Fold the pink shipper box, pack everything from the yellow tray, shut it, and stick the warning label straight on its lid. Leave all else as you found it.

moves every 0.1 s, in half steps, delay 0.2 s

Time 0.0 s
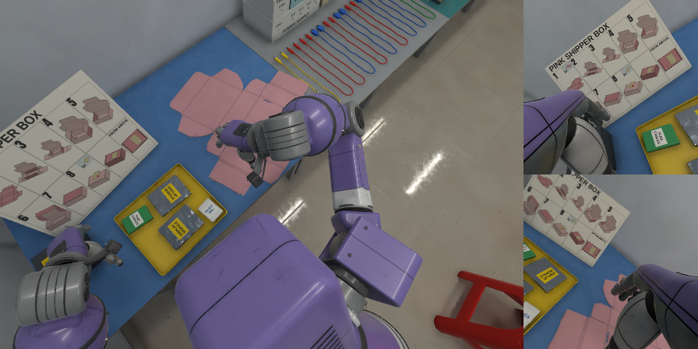C570 R493630306500600500421500561096t515488623i521606624m504606625r487607622e558629328 L414642254500600500579500439096t515512623i521394624m504394625r487393622e423644185

hold
R500496500 L500494500
R501484498e501484498 L500482500e503484500
R501468498e503470497 L501468498e506470499
R501456498e504460495 L501456498502500501500e506460499
R500450500502500501500e498456496 L500450500e506456505
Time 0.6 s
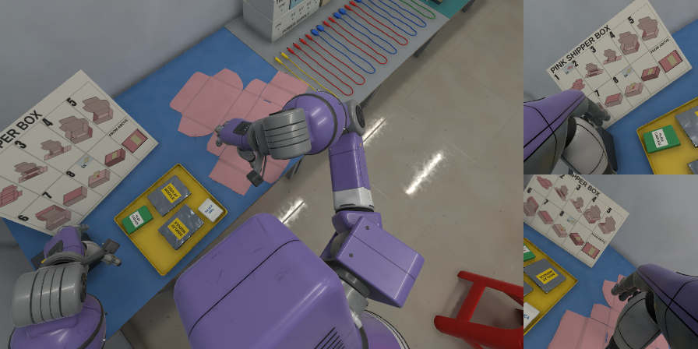C570 R493629306500600500421500561096t515488623i521606624m504606625r487607622e558627328 L414640254500600500579500439096t515512623i521394624m504394625r487393622e423642185

R500446500e495454496 L500446500e505454507
R500458500e498464496 L500460500e505462504
R500466500e500468497 L500468500e506468502
R499464502e503464497 L500464500e506464502
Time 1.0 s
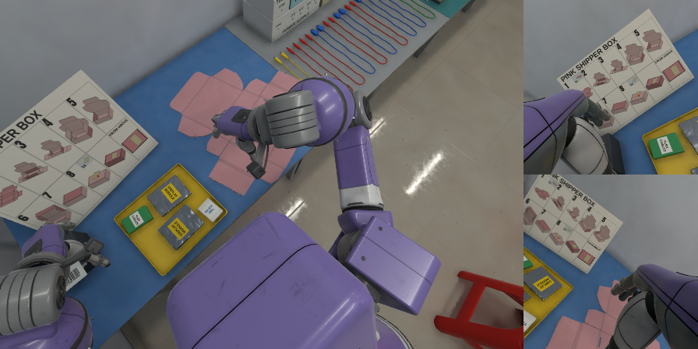C570 R493618306499600501421499561096t515488623i521606624m504606625r487607622e558618327 L414628254499600501579501439096t515512623i521394624m504394625r487393622e425632186

R500464500e503464497 L500462500e504464501
R500466500e503468497 L500466500e504468501
R500468500e503468497 L500468500e506468502
R500464500e503464497 L500464500e507466501
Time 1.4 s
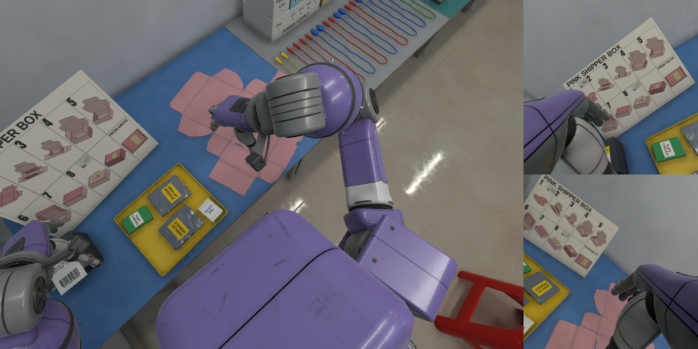C570 R493609306499600501421499561096t515488623i521606624m504606625r487607622e558610327 L414620254500600500579501439096t515512623i521394624m504394625r487393622e426625186

R500464500e504462495 L500464500e507464501
R500470500e508466496 L499472502e508468499
R499484502498500499500e508476496 L499484502498500499500e507480498
L499496502
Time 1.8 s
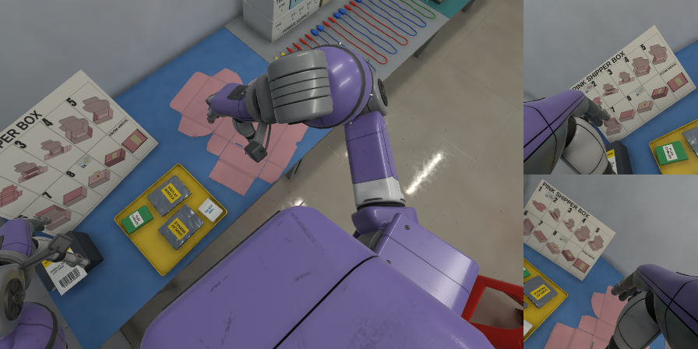C570 R493601306499600501421499561096t515488623i521606624m504606625r487607622e559602326 L414612254500600501580501439096t515512623i521394624m504394625r487393622e427618186

R499502502
L500500500
hold
hold
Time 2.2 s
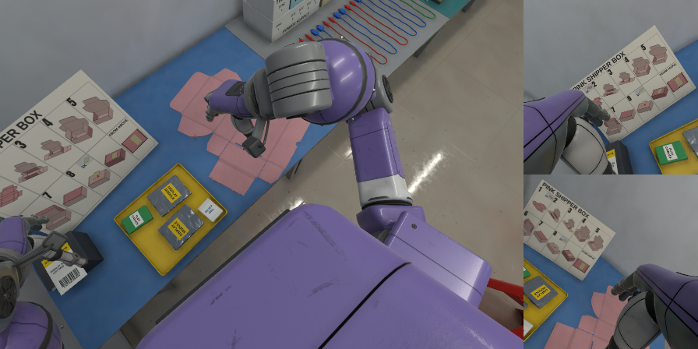C570 R493600307500600500421500561096t515488623i521606624m504606625r487607622e560599325 L414611255500600500579500439096t515512623i521394624m504394625r487393622e428615186

hold
B499497499
B499493498
B498490497
B497486497
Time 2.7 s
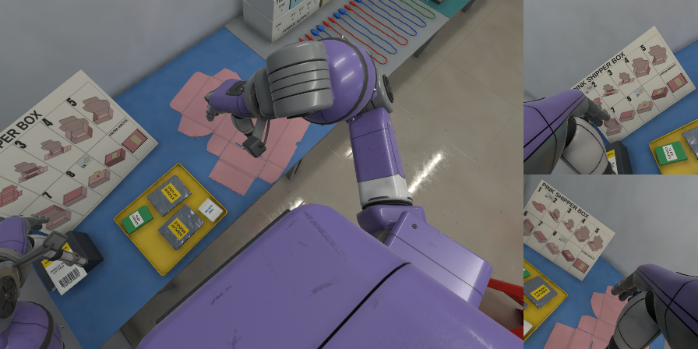C570 R493600307500600500421500561096t515488623i521606624m504606625r487607622e560599326 L414611255500600500579500439096t515512623i521394624m504394625r487393622e428615187

B497482496
B496479495
B495476493
B495474493
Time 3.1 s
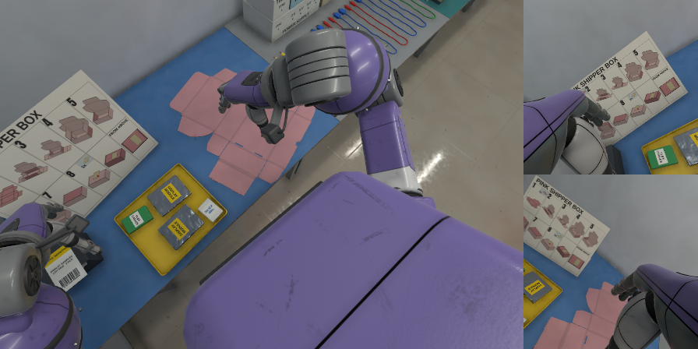C570 R500600312500600500421500562096t515488623i521606624m504606625r487607622e566599330 L420611261500600500579500438096t515512623i521394624m504394625r487393622e433615192

B495471492
B494468492
B493467492
B493465491
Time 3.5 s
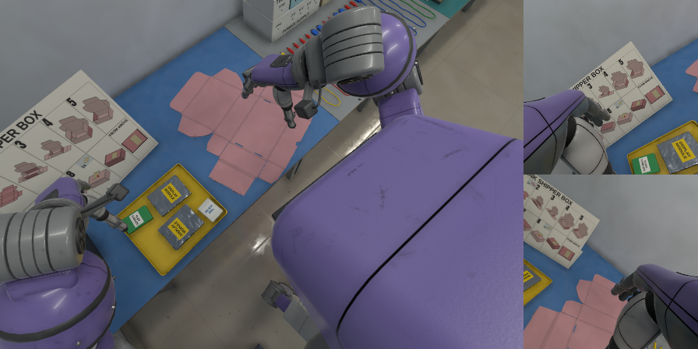C570 R510600320500600500423500563096t515488623i521606624m504606625r487607622e578599337 L429611271500600500577500437096t515512623i521394624m504394625r487393622e442615202

B493464490
B493462490
B493462490
B492462490
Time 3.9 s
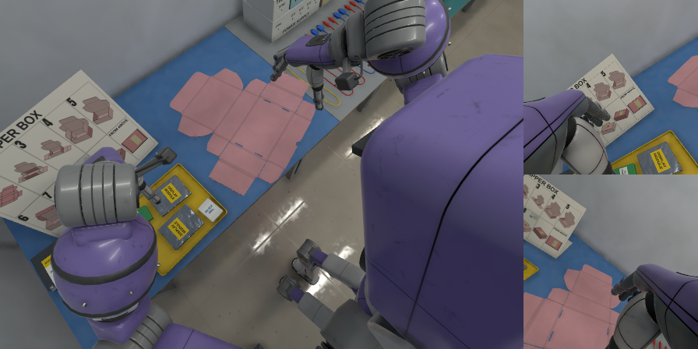C570 R527600333500600500425500566096t515488623i521606624m504606625r487607622e593599346 L445611286500600500575500434096t515512623i521394624m504394625r487393622e453615215

B492462490
B493463490
B493464490
B493465491
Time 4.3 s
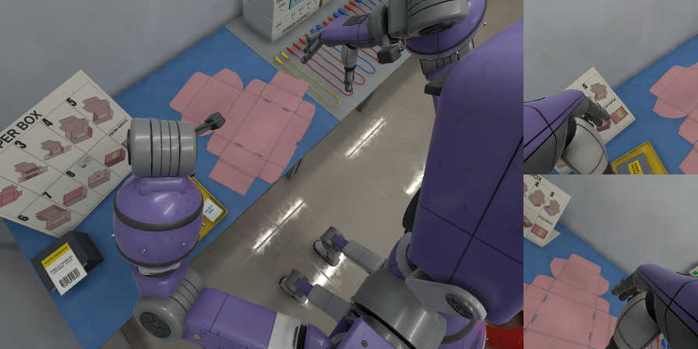C570 R545600345500600500427500568096t515488623i521606624m504606625r487607622e611599356 L461611300500600500573500432096t515512623i521394624m504394625r487393622e467615230

B493467492
B494469492
B495472492
B495474493
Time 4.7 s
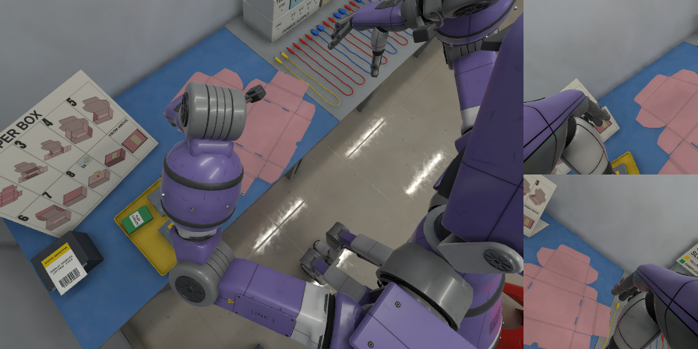C570 R558600354500600500428500570096t515488623i521606624m504606625r487607622e627599365 L474611312500600500572500430096t515512623i521394624m504394625r487393622e480615242

B495477494
B496480495
B497484496
B498487497
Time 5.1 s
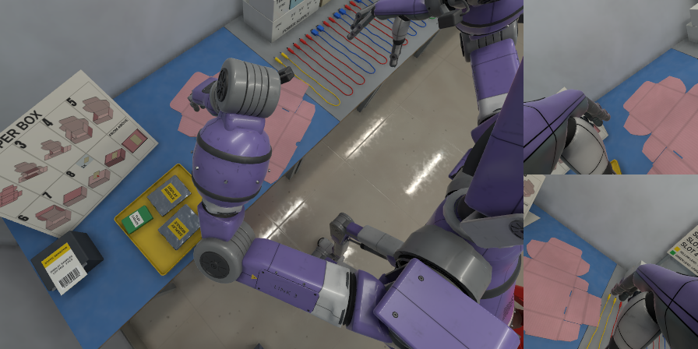C570 R572600362500600500430500571096t515488623i521606624m504606625r487607622e640599371 L486611322500600500570500429096t515512623i521394624m504394625r487393622e490615252

B498490498
B499494498
hold
hold
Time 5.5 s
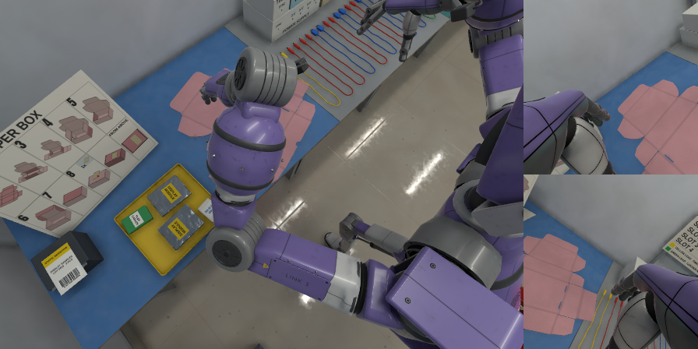C570 R577600365500600500431500572096t515488623i521606624m504606625r487607622e646599374 L491611326500600500569500428096t515512623i521394624m504394625r487393622e495615256

hold
hold
hold
hold
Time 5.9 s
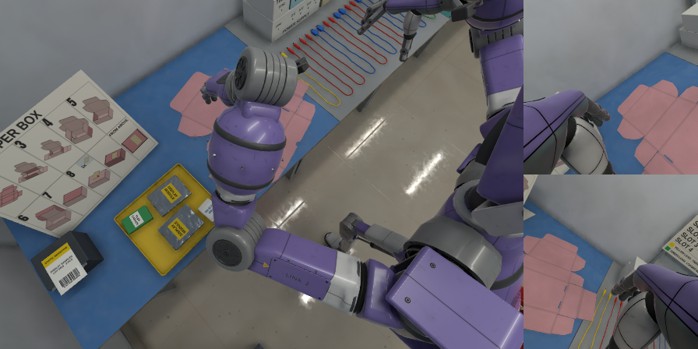C570 R577600366500600500431500572096t515488623i521606624m504606625r487607622e647599374 L491611326500600500569500428096t515512623i521394624m504394625r487393622e495615257

hold
E502503
E512521
E527549
E541574
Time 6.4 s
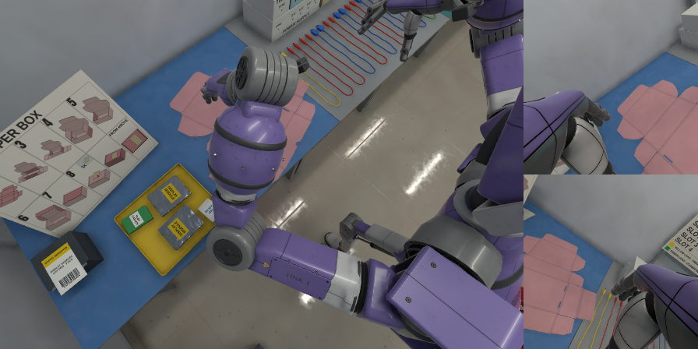C570 R577600366500600500431500572096t515488623i521606624m504606625r487607622e647599374 L492611326500600500569500428096t515512623i521394624m504394625r487393622e495615257

E546581
E538566
hold
hold
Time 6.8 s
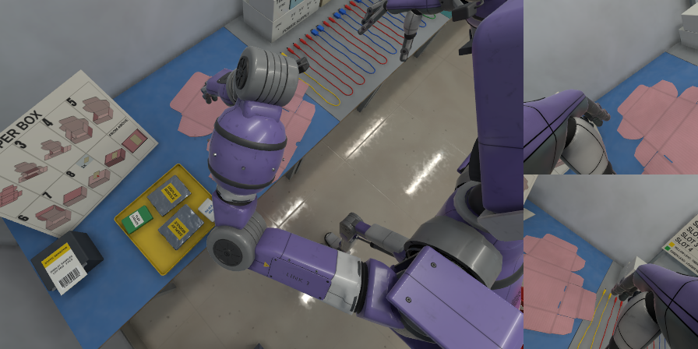C570 R577600366500600500431500572096t515488623i521606624m504606625r487607622e647599374 L492611326500600500569500428096t515512623i521394624m504394625r487393622e495615257

hold
hold
hold
hold
hold
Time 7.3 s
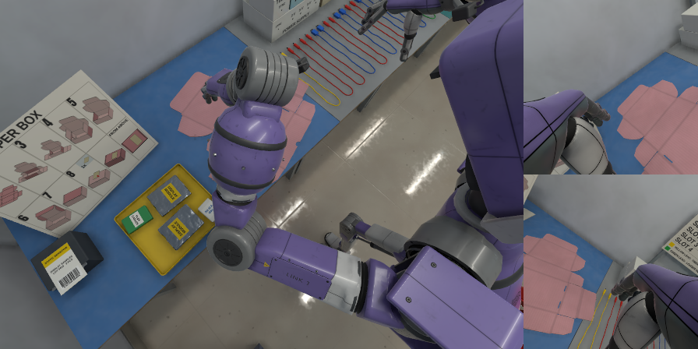C570 R578600366500600500431500572096t515488623i521606624m504606625r487607622e647599374 L492611326500600500569500428096t515512623i521394624m504394625r487393622e495615257

hold
R496502496496498501500
R490508490492496503500
R483514483485496505500
R475516474475494506500
R471518464466490509500
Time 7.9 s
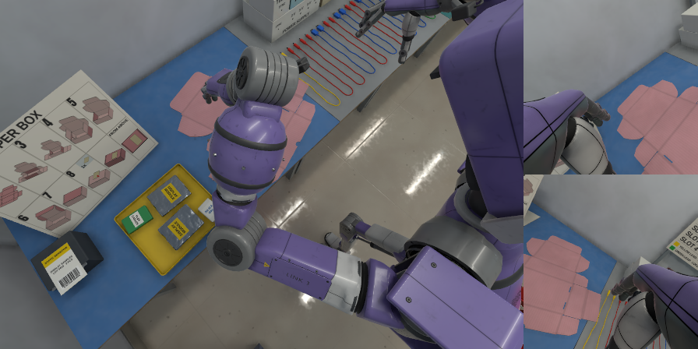C570 R576601364498600496429502571096t515488623i521606624m504606625r487607622e646600374 L492611326500600500569500428096t515512623i521394624m504394625r487393622e495615257

R467520454459490511500
R462518447451490511500
R461512440441490512500
R462504433431492514500
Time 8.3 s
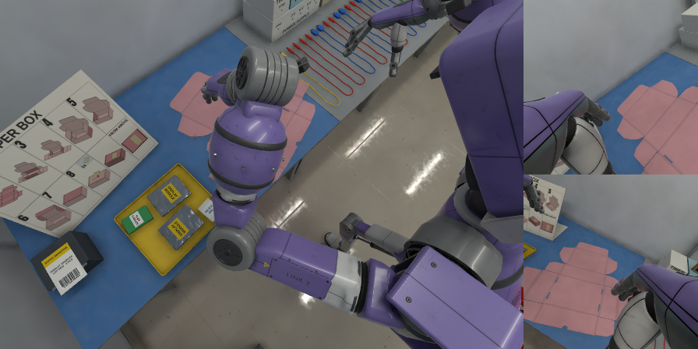C570 R570605356494596473425513565096t515488623i521606624m504606625r487607622e644605374 L492611326500600500569500428096t515512623i521394624m504394625r487393622e495615257

R463492431421494513500
R468476438412498510500
R469460448401500510500
R473446468391502506500e498570482
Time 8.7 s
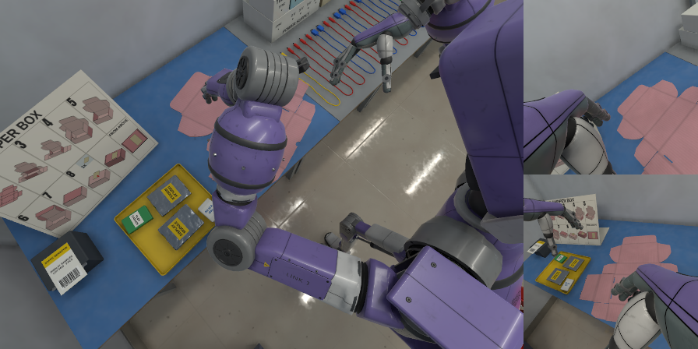C570 R560603338489563423419538544096t515488623i521606624m504606625r487607622e640615374 L492611326500600500569500428096t515512623i521394624m504394625r487393622e495615257

R477434498384504502500
R482428533374508498500
R485434577364508494500
R488452622358506491500e510584455
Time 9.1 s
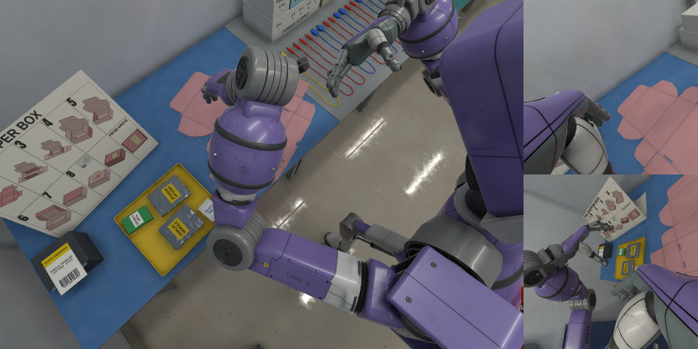C570 R555587333485484403417556503096t515488623i521606624m504606625r487607622e638630370 L492611326500600500569500428096t515512623i521394624m504394625r487393622e495615257

R493486668350506489500e517584447
R500534708343506487500e520582439
R496584726341508486500e514572439
R473608696362512484500e498546456
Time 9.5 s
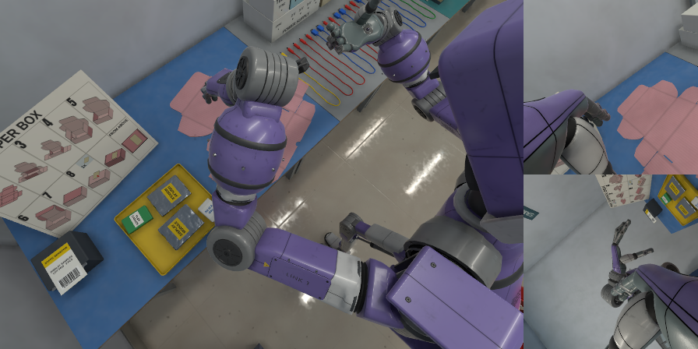C570 R552577366476407470420536452096t515488623i521606624m504606625r487607622e640648360 L492611326500600500569500428096t515512623i521394624m504394625r487393622e495615257

R441606651388514481500e477522481
R416588605413514478500e459500502
R404580574427514472500
R406580554434514467500
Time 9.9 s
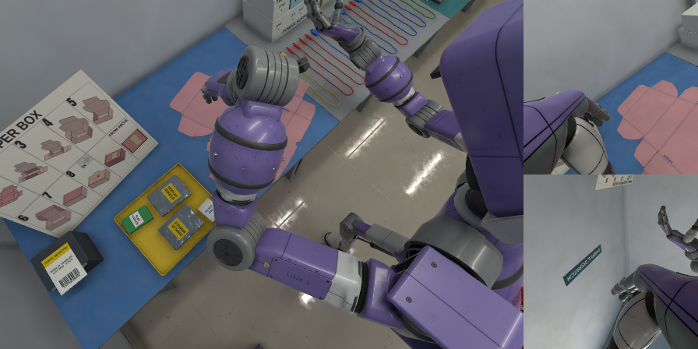C570 R544599408467426559417493445096t515488623i521606624m504606625r487607622e640658352 L492611326500600500569500428096t515512623i521394624m504394625r487393622e495615257

R416582541440514464500
R427584530444516463500
R440584520447520463500
R455580509453520463500e456466516
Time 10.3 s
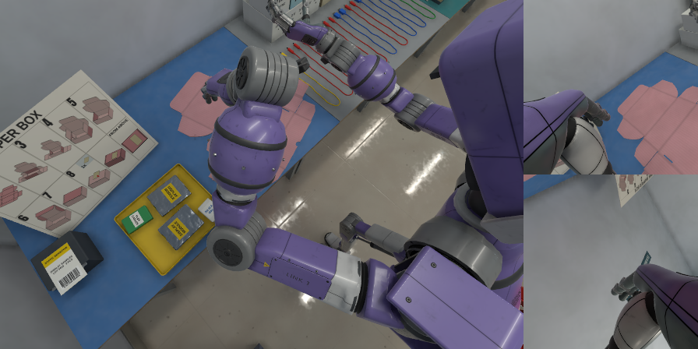C570 R526617420463465586410489457096t515488623i521606624m504606625r487607622e629654355 L492611326500600500569500428096t515512623i521394624m504394625r487393622e495615257

R469576501457522461500e459462519
R489564500461524465500e462462516
R503550503463528470500e464460515
R519536510461534474500e462458513
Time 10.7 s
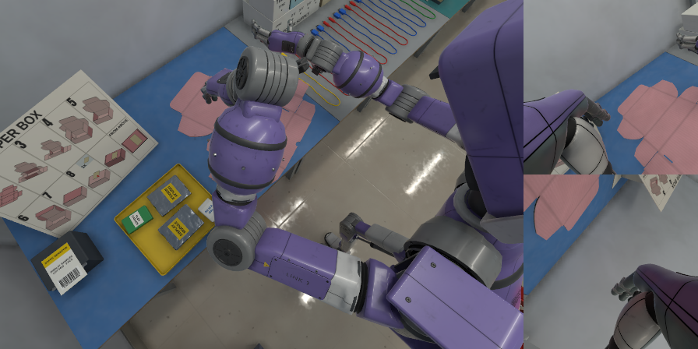C570 R516639423477513596403505476096t515488623i521606624m504606625r487607622e619648358 L492611326500600500569500428096t515512623i521394624m504394625r487393622e495615257

R536526521452540484500e466458512
R549516525438544498500e469456512
R553514520425548511500e473456510
R543514505421544519500e478460509
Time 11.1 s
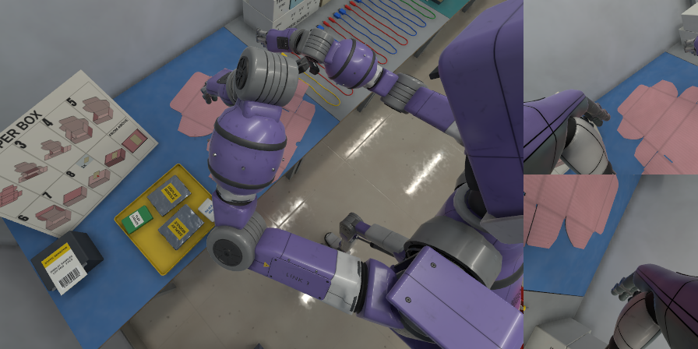C570 R523648426507547588401516499096t515488623i521606624m504606625r487607622e611639361 L492611326500600500569500428096t515512623i521394624m504394625r487393622e495615257

R528510488424536521500e482466507
R518504478434528520500e487470507
R511498474441522518500
R505496472449516515500
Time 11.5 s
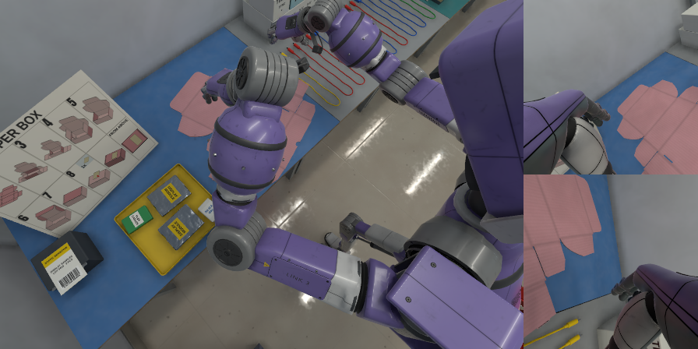C570 R532652424518588544403509522096t515488623i521606624m504606625r487607622e606631363 L492611326500600500569500428096t515512623i521394624m504394625r487393622e495615257

R502494472458512512500
R502492477466510509500
R500490483476508508500
R500494489485504505500
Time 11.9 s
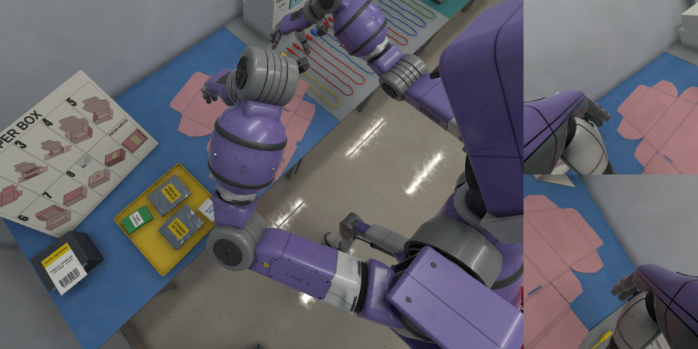C570 R533652416511599508405508531096t515488623i521606624m504606625r487607622e604626363 L492611326500600500569500428096t515512623i521394624m504394625r487393622e495615257

R500498494492502503500
hold
hold
R496518501 L489540497499498499500e491508469
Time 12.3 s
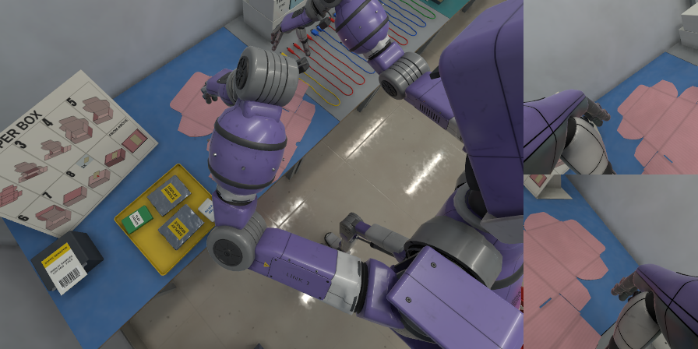C570 R532650414508600497406508533096t515488623i521606624m504606625r487607622e603625363 L492611326500600500569500428096t515512623i521394624m504394625r487393622e495615257

R493534504 L476580496497496497500e483512440
R490542504 L470596491497494497500e483512431
R490542504 L471594489499494496500e492522442
R492542503 L474592489499494496500e499536458
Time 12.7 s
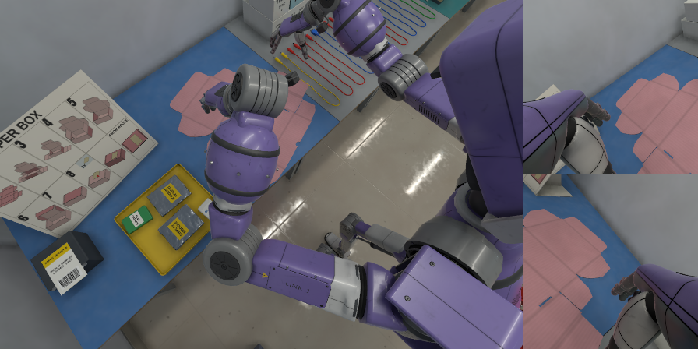C570 R531655415508600497406508533096t515488623i521606624m504606625r487607622e603626363 L488622326501600498571498429096t515512623i521394624m504394625r487393622e493616250

R493540504501498499500 L474592492499494499500e504540465
R490544504 L473596493497496497500
R487540504500500500500 L473594493497496497500
R492542503 L473596493499494499500
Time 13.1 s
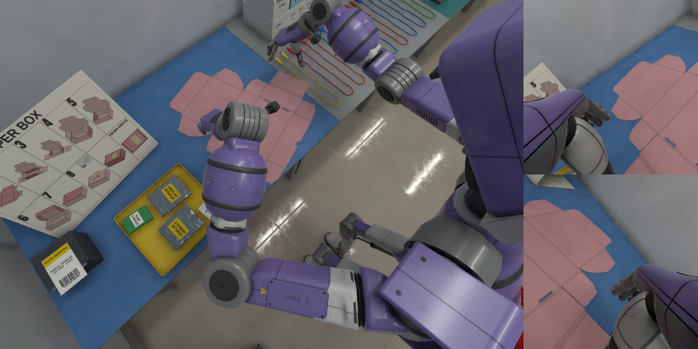C570 R530665415509600497406509532096t515488623i521606624m504606625r487607622e601628361 L483643324503600497574495433096t515512623i521394624m504394625r487393622e493623240

R496540504 L474594492499494499500
R499542501 L474594492497494497500
R500540500 L479590493
R501542499 L491592495499496499500
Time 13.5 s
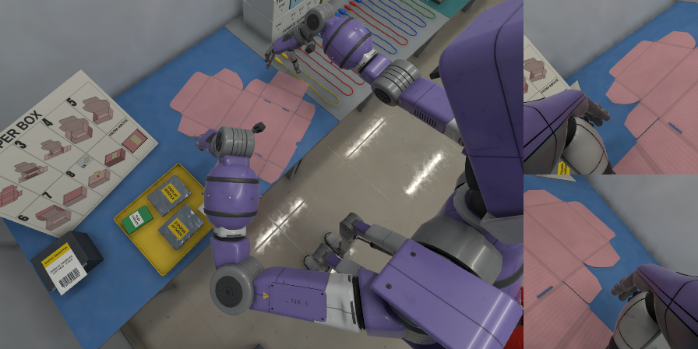C570 R528674416509600497406509532096t515488623i521606624m504606625r487607622e599628360 L477664322506600495576492436096t515512623i521394624m504394625r487393622e495631235

R504540499 L501586496
R503526500 L504554499
hold
hold
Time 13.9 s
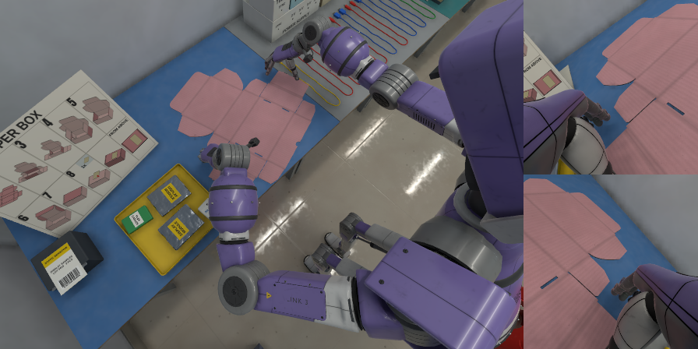C570 R528682416509600497406509532096t515488623i521606624m504606625r487607622e598630359 L475683321507600494578490438096t515512623i521394624m504394625r487393622e498639233

hold
R501516499 L500516497
R501532496 L501530496
R503530491 L508528494
R510516484 L514516491503502500500
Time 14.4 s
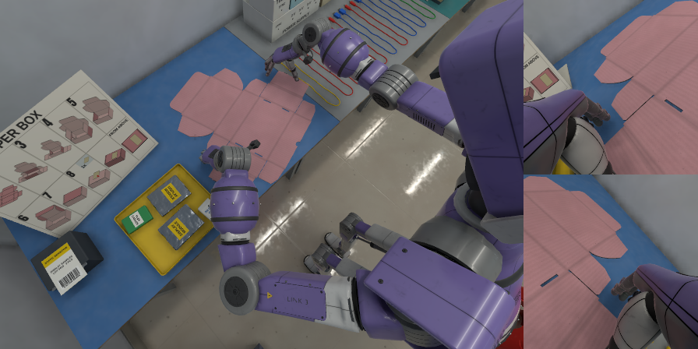C570 R528684416509600497406509532096t515488623i521606624m504606625r487607622e598631358 L475684321507600494578491438096t515512623i521394624m504394625r487393622e499640233

R522506471500502500500 L520508485
R532502461500504500500e565564496 L522500483500504500500
R533502463500506500500 L518500481500506500500
R531504468499508499500 L512500484500508500500
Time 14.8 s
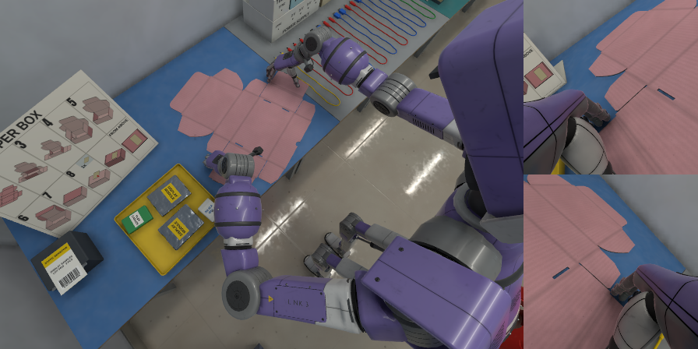C570 R531688412509600497406509533096t515488623i521606624m504606625r487607622e603639357 L478689319507600495577492437096t515512623i521394624m504394625r487393622e500642230

R532502470499508499500 L510502484499508499500
R538502467499508499500m501497501 L511502486499508499500
R540502467497508500500m501496501 L512502484499508499500
R538500467497508500500m501495501 L512502484499508499500m500503501
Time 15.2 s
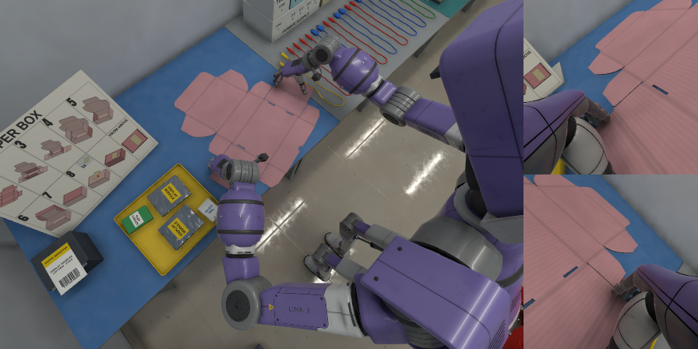C570 R538688404509600498408509538096t515488623i521606624m503609625r487607622e615649355 L481688315506600495574492433096t515512623i521394624m504392625r487393622e500642225

R537500464499508499500 L511502483500510500500
R537500464499508499500m500495501 L511504483500510500500m500504501
R539500462499510499500 L512502484499508499500m500504501
R540502461499510499500 L512502484499508499500
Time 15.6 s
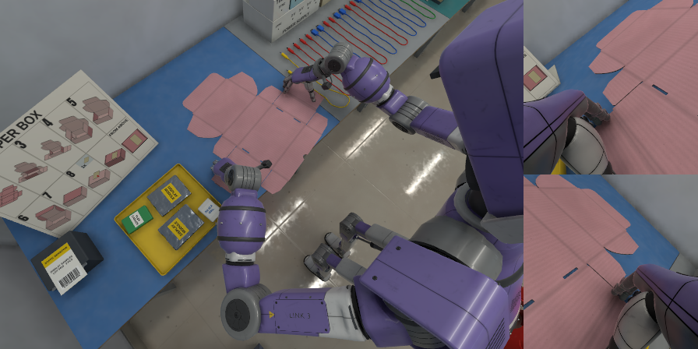C570 R546688397508600497411509544096t515488623i521606624m504607625r487607622e626656352 L484688312505600494569492428096t515512623i521394624m504392625r487393622e500641221

R539502462499508499500 L512502484499510499500m501505501
R540500464499508499500 L514502483499510499500
R537500464499508499500 L514502483499508499500
R535500467499508499500 L514502486499508499500
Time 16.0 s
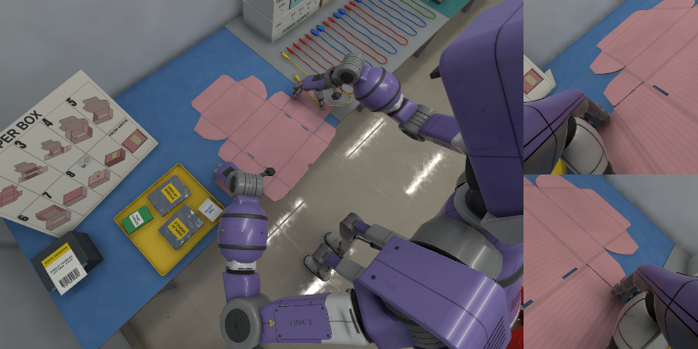C570 R555688388508600496414509550096t515488623i521606624m504606626r487607622e636661349 L486688308505600494564492423096t515512623i521394624m504393625r487393622e500640216

R532502470500508500500m500498500 L512504487499508499500
R531502471500508500500 L513504490500508497500
R526500473499506499500m500500499 L511504488499506499500
R521502478499504499500 L510502490499506499500m500502501
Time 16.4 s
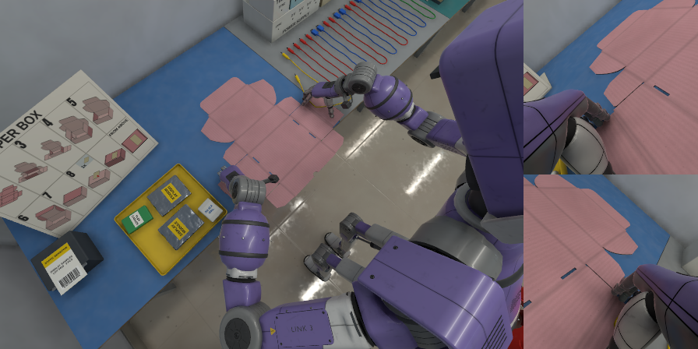C570 R563688381507600496417508556096t515488623i521606624m504605626r487607622e645664344 L489688305504600493559492419096t515512623i521394624m504394625r487393622e500639213

R512502487m501500500 L506502494
R503498497 L501500499
R497484509 L494486503
R493466510500500500500 L487472507499502499500
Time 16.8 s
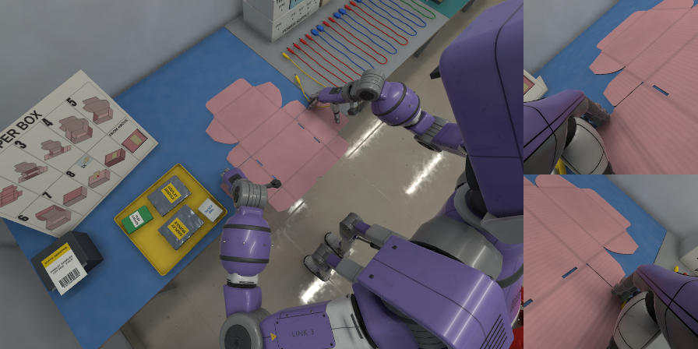C570 R567688376507600495419509558096t515488623i521606624m504606625r487607622e649665342 L491688303504600494555492417096t515512623i521394624m504393625r487393622e500638210

R483452481504498507500m499501500 L483468503506512497500m500500499
R473448444509496514500 L480476495511524497500m500498499
R472452423512496517500 L479480488516528498500
R470458416512496517500 L480480486517530497500
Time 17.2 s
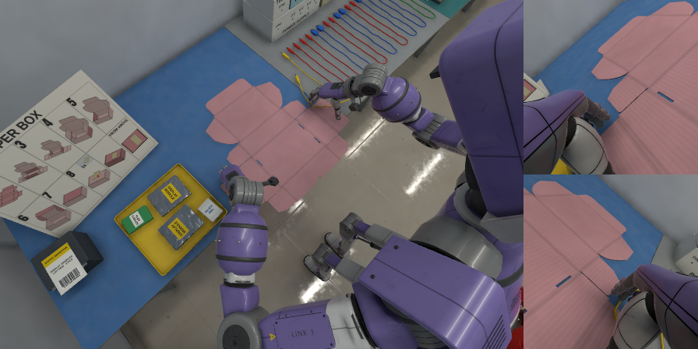C570 R565682376505600497419506558096t515488623i521606624m505605625r487607622e647664344 L489684304505600494552492415096t515512623i521394624m504396626r487393622e499635210

R469482411512498517500 L480480489517530497500
R470504410513500518500 L479480491517528497500
R470510404513498521500 L480482489514528497500
R470508404513498521500 L480482489514528497500
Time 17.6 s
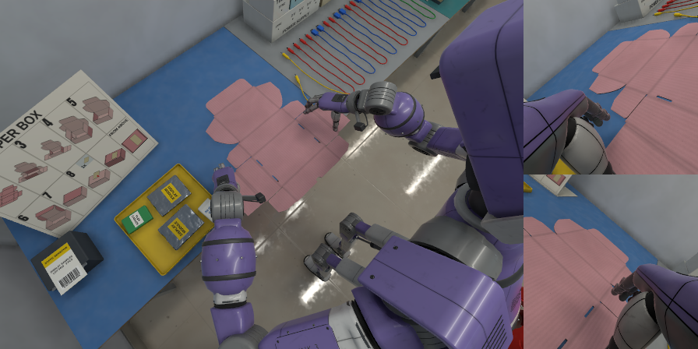C570 R558674358492600506418490556096t515488623i521606624m504606625r487607622e645669338 L484679302507600505531503405096t515512623i521394624m504394625r487393622e499630203

R471510406513500521500 L477480489517530497500
R473512416513500518500 L480482489514528497500
R483508448507500510500 L489488495510516498500
R495504482
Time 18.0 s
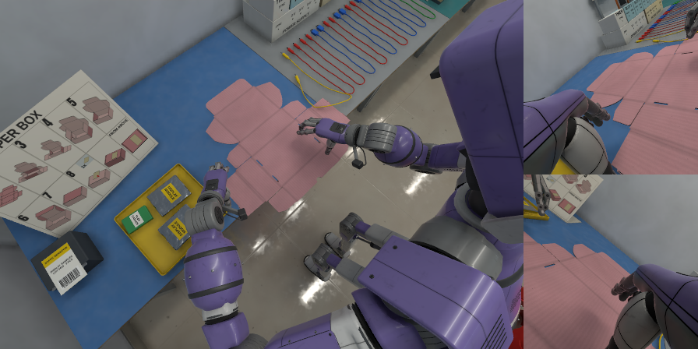C570 R551676338477596516421472554096t515488623i521606624m504606625r487607622e646676322 L480675300512598515510514401096t515512623i521394624m504394625r487393622e500627200

hold
L500500500
hold
hold
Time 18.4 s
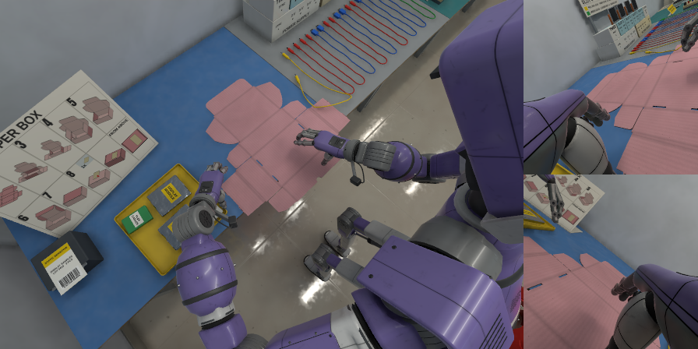C570 R549677331472594519422466553096t515488623i521606624m504606625r487607622e646678316 L478673299513597518503518402096t515512623i521394624m504394625r487393622e500627199

B504500500
B516500500
B532500500
B544500500
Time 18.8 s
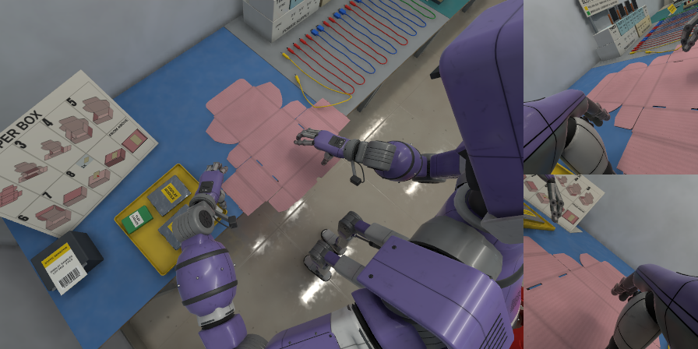C570 R549676331472594519422466553096t515488623i521606624m504606625r487607622e646678317 L478673299513597518503518402096t515512623i521394624m504394625r487393622e499627200

B550500500
B547500500
B536500499
B520500499
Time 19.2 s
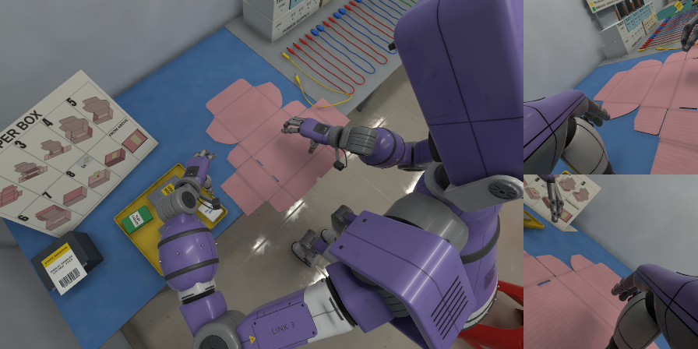C570 R539677342473594519422466553096t515488623i521606624m504606625r487607622e634678329 L468673310513597518503518402096t515512623i521394624m504394625r487393622e487627212

hold
hold
hold
hold
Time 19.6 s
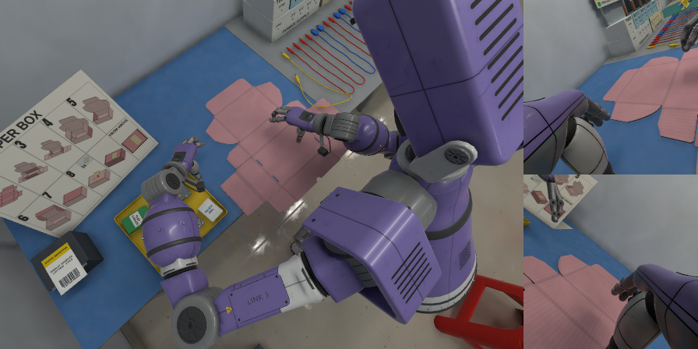C570 R529677352473594519422467553096t515488623i521606624m504606625r487607622e626678337 L458674320514597518503518402096t515512623i521394624m504394625r487393622e480627220

hold
hold
hold
R493464510t500503501i500498501m500497500r500497500
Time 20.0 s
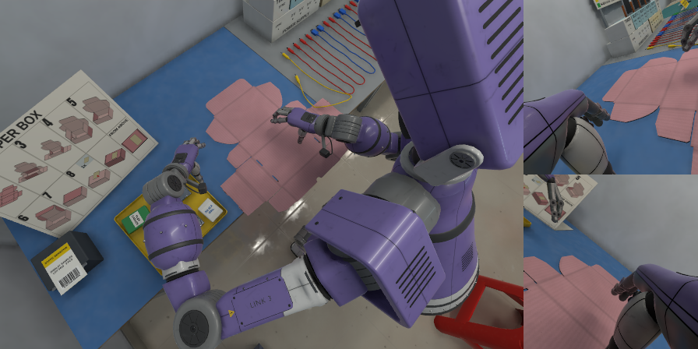C570 R530677351473594519422467553096t515488623i521606624m504606625r487607622e627678337 L459674320513597518503518402096t515512623i521394624m504394625r487393622e480627220

R491434524501498499500t500508501i500492501m500491500r500492500
R511450549503488489500t500511501i500489501m500488500r500488500
R535478570504478482500t500512500i500487500m500488500r500488500
R552494572507474479500t500512500i500489500m500488500r500488500
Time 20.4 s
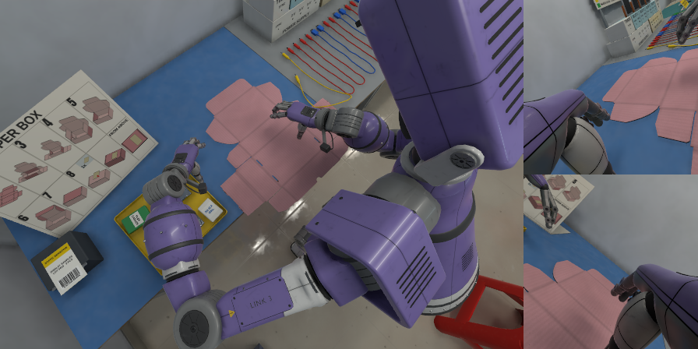C570 R529669354473594520422467552096t515491624i521602625m504603625r488603622e621677340 L459673320513597518503518402096t515512623i521394624m504394625r487393622e480627220

R556500562508472477500t500512500i500488500m500488500r500488500
R541502564507472476500t500514500i500488500m500488500r500488500
R526502574507472476500t500513500i500488500m500488500r500488500
R517500580507472476500t500511500i500490500m500490500r500490500
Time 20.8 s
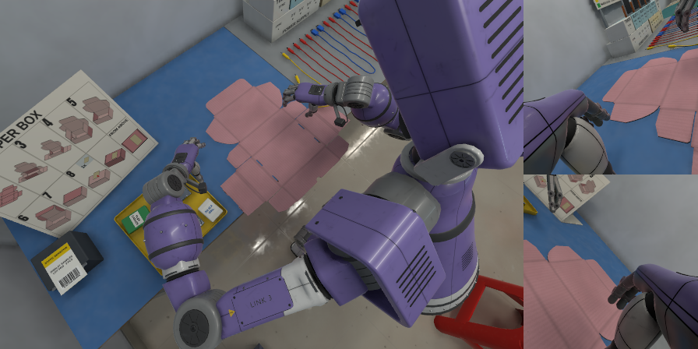C570 R539667368484597520409478535065t515506624i521586625m504587625r488587622e629669356 L459673320513597518503518402096t515512623i521394624m504394625r487393622e480627220

R516498585507472476500t500509499i500495499m500497499r500494500
R513504582508472483500t500498500i500498500m500499500r500499500
R513512582513470490500t500501500i500499500m500498500r500499500
R509518586515470495500t501512498i500492499m500495500r500499500
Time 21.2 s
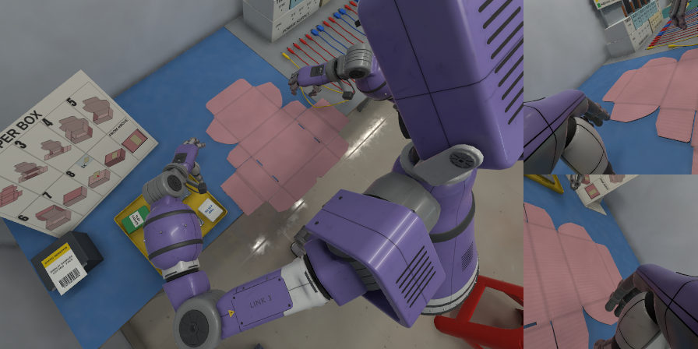C570 R544667386498597523401495513038t515521624i521573625m504574625r488574622e633658369 L459673320513597518503518402096t515512623i521394624m504394625r487393622e480627220

R505522590517468500500t500501500i500499500m500499500
R505526588518468501500t500508499i500496500m500497500
R503532581520470502500t499494501i500504501m500501500
R498546557516478504500
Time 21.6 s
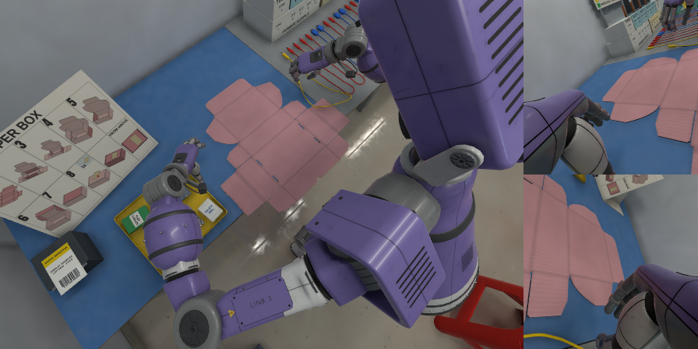C570 R546670402497595531400500493029t516526623i521569625m504572625r488573622e637651375 L459673320513597518503518402096t515512623i521394624m504394625r487393622e480627220

R494552533510486504500
R495536511504492501500
hold
hold
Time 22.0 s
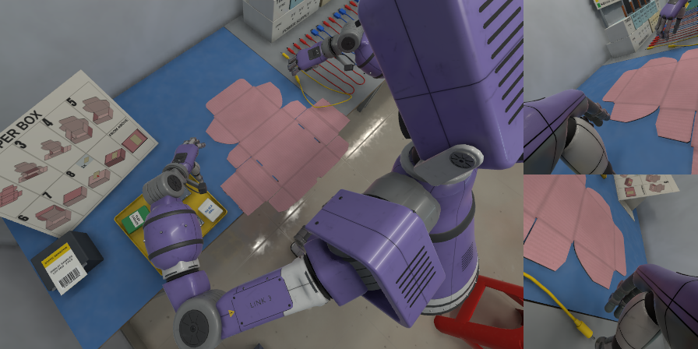C570 R546680419488590541404499472035t515522624i521572626m504572625r488573622e638651375 L459673320513597518503518402096t515512623i521394624m504394625r487393622e480627220

R500500500
R500502500
R499512501497500497500
R499524501494500497500
R497528503491500497500
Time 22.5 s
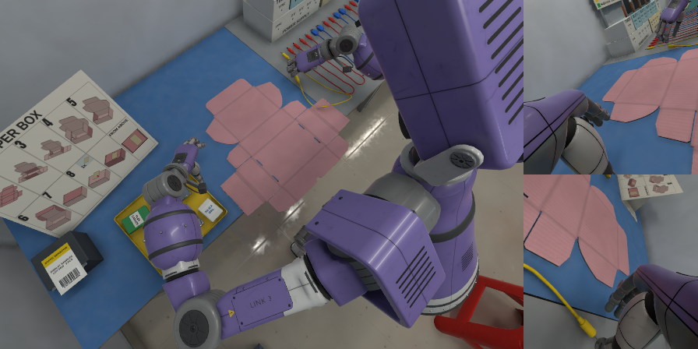C570 R545681419487590542404500471036t515522624i521572626m504572625r488573622e637651375 L459673320513597518503518402096t515512623i521394624m504394625r487393622e480627220

R497528503491500497500
R496526504491500497500
R497524503491500497500
R499514501
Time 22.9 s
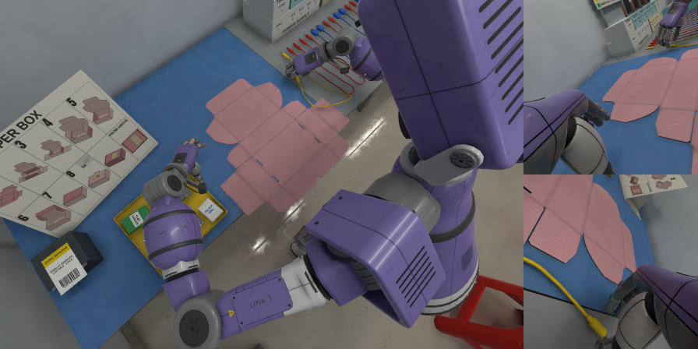C570 R545687419489592537404500471036t515522624i521572626m504572625r488573622e635652375 L459673320513597518503518402096t515512623i521394624m504394625r487393622e480627220

R501510501499500499500
hold
hold
Rt500505500i500496500m500496500r500495500
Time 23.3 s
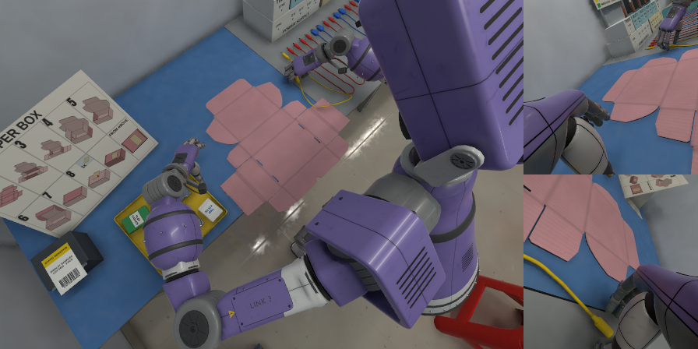C570 R544689419489594533404499471035t515522624i521571625m504572625r488573622e633652375 L459673319513597518503518402096t515512623i521394624m504394625r487393622e480627220

hold
Rt500505500i500496500m500496500r500495500
Rt500504500i500495500m500496500r500495500
Rt500504500m500496500r500495500
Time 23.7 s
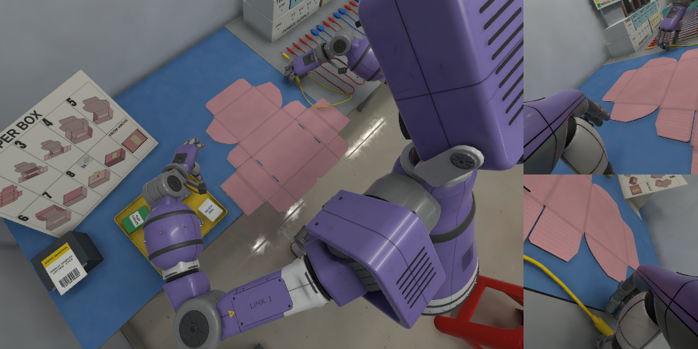C570 R544689419489594533404499471030t515525624i521570625m504570625r488569622e633652375 L459673319513597518503518402096t515512623i521394624m504394625r487393622e480627220

Rt500504500i501494500m500496500r500495500
Rt500504500i501493499m500496500r500495500
R504510501t500503500i500493499m500496500r500495500
Rt500504500i500492499m500496500r500495500
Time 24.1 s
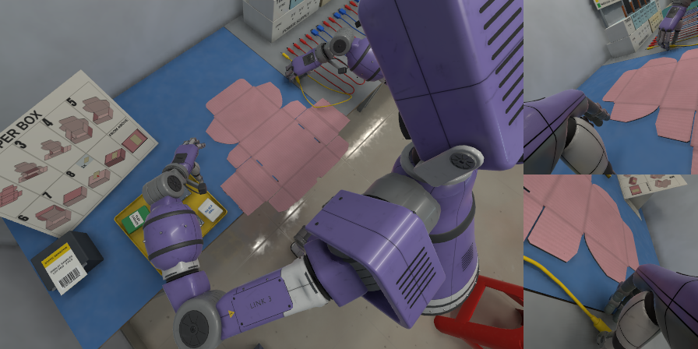C570 R544689419489594533404499471021t515530624i521569626m504564625r488563622e633652375 L459673319513597518503518402096t515512623i521394624m504394625r487393622e480627220

Rt500504500m500495500r500495500
Rt500504500i500499500m500495500r500495500
Rt500504500m500495500r500495500
Rt500504500m500495500r500495500
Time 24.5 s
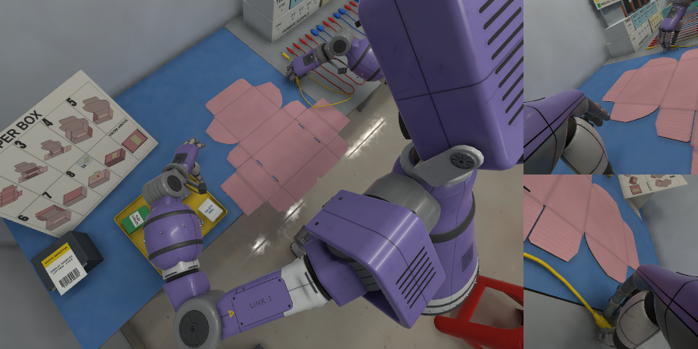C570 R544689419489594533404499471014t515534624i521566626m504560625r488557622e633653375 L459673320513597518503518402096t515512623i521394624m504394625r487393622e480627220

Rt500499500m500498500
Rt500503499i500495499r500502500
Rt501507498i500494499m500499499
hold
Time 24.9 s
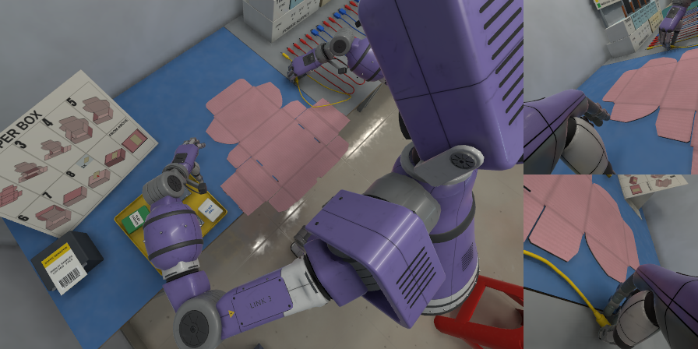C570 R544690419489594533404499471010t515536625i521566626m504555626r488551622e633652375 L459673320513597518503518402096t515512623i521394624m504394625r487393622e480627220

Rt500506498
hold
hold
hold
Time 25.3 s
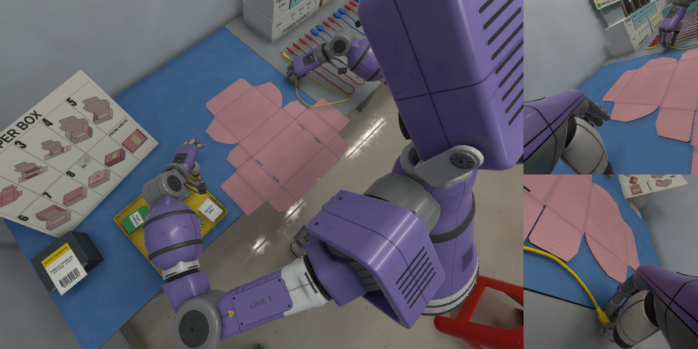C570 R544689419489594533404499471006t516540624i521566626m503556625r488555622e633652375 L459673319513597518503518402096t515512623i521394624m504394625r487393622e480627220

R503506503
hold
R503504503i500494498
R503502503
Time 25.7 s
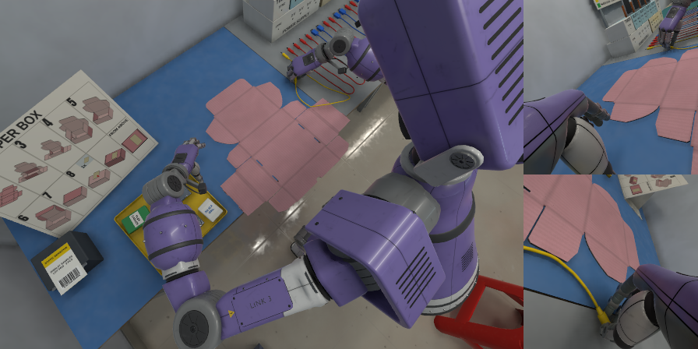C570 R544689419489594533404499471006t516540623i521566626m503556626r488555622e633652375 L459673320513597518503518402096t515512623i521394624m504394625r487393622e480627220

hold
hold
hold
R504500501
R503498503
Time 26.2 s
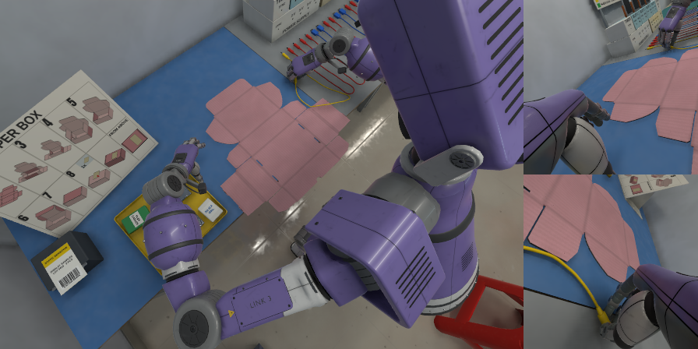C570 R544689419490594533404500471006t516540623i521566626m503556626r488555622e633652375 L459673320513597518503518402096t515512623i521394624m504394625r487393622e480627220

R501498501
R499496501t500504499m501497499
R499496501t501506498
Rt501508497
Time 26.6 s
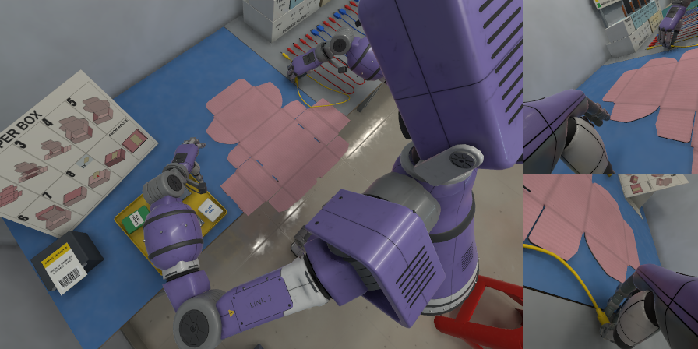C570 R544689420490594533404500471005t515540623i521563625m504556625r488555622e633652375 L459673320513597518503518402096t515512623i521394624m504394625r487393622e480627220

Rt501509497i500496499m500497498
Rm500496498
hold
hold
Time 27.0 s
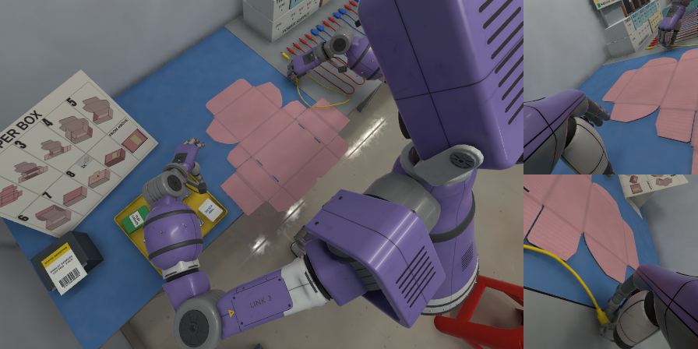C570 R544689420490594533404500471004t516540623i521563625m504556625r488555622e633652375 L459673320513597518503518402096t515512623i521394624m504394625r487393622e480627220

R493496513503484500500
R488492524507470501500
R485496530509466503500
R482498533509468503500
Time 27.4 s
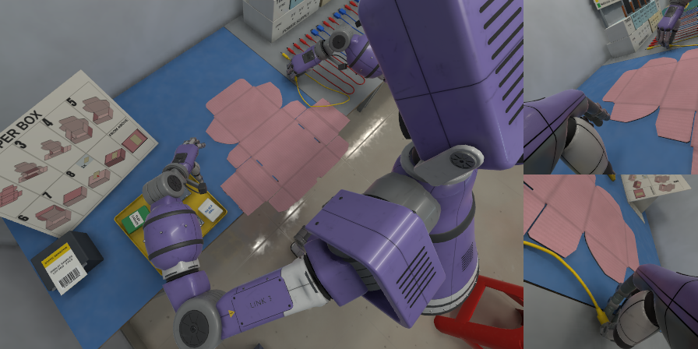C570 R543688422487593534407501463004t516541623i521563625m504556625r488555622e632651376 L459673320513597518503518402096t515512623i521394624m504394625r487393622e480627220

R480500536510470501500
R475500537510470501500
R473500537509474503500
R472500535507480504500
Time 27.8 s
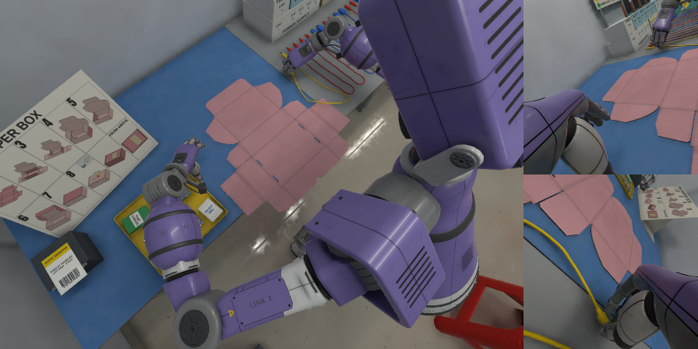C570 R539688429477591536419502442004t516541623i521563625m504556625r488555622e623648380 L459673320513597518503518402096t515512623i521394624m504394625r487393622e480627220

R472500535507484504500
R472502535506488503500
R477504530506490503500
R481504526504494501500
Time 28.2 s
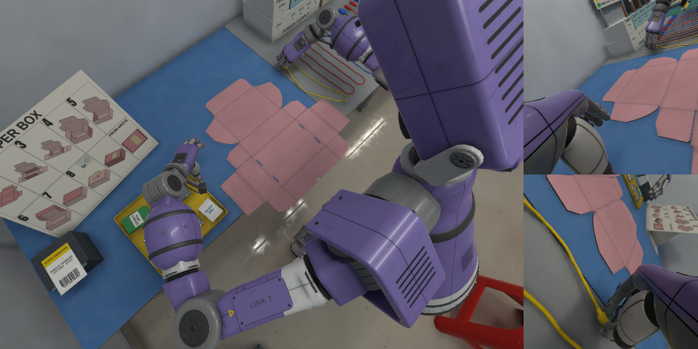C570 R533688436470588536427503431004t516541623i521563625m504556625r488555622e610643383 L459673320513597518503518402096t515512623i521394624m504394625r487393622e480627220

R485506522503498500500
R489508514
R493506507
R497502503
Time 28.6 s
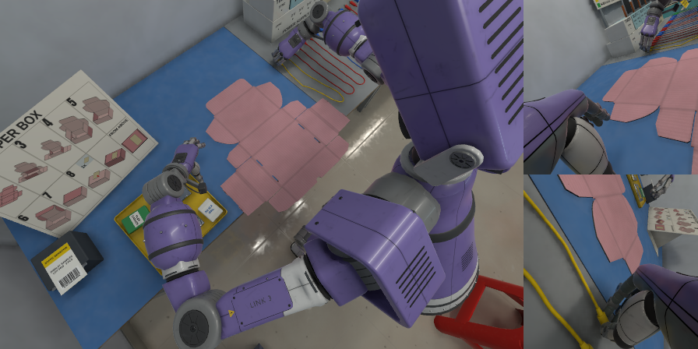C570 R528689443467587536431504427004t516541623i521563625m504556625r488555622e598636385 L459673320513597518503518402096t515512623i521394624m504394625r487393622e480627220

hold
Rt502504499i500498500r500499500
Rt501503499m500498499
Rt500501500i500499500m500499500r500500499
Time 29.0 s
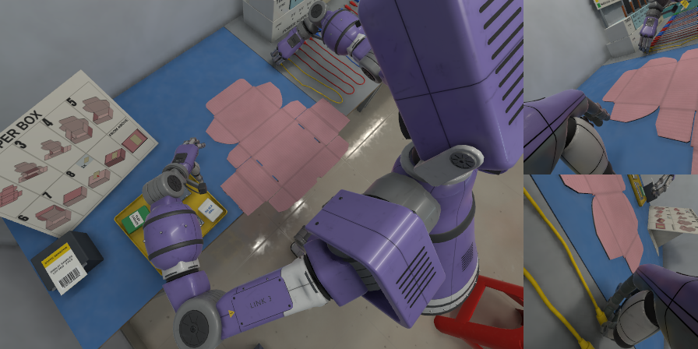C570 R527689443467587537431504428002t516542623i521562625m504556625r488555622e596634385 L459673320513597518503518402096t515512623i521394624m504394625r487393622e480627220

R500502500t499500500i500500499m500501500r500501500
Rt500499500i500501500m500502500r500503500
Rt500498500i500502500m500503500r500503501
Rt500497500i500503500m500503500r500503500
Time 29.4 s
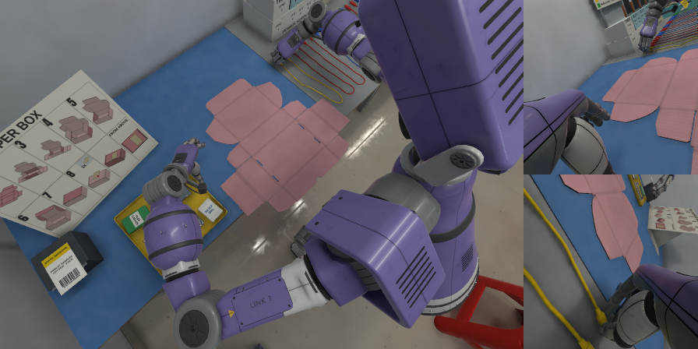C570 R527689443467587537431504428003t516541623i521563625m504556625r488555622e596634385 L459673320513597518503518402096t515512623i521394624m504394625r487393622e480627220

Rt500491500i500507500m500507500r500507500
Rt500489500i500510500m500508500r500509500
Rt500491501i500510501r500508500
Ri500509501
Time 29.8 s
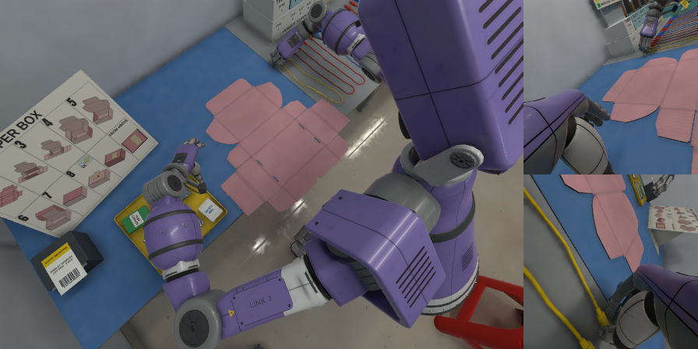C570 R527689443467587537431504428014t516535623i521566624m504562625r488561622e596634385 L459673320513597518503518402096t515512623i521394624m504394625r487393622e480627220

hold
Rt500499500
hold
R500500500
R500496500
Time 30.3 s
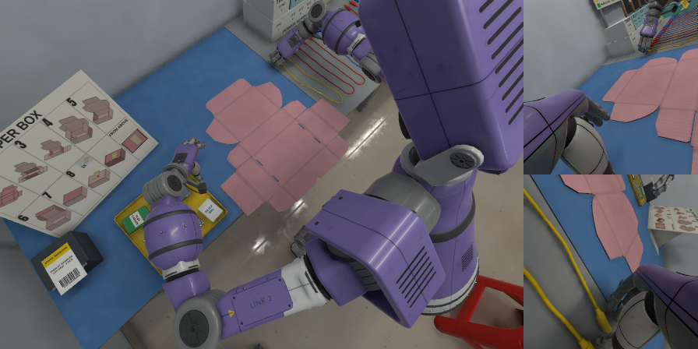C570 R527689443467587537431504428027t515528624i521574625m504566625r488567622e596634385 L459673320513597518503518402096t515512623i521394624m504394625r487393622e480627220

R503486500i501501501
R504474498i500497500
R504460496i500494500
R508448491i500493499
R511450480496512499500i500494500
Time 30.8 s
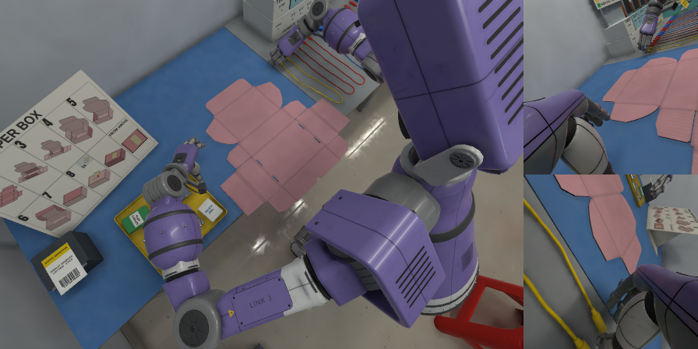C570 R528686443467587537431504428028t515528624i521576626m504566625r488567622e598635385 L459673320513597518503518402096t515512623i521394624m504394625r487393622e480627220

R513462469490524496500i500495500
R513464460489530497500
R512464459487532499500
R512466459486532497500
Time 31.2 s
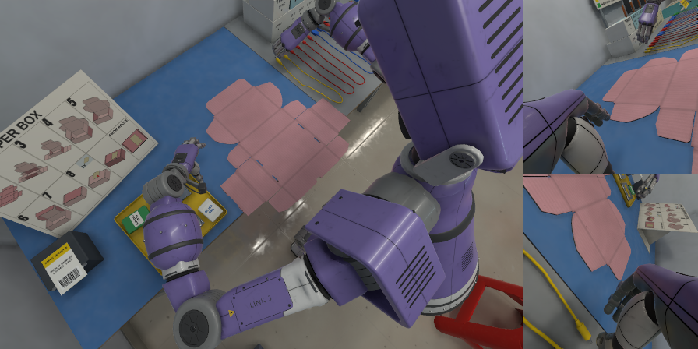C570 R530676439472589537425504434024t515528624i521568626m504566625r488567622e608638385 L459673320513597518503518402096t515512623i521394624m504394625r487393622e480627220

R510468460487530496500
R507480476491518497500
R503494491
hold
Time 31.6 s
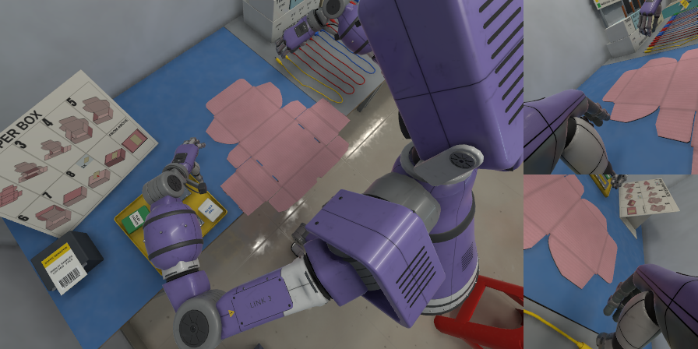C570 R533668429483592535411500454023t515528624i521566625m504566625r488567622e618642384 L459673320513597518503518402096t515512623i521394624m504394625r487393622e480627220

hold
B498500500
B490500500
B476500500
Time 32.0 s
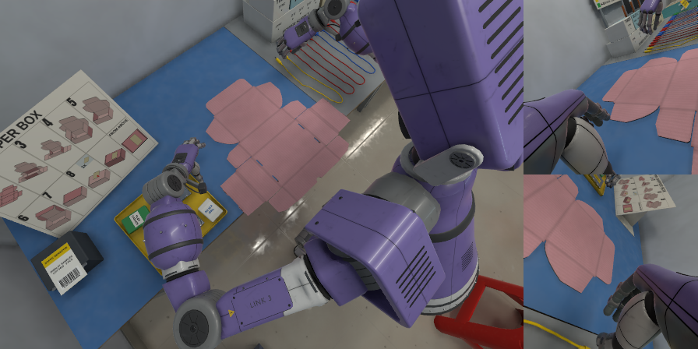C570 R534667428484593533410500456023t515528624i521566625m504566625r488567622e618642384 L459673320513597518503518402096t515512623i521394624m504394625r487393622e480627220

B462500500
B453500500
B453500500
B463500500
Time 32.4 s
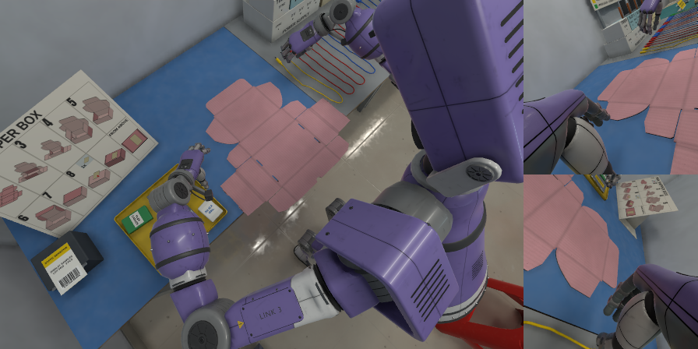C570 R540668422484593533410500456023t515528624i521566625m504566625r488567622e625642377 L465674313514597518503518402096t515512623i521394624m504394625r487393622e487627213

B480500501
hold
hold
hold
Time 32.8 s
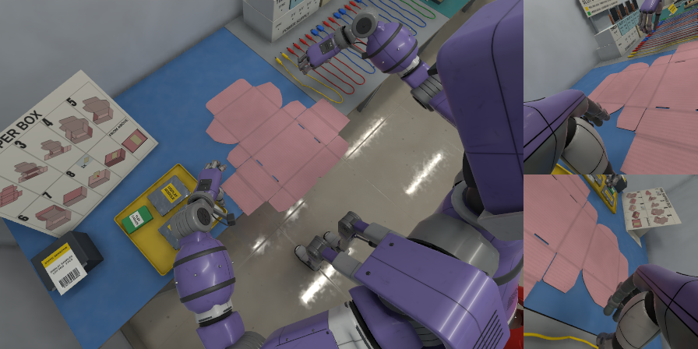C570 R552667409483593534410500456023t515528624i521566625m504566625r488567622e636642366 L477673301513597518503518402096t515512623i521394624m504394625r487393622e498627201

hold
hold
hold
hold
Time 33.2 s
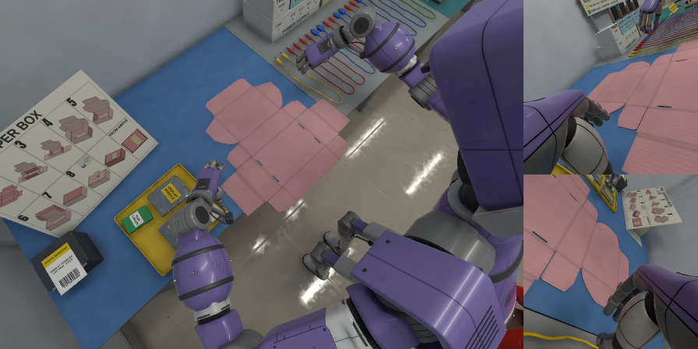C570 R551667410484593533410500456023t515528624i521566625m504566625r488567622e635642366 L476674301513597518503518402096t515512623i521394624m504394625r487393622e498627201

hold
hold
Lt519512494i502491496m500485496r498483493
Lt518519491i502493497m500482495r497483493
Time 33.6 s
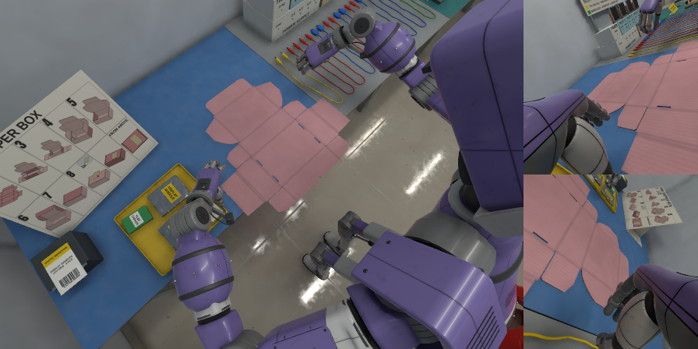C570 R551667410484593533410500456023t515528624i521566625m504566625r488567622e636642366 L477673301513597518503518402096t515512623i521394624m504394625r487393622e498627201

Lt516518490i503493497m500482494r497483492
Lt513510492i502493496m500483491r497484489
Lt516506492i501493496m500483490r498485489
Lt517502494i501493496m501487492r498485487
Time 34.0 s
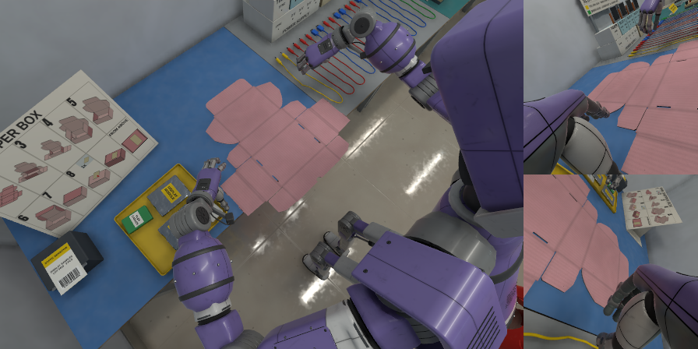C570 R551667410484593533410500456023t515528624i521566625m504566625r488567622e636642366 L477673301513597518503518402096t533526617i523389622m504377621r485376615e498627201

Lt513500496i500493496m501492495r499490490
Lt512500496i501493496m500495497
Lt515499494i500493496m500495498
Lt516499492i501493496m500496498
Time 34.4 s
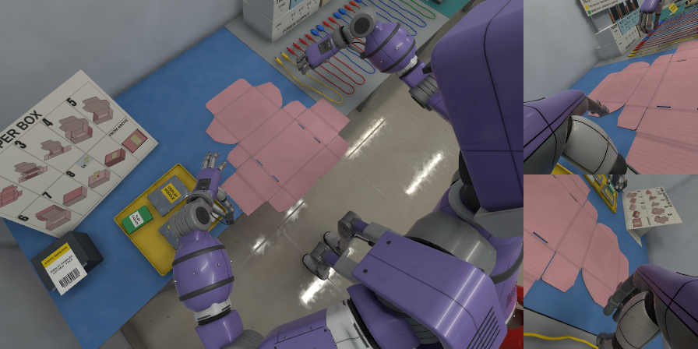C570 R551667410484593533410500456023t515528624i521566625m504566625r488567622e636642366 L477673301513597518503518402096t552532608i524385620m505359610r482358600e498627201

Lt517500489i501493496m500496498
Lt516500488i501493495m500495496
R500500494499502501500t500496500i500503500m500504500r500504500 Lt515498489i500493495m500495496
R502500469492512503500t500491500i500509500m500509500r500509500 Lt514496489i500493495m500495496
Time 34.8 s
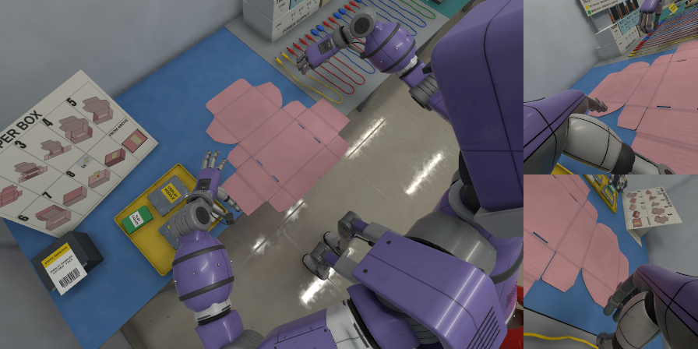C570 R551667410484593533410500456023t515528624i521566625m504566625r488567622e636642366 L477673301513597518503518402096t571529601i525378616m504353608r482355597e498627201

R505500443485522505500t500486500i500514500m500514500r500512500 Lt514496488
R504500432482528505500t500483500i500517500m500516500r500514500 Lt513496488i501494495
R503502431482528505500t500482500i500517500m500517500r500516500 Lt510496490i501494495
R501502429480528506500t500482500i500517500m500518500r500519500 Lt511496486i501494495
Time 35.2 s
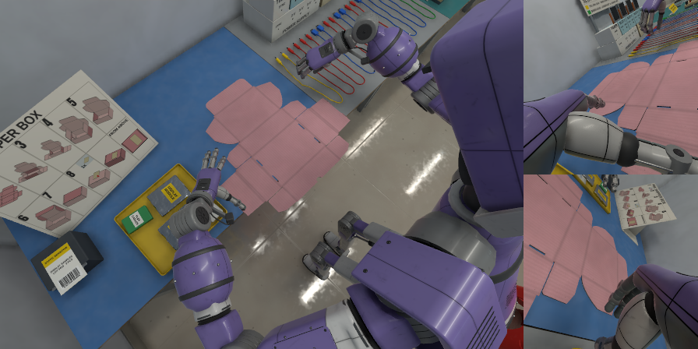C570 R551667405484594530408497462035t515522624i521572626m504572625r488573622e639645364 L477673301513597518503518402096t588526588i525372612m504347603r482355597e498627201

R502504432480528506500t500482500i500516500m500518500r500519500 Lt511497483i501494495
R504502432480528506500t500485499i500511500m500515500r500516499 Lt510495483i501494494
R504500429480528506500i500508498 Lt509495482i500494494
R503502428480528506500 Lt507495482i500495494
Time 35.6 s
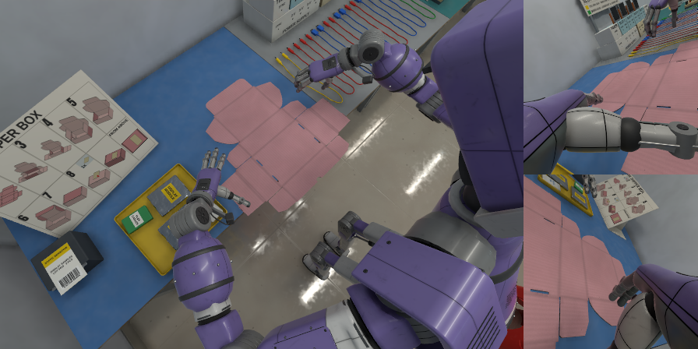C570 R552668387486597519402488487086t515497625i521598626m504597626r487597622e646650359 L477673301513597518503518402096t606516572i526365606m504346602r482355597e498627201

R503502428483528506500 Lt506494486i500495494
R501506426486528506500 Lt505494487i501495494
R498512421487528507500 Lt504494489
R493516415496528510500 Lt503494486i501495494
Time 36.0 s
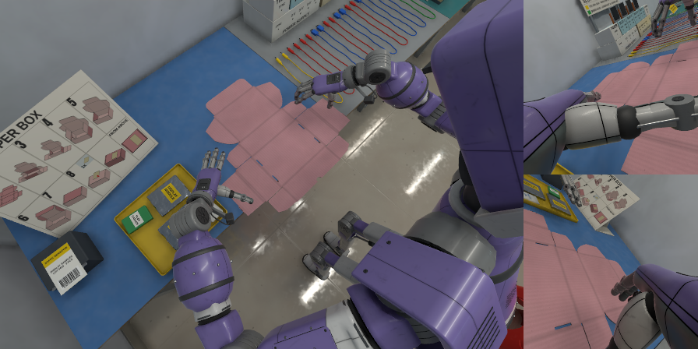C570 R553668371484598509402483510096t515488623i521605624m504606625r487607621e650657353 L477673301513597518503518402096t617509550i526360602m504346602r482355597e498627201

R490520413503530511500e489560422 Lt502495489
R487524407504532513500 Li500499498
R487526407504530513500 Lt501499497
R485526408506530514500 Li500502502
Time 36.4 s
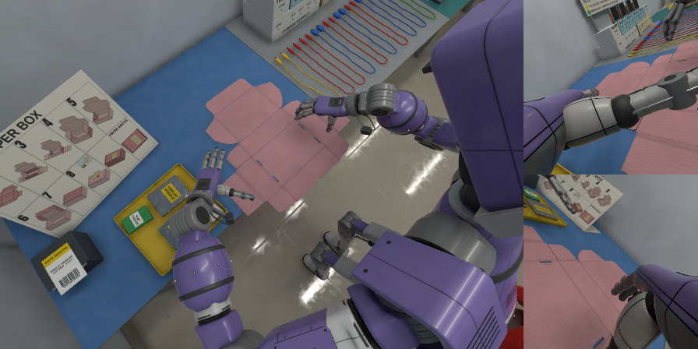C570 R551671353478597509409476533096t515488623i521606624m504606625r487607621e649667340 L477673301513597518503518402096t621501534i527355595m504346602r482355597e498627201

R488526417507530513500
R502532443507518513500
R512540473510506513500
R511538491507500507500
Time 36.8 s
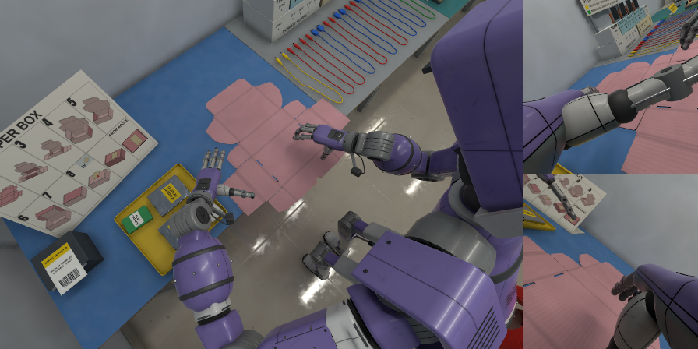C570 R548677333471594518421466552096t515488623i521606624m504606625r487607621e646678315 L477673301513597518503518402096t623495534i527356596m504346602r482355597e498627201

R506530497 L496502501
R500526500e516496504 L465514505501508493500
R499524501 L437526511503516486500
R499526501 L427532516504518482500
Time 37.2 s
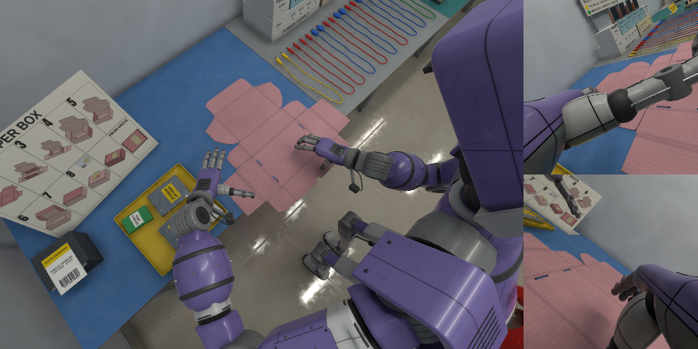C570 R550684330466591523425459552096t515488623i521606624m504606625r487607621e655678309 L476674301513597518503518402096t623495534i527357597m504346602r482355597e498627201

R500524500t500499500 L434532517502516483500
R500514500 L461536529503512489500
L487542543501508496500
R501502501 L494548547500504497500
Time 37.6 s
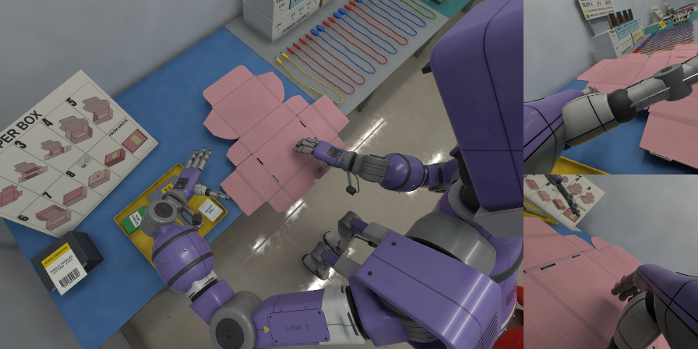C570 R550689330467592523425460552096t515489623i521606624m504606625r487607621e657677308 L464679304526595518494520402096t623495534i527357597m504346602r482355597e495635220

L495546545500502497500
L507540545501504499500
Rt500498499 L514528544
L515522542501500501500
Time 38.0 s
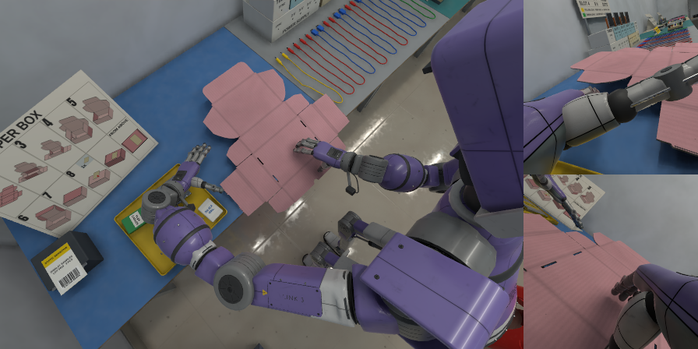C570 R550690330467591523425460552096t515488623i521606624m504606625r487607621e657677308 L461689314533593518489523403096t623496534i527357597m504346602r482355597e496638239

L516518544
L521518545503500500500
L524520545503502500500
L528518543
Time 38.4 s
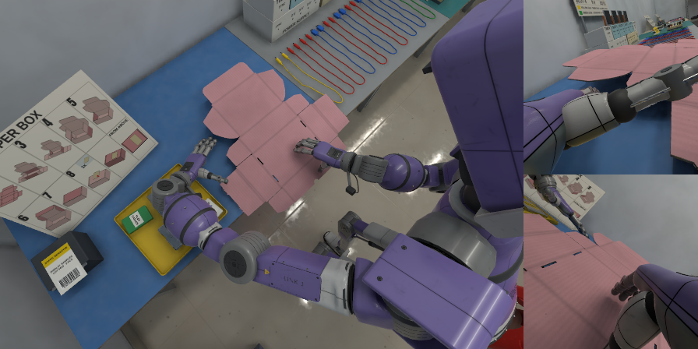C570 R550690330467591523425460552096t515488623i521606624m504606625r487607621e657677308 L464695323533592519488524404096t623496534i527357597m504346602r482355597e499638250

L528514538501500501500
L519508521
L507502507
hold
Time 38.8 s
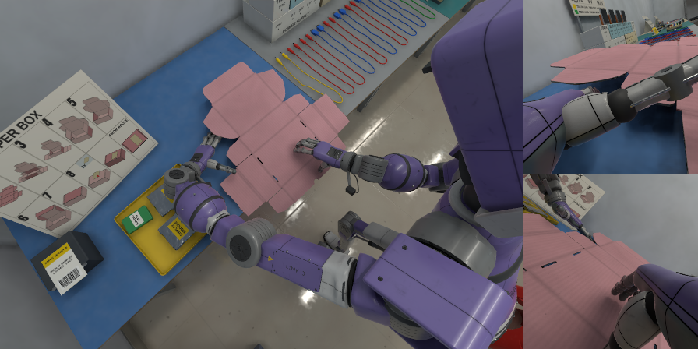C570 R550690330467591523425460552096t515487623i521606624m504606625r487607621e657677308 L470699333533592520487525404096t623496533i527357597m504346602r482355597e502640257

hold
hold
Rt500498499
Rt499497498
Rt499496498
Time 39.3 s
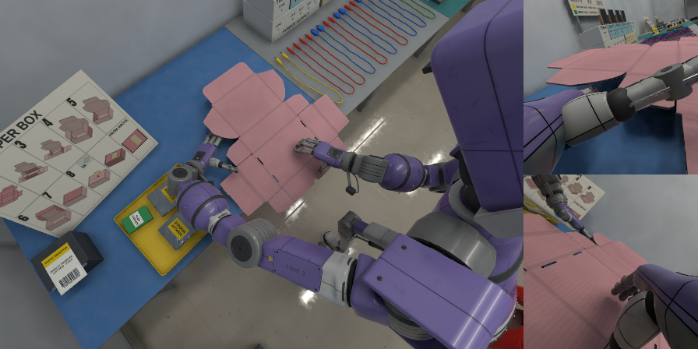C570 R550690330467591523425460552096t515487623i521606624m504606625r487607621e657677308 L471699334533592520487526404096t623496533i527357597m504346602r482355597e502641256

hold
R499502501497500494500
R494506503490500485500t500499499
R492506506483500478500
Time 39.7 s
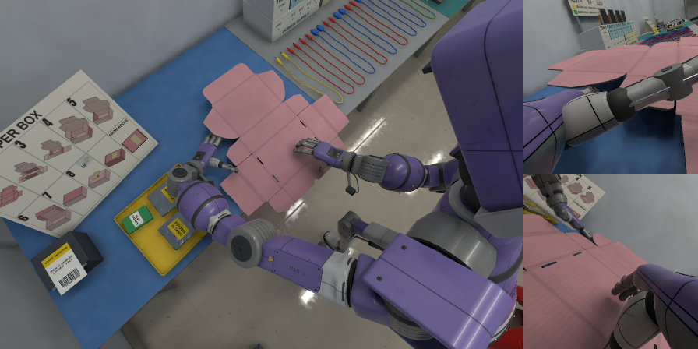C570 R550690330467592523424460552096t515485621i521606624m504606625r487607621e657677308 L471699334533592520487526404096t623496533i527357597m504346602r482355597e502641256

R493502504483500475500
R494496503483500475500t500502501
R496496504481500473500t500503502 Li499499499
R496498504481500473500t500503502 Li500498498
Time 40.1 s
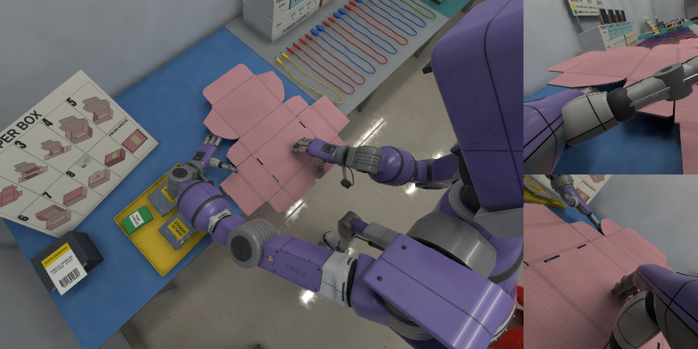C570 R549691330481597513420477555096t515484620i521606624m504606625r487607621e648679312 L471699334533592520487526404096t623496533i527357597m504346602r482355597e502641256

R496502501481500471500t500502502e438494532 Li500498497
R496506501480500469500e441488546
R494510503478500471500m501498501e444484549 Li501498496
R497512503483500475500e460486536 L500500514501500504500i502499497
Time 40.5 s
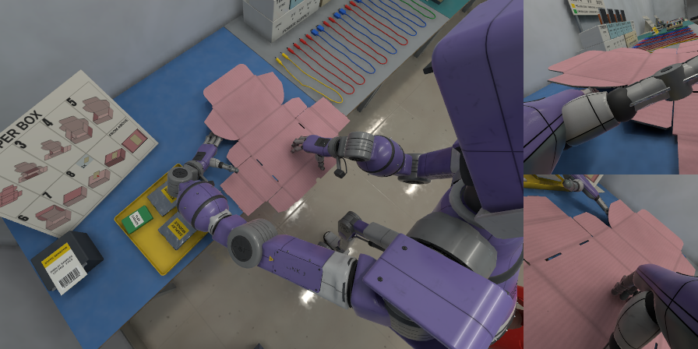C570 R549689330501600499418501557096t515488623i521606624m503608624r487607621e635679317 L471699333533592520487525404096t623497533i526357597m504346602r482355597e502641256

R501516501488498483500m502498502 L503504531500500514500i503499498
Rm502498503 L508502544499500524500i503500500
L514500546502498527500i503504506e498512479
Rm502498503 L509484537503502528500i502505507
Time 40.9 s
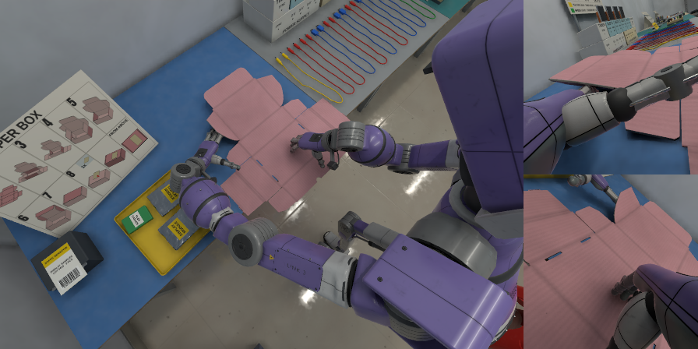C570 R548688331511599493418514556096t515488623i521606624m503607623r487607621e626676325 L471700337527594520486524404096t623497533i527357595m504346602r482355597e502641257

Rm502498503 L496462516498510528500i502505506
Rm502498503 L490438502493518524500i501500500
Rm502498503 L497426492490522516500i500493493
Rm502498503 L505420486489524509500i498489487
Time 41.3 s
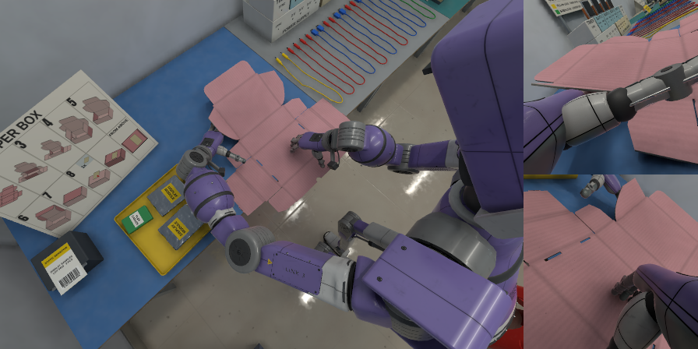C570 R548688331511599493418513556096t515488623i521606624m504607624r487607621e627676325 L471694343508598519477520405096t623497533i528363604m504346602r482355597e501641253

L508424480486526506500i497490487
L514426474486526506500i497493491
L519426469486526506500i499497494
L527434460489526503500i502502502e481464476
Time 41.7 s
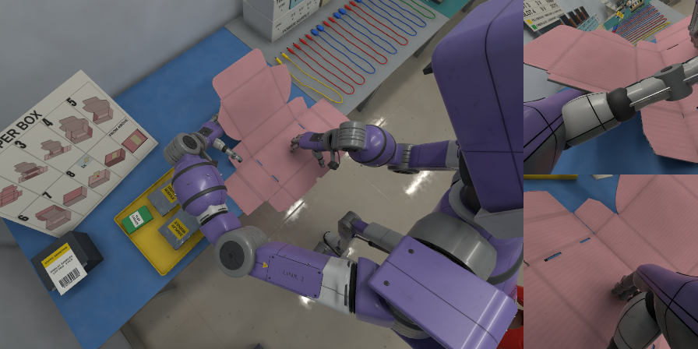C570 R548687331511599493418513556096t515488623i521606624m504606625r487607621e627676325 L472678339503599510459510409096t623497533i525353592m504346602r482355597e496633252

L539448451494526500500i505506507
L547466445499520499500i507510512
L553482442499512499500i508508509
L553494442i506506507
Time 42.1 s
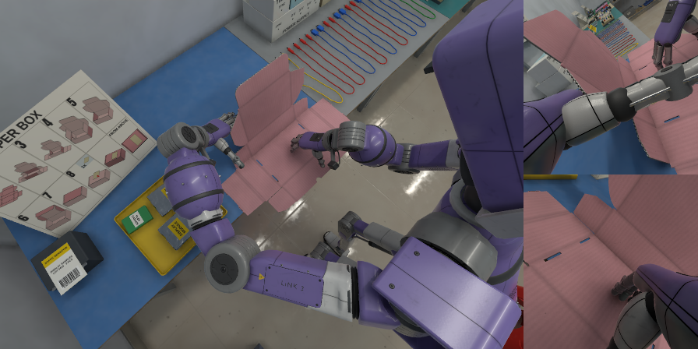C570 R548687331511599493418513556096t515488623i521606624m504606625r487607621e627676325 L479665329501600503443504418096t623497533i526356595m504346602r482355597e492626246

L554502444i502504505
L551510449i497500502
L546516452i493495495e504498438
L533516465i491492491
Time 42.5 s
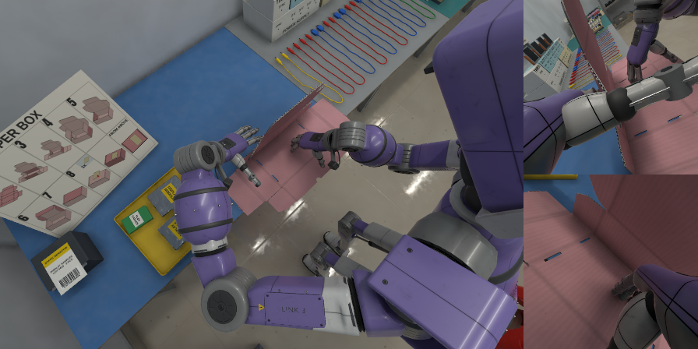C570 R548687331511599493418513556096t515488623i521606624m504607625r487607621e627676325 L490664318501600503441503420096t623497533i531361602m504346602r482355597e492628230

L517508486i492495493
Li498495493
Li507495494
Li514496494
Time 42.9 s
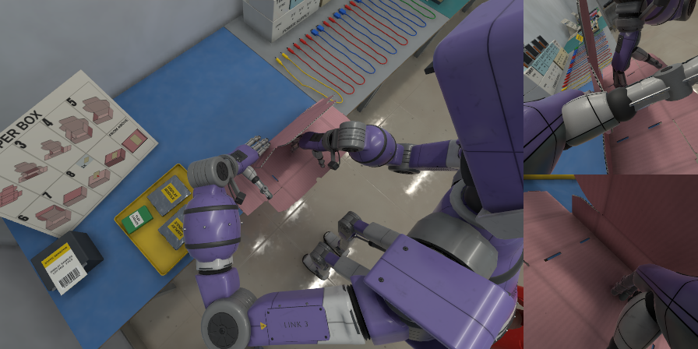C570 R548687331511599493418513556096t515488623i521606624m504607625r487607621e627676325 L498666310502600503441503420096t623497533i518357597m504346602r482355597e492627220

Li514496494
Li514497494
L496502501i511497493
Li505497493
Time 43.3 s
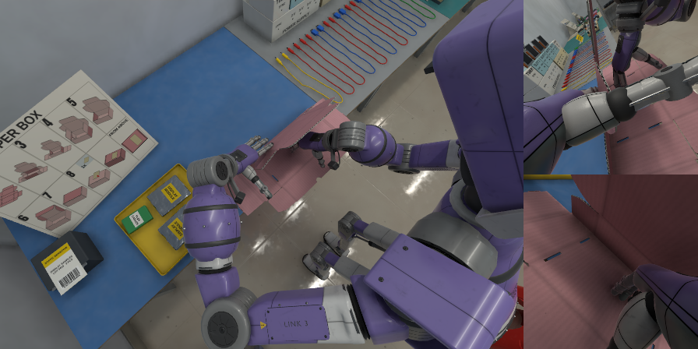C570 R548687331511599493418513556096t515488623i521606624m504607625r487607621e627676325 L497666310502600503441503420096t623497533i530353593m504346602r482355597e492627220

L497502503i495497496
Rm501498501 Li487496495
Li487498497
Li486503503
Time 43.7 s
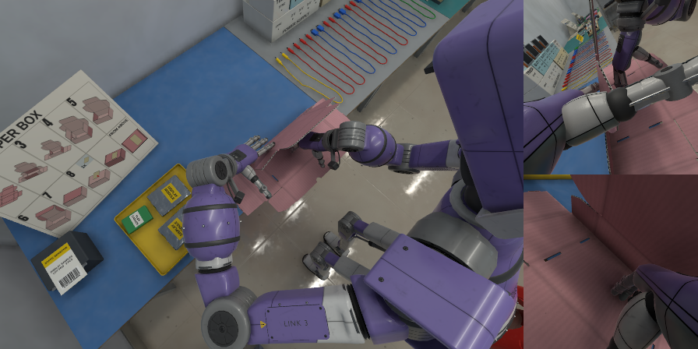C570 R548687331511599493418513556096t515488623i521606624m504607625r487607621e627676325 L497666311502600503441503420096t623497533i532350587m504346602r482355597e492627221

Li492508511
L486498514i500512515
L460488542i511512515
Rm501497503 L438488562501500501500i512510511
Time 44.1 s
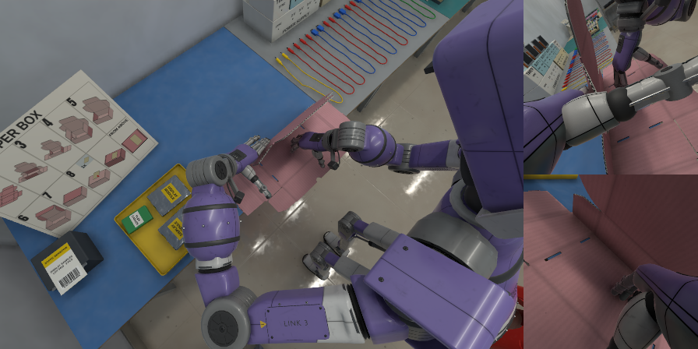C570 R548688331511599493418513556096t515488623i521606624m504607625r487607621e627676325 L497666311502600503440504420096t623497533i517351589m504347602r482355597e492627221

L429500562501498501500i512505505
L425516555500496500500i513499498
L422530547499494501500i509492491
Rm502497502 L426544531501492501500i501488486
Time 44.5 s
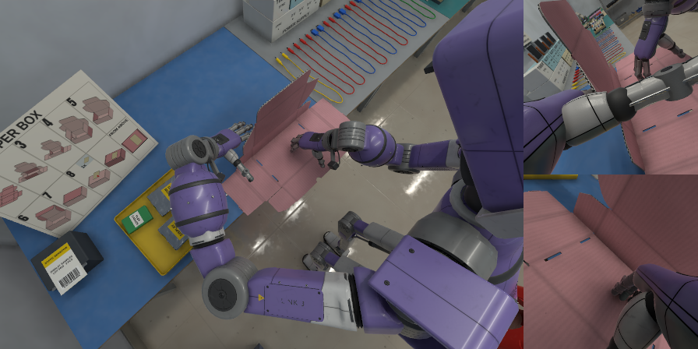C570 R548687331511599493418513556096t515488623i521606624m504607625r487607621e627676325 L484665323503600503441504419096t623497533i531364604m504347602r482355597e492628235

L442556505506490500500i490491489
L452566484507486498500i487495494
L457570473507486498500i492502503
L471568467507490498500i498505507e505524474
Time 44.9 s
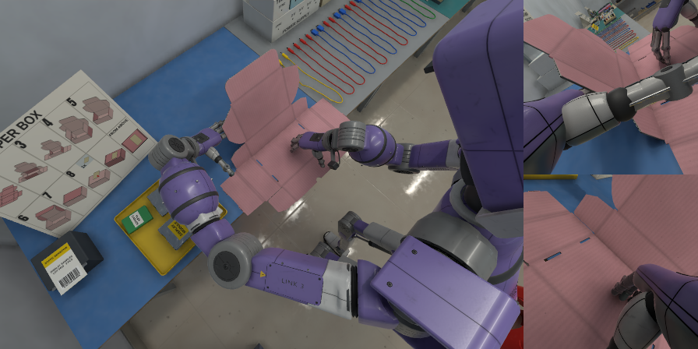C570 R548687331511599493418513556096t515488623i521606624m504606625r487607621e627676325 L470675327504600506447507416096t623497533i530352590m504347602r482355597e494629247

L492566459e503526459
L506560453i502503503
L513550454i501501501
L518530459500502500500
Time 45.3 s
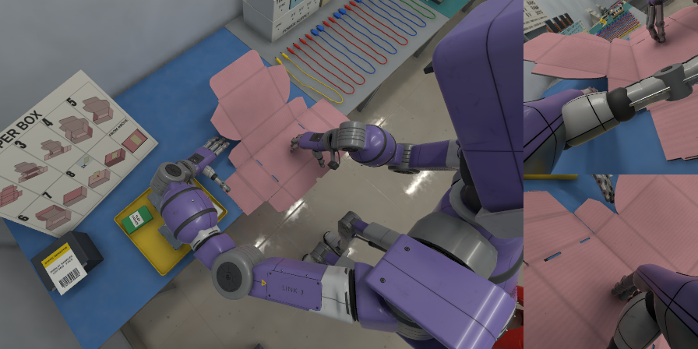C570 R548687331511599493418513556096t515488623i521606624m504606625r487607621e627676325 L466689319505599510452511413096t623497533i526356596m504347602r482355597e495634241

L525498463500504500500
L533476468500508500500i503501502
L541468475499514499500i504501501
L545470488499518499500i504501500
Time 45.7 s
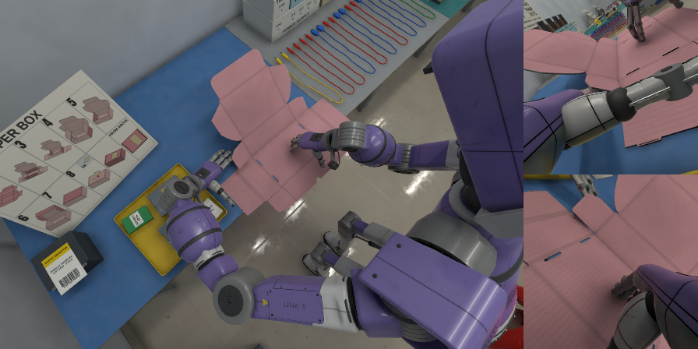C570 R548687331511599493418513556096t515488623i521606624m504606625r487607621e627676325 L470693310504599510450511414096t622497533i526357597m504347602r482355597e496638230

L548478505501518499500i503497496
L548484519501514499500i502497495
L546488527499508499500i500496494
L524484509499506499500i498498497e496490501
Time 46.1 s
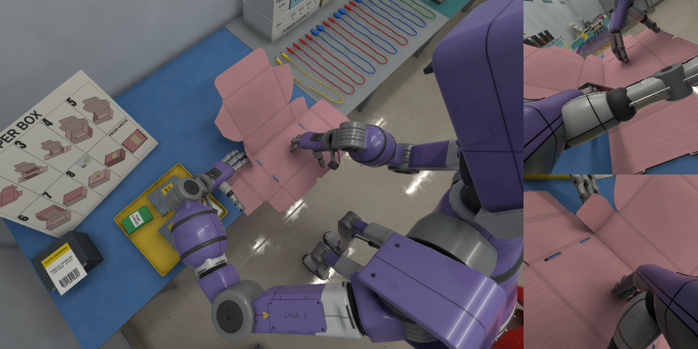C570 R548687331511599493418513556096t515488623i521606624m504607625r487607621e627676325 L481687308506599509440511421096t622497533i529357597m504347602r482355597e496636223

L482474464i498500501m502497496
L452464429i498502504m502495493
Rm501497503 L440462418m501495493
L451470436m500501500
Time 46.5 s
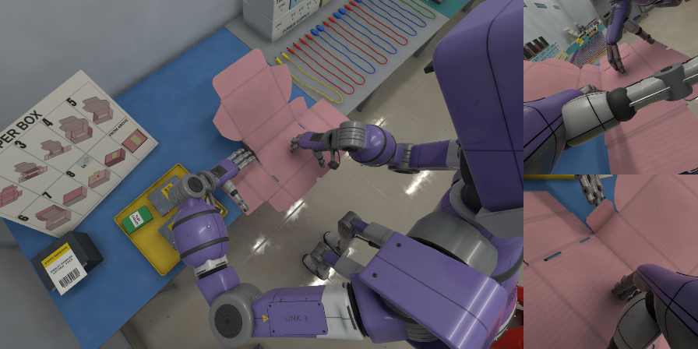C570 R548687331511599493418513556096t515488623i521606624m504606625r487607621e627676325 L482682305506599508438510423096t622497533i527354594m505346601r482355597e495634222

L473484468m499503504
Rm501497502
hold
hold
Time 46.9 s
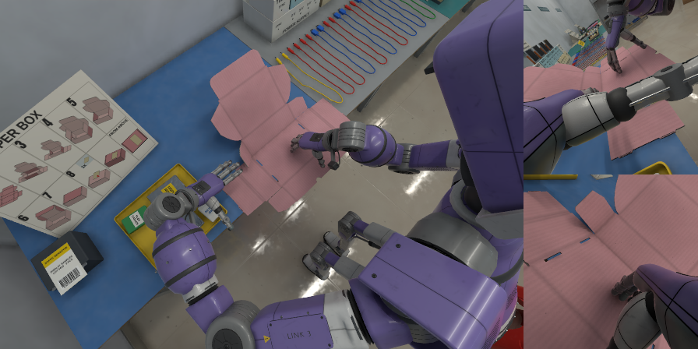C570 R548687331511599493418513556096t515488623i521606624m504607626r487607621e627676325 L474676294506599509438511423096t622497533i527356597m505345599r482355597e495630214

Lm500501501
hold
hold
hold
hold
hold
Rm501497501
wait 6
Rm502497503
hold
hold
hold
hold
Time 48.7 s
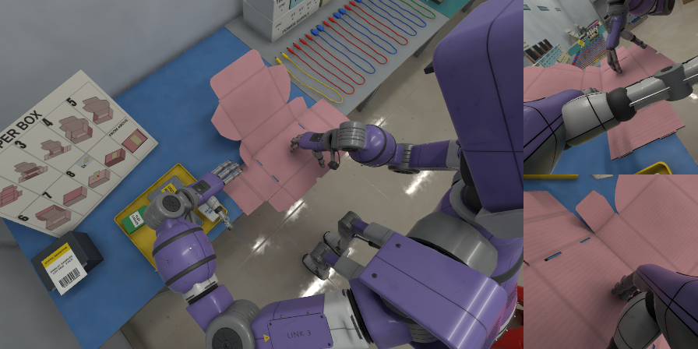C570 R548687331511599493418513556096t515488623i521606624m504607625r487607621e627676325 L474676294506599508438511423096t622498533i527356597m505347602r482355597e494630214

hold
hold
hold
hold
hold
Rm501496502
hold
hold
hold
hold
hold
hold
R504522496
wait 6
Rm502496503
hold
hold
hold
L528480494499492501500t498505509i499508508m500512511r502512512
L556458488494484503500t484514541i495541527m499552523r505543524
L568448487493482504500t460518566i495543527
Rm502497502 L569450492494484503500t432511571
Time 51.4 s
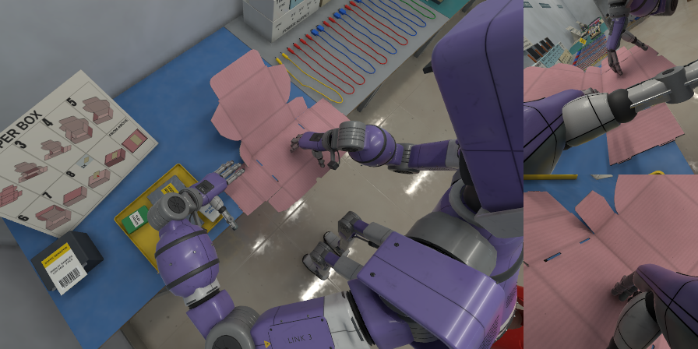C570 R548687331511599493418513556096t515488623i521606624m504606626r487607621e627676325 L477675294506600508439510421096t622499534i526358599m505349605r483358600e495628211

L567460503496486501500t410496552m500509501r501509502
Rm502496501 L561478514497490500500t431491526m500504500e500482489
L557498533
L553512548r500501500
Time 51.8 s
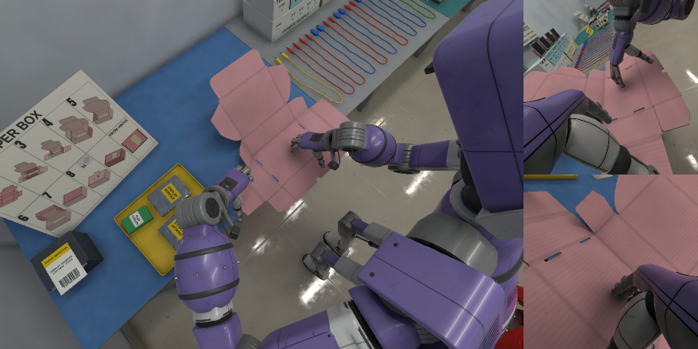C570 R548687331511599493418513556096t515488623i521606624m504607626r487607621e627676325 L493664292501600504450504413096t538514621i521401626m504399625r487399621e496622201

L551518554t497497501
L548520554500502500500t499491502i500504501m500502501
L543528550500504500500t500498500i499500500m500501500
L536538546t500492502i500504501m500503501
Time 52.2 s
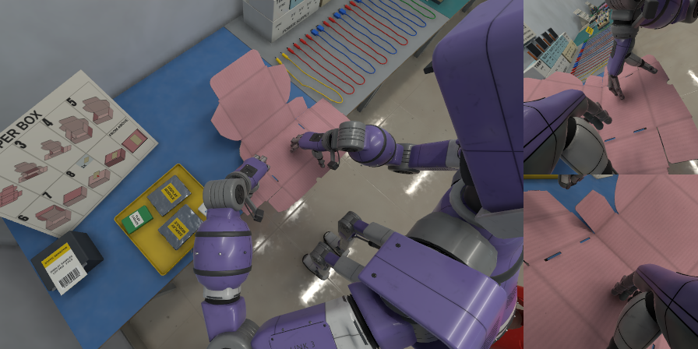C570 R548687331511599493418513556096t515488623i521606624m504607625r487607621e627676325 L505666302501600503451504413091t515507625i521401626m504401625r487400621e495625207

L529542542t500486502i500508501m500505500
Rm501496503 L526546539500502500500t500503499i500498499m500498500
L523550536
L518552534
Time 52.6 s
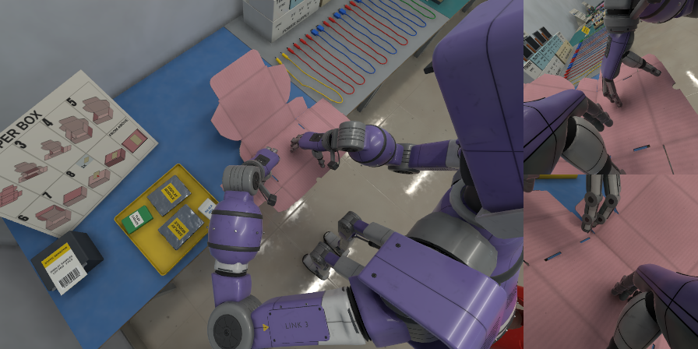C570 R548687331511599493418513556096t515488623i521606624m504607625r487607621e627676325 L513674312502600503450503414074t515495627i521408627m504405626r487400621e495632217

L510554527497500503500
L502552521496500504500
Rm502495502 L499538513e503510514
L499526504
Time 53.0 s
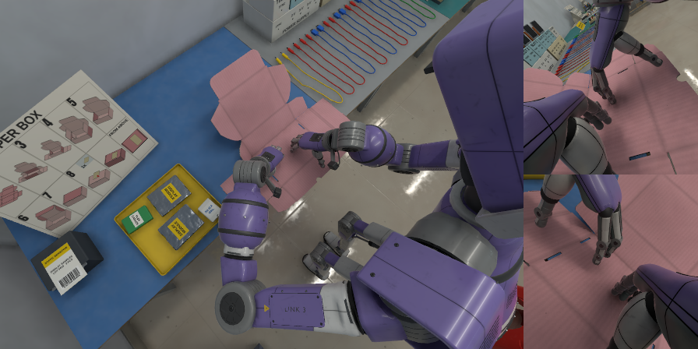C570 R548687331511599493418513556096t515488623i521606624m504607625r487607621e627676325 L517684318501600502449502414089t515505625i521401625m504401625r487400621e497639225

L499522501500500500500
L500524500
L499524499
hold
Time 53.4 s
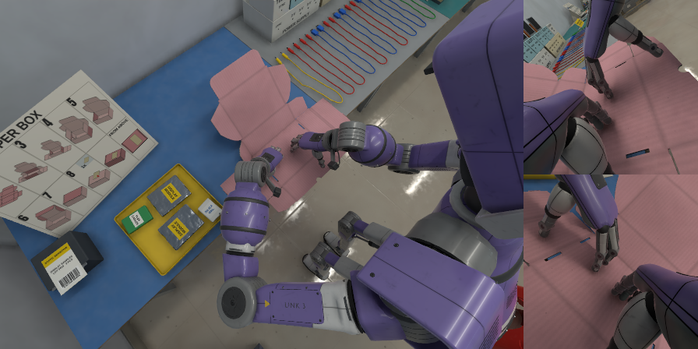C570 R548687331511599493418513556096t515488623i521606624m504607625r487607621e627676325 L517690320500600502449502414090t515506624i521401625m504402625r487400621e498641226

Lm500497501
Lt500498500
Lt499497500
Rm501494503 Lm499496502
hold
Rm501493503 Lt499496501m499496502
Rm502493503 Lm499495502
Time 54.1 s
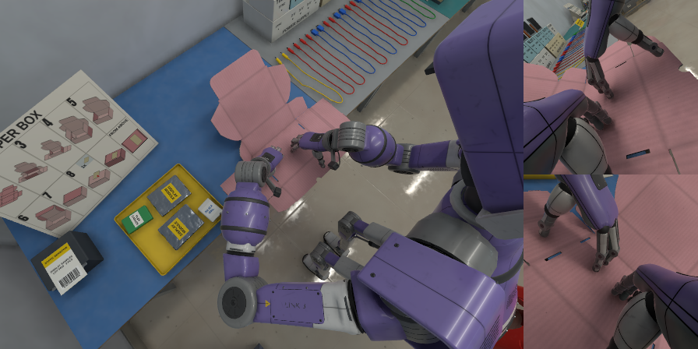C570 R548687331511599493418513556096t515488623i521606624m504607625r487607621e627676325 L517690320500600502449502414091t515507624i521401625m504402624r487400621e498641226

hold
Lt499496501
Lm499494501
Rm502492502 Lt499495501
R506508494t500510501i500490501m501492500r500493500e496496510
R513482490m500487500r500488500e489488528
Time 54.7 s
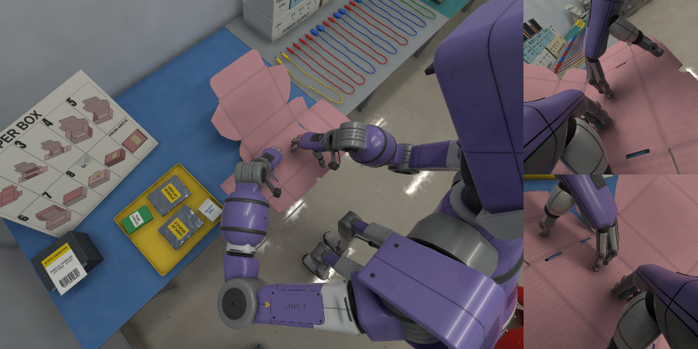C570 R548687331511599493418513556096t515488623i521606624m504607625r487607621e627676325 L517690320500600503449502414091t515507624i521401625m504402625r487400621e498641226

R515468490493492496500t500508501i500492501r500487500e495488528 Lm499493501
R517476494499480504500t500506500i500495500m499496499r500494500e519492521
R520490497502472510500t500502501i500498501r500497500 Lt498495501m498493501
R518498498502468513500t500513501i500493501m500497500
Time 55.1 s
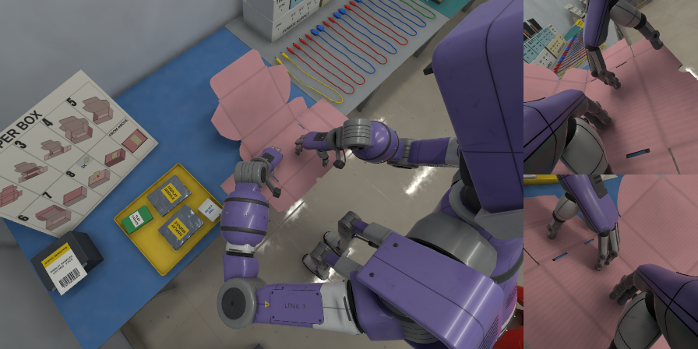C570 R551684329513599491417516554083t515497624i521596625m504596625r488595621e626674329 L516690320500600502449502414090t516506624i521401625m505402625r487400621e498641226

R518500498500466514500t500502500i500498500
R520502500500466514500t500509500i500495500
R521502501500466514500t501521499i500488500m500492500 Lm498492501
R520500500500466514500t500496500i500502500m500499500 Lt498495501
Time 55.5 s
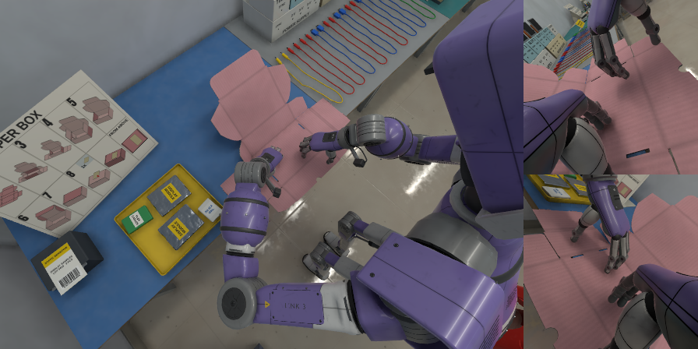C570 R556682328504600495405505530071t515505625i521590626m504593625r488593621e637673332 L516690320500600502449502414090t515506624i521401625m504402625r487400621e498641226

R520502500503466514500t500490499m500501500
R521502501503466514500
R521500501500468514500 Lt498495501
R521500501500466514500 Lm497492500
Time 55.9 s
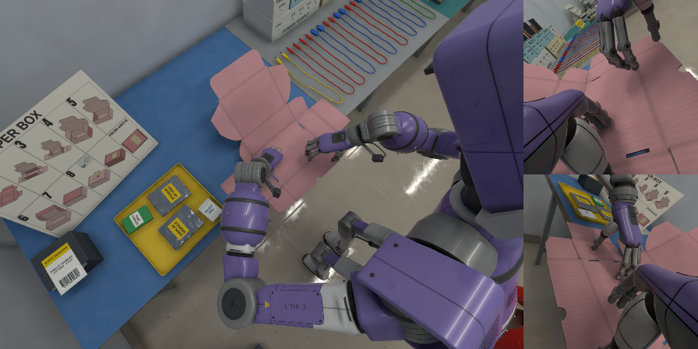C570 R560682328496600497400496507067t515507625i521589626m504590625r488593621e651669336 L516690320500600503449502414090t515506624i521401625m504401625r487400621e498641226

R521502498502468516500
R521506495503472520500 Lm497491500
R522510491503478523500 Lt498495501
R525514485503486528500
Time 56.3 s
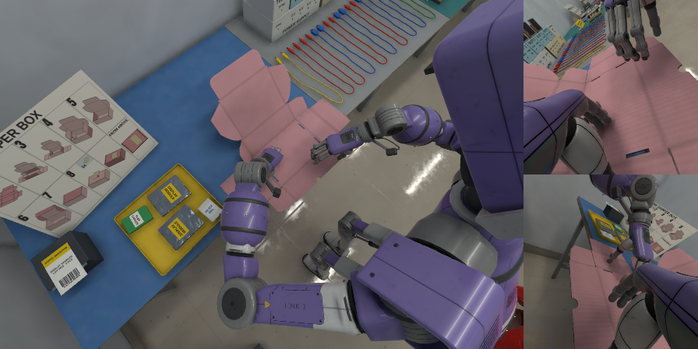C570 R564682327485599497403484481075t515502624i521592626m504591625r488593621e664663339 L517690320500600502449502414090t515506625i521401625m504401625r487400621e498641226

R525518483503492534500
R524520481505494535500
R517522488505502532500
R508524500508516527500
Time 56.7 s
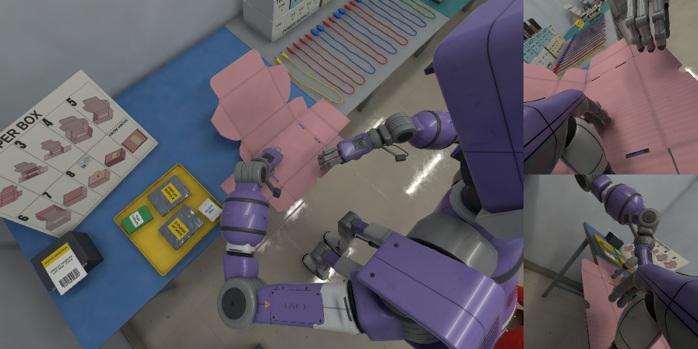C570 R569684323464593497412465469075t515502624i521592626m504592625r488593621e680655335 L517690320500600502449502414090t515506625i521401625m504401625r487400621e498641226

R500522508509524522500 Lm499492501
R495522511509526520500
R489516517507522515500
R483510523504520507500
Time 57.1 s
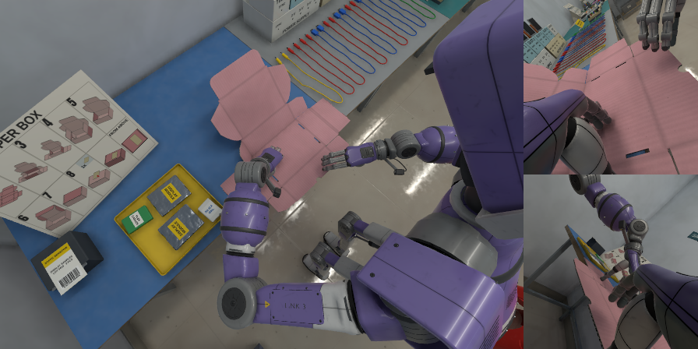C570 R571688323444582508419447475075t515502624i521592626m504592625r488593621e690652325 L517690320500600502449502414090t515506625i521401625m503400625r487400621e498641226

R482496522503512500500
R489480512500502497500e487516485
R492472506497492494500e489506514
R486472506496486490500e481506540 Lm499493500
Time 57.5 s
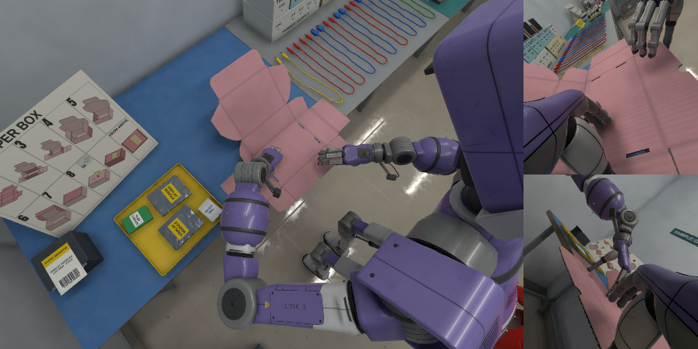C570 R568689327441579517419444483075t515501624i521592626m504592625r488593621e688658313 L516689320500600502449502414090t515505625i521401625m504400626r487400621e498641226

R482474507494482483500t498502501e470506560 Lt497495500
R478474509491480478500t496504501e458504576 Lm499493500
R475476512491486475500t495507501
R476484513490498473500t495510501 Lt497496500
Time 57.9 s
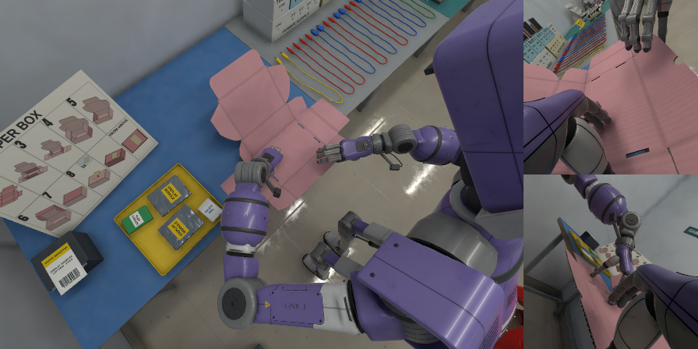C570 R566683328449585508416452476081t518496624i521592626m504592625r488593621e684660320 L516690320500600502449502414090t515505625i521401625m503399625r487400621e498641226

R473488513490510473500t494512501 Lm500495500
R469490515491516472500t494514501
R469494518494518472500t494515501 Lt497496501m501495501
R471496519494520472500t494515501 Lm501496501
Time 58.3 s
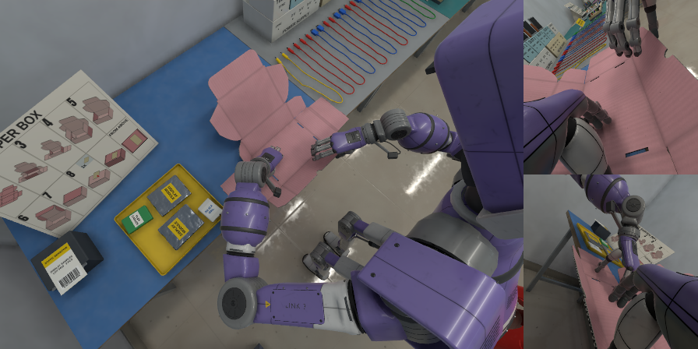C570 R563681329464593502408465479082t518495624i521592626m504592625r488593621e672664329 L516690320500600502450502414091t515505624i521401625m503399625r487400621e498641226

R471496519495520473500t494515501 Lm502496501
R472496520495520473500
R473498519497520472500t497511500 Lm502497501
R475502517498518470500 Lt497497501
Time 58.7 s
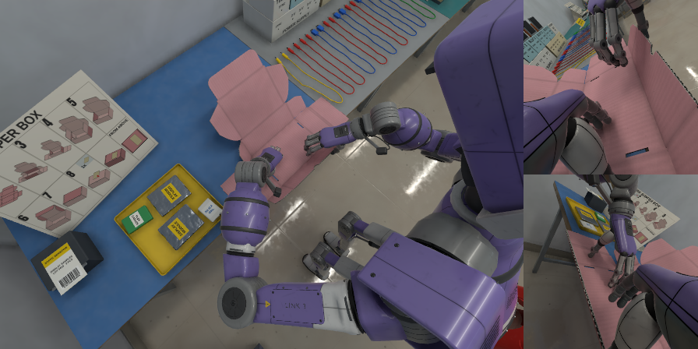C570 R558679333487599501401487497074t513502624i521592626m504592625r488593621e655670334 L516690320500600502450502414090t515505624i521401625m503399625r487400621e498641226

R473504516497514469500t500508500
R473504513495512468500t501506501
R475506512497512466500t501504501 Lt496497500m502497501
R479508507498508465500t501503501e430474530 Lt497499500i500501500m501499501
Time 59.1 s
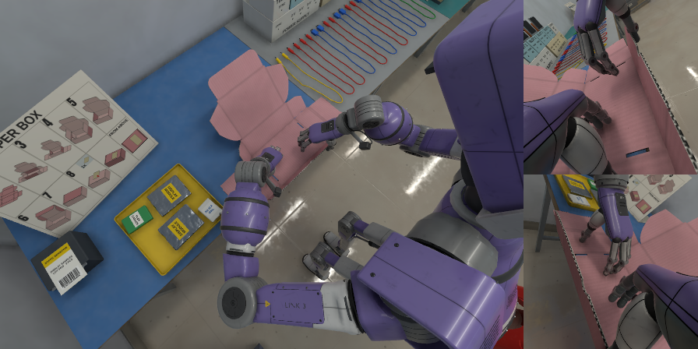C570 R555680336507600499401507509070t512506624i521592626m504592625r488593621e638670338 L516690320500600502450502413090t516505625i521401625m503399625r487400621e498641226

R482512502497504466500t501503500e443466536 Lt499494501i500504501m501502501
R484514499495502465500t501503500e445464534 Lt499489502i500507502m500504501
R490518499497500472500t501503500e461472526 Lt500488502i500506501
R493520502t501503500e486484517 Lt499489502
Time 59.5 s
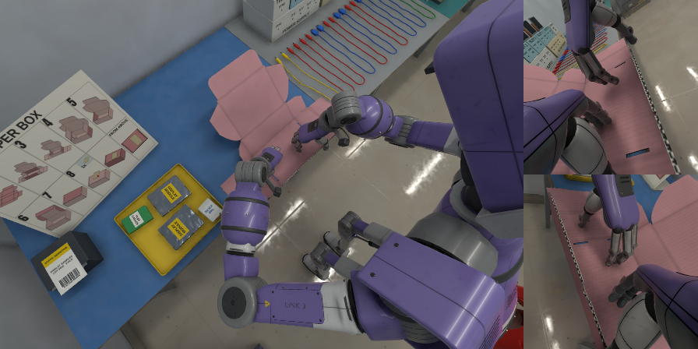C570 R552682336534594495407535514072t513504625i521592626m504592625r488593621e623665344 L516690320500600502450502414089t516506625i521403626m504400625r487400621e498641226

R497524503499502496500t502503501e506492511 Lt499487502m501504501
R499528501t501505501e511496508 Lt499488502
R497526503t500507501e511498505 Lt499489502
Lt499490502i500502501
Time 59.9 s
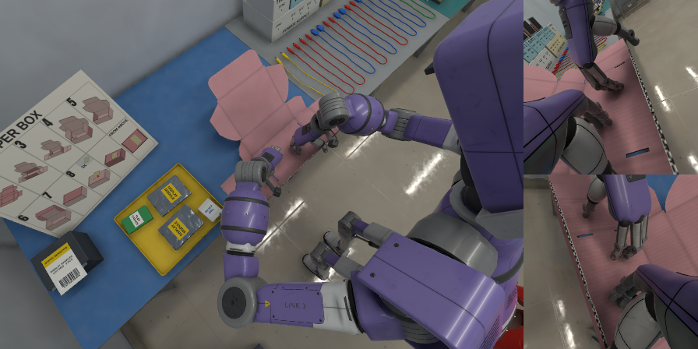C570 R551685336543590494411543514077t516499624i521591626m504592625r488593621e618661348 L516690320500600502449502414088t516505625i521405626m503400625r487400621e498641226

Rt499509501i500504499
Rt499510501i500505499m500502500 Li500503501
Ri500506499 Lt500484502i500506501m501506501
Ri500507500 L500520497t500475502i500511501m501509501
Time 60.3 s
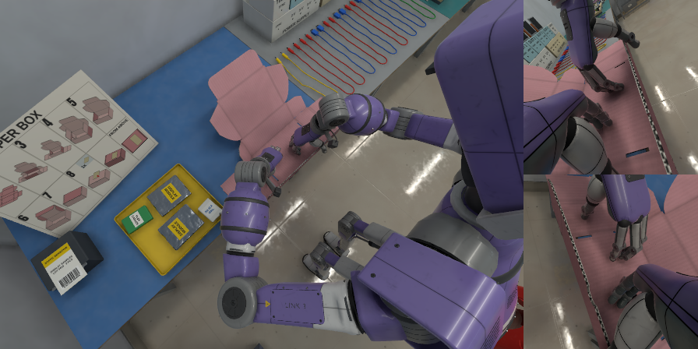C570 R550685336541591493410541514074t516500624i521588625m504590625r488593621e619660349 L516690320500600502449502414087t516504625i521405627m503399625r487400621e498641226

Rt499508501m500503501 L500512497t500474502
Ri500508500 L499502496t500476501
Ri500509500 L500492494t501485500i500505500m500503500
Rm500504501 L500488497t501498499i500497499m500498499
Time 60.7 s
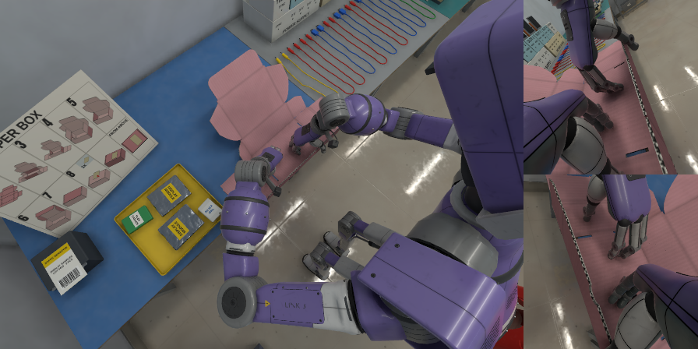C570 R551685336541591494410541514071t515503624i521588625m504590625r488593621e620660349 L516689320499600501449501414075t515497627i521409627m504405626r487400621e498641227

Ri500511499 L499492499t500523497i500486498m500493499
Rt499504500i500512498m500505500
R499502501500500500500i500512498 L497502503m500495500
Rt499503500i500513498 Lt500506499
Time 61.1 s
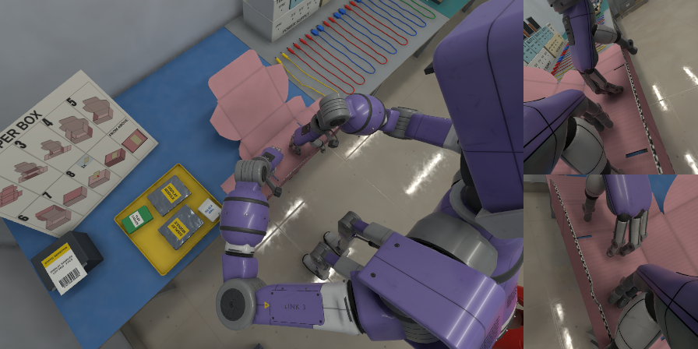C570 R551685336540591493410541514069t515504625i521588626m504590625r488593621e620660349 L517687319499600500449500414067t515489626i521409627m504405625r487400621e497640226

Rt499501500i500507499m500502500
Ri500502500m500498500
Rt499499500i500501500m500497500
Ri500499500
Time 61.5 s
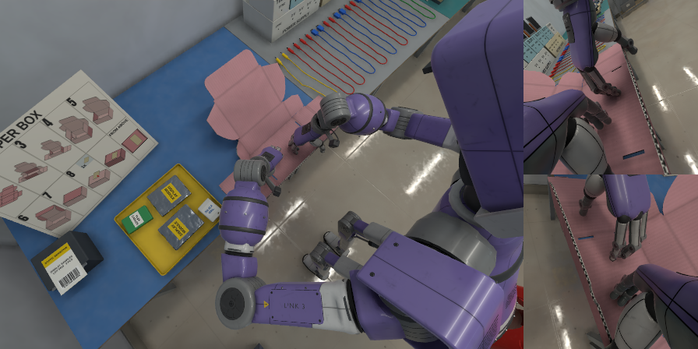C570 R550685336539592494409540514075t515506625i521597625m504595625r488593621e620660349 L516687319500600500449500414090t515506624i521401626m504401625r487400621e497640226

R501510501500500494500t499499500i500498500
R504522501498500490500t499499500i500498500e499490510 L499500499
R507530501498500487500i500497501e502486516 L499498499
R511530500t499500500i501498501e503494508
Ri501498501
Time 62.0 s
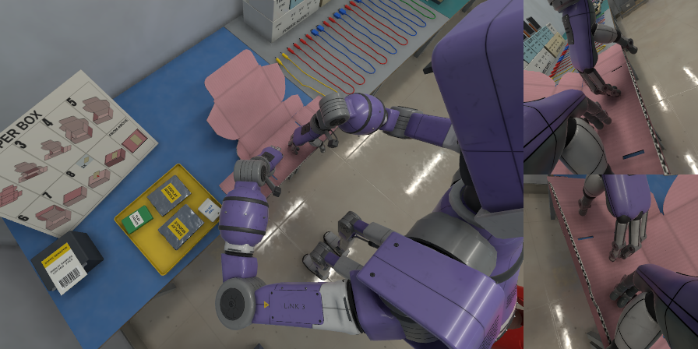C570 R550685336540592493410540514076t515502624i521595624m504592625r488593621e620659350 L516687319500600500449500414090t515506624i521401626m504401625r487400621e497640226

Ri501498501
Rt500503501i501498501
L499496496503500497500t500495500i500504500m500505500r500505500
Ri501497502 L494480486514498491500t500494500r500506500
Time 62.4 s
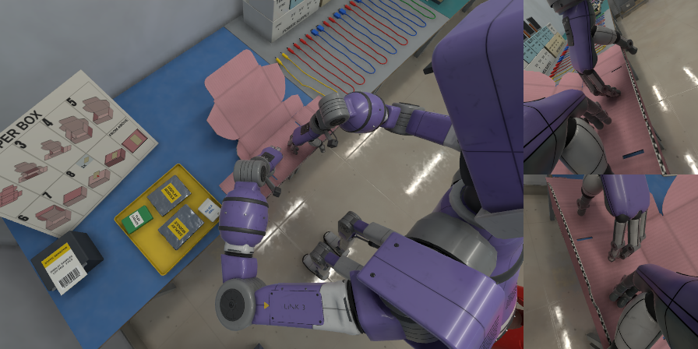C570 R549685336539592493409539514077t515500624i521593625m504592625r488593621e620658352 L516687319500600500449500414090t515506624i521401626m504401625r487400621e497640226

Rt500502500i500496501r500499500 L487474476521498487500t500494500i500504500m500505500r500506500
Rt500507501i500493501m500498500r500494500 L478482465520500488500t500495500i500504500m500505500r500506500
Rt500515501i500489501m500496500 L471494461514502491500t500494500i500504500m500505500r500506500
R514530500t501524500i500484501m500493500r500495500 L468502458510502493500t500494500i500504500m500505500r500506500
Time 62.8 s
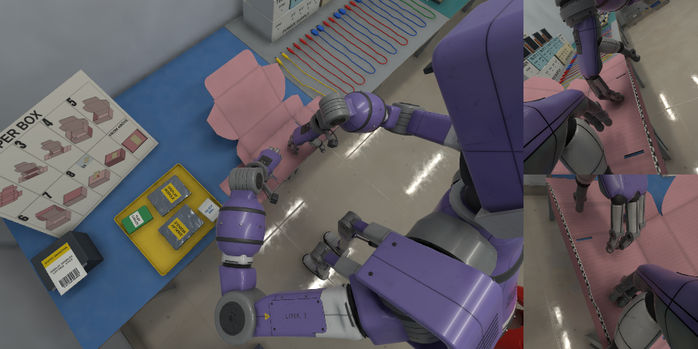C570 R549685336539592493409539515078t515500625i521593625m504592625r488592621e620658352 L515683316505599509450511414080t515500624i521405626m504405625r487406621e497638218

Rt501518500i500486501m500496500 L467506457510502493500t500495500i500504500m500505500r500506500
Rt500509499i500487500m500497499r500496500 L468506455510502493500t500495500i500504500m500505500r500505500
Rt499504499i500491500m500494500r500491500 L467506454508502494500t500495500i500504500m500505500r500505500
Ri500495500m500493501r500488500 L467506454508502494500t500495500i500504500m500505500r500505500
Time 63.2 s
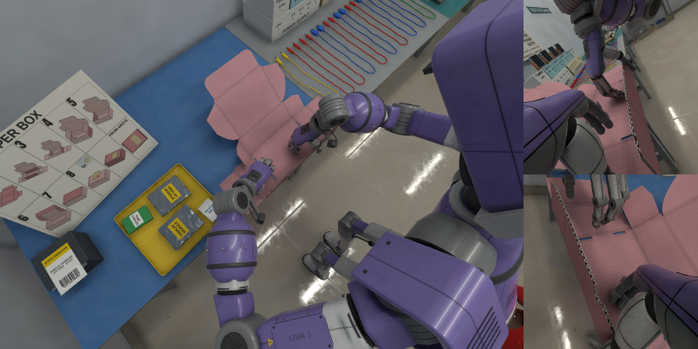C570 R549686336539592493409540514054t516516625i521585626m504586625r488586621e621658351 L509683307511598519450522416068t515494624i521410626m504412625r487413621e499635207

Rt499501499i500498500m500495501 L471506461508502494500t500495500i501504500m500505500r500505500
Rt499499500m500499501 L484504482t500496500i501504500m500505500r500505500
Rt499498500i500503500 L496502496t500496500i500504500m500505500r500505500
Rt499498500m500502501 Lt500496500i500505500m500505500r500505500
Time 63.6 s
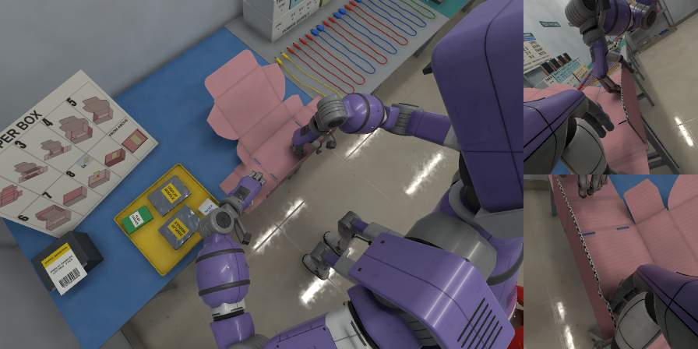C570 R550687336542591493411542514042t516518624i521573625m504577624r488575621e620658351 L502684297516595526450530419056t515488624i521416626m504418625r488420621e501632198

Rt499498500i500504501 Lt500496500i500505500m500505500r500505500
Lt500496500i500505500m500505500r500505500
Lt500496500i500505500m500505500r500505500
L501500501t500496500i500506500m500505500r500505500
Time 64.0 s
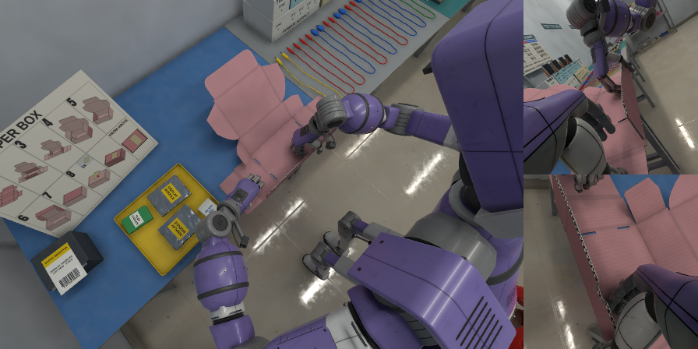C570 R550687336542590493411543514046t517514624i521573624m504577624r488574621e620658351 L502684296516595526450531419046t515483624i521421626m504424625r488426621e501632198

Rt498499500 Lt500496500i500506500m500505500r500505500
Rm500503501 L501500501t500496500i500506500m500505500r500505500
Lt500496500i500506500m500505500r500504500
Lt500496500i500506500m500505500r500505500
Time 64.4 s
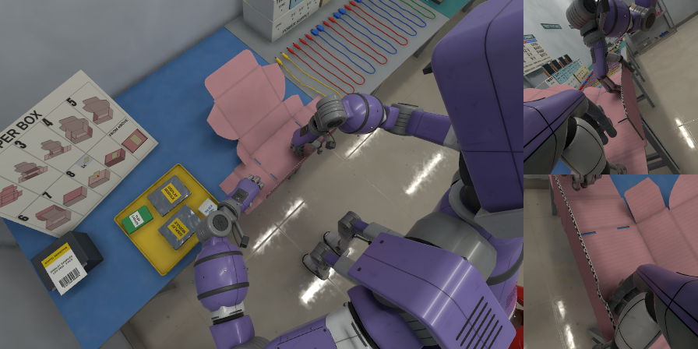C570 R550687336542590493411543514047t517513624i521573625m504577624r488574621e620658351 L502684296516595526450530419035t515479624i521428626m504430625r488432621e501632198

Lt500496500i500506500m500505500r500505500
Lt500496500i500506500m500505500r500505500
Lt500495500i500506500m500505500r500505500
Lt499495500i500506500m500505500r500505500
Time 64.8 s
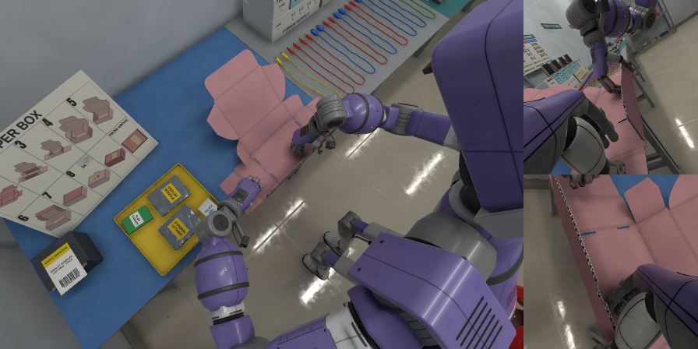C570 R550687336542590493411543514048t516512624i521573625m504577624r488574621e620658351 L502684297516595526450530419023t515474624i521436626m504437625r488438621e501632198

Lt499495500i500506500m500505500r500505500
Lt500495500i500507500m500505500r500505500
Lt500495500i500507500m500505500r500505500
Lt500495500m500505500
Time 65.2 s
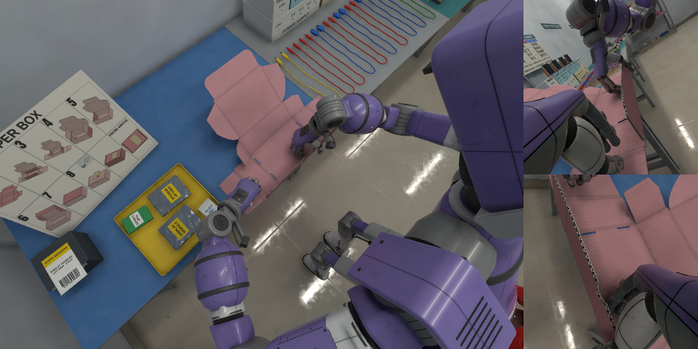C570 R550687336542590493411543514048t516512624i521573625m504577624r488574621e620658351 L502684297516595526450530419011t515468624i521443626m504443625r488444622e501632198

L501502490501502499500t500495500
L510502457506508497500t500495500
L526504430506510497500t500495500
L551510433503506497500t501493498i499504498m500502499e513444446
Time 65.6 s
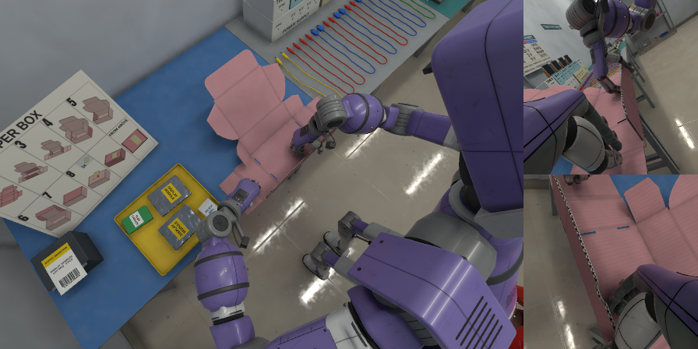C570 R550687336542590493411543514048t516512624i521573625m504577624r488574621e620658351 L502684296516595526450531419000t515463624i521449626m504448626r488449622e502632197

L568512458503500497500t502482492i499511495m500505497
L565514496506492497500t504471485i498518491m501509495
L556514526507488496500t506462476i497524487m501511493
L545512540506488494500i497524487
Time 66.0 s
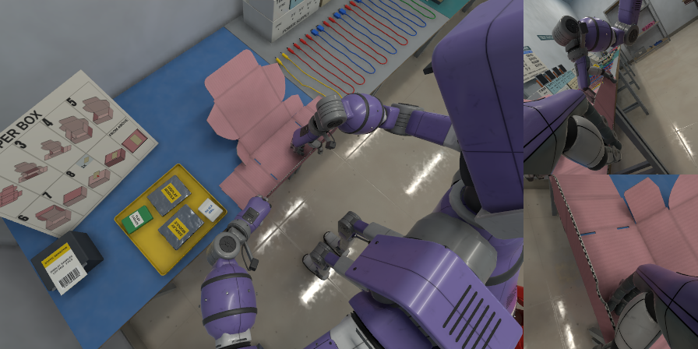C570 R550687336542590493411543514048t516512624i521573625m504577624r488574621e620658351 L512685283519594529447535423000t515458624i521449625m504451625r488449621e505622187

L529510545506490494500t506466479
L491506547
L463502553
L459500560
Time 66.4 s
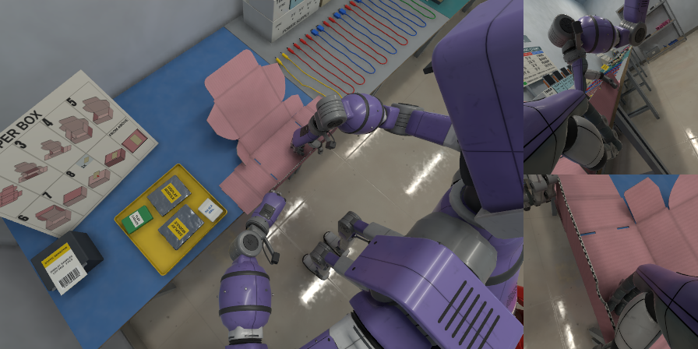C570 R550687336542590493411543514048t516512624i521573625m504577624r488574621e620658351 L522688290520592535455540420000t514453622i521450625m504452624r488449621e506627188

L472502564499502501500
L480502567497504503500
L489500570496510501500e482528574
L503500572490518502500
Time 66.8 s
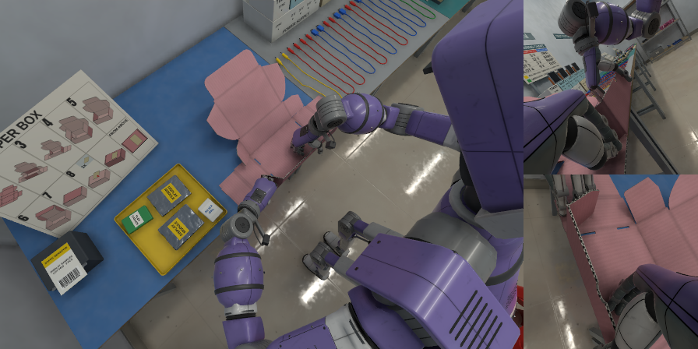C570 R550687336542590493411543514048t516512624i521573625m504577624r488574621e620658351 L515688303520591535455540420000t514453622i521450625m504452624r488450621e504637198

R507514501 L520498566486526503500
L542500549485530505500
L559502531486530506500
L563502516487528507500
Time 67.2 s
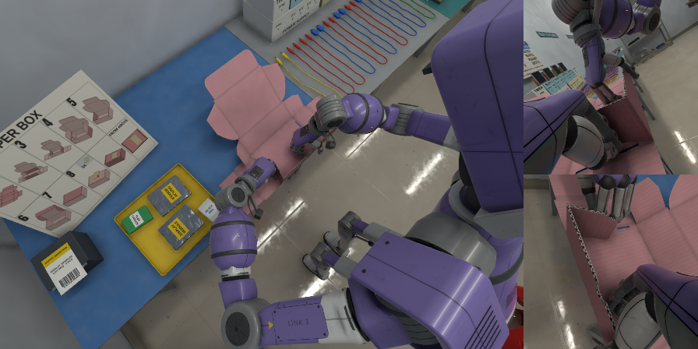C570 R550687336542590493411543514048t516512624i521573625m504577624r488574621e620658351 L516688318523594526444535425000t514452622i521450625m504452624r488449621e500643217

L545496502492520506500
L505478491500504503500
L471462484510488501500
L460454478513480498500
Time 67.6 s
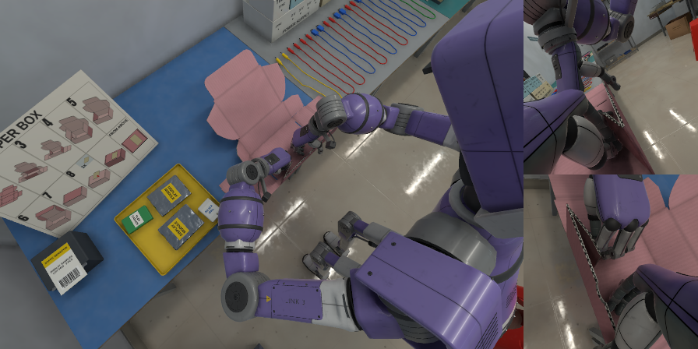C570 R550687336542590493411543514048t516512624i521573625m504577624r488574621e620658351 L528688321523597513428525435000t514452622i521450625m504452624r488449621e499644229

L460452472511480497500
L461452463510480496500e494462431
L459446453508476494500
L459446450507476496500
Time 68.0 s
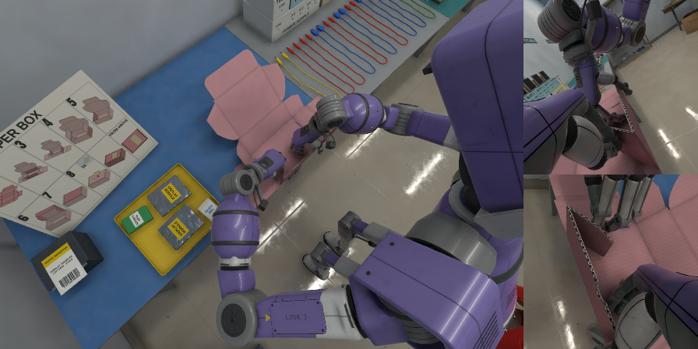C570 R550687336542590493411543514048t516512624i521573625m504577624r488574621e620658351 L520679316521595523436531429000t514452622i521450625m504452624r488449621e498639218

L465454455506480497500
L481476476503488497500
hold
hold
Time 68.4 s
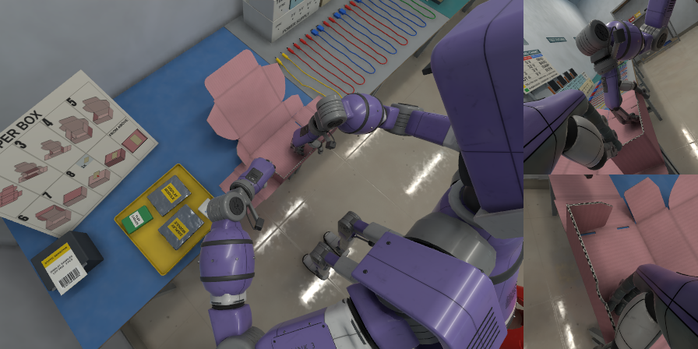C570 R550687336542590493411543514048t516512624i521573625m504577624r488574621e620658351 L512668307519593531449536422000t514452622i521450625m504452624r488449621e498629201

hold
L472516462511506491500
L446530423524510484500t505478489i498514494m500501499r499492502
L437534412529508481500t501514504i501483503m499474505r498470505
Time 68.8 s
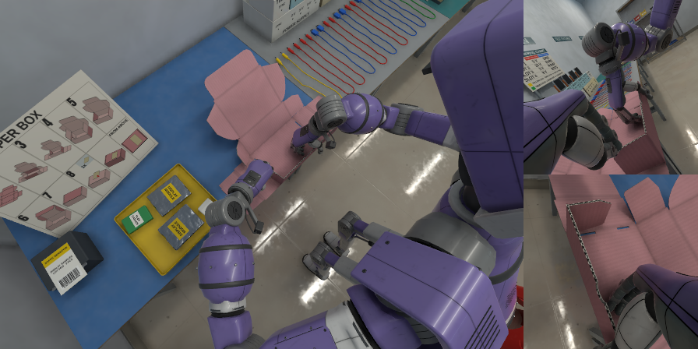C570 R550687336542590493411543514048t516512624i521573625m504577624r488574621e620658351 L511666306519593532452537421000t514452622i521450625m504452624r488449621e499628200

L445538422528510482500t501546504i501454501m500450503r499456503
L464554446520512485500t500555502i502450499m500449501r500457498
L482570469513514490500t501546498i501462496m501468497r502474496
L500568494507510493500t501523496i500485496m501486497r501486496
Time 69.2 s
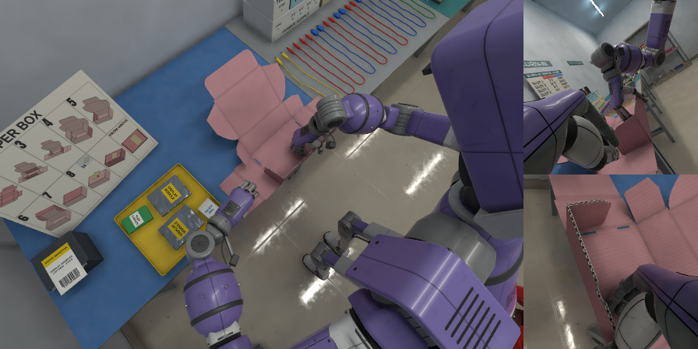C570 R550687336542590493411543514048t516512624i521573625m504577624r488574621e620658351 L500673289533582547453558433022t514466625i521432629m503427629r486422627e504629191

L513552515r501494498
L525530532500502500500
L530506540
L523480533
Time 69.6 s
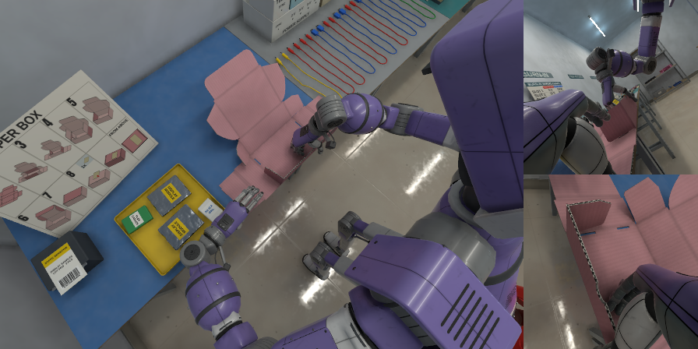C570 R550687336542590493411543514048t516512624i521573625m504577624r488574621e620658351 L499686287541576550452565440096t515511623i521395624m504394626r487394622e506640196

L513458518
L513444515t500492503
L516440515t500489504
L520434519t500488504
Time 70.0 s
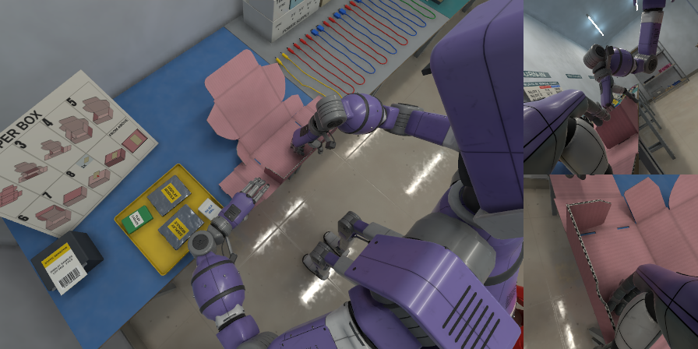C570 R550687336543590493411543514048t516511624i521573625m504577624r488574621e620658351 L503682292540577550452564440096t515520620i521394624m504393625r488393622e506640197

L522434524500500497500t500488504
L523438533496496493500t500489503
L526444539493494490500
L516458535490488487500e489484509
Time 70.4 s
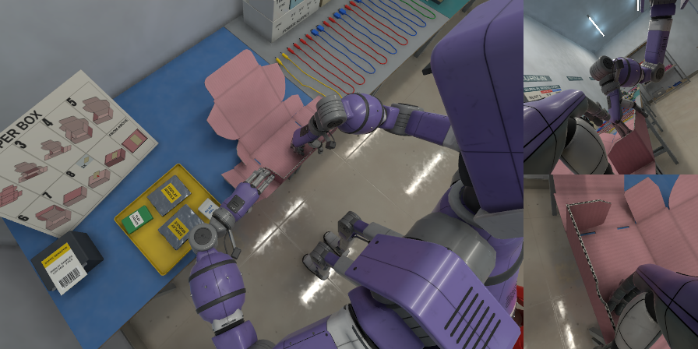C570 R550687336542590493411543514048t516511624i521573625m504577624r488574621e620658351 L507668296540577549452564440096t515513623i521394624m504393625r488393621e504635195

L503476528488484483500e490486507
L492490520487478479500t499499501
L486500514485476478500t499500500
L485506510485474478500t499500500
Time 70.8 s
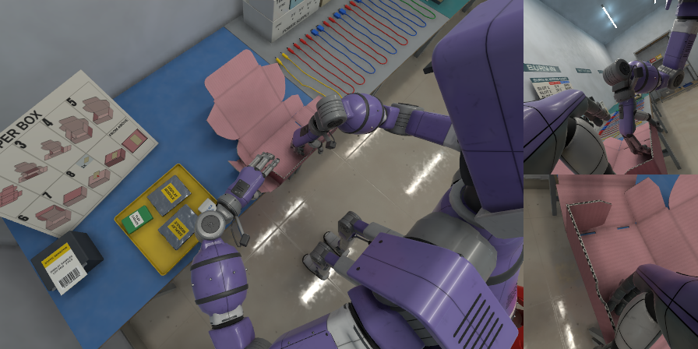C570 R550687336542590493411543514048t516511624i521573625m504577624r488574621e620658351 L511659303543577546463562431096t516507624i521394624m504393625r488393621e502632197

L483508509484474479500t499500500
L482508510484474479500t499500500
L483506512487474479500t500500499
L483506512485474478500
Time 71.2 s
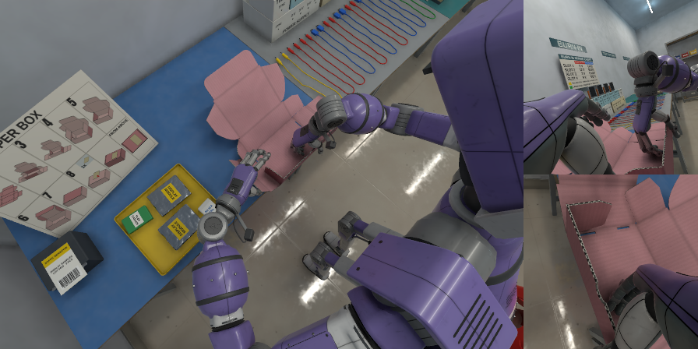C570 R550687336542590493411543514048t516511624i521573625m504577624r488574621e620658351 L508660305547575546488557419096t515510624i521394624m504393625r488393621e502630196

L483508512484476479500
L476510513490478476500
L469514515494478472500t501497501
L464518515495480470500t501496501
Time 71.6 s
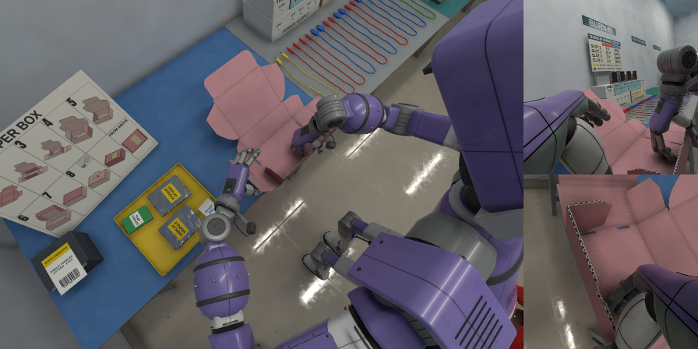C570 R550687336542590493411543514048t516511624i521573625m504577624r488574621e620658351 L504661307551572547513547413096t515511622i521394624m504393625r488393621e501628195

L461520515495482470500
L462520516497482469500t501497501
L462520516497482469500e507534518
L461526523494482469500e506540528
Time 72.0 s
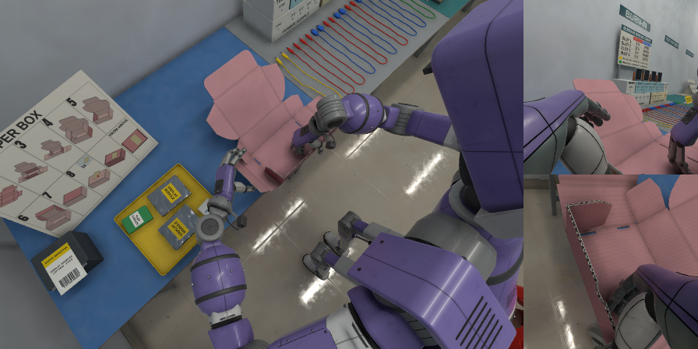C570 R550687336542590493411543514048t516511624i521573625m504577624r488574621e620658351 L496664310559562552536538415096t515509623i521394624m504393625r488393621e501632198

L460532530491486469500t501499500
L457538536489488468500
L460544542488492469500
L475542549487502476500
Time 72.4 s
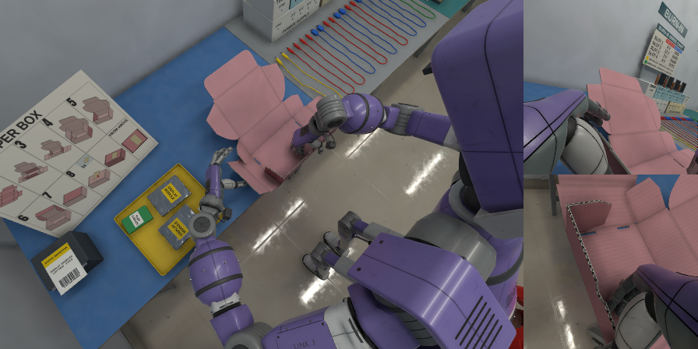C570 R550687336542590493411543514048t516511624i521573625m504577624r488574621e620658351 L488669315566549557553523419096t515509623i521394624m504393625r488393621e502639204

L491540553488512483500t502498501
L504536557490520490500t502499500
L512532554490522496500t502498501
L511518535493514499500
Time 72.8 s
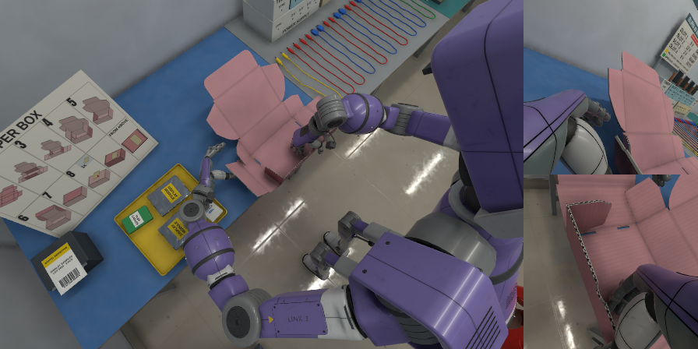C570 R550687336542590493411543514048t516511624i521573625m504577624r488574621e620658351 L483677324574541553556507417096t515509623i521394624m504393625r488393621e500644221

Lt502497501
Lt502497501
Lt502498500
hold
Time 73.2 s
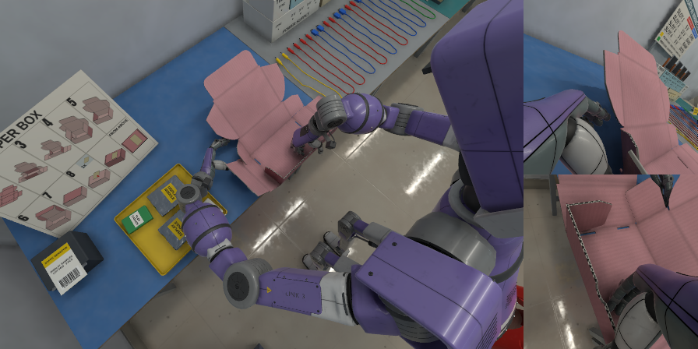C570 R550687336542590493411543514048t516511624i521573625m504577624r488574621e620658351 L485682332582540541545500411096t515511623i521394624m504393625r488393621e500645235

hold
Lt502497501
hold
hold
hold
Lt503498501
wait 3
Lt502498500
hold
hold
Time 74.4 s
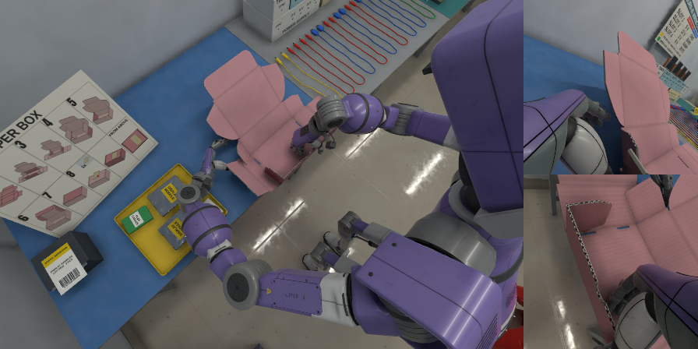C570 R550687336542590493411543514048t516511624i521573625m504577624r488574621e620658351 L485682332581541541545500411096t516510623i521394624m504393625r488393621e500645234

hold
hold
hold
Lt503498501
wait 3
Lt502498500
hold
hold
Lt502498501
hold
hold
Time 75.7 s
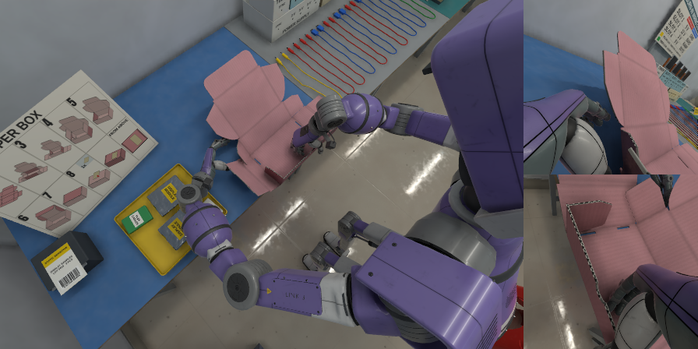C570 R550687336542590493411543514048t516511624i521573625m504577624r488574621e620658351 L485682332581541541545500411096t516509623i521394624m504393625r488393621e500645234

hold
Lt502498500
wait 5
L510504521500514500500
L522506535501526501500
L533496526500514500500
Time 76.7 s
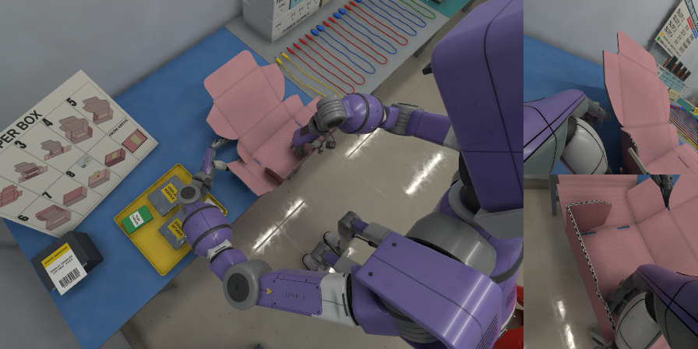C570 R550687336542590493411543514048t516511624i521573625m504577624r488574621e620658351 L485682332582541541544500410096t515509623i521394624m504393625r488393621e500645234

L538486503497492500500
L542486488499478499500e495502404
L548490482499472499500e499498400
L548496479499474499500t504500500e505500414
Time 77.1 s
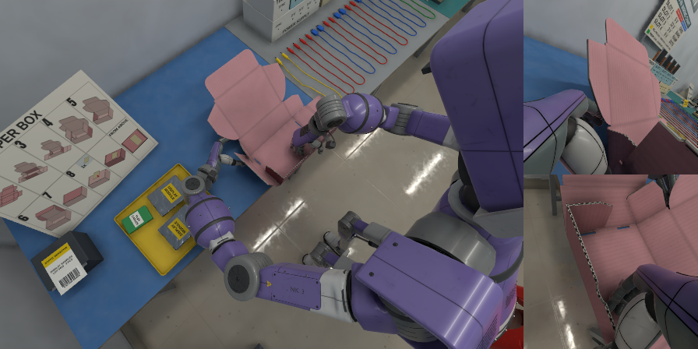C570 R550687336543590493411543514048t516511624i521573625m504576624r488574621e620658351 L492681335583541537540501408096t514508623i521394624m504393625r488393621e500645238

L543502478501480499500e507500432
L538504475501488499500t504501500
L532504473500494497500
L531504477500500494500i499503501
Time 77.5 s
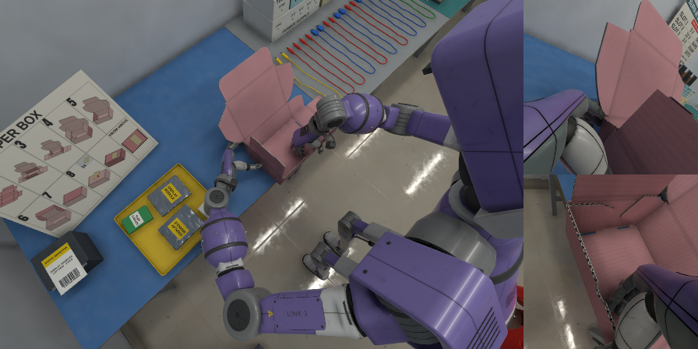C570 R550687336543590493411543514048t516511624i521573625m504576624r488574621e620658351 L500680331576541551555500417096t515508623i522392623m504393625r488393621e501645220

L525502485501506493500
L517504494i499504502
L511504500500502497500
Li500505502
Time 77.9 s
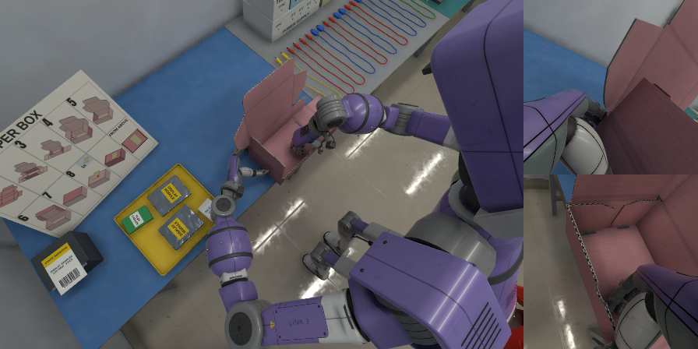C570 R550687336543590493411543514048t516511624i521573625m504576624r488574621e620658351 L505680326578538550554499416096t516508623i521392623m504393625r488393621e502645214

Li500504501
hold
hold
hold
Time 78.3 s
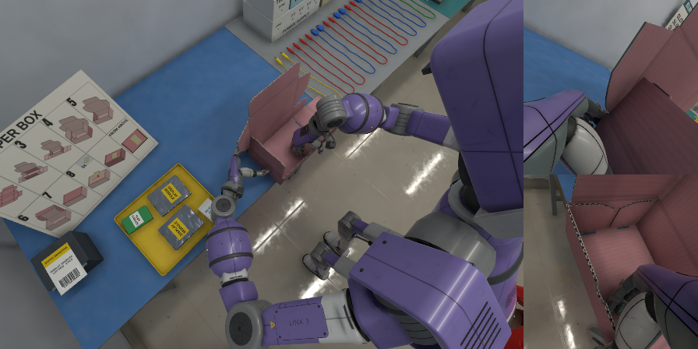C570 R550687336543590493411543514048t516511624i521573625m504576624r488574621e620658351 L505680326578538550554499416096t516508623i521395624m504393625r488393621e502645213

Li500501500
Lt502500500
Li500502500
Li500503501
Li500505502
Li500506502
Lt501500500i500507502
Li500508502
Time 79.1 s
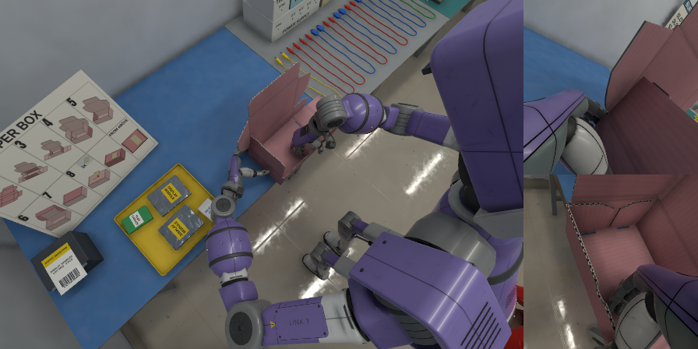C570 R550687336543590493411543514048t516511624i521573625m504576624r488574621e620658351 L505680326578538550554499416096t516508623i521397625m504393625r488393621e502645214

Li500508502
Li500508502
Li500508502
Li500509502
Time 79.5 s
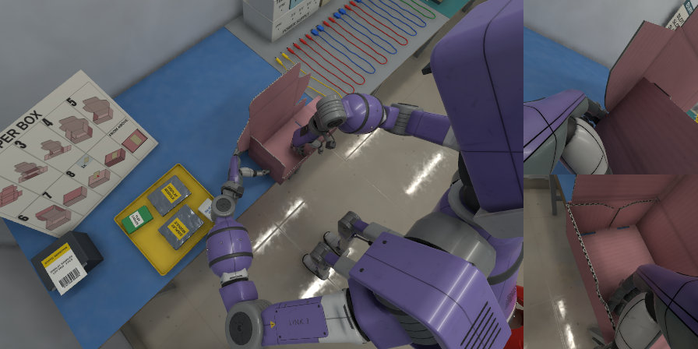C570 R550687336543590493411543514048t516511624i521573625m504576624r488574621e620658351 L505680326578538550554499416096t516509622i521399625m504393625r488393621e502645214

hold
Li500509502
hold
hold
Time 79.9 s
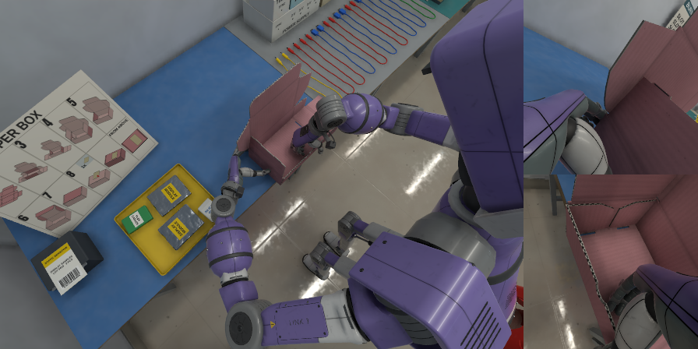C570 R550687336543590493411543514048t516511624i521573625m504576624r488574621e620658351 L505680326578538550554499416096t516509622i521400625m504393625r488393621e502645214

hold
hold
L504494504487502490500t501499501
L500486506474504484500
L499484507470504482500
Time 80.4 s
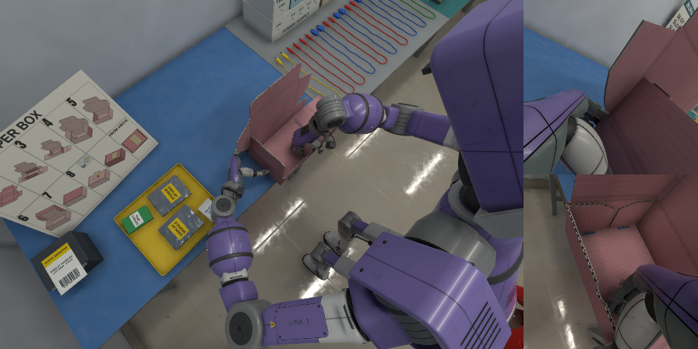C570 R550687336543590493411543514048t516511624i521573625m504576624r488574621e620658351 L505680326578538550554499416096t516509622i521400626m504393625r488393621e502645214

L496484510469504481500t501499500i500507501
L495484511469504481500
L495484514470500482500t501498500i500505501
L496484513473494485500t501499500
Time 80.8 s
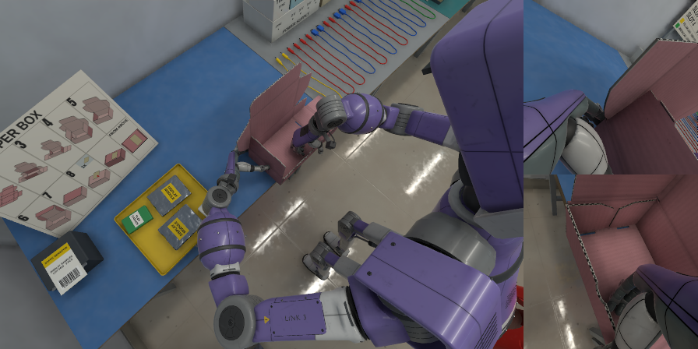C570 R550687336543590493411543514048t516511624i521573625m504576624r488574621e620658351 L504677327584536541551474418096t515509623i520403626m504393625r488393621e497637218

L500490511480488489500t502499500i500504501e489474509
L506496508493480496500i501502500e494478489
L511502505504474504500i501500500e498484473
L516508498514478511500t504500501i500498500
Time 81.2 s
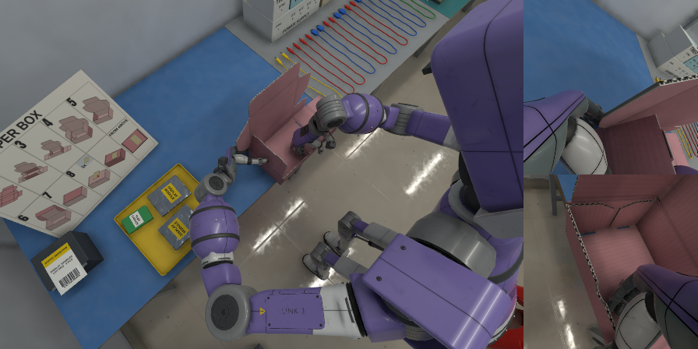C570 R550687336543590493411543514048t516511624i521573625m504576624r488574621e620658351 L503674330587533537549453427094t514509623i520407627m504393625r488393621e493631223

L518514495520486517500i500490498
L517518494522492521500t502500500i500489497
L514518494520496519500i500490498
L510516496512498514500t495498500
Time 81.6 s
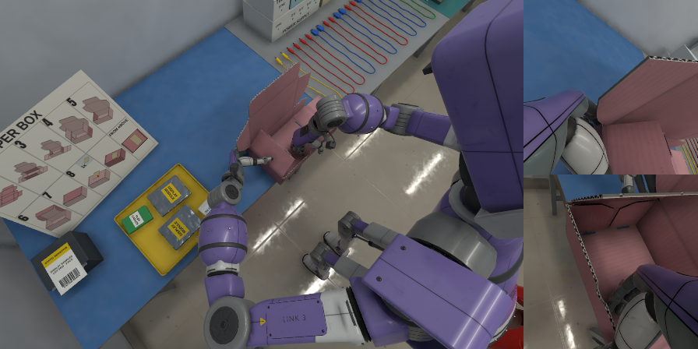C570 R550687336543590493411543514048t516511624i521573625m504576624r488574621e620658351 L505674330578534552563463431096t519509623i521404627m504393625r488393621e494630217

hold
L501508499t492499501
Lt490498500
Lt489498500
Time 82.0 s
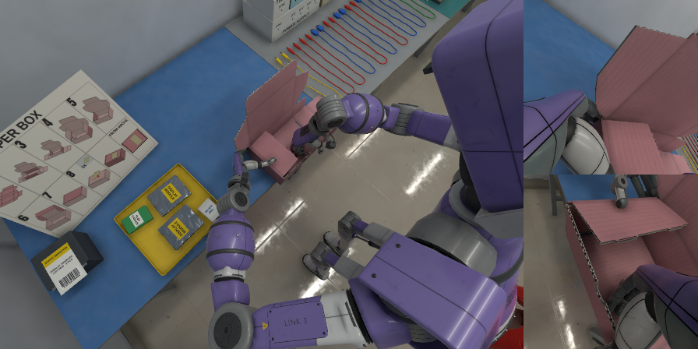C570 R550687336543590493411543514048t516511624i521573625m504576624r488574621e620658351 L507676330574536557567475430096t524509623i521394624m504393625r488393621e496632214

Lt488498500
Lt488498500
Lt488498500
hold
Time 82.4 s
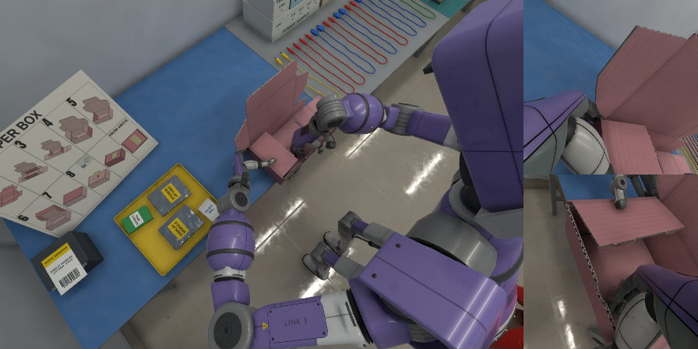C570 R550687336543590493411543514048t516511624i521573625m504576624r488574621e620658351 L507676330574536557567475430096t521508623i521394624m504393625r488393621e496632214

Lt490499499
Lt491499499
hold
hold
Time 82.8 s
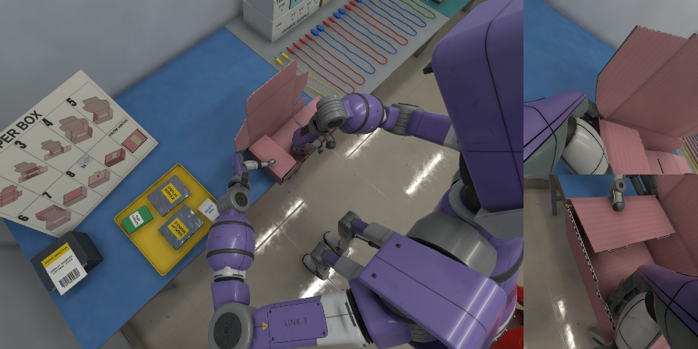C570 R550687336543590493411543514048t516511624i521573625m504576624r488574621e620658351 L507676330573536557567475430096t517507623i521394624m504393625r488393621e496632214

hold
Lt494499500
Lt495499500
hold
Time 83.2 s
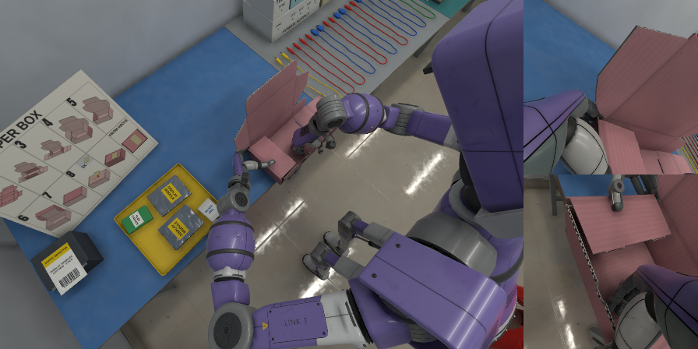C570 R550687336543590493411543514048t516511624i521573625m504576624r488574621e620658351 L507676330573536557567475430096t514507623i521394624m504393625r488393621e496632214

hold
Lt496499500
Li501500500
hold
Lt497500500
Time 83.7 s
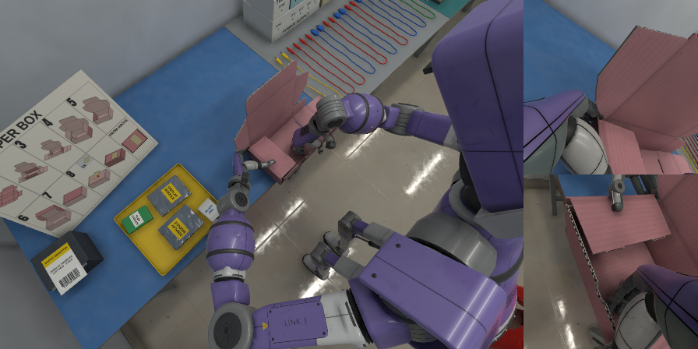C570 R550687336543590493411543514048t516511624i521573625m504576624r488574621e620658351 L507676330573536557567475430096t514507623i521394624m504393625r488393621e496632214

L501506499
Li499500500
hold
Lt497500499
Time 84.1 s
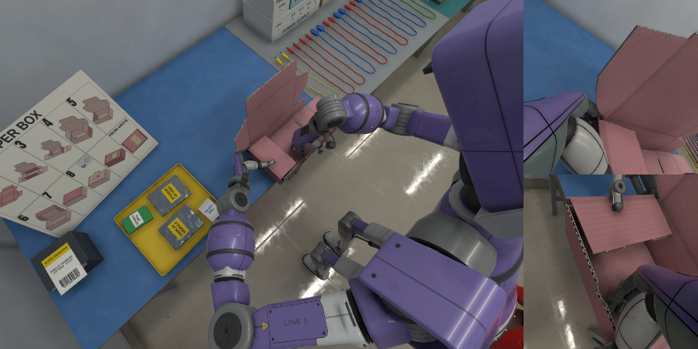C570 R550687336543590493411543514048t516511624i521573625m504576624r488574621e620658351 L507676329573536557567475430096t515507624i522394624m504393625r488393621e496632214

hold
L500506497501498501500
L499506496501492501500t497499500
L494506494501486504500
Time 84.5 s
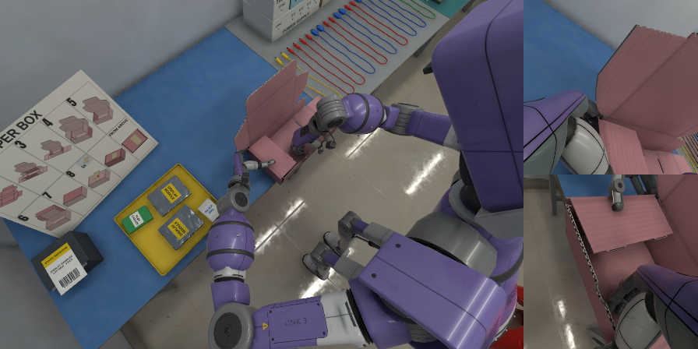C570 R550687336543590493411543514048t516511624i521573625m504576624r488574621e620658351 L507676329573536557567475430096t515507623i521394624m504393625r488393621e496632214

L496502496503486503500
L501496496506490503500t495499500e479448513
L496500493503484503500i500501500e476432522
L488504486499474504500e479430524
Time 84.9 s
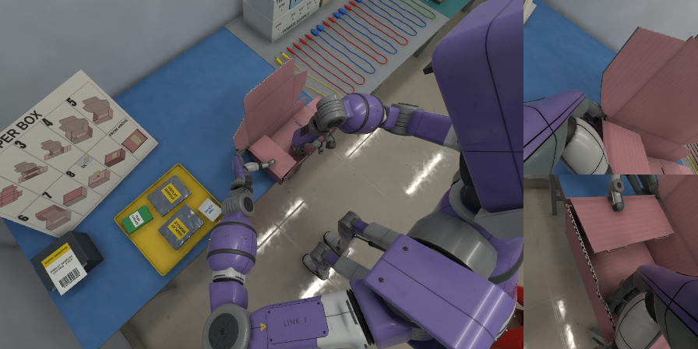C570 R550687336543590493411543514048t516511624i521573625m504576624r488574621e620658351 L506676329568536564573477435096t516508623i521394624m504393625r488393621e494627213

L490506482497468506500t496499500e486446520
L493506482494464506500e492466514
L493506482493466504500i500499500e496480510
L496506487496478501500e499492507
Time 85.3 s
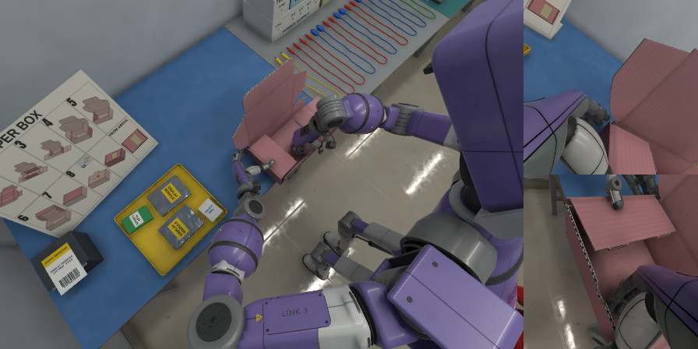C570 R550687336543590493411543514048t516511624i521573625m504576624r488574621e620658351 L504675326553537577585479452096t516509623i521395624m504393625r488393621e490613218

Lt494496501
hold
hold
L501504501t493497500
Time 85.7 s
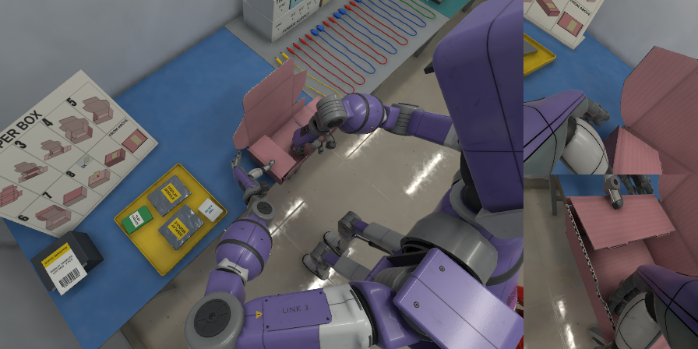C570 R550687336543590493411543514048t516511624i521573625m504576624r488574621e620658351 L503676324541539582591478464096t517510623i521394624m504393625r488393621e489610219

Lm500510500r500507501
Li501508502m500518501r500517503
Li501518505m499518501r498518503
Li503519504m498510503r496519501
Li501519503m499510503r498518500
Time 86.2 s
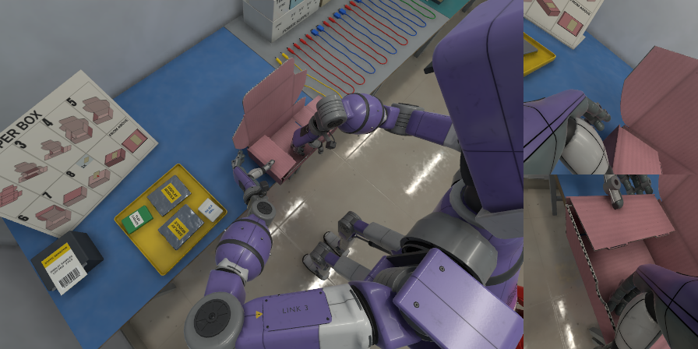C570 R550687336543590493411543514048t516511624i521573625m504576624r488574621e620658351 L503676324542539582591478464095t517510623i521396625m504403626r488401623e489610219

Li500519501m499510502r500516500
Li499519499m500513500r501513500
Li499519499m500514499r502513499
L503504503500502503500i499518498m501513499r502513498
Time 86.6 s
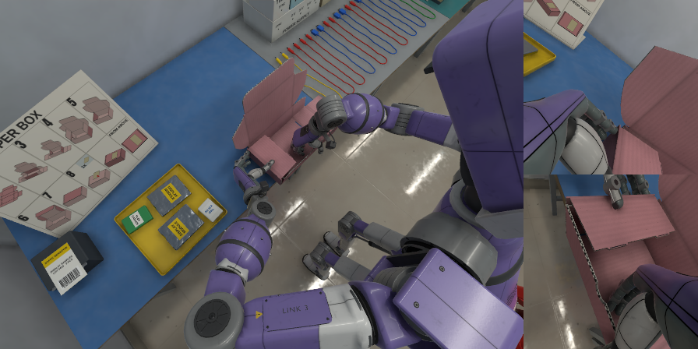C570 R550687336543590493411543514048t516511624i521573625m504576624r488574621e620658351 L503676324541539582591478465074t517510623i523423630m503420629r485426624e489610219

Li499516497m501513498r502513497
Lm501513498
Li500508498m501511497
Lt492498499i500502499
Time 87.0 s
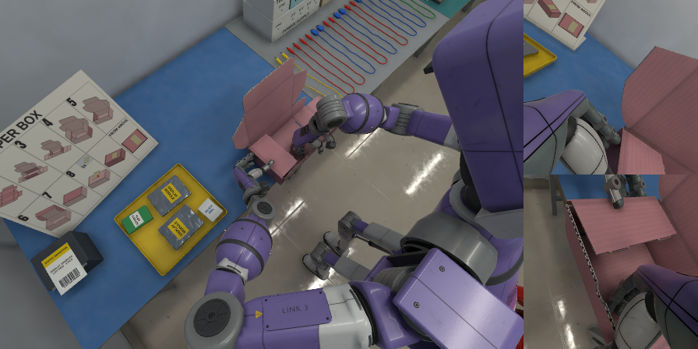C570 R550687336543590493411543514048t516511624i521573625m504576624r488574621e620658351 L502676324541540582591479465057t517510623i522440628m503437627r487443622e489610219

hold
hold
L504496504502508516500
L507488507503512531500
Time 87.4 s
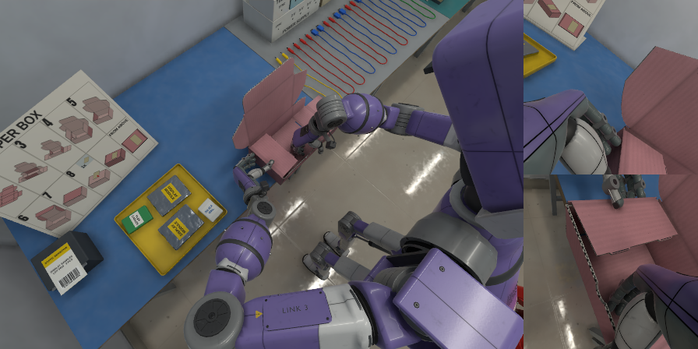C570 R550687336543590493411543514048t516511624i521573625m504576624r488574621e620658351 L502676324541540582591479465052t517510622i522441627m504445625r488445621e489610219

L509484508504514537500
L509484508504514537500i500503499e501508496
L507484507505512538500i500503499e501510493
L504486507504512537500e503512494
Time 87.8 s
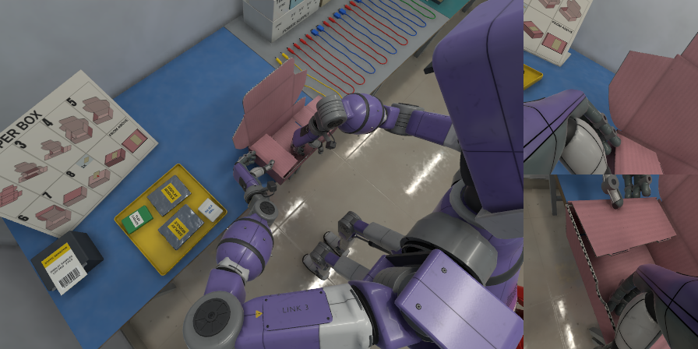C570 R550687336543590493411543514048t516511624i521573625m504576624r488574621e620658351 L503673325538547580591498458050t517508622i522442627m504445625r488445621e489609219

L506488511502518535500e501508493
L510492513499524530500e501506496
R499500501500500500500 L496504499500494492500e500500500
L491510495
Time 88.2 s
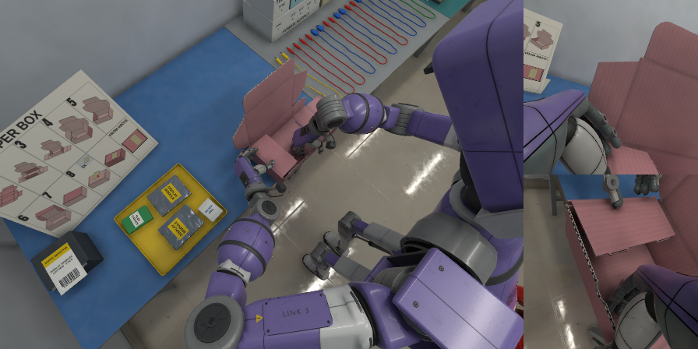C570 R550687336543590493411543514048t516511624i521573625m504576624r488574621e620658351 L504669326534555577583521448049t516509622i522445626m504446625r488445621e489610218

L499506499
hold
hold
R501506501 L504502504502508510500
L507502510499516518500
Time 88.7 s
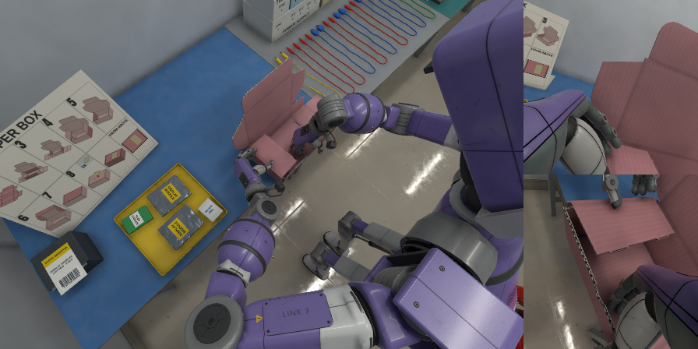C570 R550686336542591493411542514050t515511624i521575625m504579625r488574621e620658351 L503669326533553578587515453048t514508622i522445626m504446625r488445621e489610217

R503508500499498496500 L509502511499518521500
R504510501 L509500511499518521500
R506510500500500494500 L509502511500518523500
R506512500500500494500 L509502511500518523500
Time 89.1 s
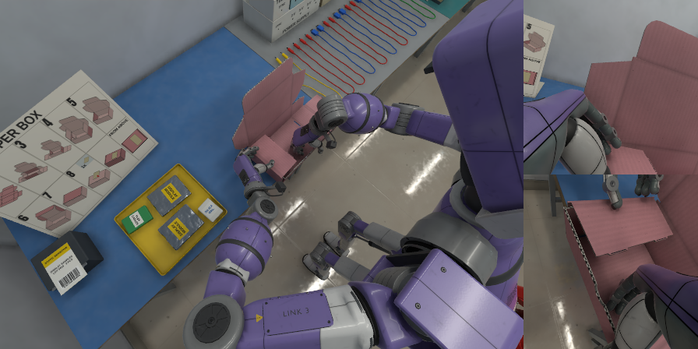C570 R550686336542591493410542514050t515511624i521575625m504579625r488574621e620658351 L504669327535556576582522447048t516508622i522445626m504446625r488445621e489609218

R506512500 L512500511499522524500e500506503
L514500514498526526500e500506503
L514502514495528526500
L514504514491530524500
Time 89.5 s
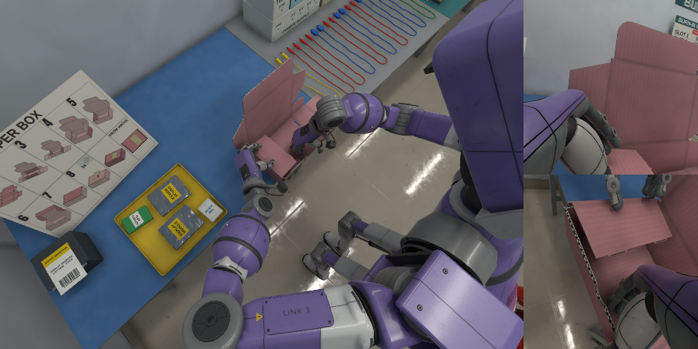C570 R550686336542590494411543514050t515511624i521575625m504578625r488574621e620658351 L506668328535562570570533436048t518508622i522445626m504446625r488445621e489608219

L516506515489532523500
L516506512492532523500
L517504514492532523500
L517506514489530523500
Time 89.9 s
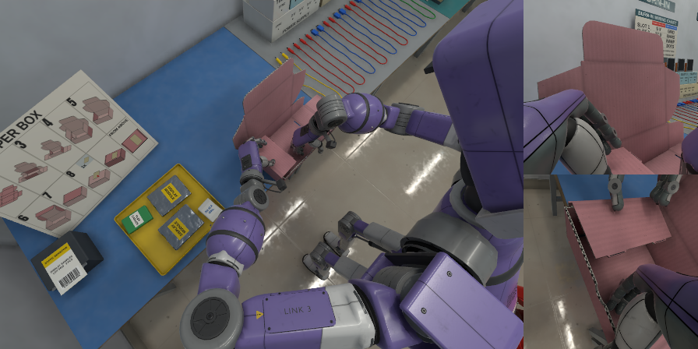C570 R550686336542590494411543514050t515511624i521576625m504579625r488574621e620658351 L510667331539573557546538420047t518507623i522445626m504446625r488445621e488605222

Rt500501500 L517510514488530521500
L517512511483528520500
L516516510481526520500
L516518510479526519500
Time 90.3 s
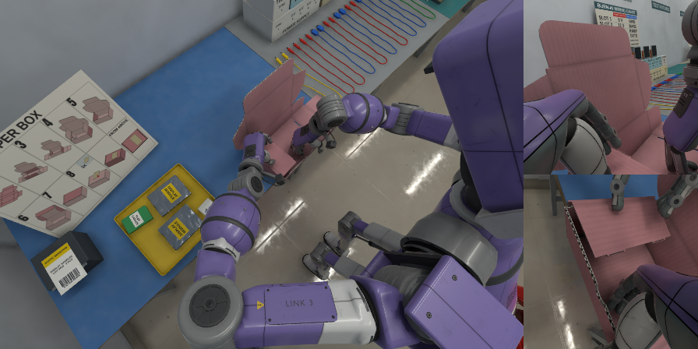C570 R550686336542590494411543514050t515512624i521576625m504579625r488574621e620658351 L513667333538583541520536409047t517508623i522445626m504446625r488445621e488601227

L517518508479528519500
L517518508479528519500
L514520508479526519500
L514520508479524519500
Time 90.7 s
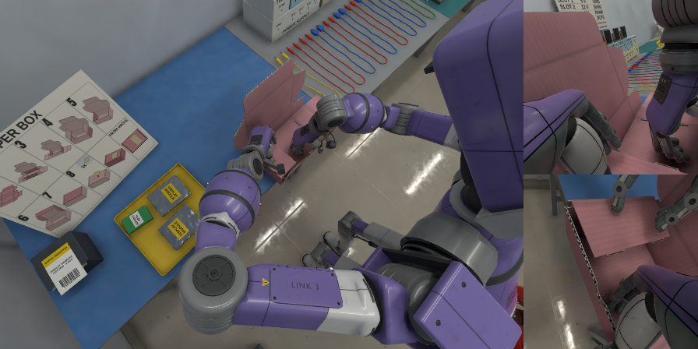C570 R550686336542590494411543514050t515512624i521576625m504579625r488574621e620658351 L517669334532593520498522402047t517507623i522445626m504446625r488445621e488593238

L510522507476516519500e514482552
L504524504472506518500e518482556
L501526504469502520500e520488558
L500524503471502522500r500500501e518496551
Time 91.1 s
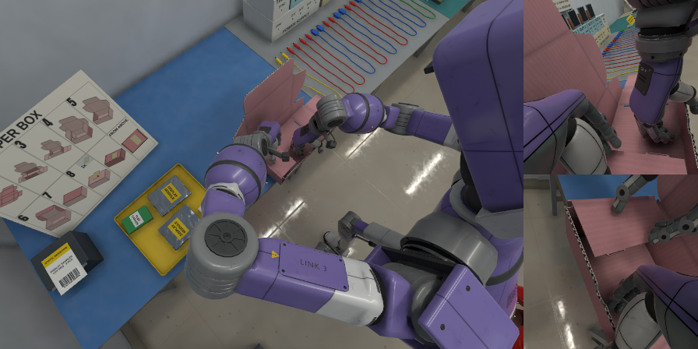C570 R550686336542590494411543514050t515512624i521576625m504579625r488574621e620658351 L519671334522597501482506402048t517508622i522445626m504446625r488445621e491587250

L497516494479510519500e508510527
L494508486485520516500r499500502e500514508
L493502482489524514500r499501501e497512500
L494502483490524516500r499502500e500504503
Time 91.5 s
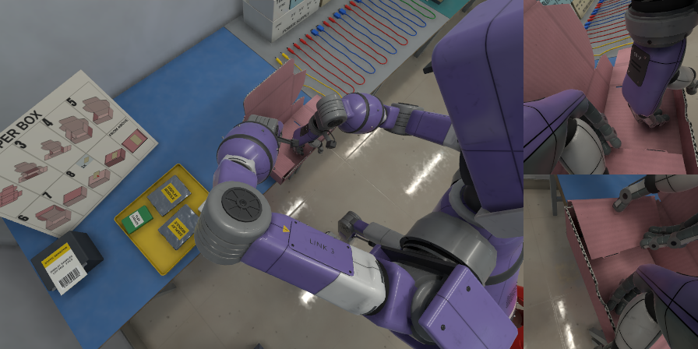C570 R550686336542590493411543514050t515512624i521575625m504578625r488574621e620658351 L519675334508598480480482404047t511508622i522445626m504446625r488445622e495585260

L496504487493514510500r500503498
Lr501503497
Lr501502497
Lm499500501r501499499
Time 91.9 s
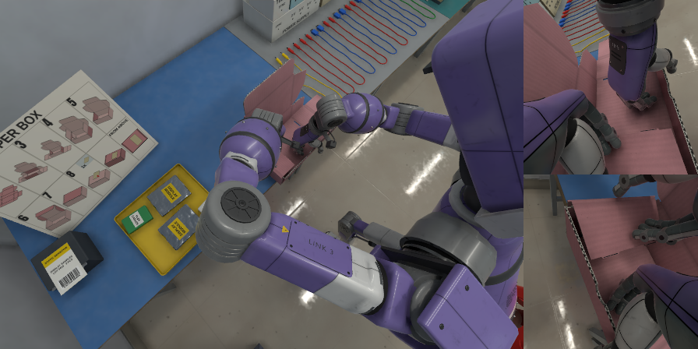C570 R550686336542590493411543514050t515512624i521575625m504578625r488574621e620658351 L518674331492596472467471410047t510507622i522445626m504446625r487446622e495586260

L499504499500502500500t503486503i500489501m499485502r500483502
L496504493500508500500t505482502i499473500m500469500r500471502
L491502486501516501500t505488502m500461498r500474502
L490502482501518501500t503496500i500480498m501468496
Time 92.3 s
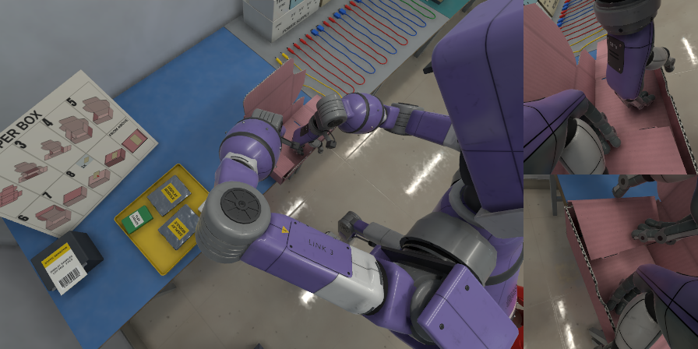C570 R550686336542590493411543514050t515512624i521575625m504578625r488574621e620658351 L517674330492596473466471411046t511501624i522439627m504440625r488438621e495586260

L490502482501518501500m501478496r500491500
L488502483501518501500m501499500r500494499
L490500485500516500500i500498500m500509503r500496499
L491500486499514501500m499512504r500498499
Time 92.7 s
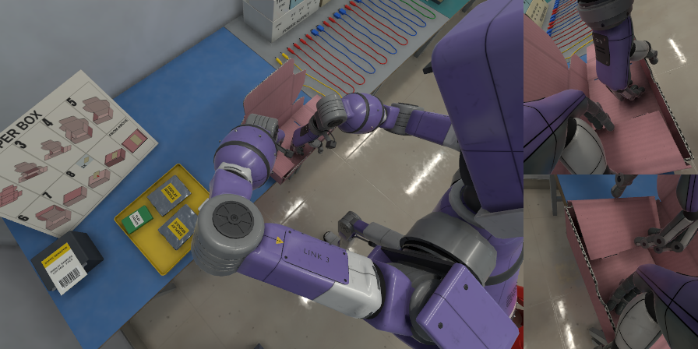C570 R550686336542590493411543514050t515512624i521575625m504578625r488574621e620658351 L515674326487596476454472415070t515492624i521415625m505401621r487414622e493587255

L491502489501512501500m499508502r500499500
L491508495508512494500m500506501r500501500
L490514499514512488500m500506500
L489518500515510487500m500506500
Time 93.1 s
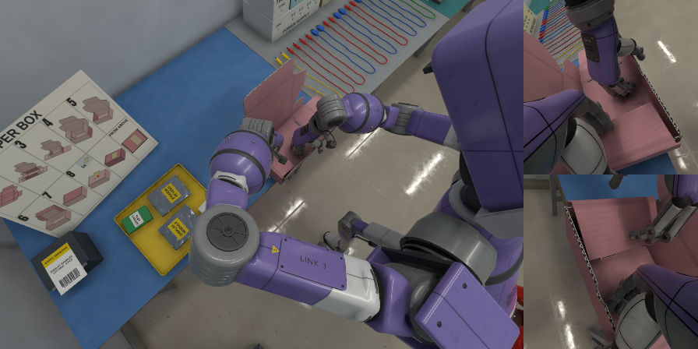C570 R550686336542590493411543514050t515512624i521575625m504578625r488574621e620658351 L513674324484597479446474420066t515493624i521414625m504410625r487411621e491589252

L490520502518510487500
L493522504525512491500
L496522504527512495500e494536466
L497516503517508497500e498520484
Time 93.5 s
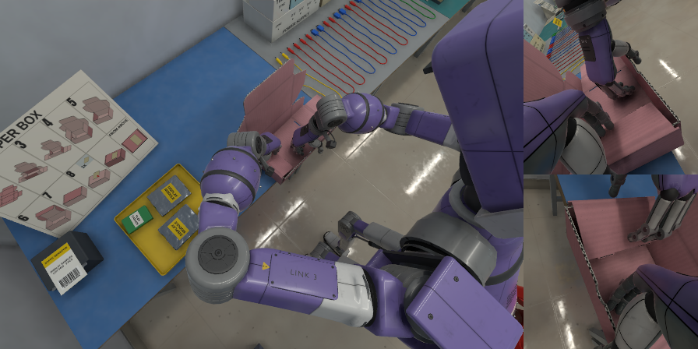C570 R550686336542590493411543514050t515512624i521575625m504578625r488574621e620658351 L512677324492599492438488423064t515493624i521414625m504415625r488413621e489597245

Lm500500501e500508497
Lm500499501
hold
Lm500499500
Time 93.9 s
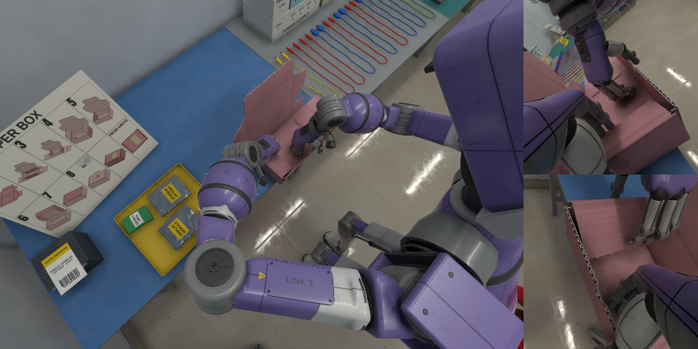C570 R550687336542590493411543514050t515512624i521575625m504578625r488574621e620658351 L512680326495600505433500426063t515493624i521414625m504416625r488413621e488602240

L499504501500500503500t500496500i500504500m500501500r500504500
L493514504500504503500t500495500i500505500m500501500r500505500
L486522509503506503500t500495500i500505500m500501500r500505500
L480528509503504503500t500495500m500502500r500505500
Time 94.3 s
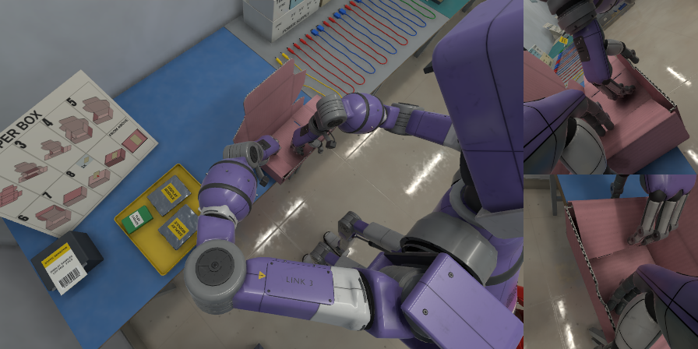C570 R550686336542590493411543514050t515512624i521575625m504578625r488574621e620658351 L511680326494600506432500426062t515491624i521415625m504415625r488415621e488602240

L480528509501500504500t500495500i499503500
L485526507501500504500t500494500i499505500m500504500r500504500
L489522506503500503500t500495500i499506500r500504500
L494518503t500503500i500502500r500500501
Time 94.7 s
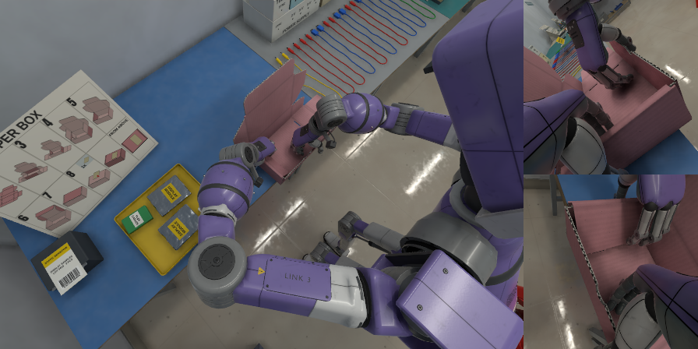C570 R550686336543590493411543514050t515512624i521575625m504578625r488574621e620658351 L508685327492599507431500428054t515486624i521417625m504416626r488420621e488606242

L499516501r500497500
L499508501
hold
hold
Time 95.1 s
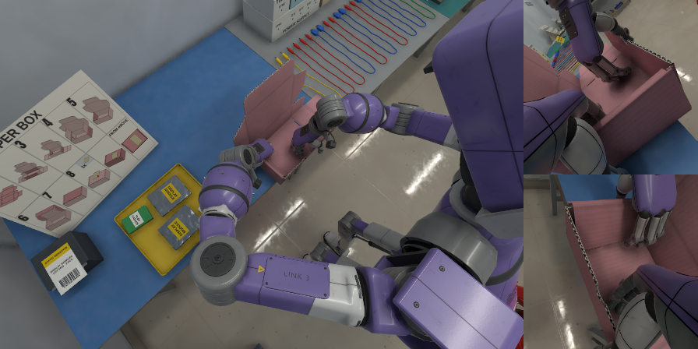C570 R550686336543590493411543514050t515512624i521575625m504578625r488574621e620658351 L507689328491599509431500428052t515486624i521420625m504419626r488420622e489609242

Lt500499500m500502500r500501500
Lt500495500m500505500r500505500
Lm500501500
Lt500495500r500505500
Lt500496500r500505500
Lt500496500r500500501
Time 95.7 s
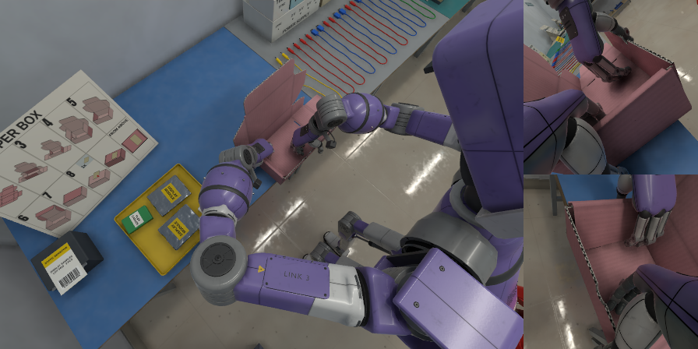C570 R550686336542590493411543514050t515512624i521575625m504578625r488574621e620658351 L507689328491599509431500428048t515483624i521420625m504421626r488424621e489609242

Lt500496500r500499500
Lt500496500
Lt500496500
Lt500496500
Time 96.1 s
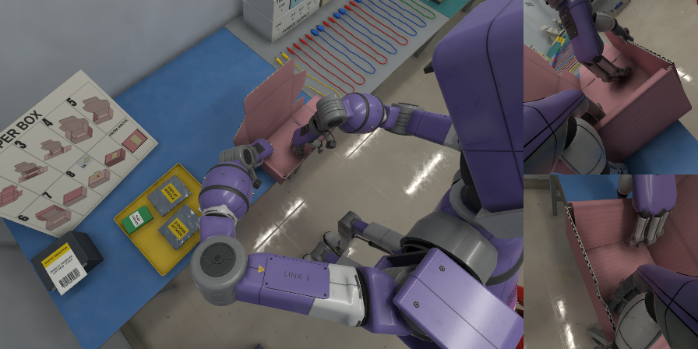C570 R550686336543590493411543514050t515512624i521575625m504578625r488574621e620658351 L507689328491599509431500428044t515478625i521420625m504420626r488424622e489609242

Lt499496500
Lt499496500
Lt500496500
Lt500499499i500501500m500501499
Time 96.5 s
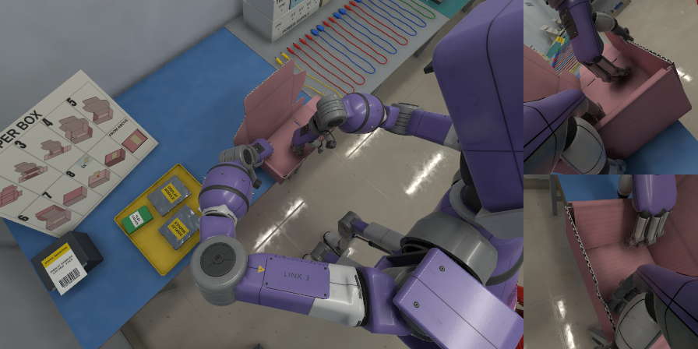C570 R550686336543590493411543514050t515512624i521575625m504578625r488574621e620658351 L507689328491599509431500428039t515473625i521419625m504420626r487423622e489609242

Lt502483495i500511499m500507499r500503500
Lt503468487i499520497m500511498r500505499
Lt505461481i499526495m500513497r500506499
Li499520495r500506499
Lt505464482i500520495m500509498r500505500
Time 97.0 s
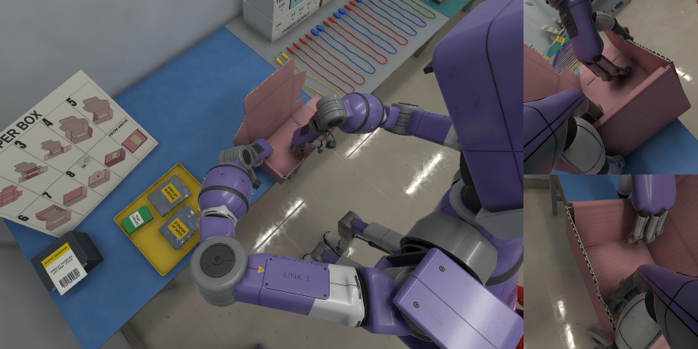C570 R550687336543590494411543514049t515512624i521575625m504578624r488574621e620658351 L506689328491599509431500428024t515466623i521428624m504427624r488427621e489609242

Lr500504500
Lt505465481m501508498r500504500
Lt505465481i500517495m501508498r500504499
hold
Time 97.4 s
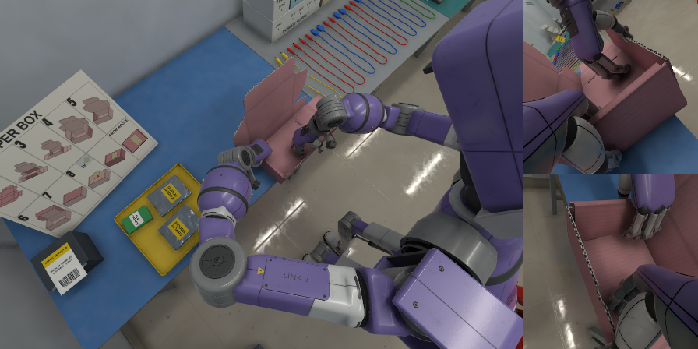C570 R551687336543590494411543514049t515511624i520574625m504577624r488574621e620658351 L506689327491599509431500428012t515461622i521434624m504433623r488433621e489610242

Lt505466481i500515495m500506498r500504499
L507498504501502501500t505468482i499514495m500506498
L507496501503502503500m500506499
L506494500
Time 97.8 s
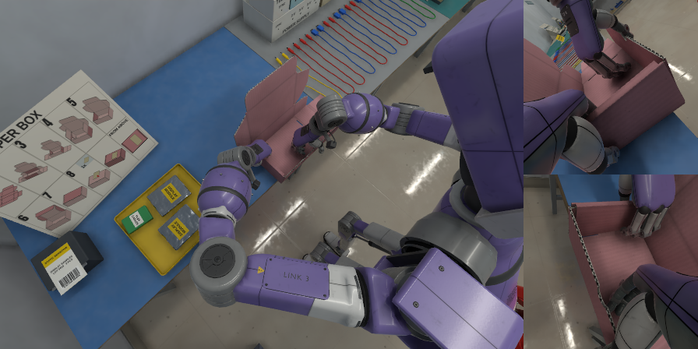C570 R551687336543590494411544514049t515510624i520573625m504576624r488574621e620658351 L505690327491599508431500428004t515457621i521438623m505437623r487436620e489610242

L503494500i500515495r501503500
L503492500500500500500
L501492499t506468481i500518494m500509497r501505499
L501492499
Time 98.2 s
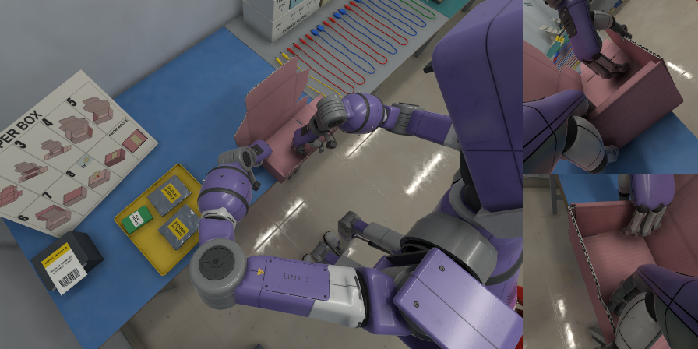C570 R551687336543590494411543514049t515510624i520573625m504576624r488574621e620658351 L505689327489599510431500428004t515455622i521437624m504436624r488436621e488609241

L500492500
L497492500
L496492499
Lt505468481i498519492r500506498
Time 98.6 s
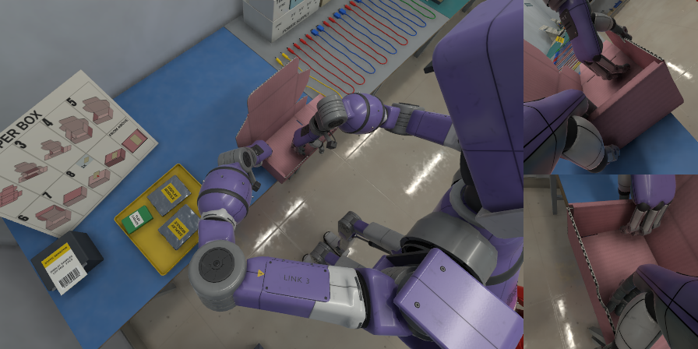C570 R551687336543590494411543514049t516510624i520573625m504576624r488574621e620658351 L506688327489599510430500428004t515455622i522437624m504437624r488436621e488609240

L496494499
L494494497
hold
L494496500i500520492m500510496
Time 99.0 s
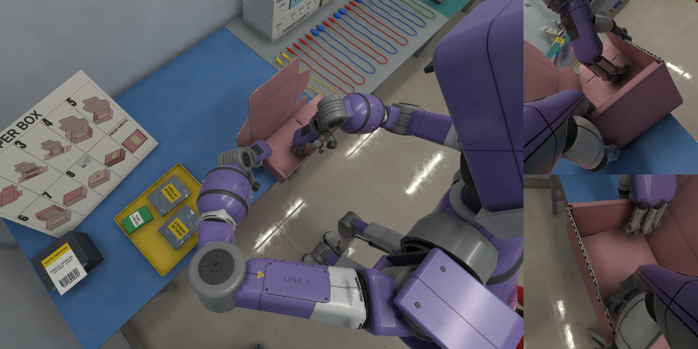C570 R551687336542590494411543514049t516510624i521573625m504576624r488574621e620658351 L505688326490599510430500428004t515455622i520437624m504436624r488436621e488609240

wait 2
L496496499512498511500t504471484i501518493m500509497
L496496496520498522500t503477489i501515495m500507498e497472480
L496494496523498525500t503481491i500512496m500506498r500505498
L497496497523498525500t502484493i499511497m501505498e498482479
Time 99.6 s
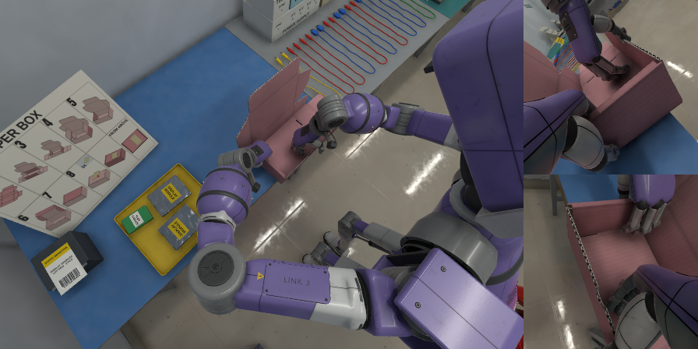C570 R551687336542590494411543514049t516510624i521573625m504576624r488574621e620658351 L505688326486598513430500429004t515455622i520437624m504436624r488436621e488608238

L499498496525500524500t501485494i499509497
L499498496523500522500t501487495i500508498m500504499r501504498
L499498496525500524500t500488495i500507498
L497498497525500524500t500489495
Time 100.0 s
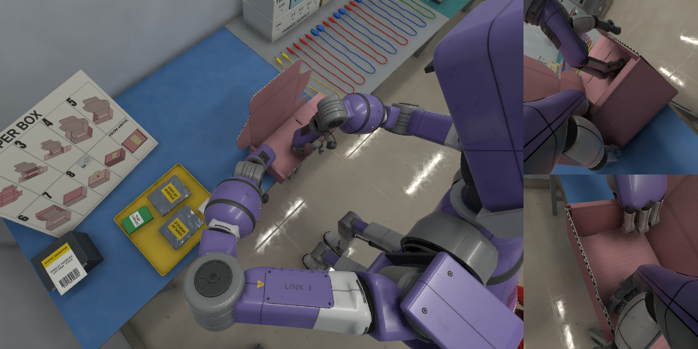C570 R551687336542590494411543514050t517511624i520574625m504577624r488574621e620658351 L505687326470591529430499428005t516456623i521437624m504436625r487436621e488605234

L496498499522498524500t500488495i499508498m500505498r500503499
L496498499520498522500
L496502499516498515500t499489496
L494508500510500510500
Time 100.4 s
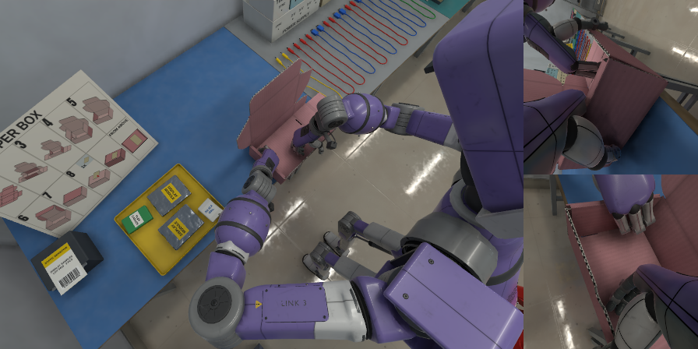C570 R551687336542590494411543514050t517510624i520574625m504577624r488574621e620658351 L505687326456579543430500428005t516456623i522437625m504436626r488436621e489617224

L493512499507500510500i499507498
L493516499507500510500
L491516497507500510500t497488495m501503499
Lt500485494m501504498r500500501
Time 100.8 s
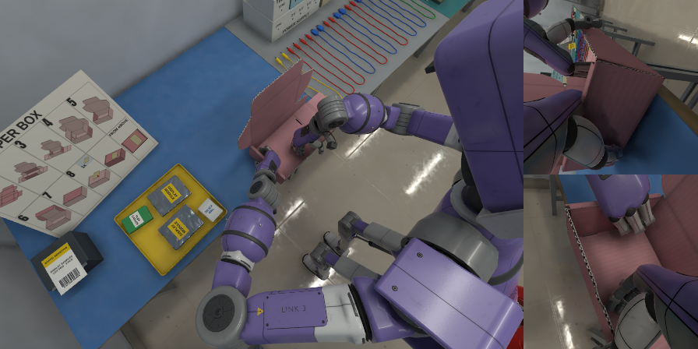C570 R551686336542591494411543514050t517511624i520574625m504576624r488574621e620658351 L505686326451573547431500428005t517457624i521437625m504437625r488437621e491622221

hold
hold
R504502501i501504500r500501500 L497510500500502500500t499492497i500504499m500503499r500501499
R506492500t499500500i501506500m500505501r500505500e496488513 L501502504493504493500t499500500i500501500m500501500
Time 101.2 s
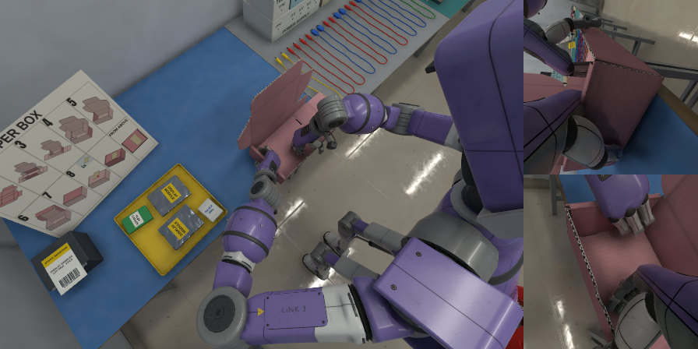C570 R551686336542590494411543514049t517511624i520574625m504576624r488574621e620658351 L505686326450572547431500427005t518457624i521437625m505436625r488436622e491623221

R503486500t499498500i500507500m500506501r500509500e496482518 L504494507491504489500t500501500i500499500m500499500r500499500
R504474501499498501500i500506500m500505500r500510500e499478521 L507484504487502485500t500501500i500498500m500498500r500498500
R516448507500494514500e525462538 L510472498483500481500t500501500i500497500m500497500r500497500
R527424515502490527500i500502500e552458544 L508460497477498478500t500502499i500497500m500497500r500497500
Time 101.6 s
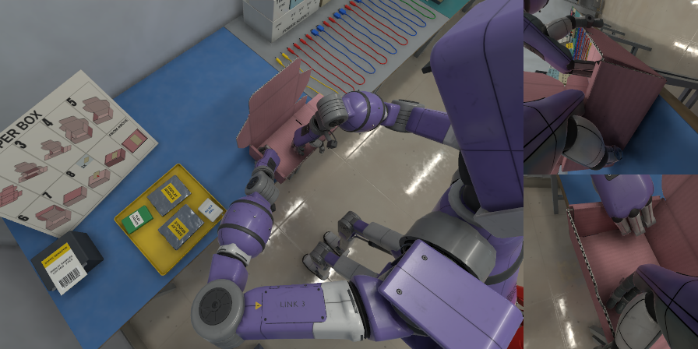C570 R551685336544590494411544514053t516511624i521579625m504580625r488576621e620656353 L505686326454577544430499428007t517458624i521437625m504436625r487436621e489618224

R533428523501484531500 L508456497474496475500t499513500i500492500m500493500r500492500
R533448529499482530500 L508456494475494474500t498520500i500487500m500488500r500487500
R535468539498480531500 L513448490478488474500t498523500i500483500m500484500r500486501
R536486543496478530500e603492497 L520444485480482475500t499521500i500482500m500482500r500483501
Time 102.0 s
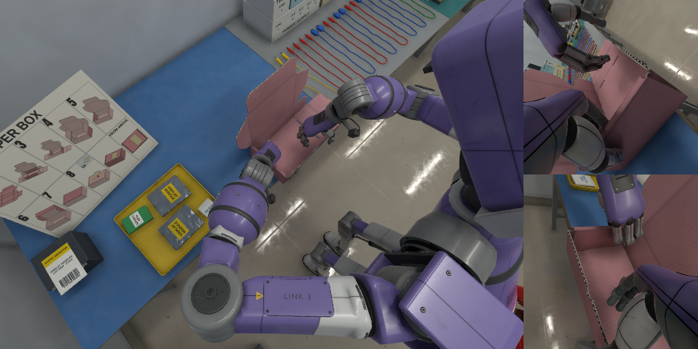C570 R556672339529596498404529507059t515510624i521584625m504584625r488585621e629649361 L508679325469591529431500427016t517463624i521432625m504432625r487431621e488602231

R536494543498478528500e600492488 L525456497484478479500t499519500i500482500m500482500r500482500
R535496545496478530500 L526470511487472482500t500514500
R533498546496478530500 L526488522491468486500i500495500m500496500r500494499
R531496546496478527500 L525498532494466489500i500501500m500501500r500501500
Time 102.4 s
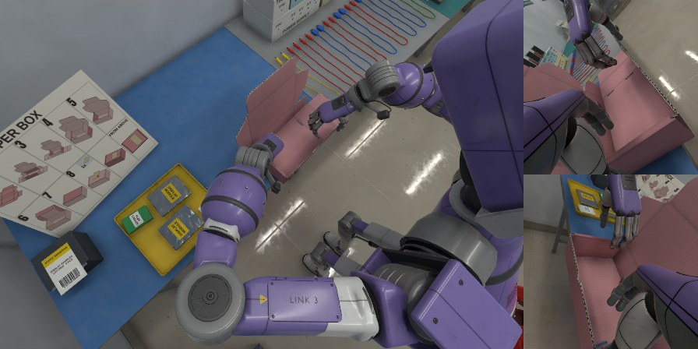C570 R561667347509600499401509493059t515509624i521584625m504584625r488585621e651646361 L512669323483597514439501421059t515487624i521412625m504413625r487414622e488594232

R518498528499488516500 L525502535496468487500i500503500m500503500r500503500
R504500510 L525504535496466487500i500504500r500503500
L525506532496466487500
R500500500500500500500 L525502532497468489500
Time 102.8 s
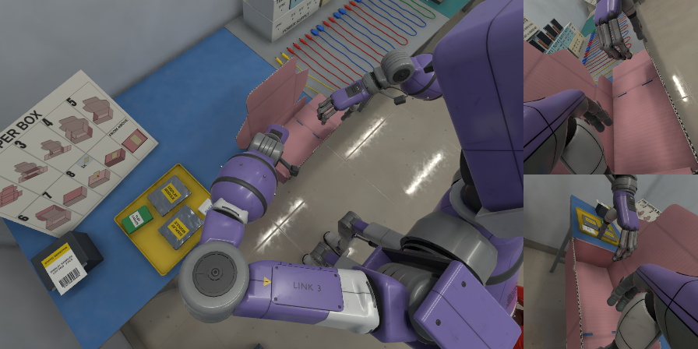C570 R568666356488599496404487477059t515509624i521584625m504584625r488585621e667641359 L519667329492600504462501407077t515498624i521406625m504407625r487406622e489592240

L516502521498480493500
hold
hold
hold
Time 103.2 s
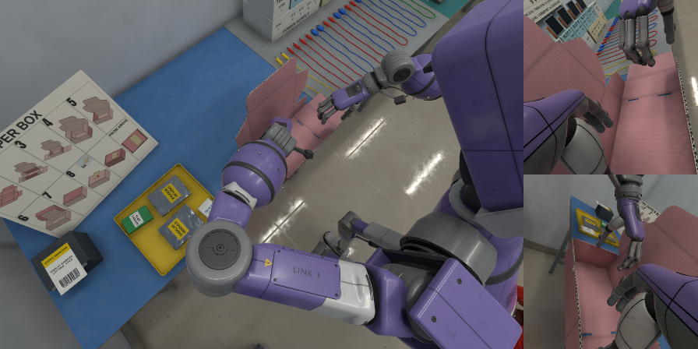C570 R568666357487599497404487476059t515509624i521584625m504584625r488585621e667641359 L524668335499600500483500401075t515498624i521408625m504408625r487407621e490594247

hold
hold
L500500497
hold
L500500497
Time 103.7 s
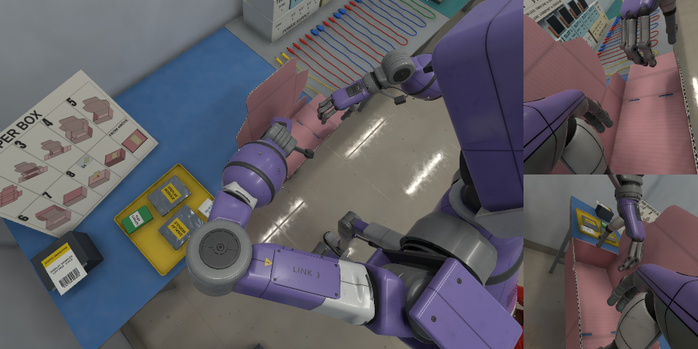C570 R568666357487599496404487476059t515509624i521584625m504584625r488585621e667641359 L524668335499600501483501401075t515498624i521408625m504408625r487407621e490594247

hold
hold
R520500494496492507500t500504500i500497500m500498500r500497500 L501526501
R541498489495484514500t500506500i500495500m500495500r500495500 L503550503500498500500
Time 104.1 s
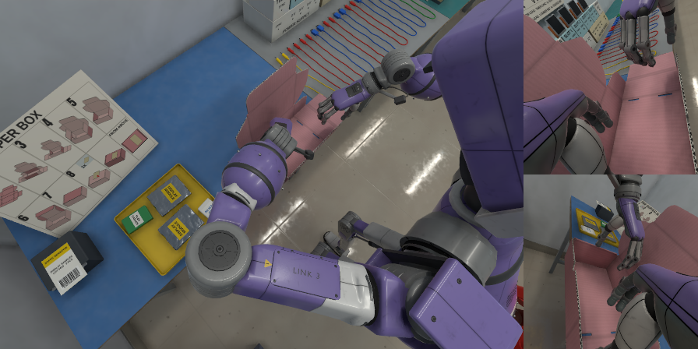C570 R568666356487599496404487476059t515509624i521584625m504584625r488585621e667641359 L523668335499600501483501401075t515498624i521408625m504408625r487407621e489594247

R549496489495482517500i500495500r500495500 L504558501
R546494489492482517500t500505500i500495500m500495500r500495500 L503556503
R545494491492480517500t500504500i500495500m500496500r500495500 L501558504
R544496492493480516500t500504500i500495500m500496500r500495500 L503554506500498500500e506532520
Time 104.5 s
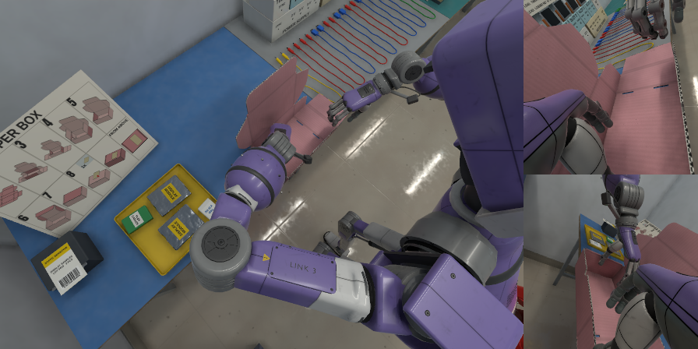C570 R576665354478597491409476467050t515515624i521579625m504580625r488580621e677636355 L524678335499600500484500401075t515498624i521408625m504408625r487408621e489600248

R545496491492482517500t500504500i500495500m500496500r500495500 L504540504e505520515
R541496492493484516500i500496500m500496500r500495500 L500522503e501512504
R527498495496488510500t500504500i500496500m500496500r500495500 L500516500e501514501
Rt500504500i500496500m500496500r500495500 L499516501
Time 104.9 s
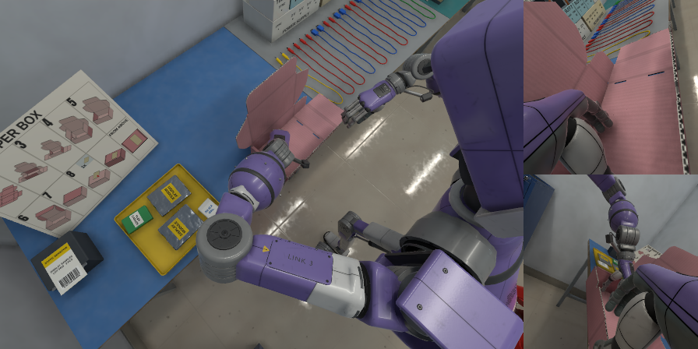C570 R585664352467593482418462457039t515519624i521573625m504575625r488574621e687632349 L525688336500600500485500401075t515498624i521408625m504408625r487408621e490607251

Rt500504500i500496500m500496500r500496500 L499516501
Rt500504500i500496500m500496500r500496500 L499520499
Rt500504500i500496500m500496500r500496500 L497520497497500500500
Rt500504500i500496500m500496500r500496500 Lm499497501
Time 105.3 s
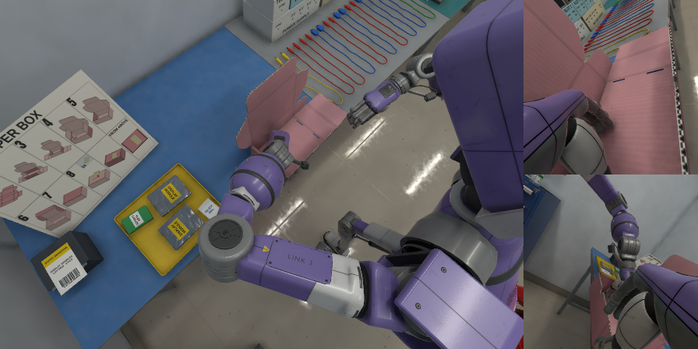C570 R587663351465591480421459454030t515524624i521568625m504570625r488568621e688634346 L525689336499600501485501401076t515499624i521408625m505410625r487408621e490609252

Rt500504500i500496500m500496500r500496500
Rt499504500i500496500m500496500r500496500 L499520496t499497501m499496501
Rt499504500i500495500m500496500r500496500
Rt500504500i500495500m500496500r500495500 Lm499495502
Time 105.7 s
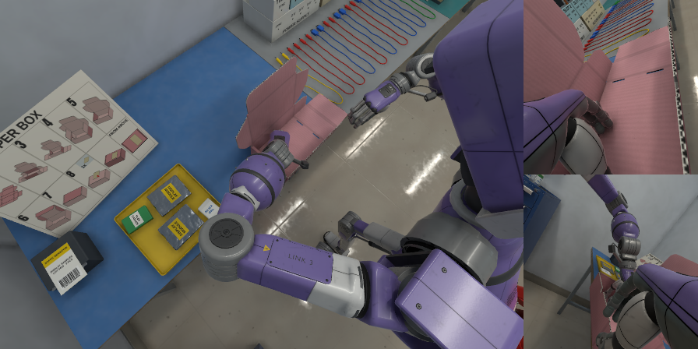C570 R587663351465591480421460454022t516528624i521564625m504565625r488564621e688634347 L525689337500600501485501401076t515500624i521408625m504410624r487408621e491609252

Rt500504500i500495500m500496500r500495500 Lt500496501
Rt500505500i500495500m500496500r500495500 Lm499494501
R497502503t500505500i500495500m500496500r500495500 Lm499494501
Rt500505500i500495500m500496500r500495500 Lt500496500m499493501
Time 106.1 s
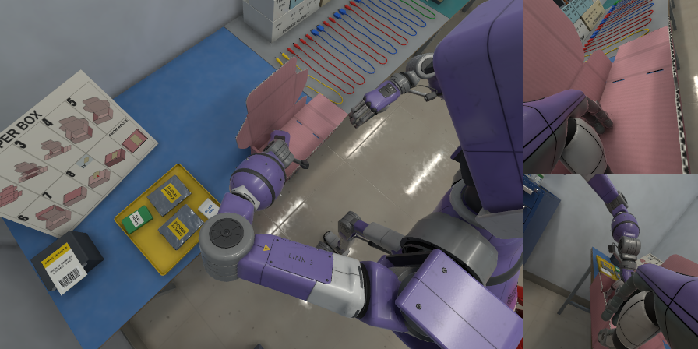C570 R587663351465591480421460454010t515533624i521557625m504560625r488557621e688634347 L525689337499600501485501401075t515500625i521408625m504410625r487408621e491609252

Rt500505500i500495500m500496500r500496500 Lt500496500
R499500501t500505500m500496500 Lm499493502
R497518500t500505500m500496500 Lt500495500m499492502
R496550496t500505499i500496499m500499500
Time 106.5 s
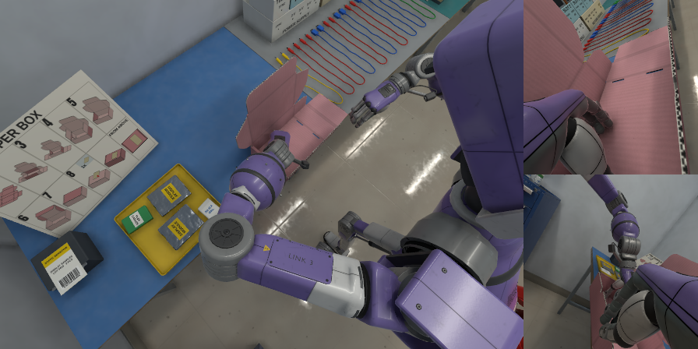C570 R587664351465591480421460454000t515539625i521552626m504555625r488552622e688634347 L525689336499600501485501401075t515499624i521408625m504410625r487408621e491609252

R496570496t502518493i499489495m500496498
R494574497t504530485i498482491m500492496
R491574497t506540475i497475486m501489494 Lm499491501
R489566500
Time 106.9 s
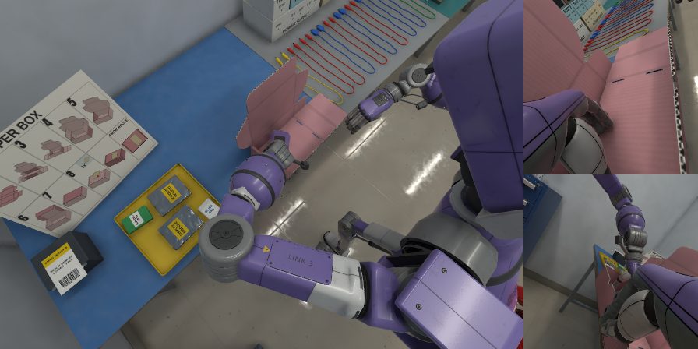C570 R586675350465591479421460454000t514544624i521551626m504551624r488551622e687639344 L525689336499600501485501401075t515499624i521408625m504410625r487408621e490609252

R482550513t507534478i497476487
R468528533
R454510542 Lt500495500m499491501
R440502539 Lm499490501
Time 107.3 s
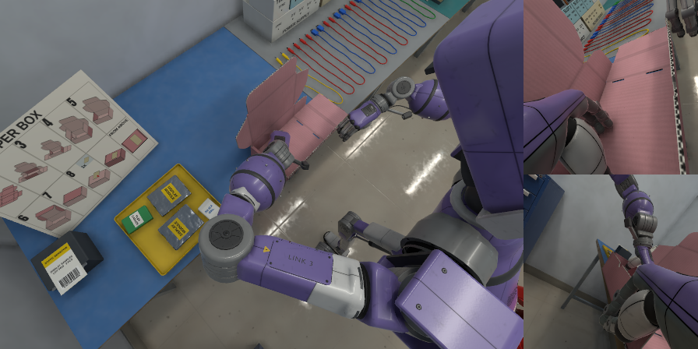C570 R583687352465591479421459454000t514548622i522551625m507552625r488551621e683647342 L525689336499600501485501401075t515499624i521408625m504409625r487408621e490609252

R431498531500498497500 Lt500495501
R427496524500496497500
R424496513503490494500
R424498496504480490500 Lt500494501
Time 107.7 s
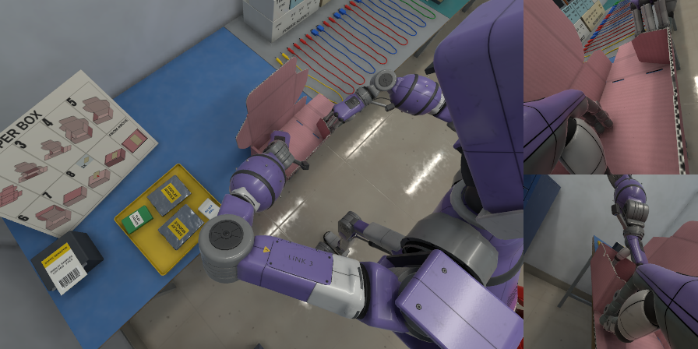C570 R570687359466592479421460453000t514548622i522551626m507552625r488551621e669653348 L525689336499600501485501401075t515499624i521408625m504409625r487408621e490609252

R433500477504472487500 Lm500490502
R448504459505470486500 Lt501494501
R469504445505470486500
R489504439505472486500
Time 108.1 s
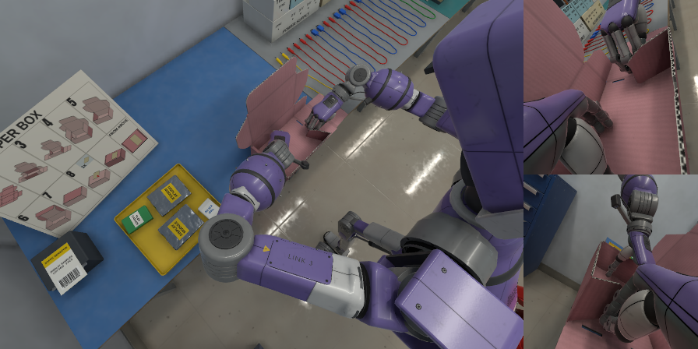C570 R557687357475594476427466441000t514548622i522551626m507552625r488551621e649655354 L525689336499600501485501401076t515499625i521408625m504408625r487408621e491609252

R505500474503486494500m498489494 Lt500494500m499491501
R515492534499508510500 Lt500496500i500502500m500498500
R524492579495524517500 Lt500491501i500506501m500502500
R534496594493526516500t508531480 Lt500486501i500508501m500505500
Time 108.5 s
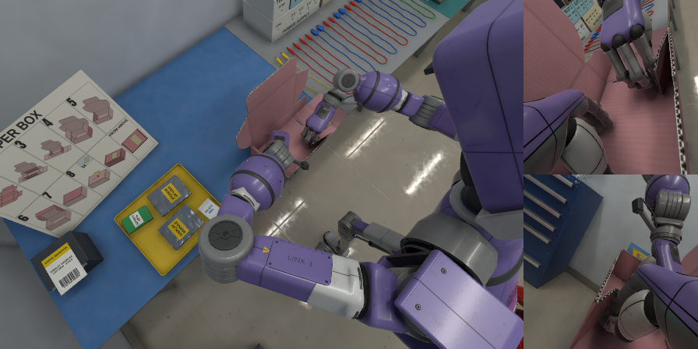C570 R554688347488596477436474427000t514548622i521551625m505552625r488551621e641655356 L525689336499600501485501401075t515498625i521408625m504408626r487408621e490609252

R541500595496524513500t508528482i498480489m503491495 Lt500489500i500504500m500503500
R543502594497522509500 Lt500490500i500502500
R540502597496518504500t508530480i498479488m502490494e514480514 Lt500490500
R530500593499512501500 Lt500492500i500501500m500501500
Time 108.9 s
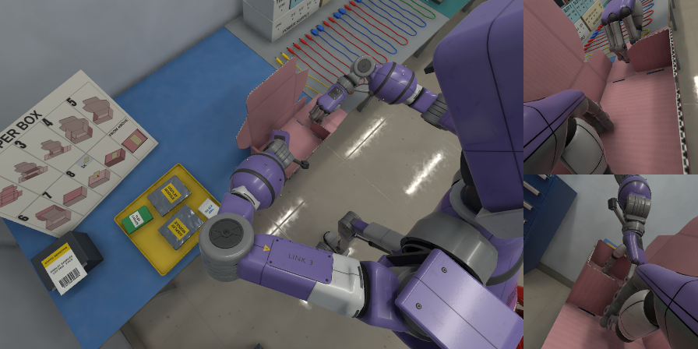C570 R562686368471593477427463442000t513550621i521548624m504552624r488551621e650654355 L525689337500600501485501401073t515498625i521412626m504409625r487408621e491609252

R509496589506504494500 Lt500494500i500500501
R483494584511496486500 Lt500496500i500499500
R462496571511492483500m503490495 Lt500497500
R445498558 Li500498500m500500501
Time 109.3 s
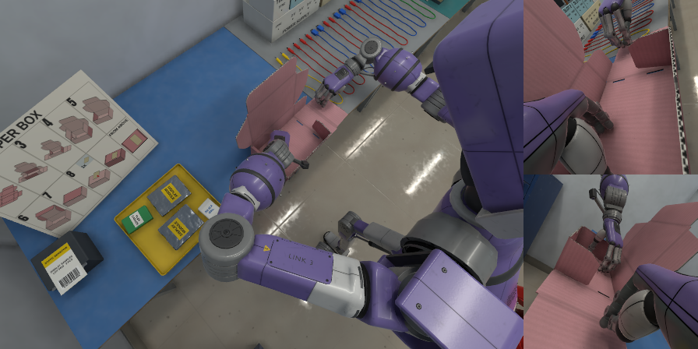C570 R566685388471594480423465447000t512551620i521547624m502551624r488551621e649649360 L525689337500600501485501401073t515498624i521411626m504409625r487408621e491609252

R440502534503500497500 Lt500498501
R443510504499506504500 Lm500499501
R443516484495512509500m502489494 Lt500498501
R446520473492514514500 Lt500499500
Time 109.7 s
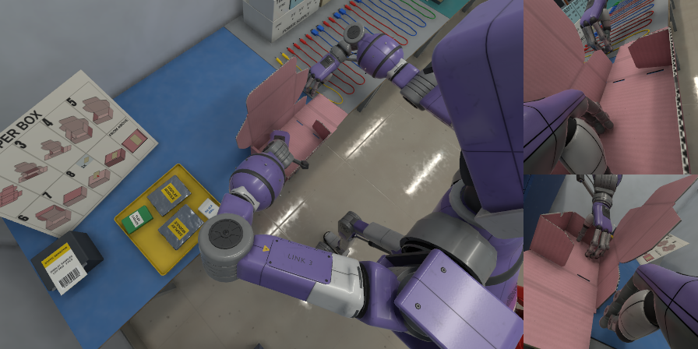C570 R555685398476595482423470444000t512551620i521547624m503552624r488551621e628641366 L525689337500600501485501401072t515498624i521412626m504410625r487408621e490609252

R468514464493512513500
R509506456496506507500
R534498450e583530480
R537496441
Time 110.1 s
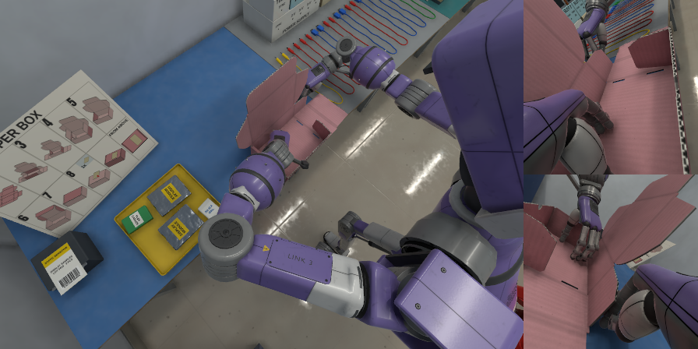C570 R547688391466592480421461453000t512551620i521547624m502551624r488551621e627647362 L525689337500600501485501401073t515498624i521411626m504410625r487408621e491609252

R524496432500500500500
R504496426501502501500
R490498424504502501500
R479500424507502498500
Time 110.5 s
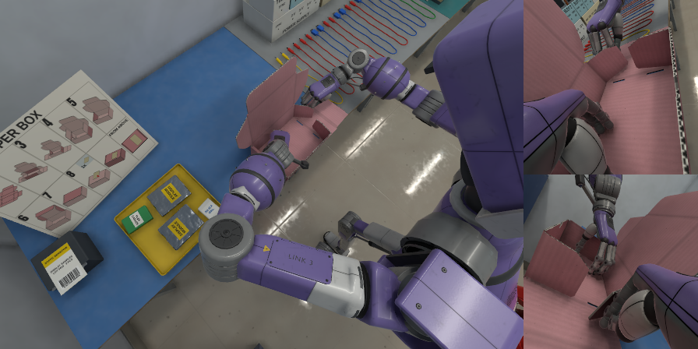C570 R553687377466592481421461454000t512551620i521547624m502551624r488551621e643653357 L525689337500600501485501401073t515498624i521411626m504410625r487408621e491609252

R468502433510502498500
R454506441513504498500
R444508457513504498500
R440508484513502498500i497477488r500496500
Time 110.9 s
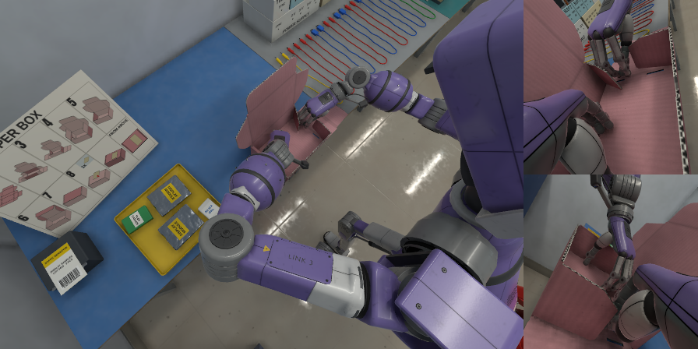C570 R549687363466593486420464453000t512551620i521547624m501551624r488551621e649656353 L525689337500600501485501401073t515498624i521411626m504410625r487408621e491609252

R458494501506500500500t508527483i498482490m503491495r500501500
R495468511490494502500t507520490i498486493m503493497r500501500
R524450515479490502500t506521489m503492497
R534448513479488502500t508528482i497482489m502489494
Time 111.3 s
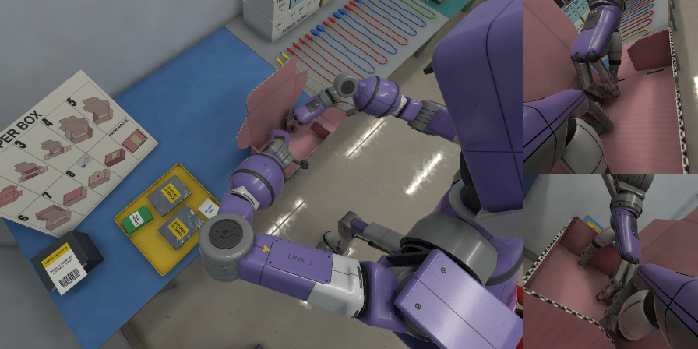C570 R538686358467594493419468452000t512551620i521546624m502552624r488549621e642658353 L525689337500600501485501401073t515498624i521411626m504410625r487408621e491609252

R541446515484492502500i497482490m502488494
R550446515493496502500t507529481i497482489
R558446514t508528481i497482489
R558446512
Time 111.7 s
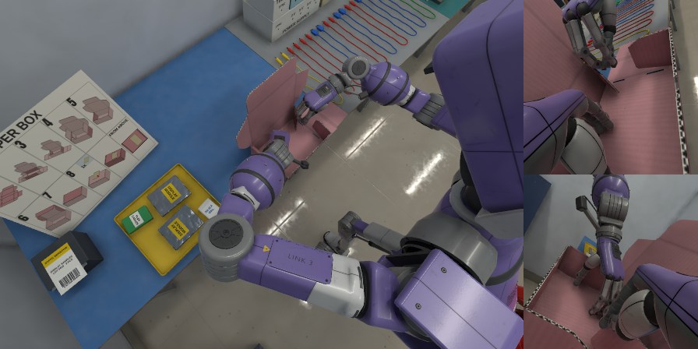C570 R545676360466592480422461451000t513553620i521545623m502552624r488550621e644654356 L525689337500600501485501401073t515498624i521411626m504410625r487408621e491609252

R544458509
R518482504i497482490m500487493
R503496503
hold
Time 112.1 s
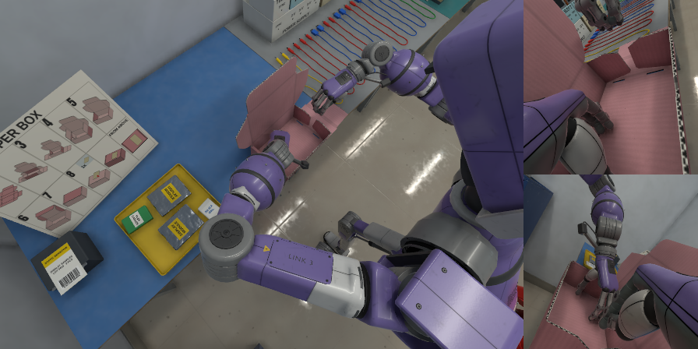C570 R558664363466592479423460451000t514553620i521545623m505553625r488551621e654649358 L525689337500600501485501401073t515498624i521411626m504410625r487408621e491609252

R499502501
R499502501499500499500
R500502511498512493500t505518489i498490495m497492496r499507501
R500504523500524486500t502488502i500513502m497511500r499520502
R502506527501530484500t501461505i501536503m499526501r500530501
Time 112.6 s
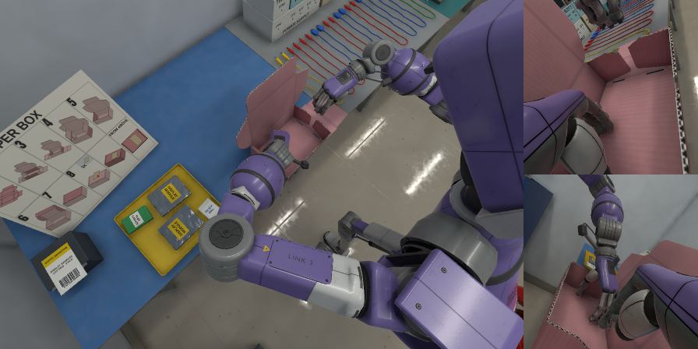C570 R558664363466592478423460451000t514552621i521545624m508554625r488551621e655649358 L525689337500600501485501401073t515498624i521411626m504410625r487408621e491609252

R501504528501532482500i501539502m499528501r501523500
R502506527501532482500t503461503i500530501m499519500
R501506528501532482500t501483499i499512499m499510499r500509499
R502506527501532482500
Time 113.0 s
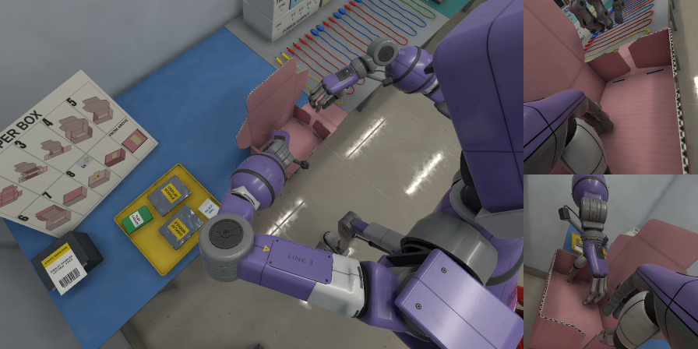C570 R559665368474595485410470469035t514525625i522574627m505576626r487578623e657646360 L525689337500600501485501401073t515498624i521411626m504410625r487408621e491609252

R500504525500530483500t500497500
R501506528500530483500
R501506528501532482500
R501506528501532482500
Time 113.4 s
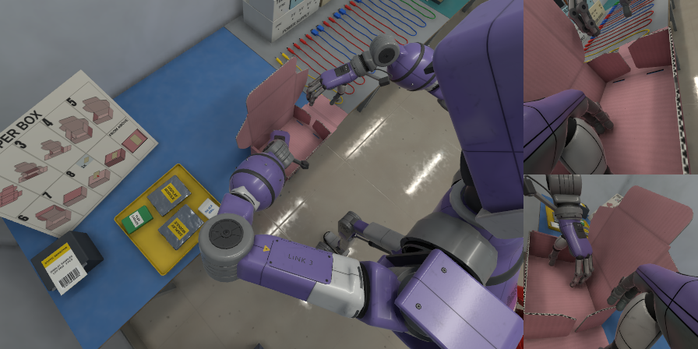C570 R559666373483598490402482489062t515508624i521586626m504585625r487586622e658643361 L525689337500600501485501401073t515498624i521411626m504410625r487408621e491609252

R501504528501532482500
R502504527501530482500
R500506525501530482500
R501506528501532482500
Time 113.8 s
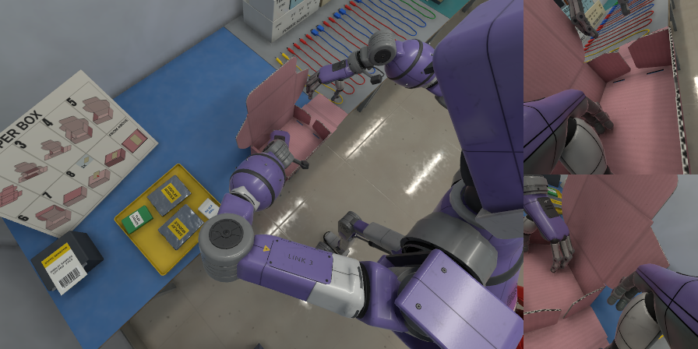C570 R560667380496600493401497516063t515507624i521586626m504586625r487587622e655641363 L525689337500600501485501401073t515498624i521411626m504410625r487408621e491609252

R502506530501532482500
R499512527502528483500
R498520526501524484500
R496538518500514492500
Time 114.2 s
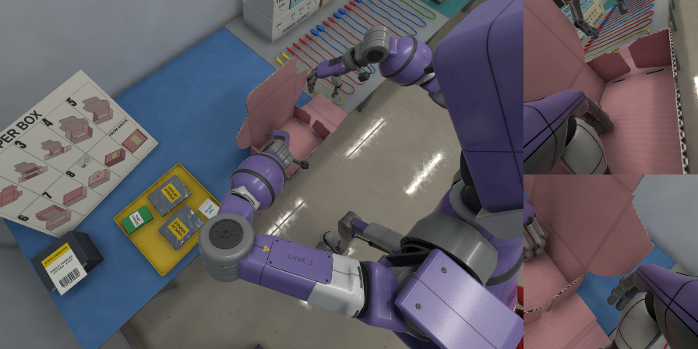C570 R562668386508599493408510539063t515507624i521586626m504586625r487587622e649640365 L525689337500600501485501401073t515498624i521411626m504410625r487408621e491609252

R495556514
R493566507
R494564506e501516490
R497550503e504510493
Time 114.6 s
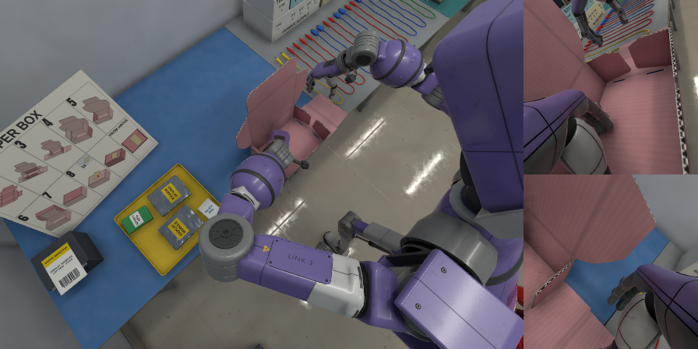C570 R561674389514599492414516549063t515507624i521586626m504586625r487587622e646642365 L525689337500600501485501401073t515498624i521411626m504410625r487408621e491609252

R503534497
R506524494
R507520493
R510514490
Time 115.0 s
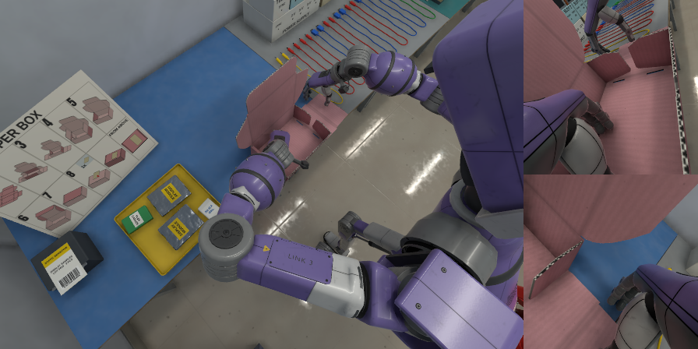C570 R561686390514599492414516549063t515507624i521586626m504586625r487587622e646645363 L525689337500600501485501401073t515498624i521411626m504410625r487408621e491609252

R514508488
R517508486i500498500
R518508481
R519508480i500493500
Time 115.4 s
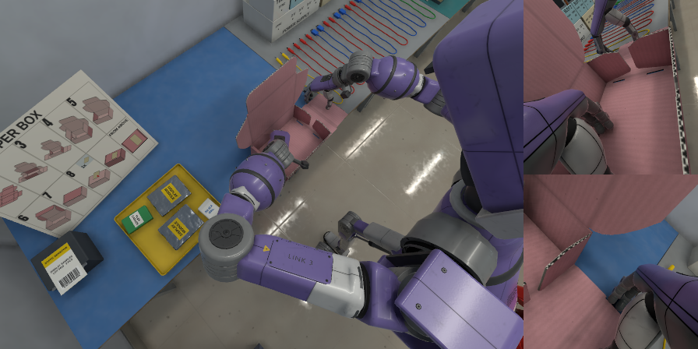C570 R563688388513599493414515549065t515507624i521590625m504586625r487587622e650646362 L525689337500600501485501401073t515498624i521411626m504410625r487408621e491609252

R521508481i501492500
R514496486i501490500m501494500
R503478494i501489500m501493500
R496464501i501488500m501493500
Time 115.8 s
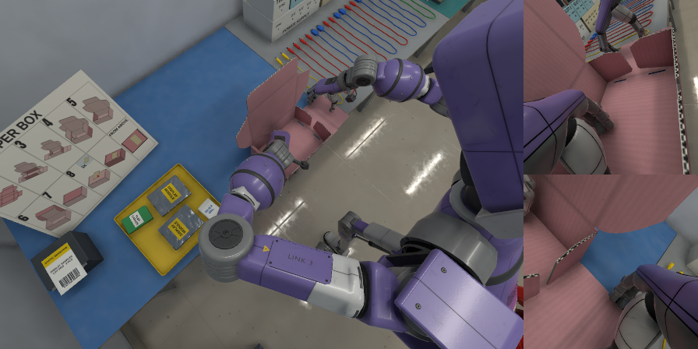C570 R566688385512599494414514549069t515507624i520593625m503591625r487587622e654646361 L525689337500600501484501401073t514499624i521412626m505411625r487408621e490609252

R494460503m501494500
R494460506499500499500i500502501
R493462507i500505501m500501500
R493476504m499503500
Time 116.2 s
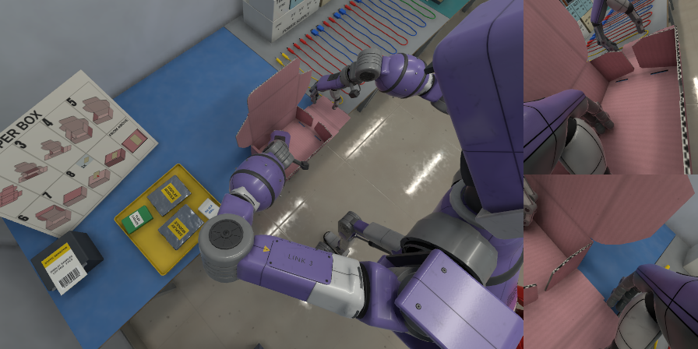C570 R567682384514599492414516549060t515507624i521581625m504584625r487587622e653644362 L525689337500600502484501401074t514500624i522412626m505410625r487408621e491609252

hold
hold
hold
hold
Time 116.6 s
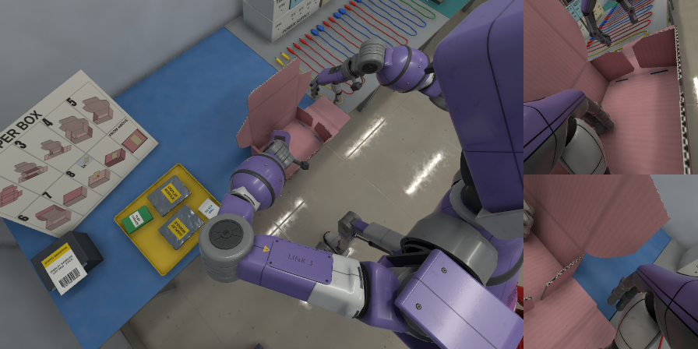C570 R566676385514599492414516549063t515507624i521586626m504586625r487587622e651642364 L525689337500600502484501401074t514500624i522412626m505410625r487408621e490609252

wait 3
R508498494500488508500
R517492486500474517500
R521488484499470518500
R519488483498470520500
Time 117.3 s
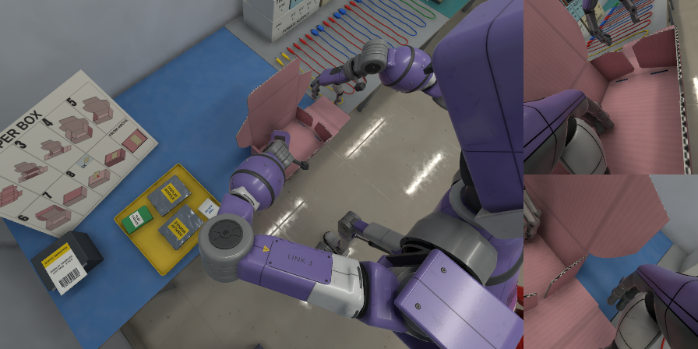C570 R567675384510599493411512543063t515507624i521586626m504586625r487587622e654642364 L525689337500600501484501401074t514500624i522412626m505410625r487408621e490609252

R518488481499472521500
R518488481499472521500
R518488481498470520500
R518488481498470520500
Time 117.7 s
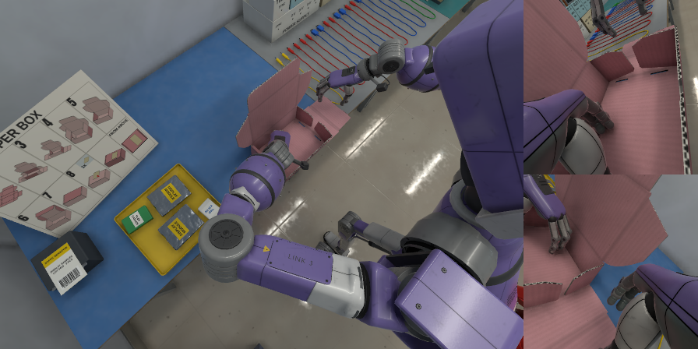C570 R571672379496600494403497522063t515507624i521586626m504586625r487587622e666638361 L525689337500600502484501401074t514500624i522412626m505410625r487408621e490609252

R518488484498470520500
R518488484498470520500
R517488486499472521500
R517488486500472520500
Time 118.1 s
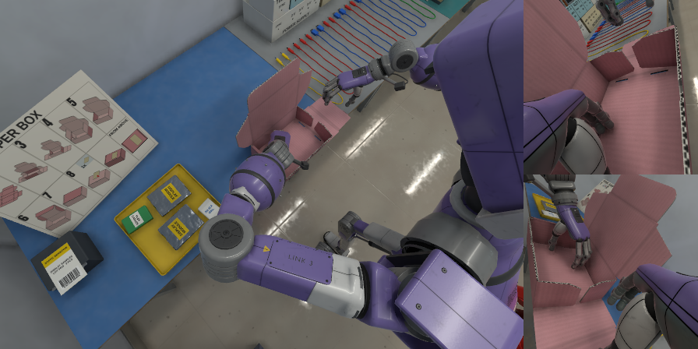C570 R574669375484598491401484502063t515507624i521586626m504586625r487587622e675633358 L525689337500600502484501401074t514500624i522412626m505410625r487408621e490609252

R518488484499470518500
R517488483498470520500e510506490
R517490483498470520500
R517490486499470518500
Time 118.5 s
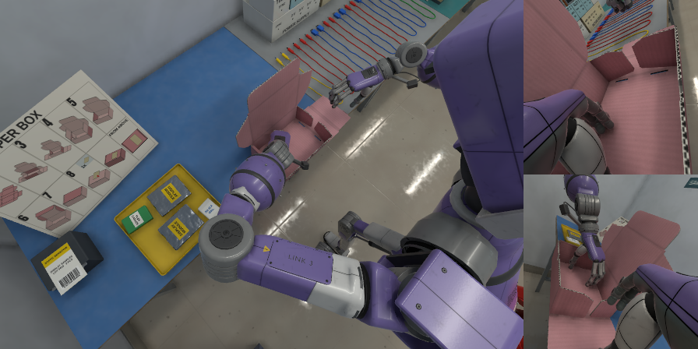C570 R578666371470594485408467478063t515507624i521586626m504586625r487587622e680632356 L525689337500600502484501401074t514500624i522412626m505410625r487408621e490609252

R515490484499470521500
R518496487498472520500
R528524511496480518500
R537554536493488516500
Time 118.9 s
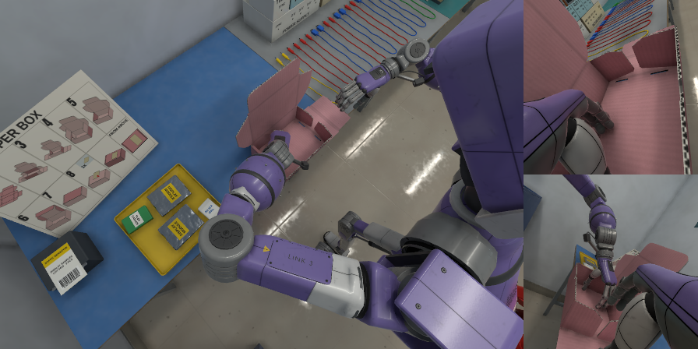C570 R582663367459588476422453459063t515507624i521586626m504586625r487587622e681636353 L525689337500600502484501401074t514500624i522411626m505410625r487408621e490609252

R539570543490490513500
R536576540490490510500
R533580529492490509500
R523576517493490507500
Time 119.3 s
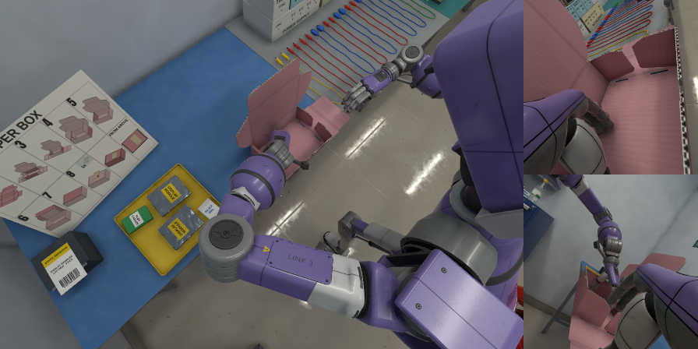C570 R590674373451581467433441455063t515507624i521586626m504586625r487587622e677644350 L525689337500600502484501401074t514500624i522411626m505410625r487408621e490609252

R499564501496492504500e465522502
R477548489
R466526481
R460508475
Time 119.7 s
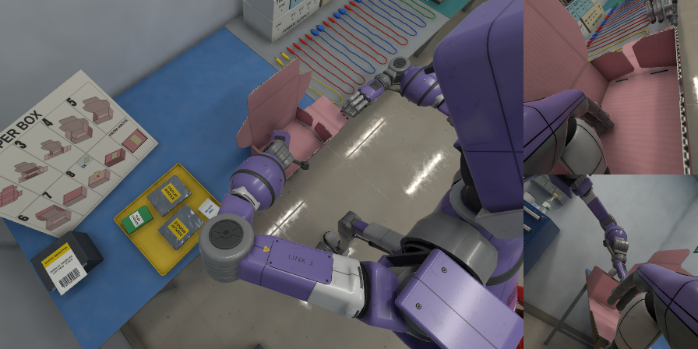C570 R592688374449576461440435453063t515507624i521586626m504586625r487587622e669651349 L525689337500600502484501401074t514500624i522411626m505410625r487408621e490609252

R469480481
R481458488
R487446490
R486440489
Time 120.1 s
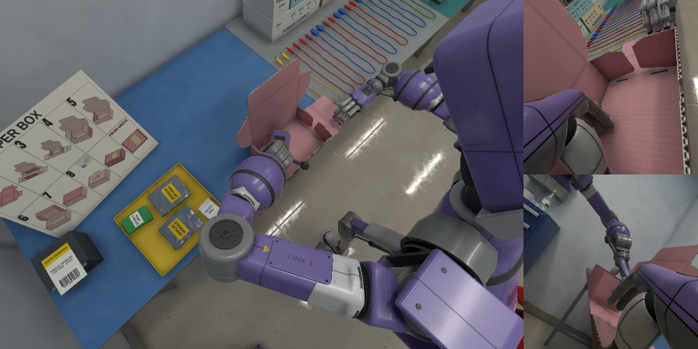C570 R586687370449577461439436453064t515507624i521586626m504586625r487587622e667654348 L525689337500600501484501401074t514500624i522411626m505410625r487408621e490609252

R481436488
R477436486t501503500e513478512
R463434478501506496500e513474512
R446430464505512491500t500503500
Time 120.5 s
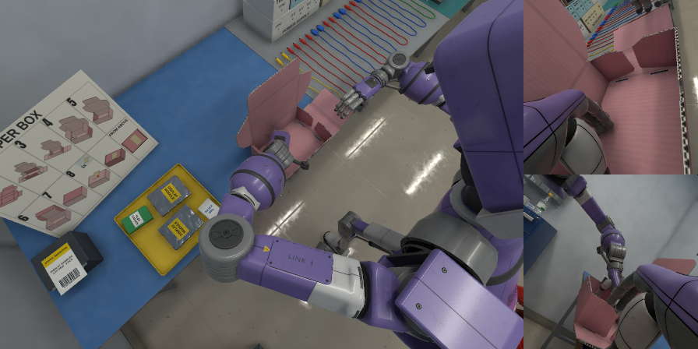C570 R583673367450577461439436453065t515505624i521586626m504586625r487587622e671650349 L525689337500600502484501401074t514500624i522411626m505410625r487408621e490609252

R433440452507512490500
R423452445508512489500t499503500
R420462445508512489500
R427470455508512489500t499503500
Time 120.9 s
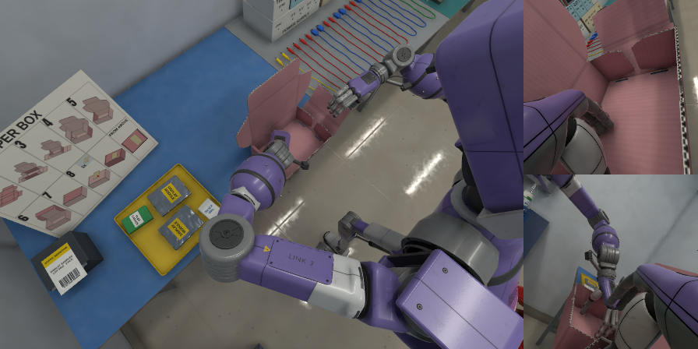C570 R571660358453582468431443455064t516506624i521586626m504586625r487587622e672645353 L525689337500600501484501401074t514500624i522411626m505410625r487408621e491609252

R475488506505512491500t499503500
R528502560503512494500t499503500
R561512584501510496500e547468495
R568514582501508499500e547468492
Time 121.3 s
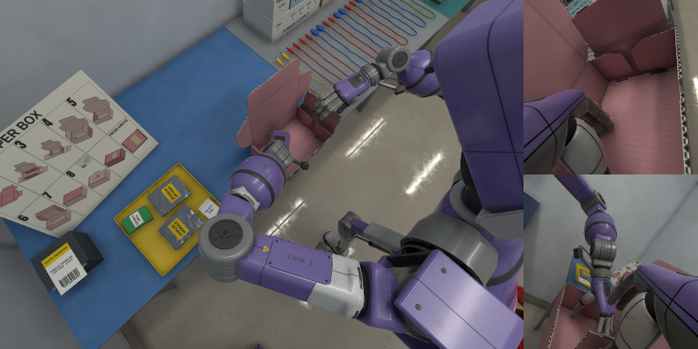C570 R560655353457587476424451458063t515507624i521586626m504586625r487587622e666643358 L525689337500600501484501401074t514500624i522411626m505410625r487408621e491609252

R571516576501506499500
R576518573501504499500t501499500
R581520572499504499500
R578524569
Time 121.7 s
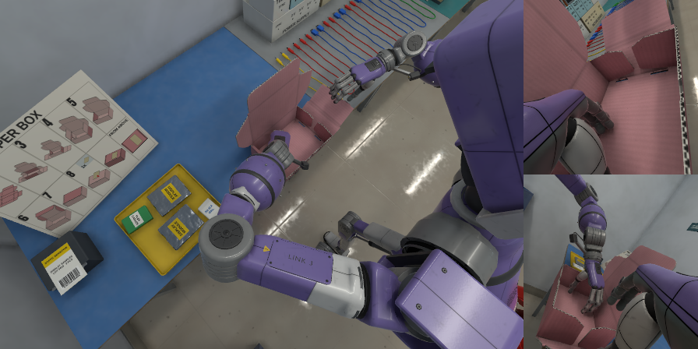C570 R577658372457588481420453463061t514509624i521586626m504586625r487587622e676636356 L525689337500600501484501401074t514500624i521411626m505410625r487408621e491609252

R559540562t500499500
R539554554501500499500
R518542534
hold
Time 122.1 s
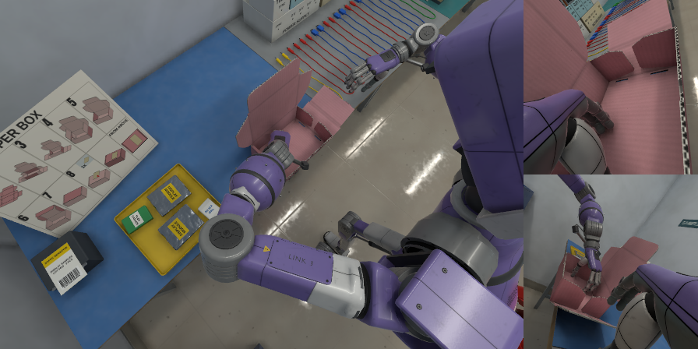C570 R592664386457588481419453465063t515508624i521586626m504586625r487587622e680635354 L525689337500600501484501401074t514500624i521411626m505410625r487408621e491609252

hold
R499502501
R497508503
R489532497501496496500e490506504
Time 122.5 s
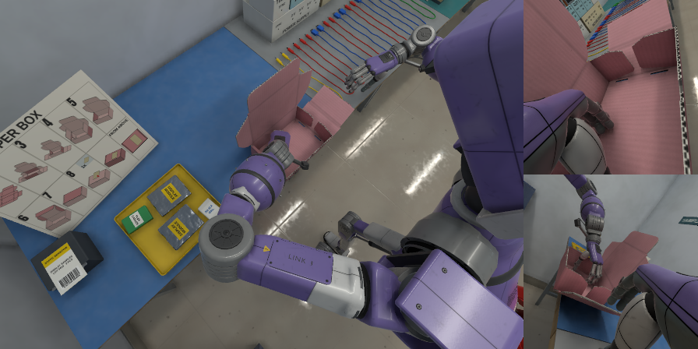C570 R593668389457588481419453464063t515508624i521586626m504586625r487587622e678637354 L525689337500600501484501401074t514500624i521411626m505410625r487408621e491609252

R477558492503494491500
R473564491503494494500
R469556489500494500500
R460536481497494503500
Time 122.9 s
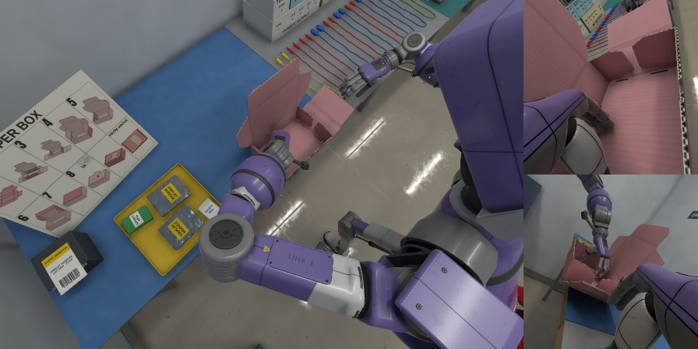C570 R590676387461590481419457461063t515508624i521586626m504586625r487587622e675639355 L525689337500600501484501401074t514500624i521411626m505410625r487408621e490609252

R450506471495494509500
R448476467490496519500
R453454466488498524500m501500500
R453450460492500517500
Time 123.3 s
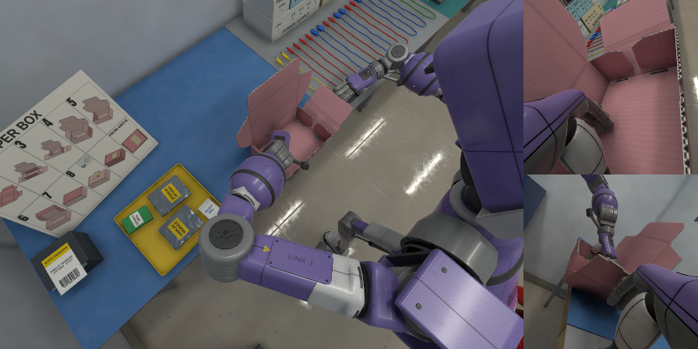C570 R581681382457587476423451459063t515508624i521586626m504586625r487587622e669646354 L525689337500600501484501401074t514500624i521411626m505410625r487408621e490609252

R447454452496500507500e499502499
R442466447m500501500e494500503
R438476443e486506503
R444482449
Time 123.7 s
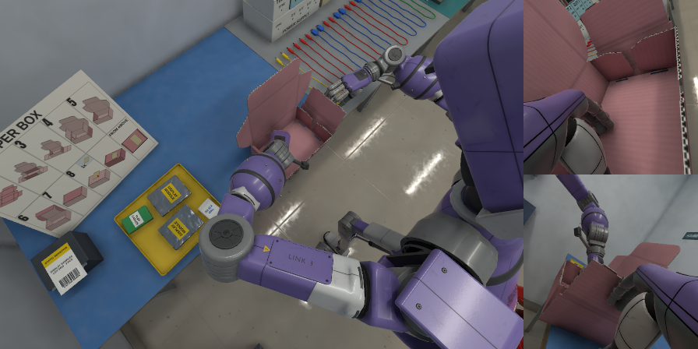C570 R570670372449581472428442461063t515508624i521586626m504585625r487587622e667649353 L525689337500600501484501401074t514500624i521411626m505410625r487408621e490609252

R451486456
R455502460500498500500i500503499
R461524465501496496500i500505499
R471530478505494491500i500506499
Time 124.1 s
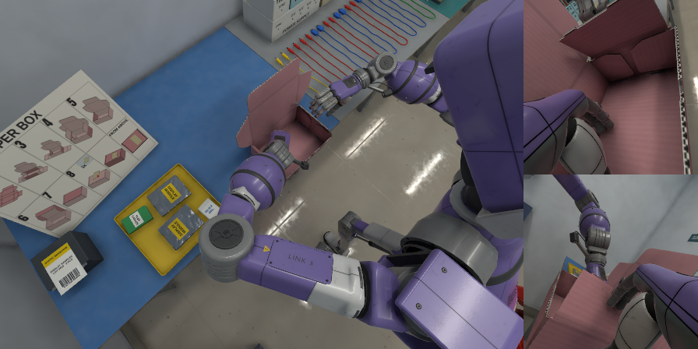C570 R558666361449581472428442461062t515508624i521583626m504587625r487587622e663650353 L525689337500600502484501401074t514500624i521411626m505410625r487408621e490609252

R481528490510492487500
R487524496510492484500i500503500
R489524497510492484500i500499501
R489522497512490479500
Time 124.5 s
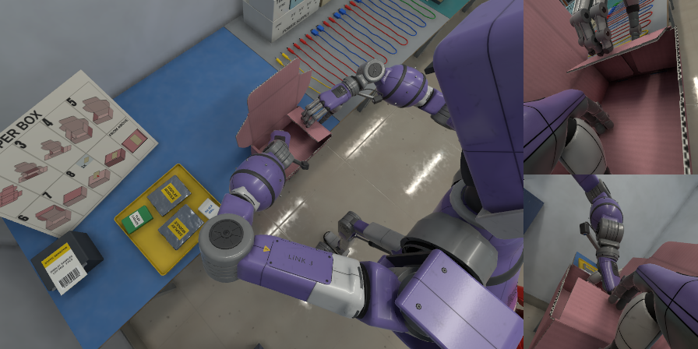C570 R553672356457586474427449455065t515508624i521588625m504587625r487587622e657652354 L525689337500600501484501401074t514500624i521411626m505410625r487408621e490609252

R489518500518490473500i500498500
R492516500521490473500m500499500
R493514502521492473500i500499500
R490514507522492477500
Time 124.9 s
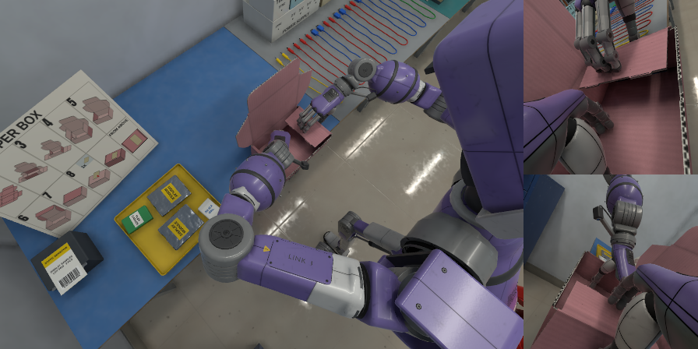C570 R552676356471594479424465446064t515508624i521587625m504587625r487587622e651650359 L525689337500600501484501401074t514500624i521411626m505410625r487408621e490609252

R488512513524492481500
R488512516525492483500m499499501
R488510516522492485500
R492506511514496491500
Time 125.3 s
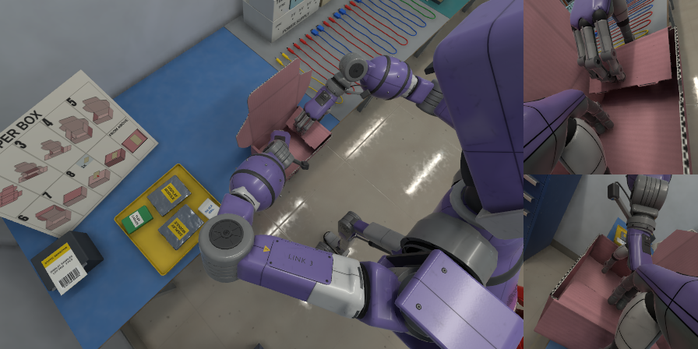C570 R551679358490599497424491436064t515508624i521586625m504587625r487587622e643646363 L525689337500600501484501401074t514500624i521411626m505410625r487408621e491609252

R496504507
hold
hold
R495514509501496501500t500503500m500499499r500498500
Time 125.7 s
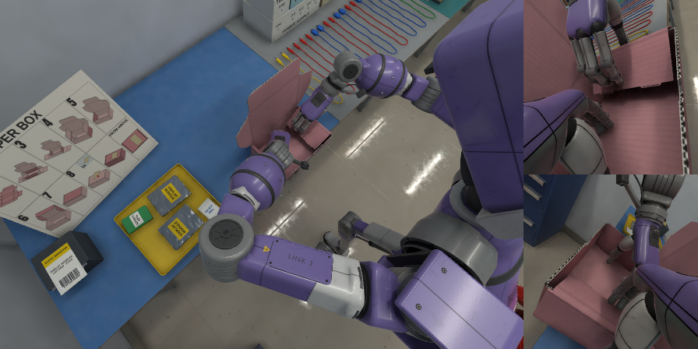C570 R550680360496600505425500434064t515508624i521587625m504587626r487587622e638645364 L525689337500600501484501401074t514500624i521411626m505410625r487408621e490609252

R492526517503494503500t500505500m500500499r500496500
R491530521503496503500t500502500r500495500
R492528520503498503500t500506500i500495500m500498500
R492528517504500501500
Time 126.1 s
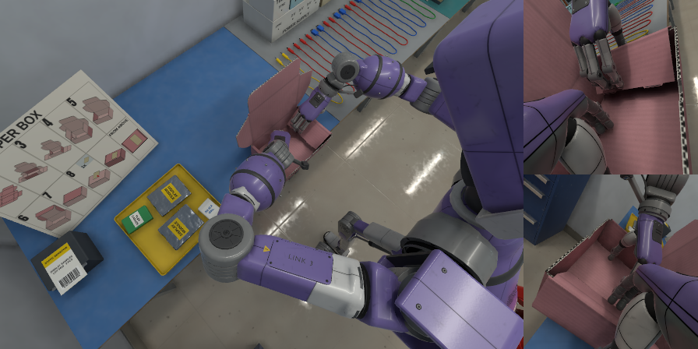C570 R549683362494600506427500431061t515511624i521587625m504587625r487584622e638645364 L525689337500600501484501401074t514500624i521411626m505410625r487408621e491609252

R493526513504500501500t500506500i500494500m500496500r500497500
R496520507t500505500i500494500m500496500r500496500
R499516504t500505500m500496500r500496500
Rt500496500i500498500r500501500
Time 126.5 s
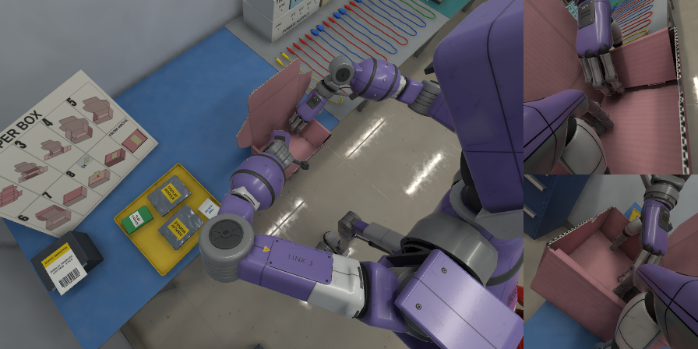C570 R547688365492599509428500431052t515516624i521583625m504584625r487581622e637647363 L525689337500600501484501401074t514500624i521411626m505410625r487408621e490609252

hold
Ri500498500
hold
Rt500503500i500499500m501500500r500497500
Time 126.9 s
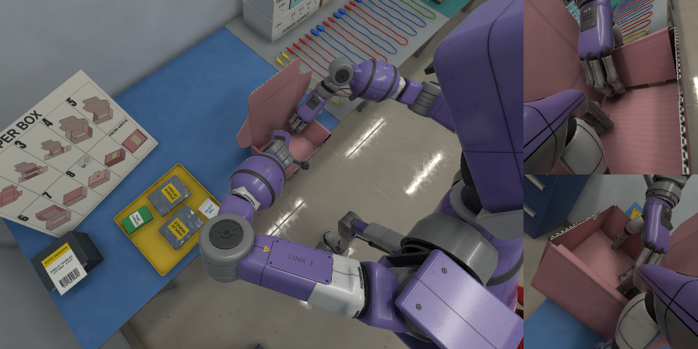C570 R547689365492599509428500431051t515515624i521581625m504581625r487580622e637647362 L525689337500600501484501401074t514499624i521411626m505410625r487408621e491609252

Rt500505500i499500500m501500500r500495500
Rt500505500m500500501r500495500
Rt500504500m499500500r500499500
Rt500504500
R497506503
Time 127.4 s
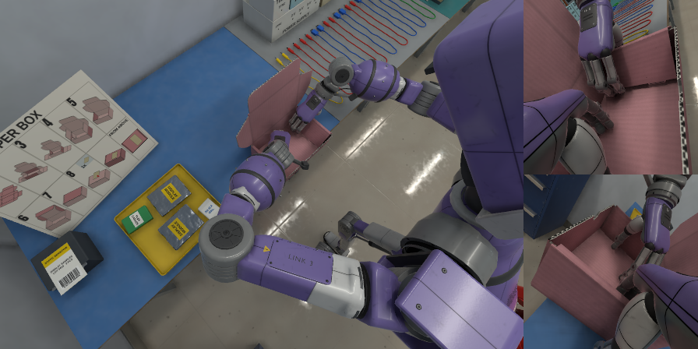C570 R547689365492599508428500431049t515517624i521581625m505582625r487578622e637647362 L525689337500600501484501401074t514499624i521411626m505410625r487408621e490609252

Rt500503500
Rt500503500
Rt500503500
Rt500503500
Rt500503500
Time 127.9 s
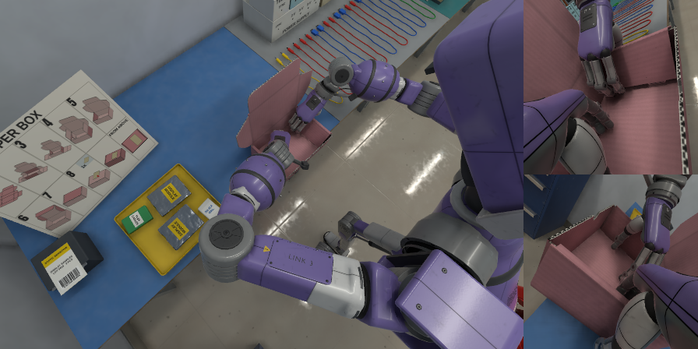C570 R547689365492599508428500431044t515522624i521581625m504581625r487578622e636647362 L525689337500600501484501401074t514499624i521411626m505410625r487408621e491609252

Rt499503500
Rt499503500
Rt500503500
Rt500503500
Rt501505499i500496500m500498500r500498499
Rt502521493i500486499m501493499r501496499
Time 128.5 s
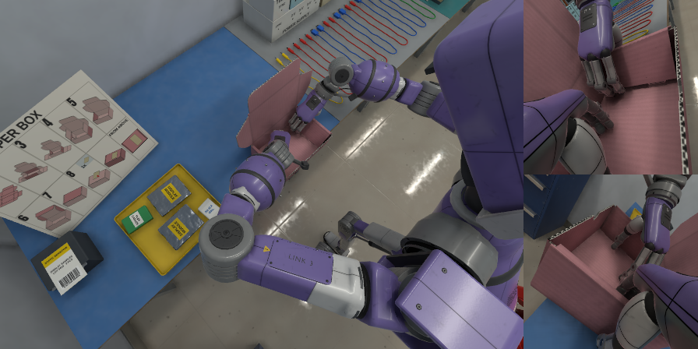C570 R547689365492599508428500431039t515527625i521581625m504581625r487578622e636647362 L525689337500600501484501401074t514499624i521411626m505410625r487408621e490609252

Rt504535484i500477496m501489497r501494499
Rt505539481i499475495m501488497r500494499
Rt504538481i499477495m500490498r500495499
R494504494500500500500t504536481m500493499r500495499
Rt504537481r500496500
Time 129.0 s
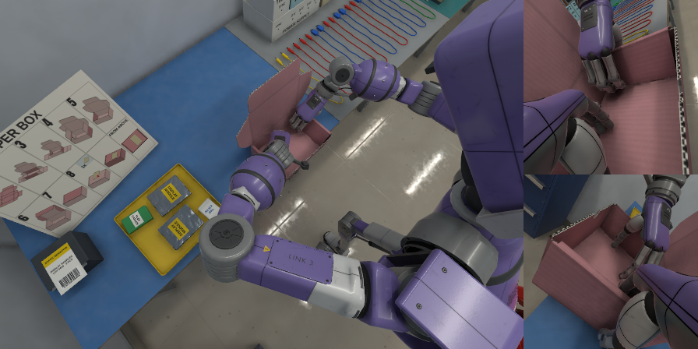C570 R548689366492599509427500431024t516533623i521572624m504573623r488573621e637647362 L525689337500600501484501401074t514500624i521411626m505410625r487408621e490609252

Rr500497500
Rr500497500
Rr500500501
R491502492r500502501
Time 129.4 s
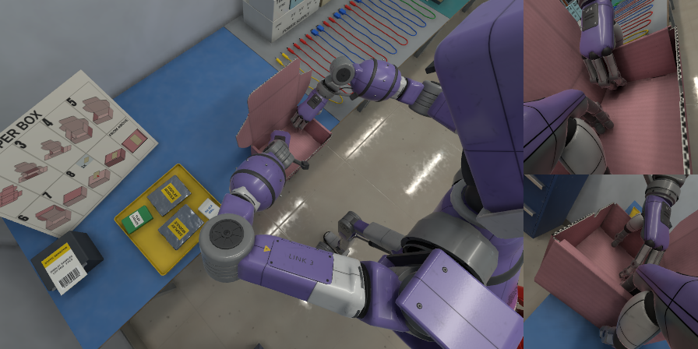C570 R548689366492599509427500432015t515536623i520566624m504567623r488568620e637647362 L525689337500600502484501401074t514500624i521411626m505411625r487408621e490609252

R493502493501498501500r500504501
R494500494503498503500
R494498494r500501500
R494496494t504536481i500484495m500494499r500494499
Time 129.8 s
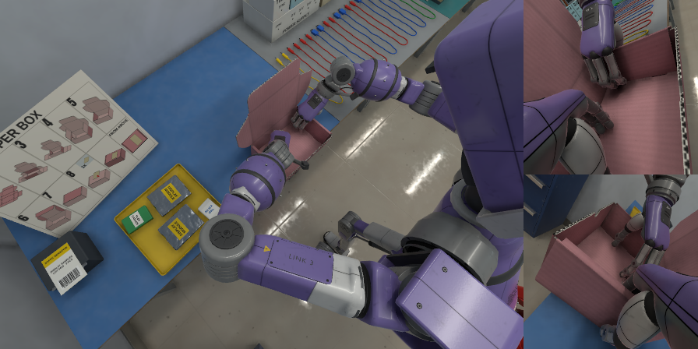C570 R549689366492599509427500431012t515538622i520565623m504566622r488568621e638647362 L525689337500600502484501401074t514500624i521411626m505411625r487408621e490609252

R496494496t504535481m500493499r500494499
Ri500484495r500495499
R494492494t505533481i500485495m500495499r500496499
R496490496
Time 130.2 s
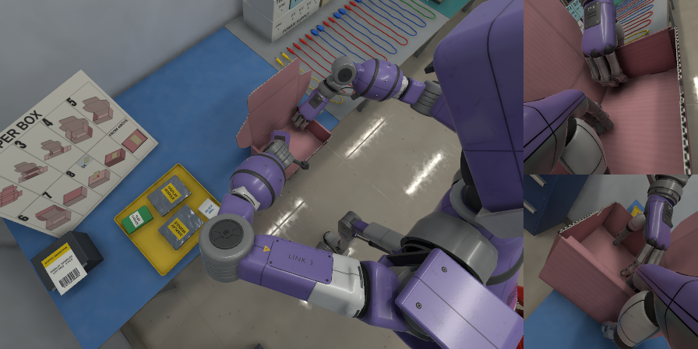C570 R549689367491599510427501431004t515543622i520561623m504563622r488565621e639647362 L525689337500600502484502401074t514500624i521412626m505411625r487408621e490609252

R497488497m500494498
R496488499t505534481i500483494m500493498r500497500
R496488499m500492497
R497488500i500482493r500496499
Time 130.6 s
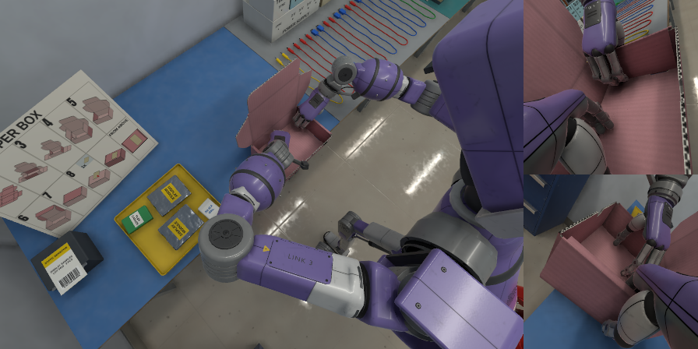C570 R550689367491599510427501431003t515544622i520562624m504563623r488563620e639647363 L525689337500600502484502401074t514500624i521412626m505411625r487408621e490609252

hold
R497490500t505534479i501480492m501490496r501495498 L496522496
hold
hold
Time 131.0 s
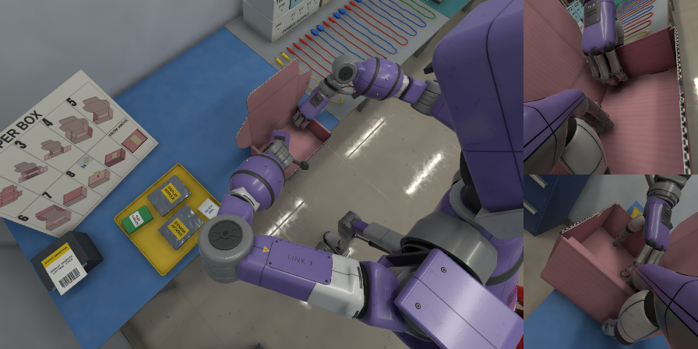C570 R550689367491599510428501431003t515544623i519563624m504563623r487564621e639647363 L525689337500600502484502401074t514500624i521412626m505411625r487408621e490609251

hold
R501492499510502510500t503531482i498483494r500496499
R503492497520500519500t501525487i498487496m500493497r500497499
R504492499525500524500t501521490i499489497e549498495
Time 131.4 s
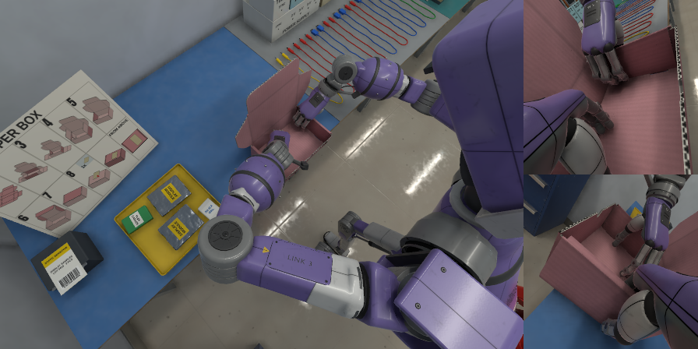C570 R550688367491599510428501431003t516544623i522562624m505563624r488563621e639647363 L525689337500600502484502401074t514500624i521412626m505411625r487408621e490609251

R504492499525500526500t500518492i500491497m499494497r500497499
R504492499523500525500t500516493i500492497
R503492500525500524500t500515494i499493498m500495498r500498499
R503492500526500525500t500514494
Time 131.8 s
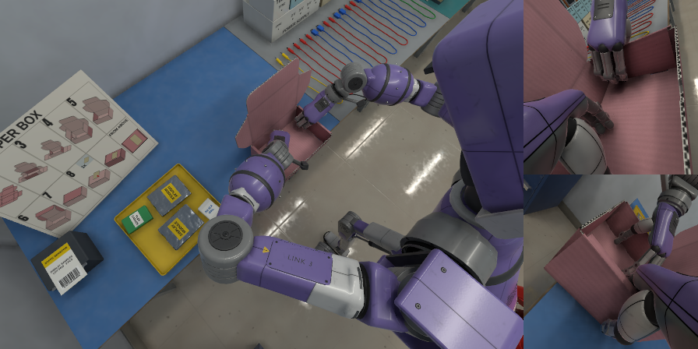C570 R550688367476594526427501431004t515544623i521563625m505563624r488564621e648647361 L525689337500600502484502401074t514500624i521411626m505411625r487408621e490609251

R503492500526500525500t500513495
R503494500523500522500t499513495m500494497
R503496500520500519500t499512495
R501500501513500515500
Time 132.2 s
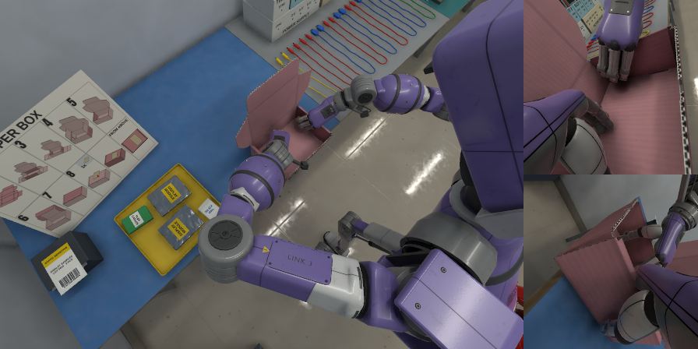C570 R550687367463584540427501431005t515544623i521563625m504564624r488564621e657648358 L525689337500600502484502401074t514500624i521411626m505410625r487408621e490609252

R500504503509500511500
R500508503509500508500
R501512501510500507500t496512495i500494498r500499500
hold
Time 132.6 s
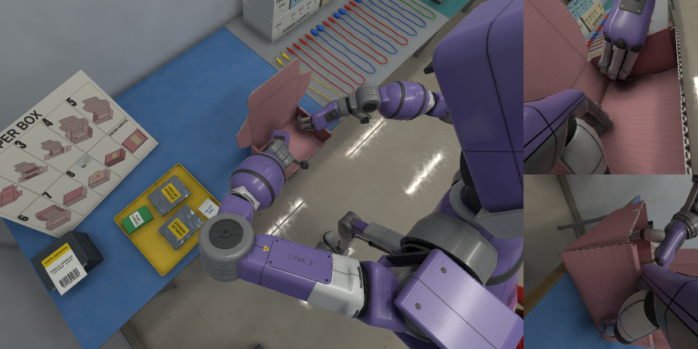C570 R550687367453573549427500432005t517543624i521563625m504563624r488564621e661649355 L525689337500600501484501401075t514500624i521409626m505410625r487408621e491609252

R503512503506498506500
Rr500498499
hold
R501512501506498503500t496509496i499496499m500496498 Li500499500
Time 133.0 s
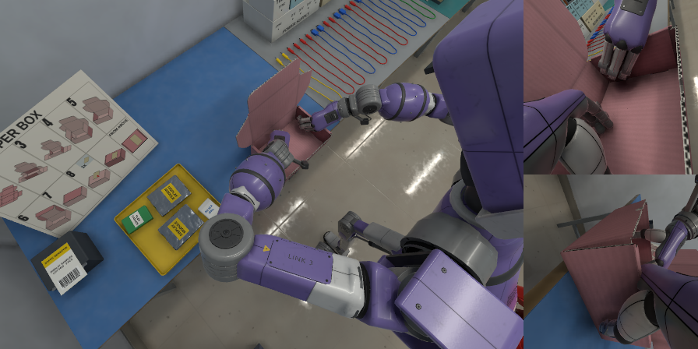C570 R550687367453572551427500432005t517543624i522563625m504563624r488564621e662650355 L525689337500600501484501401075t514500624i521409626m505410625r487408621e491609252

R499506501499498499500t499503499i500499500m500499500r500499500 L497516494497500500500t501499501m499498501
R497498500493498493500t500499500i500501500m500501500r500501500 L498512493497502500500t501500501i500497500m499497501r500498500
R496492499490498490500i500501500m500502500r500502500 L500508494497504500500t500502500m500496500
R494484497487500488500t500499500i500502500m500502500r500503500 L500502494497504500500i500498500m500496500r500498500
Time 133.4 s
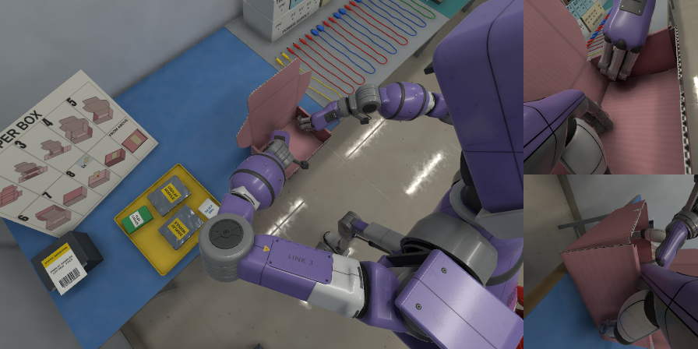C570 R550687367454574549427500432006t517542624i521563625m504563623r488563621e661649356 L525689337500600501484501401075t515499624i521409626m504409625r487408621e490609252

R497474497481502482500t500499499i500503500m500503500r500503500 L501498493500504500500
R499466496476502479500t499494499i500506500m500506500r500506501 L501494496500504500500t500501500m500497501
R500462494474504478500t498480499i500511500m500512501r500511501 Lm500499500
R503462494474504478500t498474499i500516500m500517501r500514501 L500498500
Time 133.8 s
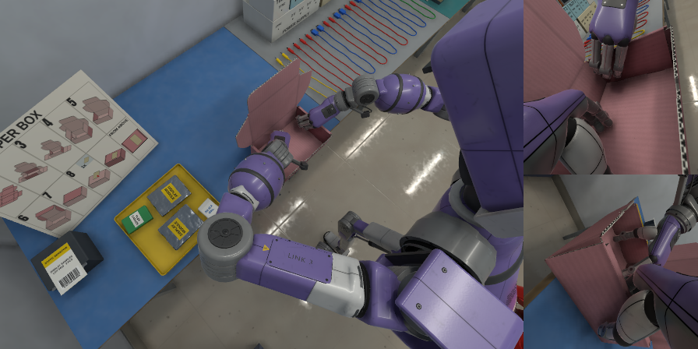C570 R549684367463584540427501432011t517539624i521565625m504566624r488566621e656647359 L525689336499600500481500402080t515501624i521406626m504406625r487406621e490608252

R508458494477506478500t499481500m500514501r500512500 Lm500501500
R513454490476510479500i500506500m500507500r500506500
R515454487477514481500t500498501i499500500m500500501r500501500
R524454490477518483500i500497501m500497501r500497500 L499500501
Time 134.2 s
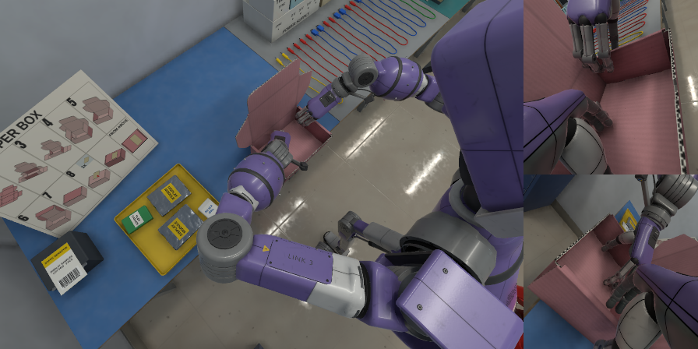C570 R551675365479595524425500434050t515516623i521581625m504582625r488581622e648643364 L525688335499600500480500402081t515501624i521406626m504405625r487405621e490607252

R551464502477520495500i500497500m500496500 L493500516
R578474514479520507500 L488500530
R592482522479520513500m500498500 L485500536
R595484525479522516500 L482498536
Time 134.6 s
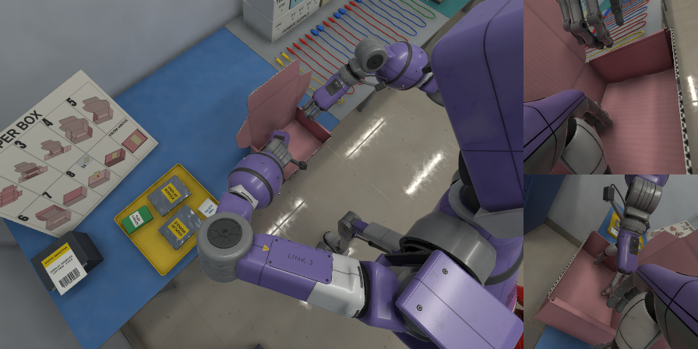C570 R558666362491599509417497445051t515514624i521580626m504581626r488580622e651639366 L524688337499600500480500402080t515501624i521406626m504405625r487405621e491606253

R590484525480522515500 L481500534
R587484522480520512500e604378470 L481500534e510490529
R574488516486514509500e570332482 L485500530e510490527
R561492514494510506500e531318488 L486500526
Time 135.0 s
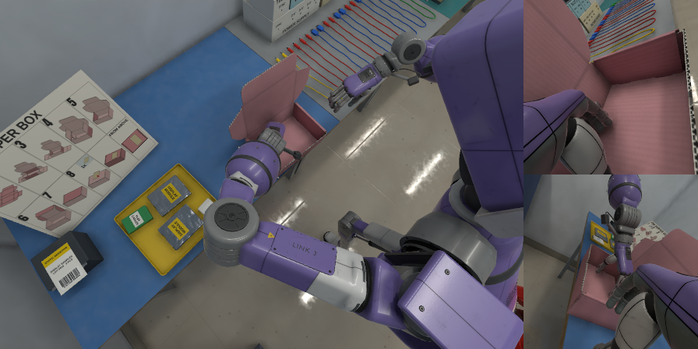C570 R578661367480598496410480461050t515514624i521579625m504580625r488580622e678626360 L520688344499600500480500402080t515501624i521406626m504405625r488406621e493605259

R555496514497510503500e511360483 L486500523r500499500
R568498516499512501500 L492500517
R585496515499514504500e534440450
R596492515500516506500e546464438 Lr499499500
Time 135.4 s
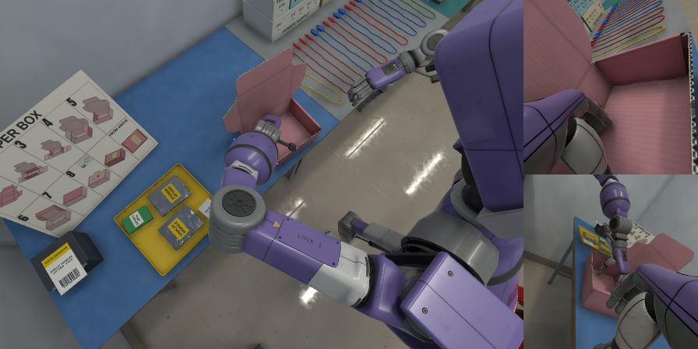C570 R592659370475596492408474471050t515514624i521579625m504579625r488579622e687592356 L517688350499600500480500402080t515501624i521406626m504405625r488406622e495604264

R596496512499514504500e548486435
R592500511497514503500e547506437
R595500514497514503500e545514435
R598500514497514503500e540516438
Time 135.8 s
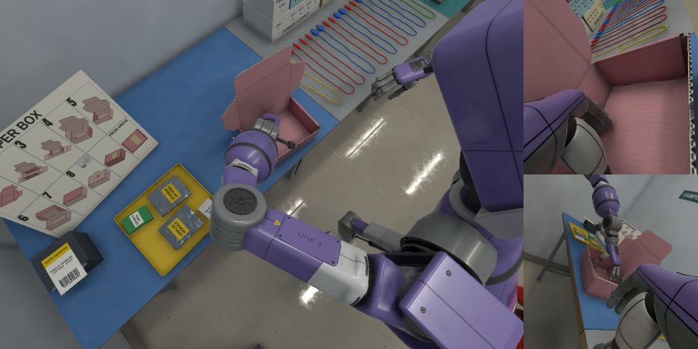C570 R609658373471595495407470480050t515514624i521579625m504579625r488579622e696582343 L517688351499600500480500402080t515501624i521406626m504405625r487405622e495604265

R595500511497512503500e534520441 Lr501500500
R572502508499510501500e523518456
R531502502
R504500501
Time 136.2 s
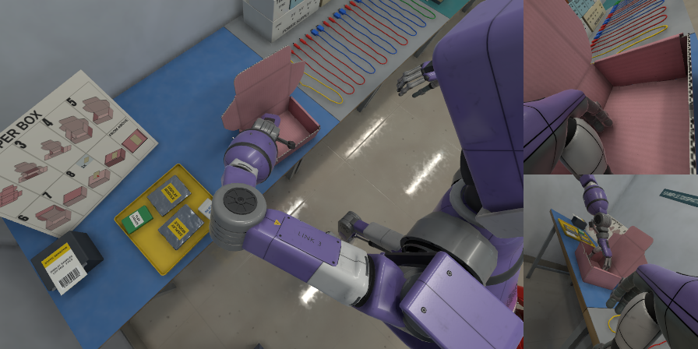C570 R633657377466594498406466492050t515514624i521579625m504579625r488579622e706586329 L517688351499600500480500402080t515501624i521406626m504405625r487405622e495604265

hold
hold
hold
hold
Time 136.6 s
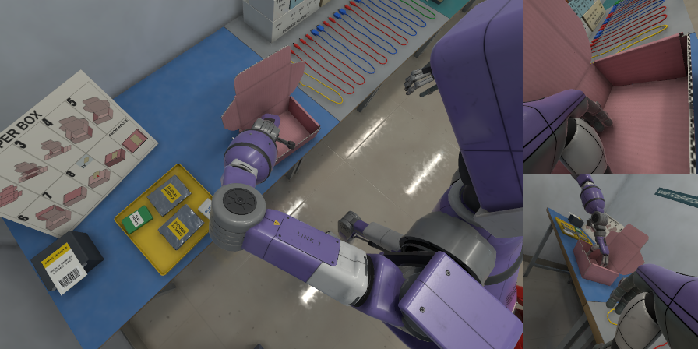C570 R637657377466594498406466494050t515514624i521579625m504579625r488579622e707587326 L517688351499600500480500402080t515501624i521406626m504405625r488405622e495604265

R501500499
hold
hold
L500496497
L505472489
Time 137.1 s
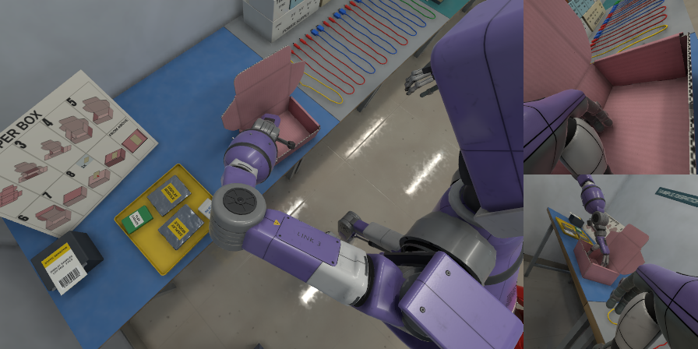C570 R637657377467594498406467494050t515514624i521579625m504579625r488579622e707587326 L517688351499600500480500402080t515501624i521406626m504405625r488405622e495604265

L509446476
L508426466e487452462
L501416462499502499500e486444451
L491416461499502499500e489446448
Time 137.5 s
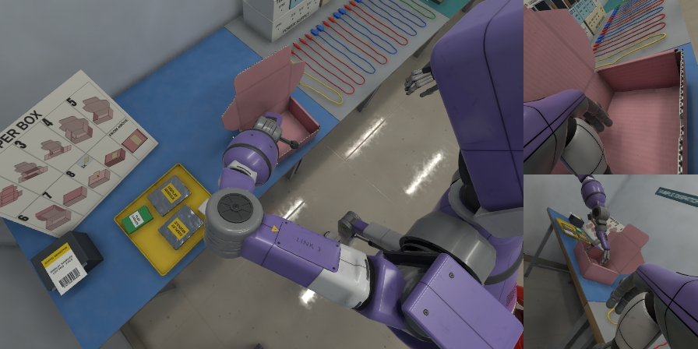C570 R637657377467594498406467494050t515514624i521579625m504579625r488579622e707587326 L518680348499600500480500402080t515501624i521406626m504405625r488405622e493600261

R500500500e500498500 L479422458499500499500e490456441
Re500502500 L455452446499486499500e492472428
L432488435499472499500
L419502434500464500500
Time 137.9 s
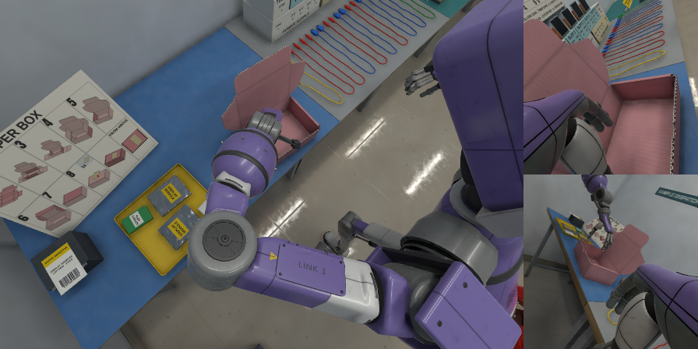C570 R637658377467594498406467494050t515514624i521579625m504579625r488579622e707587326 L515662338500600500481500402080t515501624i521406626m504405625r488405622e491589249

L420504437500464500500
L421504438500464500500e500502431
L420502436499464501500
L420504442497466500500
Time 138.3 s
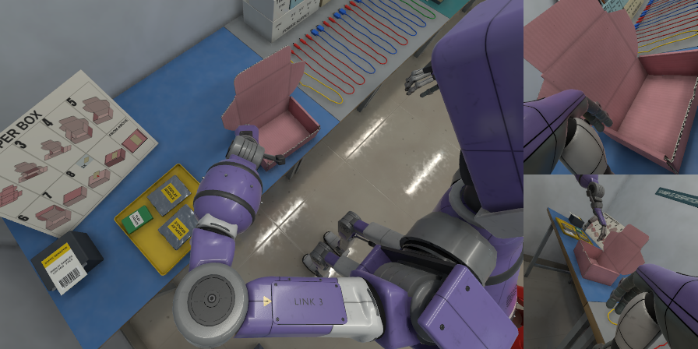C570 R637657377467594498406467494050t515514624i521579625m504579625r488579622e707587326 L498663324500600501508501400080t515501624i521406626m504405625r488405622e489589232

L417508448499466499500e502528446
L410516452500464500500
L409518457499466501500
L410518458499468501500
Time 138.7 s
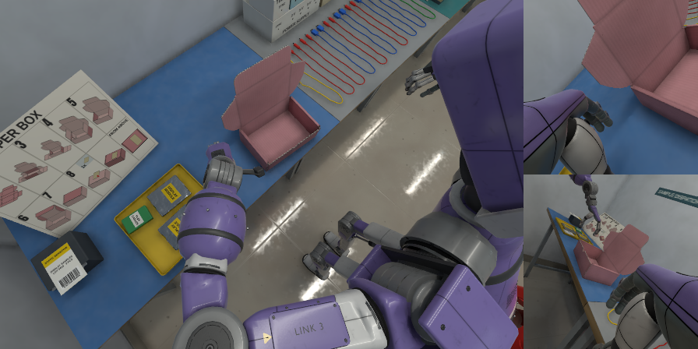C570 R637657377466594498406466494050t515514624i521579625m504579625r488579622e707587326 L479664311500600500535500406080t515501624i521406626m504405625r488405622e489593218

L410518458501466501500r499500500
L411518456501466501500
L410516455499468501500e501504493
L411516456499468501500e499500504
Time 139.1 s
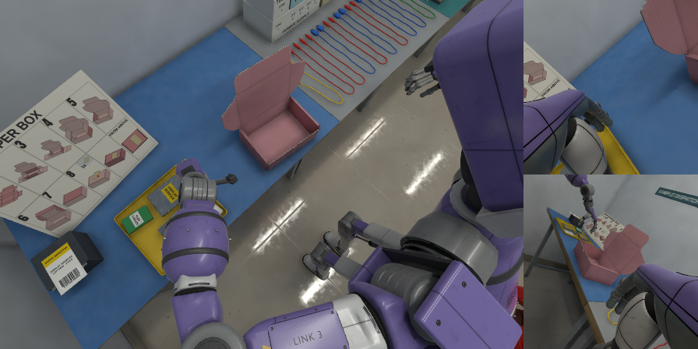C570 R637657377467594498406467494050t515514624i521579625m504579625r488579622e707587326 L459668302500600500557500418080t515501624i521406626m504405625r488405622e490596213

L417518456500470500500e499504504
L451512473500482500500
L484504490
L499498501500498503500
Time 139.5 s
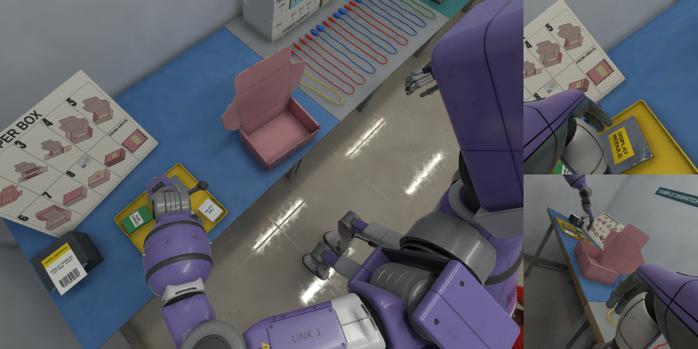C570 R637657377467594498406467494050t515514624i521579625m504579625r488579622e707587326 L441672292501600500574499433080t515501624i521406626m504405625r487405622e490598212

hold
hold
hold
hold
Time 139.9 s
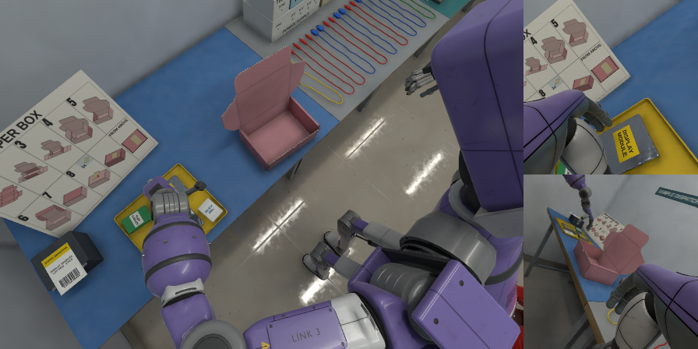C570 R637657377467594498406467494050t515514624i521579625m504579625r488579622e707587326 L440672292500600500575500434080t515501624i521406626m504405625r487405622e490598212

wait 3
L499498501 B500502496
B499509486
L500500500 B498517475
B497522468
B497521469
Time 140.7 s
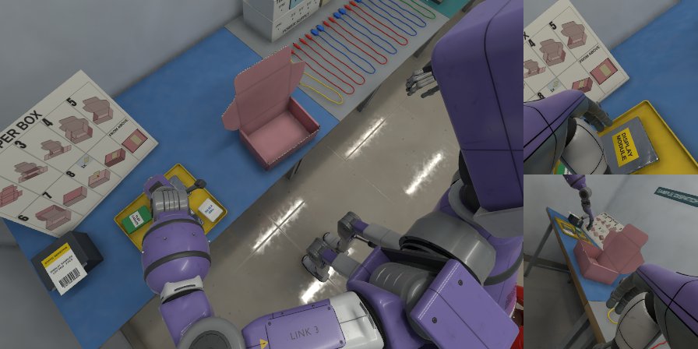C570 R638658376466594498406466496050t515514624i521579625m504579625r488579622e707587323 L440671295499600500574500433080t515501624i521406626m504405625r487405622e488598214

B498514478
hold
hold
hold
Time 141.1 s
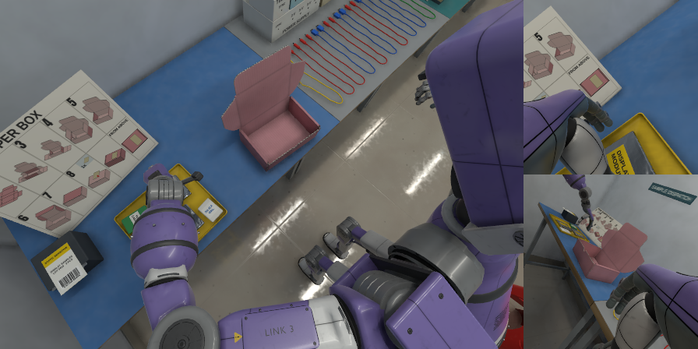C570 R643657366467594502406467504050t515514624i521579625m504579625r488579622e708587308 L439672302500600500568500427080t515501624i521406626m504405625r487405622e480598218

hold
hold
hold
hold
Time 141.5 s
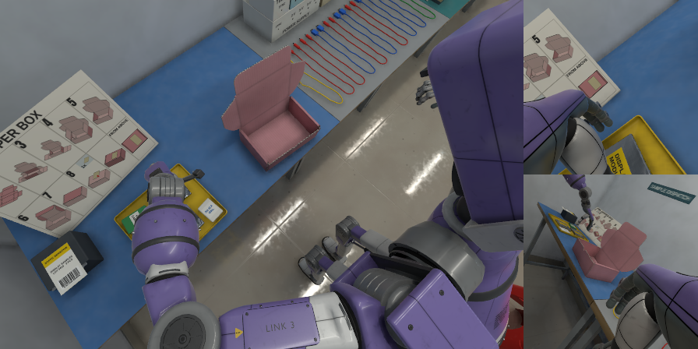C570 R644657367467594501406467504050t515514624i521579625m504579625r488579622e708587309 L439672303500600500568500427080t515501624i521406626m504405625r487405622e480598218

L497530500500502500500t500504500i500495500m500496500r500496500
L493558499t500510499i500491499m500490500r500490500
L494564498500502500500t500510499i500492499m500489500r500489500
L498554499i500493499
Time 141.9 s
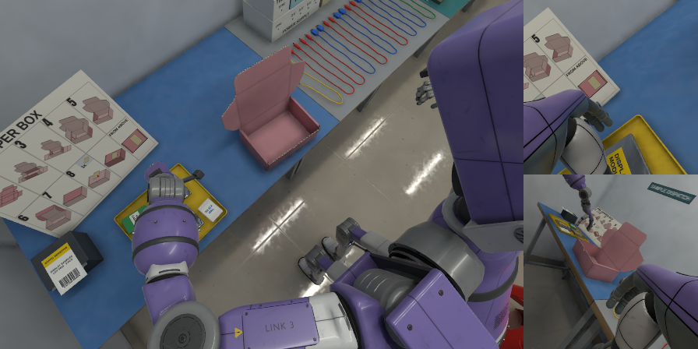C570 R644657366467594501406467504050t515514624i521579625m504579625r488579622e708587309 L439672303499600500568501427081t515501624i521406626m504405625r487405622e480599219

L501536498500500500500
L502520497
L502512497
L502510497
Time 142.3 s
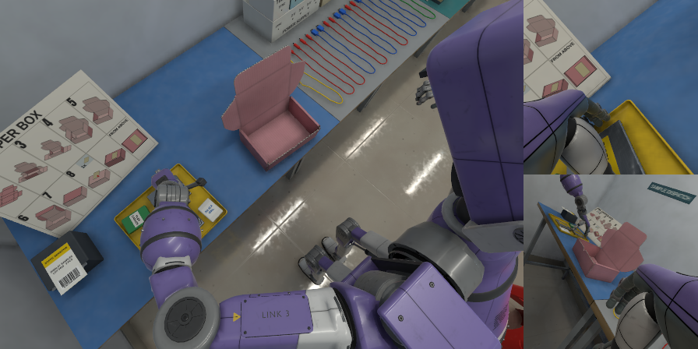C570 R643657366467594501406467504050t515514624i521579625m504579625r488579622e708587308 L438686302500600500567500426096t515511623i521395624m504394626r487393622e480603222

L502512497e501512496
L502514497
hold
L501504498
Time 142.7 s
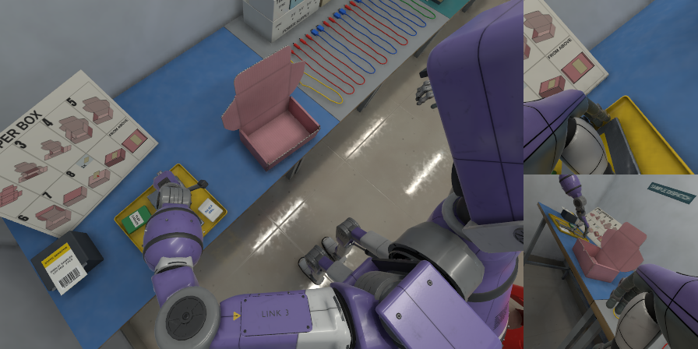C570 R643657366467594501406467504050t515514624i521579625m504579625r488579622e708587308 L439688302500600500567500426096t515511623i521396625m504394626r487393622e480605222

hold
hold
Lt500494501i500503501m500503500r500503500
L500502500t500491501i500505501m500505500r500505500
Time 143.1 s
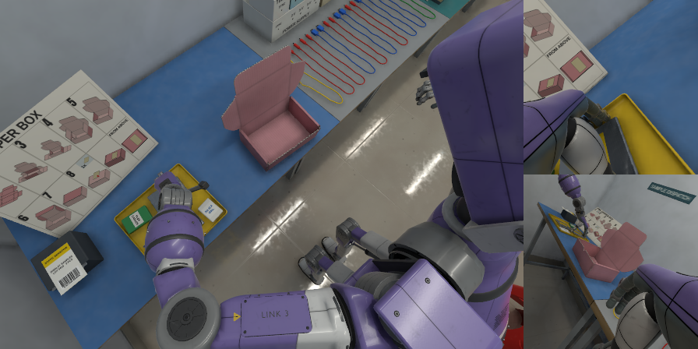C570 R644657366467594501406467504050t515514624i521579625m504579625r488579622e708587308 L439689301499600500567501426096t515511623i521396625m504393625r487393622e480606221

hold
Lt500499500i500498499m500506500r500505500
Li500496499m500506501r500505500
Lm500506501r500505500
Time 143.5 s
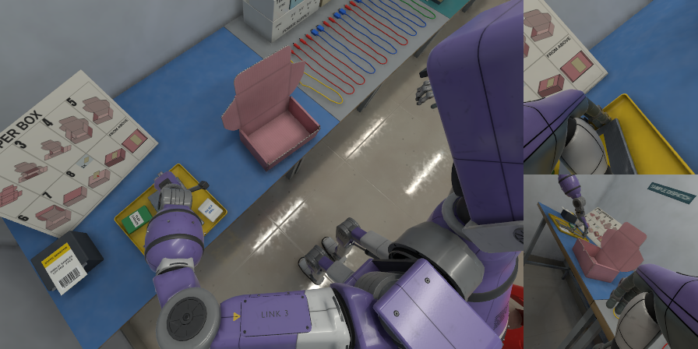C570 R643657366467594501406467504050t515514624i521579625m504579625r488579622e708587308 L439689302499600500567501426093t514506624i521400626m504397625r487398622e480606221

Lm500506501r501500500
Lm500505500
Lm500505500
Lt500497501m500501500
Lt500489502i500504501m500502500r500501500
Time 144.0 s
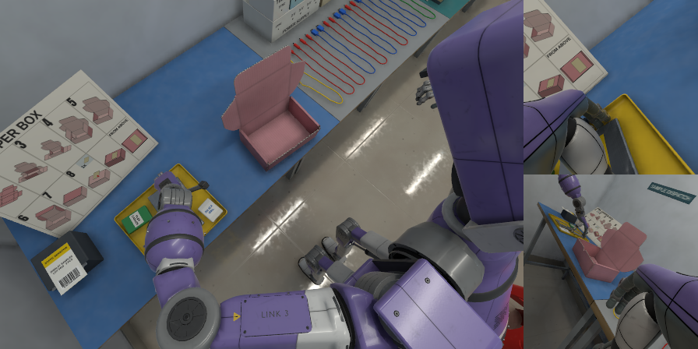C570 R643657366467594501406467504050t515514624i521579625m504579625r488579622e708587308 L439689302499600500567501426094t515507624i521396625m504401625r488400622e480606221

Lt500481502i500509502m500505500r500502500
L500502500t500477502i500511503m500508501r500504501
Lm500509501r500505501
Lt500479501i500510502m500510501
hold
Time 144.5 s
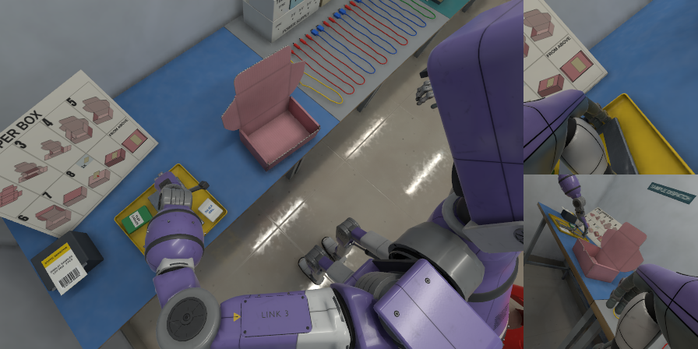C570 R643657366467594501406467504050t515514624i521579625m504579625r488579622e708587308 L439689301499600500567501426089t516503625i521400626m504400625r488399621e480606221

hold
hold
L500484500
L500460500
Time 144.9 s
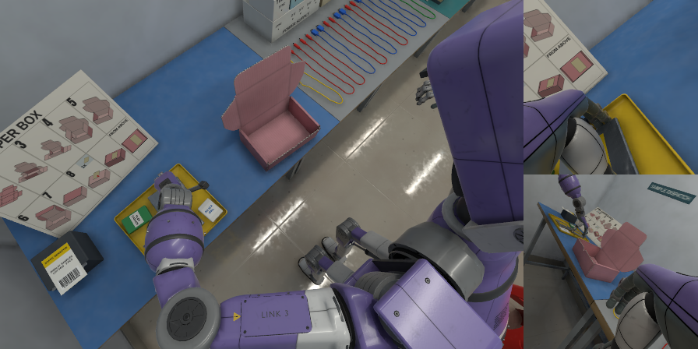C570 R643657366467594501406467504050t515514624i521579625m504579625r488579622e708587308 L439689302499600500567501426088t516503625i521400626m504401625r488400622e480606222

L500436503
L506424505t498478501i500508502
L529426512
L548438520e502474491
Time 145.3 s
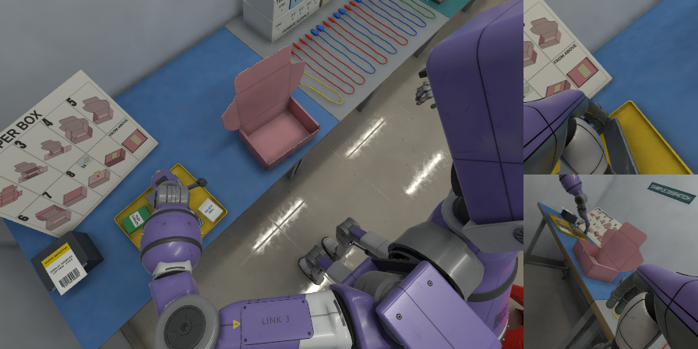C570 R643657366467594501406467504050t515514624i521579625m504579625r488579622e708587308 L439683301500600500567500426088t516503625i521401626m504401625r488400622e480603219

L535464514
L514488505
L502500501
hold
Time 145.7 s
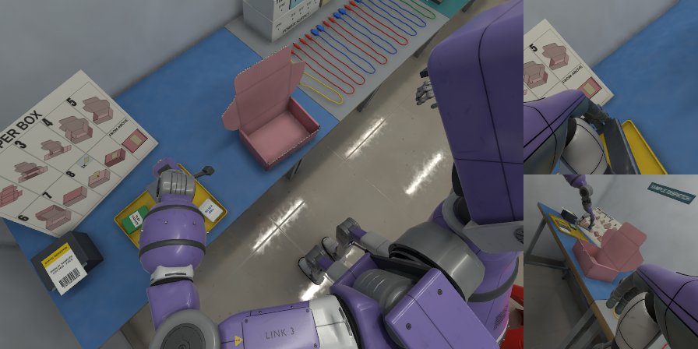C570 R644657366467594501406467504050t515514624i521579625m504579625r488579622e708587308 L446669304499600500567500426088t515503625i521400626m504401625r488400622e480598216

L508498503
L542496515500502500500
L579492529
L595492534500504500500
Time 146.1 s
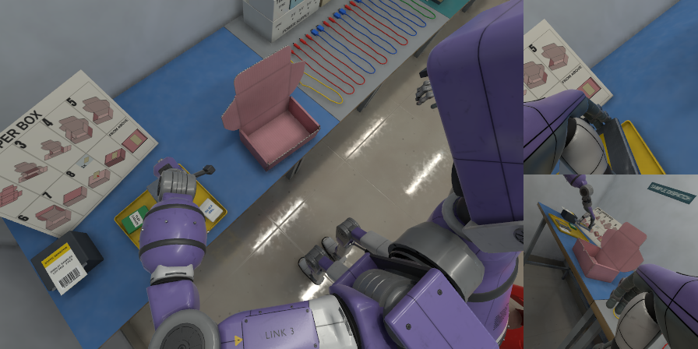C570 R643657366467594501406467504050t515514624i521579625m504579625r488579622e708587309 L447668305500600500567500426088t515503625i521400626m504401625r488400622e480598216

L594492535e497490530
L594492535498504499500
L596492537
L596492537500504500500
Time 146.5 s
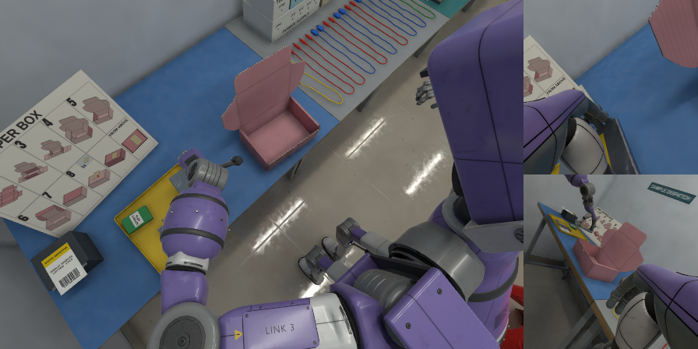C570 R643657366467594501406467504050t515514624i521579625m504579625r488579622e708587309 L466667312500600500566500424088t515503625i521400626m504401625r488400622e480598220

L594494535500504500500t498479501m501509500r501504501e500492556
L594496543e503488571
L589498552498502499500e507492582
L586500562498504499500e513498591
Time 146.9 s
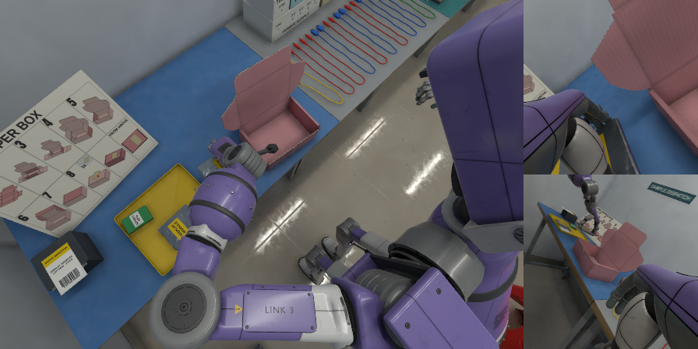C570 R643657366467594501406467504050t515514624i521579625m504579625r488579622e708587308 L484665319499600500564500423088t515503625i521400626m504401625r488400622e480596231

L581502568e521502597
L579498571500502500500e529500599
L576496572e536498594
L573500572500504500500e543502592
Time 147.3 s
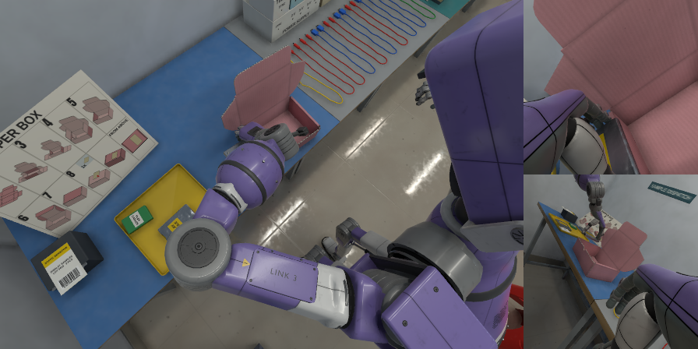C570 R643658366467594501406467504050t515514624i521579625m504579625r488579622e708587308 L506665332500600499562499422088t515503625i521400626m504401625r488400622e483596251

L575502573e550504589
L569514574e553512582
L559528571503500500500e552524571
L534544541e536532545
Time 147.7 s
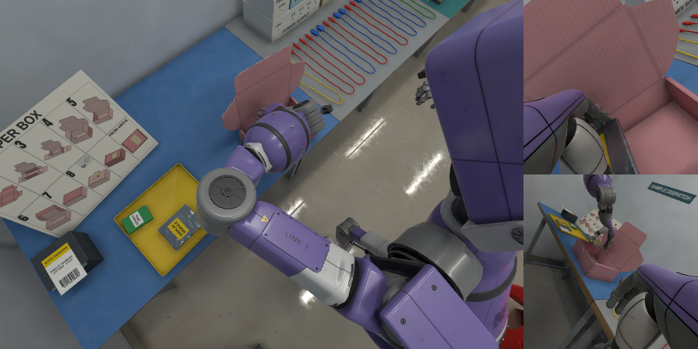C570 R643657366467594501406467504050t515514624i521579625m504579625r488579622e708587308 L522665349500600499561499421088t515503625i521400626m504401625r488400622e492596272

L511556511e515536519
L498560499e505536506
L498558499e505534504
L500550500t500479501i499508502
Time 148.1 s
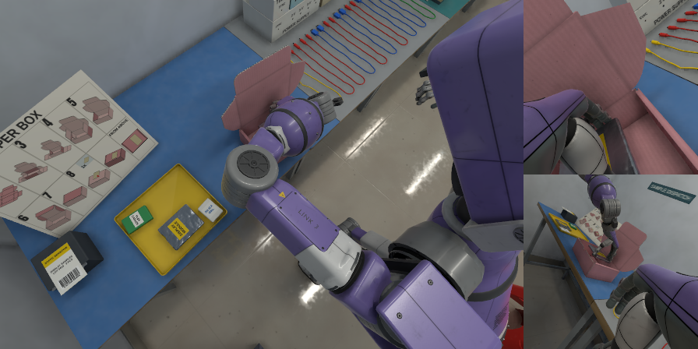C570 R644657367467594501406467504050t515514624i521579625m504579625r488579622e708587308 L531674358500600499561499421088t515503625i521400626m504401625r488400622e500602282

L497538500
L498532499
L498526499
L500516500
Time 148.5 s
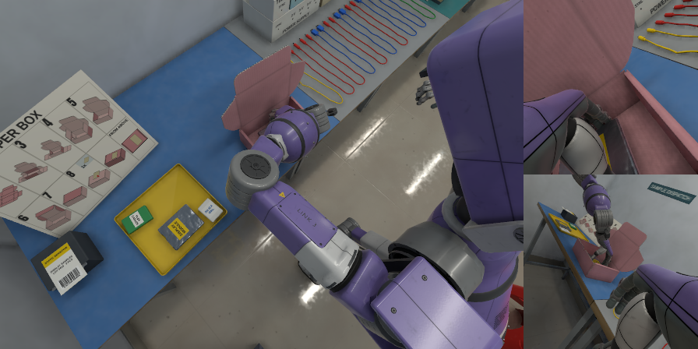C570 R643657366467594501406467504050t515514624i521579625m504579625r488579622e708587308 L530685358500600500561500421088t515503625i521400626m504401625r488400622e501609283

hold
L500500500
hold
Lt500484501i500506501m500507500r500503500
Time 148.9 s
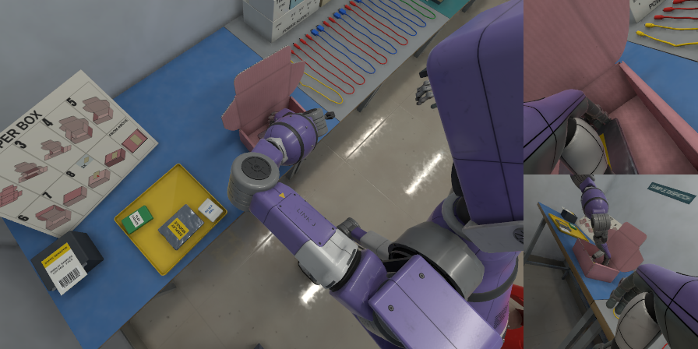C570 R643657366467594501406467504050t515514624i521579625m504579625r488579622e708587308 L530689358500600500561500421088t515503624i521400626m504401625r488400622e502611283

Lt500495501i500502501m500502501r500501500
Lt500501500i500499500m500499500r500499500
Li500498500m500498500r500498500
Lt500500501i500498499m500497499r500497500
Lt500501501m500497500r500497500
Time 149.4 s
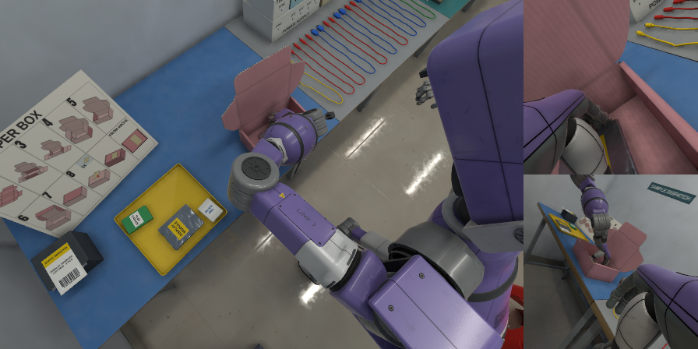C570 R643657366467594501406467504050t515514624i521579625m504579625r488579622e708587308 L530689358500600500561500421090t515505624i521401626m504401626r488400622e502611283

Lt500505499i500498500m500495500r500496500
Lt500505498i500497499r500496500
Li500497499m500497500
Li500497499
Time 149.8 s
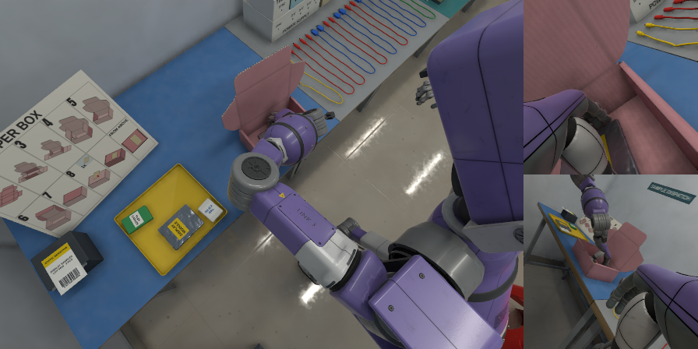C570 R643657366467594501406467504050t515514624i521579625m504579625r488579622e708587308 L530689358500600500561500421095t515508624i521398625m504397625r488396622e502611283

hold
Lt500501500
hold
hold
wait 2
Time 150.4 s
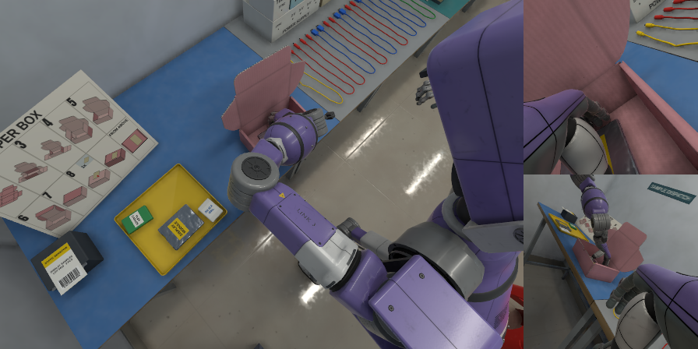C570 R643657366467594501406467504050t515514624i521579625m504579625r488579622e708587308 L530689358500600500561500421096t515512623i521394624m504394625r488393622e502611283

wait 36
L501494498
L502468497
L502438497499500502500e492458497
L501414498e492442497
L499408494e489444489
L477432474e471458465
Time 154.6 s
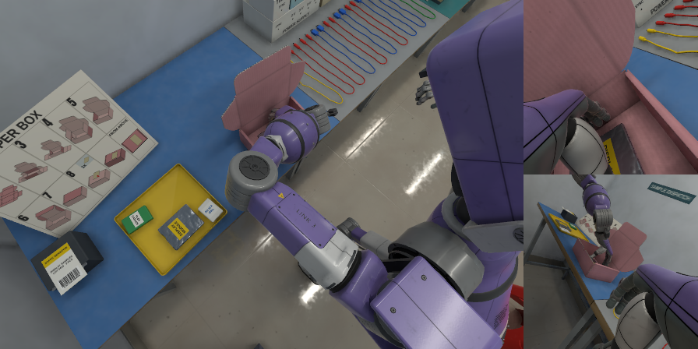C570 R643657366467594501406467504050t515514624i521579625m504579625r488579622e708587309 L531682358500600500561500421096t515512623i521394624m504394625r488393622e501607283

L450462453e457468444
L434486438498498499500
L429492432500496500500
L428496429500496500500
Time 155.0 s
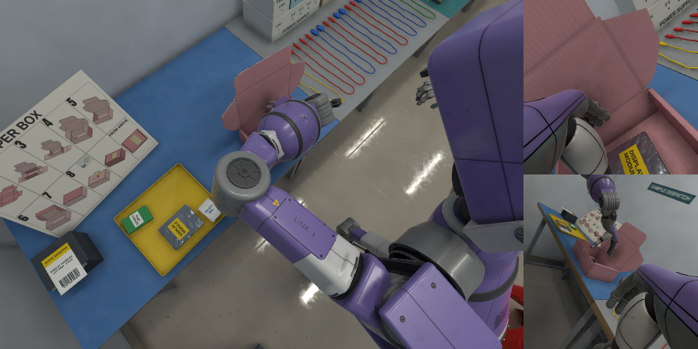C570 R644657366466594501406466504050t515514624i521579625m504579625r488579622e708587309 L527667354499600500561500421096t515512623i521394624m504394625r488393622e495597276

L425494427e460488408
L427494428498496499500
L428496429
L428498429499496502500
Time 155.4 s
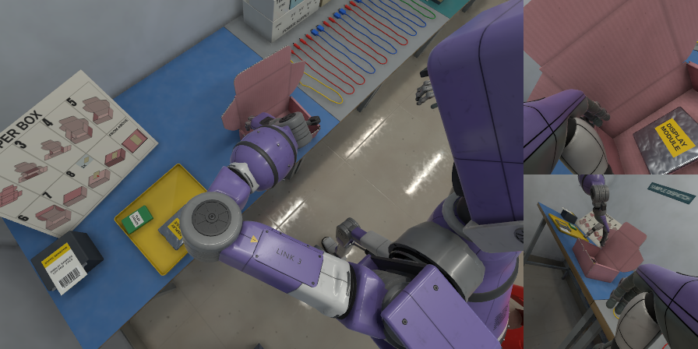C570 R643657366466594501406466504050t515514624i521579625m504579625r488579622e708587309 L509665336499600500563500422096t515512623i521394624m504394625r488393622e484595256

L426500429e487500406
L426504429498496499500e492502403
L426508429498496499500e500508409
L426510429500496500500
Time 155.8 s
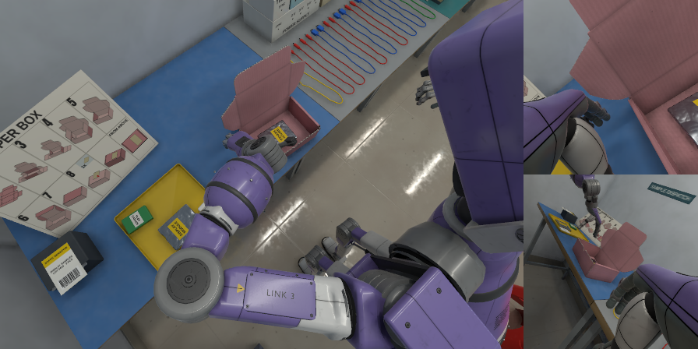C570 R643657366467594501406466504050t515514624i521579625m504579625r488579622e708587309 L493665321499600500565501424096t515512623i521394624m504394625r488393622e480596235

L426512429500494500500
L430514427
L430510428500496500500
L428512429499494502500
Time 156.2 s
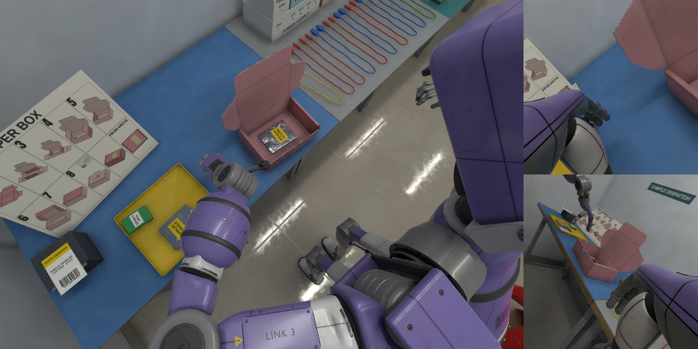C570 R643657366467594501406467504050t515514624i521579625m504579625r488579622e708587309 L477667305500600500567500426096t515512623i521394624m504394625r488393622e481598215

L426512429499494502500
L426512429500496500500
L427510431500496500500
L429508432500496500500
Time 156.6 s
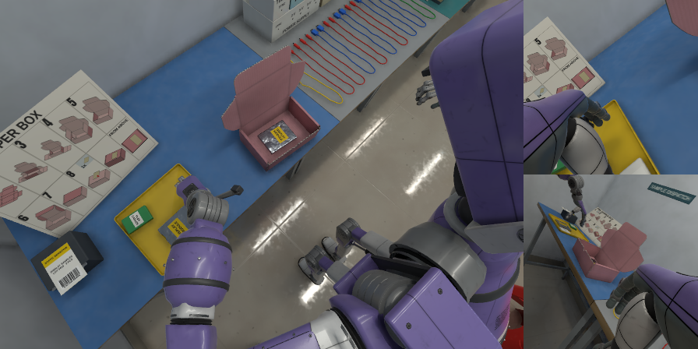C570 R643657366467594501406466504050t515514624i521579625m504579625r488579622e708587309 L463669291500600499569500428096t515512623i521394624m504394625r488393622e485601199

L434506436500496500500
L460504461
hold
hold
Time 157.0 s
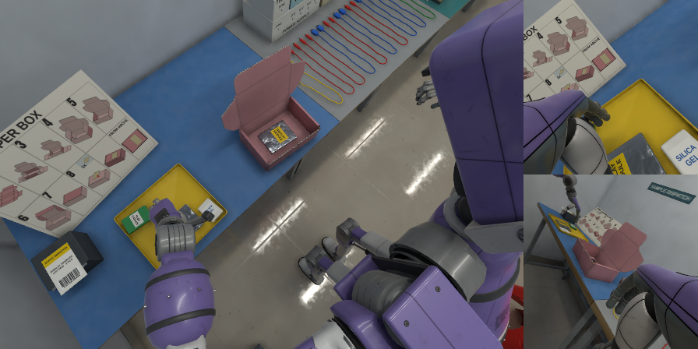C570 R643657366467594501406467504050t515514624i521579625m504579625r488579622e708587309 L445671274500600500572500430096t515512623i521394624m504394625r488393622e490603190

hold
L500500500
hold
hold
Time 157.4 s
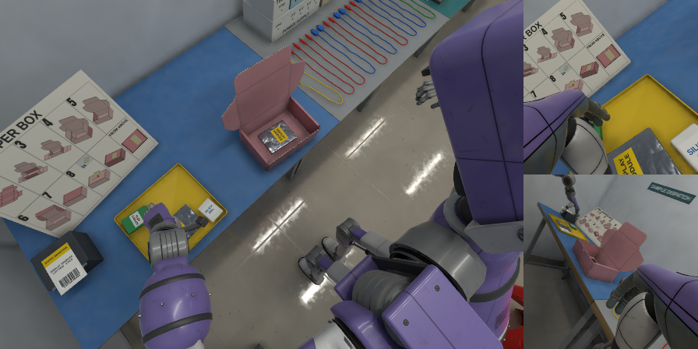C570 R643657366467594501406467504050t515514624i521579625m504579625r488579622e708587309 L444671273500600500572500430096t515512623i521394624m504394625r488393622e490603189

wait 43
L502532501500498500500
L503564502
L503570502
L503556502
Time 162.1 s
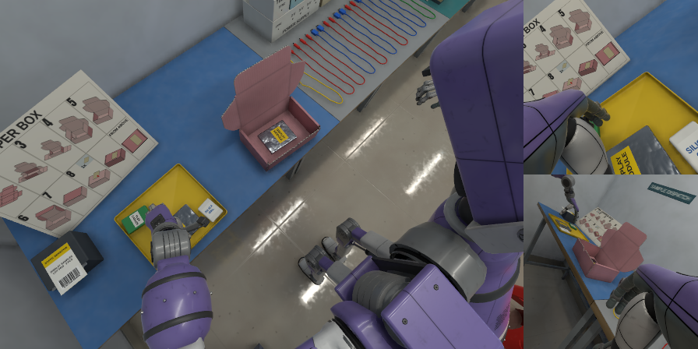C570 R643657366467594501406467504050t515514624i521579625m504579625r488579622e708587309 L444674273500600500572500431096t515512623i521394624m504394625r488393622e490604190

L502546501
L500536500
L500518500
L500506500
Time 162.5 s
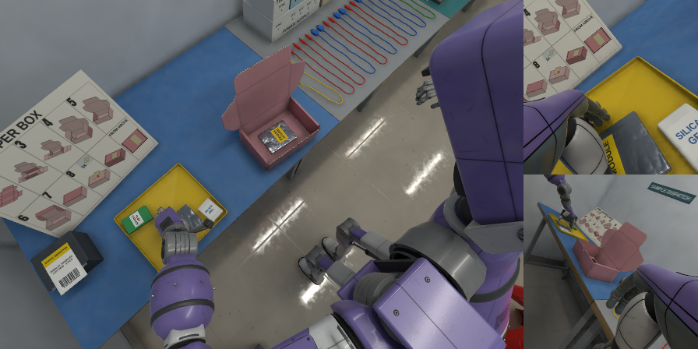C570 R643657366467594501406467504050t515514624i521579625m504579625r488579622e708587309 L444688273500600499572500431096t515512623i521394624m504394625r488393622e488605194

hold
hold
hold
Lt500494501i500505501m500502500r500502500
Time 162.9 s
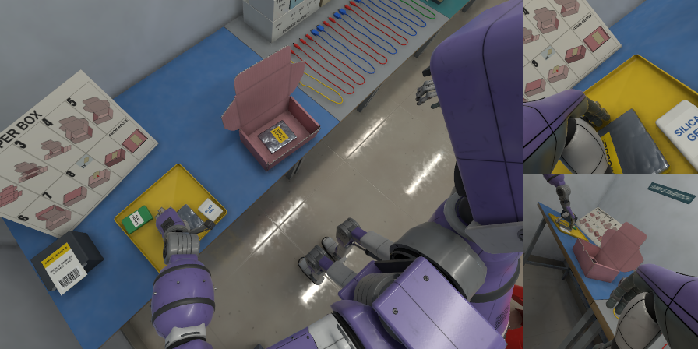C570 R644657366467594501406467504050t515514624i521579625m504579625r488579622e708587309 L444689273499600500572501431096t515512623i521394624m504394625r488393622e487606195

L500502500t500490501i500509501m500505500r500505500
Lt500490501i500509501
L500502500t500492500i500506500m500506500r500504500
Lt500498501i500501501m500507501r500504500
Li500501501r500504500
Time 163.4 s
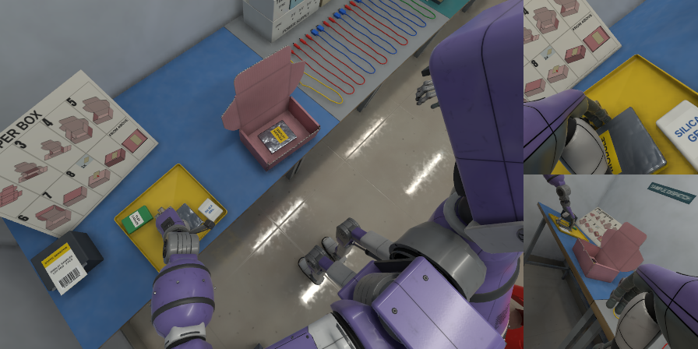C570 R643657366467594501406467504050t515514624i521579625m504579625r488579622e708587309 L444689273499600500572500431091t515505624i521401625m504396625r488398622e487606195

L498502499m500507501r499504500
Lr500498500
Lt500498500m500506500r500498500
Lm500506500
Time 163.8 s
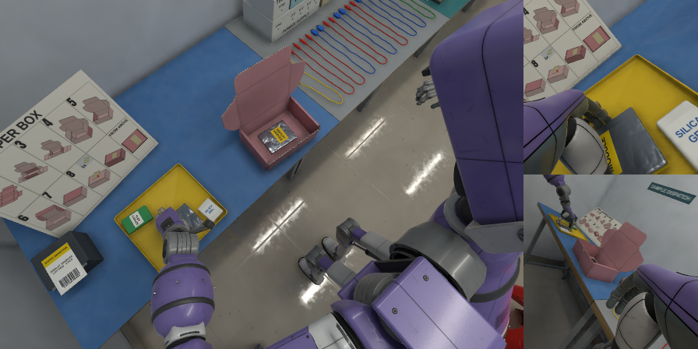C570 R643657366467594501406467504050t515514624i521579625m504579625r488579622e708587309 L444689273499600500572501431091t515506624i521400625m504400625r487401622e487606195

Lt500492502i500504501m500502501
Lt500483503i500509502m500504501r500501500
Lt501476502i500513502m500506501r500502500
Lm500507500
Lm500508500r500503500
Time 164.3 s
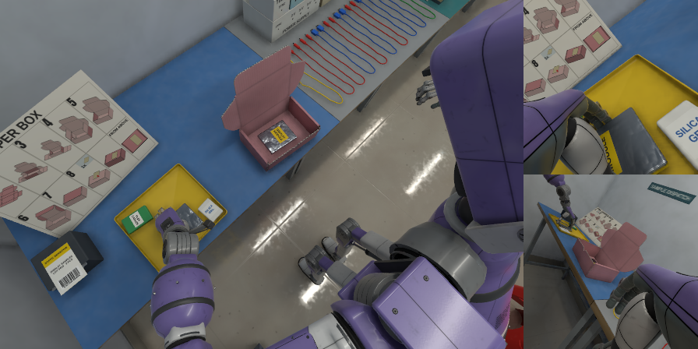C570 R644657366467594501406467504050t515514624i521579625m504579625r488579622e708587309 L444689273499600500572500431089t515504625i521401626m504401625r488400622e487606195

Lt500479501
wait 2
L500482500
L500460500
L500436503
L505422504
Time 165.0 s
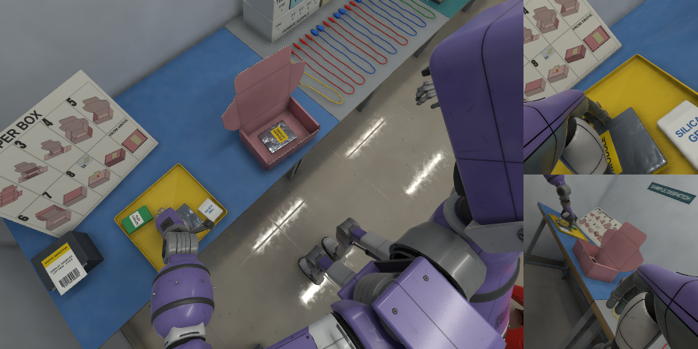C570 R643657366467594501406467504050t515514624i521579625m504579625r488579622e708587309 L444689273500600500572500431087t515503625i521402626m504401625r488401622e487606194

L522426520
L538440532
L529464525
L510488510
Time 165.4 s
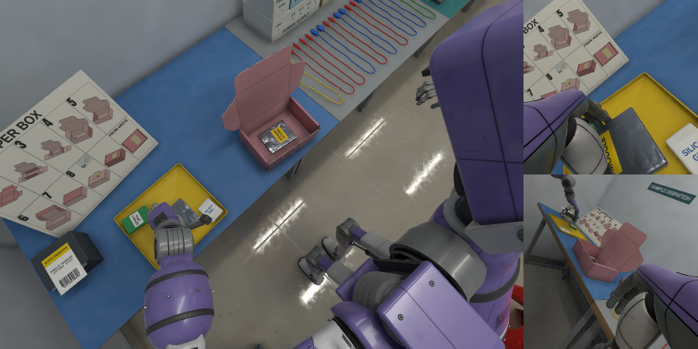C570 R643657366467594501406467504050t515514624i521579625m504579625r488579622e708587309 L446673275500600500573500431087t515503625i521402626m504401625r488401621e489604191

hold
hold
L528498529500502500500r500503501
L556496559500504500500
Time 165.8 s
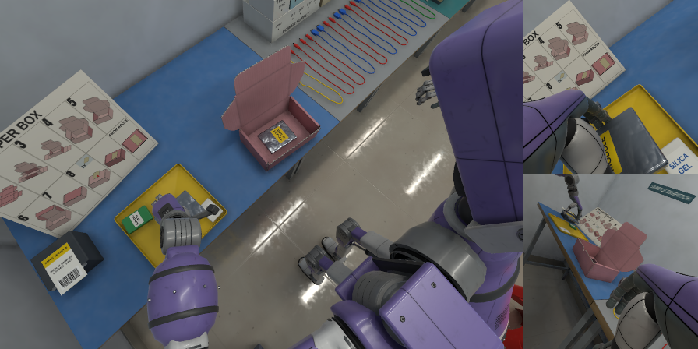C570 R643657366467594501406467504050t515514624i521579625m504579625r488579622e708587309 L450668278500600500573500431087t515503625i521402626m504401625r488401621e489603191

L567494570500504500500e476490547
L567494567500504500500e477484553
L567492567500506500500
L570496567500506500500
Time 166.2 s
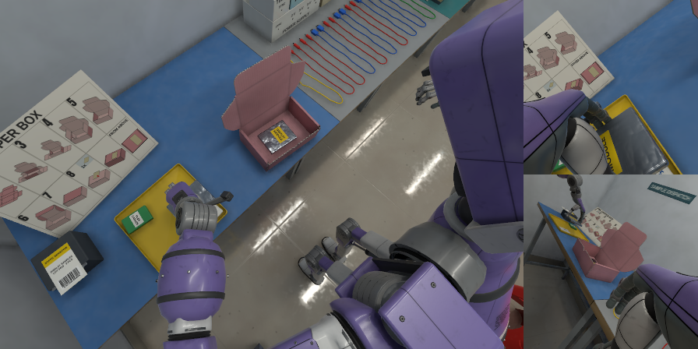C570 R643657366467594501406467504050t515514624i521579625m504579625r488579622e708587309 L459668288500600500571500430087t515503625i521402626m504401625r488401622e486602198

L571498568500504500500
L574498568501504498500
L573496569501506498500e487492579
L570496570500506500500e493490591
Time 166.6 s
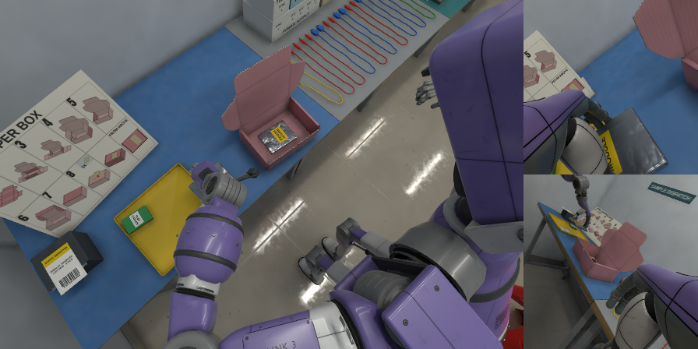C570 R643657366467594501406467504050t515514624i521579625m504579625r488579622e708587309 L472667301500600499569500427087t515503625i521402626m504401625r488401622e481600212

L570494570500506500500e499494593
L571494568e502496588
L568500566500504500500e508500587
L568500568502506501500e514504589
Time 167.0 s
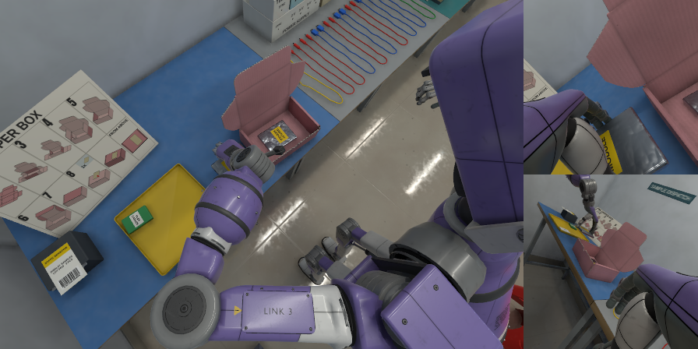C570 R643657366467594501406467504050t515514624i521579625m504579625r488579622e708587309 L490665319500600500565500424087t515503625i521402626m504401625r488401622e479599231

L571502568e520502589
L570502567500504500500e527502589
L567500567500506500500e534502587
L568506568e538506585
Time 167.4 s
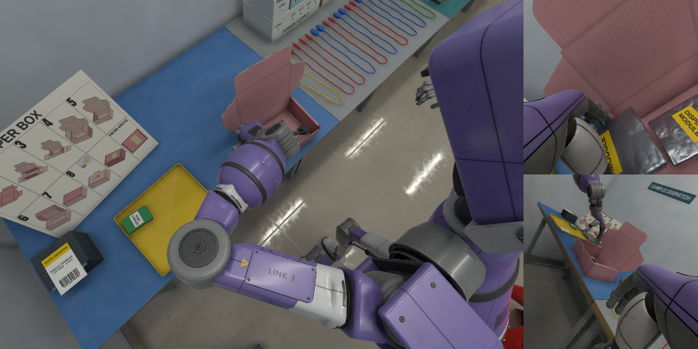C570 R643657366467594501406467504050t515514624i521579625m504579625r488579622e708587309 L506666333500600500563500422087t515503625i521402626m504401625r488401622e483599251

L562514566e541512578
L553524562e541520568
L532546540e530530543
L509566512e515538519
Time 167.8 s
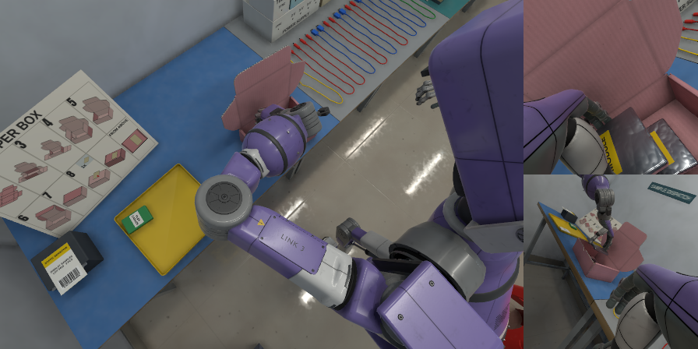C570 R643657366467594501406467504050t515514624i521579625m504579625r488579622e708587309 L520667348500600500561500421087t515503625i521402626m504401625r488401622e491601270

L498564499
L501558496
L501546498
L503534500
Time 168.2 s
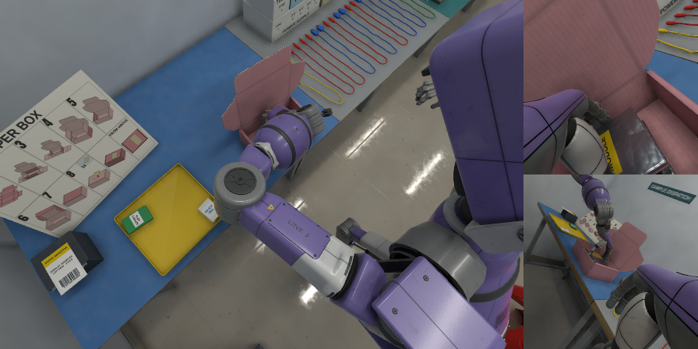C570 R643657366467594501406467504050t515514624i521579625m504579625r488579622e708587309 L524680353500600500561500421087t515503625i521402626m504401625r488401622e495608276

L500518500
hold
hold
hold
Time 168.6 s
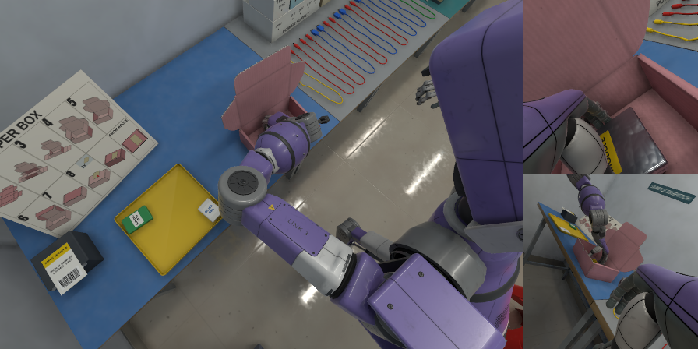C570 R643657366467594501406467504050t515514624i521579625m504579625r488579622e708587309 L525686353500600500561501421087t515504625i521402626m504401625r488401622e496613277

L500500500500500500500
hold
hold
hold
L500500500
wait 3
Lt499485501i499508501m500505500r500501500
L500502500t500496500i500502500m500501500
L500504500t500501500i500499500m500499500r500499500
Lt500501500i500499500m500498500r500498500
Lt500501500i500498500m500498500r500497500
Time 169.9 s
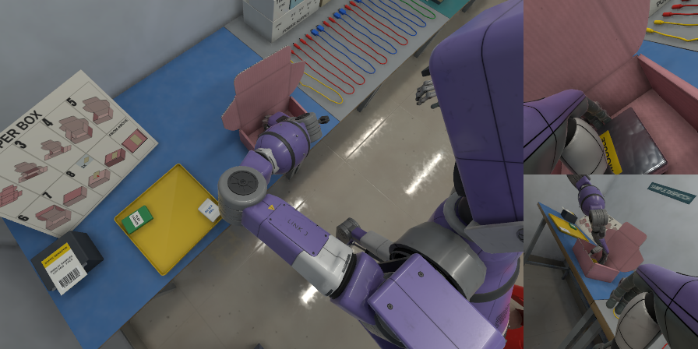C570 R643657366467594501406467504050t515514624i521579625m504579625r488579622e708587309 L525686353500600500561501421088t515504624i521402625m504401625r488401622e496613277

Lt500502500i500498500m500497500r500497500
Lt500506499i500496499m500494500r500495500
Li500496499
Lr500497500
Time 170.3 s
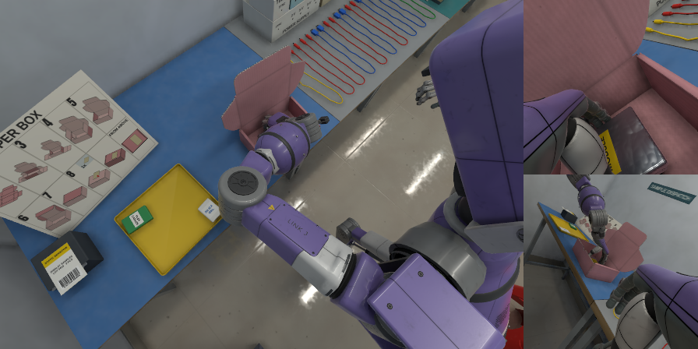C570 R643657366467594501406467504050t515514624i521579625m504579625r488579622e708587309 L525687353500600500561501421093t515507624i521398625m504399625r488398622e496613277

hold
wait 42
L500494500
L500466500
L500436500
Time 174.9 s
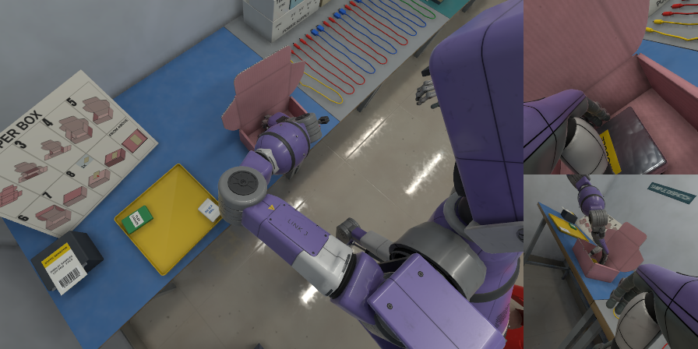C570 R643657366467594501406467504050t515514624i521579625m504579625r488579622e708587309 L525687353500600500561501421096t515512623i521394624m504394625r487394622e496613277

L502414501e491448495
L495412494e487444487
L467438467e472460461
L440472440e454478426
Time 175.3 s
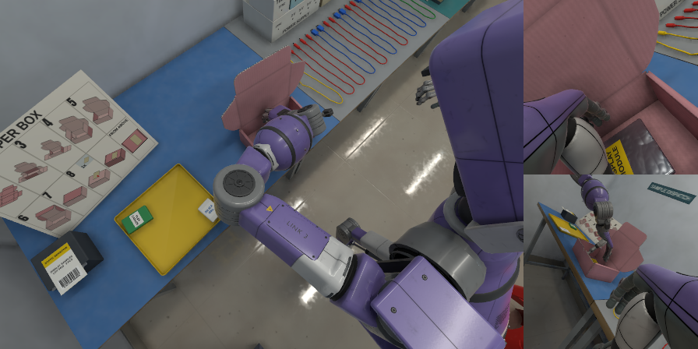C570 R643657366467594501406467504050t515514624i521579625m504579625r488579622e708587309 L525677353499600501561501421096t515512623i521394624m504394625r487394622e495607276

L428490426e454488413
L423492423e457490403
L427494425e465494402
L427494425e472494399
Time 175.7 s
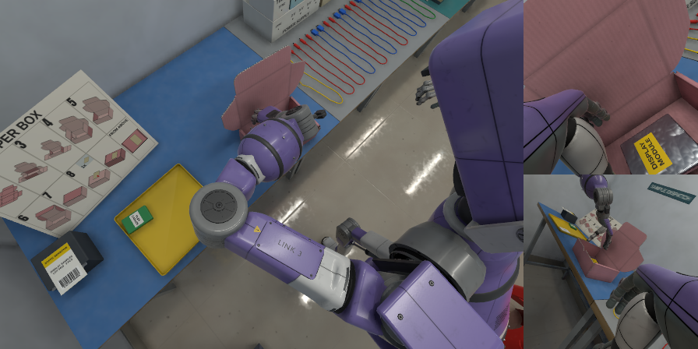C570 R643657366467594501406467504050t515514624i521579625m504579625r488579622e708587309 L514666342499600501561501421096t515512623i521394624m504394625r487394622e486600262

L427496428e481496401
L424500431e488500405
L416502442e495500415
L410506453
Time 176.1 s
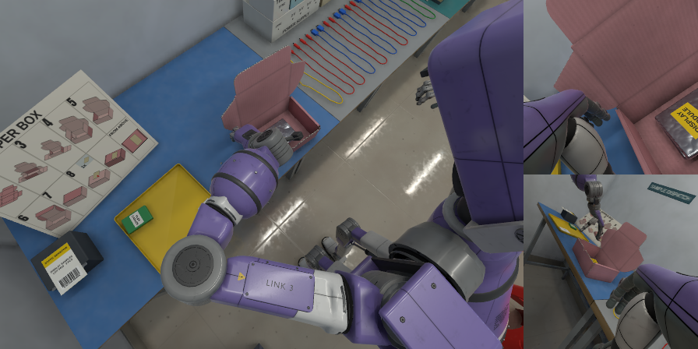C570 R643657366466594501406466504050t515514624i521579625m504579625r488579622e708587309 L498665326499600501561501421096t515512623i521394624m504394625r487394622e480599240

L408508456498500499500
L409510454
L410508453
L410508450
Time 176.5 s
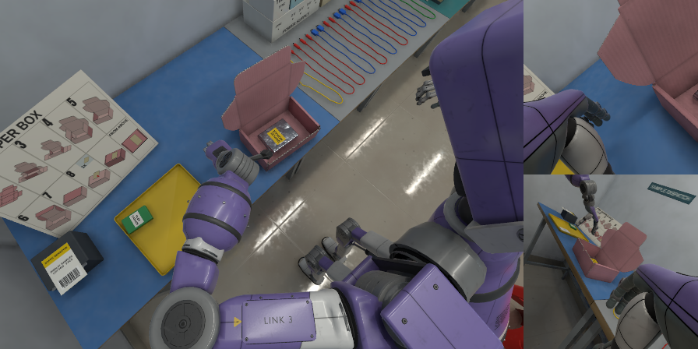C570 R643657366467594501406466504050t515514624i521579625m504579625r488579622e708587309 L479666315500600500561500420096t515512623i521394624m504394625r487394622e480600222

L410508450e508498461
L409510454
L408508456
L407508453
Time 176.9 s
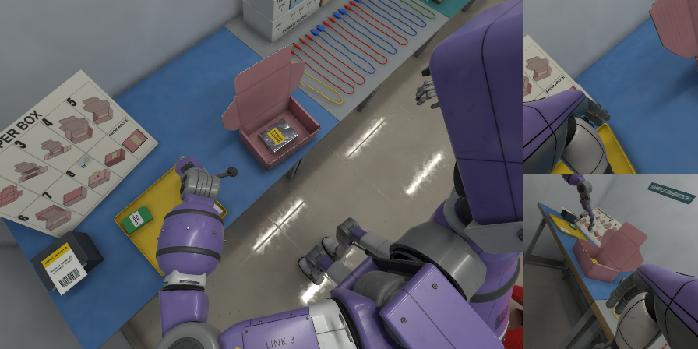C570 R643657366467594501406466504050t515514624i521579625m504579625r488579622e708587309 L459668304500600500561500420096t515512623i521394624m504394625r487394622e481601211

L407506453
L407508453
L407510450
L411510451e496504515
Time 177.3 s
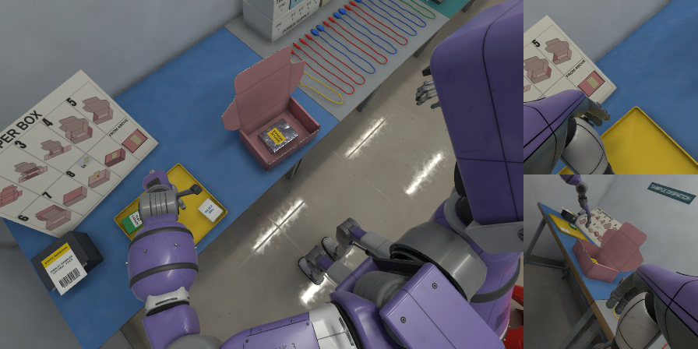C570 R643657366467594501406467504050t515514624i521579625m504579625r488579622e708587309 L438669294501600500561500420096t515512623i521394624m504394625r487394622e482602208

L408510452e496506525
L416506458500502503500
L453504476
L486502492
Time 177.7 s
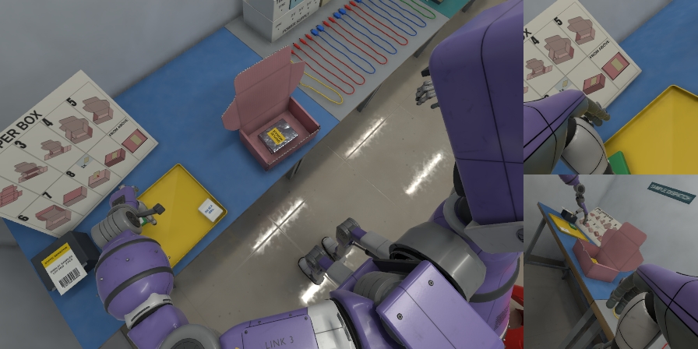C570 R643657366467594501406467504050t515514624i521579625m504579625r488579622e708587309 L420671284501600500561500421096t515512623i521394624m504394625r487394622e481604212

hold
hold
hold
hold
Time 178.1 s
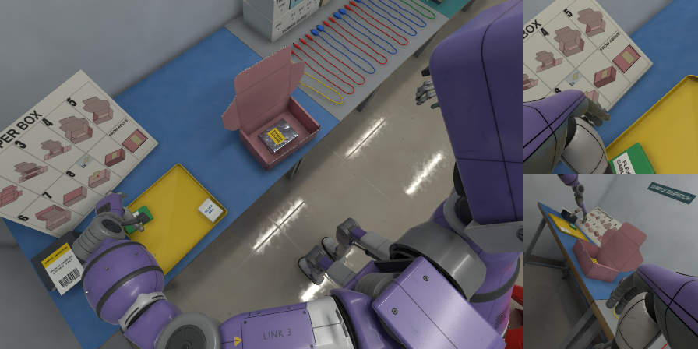C570 R643657366467594501406467504050t515514624i521579625m504579625r488579622e708587309 L412672280500600500560500420096t515512623i521394624m504394625r487394622e481605215

hold
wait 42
L497532498t500492501i500507501m500505500r500503500
L495564494t500487501i500513501m500510500r500508500
L498568493t500485501i500515501m500513501r500511500
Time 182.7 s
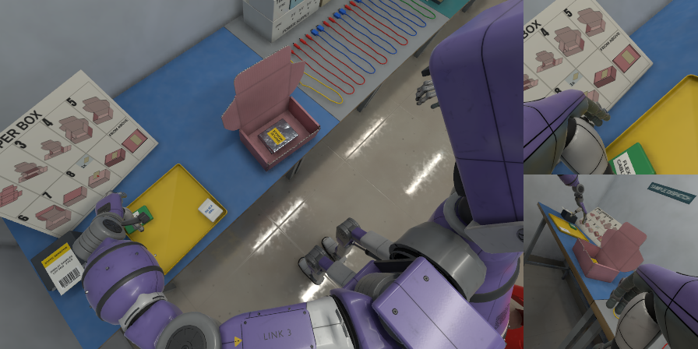C570 R643657366467594501406467504050t515514624i521579625m504579625r488579622e708587309 L412672280499600500560501420096t515512623i521395624m504394625r487394622e481605214

L500554497t500494500i500505500m500512500r500511500
L501542498t500495500i500504500m500505500r500509500
L503534500t500498500i500500499m500499500r500504500
L500520500t500491500i500504500m500500501r500503500
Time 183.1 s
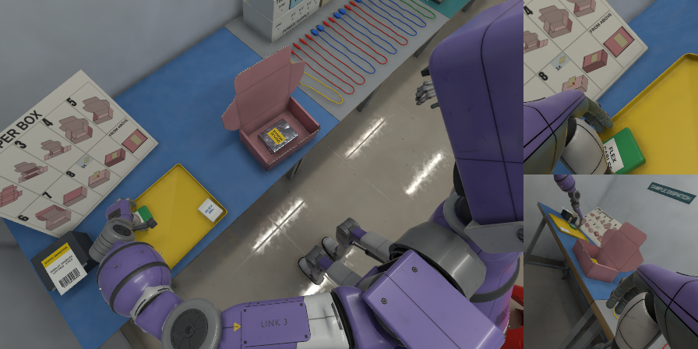C570 R643657366467594501406467504050t515514624i521579625m504579625r488579622e708587309 L411686278500600500560500420074t515498624i521409625m504408625r488407622e481611218

Lt500499500i500501500m500503500
hold
Lt500502500m500504500
Lt500497500i500503500r500502500
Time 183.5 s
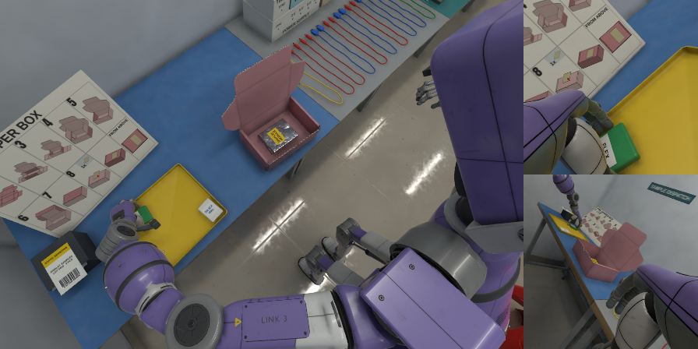C570 R644657366467594501406467504050t515514624i521579625m504579625r488579622e708587309 L411689279499600501560501420069t515494624i521411625m504409625r488410622e481614219

Lt500495500i500506500m500505500r500504500
L503504500
Lt500494500i500505500m500505500r500504500
Li500505500m500505500r500505500
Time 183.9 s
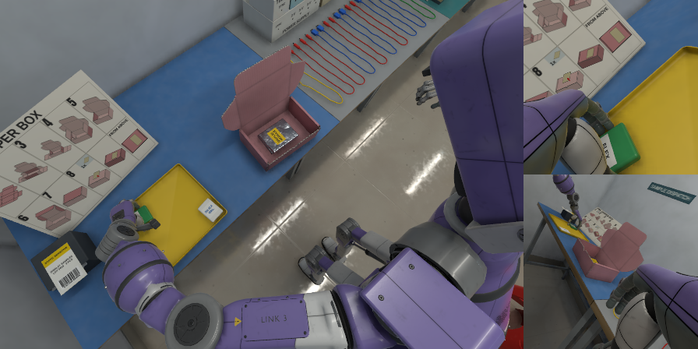C570 R644657366467594501406467504050t515514624i521579625m504579625r488579622e708587309 L411689279499600500560501420066t515494624i521414625m504411625r488412622e481614219

Lt500495500i500505500m500505500
Lt500495500i500505500m500505500r500505500
L500504500t500495500i500505500m500505500r500505500
Lt500495500i500505500m500505500r500505500
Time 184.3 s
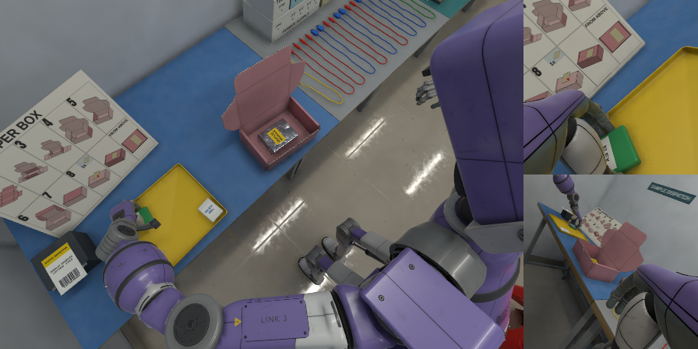C570 R644657366467594501406467504050t515514624i521579625m504579625r488579622e708587309 L412689279499600500560501420056t515490624i521421625m504418625r488418622e481614219

Lt500499500i500499500m500505500r500505500
Lt500498500i500501500m500499500r500501499
Lt501490500i500504500m500501500r500502499
Lt501482498i500509499m500503499r500502499
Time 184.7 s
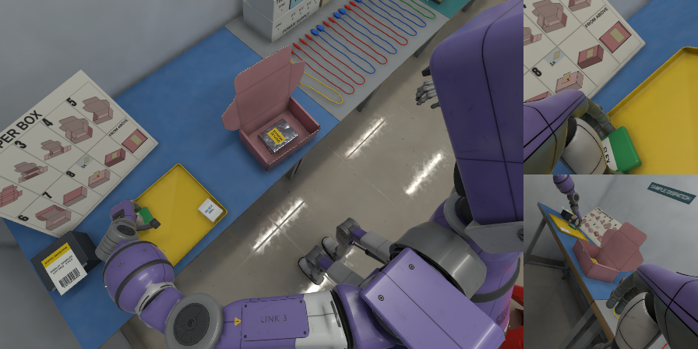C570 R643657366467594501406467504050t515514624i521579625m504579625r488579622e708587309 L411689279499600500560501420053t515490624i521422625m504423625r488423622e481614219

Lt501477497i500512498m500505499
Lm500505499
Lt501478497i500513498m500507499
L502500501
L502484501
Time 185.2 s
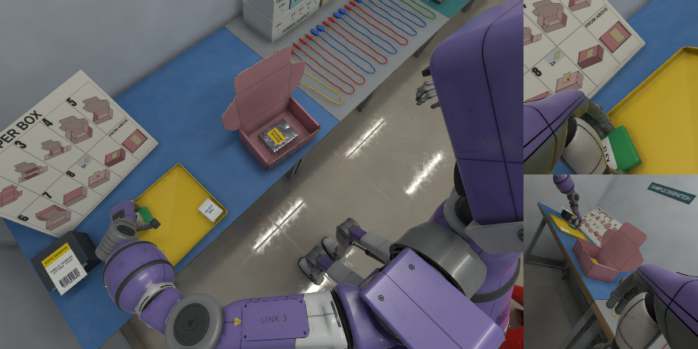C570 R644657366467594501406467504050t515514624i521579625m504579625r488579622e708587309 L411689279499600500560501420050t515488624i521423625m504422625r487422621e481614219

L502462501
L502436501e500460480
L506424502
L527426511
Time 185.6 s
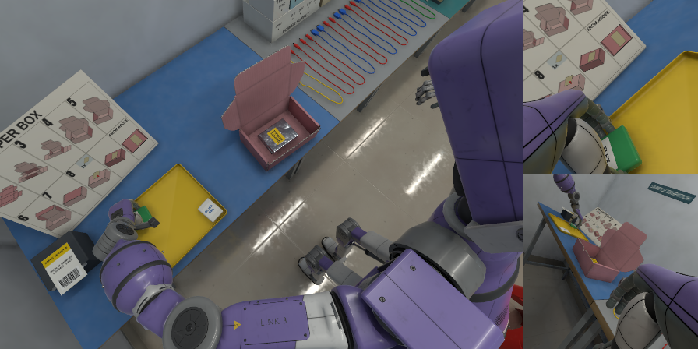C570 R643657366467594501406467504050t515514624i521579625m504579625r488579622e708587309 L412687279500600500560500420050t515488624i521423625m504423625r487422621e481612218

L545440520
L532464515
L511488506
Lt500478497
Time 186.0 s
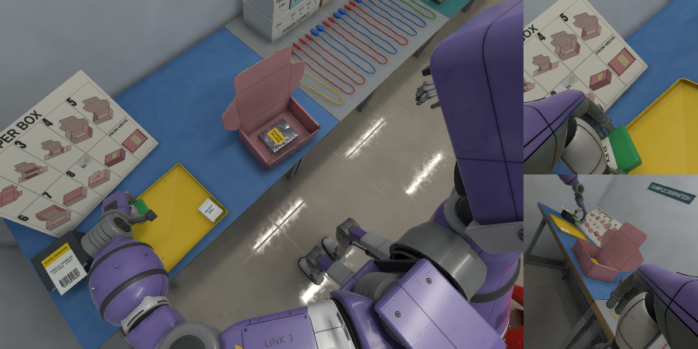C570 R643657366467594501406467504050t515514624i521579625m504579625r488579622e708587309 L417670281499600500560501420050t515488624i521423625m504423625r487422621e482603211

hold
L506500502
L538498520
L572494538
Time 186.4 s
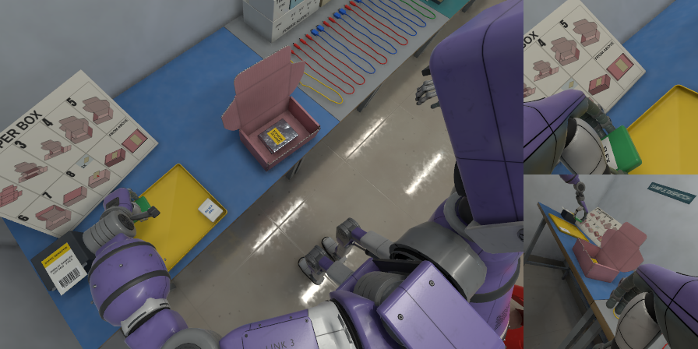C570 R643657366467594501406467504050t515514624i521579625m504579625r488579622e708587309 L418668282499600500560500420050t515488624i521423625m504423625r487422621e482603210

L588494546
L588494546
L588496546e499490502
L590496550e497486510
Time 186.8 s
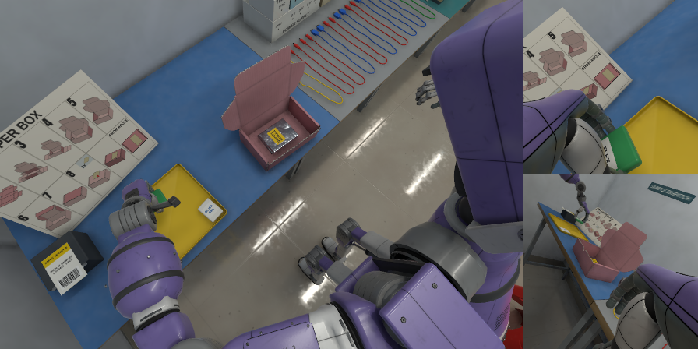C570 R643657366467594501406467504050t515514624i521579625m504579625r488579622e708587309 L432668289499600500560501420050t515488624i521424625m504423625r487422621e483602207

L587496548
L586496546
L586498546
L587498548
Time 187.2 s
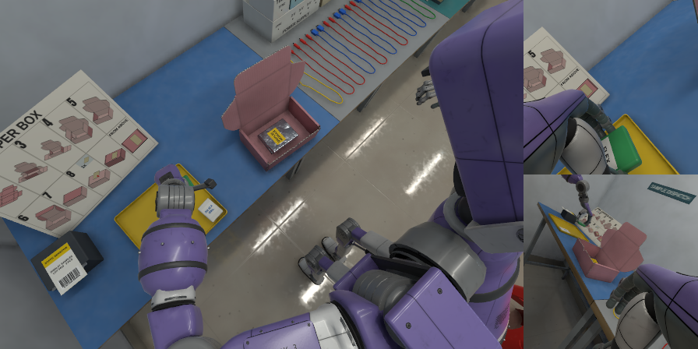C570 R643657366467594501406467504050t515514624i521579625m504579625r488579622e708587309 L451666299499600500560501420050t515488624i521424625m504423625r487422621e482600209

L590500547t499478497i499512498
L586498546e492494552
L590496547e493490561
L590496547498500499500e496492568
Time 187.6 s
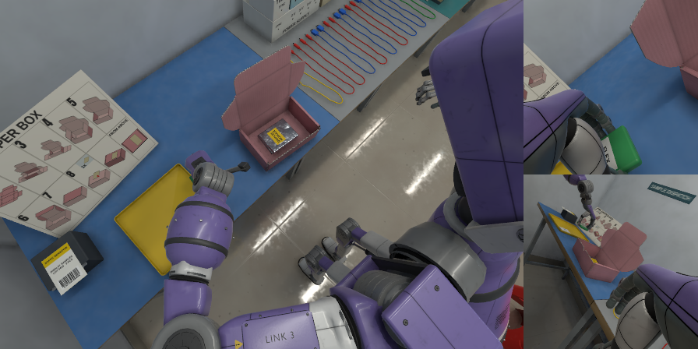C570 R643657366467594501406467504050t515514624i521579625m504579625r488579622e708587309 L468666308499600500560501420050t515488624i521424625m504423625r487422621e480600216

L592496548e500496578
L587498550e503498581
L584500558e508502590
L577500567e516500596
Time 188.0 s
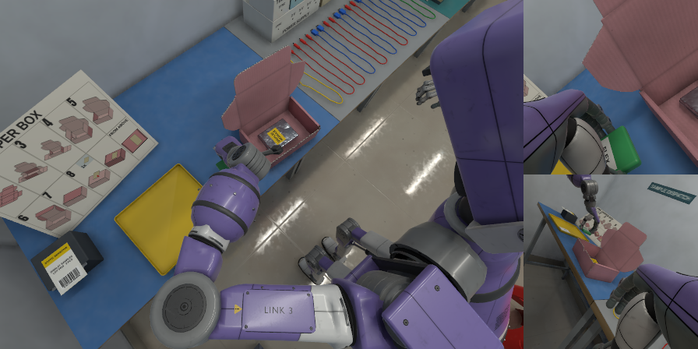C570 R643657366467594501406467504050t515514624i521579625m504579625r488579622e708587309 L490665320500600500560500420050t514488624i520424625m504423625r487422621e479598231

L574500571e525500601
L573500569e529502593
L571502565e534506587
L571504568e542506589
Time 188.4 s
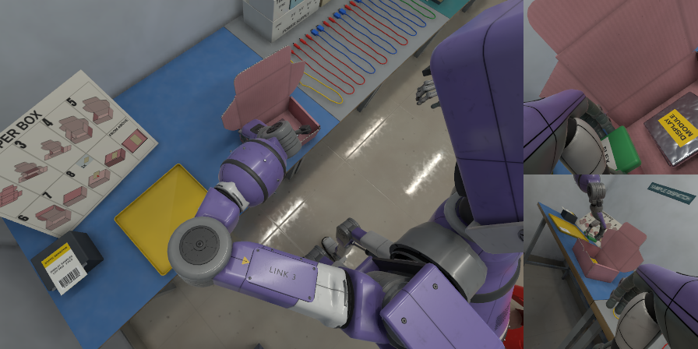C570 R643657366467594501406467504050t515514624i521579625m504579625r488579622e708586309 L505665332500600500560500420050t514488624i520423625m504423625r487422621e483598252

L566518572e548514585
L557532570e549526577
L530548543e533532546
L507558513503500500500e513534515
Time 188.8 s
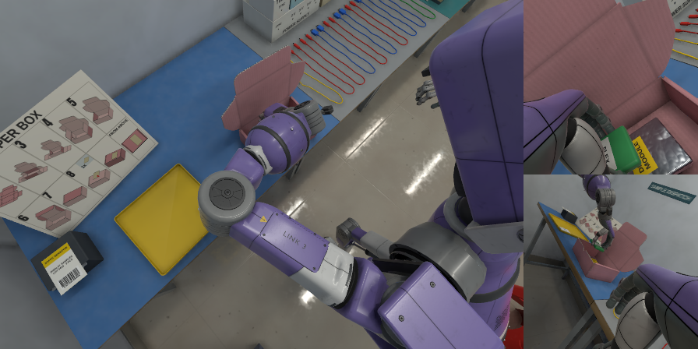C570 R643657366467594501406467504050t515514624i521579625m504579625r488579622e708587309 L521666347500600499560499420050t514488624i520423625m504423625r487422621e492600272

L497554498
L497542498
L498534499
L500526500
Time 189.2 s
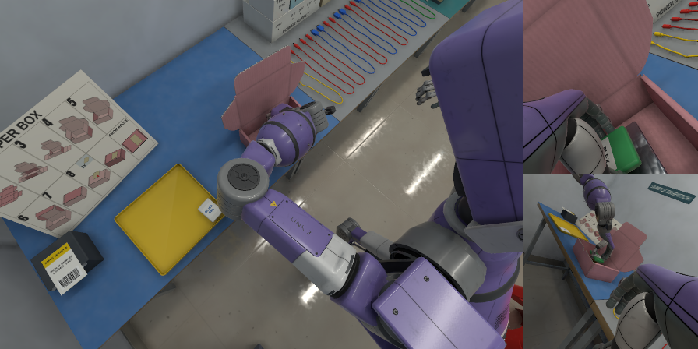C570 R643657366467594501406467504050t515514624i521579625m504579625r488579622e708587309 L527677355500600500560500420050t514488624i520423625m504423625r487422621e497607278

L500516500
hold
hold
hold
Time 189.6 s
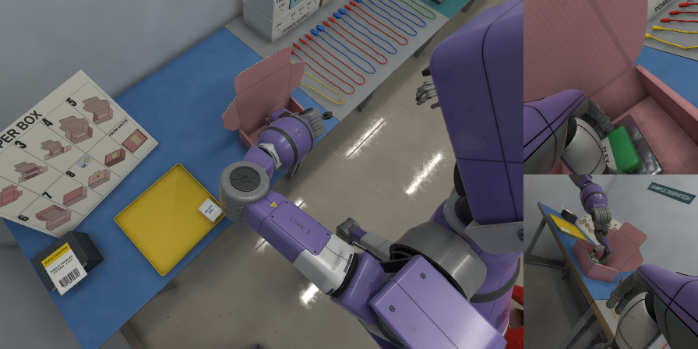C570 R643657366467594501406467504050t515514624i521579625m504579625r488579622e708587309 L527683355500600500560500420050t514488624i520424625m504423625r487422621e497611278

L500500500500500500500
Lt501477496r501502500
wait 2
Lt501486499i500507499m501504499r500502500
L498502499t500498500i500501500m500501500r500501500
Lt500501500i500499500m500499500r500499500
Lt500501500i500499500m500498500r500498500
Lt500501500i500498500m500498500r500497500
Lt500502500i500497500m500497500r500497500
Lt500507500i500490500m500491500r500492500
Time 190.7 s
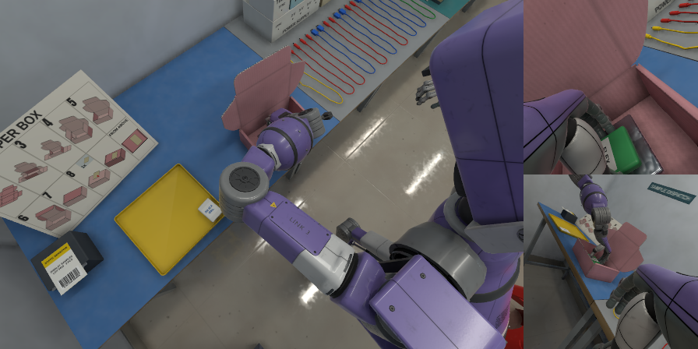C570 R643657366467594501406467504050t515514624i521579625m504579625r488579622e708587309 L527683355500600501560500420054t514490624i521422625m504421625r488421622e497611278

Lt500508500i500488500m500489500r500492500
Li500489500m500489500
L500502500t501500500i500495500m500492500
Lt501497500i500501500
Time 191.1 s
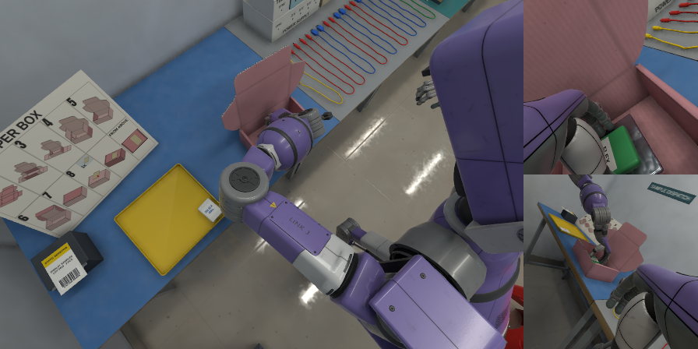C570 R643657366467594501406467504050t515514624i521579625m504579625r488579622e708587309 L526683355500600501560500420070t514497624i521411625m504413625r488413622e497611278

Li500503500
L500490500t500490500i500505500m500502500
L502464501t501474498i500513500m500510500
L500438500t502464494i500519499m500514499
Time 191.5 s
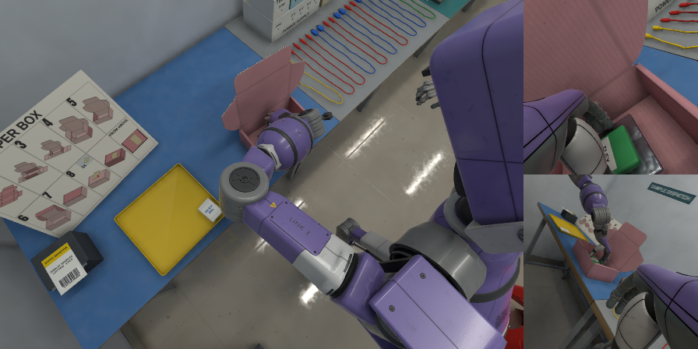C570 R643657366467594501406467504050t515514624i521579625m504579625r488579622e708587309 L526683355500600501560501420072t515495624i521410625m504408625r488411622e497611278

L493424492t500509500i500497500m500501501e487452487
L477432477497498500500m500495501
L454458454497496500500t499525502
L436486435500496500500
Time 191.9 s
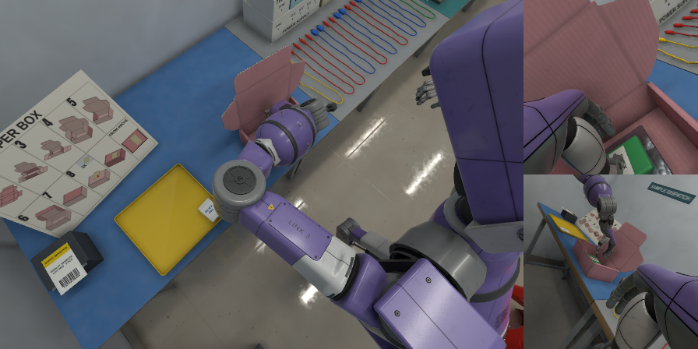C570 R643657366467594501406467504050t515514624i521579625m504579625r488579622e708587309 L526672354500600501560501420033t516469622i521424625m504418625r488411622e495604276

L427494428500494500500e456490417
L428494429e462486415
L428494426500496500500e467490409
L428494426500494500500e473494405
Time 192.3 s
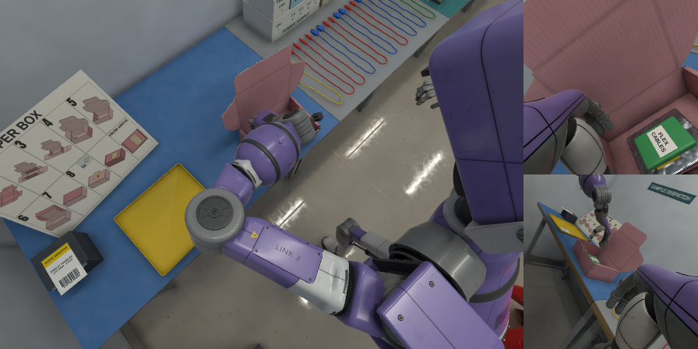C570 R643657366467594501406467504050t515514624i521579625m504579625r488579622e708587309 L511666340500600500564500423067t515494624i521412626m504412626r488411622e487600262

L428498426498494499500e480498406
L430500428498494499500e487500406
L431508426500492500500e493506405
L434514428500490500500e500508416
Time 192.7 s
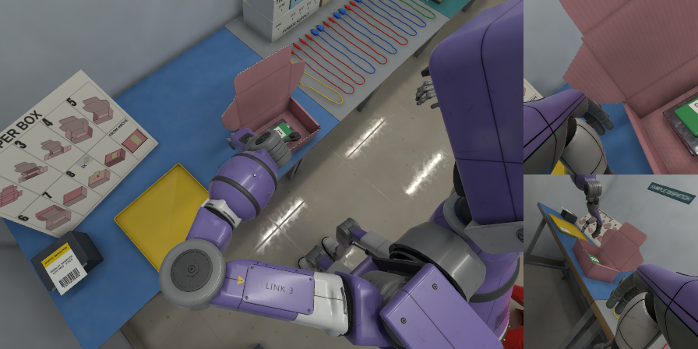C570 R643657366467594501406466504050t515514624i521579625m504579625r488579622e708587309 L498665326500600500566500425067t515494624i521412626m504412626r488411622e480599241

L437518425497490500500e504510417
L437516425499490502500e510510416
L434516426500490500500e514508417
L433516427500490500500e517504422
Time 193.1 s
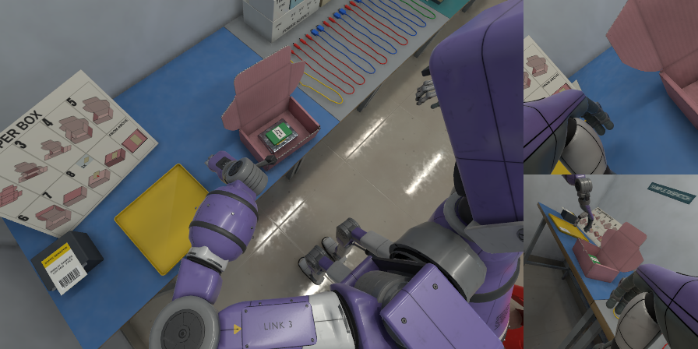C570 R643657366467594501406466504050t515514624i521579625m504579625r488579622e708587309 L481668307500600500572500430067t515494624i521412626m504412626r488411622e480600221

L433516427500490500500
L445514440500492500500
L472510468
hold
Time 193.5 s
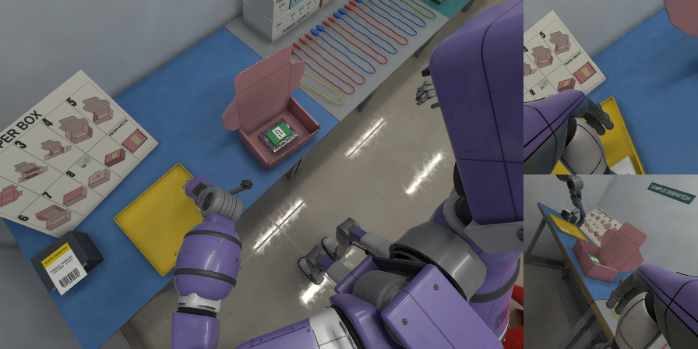C570 R643657366467594501406467504050t515514624i521579625m504579625r488579622e708587309 L468671293500600500576500435067t515494624i521412626m504412626r488411622e484602203

hold
hold
L504528501t500504500i500496500m500496500r500496500
L507556501t500509500i500491500m500491500r500491500
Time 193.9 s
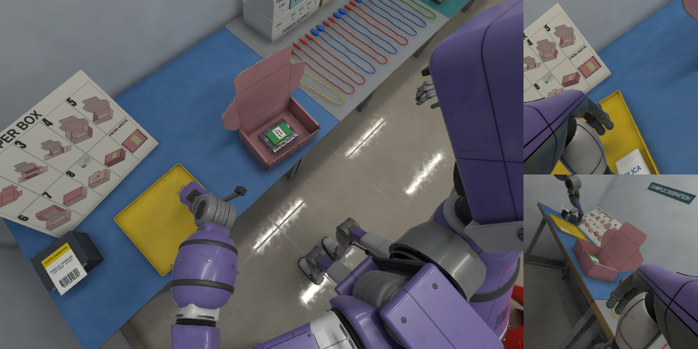C570 R643657366467594501406467504050t515514624i521579625m504579625r488579622e708587309 L464672288500600500577500436067t515494624i521412626m504412626r488411622e485603200

L504566501
L500554500
L498536499
L500520497
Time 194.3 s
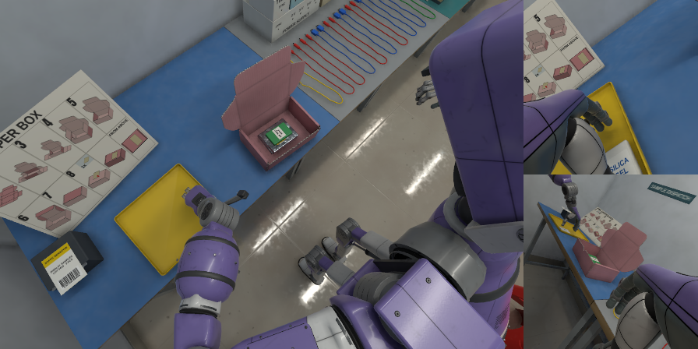C570 R643657366467594501406467504050t515514624i521579625m504579625r488579622e708587309 L465683289500600500577500436084t515502624i521404626m504404626r488403622e484605202

L500514500
L497510500
L496510502
L494512501
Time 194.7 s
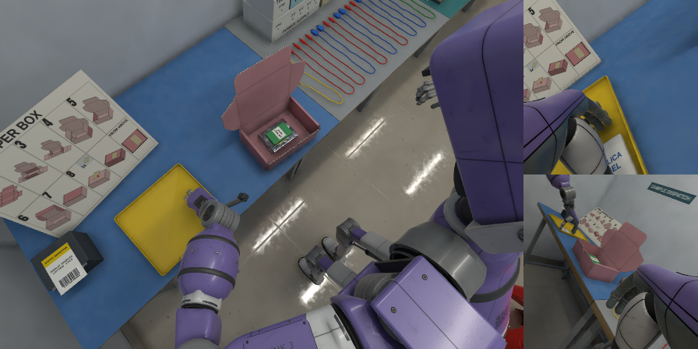C570 R644657366467594501406467504050t515514624i521579625m504579625r488579622e708587309 L465687289500600500577500436086t515504624i521404626m504403626r488403622e484607204

L494514501
L493512502
L496506502
hold
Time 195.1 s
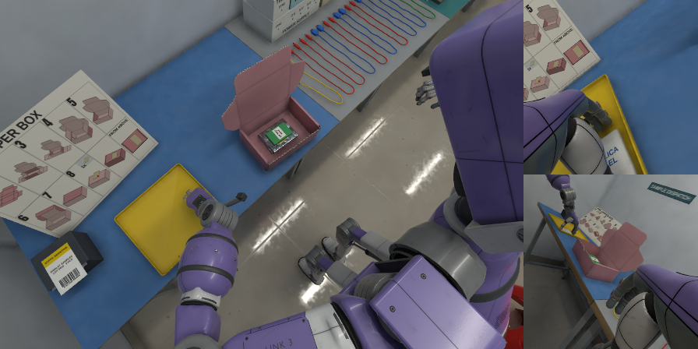C570 R643657366467594501406467504050t515514624i521579625m504579625r488579622e708587309 L464689289500600500577500436085t515504624i521404626m504404625r488403622e483607205

Lm500497500
Lm500496500
Lt500496500i500502500m500502500r500502500
Lt500494500i500504500m500505500r500505500
L500502500i500504500
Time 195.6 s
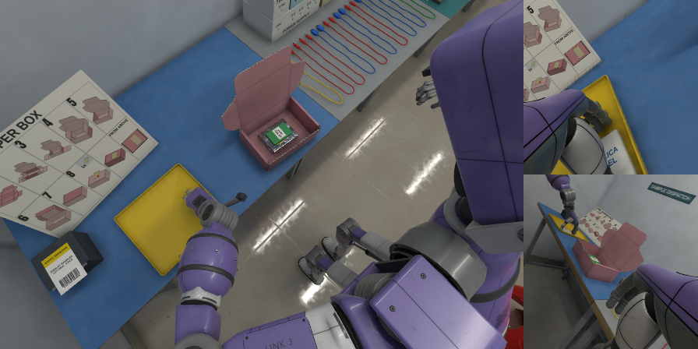C570 R644657366467594501406467504050t515514624i521579625m504579625r488579622e708587309 L463689289499600500577501436084t515503624i521404626m504405625r488403622e483607205

Lt500494501i500504500m500506501r500505500
L500500500t500494501i500504500m500505501r500505500
Lt500494500i500504500m500505501r500505500
Lt500497500i500504500m500505500r500505500
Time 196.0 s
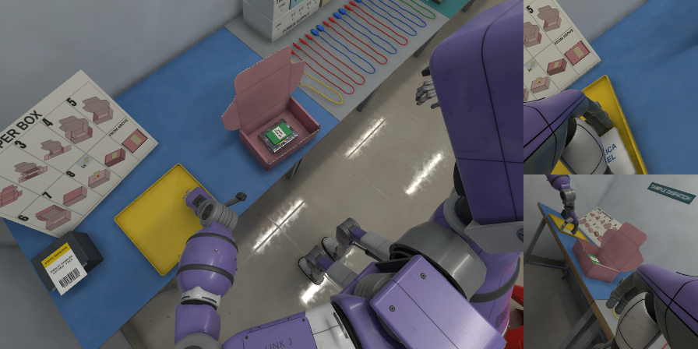C570 R643657366467594501406467504050t515514624i521579625m504579625r488579622e708587309 L463689289499600500577501436074t515498624i521409626m504409625r488409622e483607206

Lt500497500i500504500m500505500r500505500
Lt500502500i500499500m500505500r500505500
Lt500501500i500499500m500501500
Lt500492500i500504500m500501500r500501500
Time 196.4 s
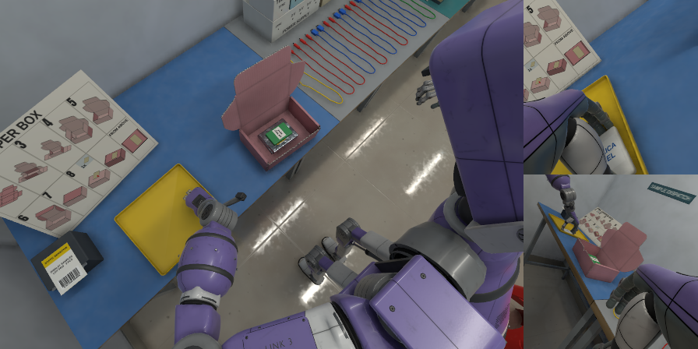C570 R643657366467594501406467504050t515514624i521579625m504579625r488579622e708587309 L463689289499600500577501436068t515495625i521412625m504413625r488414622e483607206

Lt500483500i500509500m500504500r500502500
Lt501477499i500512500m500506500r500503500
L500502500t501479499
Lm500507499
Lt500480498i500512499
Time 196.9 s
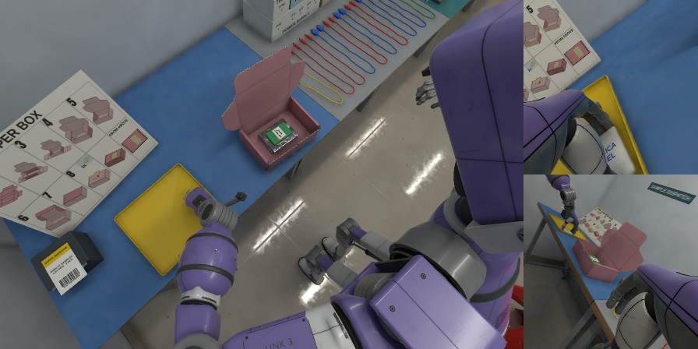C570 R643657366467594501406467504050t515514624i521579625m504579625r488579622e708587309 L463689289500600500577500436065t516494625i521413626m504414625r488415622e483607206

L500500500
L500482500
L500458500
L500436500
L503426502e505474481
L521426519
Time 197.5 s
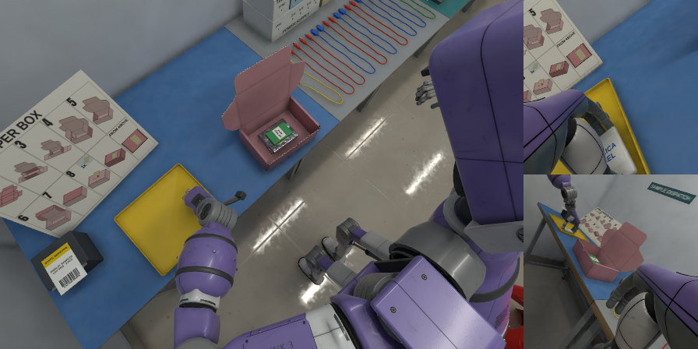C570 R643657366467594501406467504050t515514624i521579625m504579625r488579622e708587309 L463686289500600500577500436065t516494625i521414625m504414625r488416622e484606204

L534442534
L526466528
hold
L502500501
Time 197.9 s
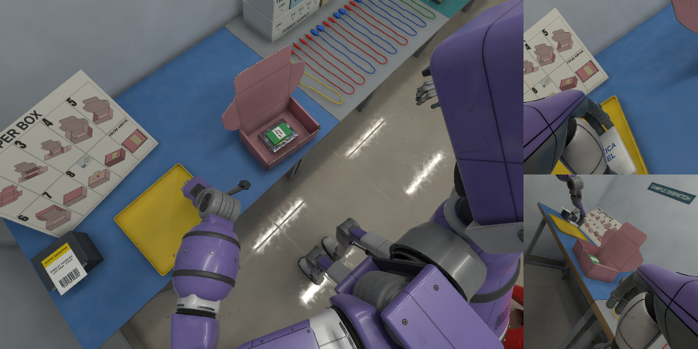C570 R643657366467594501406467504050t515514624i521579625m504579625r488579622e708587309 L468670293500600500577500436065t516494624i521414625m504414625r487416622e484602204

L500500500
L504500505
L527496531500504500500
L551494558500510500500
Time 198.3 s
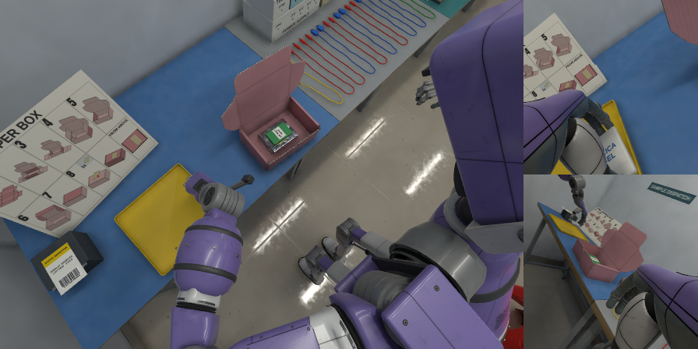C570 R643657366467594501406467504050t515514624i521579625m504579625r488579622e708587309 L469668294500600500577500436065t516494624i521414625m504414625r487416622e483601205

L564492570500512500500
L563492569500510500500e489492580
L564492570500510500500e490488581
L561492568500510500500e496490580
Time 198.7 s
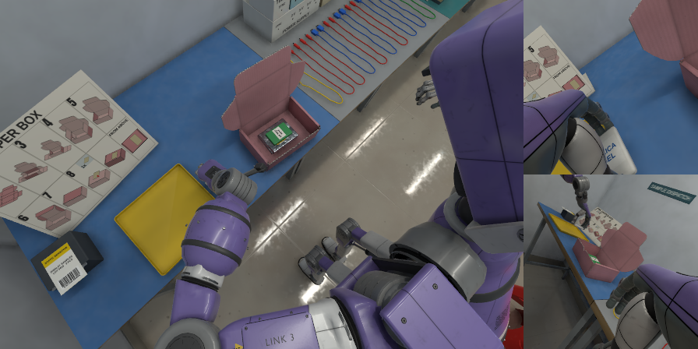C570 R643657366467594501406467504050t515514624i521579625m504579625r488579622e708587309 L478667305500600500573500432065t516494624i521414625m504414625r487416622e481601215

L563492569500510500500e500494581
L564494570500510500500e506494586
L565498566500508500500e512498585
L566498564500508500500e518500585
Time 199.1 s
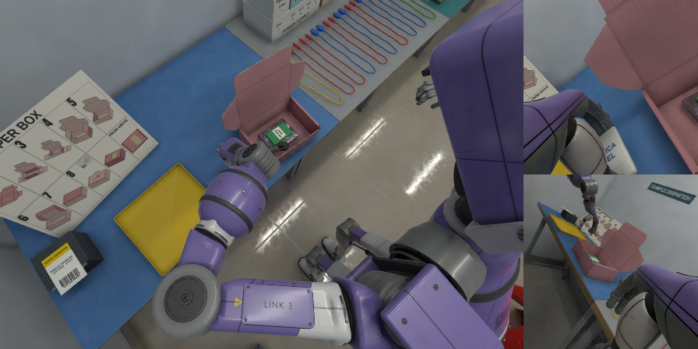C570 R643657366467594501406467504050t515514624i521579625m504579625r488579622e708587309 L492665320500600500568500427065t516494624i521414625m504414625r487416622e480599234

L569500564500506500500e520502582
L568500563501506498500t499479498i500511500r501504499e525502578
L568502563501506498500e531506577
L566508564502506501500e539508581
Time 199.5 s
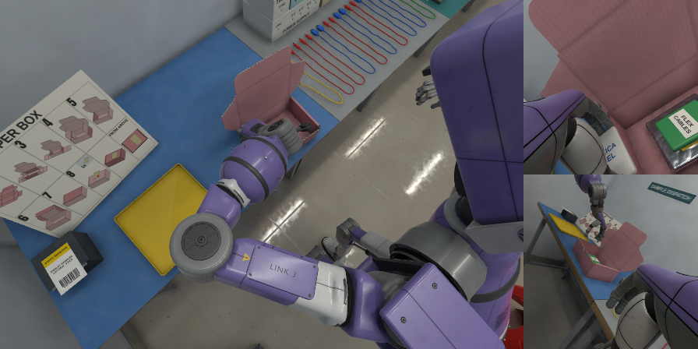C570 R643657366467594501406467504050t515514624i521579625m504579625r488579622e708587309 L505665333500600499564500423065t516494624i521414625m504414625r487416622e483599253

L562516566e544512580
L552524563e544520570
L532542540e531530545
L512556514e515534519
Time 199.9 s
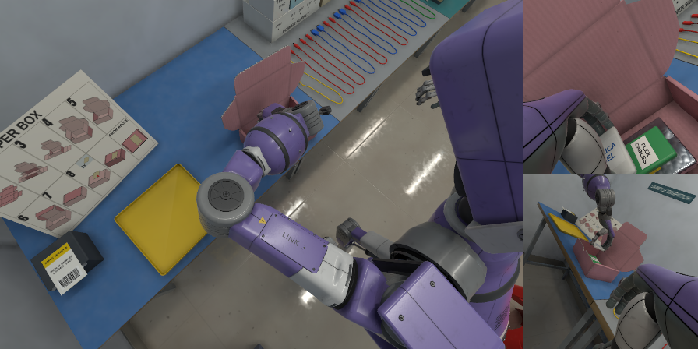C570 R643657366467594501406467504050t515514624i521579625m504579625r488579622e708587309 L520666347500600500561500421065t515494624i521414625m504414625r488416621e491600271

L500550500
L500538497
L500520497
hold
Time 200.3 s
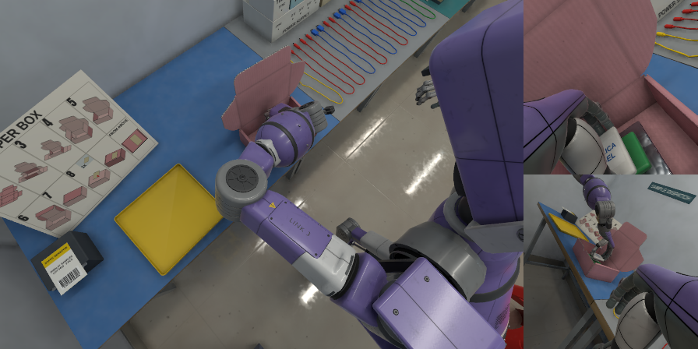C570 R643657366467594501406467504050t515514624i521579625m504579625r488579622e708587309 L526677354500600500561500421065t515494624i521414625m504414625r488416621e496607277

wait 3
Lt500489500i500505500m500503500r500502500
Lt500499500i500501500m500501500r500501500
Lt500501500i500499500m500499500r500499500
Lt500501500i500498500m500498500r500498500
Lt500501500i500497500m500497500r500497500
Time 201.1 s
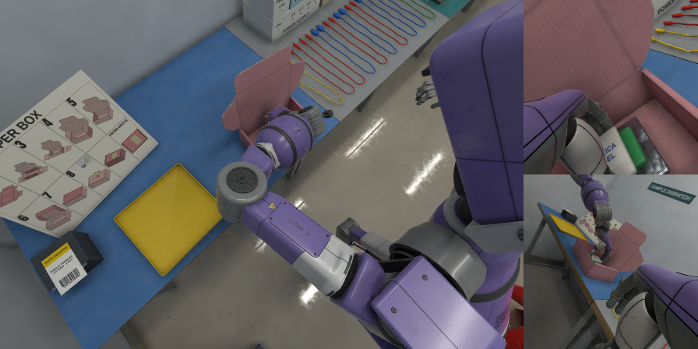C570 R643657366467594501406467504050t515514624i521579625m504579625r488579622e708587309 L526680354500600500561500420067t515496624i521413625m504414625r488415621e496608277

Lt500502500i500497500m500497500r500497500
Lt500507500i500493500m500492500r500490500
Lt500505500
hold
hold
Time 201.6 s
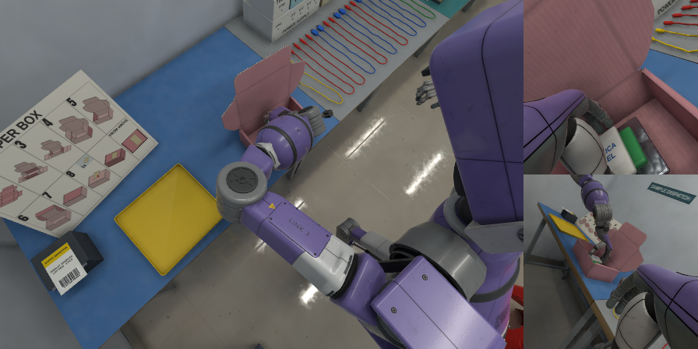C570 R643657366467594501406467504050t515514624i521579625m504579625r488579622e708587309 L526680354500600500561500421079t515501624i521407626m504407625r488407621e496608277

hold
L499498502
L499482502
L499452502
L492438491498506499500e485460483
L484444475498516499500e474458465
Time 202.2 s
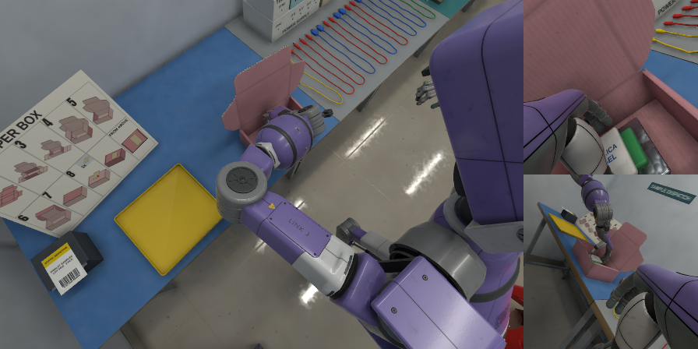C570 R643657366467594501406467504050t515514624i521579625m504579625r488579622e708587309 L525679354500600500561500421083t515502624i521405625m504405625r488404621e496608277

L472456458500524500500e461468439
L463472446500532500500e454478419
L461484439500536500500e458484411
L460486438500538500500
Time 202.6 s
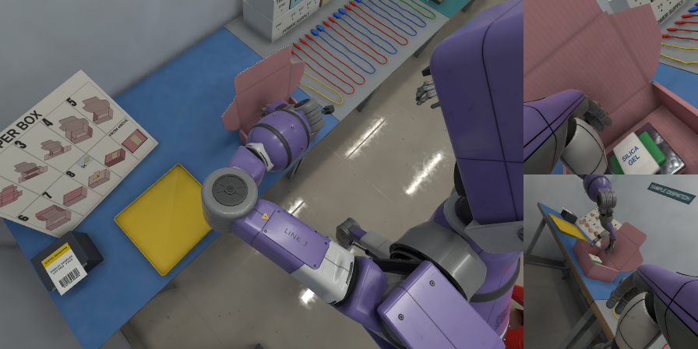C570 R644657366467594501406466504050t515514624i521579625m504579625r488579622e708587309 L523667351500600500554500416083t515502624i521405625m504405625r488404621e490600269

L461490442498538499500
L464494449498538499500
L468500457498536499500
L468504463498536499500
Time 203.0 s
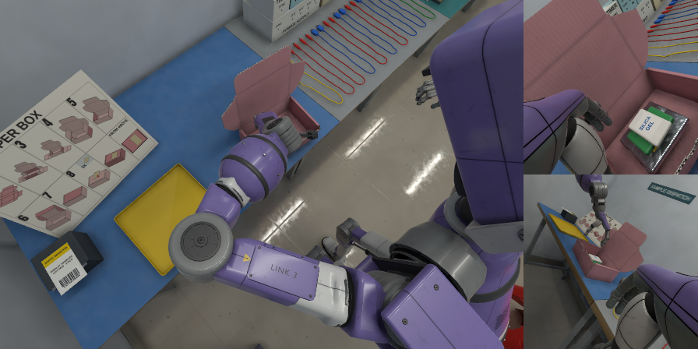C570 R643657366466594501406466504050t515514624i521579625m504579625r488579622e708587309 L513663336499600500525500403083t515502624i521405625m504405625r488404621e482597248

L469506465500538500500
L470506467500538500500e498492460
L470506467500538500500
L469506465500538500500
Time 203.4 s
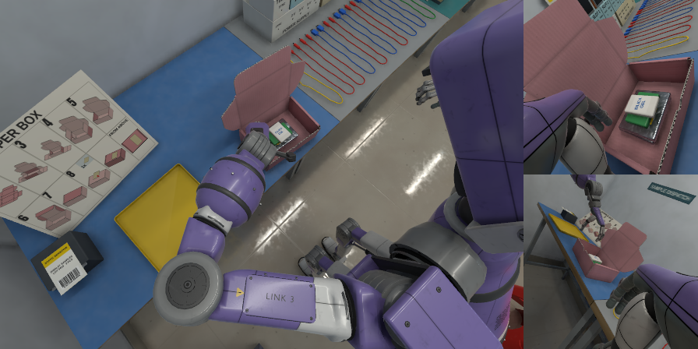C570 R643657366466594501406466504050t515514624i521579625m504579625r488579622e708587309 L506663327500600500497500400083t515502624i521405625m504405625r488404621e480596235

L478504473500530500500
L488502486
hold
hold
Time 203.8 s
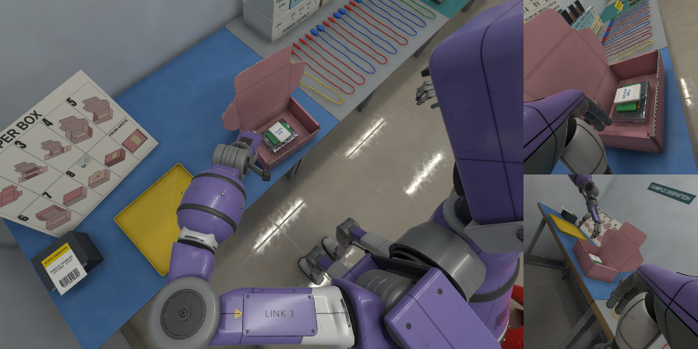C570 R643657366467594501406467504050t515514624i521579625m504579625r488579622e708587309 L500664320500600501471501404083t515502624i521405625m504405625r488404621e480597227

hold
R500496500 L501494498
R500482500e508500493 L501480496e501516488
R500466500502500501500e511494489 L500462497e504520485
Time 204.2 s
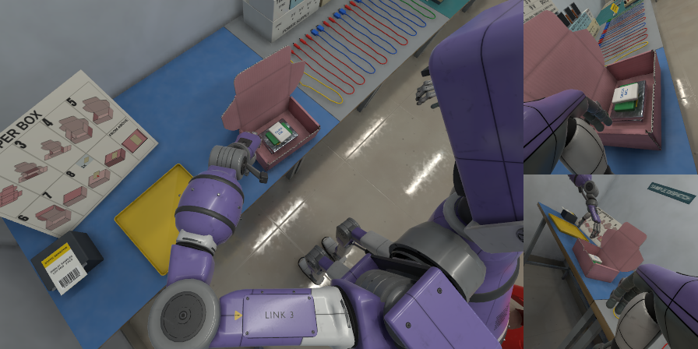C570 R643657366467594501406467504050t515514624i521579625m504579625r488579622e708587309 L500665320500600500470500405083t515502624i521405625m504405625r488404621e480597227

R499452502e511484489 L497450500502500501500e507508488
R499444502e511478489 L499442502e509500492
R500446500502500501500e509472492 L500444500e511488493
R500456500e508468496 L500456500e511482496
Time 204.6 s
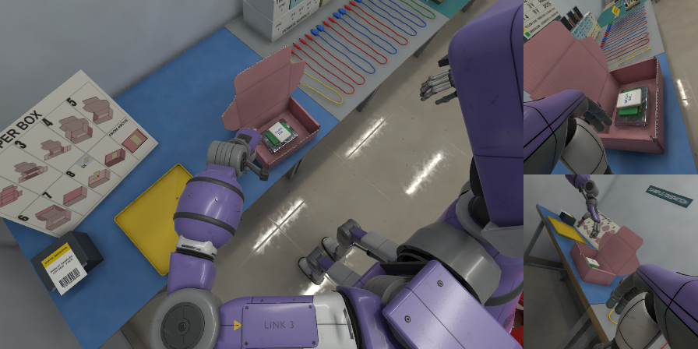C570 R643650367466594502406466504050t515514624i521579625m504579625r488579622e710585307 L500657319500600501470501405083t515502624i521405625m504405625r488404621e480599224

R500462500e507470501 L500464500e511482499
R500460500e507470501 L500462500e514484498
R501460498e509468502 L500462500e517486498
R501470498498500499500e508468506 L503472500e520490500
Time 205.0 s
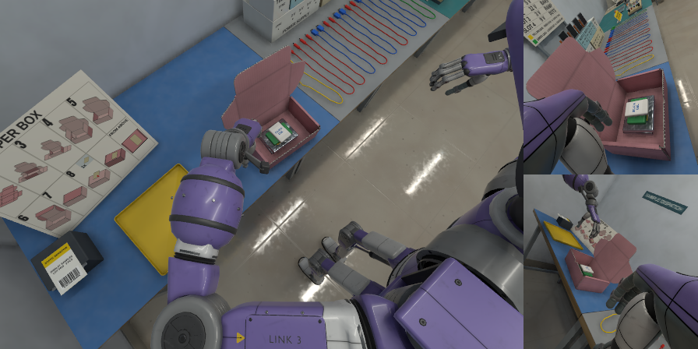C570 R643640367465594503406465504050t515514624i521579625m504579625r488579622e712579305 L500647319499600501470501405083t515502624i521405625m504405625r488404621e483596223

R500488500497500498500e504474511 L501492498498500499500e522504502
R500502500 L501508498e516516502
R500504500 Le504514501
L500500500
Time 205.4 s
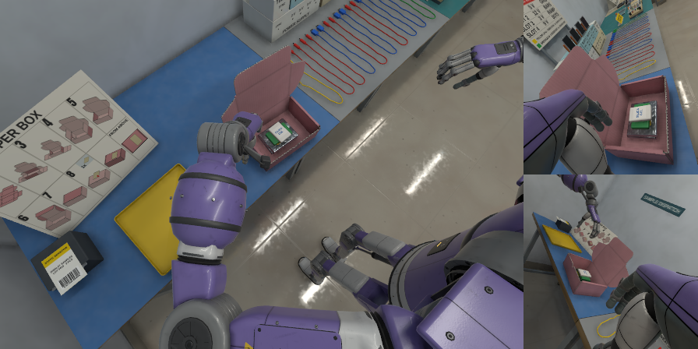C570 R643633366466594502406466504050t515514624i521579625m504579625r488579622e713572306 L500640319500600501470501405083t515502624i521405625m504404625r488404621e487594223

hold
hold
hold
Re503516492
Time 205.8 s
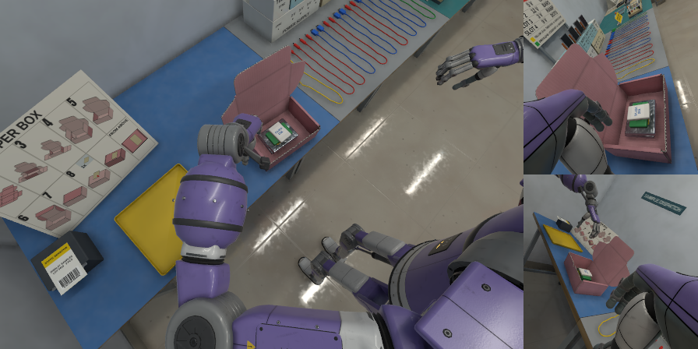C570 R643634366466594501406466504050t515514624i521579625m504579625r488579622e713572307 L500641319500600500470500405083t515502624i521405625m504405625r488404621e488596223

Re503530492
Re504532488
Re502532491
Re501532493
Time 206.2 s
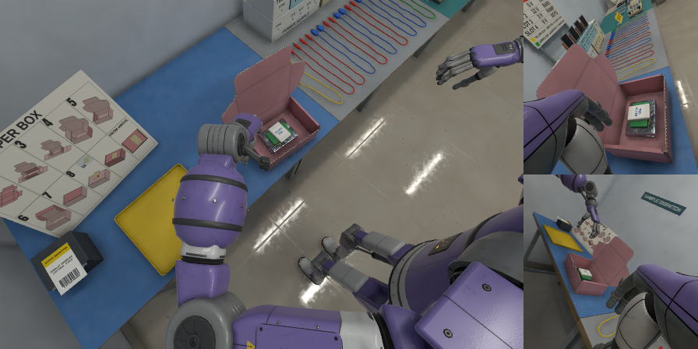C570 R643634367466594502406466504050t515514624i521579625m504579625r488579622e714575306 L500641319500600500470500405083t515502624i521405625m504405625r488404621e488596223

R497498500t500501500i500499500m500498500r500498500e499534494 L500500500t500498500i500501500m500502500r500503500
R466492501502508504500t500505500i500498500e498522499 L504520501501512498500t500492500i500507500m500507500r500508500
R424484504505518509500t500501500i500499500r500499500e498510503 L510546500505526496500t500487500i500512500m500512500r500513500
R399480505506522512500t500507499i500496500m500498499 L511562499509532495500t500488500i500512500m500512500r500513500
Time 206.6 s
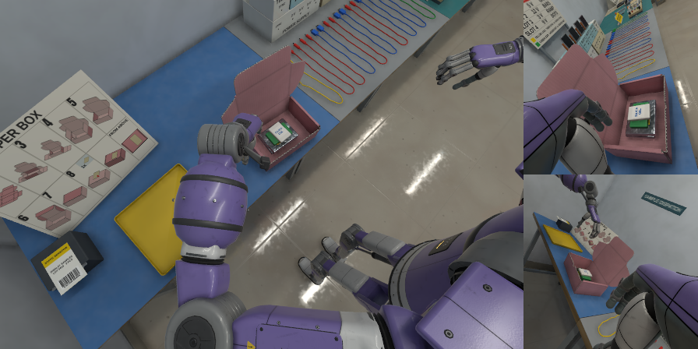C570 R643633367466594502406466504049t515514624i521579625m504579625r488579622e714582304 L500641319500600501470500405082t515502624i521405625m504405625r488404621e488596223

R395478504507522513500t500499500i500499500m500499500 L512564497511534493500t500498500i500501500m500501500r500505500
R395476507509524512500m500501500 L512556501512534494500t500485499i500507500m500504500r500504500
R398480507507524513500i500502500m500501500 L512560501509534495500t500498500i500504500m500504500
R425482505506516512500t500499500 L507544501507522498500t500497500
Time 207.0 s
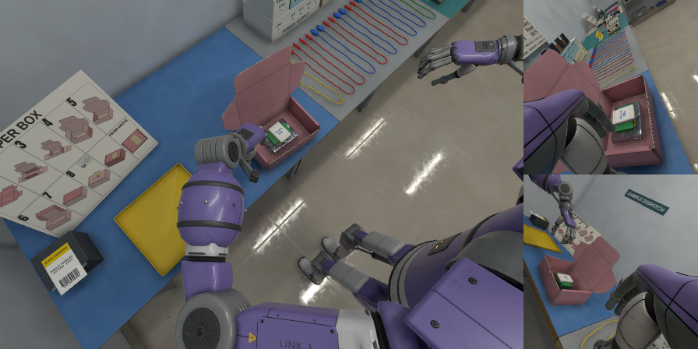C570 R624630368460591511410459516042t515519624i521576625m504577625r488578622e712583307 L502653319505600506449507414058t515490624i521417626m504417625r488418621e489603224

R455488503504510508500 L503524500503510500500
R473492502502506504500 L503512500502504501500
R476494502502504504500 L503512500500502500500
R478496503503506502500e492486519 L500510500500502500500
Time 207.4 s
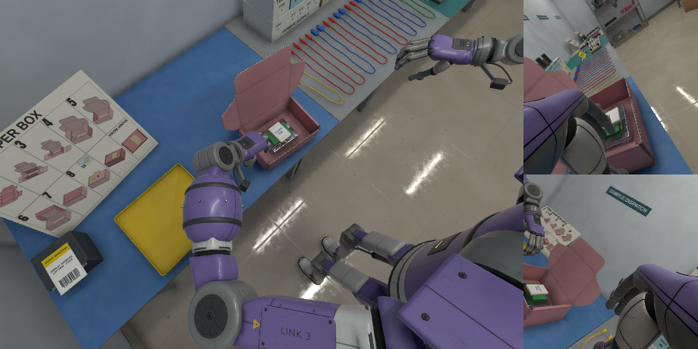C570 R607626370456588519416452526046t515516624i521577625m504578625r488578622e709577316 L504662320509599510436513425050t515485624i521420626m504420625r488420621e492608227

R479496504503508502500e490482520 L500510500500504500500
R476494499502504504500e488490519 L500512500e504502505
R475496496500502503500e492514514 L501514498501502498500e503504502
R472492501502506504500e494530511 L500508500503502500500e503502500
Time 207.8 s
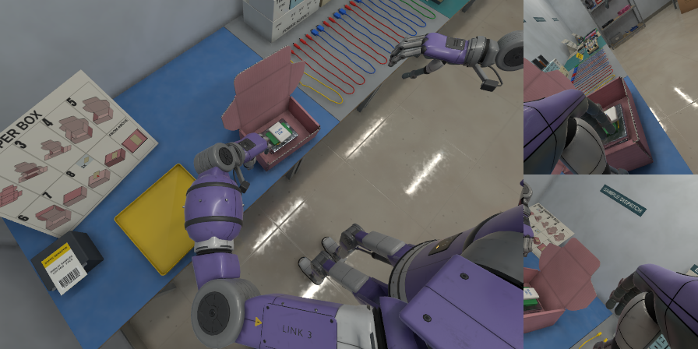C570 R602625371455586523419449529046t515516624i521577625m504578625r488578622e707574321 L505665320509599510434513426050t515485624i521420626m504420625r488420621e493609227

R466492504502510504500e489534514 L500512500e502502501
R462492503504510505500e483528522 L500514500e503506502
R458490502504510505500 L500514500
R458488502504510505500 L500514500
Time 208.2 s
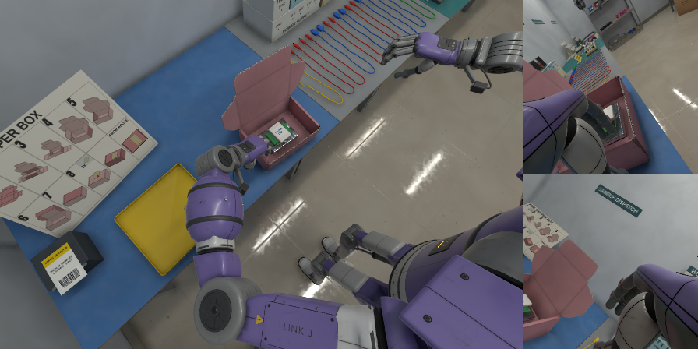C570 R596624370453585525421447531046t515516624i521577625m504578625r488578622e704579324 L505667319509599511433514427050t515485624i521420626m504420625r488420621e493610228

R448488505505512506500 L500514500
R431484507505516509500e436462569 L500514500
R417480506506518512500e416462579 L498514499
R404482503507520513500e398478583 L498510499
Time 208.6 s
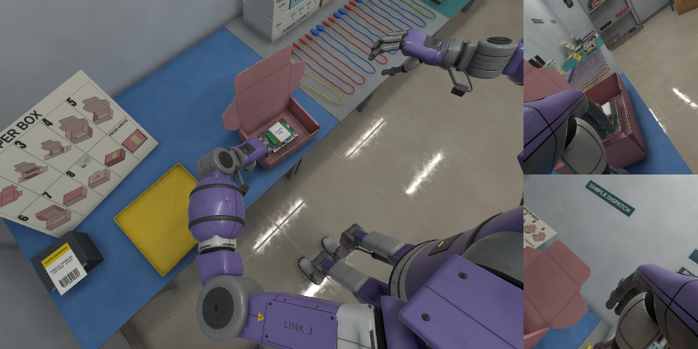C570 R586622371452582532426443536046t515516624i521577625m504578625r488578622e698579333 L505671319509599511433514427050t515485624i521420626m504420625r488420621e494612228

R399482505507522513500e383492576
R397484506505524514500e369494568
R395482504506524515500
R394482506507524513500 Lm500501500
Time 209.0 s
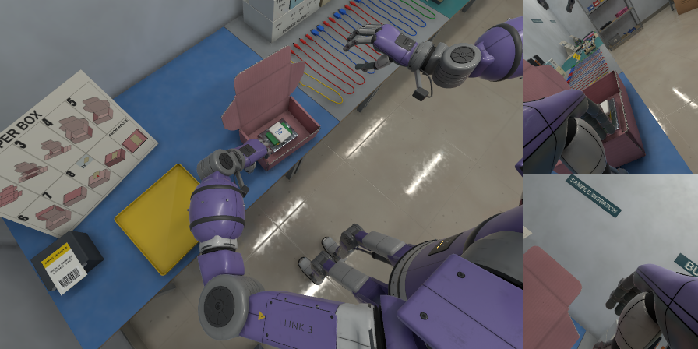C570 R566617373451576543437435543046t515516624i521577625m504578625r488578622e676573350 L505672319509599511433514427050t515485624i521420626m504420625r488420621e494612228

R394480509509522512500
R395480507509522512500e363506510
R395480507509520512500e369506499
R398480504510512510500e387510488
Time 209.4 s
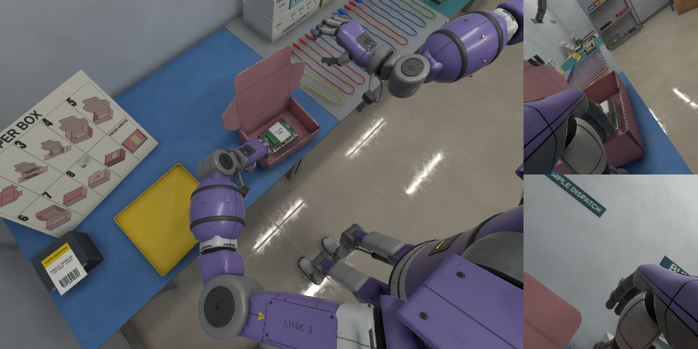C570 R546613375451569553451428549046t515516624i521577625m504578625r488578622e646574359 L505672319509599511433514427050t515485624i521420626m504420625r488420621e494613228

R398482501513504510500e402512482 Lm500502501
R402480502513500510500e410510478
R405490505513500510500e416518475
R426504521514500511500e436526475
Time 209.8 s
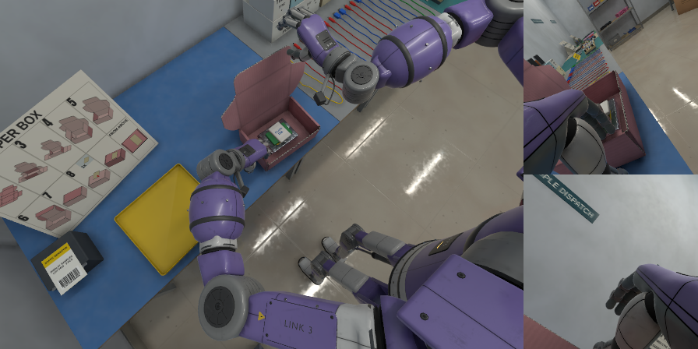C570 R520608376452560564464420547046t515516624i521577625m504578625r488578622e621575357 L505672319509599511433514427051t515485624i521420626m504420625r488420621e495612228

R448520531514498511500e456532478
R478536521514500508500e477538484
R498540506512500507500e487536490 Lm500502500
R504526501508500506500
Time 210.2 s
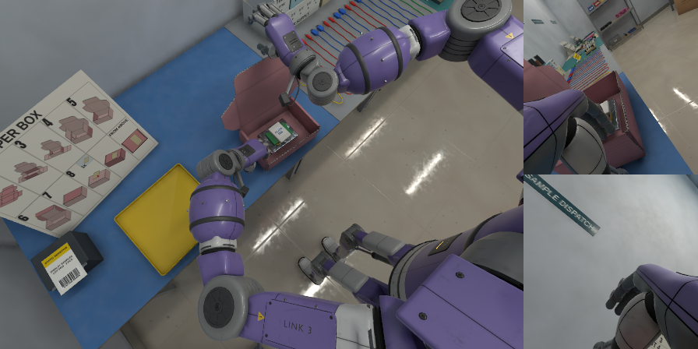C570 R503608380447549569471413539046t515516624i521577625m504578625r488578622e606581352 L505672319509599511433514427050t515485624i521420626m504420626r488420621e494613228

hold
hold
R503504500t500498500
R511502489502500501500t500497500
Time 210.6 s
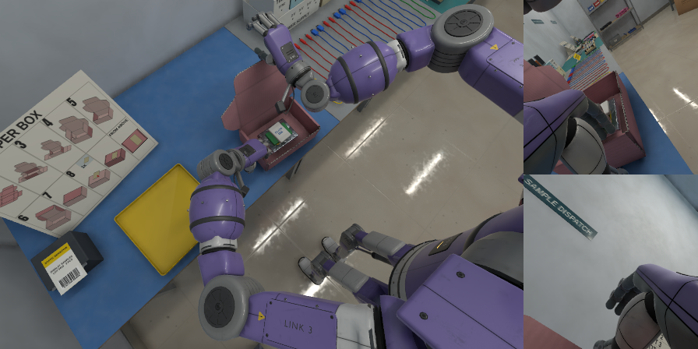C570 R503612380445542572475409534044t515518624i521577625m504578625r488578622e604586350 L505672319509599511433514427050t515485624i521420626m504421626r488420621e494613228

R521502476503500502500
R527502468506500502500t499496500 L500502500m500502499
R529504467506500502500t499495500e512502504
R527506468505500504500e508502503
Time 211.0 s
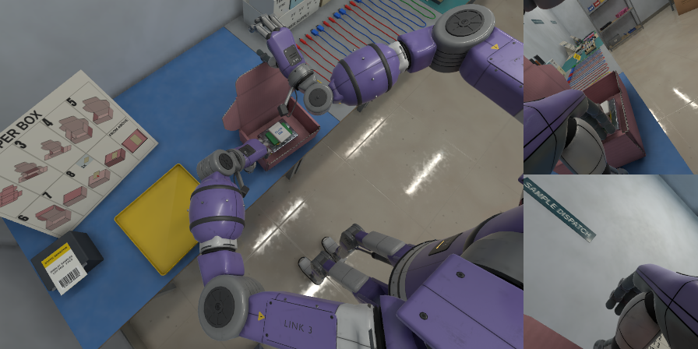C570 R505612377445541573476409533043t515519624i521577625m504578625r488578622e605586351 L505672319509599511433515427050t515485624i521420626m504421626r488420621e494613228

R525506471508500506500t499494500
R522510472515500509500
R520514475520500513500t499494500
R521522476519500515500
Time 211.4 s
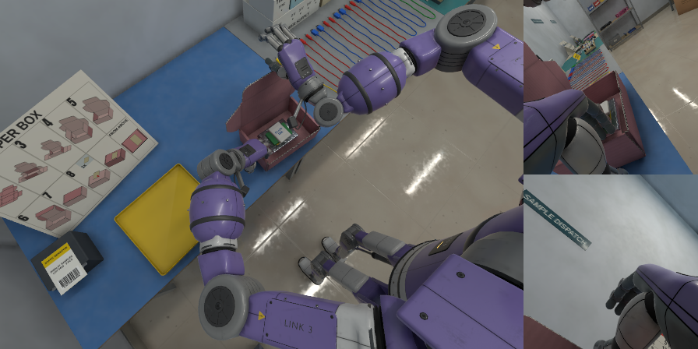C570 R511612370443535574479406528044t515518624i521577625m504578625r488578622e607587352 L505672319509599511433514427050t515485624i521420626m504421625r488420621e494613228

R520528478516500512500t499491501 Lm500502500
R518536481514500508500t499488501e504548488
R515542484511502506500t500485501e510558487
R517548485508502503500t501480501e513558487 Lm501502500
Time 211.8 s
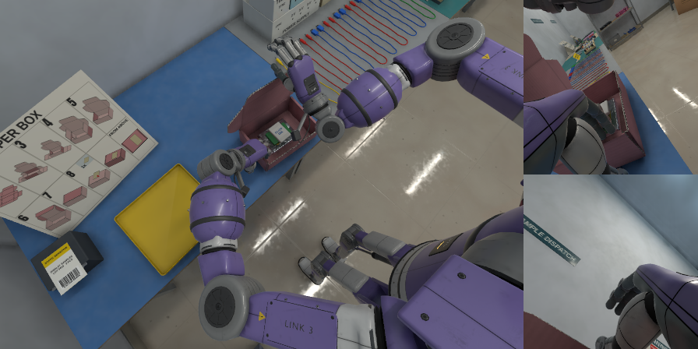C570 R515613364440518578490402515038t515524624i521577625m504578625r488578622e607593350 L505672319509599511433514427050t515485624i521420626m504420625r488420621e494613228

R517554485t501477500e515556487
R513544487500500497500t501483499e519544489
R513544487492500491500t500489499e519532492 Lm500502501
R510540490481500485500t500494499e517514498
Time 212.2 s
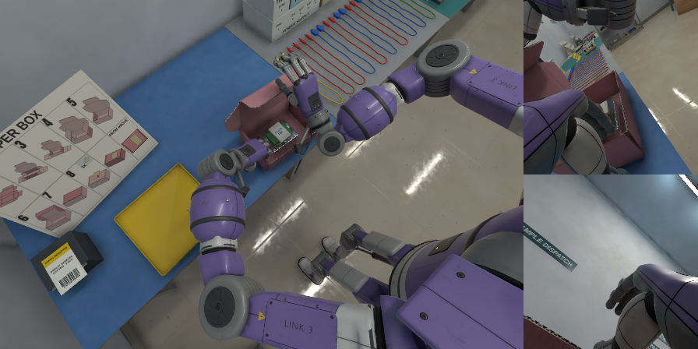C570 R519621359440513579493401510048t515514625i521577625m504578625r488578622e609604348 L505672319509599511433514427050t515485624i521420626m505421625r488420621e494613228

R505536496475502480500t500497500e515502504
R498528506473500476500t500499500e514492508 Lm499501500
R491520515473500476500t499498501e511484511
R488516521470500477500t499496501e509480512
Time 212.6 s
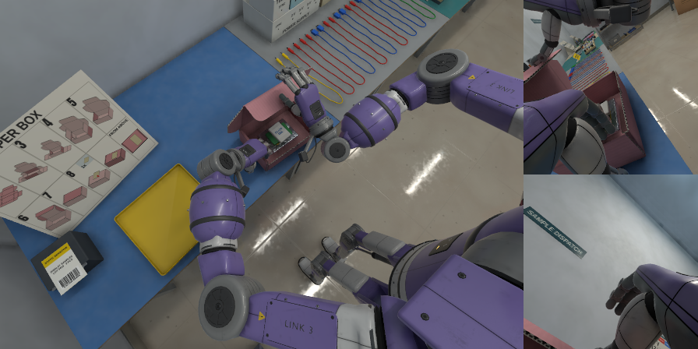C570 R521629357442528576483404523052t516511624i521577625m504578625r488578622e613608347 L505672319509599511433514427050t515485624i521420626m505421626r488420621e494612228

R487516520470500477500e507480513
R486516522472500478500e504480511
R486518522471500475500e501478508
R486516522471500475500e499476507
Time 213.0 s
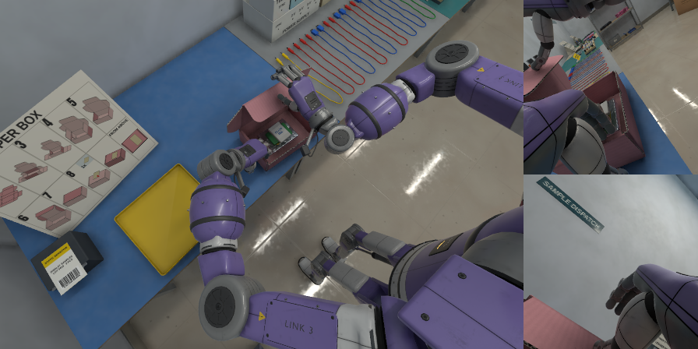C570 R519632360448553568468415542044t516518624i521577625m504578625r488578622e615604350 L505672319509599511433514427050t515485624i521420626m504421625r488420621e494613228

R486514522472500478500t499496500e497476508
R486512517472500478500t500504499
R488516516472500478500t501506499
R488518516472500481500t501505500
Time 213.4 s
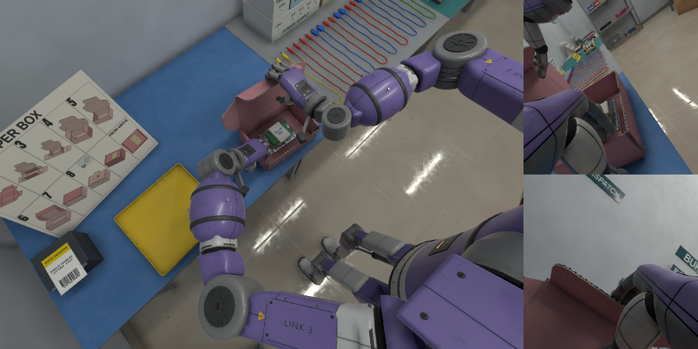C570 R516636363458572556456430557052t514510625i521577625m504578625r488578622e614599352 L505672319509599511433514427050t515485624i521420626m504421625r488420621e494613228

R491524515474500482500i500499500
R495520509484500488500i500498500m500498500 Lm500500499
hold
hold
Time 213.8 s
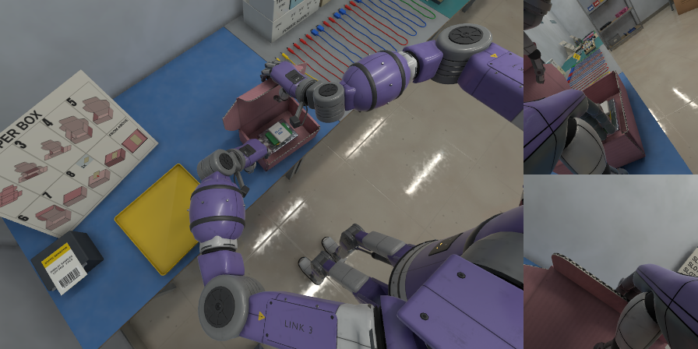C570 R514641366471587539447451570048t515516624i521578625m504578625r488578622e613596352 L505672319509599511433514427050t515485624i521420626m504421625r488420621e494613228

hold
R497482500 L497500500m499501501
R493464499502500501500e495476504 L496498502
R495456496503500502500 L494498501
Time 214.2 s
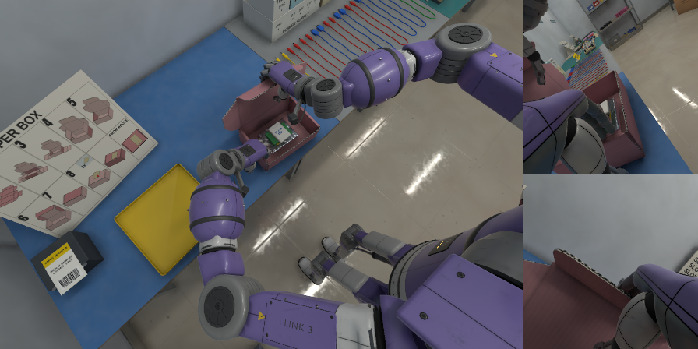C570 R514642366474590535446456572046t515516625i521577625m504577625r488578622e612595352 L505672319509599511433514427050t515485624i521420626m504420625r488420621e494613228

R500456490505500504500 L496496499500502500500
R511458483506500505500 L497490498m500502500
R520458475509500507500 L498482499
R532454462514500511500e517488508 L500470500m501500500
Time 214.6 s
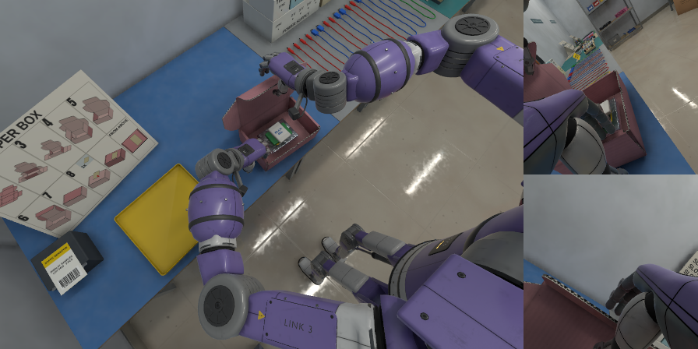C570 R513634366473589537446454571046t515516625i521577625m504577625r488578622e612591353 L504672319509599511433514427051t515485624i521420626m503419626r488420621e494612229

R544452450519500515500e519490508 L497460498
R553456458521500516500e527496508 L480446487
R560466478517500514500e539498512 L462436473
R572480515512502507500e566494516 L453428463
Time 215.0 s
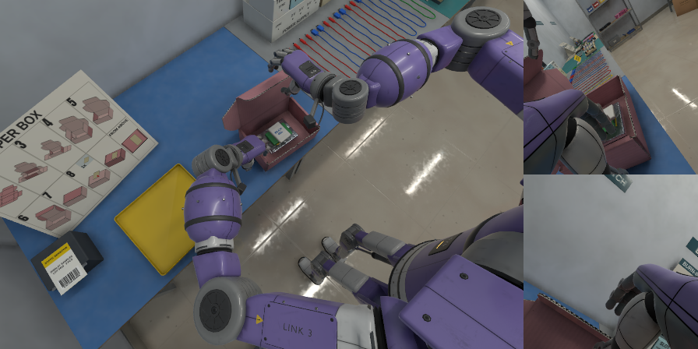C570 R519624359466583545450444566046t515516625i521577625m504577625r488578622e616589355 L504667319509599511432514428050t515485624i521420626m504421626r488420621e493609228

R581494546e593488517 L450426461498500499500
R586500559500500500500e609484514 L449430465498498499500
R585504564e615486506 L452442473498494496500
R570502560494498498500e601486497 L470464497498482493500
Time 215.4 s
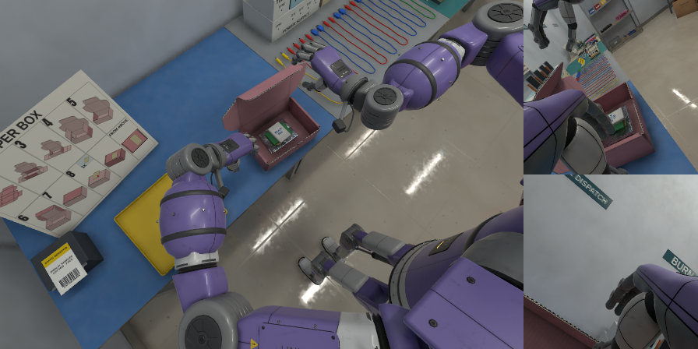C570 R535617360460574554455433559046t515516625i521577625m504577625r488578622e630587358 L494650312509599511432514428050t515485624i521420626m504421626r488420621e489602221

R553502556488498499500e583482494 L484480518496470492500
R522512547478496496500e549482495 L493494525496466489500
R498514544468494495500e524478496 L491490528497466490500
R488516539464494495500 L492492527497466490500
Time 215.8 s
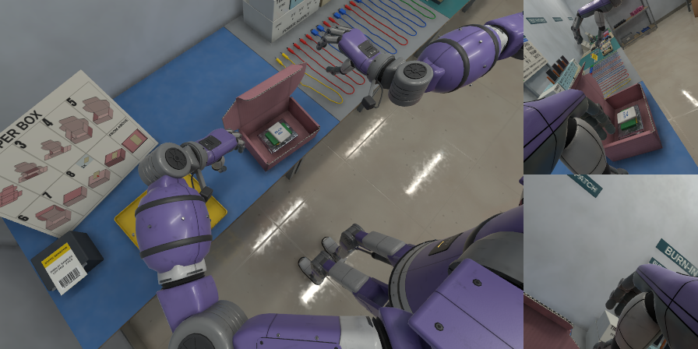C570 R549617371460576551454435561046t515516625i521577625m504577625r488578622e652584358 L487641310512599510440515421050t515485624i521420626m504421626r488420621e488598219

R486516540464494495500 L493490528497464490500
R488518539464494495500 L495490526497466488500
R488518539464492495500 L493490525499466489500
R486518540464492495500 L490492525497466490500
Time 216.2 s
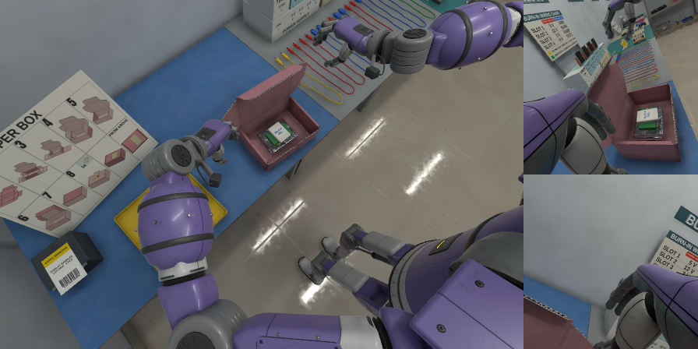C570 R549622381462589526449456574046t515516625i521577625m504577625r488578622e655579358 L485639316517598512468517407050t515485624i521420626m504421626r488420621e488597219

R486518540462494496500 L490492525497466490500
R486520540462494496500 L493490525497466490500
R486522540465494496500 L493490525496466489500
R486524535468494495500 L492490527496464489500
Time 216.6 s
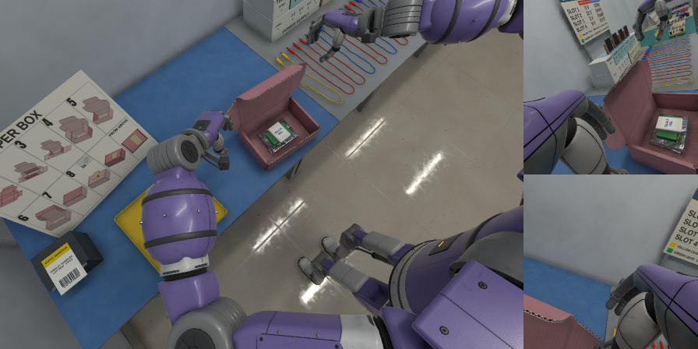C570 R546626389465593499443480580046t515516625i521577625m504577625r488578622e651576358 L484637322522596515494516401050t515485624i521420626m504421626r488420621e488597220

R484528523472494496500 L493490525497466490500e497488510
R481540505483496499500e463516502 L493490525497466490500e496488512
R480554490 L493490525497466490500e498492516
R482552484 L493490525499466489500
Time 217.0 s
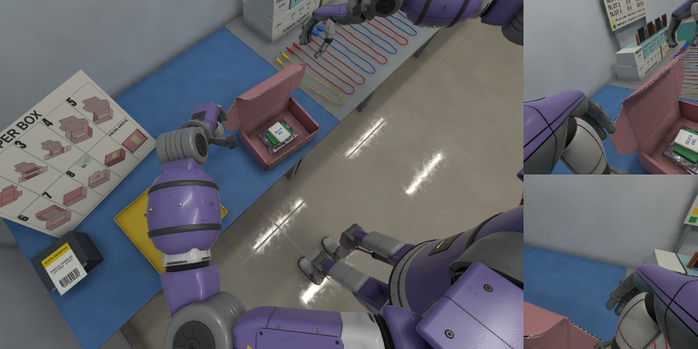C570 R544630395468592476439499580046t515516625i521577625m504577625r488578622e642577359 L482635327525595517519513403050t515485624i521420626m504421626r488420621e487595223

R485544483 L493488525499464489500
R487540485 L493492525496464489500
R487536487 L495492526496466489500
R491522493 L493492525497466490500
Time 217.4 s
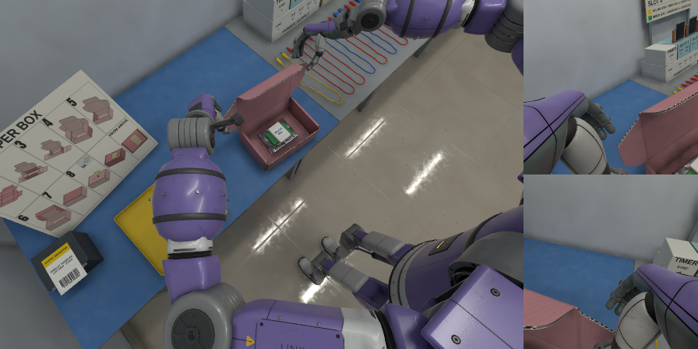C570 R539642392468590472438503579046t515516625i521577625m504577625r488578622e637581359 L481632334528593523547508412050t515485624i521420626m504421626r488420621e487594226

L493492525497466490500
L498498526497470490500
L502510524498476493500
L507530523498486496500
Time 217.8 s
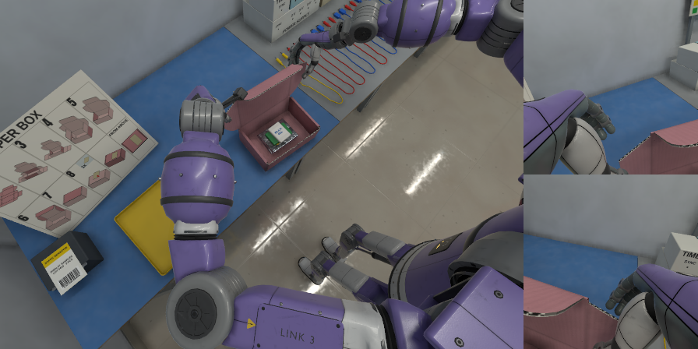C570 R537647391468590472438503579046t515516625i521577625m504577625r488578622e635583359 L479630340529592528569501427050t515485624i521420626m504421626r488420621e488594233

L512548520
L515548517e507516513
L515542514
L513538513
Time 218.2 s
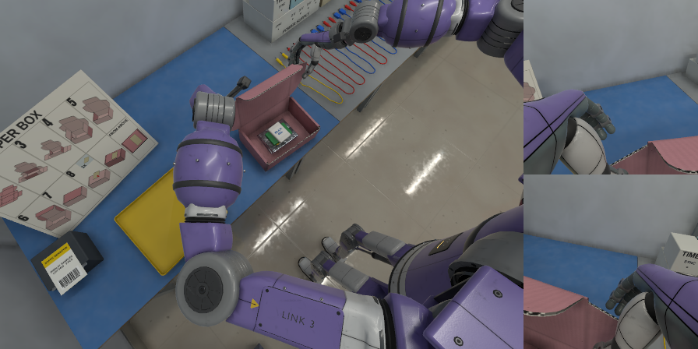C570 R537647391468591472439503579046t515516625i521577625m504577625r488578622e635583359 L481636345529591530577497436050t515485624i521420626m504421626r488420621e490597239

L514538511
L507522508
hold
hold
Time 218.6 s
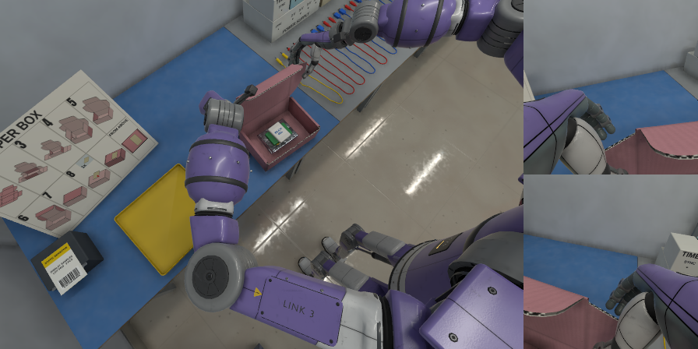C570 R537647391468591472439503579046t515516625i521577625m504577625r488578622e635583359 L484645348529591530577497436050t515485624i521420626m504421626r488420621e491600241

hold
Rt500505500i500495500m500496500r500495500 Lt500495500i500505500m500506500r500505500
hold
Rt500505500i500495500m500496500r500495500 Li500505500m500506500r500505500
Rt500504500i500496500m500496500r500495500 Lt500496500i500506500m500506500r499505500
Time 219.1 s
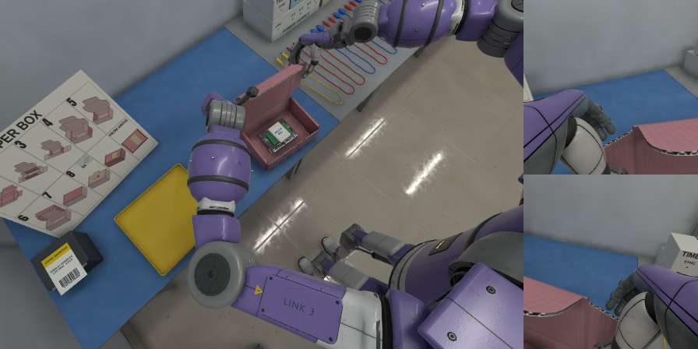C570 R537647391468590472439503579041t515518625i521574625m504575625r488576622e635583359 L484646348529591530577497436045t515483624i521423626m504424626r488423621e492601242

Rt500504500i500496500m500496500r500495500 Lt500496500i500506500m500506500
Rt500505500i500496500m500496500r500495500 Lt500496500i500506500m500506500r500504500
Rt500505500i500496500m500496500r500494500 Lt500496500i500506500m500506500r500505500
Rt500505499i500496500m500496500r500494500 Lt499496500i500506500m500506500
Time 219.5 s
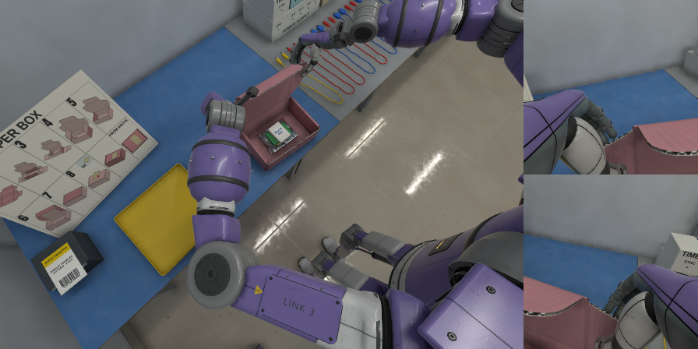C570 R537647391468590472439503579031t515523625i521569625m504570625r488569622e635583359 L484646348529591530577497436033t515478624i521430626m504431626r487428621e492601242

Rt500505499i500496500m500496500r500494500 Lt499495500i500506500m500506500r500504500
Rt499504500i500496500m500496500r500494500 Lt500495500i500506500m500506500r500504500
Ri500496500m500496500r500494500 Lt500495500i500506500m500506500r500504500
Rt500503500i500495500m500496500r500494500 Lt500495500i500506500m500506500r500504500
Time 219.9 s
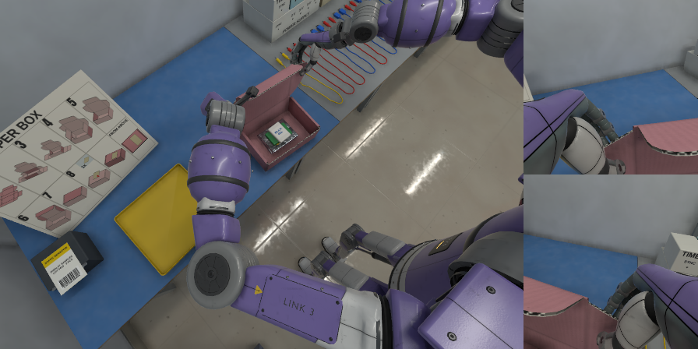C570 R537647391468590472439503579021t516529624i521565625m504565625r488563622e635583359 L484646348529591530577497436022t515474625i521436626m504438626r487433621e492601242

Rt500504500i500495500m500496500r500494500 Lt500495500i500506500m500506500r500505500
Rt500505500i500495500m500496500r500494500 Lt500495500i500506500m500506499r500505500
Ri500495500m500496500r500495500 Lt500495500i500506499r500505500
Rt500504500i500495500m500496500 Lt500495500r500505500
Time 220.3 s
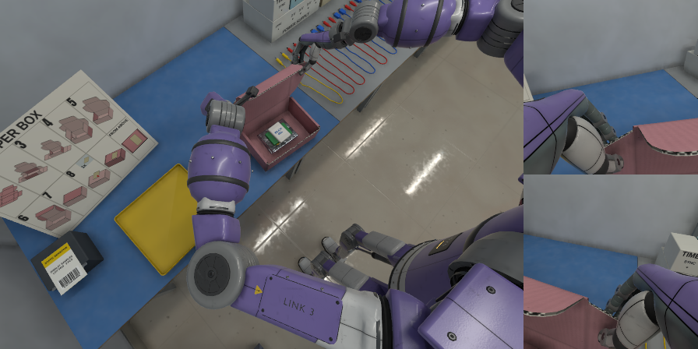C570 R537647391468590472439503579011t515533624i521558625m504560625r488555622e635583359 L484646348529591530577497436007t515467625i521444626m504446626r487439621e492601242

Rt500505500i500495500m500495500 Lt500495500r500505500
Rt500501500i500496500m500495500 Lt501492497i500505498m500503498r500508500
Ri500497500m500495500r500499499 Lt503477490i499514494m500508496r500509500
Rt501510497i499495498m500499499r500497499 Lt505464480i498522489m501512493
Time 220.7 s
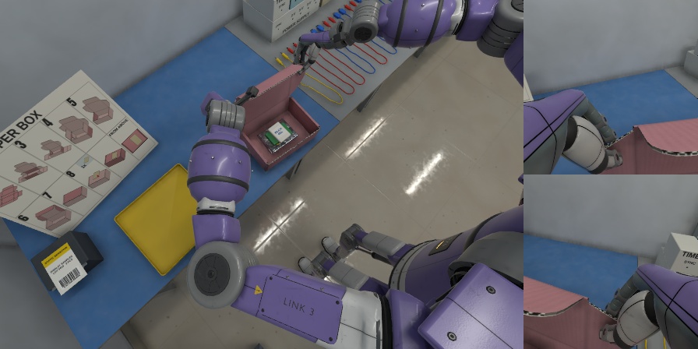C570 R537647391468590472438503579002t515537625i521553626m504555625r487552622e635583359 L484646348529591530577497436000t515463625i521448625m504448626r487445622e492601242

Rt503526489i499487494m500496497r501496498 Lt505461477i497524487m501513493r502507497
Rt505539479i498479488m501492494r501494497 Lt505461477r502508496
Rt506540476i498476486m501490494r501493497 Li497524487r502507497
Rt505539477 Lr501505497
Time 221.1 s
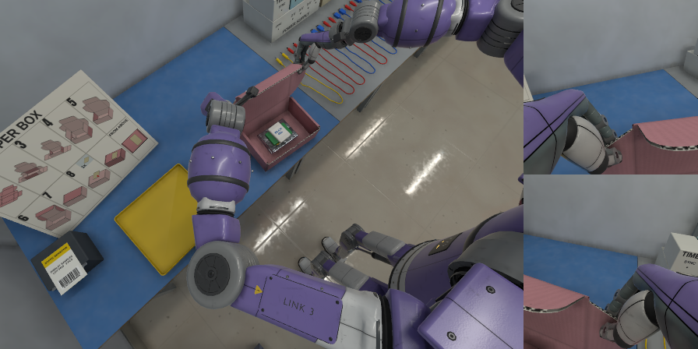C570 R537647391468591472438503579000t515539624i522552626m504552624r487551622e635583359 L484646348529591530577497436000t516461624i521449625m507450625r488451622e492601242

Ri498475487
hold
Rr502494497
hold
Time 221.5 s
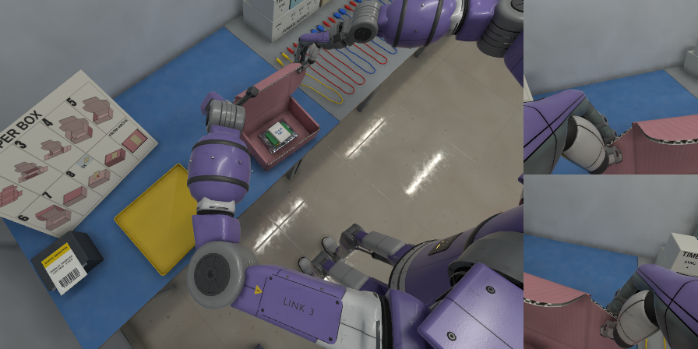C570 R537647391468591472438503579000t516540624i520552625m506551624r487549622e635583359 L484646348529591531577497436000t517461624i522449625m507450625r488452621e492601242

R501500498500510497500 L502500497499492502500
R506500495500524497500 L508504493497476500500
R510500490500532497500 L511506493498466499500
R510500490501536498500e504490501 L512506491499464502500
R507500491500538500500 L512506491497462500500
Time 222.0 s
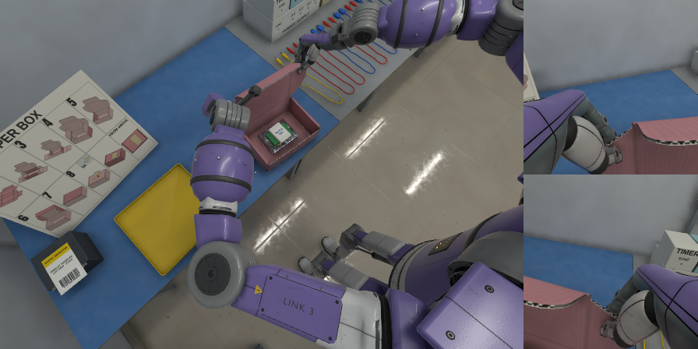C570 R537647390467591475445504584000t516540624i520552626m506552624r488550622e636582359 L484646348526591532582497443000t517461624i522449625m507450625r488452621e492601242

R505500491500536500500 L512506494497462500500
R505500491500536497500 L514506495497462500500
R503500490500538497500 L512506497497462500500e512508530
R503500490500538500500m499491496 L512506497497462500500e514506534
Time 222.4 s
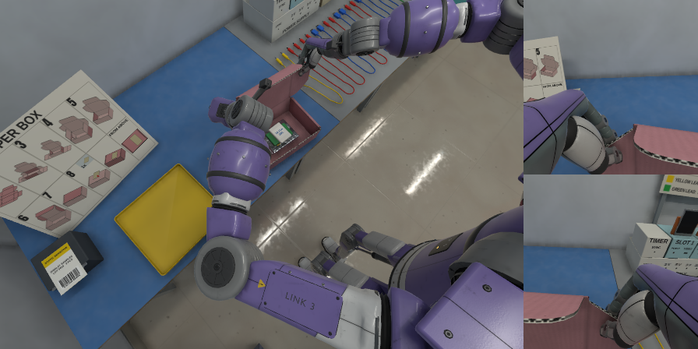C570 R539647388462591485469503595000t516540624i520551625m506552624r488551622e636581359 L487646346516591538594498467000t517461624i522450625m507450625r488451621e494604245

R503498490500536500500 L514506498497462500500e519508538
R500500490501536498500 L510506500499470502500
R500500490501536498500e465500496 L504506501
R498500486498538499500e461500495 L501506498498494499500
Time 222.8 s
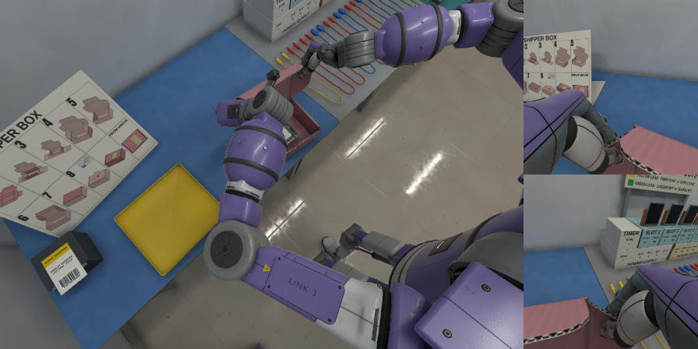C570 R539647386460591495493503600000t515540624i520551625m504552624r488551622e633583359 L488646346505592540600498491000t516462624i522450625m507450625r488451621e497606251

R497500488498536499500e459504494
R496500492501528498500
hold
R498502499
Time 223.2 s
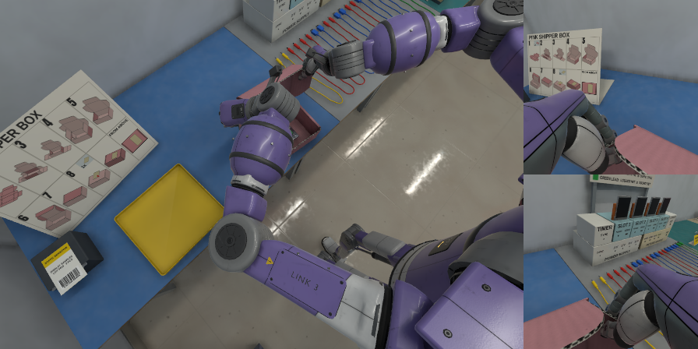C570 R539647384461592506521502598000t515540624i520551625m504552624r488551622e625583358 L489646346501592540600499502000t516462624i522450625m507450625r488451621e498606253

hold
hold
R501498506496486499500t502521491i499487494m501496498r500496498 L493504502497516498500t501479491i498512494m498507496r500503499
R503494512493472499500t500499500i500499500m500499500r500499500 L488500503496530495500t501500500i500501500m500501500r500501500
R505488516494466501500i500501500m500501500r500501500 L484496501496534495500t500501500i500499500m501499500r500499500
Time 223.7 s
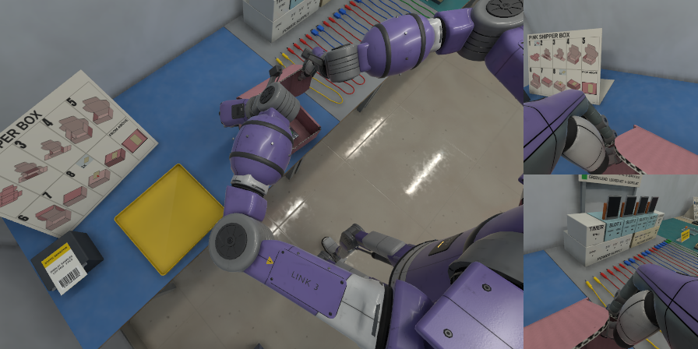C570 R539647383462592510529501596000t515540624i520551625m504552624r488551622e623584357 L489646346501592540600499502000t516462624i522450625m507450625r488451621e498606253

R508480516497466500500t500499500i501502500m500502500r500502500 L484490498498534496500t500501500i501498500m501498500r500498500
R511476516497466500500t501500500i500503500m500503500r500502499e542478505 L486480495500534497500t500500499i500498499m501498499r500498499
R512472517498466503500t501500499i500504500m500503500r501502499e542476505 L485474493501534498500t500501499i500497500m501497500r500498499
R516462518498474503500t501495499i500510500m500509500r501508499 L483464489501526498500t500506499i500489500m500490500r500490499
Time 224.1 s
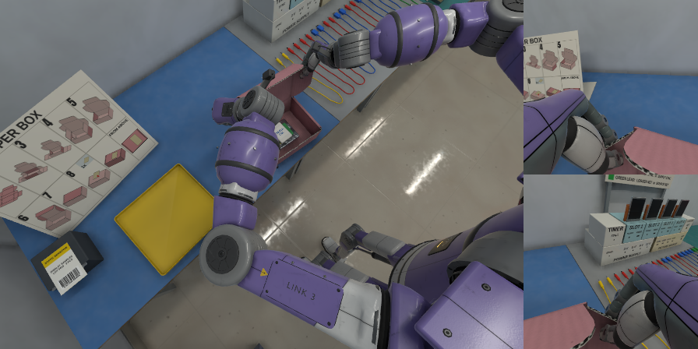C570 R540645386462592499509505599001t514536625i520552625m504553625r487553623e631582359 L487645346511592537598496481001t516465624i521449625m507449625r487449622e495604248

R519458515499480502500t500487499i501515500m500514500r501513499 L483460486501520498500t499512500i500485501m499486501r499480500
R518464516498484503500t500483500i501518500m500516500r500515500 L480462487502518497500t499516500i500484500m498486500r501480500e487474475
R516478518496482505500t500483500i501517500m500517500r500516500 L476478489505518494500t499516500i500481500m498483500r501483500e488480473
R518500526494478511500t500490500r499513500 L469498491510522490500t500509500m498486500r501490500
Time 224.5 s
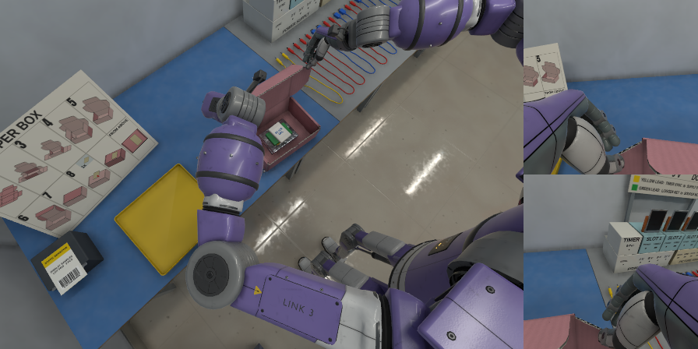C570 R543637389462592489485506599017t515530624i520562625m504562625r488562622e639577360 L484637344521592533591495458017t516471624i521439625m507439625r487438621e491599241

R518522532491474515500i500506500 L465522493511526489500
R517528536491472518500 L459528494513528487500m499496500
R517528536492470519500 L458528492515528487500m499499500
R517528536494472518500 L461528492515528487500
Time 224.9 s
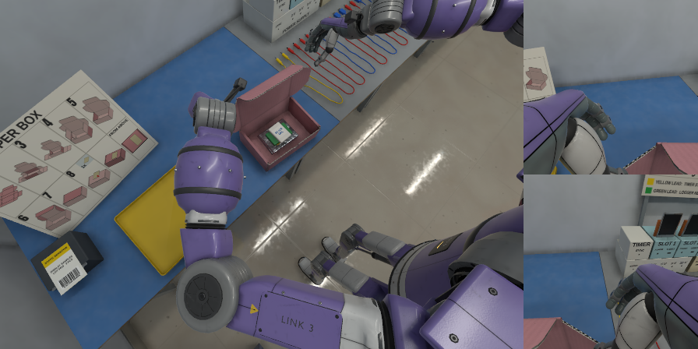C570 R547636394458588478468509594049t515514624i521578625m504579625r488579622e646578359 L478637342532588534582492443049t515485624i521421625m505422625r488421621e489598236

R515528537494474518500 L461528495515528487500
R509532530491476518500 L469532501515524487500
R502536520491482518500 L479538504515518487500
R494544508491490518500 L493542509514508485500
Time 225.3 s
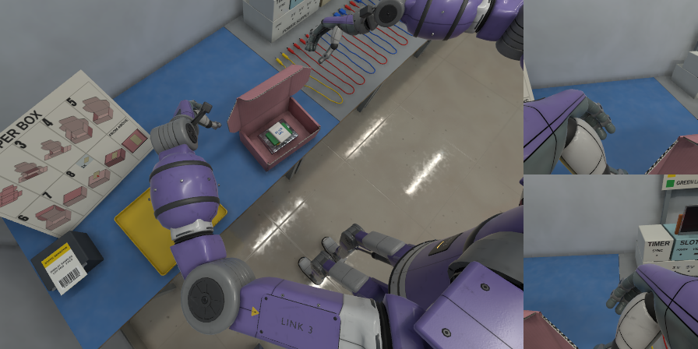C570 R550642401453580464448508585050t515514624i521579625m504579625r487580621e647586358 L470642340549580535567492426050t515486624i521420625m504421625r488420622e490601236

R484548498489498517500 L505546514514502485500
R473534492490500513500 L514532521510500490500
R466516489493502509500 L520516526506498492500
R463506486495502506500 L525508530505498494500
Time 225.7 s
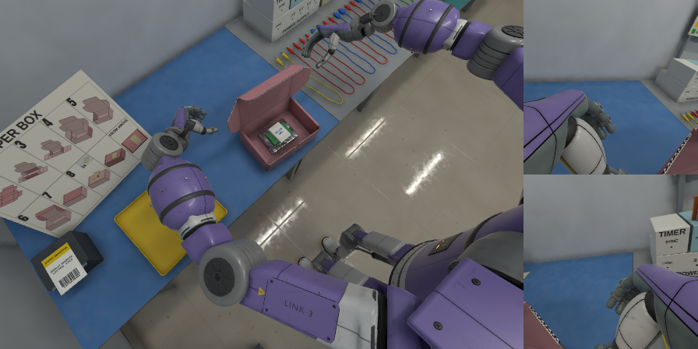C570 R549649403447571454440507580050t515514624i521579625m504579625r487580621e641599356 L468650342559571538560493420050t515486624i521420625m504421625r488420622e495608243

R468504485498500506500 L523506528504500495500
R480502490 L514502518502500497500
hold
hold
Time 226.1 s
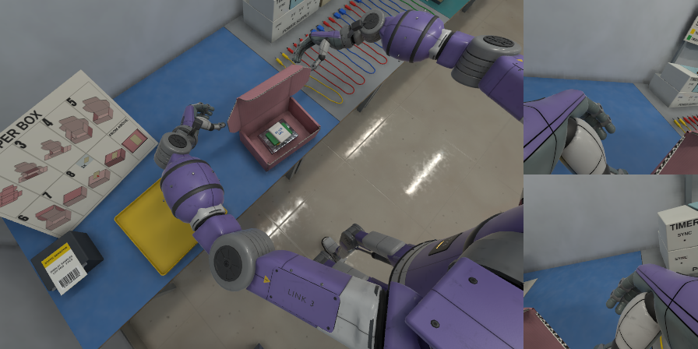C570 R541652400442565451440507580050t515514624i521579625m504579625r487580621e635603354 L473653349563565542560494420050t515486624i521420625m504421625r488420622e498611248

hold
L500500500
R501500498 L503500500
R501498486502500504500e519494502 L512498494503500502500
R501498473504500505500e534496501 L524496488506500502500
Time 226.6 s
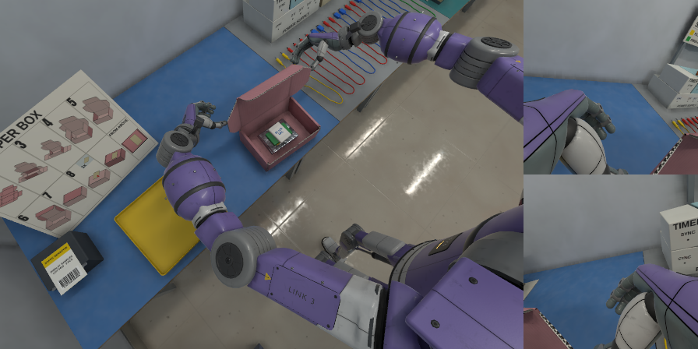C570 R540653400441564451440507580050t515514624i521579625m504579625r487580621e635603354 L474653350564564543560494420050t515486624i521420625m504421625r488420622e499611249

R501496466502500507500 L531498486508500499500
R503500464498500509500m500500501 L534500486508500496500e495514458
R500498467495500509500t501500501 L532498492506500495500
R497500468494500508500 L534500496506500492500t500501501
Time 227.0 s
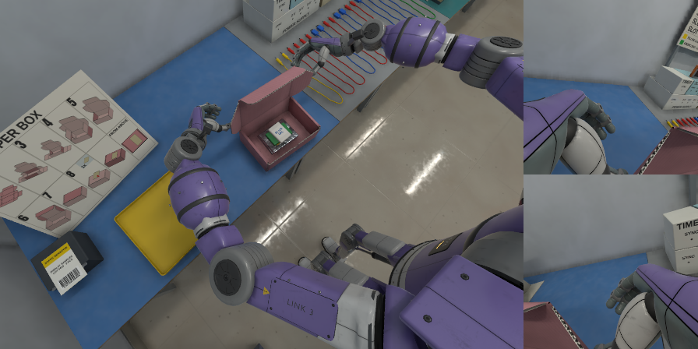C570 R541652395439563452440503580049t515514624i521579625m504579625r487580621e641603354 L478653348563563545560497420050t515485624i521420625m504421625r488420622e498614242

R492502468494500508500 L536500500507500491500
R488502470494500508500t501498500 L533500503506500492500t500502501
R482500471495500506500 L532502507505500494500t501503500
R478502473496500505500t501497500 L529502512504500495500t501503500
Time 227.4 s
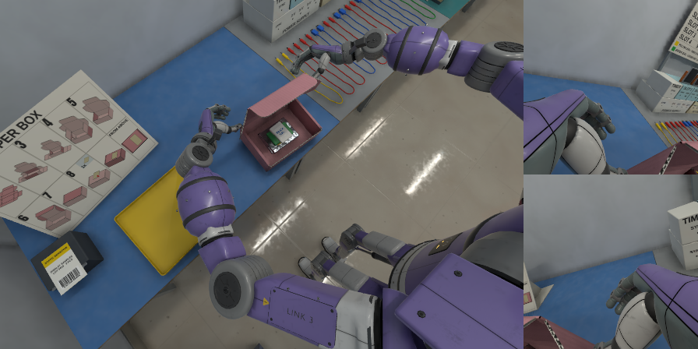C570 R540652388435557450440502580048t515516625i521579625m504579626r487580621e646605353 L485652347566557548560498420049t514484624i521420625m504421625r488420622e498616236

R474504478498500503500 L531502516502500497500
R474502482t500497500 L528502519t500503500
R474500482 L527502521
R475500483t499498500 L526500522t500503500
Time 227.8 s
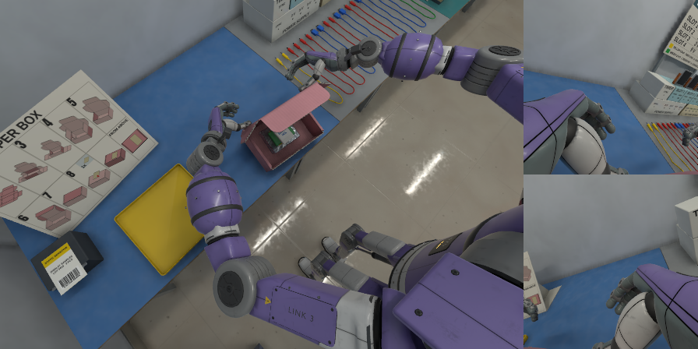C570 R534652382433553448440502580049t516515624i521579625m504579626r487580621e644607352 L493652350568553550560498420049t515485624i521420625m504421625r488420622e499618236

R485502491 L515498514
Lt499500500
R500500500 Lt500499500
hold
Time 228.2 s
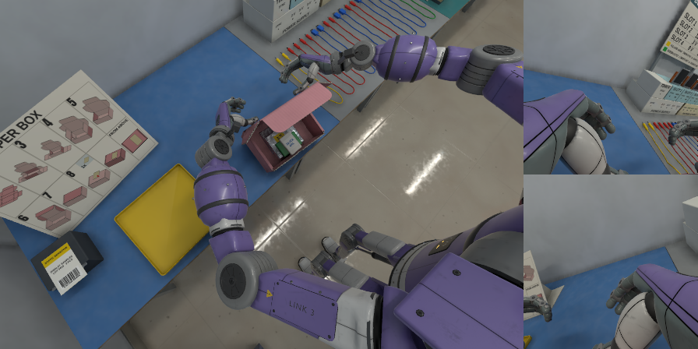C570 R530652379433553448440502580050t516514624i521579625m504579626r487580621e641607353 L497652353568554550560498420052t515487624i521420625m504421625r488420622e500619239

Lt500499500
Rt499499500
Rt499505500i500495500m500494500r500495500 Lt500495500i500505500m500505500r500505500
R497502500 L500500503
R494502501t500505500i500495500m500494500r500495500 L501502506t500495500m500505500r500505500
R493500499t500504500i500495500m500494500r500495500 L499500507t500496500i500504500m500505500r500505500
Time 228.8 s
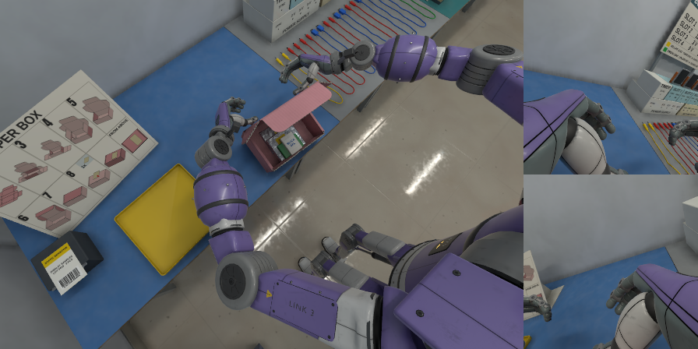C570 R530652379433553448440502580050t515514624i521579625m504579626r487580621e641607353 L497652353568554550560498420051t515486624i521420625m504421625r488420622e500619239

R491500498t500504500i500495500m500494500r500495500 L501498508t500496500i500504500m500505500r500505500
R490500500t500504500i500495500m500494500r500495500 L501500508t500496500i500504500m500505500r500505500
R492500501t500504500i500495500m500494500r500495500 L503502510t500496500i500504500m500505500r500505500
R490500503t500504500i500495500m500494500r500495500 L501500511t500496500i500504500m500505500r500505500
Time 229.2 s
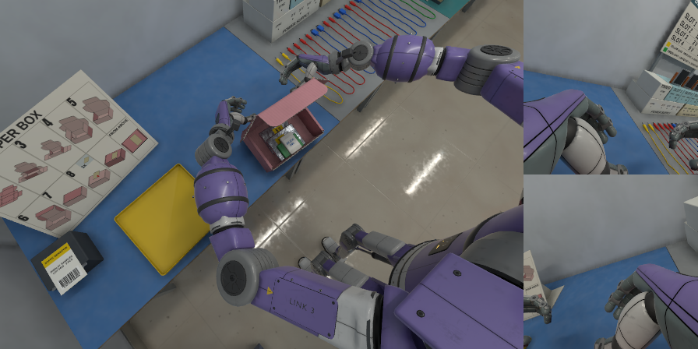C570 R529652379433553448440502580035t515521624i521572625m504570626r487573622e640607353 L497652354568553550560498420038t515480624i521427625m504428625r488427622e500619240

R490500503t500504500i500495500m500494500r500495500 L503502510t500495500i500504500m500505500r500505500
R492500501t500504500i500495500m500494500r500495500 L503502510t500495500i500504500m500505500r500505500
R490498500t500504500i500495500m500494500r500495500 L501502508t500495500i500504500m500505500r500505500
R492498501t500504500i500495500m500494499r500495500 L501500508t500495500i500504500m500505500r500505500
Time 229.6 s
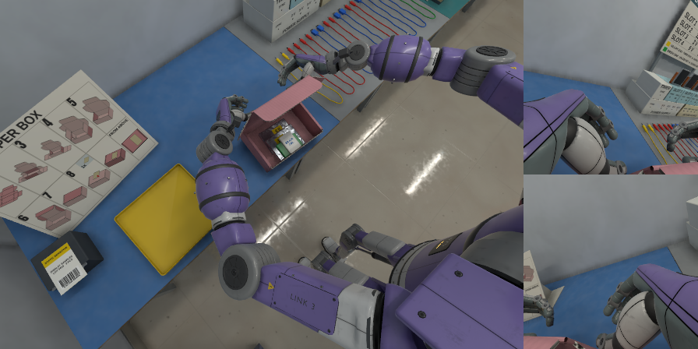C570 R527652379433553448440502580022t515527624i521566625m504563626r487567622e637608352 L497652357568553550560498420028t515476625i521432625m504434625r488434622e501619243

R494500501t500504500i500495500m500494499r500495500 L502500507t500495500i500504500m500505500r500505500
Rt500505500i500495500m500494500r500495500 Lt500495500i500504500m500505500r500505500
Rt500505500i500495500r500495500 Lt500495500i500504500m500505500r500505500
Rt500505500i500494500r500495500 Lt500495500i500504500m500505500r500505500
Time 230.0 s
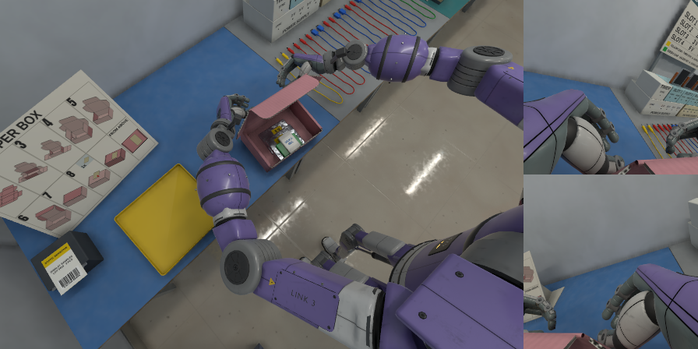C570 R525652380433553448440502580011t515532624i521560625m504555625r487560622e636608352 L497652358568553550560498420016t515469625i521437625m504440625r488440622e502619245

Rt500505500i500494500r500495500 Lt500495500i500504500m500505500r500505500
Rt500505500r500496500 Lt500495500i500504500m500504500
Rt500505500 Lt500495500i500504500
Rt500504498i500496498m500499499 Lt500496500i500504500
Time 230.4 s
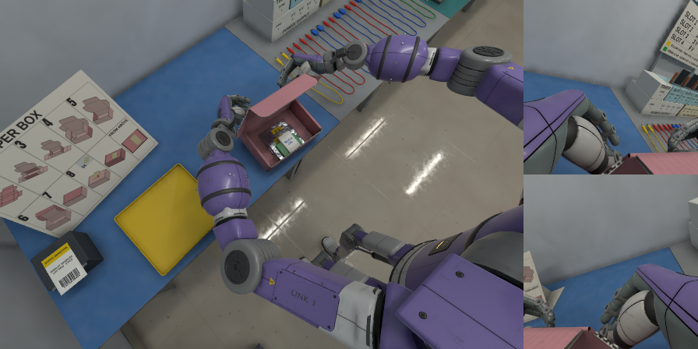C570 R525652380433553448440502580000t515538624i521554626m504551626r487554622e636608352 L497652359568553550560498420004t515463625i521441625m504446625r488446622e502619245

Rt501507498i500495498m500498499 Li500505500
Rt501512495i499492497m501497498 Lt500497499i499501500
Rt502519492i498488495m501495497 Lt500490496i499504498m500503498
Lt501484494i499507497m500505498
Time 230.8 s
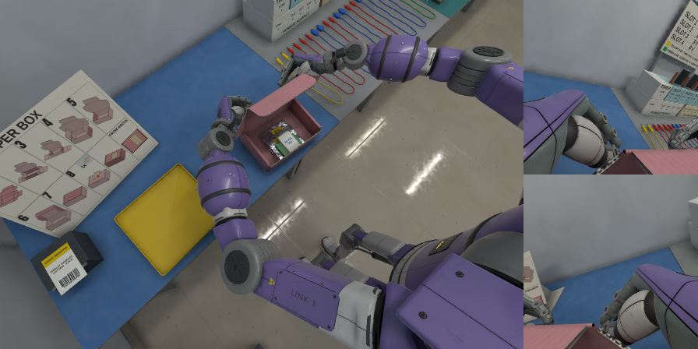C570 R525652380433553448440502580000t515541624i521551626m504550625r487551622e636608352 L497652359568554550560498420000t516458625i522446626m504449626r488449622e502619245

Lt502480491i499511495m500506497
Rt505528486i499481491m500492496 Lt504470484i499518491m501509495
Rt507536478i499475487m501489494e502514494 Lt506463477i498523488m501511493
Rt507536477i498475486e503526487
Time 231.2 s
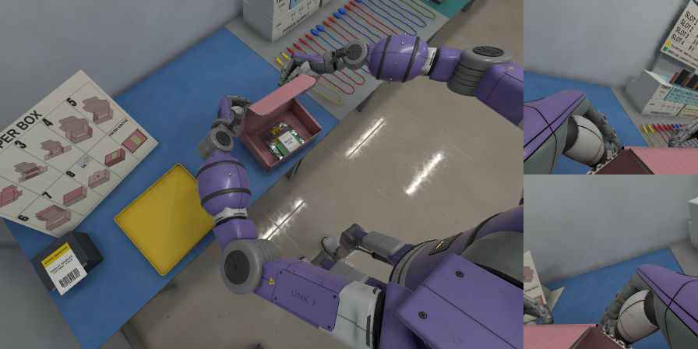C570 R525652380433553448440502580000t514544623i520551626m504549624r487551622e636608352 L497652359568554550560498420000t515454624i521446625m504451625r488449622e502619244

Rt506528483i497479489m502492496e502530484 Lt506465477i500524487
R498498499t506527484i497478489e499530482 Lt505465477
Rt505518491i498484493m502495498e498532480 Li497524488
Rt504515493i498486494m502496498e496534479
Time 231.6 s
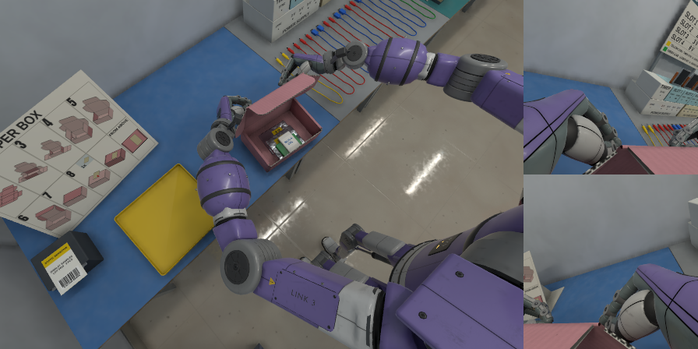C570 R525652380433553448440502580000t513549621i522550625m502547624r487551622e636612350 L497652359568554550560498420000t517452623i522446625m508451625r488449622e502619245

Rt504514494i499486494m502497498e493536477
Rt504516492i499484493m501496497e491534475 Li497525487
R500500503500502503500t503516492e487532475 L496500502t504467479i497524488m497510494
R498502516503504502500t502503497i496497497m500505500r500508501e482524478 L484500505504496501500t502483490i498511494m497502497r499492501
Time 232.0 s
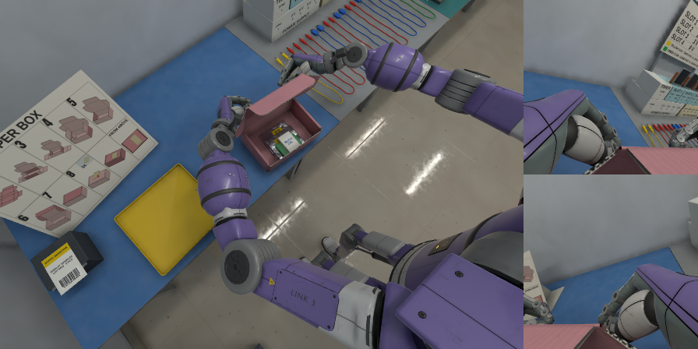C570 R525652380433553448440502580000t515549622i525549625m504548624r487551622e635620346 L497653359568554550560498420000t517452623i522445626m508451624r488449622e502619245

R497504530505508504500t500479503i497517502m500520502r500518501e481510488 L471498508505490504500t499512500i500490499m497484501r499481501
R502504540506516502500t501469504i497533503m500525502r500522500 L458500502502482504500t499529503i499479500m498475502r500478500
R513498545506524499500t501465505i499528502m499525502r500521499 L450496499501474506500t499533504i500483501m499478502r500480499
R524498547504532495500t501477502i499517500m501515500 L449500491496468505500t499525502i499484501m499483500r501489499e474474475
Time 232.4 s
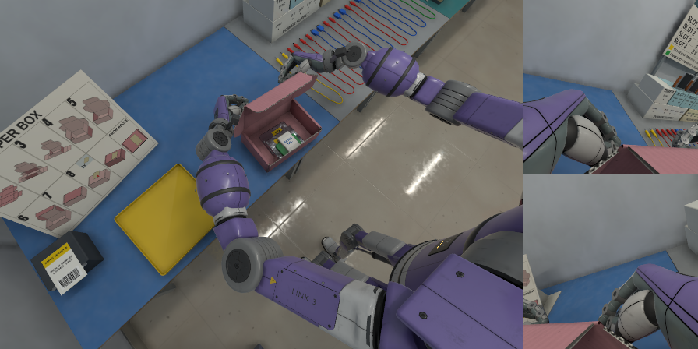C570 R524653383431553451442500582000t514551619i523550624m503553624r487559622e631625342 L494653360566553553563500422000t516452621i521443625m505448624r487441623e502619245

R529500541502534494500 L454500484495466504500r500494499
R531500532502532494500i499502499 L459500478498468503500r500498500
R530498526502530497500t500499500 L467498477498470503500
R533498523501532496500 L470500474496468502500
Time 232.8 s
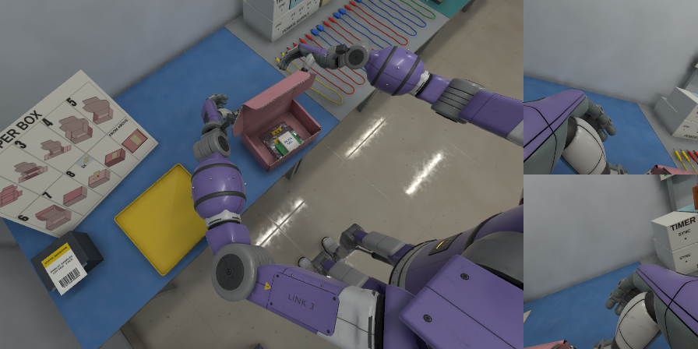C570 R528653393424556466458498591046t515517625i521578626m503578626r487579622e636624343 L484652359553556564576502436045t515483625i521424626m504424626r488422622e498614241

R538500522501534496500 L466500469494464501500
R541500522502536494500 L465502463494462501500
R542500518501536493500 L467502461495462504500
R543502513499538494500 L471502462494462501500
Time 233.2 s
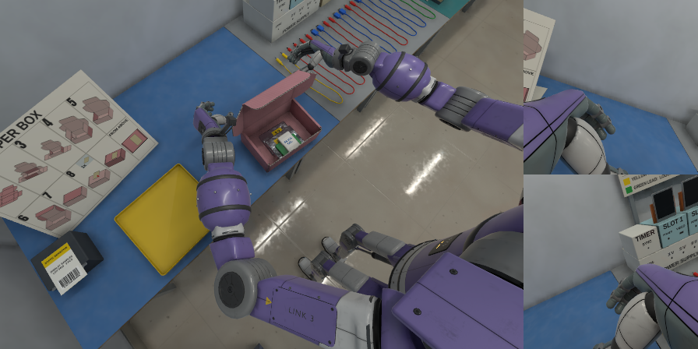C570 R535652399420559485481498598050t515514625i521579625m504580626r487580622e640629339 L476652354535559573589502455050t515486625i521421626m504421625r487420622e500621234

R543504510498538496500 L480502461494462501500
R538506497498536496500 L497504462497464500500e527528488
R531504476500534497500 L515504464498466499500e530530488
R519502472500526500500 L521502473500476500500
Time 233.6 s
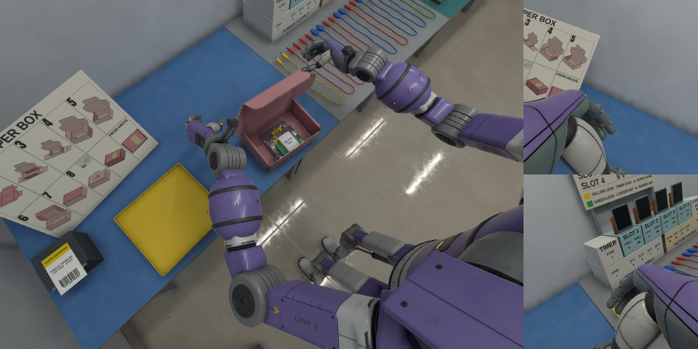C570 R545652403422562508509499600050t515514625i521579625m504580626r487580622e641636331 L468652345513562577598501483050t515486625i521421626m504421625r487420622e506629231

R508504483 L513504487500488500500
R500502497500504500500
hold
R498502499 L502502501
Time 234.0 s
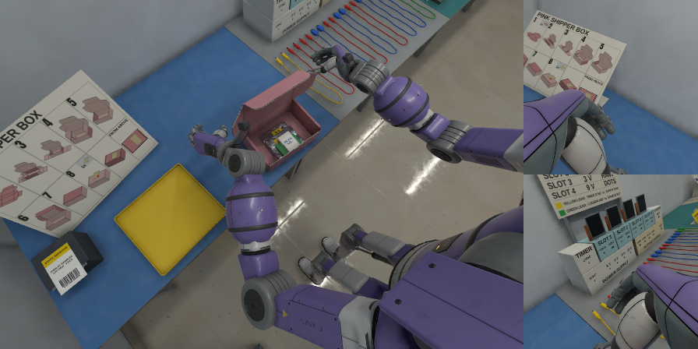C570 R551653400426562524530499595050t515514625i521579625m504580626r487580622e639642323 L470653338496562578600501504050t515486625i521421626m504421625r487420622e511634228

hold
hold
R503500490503500502500 L512500497503500502500
R503500480505500504500 L522500494508502506500
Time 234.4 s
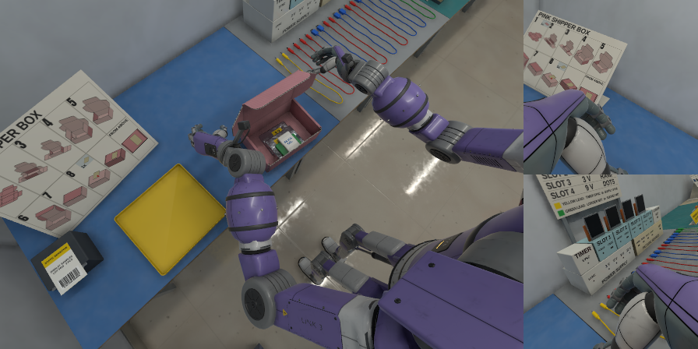C570 R551653400426563525531499595050t515514625i521579625m504580626r487580622e639642322 L470653338496563578600501504050t515486625i521421626m504421625r487420622e511634229

R504500475506500505500 L526500492508502506500
R504500475506500505500 L526500492
R504502478 L525502494
R503504477 L525502494
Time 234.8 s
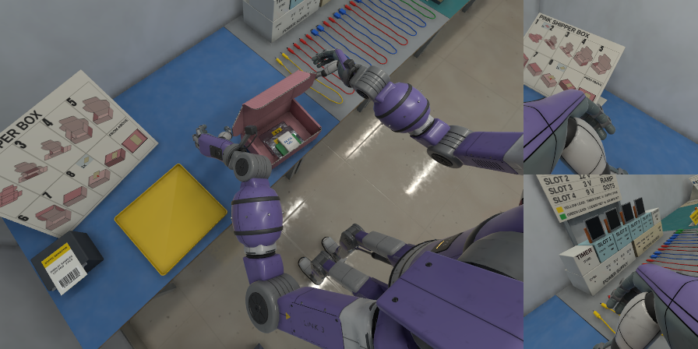C570 R551653397425560527531496595050t515515625i521579625m504580626r487580622e641644319 L474653337495559580600504504050t515486625i521421626m504421625r487420622e514636226

R500504477e507504491 L524502496
R499502479 L524502498
R496502479t499498499 L526502500t501501499
R493502479 L526502500
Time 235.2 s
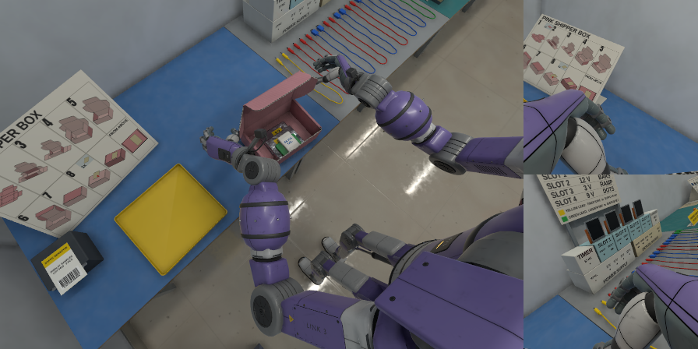C570 R552653392424559528531495595049t515515625i521579625m504580626r487580622e643646315 L479653336495559581600504504049t515485625i521421626m504421625r487420622e516638224

R492500481 L526502502t501502499e506504502
R492500481t500497500 L522502504t501503500
R490500480 L513500503
R490500480t501497501 L506500502t500503500
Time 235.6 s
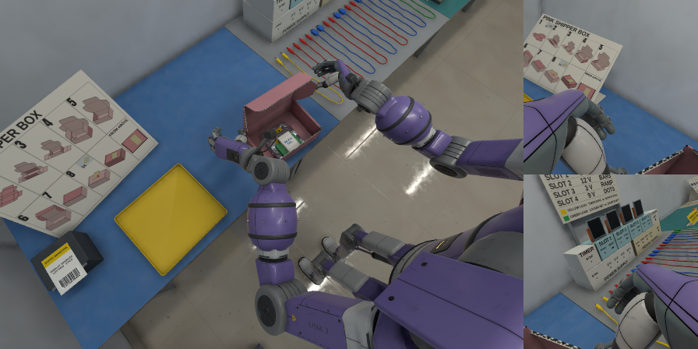C570 R551654388424559528531495595049t514515624i521579625m504580626r487580622e642647313 L484653336495559581600504503048t515484624i521421626m504421625r487420622e518639224

R493500487 Lt500503500
hold
Rt502498500 Lt500503501
hold
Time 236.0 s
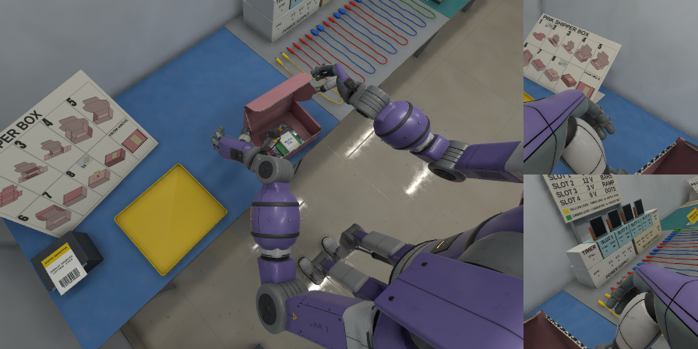C570 R549654384424559528531495595050t514514624i521579625m504580626r487580622e641648311 L486653336495559581600504503050t515485624i521421626m504421625r487420622e518640224

R500500500t502498500
R497500500500496500500t502498500 L502500501502504501500
R493500499502482501500 L502500507502518501500
R488500499503470502500 L504502511502532501500
R488498499502466504500 L504500511503536502500
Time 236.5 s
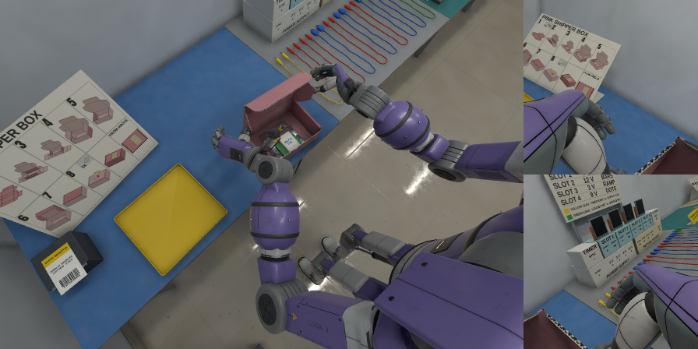C570 R549654384424559527530495595050t515514624i521579625m504580626r487580622e642648311 L486653337496558581600505502051t515486625i521421626m504421625r487420622e518639224

R488498496502464504500 L504500511504536501500
R488498496502462504500 L506500512504536501500
R487498497500462503500t502497500 L509498512504536501500
R488498496500464503500e532446563 L510498513503536500500t501504500
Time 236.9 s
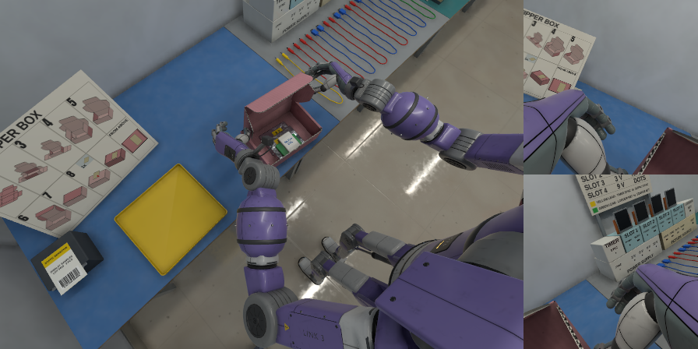C570 R546653383418557508506494600049t515515624i521579625m504580626r487580622e650643319 L488653339515557581597506477049t515485625i521421626m504421625r487420622e511634220

R486498495500464503500t503496500e527438567 L510498513503538500500
R485498493500464503500 L510498513503536500500t502505500
R485498493499466504500 L510498513503534500500
R485498493498472503500t503496501 L510498513501528498500
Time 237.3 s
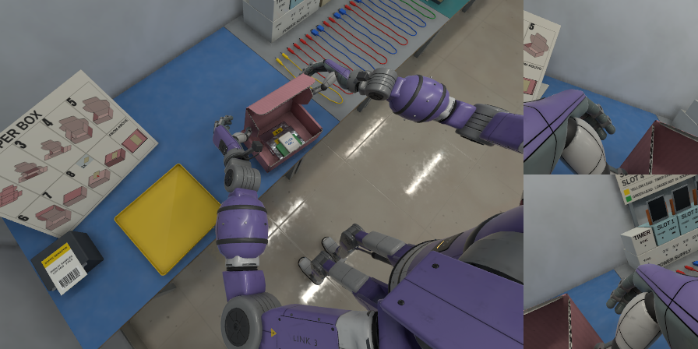C570 R543653381418555485478492597049t515515624i521579625m504580626r487580622e657631333 L491653342538555575587508451049t514485624i521421626m504421625r487420622e501623219

R481498488499474502500 L515500514502524497500
R485500493499478502500e479424552 L513502513501522498500
R489502501498484499500t501499500e480468522 L510502513500518500500
R485502496498486499500t501500500e481516495 L512502514498516499500t502501500
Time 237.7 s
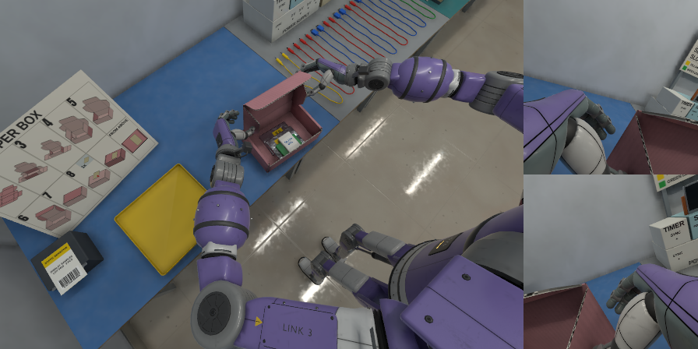C570 R539653378422553466456491589052t516512625i521579625m504580626r487580622e656616346 L494653345554553566574509433052t514488624i521421626m504421625r487420622e492607226

R481502485499484502500t500502500 L516502515498516499500t502500500
R477500484500486500500t500502500 L518502516499514502500t502499500
R475500483500488500500t500502500 L521500519499512502500
R484500488500492500500t500502500 L516502512t501498500
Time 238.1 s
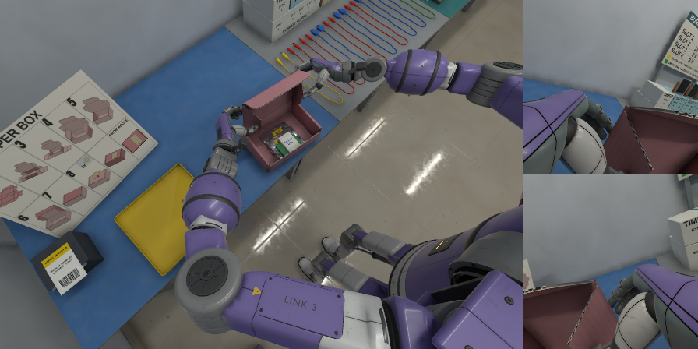C570 R537653377427553457445492583053t516511625i521579625m504580626r487580622e652615348 L497653347562552558564508424053t515489624i521421626m504421625r487420622e489594237

hold
Lt501498500
Rt501502500
Rt501500500i500497500m500497500r500497500 Lt501500500i500503499m500503500r500503500
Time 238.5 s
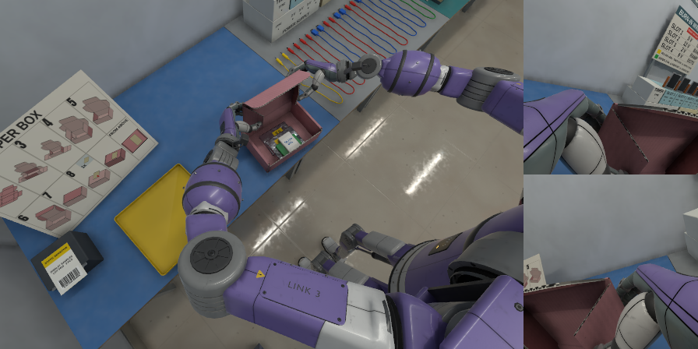C570 R533653375430553452440492580051t515513625i521579625m504580626r487580622e648617347 L500653350565553554560509420051t515487624i521421626m504421625r487420622e489592242

R497500500i500495500m500494500r500495500 L500500503t500501500i500506499m500505500r500505500
R494502501t500499500r500495500 L499500504i500506500m500505500r500505500
R492502501i500495500m500494500r500495500 L501500506i500504500m500505500r500505500
R492500501i500495500m500494500r500495500 L501500506i500504500m500505500r500505500
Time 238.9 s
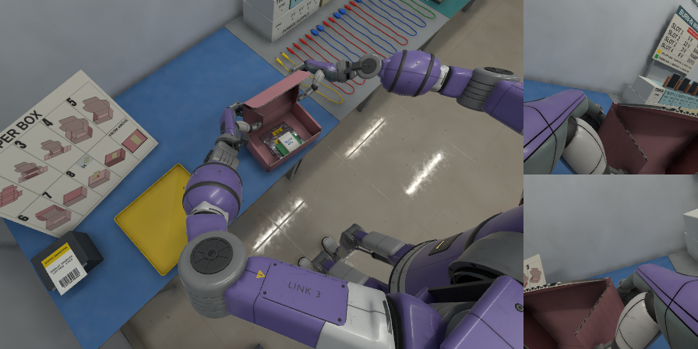C570 R533652375430553453440492580048t515514624i521577625m504577626r487577622e648617347 L500653350565553554560508420048t515486624i521424625m504423625r487423622e489592242

R492500501i500495500m500494500r500495500 L501500508i500505500m500505500r500505500
R489500501i500495500m500494500r500495500 L500500510m500505500r500505500
R489500501t501501500i500495500m500494500r500495500 L501500511i500505500m500505500r500505500
R489500501i500495500m500494500r500495500 L500500513i500505500m500505500r500505500
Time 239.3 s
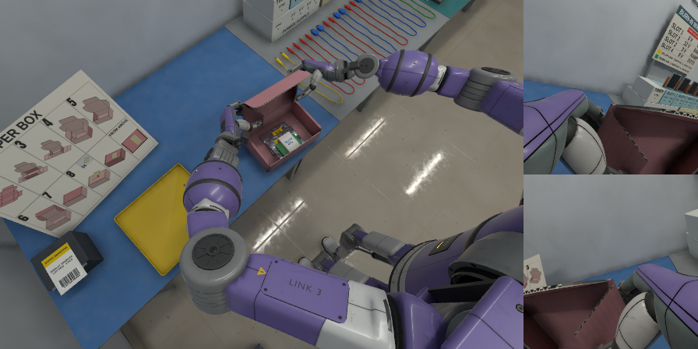C570 R531652375430553452440492580041t514513624i521570625m504569626r487570622e646617347 L500652351565553554560508420042t515487624i521431625m504430625r487430622e489592243

R489502501i500495500m500494500r500495500 L500500513i500505500m500505500r500505500
R489502501i500495500m500494499r500495500 L501500511i500505500m500505500r500505500
R489500501i500495500m500494499r500495500 L503500510t500499500i500505500m500505500r500505500
R492500501i500495500m500494500r500495500 L502500507i500505500m500505500r500506500
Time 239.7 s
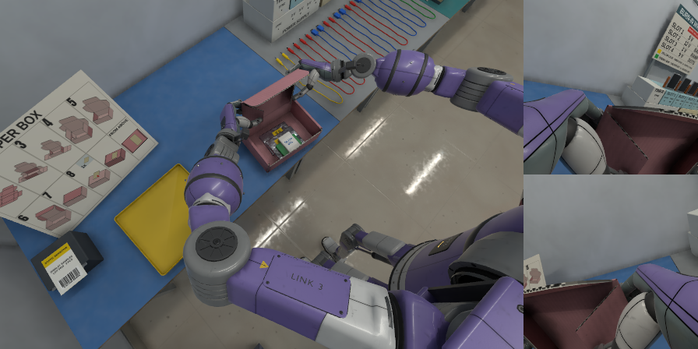C570 R529652375430553452440492580035t514513624i521564625m504562626r487565622e644617347 L500652353565553554560508420037t515488624i521436625m504436625r487435622e490591246

R494500501i500495500m499500500r500495500 Li500505500m500505500r500506500
Ri501495500m500501500r500495500 L499500502i500505500m500505500r500506500
Ri501494500r500495500 Lm500505500r500506500
Rt501506500i500499500m500499500r500495500 Lt501492500i500502499m500501499
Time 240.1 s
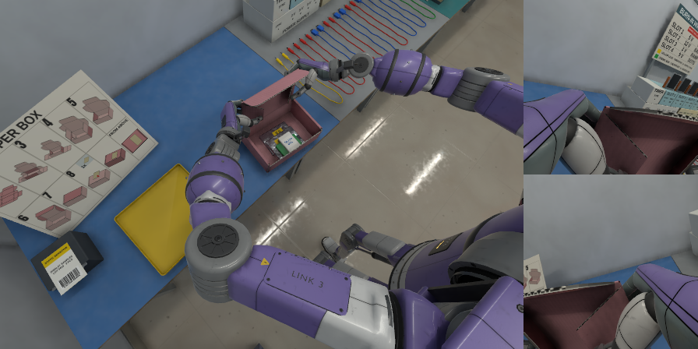C570 R528652375430553452440492580029t514513624i521558626m504557626r487558622e642618347 L500652355565553554560508420031t515488624i521442626m504442626r487443622e491592247

Rt501515499i499496498m500497499 Lt501483499i500505498m500501499r500502499
Rt502522497i499493497m500495498r501497499 Lt502476497i500508497m500503498r501504498
Rt502523495i499490495m500494497r501495498 Lt501478496i500510496m500505498r501505498
Rt501515496i499490495r501494498 L500500500t501483496i499513495m500508497r501505498
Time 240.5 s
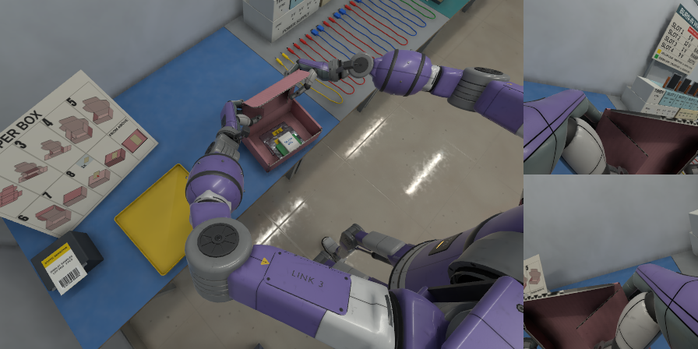C570 R528652375430553453440492580025t515516625i521555626m504557625r487554622e642618347 L500652355565553554560508420025t515484624i521445625m504444625r487446622e491592247

Rt500509498i499489496m500495499 Li499513496m500507498r501505498
Ri500491498r501496498 Lt500493498i499510497m500504499
Rt500510498i500490497m501496500r501495498 Lt500493499i499509498m501504500r500503499
Rt500509498i500492498m500496500r500497499
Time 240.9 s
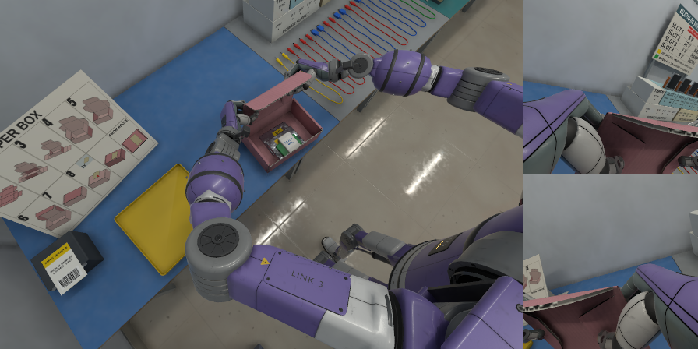C570 R527652375429553453440492580005t515529623i520549623m504551623r488550621e642618347 L500652355565553555560508420004t516470623i521452624m504451624r488451620e491592247

Rt500510498i500492498m500496500 Lt500490498i499509497m501505500
Rr500497499 Lt500488498i499510496m500506499
Rt500512498i499492497m501495499
Lt500486496
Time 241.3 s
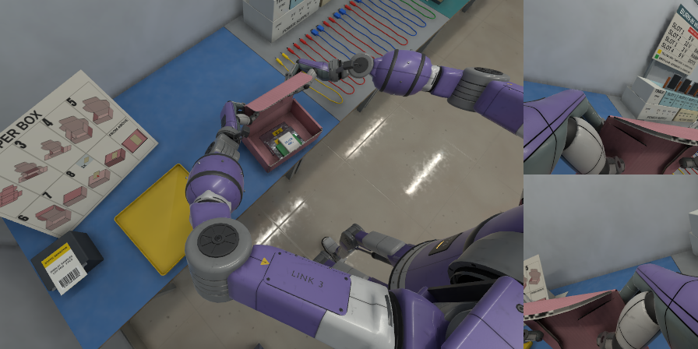C570 R528652375429553453440492580005t515528624i521547625m504548624r488548621e642618347 L500652355565553555560508420004t515472624i521454624m505452625r488452620e491592247

Lt501483495m501505497
Rt500507499i500497499m500498499r500499499 Lt500491498i500504498m500503498r500501500
R501500498t500500499i501500500m500500499r500501500 L503502500t500501500i501500500m499500500r500501500
R505500496t500499499i501501500m500501499 L504502495i500499500m500499500r500499500
R509500495t500499500i500502501m500502500r500502500 L505502491t500502500i500499500m500498500r500498500
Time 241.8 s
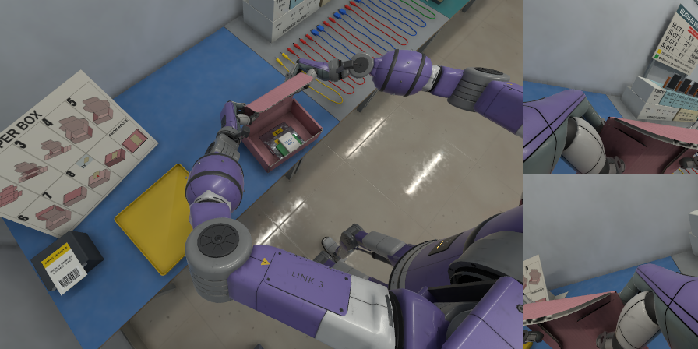C570 R528652375429553453440492580005t515527624i520546624m505547625r487548621e642618347 L500652355565553555560508420004t515472624i520454624m504453625r488452620e491592247

R514500495t500499500i500503501m499503500r500502500 L503502487t500502500i500498500m500498500r500497500
R517500498t500499500i500504501m499503500r500503500 L499502484t500502500i500498500m500498500r500497500
R520502503t501495499i501514501m500510499r499511500 L492502478t500505499i500485501m500485501r500489500
R528500509t501489499i500526498m500521500r500522500 L482500474t500510499i500477500m500475500r500477501
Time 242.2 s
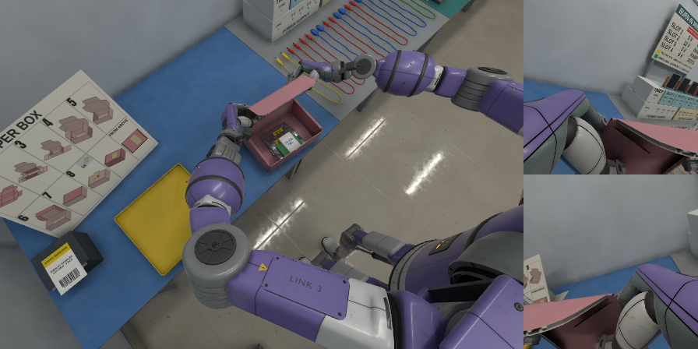C570 R530652374429553453440492580011t515523624i521548625m504550625r487551621e645617347 L501653353565553555560508420011t515476625i521451625m504450626r487449621e490592245

R535500514t501484499i501533495m500525500r499530499 L478500473t501515499i500474498m501473497r500475499
R533500516t500483499i499530495m500521500r501516500 L477500474t501517499i499478498m501483497r501478499
R538502522t500492500i499510500m500511500r501508500 L469500471t500508500i500490500m501493499r500491499
R545500533t499500501i499498503m500503501 L456500468t500501501i500498502m500499501r500499501
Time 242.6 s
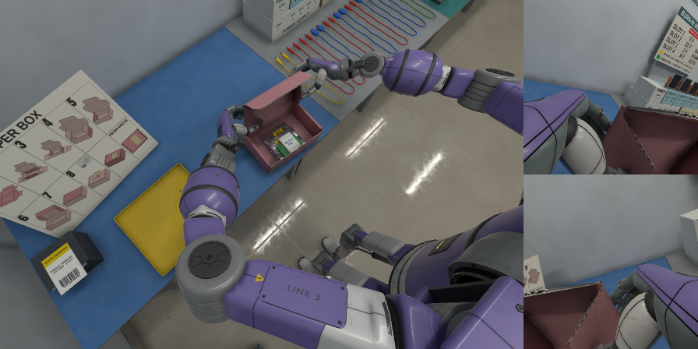C570 R535652376429553453440492580043t515512624i522572624m504570625r487572621e649618346 L498653348565553555560508421044t515487624i521429625m504426626r487428622e489591241

R556500539t500505501i500493503 L449498458498500503500t500496501m500501501
R564498542t500505501 L452498448495500506500t500495500
R560494540504502498500t500505500e530488501 L461498439491500511500t500495500i500501500
R551490529508502493500t500505500e532476507 L475500435488498516500t500495500
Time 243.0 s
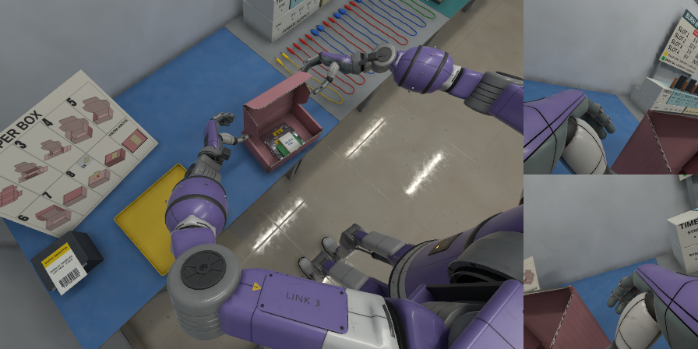C570 R547652384429553453440492580058t515507624i521581625m504580626r488580621e654619345 L487653339564555554560509421059t515493624i521420626m504420625r488420622e487588237

R531478516513502487500t500505500 L498500440484498521500t500495500
R508468499520504480500t500504500 L529504449480498525500
R496460492526506477500 L549504457478498528500
R494458488526506477500 L555504459478498528500
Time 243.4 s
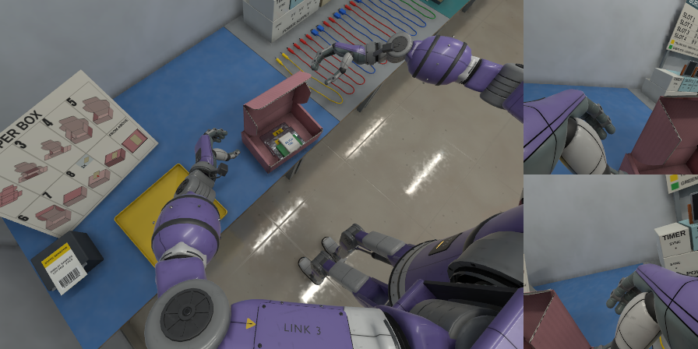C570 R556649389433561458441490580052t515512624i521580625m504580626r488580621e661614346 L484653325555568549560508421052t515487624i521421626m504420625r488420622e485582226

R494456488527506475500 L559506467478498528500
R494456488527506475500 L562510482478498528500
R496458492526508477500 L566512503478498528500
R493456492527508475500e487480510 L576512523478498528500
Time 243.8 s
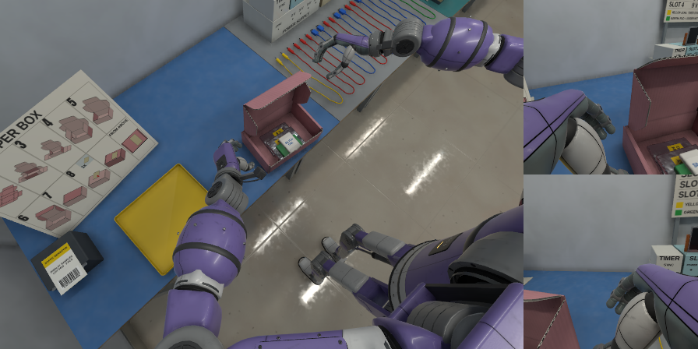C570 R556641387444579476442484580051t515514624i521580625m504580626r488580621e665600351 L496655317537585537560508421051t515486624i521421626m504421625r488420622e486583213

R492458491527506475500 L579514536478498528500
R491460488527506475500 L579518541478498528500e509510616
R491462488524508476500 L577522547477502523500e518506626
R490458490526506477500 L578522556478504518500e532506631
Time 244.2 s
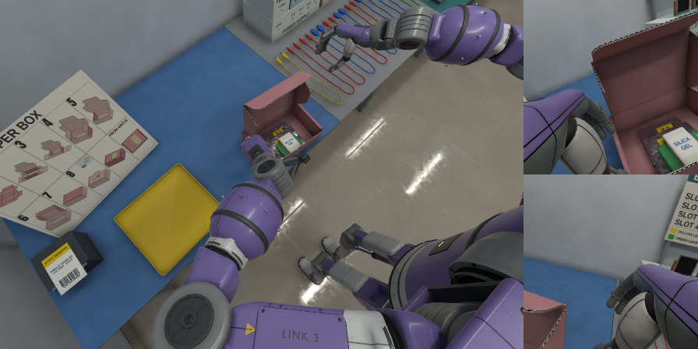C570 R555633386457590493443479580051t515514624i521580625m504580626r488580621e663596353 L510658321520595525560508420051t515486624i521421626m504421625r488420622e486587225

R492460491527506475500 L576524562478506516500e546508630
R490460490527506475500 L580526567478508516500e560510628
R492470494520504480500 L561518552483506512500e553506592
R497486498 L530508523
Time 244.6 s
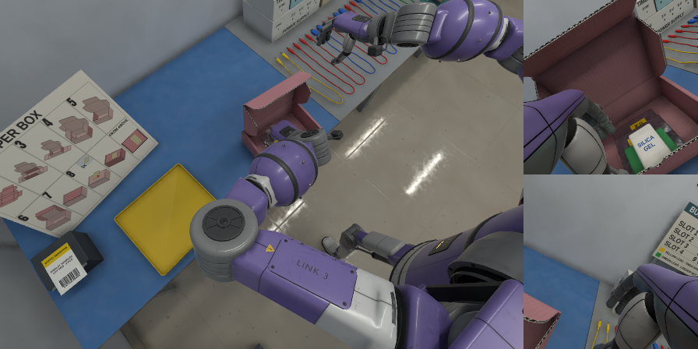C570 R554623384476596517443473578051t515514624i521580625m504580626r488580621e656593356 L528664334504600505556502417051t515486624i521421626m504421625r488420622e492588254

hold
hold
hold
hold
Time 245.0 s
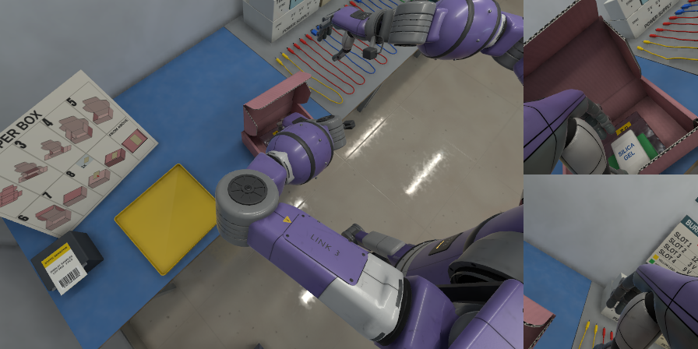C570 R553620384483596523443471577051t515514624i521580625m504580626r488580621e651591357 L534666338500600500554500416051t515486624i521421626m504421625r488420622e500589266

L500504500t500503500i500497500m500497500r500497500
L500508500t500508500i500491500m500491500r500491500
L499512504t500514500i500486500m500486500r500486500
L498514506t500517500i500484500m500484500r500484500
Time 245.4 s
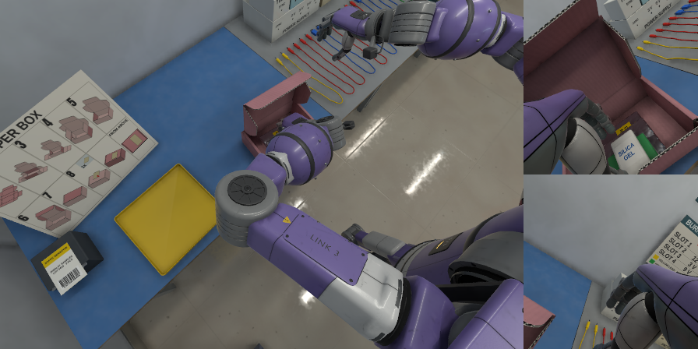C570 R553620384483596523443471577051t515514624i521580625m504580626r488580621e651591357 L534666339500600500554500416054t515487624i521419626m504419625r488418622e500590266

L498520503t500517499i500484499m500483500r500485500
L499524502t500513499i500488499m500487500
L499528502r500492499
L500532500
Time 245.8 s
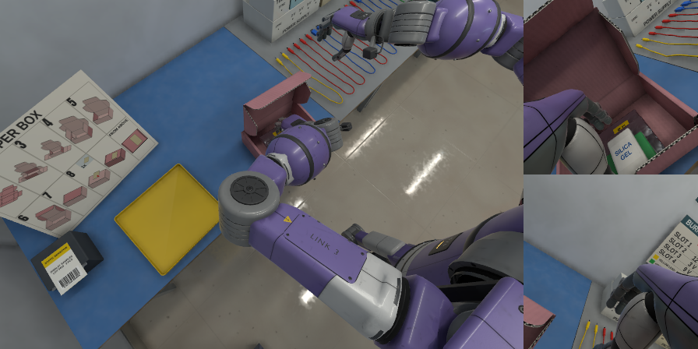C570 R553620384483596523442471577051t515514624i521580625m504580626r488580621e651592357 L534670339500600500554500416095t515508624i521398625m504399626r487399622e500592266

L501534498e509516505
L498534499r500499500e509514505
L500530500
L501528498
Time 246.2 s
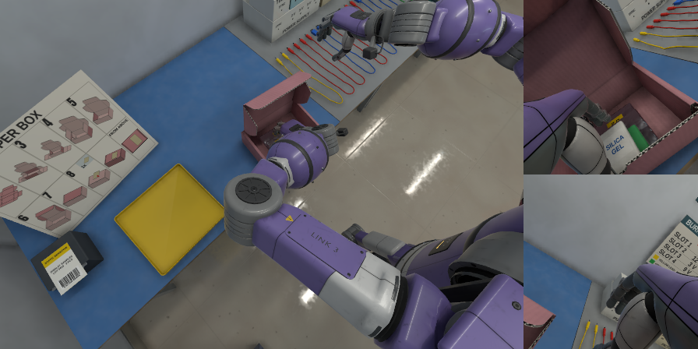C570 R553620384483596523443471577051t515514624i521580625m504580626r488580621e651591357 L534677339500600500554500416096t515512623i521396625m504394626r487393621e502596267

L501518498
L501514498
Li500498499
L500504500
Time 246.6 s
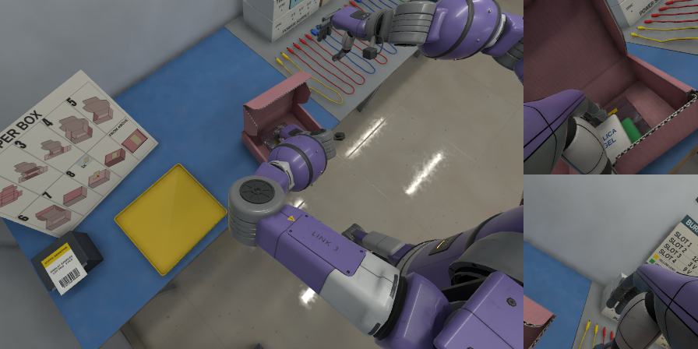C570 R553620384483596523442471577051t515514624i521580625m504580626r488580621e651591357 L534682339500600500554500416096t515512623i521395625m504394626r487393621e503599267

hold
hold
Li501497499
hold
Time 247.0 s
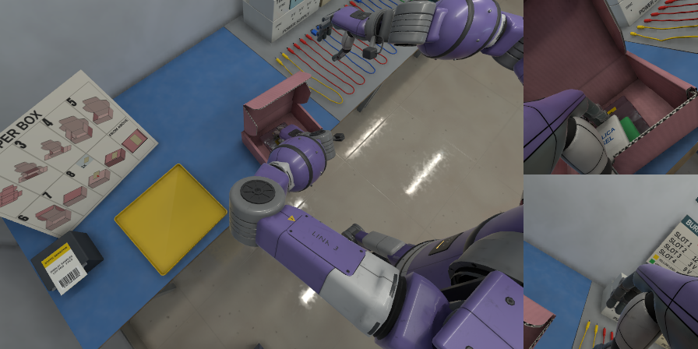C570 R553620384483596523442471577051t515514624i521580625m504580626r488580621e651591357 L534683339500600500554500416096t515512623i521396625m504394626r487393621e504600267

hold
L500500500
L500502500i500499500
L500504500
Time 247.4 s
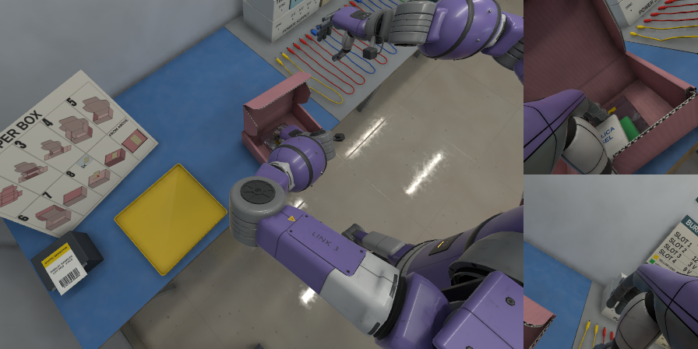C570 R553620384483596523442471577051t515514624i521580625m504580626r488580621e651591357 L534683339500600500554500416096t515512623i522394624m504394626r487393621e504600267

Li499500500
L500504500
L499504502
L498504503
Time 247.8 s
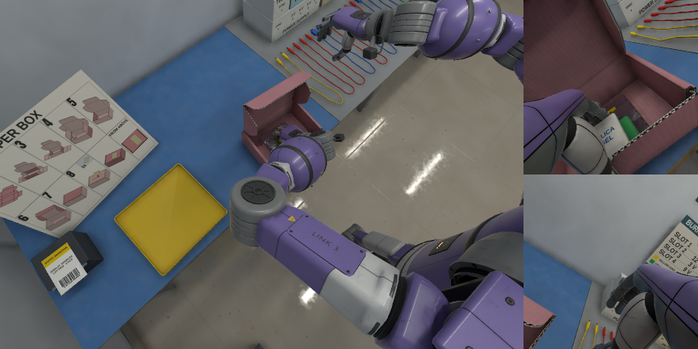C570 R553620384483596523442471577051t515514624i521580625m504580626r488580621e651591357 L534683339500600500554500416096t515512623i521393624m504394625r487393621e504600267

L495504506i500502501
L494502508i500501500
L494502508m499499500
L493504509
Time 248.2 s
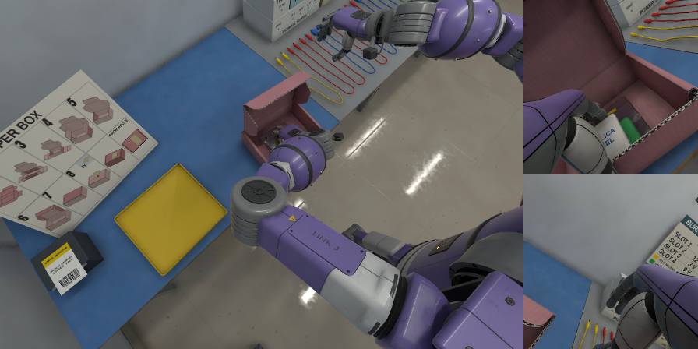C570 R553620384483596523442471577051t515514624i521580625m504580626r488580621e651591357 L533683340500600501554501416096t515512623i521395624m504394625r487393621e504600267

L491504511
L491502511m500499500
L489502511
L489502511t500497501
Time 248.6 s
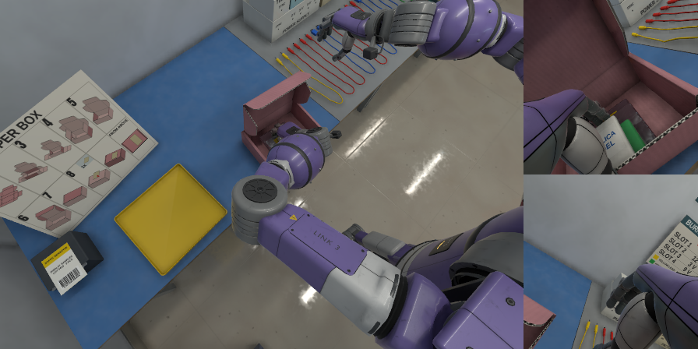C570 R553620384483596523442471577051t515514624i521580625m504580626r488580621e651591357 L532683342500600501554501416096t515515622i521395624m503393625r487393621e505600268

L493502509t500496501
hold
Lt499494502
hold
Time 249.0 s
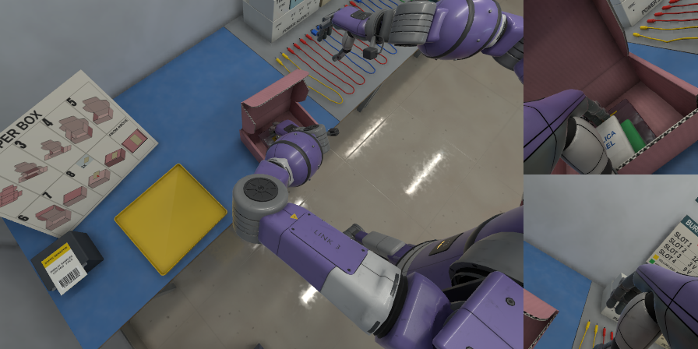C570 R553620384483596523442471577051t515514624i521580625m504580626r488580621e651591357 L530683344500600500554501416096t515515621i521395624m504393625r487393621e505600268

hold
Lt500497500
Lt500499500
Lt500500499m501501501
Lt500501500m501502501
Lt499501501m499500500
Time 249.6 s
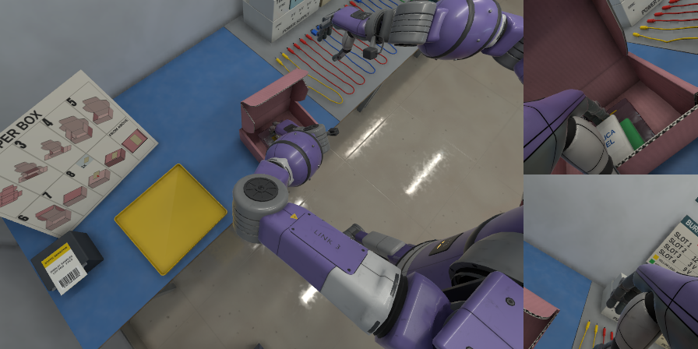C570 R553620384483596523442471577051t515514624i521580625m504580626r488580621e651591357 L530683344500600500554500416096t515516620i521395624m504392625r487393621e505600268

Lt499500500m500500499
Lt498499499
Lt500500499m500499500
Lt499496500
Lt499494502
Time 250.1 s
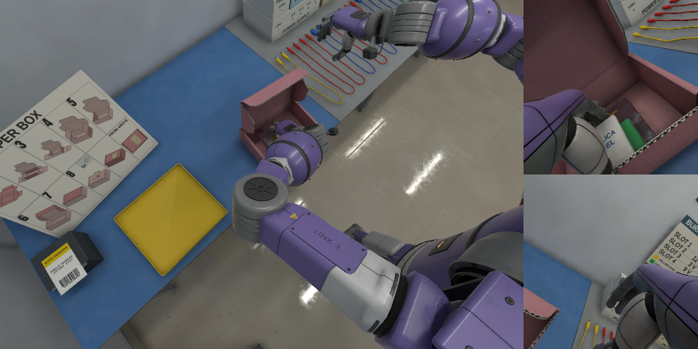C570 R553620384483596523442471577051t515514624i521580625m504580626r488580621e651591357 L530684344500600500554500416096t514518619i521395624m504392624r487393621e505600268

Lt498493502
Lt498493503
Lt498494503
Lt498496501
Lt501502499
Lt503502500
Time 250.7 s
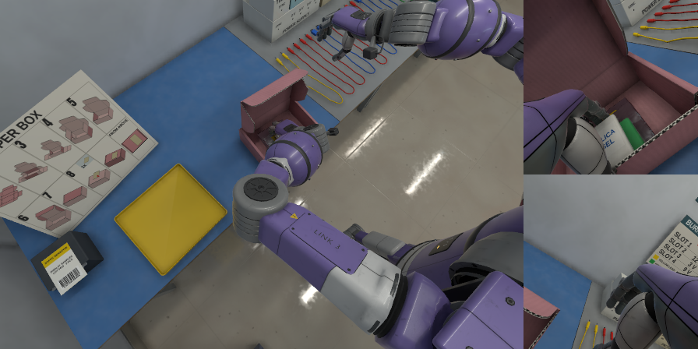C570 R553620384483596523442471577051t515514624i521580625m504580626r488580621e651591357 L530684344500600500554500416096t512511623i521395624m504392625r487393621e505600268

Lt504501500
Lt503501500
Lt501501500
L500504500
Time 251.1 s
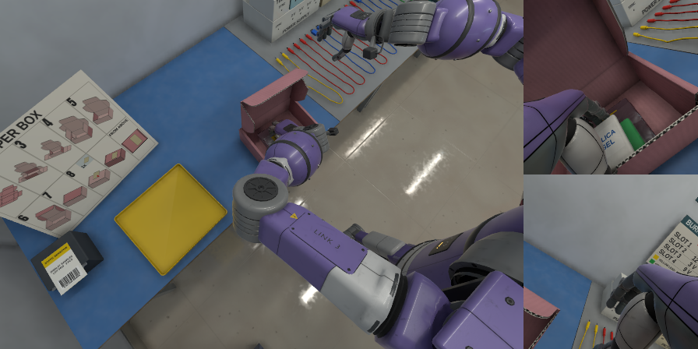C570 R553620384483596523442471577051t515514624i521580625m504580626r488580621e651591357 L530684344500600500554500416096t514512622i521395624m504392625r487393621e505600268

hold
L499502502t500501499
L496502505
L494504508
L494502508t500499501
L493500509t500500501
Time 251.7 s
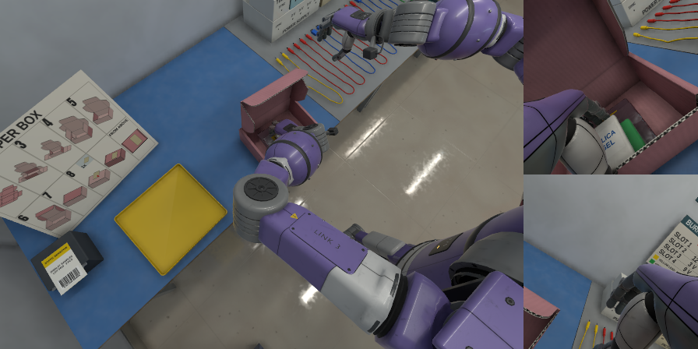C570 R553620384483596523442471577051t515514624i521580625m504580626r488580621e651591357 L530684345500600501554501416096t515513622i521395624m504392625r487393621e505600268

L491502508
L491502508t500491502
L493502509t499490502
L493502509t498491501
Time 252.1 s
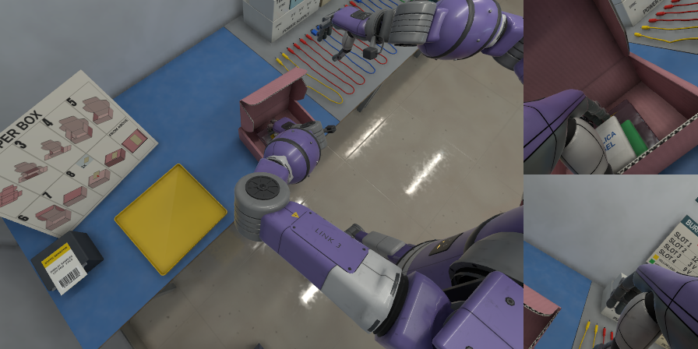C570 R553620384483596523442471577051t515514624i521580625m504580626r488580621e651591357 L529684346500600500554500416096t515517621i521395624m504392625r487393621e506600269

L495502506t497494501
Lt497494502
Lt499494502
Lt500495502
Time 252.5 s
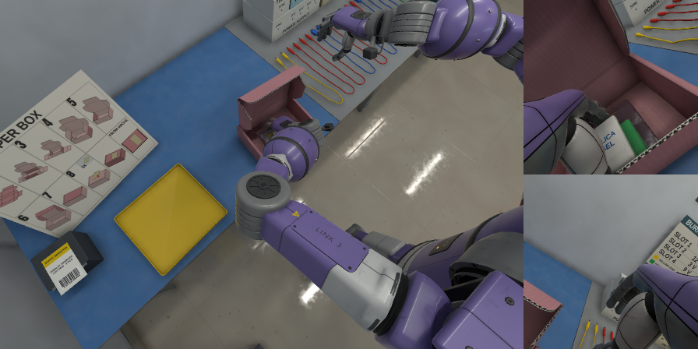C570 R553620384483596523442471577051t515514624i521580625m504580626r488580621e651591357 L527684348500600500554500416096t514508623i521395624m504391625r487393621e506600269

Lt501495501
Lt501495501
Rt500502500i500498501m500497500r500498500 Lt501496501
R494500498502502501500t500505500i500495501m500494500r500495500 L498492499t500500501
R486498495i500495500 L501478498t499502500m500501500
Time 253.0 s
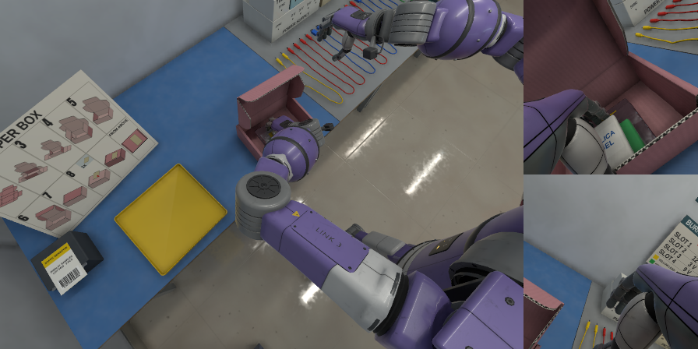C570 R553620384483596523442471577051t515514624i521580625m504580626r488580621e651591357 L528684348500600500554500416096t513506624i521395624m504391625r487393621e506600269

R483496492502500501500t500504500i500495500m500496500r500495500 L502456497t499503500i500498500m500499500
R486496495503500502500t499500500i500498500m500499500 L503442490500502500500t500503499i500497499m500499500
R486496495t500509499i500494499m500497499 L499438469498516499500t501505498m500501500e464452472
R483498492502500501500t500501500i500499500m500499500 L492442448497530500500t502503499i501500500e450444451
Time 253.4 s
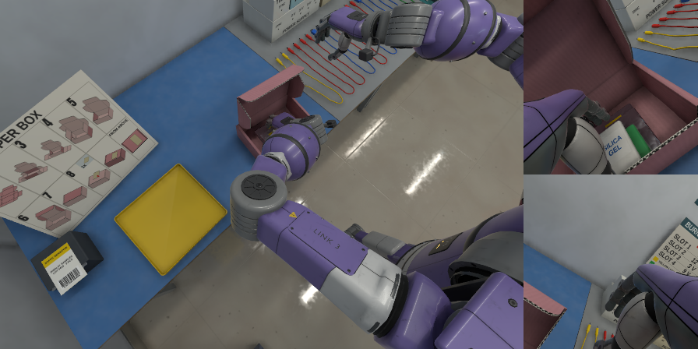C570 R551619383482595524443470577040t515519624i521574626m504573626r488574621e649592357 L528677347500600500554501416096t513509624i521393624m504391625r487393621e504598269

R483496492504500501500t501506499i500496499m500498499 L481460442500536500500i500501501m500502501e451454436
R483498492504500501500t500498500i500502500m500501500 L475478448500538500500i500502501
R477498487 L470488457500538500500m500501500
R470502479 L470496461501538498500
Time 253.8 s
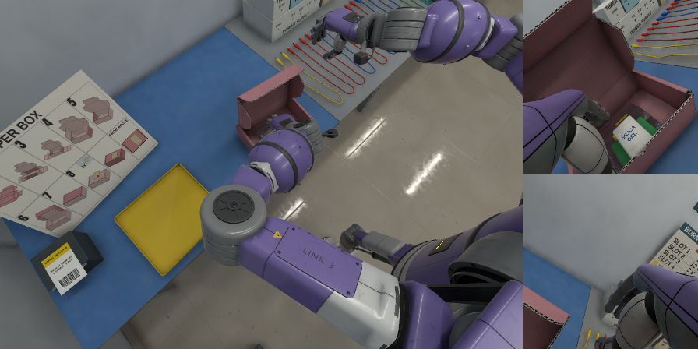C570 R548619382481595526444468576034t515522624i521571625m504572625r488573621e646593357 L526667338499600500538501408096t514512623i521392623m504392625r487393621e495588259

R461500472502500501500 L467498464503538500500
R453500466 L467498461503538500500
R450502463e446502498 L465498460501538498500
R453500463e447498497 L465496463500536500500
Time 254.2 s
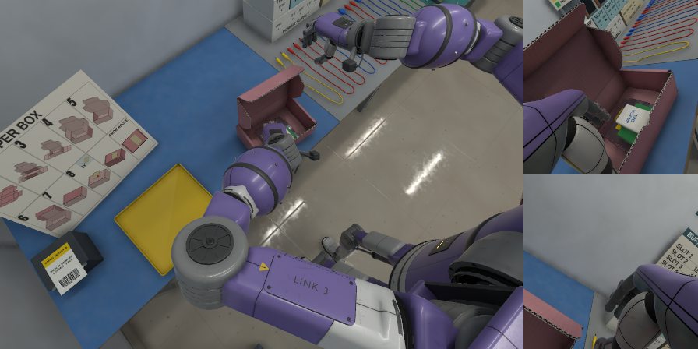C570 R541619378480594527444466576036t515521624i521572625m504573625r488573621e639594357 L519665330499600502510502400096t515512623i521394624m504393625r487393621e489582246

R464498472 L473498476500528500500
R478498483 L482500491501516498500e502474504
R486502489 L490502497498512499500e504480511
R485500491 L488500499500512500500e506474518
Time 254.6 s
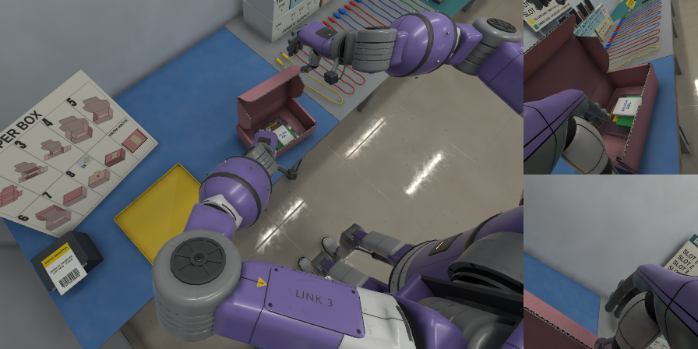C570 R531618370480594528444466576036t515521624i521572625m504573625r488573621e628594356 L512665322500600504482504402096t515512623i521394624m504393625r487393621e487573241

R483500489 L491502495498512499500e509470525
R483500489 L491504495498512499500e510470526
R483498486 L486502502502512501500e498508496
R481500485 L479500501502516501500
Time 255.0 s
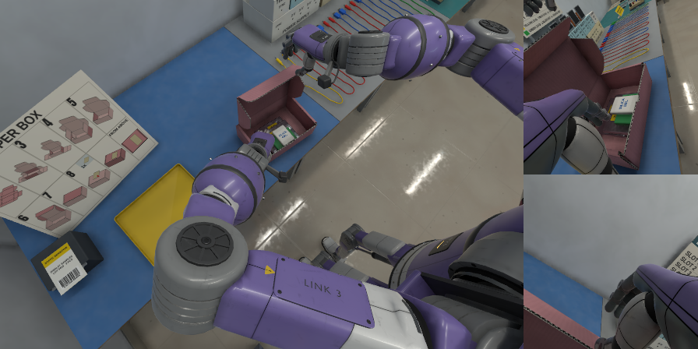C570 R528619368480594528444466576036t515521624i521572625m504573625r488573621e624595355 L510665321501600503474503403096t515512623i521394624m504393625r487393621e488568244

R476502482 L478504493501520498500
R474502482 L475502490503522500500
R470504479 L472502491503528500500
R469510481 L466502491501534498500
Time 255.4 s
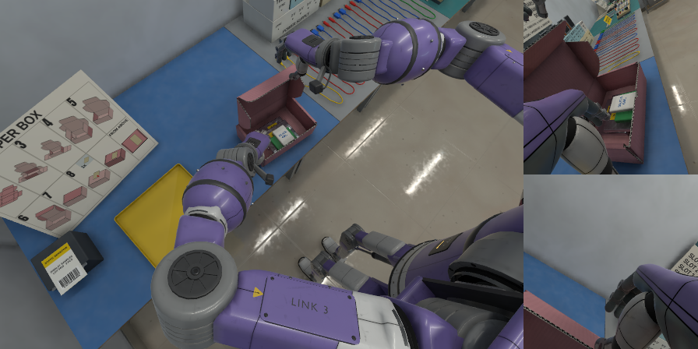C570 R523619365480594527444466576036t515521624i521572625m504573625r488573621e619595354 L506666321502600504463504407096t515512623i521394624m504393625r487393621e486577237

R475520490498500499500 L465504490501538498500
R486530502497500498500 L466504491503538500500
R495524506 L476516494503528500500
L487528497500514500500
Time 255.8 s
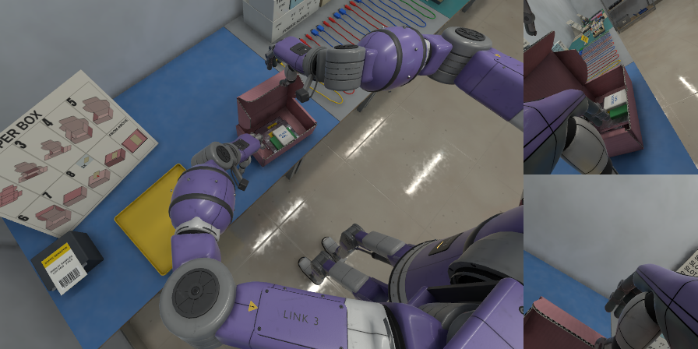C570 R517622361481594527444467576036t515521624i521572625m504573625r488573621e612596352 L498666319504600505439506421096t515512623i521394624m504393625r487393621e487588233

L494522498
hold
hold
hold
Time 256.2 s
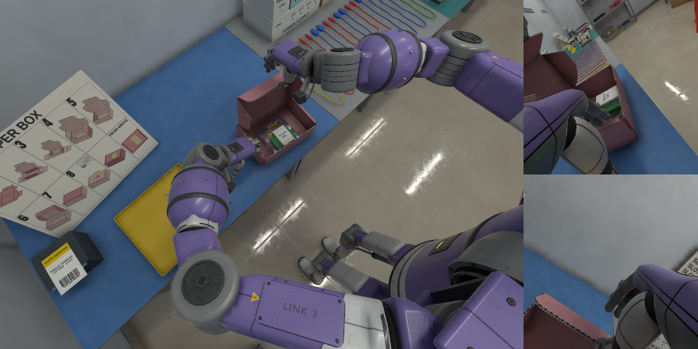C570 R516624362481595526444468576036t515521624i521572625m504573625r488573621e612598351 L496670318505600505432507427096t515512623i521394624m504393625r487393621e488593236

R495504506497500498500 L502506501502500501500
R493508512492500497500 L502512501
R492510514492500497500 L502514501500502500500
R491510515494500495500e492490501 L502510501
R491510515494500495500 L503508500
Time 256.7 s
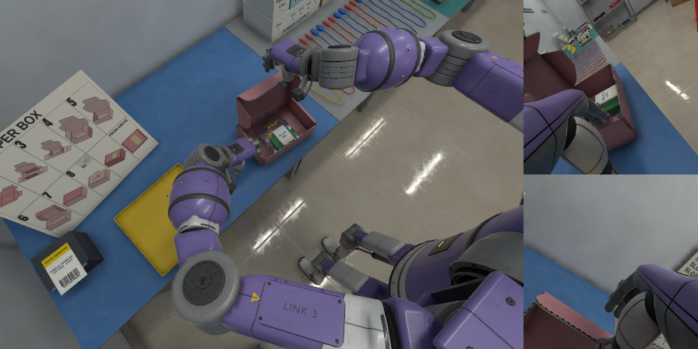C570 R516624363482595525443470577036t515521624i521572625m504573625r488573621e611597351 L496671318504600505432507427096t515512623i521394624m504393625r487393621e488594236

R492514514494500495500
R495524509 Lm501500501
R499538502
R504542495
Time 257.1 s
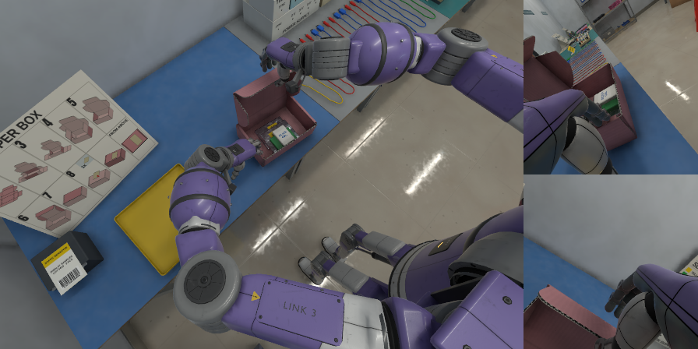C570 R514627366486597519442477578036t515521624i521572625m504573625r488573621e609596351 L496672318505600506431508428096t515512623i521394624m503393625r487393621e488595236

R506538492502500501500
R511538489505500504500
R515538481508500506500m500499500
R523548470512502507500
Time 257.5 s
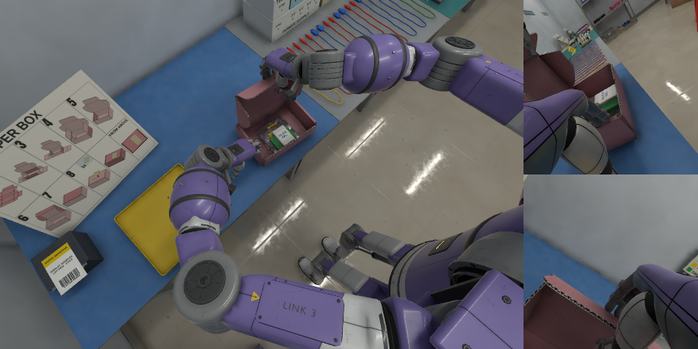C570 R515635365486597519442477578037t515521624i521573625m504573625r488573621e610601350 L496672318505600506431508428096t515512623i521394624m504393625r487393621e488595236

R528558464517502511500m501499502e531540493
R528568464519500512500i500500501e530544491
R527572465519500512500t500507499i500498500m501502502r500497500 Lm502501501
R526578470519500512500m500504504
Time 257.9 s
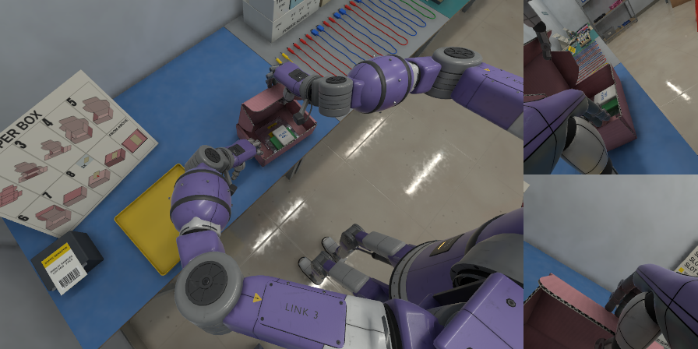C570 R519639359477592532446461575036t515521624i521572625m504572623r488573621e616606349 L496672318505600506432508428096t515512623i521394624m503393625r487393621e489595236

R521574476517498514500t501509499i500497499m500507506r500496500 L498506503
R513562487509498507500i500497500 L493500499
R501542498502500501500t500503500i500499500 L487494497
Rm499505504 L486488495
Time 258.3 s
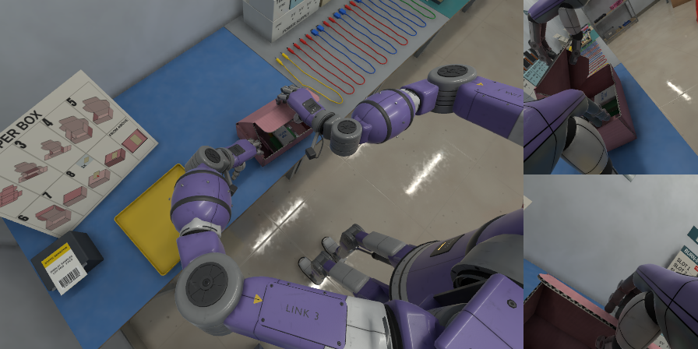C570 R524647352467582546452443567028t515525623i521570625m504565617r488570621e622617345 L496672318505600507432508427096t515512623i521394624m503393625r487393621e488595236

R502510501t500501500 L484484488e496482492
R506520495498500499500 L465470473m499500499e492476478
R511536489t500499500m500503502 L447456461500498500500e490476464
R513542487t500498500i500499500m500504502 L452454467502490497500e492478458
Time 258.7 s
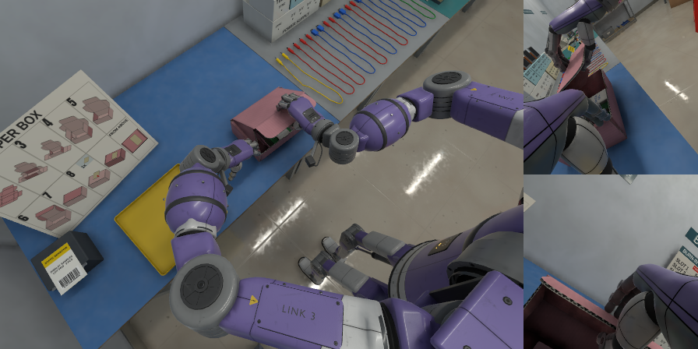C570 R525653351464580548453440565027t515528623i521571625m504570623r488569621e622619344 L493670316504600505431507428096t515512623i521394624m505394626r487393621e488593234

R511542489497500498500t500497500i500500501 L468454483505482496500
R509540489t500497500e502510491 L481456495508476496500
R506534492t500498501 L486456502511470496500
R502522497i500500499 L489456504511468496500
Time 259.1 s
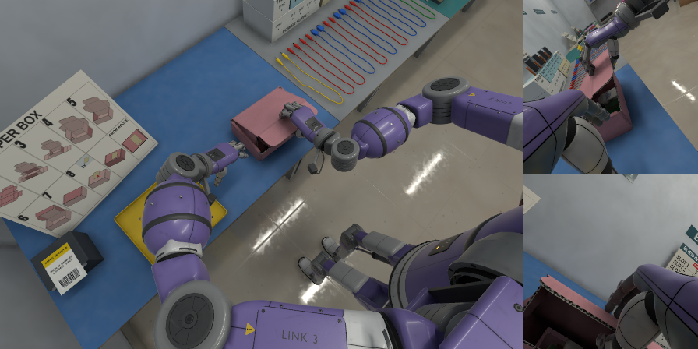C570 R528659348464580548453440564029t515527623i521571625m505570623r488569621e624623342 L485661310505600507435509424096t515512623i521394624m504394625r487393621e486588225

Rt500499500m499504502 L495456504509468495500
Ri500501500 L496458505509468495500
L494460505511468496500
Rt500502500i500499500 L493458502511468496500
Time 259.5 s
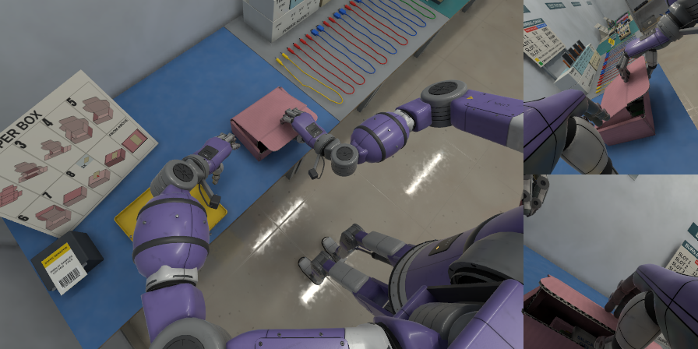C570 R529664346465580548452440565033t515523624i521572625m504571624r488569621e624624341 L482650311505598517457517412096t515512623i521394624m504394625r487393621e485583216

Rt501506499i500497499m500502501 L496456502511468496500
L495456504511468496500e504468472
Rm500501501r500499500 L494460505509472495500
Rt500501500i500498500 L495474504506482495500
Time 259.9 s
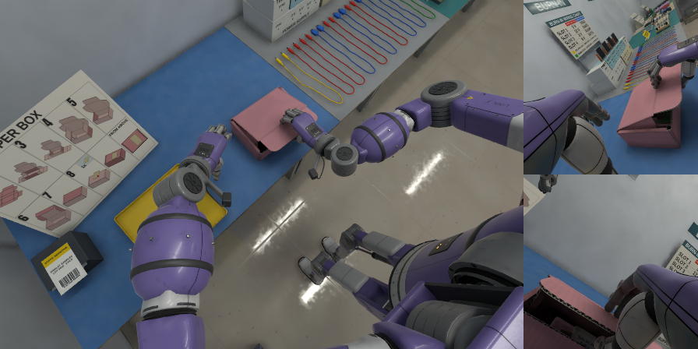C570 R529664346465580548452441565033t515524624i521572625m504571624r488569621e624624341 L481640311503597526480526405096t515512623i521394624m504394625r487393621e486579208

hold
L500500500500500500500
Rt499500500i500499500m500502501
Rt499500500
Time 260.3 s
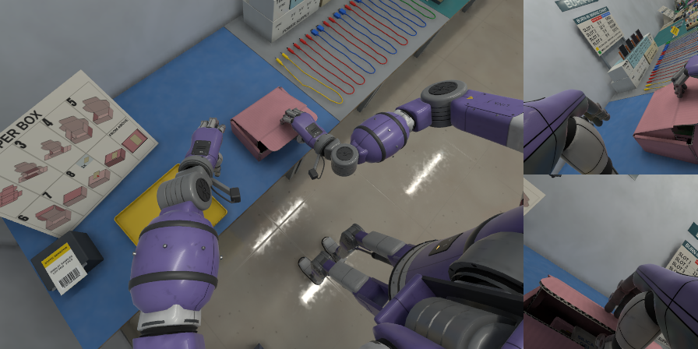C570 R529664346465580548452441565030t515526623i521571625m504571624r488569621e624624341 L480634312502595531494531405096t515512623i521394624m504394625r487393621e487575205

R500500503i500501500 L499506502500502500500
R508490496498496499500t500501500i500499500m500501500 L502522504496514502500
R515476487497490498500t501500500i500500499r500501500 L504536508493526502500
R523464477t501499500i500501500m500500499r500501500 L504540511493532502500
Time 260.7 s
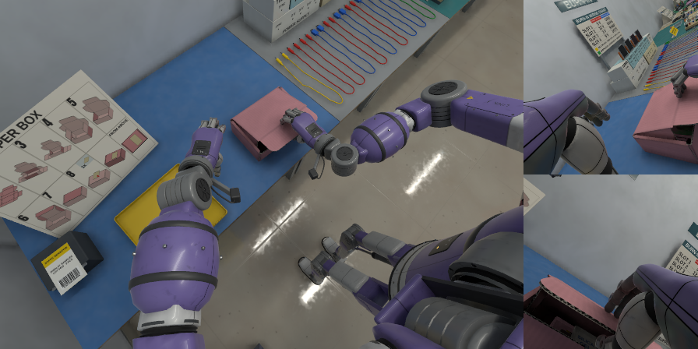C570 R529664346465581548452441565032t515525623i521572625m504571624r488569621e624624341 L480634312502595531493531405096t515512623i521394624m504394625r487393621e487575205

R525452471497498498500t500498500r500502500e510484513 L506542512493534502500
R516440479495500496500e499478517 L506542512495532504500
R505428491494500495500t500499500e492472519 L504542511495532504500
R495422506491500493500e487464520 L505542509493532502500
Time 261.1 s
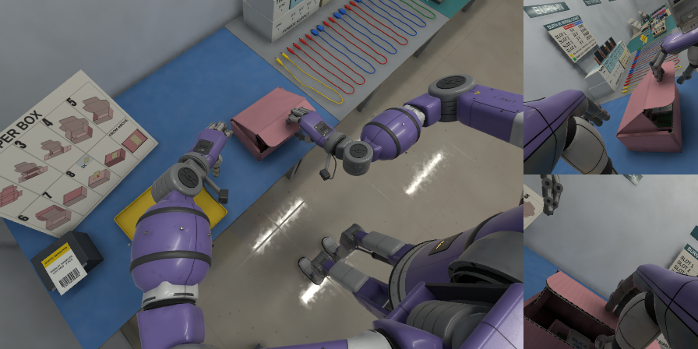C570 R534656341464582544448443564034t516524624i521573625m504573624r488570621e628621344 L481643314506597525471526408096t515512623i521394624m504394625r487393621e486581212

R485420519492500491500m500499500e481458521 L505538509493532502500
R474422530492500491500t500498500m500500501r500504500e477454520 L508542509493532502500
R466428540489500491500i500501500m500501501e475452519 L510542510495530504500
R462450549491500493500t500497501e479458514 L516542518496524502500
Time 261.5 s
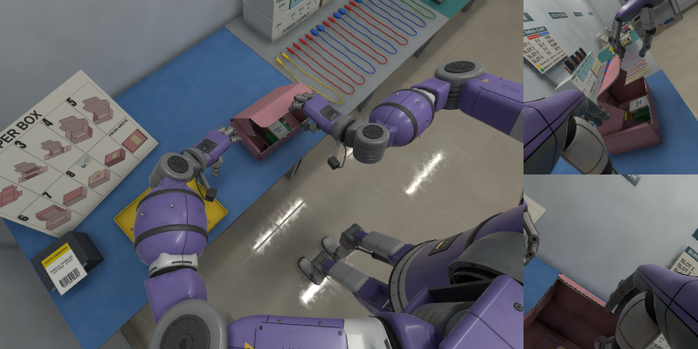C570 R533640342468586540445449567035t515523623i521573625m504573623r488571621e625613348 L482652316510598519449521417096t515512623i521394624m504394625r487393621e486587223

R462470552492500494500m500501501 L525542527496516502500
R476488534494500498500 L534542531
R491496511497500500500t500499500 L538540532
R500500500500500500500 L524540518500500500500
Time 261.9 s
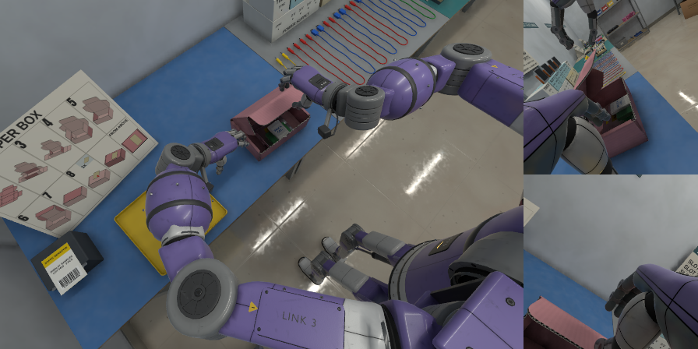C570 R525629351473591533443457570039t515520624i521574625m504574625r488574621e620605351 L486661320512598513434518427096t515512623i521394624m504394625r487393621e488593235

L507536508e508516516
L500524500e504506508
hold
hold
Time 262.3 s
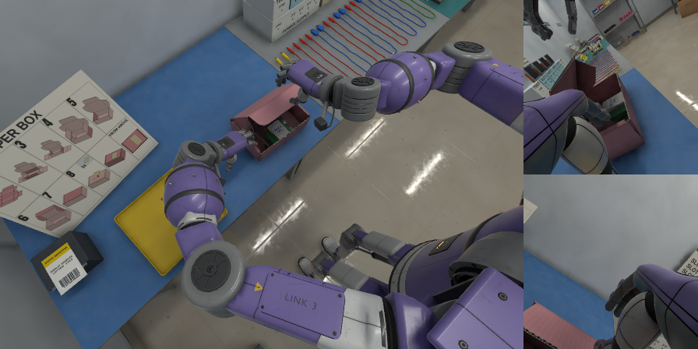C570 R524628353474591532442459570040t515519624i521574625m504574625r488575621e620604351 L491669324512599513433517427096t515512623i521394624m504394625r487393621e490598240

hold
R519516472505500504500t500503500i500497500m500497500r500497500 L500504500
R538532441511500509500t500505500i500495500m500495500r500495500 L501508498
R545536429513500510500i500495500m500495500e515538487 L504512498
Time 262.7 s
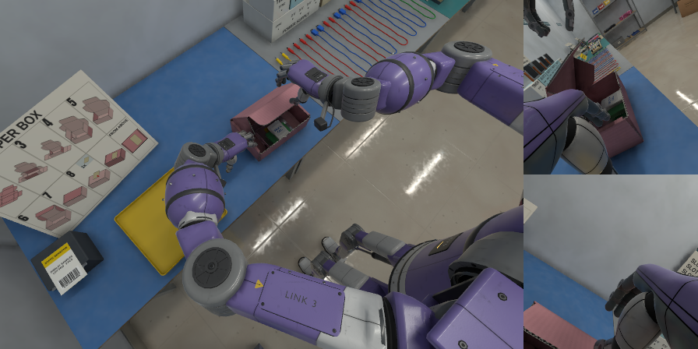C570 R524628353473591532443458570040t515519624i521574625m504574625r488575621e620604351 L491671324511599513433517427096t515512623i521394624m504394625r487393621e490598240

R543538429514500511500t500504500i500495500m500495500r500495500e509536485 L504512498
R525562446517500514500t500504500i500495500m500495500r500495500e507548475 L502512497
R505588464522502517500t500504500i500495500m500495500r500495500e503558464 L502512497
R495598474525500520500t500504500i500495500m500495500r500495500e499558459
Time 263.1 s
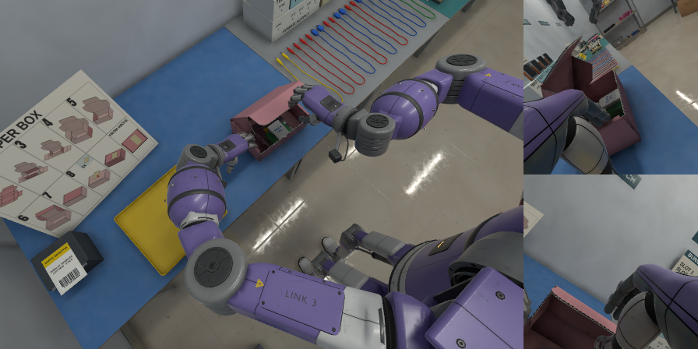C570 R533635340467585540446448566029t515524624i521569625m504568625r488569621e623612349 L492673324511598513433517427096t515512623i521394624m504394625r487393621e491599240

R493598479524500518500t500504500i500495500m500495500r500495500e496554459
R477584500517500514500t500504500i500495500m500495500r500495500e486538466
R458570521510498510500t500504500i500495500m500495500r500495500e475524473 Lm500501501
R450558535t500504500i500495500m500495500r500495500e470512479
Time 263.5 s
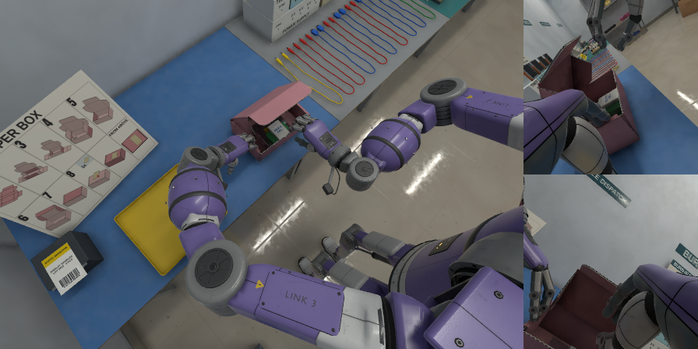C570 R533654334457572554455430556018t515529624i521562625m504562625r488563622e623624340 L492674323512598514434518427096t515512623i521394624m504393624r487393621e491600240

R451550540t500504500i500495500m500495500r500495500e469504484
R452532549492500494500t500505500i500494500m500495500r500495500e471492495
R450522557483500486500t499505500i500494500m500495500r500495500e472480506 Lm501502501
R451516556478500483500t499505500r500496500e471476511
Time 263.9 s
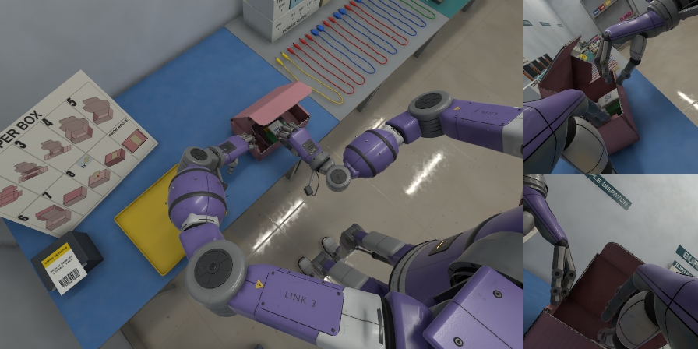C570 R524667339453567558458426552009t516533624i521557626m504557625r488557622e617628335 L492674323512598514434518427096t515512623i521394624m504393625r487393621e491600240

R455516554478500483500t500505500e471476508
R462522546479500481500t500505500e470478502 L501506498m500502501
R468526538478500483500t501505498i500496498m500498499e468482498
R476526524483500486500t502517493i499489495m500495497 Lm500502501
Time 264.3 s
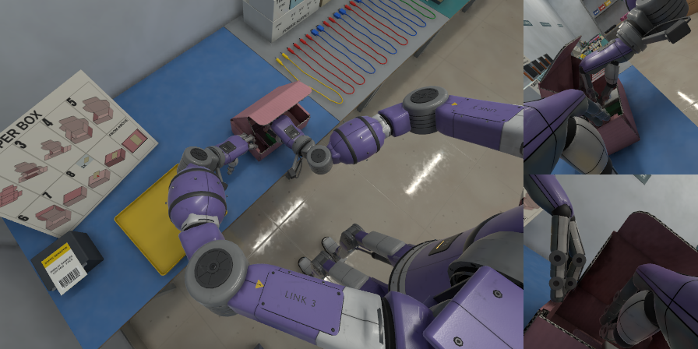C570 R513674351461579548450439561000t515539625i521551626m504551625r488551622e611624336 L492674324512598514434518427096t515512623i521394624m504393625r487393621e491600240

R485524516489500491500t504529485i498482491m500491495 Lm500502502
R493524509492500494500t506539476i497476487m501489493
R498524506495500496500t507537477
R497514500t507534479m502490495
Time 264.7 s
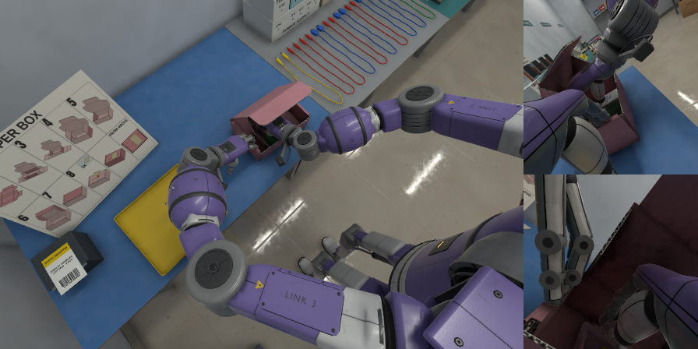C570 R507680357470588537444452568000t514544623i521550625m504549624r488551622e605621335 L492674323512598514434519427096t515512623i521394624m504393625r487393621e491600240

Rt507531480m503491495
Lm500503500
Rt506530481i497476488
R502500501t506527484i497479489m501492496
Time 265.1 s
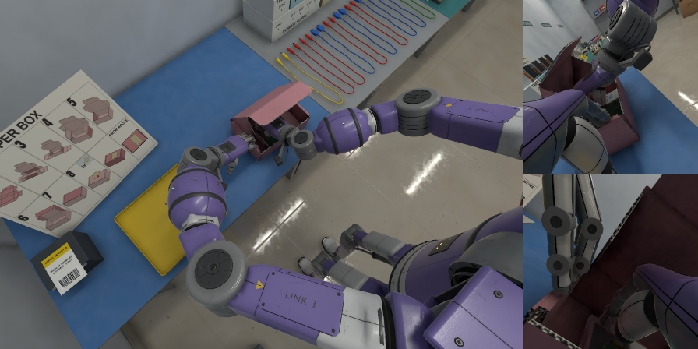C570 R507683357472589535444455569000t514548622i522551625m505548624r488551622e604622333 L492674323512598514434519427096t515512623i521394624m504393626r487393621e491600240

Rt506524486i497480490m502493496
Rt505522488i498482491m502493497
R499500502t507531480i497476487m501490495 Lm501502501
Rt506532479m500490494
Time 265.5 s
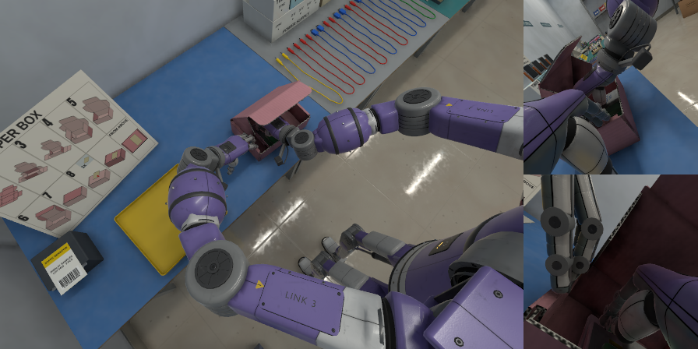C570 R507683357472589536444454569000t514548621i522550625m504548624r488551622e604622333 L492674324512598514434519427096t515512623i521394624m504394625r487393621e491600240

R499502502t505529482i498476488m499491494
Rt505530481i497475487
R499504502t506527484i497478489m500492496
R496504502t506526485m501492496
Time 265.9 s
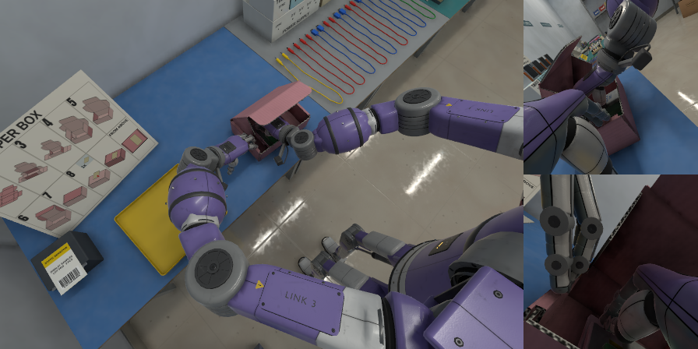C570 R507683357472589536444454569000t515548622i521552626m506548624r488551622e604622333 L492674324512598514434519427096t515512623i521394624m504394625r487393621e491600240

R492504501i497480490
R489504501t505525486
R486504502t505527483i496479489m500491495
R483504502t505529482i496478488
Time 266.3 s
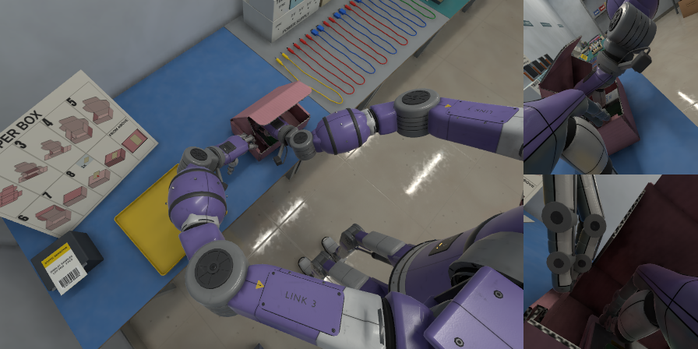C570 R506684358472589536444454569000t514549621i522550626m505548624r488551622e603622332 L492674324512598514434519427096t515512623i521394624m504394625r487393621e491600240

R482502504t506532479i496476486m499490494
R483500502t504529482i496477488m497491495
R483500502t505530482i496477488 Lm500503500
R483502502t507529481i497478488m502491495
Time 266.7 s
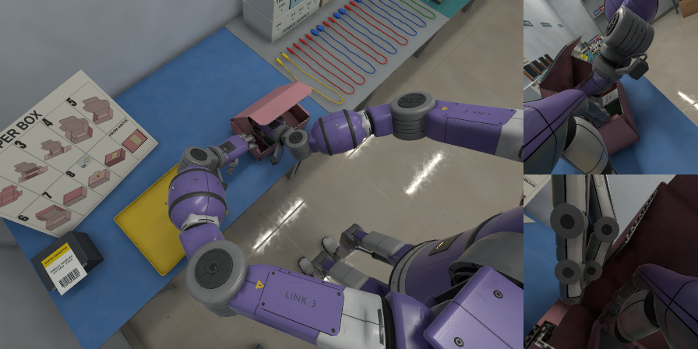C570 R503684358472589535444455569000t515549622i523551626m506548624r488551622e600622330 L492674324512598514434519427096t515512623i521394624m504393625r487393621e491600240

R488502503t506520489i498483492m503494497
R492502501t506519490i498484492
Rt506522488i498482491m502493496
Rt506526484i498478489m500491495
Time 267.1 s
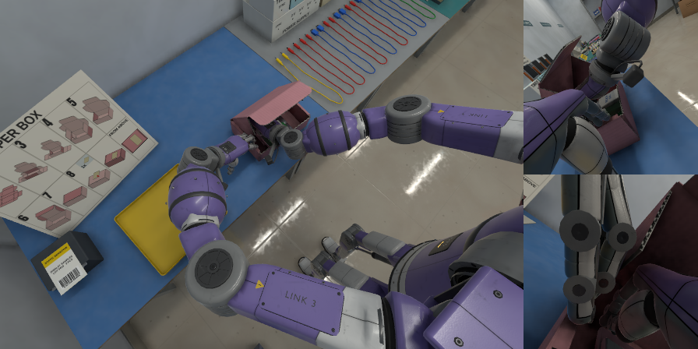C570 R500685359472589536444455569000t513551621i521550625m503548624r488551622e596622327 L492674324512598514434519427096t515512623i521394624m504394625r487393621e491600240

Rt506528483i497477488m500490495 Lm501503501
Rt506524485i497479489m501491495
Rt506518489i498484492m503494496
Rt505518490m503494497 Lm500503502
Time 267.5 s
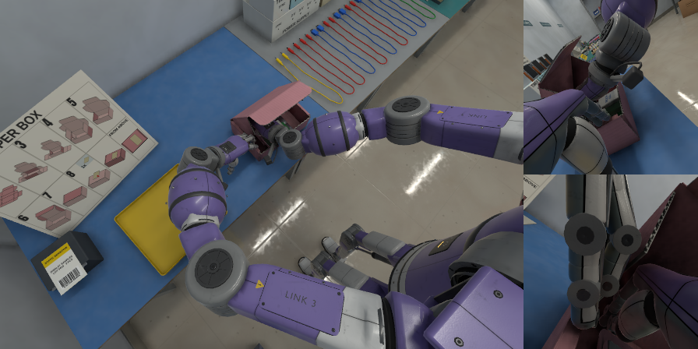C570 R499685359472589536444454569000t513551621i521549625m502548624r488551622e596622327 L492674324512598514434518427096t515512623i521394624m504394625r487393621e491600240

Rt508528481i497478488m503490495
R501496498m501489494
R507490498
R514488495
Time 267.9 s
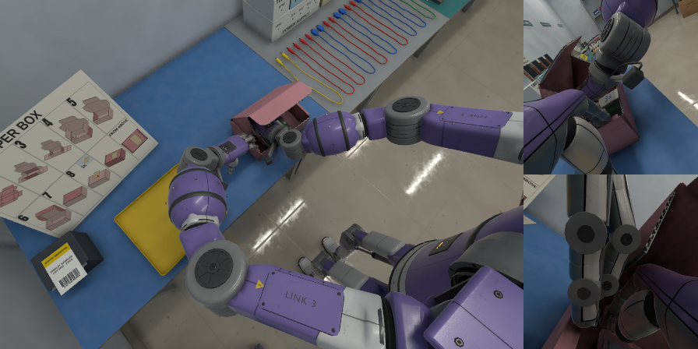C570 R499685358471589536444454569000t513551620i521548625m504549625r488551622e596622327 L492674324512598514434519427096t515512623i521394624m504394625r487393621e491600240

R525492491
R531498489
R529502489
R522504492
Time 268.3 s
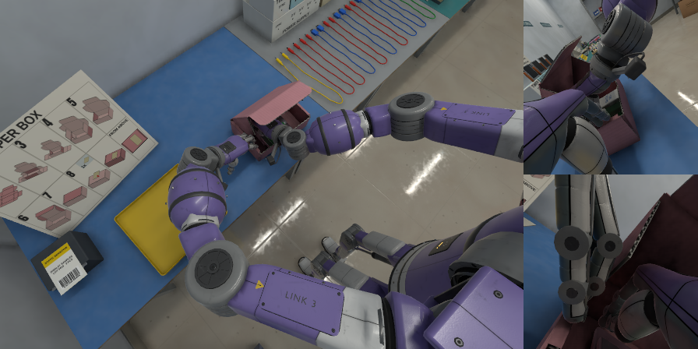C570 R502683357472589536444454569000t515550621i522547624m507549624r488551622e600622330 L492674324512598514434519427096t515512623i521394624m504394626r487393621e491600240

R509506495
R501506498
hold
Lm501503500
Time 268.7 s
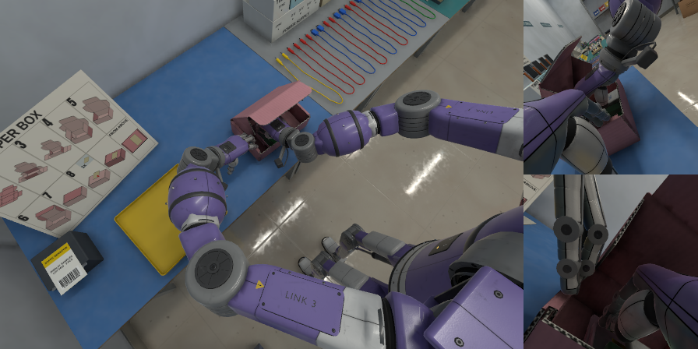C570 R507683355471589536444454569000t515550621i522547624m507549624r488551622e604623332 L492674324512598514434519427096t515512623i521394624m504394626r487393621e491600240

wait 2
R500502500
R500506500 Lm500502501
R498508499
R498508499
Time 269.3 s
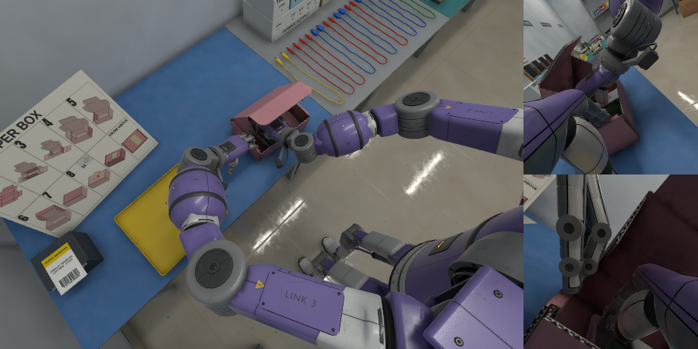C570 R507683355471589536444454569000t515550621i522547624m507549624r488551622e604624332 L492674324512598514434519427096t515512623i521394624m504394625r487393621e491600240

R500500500 L500500500500500500500
hold
hold
hold
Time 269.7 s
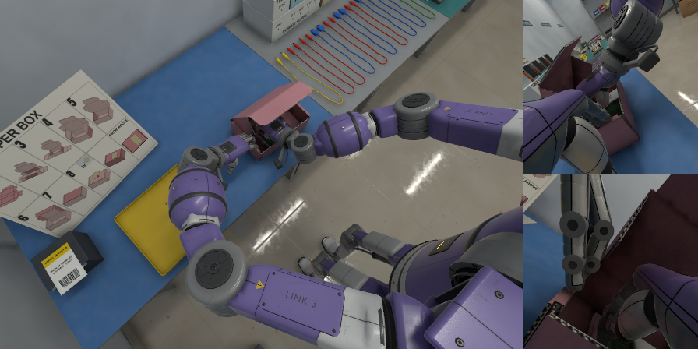C570 R507684355471589536444454569000t515550621i522547624m507549624r488551622e604624332 L492674323512598514434519427096t515512623i521394624m504394625r487393621e491600240

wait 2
R500502500
R502504501
R503508502 Lm500501500
R503510502
R503510502498500499500
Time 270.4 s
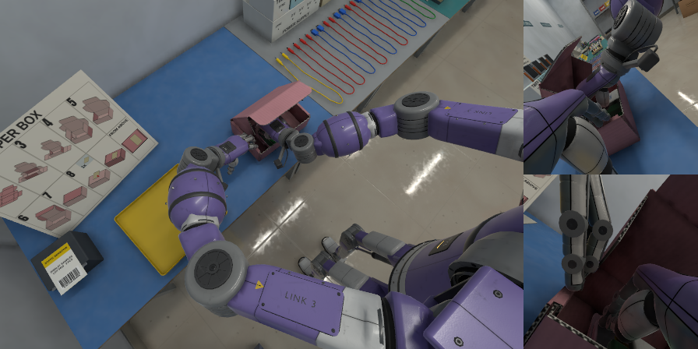C570 R507684355471589536444454569000t515550621i522547624m507549624r488551622e604624332 L492674324512598514434519427096t515512623i521394624m504395626r487393621e491600240

R502508501 L499502502m500499500
R499506502
R493506502
R489506504
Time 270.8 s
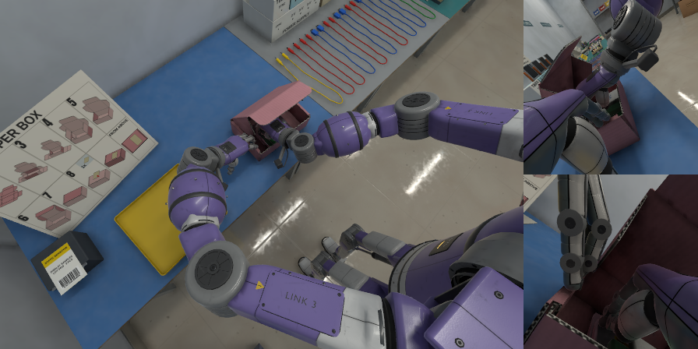C570 R507684355471589535444454569000t515550621i522548625m507549624r488551622e604624332 L492674323512598514434519427096t515512623i521394624m504395625r487393621e491600240

R485504503 Lm500499500
R482504504
R480504502
R480504502 Lm500498499
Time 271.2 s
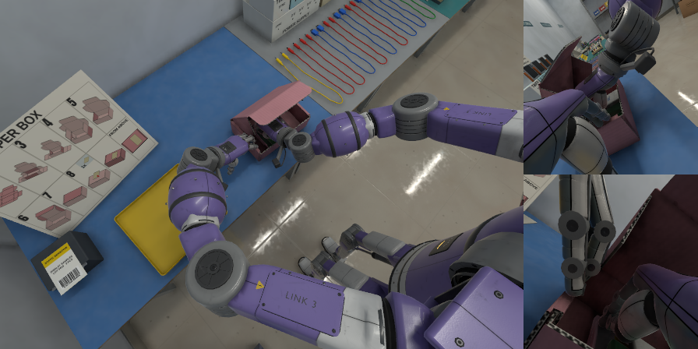C570 R505684356472589535444455569000t515550621i522547624m507549624r488551622e602624330 L492674323512598514434519427096t515512623i521394624m504395626r487393621e491600240

R482504504
R486504502
R489504501
Lm500501500
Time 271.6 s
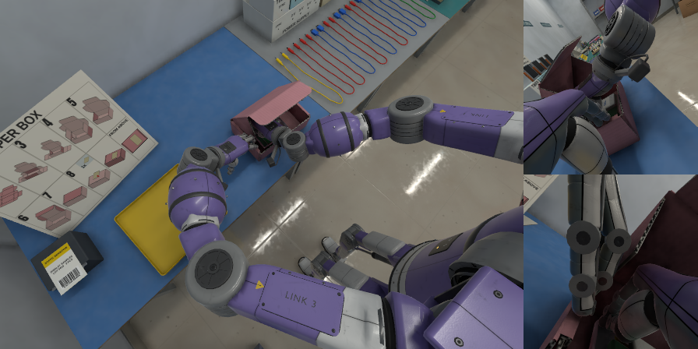C570 R501684357472589535444455569000t515550621i522547624m507549624r488551622e598623328 L492674323512598514434519427096t515512623i521394624m504393625r487393621e491600240

hold
Lm500501501
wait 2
R502490501
R503480502
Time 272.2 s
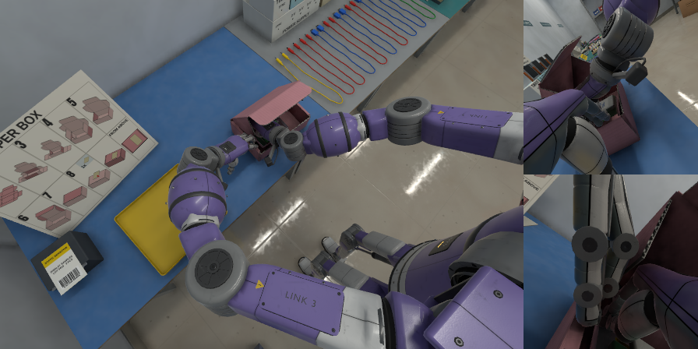C570 R500684357472589535444455569000t515550621i522548624m507549624r488551622e597623327 L492674324512598514434519427096t515512623i521394624m504394625r487393621e491600240

R502472504502498501500 Lm499500500
R506472499503498502500
R516468489507500508500
R532466479513500513500
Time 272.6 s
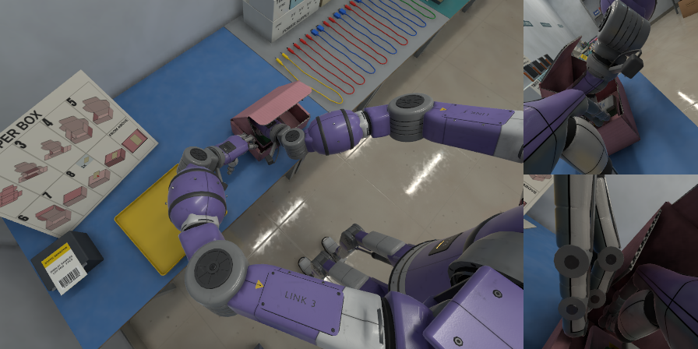C570 R500680357471589535443454569000t515550621i522548624m507549624r488551622e599622329 L492674324512598514434519427096t515512623i521394624m504394625r487393621e491600240

R548466464521500516500e550514521
R562470452525500520500e555520515
R573474443526500522500e556526506
R576472438524500521500
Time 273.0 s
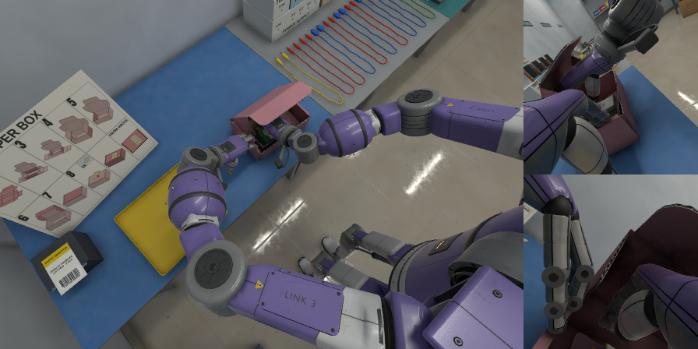C570 R505673354465584542447446565000t515550621i522548624m507549624r488551622e607623334 L492674324512598514434519427096t515512623i521394624m504393625r487393621e491600240

R575464442517500514500
R572454453508502506500e550504514
R568442462500502500500e544490522
R559432470492500494500e538482527 Lm501500500
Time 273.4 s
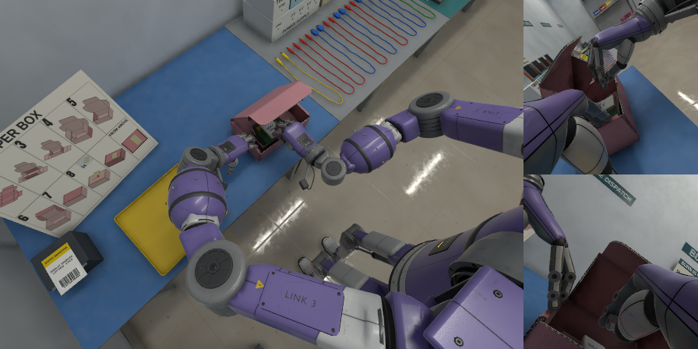C570 R522665341453568556456427553000t515550621i522547624m507549624r488551622e619628335 L492674324512598514434519427096t515512623i521394624m504394625r487393621e491600240

R539416490484500485500e523468533
R518404509476500479500e505454539
R496408528476500479500e490446538
R482424539478500480500e483446532
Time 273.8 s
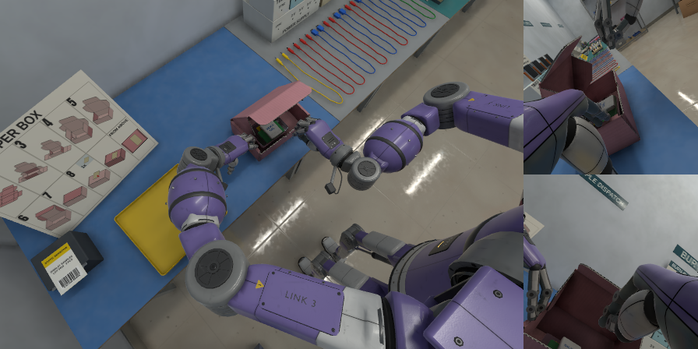C570 R535650335457573552454432557000t515550621i522547624m507549624r488551622e627624341 L492674324512598514434519427096t515512623i521394624m504393625r487393621e491600240

R469442549479500481500e479450524
R464456553481500485500e478456518
R475474536489500491500 Lm499500500
hold
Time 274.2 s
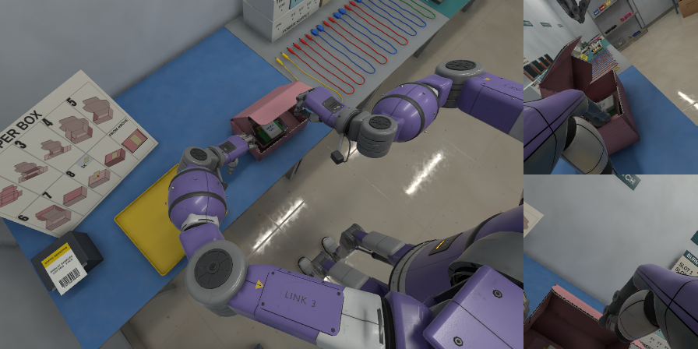C570 R533634341467586540445449566000t515550621i522547624m507549624r488551622e624612348 L492674324512598514434519427096t515512623i521394624m505393625r487393621e491600240

hold
hold
R488500516t505528482i496480489 L500504500497500500500m500501500
R474500530t503516490i498490494m498496497r499506501 L498506499496502502500
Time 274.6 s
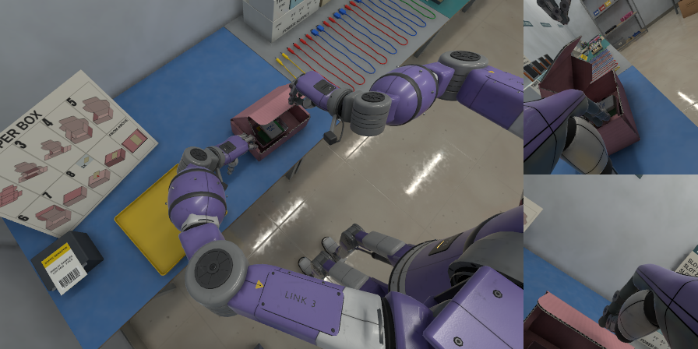C570 R529630347472590533443457569000t515550621i522547624m507549624r488551622e622609350 L492674323512598514434519427096t515512623i521394624m504393625r487393621e491600240

R470500535498500499500t501489501i499509500m498510501r500512500 L498508499
R473502535t500469504i500524501m499523502r500523501
R479506530t500467505i498525502m499519502r500518500 Lm500502501
R484510521499500502500t500472505i499518501m499517502r500510499 L498506499497500500500
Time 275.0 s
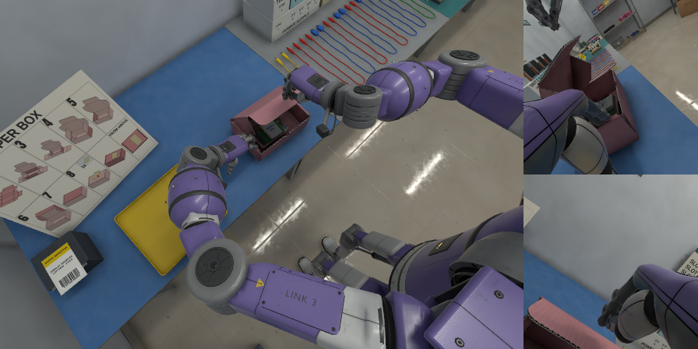C570 R525630352473590533442457570000t515551619i523549624m505551623r487556622e621608350 L492674324512598513433518428096t515512623i521394624m504392624r487393621e491600240

R491518511i498507500m499507500r500504499e497500500
R499524502 Lm500503502
R504526495 L501506498m500504502
R506526492502500501500i500501500
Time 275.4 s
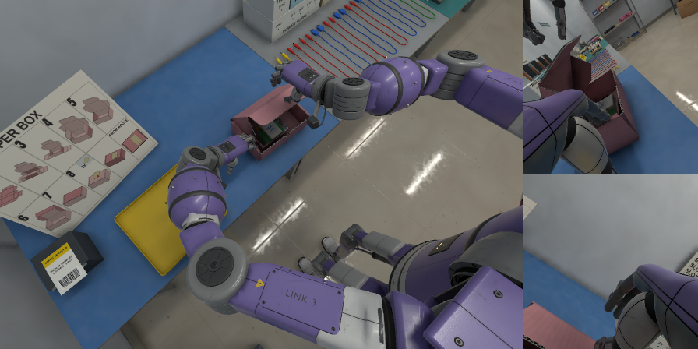C570 R521632356473591532442458570038t515520625i521573625m504573625r487574622e619608350 L492674323512598513433518428096t515512623i521394624m504392624r487393621e491600241

R509526489503500502500
R508524486503500502500 Lm500504501
R509526485503500502500
R510526487505500504500 Lm500504501
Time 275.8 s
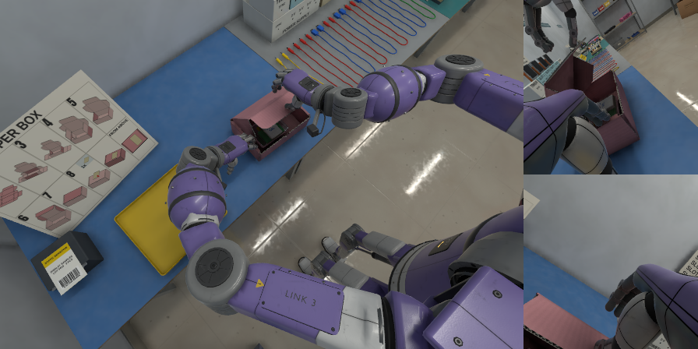C570 R522637355472590533443457570040t515519625i521574625m504574625r487575622e621611349 L492674323512598514433518428096t515512623i521394624m504393625r487393621e491600240

R510526490505500504500t501500500
R510528490505500504500
R507530491506500505500e509514492 Lm500505501
R506530489506500505500e506514492
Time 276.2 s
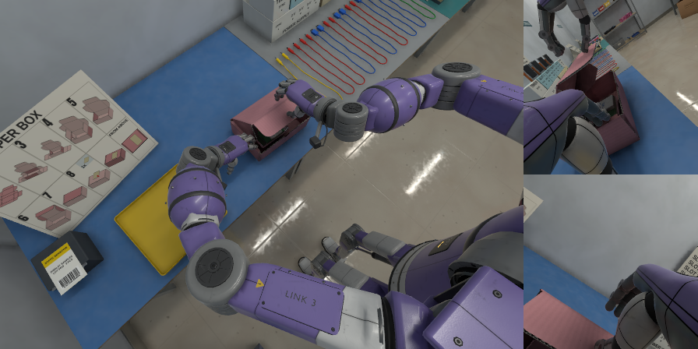C570 R524643352470588536444453568040t515519625i521575625m504574625r487575622e623615347 L492674323512598514433519428096t515512623i521394624m504393625r487393621e491600240

R506528492508500506500e507516491
R506530495509500507500
R505530496511500509500
R503532500513500510500
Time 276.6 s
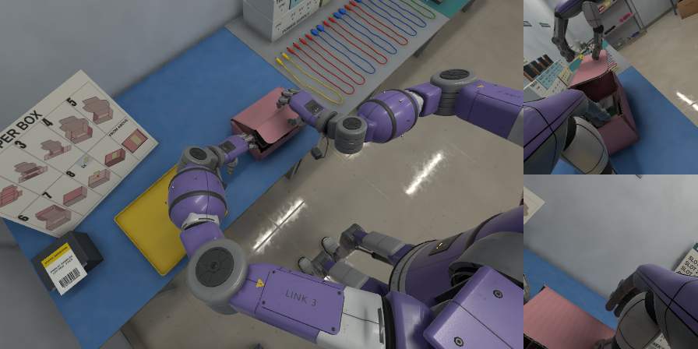C570 R526649350466585541446447565040t515519625i521575625m504574625r487575622e625619345 L492674324512598514433519428096t515512623i521394624m504393625r487393621e491600240

R495528506513500513500t499500499
R489524514513500510500
R485520519 Lm501505501
R483516522
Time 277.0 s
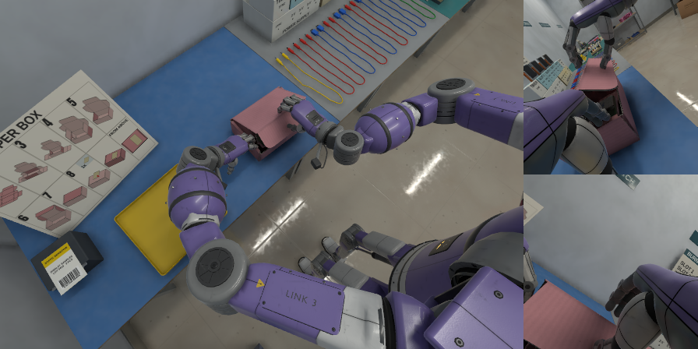C570 R526655350460578548451437560041t516518624i521575625m504574625r487575622e627623342 L492674324512598514433518428096t515512623i521394624m504393625r487393621e491600240

R480512522494502495500t499502500
R481510521489502491500t499503500e482486506
R489506514
Rt500505501
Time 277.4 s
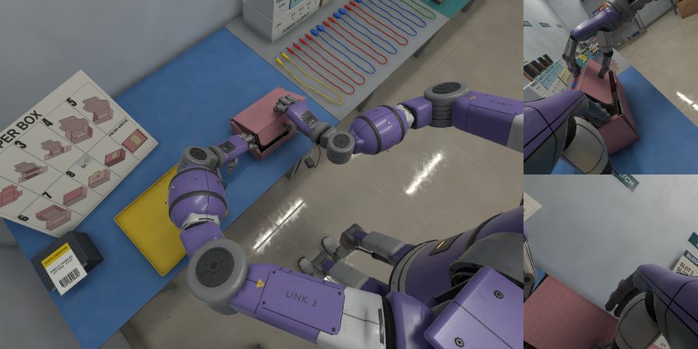C570 R523659354460577549451437560042t515517624i521575625m504574625r487575622e625624341 L492674324512598514433518428096t515512623i521394624m504393625r487393621e491600240

hold
R496500505t500505500
R496500505500500500500 Lm501506501
Rt500505500
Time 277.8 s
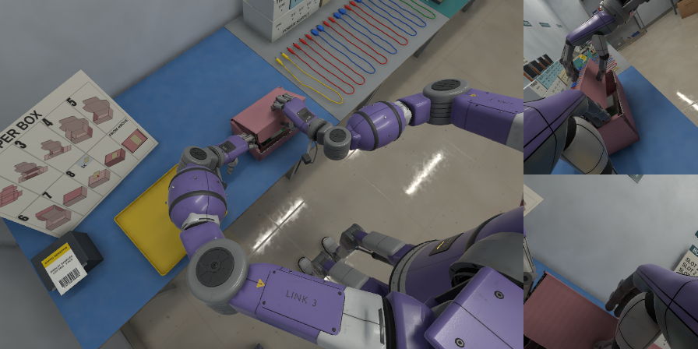C570 R522660355462580547450440562042t515517624i521575625m504574625r487575622e624623341 L492674324512598514433518428096t515512623i521394624m504393625r487393621e491600241

hold
R500504503
R503512500498500499500t500504499 L498508499
R504518495t500504499
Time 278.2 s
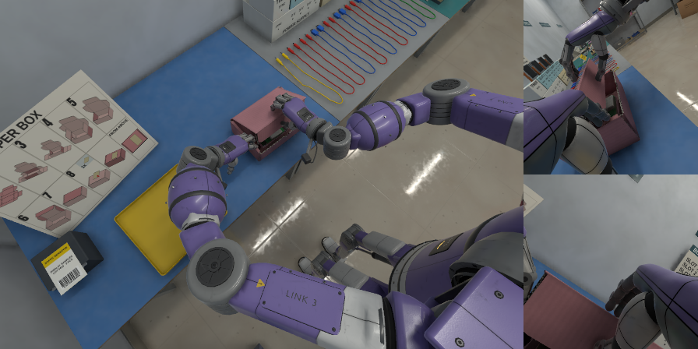C570 R522660355462580546449440562040t515519625i521575625m504574625r487575622e623623342 L492674324512598514433518428096t515512623i521394624m504393625r487393621e491600241

R504522495498500499500
R502524497498500499500
R503524500497500498500t500501500
R498516499492500494500t501500500
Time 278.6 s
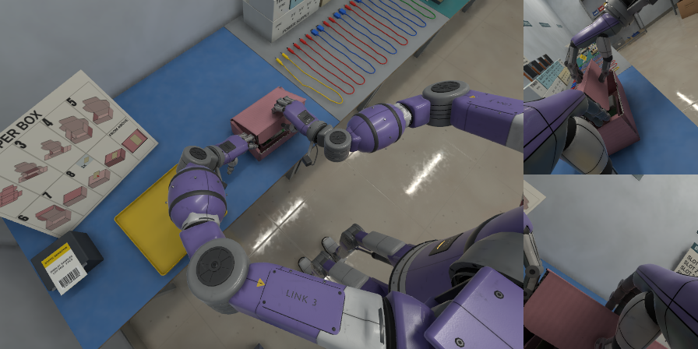C570 R523662354462581546449441562038t515522624i521575625m504574625r487575622e624624341 L492674324512598514433518428096t515512623i521394624m504394625r487393621e491600241

R493506499484500488500
R488498496478500483500t500501500e480478512
R485494493473500479500t501502500i500499500
R488494493473500476500t502504500
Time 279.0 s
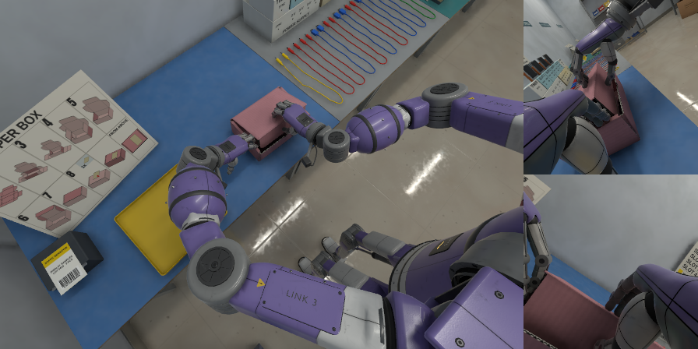C570 R523666353467585540446448566041t514519624i521575625m504575625r487575622e624624340 L492674324512598514433518428096t515512623i521394624m504394625r487393621e491600241

R492496497473498476500
R494496498472498478500m500498500r500499500 Lm499505502
R496496499472500478500t501507499i500496499m500497499r500495500
R497498498476500482500t500506499
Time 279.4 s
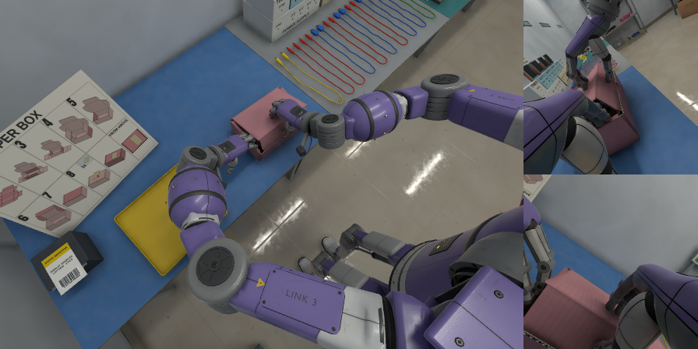C570 R522665352480594526441467573043t514517625i521575626m504577626r487575622e619619343 L492674324512598514433519428096t515512623i521394624m505394625r487393621e491600241

Rt500498500i501500500m501496500r500501500
Ri500501500m501497500
R500502500 Lm499505501
hold
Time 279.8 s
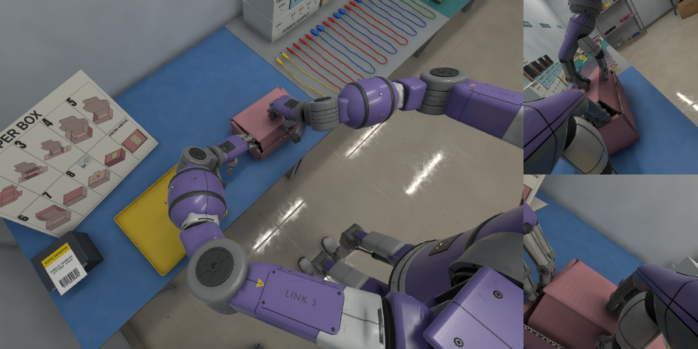C570 R522664351493599509437489577035t515525624i521573625m504576625r487571622e615615344 L492674324513598514433519428096t515512623i521394624m504394626r487393621e491600241

R498506499495500496500m500496500 L497506498
R500512497487500490500t500499500e490490503 L492496494m499505500
R500518497483500486500m500496500 L484484488
R501518498484500488500 L472464478m500500499
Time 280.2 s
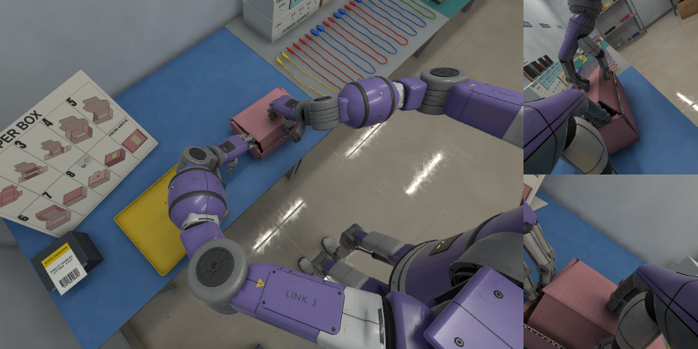C570 R522664351494600507437491577040t515520624i521574625m504576625r487575622e615615344 L492674323513598514433519428096t515512623i521394624m504394626r487393621e491600240

R502516497489500491500 L464454472m501496499
L461450469
L468462475m501497500
R502502501 L483480486
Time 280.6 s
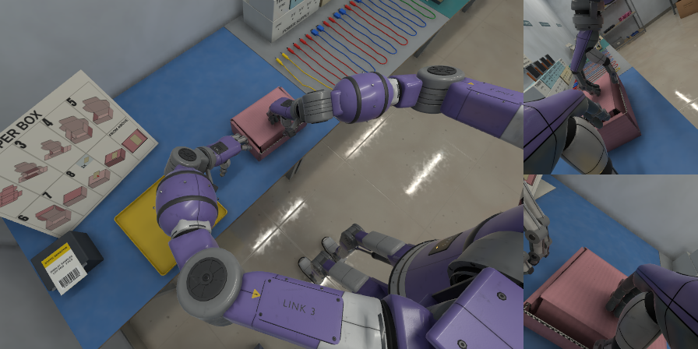C570 R522668350503600496437505577039t515519624i521574625m504573625r487575622e612614344 L486667319512599513433517428096t515512623i521394624m503397625r487393621e489596236

Lm500499500
hold
Rm500500499
R500504500498500499500m500501499
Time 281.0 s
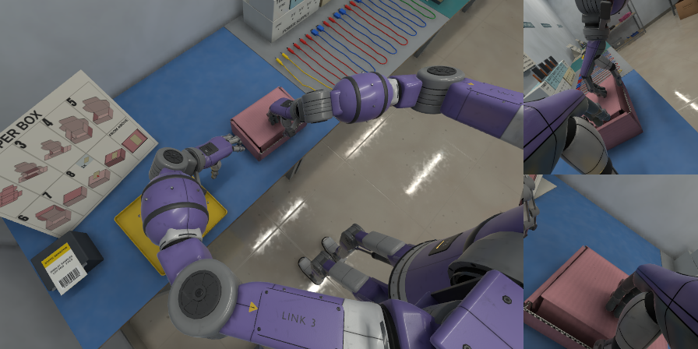C570 R522668350503600496437505577039t515519624i521574625m504572625r487575622e612614344 L482662316512599512433517428096t515512623i521394624m504394625r487393621e488593233

R500508500497500498500m500501500
R500512500497500498500m500502500
R500514500497500498500m500501501
R500514500497500498500
R500514500497500498500
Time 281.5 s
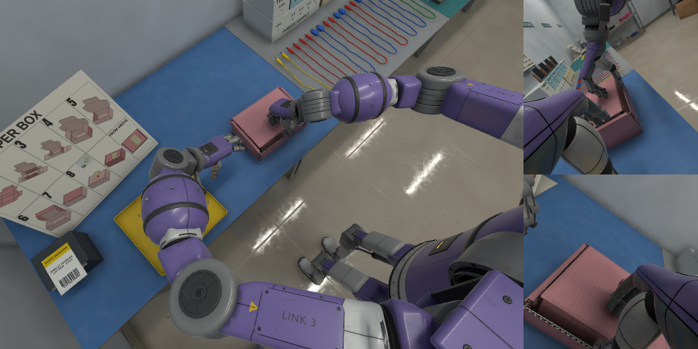C570 R523669350504600495437507577039t515519624i521574625m504573625r487575622e612614343 L482662316512599512433517428096t515512623i521394624m504394625r487393621e488593233

R503512500497500498500i501500501
R503510500497500498500
hold
hold
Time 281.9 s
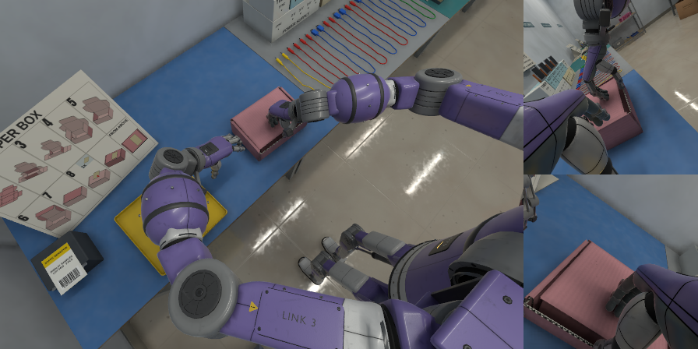C570 R523671350505600493437509577040t515519624i521574625m504574625r487575622e611615343 L482662316512599512433517428096t515512623i521394624m504394625r487393621e488593233

R505510494
R509510492
R507510491
R507506491i500498500
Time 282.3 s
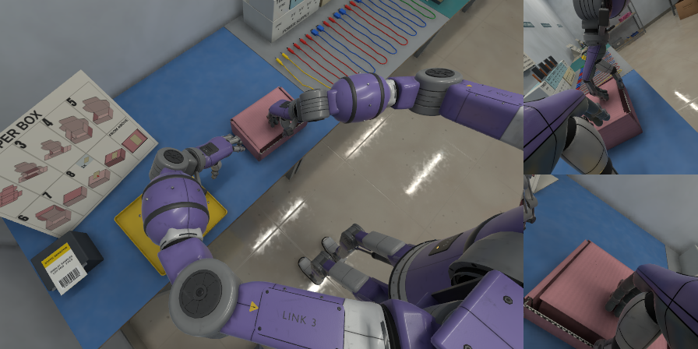C570 R523671350505600492437509577039t515519624i521574625m504574625r487575622e611615343 L482662316512599512433517428096t515512623i521394624m504394625r487393621e488593233

R507498491
R505484494i499496500
R506458502
R513438510502496501500e514468524
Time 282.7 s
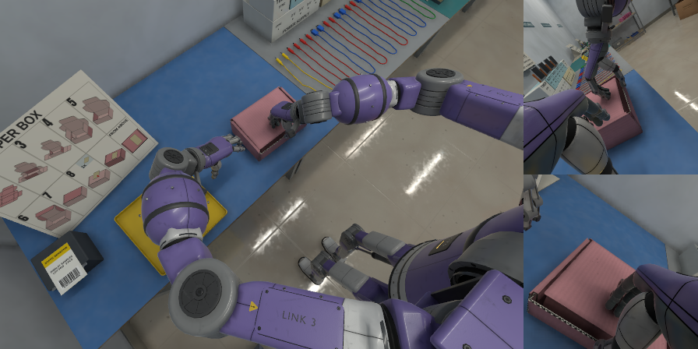C570 R524671348506600492437510577040t515519624i522576626m504574625r487575622e612615343 L482662316512599512433517428096t515512623i521394624m504394625r487393621e488593233

R533432523505484506500i500500499
R551432535507472511500
R562432541509466512500
R563432539510466513500i500501500
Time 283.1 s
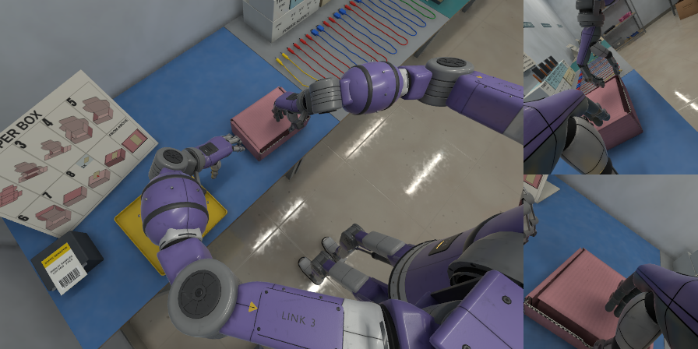C570 R528659350504600494433507574039t515519624i521573626m504574625r487575622e617610348 L482662316512599512433517428096t515512623i521394624m504394625r487393621e488593233

R562432538509466515500
R560430540509466515500
R561428542509466515500
R556434539509470512500e586452501
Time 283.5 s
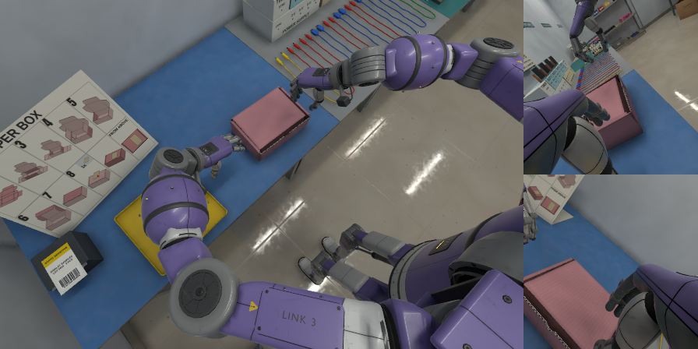C570 R541644359495600502416494555040t515519624i521574625m504574625r487575622e639603355 L482662316512599512433517428096t515512623i521394624m504394625r487393621e488593233

R534458524504482508500
hold
hold
R499500502500500500500
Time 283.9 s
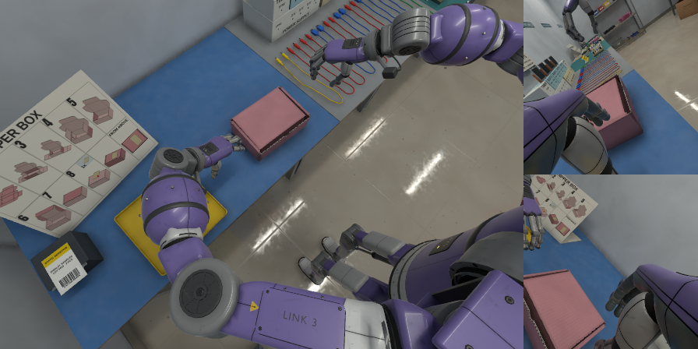C570 R552631367484599506408483535040t515519624i521574625m504574625r487575622e656594355 L482661316512599512433517428096t515512623i521394624m504394625r487393621e488593233

hold
hold
Li499500500m500507500r500502500
R498502499 Li497500500m500533494r500520501
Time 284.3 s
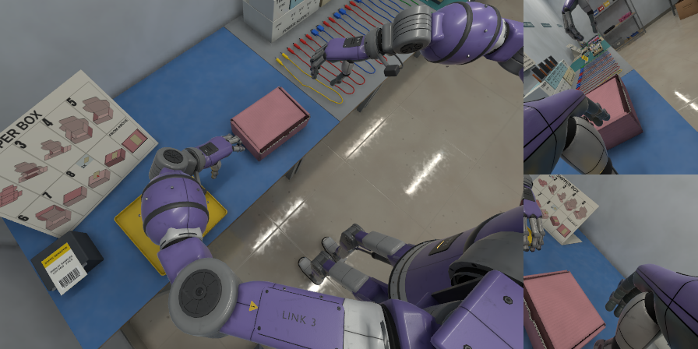C570 R552631367484599506408483535040t515519624i521574625m504574625r487575622e657594355 L482662316512599512433517428096t515512623i521394624m504394625r487393621e488593233

Li496500500m501556473r501552487
Li496501500m502551457r502562458
Li497500500m503527461r502543448
Lm502506478r501515460
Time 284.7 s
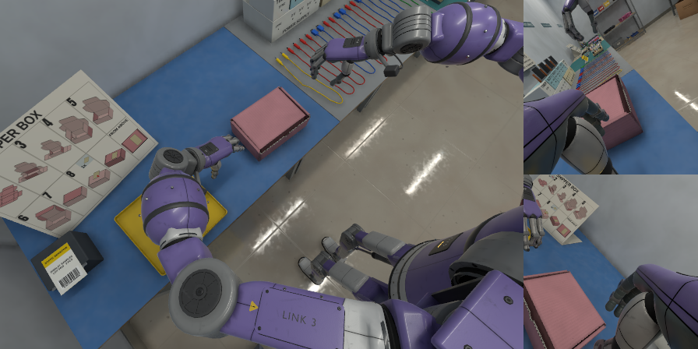C570 R551631367484599505408483535040t515519624i521574625m504574625r487575622e656594355 L482662316512599512433517428086t515512623i518394624m503429618r488418621e488593233

Lm500501491r501501483
Lm500501495
Lr501499498
Le500510497
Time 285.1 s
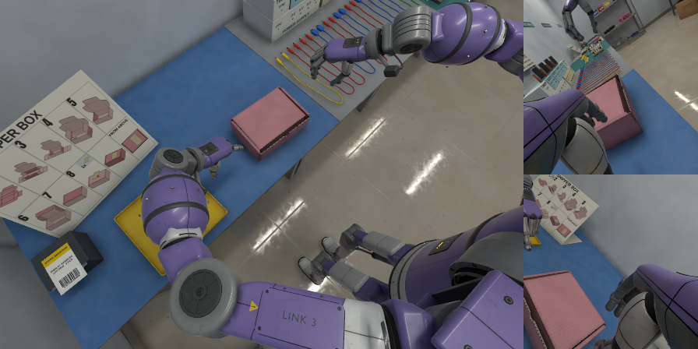C570 R551631367484599505408483535040t515519624i521574625m504574625r487575622e656594355 L482662316512599512433517428072t515512623i515394624m506455579r489461569e488593233

Lr500500499e503524492
Le506532492
Le509532495
Le511534496
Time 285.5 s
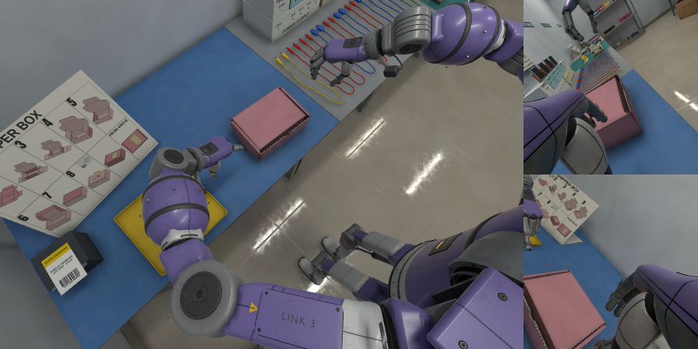C570 R551631367484599505408484535040t515519624i521574625m504574625r487575622e656594355 L482662316512599512433517428072t515512623i515394624m506456575r490459566e488596233

Le512534497
Le513534500
Le514534501
Le516534502
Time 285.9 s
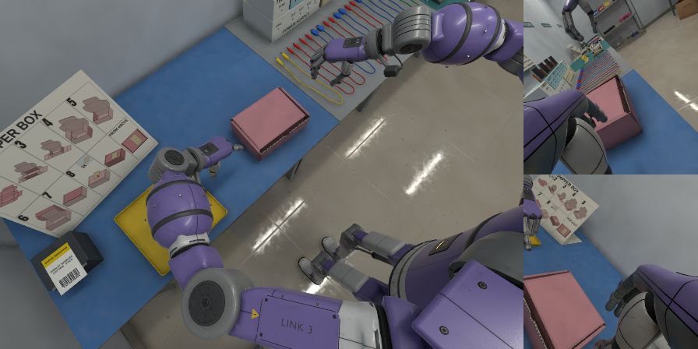C570 R552631367484599505408483535040t515519624i521574625m504574625r487575622e656594355 L482662316512599512433517428072t515512623i515394624m506456575r490460566e490603232

Le518536506
Le519534508
Le520534510
Le522534514
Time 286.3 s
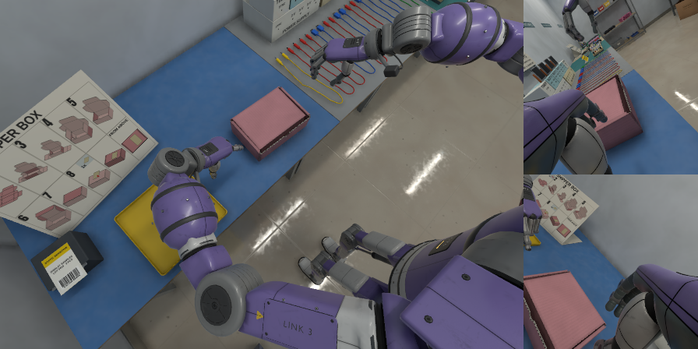C570 R551631367484599505408483535040t515519624i521574625m504574625r487575622e656594355 L482662316512599512433517428072t515512623i515394624m506456575r490460566e494611232

L501496496t501491502i500508502e520530510
L494466475t501486502i500513502e504510482
L488438450t500483501i499516501
L485432441503498500500t500488500i500512500
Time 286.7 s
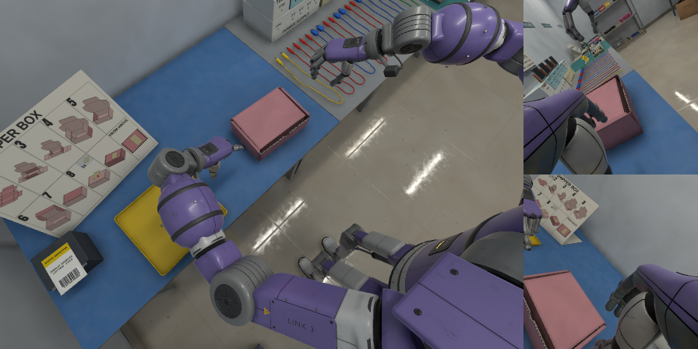C570 R551631367484599505408484535040t515519624i521574625m504574625r487575622e656594355 L482662316512598512433517428072t515512623i515394624m506456575r490460566e499618234

L485442441506492499500t500489500i500511500
L485470445513484500500t500488500i500512500
L482496448518476499500t500486500i500512500
L481506447522472497500t500499500i500501500
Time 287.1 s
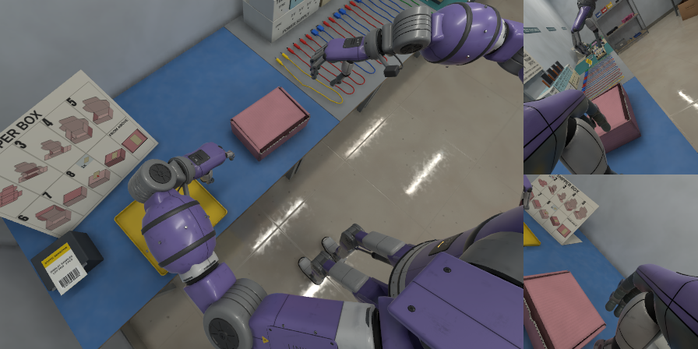C570 R551631367484599505408483535040t515519624i521574625m504574625r487575622e656594355 L479648304511598515435518426043t515493624i515414625m506456575r490460566e496616222

L481506447522470497500t500489499i501510499m500500498r500500499
L479506448521472499500t500501500i500503500m500500499r500500501
L481508450523472500500t500497500i500504500r500500501
L483508451523470500500t501491498i501510498r500500499
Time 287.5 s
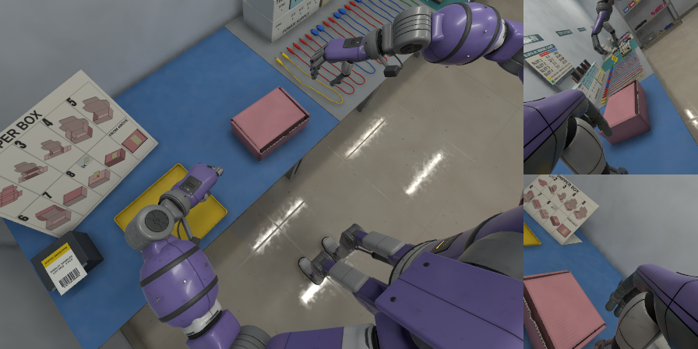C570 R551631367484599505408483535040t515519624i521574625m504574625r487575622e656594355 L475648294508595530449529419029t515484625i515422626m506456575r490460566e500618202

L484506449520472500500t502476494i503524493m500500497r500500497
L482508451520472500500t500498500i500502500m500500501r500500499
L481508452523472500500t499508502i498490502r500500501
L482508451523472500500m500500502
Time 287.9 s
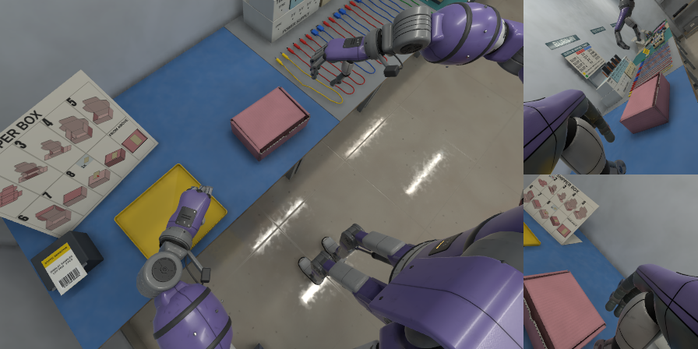C570 R551631367484599505408483535040t515519624i521574625m504574625r487575622e656594355 L470649282498588548470545416008t516470622i517438623m506456573r490460565e510620186

L482508451521472499500i499493501
L482508451521470499500
L483508454520470500500t500501500e564532489
L486508453520472500500e562530495
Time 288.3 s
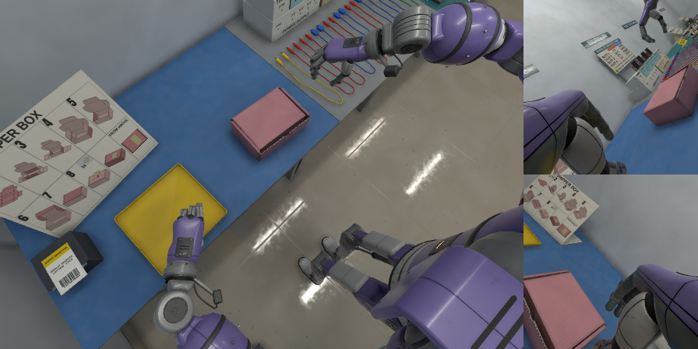C570 R551631367484599505408483535040t515519624i521574625m504574625r487575622e656594355 L466650272486579560488559420020t515478624i515429625m506456574r490460566e524628179

L486506453522472502500e562532505
L484506452523470500500
L484508452521472499500
L484508452520472500500
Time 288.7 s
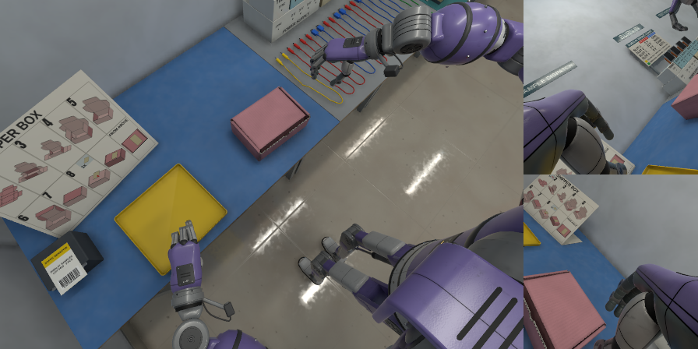C570 R551631367484599505408483535040t515519624i521574625m504574625r487575622e656594355 L462651261471568568505571430021t515478624i515428625m506456574r490460566e539635178

L483506451523470500500
L483506451523470500500
L483508451522472502500
L482510451523472500500
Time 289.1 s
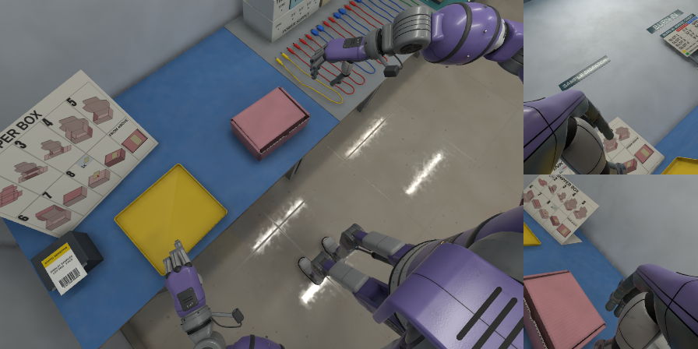C570 R551631367484599505408483535040t515519624i521574625m504574625r487575622e656594355 L458651252458558570517581443021t515478624i515428625m506456574r490460566e551642183

L485508458520472500500
L491506473511482499500
hold
hold
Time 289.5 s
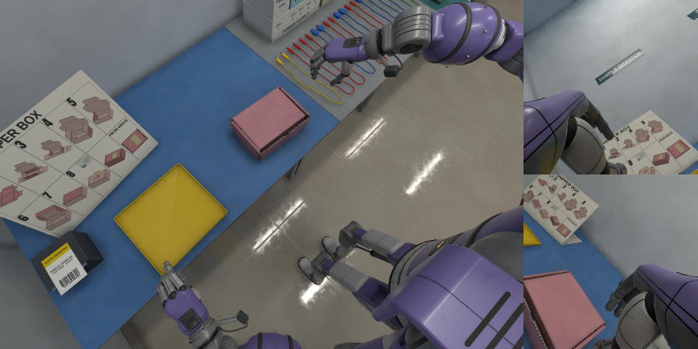C570 R551631367484599505408483535040t515519624i521574625m504574625r487575622e656594355 L454653241443546568528589463021t515478624i515428625m506456574r490460566e558648192

R500500500
hold
B501503500
B502507500
B504512500
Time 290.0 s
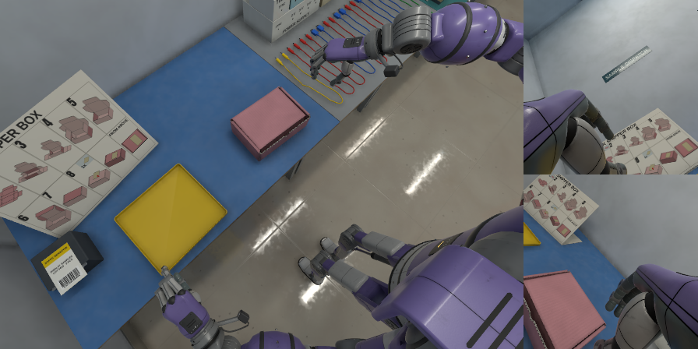C570 R552631367484599505408483535040t515519624i521574625m504574625r487575622e656594355 L453653238440544567530590467021t515478624i515428625m506456574r490460566e559648193

B505517500
B507521500
B508525500
B509528500
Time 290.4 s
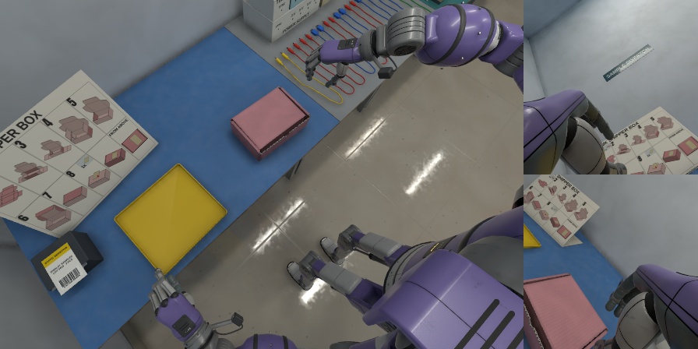C570 R547631365484599505408483535040t515519624i521574625m504574625r487575622e652594353 L448653237440544567530590467021t515478624i515428625m506456574r490460566e554648191

B510531500
B511533500
B512536500
B511536500
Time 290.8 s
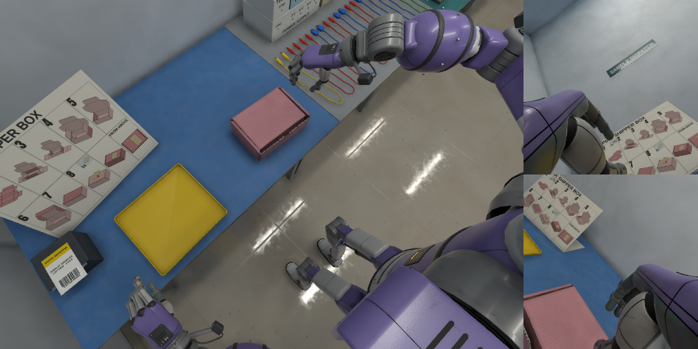C570 R535631361484599505408483535040t515519624i521574625m504574625r487575622e640594349 L436653232440544567530590467021t515478624i515428625m506456574r490460566e542648187

B511537500
B512536500
B512535500
B511534500
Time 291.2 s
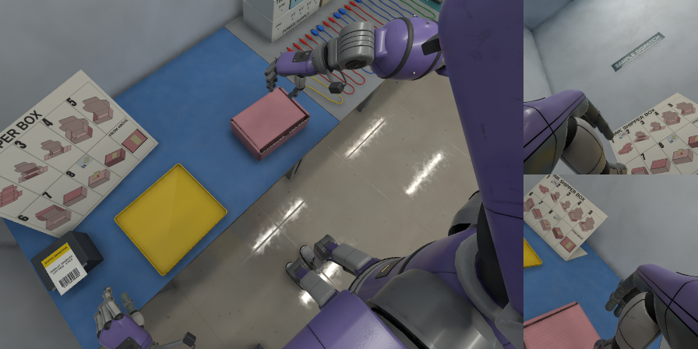C570 R519631355484599505408484535040t515519624i521574625m504574625r487575622e624594343 L420653226440544567530590467021t515478624i515428625m506456574r490460566e527648181

B510531500
B509528500
B507524501
B506520501
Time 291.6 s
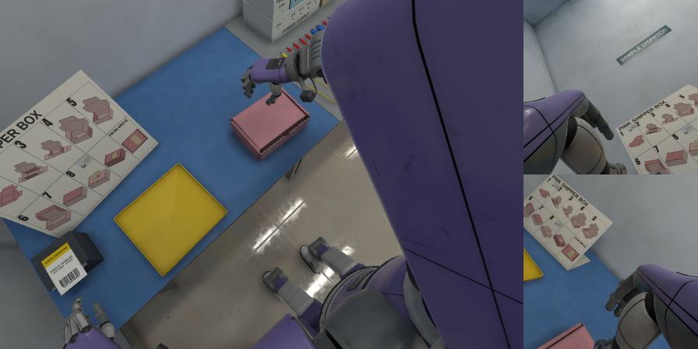C570 R504631350485599505408484535040t515519624i521574625m504574625r487575622e609594338 L405653221440544567530590467021t515478624i515428625m506456574r490460566e512648176

B505516500
B504512499
B502506500
hold
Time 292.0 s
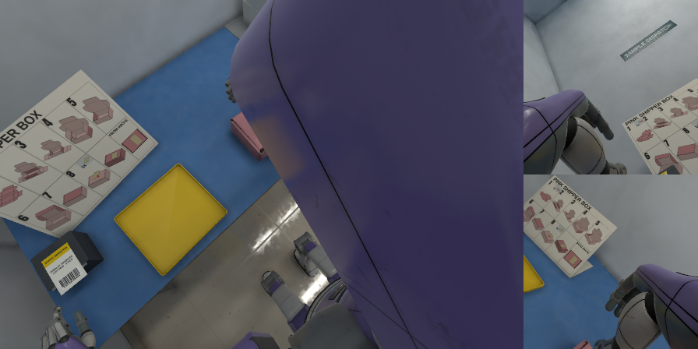C570 R496631346485599505408484535040t515519624i521574625m504574625r487575622e600594335 L397653218440544566530590467021t515478624i515428625m506456574r490460566e503648172

hold
hold
hold
hold
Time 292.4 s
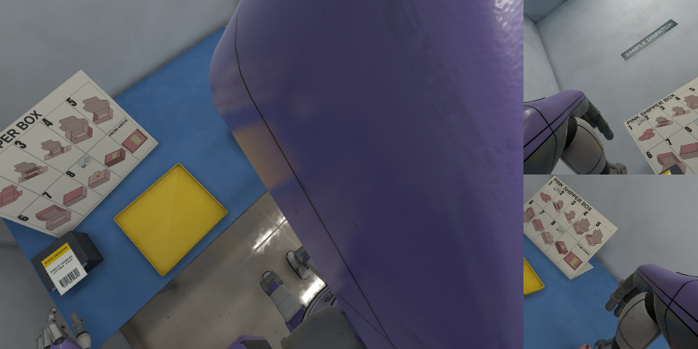C570 R494631346484599505408483535040t515519624i521574625m504574625r487575622e598594334 L395653217440544567530590467021t515478624i515428625m506456574r490460566e501648172

hold
hold
L493528509
L482556519500498500500
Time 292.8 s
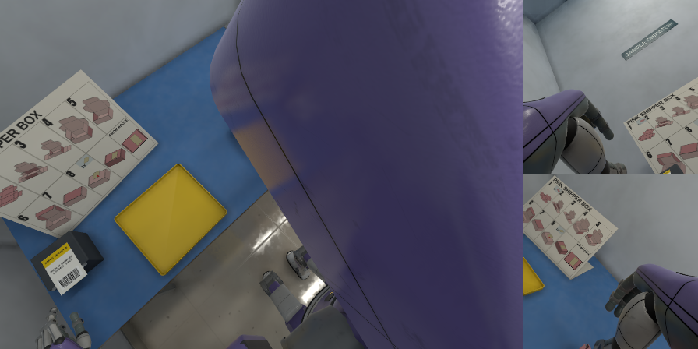C570 R494631346484599505408483535040t515519624i521574625m504574625r487575622e598594334 L395653217440544566530590467021t515478624i515428625m506456574r490460566e501648172

L480564522
L483564522
L482556524
L479544527500498500500
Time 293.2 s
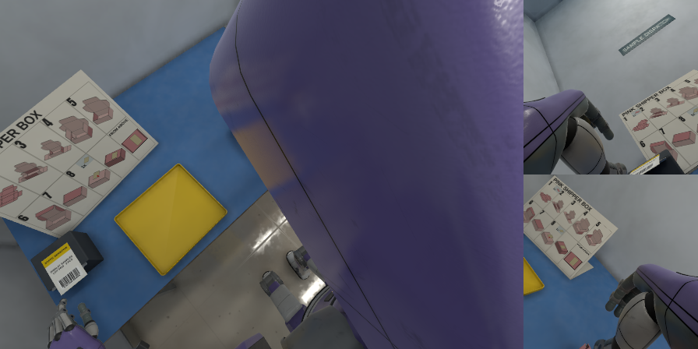C570 R493631346484599505408484535040t515519624i521574625m504574625r487575622e598594334 L392663220439544566530590468022t515478624i515428625m506456574r490460566e497650178

L476530527
L475518526
L483508515
L493502505
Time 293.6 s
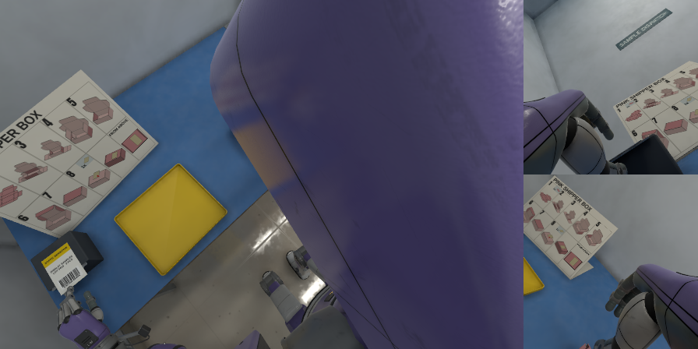C570 R493631346484599505408483535040t515519624i521574625m504574625r487575622e598594334 L387673226439543566530590468022t515478624i515428625m506456574r490460566e490651186

hold
hold
L495500506
L487498513
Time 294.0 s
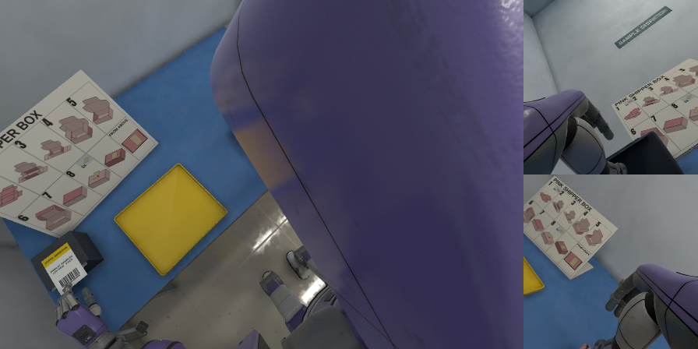C570 R494631346484599505408483535040t515519624i521574625m504574625r487575622e598594334 L385674228439544566530590468022t515478624i515428625m506456574r490460566e488650188

L485498516
L486500517
L486500517
L488498516e484496500
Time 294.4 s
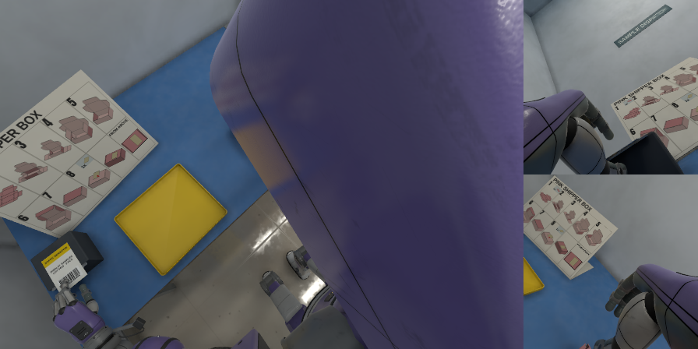C570 R493631346484599505408483535040t515519624i521574625m504574625r487575622e598594334 L383673231439544566530590468022t515478624i515428625m506456574r490460566e486650189

L491498511e490496497
Le496500499
hold
hold
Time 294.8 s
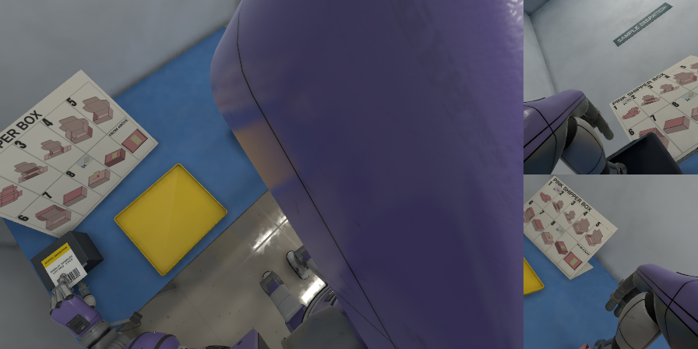C570 R493631346484599505408483535040t515519624i521574625m504574625r487575622e598594334 L380673234439544566530590468022t515478624i515428625m506456574r490460566e483649190

L500500500t500497500i500503500
Lt500495500i500505500
Lt500495500
Lt500495500i500505500
Lt500496500i500505500
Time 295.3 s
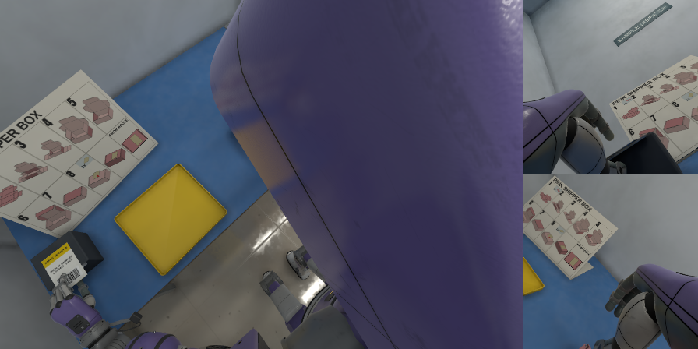C570 R493631346484599505408483535040t515519624i521574625m504574625r487575622e598594334 L380673234439544566530590468018t515476624i515430625m506457574r490460566e483649190

Lt500496500i500505500
Lt500496500i500505500
Lt500496500i500505500
Lt500496500i501506500
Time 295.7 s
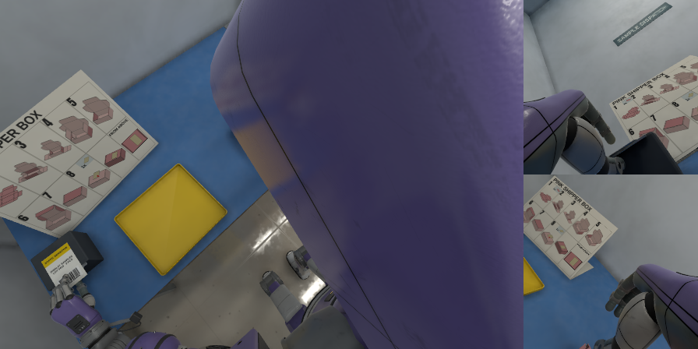C570 R493631346484599505408483535040t515519624i521574625m504574625r487575622e598594334 L380673234439544566530590468010t515471624i515436626m506457574r490460566e483649190

Lt500496500i501506500
Lt500496500i501506500
Lt500495500i501506500
Lt499495500i500505500
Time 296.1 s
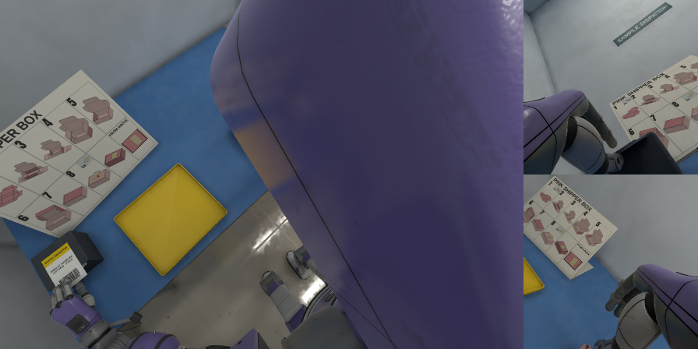C570 R493631346484599505408483535040t515519624i521574625m504574625r487575622e598594334 L380673234439544566530590468002t515466624i516443626m506457574r490460566e483649190

Lt500495500
Lt500498499
Lt500496498i501507498
Lt501492497i502511496m500500497r500500497
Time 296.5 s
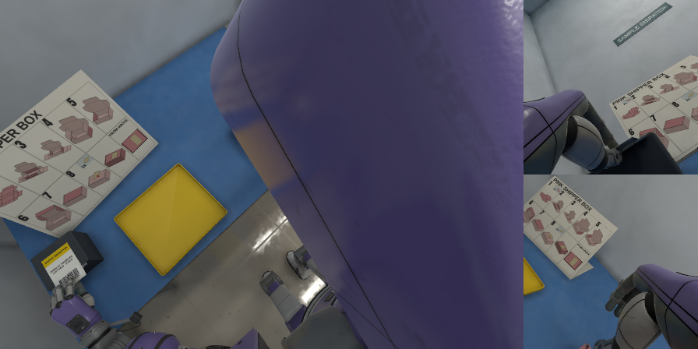C570 R494631346484599505408483535040t515519624i521574625m504574625r487575622e598594334 L380673234439544566530590468000t515462625i516447626m506457574r490460566e483649190

Lt501489496i502514495
Lm500500497r500500497
R499502502500498500500t500502500i500498500m500497500r500497500 L500500500m500500497r500500497
R496510515499488494500t500505500i500496500m500495500r500495500 L499490502500502500500m500500497
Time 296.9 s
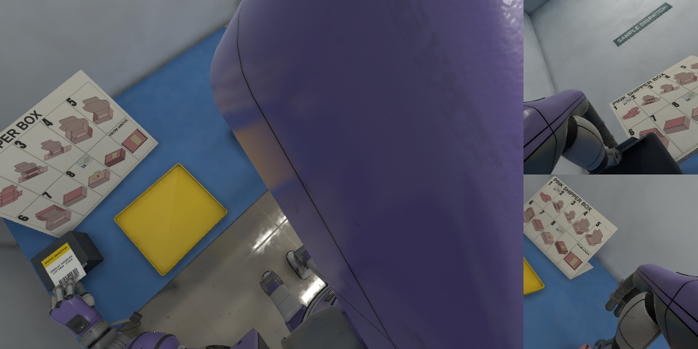C570 R493631346484599505408483535040t515519624i521574625m504574625r487575622e598594334 L380673234439544566530590468000t515461624i517448626m506456572r490460563e483649190

R495520526500480487500i500496500m500495500r500495500 L495480503m500500497r500500497
R491522531498476486500t500504500i500496500m500495500r500495500 L492472507i502511496m500500497r500500497
R491522531498474486500t500504500i500496500m500495500r500495500 L492468507m500500497
R491522531498474486500t500504500i500496500m500495500r500495500 L490464510m500500497r500499498
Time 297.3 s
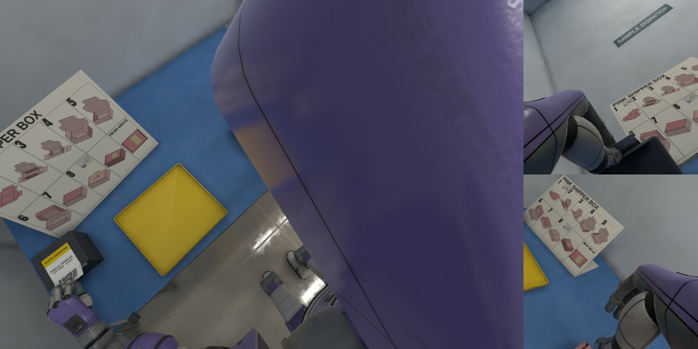C570 R493633348487599504405487529034t515522624i521572625m504570625r487571622e596593335 L380672234439544566530590468000t515460624i517450625m506456569r490460561e483649190

R488522531498474486500t500504500i500496500m500495500r500495500 L487462513
R491524531500474484500t500504500i500496500m500495500r500495500 L489458511m500499498r500499499
R492524529501474486500t500504500i500496500m500495500r500495500 L493452509
R491524531500474487500t500504500i500496500m500495500r500495500 L498440503m500499498r500499499
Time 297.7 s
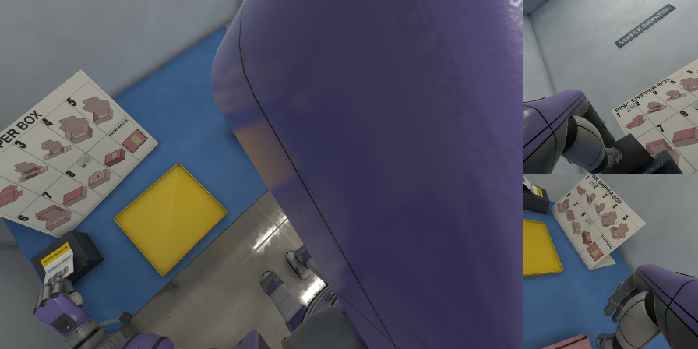C570 R492638354498600501401497510024t515527624i521567625m504564625r487565622e587593336 L378665236439544566530590468000t515460624i517450625m506456565r490459558e483649188

R492522529500476487500t500504500i500496500m500494500r500495500 L507436495
R495512516499486492500t500504500i500496500m500494500r500495500 L526446477498500499500e526492441
R498504506t499504500i500495500m500494500r500495500 L544454463495500496500e539490427
Rt499504500i500495500m500495500r500495500 L557468489e547494450
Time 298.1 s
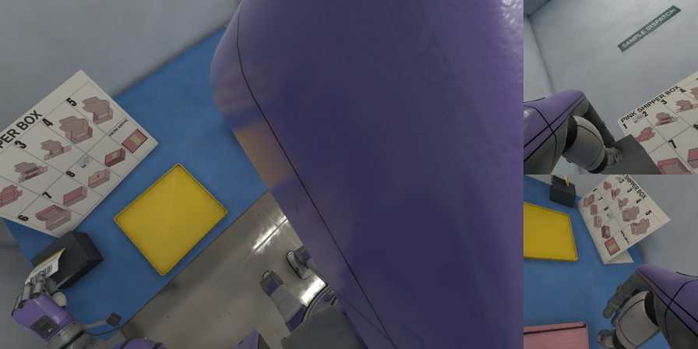C570 R490643361508600501401508491013t516531624i521562625m504558626r487559622e576594336 L377653237439544566530590468000t515460624i517450625m506455563r490458557e484648184

Rt500505500i500495500r500496500 L560482527500502500500e546502480
Rt500505500i500495500 L562494561
Rt500505500i500495500 L558500576500502500500
Ri500497500 L561498578502502501500
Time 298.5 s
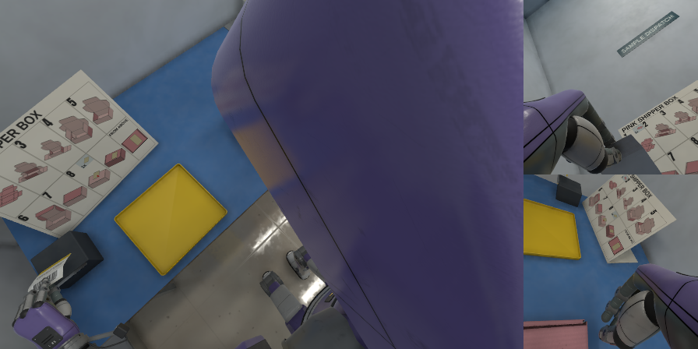C570 R490644362510599501401510487001t515537624i521555625m504551626r487552622e574593336 L389644235440547565531588465000t515460624i517450625m506455562r490458556e493647172

Rt501511496i500494497m500497498 L562500574502502501500
Rt503524489i499486494m500493496 L563502575e527506511
Rt505537479i498478489m501489494 L565502579500504500500e521504509
Rt506537477i498476488m501489494 L561502578e518504516
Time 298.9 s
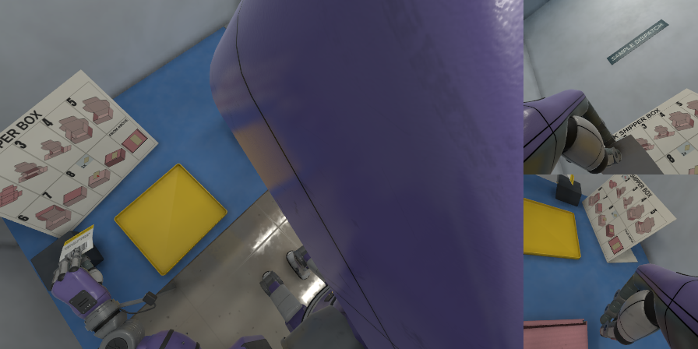C570 R490644363510599501401511487000t515541624i521552626m504550625r487551622e574594336 L402644252441546566531589465000t515460624i517450625m506455562r490458556e501650176

Ri497476487m501490494 L560500580502502501500e512504520
L561500578502502501500e500504510
L561500578500504500500e483502502
Rt506527484i497479489m502492495 L559500577e470500502
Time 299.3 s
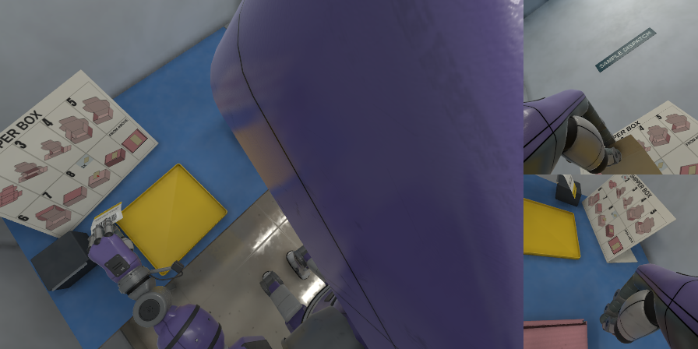C570 R490644363510599501401510487000t515548622i521552626m506549625r487551622e574593336 L416644269441546567530589465000t515460624i517450625m506455562r490458556e505650179

Rt506523487i497481491m502493497 L561502578500502500500e469500511
Rt506525485i497480490m502492496 L559504577502504501500e471504521
Rt506528483i497478489m501491495 L559502577e477506533
Rt505522488i497481491m501494496 L561504575e479506540
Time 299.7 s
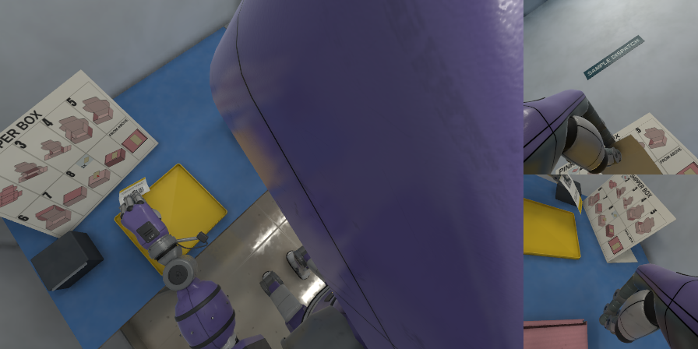C570 R490644363511599501401511487000t514550621i522551625m504548624r487551622e574594336 L430644287442546568529589465000t515460624i517450625m506455562r490458556e500651181

Rt505525485i497479489m501492495 L565500579500502500500e480506548
Rt505524486i497480490m501493496 L564500578500504500500e473504550
Rt505525485i496480490m501492496 L562500576e465500554
Rt506529481i496477488m501490494 L562500576e462496562
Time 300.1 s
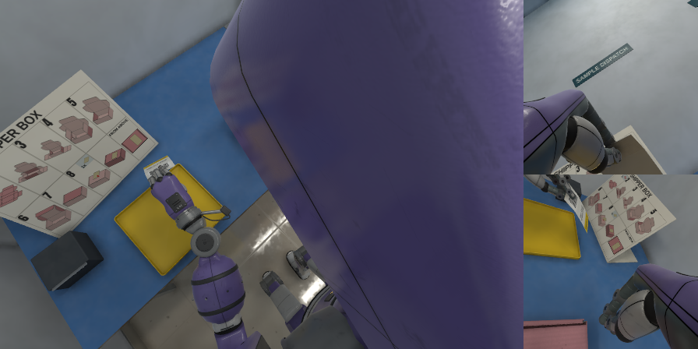C570 R490644363510599501401511487000t514550621i522551626m503548624r487551622e574594336 L441645302443545569528590465000t515460624i517450625m506455562r490458556e496652190

Rt506527484i497479489m501491495 L562502579500502500500e465492571
Rt505519490i497484493m502494497 L564504580500504500500e482492578
Rt505517491i498486493m502495497 L557504573e509494570
Rt505514493i498487494 L537502544500502500500
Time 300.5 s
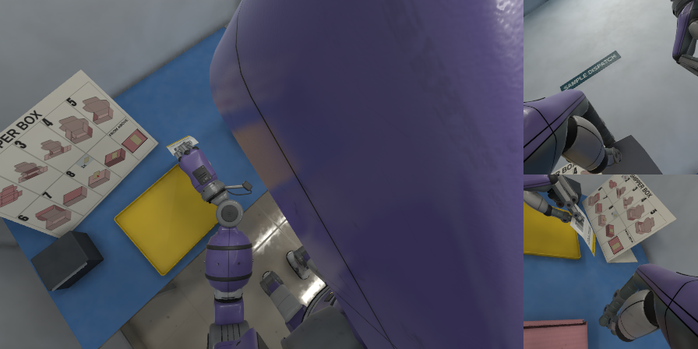C570 R490644363510599501401511487000t513552620i522549625m502548624r487551622e574594336 L457645322444544570527590465000t515460624i517450625m506455562r490458556e488652204

Rt505516492i498485493 Lt503490497r499499499
Rt507523486i500481490m503491495 L500500500
Rt507524485i498480490
Rt506525484i496481490m502490495 L500500500
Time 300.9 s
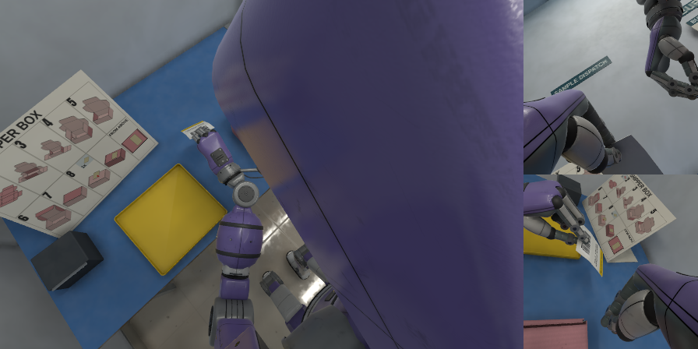C570 R490644363510599501401510487000t513552621i520550625m502549625r487551622e574593336 L465645332444544571527590465000t515460624i517450625m506455562r490457556e490651214

Rt506527481i496479488m500488493 B500499500
B499496500
Rm499489494 B499492501
Rt506526482 B498488501
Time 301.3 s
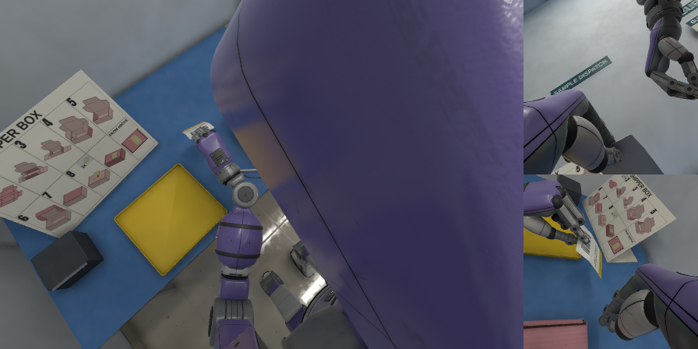C570 R490644363510599501401511487000t516553620i523549625m506549624r487551622e574593336 L465645332445544571527590465000t515460624i517450625m506455562r489457555e490651214

Rt506523485i497481490m501490495 B497483501
Rt506518489i497485492m502493496 B496479501
Rt505515492i498487494m502494497 B496475502
Rt505514492 B495471502
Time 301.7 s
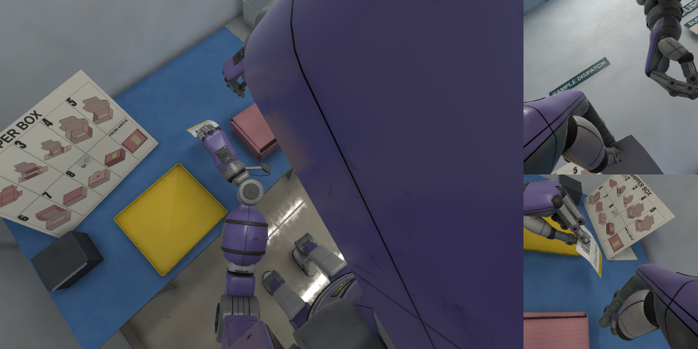C570 R494644365511599501401511486000t513555619i521547624m502548624r487551622e578593338 L469645334445544571527590465000t515460624i517450625m506455562r489457555e494651216

Rt505515491i498486493 B494468502
Rt505513492i498487493m502494496 B494466502
Rt506516491i498485492m502493496 B494465502
Rt507522486i498482490m503491494 B494464503
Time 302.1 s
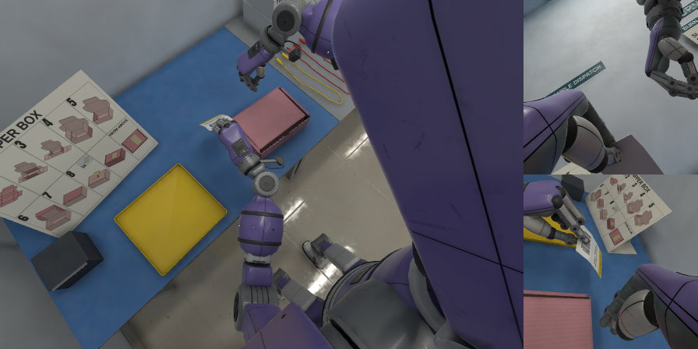C570 R504644371511599501402511486000t513555619i521548624m502548625r487551622e589593344 L480645339444544570527590465000t515460624i517450625m506455562r489457555e506651222

Rt507524483i496482490m502490494 B494463503
Rt506524484m501490494 B494463503
B494464502
B494465502
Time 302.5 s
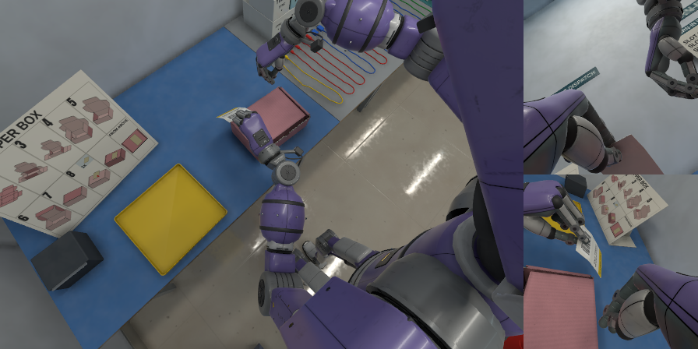C570 R517644378511599501402511485000t516556619i522546623m506548624r487551622e602593352 L493645346444544570527590466000t515460624i517450625m506455562r489457555e520651229

B494467502
B495470502
Ri497481489 B495473502
B496476502
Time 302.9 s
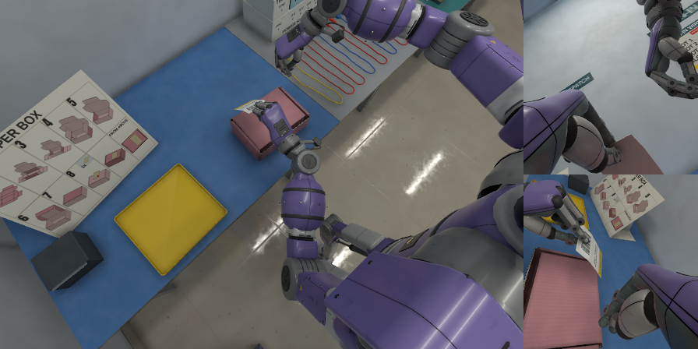C570 R530644385510599501402510484000t515557618i522547624m505548624r487551622e615593360 L507645354443544570527590466000t515460624i517450625m506455562r489457555e534651236

B497481501
B497484501
B498488501
B499493501
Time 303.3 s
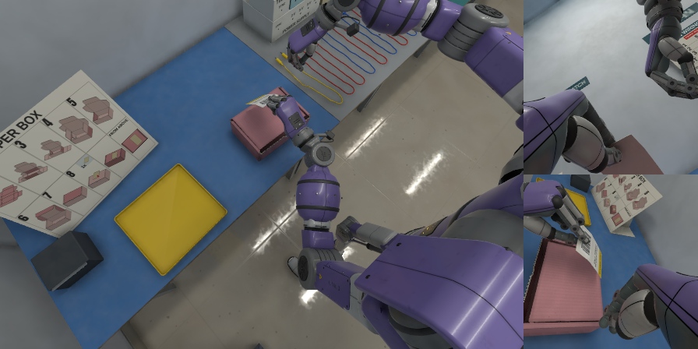C570 R538644390510599501402510484000t515557618i521546623m505548624r487551622e624593366 L515645358443544569528590466000t515460624i517450625m506455562r489457555e543651241

hold
hold
hold
hold
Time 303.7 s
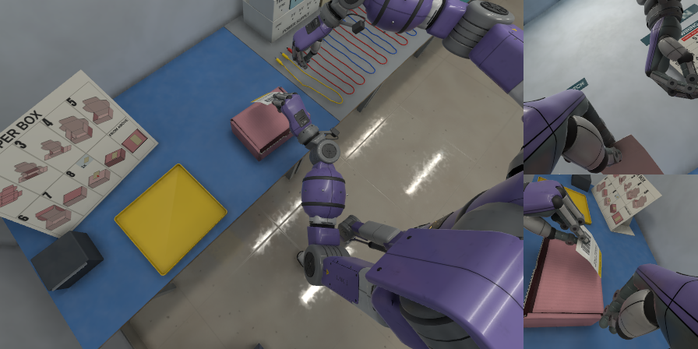C570 R542644392510599501402510484000t515557618i521546623m505548624r487551622e627593368 L519645360443544569528590466000t515460624i517450625m506455562r489457555e546651243

hold
R478510489 L500516500503498497500
R451520478 L500530500504494495500
R441526471 L502536501505494494500
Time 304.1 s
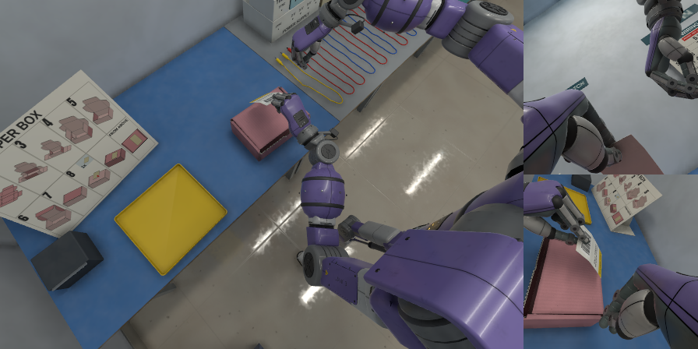C570 R541644392510599501402510484000t515557618i521546623m505548624r487551622e626593367 L518645360443544569528590466000t515460624i517450625m506455562r489457555e546651243

R442524473 L500536503505494494500
R443526471 L502536501505494494500
R449524473 L502530501505494494500
R470514483 L502518501
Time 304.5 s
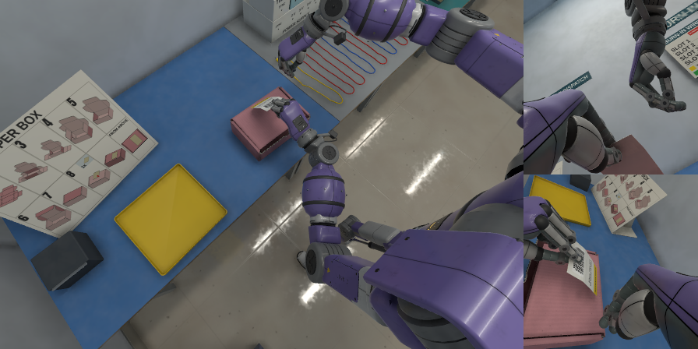C570 R530649386511599501402511484000t515557618i521546623m505548624r487551622e616596365 L518653360442544568533590470000t515460624i517450625m506455562r489457555e548651245

R489506494 L502506501
hold
L500500500
hold
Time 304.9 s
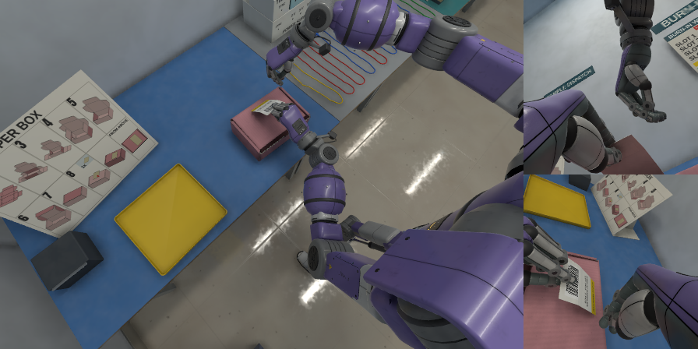C570 R523652383511599501402511484000t515557618i521546623m505548624r487551622e609597362 L518657360441544568536589474000t515460624i517450625m506455562r489457555e549651246

hold
L498500499
hold
hold
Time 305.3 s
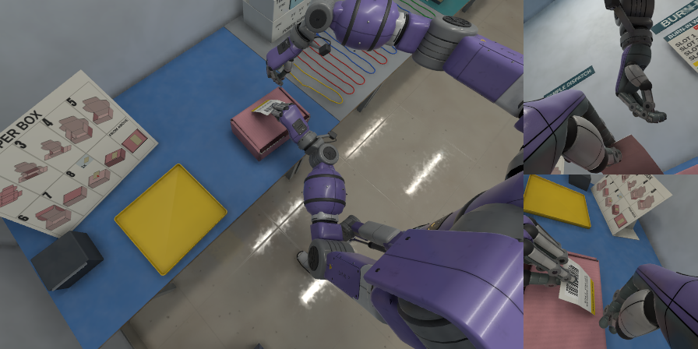C570 R523652383510599501402511484000t515557618i521546623m505548624r487551622e609597362 L518657361441544568536589473000t515460624i517450625m506455562r489457555e549651246

hold
R483510489 L504510495498500499500
R465518476 L508518491
R456522471501498498500 L507522488497500497500
R456522474 L507522488495500496500
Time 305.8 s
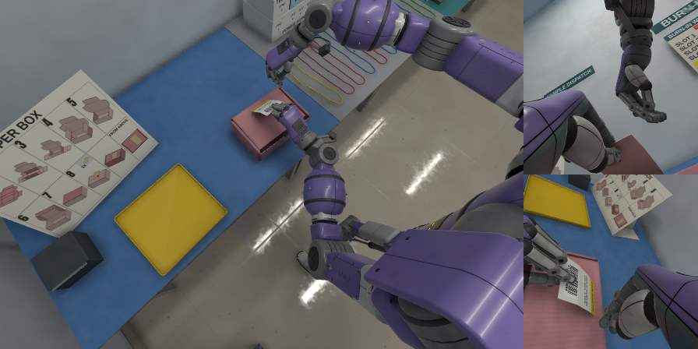C570 R522653382510599501402510484000t515557618i521546623m505548624r487551622e608598361 L519658360441544568536589473000t515460624i517450625m506455562r489457555e549651246

R464528475502500501500 L509524489495500496500
R472536474 L508524491494500495500
R475540474 L505516494
R478540476
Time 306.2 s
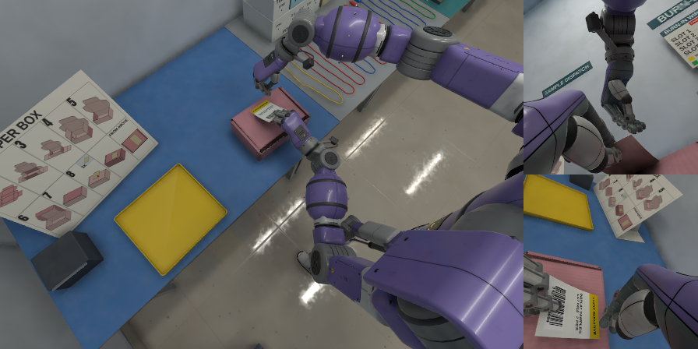C570 R513659376511599502402511483000t515557618i521546623m505548624r487551622e599600356 L520663357442548566538587471000t515460624i517450625m506455562r489457555e551652244

R489534485
R497528495e489504491
R500522500e492502494
R498518499e494506492
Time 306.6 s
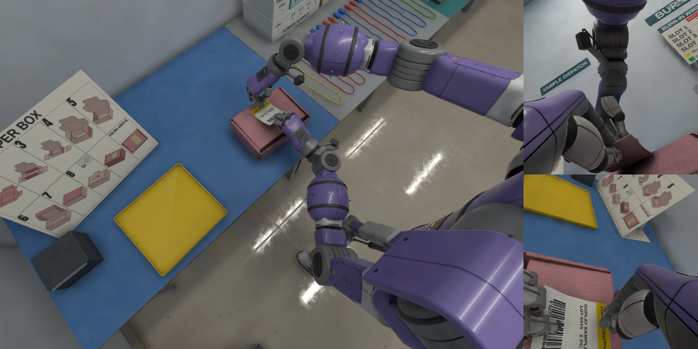C570 R508666371511599502402511483000t515557618i521546623m505548624r487551622e594604352 L521665356443550565540586469000t515460624i517450625m506455562r489457555e552652243

R498520499e494508492
R499514502
hold
Ri497482490
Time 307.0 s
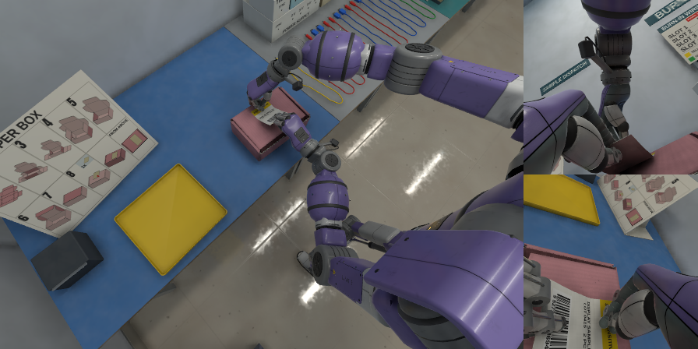C570 R508671371510599502402511483000t515557618i521546623m505548624r487551622e593604350 L521665357443550565540586469000t515460624i517450625m506455562r489457555e552652243

hold
hold
hold
hold
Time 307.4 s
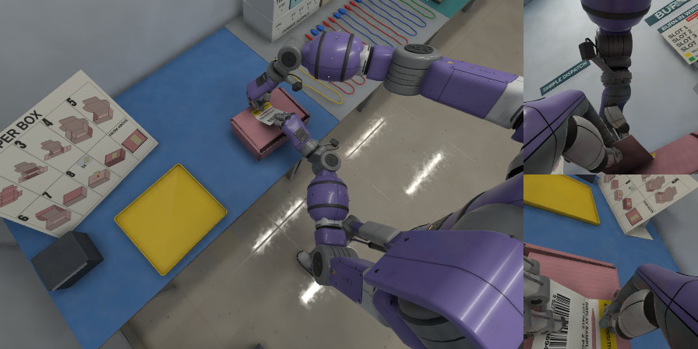C570 R508672371510599502402510483000t515557618i522546623m505548623r487551622e592604350 L521665357443550565540586469000t515460624i517450625m506455562r489457555e552652243

L502498501
hold
hold
hold
R503508500 L500496500t501494498i501505498
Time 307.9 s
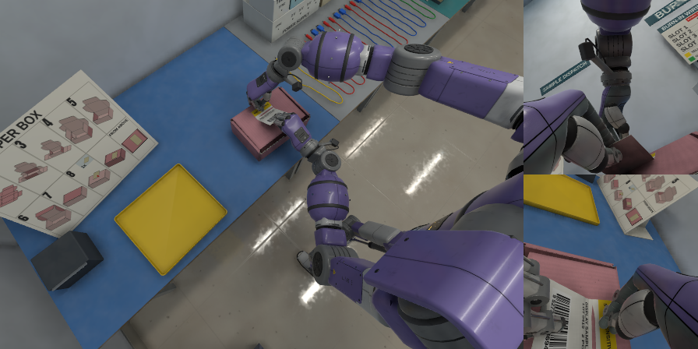C570 R508672371510599502402510483000t515557618i522546623m505547623r487551622e592604350 L521665357443550565540586469000t515460624i517450625m506455562r489457555e552652243

L499492502t501500500i500499500
L497490503t500501500
R502510501 L497490503t500502500i500499500
L499492502t500502500i499498501
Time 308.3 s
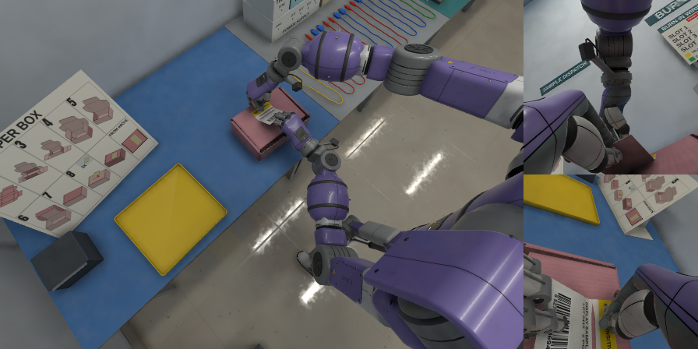C570 R508672371510599502402510483000t515557618i522546623m505547623r487551622e592604350 L521664357443550565540586469000t515461624i517449625m506455562r489457555e552652243

Lt500502499i499497500
Lt500507499i498490500m500501504r500502504
Lt501512499i499486500r501503506
Lt501512499i499488500m500501508r501503507
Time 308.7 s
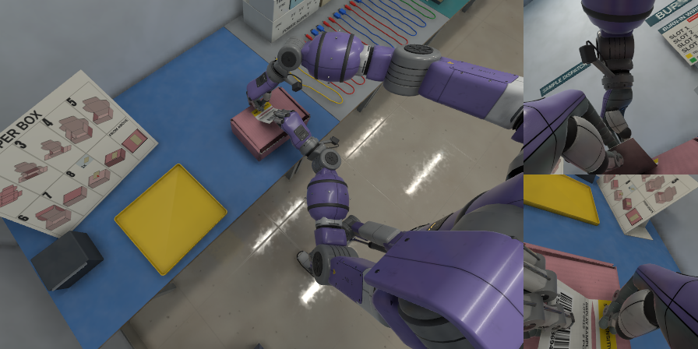C570 R508672371510599502402510483000t515557618i522545623m505547623r487551622e592604349 L521663357443550565540586469000t515466625i516447626m506455562r489457555e552652243

Lt501509499m500500504r500501506
Lr500500504
Lm500500502r500500503
Lt502499500m500500502
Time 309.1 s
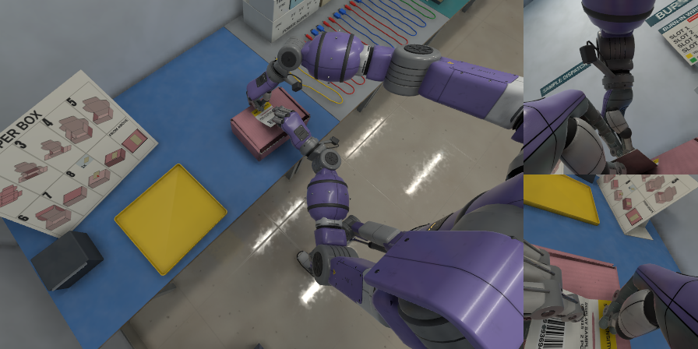C570 R508672371510599502402510483000t515557618i522545623m505547623r487551622e592604349 L521663357443550565540586469018t514478624i515435625m506457569r490460562e552652243

Lt502498501m500500502r500500501
Lt502497501m500500502
Lt502497501m500500502
Lt502497500m500500502
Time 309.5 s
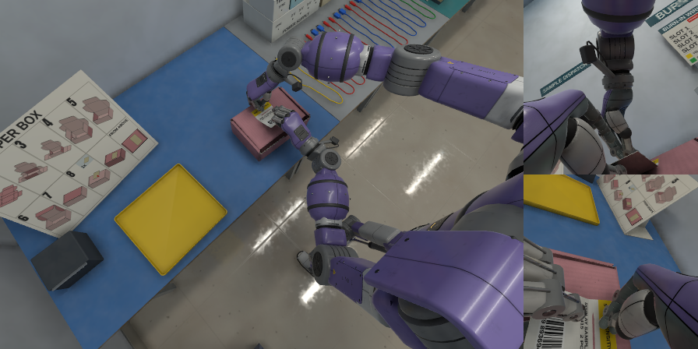C570 R508672371510599502402510483000t515557618i522545623m505547623r487551622e592604349 L521663357443550565540586469020t514480624i515433625m506456571r490460566e552652243

Lt502497500m500500502
L499502504
Lt502498500
hold
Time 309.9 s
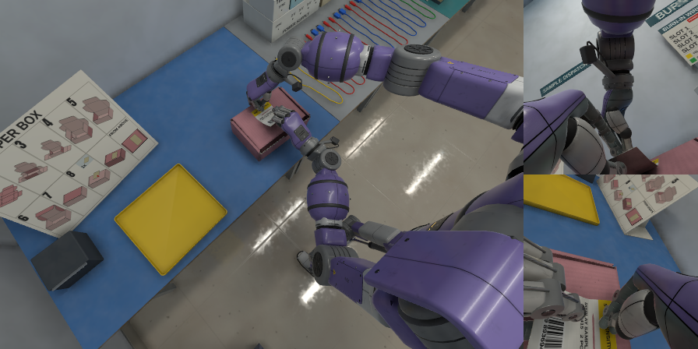C570 R508672371510599502402510483000t515557618i522545623m505547623r487551622e592604349 L521663357443550565540586469017t515476624i515433625m507457574r490460566e552652243

hold
hold
L499502502t500500501
L500502497t499499500
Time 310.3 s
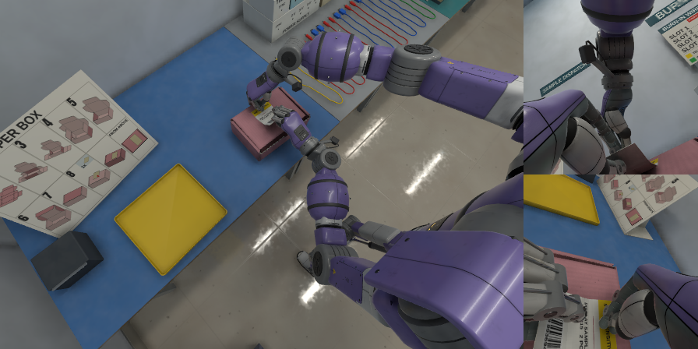C570 R508672371510599502402510483000t515557618i522545623m505547623r487551622e592604349 L521663357443550565540586469015t516475624i515433625m507457574r490460566e552652243

L504498493t499498500e495500493
L509498489t499498500
L510498488
L509498486
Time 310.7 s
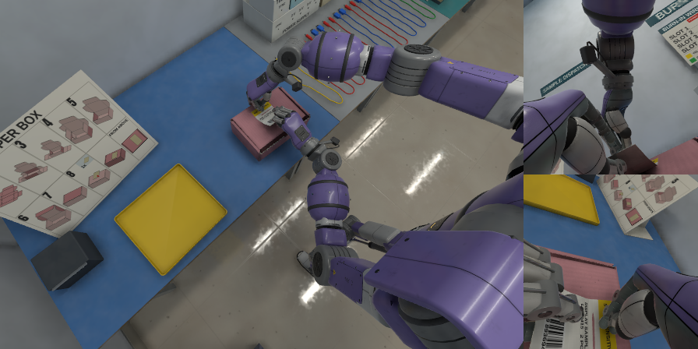C570 R508672371510599502402510483000t515557618i522545623m505547623r487551622e592604349 L521663357443550565540586469015t516474625i515433625m507457574r490460566e552652243

L507494482
L504492477
L502492476
R504510498 L493488471
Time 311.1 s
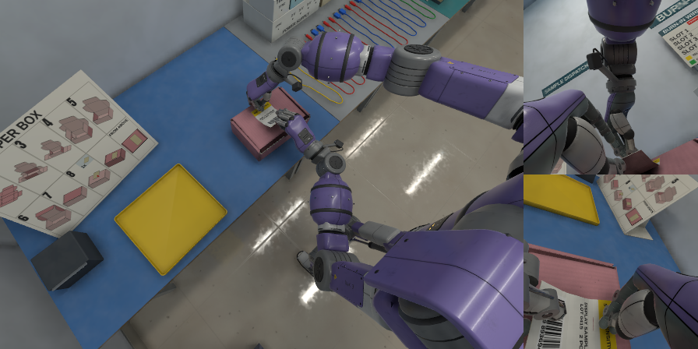C570 R508672371510599502402510483000t515557618i522545623m505547623r487551622e592604349 L523662353443550565540586469013t515473625i515433625m507457574r490460566e553652239

R509510492 L474484460
R514510486 L454478449
R518510481 L442472441e463492441
R519510480 L434470442e455488442
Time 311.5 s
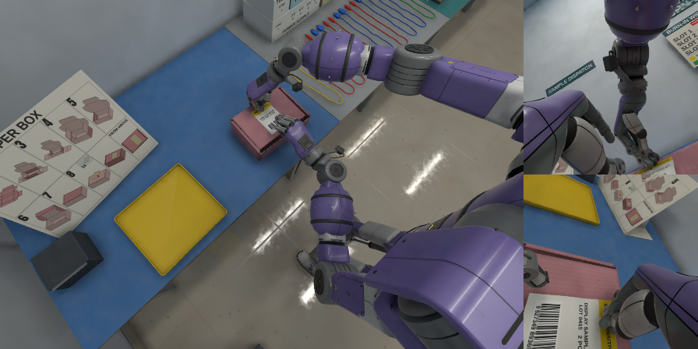C570 R508672371510599502402510483000t515557618i522545623m505547623r487551622e593605350 L523660347443550565540586469013t515473625i515433625m507457574r490460566e552653232

R521512481 L425472446e451484446
R522512479 L415474445e448478447
R523512475 L413474446e448472447
R525514474 L428478456e458474457
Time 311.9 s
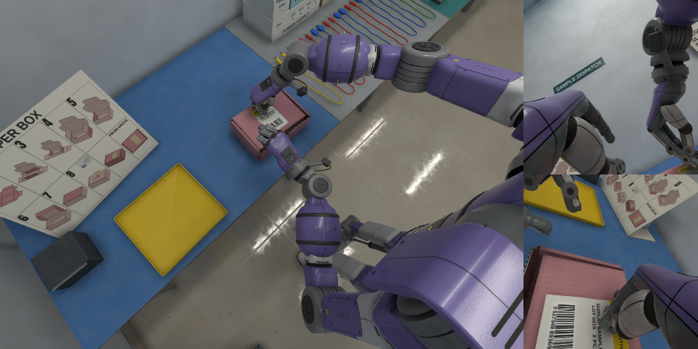C570 R511672367509600503402510483000t515557618i522545623m505548624r487551622e599606354 L507653333443550565540586469013t515473625i515433625m507457574r490460566e542650218

R523514475 L461488475e477484478
R522514477
R524512478
R525512476
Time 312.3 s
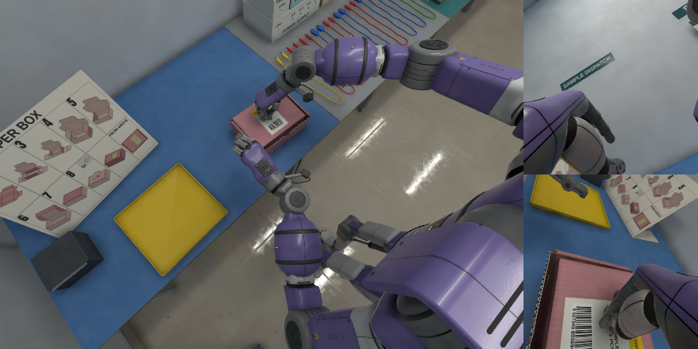C570 R515672362510600503402510483000t515557618i522545623m505547623r487551622e605607356 L493648324443550566540586469013t515473625i515433625m507457574r490460566e533645210

R523512475 L500500500
R523512475
R523512475
R519512480
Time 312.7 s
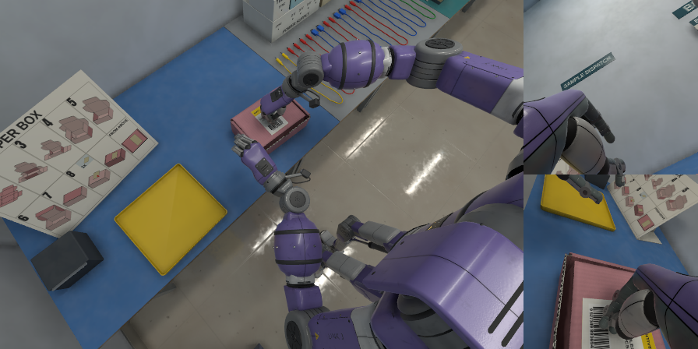C570 R519672357509600503402510483000t515557618i522545623m505547623r487551622e610608358 L493648324443550565540586469013t515473625i515433625m507457574r490460566e534645210

R513512487
hold
hold
R506496499
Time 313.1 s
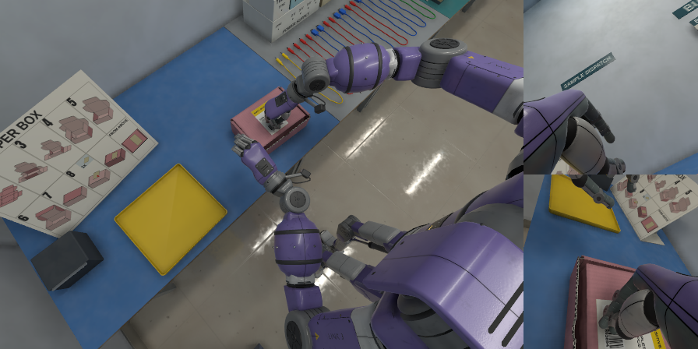C570 R522672354509600503402510483000t515557618i522545623m505547623r487551622e613609359 L493648324443550565540586469013t515473625i515433625m507457574r490460566e534645210

R507478501t504513492i498490495m500499498r500506501
R512450505t501483504i500511502m499512501r499520502
R522434508t500457507i501533503m499531503r499531500e525464523
R539440519499504502500i501533503m499535503r501523499
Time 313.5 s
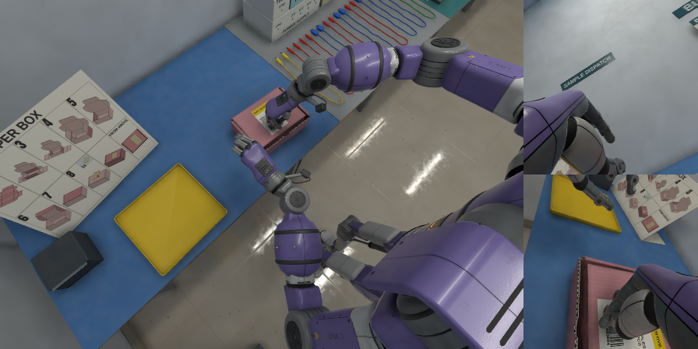C570 R523671354510599502402511483000t515557618i521546623m505548624r487552622e614608360 L493648324443550565540586469013t515473625i515433625m507457574r490460566e534645210

R554454532497506503500i501530504m499531503
R564466542499508504500t502474501i499518500m501513499r501507499
R570470548499508504500
R573470550499510504500r500503500
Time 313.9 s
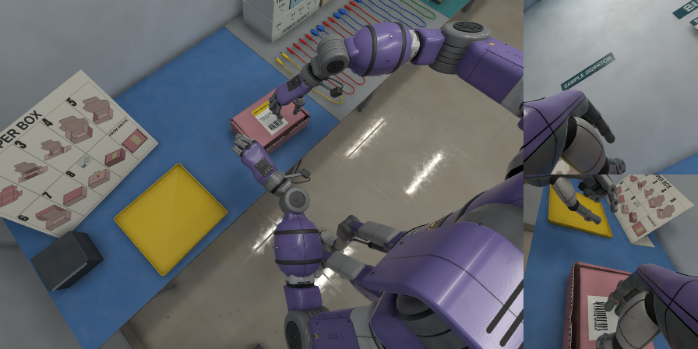C570 R531658358509600502401509486044t514520625i522577626m503581626r488580622e624602365 L493648324443550565540586469013t515473625i515433625m507457574r490460566e534645210

R571472549499510504500t500498500
R571470549499510504500e577474501
R571470546499508504500e574472499
R573470547498510506500e575474492
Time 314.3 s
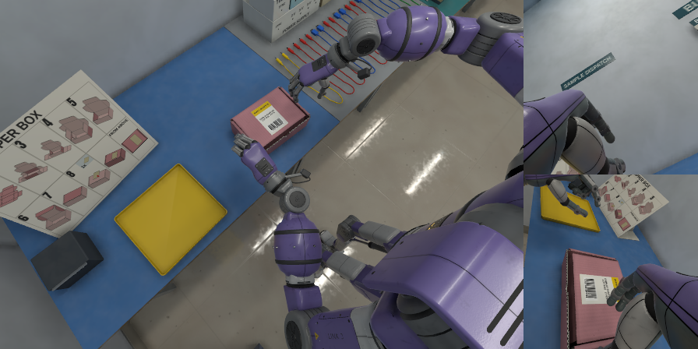C570 R546651369505600501400505493059t515509624i521584626m504584625r488585622e642598367 L493648324443550566540586469013t515473625i515433625m507457574r490460566e534645210

R568474543499508504500
R542484527500504503500
hold
hold
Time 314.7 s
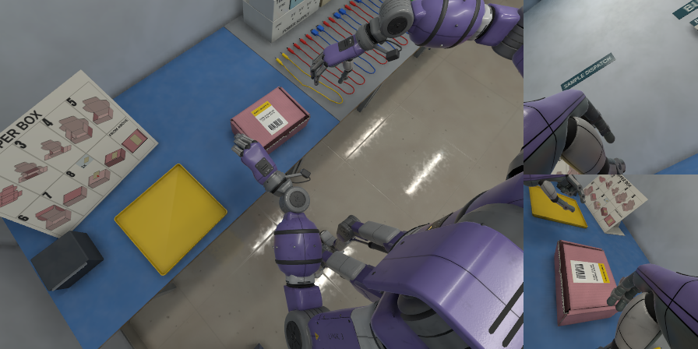C570 R560645378501600500400501499060t515509625i521584626m504584625r488585622e657592365 L493648324443550566540586469013t515473625i515433625m507457574r490460566e534645210

R499500502
R495504503498504499500t500497500i500503500m500503500r500503500 L506502499
R464518506498516496500t500491500i500509500m500509500r500509500 L528518495494502498500
R430534512498526490500t500486500i500514500m500514500r500514500 L553536489490506497500
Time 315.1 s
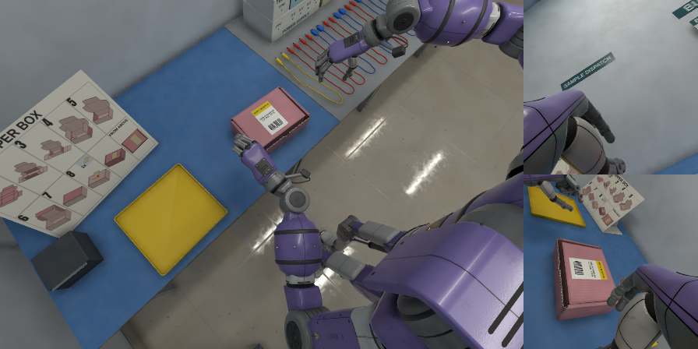C570 R563644380500600500400500500060t515509625i521584626m504584625r488585622e659592365 L493648324443550565540586469013t515473625i515433625m507457574r490460566e534645210

R415538515497532487500t500484499i500516499m500516500r500516500 L566542487487506497500
R412536515499534489500t500487498i500513498m500513500r500513499 L567542488487506497500
R414534512499534489500m500508500 L565544491488506498500
R414532506499534489500 L564546496488506498500
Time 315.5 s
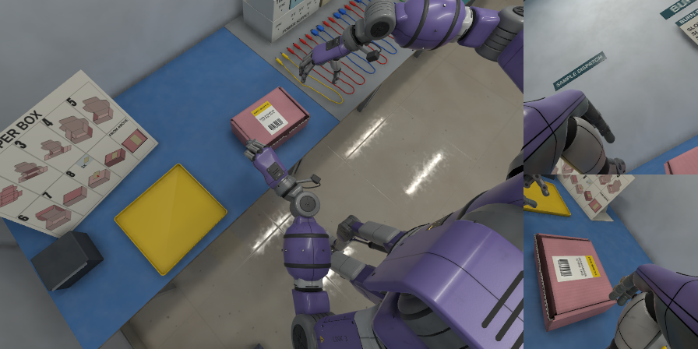C570 R551650382506600497402506517088t515495625i521599626m504598625r488599622e645596367 L503655322446555564540583462013t515473625i515433625m507457574r490460566e538645207

R417530493499532492500 L559546507491506498500
R420528483498530493500e406506482 L554546516496504499500
R421528476496532492500 L549546525
R427528475498532493500 L543544530498500499500
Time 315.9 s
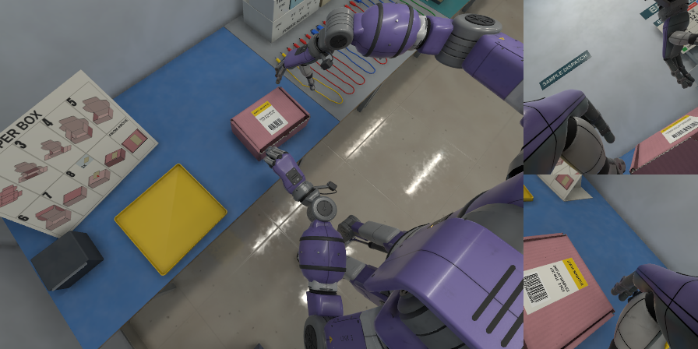C570 R535656383513599494408514538096t515488623i521606624m504606626r488606621e623599365 L515663321449560561540580455013t515473625i515433625m507457574r490460566e544647206

R430528478498528493500 L538540532
R435532478498524493500 L537540534
R453534479500514497500 L526534532
R474536481 L517526530
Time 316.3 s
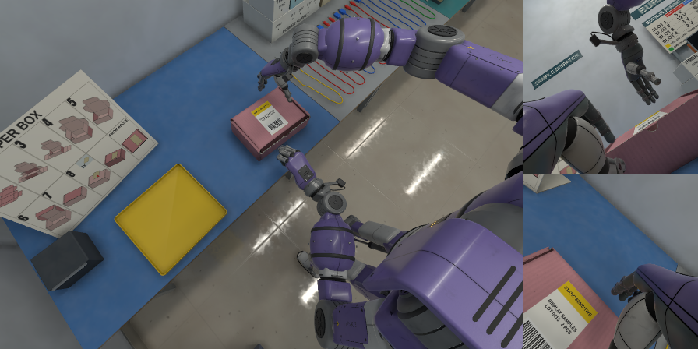C570 R517663378517598486422522559096t515488623i521606624m504606626r488606621e602601357 L526674328450562561540579453013t515473625i515433625m507457574r490460566e551651213

R483536480 L511520530
R485532480 L507518529
R492518485 L501510521
R502506488 L497504513
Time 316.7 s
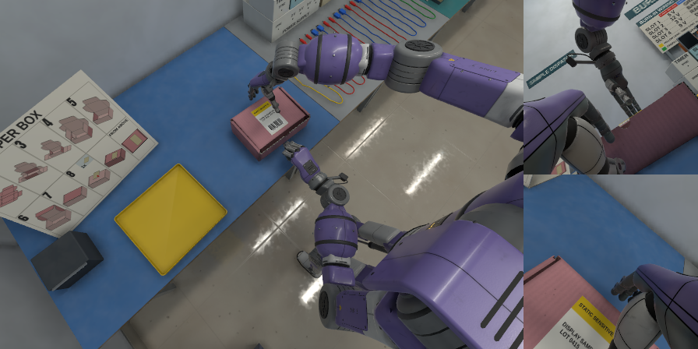C570 R510670373518597485426523564096t515488623i521606624m504606626r488606621e592603350 L531681335450562561540579453013t515473625i515433625m507457574r490460566e554653221

R508500491 L494500511
R508500491 L494500508
R505500491 L494500508
R506500492 L491500508
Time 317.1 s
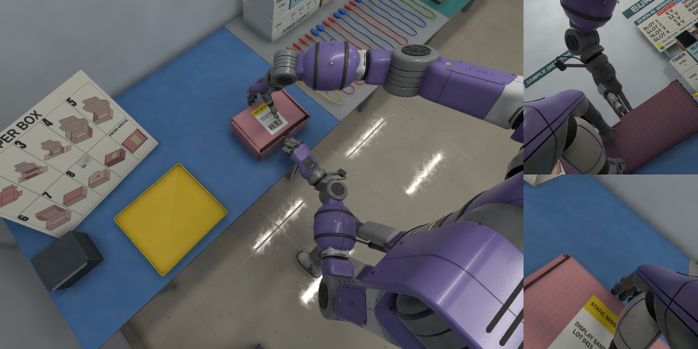C570 R509673371517597485426523564096t515488623i521606624m504606626r488606621e592605349 L530682339450562561540579453013t515473625i515433625m507457574r490460566e554653225

R506500492 L491500508
R508500491 L491500508i499497501
Ri500495502 L494500508i499495501
Ri500494502 Li499493502
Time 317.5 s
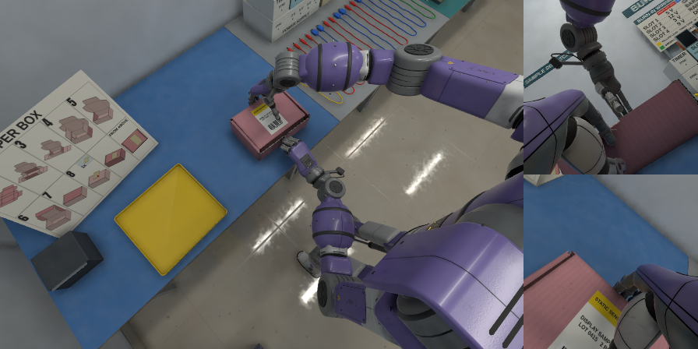C570 R511673369517597485426522564096t515488623i521610623m504607625r488606621e594605351 L529682340450562561540579453011t515473625i516438624m507457574r490460566e554653226

Ri500493503 Li499492502
Ri500492503m500498500 Li499491502
Ri500492503 Li498491502
Ri500491503m500498500 Li498490502
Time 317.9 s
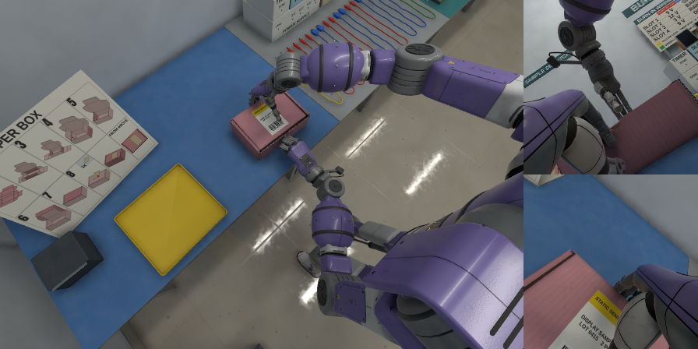C570 R511672368517597485426522564096t515488623i521610622m504608625r488606621e595606351 L529682340450562561540579453010t515473625i516438625m507457574r490460566e554653227

Ri500490503m500498500 L495500503i498489502
Li498489502
Ri500491503m500499500 Li498488501
Rm500500501
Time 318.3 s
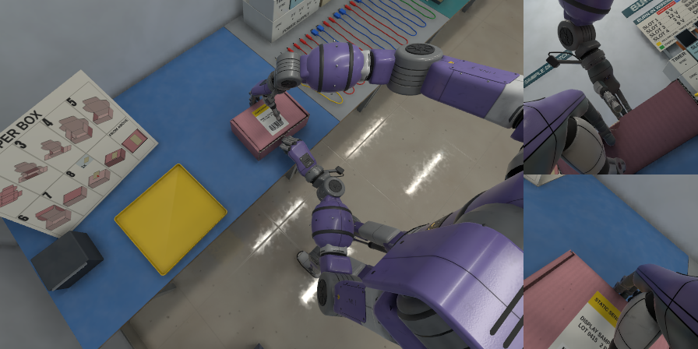C570 R511672368517597485426522564096t515488623i521608623m504606625r488606621e595606351 L529682341450562561540579453011t515473625i515437625m507457574r490460566e554653227

Li499488501
Ri500491502 Li499488502
Ri500491502m500500499 Li499487502
R503502497i500491502 Li498487502e491498505
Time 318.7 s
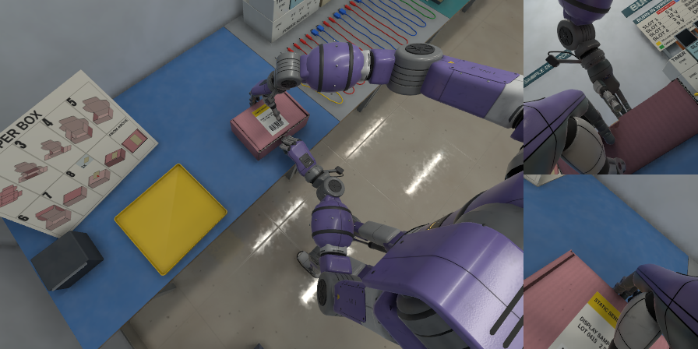C570 R511672368517597485426522564096t515488623i521607624m504606626r488606621e595606351 L529682341450562561540578452012t515473625i515436625m507456575r490460566e554653227

R502502494i500490503 L495496506
R504502493i500488503
Ri501486504 L495498503
R500500500i501484504 L500498497
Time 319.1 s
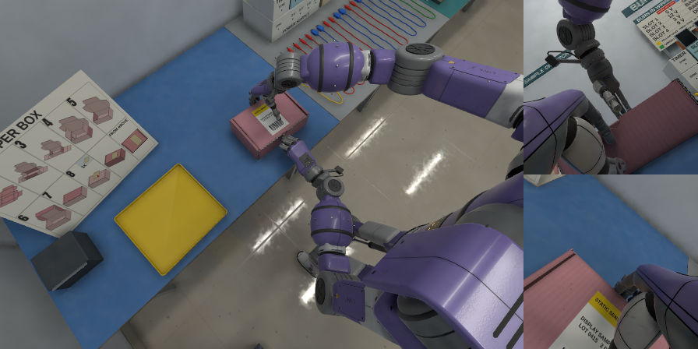C570 R511672368517598485427522564096t515488623i521607623m504606625r488606621e595605351 L529682341450562561540578452012t515473625i515434625m507457575r490460566e553653227

R492500509m500500501 L504496493i498487502
R486498514 L508496491
R486496514 L509498489
R491496511 L508500491i499494500
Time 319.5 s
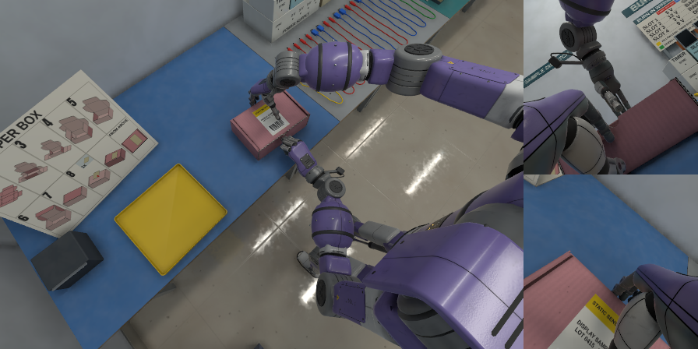C570 R510672370517597485427523564096t515488623i521599626m504607625r488606621e594605350 L529682340450562561540579453015t515473625i515430626m507456575r490460566e553653226

Ri500496501 Li500502499
Ri500510498 Li501509499
Ri500513497 Li501510499
Ri500512497
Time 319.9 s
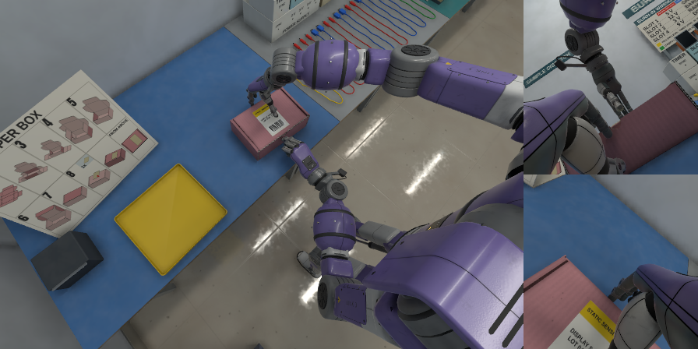C570 R509672371517597485426523564096t515488623i521592627m504607626r488606621e591604349 L531682338450562561540579453017t515473625i514425626m507457575r490460566e554653225

hold
hold
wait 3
R503470503 L501486467
R512440507500498500500e521470531 L498470436t500506500i500495500
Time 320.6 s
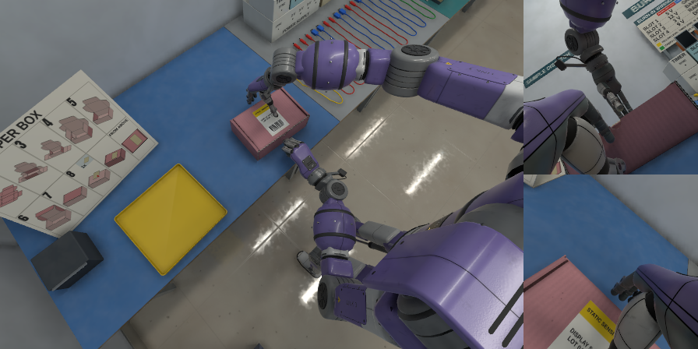C570 R509672371517597485426523564096t515488623i521605624m504607626r488606621e591604349 L531682338450562561540579453013t515473625i515433626m507457574r490460566e554653225

R534434515502492501500e548470548 L480458427t500512500i500489500
R556448520502488504500e573482553 L458450431500500503500t500516500i500484500
R574454527503482505500 L445446431t500518500i500483500
R584454528503480505500 L443446434
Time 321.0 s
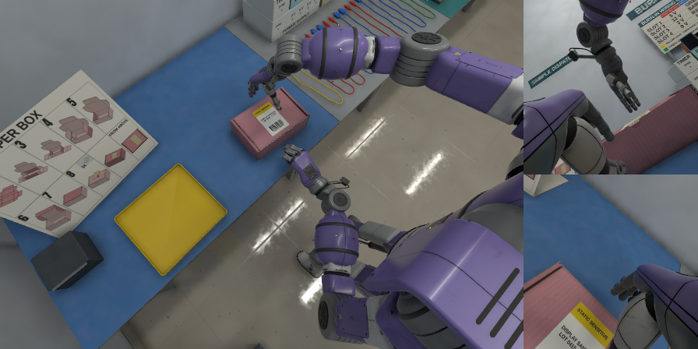C570 R512662373517598487425522562096t515488623i521605624m504607626r488606621e597600355 L529676327450562561540578453021t515478625i515428626m507457574r490460566e552651213

R592460524502480507500 L441446433e450458432
R594464521502478507500 L437444432
R595468514503478505500 L437446432
R596472507502480504500 L443452440
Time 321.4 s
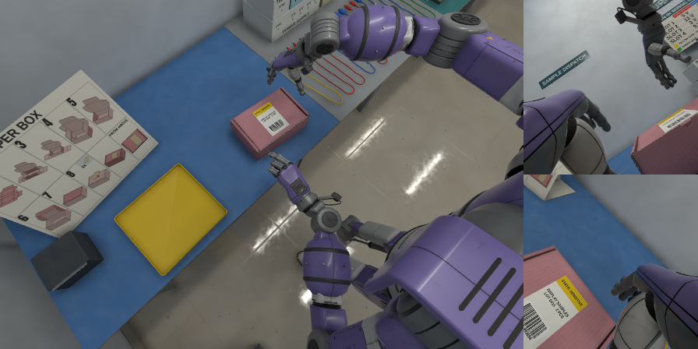C570 R527653378514599491417517553096t515488623i521605624m504607626r488606621e619597365 L518666314450562561539579452045t515495625i515412626m506457574r490460566e542643197

R600474505501482506500e610476503 L465470463i500499500
R600476502501482506500 L491490490
R601476504499482504500
R594478503500482503500
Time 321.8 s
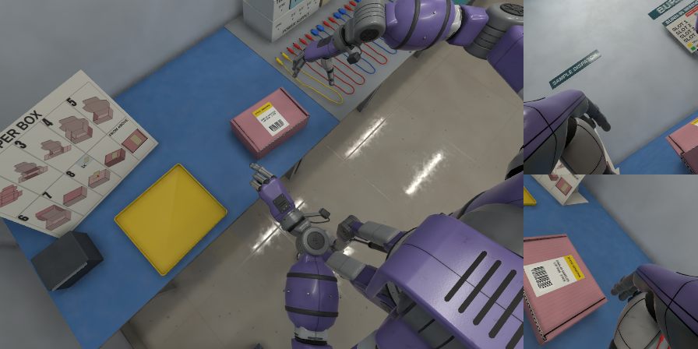C570 R548646381510599496409511540096t515488623i521605624m504607626r488606621e643593368 L506654300450562561539579452047t515496625i515411626m506457574r490460566e532631185

R556484502500488503500
R520494501
hold
hold
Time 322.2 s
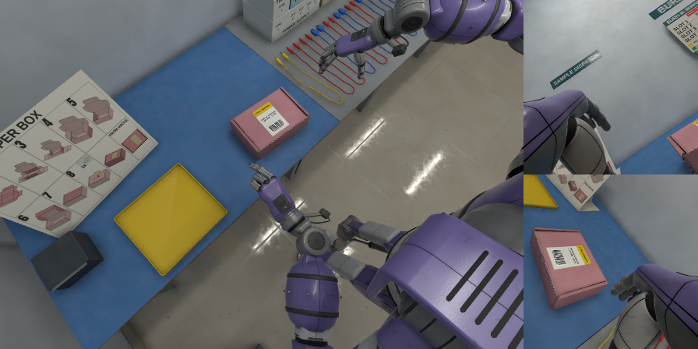C570 R568641382507600499404507528096t515488623i521605624m504607626r488606621e663589364 L505654300450561561539579453048t515496625i515411626m506457574r490460566e533631185

L500500500
hold
hold
hold
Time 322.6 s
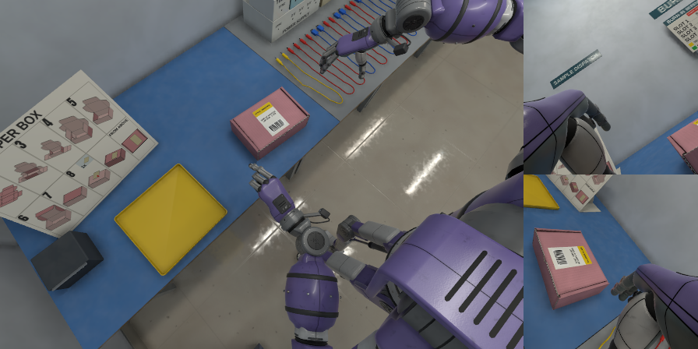C570 R569641382507600498404507527096t515488623i521605624m504607626r488606621e663589364 L505654300449561561539579453048t515496625i515411626m506457574r490460566e533631185

hold
hold
hold
hold
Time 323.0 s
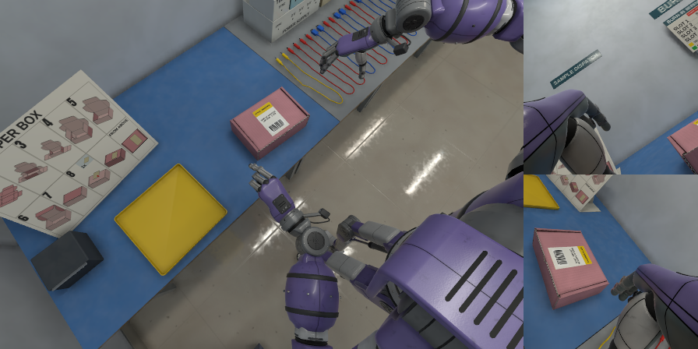C570 R569641382507600498404507527096t515488623i521605624m504607626r488606621e663589364 L505654300449561561539579453048t515496625i515411626m506457574r490460566e533631185

hold
hold
hold
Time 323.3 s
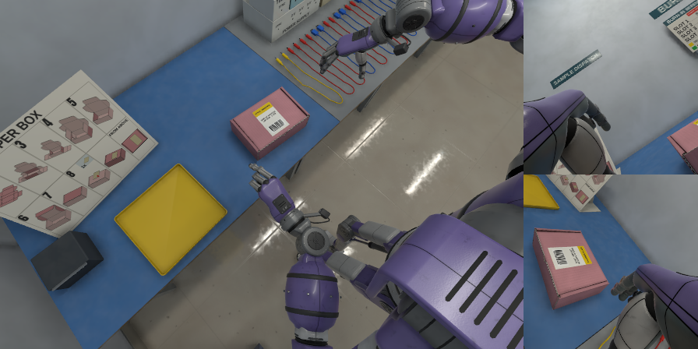C570 R569641382507600498404507527096t515488623i521605624m504607626r488606621e663589364 L505654300449561561539579453048t515496625i515411626m506457574r490460566e533631185

hold
hold
hold
hold
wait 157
done
